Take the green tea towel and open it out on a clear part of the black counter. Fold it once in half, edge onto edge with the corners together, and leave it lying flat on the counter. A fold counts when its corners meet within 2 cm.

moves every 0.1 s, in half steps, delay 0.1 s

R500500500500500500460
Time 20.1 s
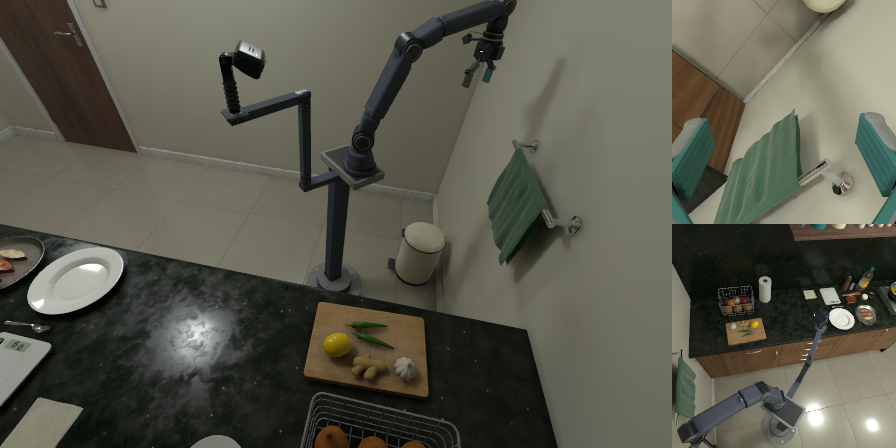C544 R624592527500600500583500556096e556563512

R499514473496496498460
R495534433488490494460
R492546407481486492500
R492548399479486493500
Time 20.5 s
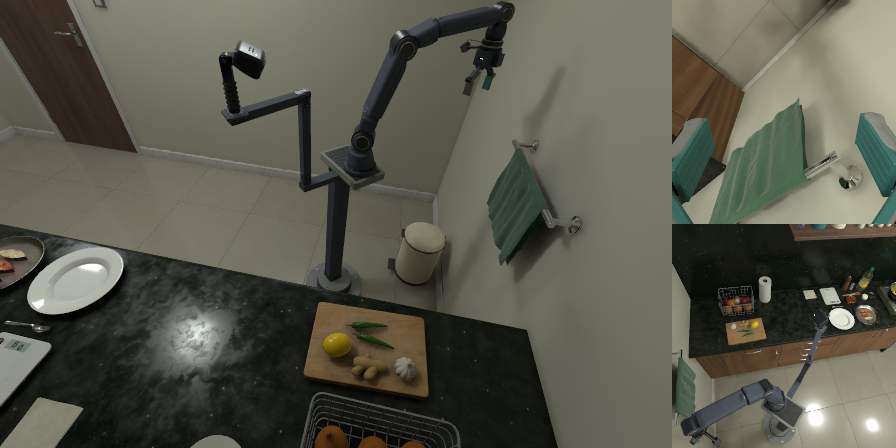C544 R623597518503600494580501561095e552562511

R493548398479486493460
R493548401481484492460
R493548401480484491467
R493548401480486491500
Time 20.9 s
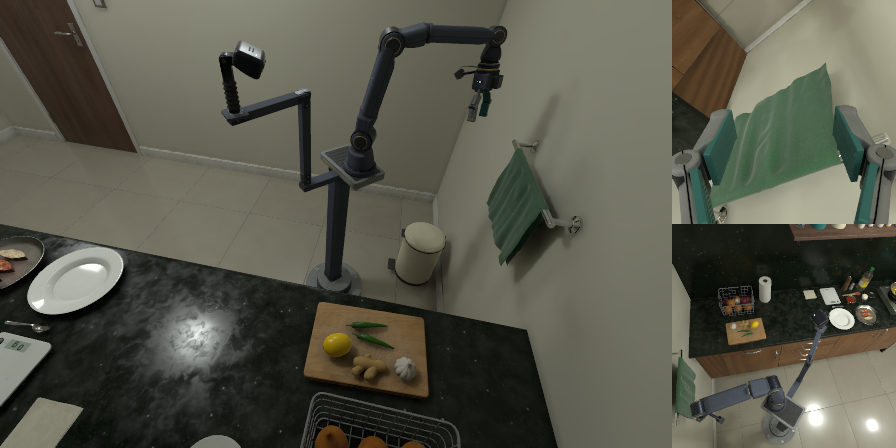C544 R622608495510598481572506569064e543560510

R493546401479486493500
R493546401479484493500
R494548403480484491500
R494548403480486491500
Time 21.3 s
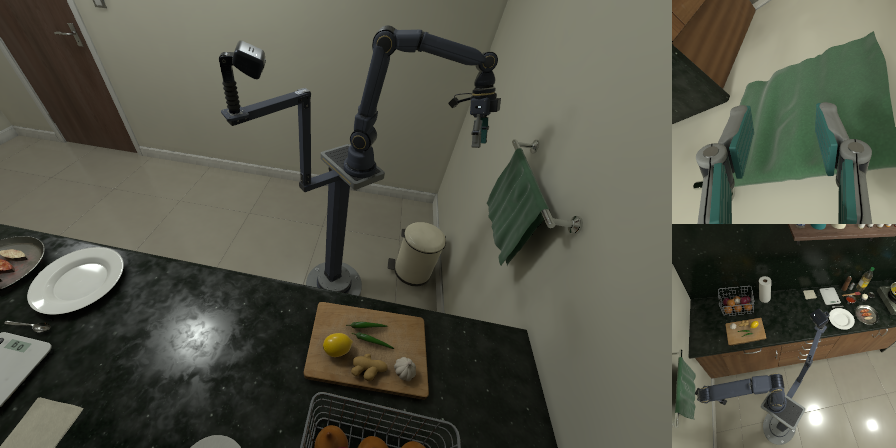C544 R621619473519593468564513576045e538559510

R493546401481486492500
R493546401481484492500
R495548400480484491500
R496548401478486492500
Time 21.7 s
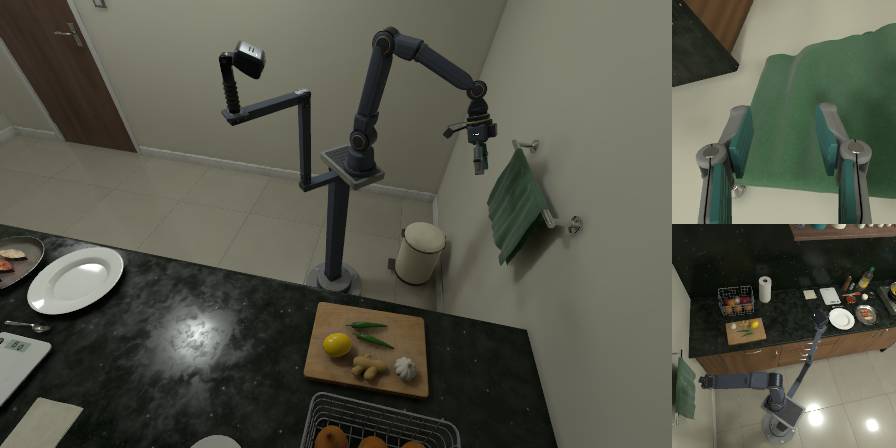C544 R619630451528586458556520580045e539559508

R494548403478486492500
R494546403481486492500
R494546405481484492500
R496546411480484491500
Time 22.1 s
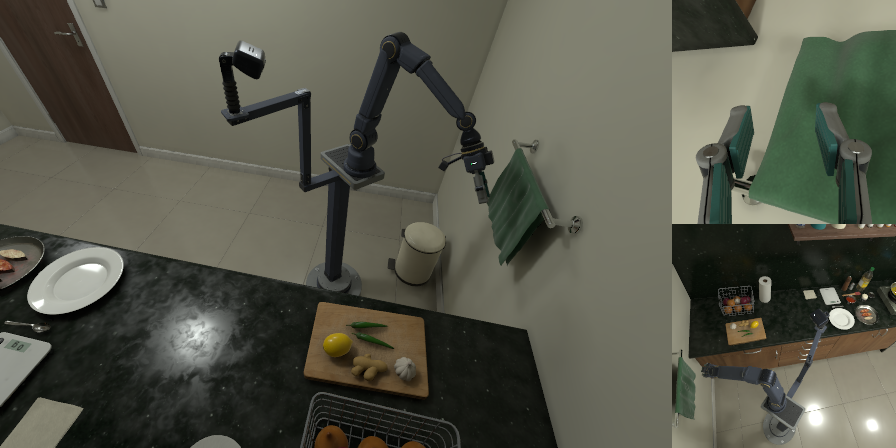C544 R618641430538578450548529582045e545561502

R500544429477484493500
R504542451473484498500
R510540474470482501500
R511534489467480500500e585528527
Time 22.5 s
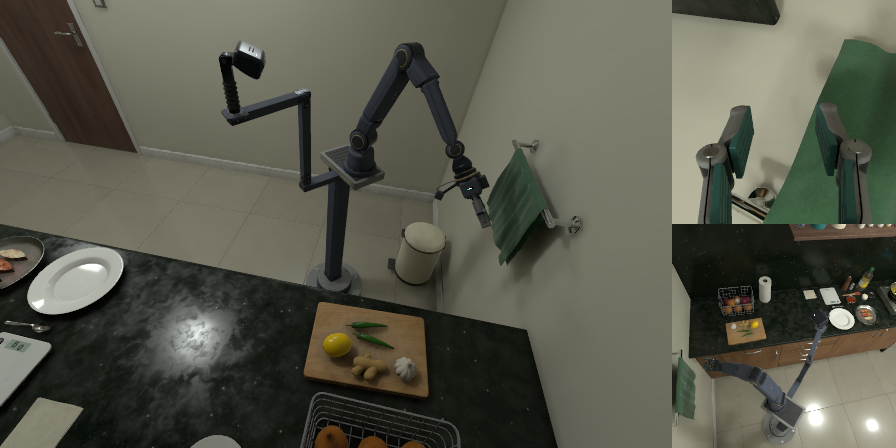C544 R618651416548566442539543582045e554565494

R513530494466480502500e579532522
R512532496464482503500e578540515
R513534497466482502500e577546508
R512534498467482503500
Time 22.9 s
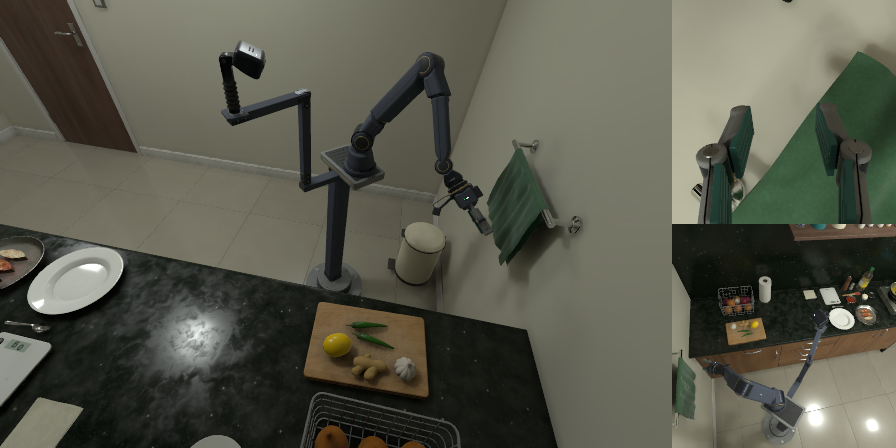C544 R620658415556551435526564572045e572572499

R512534498467482503500
R512534498467482503500
R512536498468482502500
R512536498467482500500
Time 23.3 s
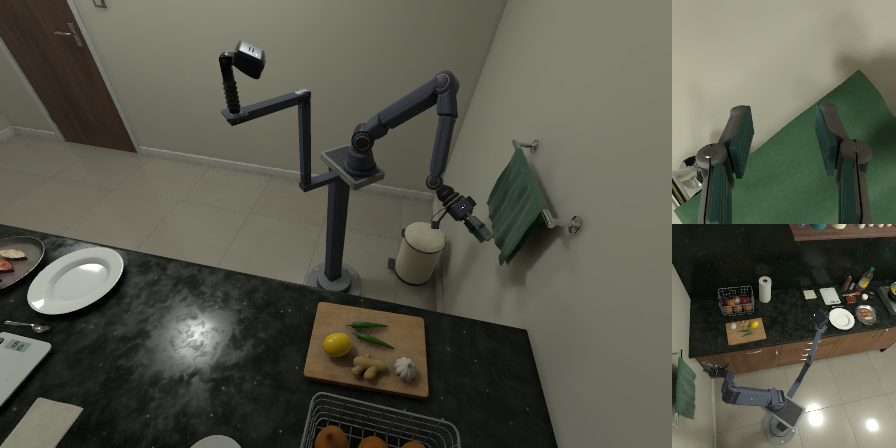C544 R623666414565536433515581557045e588584498

R512534498466480502500
R512534498467480503500
R513536500468482502500
R513536500468482502500
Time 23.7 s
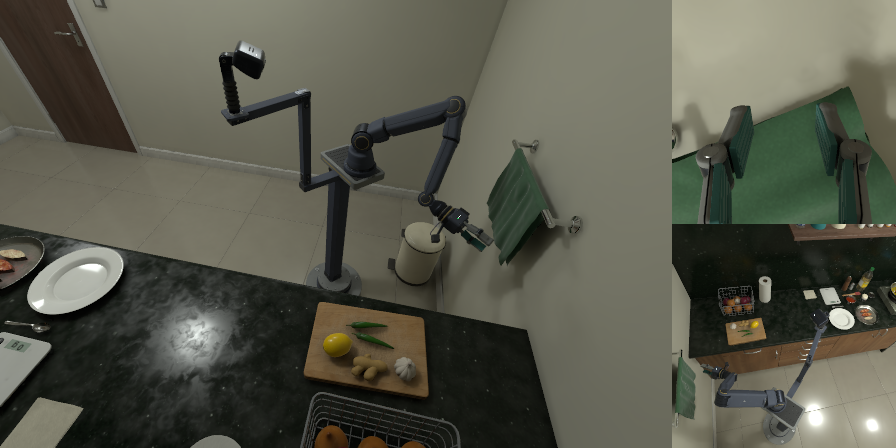C544 R626674414574520436506593536045e599601494

R512534498468482502500
R512532498468480502500
R512530498468480502500
R512530498467482500500
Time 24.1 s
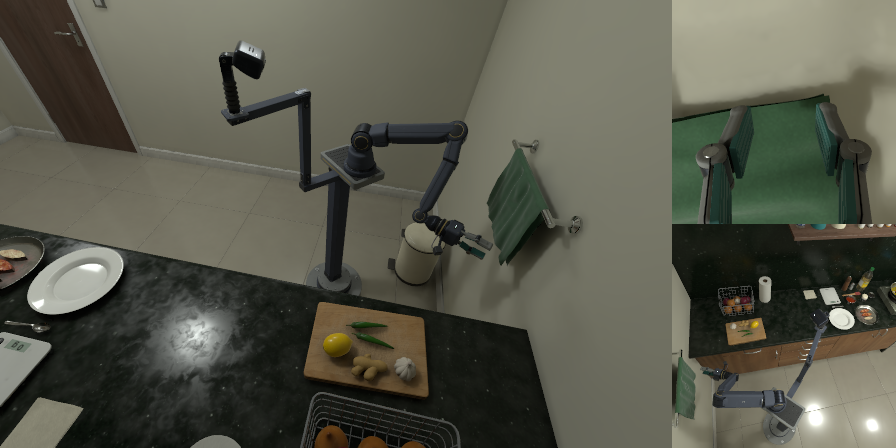C544 R628681414583506444501599513045e606619489

R513528500473482491500
R513526500483484478500
R514526499488484469500
R514524499490482467500
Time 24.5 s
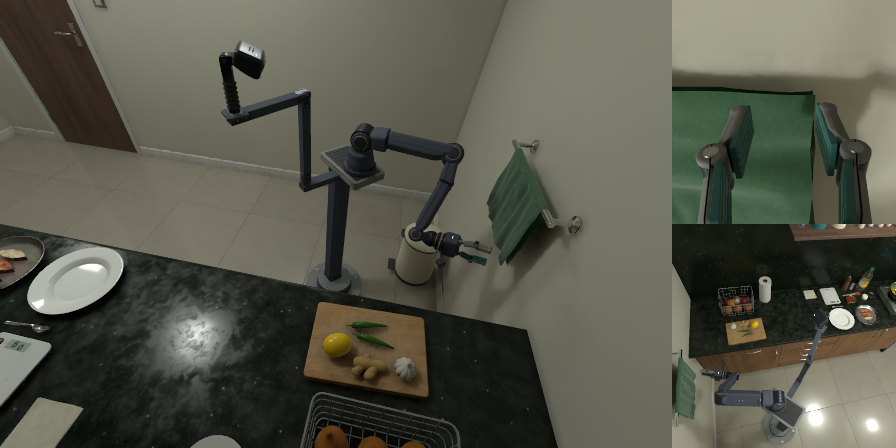C544 R631687414589487456512599496045e606636482

R512522498488482469500
R513520500488484469500
R512520498489484470500e473578478
R512520498489484470500e474596500
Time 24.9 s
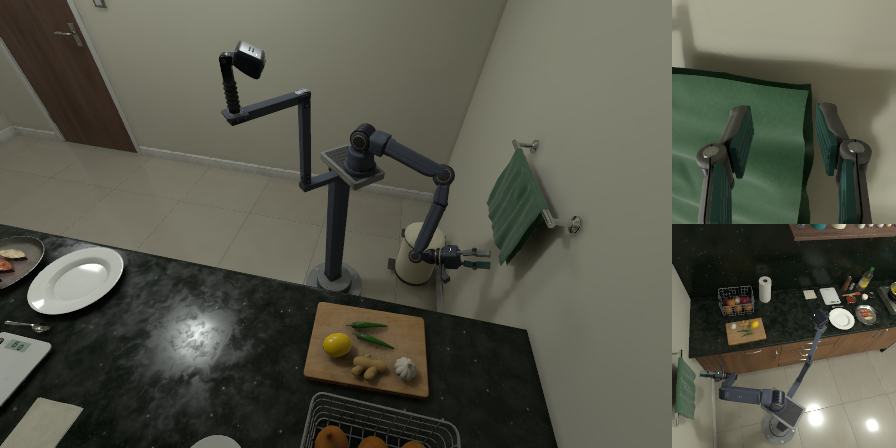C544 R634692413587462470537592490045e601652473

R513520500488482469500e467602503
R514522502490482467500e453590489
R508516501493488478500
hold
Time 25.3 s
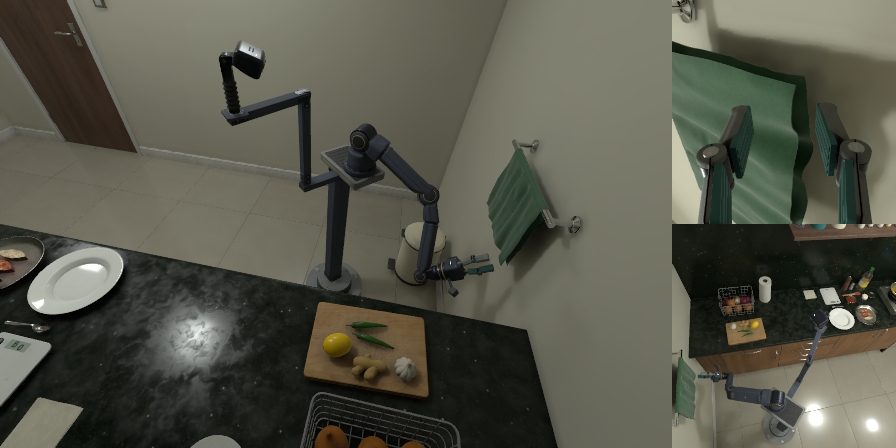C544 R637696413578440486559580489045e592673471

R502502499500500500500
hold
hold
R507484499
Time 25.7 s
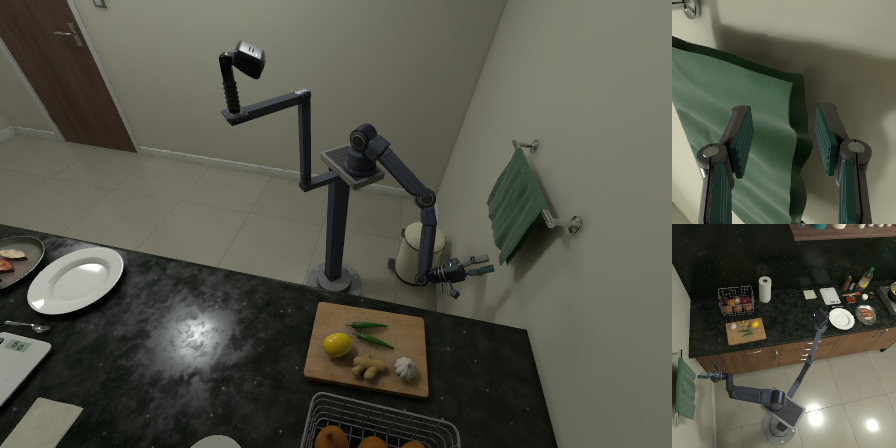C544 R637697413578438487561579489045e590676470

R517462499
R526456497
R530464496
R522466495
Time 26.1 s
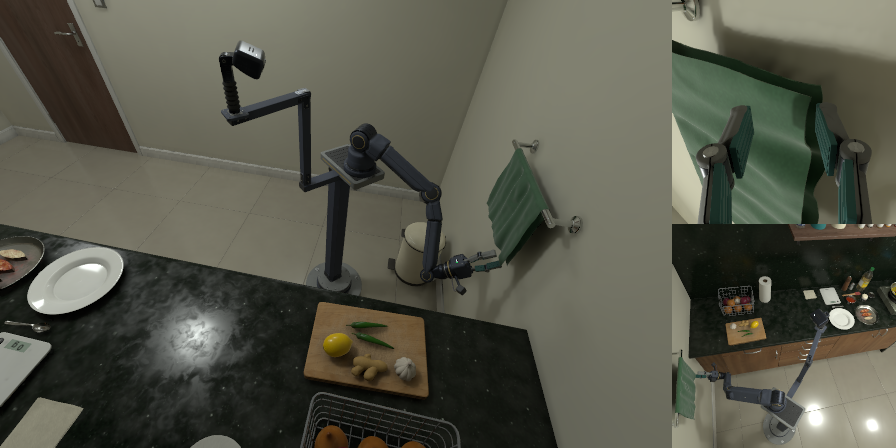C544 R641689413578438487561579489045e594670471

R509462498
R501470502
hold
hold
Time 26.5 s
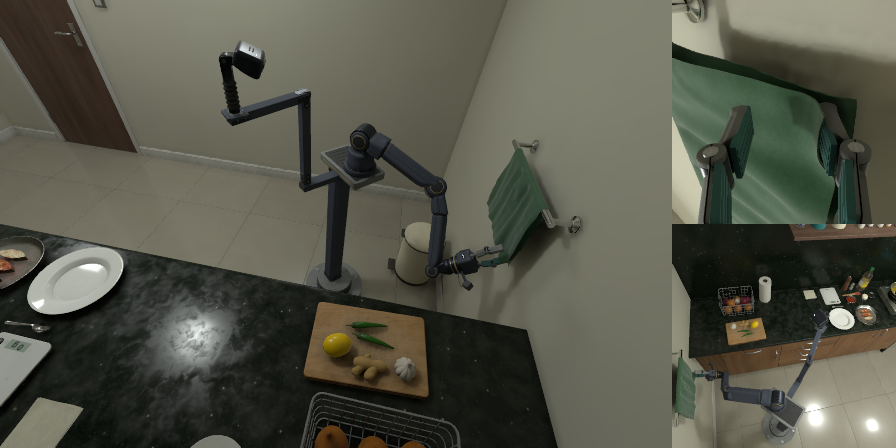C544 R643683413578439487560579489045e597664472

hold
hold
hold
hold
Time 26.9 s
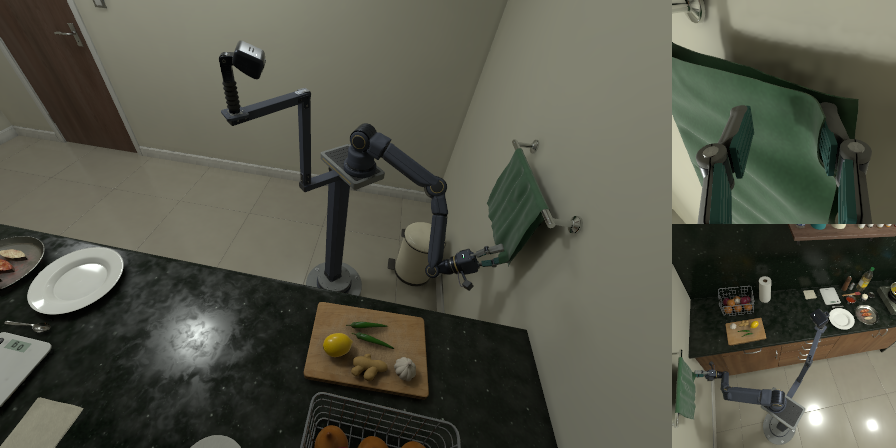C544 R643683413578439487561579489045e597664472

hold
R500500500500500500460
R500500500500500500460
R500500500500500500460
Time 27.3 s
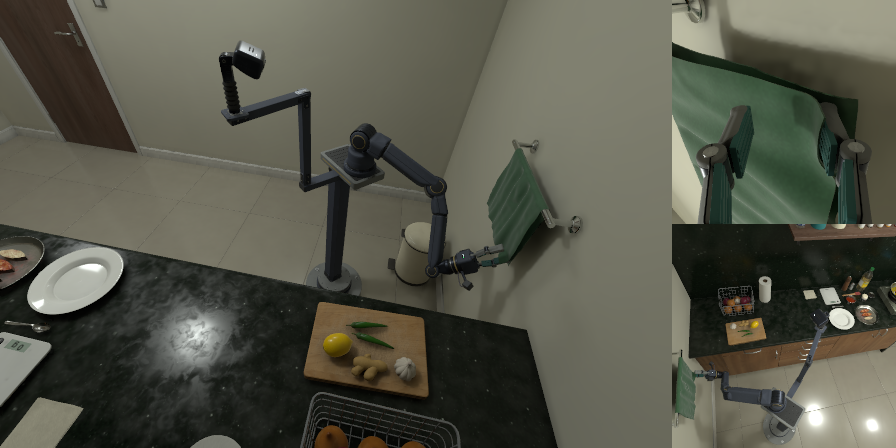C544 R643683413578439487561579489045e597664472

hold
hold
hold
R500500500500500500461
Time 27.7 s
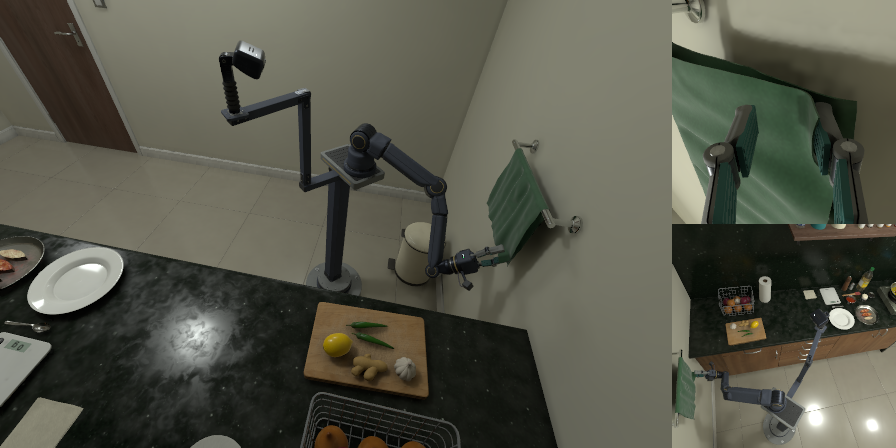C544 R643683413578439487561579489035e597664472

hold
hold
hold
hold
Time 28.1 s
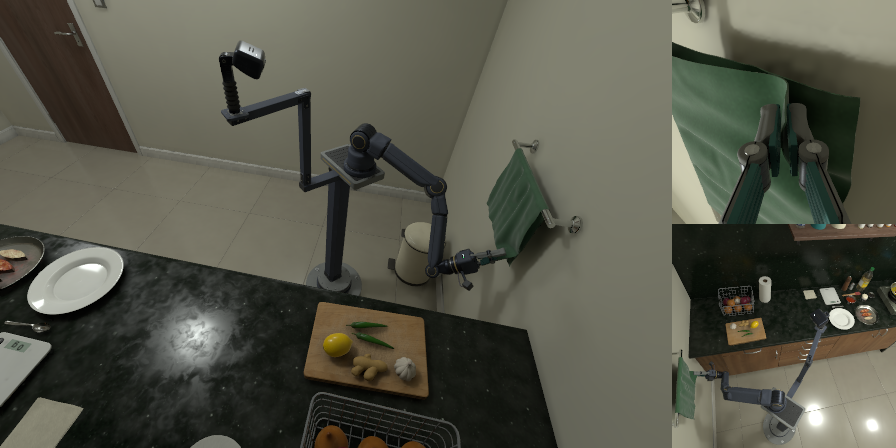C544 R643683413578439487561579489002e597664472

hold
hold
hold
hold
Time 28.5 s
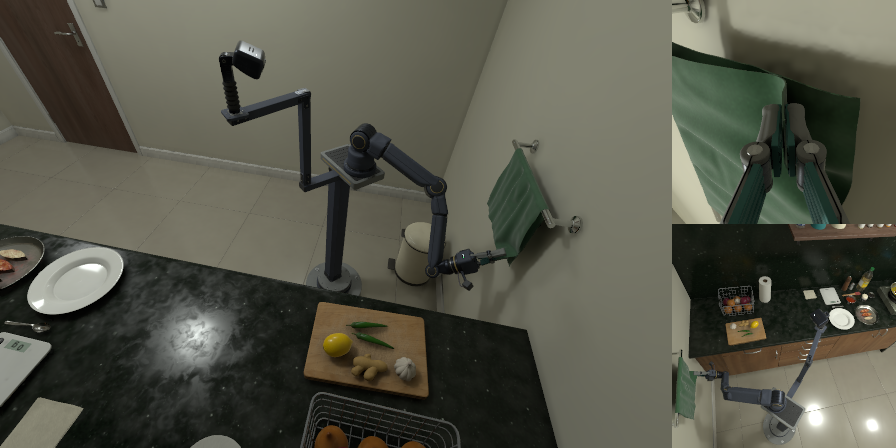C544 R643683413578439487561579489001e597664472

hold
hold
hold
hold
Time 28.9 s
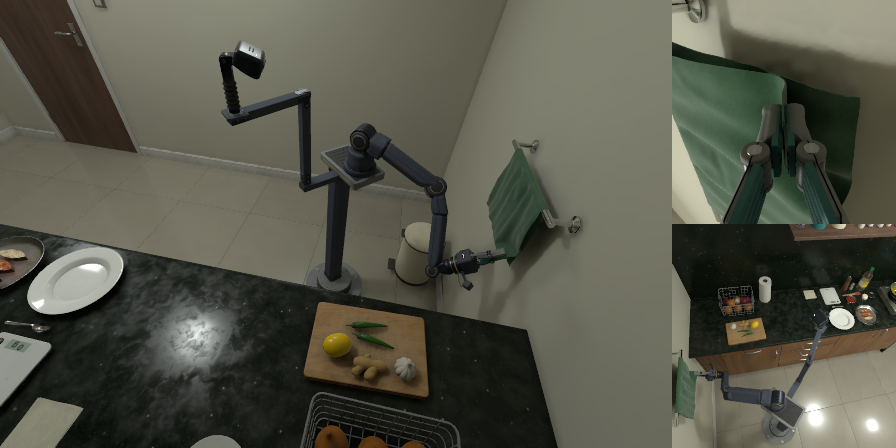C544 R643683413578439487561579489001e597664472

hold
hold
hold
hold
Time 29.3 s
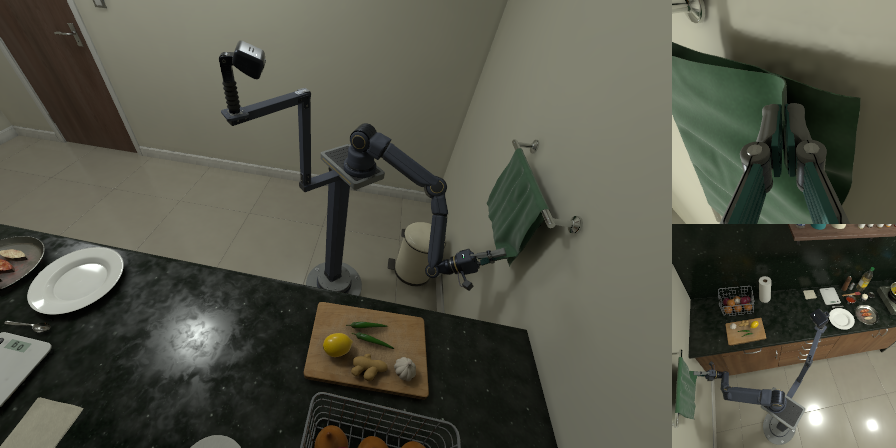C544 R643683413578439487561579489001e597664472

hold
R488476504504502515500
R477450510506504531500
R473440514507506538500
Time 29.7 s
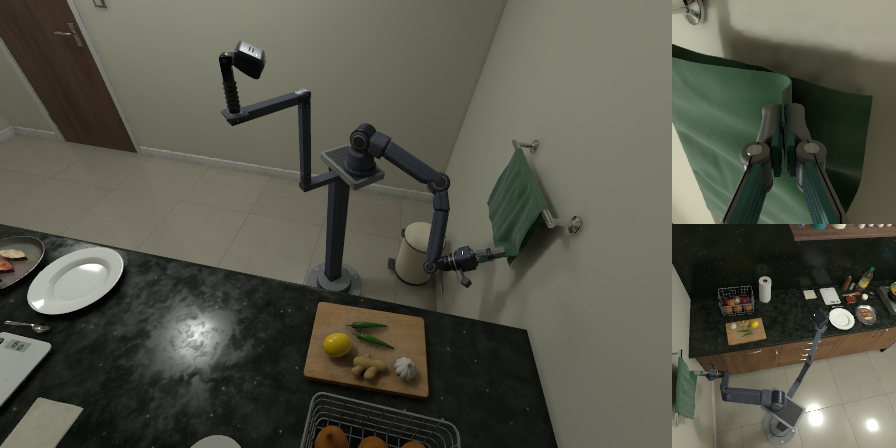C544 R641679413582445484554584490001e599661474

R474440513507506535500
R476436511507504535500
R477432510507504535500
R477430510509504537500
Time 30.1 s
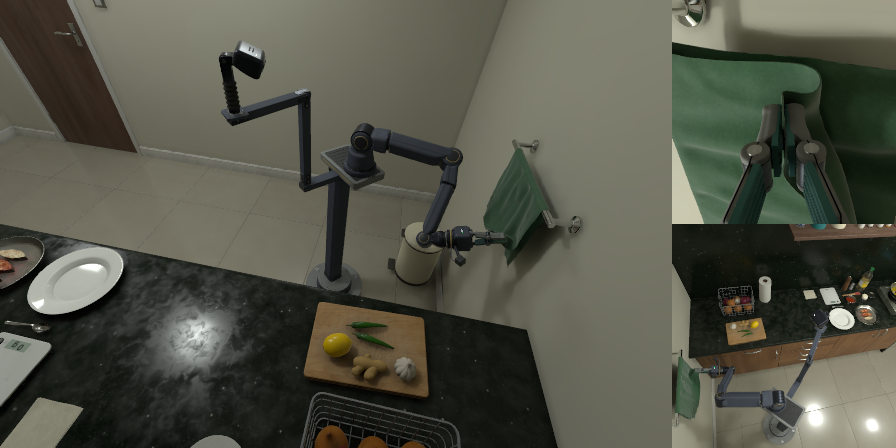C544 R636666416593472478528596494001e607642484

R479428509510504535500
R481426508510506535500
R481426508510506535500e501444550
R481426508510504535500e498450545
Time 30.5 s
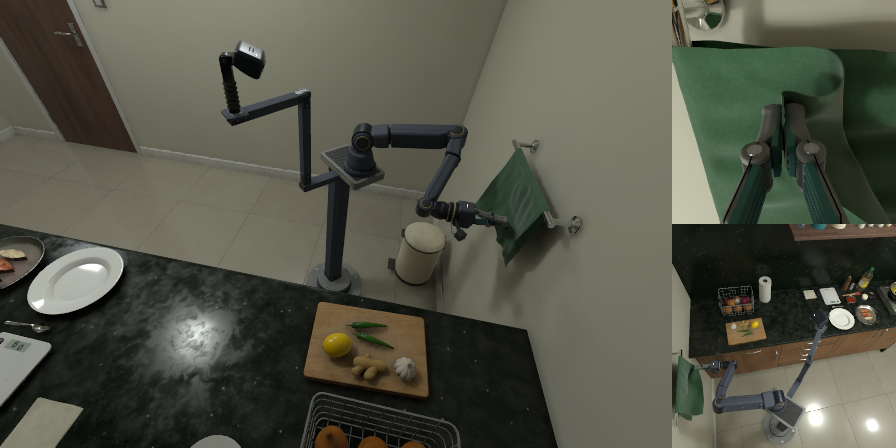C544 R631650418596500473500600501001e608626494

R481424508510504535500e494450538
R482420509509506534500e492452535
R483416508508506529500e490454529
R486408508507504522500e485454520
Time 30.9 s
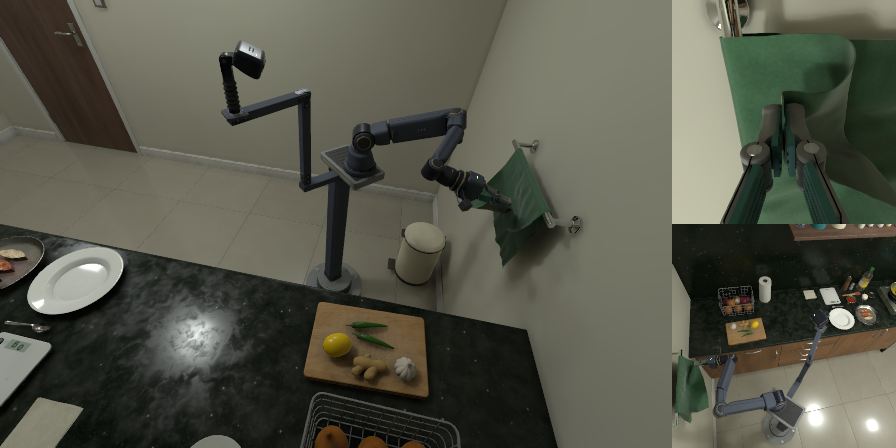C544 R627632420592527471474596508001e607615503

R486402508504502515500e483454511
R487398510504502512500e479452506
R489396509504502512500e476452501
R488394507503502510500e473452495
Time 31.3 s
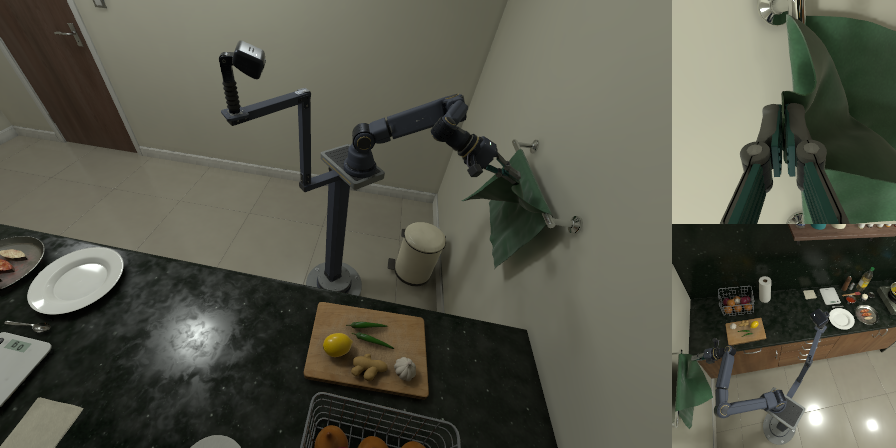C544 R624610422587540470462592513001e603604506

R488394507503502510500e471452492
R489394506502504506500e470454491
R488392504497506500500e469458494
R487392503493506495500e468460495
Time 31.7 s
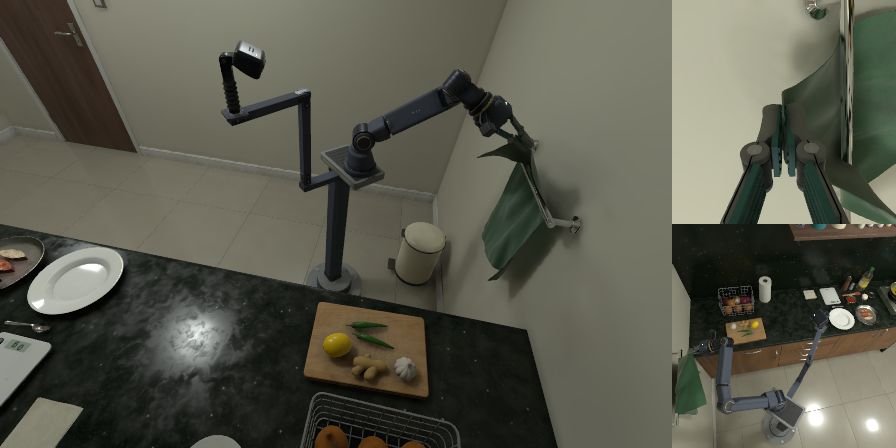C544 R621586423583546468457589516001e597594505

R488392502494508492500e467460493
R488390502494508492500
R486392501492508493500e452450500
R483394501492510493500e449452500
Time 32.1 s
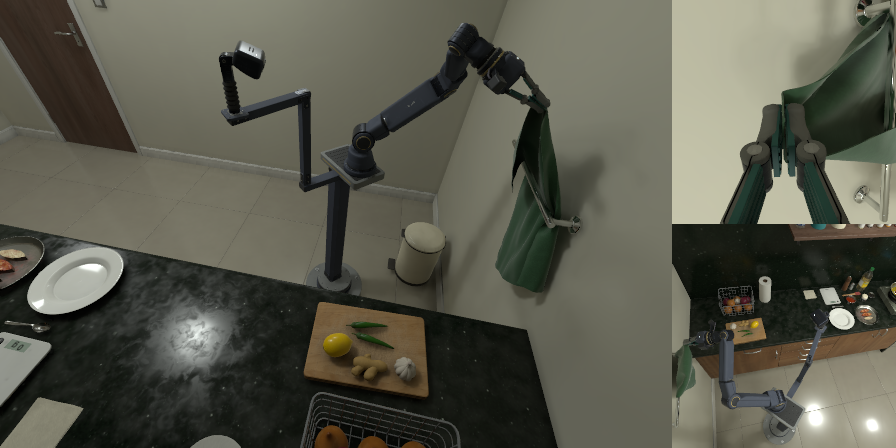C544 R618562424582542461460591515001e589585503

R480396501491510492500
R474400500488512492500
R470404498485516494500
R466410496483518495500
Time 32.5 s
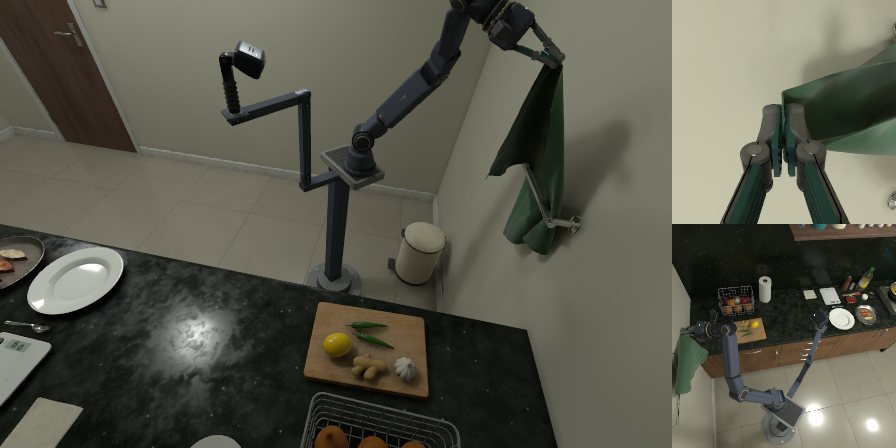C544 R613539424579536451465593511001e578575501

R461416495483516495500
R452430494485516497500
R445446492486518501500
R437466488486520511500
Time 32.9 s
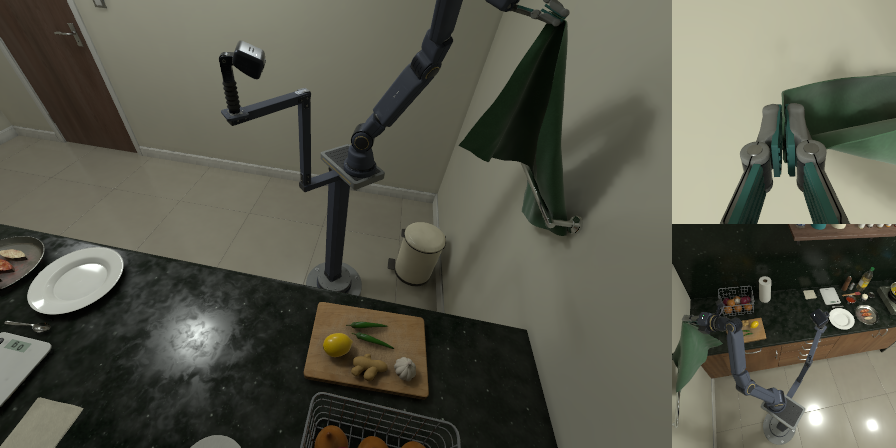C544 R603522423572529437467594505001e569570498

R430482486488522520500e473488495
R425500486490524526500e485490507
R419512485488524527500e498496517
R418520486490524526500e514504517
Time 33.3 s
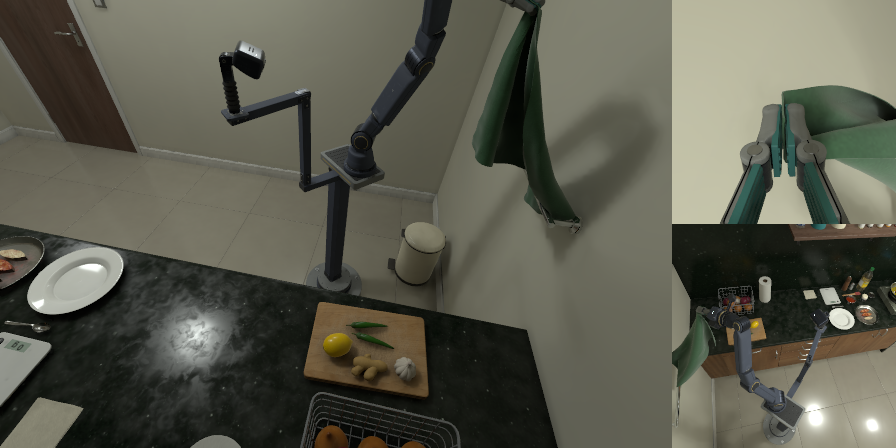C544 R587520420555532423454589504001e564567498

R419526488493524526500e518506516
R421536491500520528500e507502512
R423542492508516529500
R422546495511516530500
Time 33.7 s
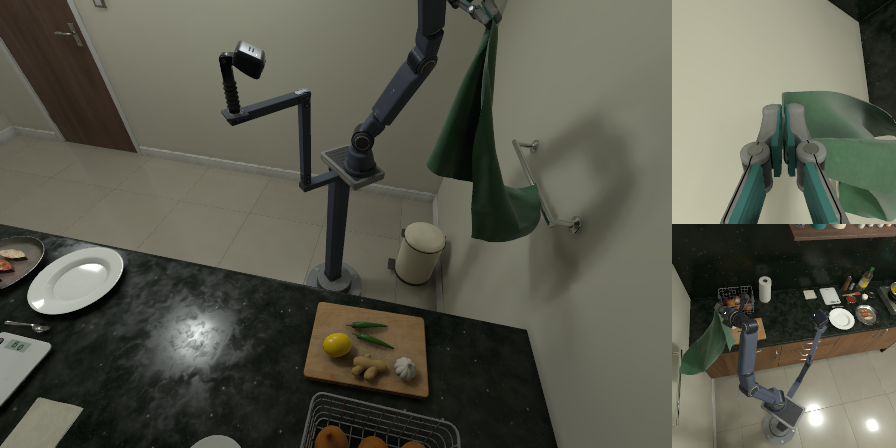C544 R569526417535538414438578509001e566568501

R423550497512516528500
R425552496512516528500
R425552496512516528500
R425552498512516528500
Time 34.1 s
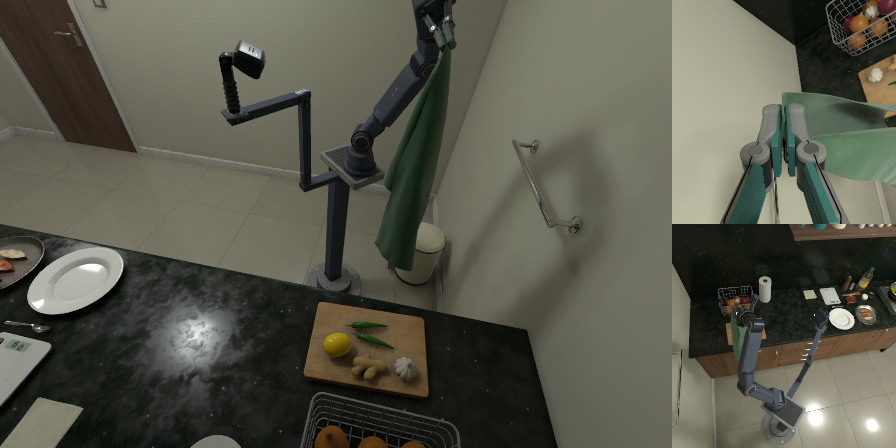C544 R552537416516550415425561523001e568569499

R425552498512516528500
R423550497512516528500
R425550496511514527500
R426552497511514527500
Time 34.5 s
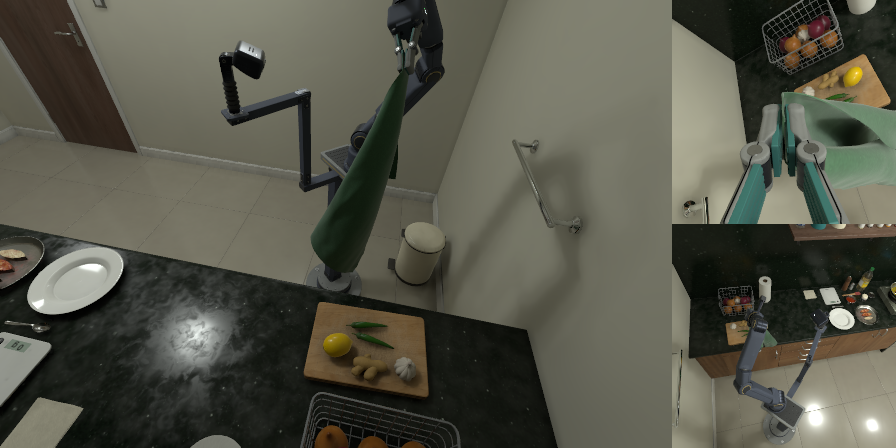C544 R534548415494559419417542536001e572572495

R430548499511516527500
R458528498508510517500
R487508500
hold
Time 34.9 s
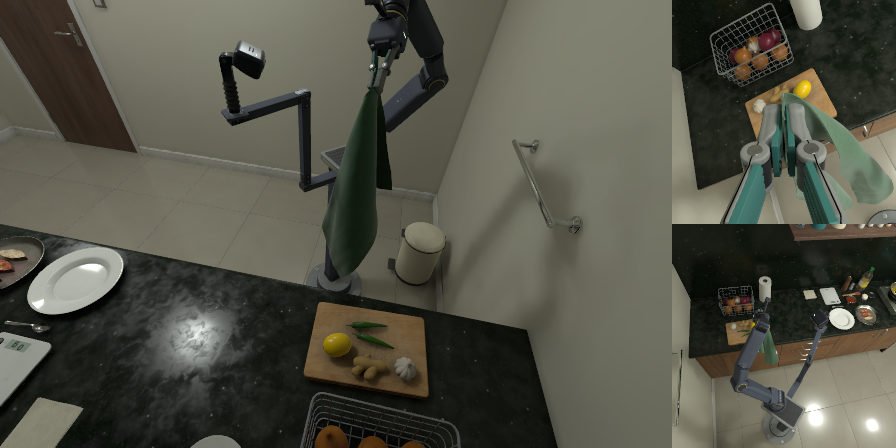C544 R523557415479562424415527545001e575576490

hold
hold
hold
hold
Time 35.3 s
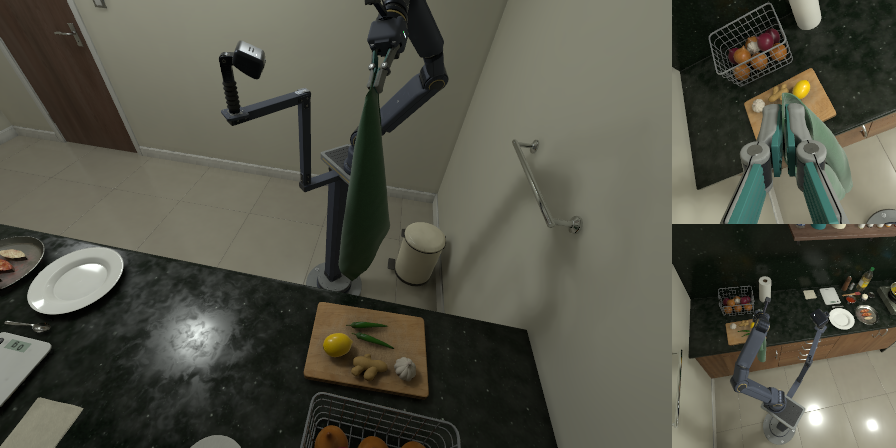C544 R523557415479562424415527545001e575576490

hold
hold
hold
hold
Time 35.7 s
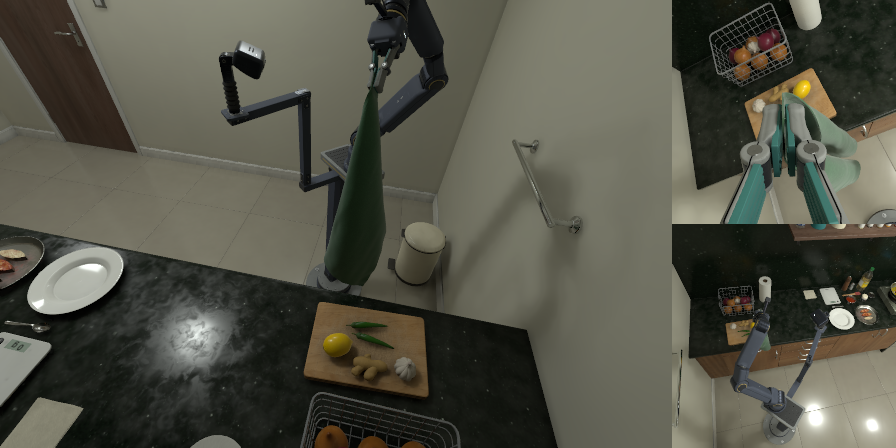C544 R523556415479562424415527545001e575576490

hold
hold
hold
hold
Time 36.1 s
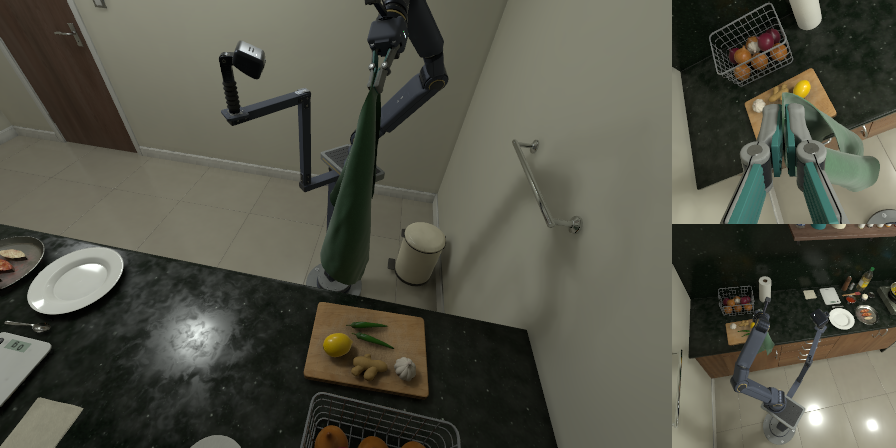C544 R523556415479562424415527545001e575576490

hold
hold
hold
hold
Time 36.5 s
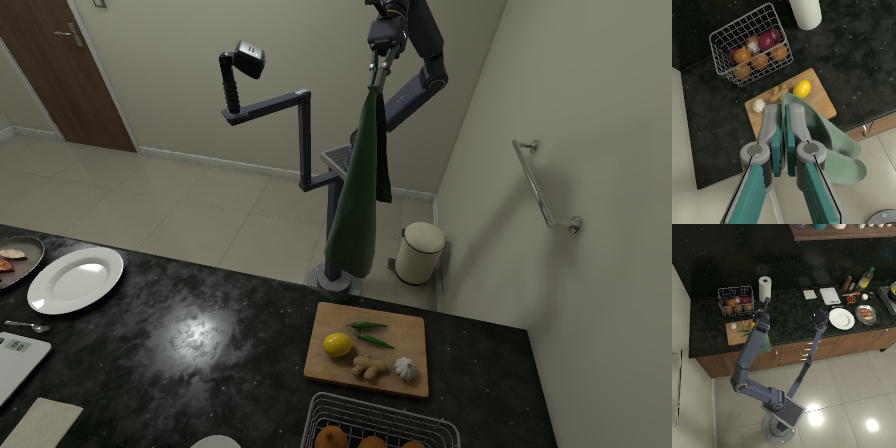C544 R523556415479562424415527545001e575576490

hold
hold
hold
hold
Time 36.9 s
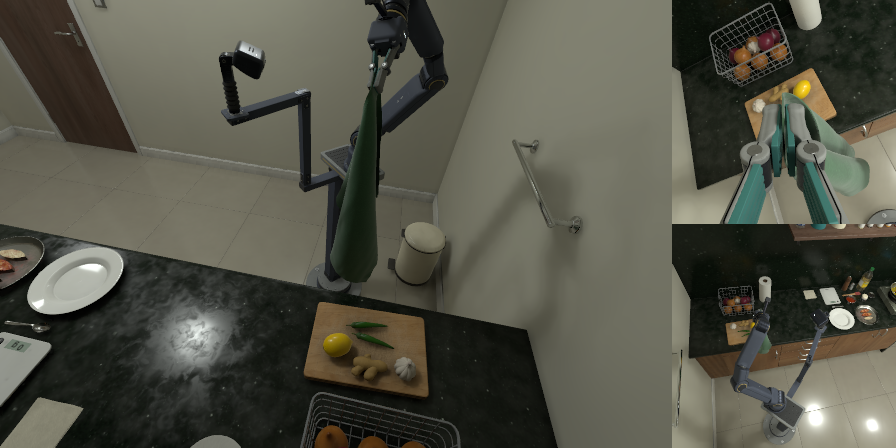C544 R523556415479562424415527545001e575576490

hold
hold
hold
hold
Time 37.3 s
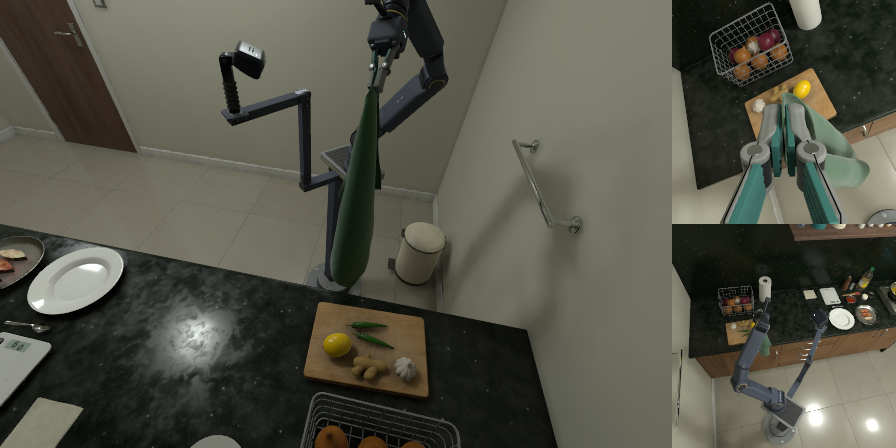C544 R523556415479562424415527545001e575576490

hold
hold
hold
hold
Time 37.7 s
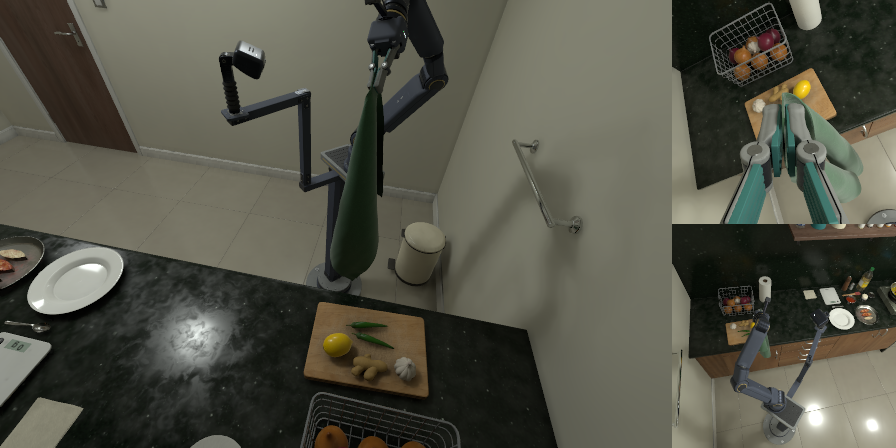C544 R523556415479562424415527545001e575576490

hold
hold
hold
hold
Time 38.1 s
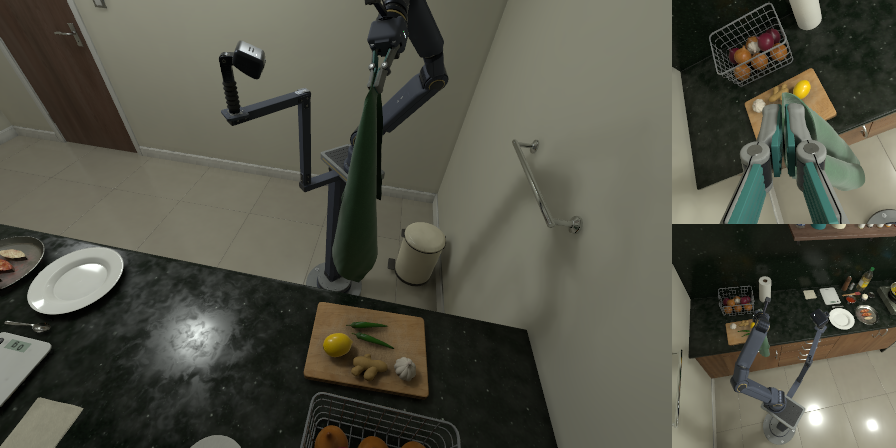C544 R523556415479562424415527545001e575576490

hold
R467524503499504506500
R433546509499508511500
R423554512497510512500
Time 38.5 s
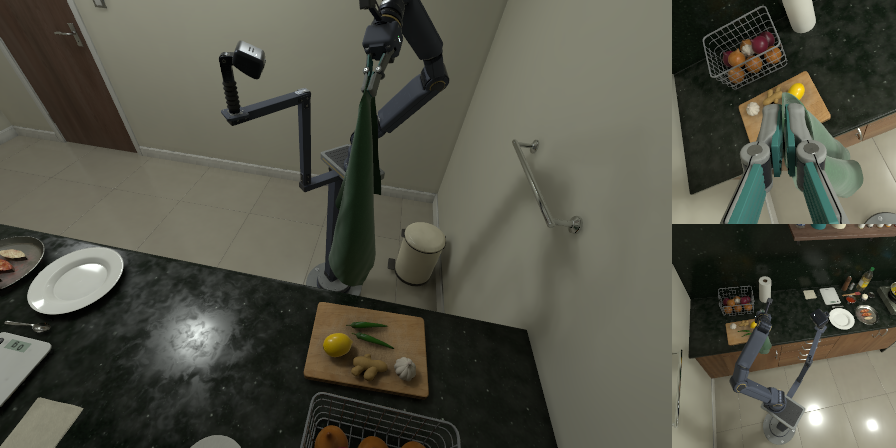C544 R518560416476561424415525546001e576576490

R425554511498510514500
R423554512500510513500
R424554514500510513500
R424554514498510514500
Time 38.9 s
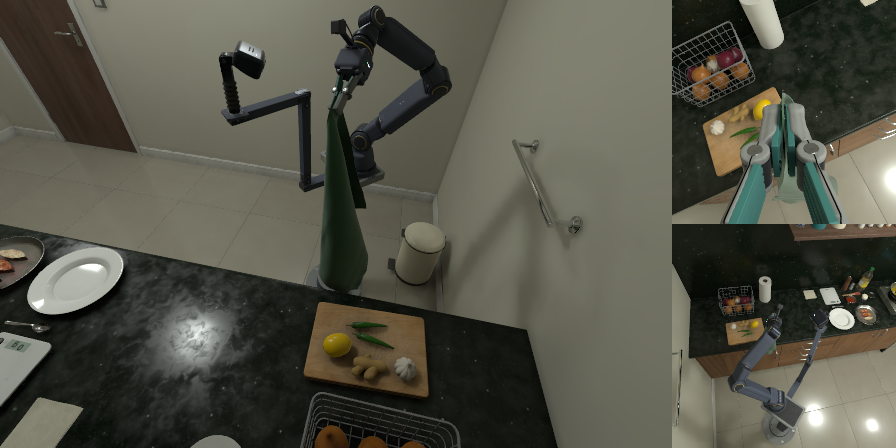C544 R501572418466557425416518552001e578579488

R426554513500510513500
R427556514500510513500
R427558514499510511500
R430560515499508508500e477484500
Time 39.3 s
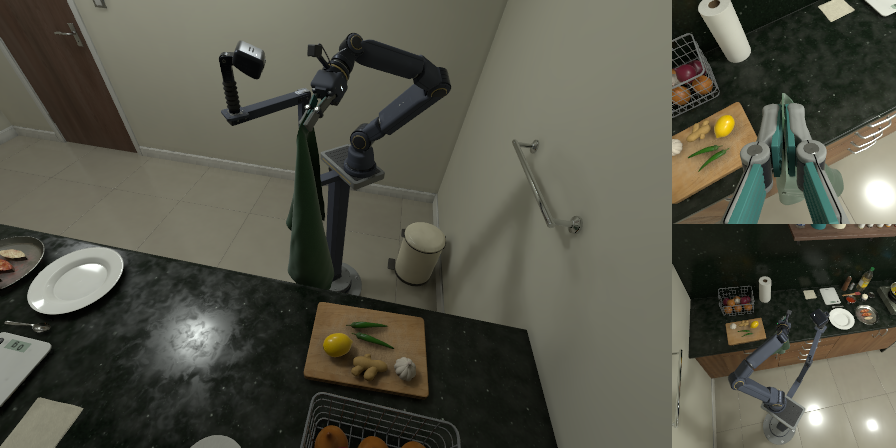C544 R485584421456552427419511557001e577579486

R431560516499508508500e471480502
R431562516499508508500e467478500
R430562517499508508500e459476499
R431560516499506508500e451472503
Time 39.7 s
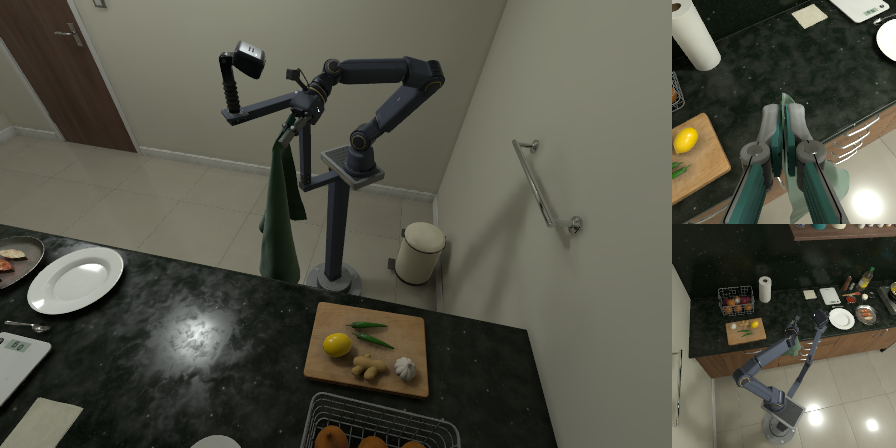C544 R469598424449548429421507561001e571575486

R431560516499506508500e443470505
R431562516499508508500e434470504
R431562516497508510500e429474500
R431562516497508510500e424482488
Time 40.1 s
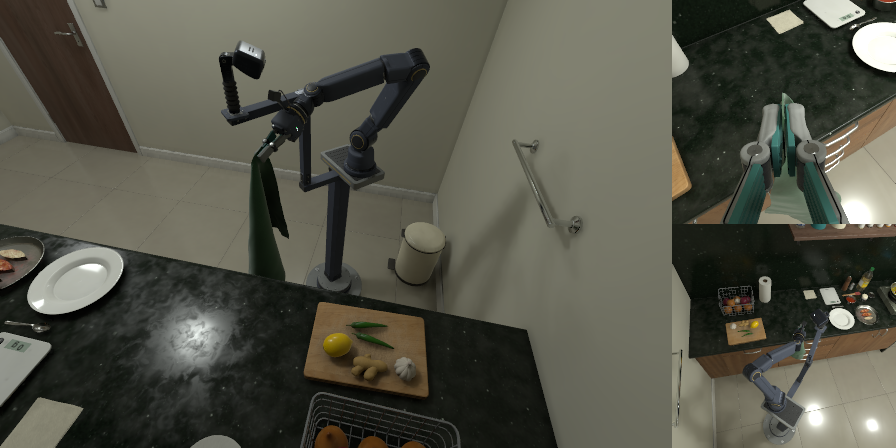C544 R454611427443544431424503565001e558568487

R437556517499508508500e432494472
R460534511e459500477
Re485502491
hold
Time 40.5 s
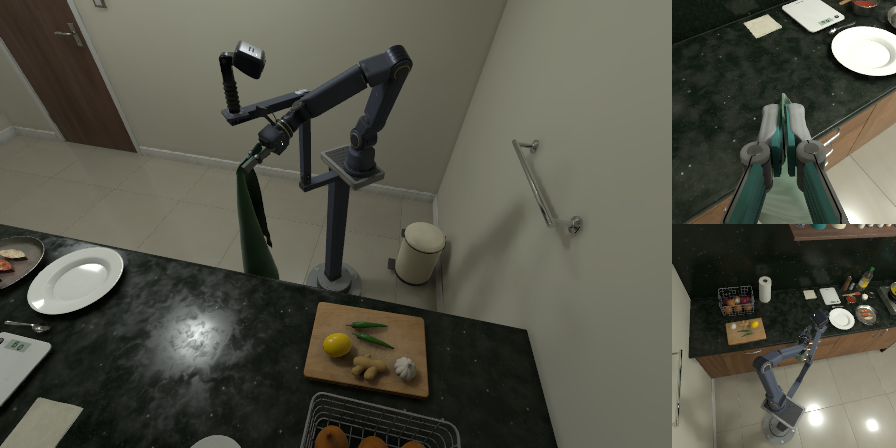C544 R443621430438541433426500568001e544566483

hold
hold
hold
hold
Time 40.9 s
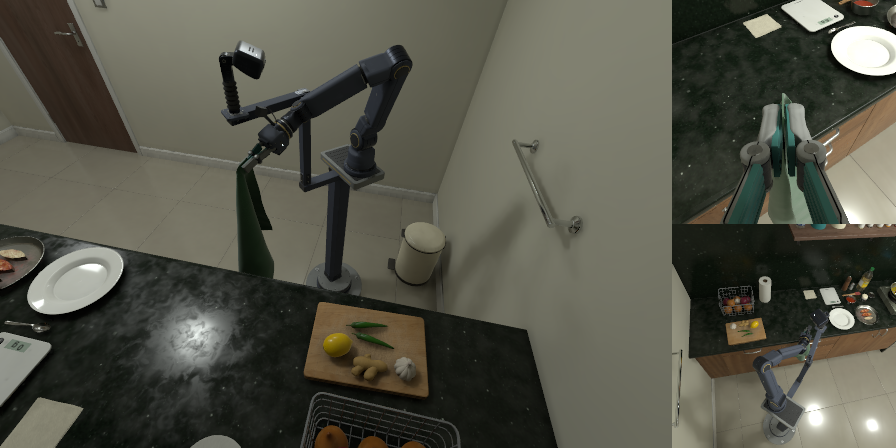C544 R443621430438541433426500568001e544566483

hold
hold
hold
hold
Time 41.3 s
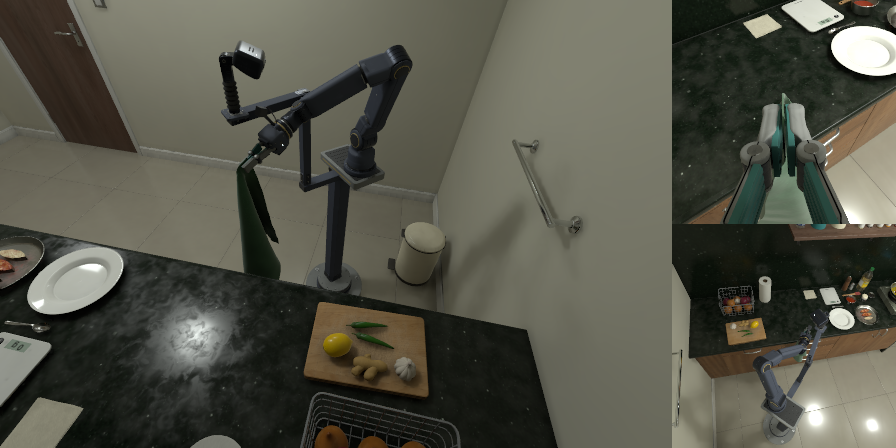C544 R443621430438541433426500568001e544566483

hold
hold
hold
hold
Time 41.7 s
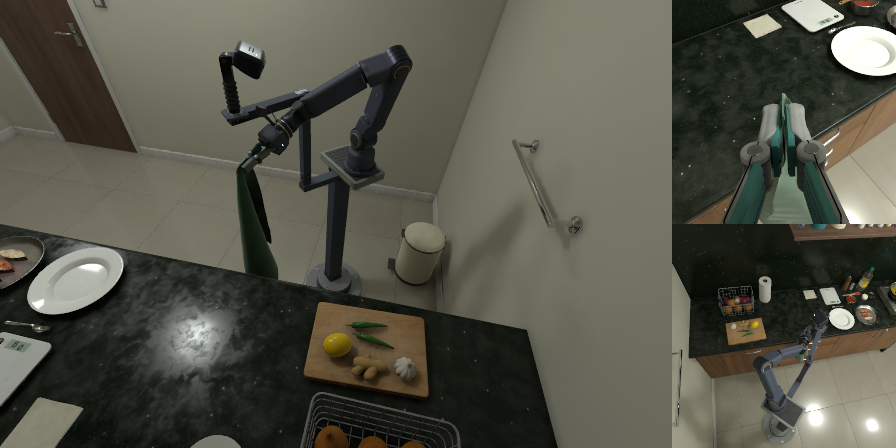C544 R443621430438541433426500568001e544566483

hold
hold
hold
hold
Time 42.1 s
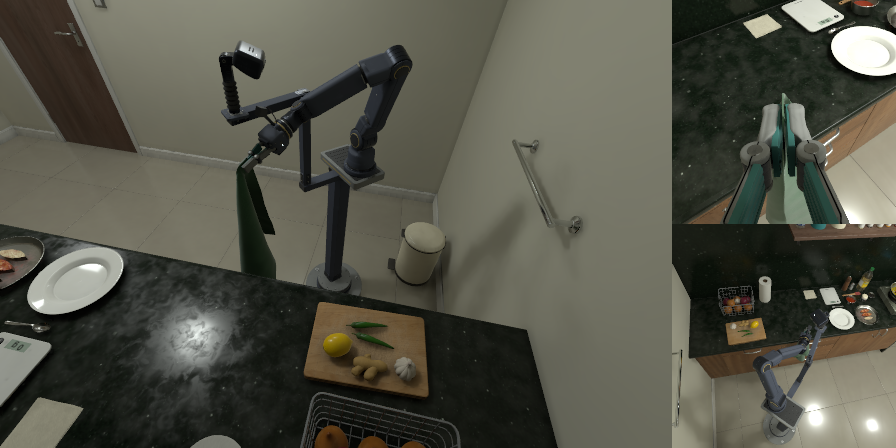C544 R443621430438541433426500568001e544566483

hold
hold
hold
hold
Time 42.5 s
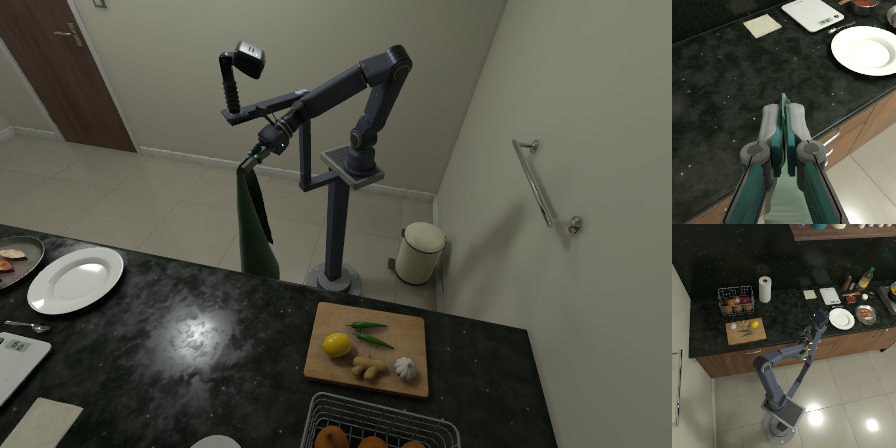C544 R443621430438541433426500568001e544566483

hold
hold
hold
hold
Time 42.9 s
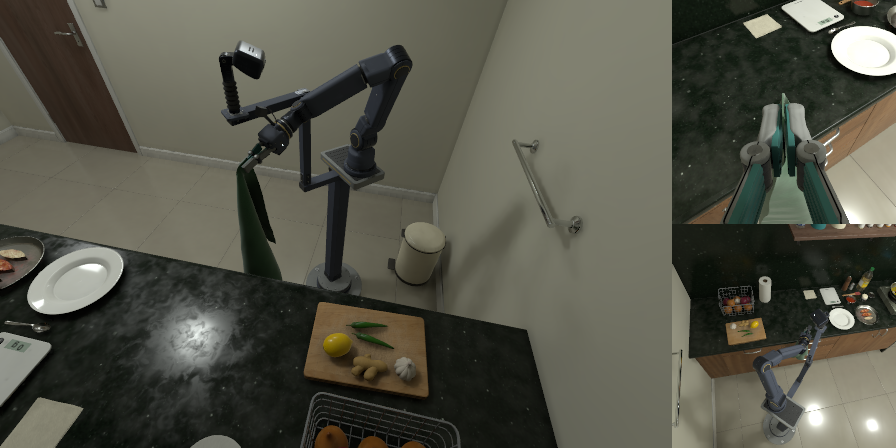C544 R443621430438541433426500568001e544566483

hold
hold
hold
hold
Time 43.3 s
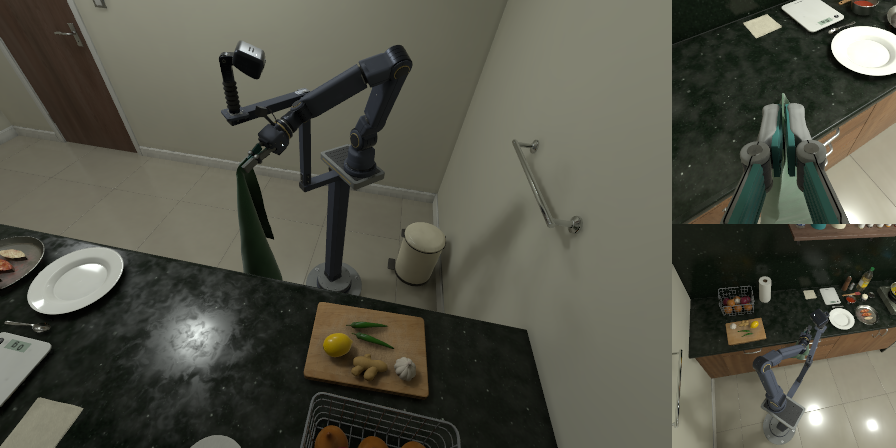C544 R443621430438541433426500568001e544566483

hold
hold
hold
hold
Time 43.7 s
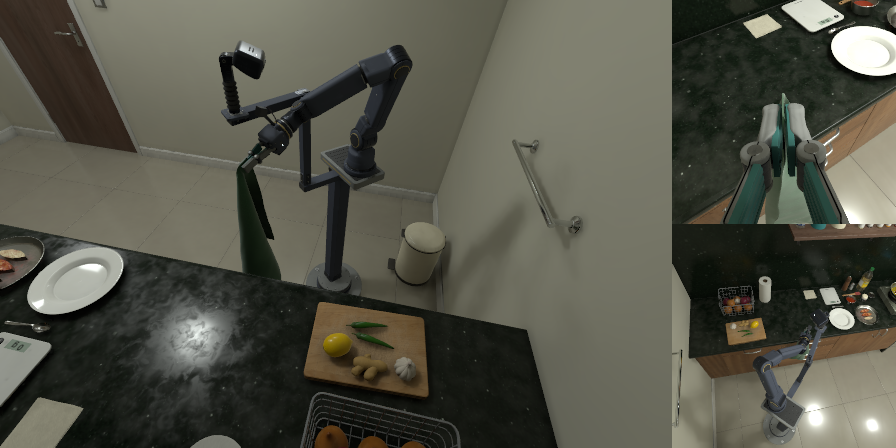C544 R443621430438541433426500568001e544566483

hold
hold
hold
hold
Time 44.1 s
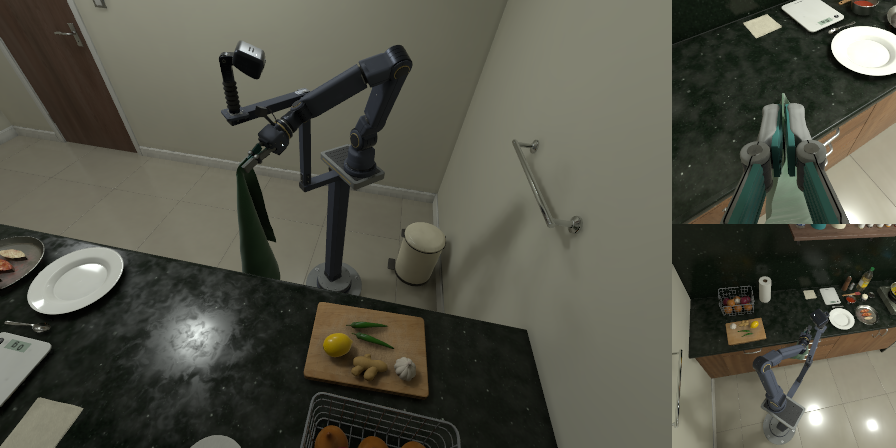C544 R443621430438541433426500568001e544566483

hold
hold
hold
hold
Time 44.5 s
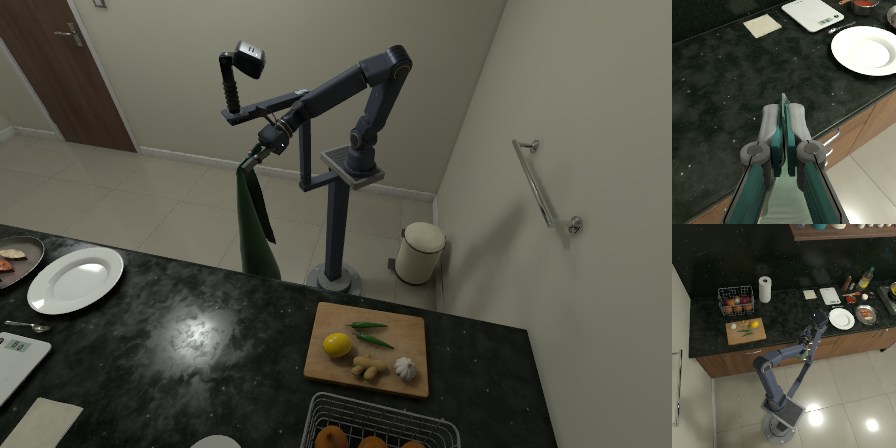C544 R443621430438541433426500568001e544566483

hold
hold
hold
hold
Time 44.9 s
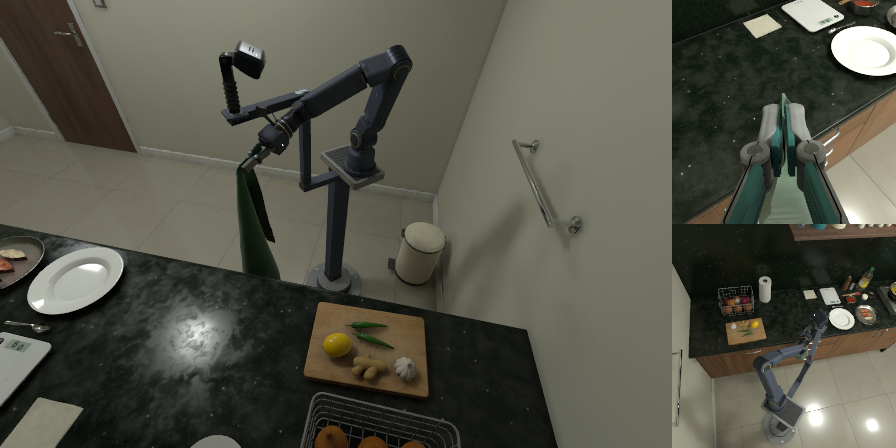C544 R443621430438541433426500568001e544566483

hold
hold
hold
hold
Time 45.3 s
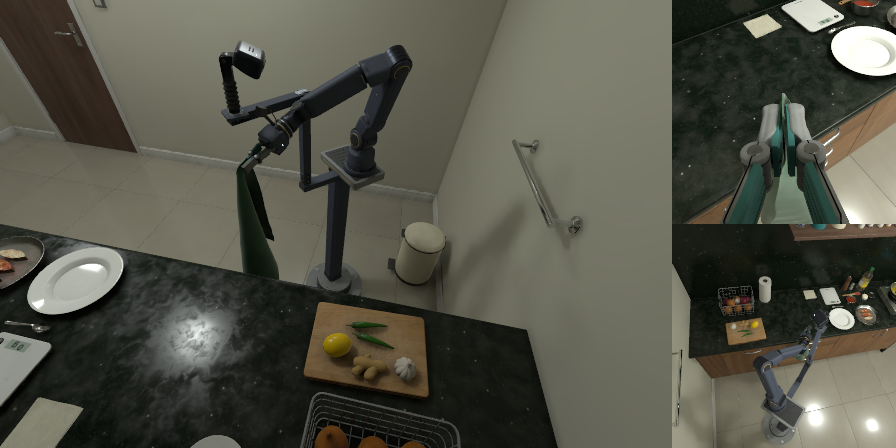C544 R443621430438541433426500568001e544566483

hold
hold
hold
hold
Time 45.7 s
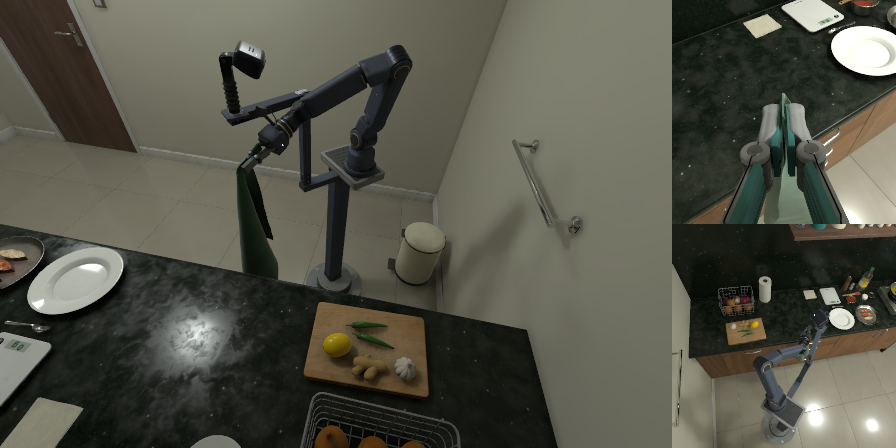C544 R443621430438541433426500568001e544566483

hold
hold
hold
hold
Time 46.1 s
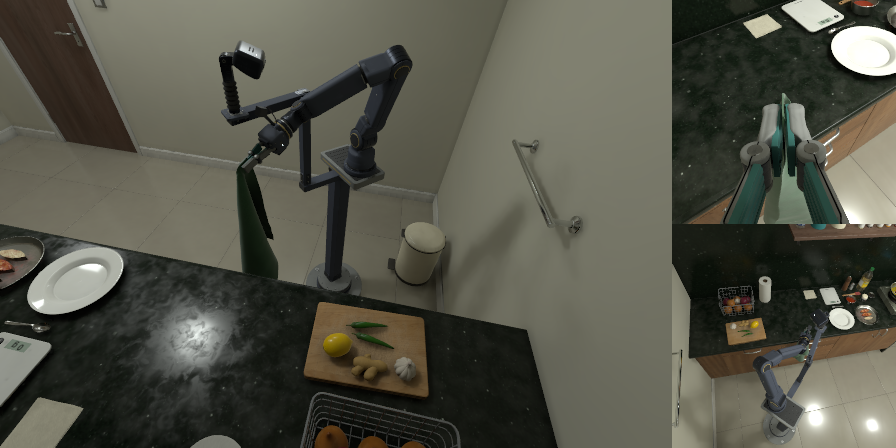C544 R443621430438541433426500568001e544566483

hold
hold
hold
hold
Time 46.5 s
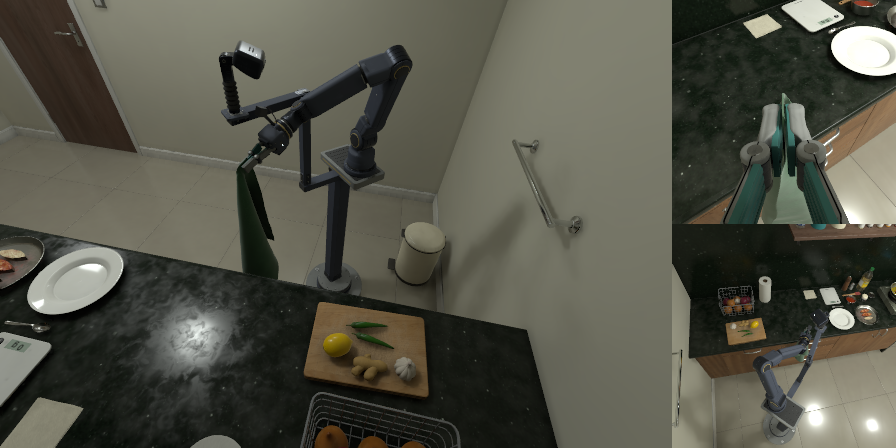C544 R443621430438541433426500568001e544566483

hold
hold
hold
hold
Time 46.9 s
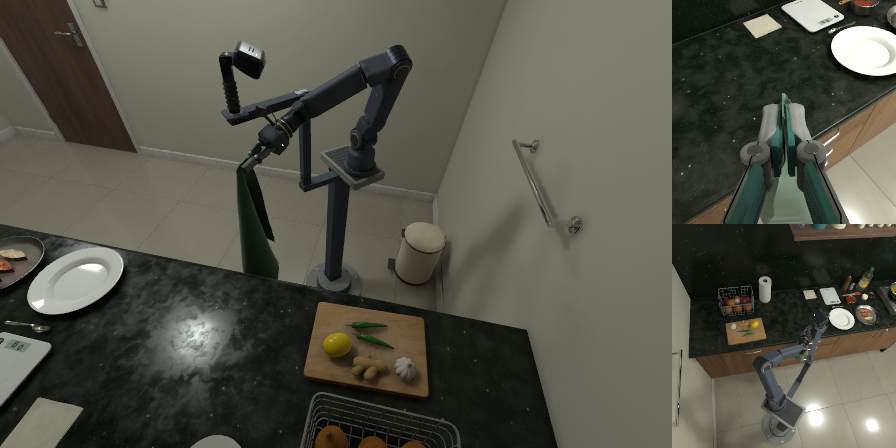C544 R443621430438541433426500568001e544566483

hold
hold
hold
R498508501
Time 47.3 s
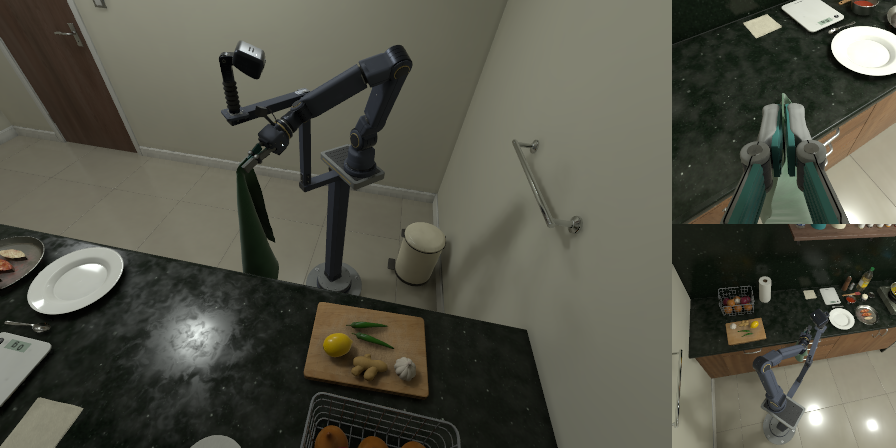C544 R443621430438541433426500568001e544566483

R493546501503504498500
R488588502505506496500
R487606506506508495500
R487610506507510492500
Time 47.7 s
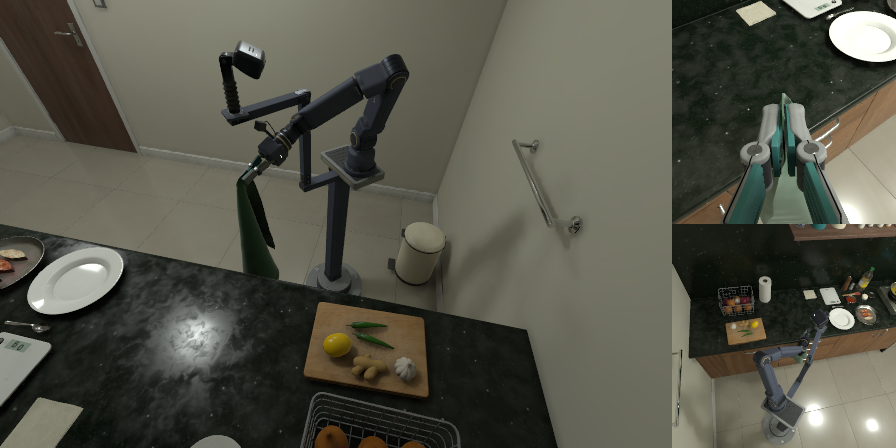C544 R441634430437543435428500570001e541569474

R485608504505508493500
R482606506506508495500
R468600508508512491500
R449590507508514488500
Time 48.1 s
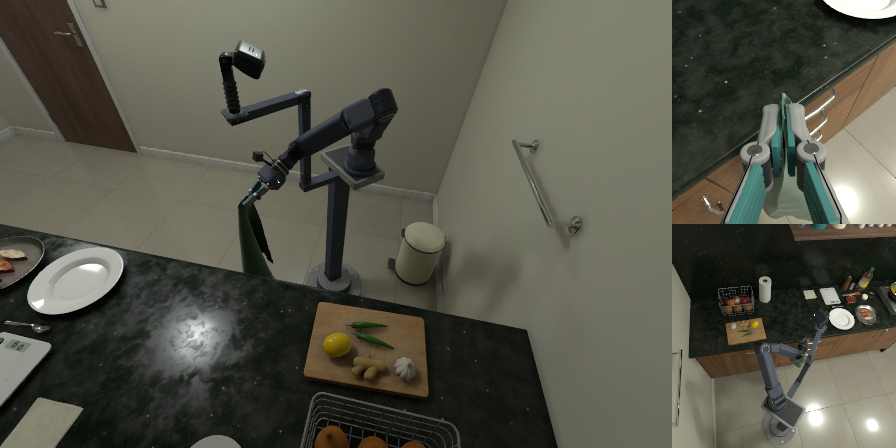C544 R437658431435549442433500574001e534584454

R433578509508516488500
R422572511508518488500
R418570509510518487500
R418568509510518487500
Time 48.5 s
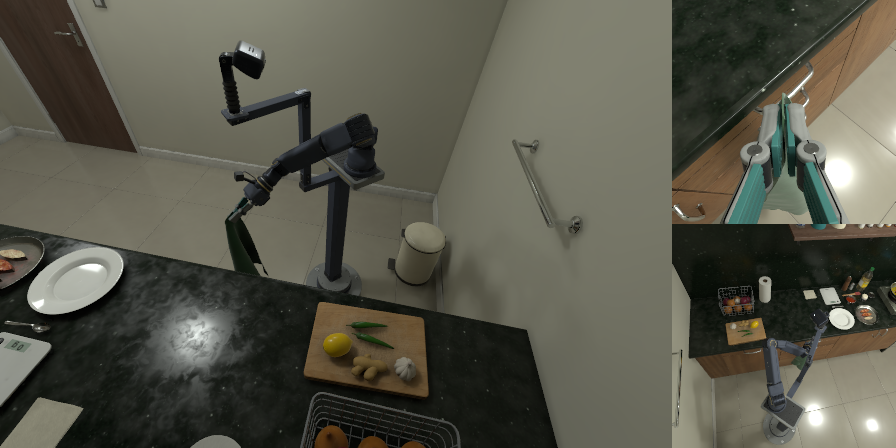C544 R422676433434559453443501582001e520597445

R418566509510520487500
R420564505508518488500
R430554486505514493500
R443542463503512500500e467556490
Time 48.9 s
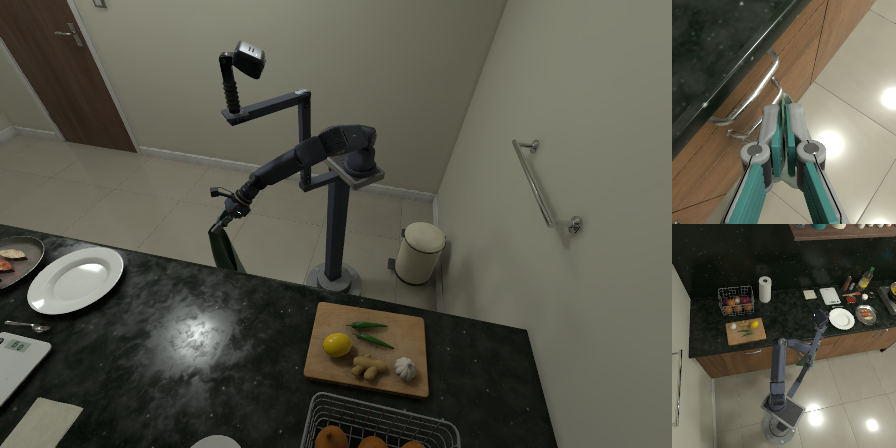C544 R404692434435568466454501589001e502607444

R454530439499508506500e491564479
R465520423496504511500
R470516417496504511500
R472512413496502511500
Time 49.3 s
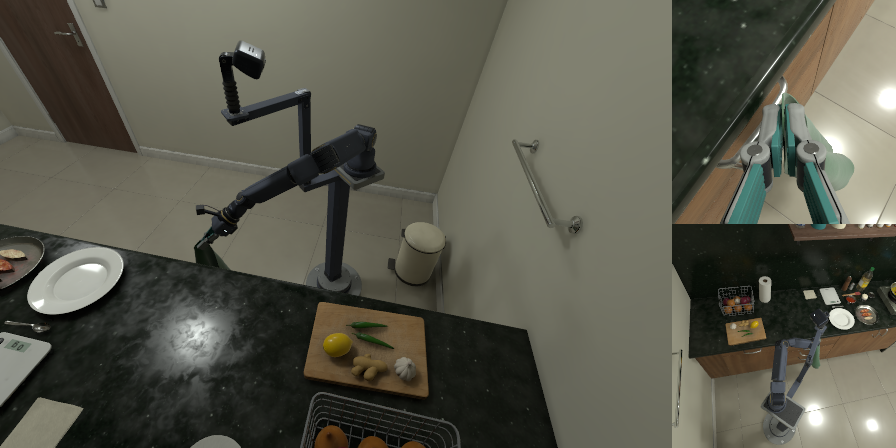C544 R395700421431565469459500591001e497620442

R479504412494500512500
R486496409494496512500
R491488405494494512500
R494486408494494512500
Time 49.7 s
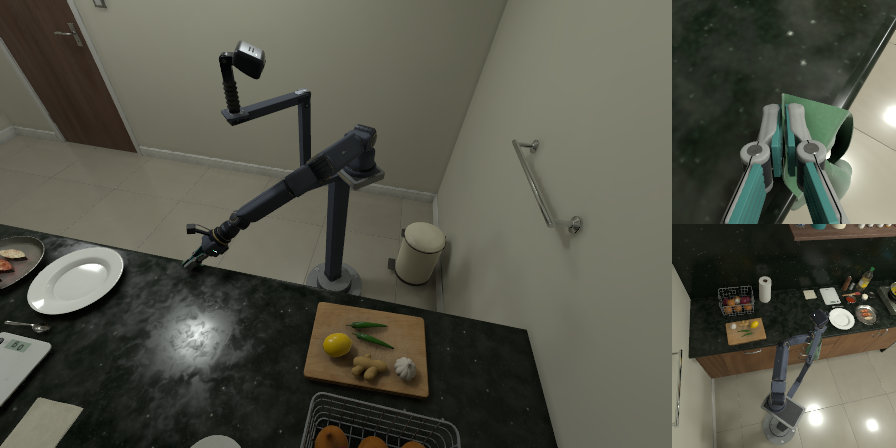C544 R390702402427559466459500591001e493629442

R495486430497494510500
R497488454498496507500
R497488464497496505500
R497492467497496505500
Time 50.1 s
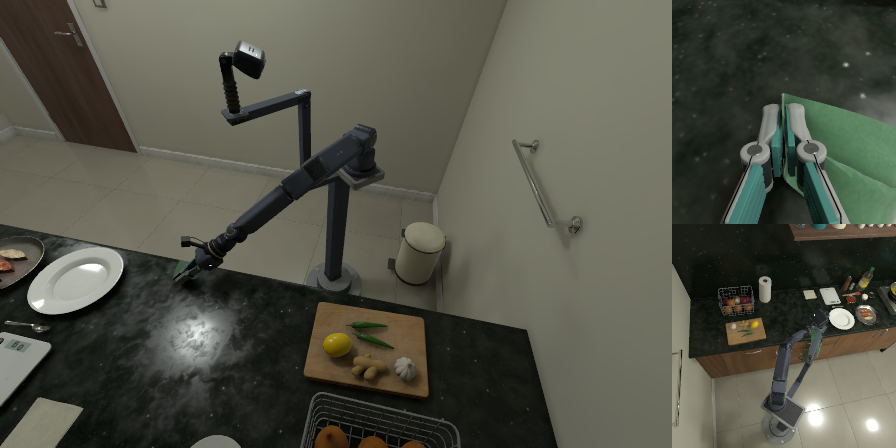C544 R390700389424554463456500590001e489633444

R497494467498498504500e496524501
R498482466498498507500e502522499
R501458456496496508500e503510498
R500434462495496509500e508486497
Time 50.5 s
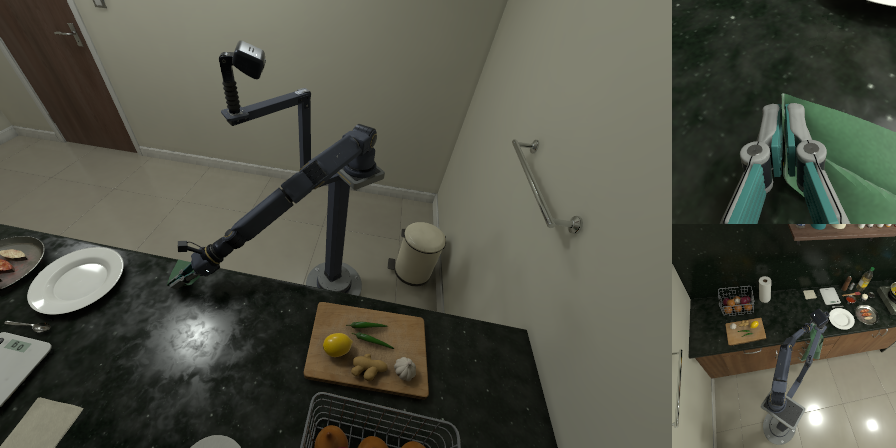C544 R389697381423550460454500589001e488637444

R500414474495496509500e515460493
R502404483495496509500
R503400488493496511500
R503402488493498511500
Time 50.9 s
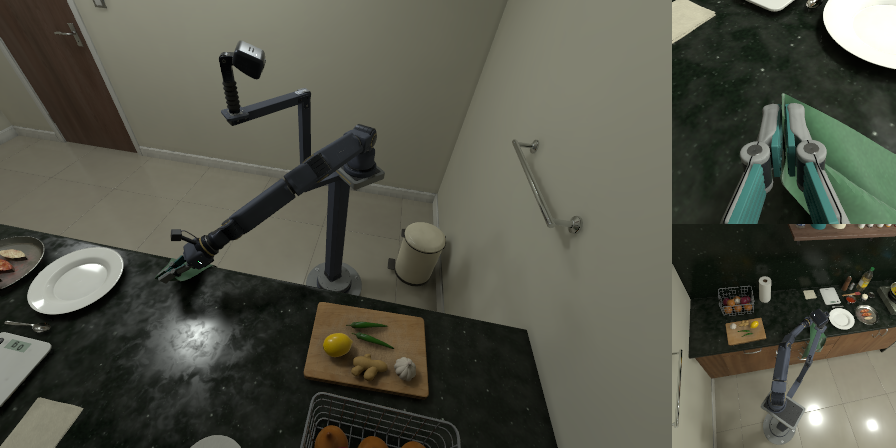C544 R389678376421542456451500587001e490630443

R502402486495498509500
R502400486496496511500
R501402489496496511500
R503404488493498511500
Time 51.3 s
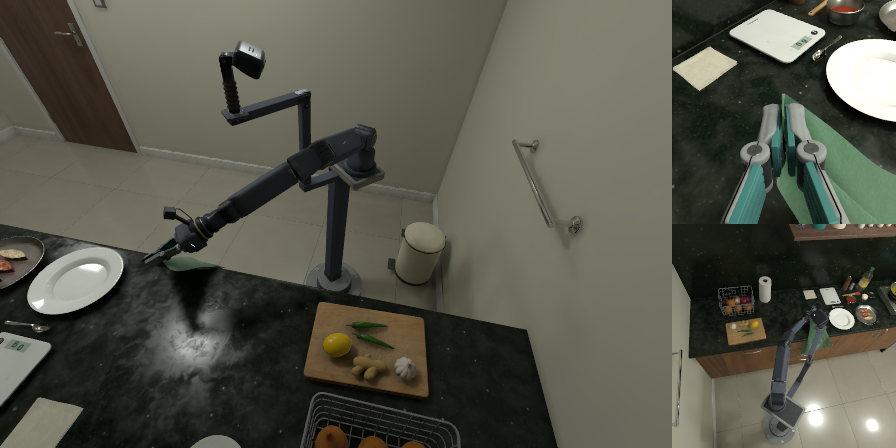C544 R390655373419534452449500586001e493619444

R502402486493498511500
R502400486495496509500
R503402488495496509500
R508420484495496509500
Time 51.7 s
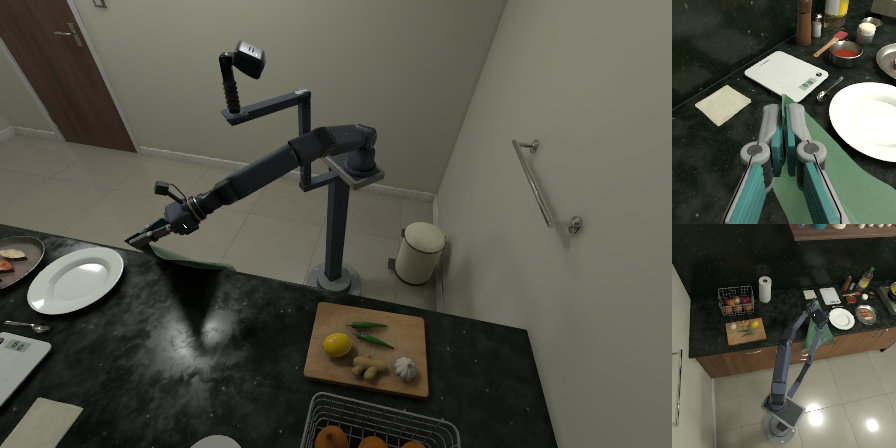C544 R391634370418526449447500585001e494610447

R519456475497494505500
R532494467500490503500
R546532458502486499500
R554558452503486495500
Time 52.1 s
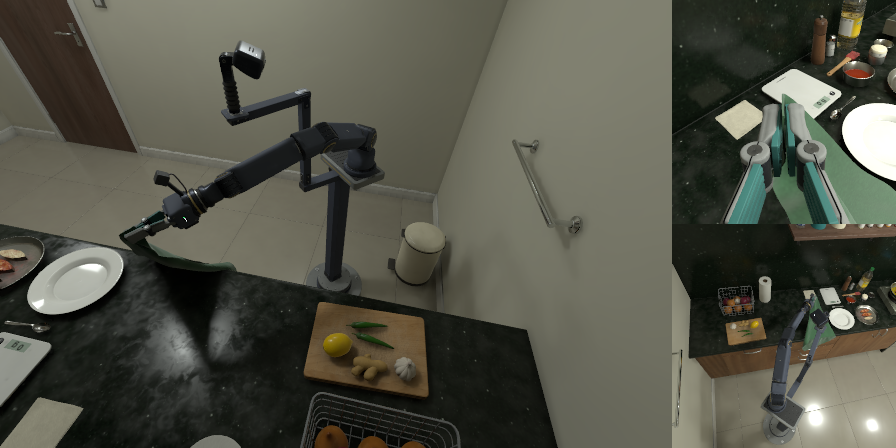C544 R396627364420523444442500582001e495607448

R557566450503486495500
R558566451505486496500
R558568451505484493500
R557566453505484493500
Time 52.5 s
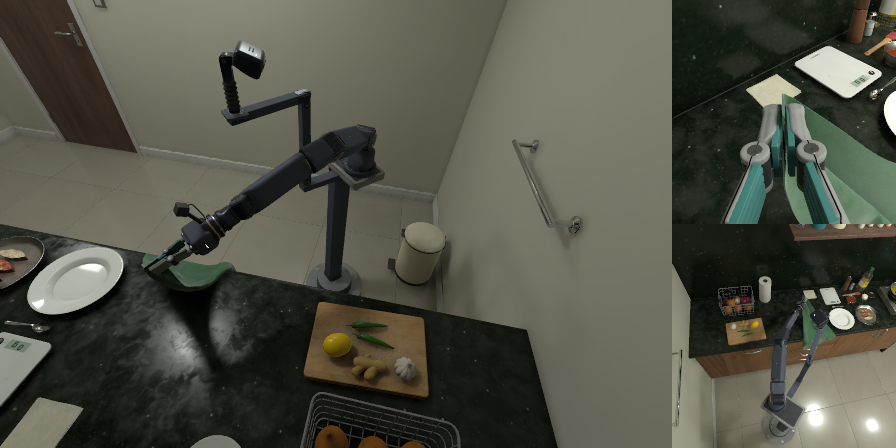C544 R409641353428527437434499575001e500611443

R557566453503486495500
R560564453505486496500
R558564457505484496500
R560564460505484493500
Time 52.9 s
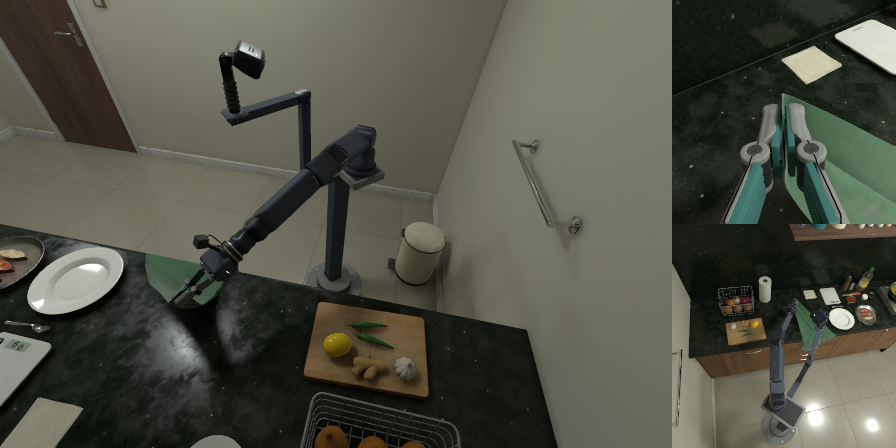C544 R422656343436532430426499568001e503618439

R560562466505486493500
R562560472505486496500
R563562476506486498500
R563562476508486497500
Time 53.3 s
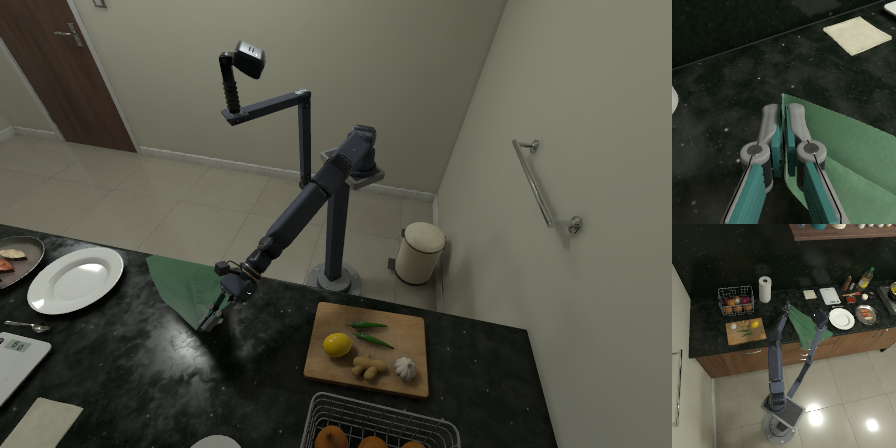C544 R436670336445537425419500559001e507624437

R563560476506486495500
R563560476505486496500
R563560476505486496500
R563562476506486495500
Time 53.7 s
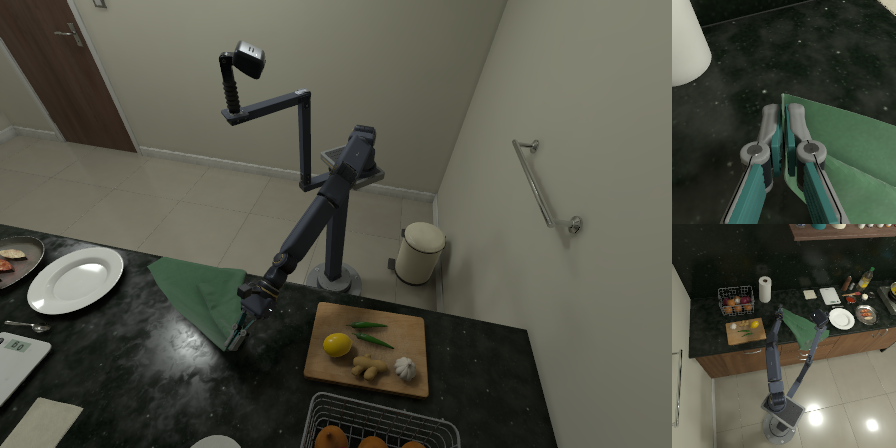C544 R449683330454542422414499551001e511630435

R563560476506486495500
R563560476505486496500
R564562478505484496500
R550548483505488496500
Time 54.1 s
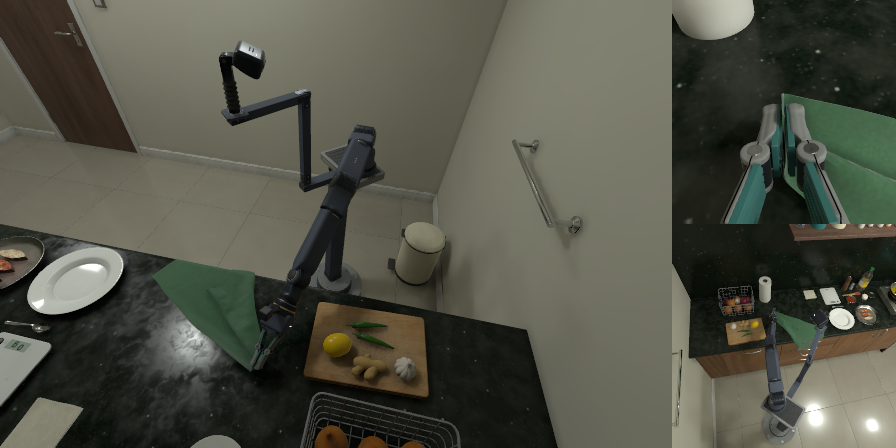C544 R464697325463547420409500542001e511639434

R524522491
hold
R500500500500498500500
hold
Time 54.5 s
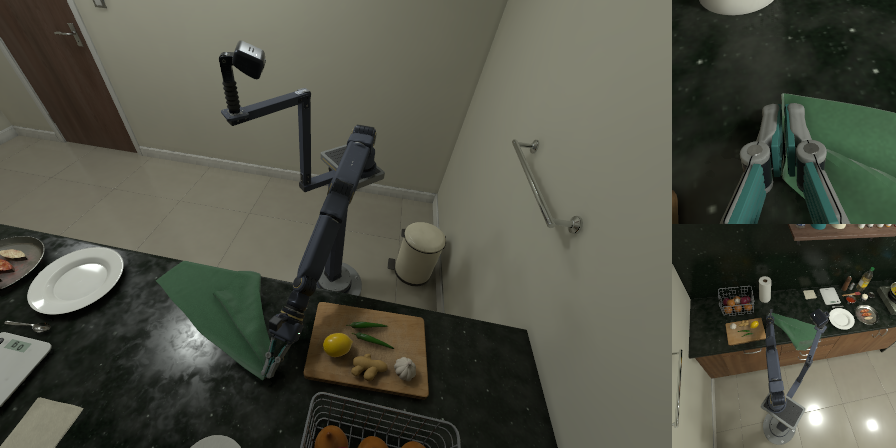C544 R468702323467549419408500538001e510645434

hold
hold
hold
R493508508500502500500
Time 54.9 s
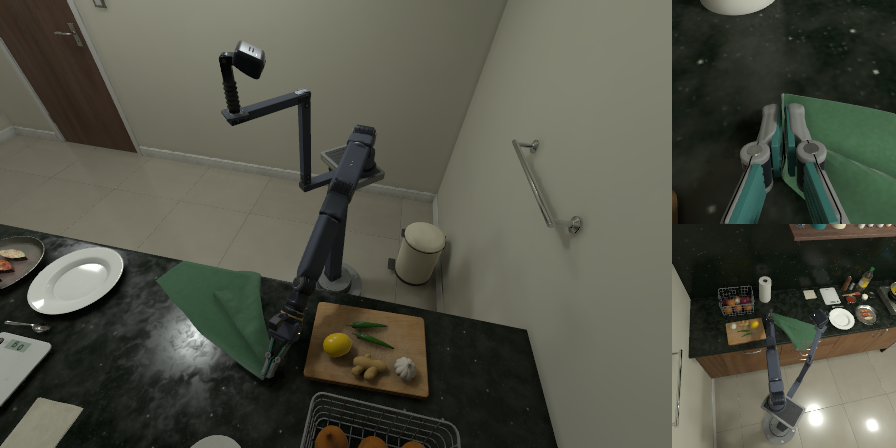C544 R468702323467549419407500538001e510645434

R486514518502504499500
R483514521502504499500
R484512518503504500500
R489508511
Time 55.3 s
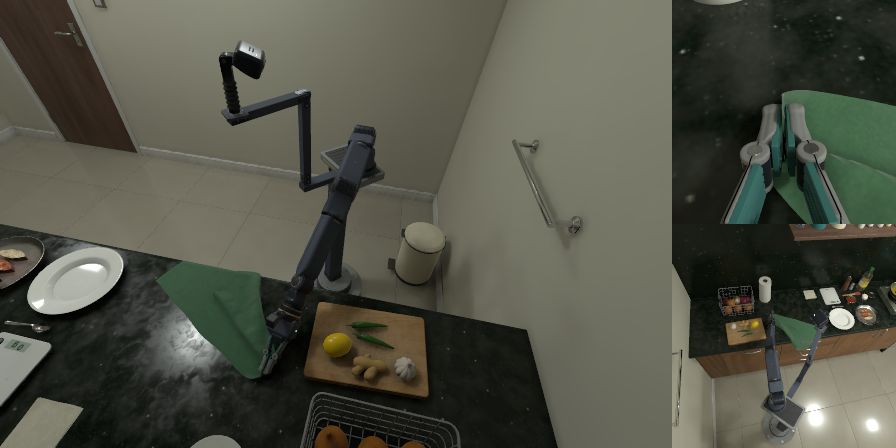C544 R466704327465549420408500540001e512644434

hold
hold
hold
hold
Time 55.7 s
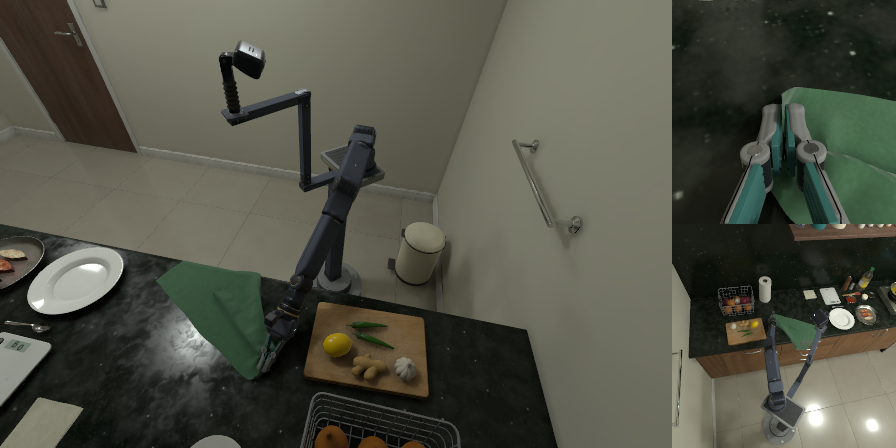C544 R465705328464550421409500541001e512643434

hold
R501502502
hold
hold
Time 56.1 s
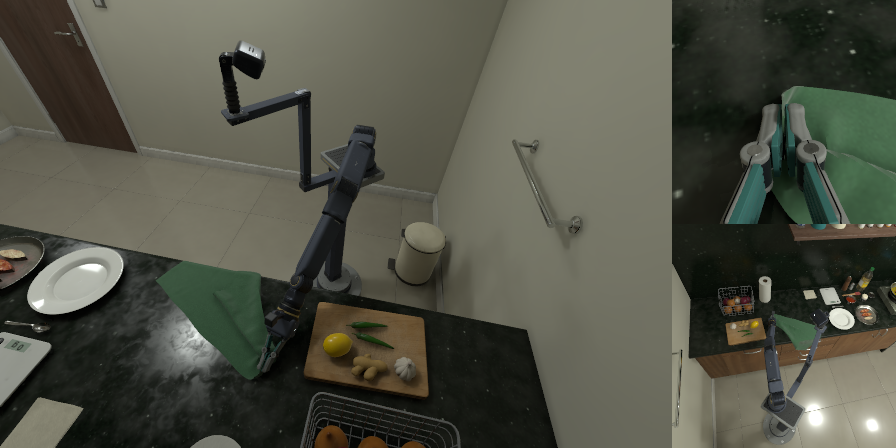C544 R465705328464550421409500541001e513643434

R505498496500500500540
R507494492500500500540
R507492489500500500540
R505492491500500500540
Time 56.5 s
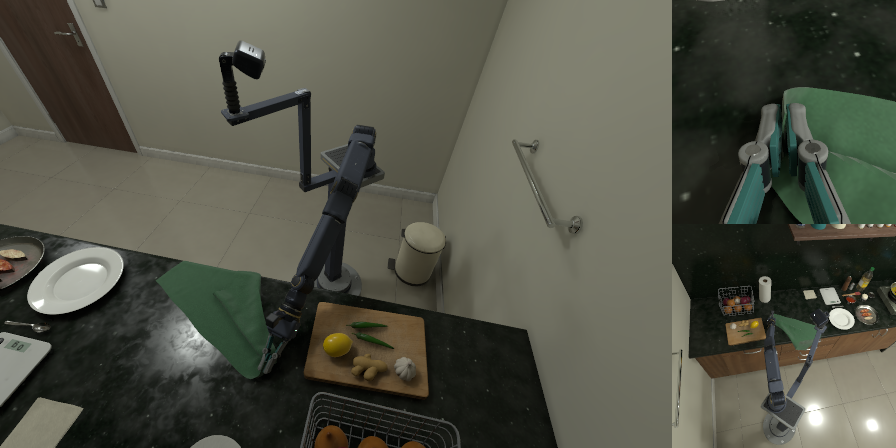C544 R466704327464550421409500541005e513643434

R503496495500500500540
R505496496500500500540
R518488494500500500540
R533474490499500498540
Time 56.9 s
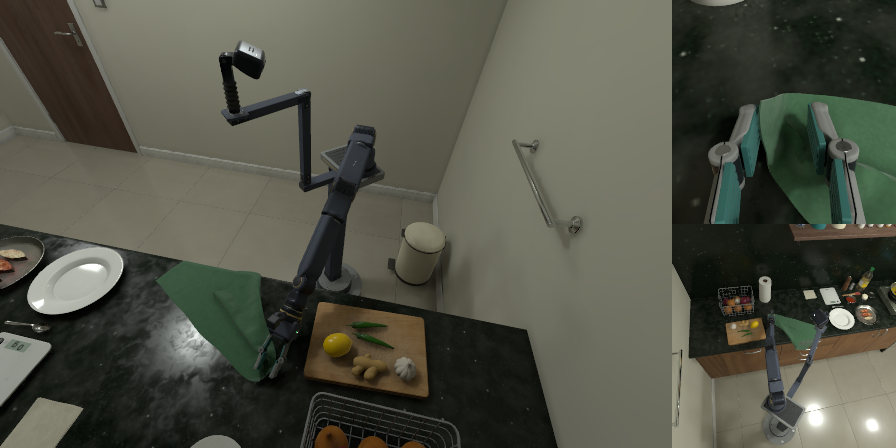C544 R467703326464550421409500541038e512644434

R529456498500500500540
R519438511500500500540
R501422527500500500536
R487416541
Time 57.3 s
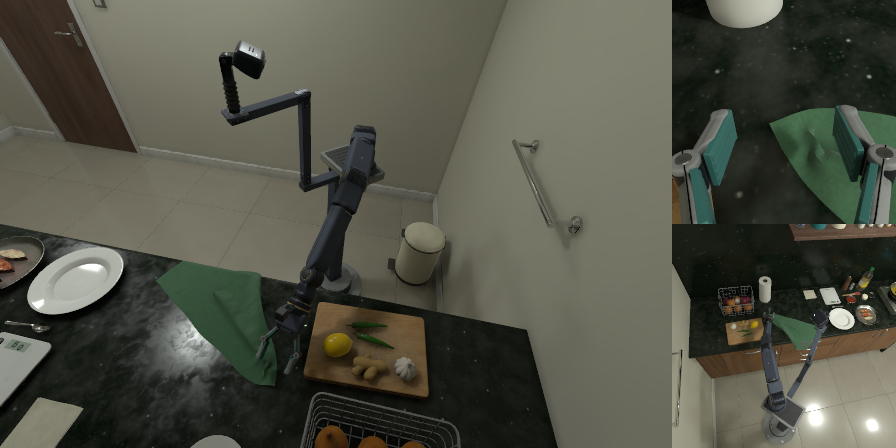C544 R472692326464549421409500541074e519633433

R475420555502500499500
R467426564
R461430569503498500500
R457432572e469412548
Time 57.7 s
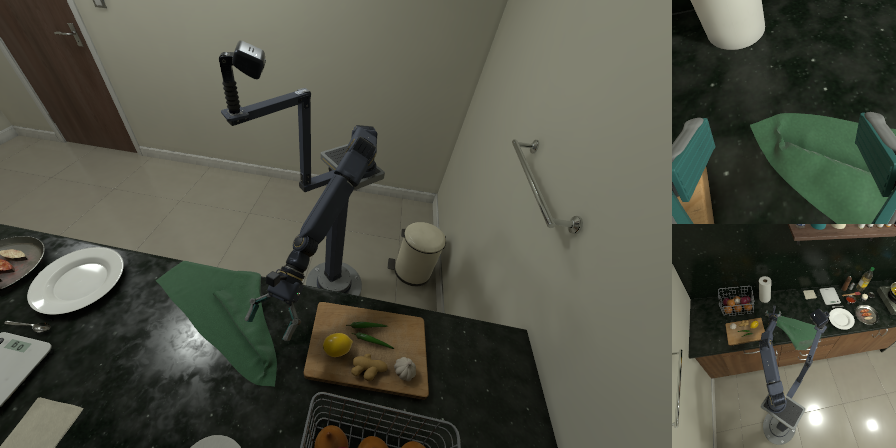C544 R466674339465550421409500541096e522611437

R457434572e464416554
R459434571502500499500e463424560
R459432571503498498500e461428564
R458432569e462434568
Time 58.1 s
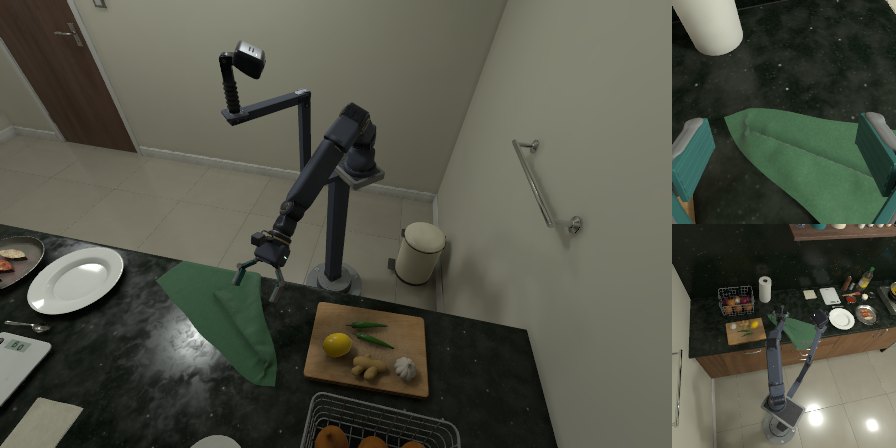C544 R457659355465551421409500540096e516592449

R458432569e474442564
R461432569e493452556
R459432571503498500500e506460546
R457432572e513466538
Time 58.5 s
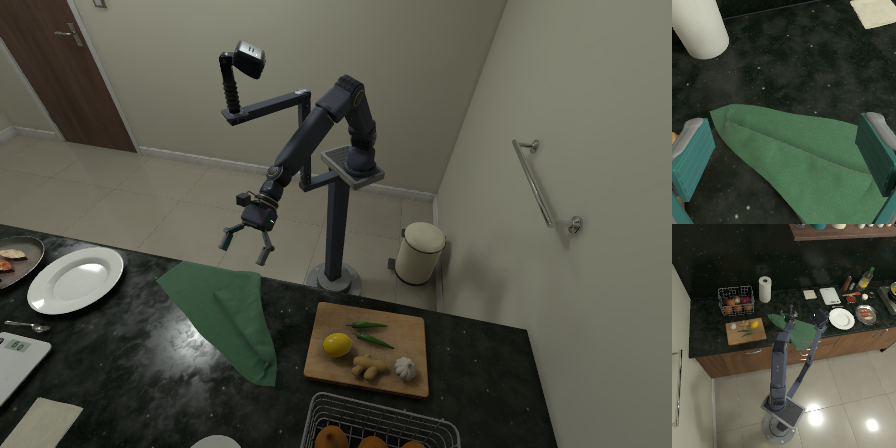C544 R448643370466551421408500540096e511580462

R459434571e511470537
R459432571502498499500e505474539
R456432570e501476537
R460436565e504484528
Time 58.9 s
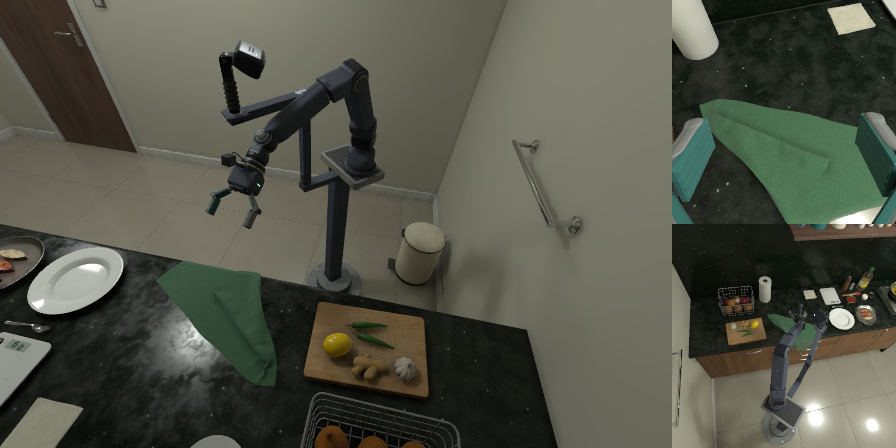C544 R439628386468552421408500538096e514572471

R475462540e506492511
R493488513
hold
hold
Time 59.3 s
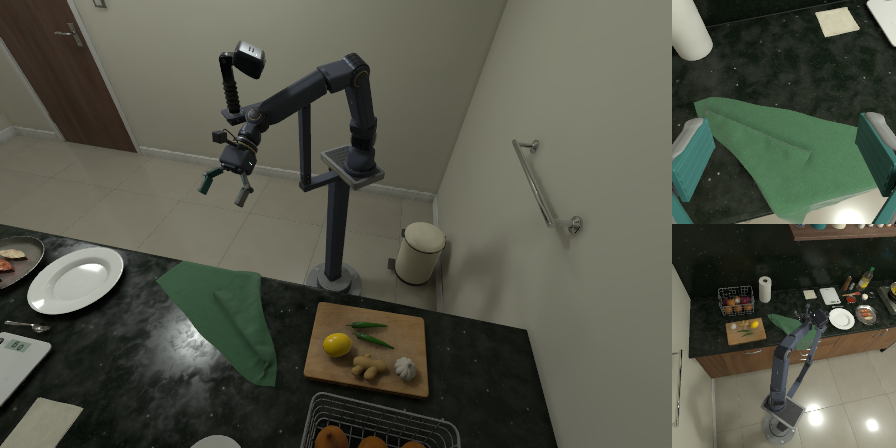C544 R435621393468553421408500538096e514570475

hold
R499500498
R496522498500506500474
R490564500502516499500
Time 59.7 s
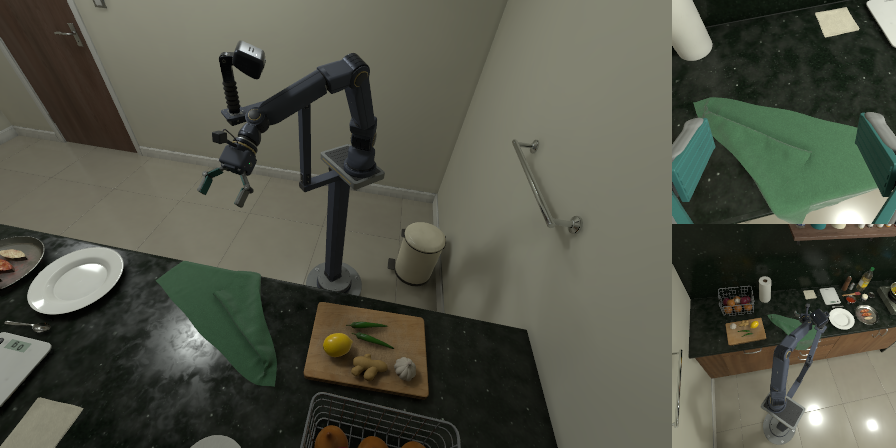C544 R434622393467553422408500539096e514570475

R487594503502522499500
R487602506502524499500
R487602506503526500500
R488600504503526500500
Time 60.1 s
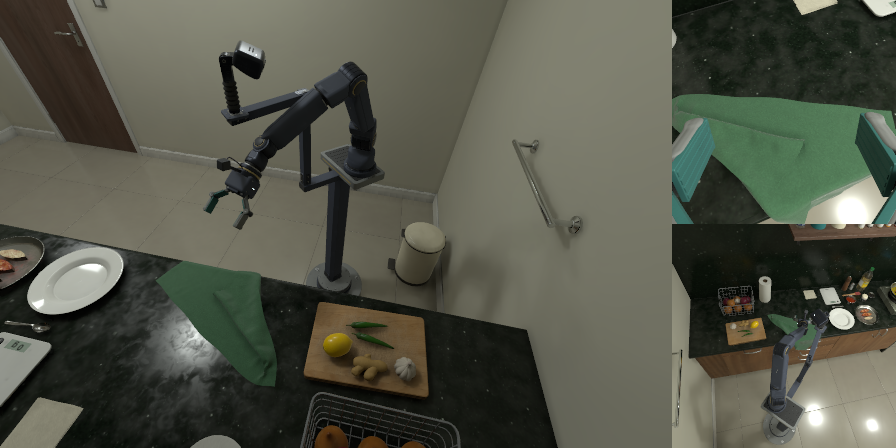C544 R432642394455554429416501554096e513574469

R484598505502528499500
R480592503500530500500
R471582502500530500500
R464572500500532500500
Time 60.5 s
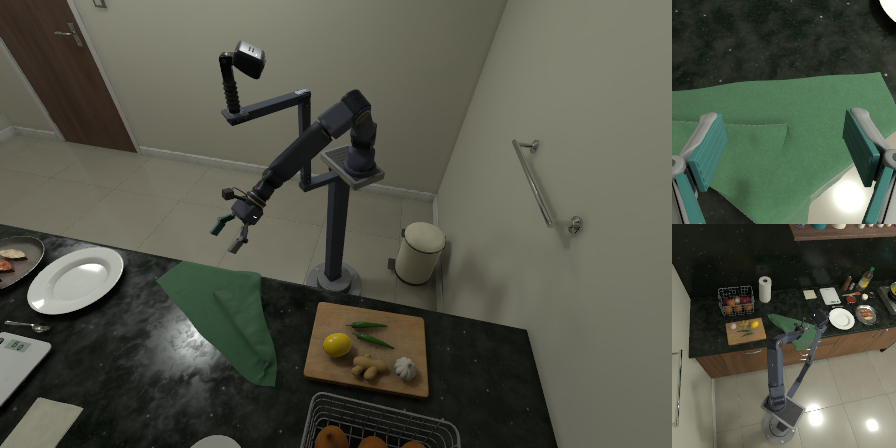C544 R428664394441555440429500570077e516586454

R460570498500536500500
R460568498500536500500
R459568499500536500500
R459568499500536500500
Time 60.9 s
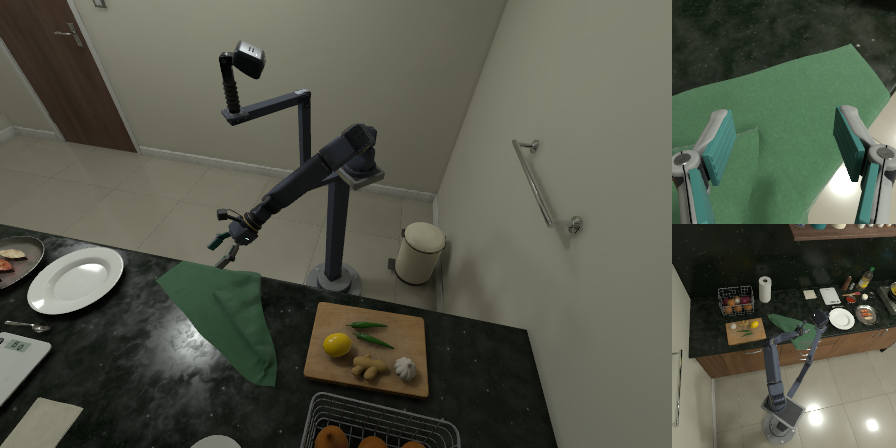C544 R419679394428555458450500586070e518604441

R463570499499532498500
R468572498499526498500
R475570497500518500500
R482566496
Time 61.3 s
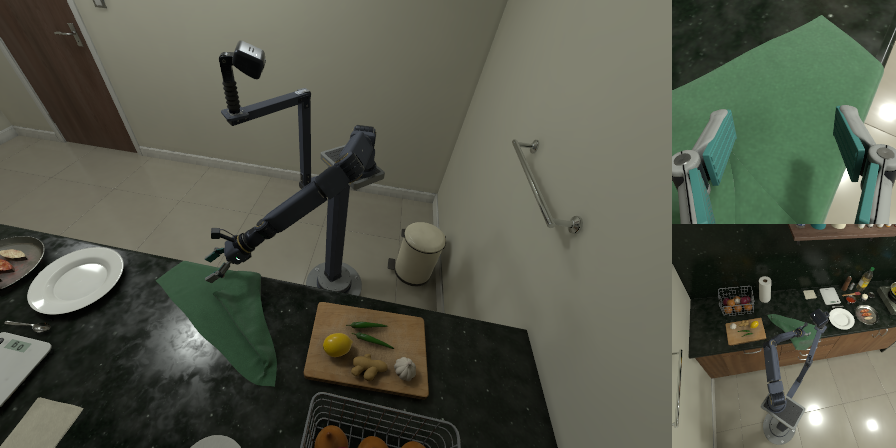C544 R411696394421556475470500595070e514622435

R489554496
R496538498
R499522498
hold
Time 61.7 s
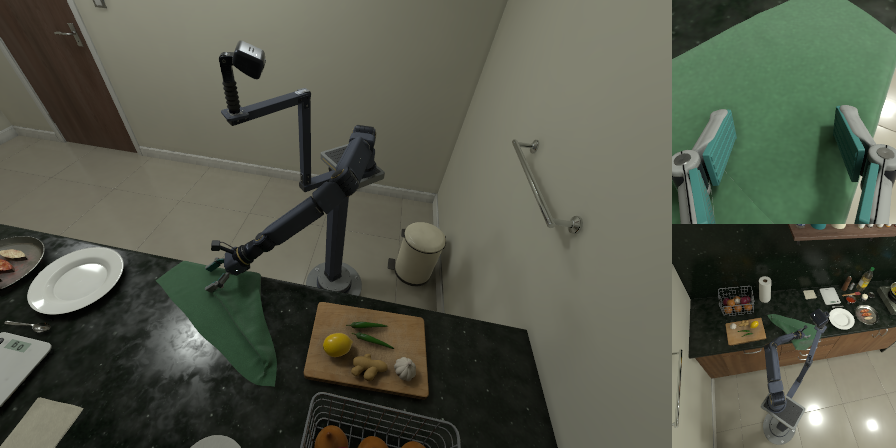C544 R409706394420556476471500596070e512635434

hold
hold
hold
hold
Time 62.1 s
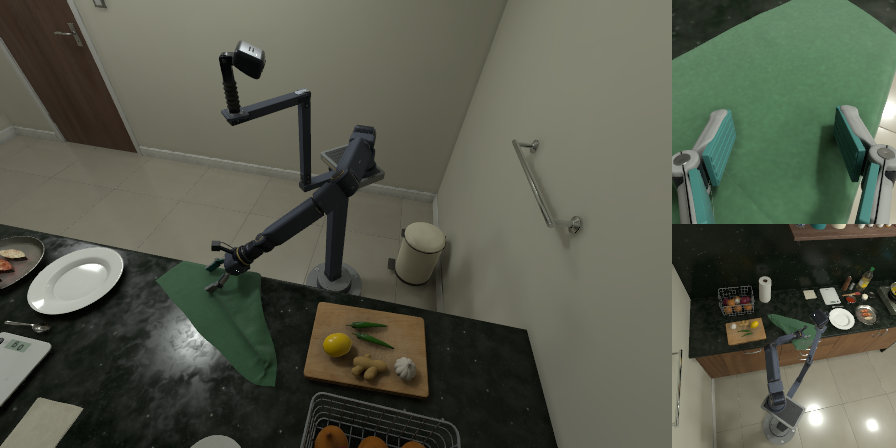C544 R409706394420556476471500596070e512635434

hold
hold
Re502508499
hold
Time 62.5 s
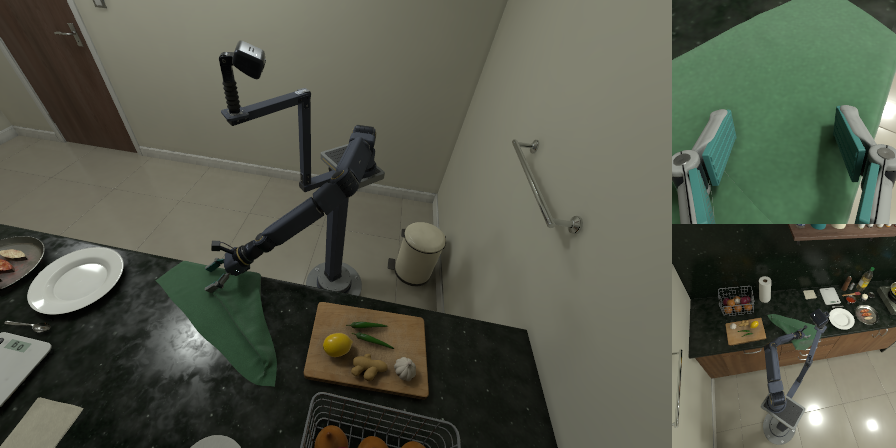C544 R409706394420556476471500596070e512636434

R500506500
R492506493500496500500
R484504482500492500500
R476504473500488500500
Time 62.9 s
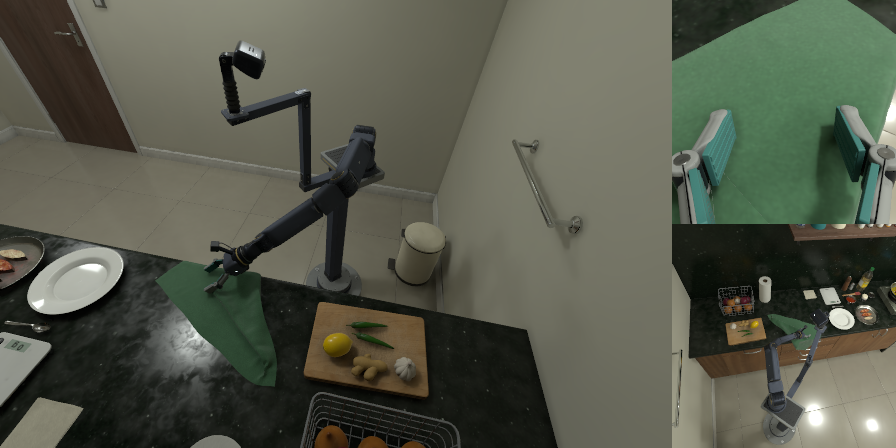C544 R408706392421555475469500595070e512636434

R472504468500486500500
R470504468500486500500
R468504466500484500500
R468504466498484501500
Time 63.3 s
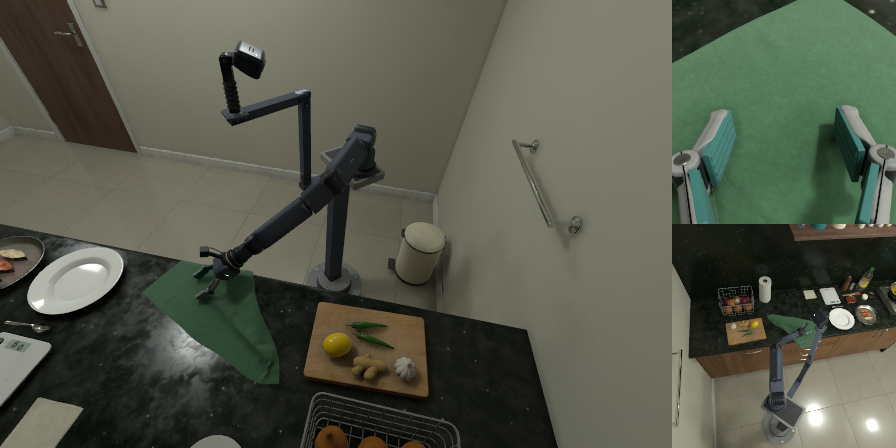C544 R402706385423555467460500592070e503638437

R468504466498484501500
R472504471500486500500
R474504477498488501500e462532523
R475502479498490501500e472544520
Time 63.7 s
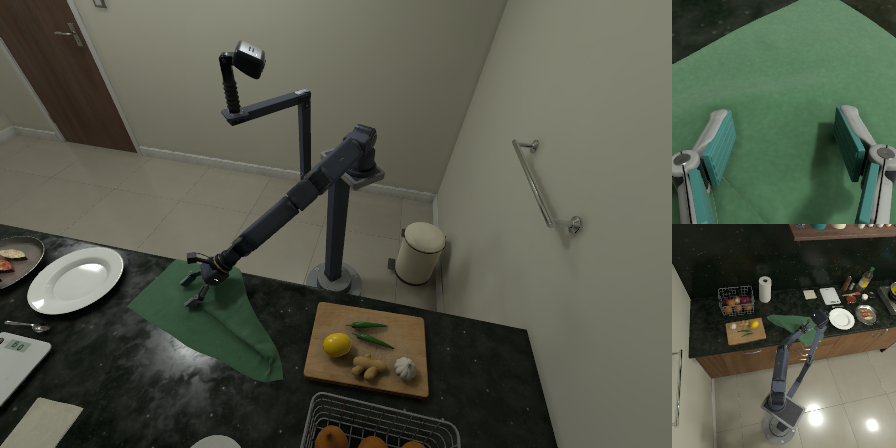C544 R395706379427554459451500587070e491641442

R478496479498490501500e478544517
R487486480500492500500e486532511
R492474499501498502500e496482501
R499468524500504500500
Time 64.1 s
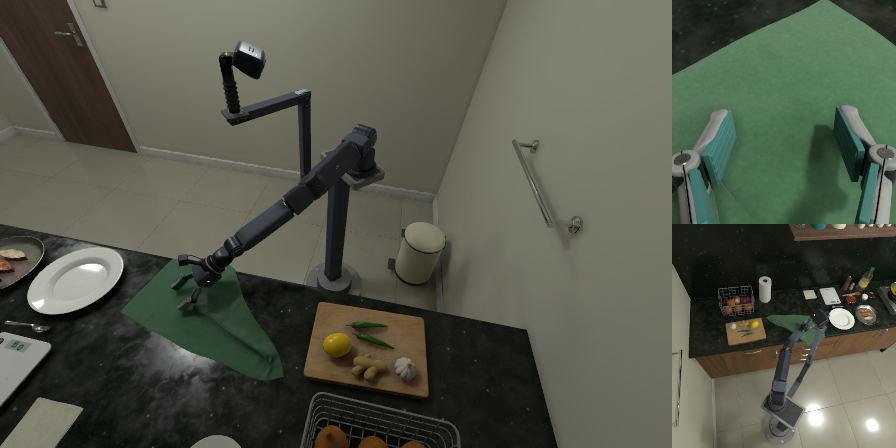C544 R392704375429553455446499584070e487649445

R506468546499512498500
R511470563500518497500
R511470575502522499500
R510470577502522499500
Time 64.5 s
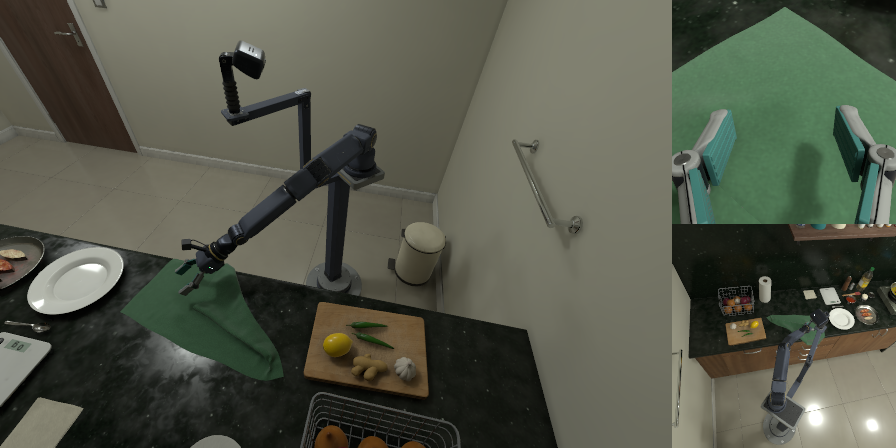C544 R393697386425554462455500589070e491633442

R504480553502516499500
R500492523
R499498506500502500500
hold
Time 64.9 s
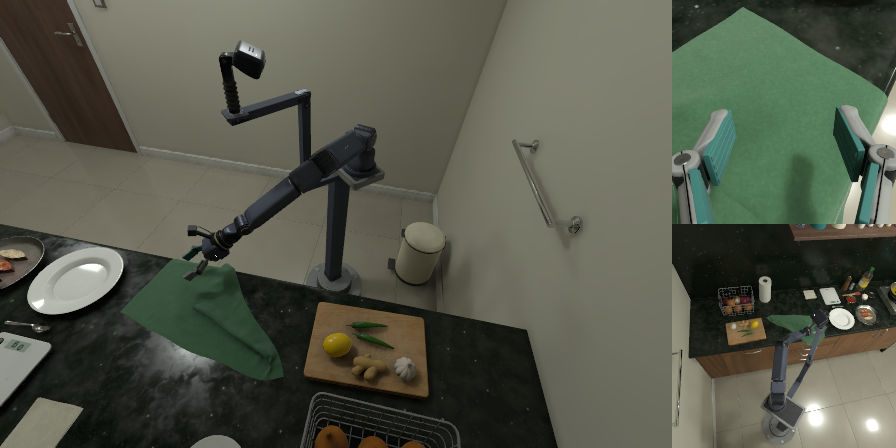C544 R394694395422555469463500593070e496624441

R500500500
hold
hold
hold
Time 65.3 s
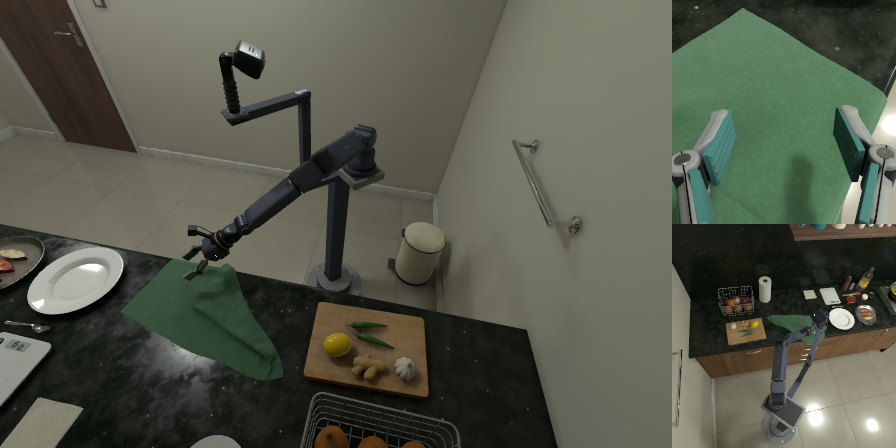C544 R394694395422554469463500593070e496624441

R499498498
hold
hold
R499538506502510493500
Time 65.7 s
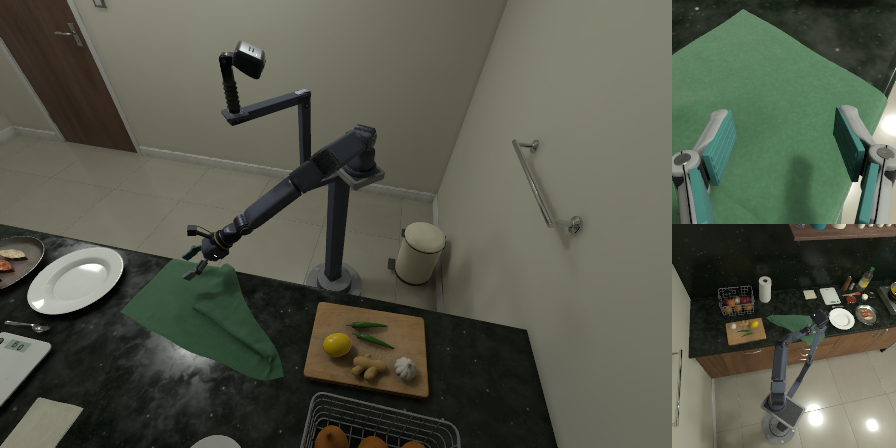C544 R394693395422554469463500593070e496624441

R499572508504518489500
R502562503502512493500e510570490
R502536499
R496516482500496503500
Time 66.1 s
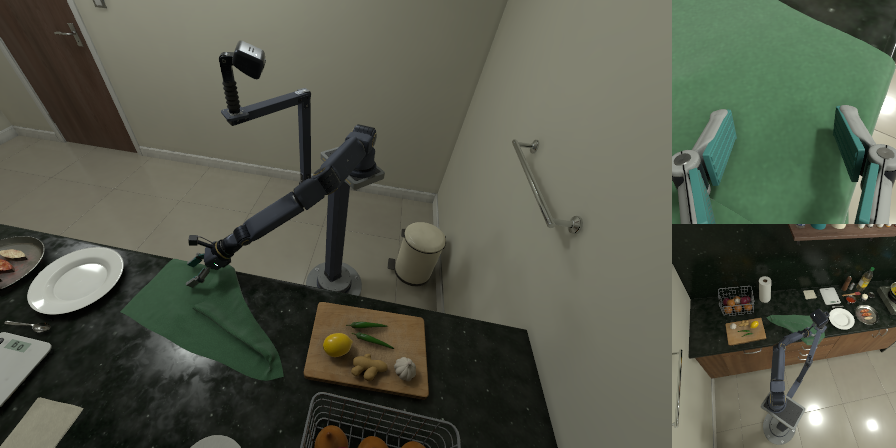C544 R394705396423559477471500596070e498637438

R491506466498490504500
R488502459498486504500
R486502457498486504500
R485502456498486504500
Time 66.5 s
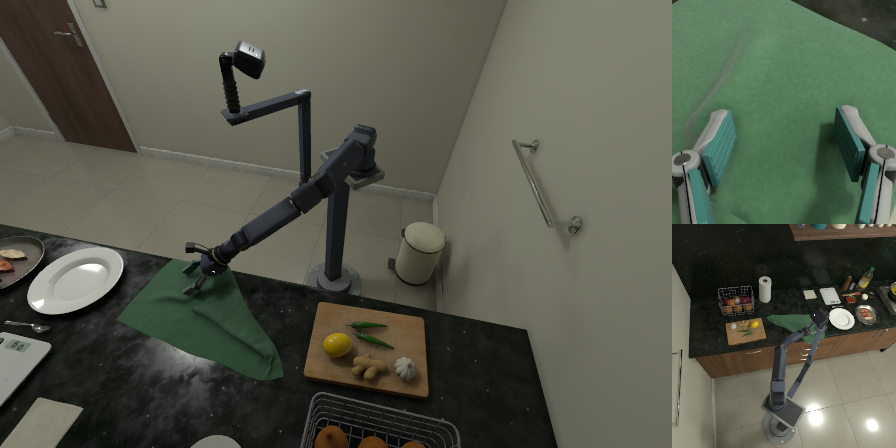C544 R392706389423557470464500593070e495642440

R486502457498486504500
R487498462497488505500
R488494466497490505500e475542523
R494482477498492501500e489518511
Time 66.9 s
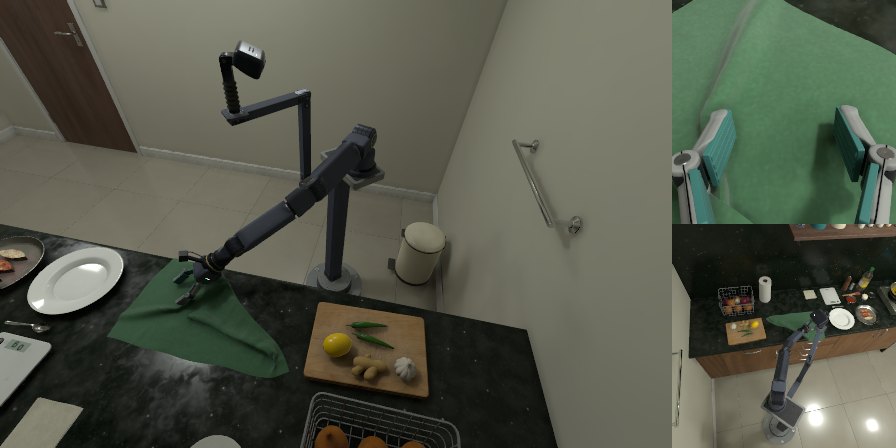C544 R389705380424553463456500590070e489650444

R503464490
R509430505498500501500
R524414517
R539414517502494499500
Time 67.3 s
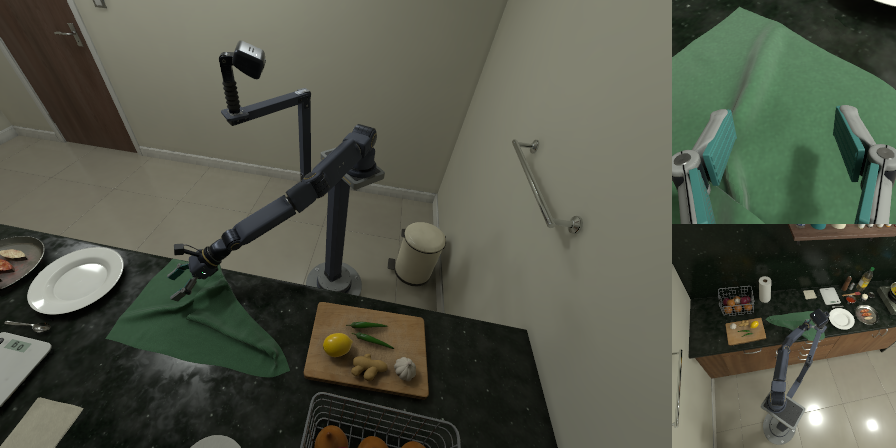C544 R390694379425552461454501589070e490645443

R547420514502488499500
R541440506500488500500
R528464503502490499500
R520474502502490499500
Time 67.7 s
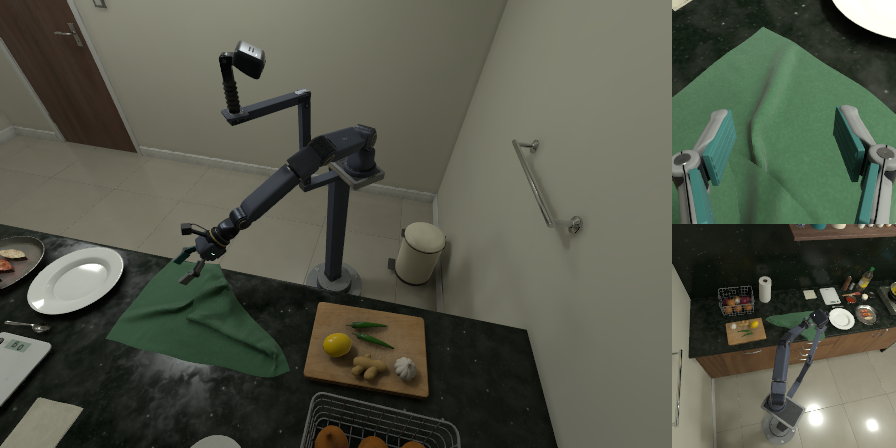C544 R399679382428553455447500585070e494616445

R518476504500490500500
R520476502500490500500
R518474504500490500500e501464517
R524470504500488500500e508464517
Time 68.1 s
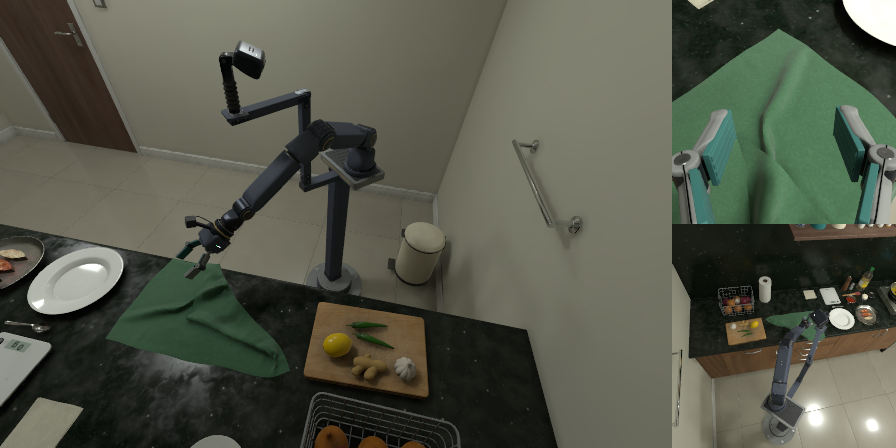C544 R403674382431553450441500581070e493606449

R531462506500484500500e512454521
R538454506500482497500e514448527
R542448505500480497500e515446532
R552438507500476500500e519438541
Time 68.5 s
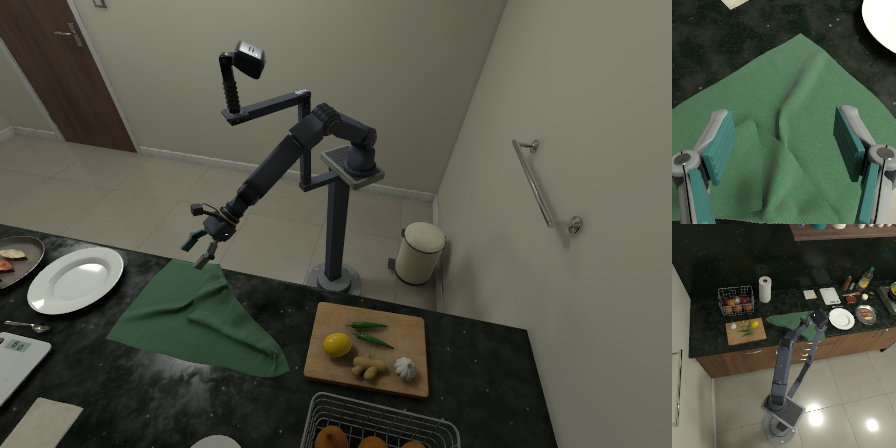C544 R411664384438553442432500573070e496596454

R560426511500470500500e524434550
R564422510500468500500e530436550
R564422510500468500500e536444543
R566422512502468499500e544454534
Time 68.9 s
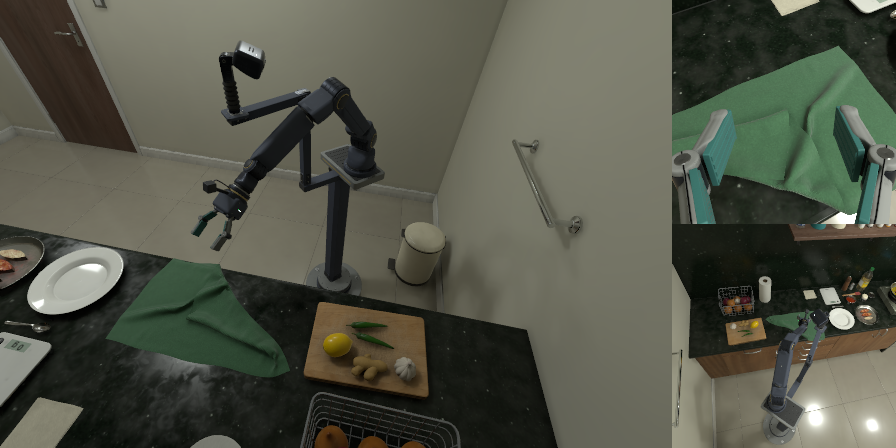C544 R424648386452552430417500556070e502582464

R560430511502470499500e545464525
R535458505500482500500e527482512
R508486501500494500500
hold
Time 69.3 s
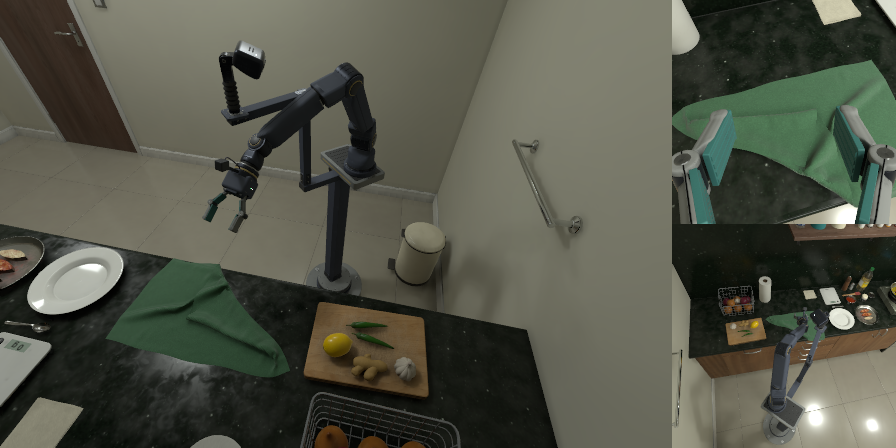C544 R434636388465553423409500542070e510575469

hold
R504542499503508498460e511514476
R510584500509516495460e515526458
R513600500511518494460e512530457
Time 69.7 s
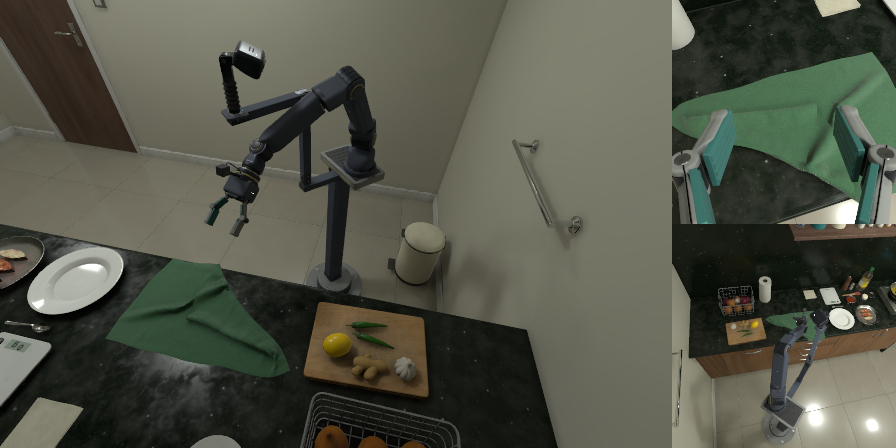C544 R435643388463555425411501545070e511576467

R511598504511520494500
R512598503511520494500
R512600503511520494460
R511596501509518493463
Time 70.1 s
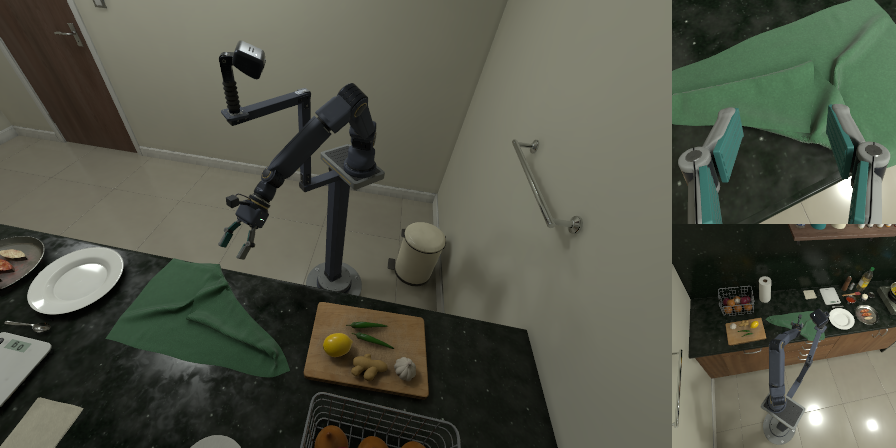C544 R437665388455563436418501558056e514583457

R508592501508514494500
R504586502
R504584502502502499500
R503582500
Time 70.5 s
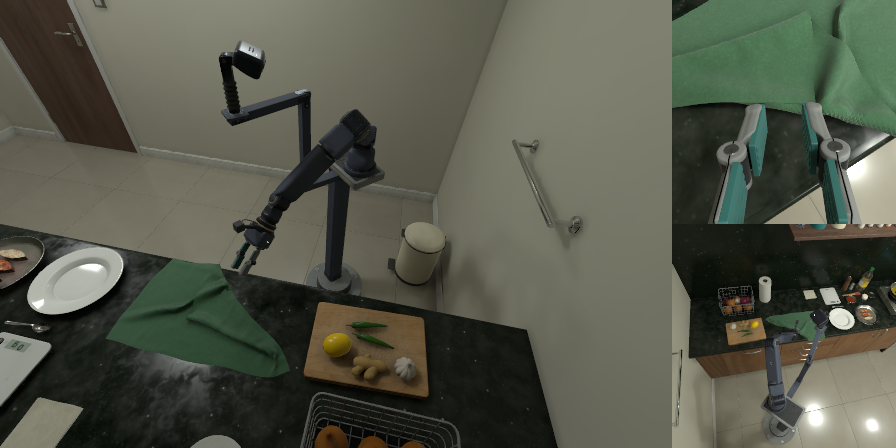C544 R438685389452567443424500565023e516596446

R502574499
R500544500
R500514500
hold
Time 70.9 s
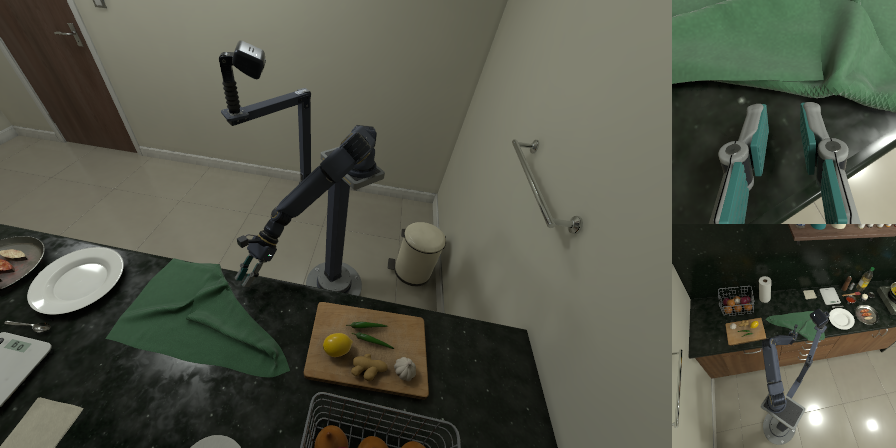C544 R439698389452567443424501565023e518609439

hold
hold
Re515512493
Re529526485
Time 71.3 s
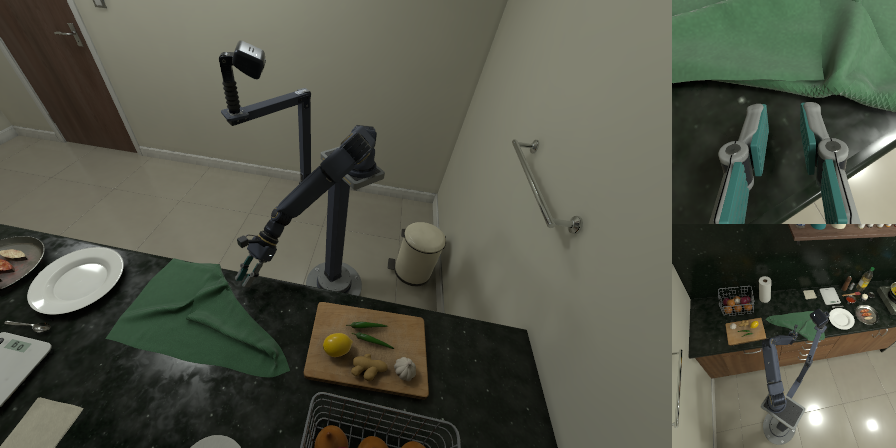C544 R439698389452567443424501565023e518609439

Re535532483
R496500495502500499504e521528488
R480500478508502494500e478506502
R463500460514504489500e442496510
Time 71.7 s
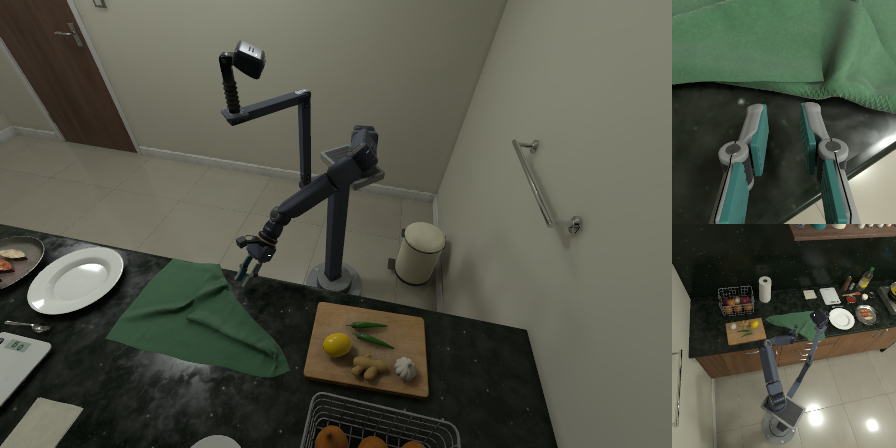C544 R438698388453569444424501565023e523615436

R454498455514504486500e436512510
R452498456513504487500e447538501
R466514470509504493500e466546496
R484528487
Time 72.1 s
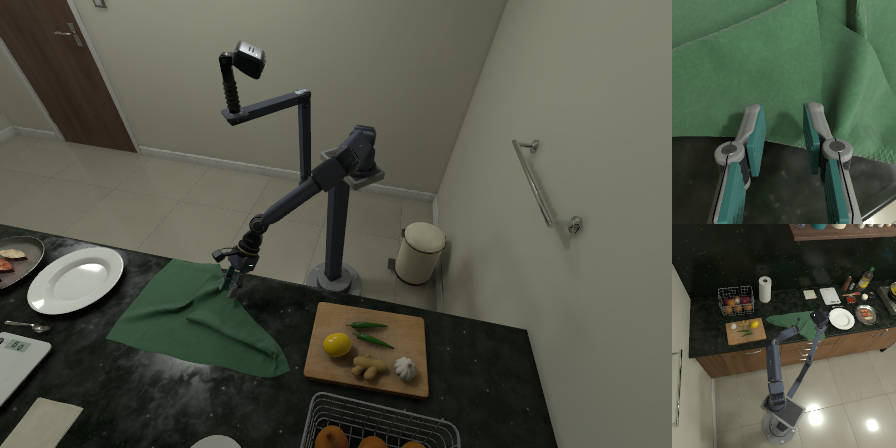C544 R428698378458578454426500567027e511619437

R493530495
R498524497500500500500
R502514499
hold
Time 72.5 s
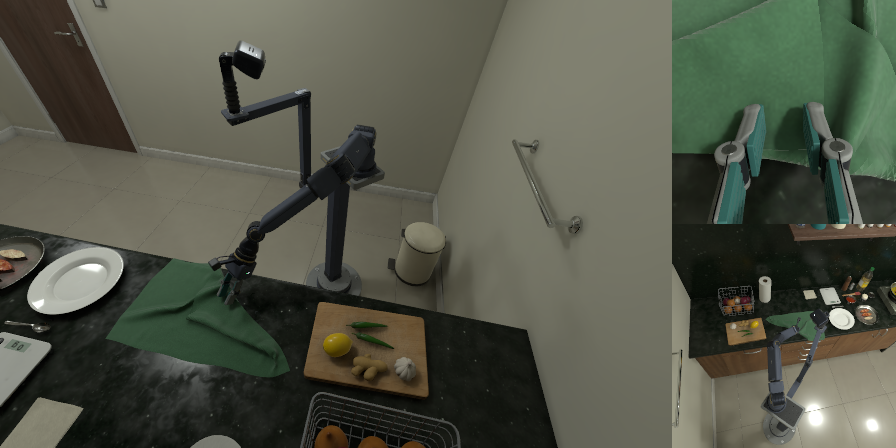C544 R427704377459579455426500568027e508625436

hold
R500500500500500500490
R500500500500500500490
R500500500500500500490
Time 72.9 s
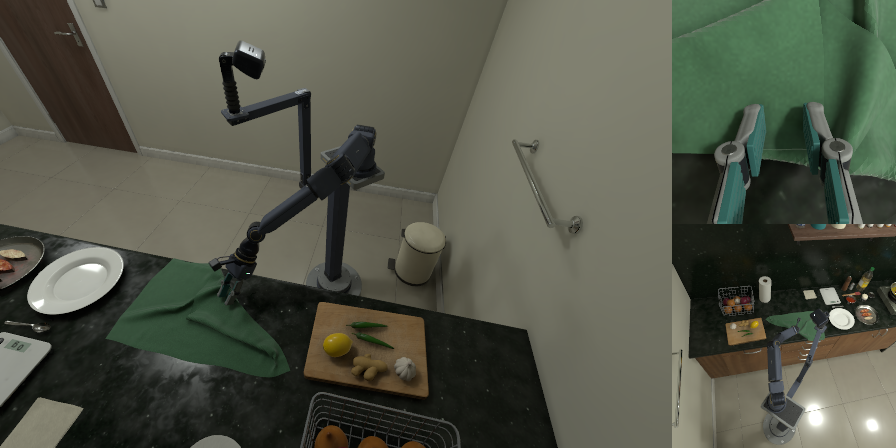C544 R427704377458579455426500568027e508625436

hold
hold
R500500500500500500490
R500500500500500500490
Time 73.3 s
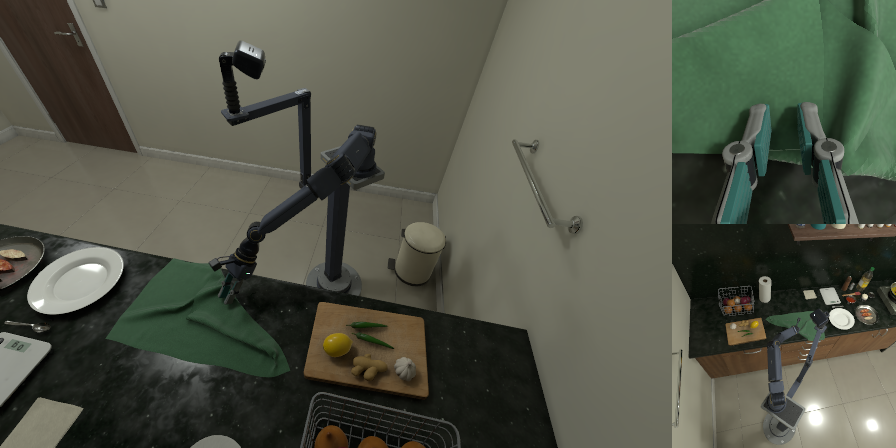C544 R427704377458579455426500568016e508625436

R500500500500500500492
R500500500500500500494
hold
R500500500500500500495
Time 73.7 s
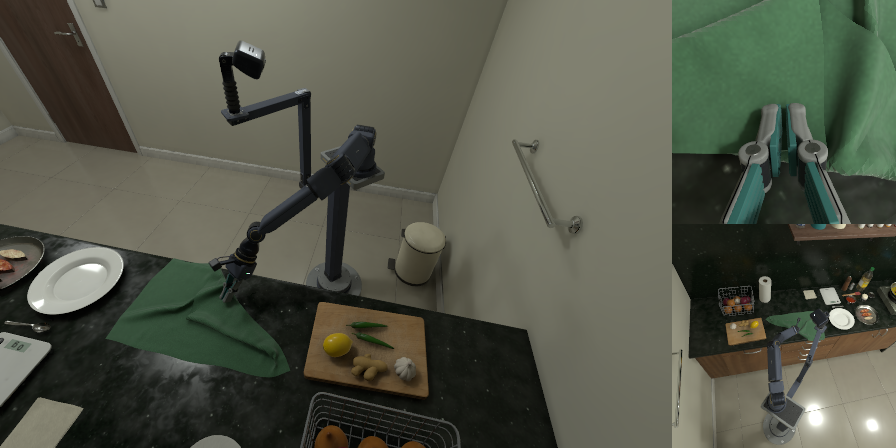C544 R427704377458579455426500568003e508625436

hold
hold
hold
hold
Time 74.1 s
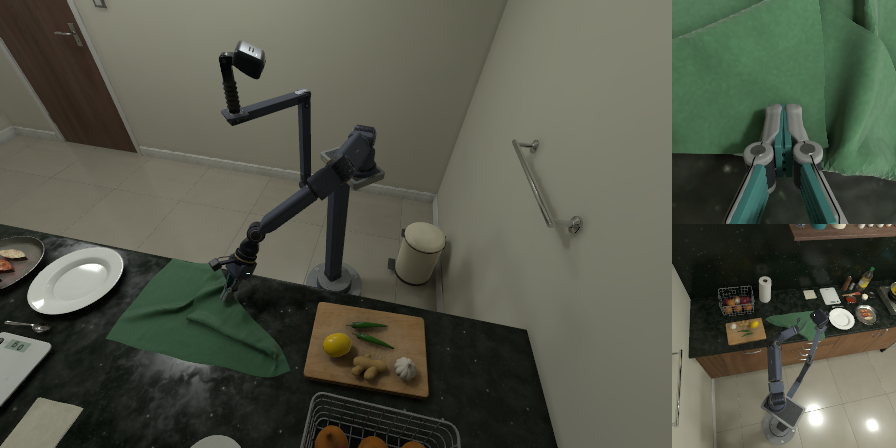C544 R427704377458579455426500568000e508625436

hold
hold
hold
hold
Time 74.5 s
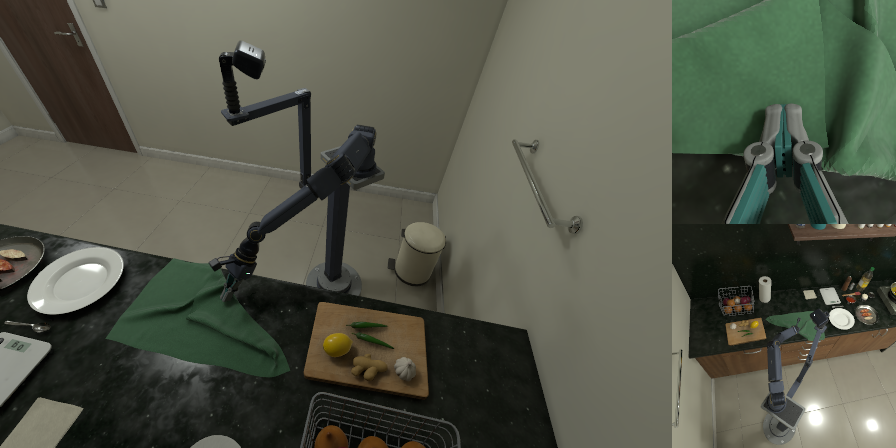C544 R427704377458579455426500568000e508625436

hold
hold
hold
hold
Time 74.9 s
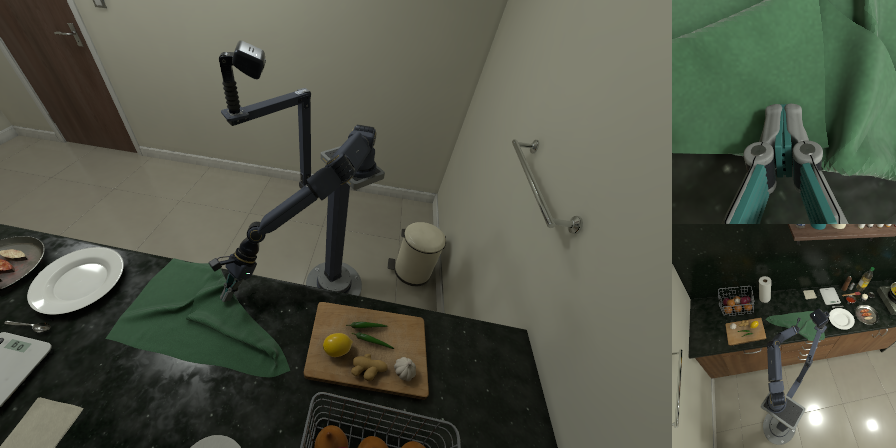C544 R427704377458579455426500568000e508625436

hold
R500502500
R501502502
R505502506
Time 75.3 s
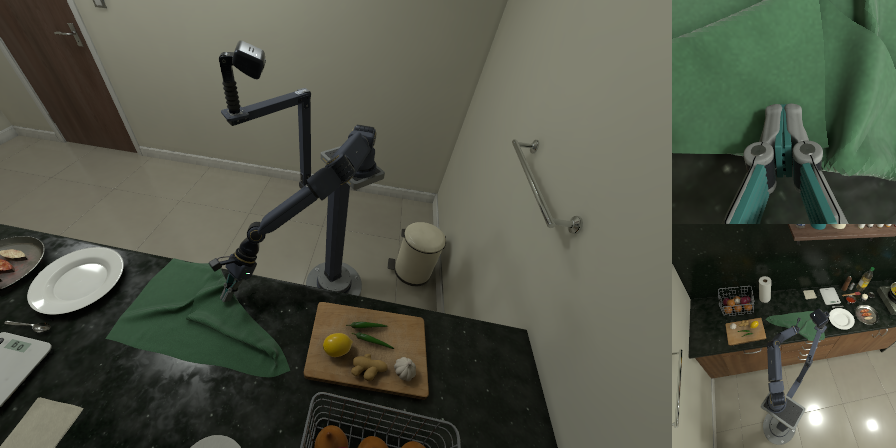C544 R427704377459579455426500568000e508625436

R511500511
R514500512
R514500512
R514500514
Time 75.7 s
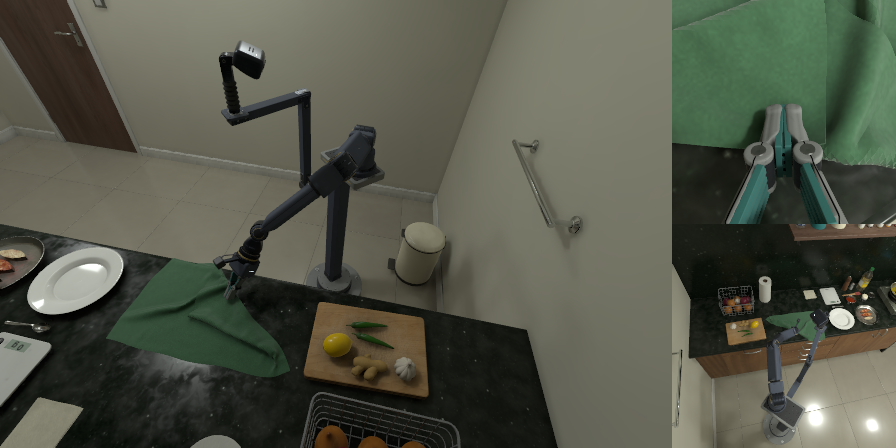C544 R429704379458579455426500568000e510623436

R513500513
R509502508
hold
hold
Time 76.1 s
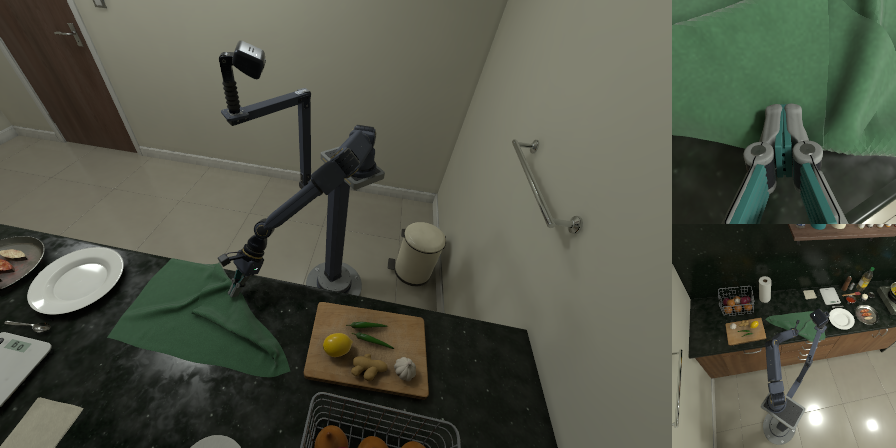C544 R432704382458579455426500568000e511620437

hold
R507500505
R516500510
R519500511502502499500
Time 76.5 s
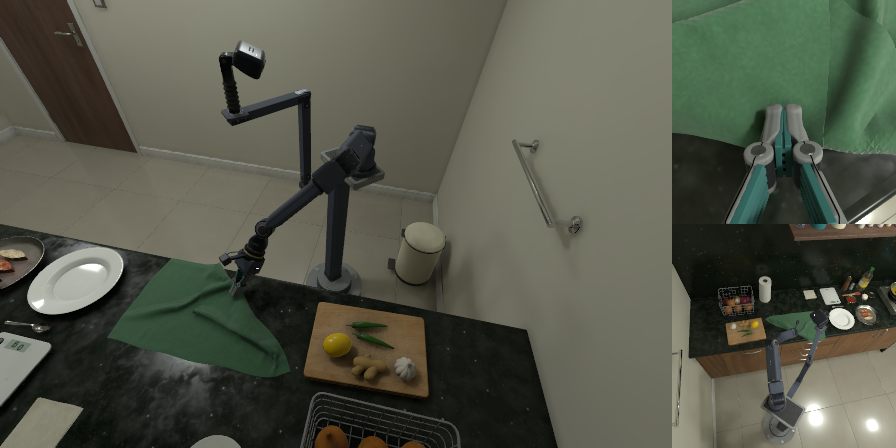C544 R433704382458579455426500568000e512619437

R519502511
R519500511502502499500
R519500511
R519502511502502499500
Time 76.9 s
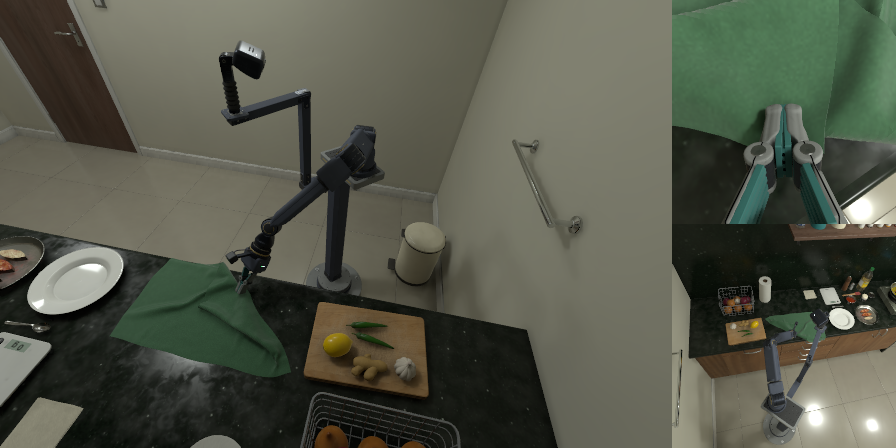C544 R437704385458580456427500568000e515616437

R519502511502502499500
R520502509503502498500
R519502508
R511502504502502499500
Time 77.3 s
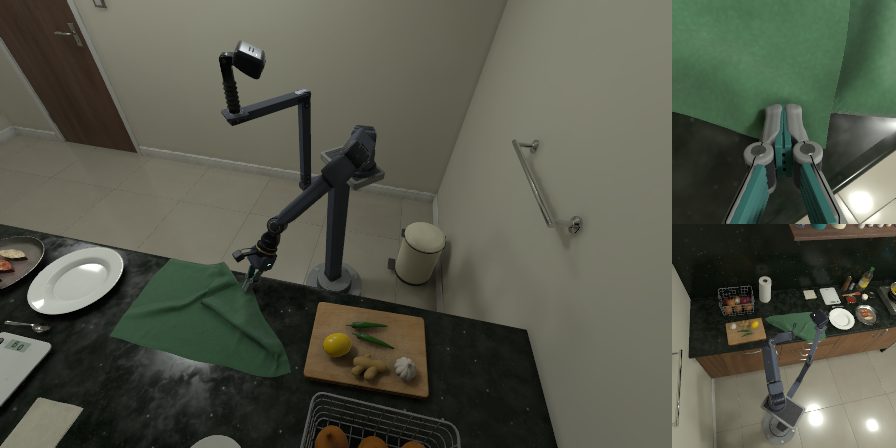C544 R441705387459581458428500569000e518614437

hold
R500500500
hold
hold
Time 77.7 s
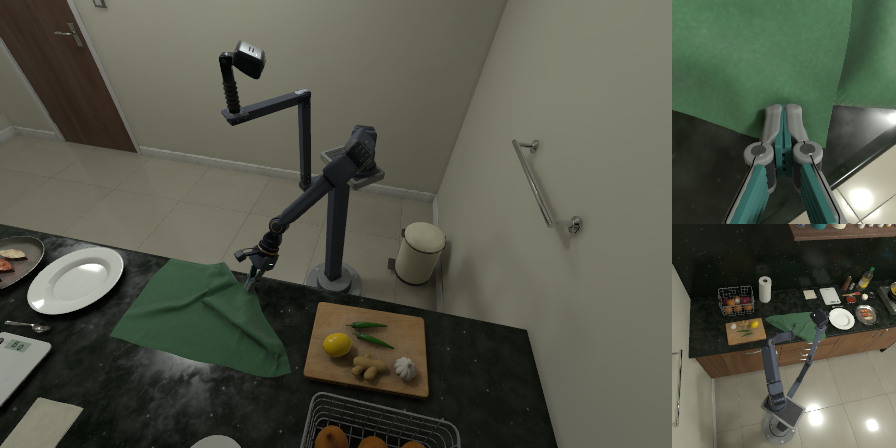C544 R442705387459581458429500570000e519613437

Re512512493
Re526528487
Re532534485
Re532538485
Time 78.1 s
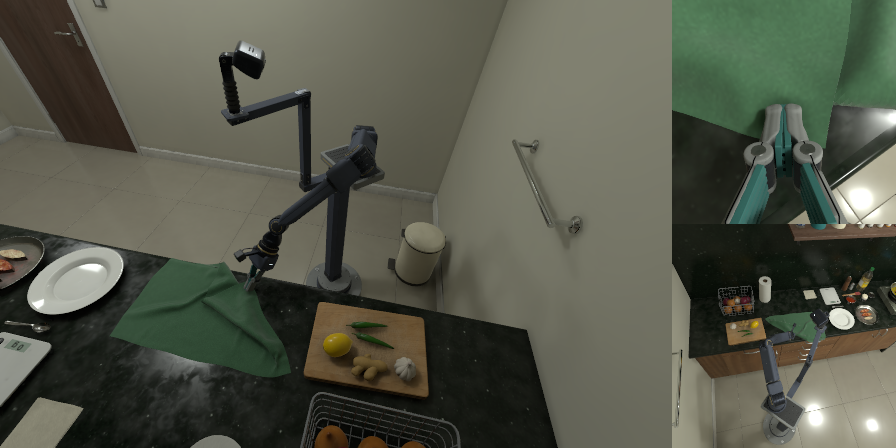C544 R442705387459581458429500570000e522616436

R517500505500506500500e541524491
R543502512500518497500e554500498
R560502514500524497500
R562500514502524499500
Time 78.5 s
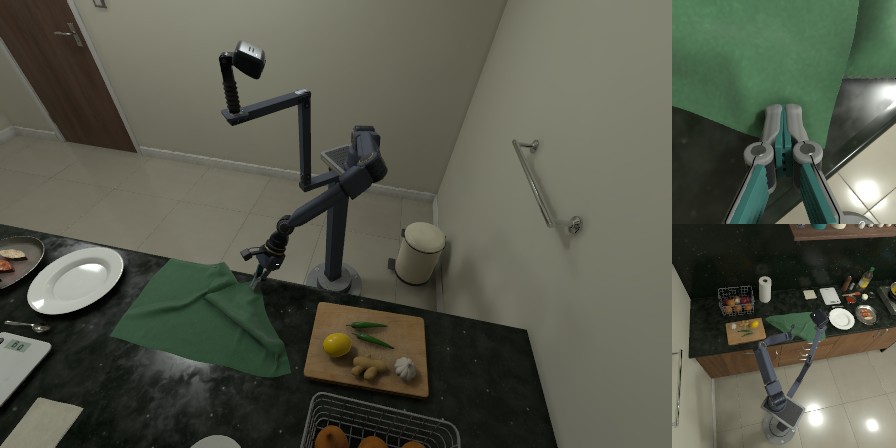C544 R448705389457582462435501576000e531621434

R564502510503524500500
R564502503500522500500
R564500498500522500500
R564500498502522499500
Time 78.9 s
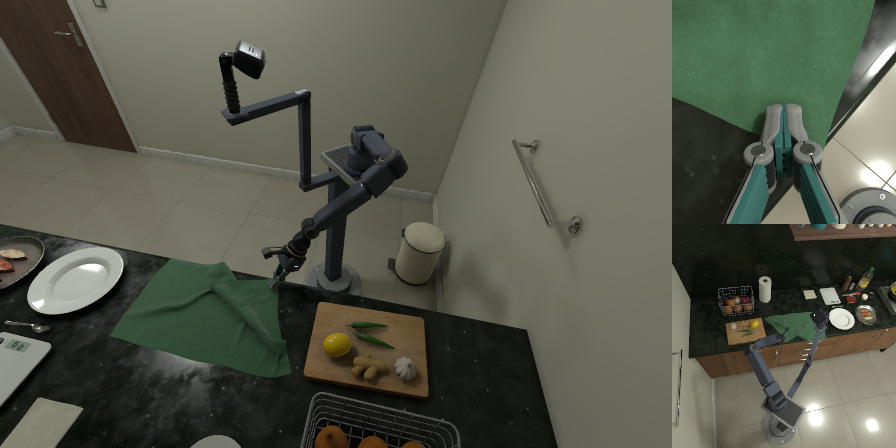C544 R462705391451582470449501586000e545618436

R565502495500520500500
R563502493500520500500
R564500490500522500500
R564500490500522500500
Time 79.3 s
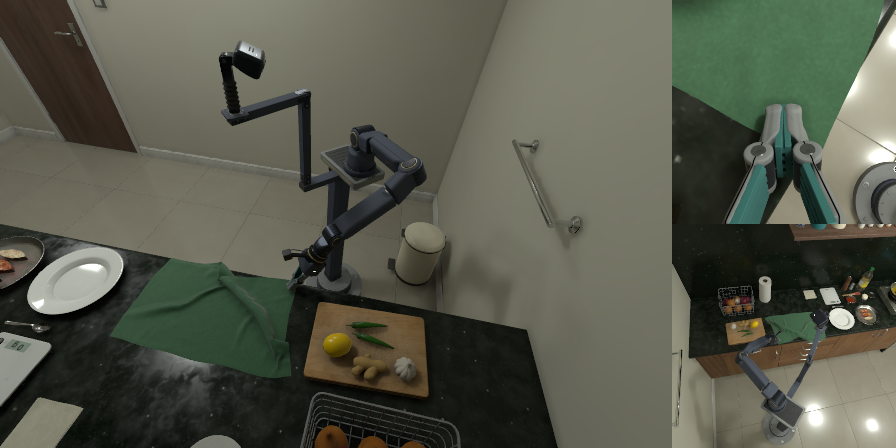C544 R477705389447582479463500593000e562626439

R564502488500522500500
R564502488500522500500
R545500492500516500500
R518500496
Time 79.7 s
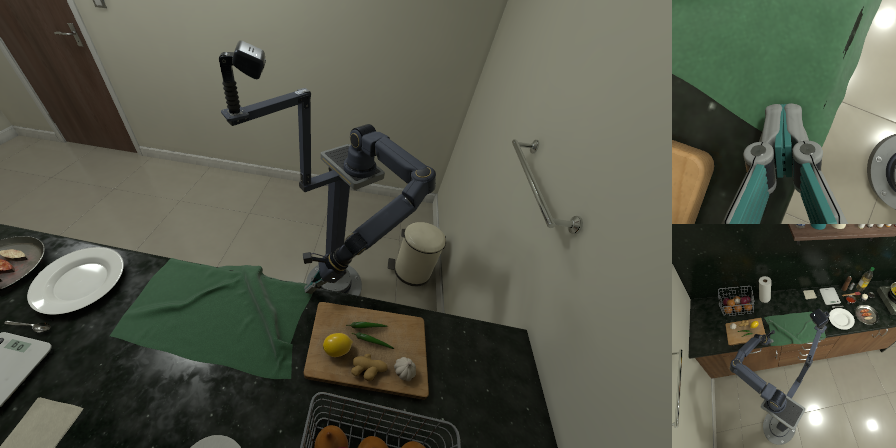C544 R491705387444582487478500598000e574636444

R502484499
R497460500
R486440501498492501500
R468430505498480507500
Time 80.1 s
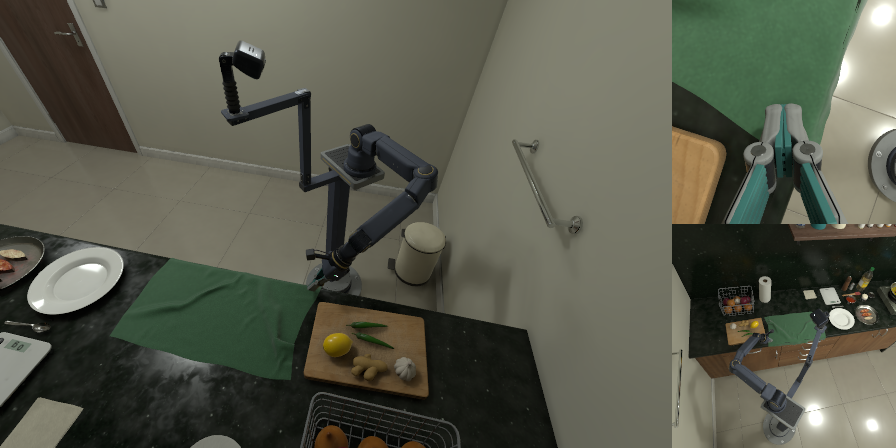C544 R491699387443582488479500598000e575635445

R457428506496472511500
R451428506493468513500
R447426507494466515500
R445424508494466515500
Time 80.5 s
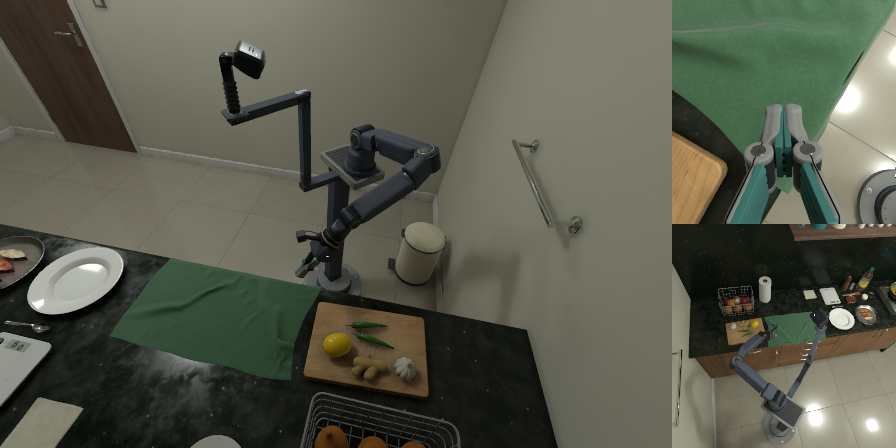C544 R482683388441576472458502591000e573619446

R444428506494468512500e429386520
R441434503495472509500e414394527
R438434503495474509500e408406532
R435432505492474509500e427438524
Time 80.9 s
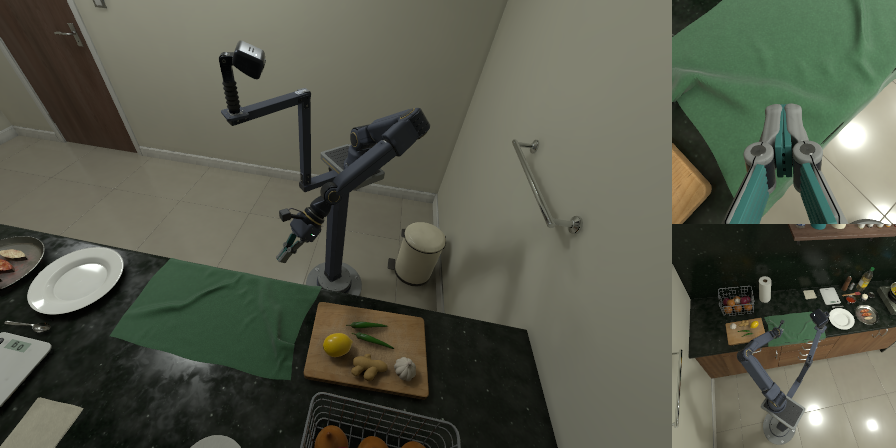C544 R469667389444569455438502579000e558595451

R434430504492472509500
R427426501490470510500
R426424500490470510500
R426422503491470507500
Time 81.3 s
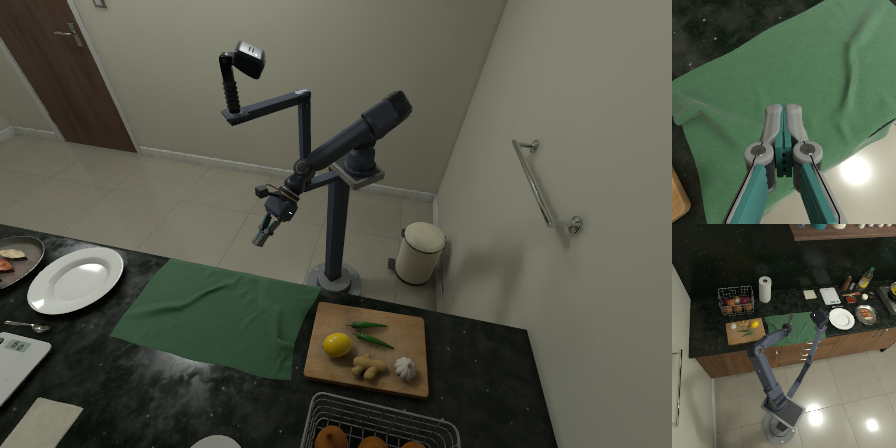C544 R453651390451562439423502564000e544585454

R427424504491470507500
R426424503489472509500
R433432502492474509500
R461462503495484507500
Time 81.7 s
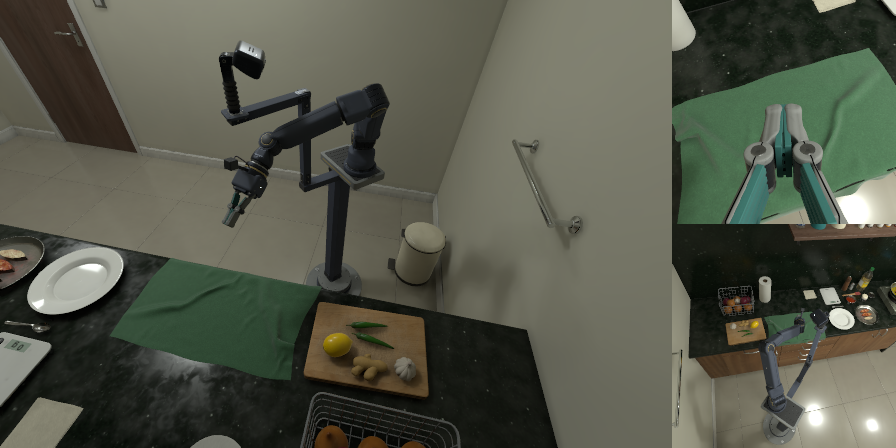C544 R437634390462555425411501545000e528582456

R490490500
R502500499
hold
hold
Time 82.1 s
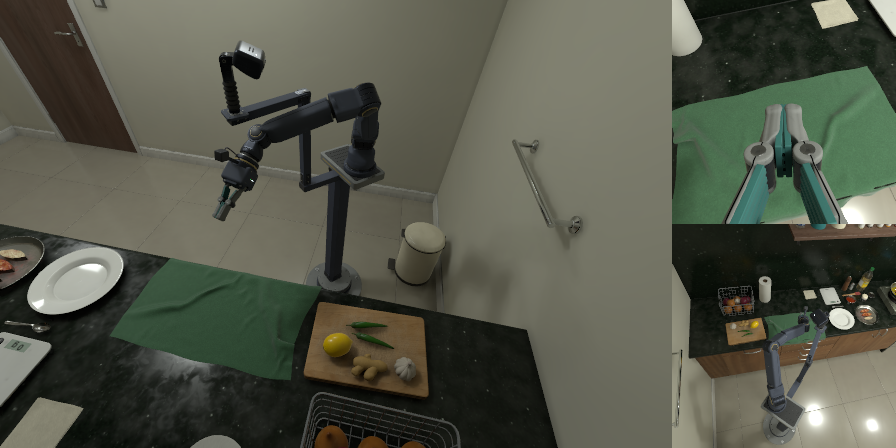C544 R434631391465553423409500541000e523582457

hold
hold
R502500499
hold
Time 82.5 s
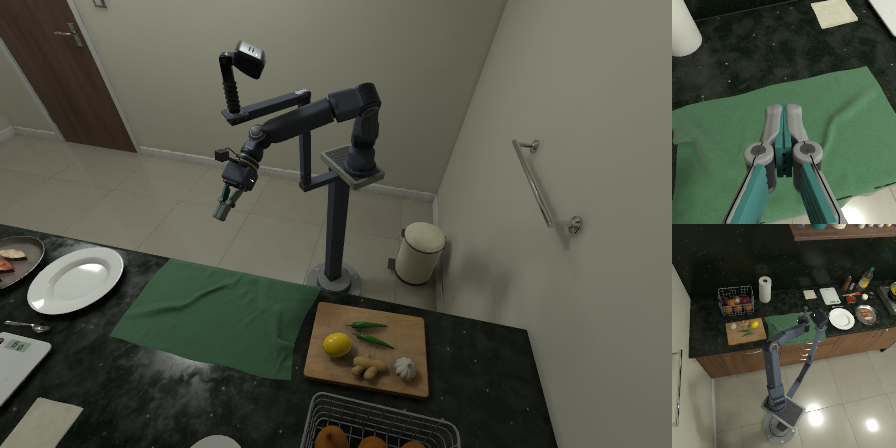C544 R434631391465553423409500541000e523582457

hold
R499508496500500500540
R490542477502504499540
R482578458502510499540
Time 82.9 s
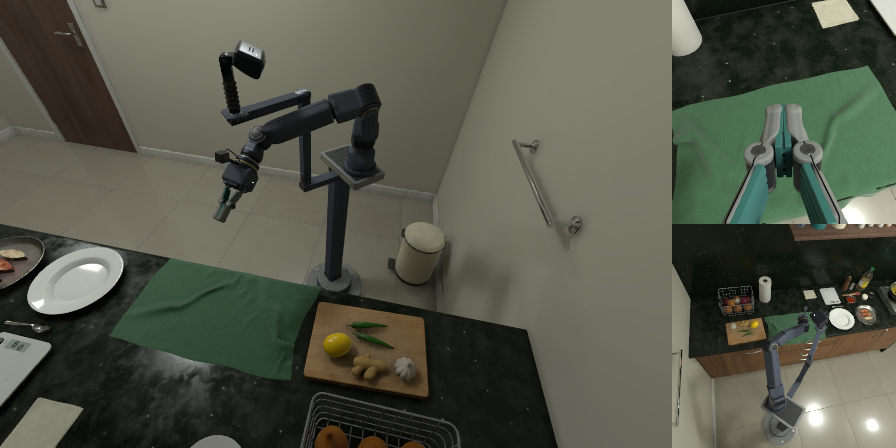C544 R434633389464553423409500542000e523582456

R480592449502512499540
R480596449502512499540
R480596452500512500540
R479596451500512500540e485580456
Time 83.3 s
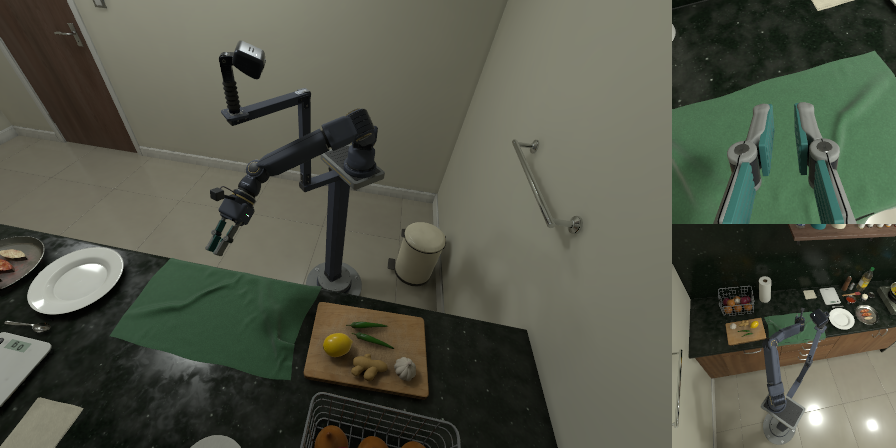C544 R429654378459555427413500549019e519595446

R480594449502512499540
R480596449502512499537
R480594449500512500500
R480594452500512500500
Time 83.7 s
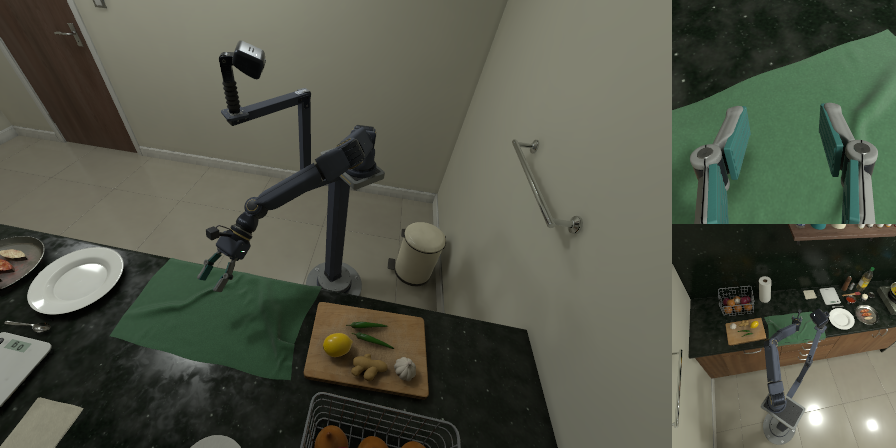C544 R425675367453556432418500557055e514613438

R483592462500508500500
R485590474
R487584480
R490574485
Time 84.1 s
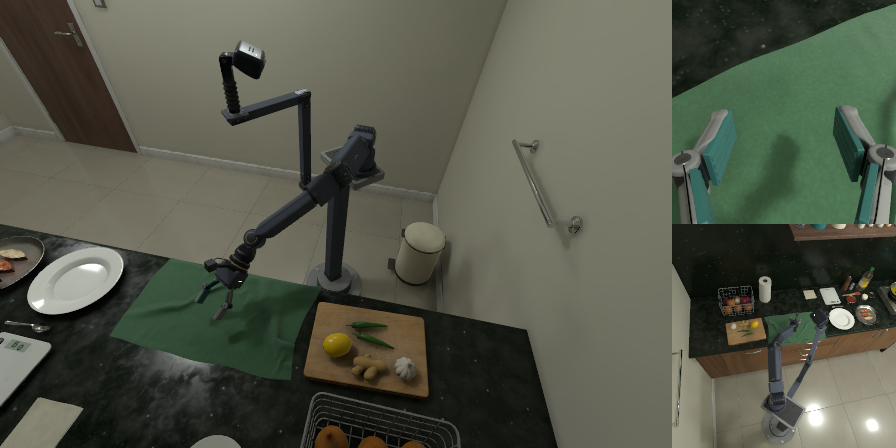C544 R421695360450556434420500560069e507631436

R495556491
R498538497
R499518498
R499506498
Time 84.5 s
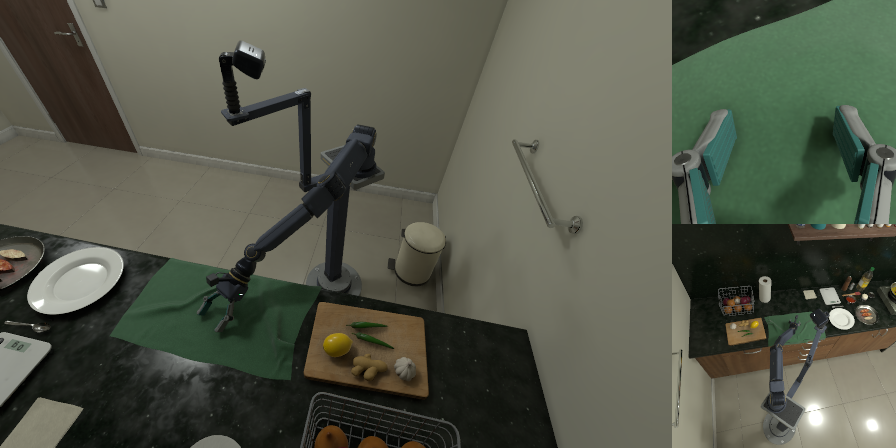C544 R420706358450556434420500560070e502642437

R497504490
R497504480
R499504476500498500500
R497504474498498501500
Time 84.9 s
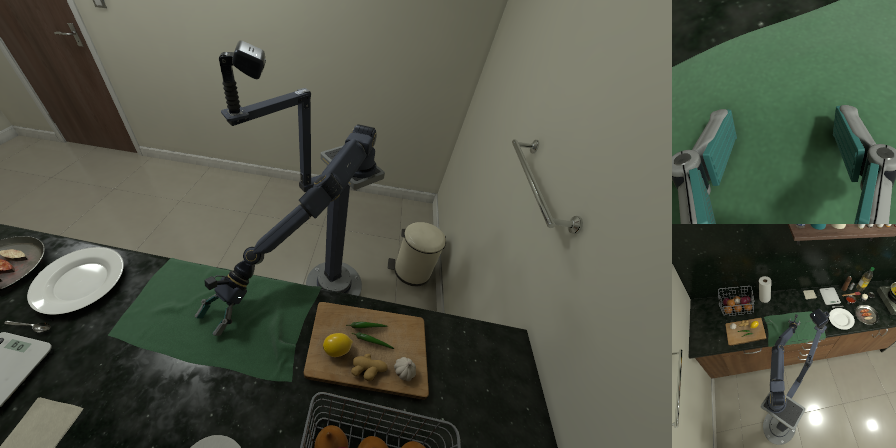C544 R420706355450556434420500560070e500644438

R495502474
R497504477
R500504484
R501500494500498500500
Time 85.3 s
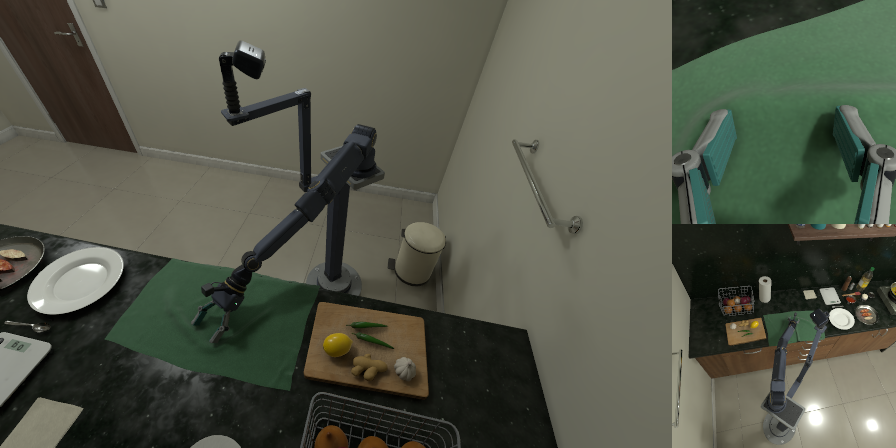C544 R419706350450555433420500560070e495651441

R500478500
R502452503
R509428511
R515416522500500500500
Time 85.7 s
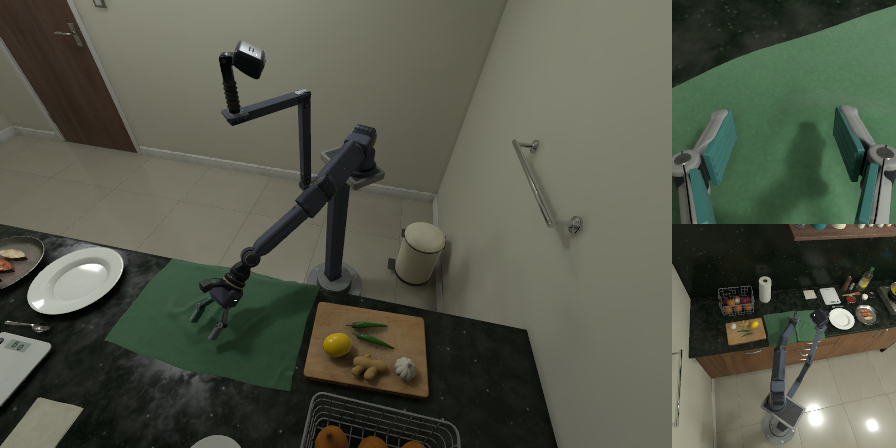C544 R419699350450555433420500559069e496646440

R521408529
R521408537500498500500
R520410545500494500500
R519412554500490500500
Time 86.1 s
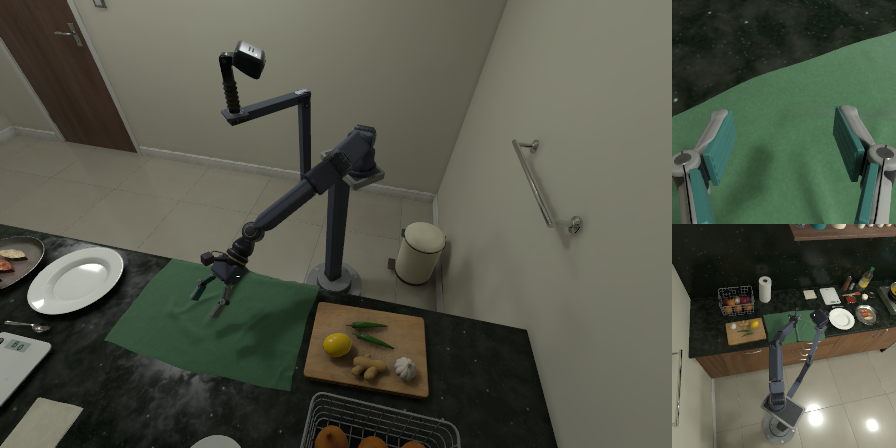C544 R424679357451554432419500558069e505622438

R519412556500490500500
R518412558500490500500
R518414558500490500500
R518414558500490500500
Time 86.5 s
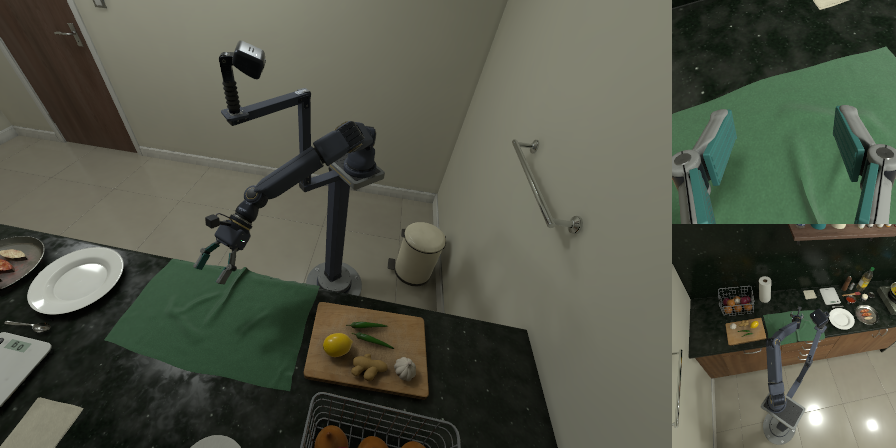C544 R428659369456553428414500552069e513603443

R518412558500490500500
R518412558500490500500
R518414558500490500500
R515420554502490499500
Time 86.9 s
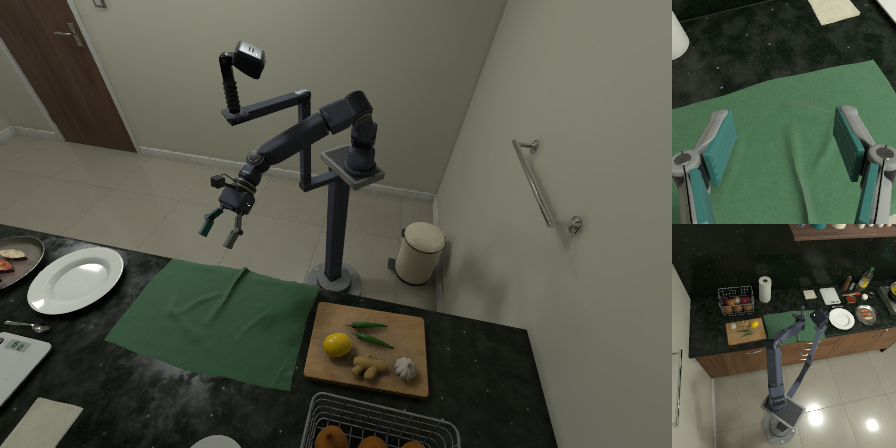C544 R432640382462553424411500545069e517586453

R509450534
R502484512500498500500
R498498501
hold
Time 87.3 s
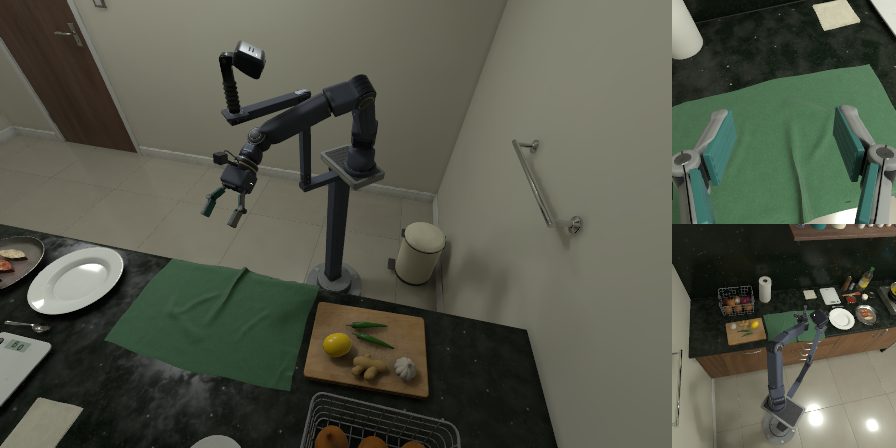C544 R434632388465553423409500542069e519579461

hold
hold
hold
R498498501
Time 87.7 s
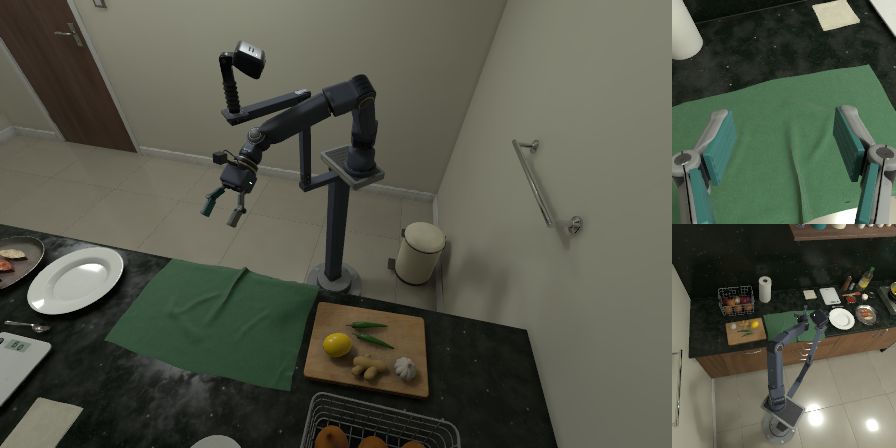C544 R434631388465553423409500542069e519579461

hold
hold
hold
R480536513500514500460
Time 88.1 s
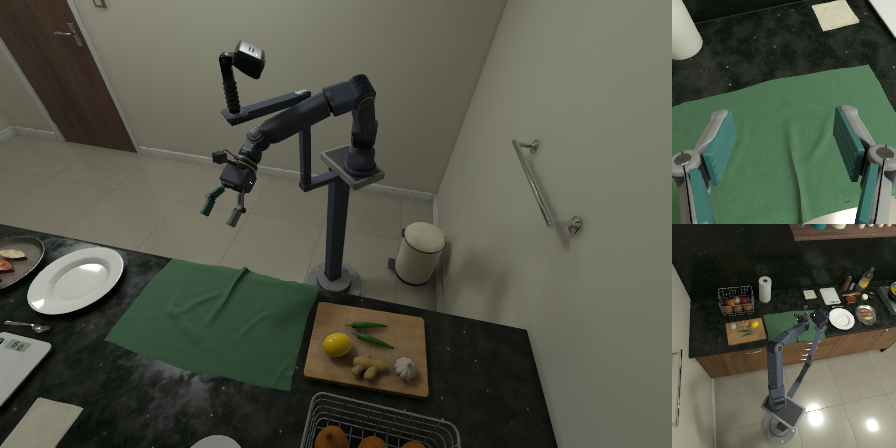C544 R434631388465553423409500542069e519579461

R460572527498528501460
R454586532498534501460
R454584532498534501500
R454586532498534501460
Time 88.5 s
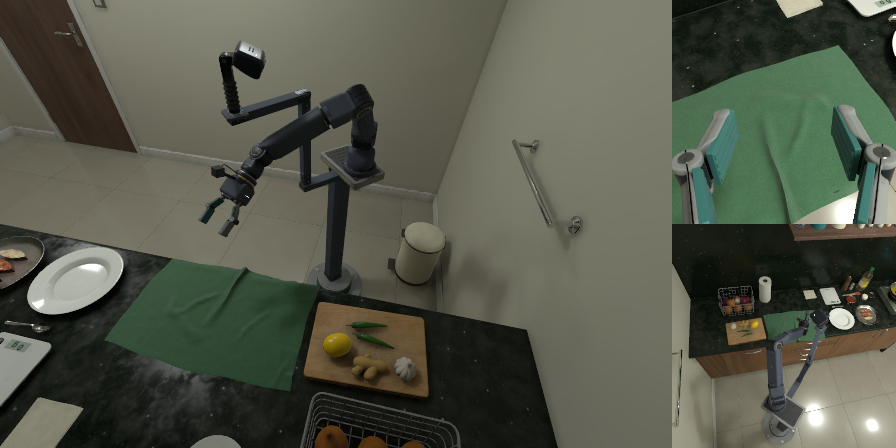C544 R425646393450552431419500559064e518583456

R452582533500534503460
R444576532500532503460
R436570528498528501460
R430566527498526501466
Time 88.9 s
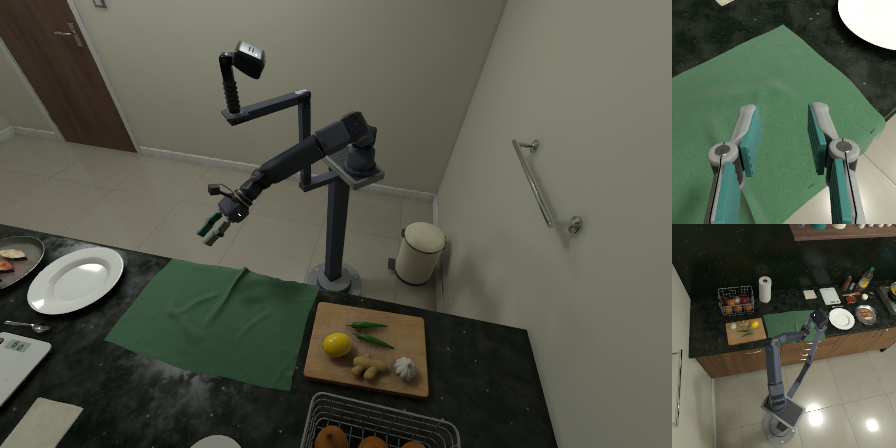C544 R413664400434550444436500577029e516597446

R427562524500524500500
R426562526500524500500
R426562526501522502500
R426560526501522502500
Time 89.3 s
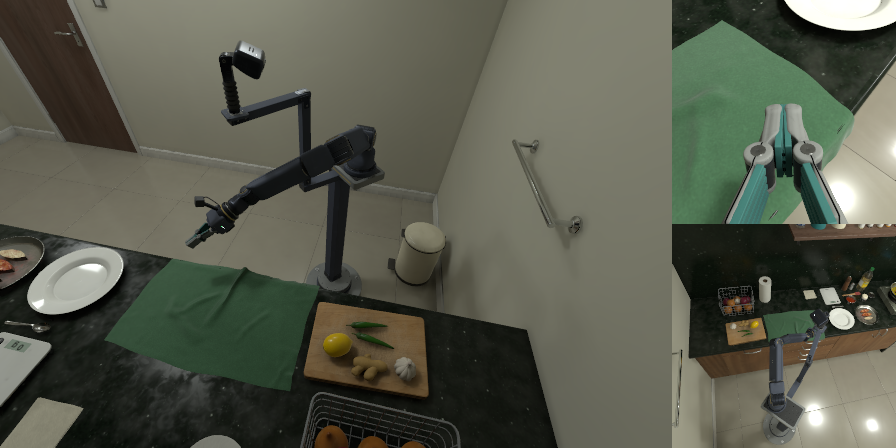C544 R397678406425550458451500587000e506612441

R427560524500522500500
R438564518500518500500
R450566511498514501500
R466566502
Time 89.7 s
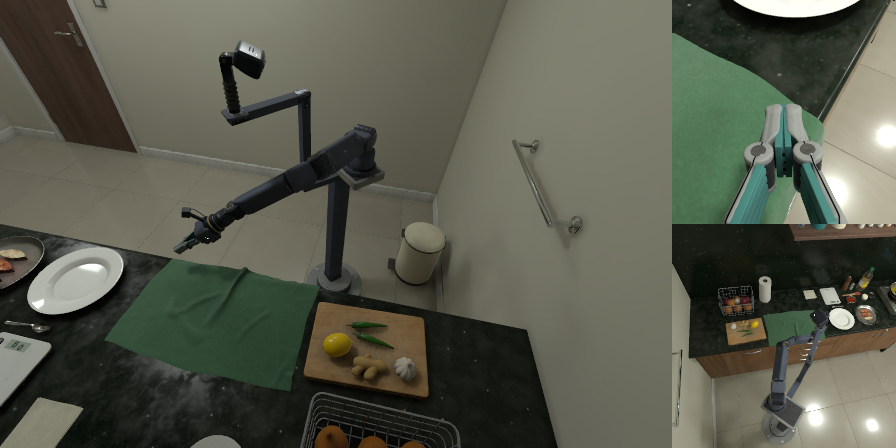C544 R382692411419550469465500593000e494627442

R479562496500502500500
R491548495
R498530497
R499514498
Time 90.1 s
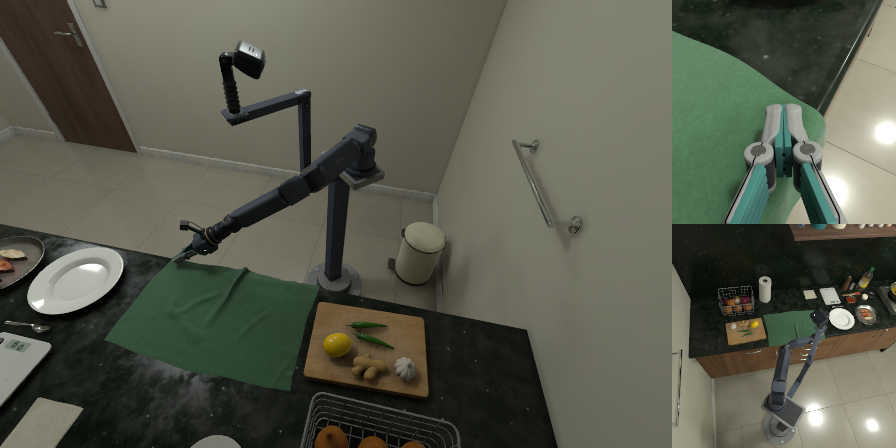C544 R378704410419550471467500594000e488640444

R500504497
R502502483500498500500
R504502469498494501500
R503502465500494503500
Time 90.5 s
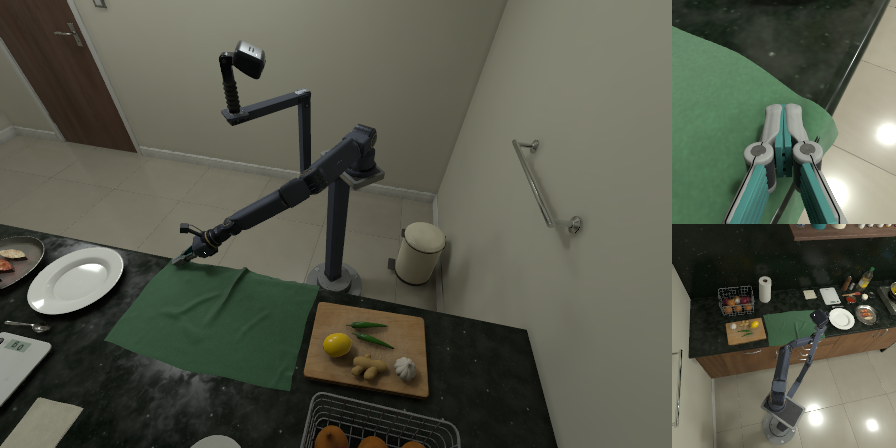C544 R378705408419550470465500594000e488642444

R504502463501494502500
R504502463500494500500
R504502466498494501500e497514502
R502502480e500514500
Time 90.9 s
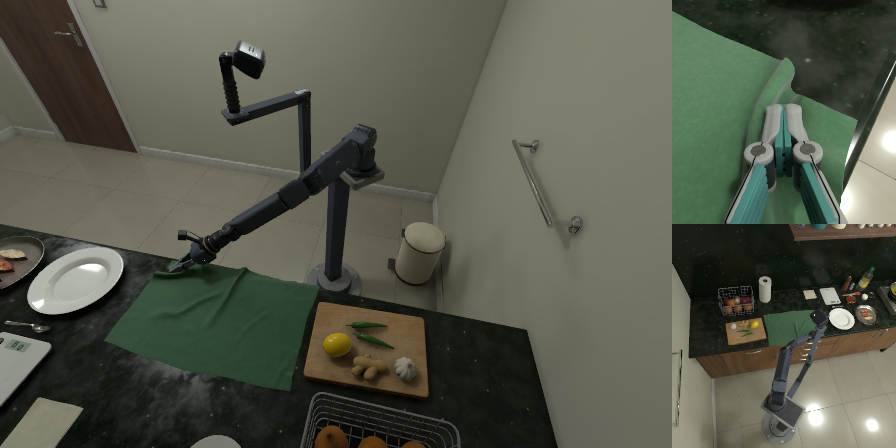C544 R379705400419549466462500592000e487644445

R501498492500498500500e500504500
R499486498
R500472503
R497470522500498497500
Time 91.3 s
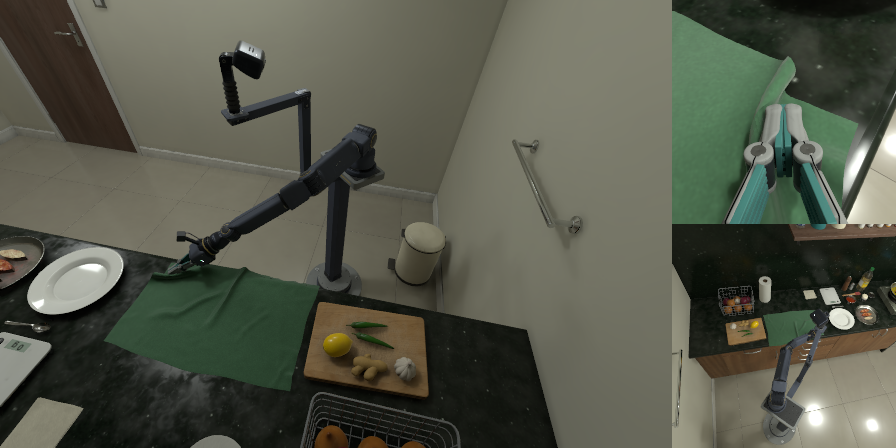C544 R379703399420548466461500592000e487645445

R494478543
R492484555
R494486551502500499500
R496490531
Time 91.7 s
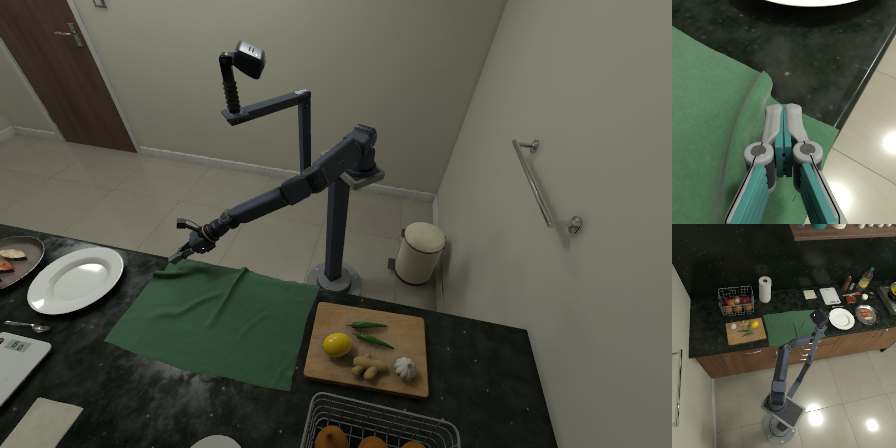C544 R378699408421550465460500591000e489640443

hold
R498500501500502500500
hold
hold
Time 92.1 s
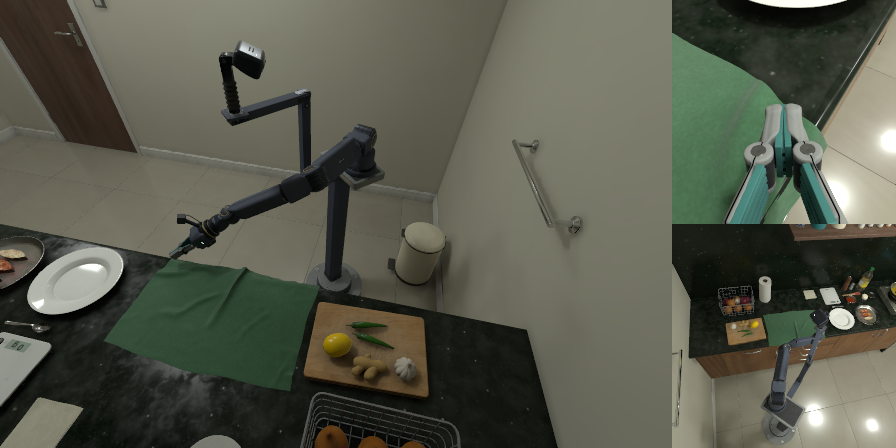C544 R378698410421550465460500592000e490639443

R495502509500500500540
R489504519
R486506524
R487506523
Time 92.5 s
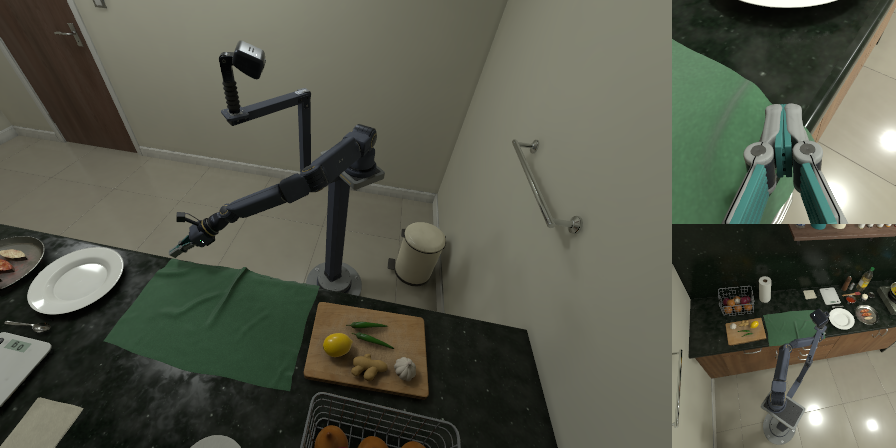C544 R376698413421550465460500592000e489639443

R487506523e494516505
R488508520e495522504
R492516512e498530501
R498526504e501536502
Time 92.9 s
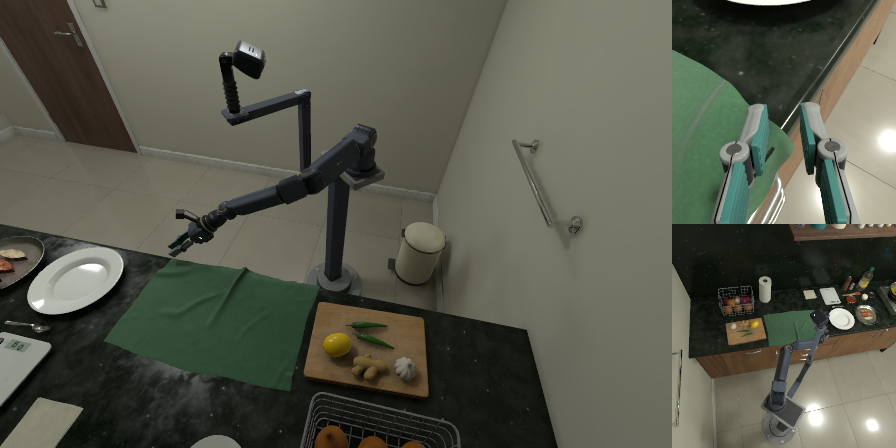C544 R373700418421550466460500592027e487642444

R500526500e503532500
R500522500
R500514500
R500504497
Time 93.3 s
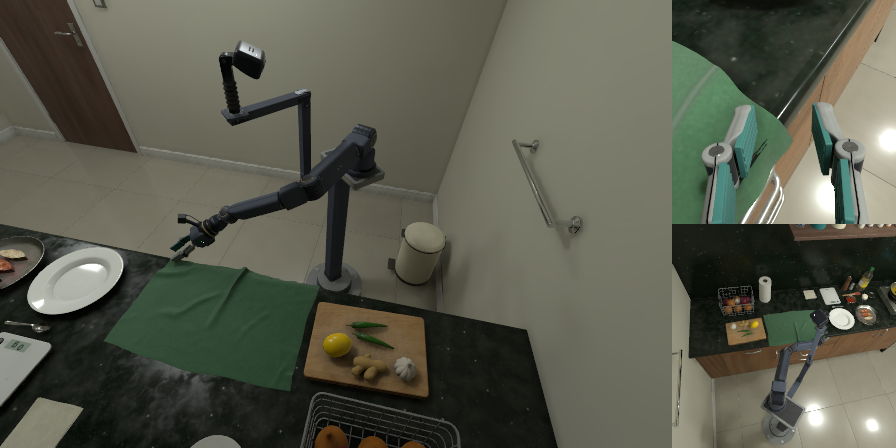C544 R373705418421550465460500592040e487649445

R502502483
R502502468
R503502462
R505502461e497506502
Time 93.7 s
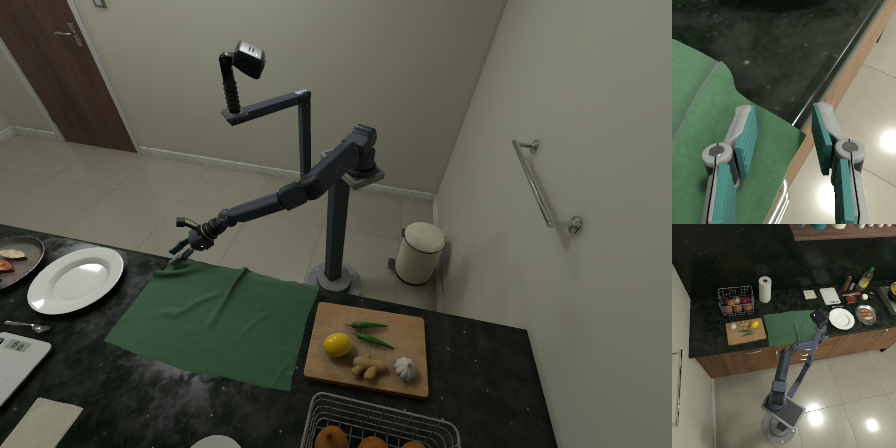C544 R373705413420550466460500592040e487649445

R504502463497500500500e501516502
R504504469496500501500
R504502482
R502502493
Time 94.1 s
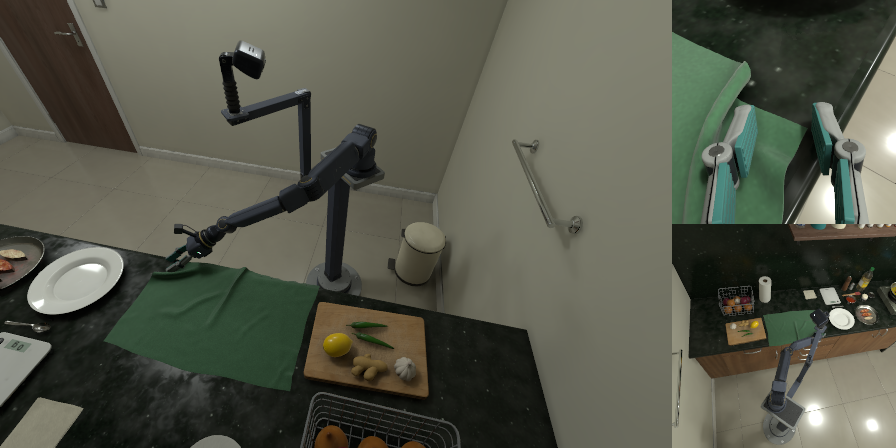C544 R374705406420549465461502592040e486650446

hold
hold
R500502500500498500460
hold
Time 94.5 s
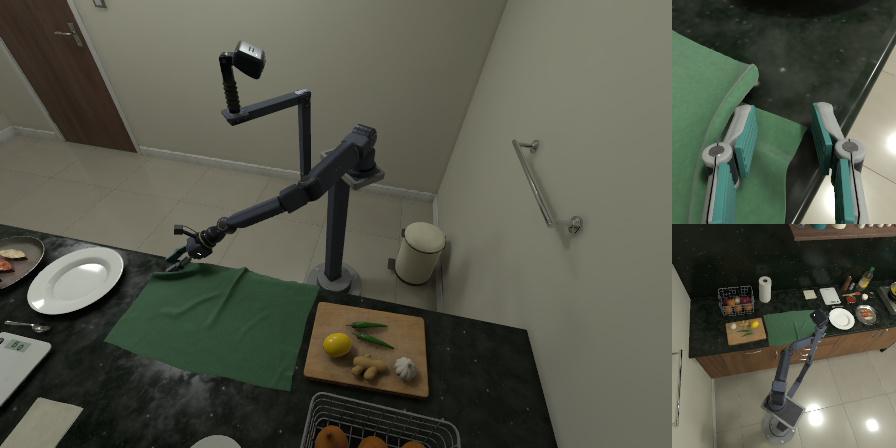C544 R374705406420549464460502592040e486650446

R500502500500500500500
hold
hold
hold
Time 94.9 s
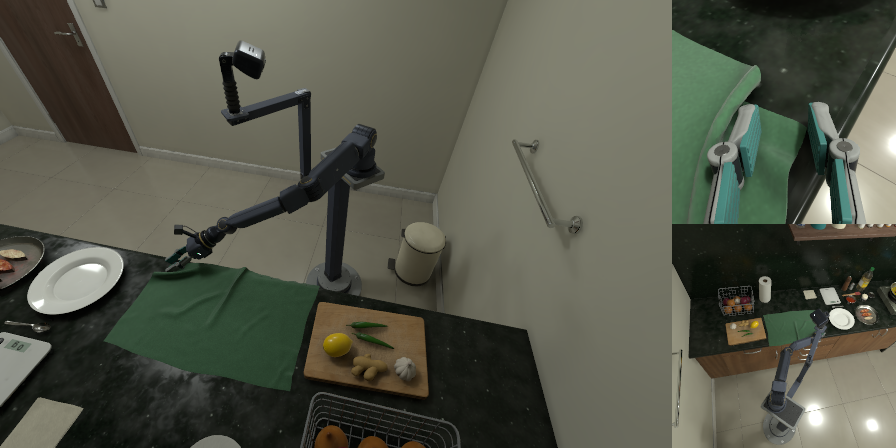C544 R374705406420548464460502592031e487651446

hold
hold
hold
hold
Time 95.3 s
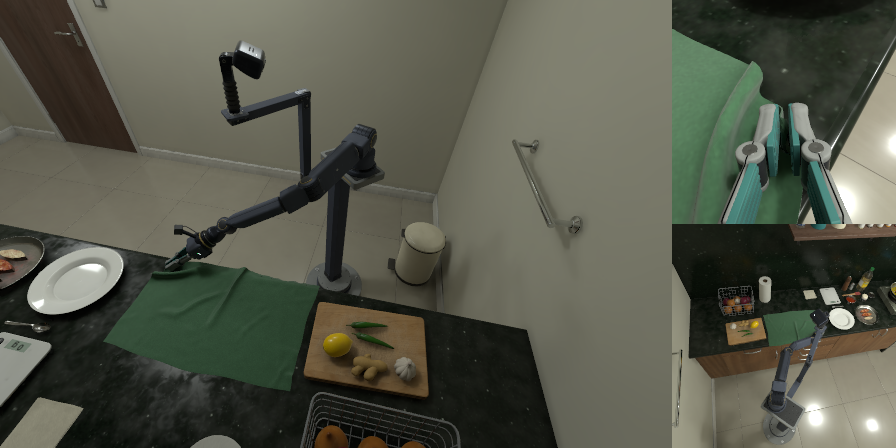C544 R374705405420548464460502592006e487651446

hold
hold
hold
hold
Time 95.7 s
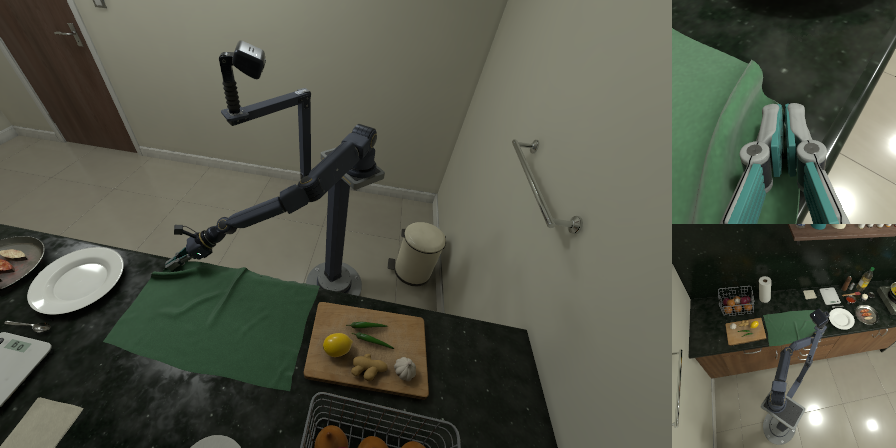C544 R374705406420548464460502592002e487651446

R500502503
hold
R498502504
hold
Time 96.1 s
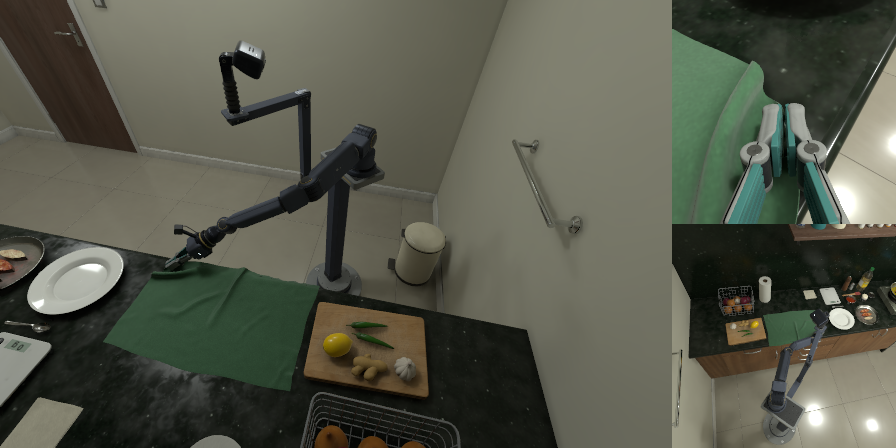C544 R374705406420548464460502592002e487651446

hold
hold
hold
R500500503
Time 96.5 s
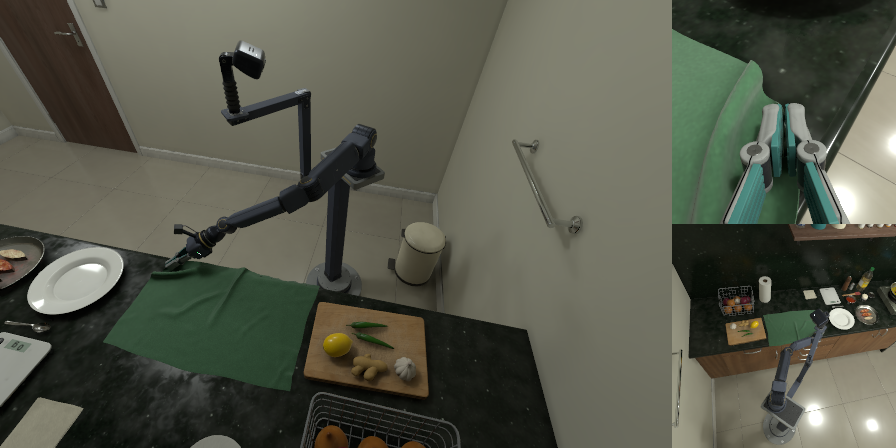C544 R374705406420548464460502592002e486651446

R501494502
R504478499504498499500
R508464497506496498500
R506474498e509480493
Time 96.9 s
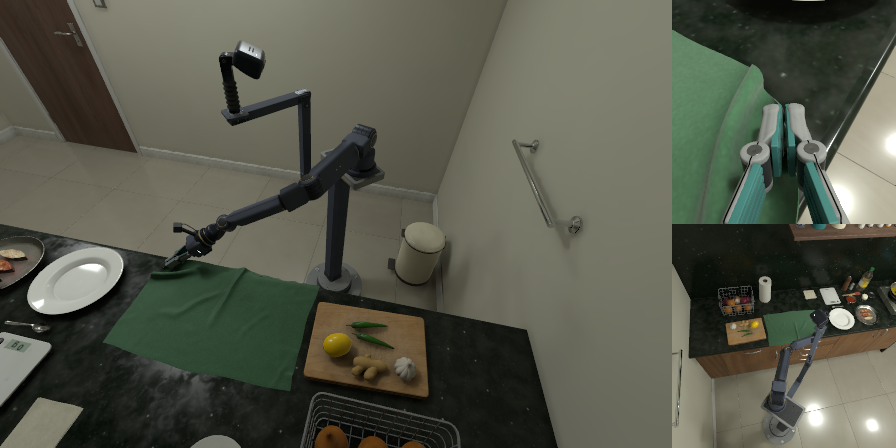C544 R375702406421549464459500591002e487649445

Re505500496
hold
hold
hold
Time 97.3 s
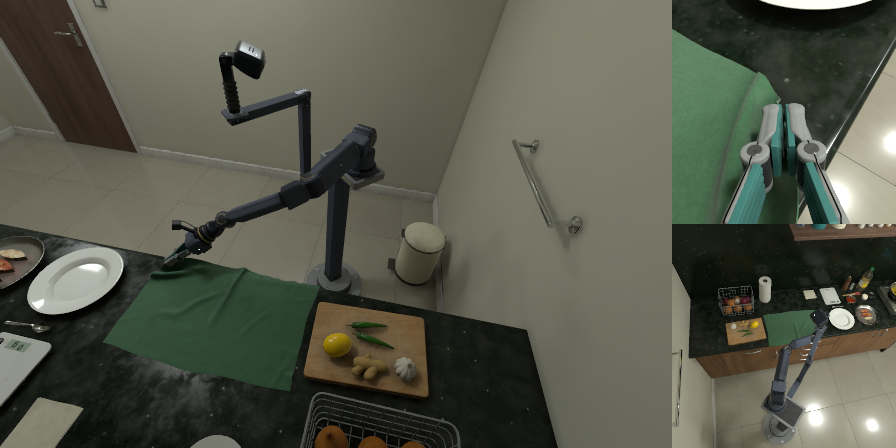C544 R375700406421550464458500591002e488646444

R529470495502492496500
R558440490503484495500
R570430485505480493500
R567430485505480491500
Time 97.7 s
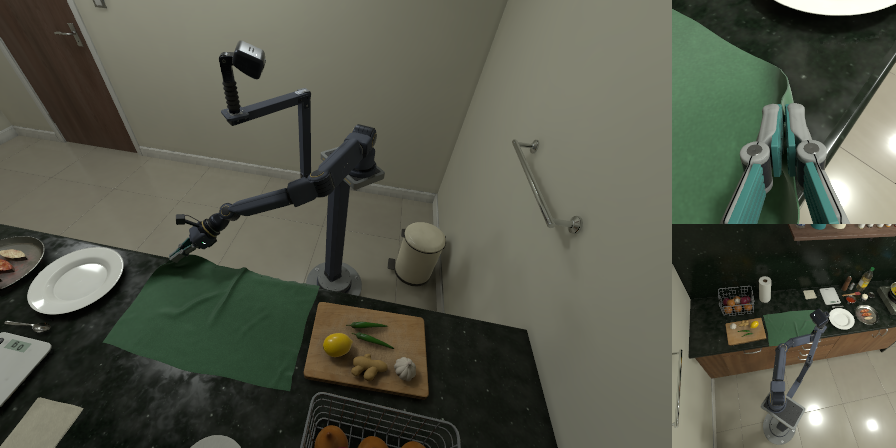C544 R383692404426553459451500587002e495641440

R569432484505480491500
R570434483505480491500
R572438479507474492500
R574442474508466494500
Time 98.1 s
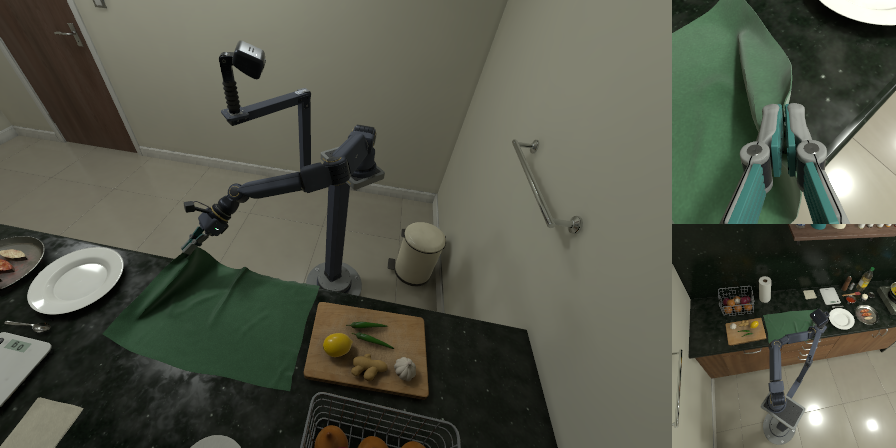C544 R399677401436559450438500579002e506626437

R576444473508464494500
R576446470508462494500
R578446469508462494500
R578448469508462494500e527460509
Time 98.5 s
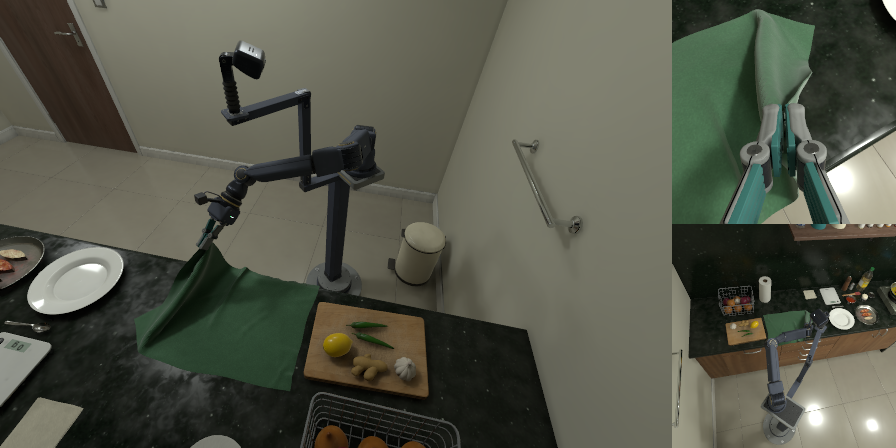C544 R415665395454564439420498559002e514614438

R578450469508462494500e523466510
R578454469508462494500
R577472475506464495500
R576494480506464495500
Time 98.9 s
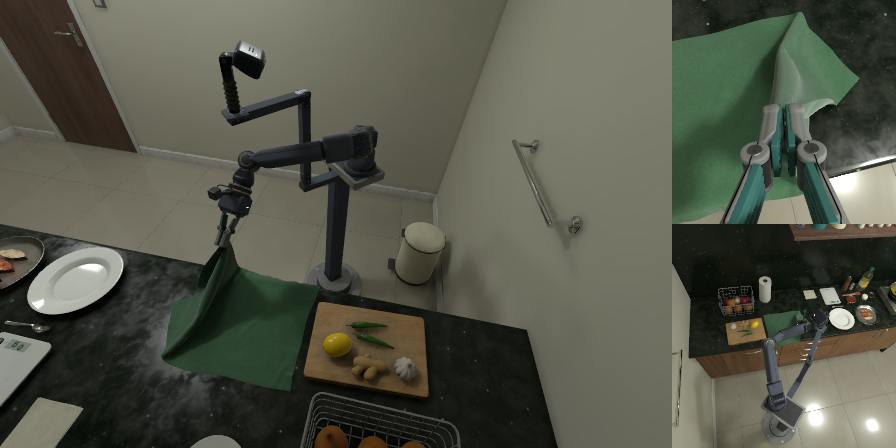C544 R432654389474569433406499535002e520606440

R576520486509464495500
R574542490512466498500
R573556496510468500500
R573564499510468500500e524522489
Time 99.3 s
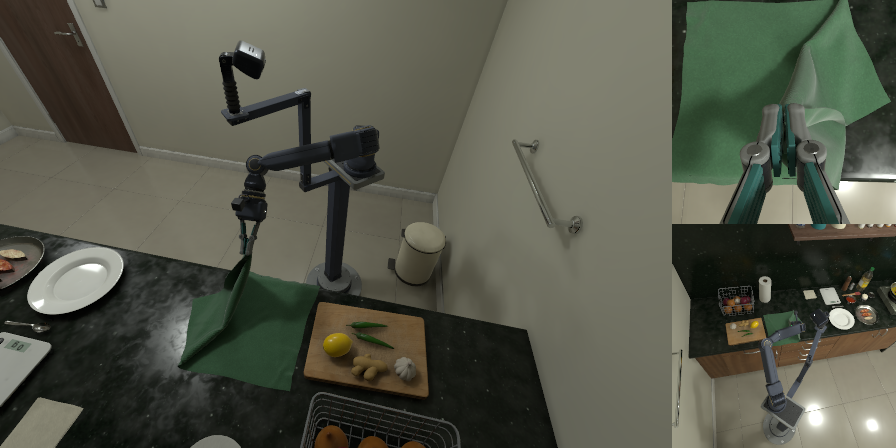C544 R449661386492574434401499510002e524604440

R570568498512470498500
R571568500512468498500
R570566501510468500500
R567566501511470501500
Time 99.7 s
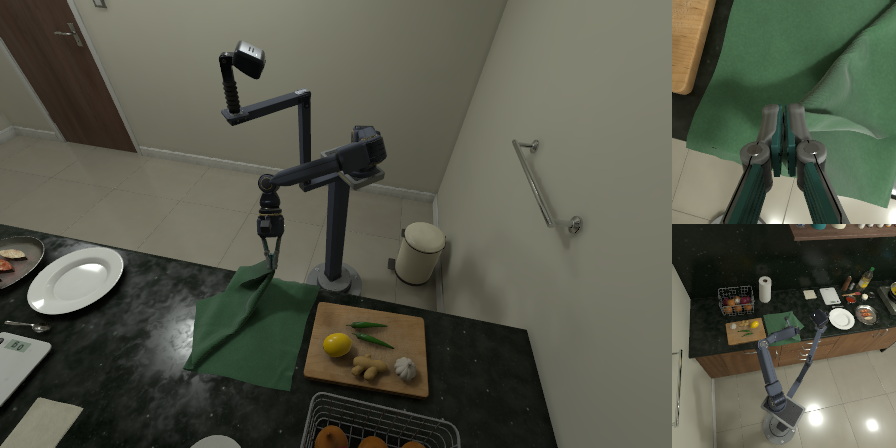C544 R465675386508579440401499486002e530609438

R560562501511474501500
R555556502510476500500
R547548504508482501500
R539544505507486502500e522526493
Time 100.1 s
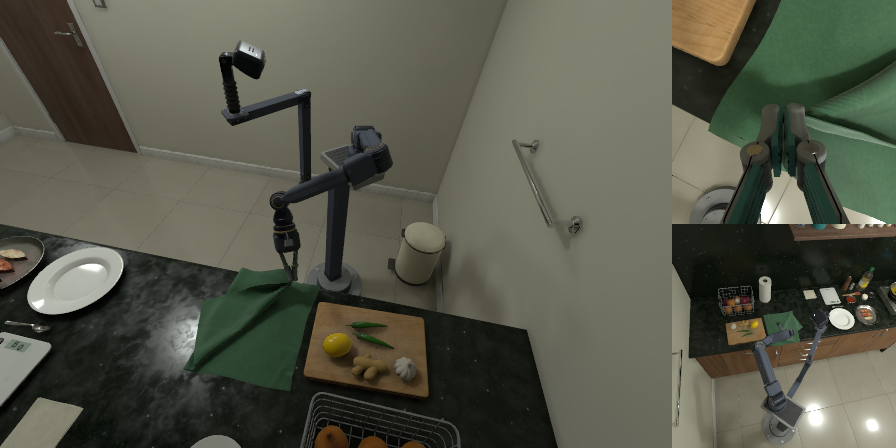C544 R478689386518584448405500467002e534614436

R535540505507486502500
R532536508507488502500
R519522505504492502500
hold
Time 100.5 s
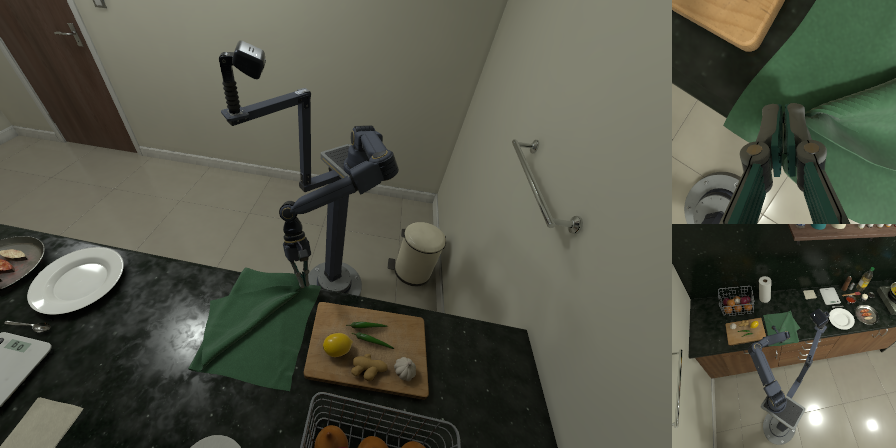C544 R485697388520587454409500459002e539619435

hold
R500500500
hold
R507504499
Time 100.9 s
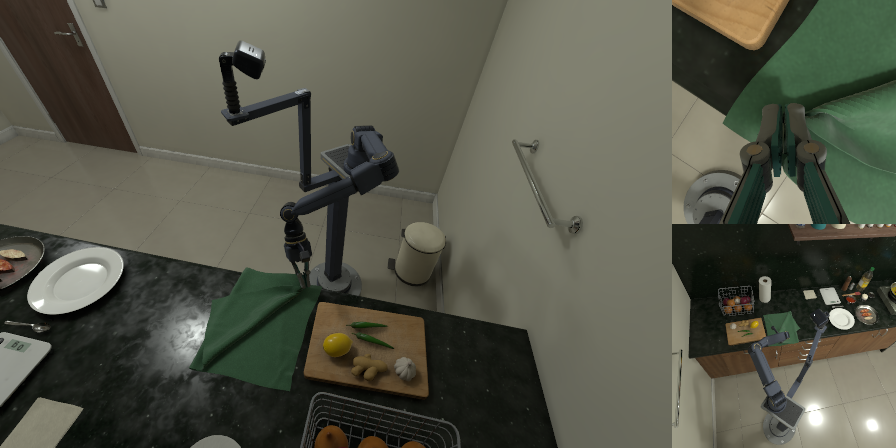C544 R486697388521587455409500458002e539619435

R519510498
R523514497500498500500
R524516499500496500500
R520518499
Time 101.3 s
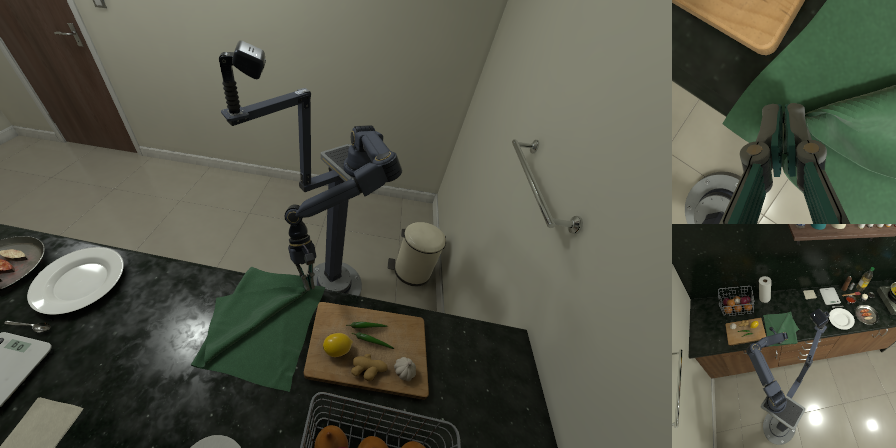C544 R489700387521587455410500457002e542620435

R513518500
R507514502
hold
hold
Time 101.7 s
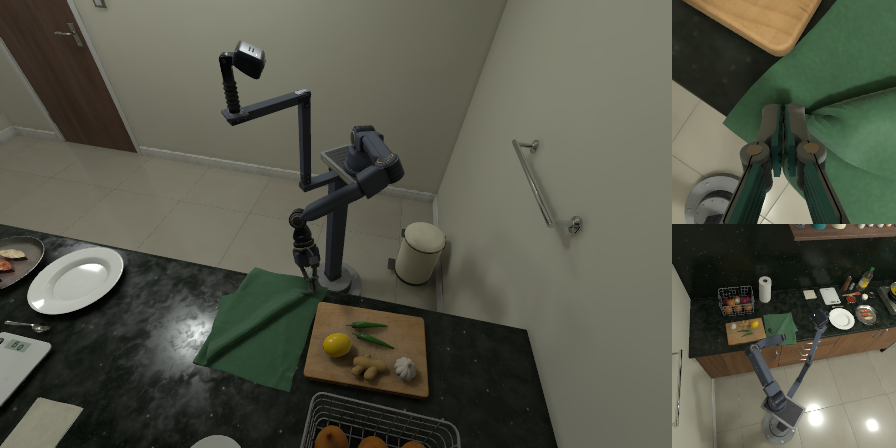C544 R492703388522587455410500457002e544621435

R500500500
R499496498
R487470500497506500500
R476436501495512497500
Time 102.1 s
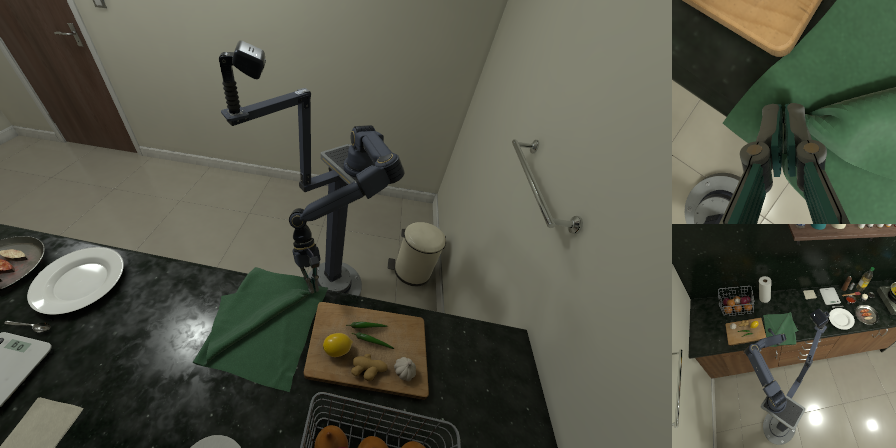C544 R492702388521587455410500457002e544621435

R470420501493514495500e493458511
R467420500492516496500
R467422500490518497500
R466420499490518497500
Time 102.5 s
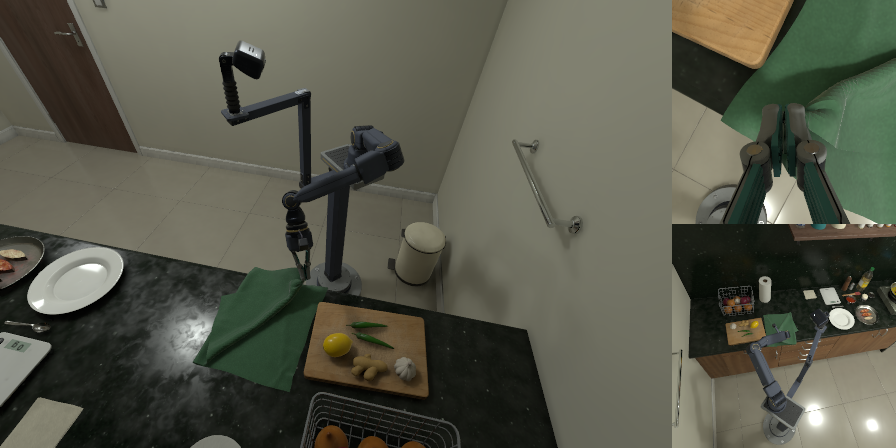C544 R485685388518583447405500469002e542612437

R466420496489520499500
R465420497486522498500e498464517
R465422497486522498500
R465422497488522497500
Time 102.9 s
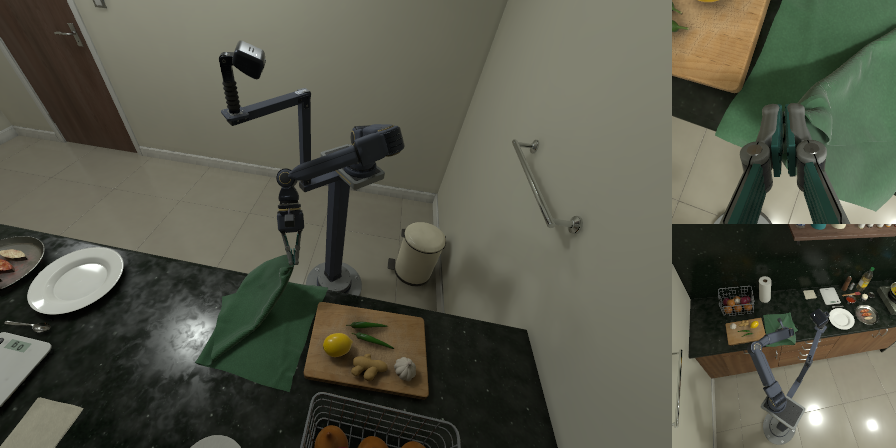C544 R477667387510578438401499484002e541603441

R465422497486522498500
R466426499486520498500
R479452499492514499500
R492482499
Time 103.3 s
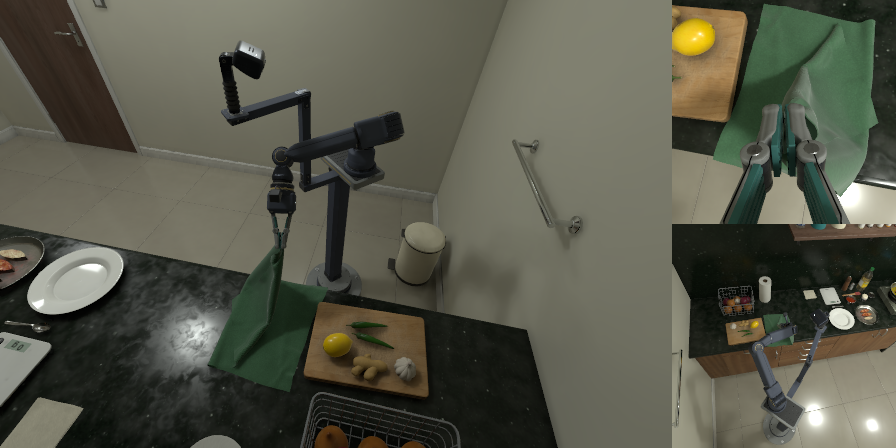C544 R470651387501571430400500499002e540595446

hold
hold
hold
hold
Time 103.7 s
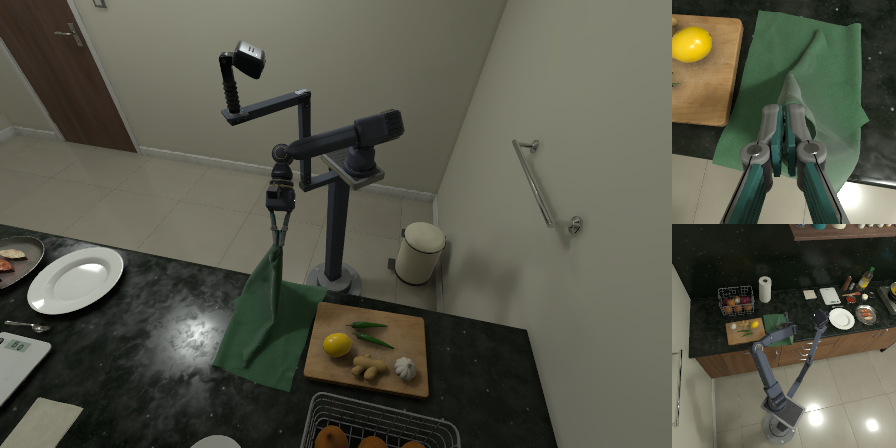C544 R469650387500571429400500501002e540594446

R500502500
R502502499
hold
hold
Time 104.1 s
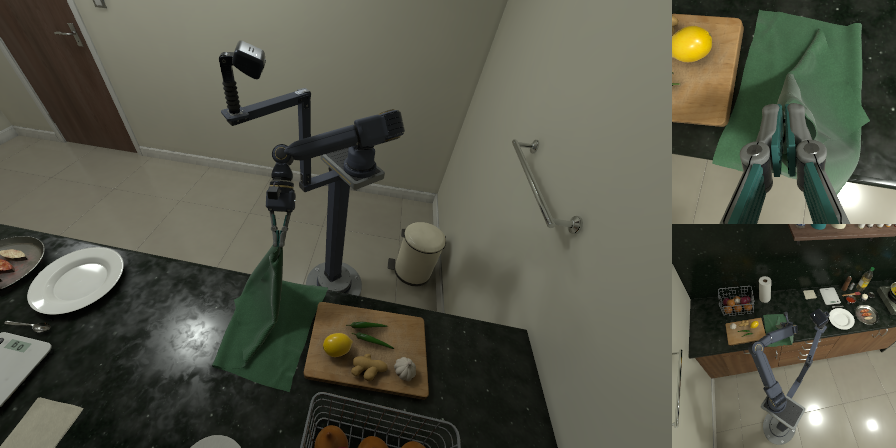C544 R470650387500571429400500501002e540594446

hold
hold
hold
R465494505486510501500e486504496
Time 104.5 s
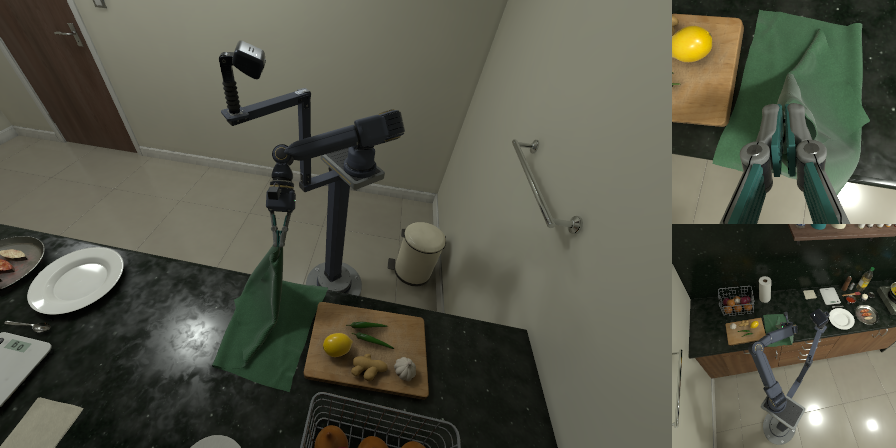C544 R470650387500571430400500500002e540594446

R432488508474520503500e471506492
R422488511471524502500e464506493
R423490510471524502500
R426496510474522505500
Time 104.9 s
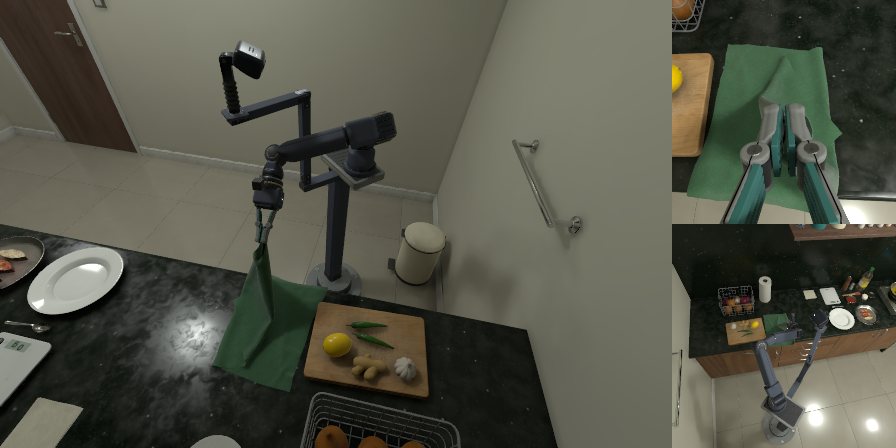C544 R456648388488557419401500514002e535595445

R432504511477520506500
R435510511478518507500
R439510510479518506500
R464506506487512503500
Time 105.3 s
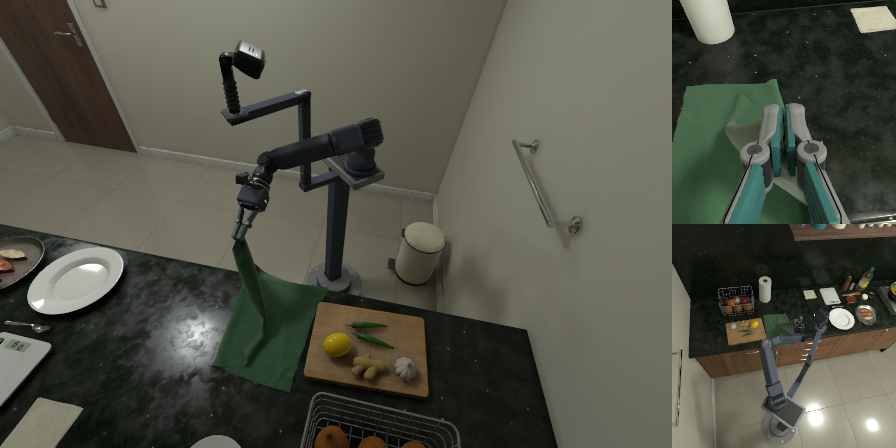C544 R441649390474541413404500528002e526599443

hold
R500500500
hold
hold
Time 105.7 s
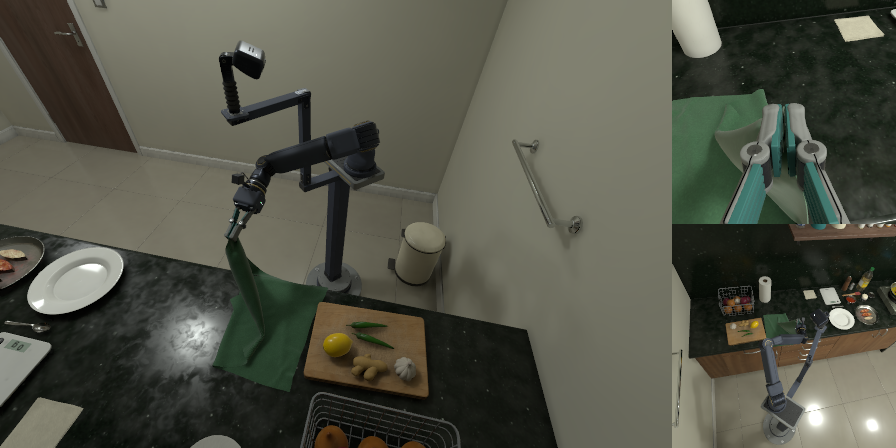C544 R438650391471537412405500532002e524601442

R500500500
hold
hold
hold
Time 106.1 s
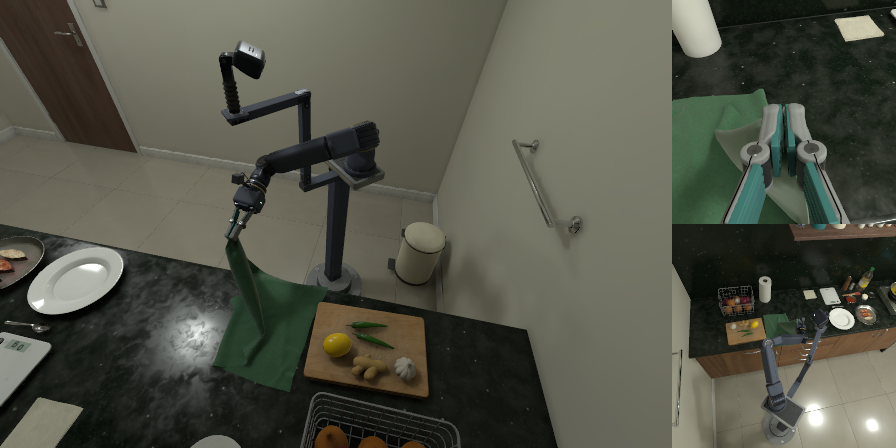C544 R438650391471537412405500532002e524601442

hold
hold
hold
hold
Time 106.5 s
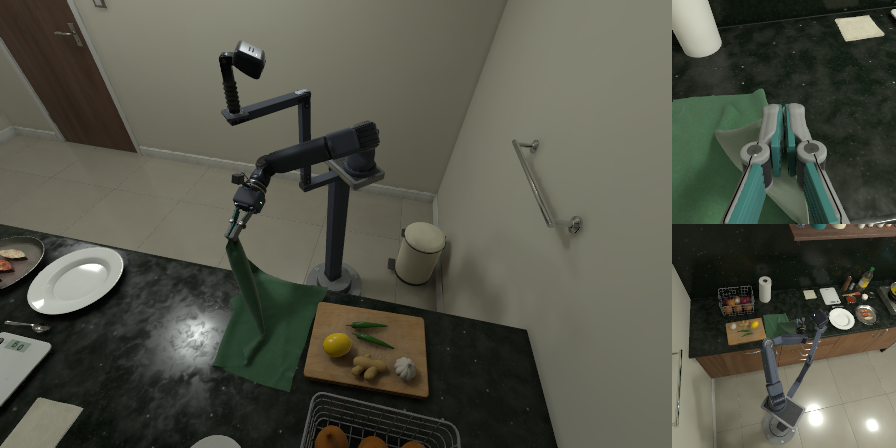C544 R438650391471537412405500532002e524601442

hold
hold
hold
hold
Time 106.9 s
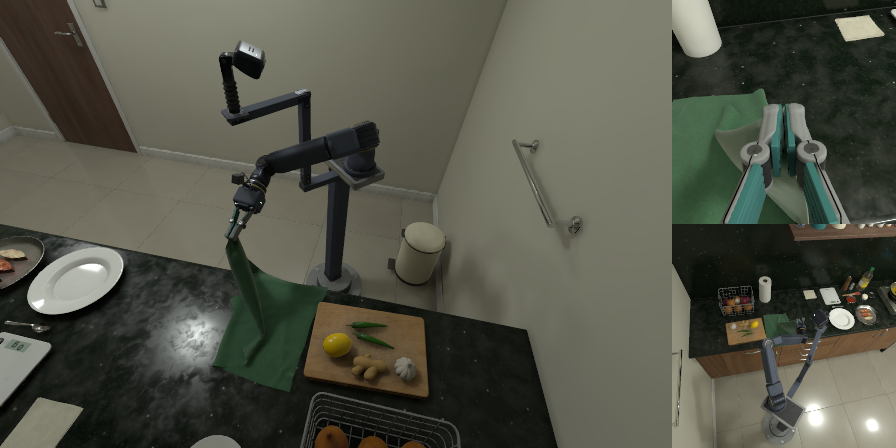C544 R438650391471537412405500532002e524601442

hold
hold
hold
R504502499503498500500
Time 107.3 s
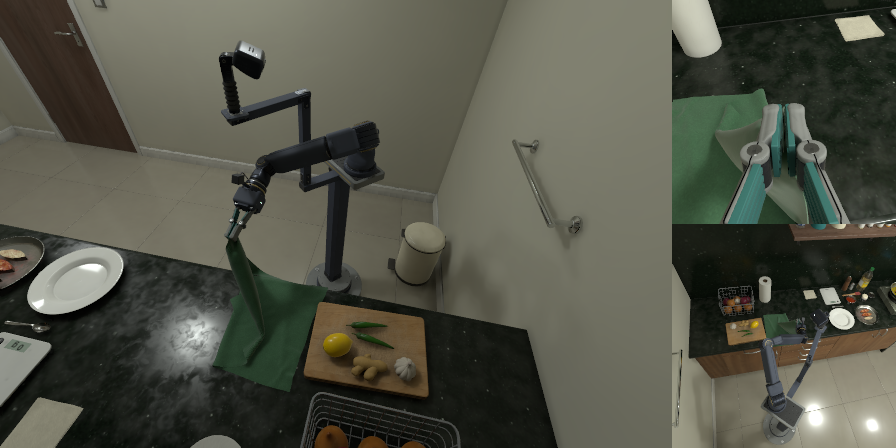C544 R438650391471537412405500532002e524601442

R530510496512490498500
R559518491519480495500
R572524491522476495500
R571528493525476496500
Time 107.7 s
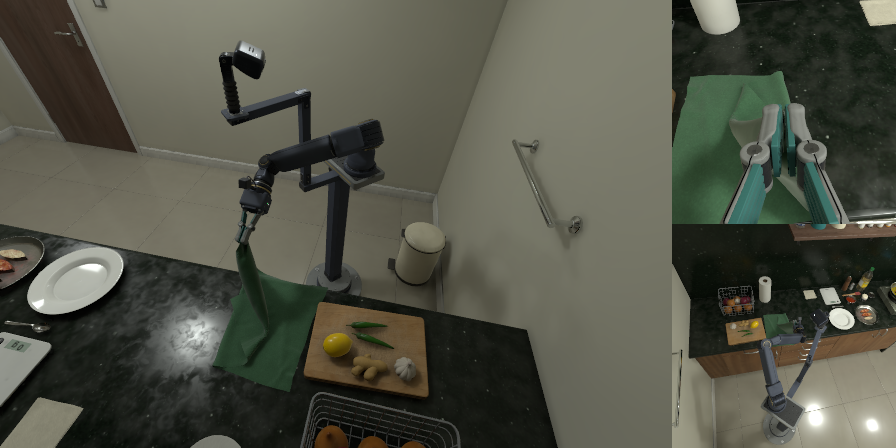C544 R447652390480547414402499522002e527600442

R568532492525476496500e526504497
R569536494523474497500e525510493
R569546494523474497500
R566550493523474500500
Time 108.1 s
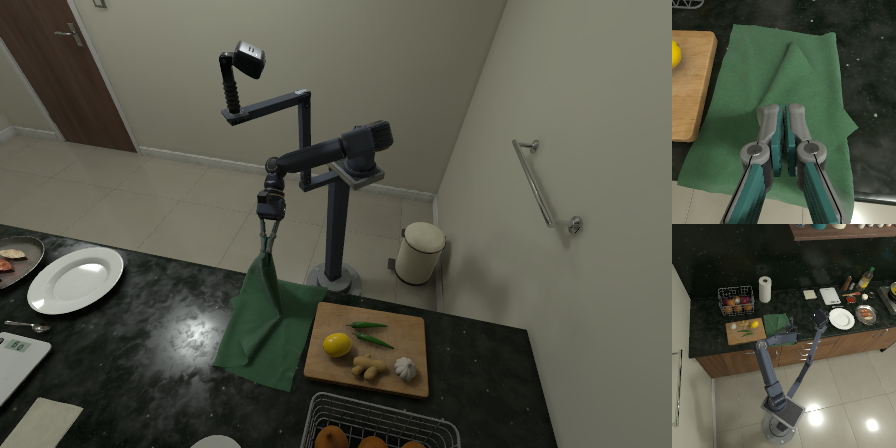C544 R462660388497562422400499503002e533600442

R565554495524474501500
R562558497524474501500
R557558498521476501500
R553558496517476502500
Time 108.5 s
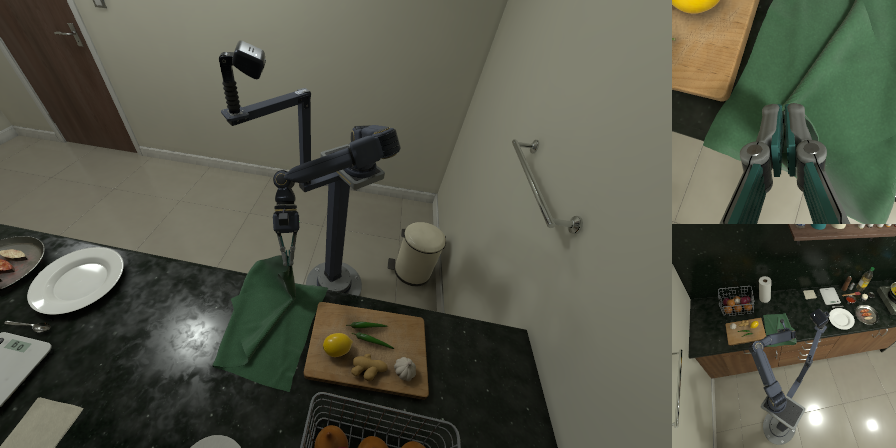C544 R476672387510575435401499484002e538604440

R546560497515478503500e520536487
R543562499515480503500
R537560499515482503500
R533556500514484504500
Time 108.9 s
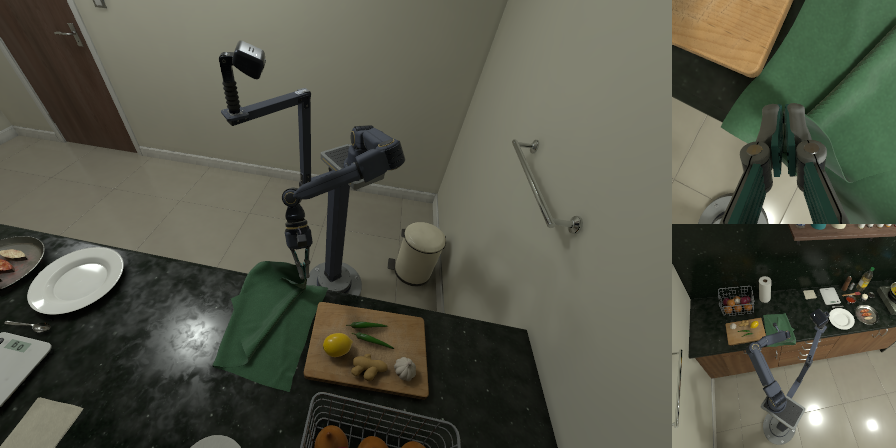C544 R486686387518583447405500468002e543611438

R530550499508486504500
R524544499504492502500
R522542498504494502500
R516536498
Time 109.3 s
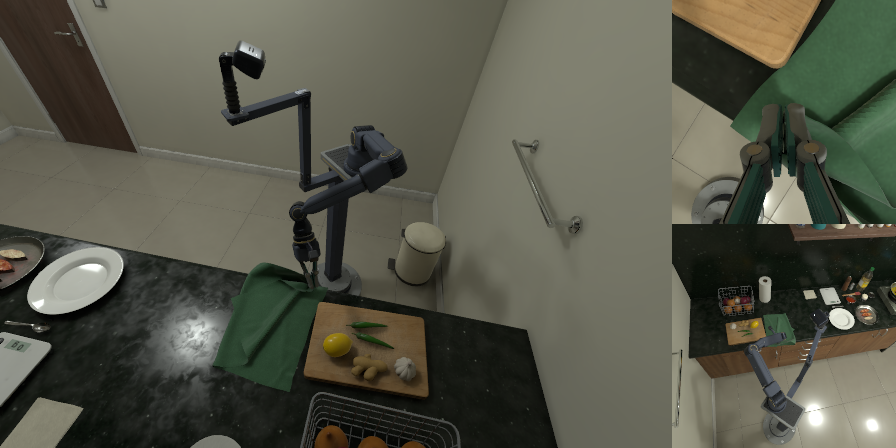C544 R492697387520586453408500460002e545618436

R510520500
R503506500500498500500
hold
hold
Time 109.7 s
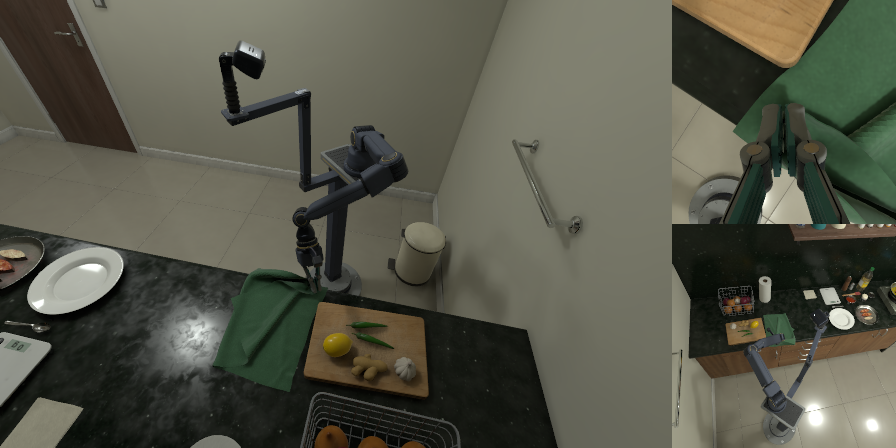C544 R494701387521587454409500458002e546620435

hold
hold
R500498500
hold
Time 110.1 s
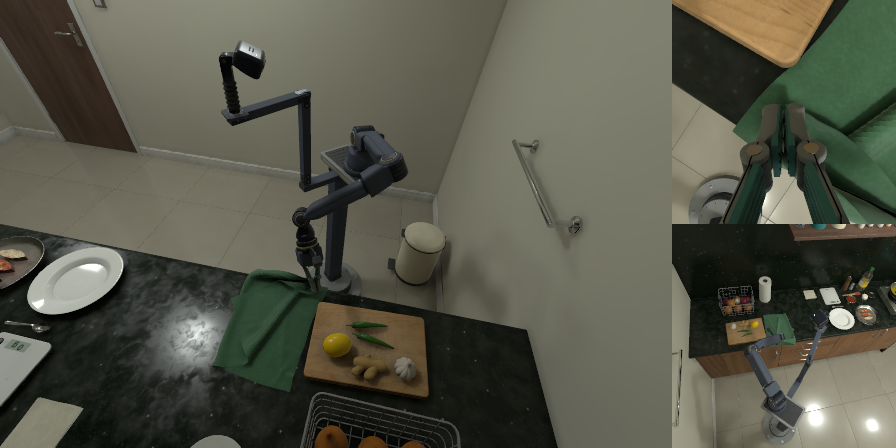C544 R494701387521587454409500458002e546620435

R500498500
hold
hold
hold
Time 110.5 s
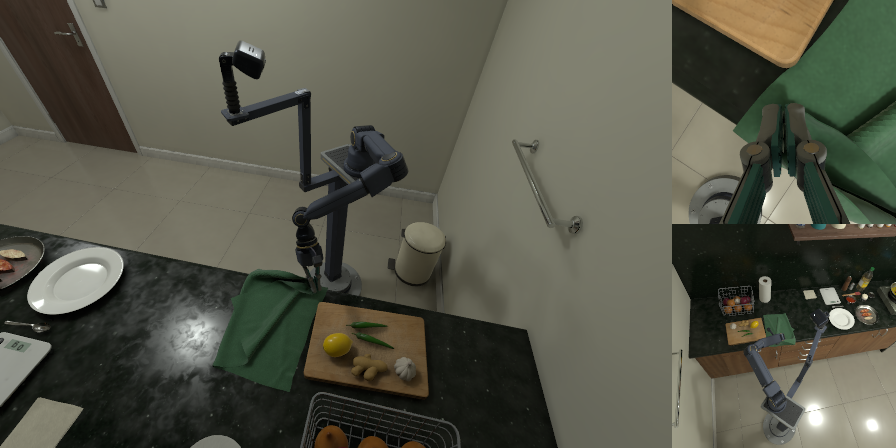C544 R494700387521587454409500458002e546620435

R499486521499514498500e518488506
R499472541496528498500e532472515
R502478547493530498500e534470517
R499492547490528497500
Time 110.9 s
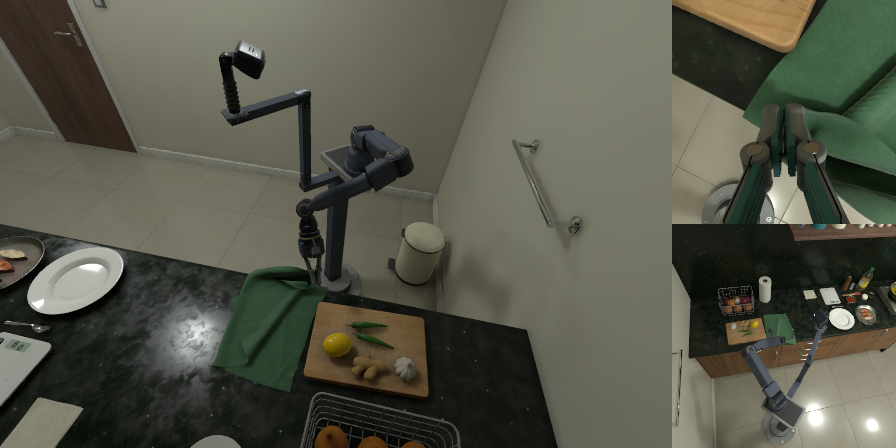C544 R494697392515585450404500471002e550617437

R499506547490528497500
R498514545492526499500
R499518544492526499500
R498516542492524499500
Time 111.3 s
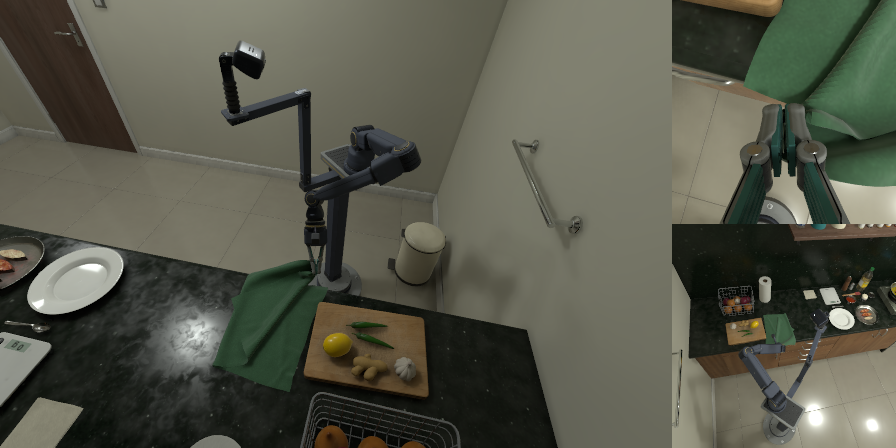C544 R494698403505581441400500492002e555614440

R498510527494514499500
hold
hold
hold
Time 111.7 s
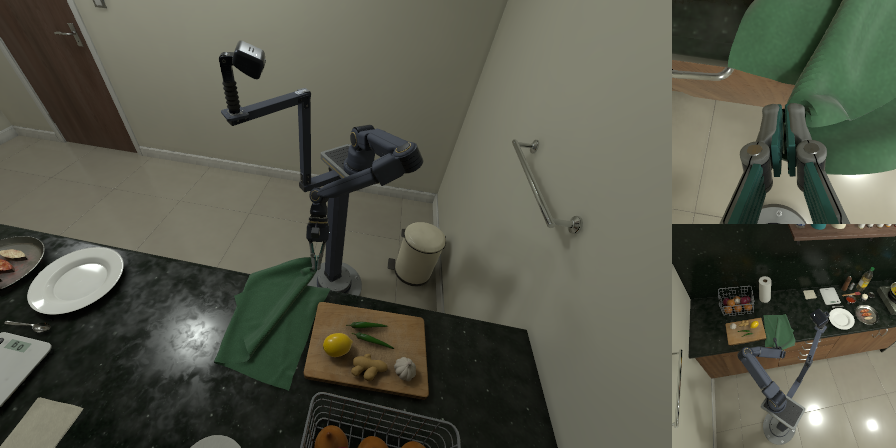C544 R493700407500579438400500500002e556614440

hold
hold
hold
R499512496500500500540
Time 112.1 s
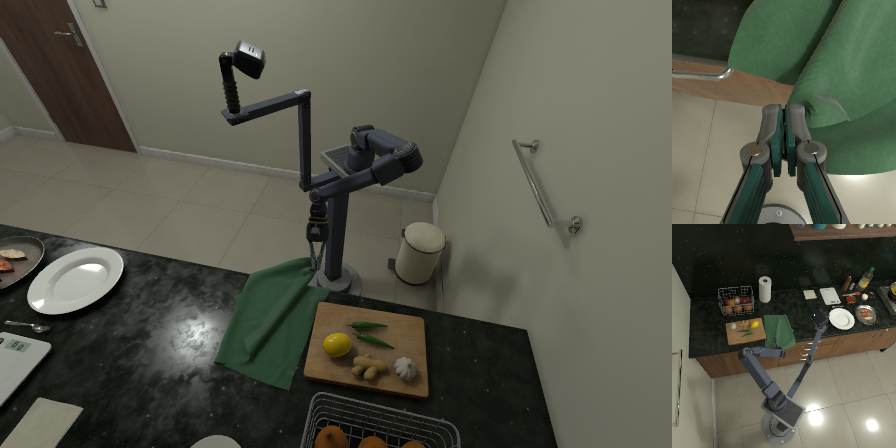C544 R493700407500579438400500500002e556614440

R498522491500500500540
R498516494500502500540
R499504498500502500540
R500500500500500500540
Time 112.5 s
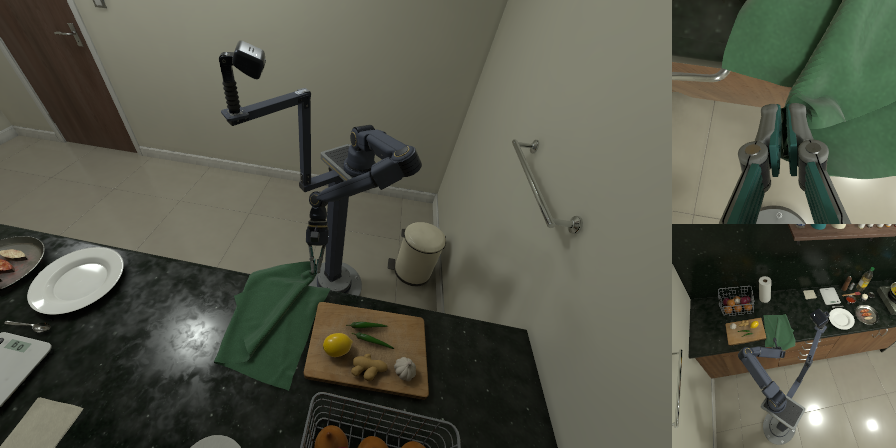C544 R493703406500579438400500501005e555617439

R501496502500500500540
R508474507498502501540
R513450507496504501540
R504436502492508499540e520456525
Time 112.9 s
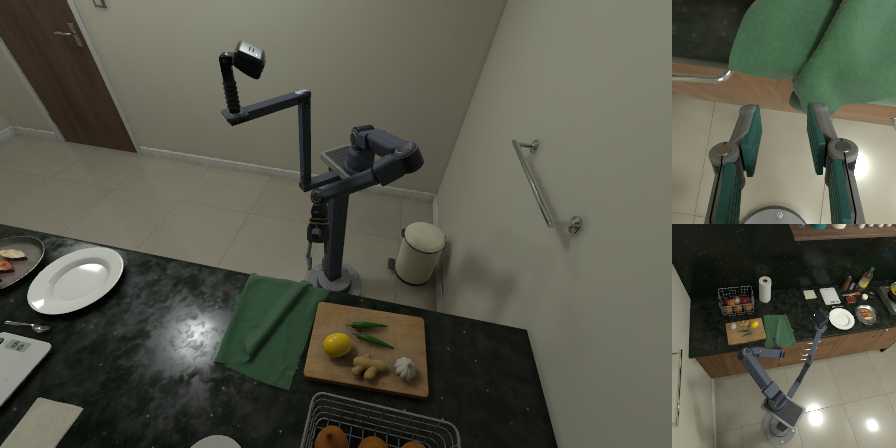C544 R494699407499578437400500502038e557615440

R488430494490510500540
R468426485486510501540
R450420476483512501536
R441418470481514502500
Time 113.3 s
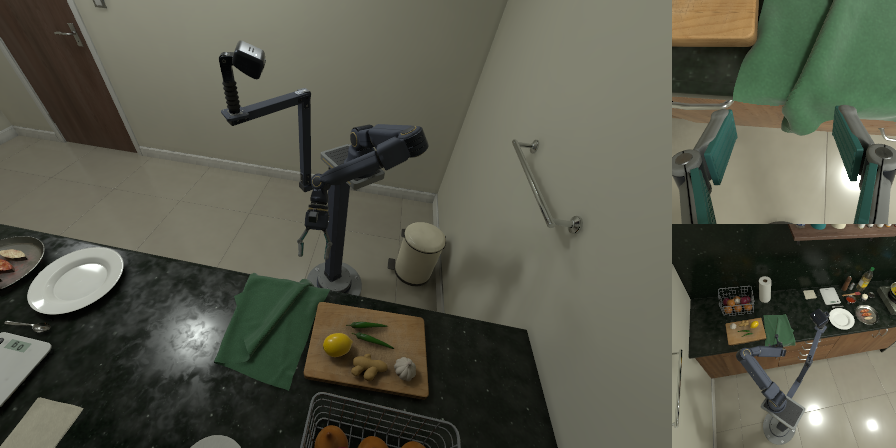C544 R490683405493572431400500510073e558605445

R438418470482514504500
R437418468482514504500
R440420466481512505500e475482504
R439422464481510505500e474488500
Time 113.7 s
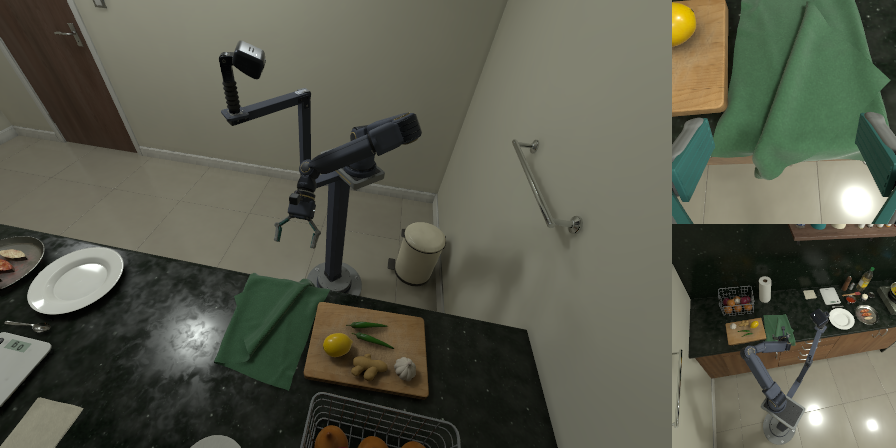C544 R476665398484562423402500520096e552596448

R439420464481508505500e470486501
R439422464481508505500e468488502
R441428468482510504500e472490500
R464454480488506502500
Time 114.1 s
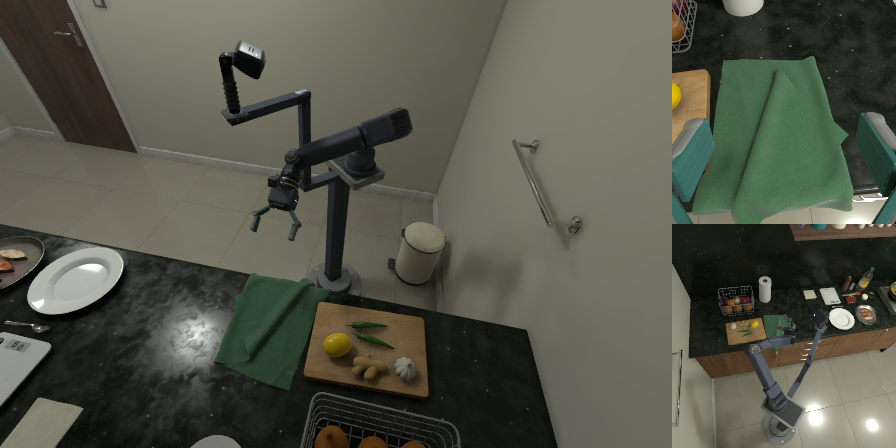C544 R462647390477550417404500526096e546593448

R489486493494502502500
hold
R503502500
hold
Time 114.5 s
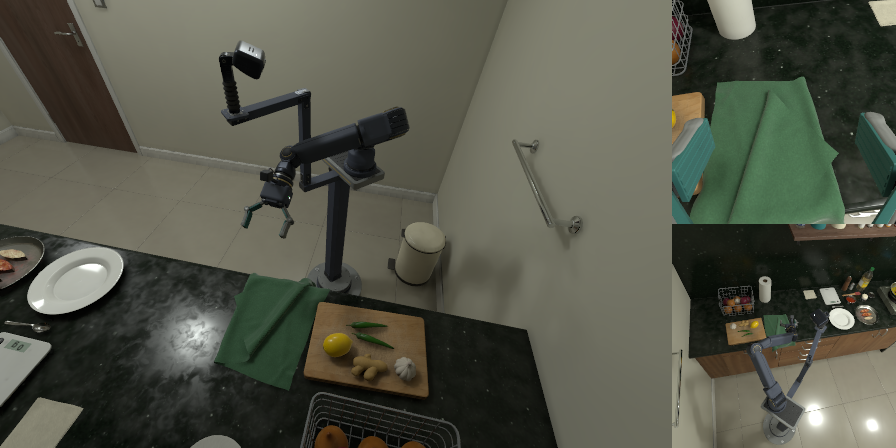C544 R459643388475547415404500528096e543593448

R500500500
hold
R500500500500500500460
R495522481500502500460
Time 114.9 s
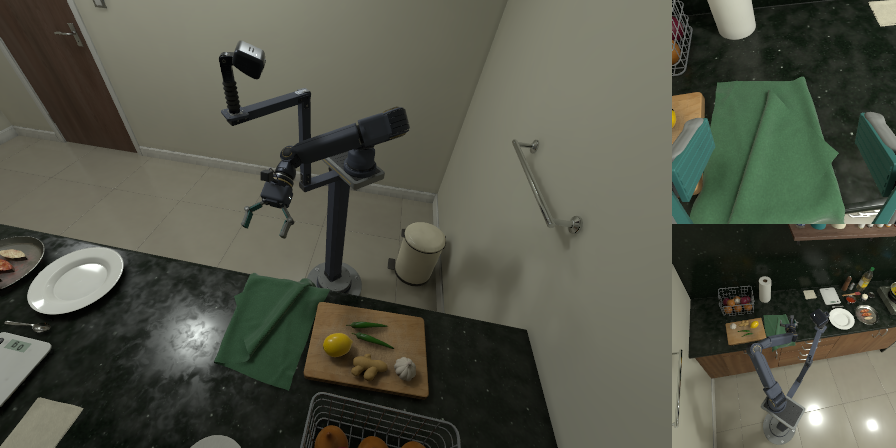C544 R459643388475547415404500528096e543593448

R487554452500504500460
R482574432500506500500
R481578428500508500500
R481578428500508500460
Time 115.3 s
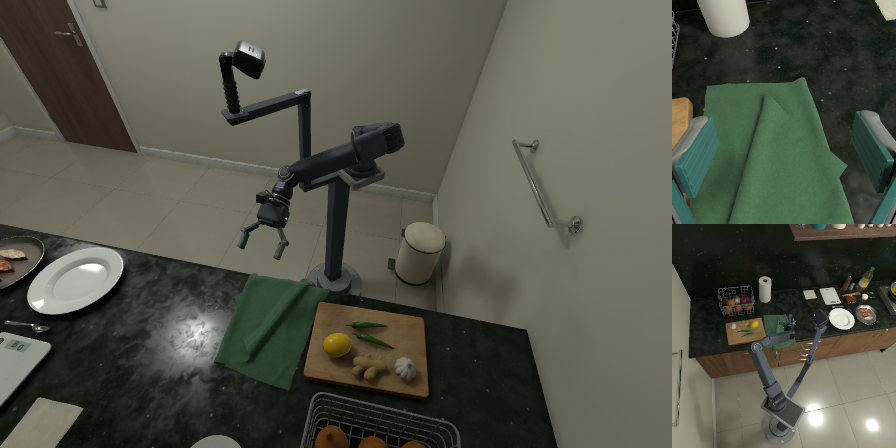C544 R457656377473547416405500531088e541601442

R481578428500508500460
R481580431500508500460
R481580431500508500460
R481578428498508501460
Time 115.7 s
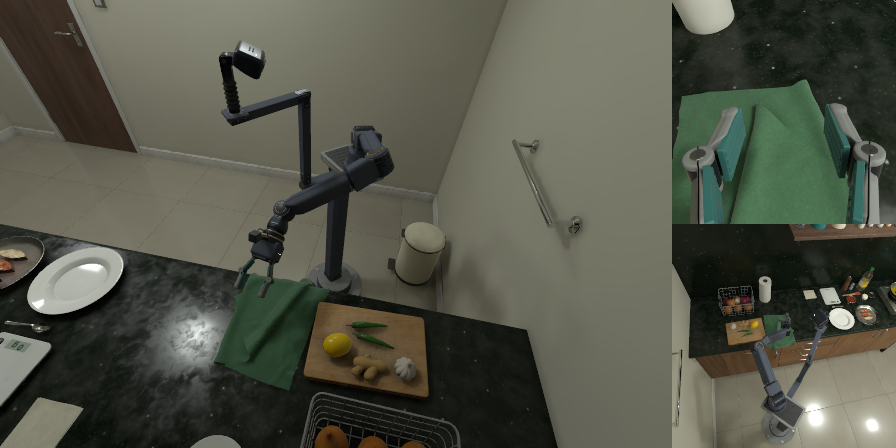C544 R452673361468548418407501536052e536617435

R481578428498508501460
R484572438500508500461
R486564453500506500500
R487558462498504501500
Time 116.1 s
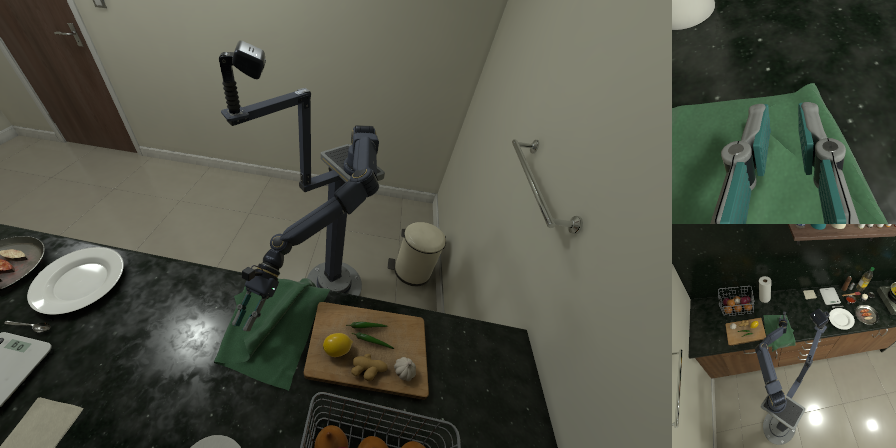C544 R449689346464547420409501541016e527633432

R487556464498504501500
R488548472500504500500
R491540482
R490530490500502500500
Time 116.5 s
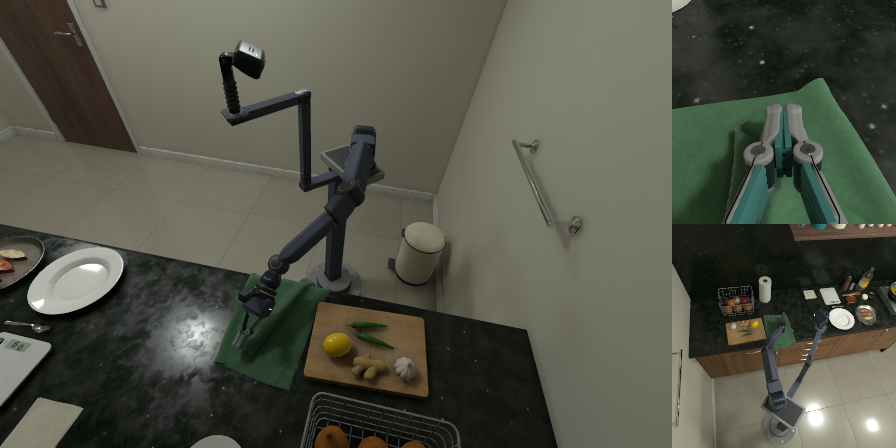C544 R446701340461547421410501544000e518644433

R486518496
R480510501500502500500
R469504506501504502500
R467500506498504501500
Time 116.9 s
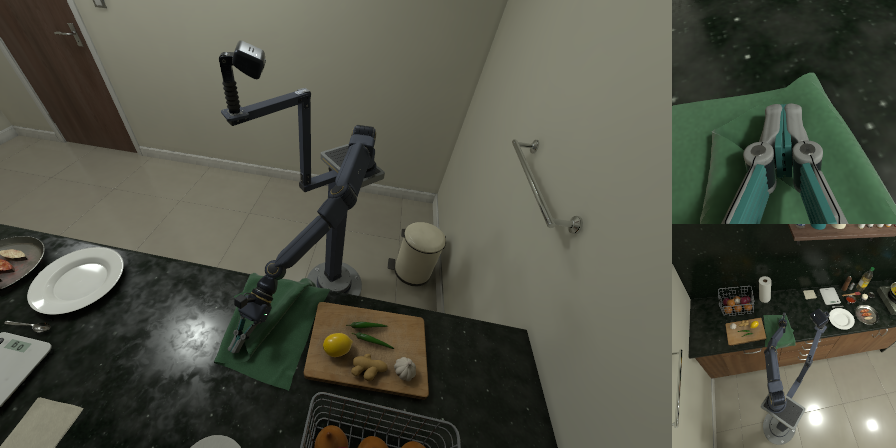C544 R442705339460547422411500546000e512649434

R465498507498504501500
R465500507500504500500
R465500507500504500500
R465500507500504500500
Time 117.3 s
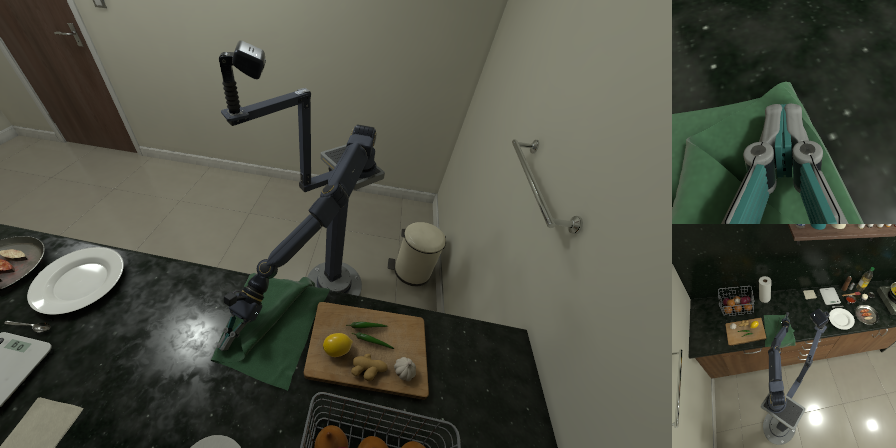C544 R434705341457547423412500548000e505650436

R467500506500504500500
R465500507500504500500
R464500506500504500500
R474500505500504500500
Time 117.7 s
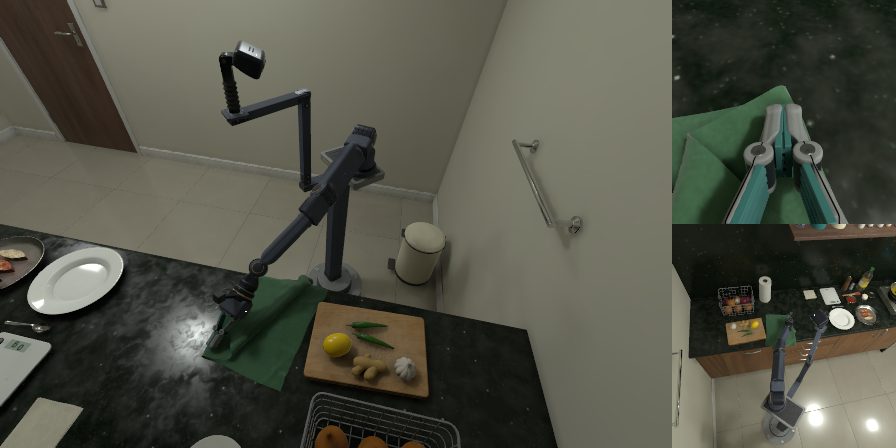C544 R426705342455547424414500551000e497653440

hold
hold
hold
hold
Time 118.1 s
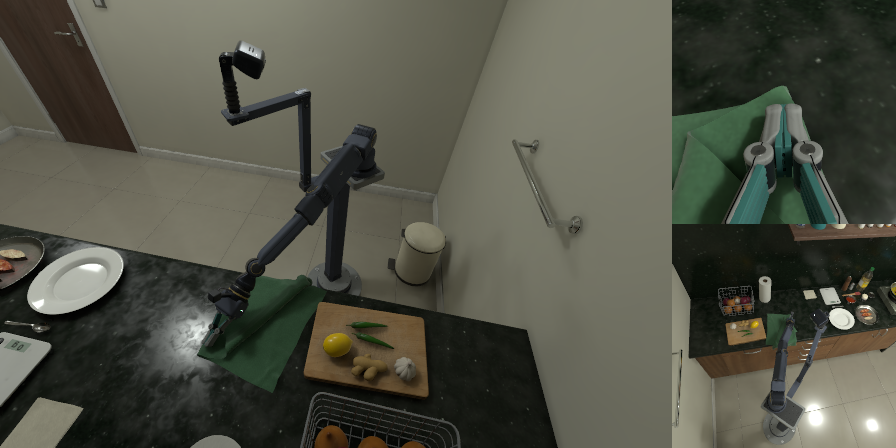C544 R424705343454547425415500552000e493656443

hold
hold
hold
hold
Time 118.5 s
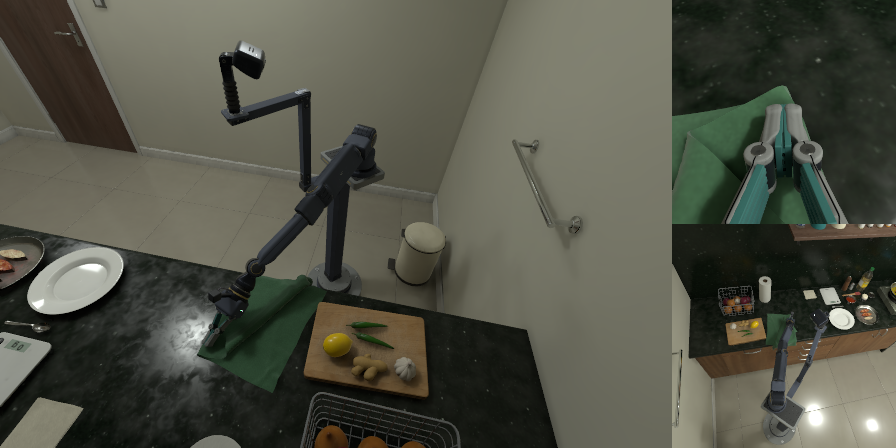C544 R424705343454547425415500552000e493656443

hold
hold
hold
R497484505500500500540
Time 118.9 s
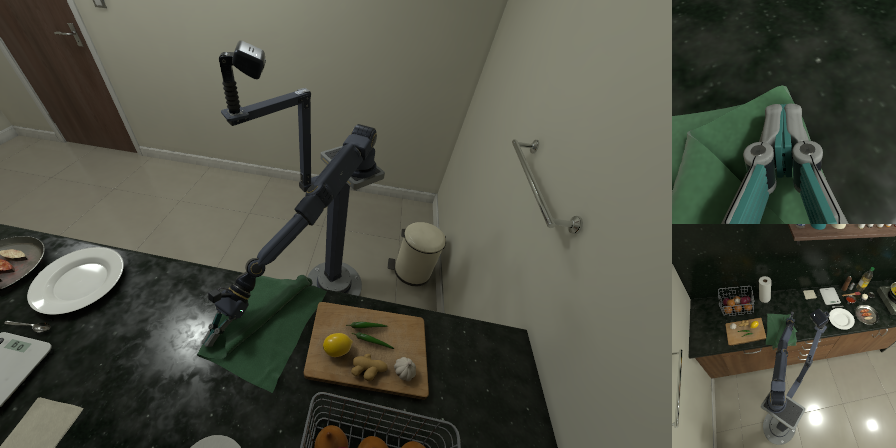C544 R424705343454547425415500552000e493656443

R502474509500500500540e525444477
R510474510500498500540e528440478
R510476513502498499540
R508472514500498500540
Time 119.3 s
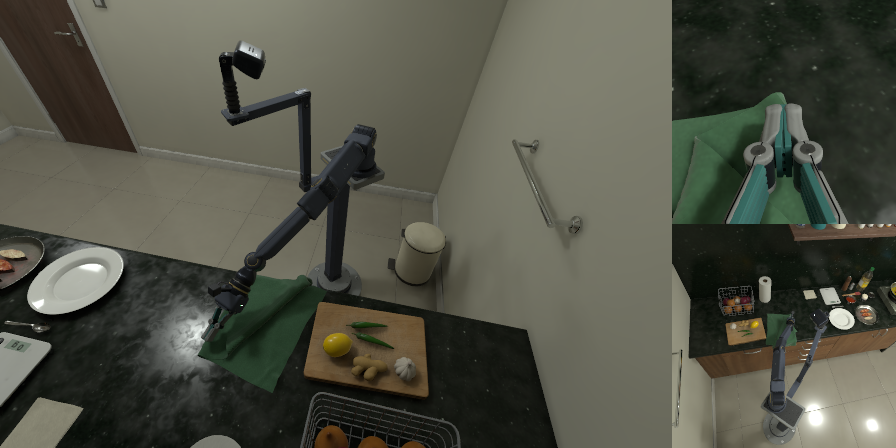C544 R425700345455547424414501552000e497647439

R507470515501498502540
R517456528503496500540
R530438548502494499540
R539428559500494500540
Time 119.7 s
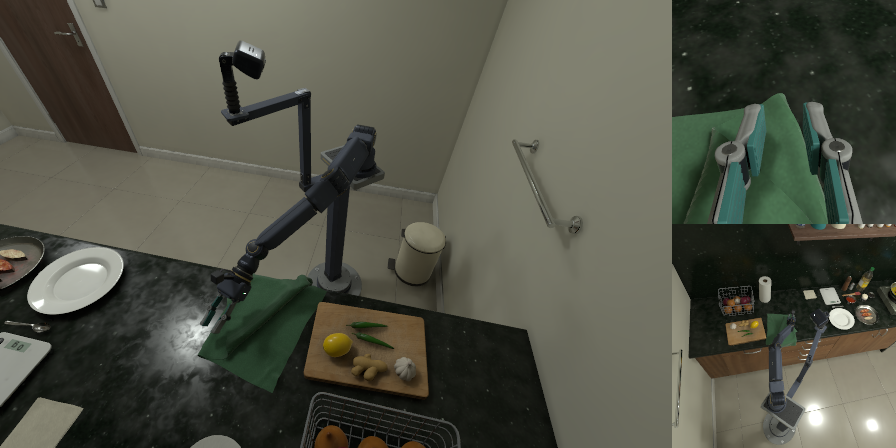C544 R428691350457547423413500549032e505636436

R538428561500494500540
R537428560502492499540
R537428560502492499540
R539428559502492499533
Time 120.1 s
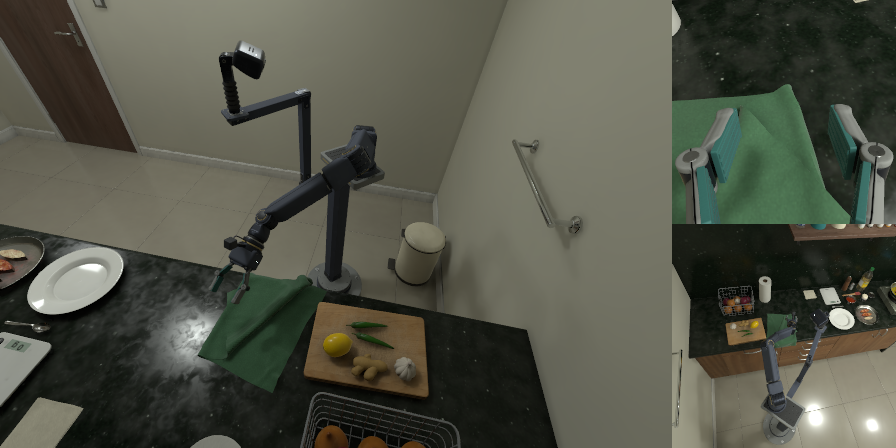C544 R437674364461547421411500545067e519617436

R539428559502492499500
R539428559503492500500
R539430559504492499500
R536428558503490498500
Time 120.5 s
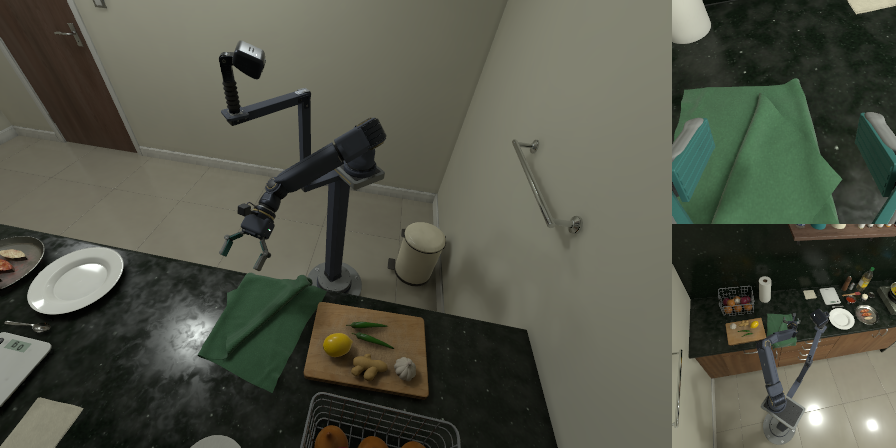C544 R445658377465547419408500540096e528599443

R535430557502490499500
R524454540
hold
R500498500
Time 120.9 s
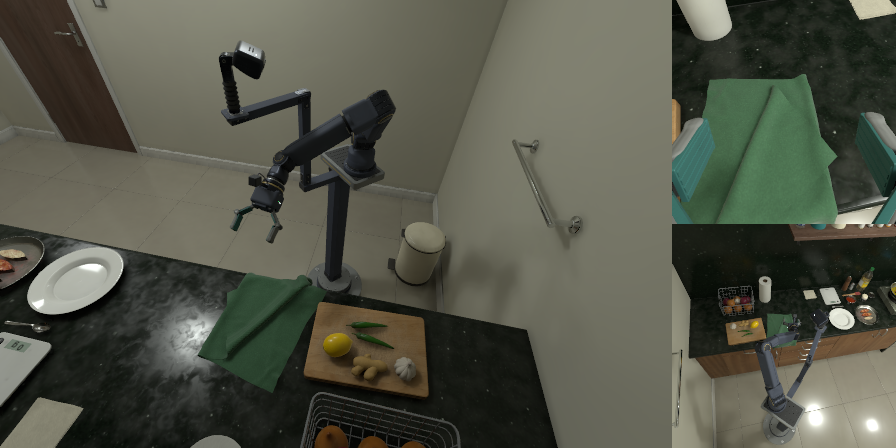C544 R452646387469548418406500535096e533585453

hold
R500502497500500500460
R497524477500504500460
R493554449500508500460
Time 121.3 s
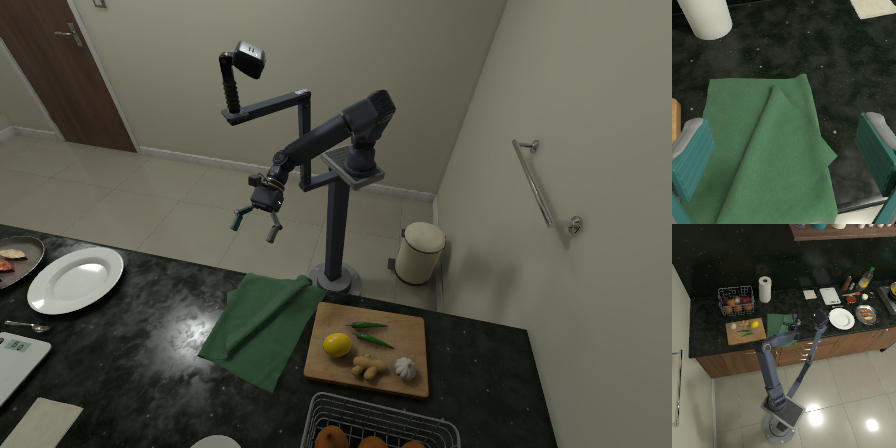C544 R451647386469548418407500536096e532585453

R492570435502510499500
R492572432502510499460
R492572432500510500460
R492572432500510500460
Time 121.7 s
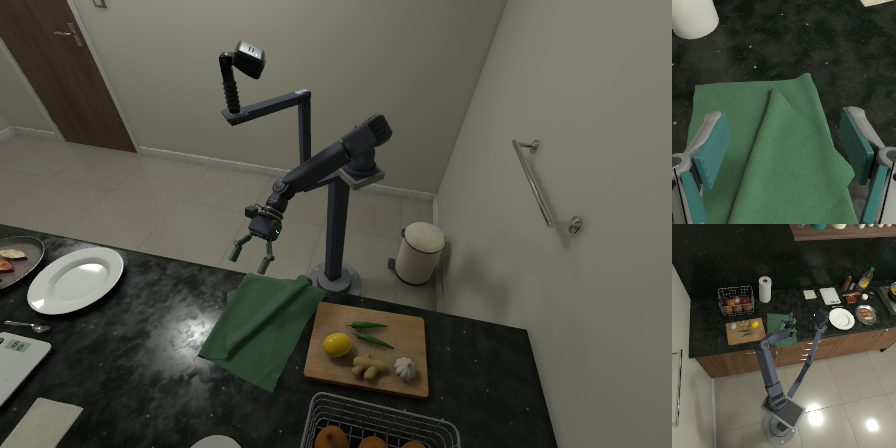C544 R450662372464550421409500542073e531597444

R491572433500512500462
R491572433500512500500
R492572432500510500500
R491570433500510500500
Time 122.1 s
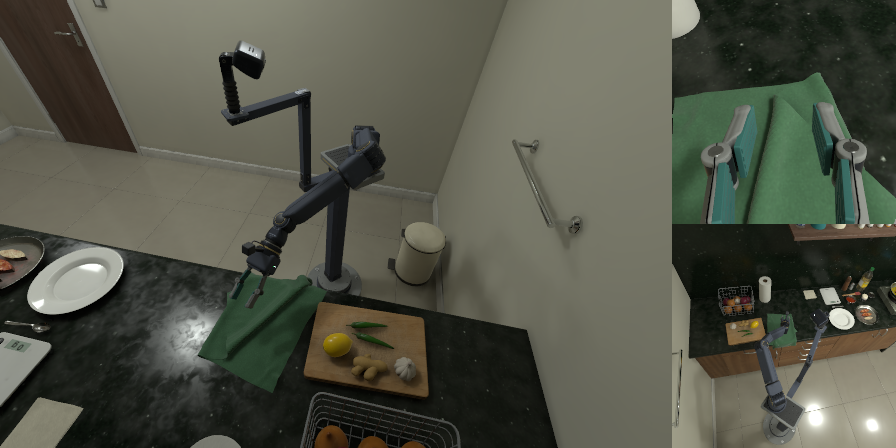C544 R448678357458550425413501549036e529613436

R492566442500510500500
R491560456500508500500
R488556466498508501500
R489554470498506501500
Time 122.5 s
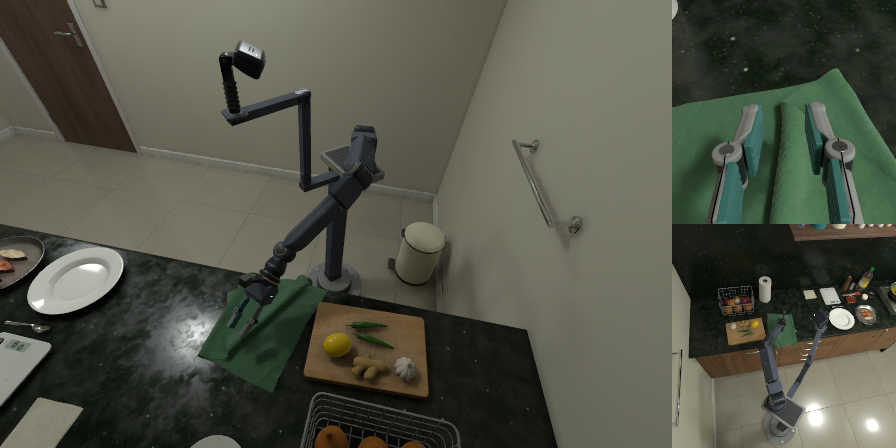C544 R446692345453550428416501555030e522628433

R491548476500504500500
R492540483500504500500
R494532489
R499524496
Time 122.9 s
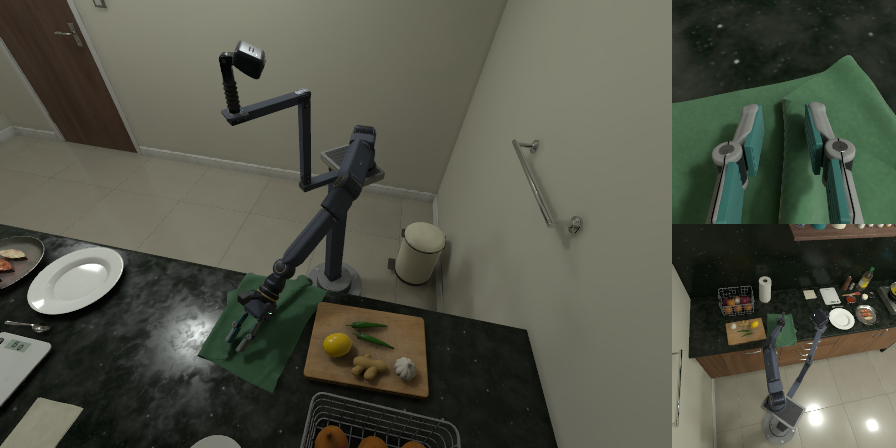C544 R444702341450550429419500558030e515639433

R502514499
hold
hold
hold
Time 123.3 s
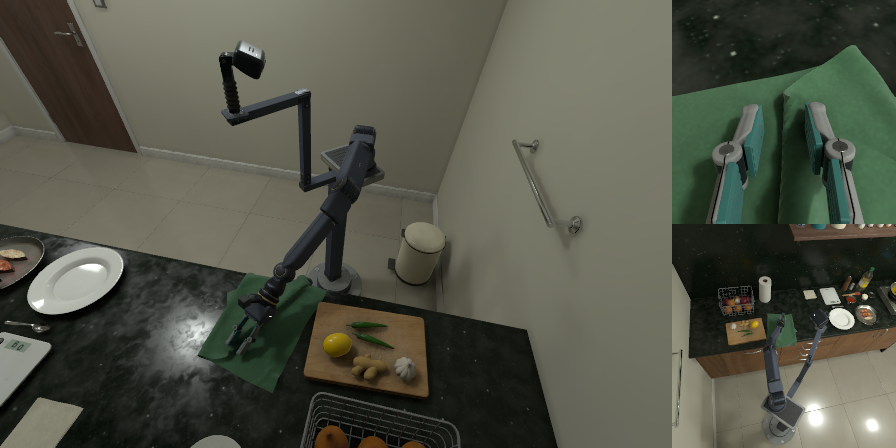C544 R444705341450550429418500558030e514643433

R500500500500500500470
R498500501
hold
hold
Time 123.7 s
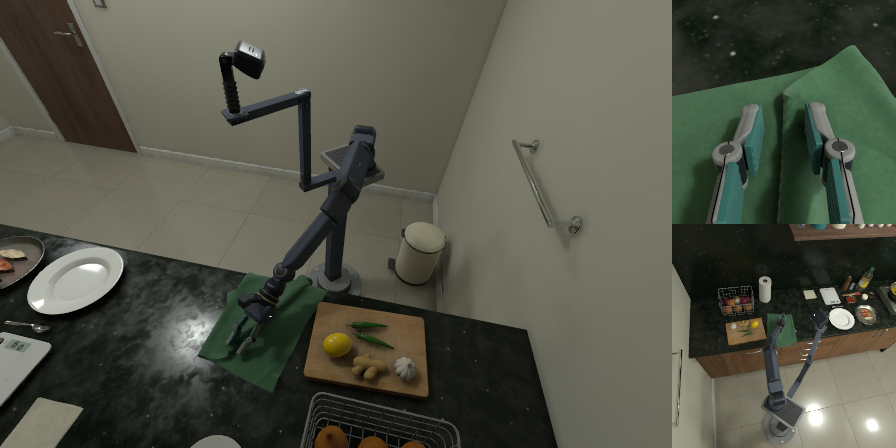C544 R444705341450550429418500558028e514643433

hold
hold
hold
R499500498
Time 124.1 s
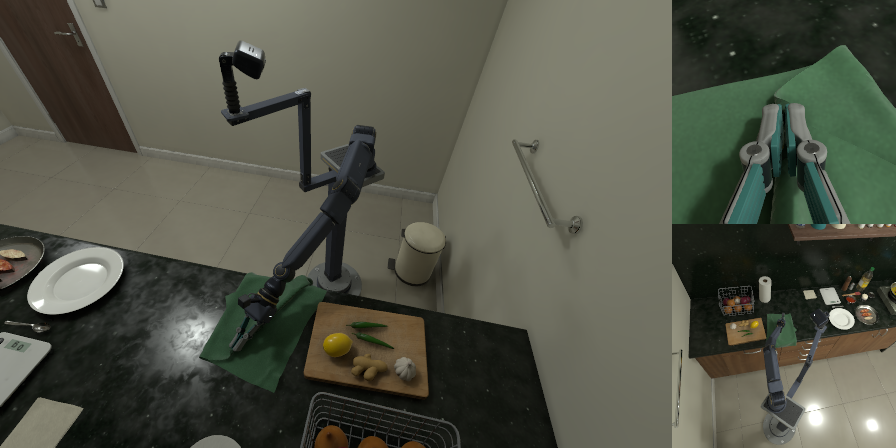C544 R444705341450550429418500558002e514643433

hold
R500500500
hold
hold
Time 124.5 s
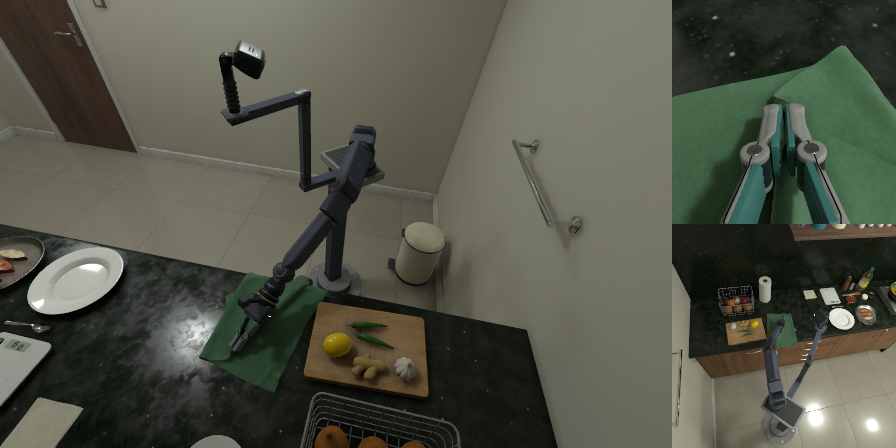C544 R444705341450550429419501558002e513643434

hold
R498500501
R497500502
R495500504
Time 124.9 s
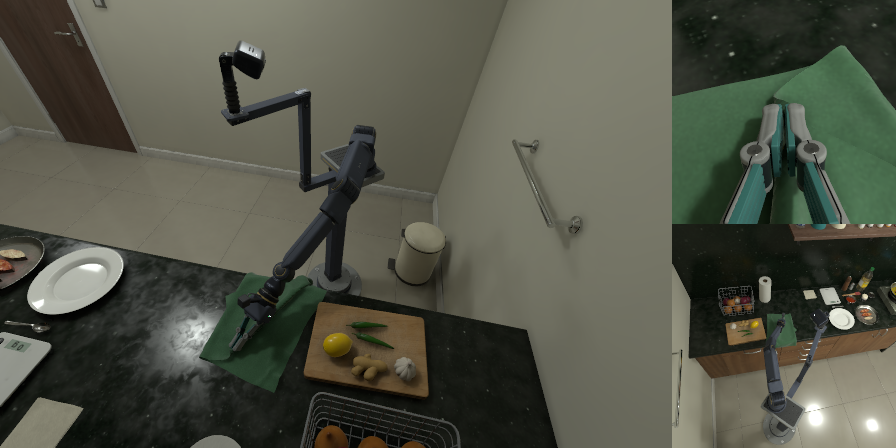C544 R443705341450550429418501558002e513643433

hold
R497500502
hold
hold
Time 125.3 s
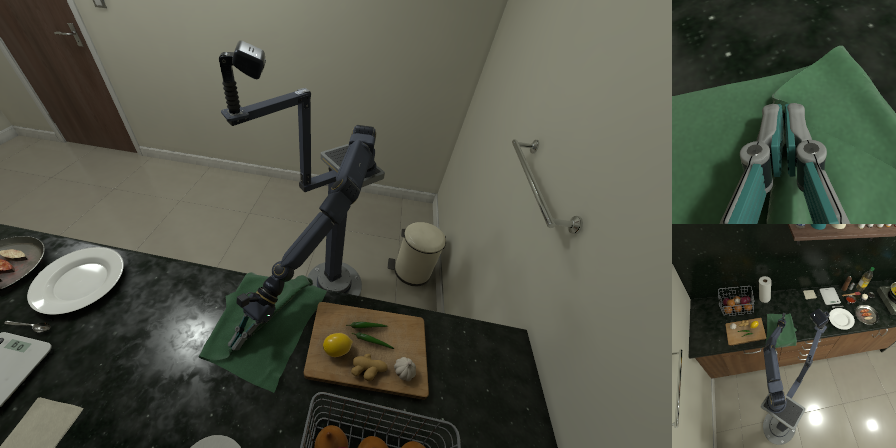C544 R443705341450550429418501558002e513643433

hold
hold
hold
hold
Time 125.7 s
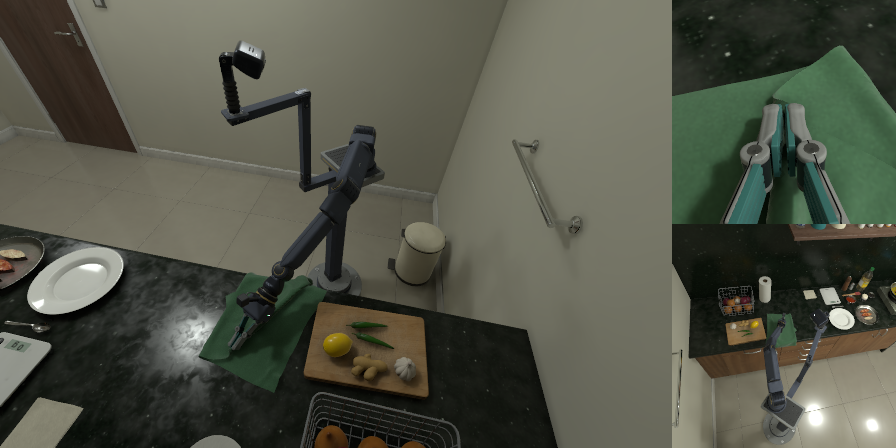C544 R443705341450550429418501558002e513643433

hold
hold
hold
hold
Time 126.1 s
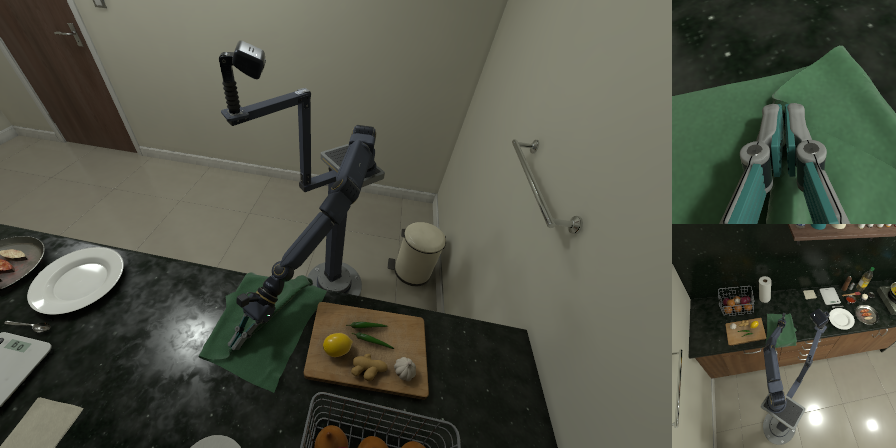C544 R443705341450550429418501558002e513643433

hold
hold
hold
hold
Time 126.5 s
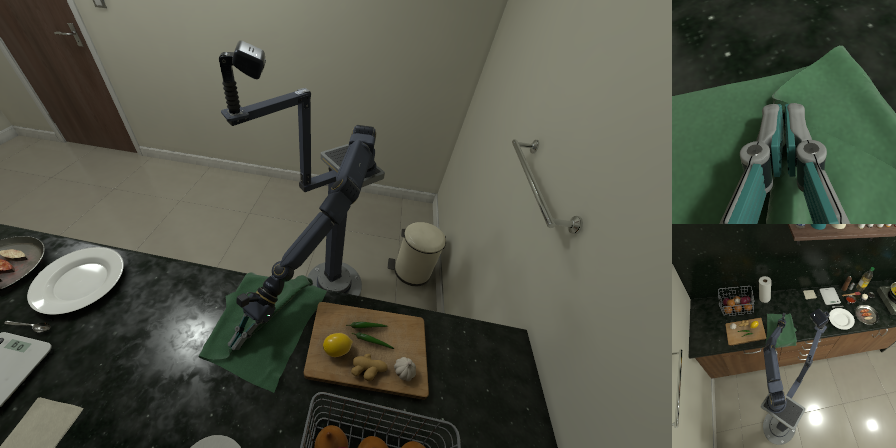C544 R443705341450550429418501558002e513643433

hold
hold
hold
hold
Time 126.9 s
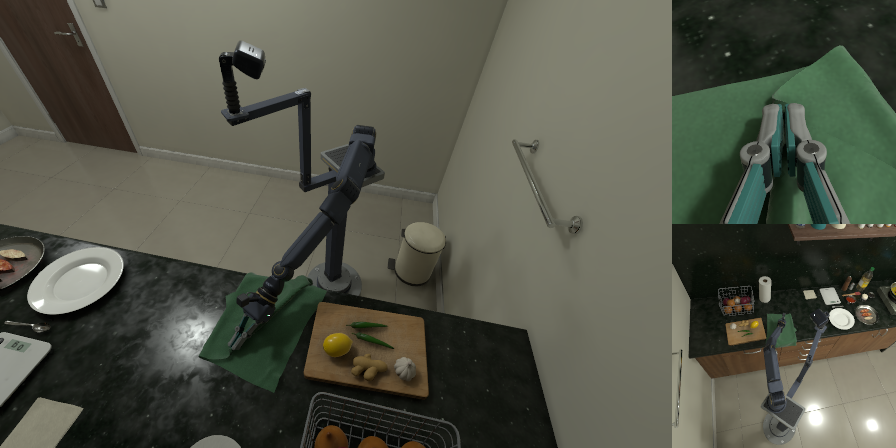C544 R443705341450550429418501558002e513643433

hold
hold
hold
hold
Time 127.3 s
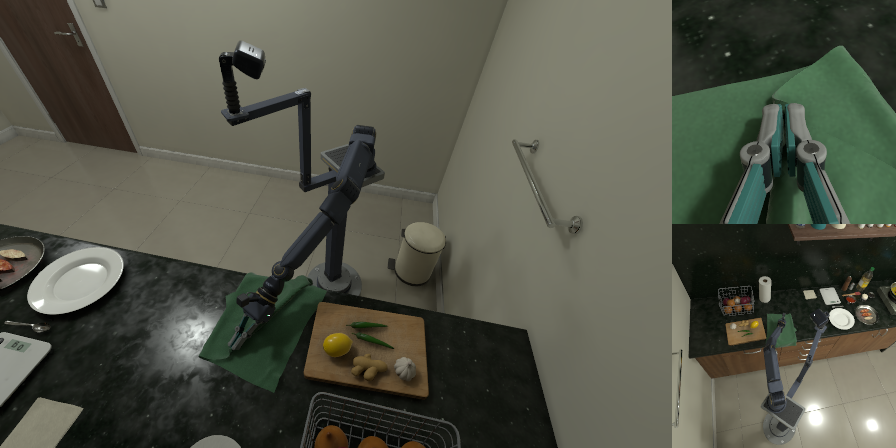C544 R443705341450550429418501558002e513643433

hold
hold
hold
hold
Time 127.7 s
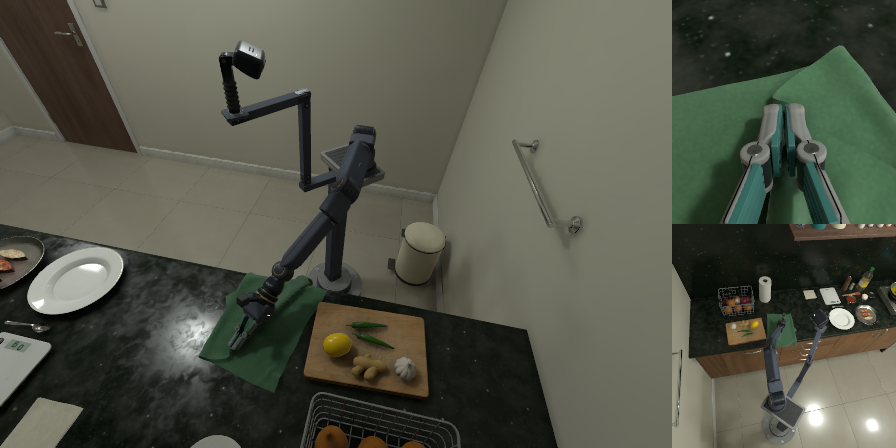C544 R443705341450550429418501558002e513643433

hold
hold
hold
hold
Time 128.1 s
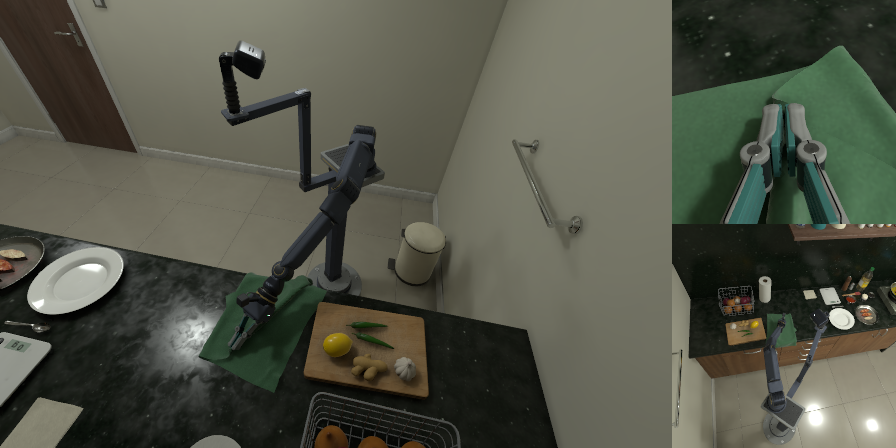C544 R443705341450550429418501558002e513643433

hold
hold
R494486499498502501500
R489472499497502502500
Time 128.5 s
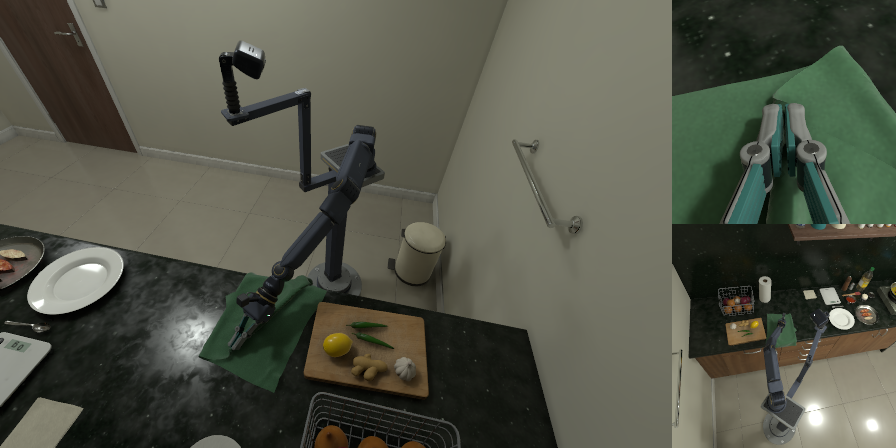C544 R442704341450550429419501558002e513643433

R482470496495504504500
R476474496494506505500
R468480495492508506500
R462484494492510506500
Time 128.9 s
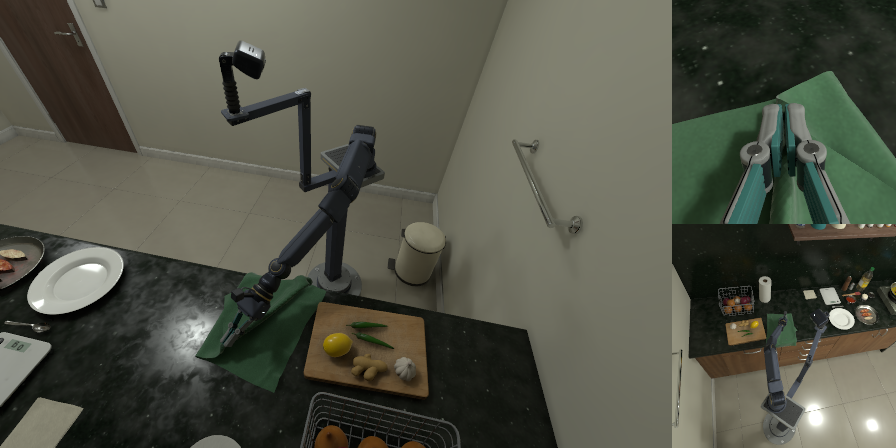C544 R438698341446546429421500561002e513642434

R459490497495510507500
R460498498497510505500
R463506501498510501500
R462510504500510500500
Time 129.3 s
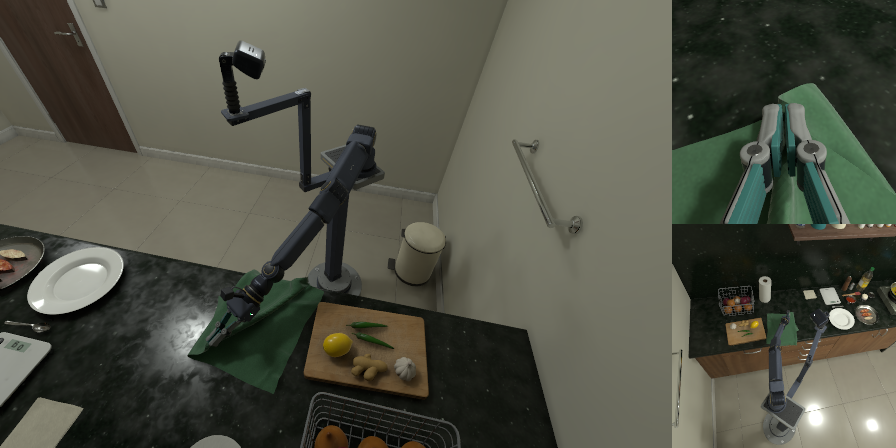C544 R429697340439541433426500567002e505647436

R472502504
R487496506498502501500
R500498500
hold
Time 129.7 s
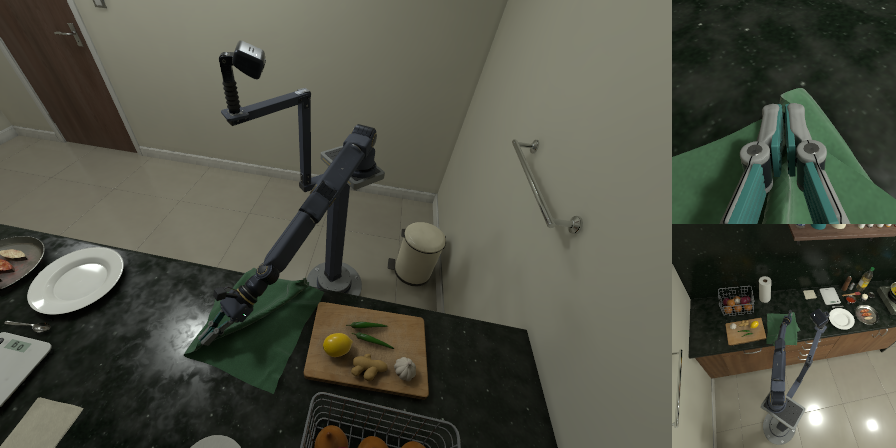C544 R425697341436541435428500570002e497653440

hold
hold
hold
hold
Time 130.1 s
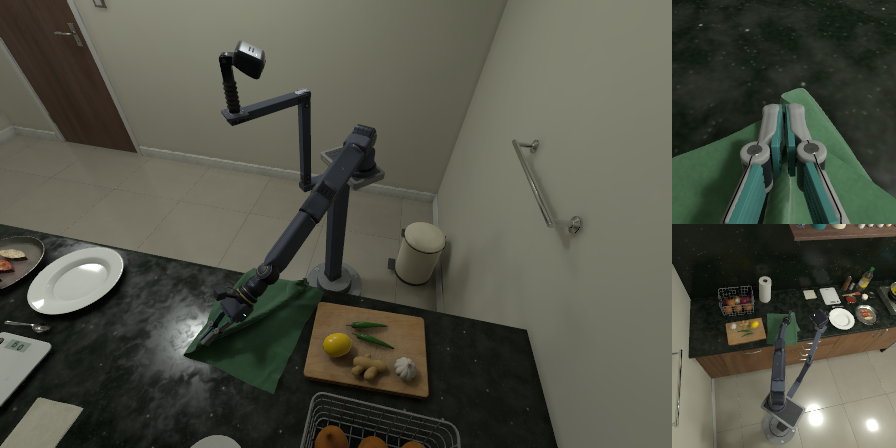C544 R425698341436541435428500570002e497653440

R502502499
hold
hold
hold
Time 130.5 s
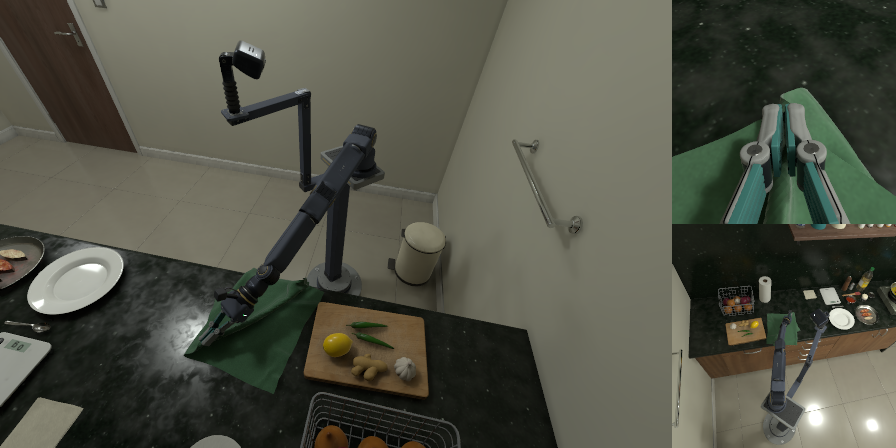C544 R425698341436541435428500570002e496654441

hold
hold
hold
hold
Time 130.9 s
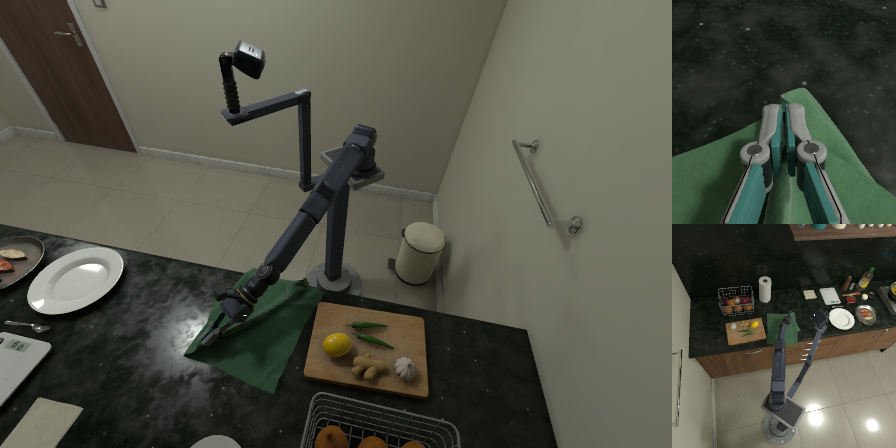C544 R425698341436541435428500570002e496654441

hold
hold
hold
hold
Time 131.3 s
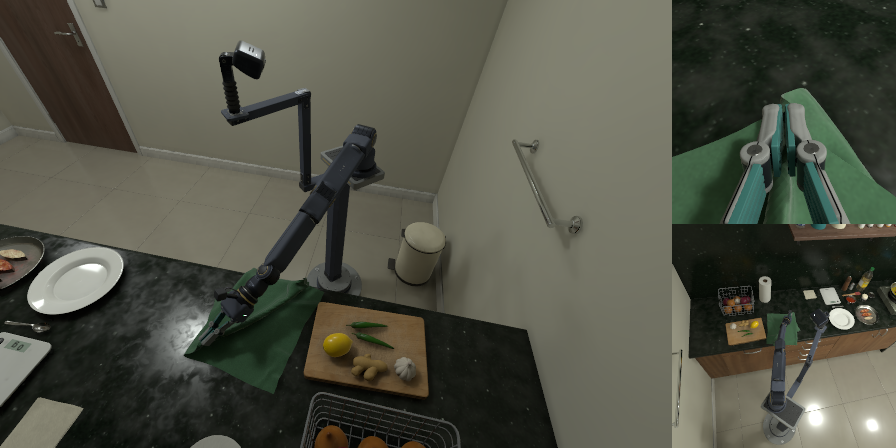C544 R425698341436541435428500570002e496654441

hold
hold
hold
hold
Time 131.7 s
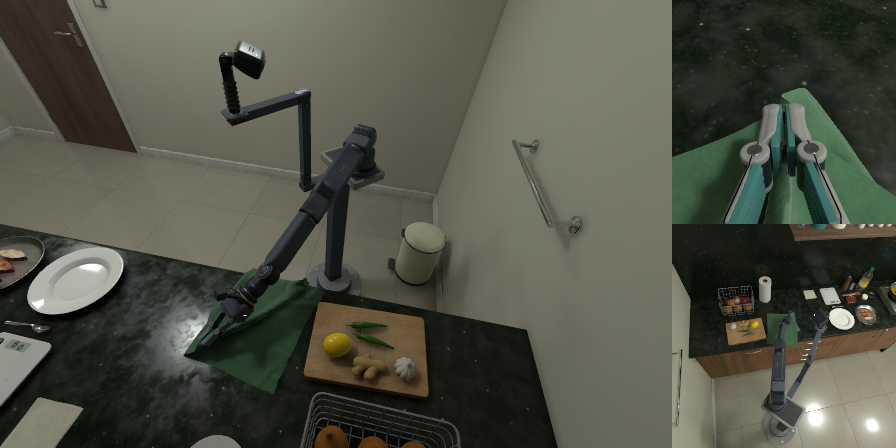C544 R425698341436541435428500570002e496654441

hold
hold
hold
hold
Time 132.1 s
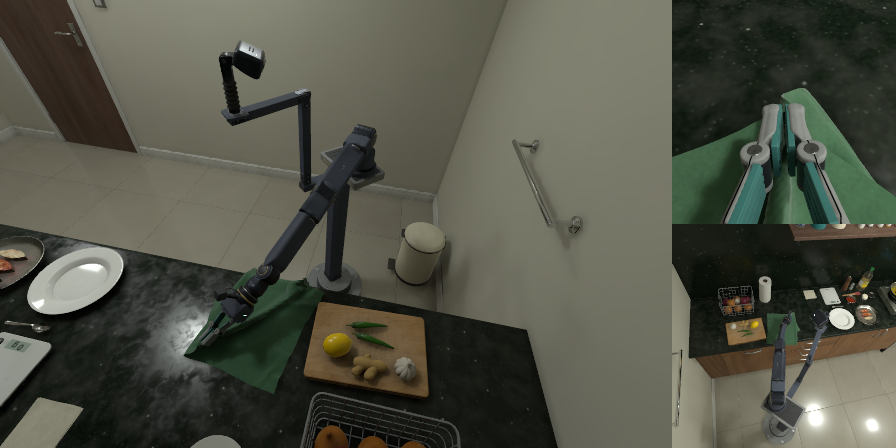C544 R425698341436541435428500570002e496654441

hold
hold
hold
hold
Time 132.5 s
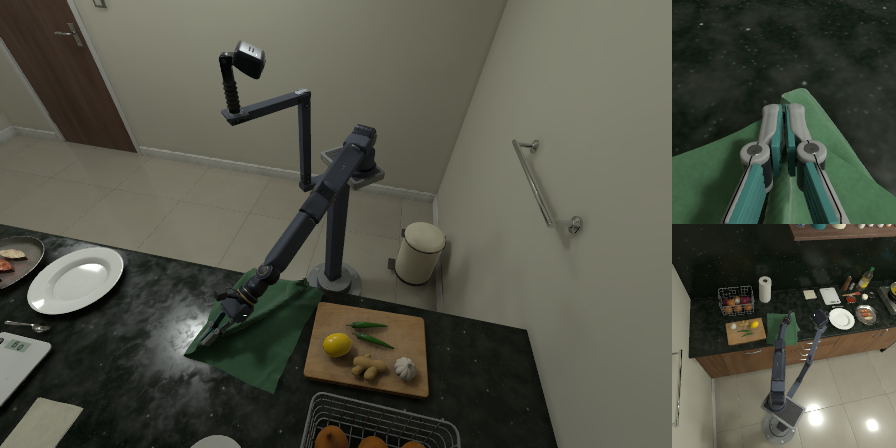C544 R425698341436541435428500570002e496654441

hold
hold
hold
hold
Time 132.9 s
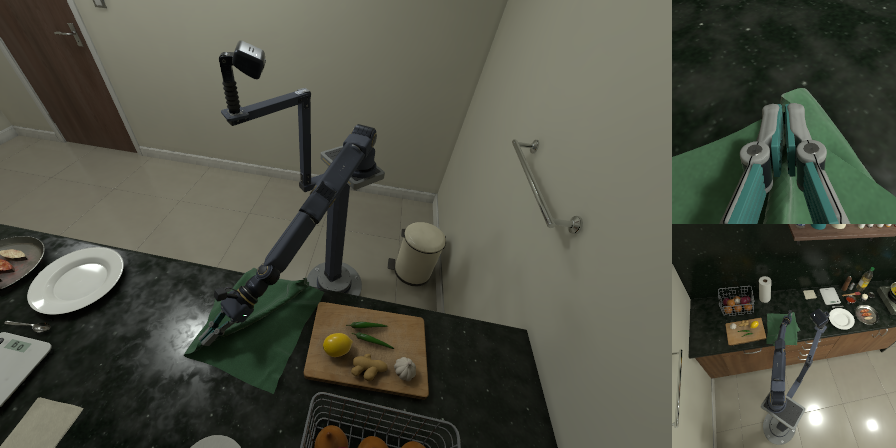C544 R425698341436541435428500570002e496654441

hold
hold
hold
hold
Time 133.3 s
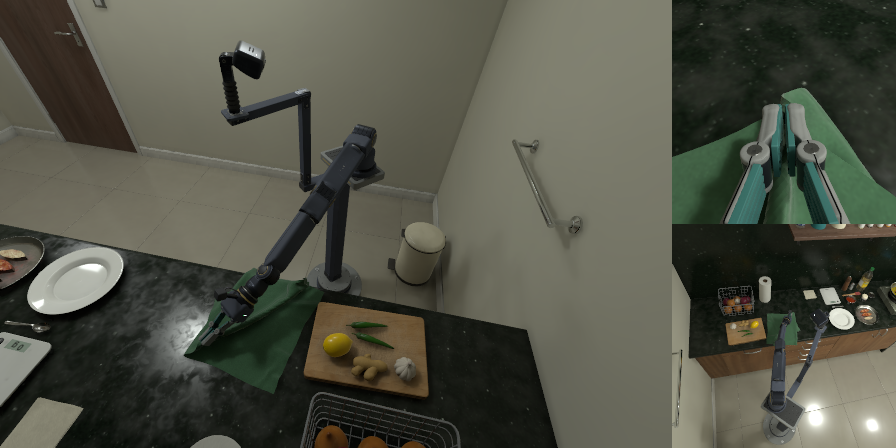C544 R425698341436541435428500570002e496654441

hold
hold
hold
hold
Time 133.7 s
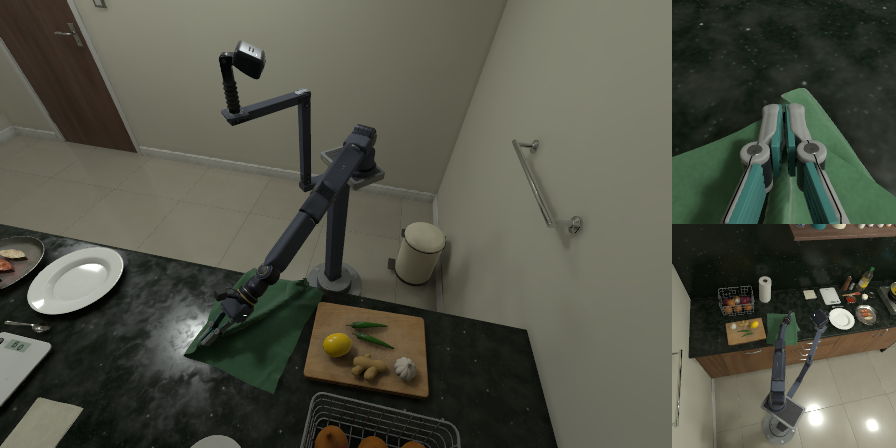C544 R425698341436541435428500570002e496654441

hold
hold
hold
hold
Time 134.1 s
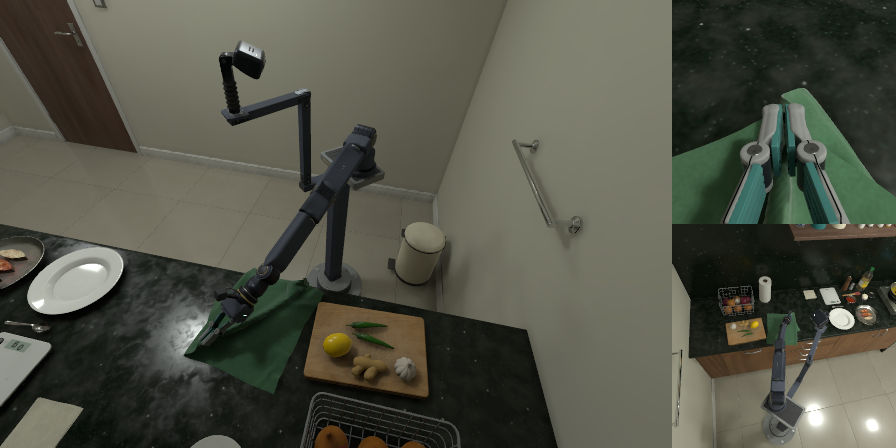C544 R425698341436541435428500570002e496654441

hold
hold
hold
hold
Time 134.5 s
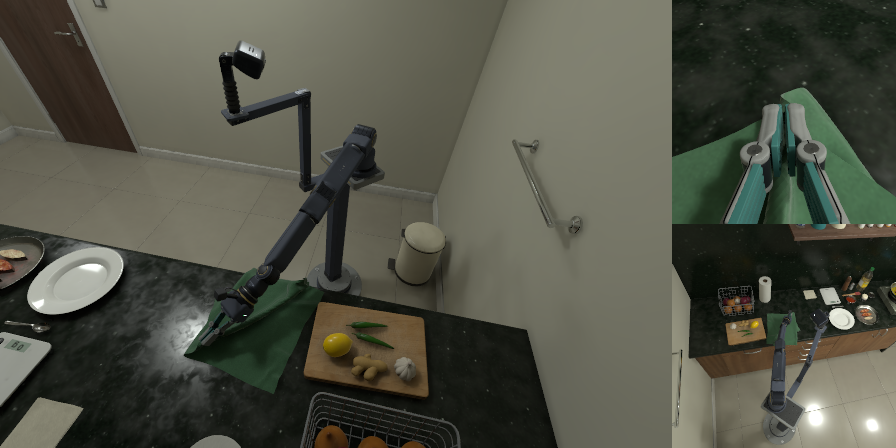C544 R425698341436541435428500570002e496654441

hold
hold
hold
hold
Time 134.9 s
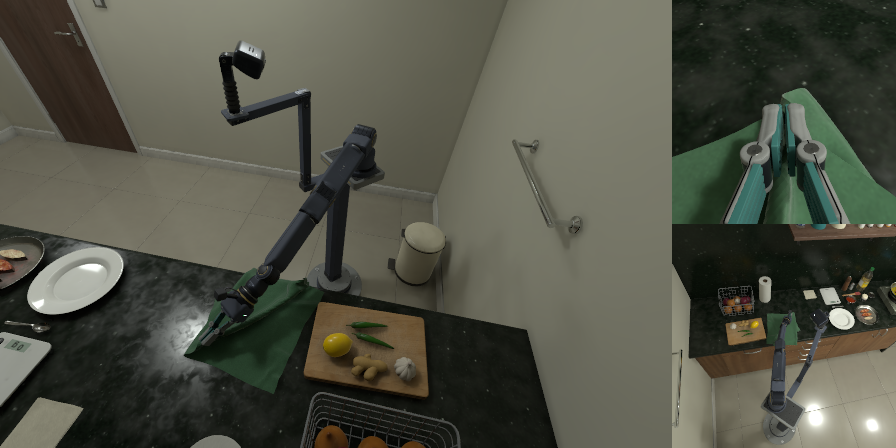C544 R425698341436541435428500570002e496654441

hold
hold
hold
hold
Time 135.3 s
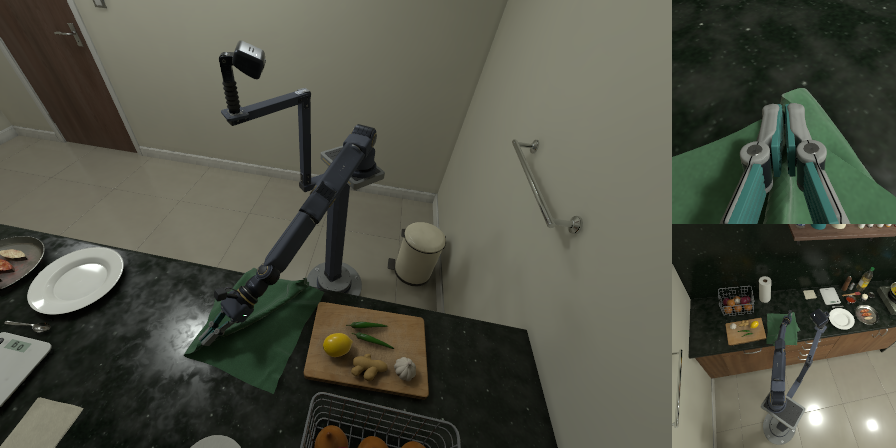C544 R425698341436541435428500570002e496654441

hold
hold
R504510499502496499500
R510520500502492499500
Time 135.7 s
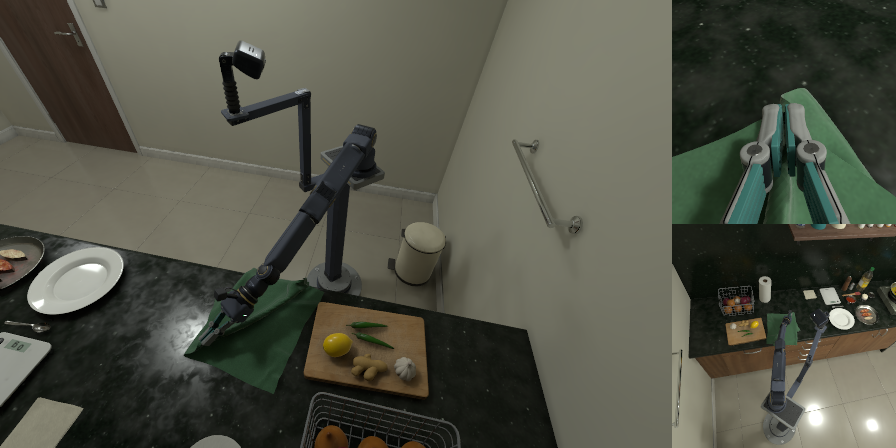C544 R425698341436541434428500570002e496654441

R510524500500492497500
R508520501502492499500
R504514502
hold
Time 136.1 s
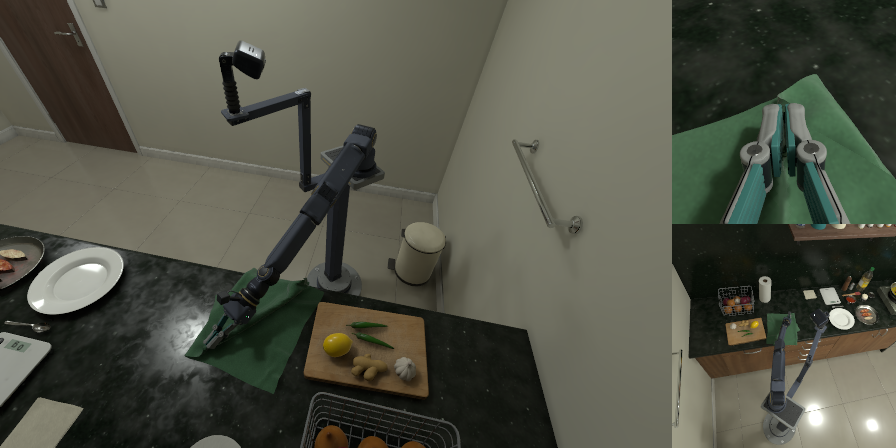C544 R427703341441542431424500565002e497654440

hold
hold
hold
hold
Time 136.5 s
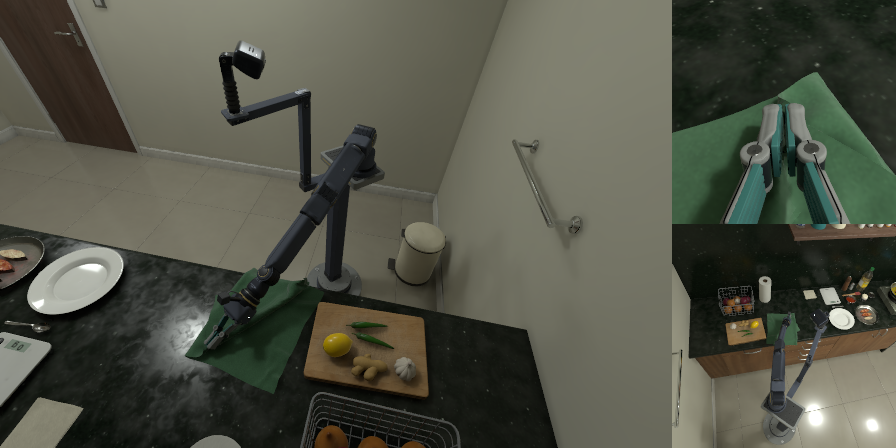C544 R427703341441542431424500565002e497654440

R497500500
hold
hold
hold
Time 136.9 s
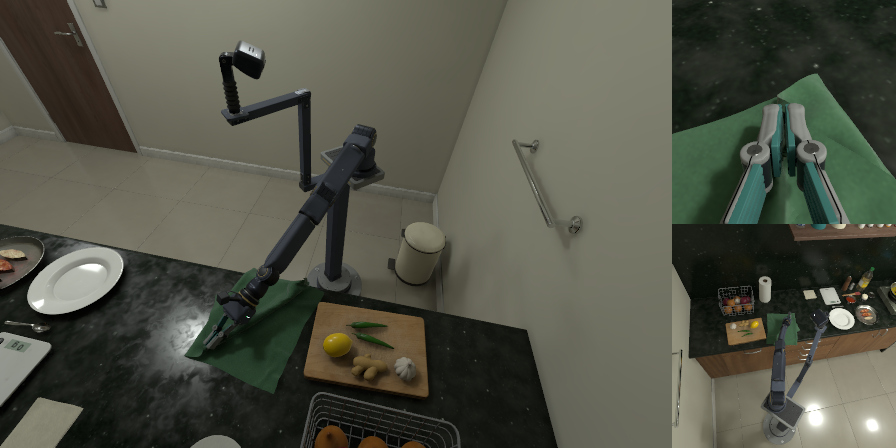C544 R427703341441542431424500565002e497655441

hold
R500498500500500500540
R500498500500500500540
R502498499500500500540
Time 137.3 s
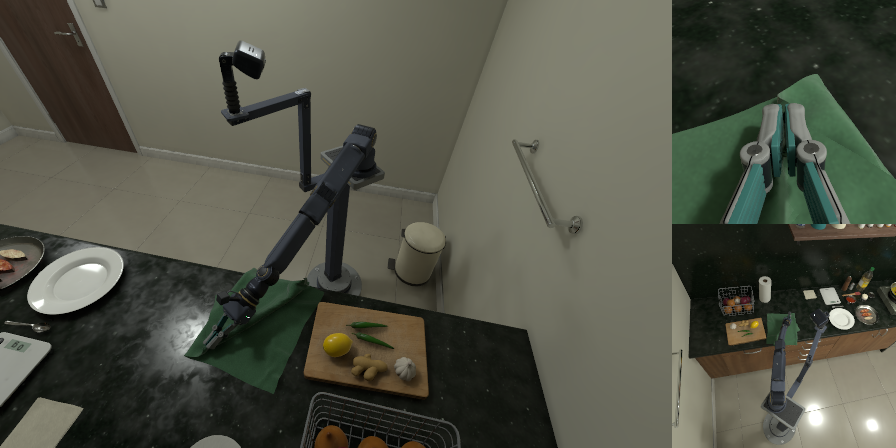C544 R427703341441542431424500565002e497654441

R500500500500500500540
R500500500500500500540
R500500500500500500540
R500500500500500500540
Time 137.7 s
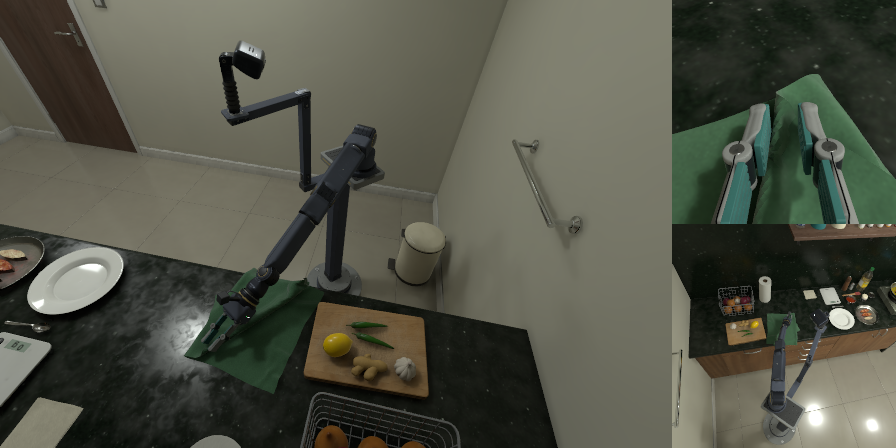C544 R427703341441542431424500565024e497654441

R500500500500500500540
R500500500500500500540
R500500500500500500540
R500500500500500500540
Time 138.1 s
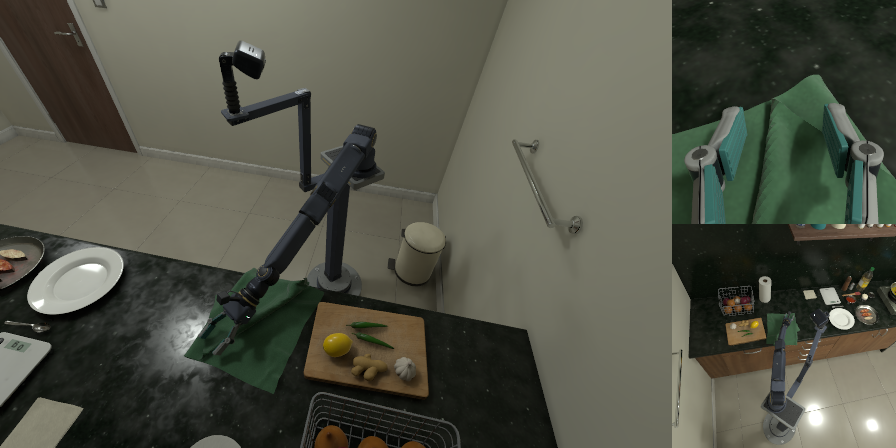C544 R427703341441542431424500565060e497654441

hold
hold
hold
hold
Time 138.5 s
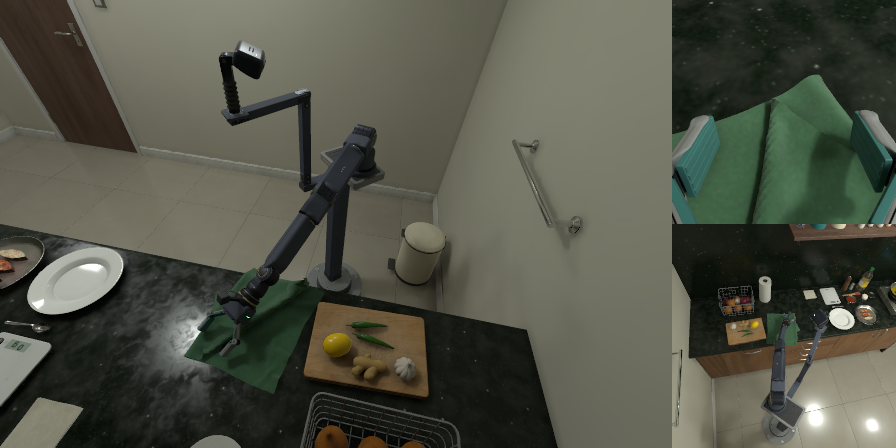C544 R427703341441542431424500565094e497654441

hold
R500498500
R501496502
R504490502
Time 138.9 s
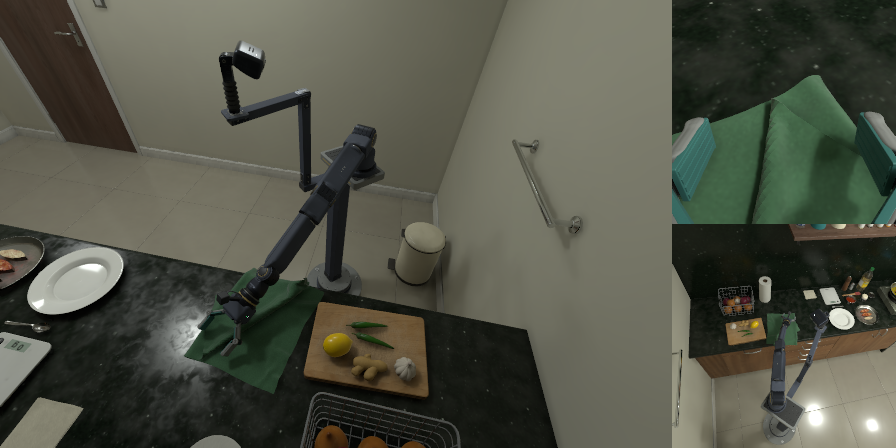C544 R427702341441542431424500565095e497654440

R505480503
R508472507
R506466508
R511460520502498499500
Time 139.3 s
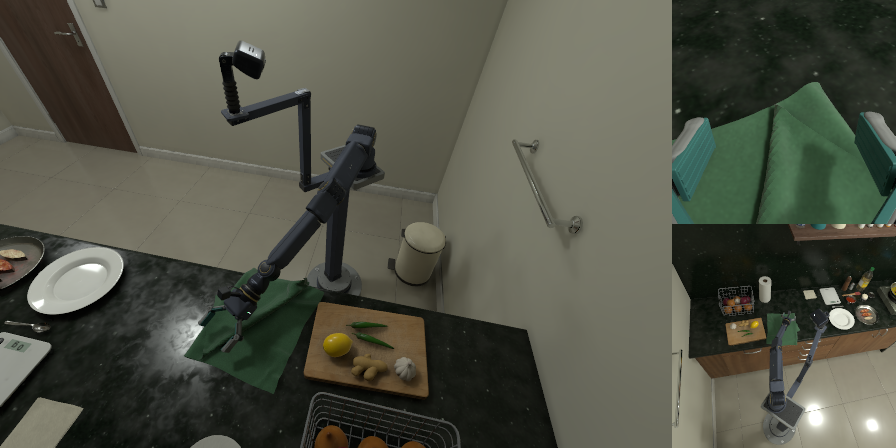C544 R428698342441542431424500565095e503647437

R517450538502494499500
R521434552502492499500e574426484
R524426563503490498500
R526424569503488498500
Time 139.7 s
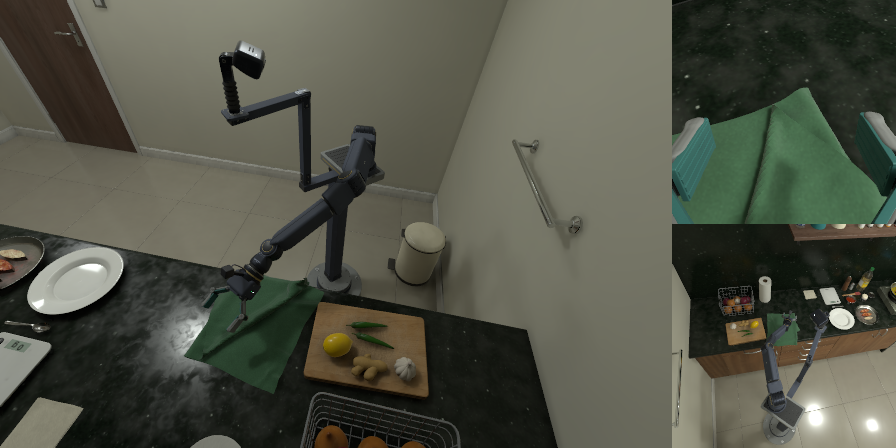C544 R432685351445543428421500561095e517635433

R527424570504488499500
R529424569504488499500
R528426567503486498500
R528426567503486498500
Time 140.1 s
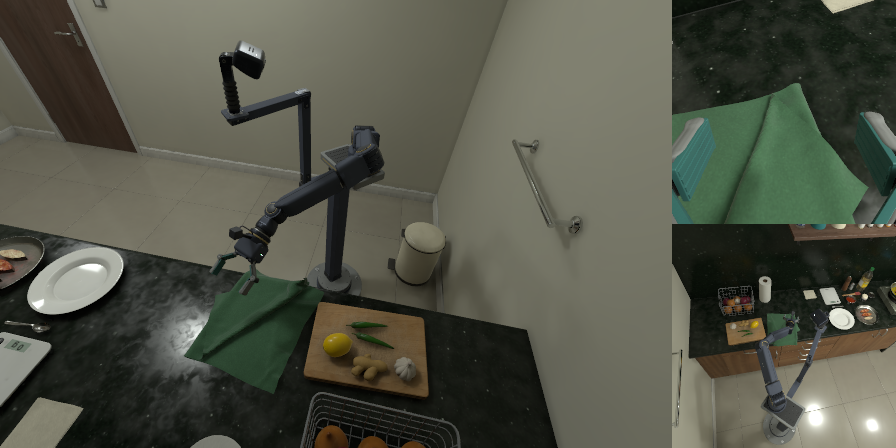C544 R438667367452545424415500553095e528615436

R526424569504488499500
R528424567506486498500
R528424567505486496500
R523438558503488498500
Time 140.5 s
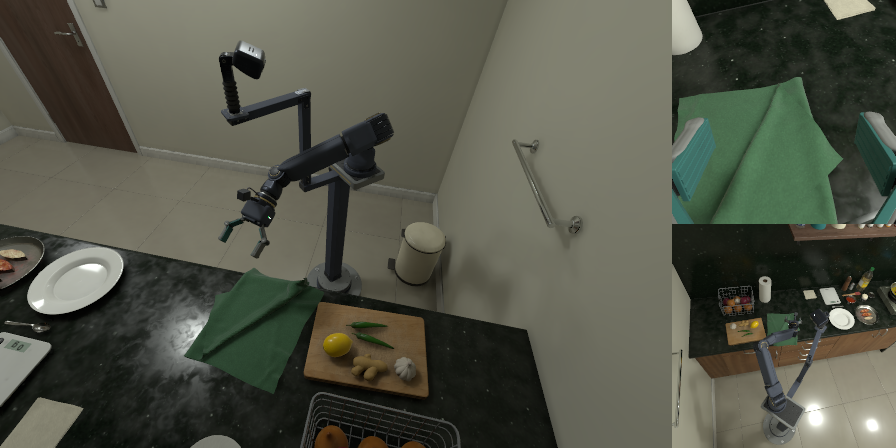C544 R444650382460547421411500545095e533596444

R514468530
hold
hold
hold
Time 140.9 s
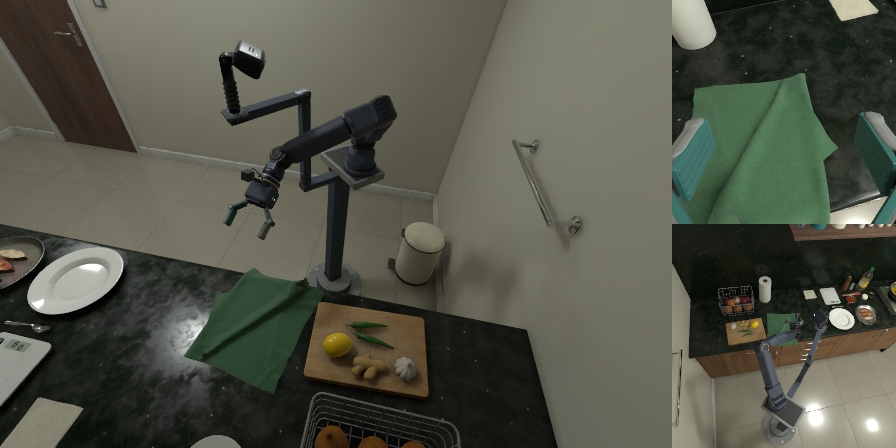C544 R446644388464548420409501541095e534587451

hold
R479540496502508499460
R457578494502516499460
R451592493503518500460
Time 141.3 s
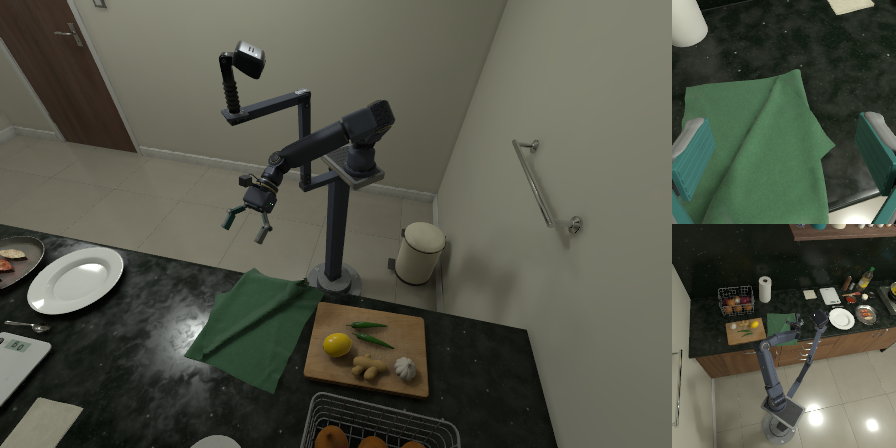C544 R443650388461549422411501545095e533590449

R452594494504518499500
R452594494503518498500
R451592493502518499460
R451592493502518499460
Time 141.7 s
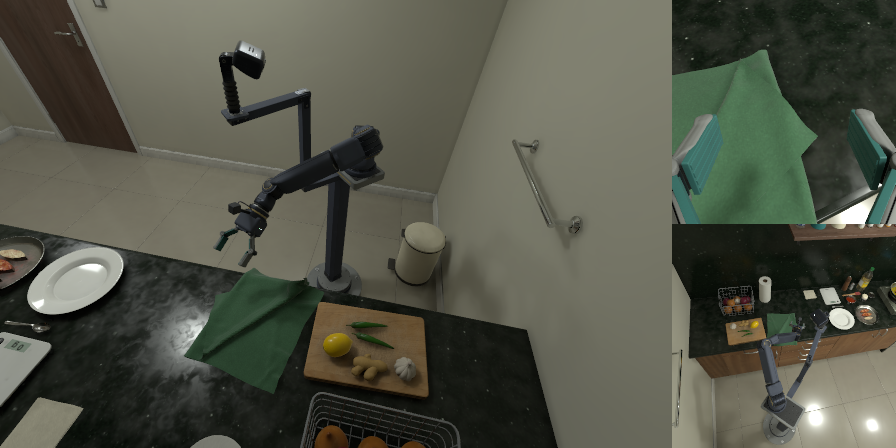C544 R432670386452552429417501556082e526605440

R454590493503518498460
R461584493503516498460
R470574488502514499500
R478566485502512499500
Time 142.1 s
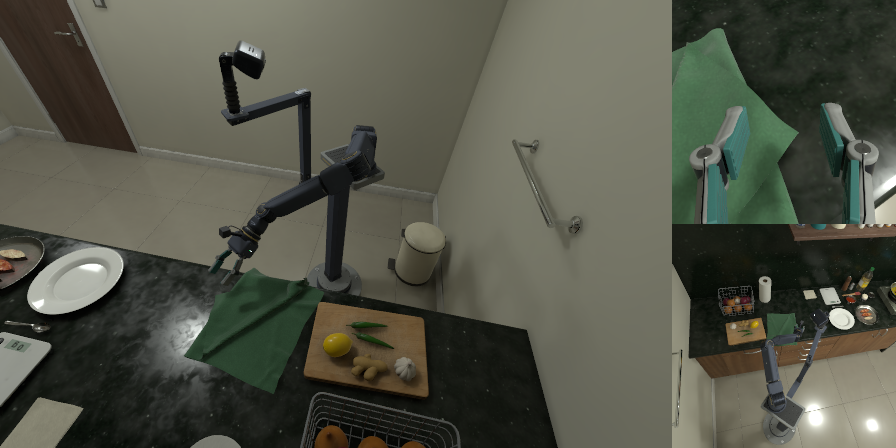C544 R423689384444554437425501566046e519621435

R482560484503508498500
R487550487503506498500
R491540492502506499500
R496532495
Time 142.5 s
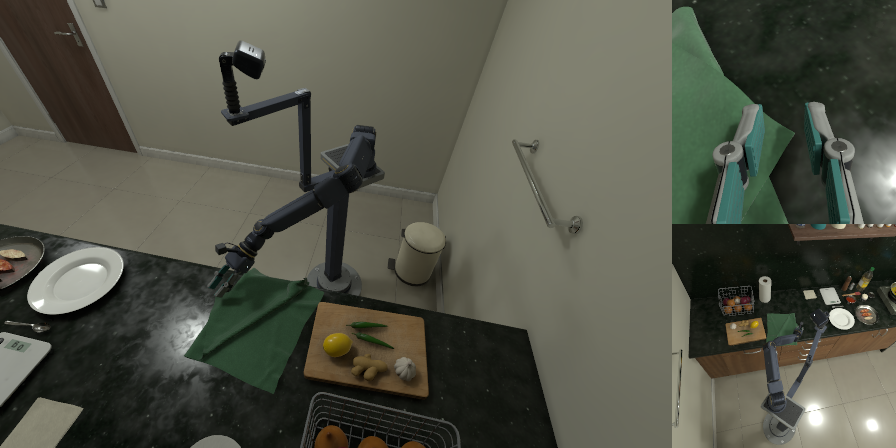C544 R419701381442556441429500571029e514631434

R499522498
R500512500
R500504500
hold
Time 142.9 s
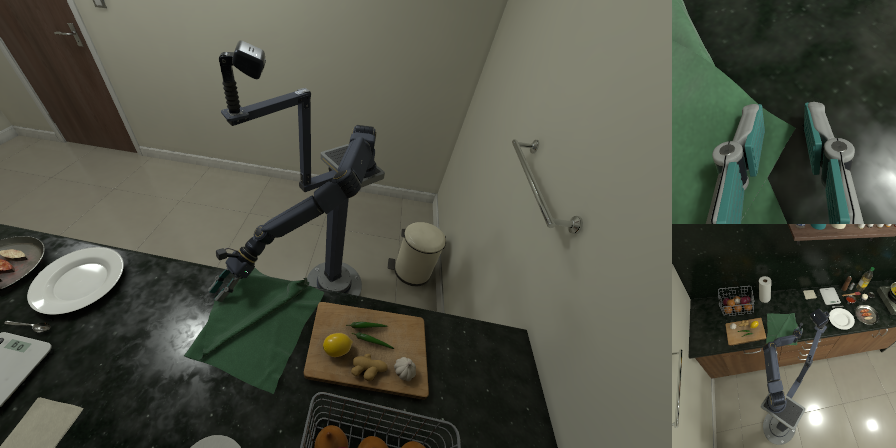C544 R419705380441556442430500571029e514635434

hold
R500502500502500499471
hold
hold
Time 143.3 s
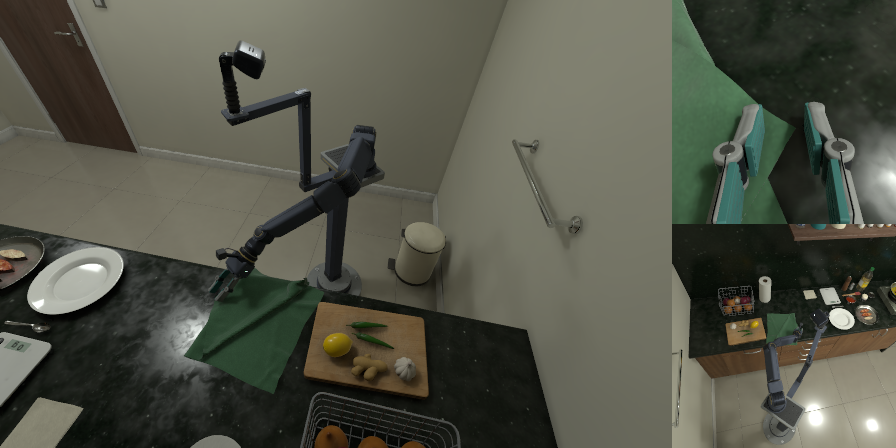C544 R419705380441556442430501571029e513635434

hold
hold
hold
R500502500
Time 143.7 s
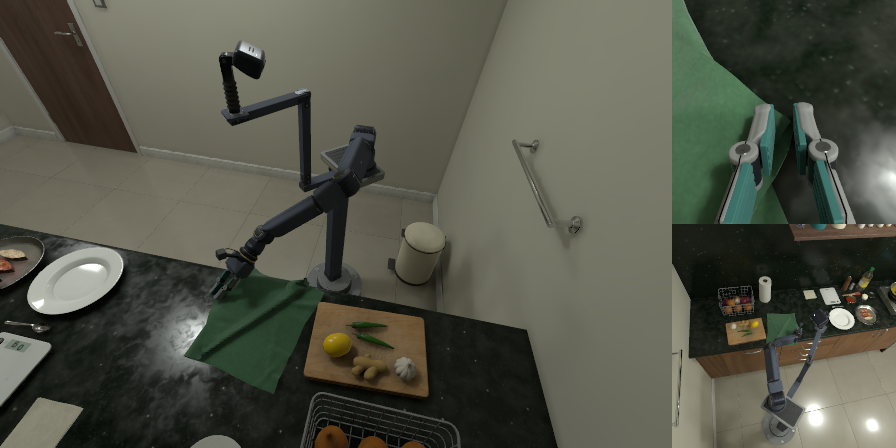C544 R419705380441556442430501571009e513635434

hold
R500502500
hold
hold
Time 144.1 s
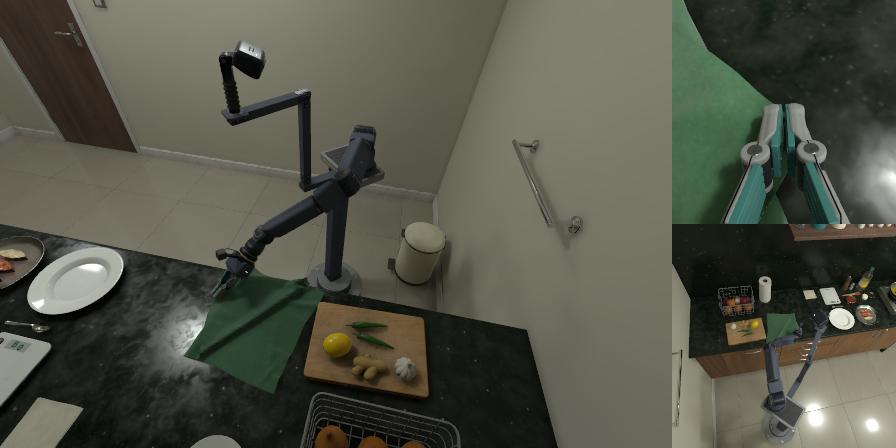C544 R419705380441556442430500571001e513635434

hold
hold
R502502499
R503502498
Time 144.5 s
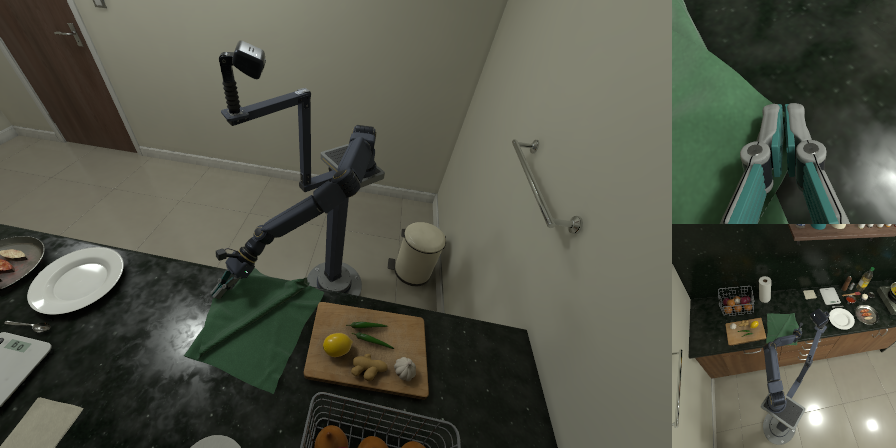C544 R419705380441556442430500571001e513635434

R505502496
hold
R502502496
hold
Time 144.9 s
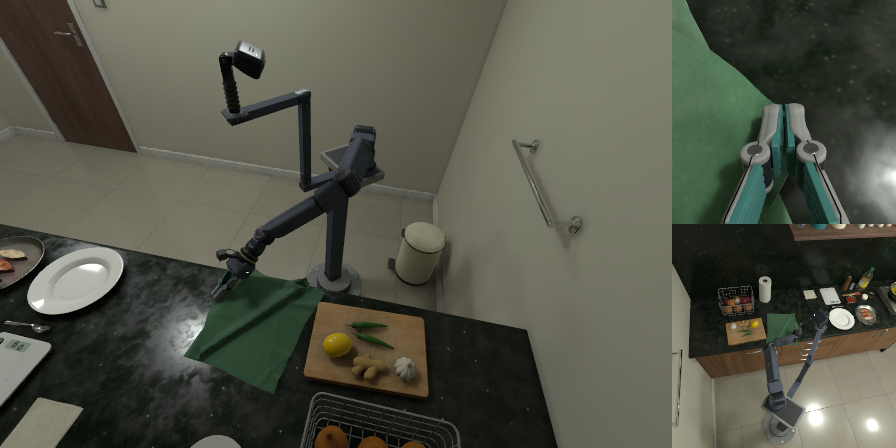C544 R419705380441556442430500571001e514635433

R502502499
hold
hold
hold
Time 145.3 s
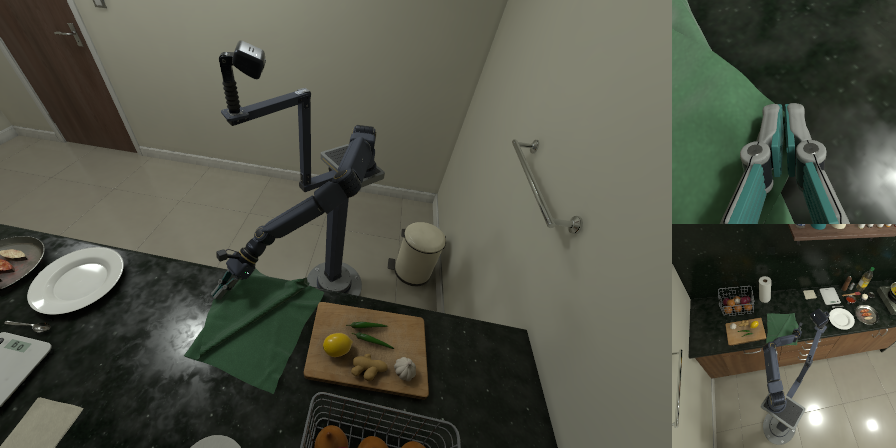C544 R420705380441556442430500571001e514635433

R507478492498498501500
R515456483497496502500
R518446478498496504500
R519446475498494504500
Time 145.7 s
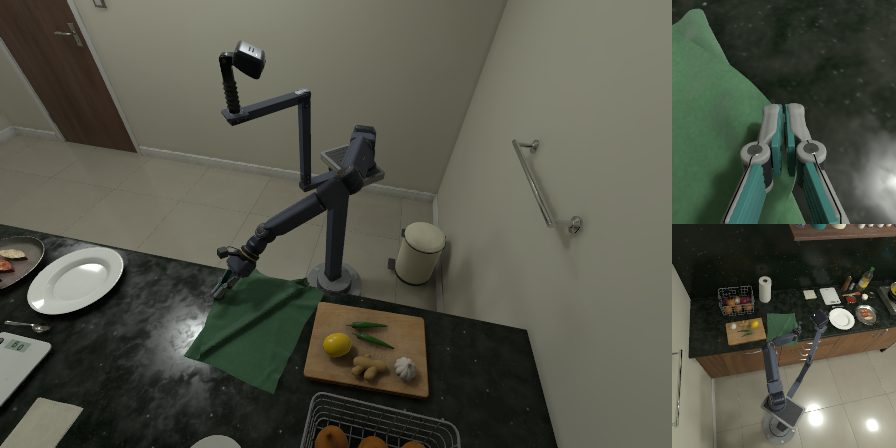C544 R422699377441555440429500570001e516632433

R524446469495494504500
R533446458494492505500
R540448453494492505500
R543448451495490504500
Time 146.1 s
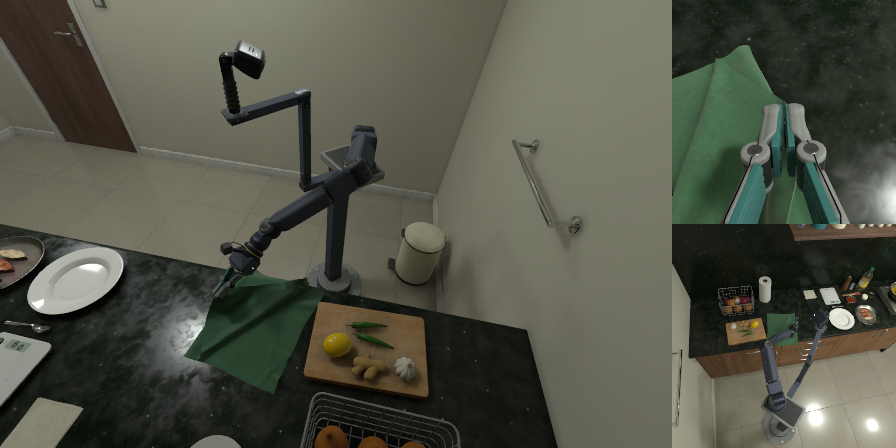C544 R428687370443551436425500566001e521625434

R543456448495490504500
R547466443494490505500
R547478440494490505500
R550488437492488503500
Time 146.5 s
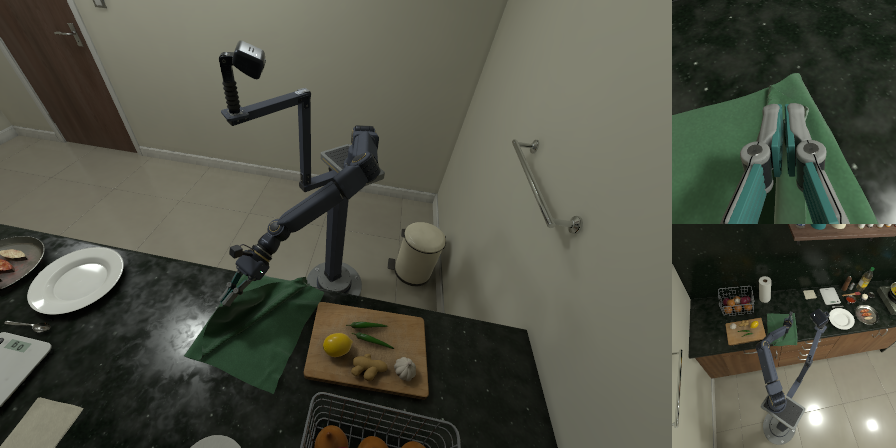C544 R438678358446546430421500561001e526621434

R550496437492488503500
R552502436494488505500
R548512442495490504500
R546524446497492502500
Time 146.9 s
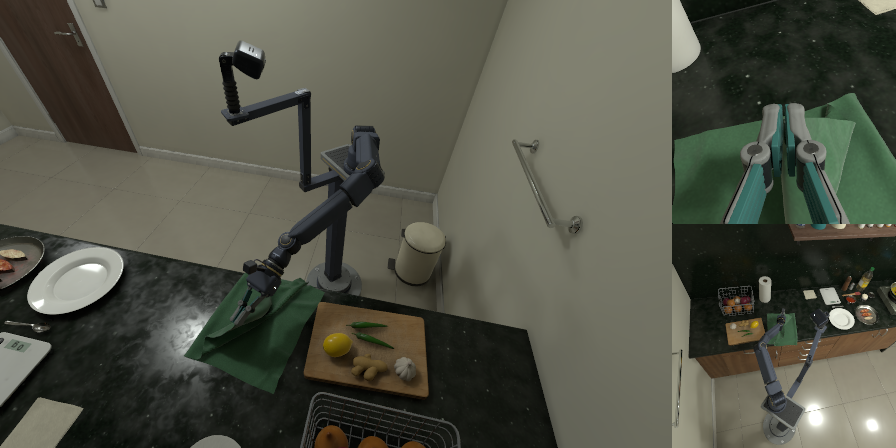C544 R449678344451541423416500554001e530626433

R543534448496492501500
R541538452496492501500
R539538456497490502500
R538536457497490502500
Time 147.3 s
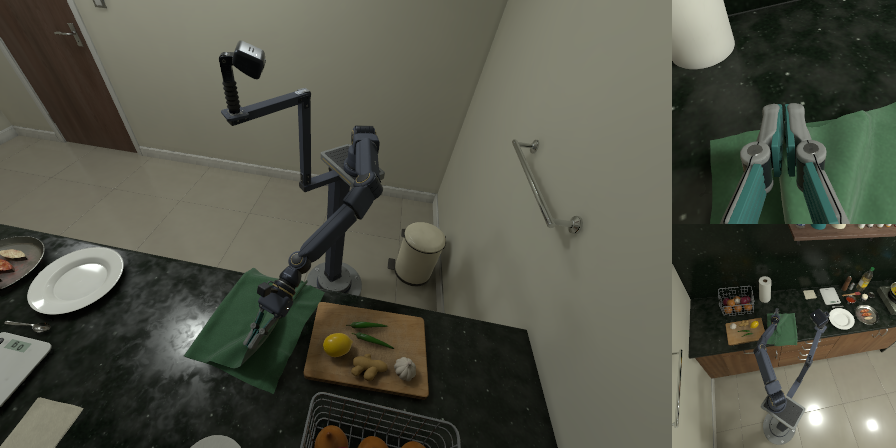C544 R459685333455539419413500549001e530635432

R530536464
R525534473500496500500
R521534478500496500500
R519534479500496500500
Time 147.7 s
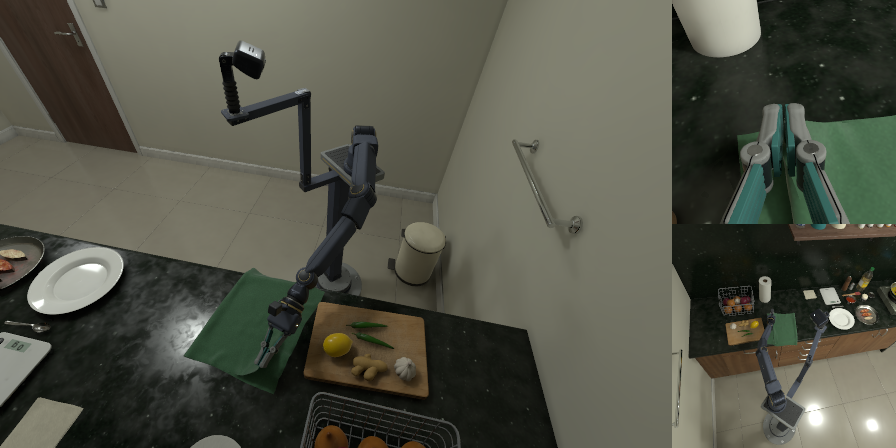C544 R466693325458538417411500545001e527645432

R515532480500496500500
R516528482
R510518490
R502506496499498498500
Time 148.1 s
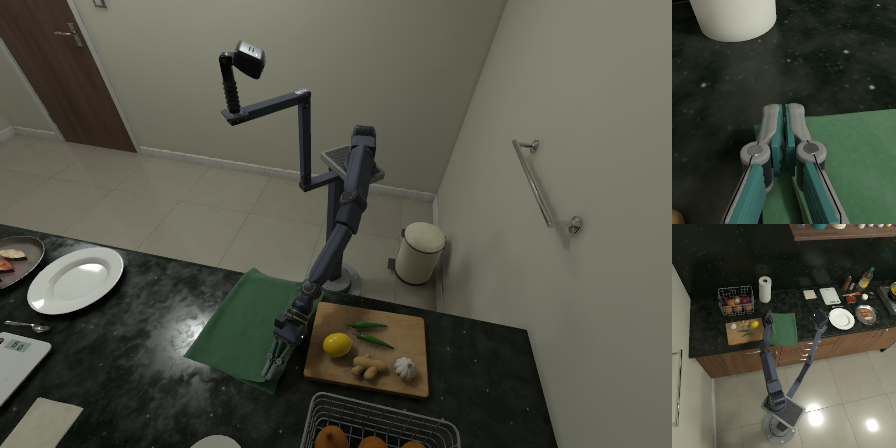C544 R469700321460538417410500544001e520653433

R500500500
hold
hold
hold
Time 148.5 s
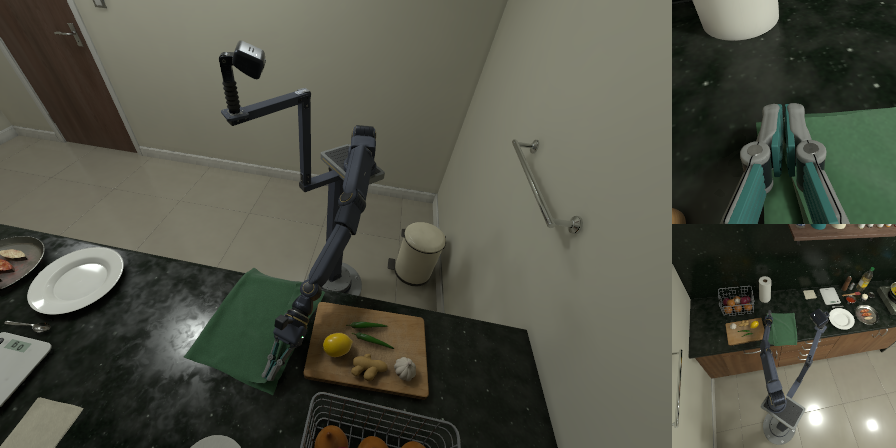C544 R469700321460538416410501543001e520654434

hold
R502506496501496502500
R507512492501494502500
R509516493500492500500
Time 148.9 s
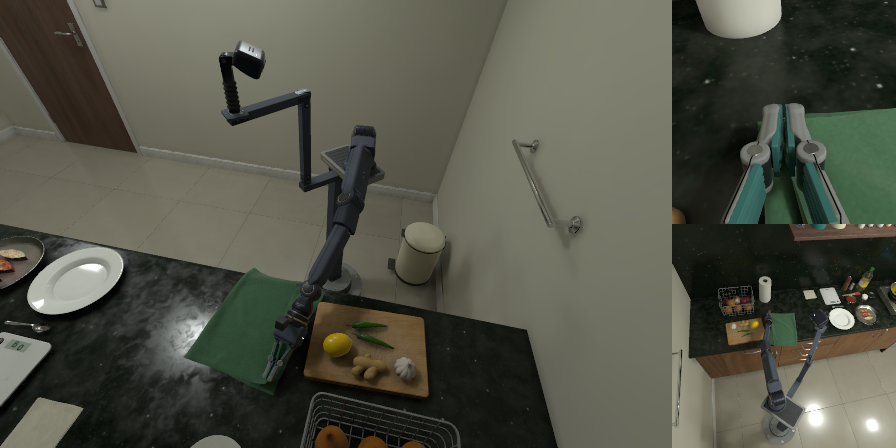C544 R470701321461538416409500542001e518654434

R507510492499492498500
R499502496
hold
hold
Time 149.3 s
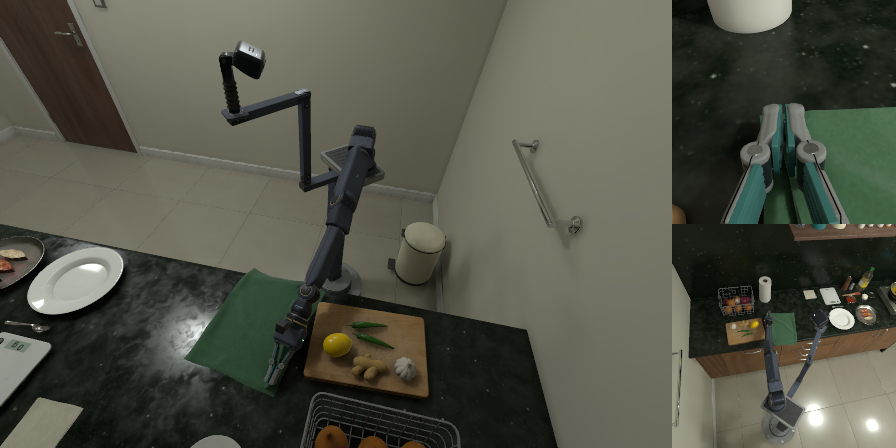C544 R471703319465537414407500538001e513658436

hold
R502500499500500500540
R500500500500500500540
R500500500500500500540
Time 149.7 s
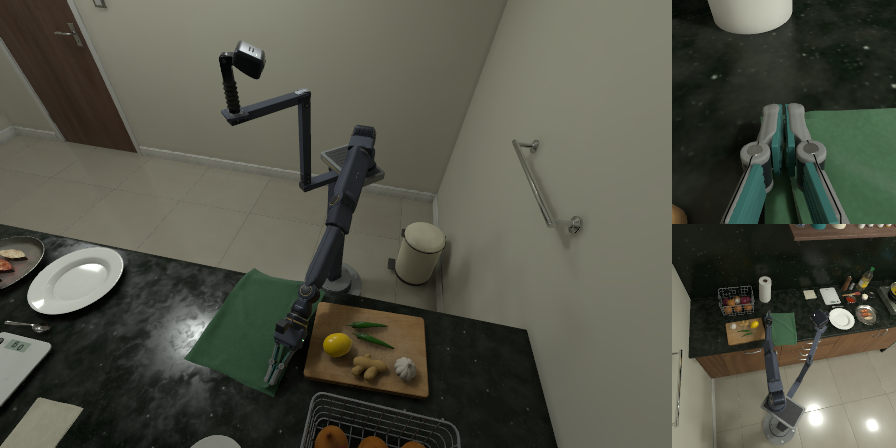C544 R471702319465537414408501538001e513658436

R500500500500500500540
R500500500500500500540
R500500500500500500540
R500500500500500500540
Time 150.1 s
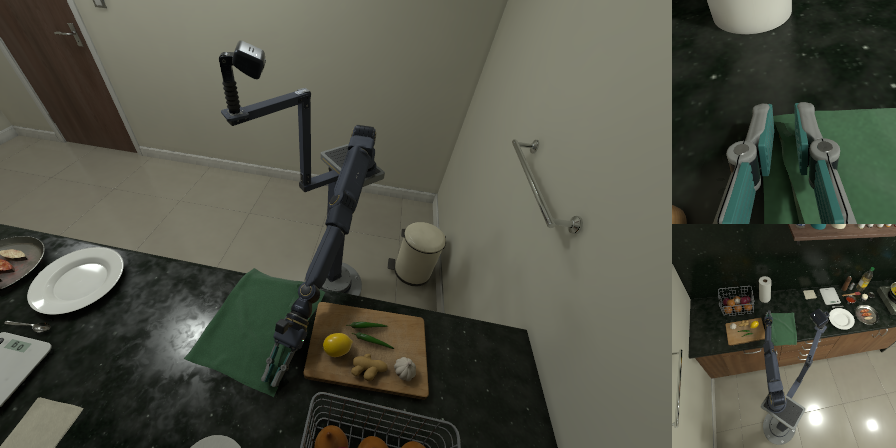C544 R471703319465537414408501538020e513658436

R500500500500500500540
R500500500500500500540
R500500500500500500540
R500500500500500500540
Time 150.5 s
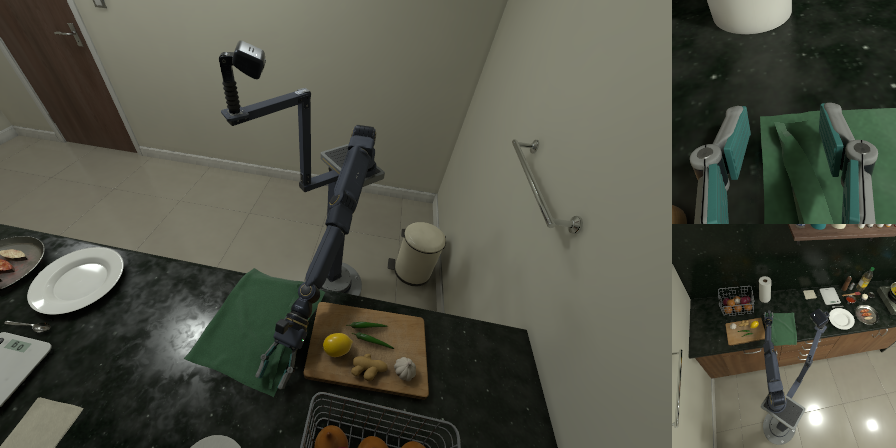C544 R471703319465537414408501538055e513658436

R500500500500500500536
hold
hold
hold
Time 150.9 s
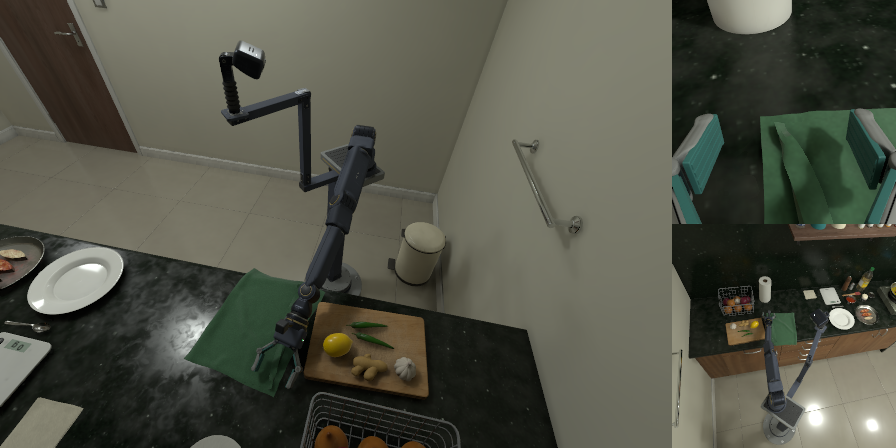C544 R471703319465537414408501538090e513658436

hold
hold
hold
R504500499
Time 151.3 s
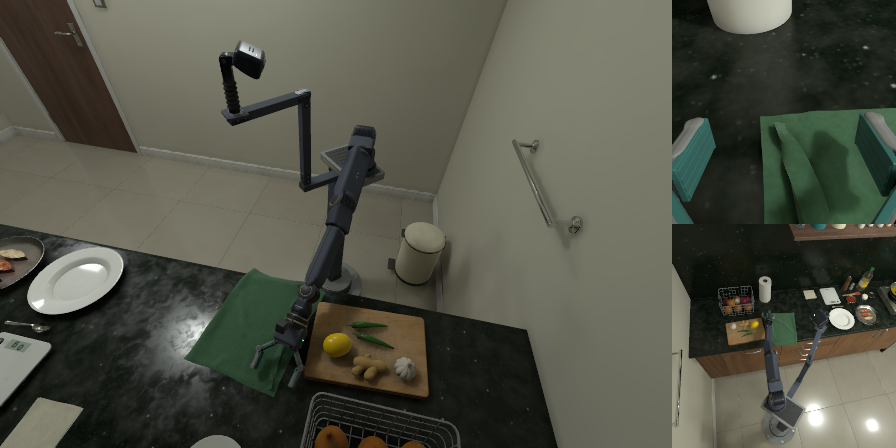C544 R471703319465537414408501538095e513658436

R512498498500498500500
R516490498500496500500
R514480502
R508468507503498500500
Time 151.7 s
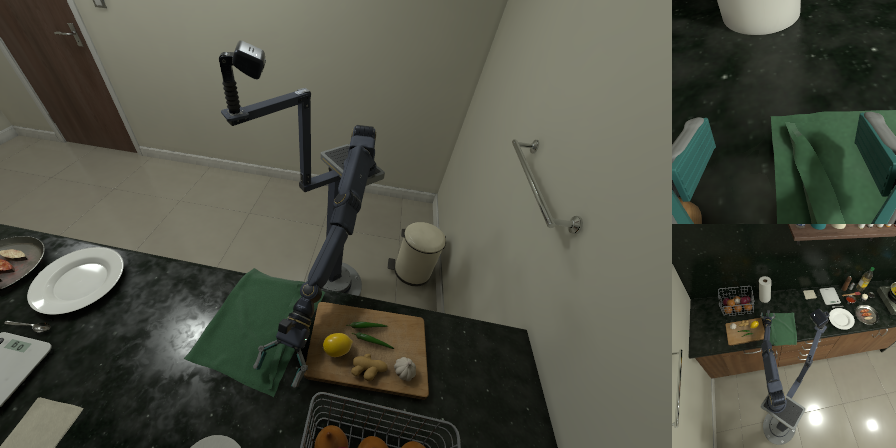C544 R473701319466537414407501536095e516656435

R506456511
R505452526503498498500
R503444549504498499500
R502438570504498499500
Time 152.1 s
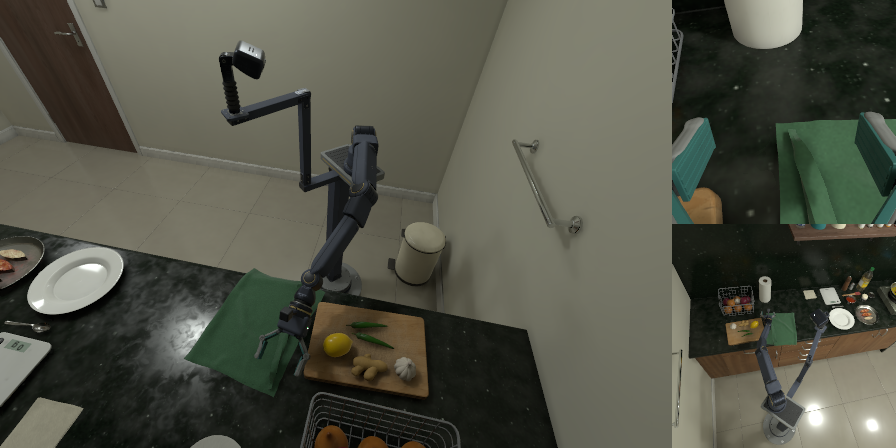C544 R474691324468539414406501535095e527644432

R501438581
R498438588504500499500
R498438588506498498500
R498438588506498498500
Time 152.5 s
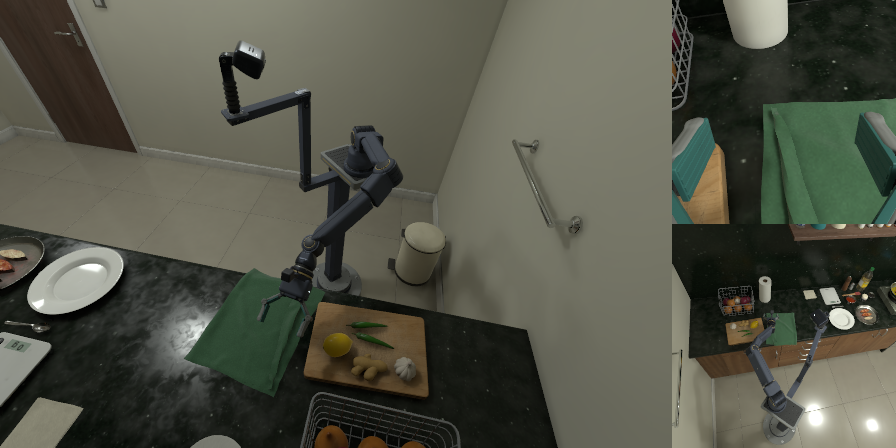C544 R474677342469541414406500534095e543625434

R498438588
R498438588504500499500
R498438588507498499500
R498438588
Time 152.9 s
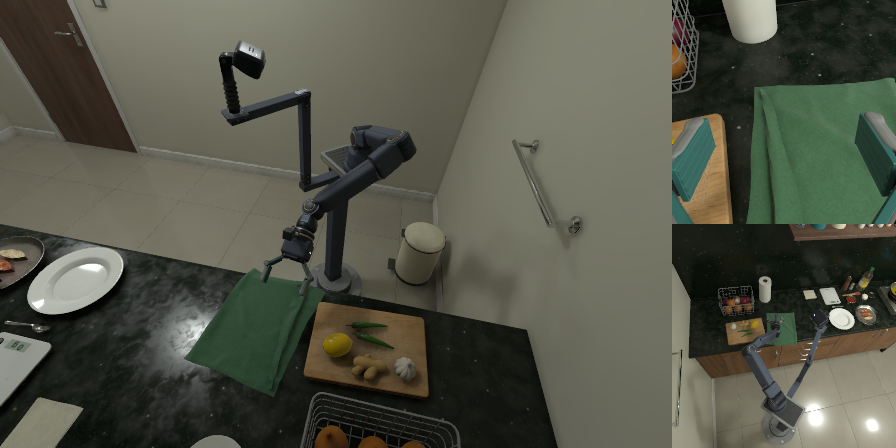C544 R474662362470544415406500533095e550607441

R497438587504498499500
R497436587506498498500
R497436587506498498500e501426563
R499452567
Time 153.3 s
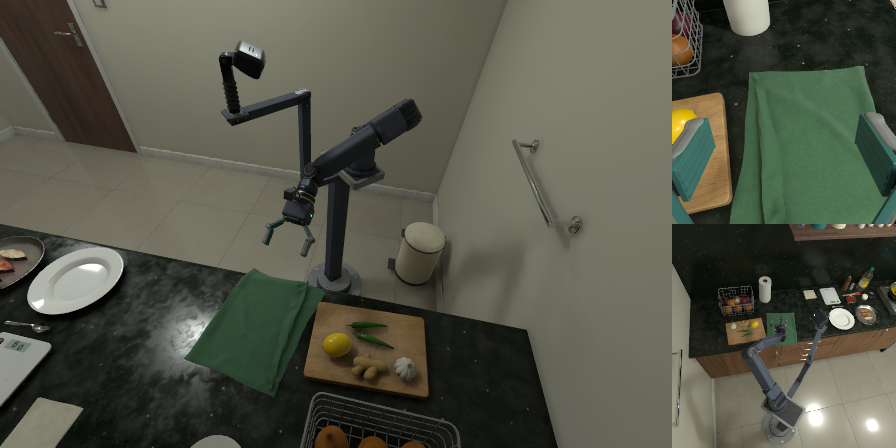C544 R474648382472547416405500532095e551589453

R499478531
hold
hold
hold
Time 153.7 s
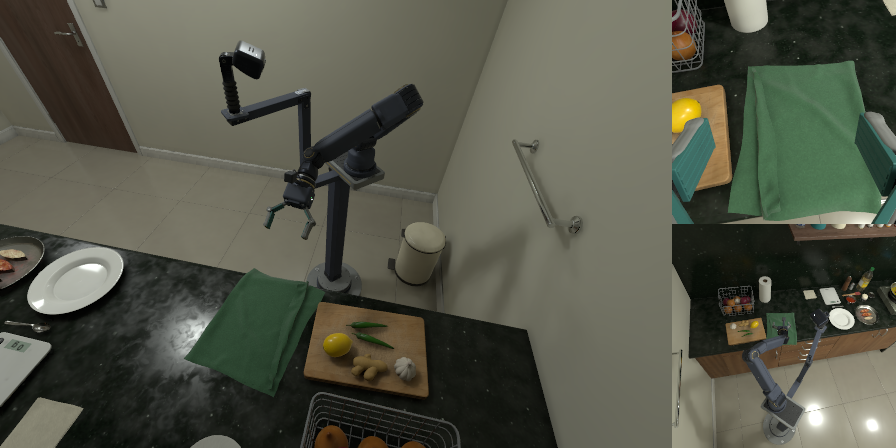C544 R474644388472548417405500532095e552582459

R497546492503500500460
R494594487504500499460
R494610487504500499460
R496608488
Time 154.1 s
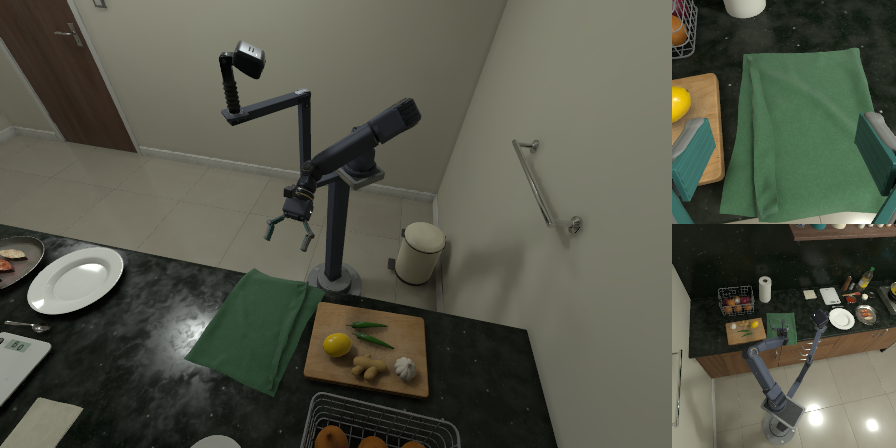C544 R473657386473550418405500532093e551589453

R496608488503500498460
R496608488503500498460
R496606488504500499460
R496600488503500500460
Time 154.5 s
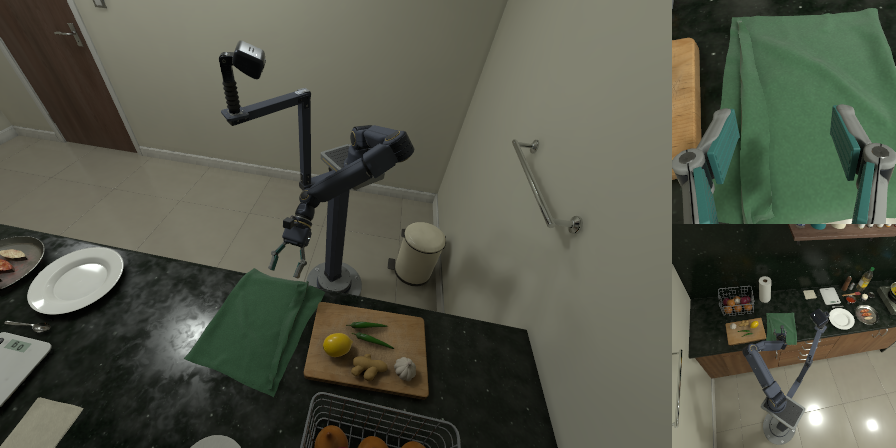C544 R472681384473552419405501532061e548607441

R498586488503500500460
R503570490502500499460
R505556493500500500460
R508542497500500500460
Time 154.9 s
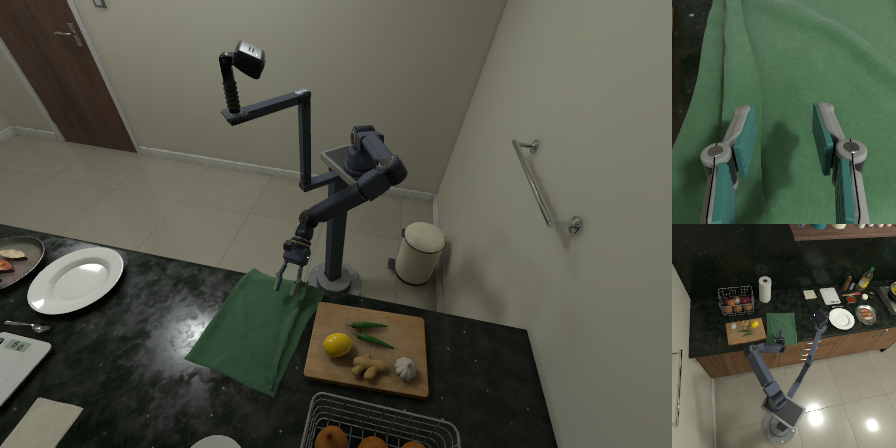C544 R471699381474553419405501531036e546622435

R514526499
R524512501
R529504505
R534502504
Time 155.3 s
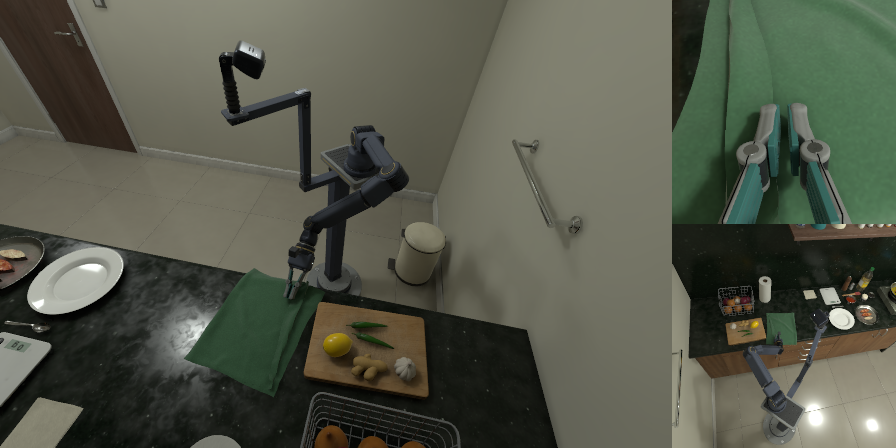C544 R475704381474553419405501531001e548627434

R535500505
R535500505
R535500505
R537500504
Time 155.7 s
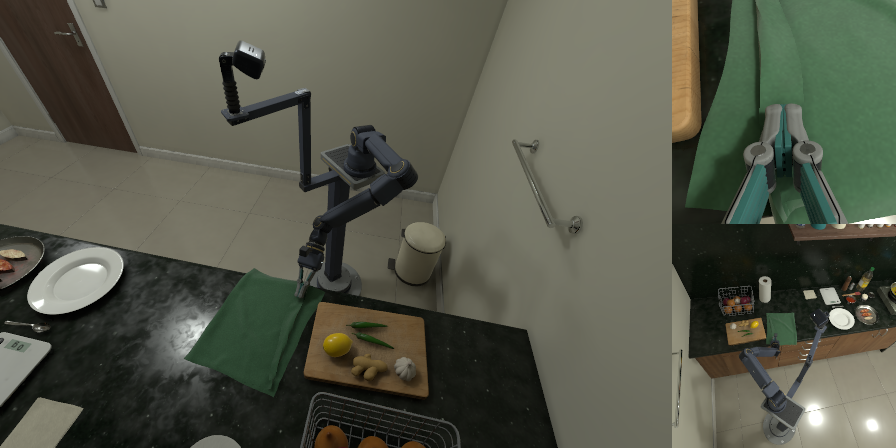C544 R483704382474553419405501532000e554627436

R535500505
R534500504
R535500503
R538500503
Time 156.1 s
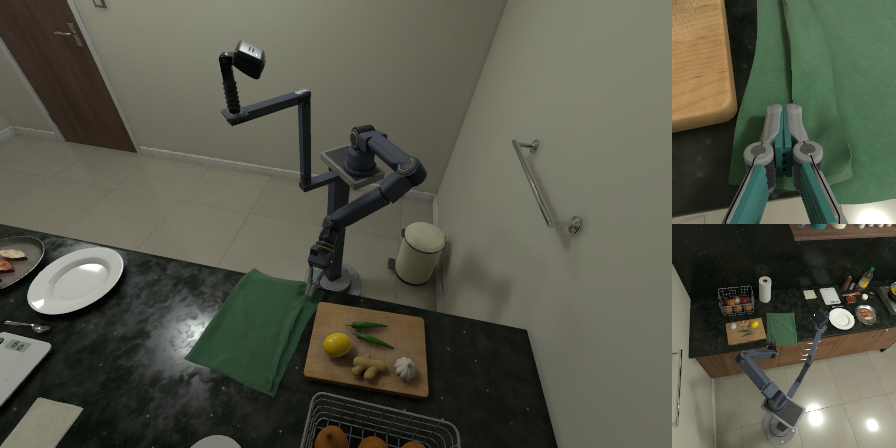C544 R491704384474553419405500532000e561625439

R537502504
R531502504
R518500501
hold
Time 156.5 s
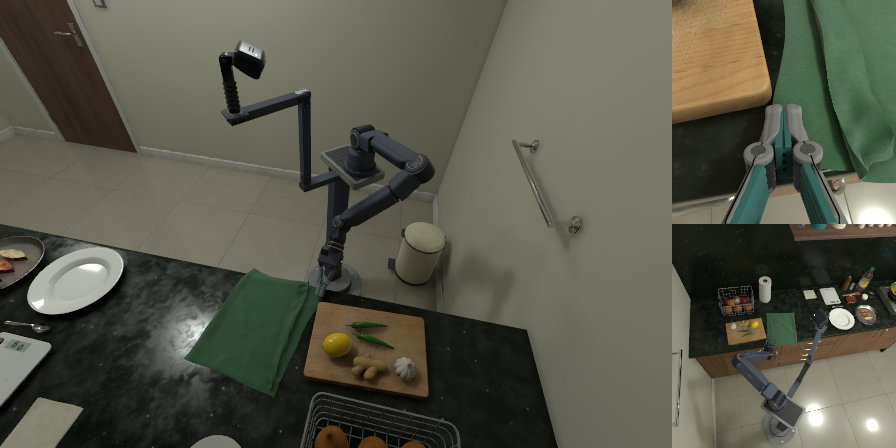C544 R498704384474553419405501531000e568625442

hold
hold
R491480505500500500530
R479464509
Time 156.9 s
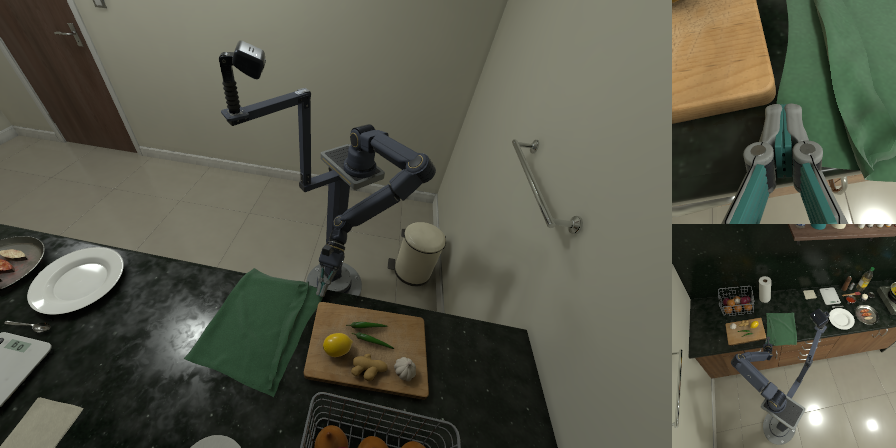C544 R498704384474553420405500531000e568624442

R466468514500498500500
R455482518500496500500
R448492518500496500500
R448500518500496500500
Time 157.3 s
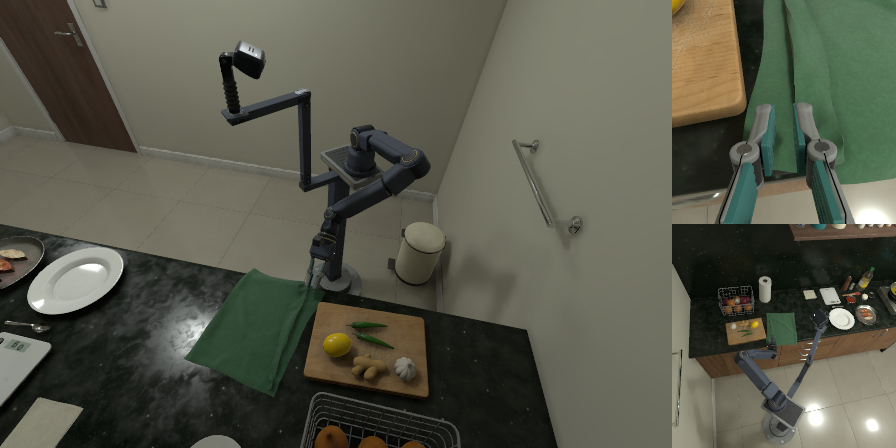C544 R490698388475553419405500530017e563620441

R455510518500494500500
R463516514
R479512509500498500500
hold
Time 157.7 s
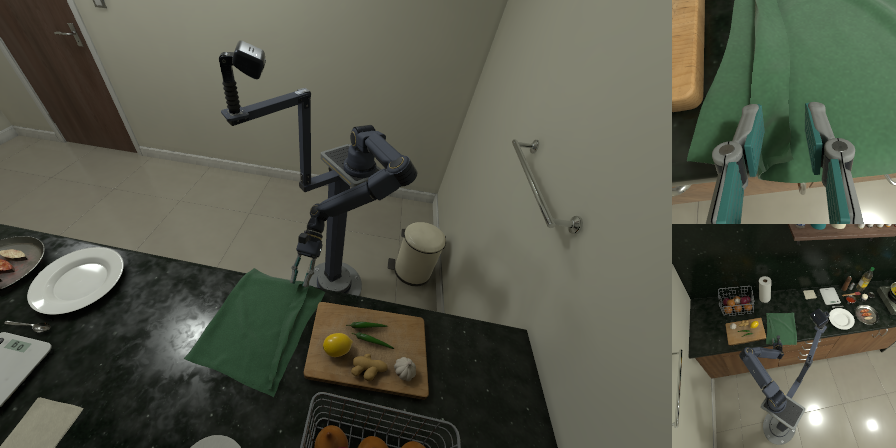C544 R481700391478553418404500527030e553624436

hold
hold
R500508500
R501518502
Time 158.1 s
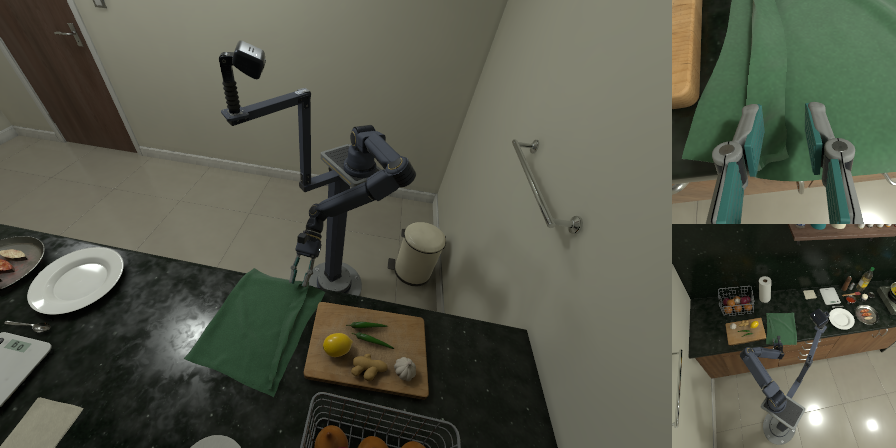C544 R481700391478553418404500527030e552624436

R501520502
R501518502
hold
R500504500
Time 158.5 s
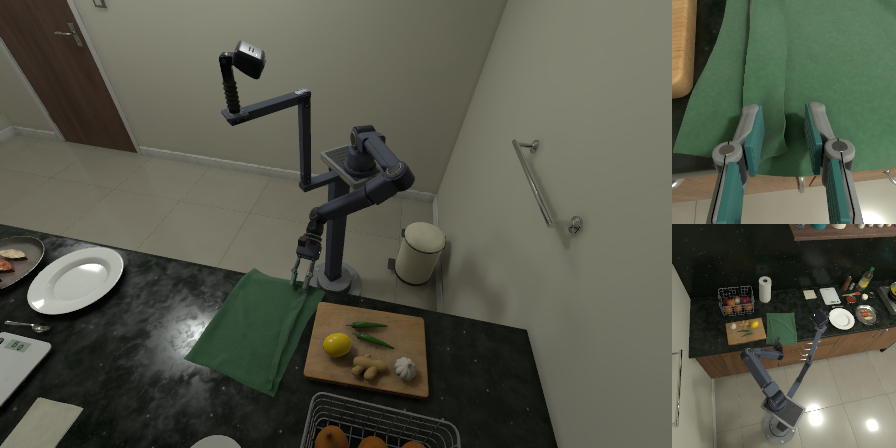C544 R481704392478553418404500527030e552628435

hold
hold
R503500500500500500490
R503500500500500500490
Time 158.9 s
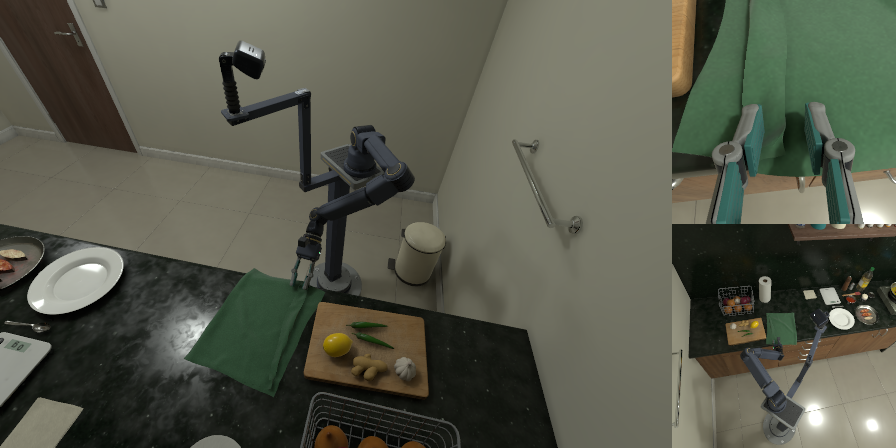C544 R481705392478553418404500527030e552628435

R504500499500500500490
R506500498
R509500498500500500490
R509500498500500500490
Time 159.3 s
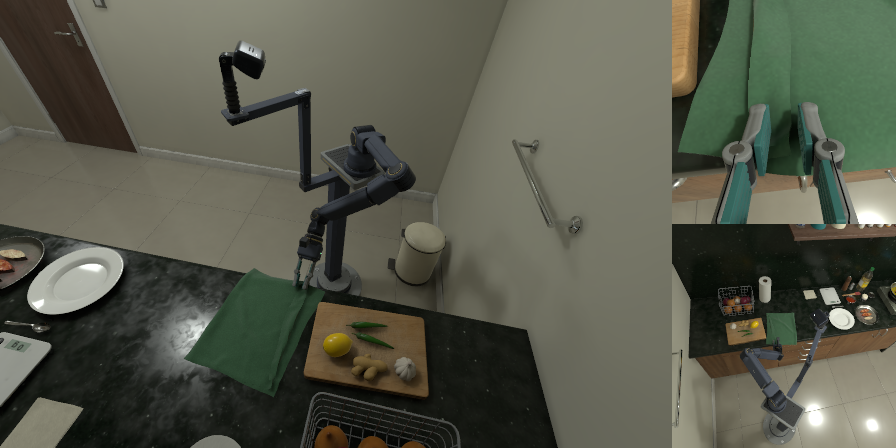C544 R482705391478553418404501527018e553628435

R506500498500500500492
R504500499500500500493
hold
R500500500500500500495
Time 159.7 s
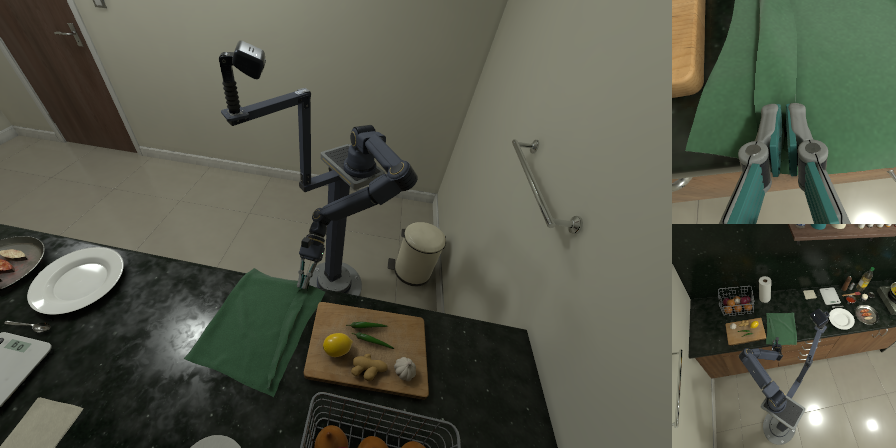C544 R483705391478553418404501526003e554628436

hold
hold
hold
hold
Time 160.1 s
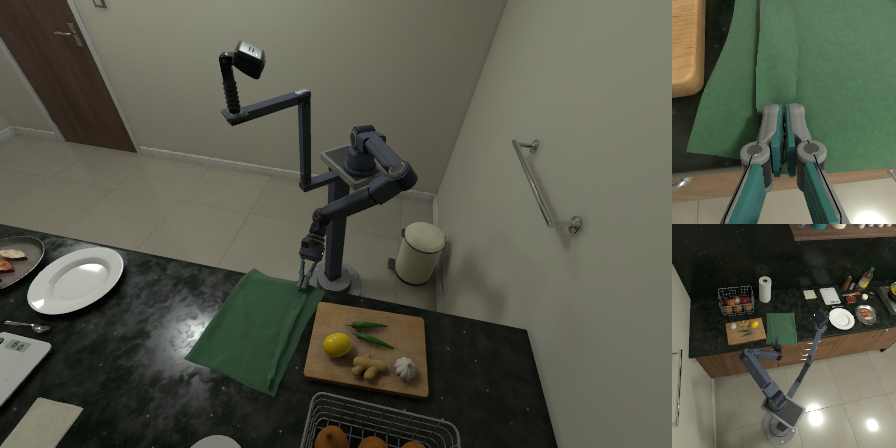C544 R483705391478553418404501526001e554628436

hold
hold
hold
hold
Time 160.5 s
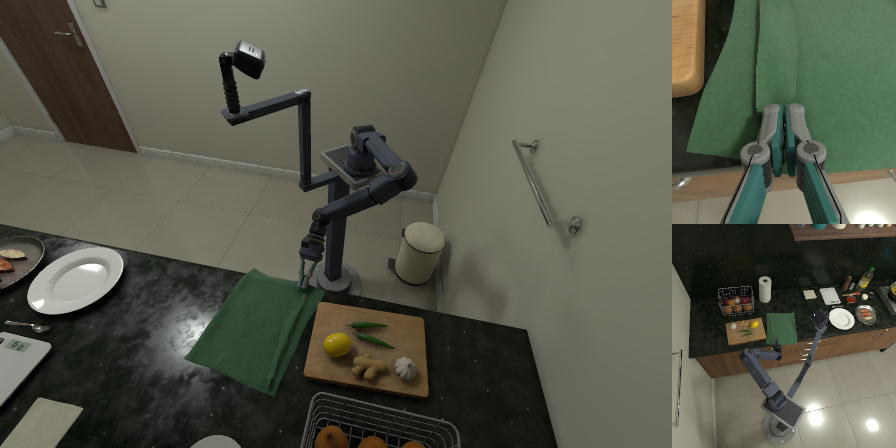C544 R483705391478553418404501526001e554628436

hold
hold
R504484502492500503500
R510470503485500504500
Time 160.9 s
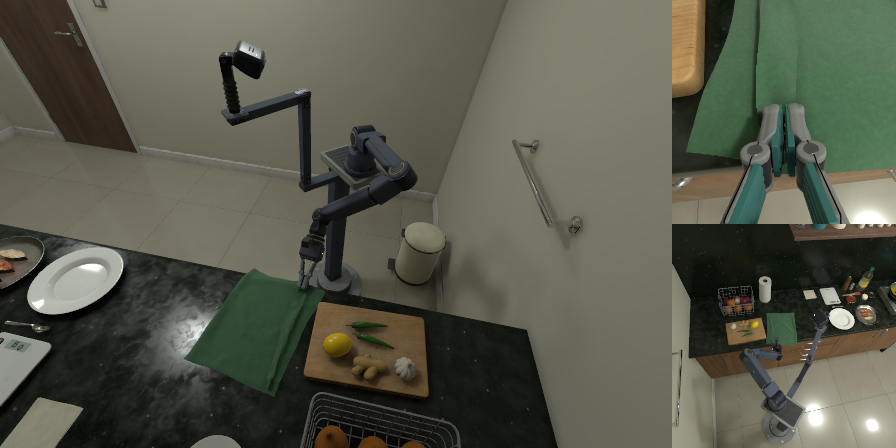C544 R483704391478553418404500526001e554628436

R520468499479502506500e521496507
R529472498478502507500
R530480496479504506500
R532490495484504505500
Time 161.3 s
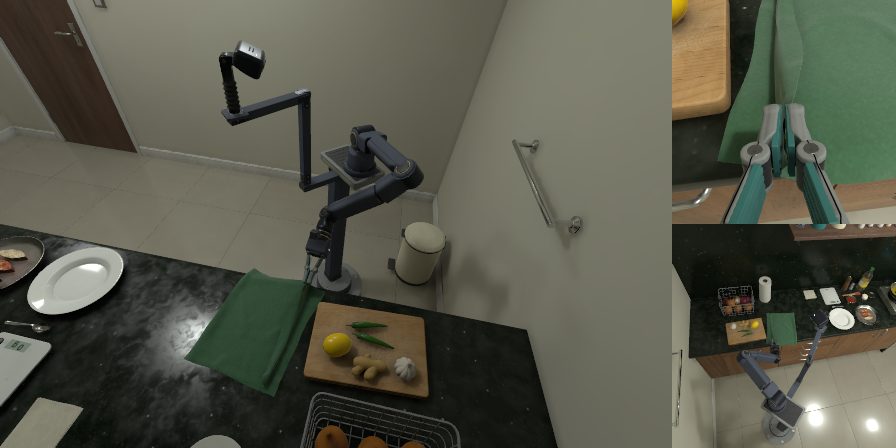C544 R488697391474539411404500528001e559627438

R532502492490506503500
R529510492493506501500
R518510494
hold
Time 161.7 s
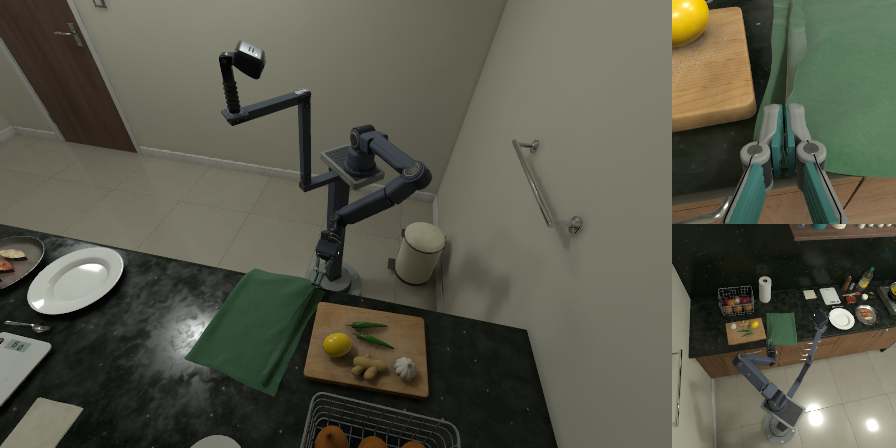C544 R495698390470531410405500531001e566629440

hold
hold
hold
hold
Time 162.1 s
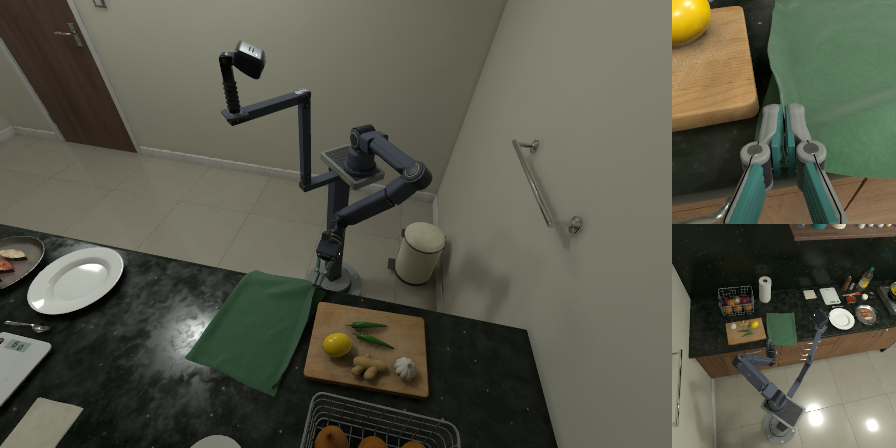C544 R495698390470531410405501531001e567630441

hold
hold
hold
hold
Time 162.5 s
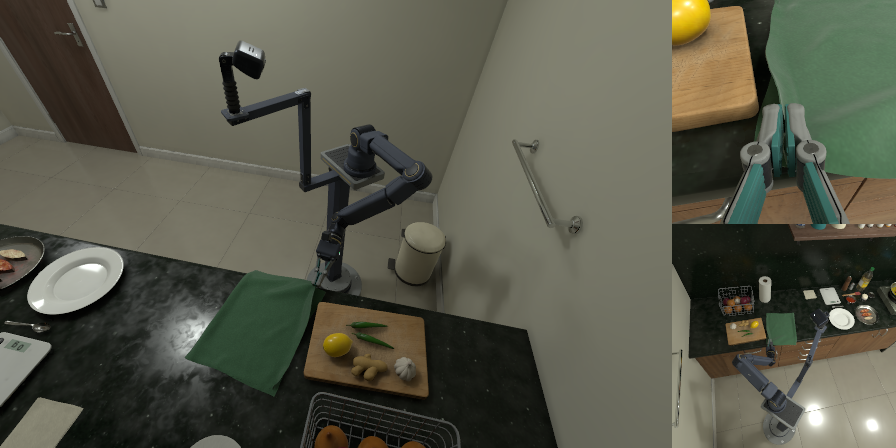C544 R495698390470531410405501531001e567630440

hold
R504502499504502515500
R506504498510502528500
R508506497512500531500
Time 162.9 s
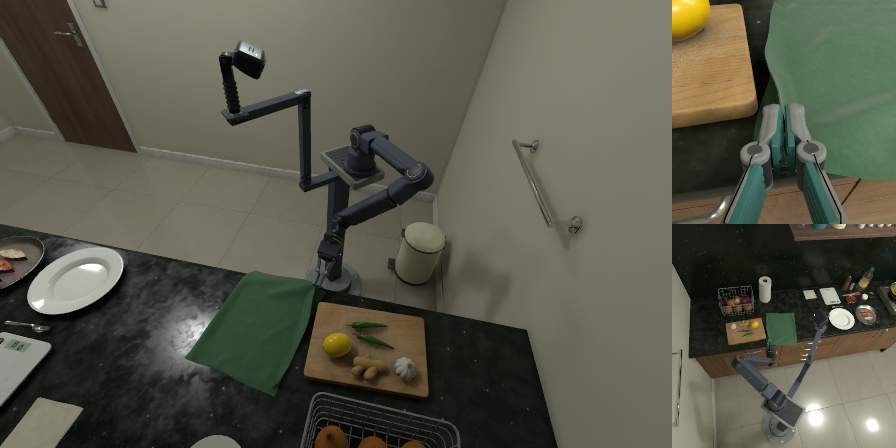C544 R496699389468531411405493532001e568631441

R508506497512500531500
R508508497513502533500
R508506497513502533500
R506508498512500531500
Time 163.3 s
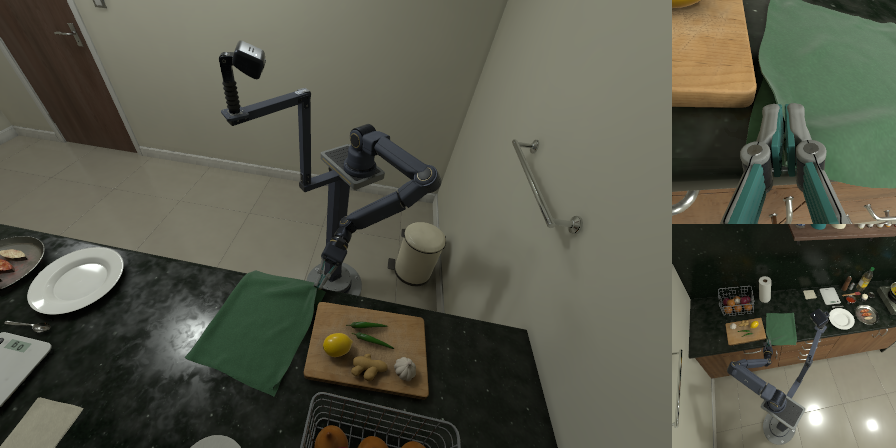C544 R497700389460531414411467530001e577637446

R506508498512500531500
R508506497512502531500
R508506497512502531500e539560543
R508506497512500531500e539578553
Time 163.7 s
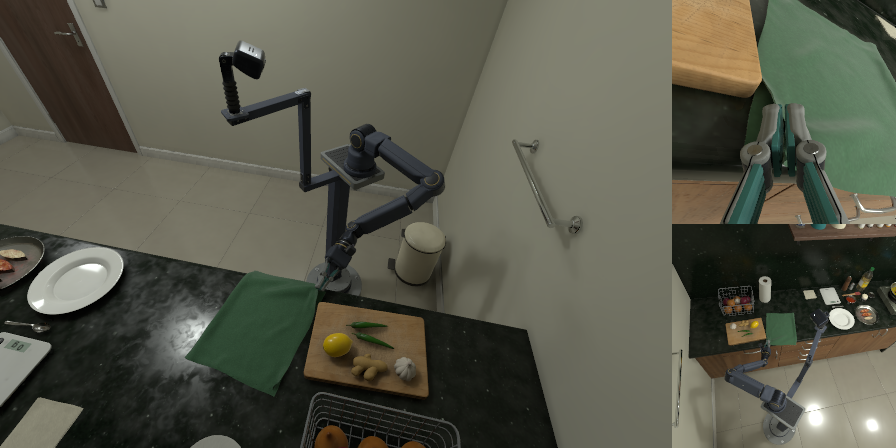C544 R498702388452528417422444526001e585645453

R506506498511500530500e531576552
R504502499506500518500e516546533
R502500499502500506500e504516512
Re501502502
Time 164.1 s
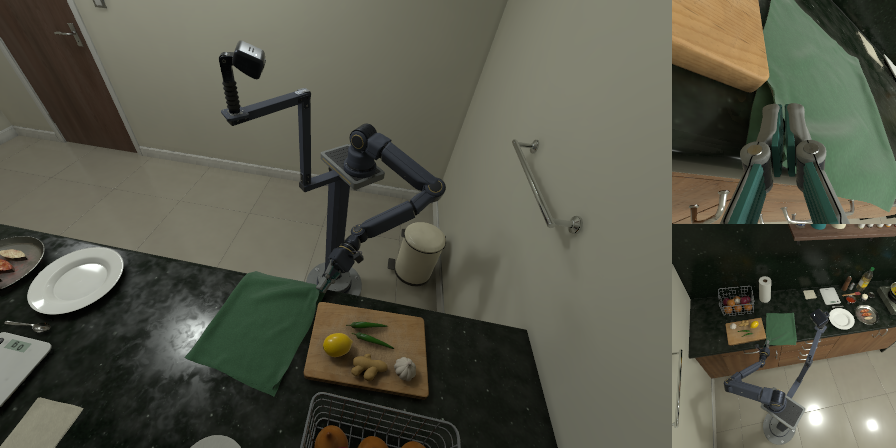C544 R499702387448525418432430522001e592659462

hold
R500500500499500498500
R500500500497502487500
R500502500493502472500
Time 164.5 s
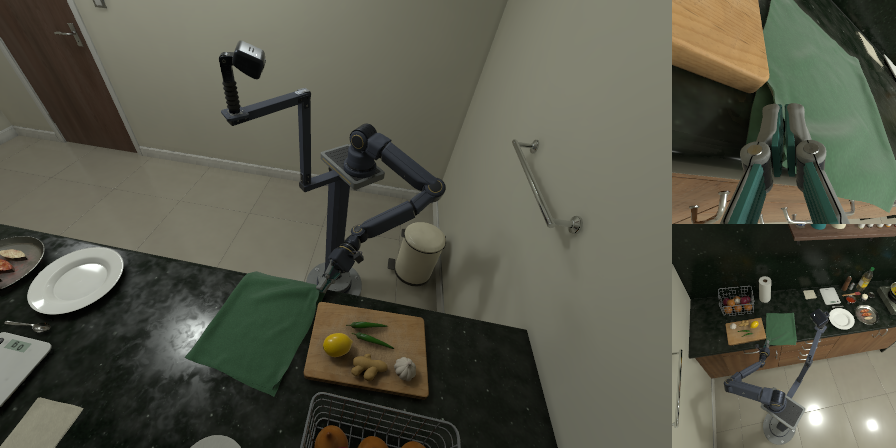C544 R499703387448525418431431523001e592659462

R500502500493502465500
R499500498493502465500
R499502498494502467500e466438460
R499502498494502467500
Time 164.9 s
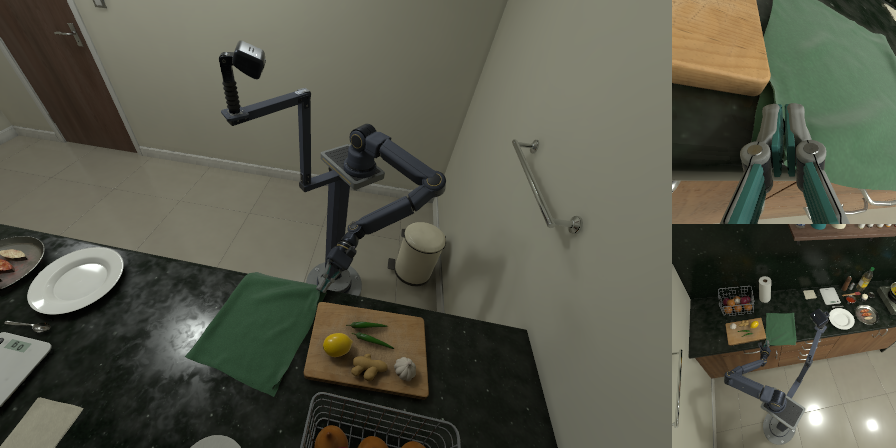C544 R499703387454533418417452528001e588647455

R500500500493502465500
R500500500494502467500
R500500500497500480500
hold
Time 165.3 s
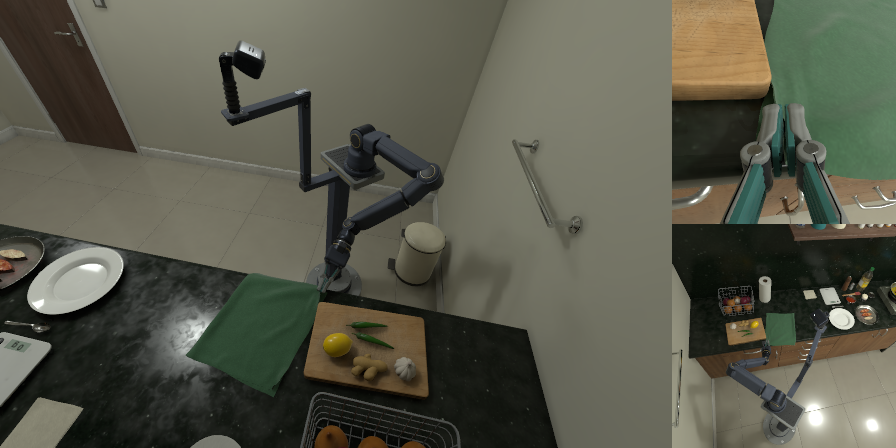C544 R499703387461540417408475531001e580636448

hold
hold
R499500498500500500540
R499500498499500498540
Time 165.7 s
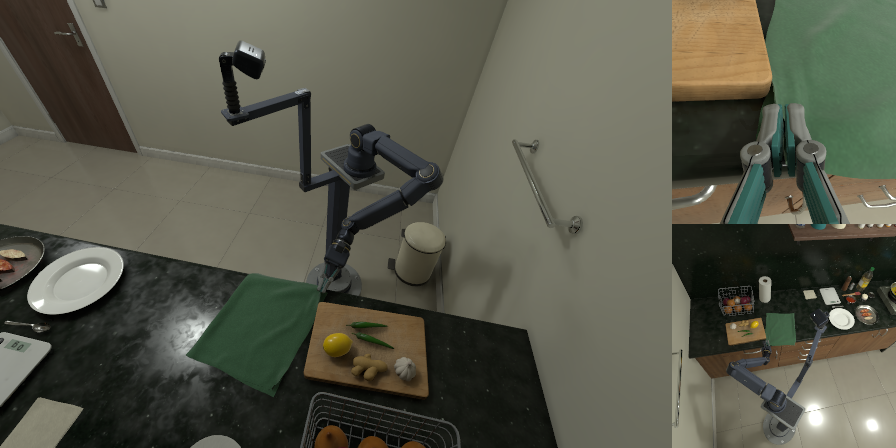C544 R499703387462540417408476530001e579635447

R500500500499500498540
R501500502500500500540
R500500500500500500540
R500500500500500500540
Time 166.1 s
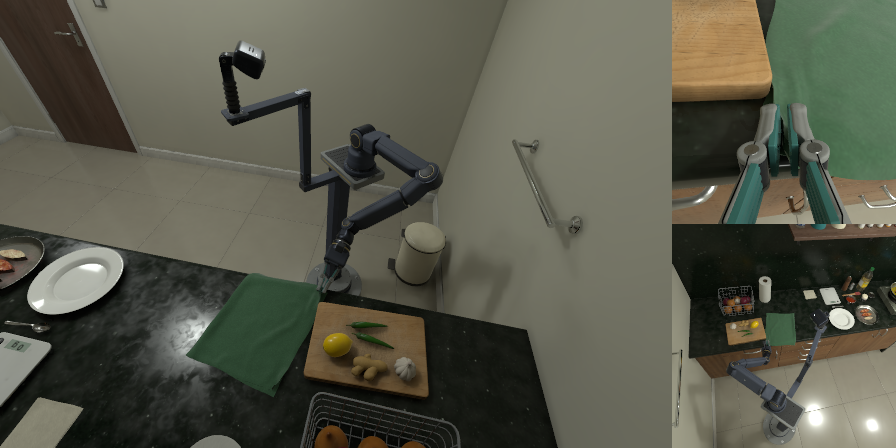C544 R499703387462540416408476530008e578635447

R500500500500500500540
R500500500500500500540
R500500500500500500540
R500500500500500500540
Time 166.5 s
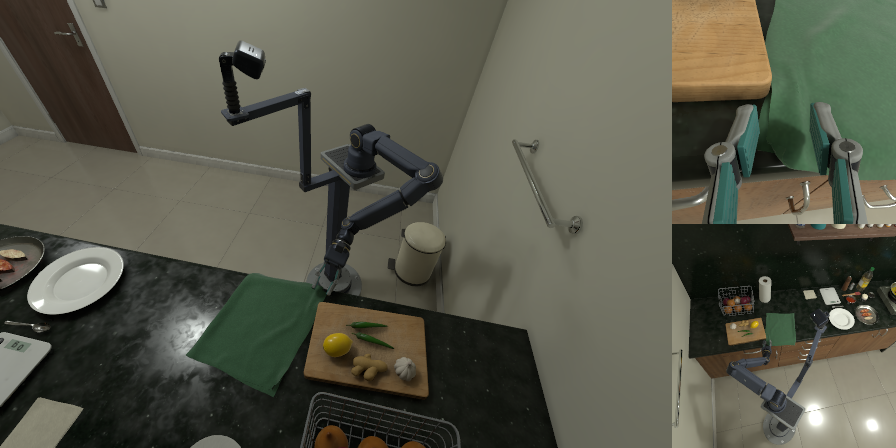C544 R499703387462540416408476530042e578635447

R500500500500500500540
R500500500500500500540
R500500500500500500532
hold
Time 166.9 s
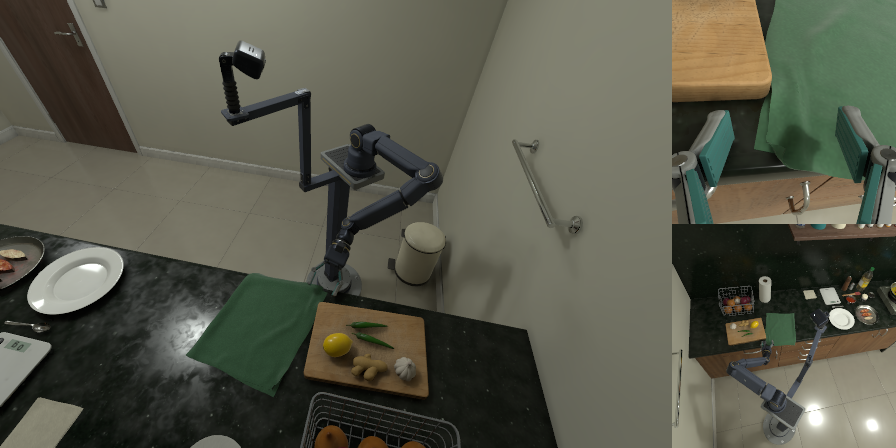C544 R499703387462540416408476530077e578635447

hold
hold
hold
hold
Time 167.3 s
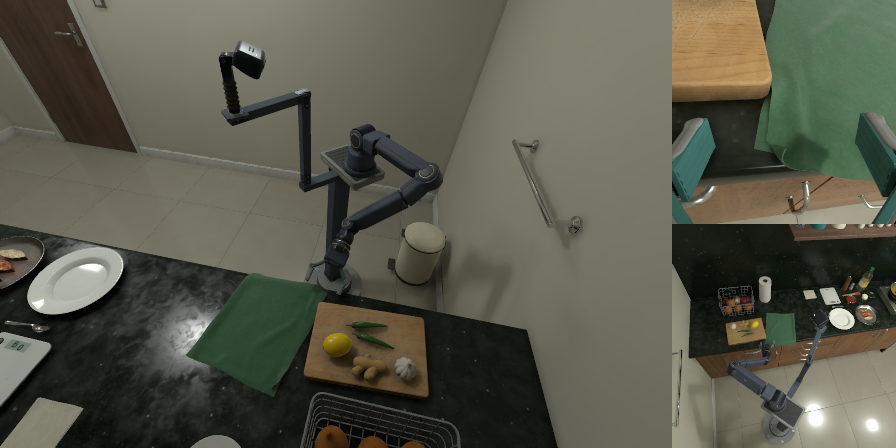C544 R499703387462540416408476530096e578635447

hold
R506494501499500493500
R510488500496502485500
R508480501496502482500
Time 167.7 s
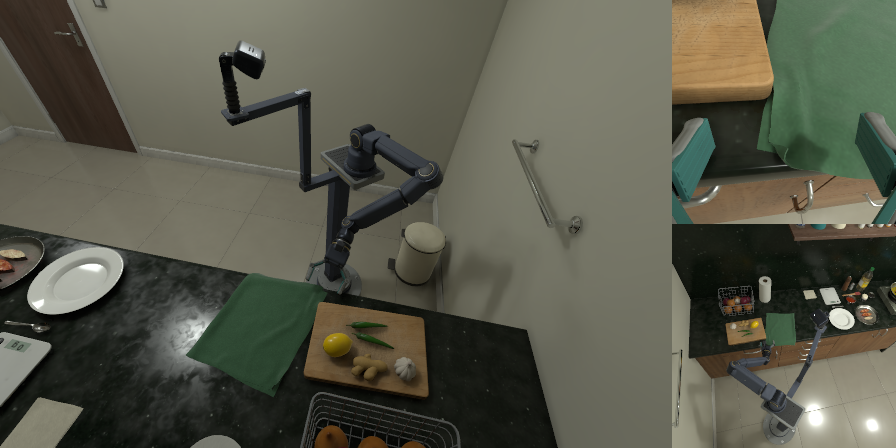C544 R500702387464541416407480531096e578633447

R504470505498500481500
R496460508499500480500
R491452507498500481500
R478440505499500486500
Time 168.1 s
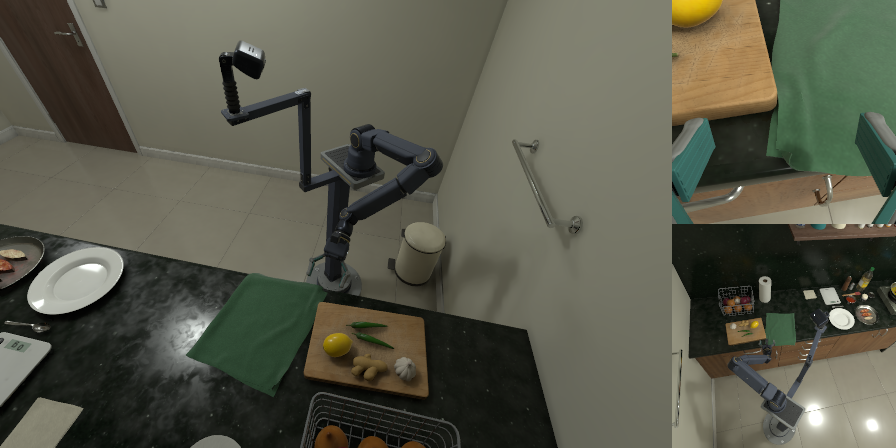C544 R500695389469544416405494532096e574622446

R466428502500500490500e451416506
R452418500501500494500
R444412501502500499500
R442410500503500500500
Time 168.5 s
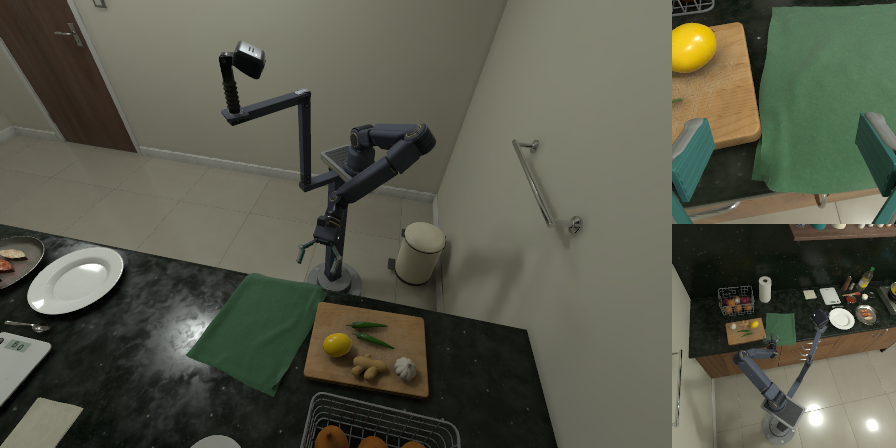C544 R492678389472546416405500532096e564604448

R440408499
R442410500502500499500
R442410500
R443410499502500499500
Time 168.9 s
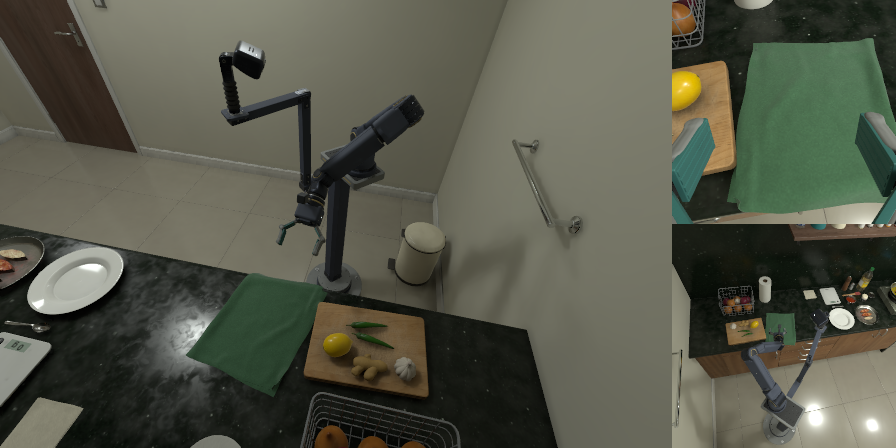C544 R479658389472548417405500532096e552588455

R446416499
R467448500
R490484500
hold
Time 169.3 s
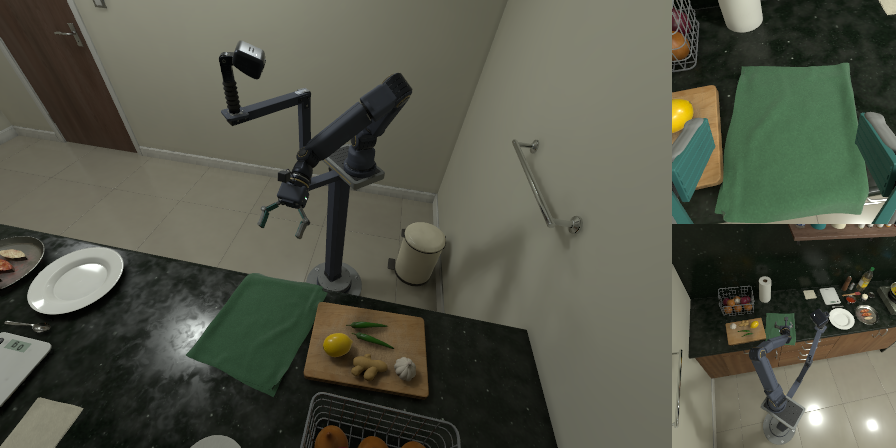C544 R470644389473549417405501532096e543577463

hold
R500500500
R500500500
R499514480500500500460
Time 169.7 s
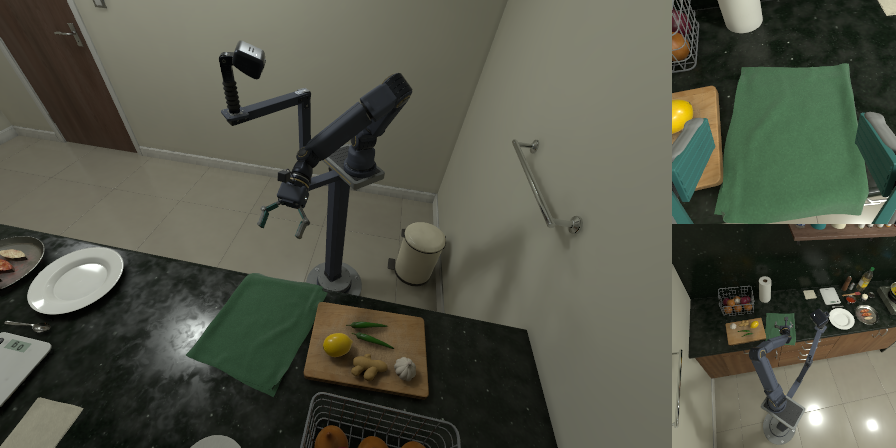C544 R470644389472548417405501532096e543577463

R498542443500500500460
R496562421498500501460
R497568416
R496568414498502501500
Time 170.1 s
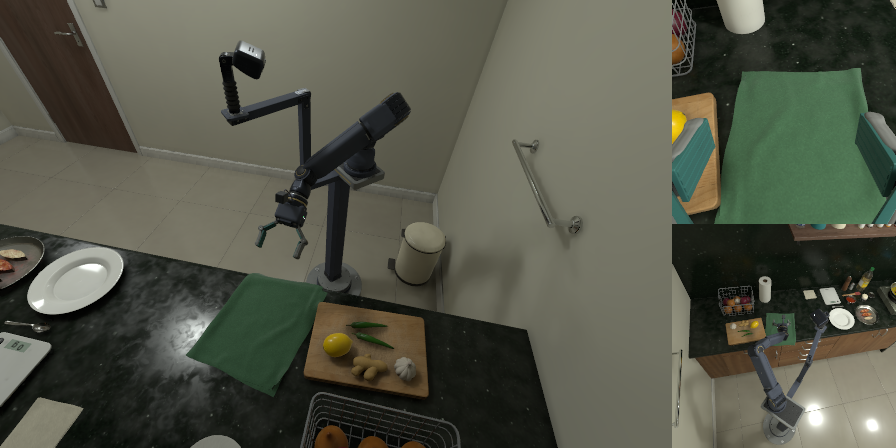C544 R469654376473548417405500531096e543586453

R496566414498502501460
R497566416498502501460
R497566416497502500460
R499566414497500500460
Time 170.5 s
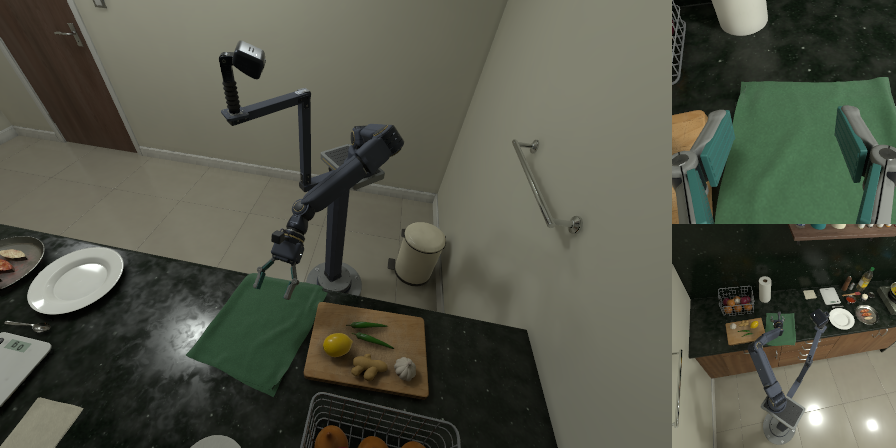C544 R468668357471547417406500533067e540603441

R497566416497500502467
R498564423497502502500
R499560434
R498556443496502501500
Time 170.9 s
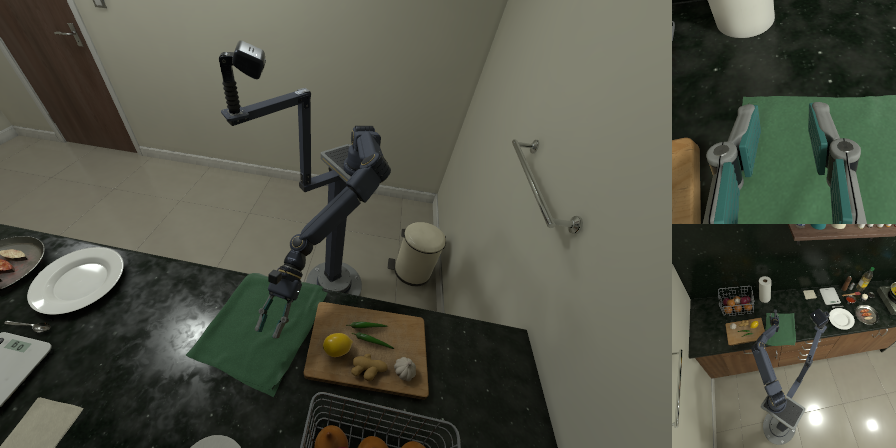C544 R467683339470546416406500533031e533621434

R498552453
R499550457496502501500
R499550457
R500540467
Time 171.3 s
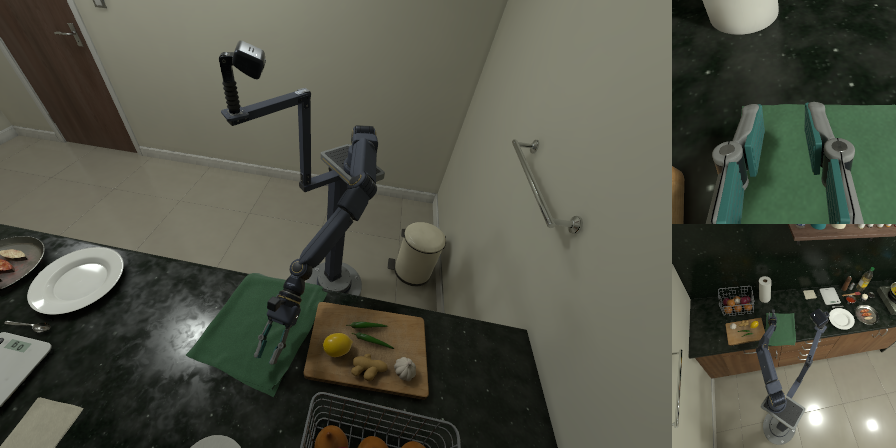C544 R467695328469544416406500535030e526637432

R499518486498500501500
hold
R502498499
hold
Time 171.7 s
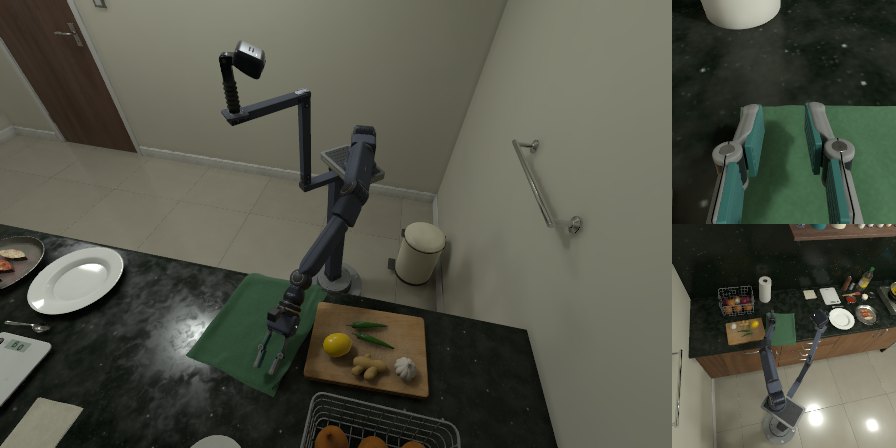C544 R467698326468543415406500535030e520644432

R504502499500498500470
R507508499500494500500
R508512501500492500500
R508510501502492499500
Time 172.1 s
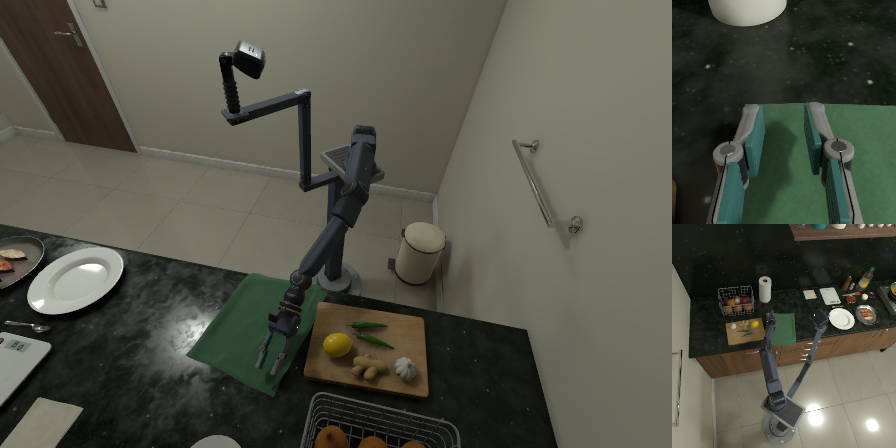C544 R468699325471543414405500532027e520645432

R511512501502490499500
R508512501500490500500
R507512502501494502500
R506512501502496499500
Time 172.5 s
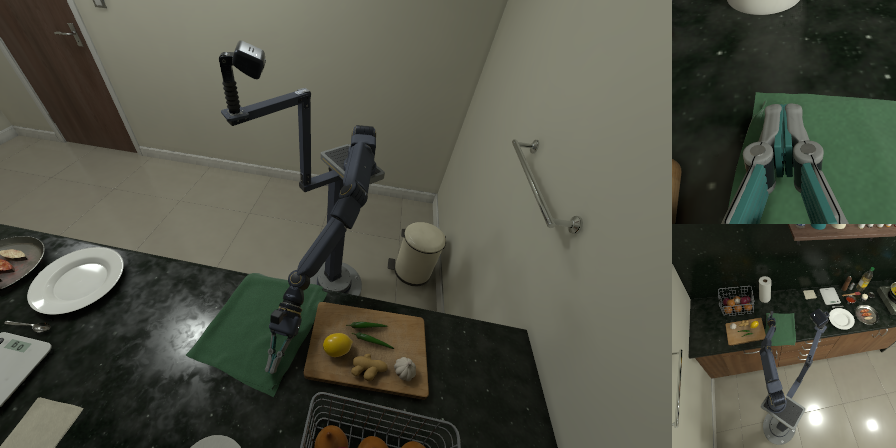C544 R470702326477544413403500526000e520646433

R504512499
R504512499500498500500
R505510496
R502508493500498500500
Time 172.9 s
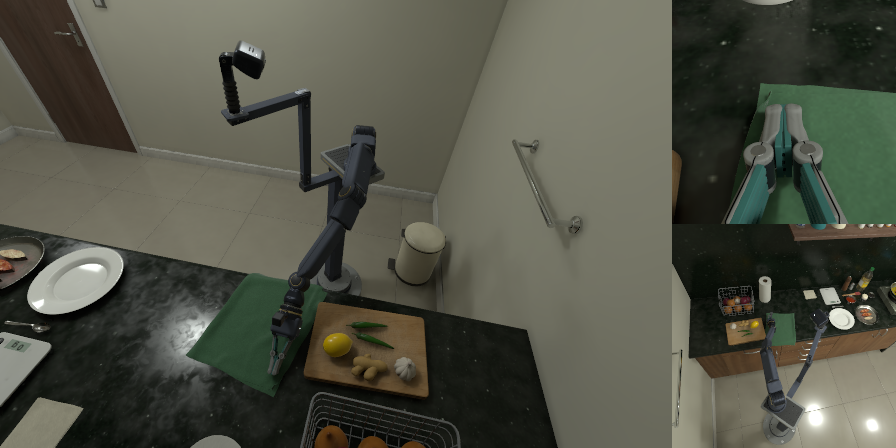C544 R471704325479544413403500524000e519648433

R501506489
R500502484
R501502482
R502502483
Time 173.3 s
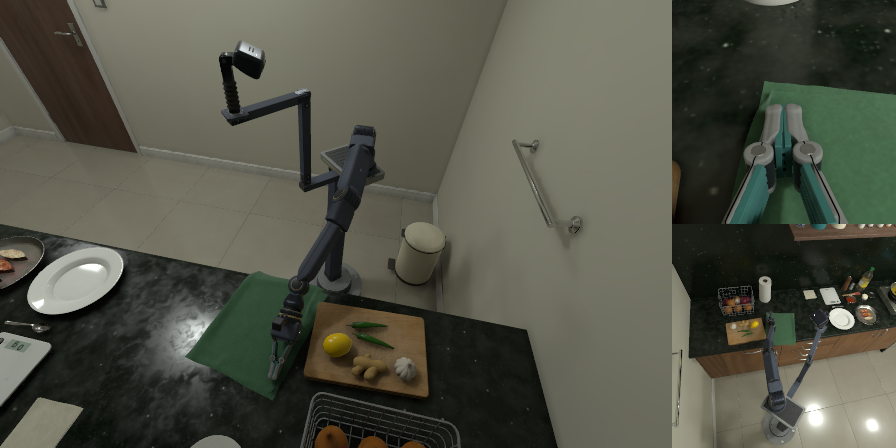C544 R471705323479544413403500523000e515651434

R498500488
hold
R499500498
hold
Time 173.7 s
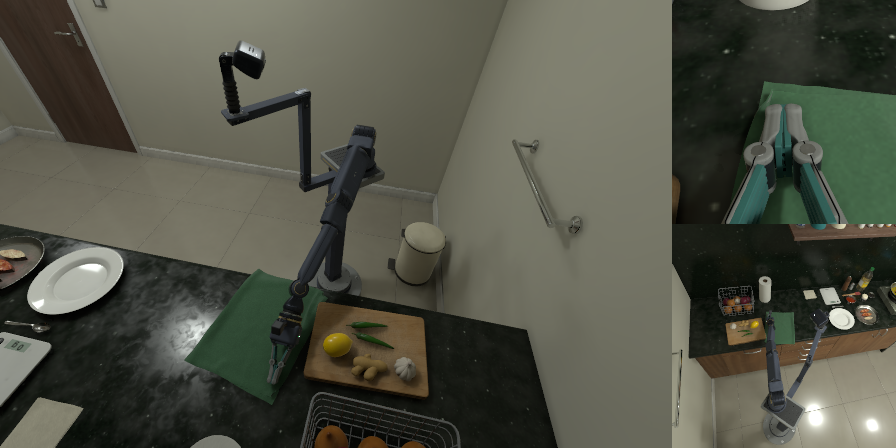C544 R471705321479544413403500523000e509657436

hold
hold
R495482504
R487468510
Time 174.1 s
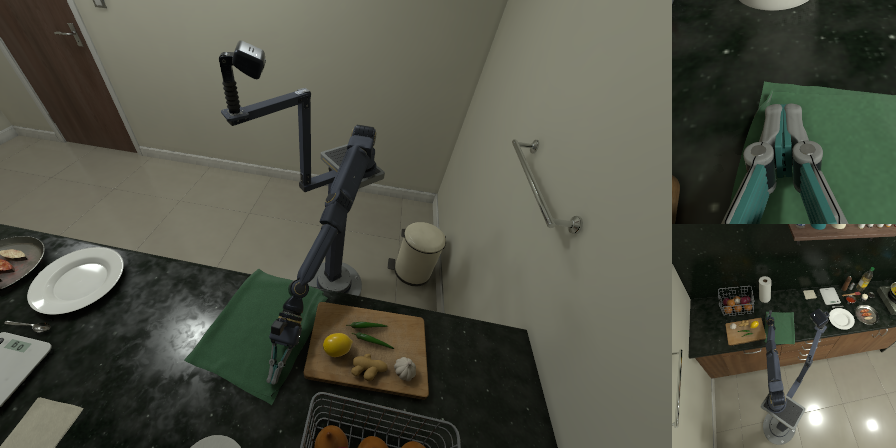C544 R471705321479544413403500523000e509658437

R461470521e501446492
R428478531500502500500
R412482537
R415484534500502500500
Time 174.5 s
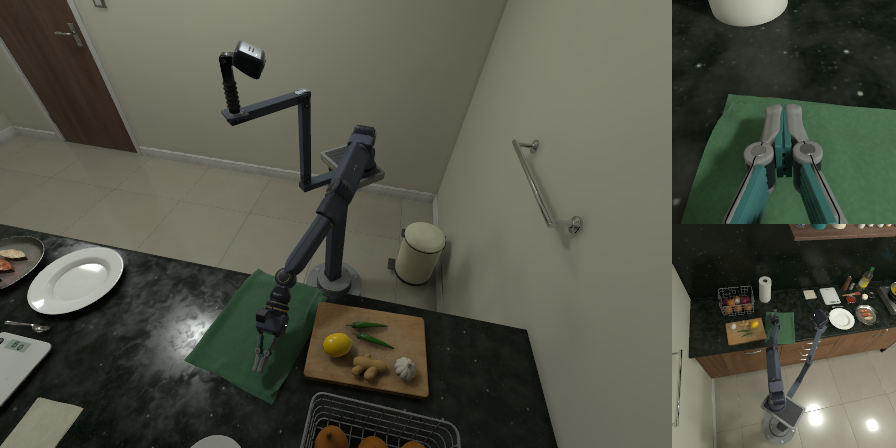C544 R460699326479544413403501524000e509647435

R446490522
R483496508
hold
hold
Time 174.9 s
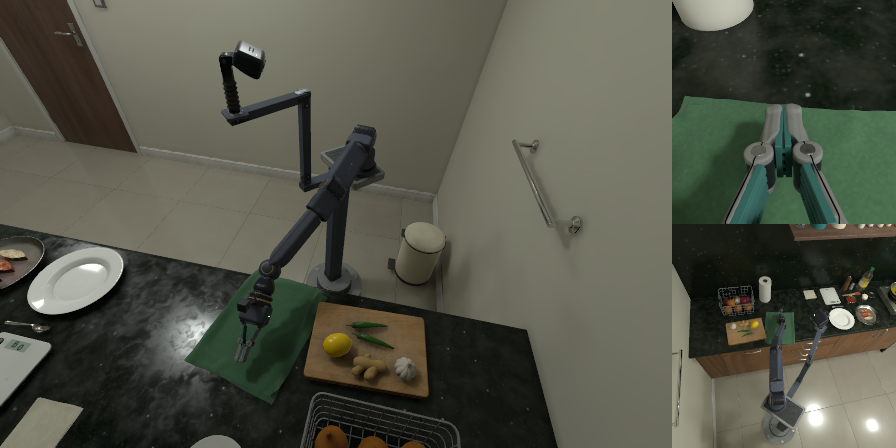C544 R450697330478544413403501525000e503646437

hold
hold
hold
R502500499
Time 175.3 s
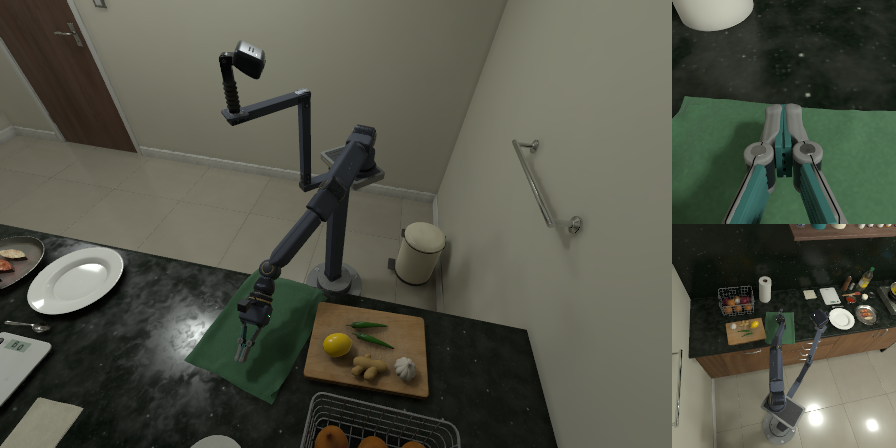C544 R450697330478544413403501525000e503646437

hold
hold
hold
R542504492503494500500
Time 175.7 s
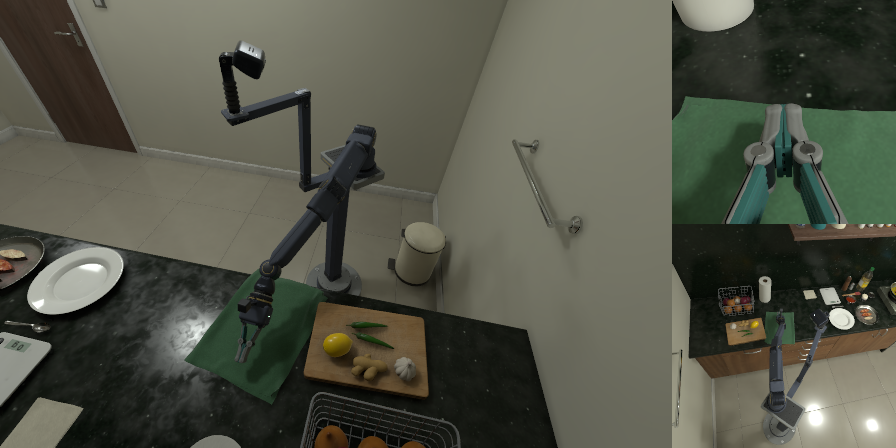C544 R451697330478544413403501525000e503646437

R587508485504488499500
R603506482504484499500
R594508484504486499500
R571514487503488500500
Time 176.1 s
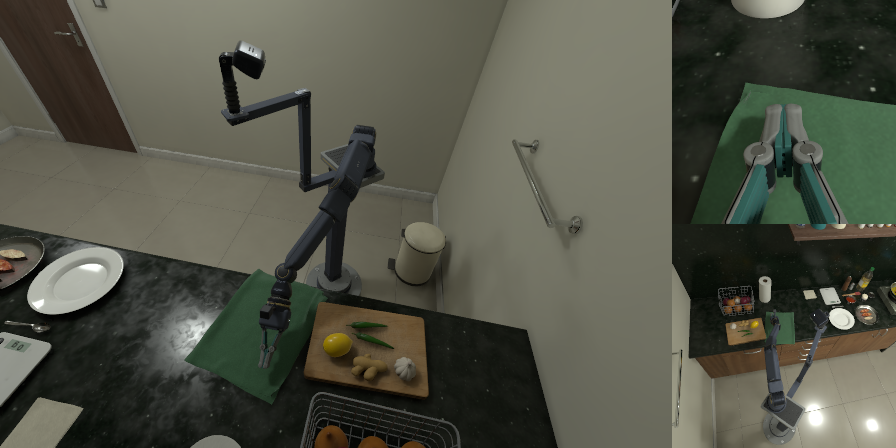C544 R468698327486546412401500516000e512642434

R544520491
R528524493500494500500
R523522494
R512512498
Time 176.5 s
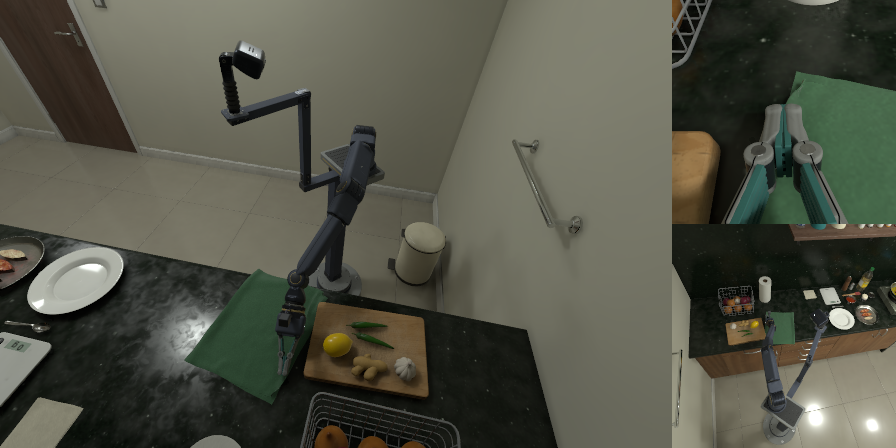C544 R478703325491547412401500510000e517643433

R506504501502498499500
hold
hold
hold
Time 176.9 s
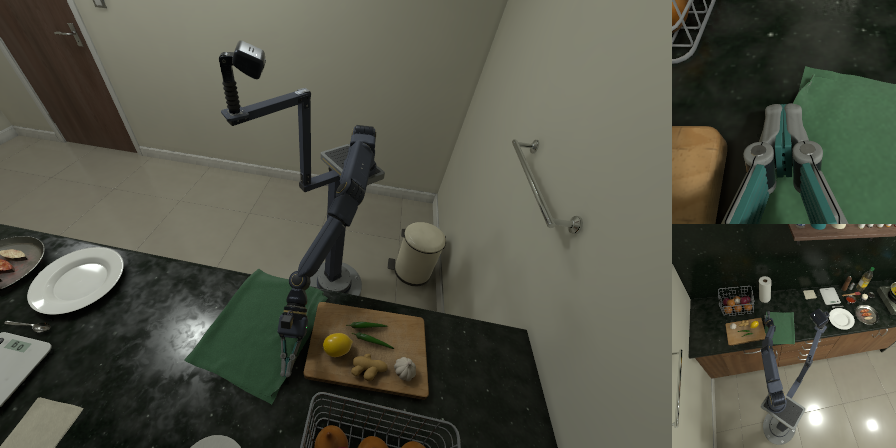C544 R479704324492547412400500509000e517644433

hold
R497500500
hold
hold
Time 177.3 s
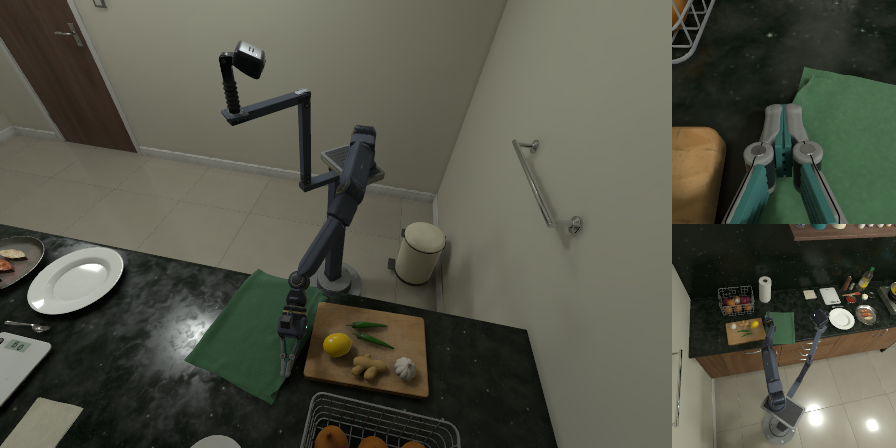C544 R479704324492547412400501509000e517644433

hold
R502504503
R504510505
R502510503
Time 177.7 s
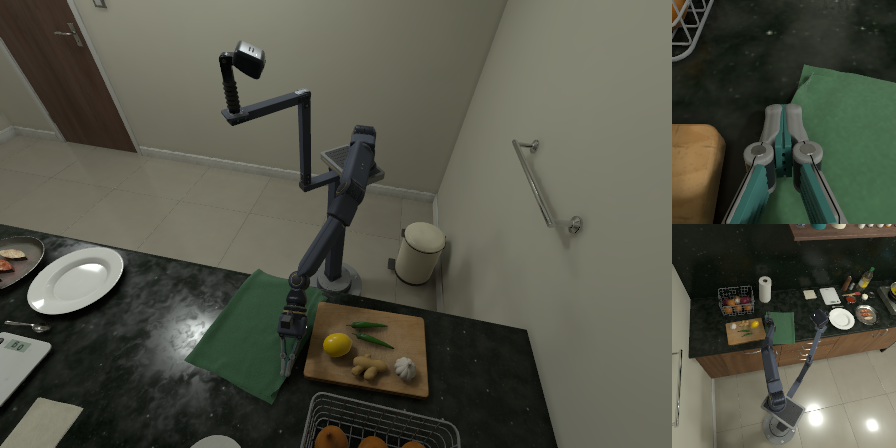C544 R479704325492547412400500509000e517644433

R501508502
R502504499
R499502496
R498504491500500500500
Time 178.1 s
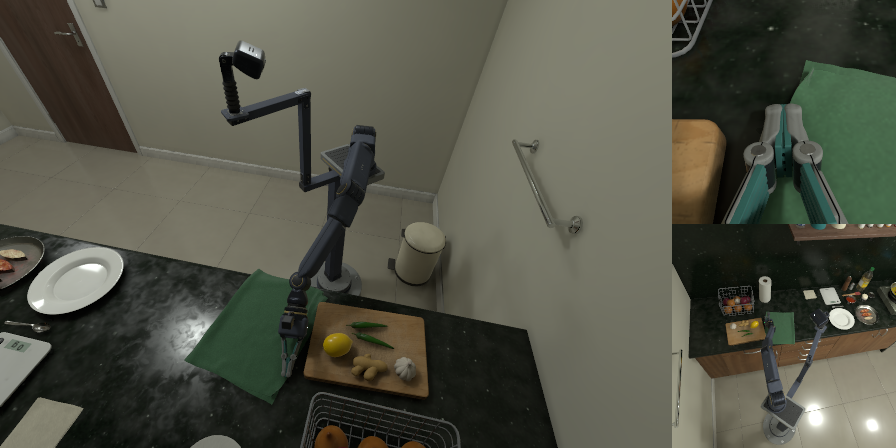C544 R479705325492547412400500509000e518645433

R497504487
R498504488
R497502490
hold
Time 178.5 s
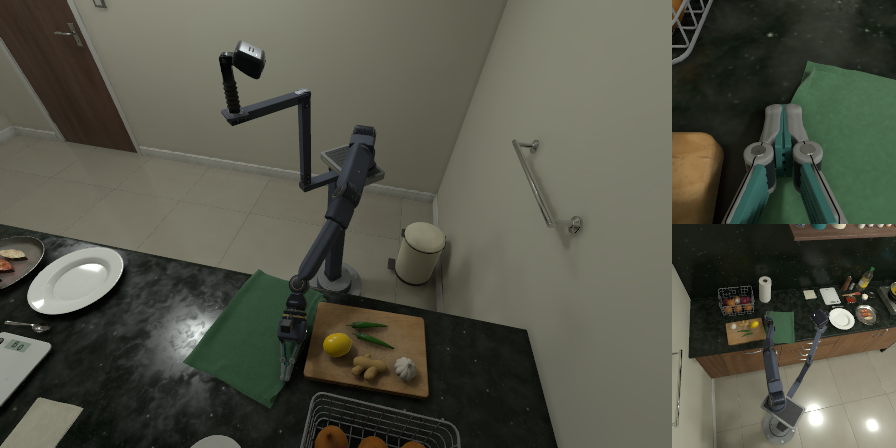C544 R479705322492547412400500509000e515649434

hold
hold
R495480504500504500540
R490458513500506500540
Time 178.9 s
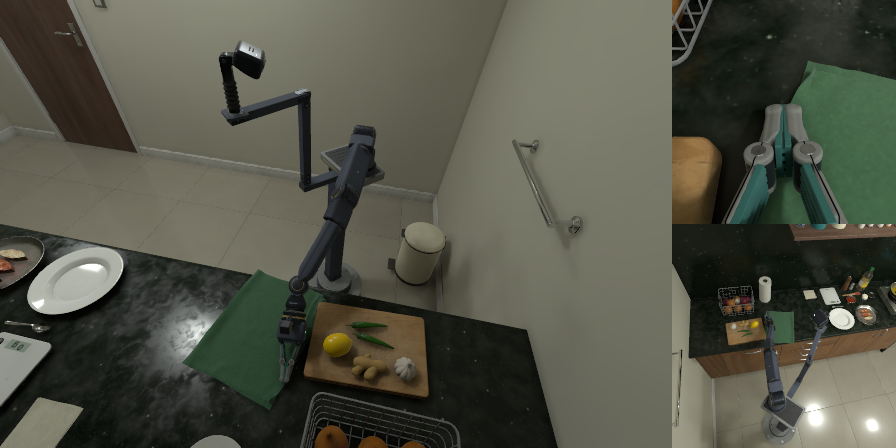C544 R478705322492547412400500510000e513650434

R489442531500506500540
R487438554500508500540
R487432571502508499540
R486432580503508500540
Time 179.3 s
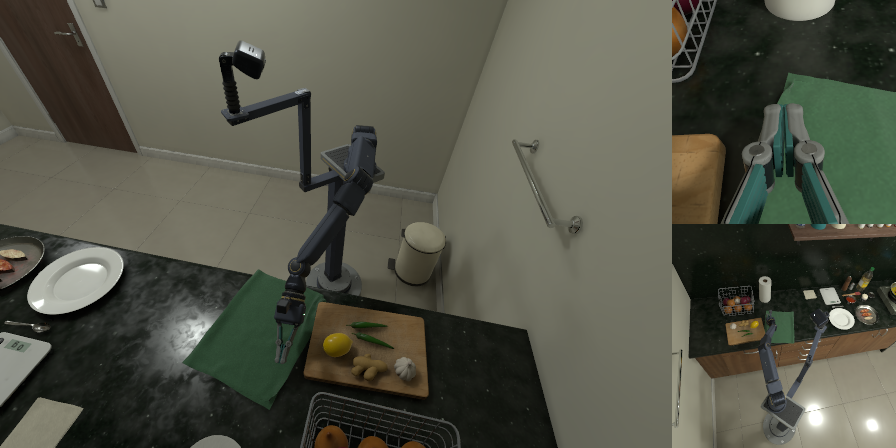C544 R476692331487547413401501515002e522633432

R486430582503506500540
R486430582503506500540
R486432582502508499540
R486432582500508500540
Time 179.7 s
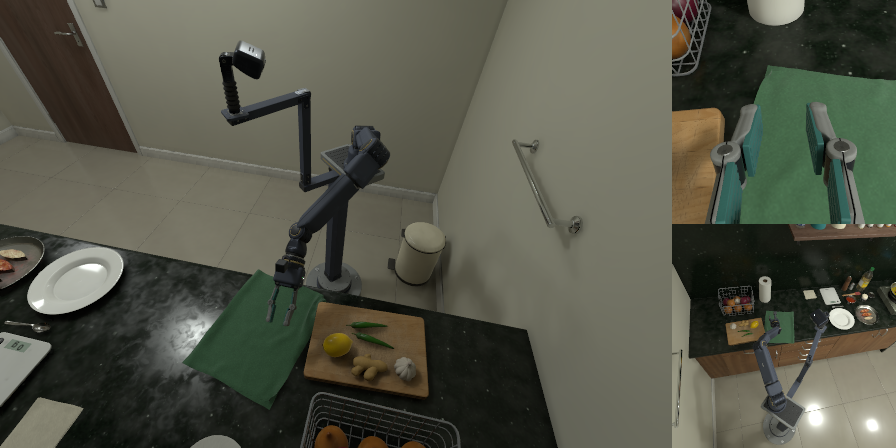C544 R473676349482548414402500521036e531611437

R485430584501508502540e513416546
R485430584502508499540e507416553
R486430582502506499537
R486430582503506500500
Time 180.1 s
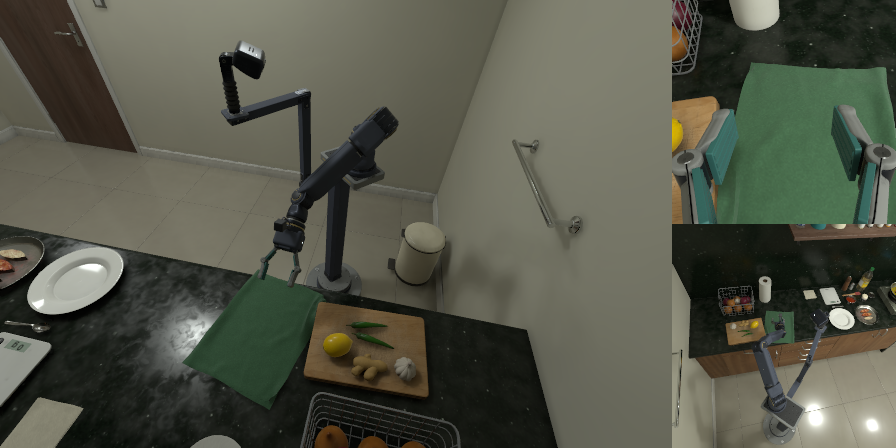C544 R470661368477548415404501527072e535593446

R486430582502506499500
R485436578502506499500
R490462549
R497486515500502500500
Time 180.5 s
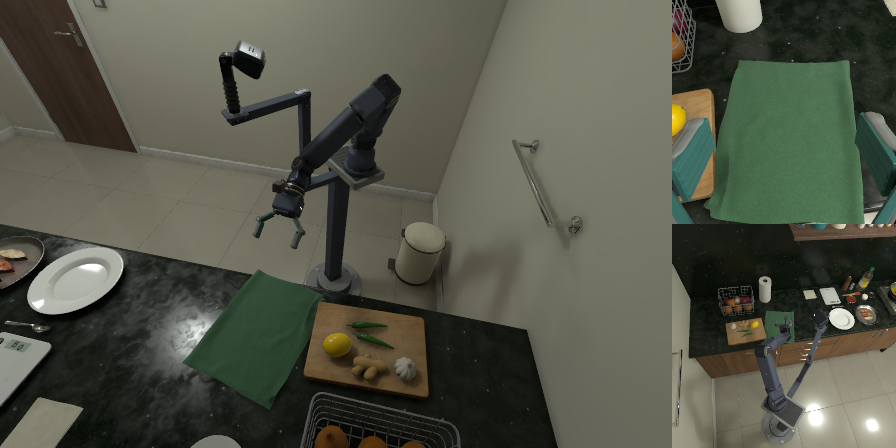C544 R467647385473548417405500531095e535578461

R498498501
hold
R500506497500500500474
R508542488503502500500
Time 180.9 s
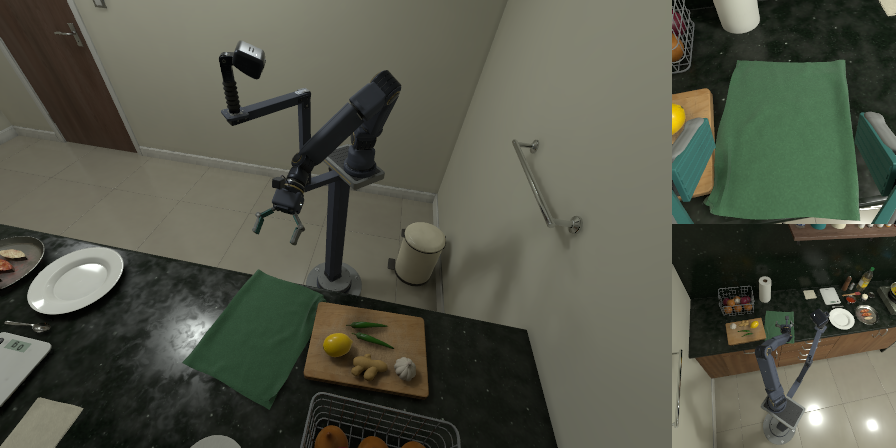C544 R467647386473548417405500531095e535576463

R517584479
R523602474502502499500
R523602474503502498500
R524600476504502499500
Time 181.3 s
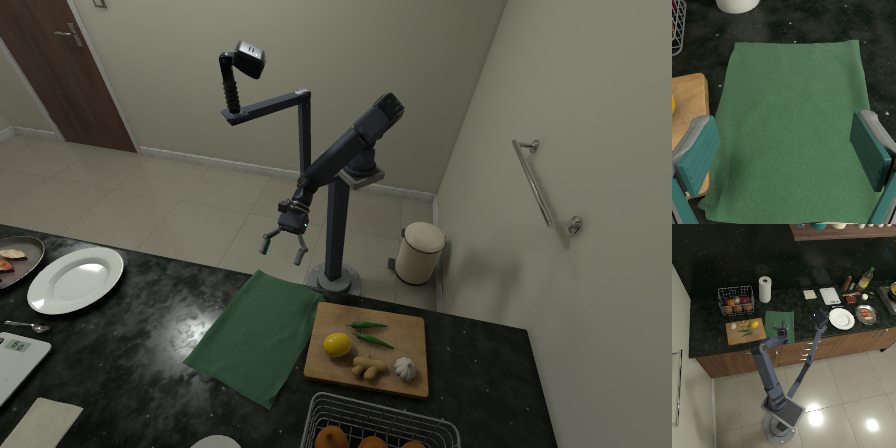C544 R470665381472550418406501533086e538586452

R523602477504502499500
R521600475504502499500
R520598477
R515584483502504499500
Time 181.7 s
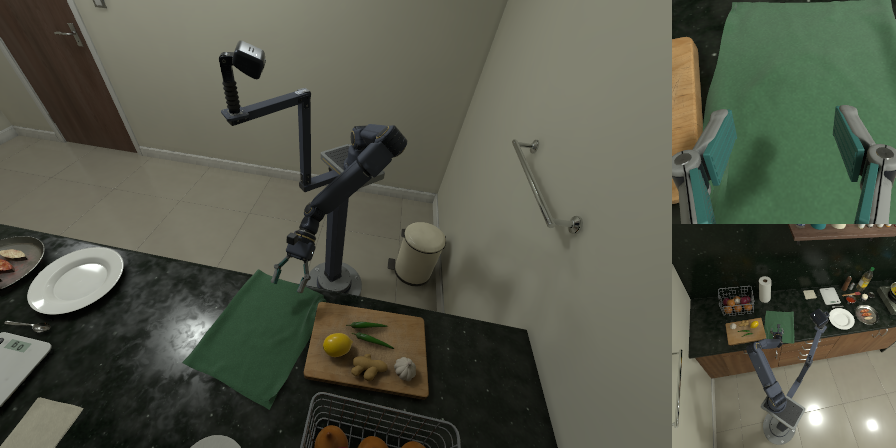C544 R475687375471553420406500534069e542603441

R507568487
R504556489500502500500
R502548493
R500536500
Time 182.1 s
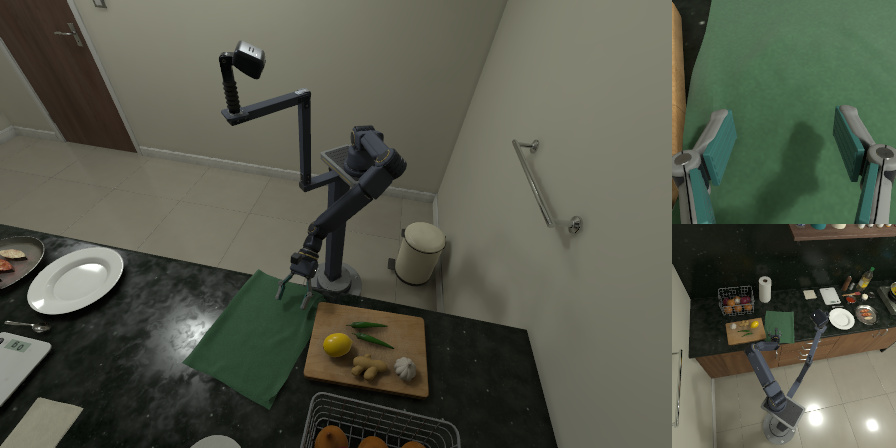C544 R477702372470553421407501536069e544618436

R497522505
R491510515500496500500
R484504525500490500500
R482504532502488499500
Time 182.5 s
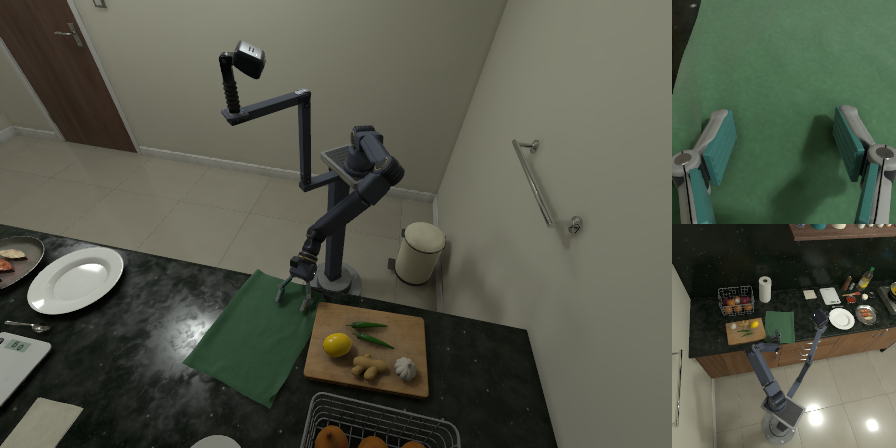C544 R475706374471553420406500534069e543623434

R482504532502490499500
R481504531503490500500e468498498
R479504532500490500500
R479504532500488500500
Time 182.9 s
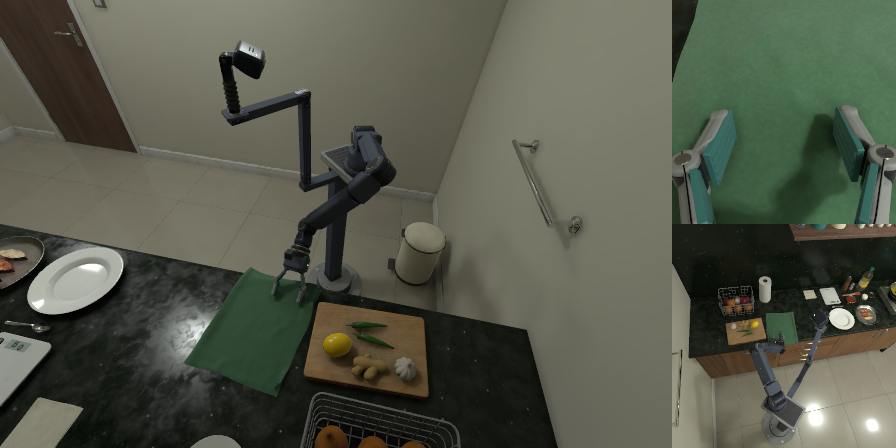C544 R471706381478553418403500526069e537623434

R478502530502488499500
R478500527502490499500
R480494523502490499500
R488478514
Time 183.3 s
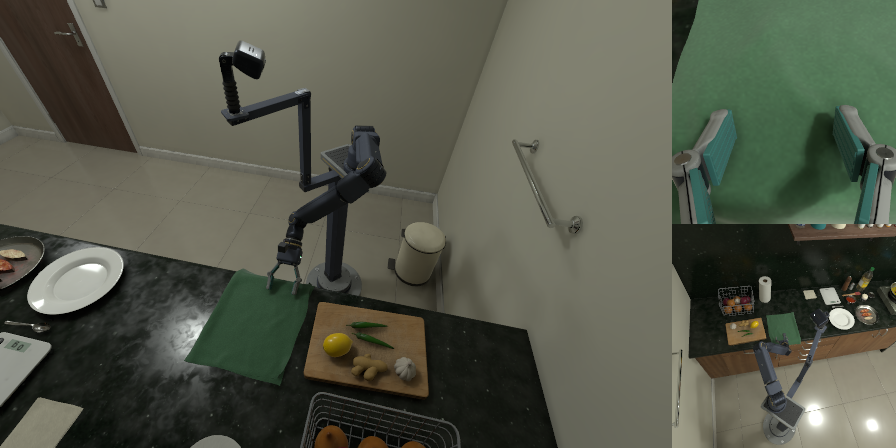C544 R467706387485553416402500518069e530624433

R497462500
R503454475498502501500
R507450451497504502500
R510446429496504501500
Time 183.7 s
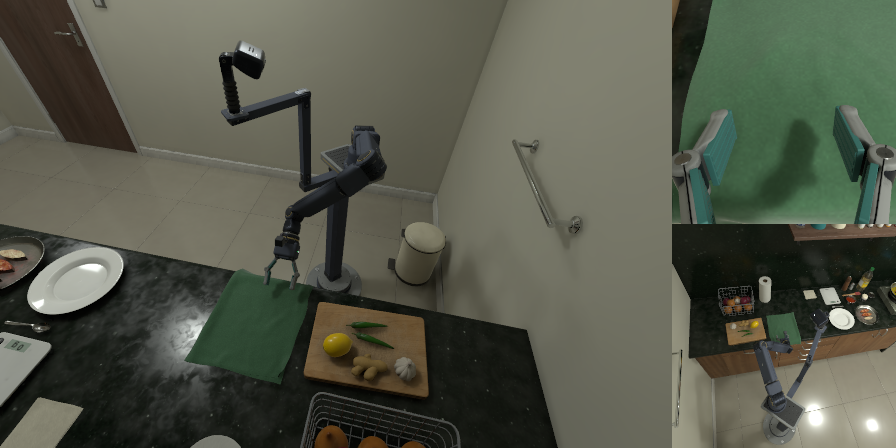C544 R466697384485552416402500517069e530619434

R511444414496506501500
R510444410496506501500
R512444409496506501500
R512444409494508502500
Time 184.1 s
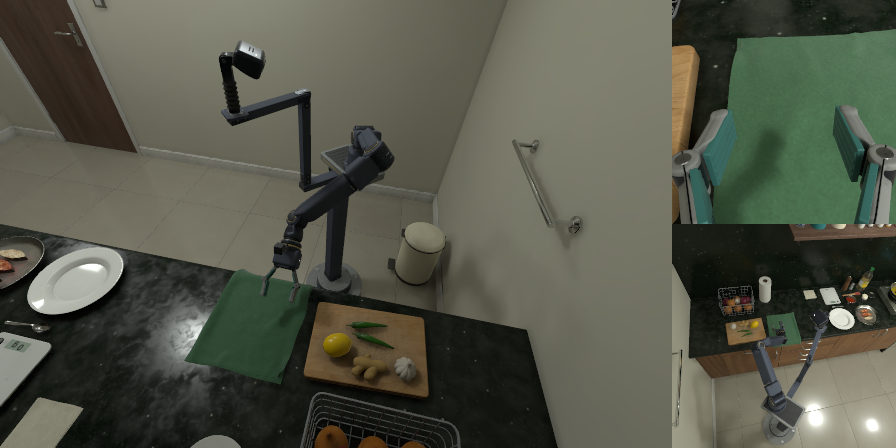C544 R469685365482550415402500521069e535613436

R513446416494506502500
R509466450496504501500
R502488483
hold
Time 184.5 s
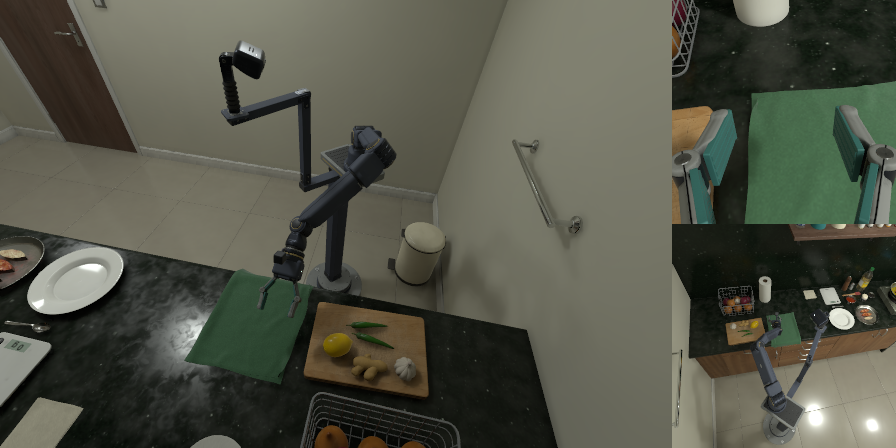C544 R471676351478547415403500525069e536611437

R500502500500500500500
hold
R501506494500500500460
R505530465500496500460
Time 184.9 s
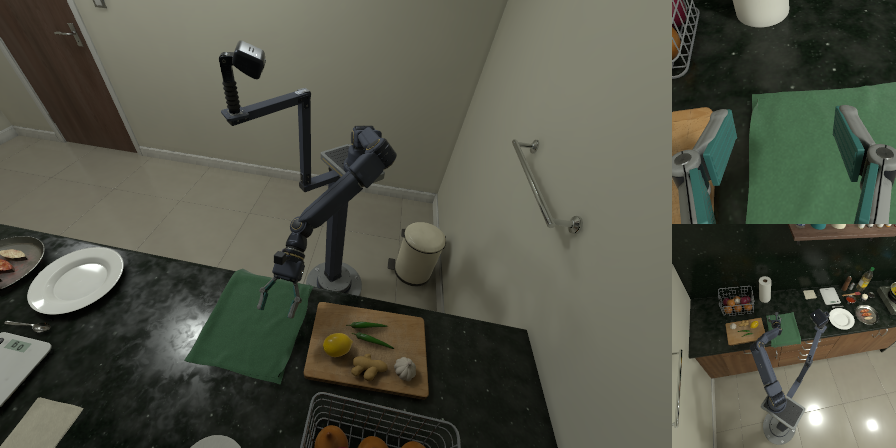C544 R471676351478547414403500525069e536611437

R509556431502494499460
R511570417503494500500
R512570419503494500500
R511566430500494500460
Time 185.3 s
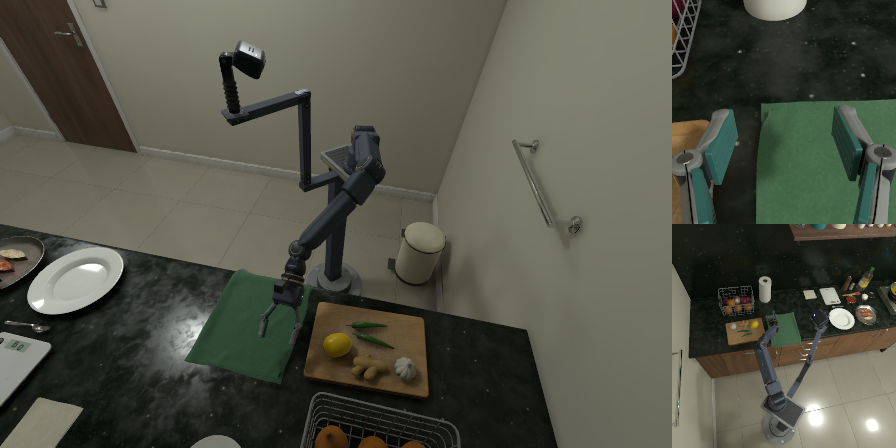C544 R473689336482549415402500521065e530623433

R508560445500496500460
R507552464500498500500
R504542479
R501532489
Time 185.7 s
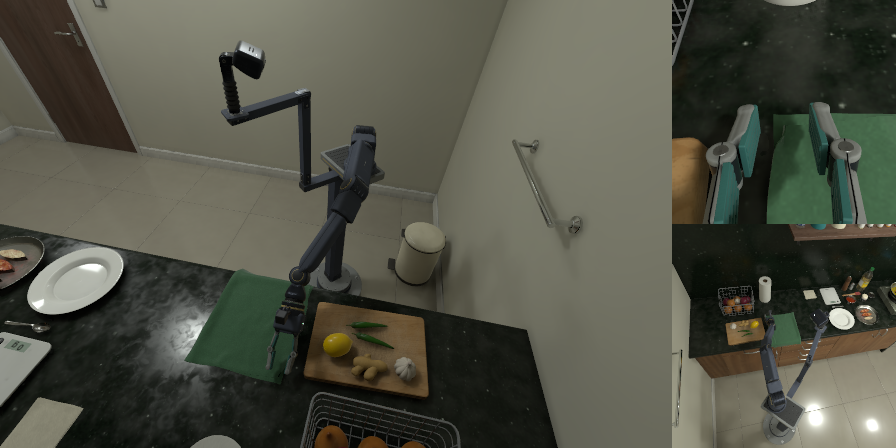C544 R475701325484549414402500518031e520641432

R499522496
hold
hold
R500500500
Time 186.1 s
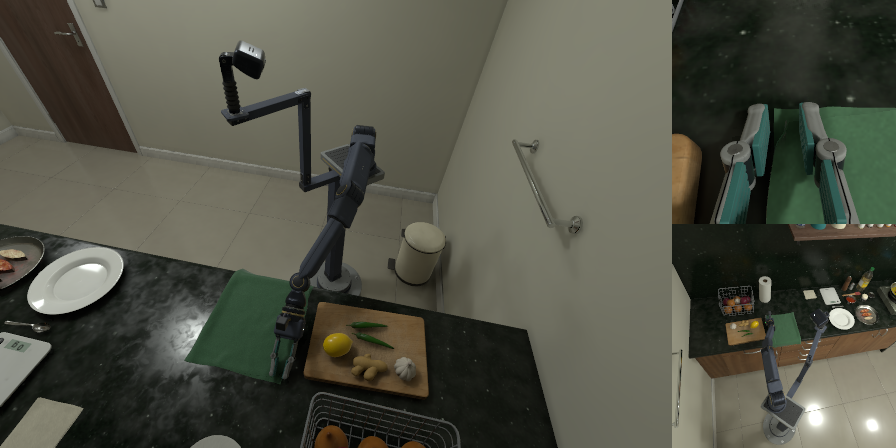C544 R475705325484549414402500518022e517646433

hold
R500500500500500500478
hold
hold
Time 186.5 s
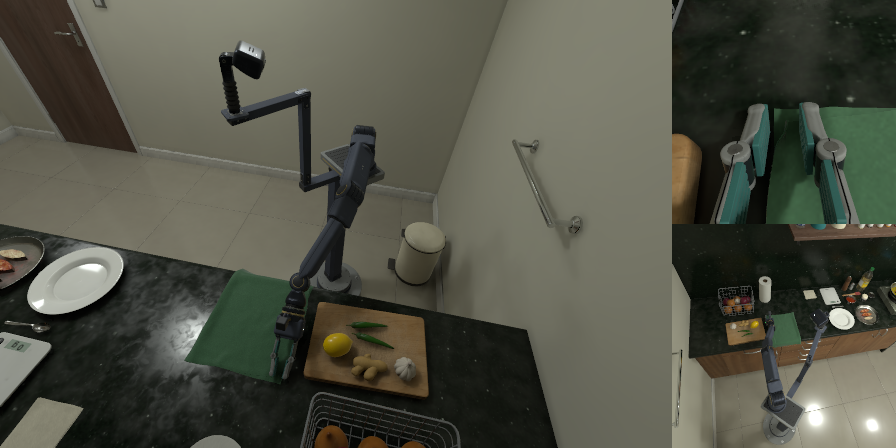C544 R475705325484549414402500518022e517646433

hold
hold
hold
hold
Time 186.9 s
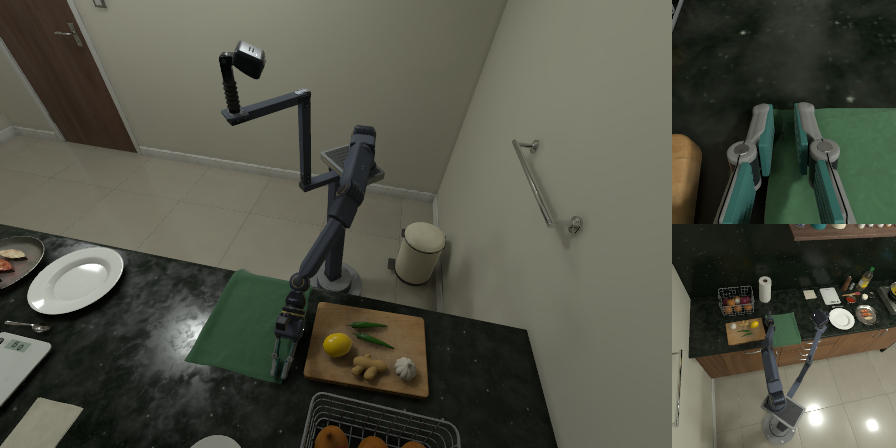C544 R475705325484549414402500518011e517646433

hold
hold
hold
hold
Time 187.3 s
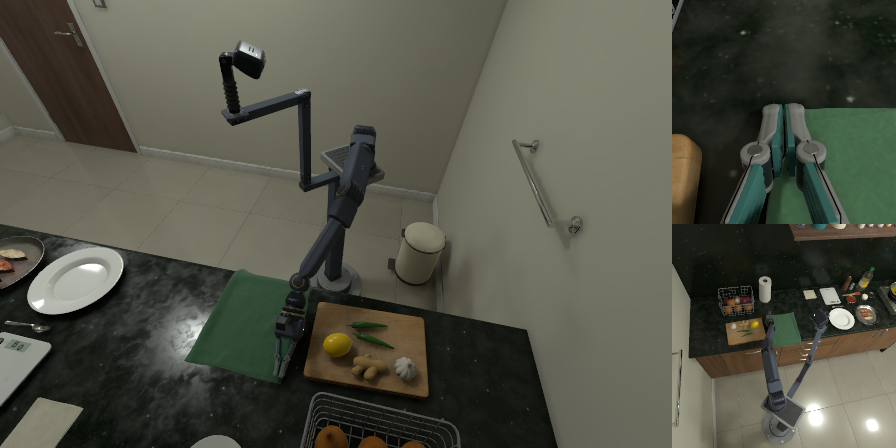C544 R475705325484549414402500518001e517646433

hold
hold
hold
hold
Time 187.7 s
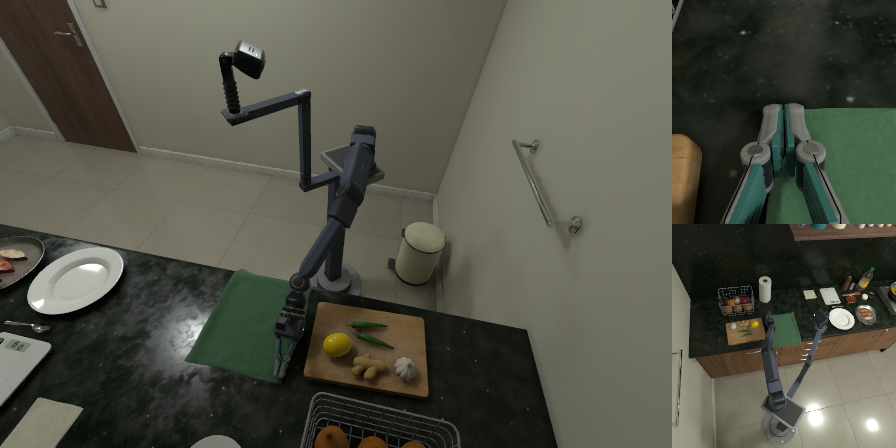C544 R475705325484549414402500518001e517646433

hold
hold
hold
hold
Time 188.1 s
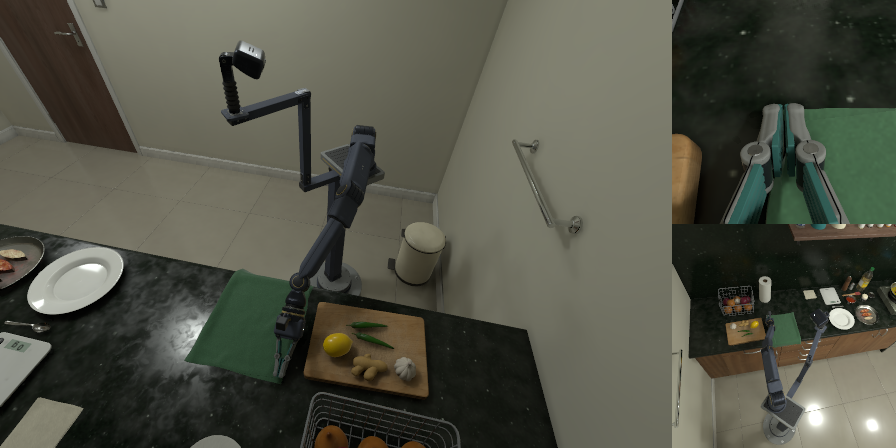C544 R475705325484549414402500518001e517646433

hold
hold
hold
hold
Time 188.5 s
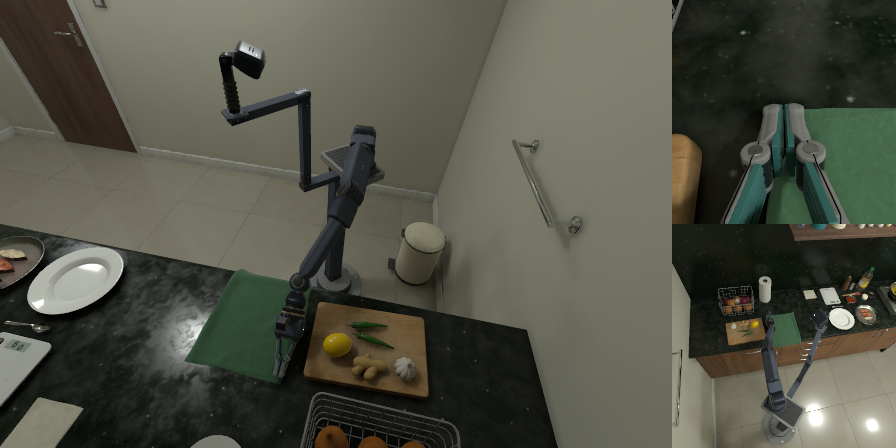C544 R475705325484549414402500518001e517646433

hold
hold
hold
hold
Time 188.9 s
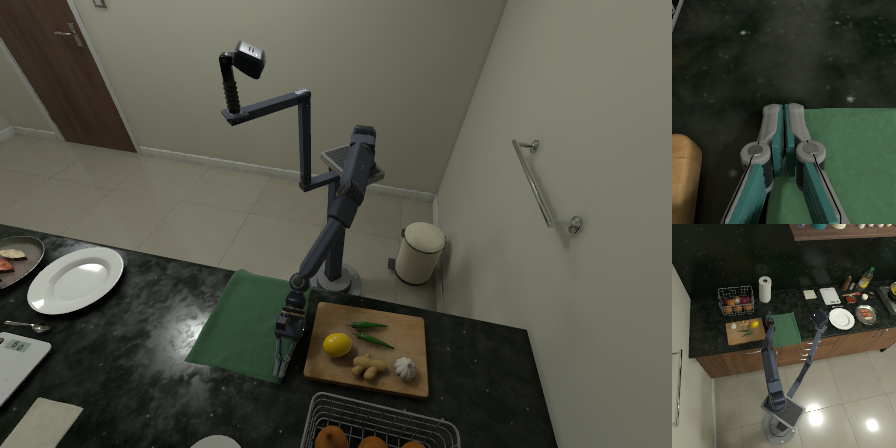C544 R475705325484549414402500518001e517646433

hold
hold
hold
hold
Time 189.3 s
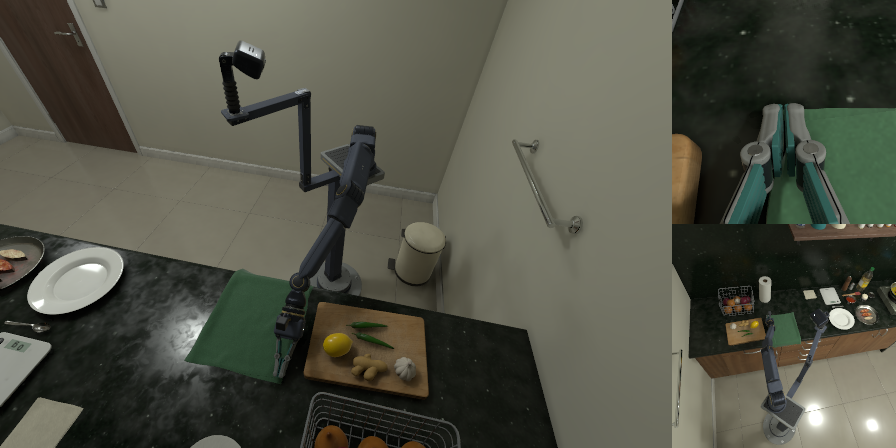C544 R475705325484549414402500518001e517646433

R499486498497500500500
R498470497494500499500
R498464497493500501500
R498464497494500502500
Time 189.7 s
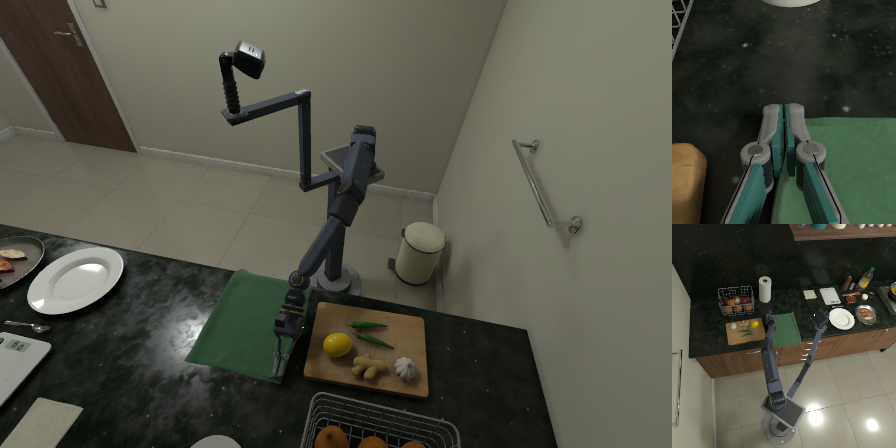C544 R474701324484546413402501518001e518644433

R499466496494500502500
R501466492
R501480494497500500500
hold
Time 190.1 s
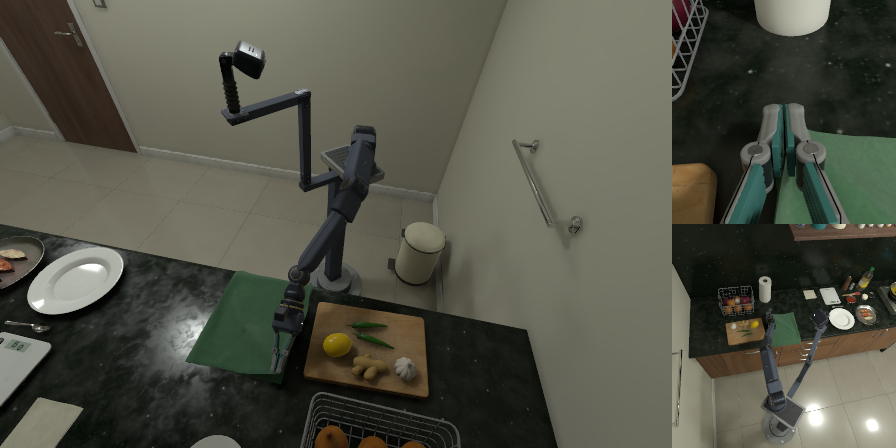C544 R474693323484543411402500518001e520640432

hold
R500500500
hold
hold
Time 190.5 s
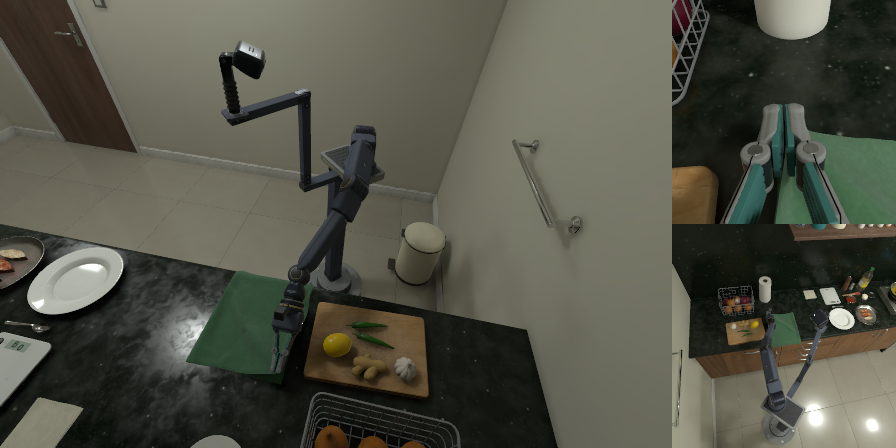C544 R474693323484543411402500518001e520640432

hold
hold
hold
hold
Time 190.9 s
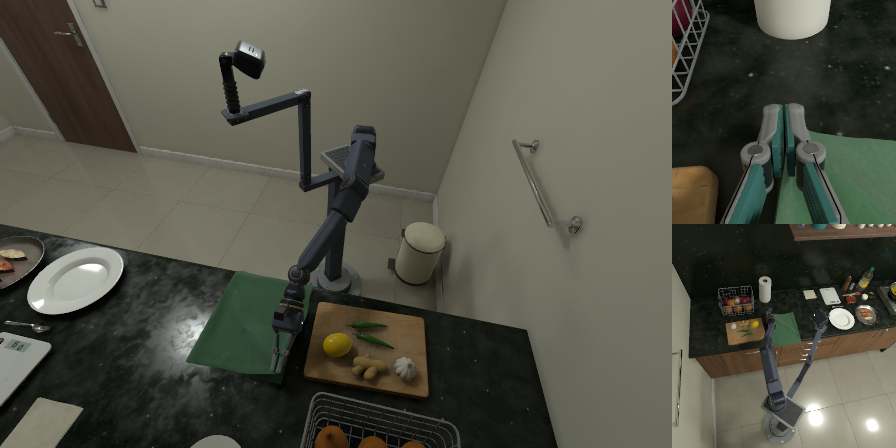C544 R474693323484542411402500518001e520640432

hold
hold
R502512496
R503524495502500499500
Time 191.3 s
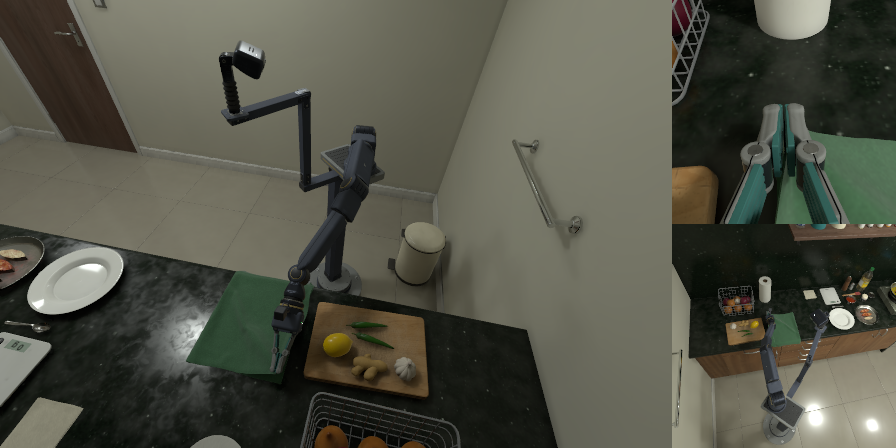C544 R474693323484542411402500518001e520640432

R503530495503500500500
R505528493503500500500
R503526495
R500522497502500499500
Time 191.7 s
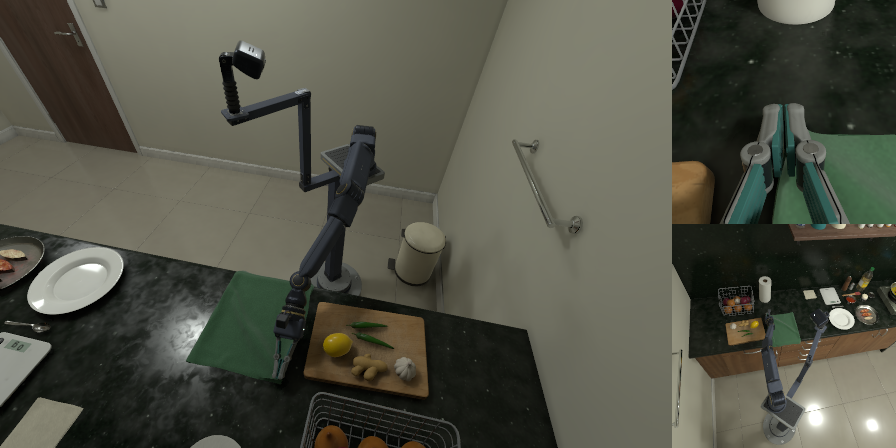C544 R475700321484544412402500518001e517646433

R503522498
R503520498502500499500
R500514500
hold
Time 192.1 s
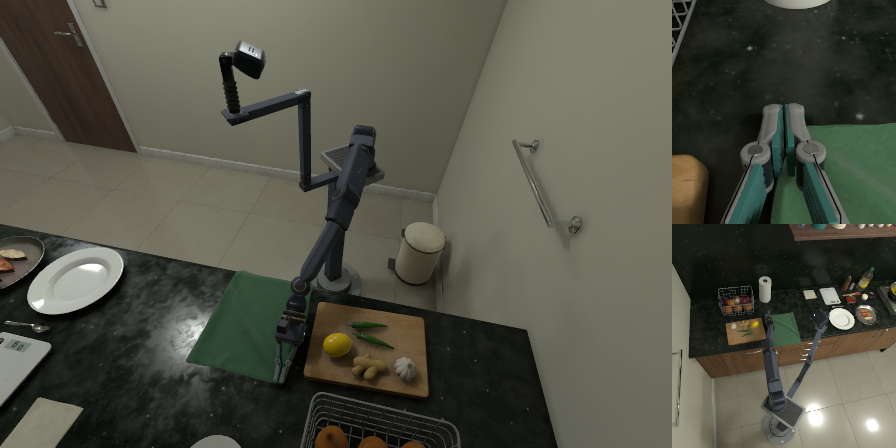C544 R476704321484545412402501518001e514651434

hold
hold
hold
hold
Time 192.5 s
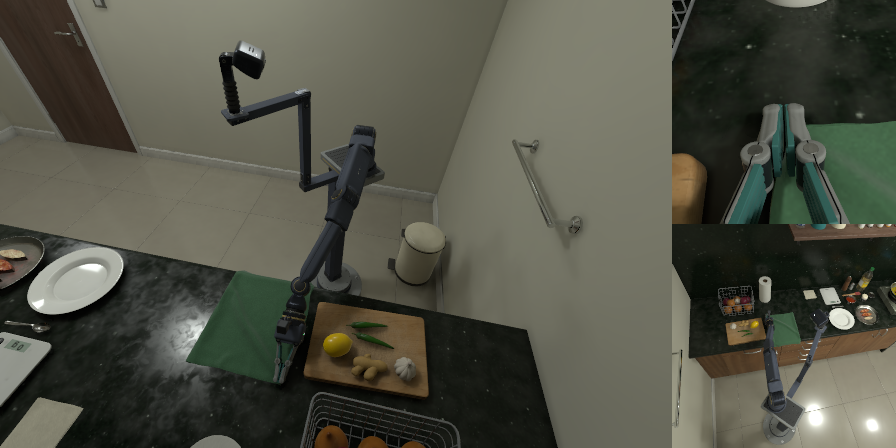C544 R476704321484545412402501518001e514651434

hold
hold
hold
hold
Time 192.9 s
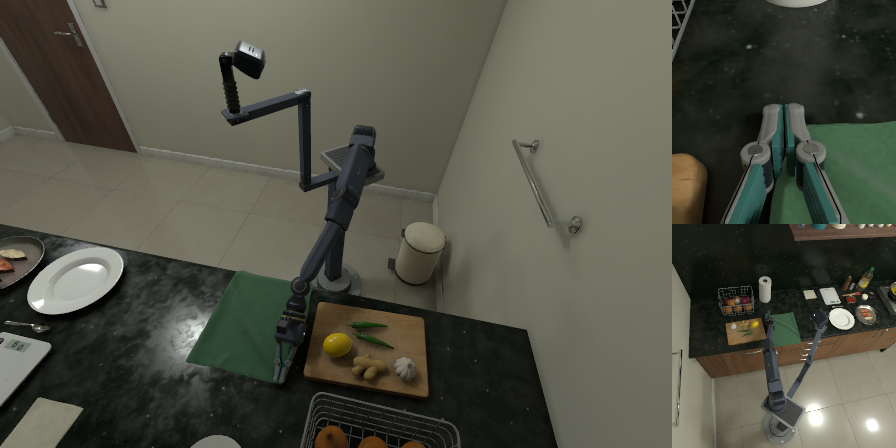C544 R476704321484545412402501518001e514651434

hold
hold
hold
hold
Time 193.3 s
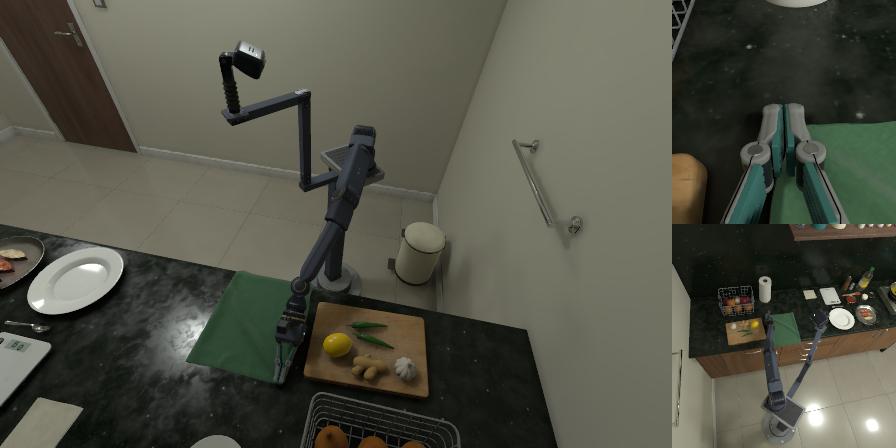C544 R476704321484545412402501518001e514651434

hold
hold
hold
hold
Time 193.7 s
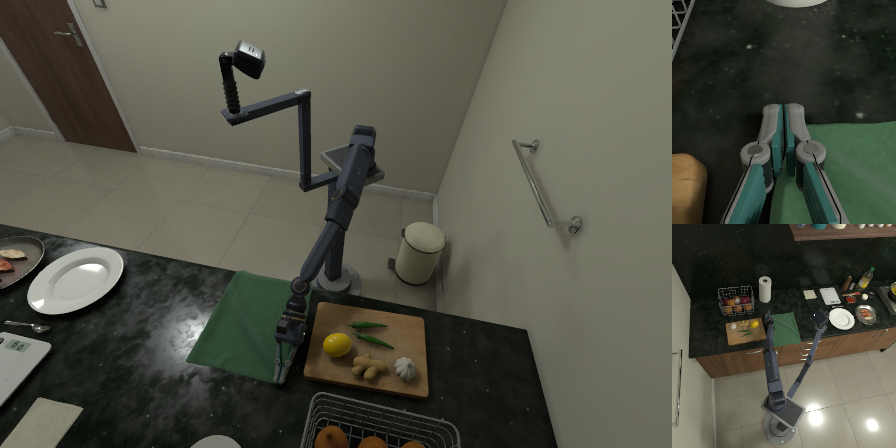C544 R476704321484545412402501518001e514651434

hold
hold
hold
hold
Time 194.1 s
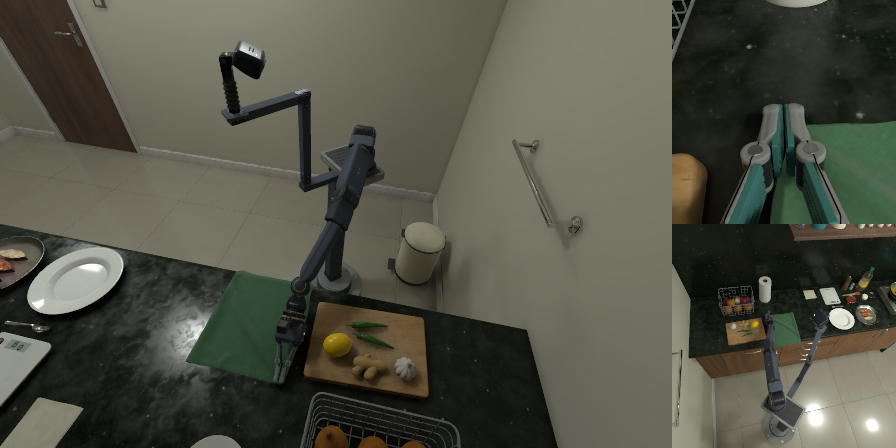C544 R476704321484545412402501518001e514651434

hold
hold
hold
hold
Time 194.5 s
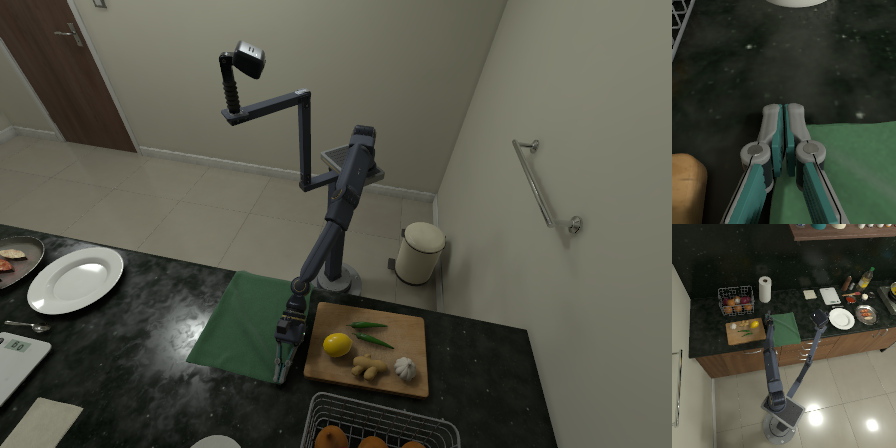C544 R476704321484545412402501518001e514651434

hold
hold
hold
hold
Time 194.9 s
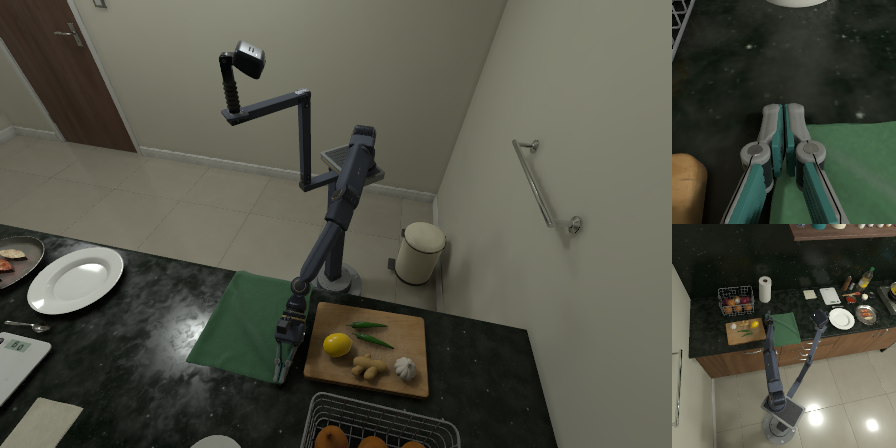C544 R476704321484545412402501518001e514651434

hold
hold
hold
hold
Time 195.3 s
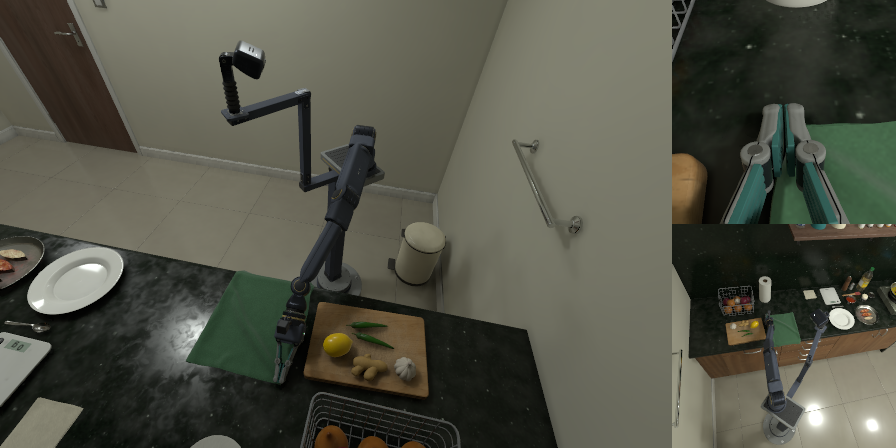C544 R476704321484545412402501518001e514651434

hold
hold
hold
hold
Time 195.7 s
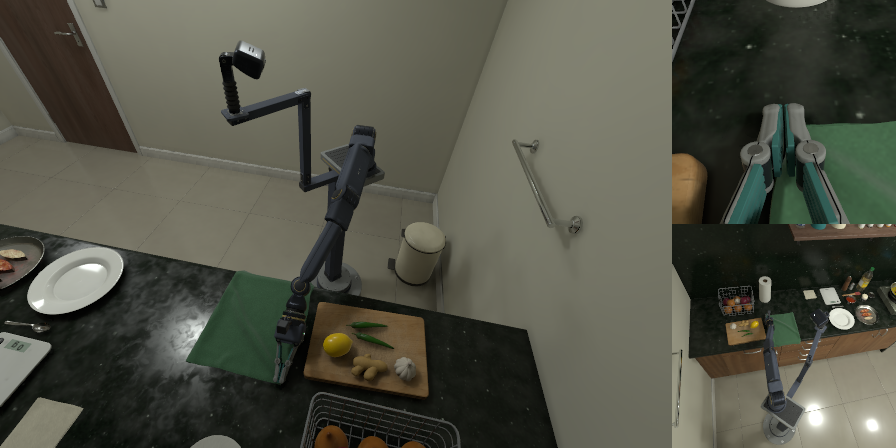C544 R476704321484545412402501518001e514651434

hold
hold
hold
R502500499501500502540
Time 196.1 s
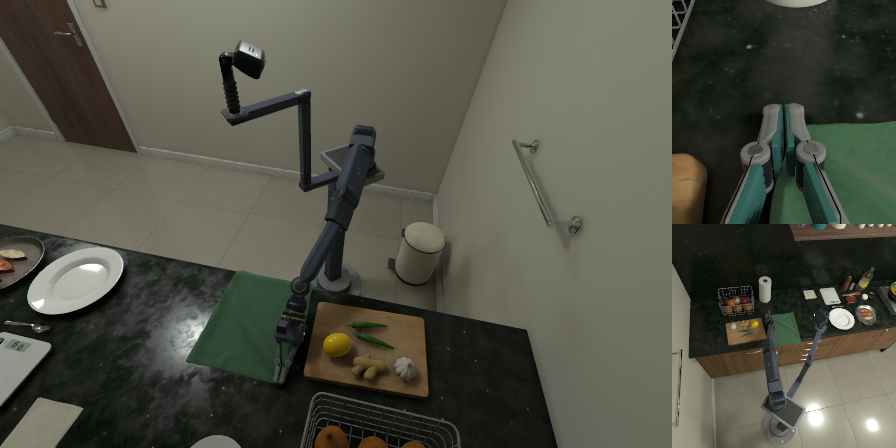C544 R476704321484545412402501518001e514651434

R502500496500500500540
R500500497500500500540
R498500501500500500540
R500498500500500500540
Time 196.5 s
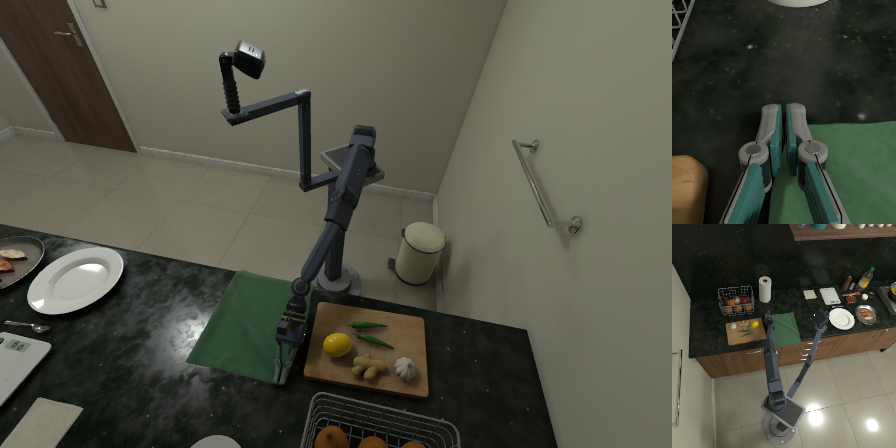C544 R476704321484546412402500518005e513652434

R502498499500500500540
R503496500500500500540
R503490500500500500540
R504480505500500500540
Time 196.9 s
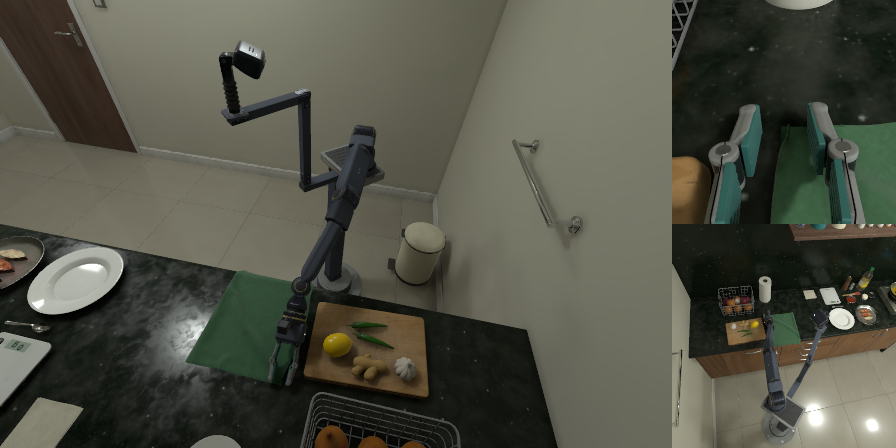C544 R476703321484545412402500518038e514651434

R502472509500500500540
R498464514500500500540
R497456522500500500536
R496450544
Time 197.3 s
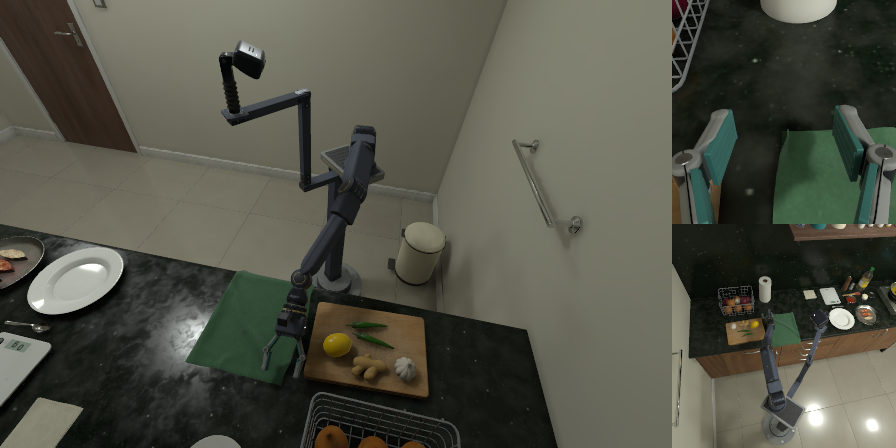C544 R476697323484545412402500518073e519643432

R497446567503502500500
R493442582
R494442589502502499500
R492444590502504499500
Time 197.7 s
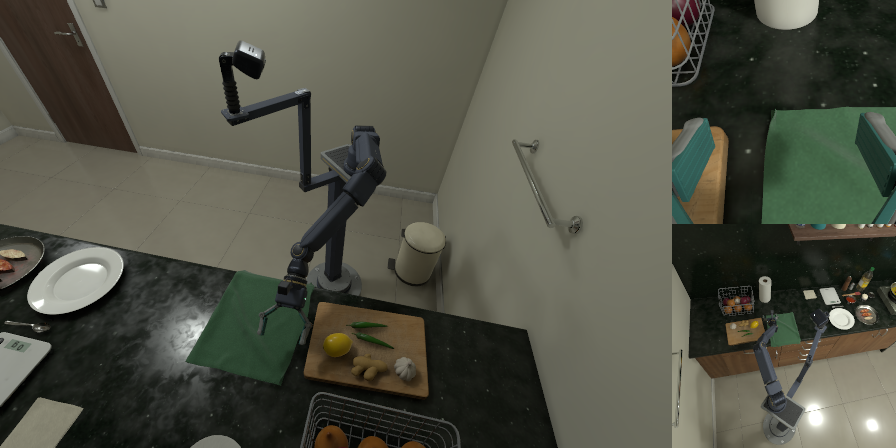C544 R475684339483546413402500519096e530624433

R492442590503504500500
R494442592e517416535
R494444592503502498500e511418540
R492442590
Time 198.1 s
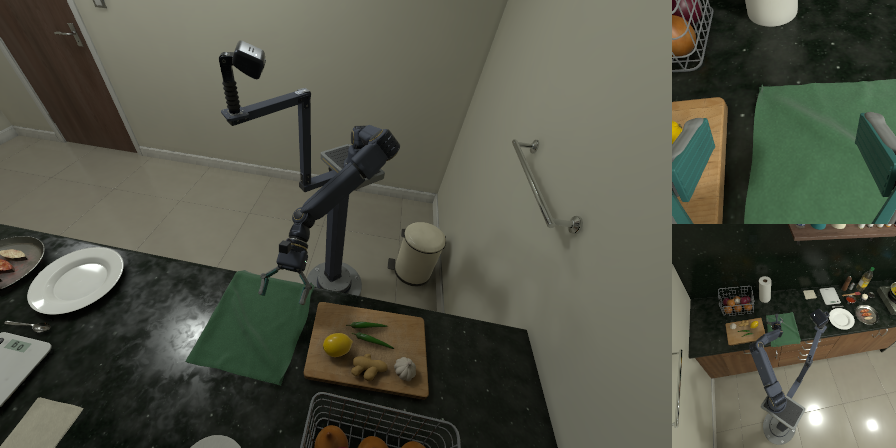C544 R473671359481546413402500522096e537606439

R492442590503502500500
R492442590503502500500
R492444590503502500500
R492444590503502500500
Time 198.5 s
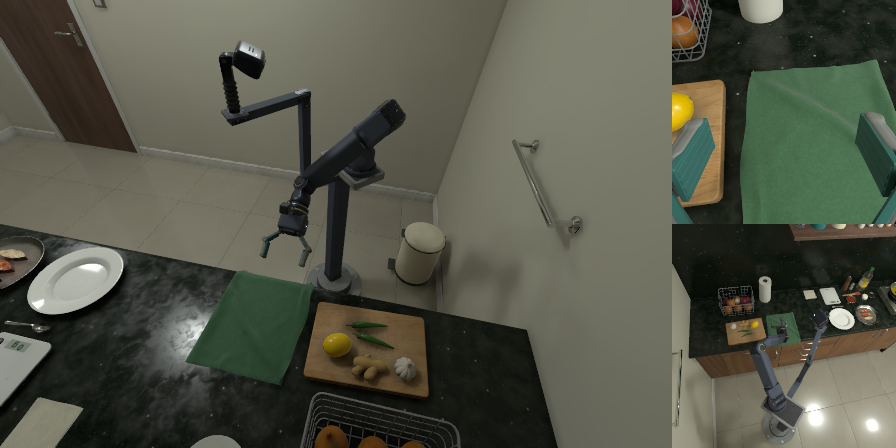C544 R472658379479547414403500524096e540589450

R493446585503502498500
R495468552
R498490517
hold
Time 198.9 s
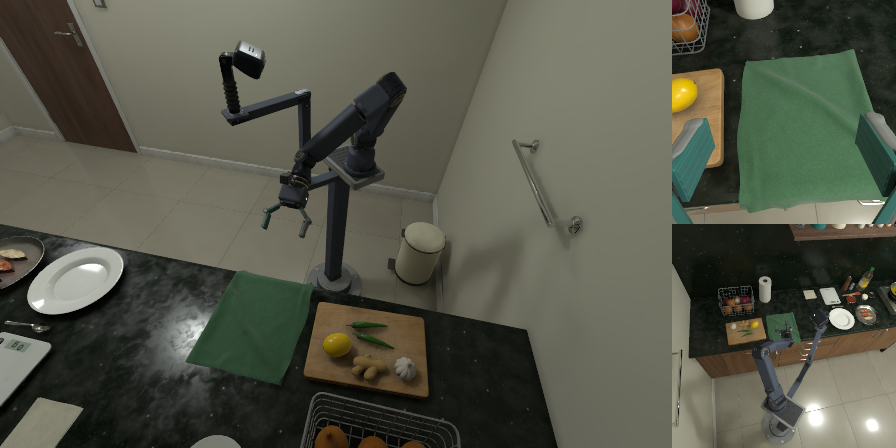C544 R471649394479549415403501525096e539577463

hold
R479530471500506500460
R458562444500510500460
R450576437500512500460
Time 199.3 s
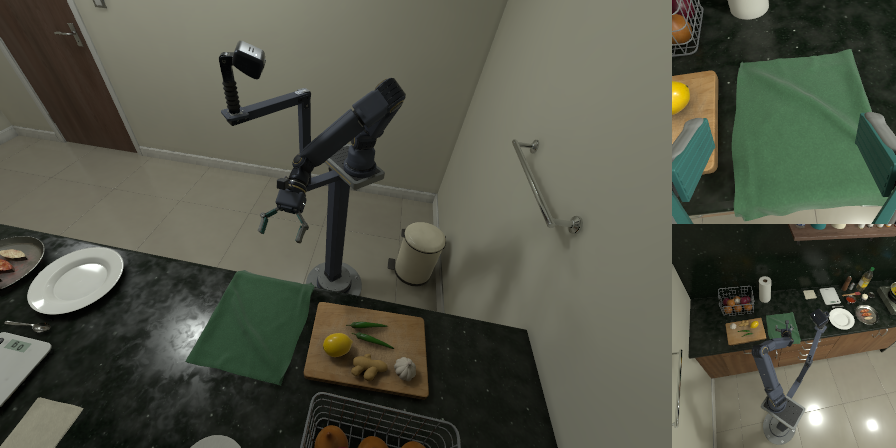C544 R468653389476549416404501527096e539579459

R452574439500512500500
R453574438498512501500
R452574436500512503460
R452574436501512502462
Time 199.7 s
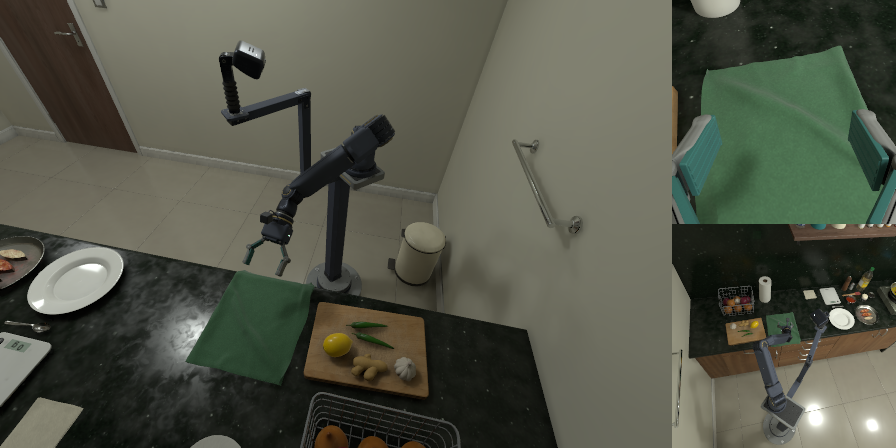C544 R457670375469549418406501535084e533597444

R452574439500512500500
R452572439500512500500
R454572439500512500500
R462568451500512500500
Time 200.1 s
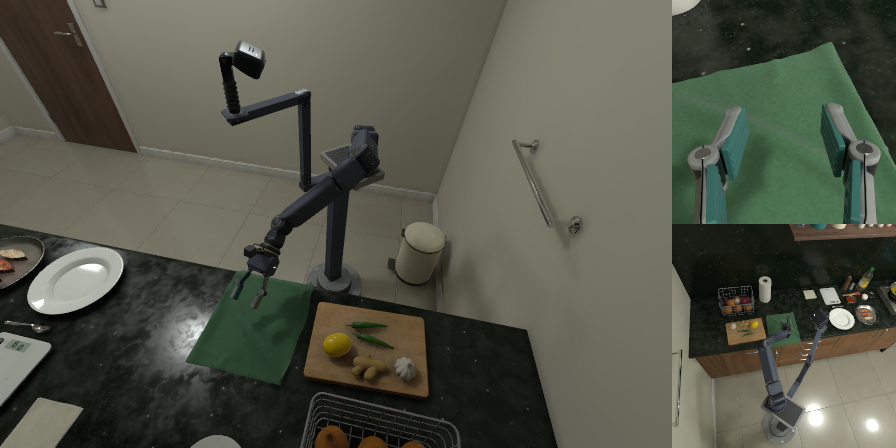C544 R446686361463549421410500543050e525616435

R470562465498510501500
R475558471498508501500
R479556476500508500500
R489544486
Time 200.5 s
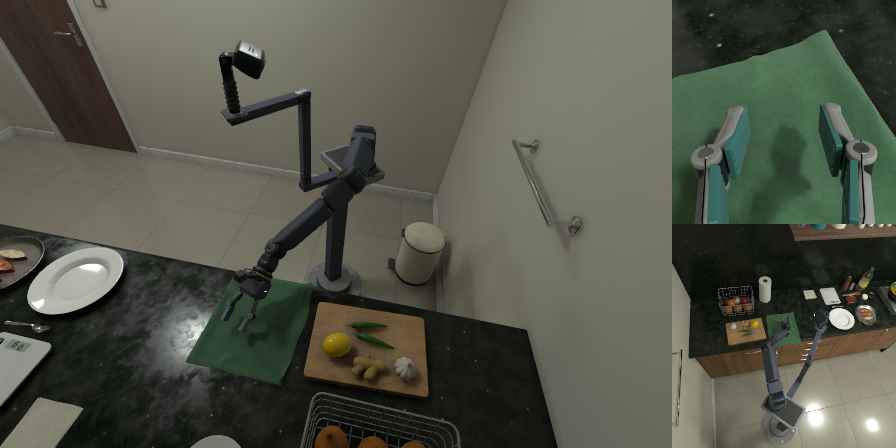C544 R440700353457549424413500549050e517632433

R495528494
R494516489
R491510482
R489504476
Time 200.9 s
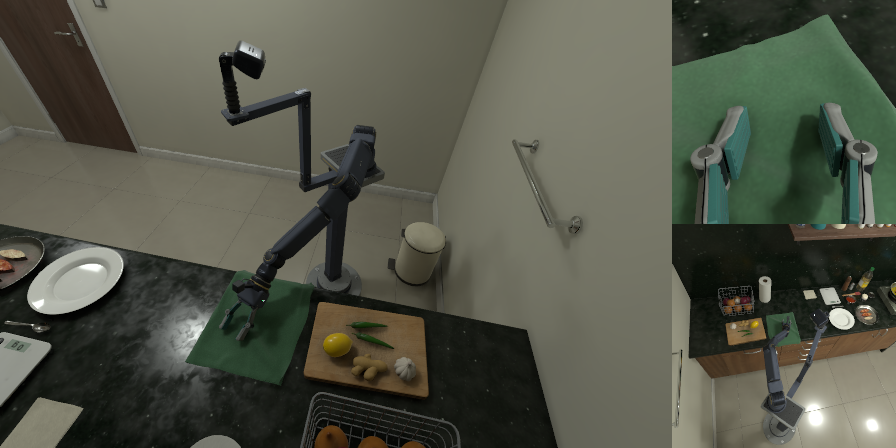C544 R438705350456549425414500551050e514639433

R489504473
R489506473
R487506474
R490506477
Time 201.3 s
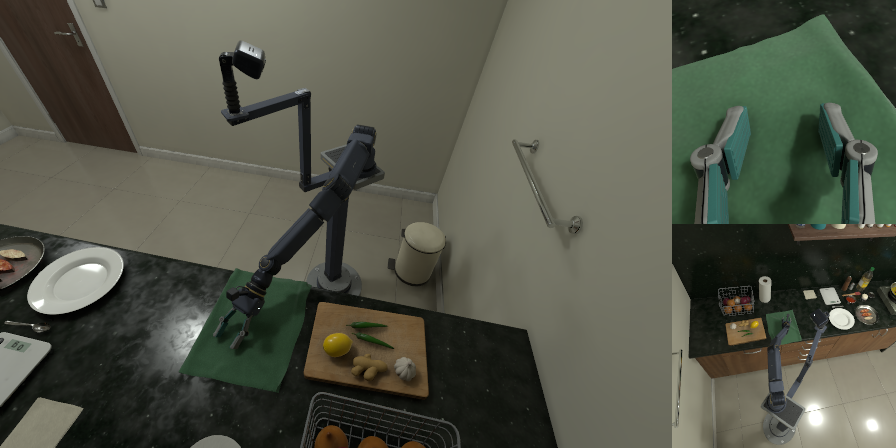C544 R435705344456549425414500551050e507643435

R495512481502498499500
R492506483502500499500
R491504492500502500500
hold
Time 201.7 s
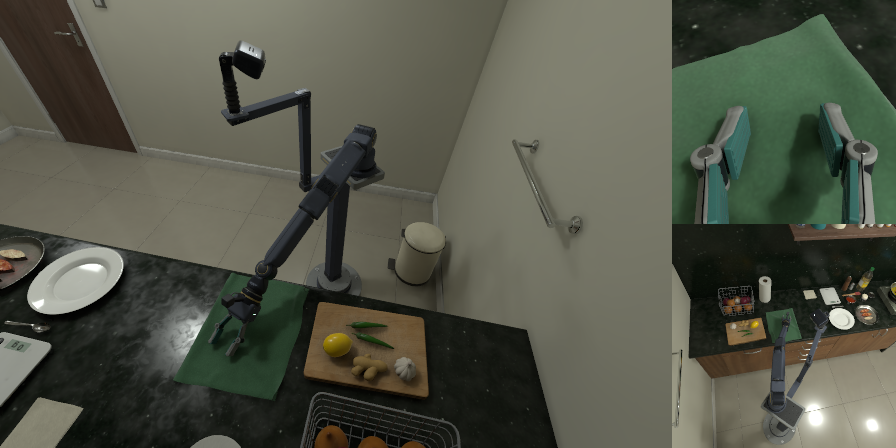C544 R434705340456549425414500551050e498647439

hold
R501502502500498500540
R502486503502498499540
R507468505502500499540
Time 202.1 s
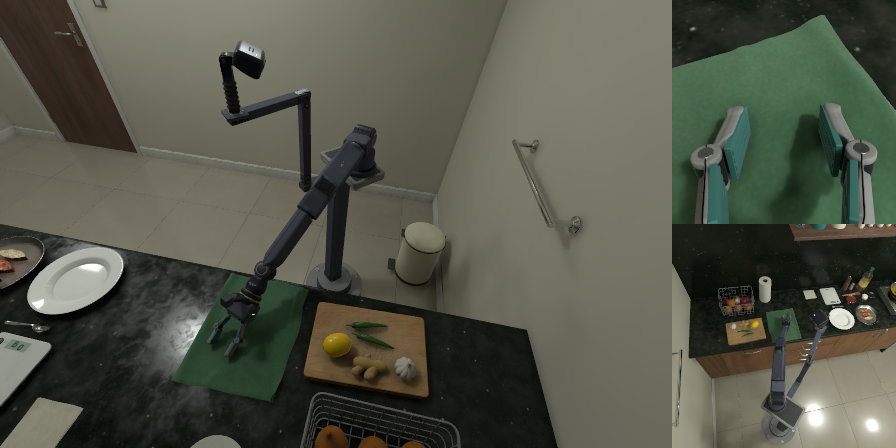C544 R433705340456549425414500550050e497648440

R513452513500498500540
R519444524500496500540
R528432539498494501540
R540426550500492500537
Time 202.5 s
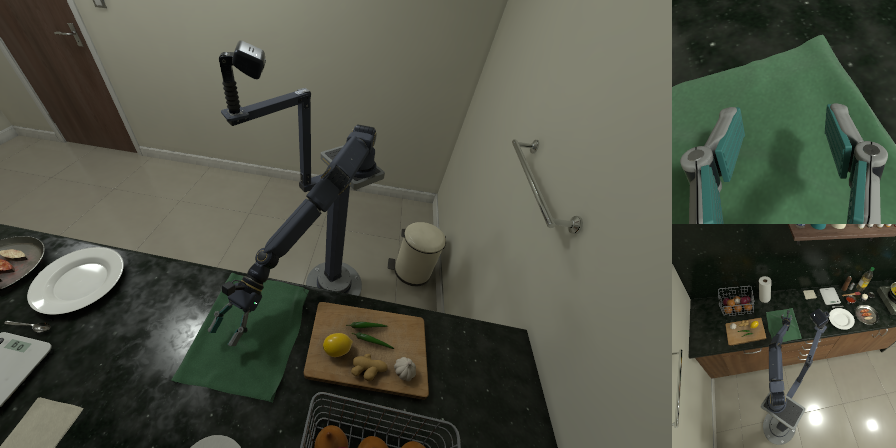C544 R437694344458549423412500548063e505635436

R543422555500492500500e557398508
R546424555500490500500
R546426555500490500500
R546426555500490500500
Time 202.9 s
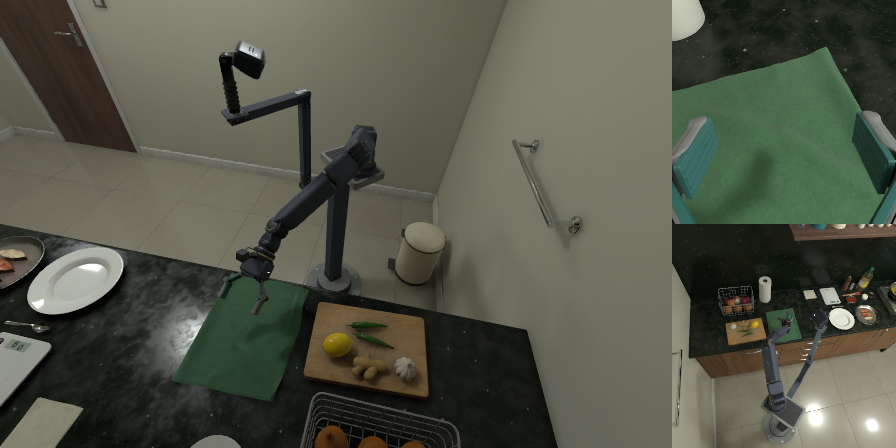C544 R446677357463547420409500542096e519613437

R548428554502490499500
R545426554502488499500
R547426552500488500500
R546426555500490500500
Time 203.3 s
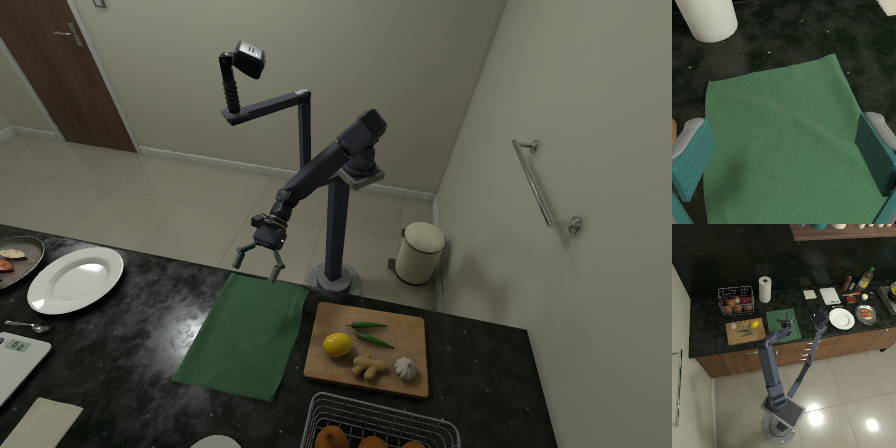C544 R456660369469547417407500535096e527595445

R548426554502488499500
R544430549502488499500
R528458532
R510488510
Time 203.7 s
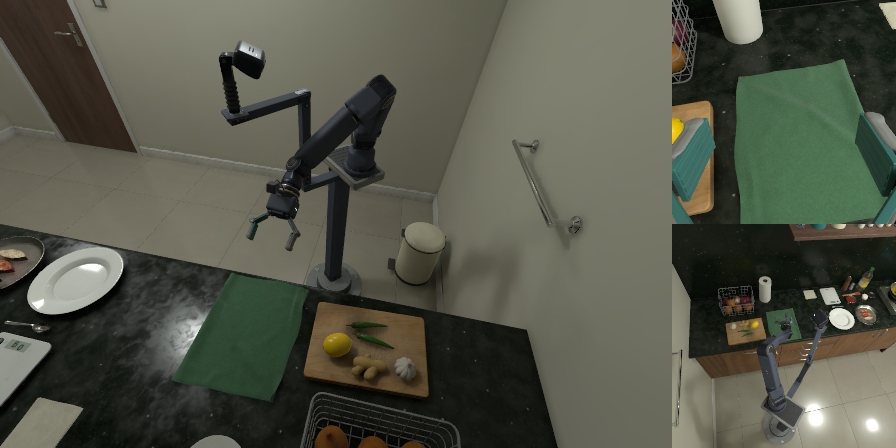C544 R465644380475547415404500529096e532578460

hold
hold
R512544503506484501460
R523588507513470500460
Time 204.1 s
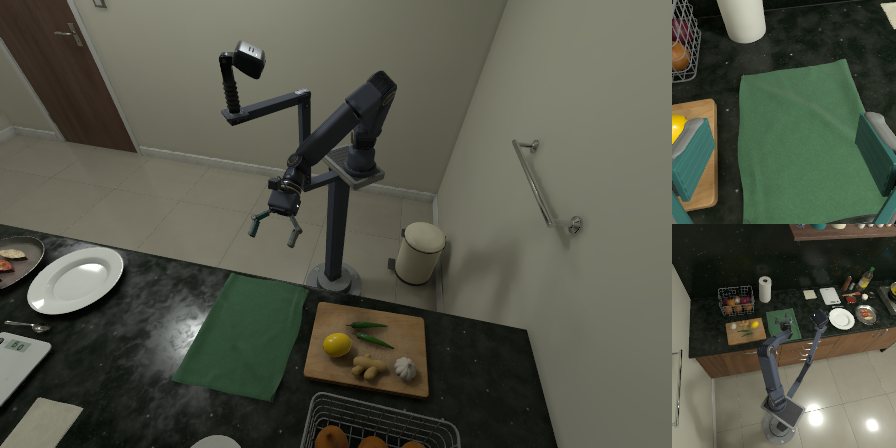C544 R466645381476547415404500527096e533576462

R526604507514466499460
R525606509513466500500
R526604510513466500460
R527604509514466499460
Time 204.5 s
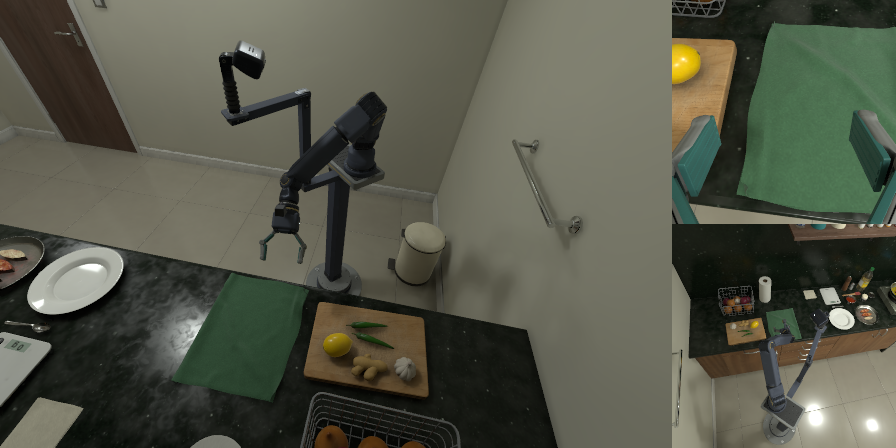C544 R471668383498556417400498501085e527586452

R525602509514468499460
R523600510514468499460
R519588505510476500460
R512570503506486501460
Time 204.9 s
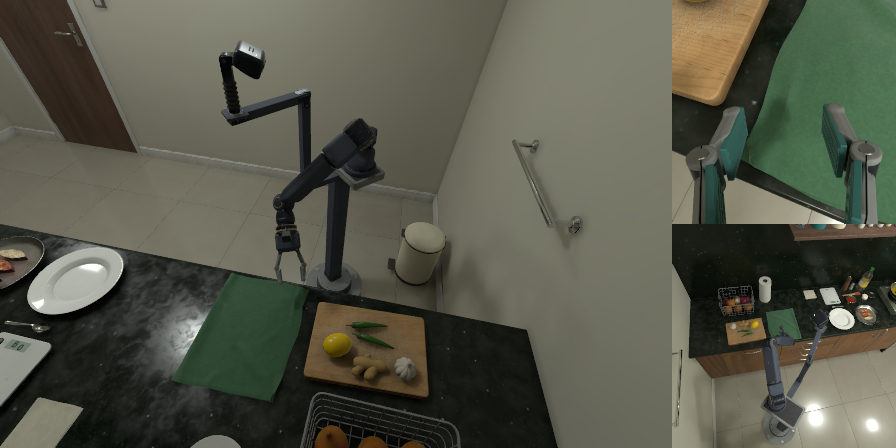C544 R477690384518564425403500477049e519600443

R508558501506490501460
R507550502506492501464
R507536502
R505520503
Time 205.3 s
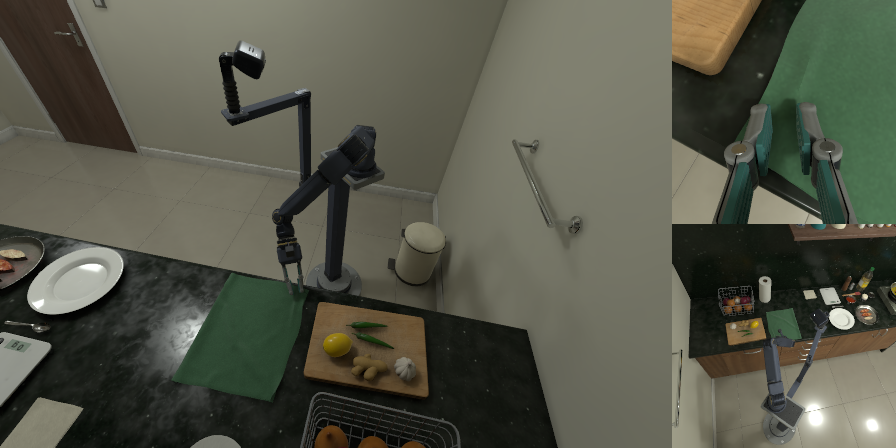C544 R479703385523567429405501470013e516610439

R508510504
R514502504
R518500506
R518500506
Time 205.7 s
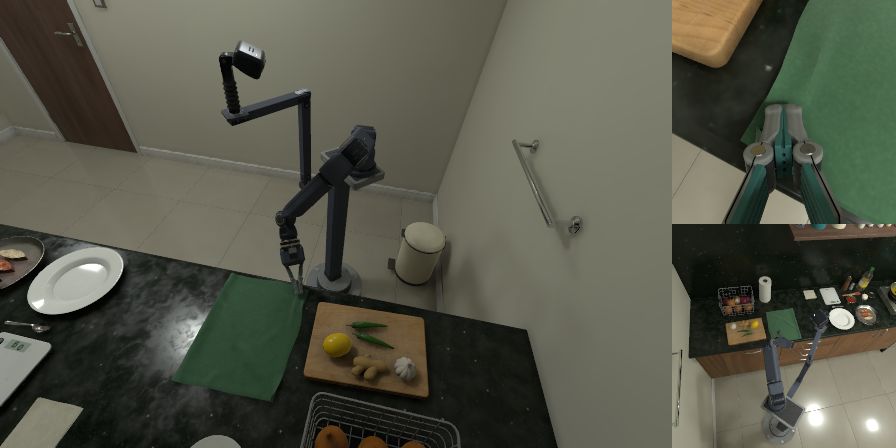C544 R481704386523567429405501470000e517612438

R515500506
R515500506
R517500505
R515500506
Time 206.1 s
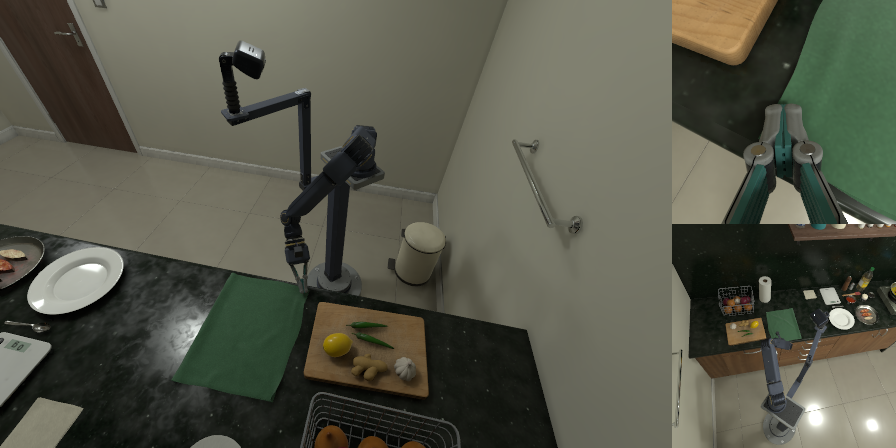C544 R485705387523567429405501470000e519610438

hold
R504500502
hold
R500500500
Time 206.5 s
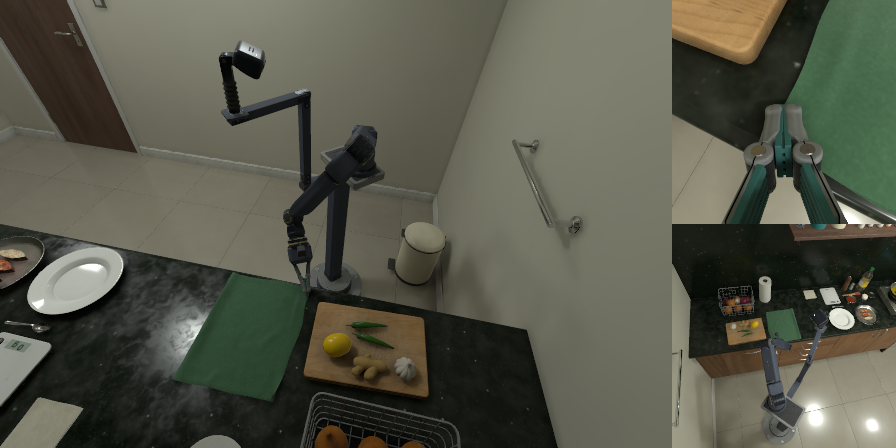C544 R487705388523567429405501470000e521609438

hold
R500502500
R500504500
R500504500
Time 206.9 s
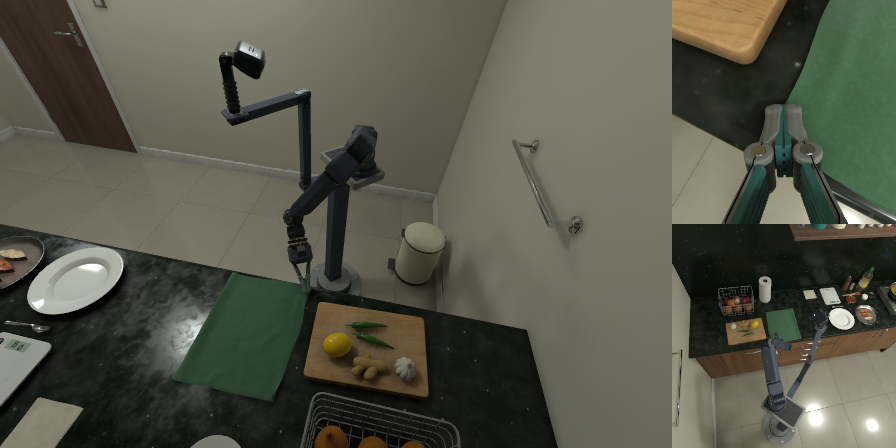C544 R487705388523567429405501470000e521609438

R500504500
hold
hold
R501488502501500502540
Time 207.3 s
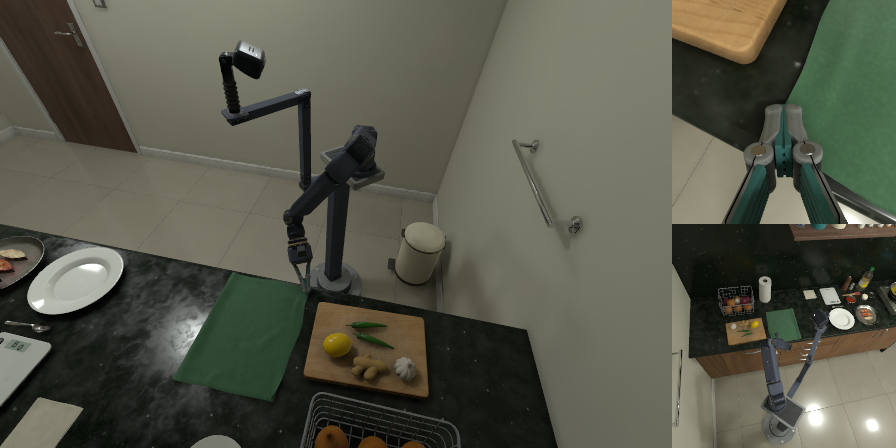C544 R487705388523567429405501470000e520610438

R502470503501500502540
R500454500498502501540
R495446497497506500540
R484430492493516498540
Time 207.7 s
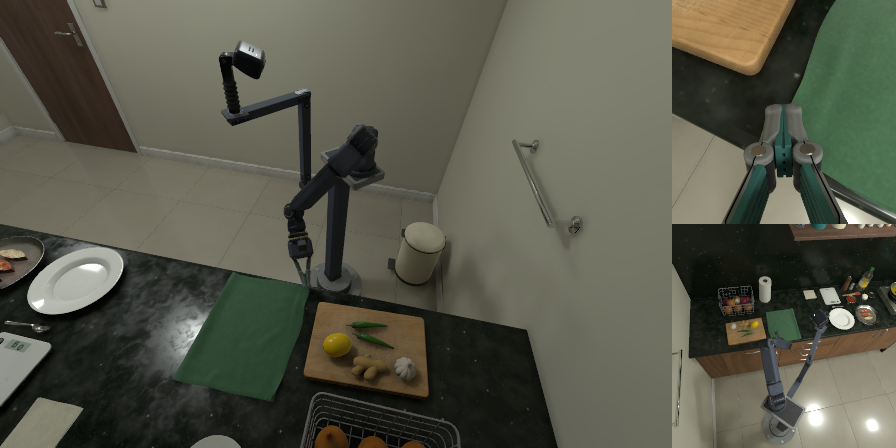C544 R486697388521567428404500471000e522605440

R473416488489524499540
R466410486487526500540
R466408486487526500540
R468408485487528500540
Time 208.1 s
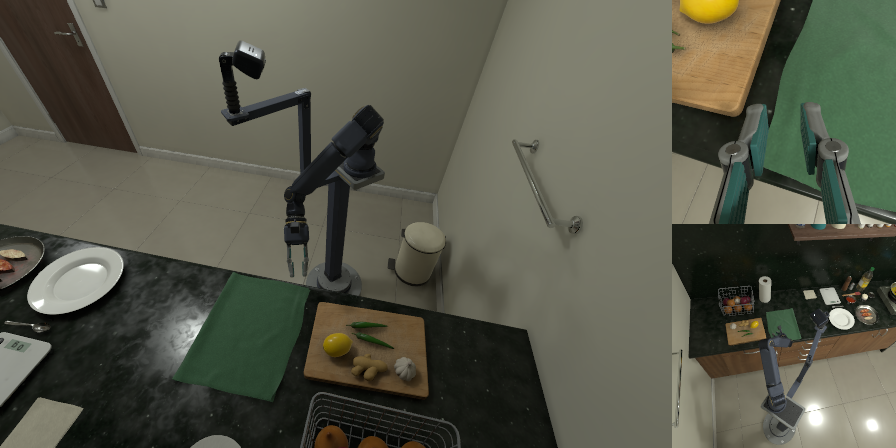C544 R480679385508560421401499489028e525593447

R468408485487528500540
R469408486489528499540
R466406486487528500540
R466408486487528500537
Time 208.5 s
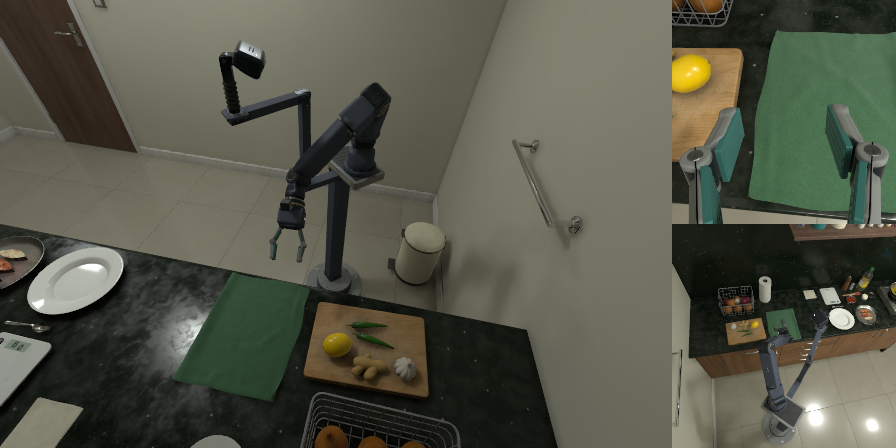C544 R473658382491553416401499510064e529582456

R470416488490524500500
R481448492493516501500
R495482497
hold
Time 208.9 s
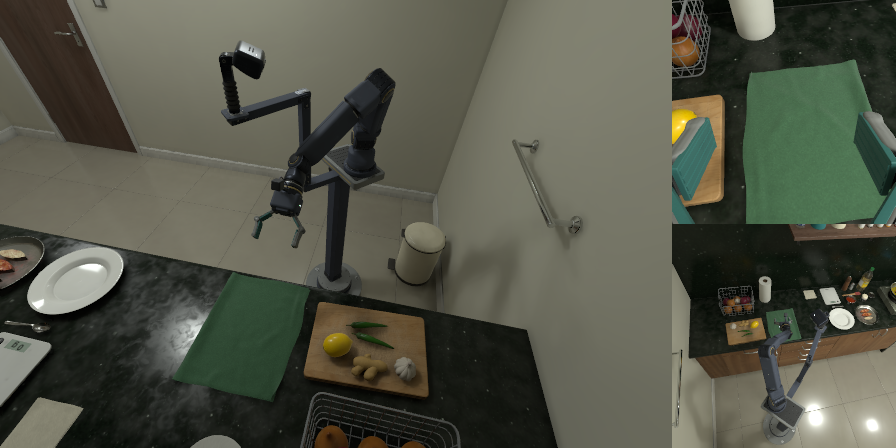C544 R468644380478547415403501525096e532575464

hold
hold
hold
R500502500
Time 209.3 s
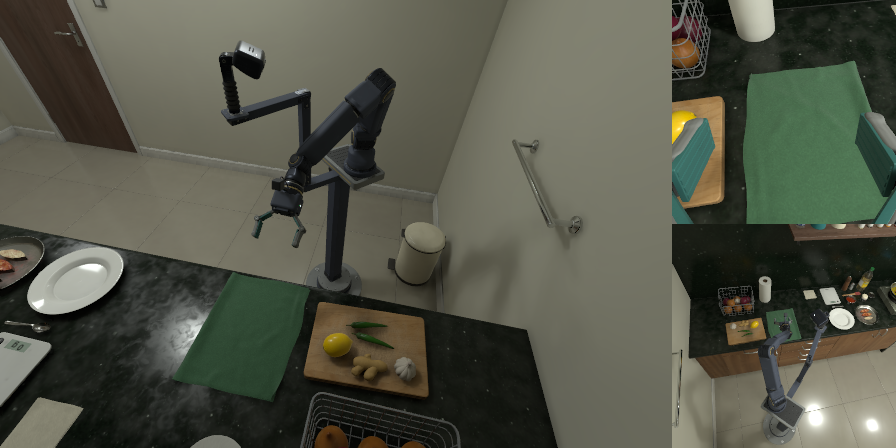C544 R468644380478547415403500525096e532575464

hold
hold
hold
hold
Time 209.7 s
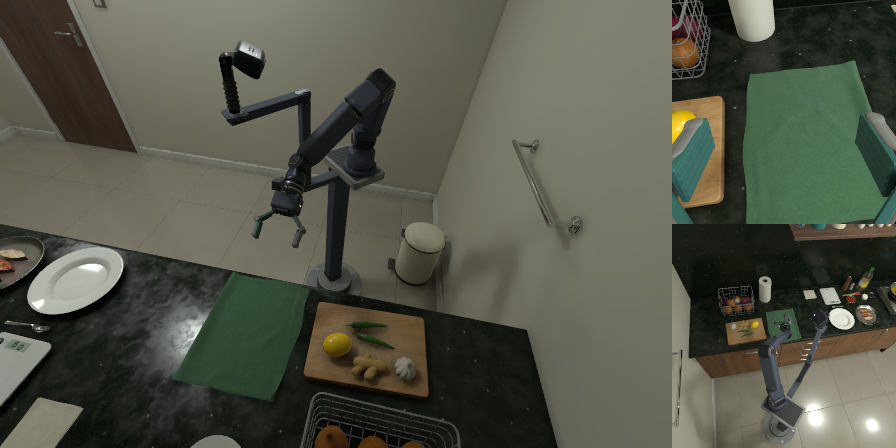C544 R468644380478547415403500525096e532575464

hold
hold
hold
hold
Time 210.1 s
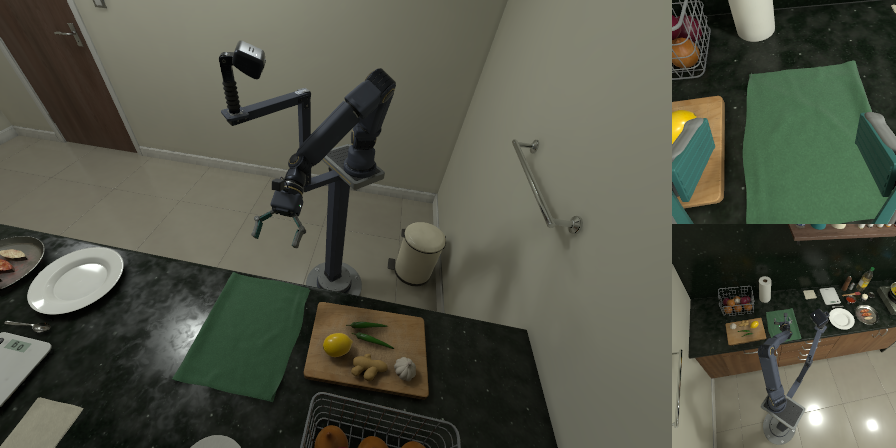C544 R468644380478547415403500525096e532575464

hold
hold
hold
hold
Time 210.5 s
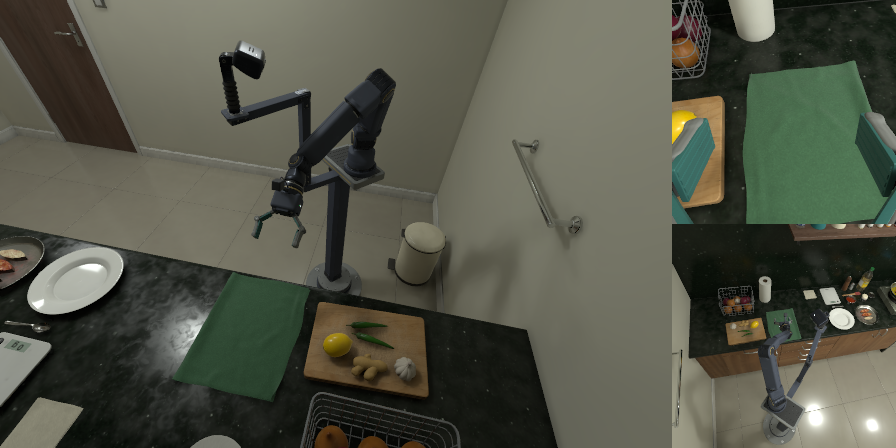C544 R468644380478547415403500525096e532575464

hold
hold
hold
hold
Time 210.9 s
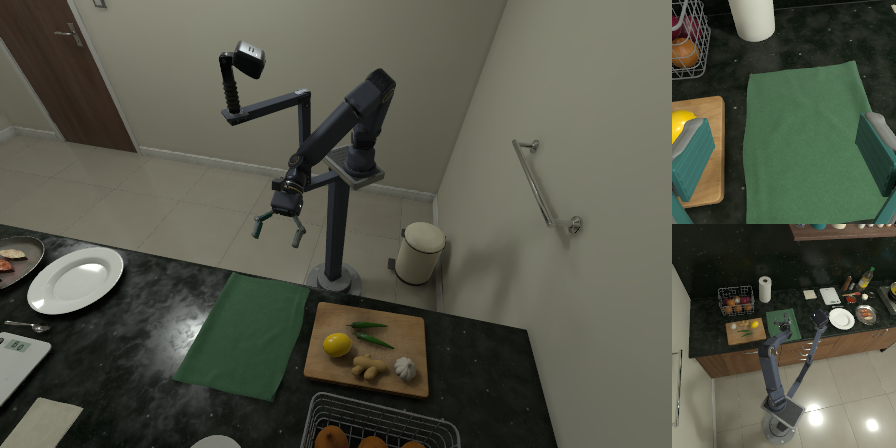C544 R468644380478547415403500525096e532575464

done
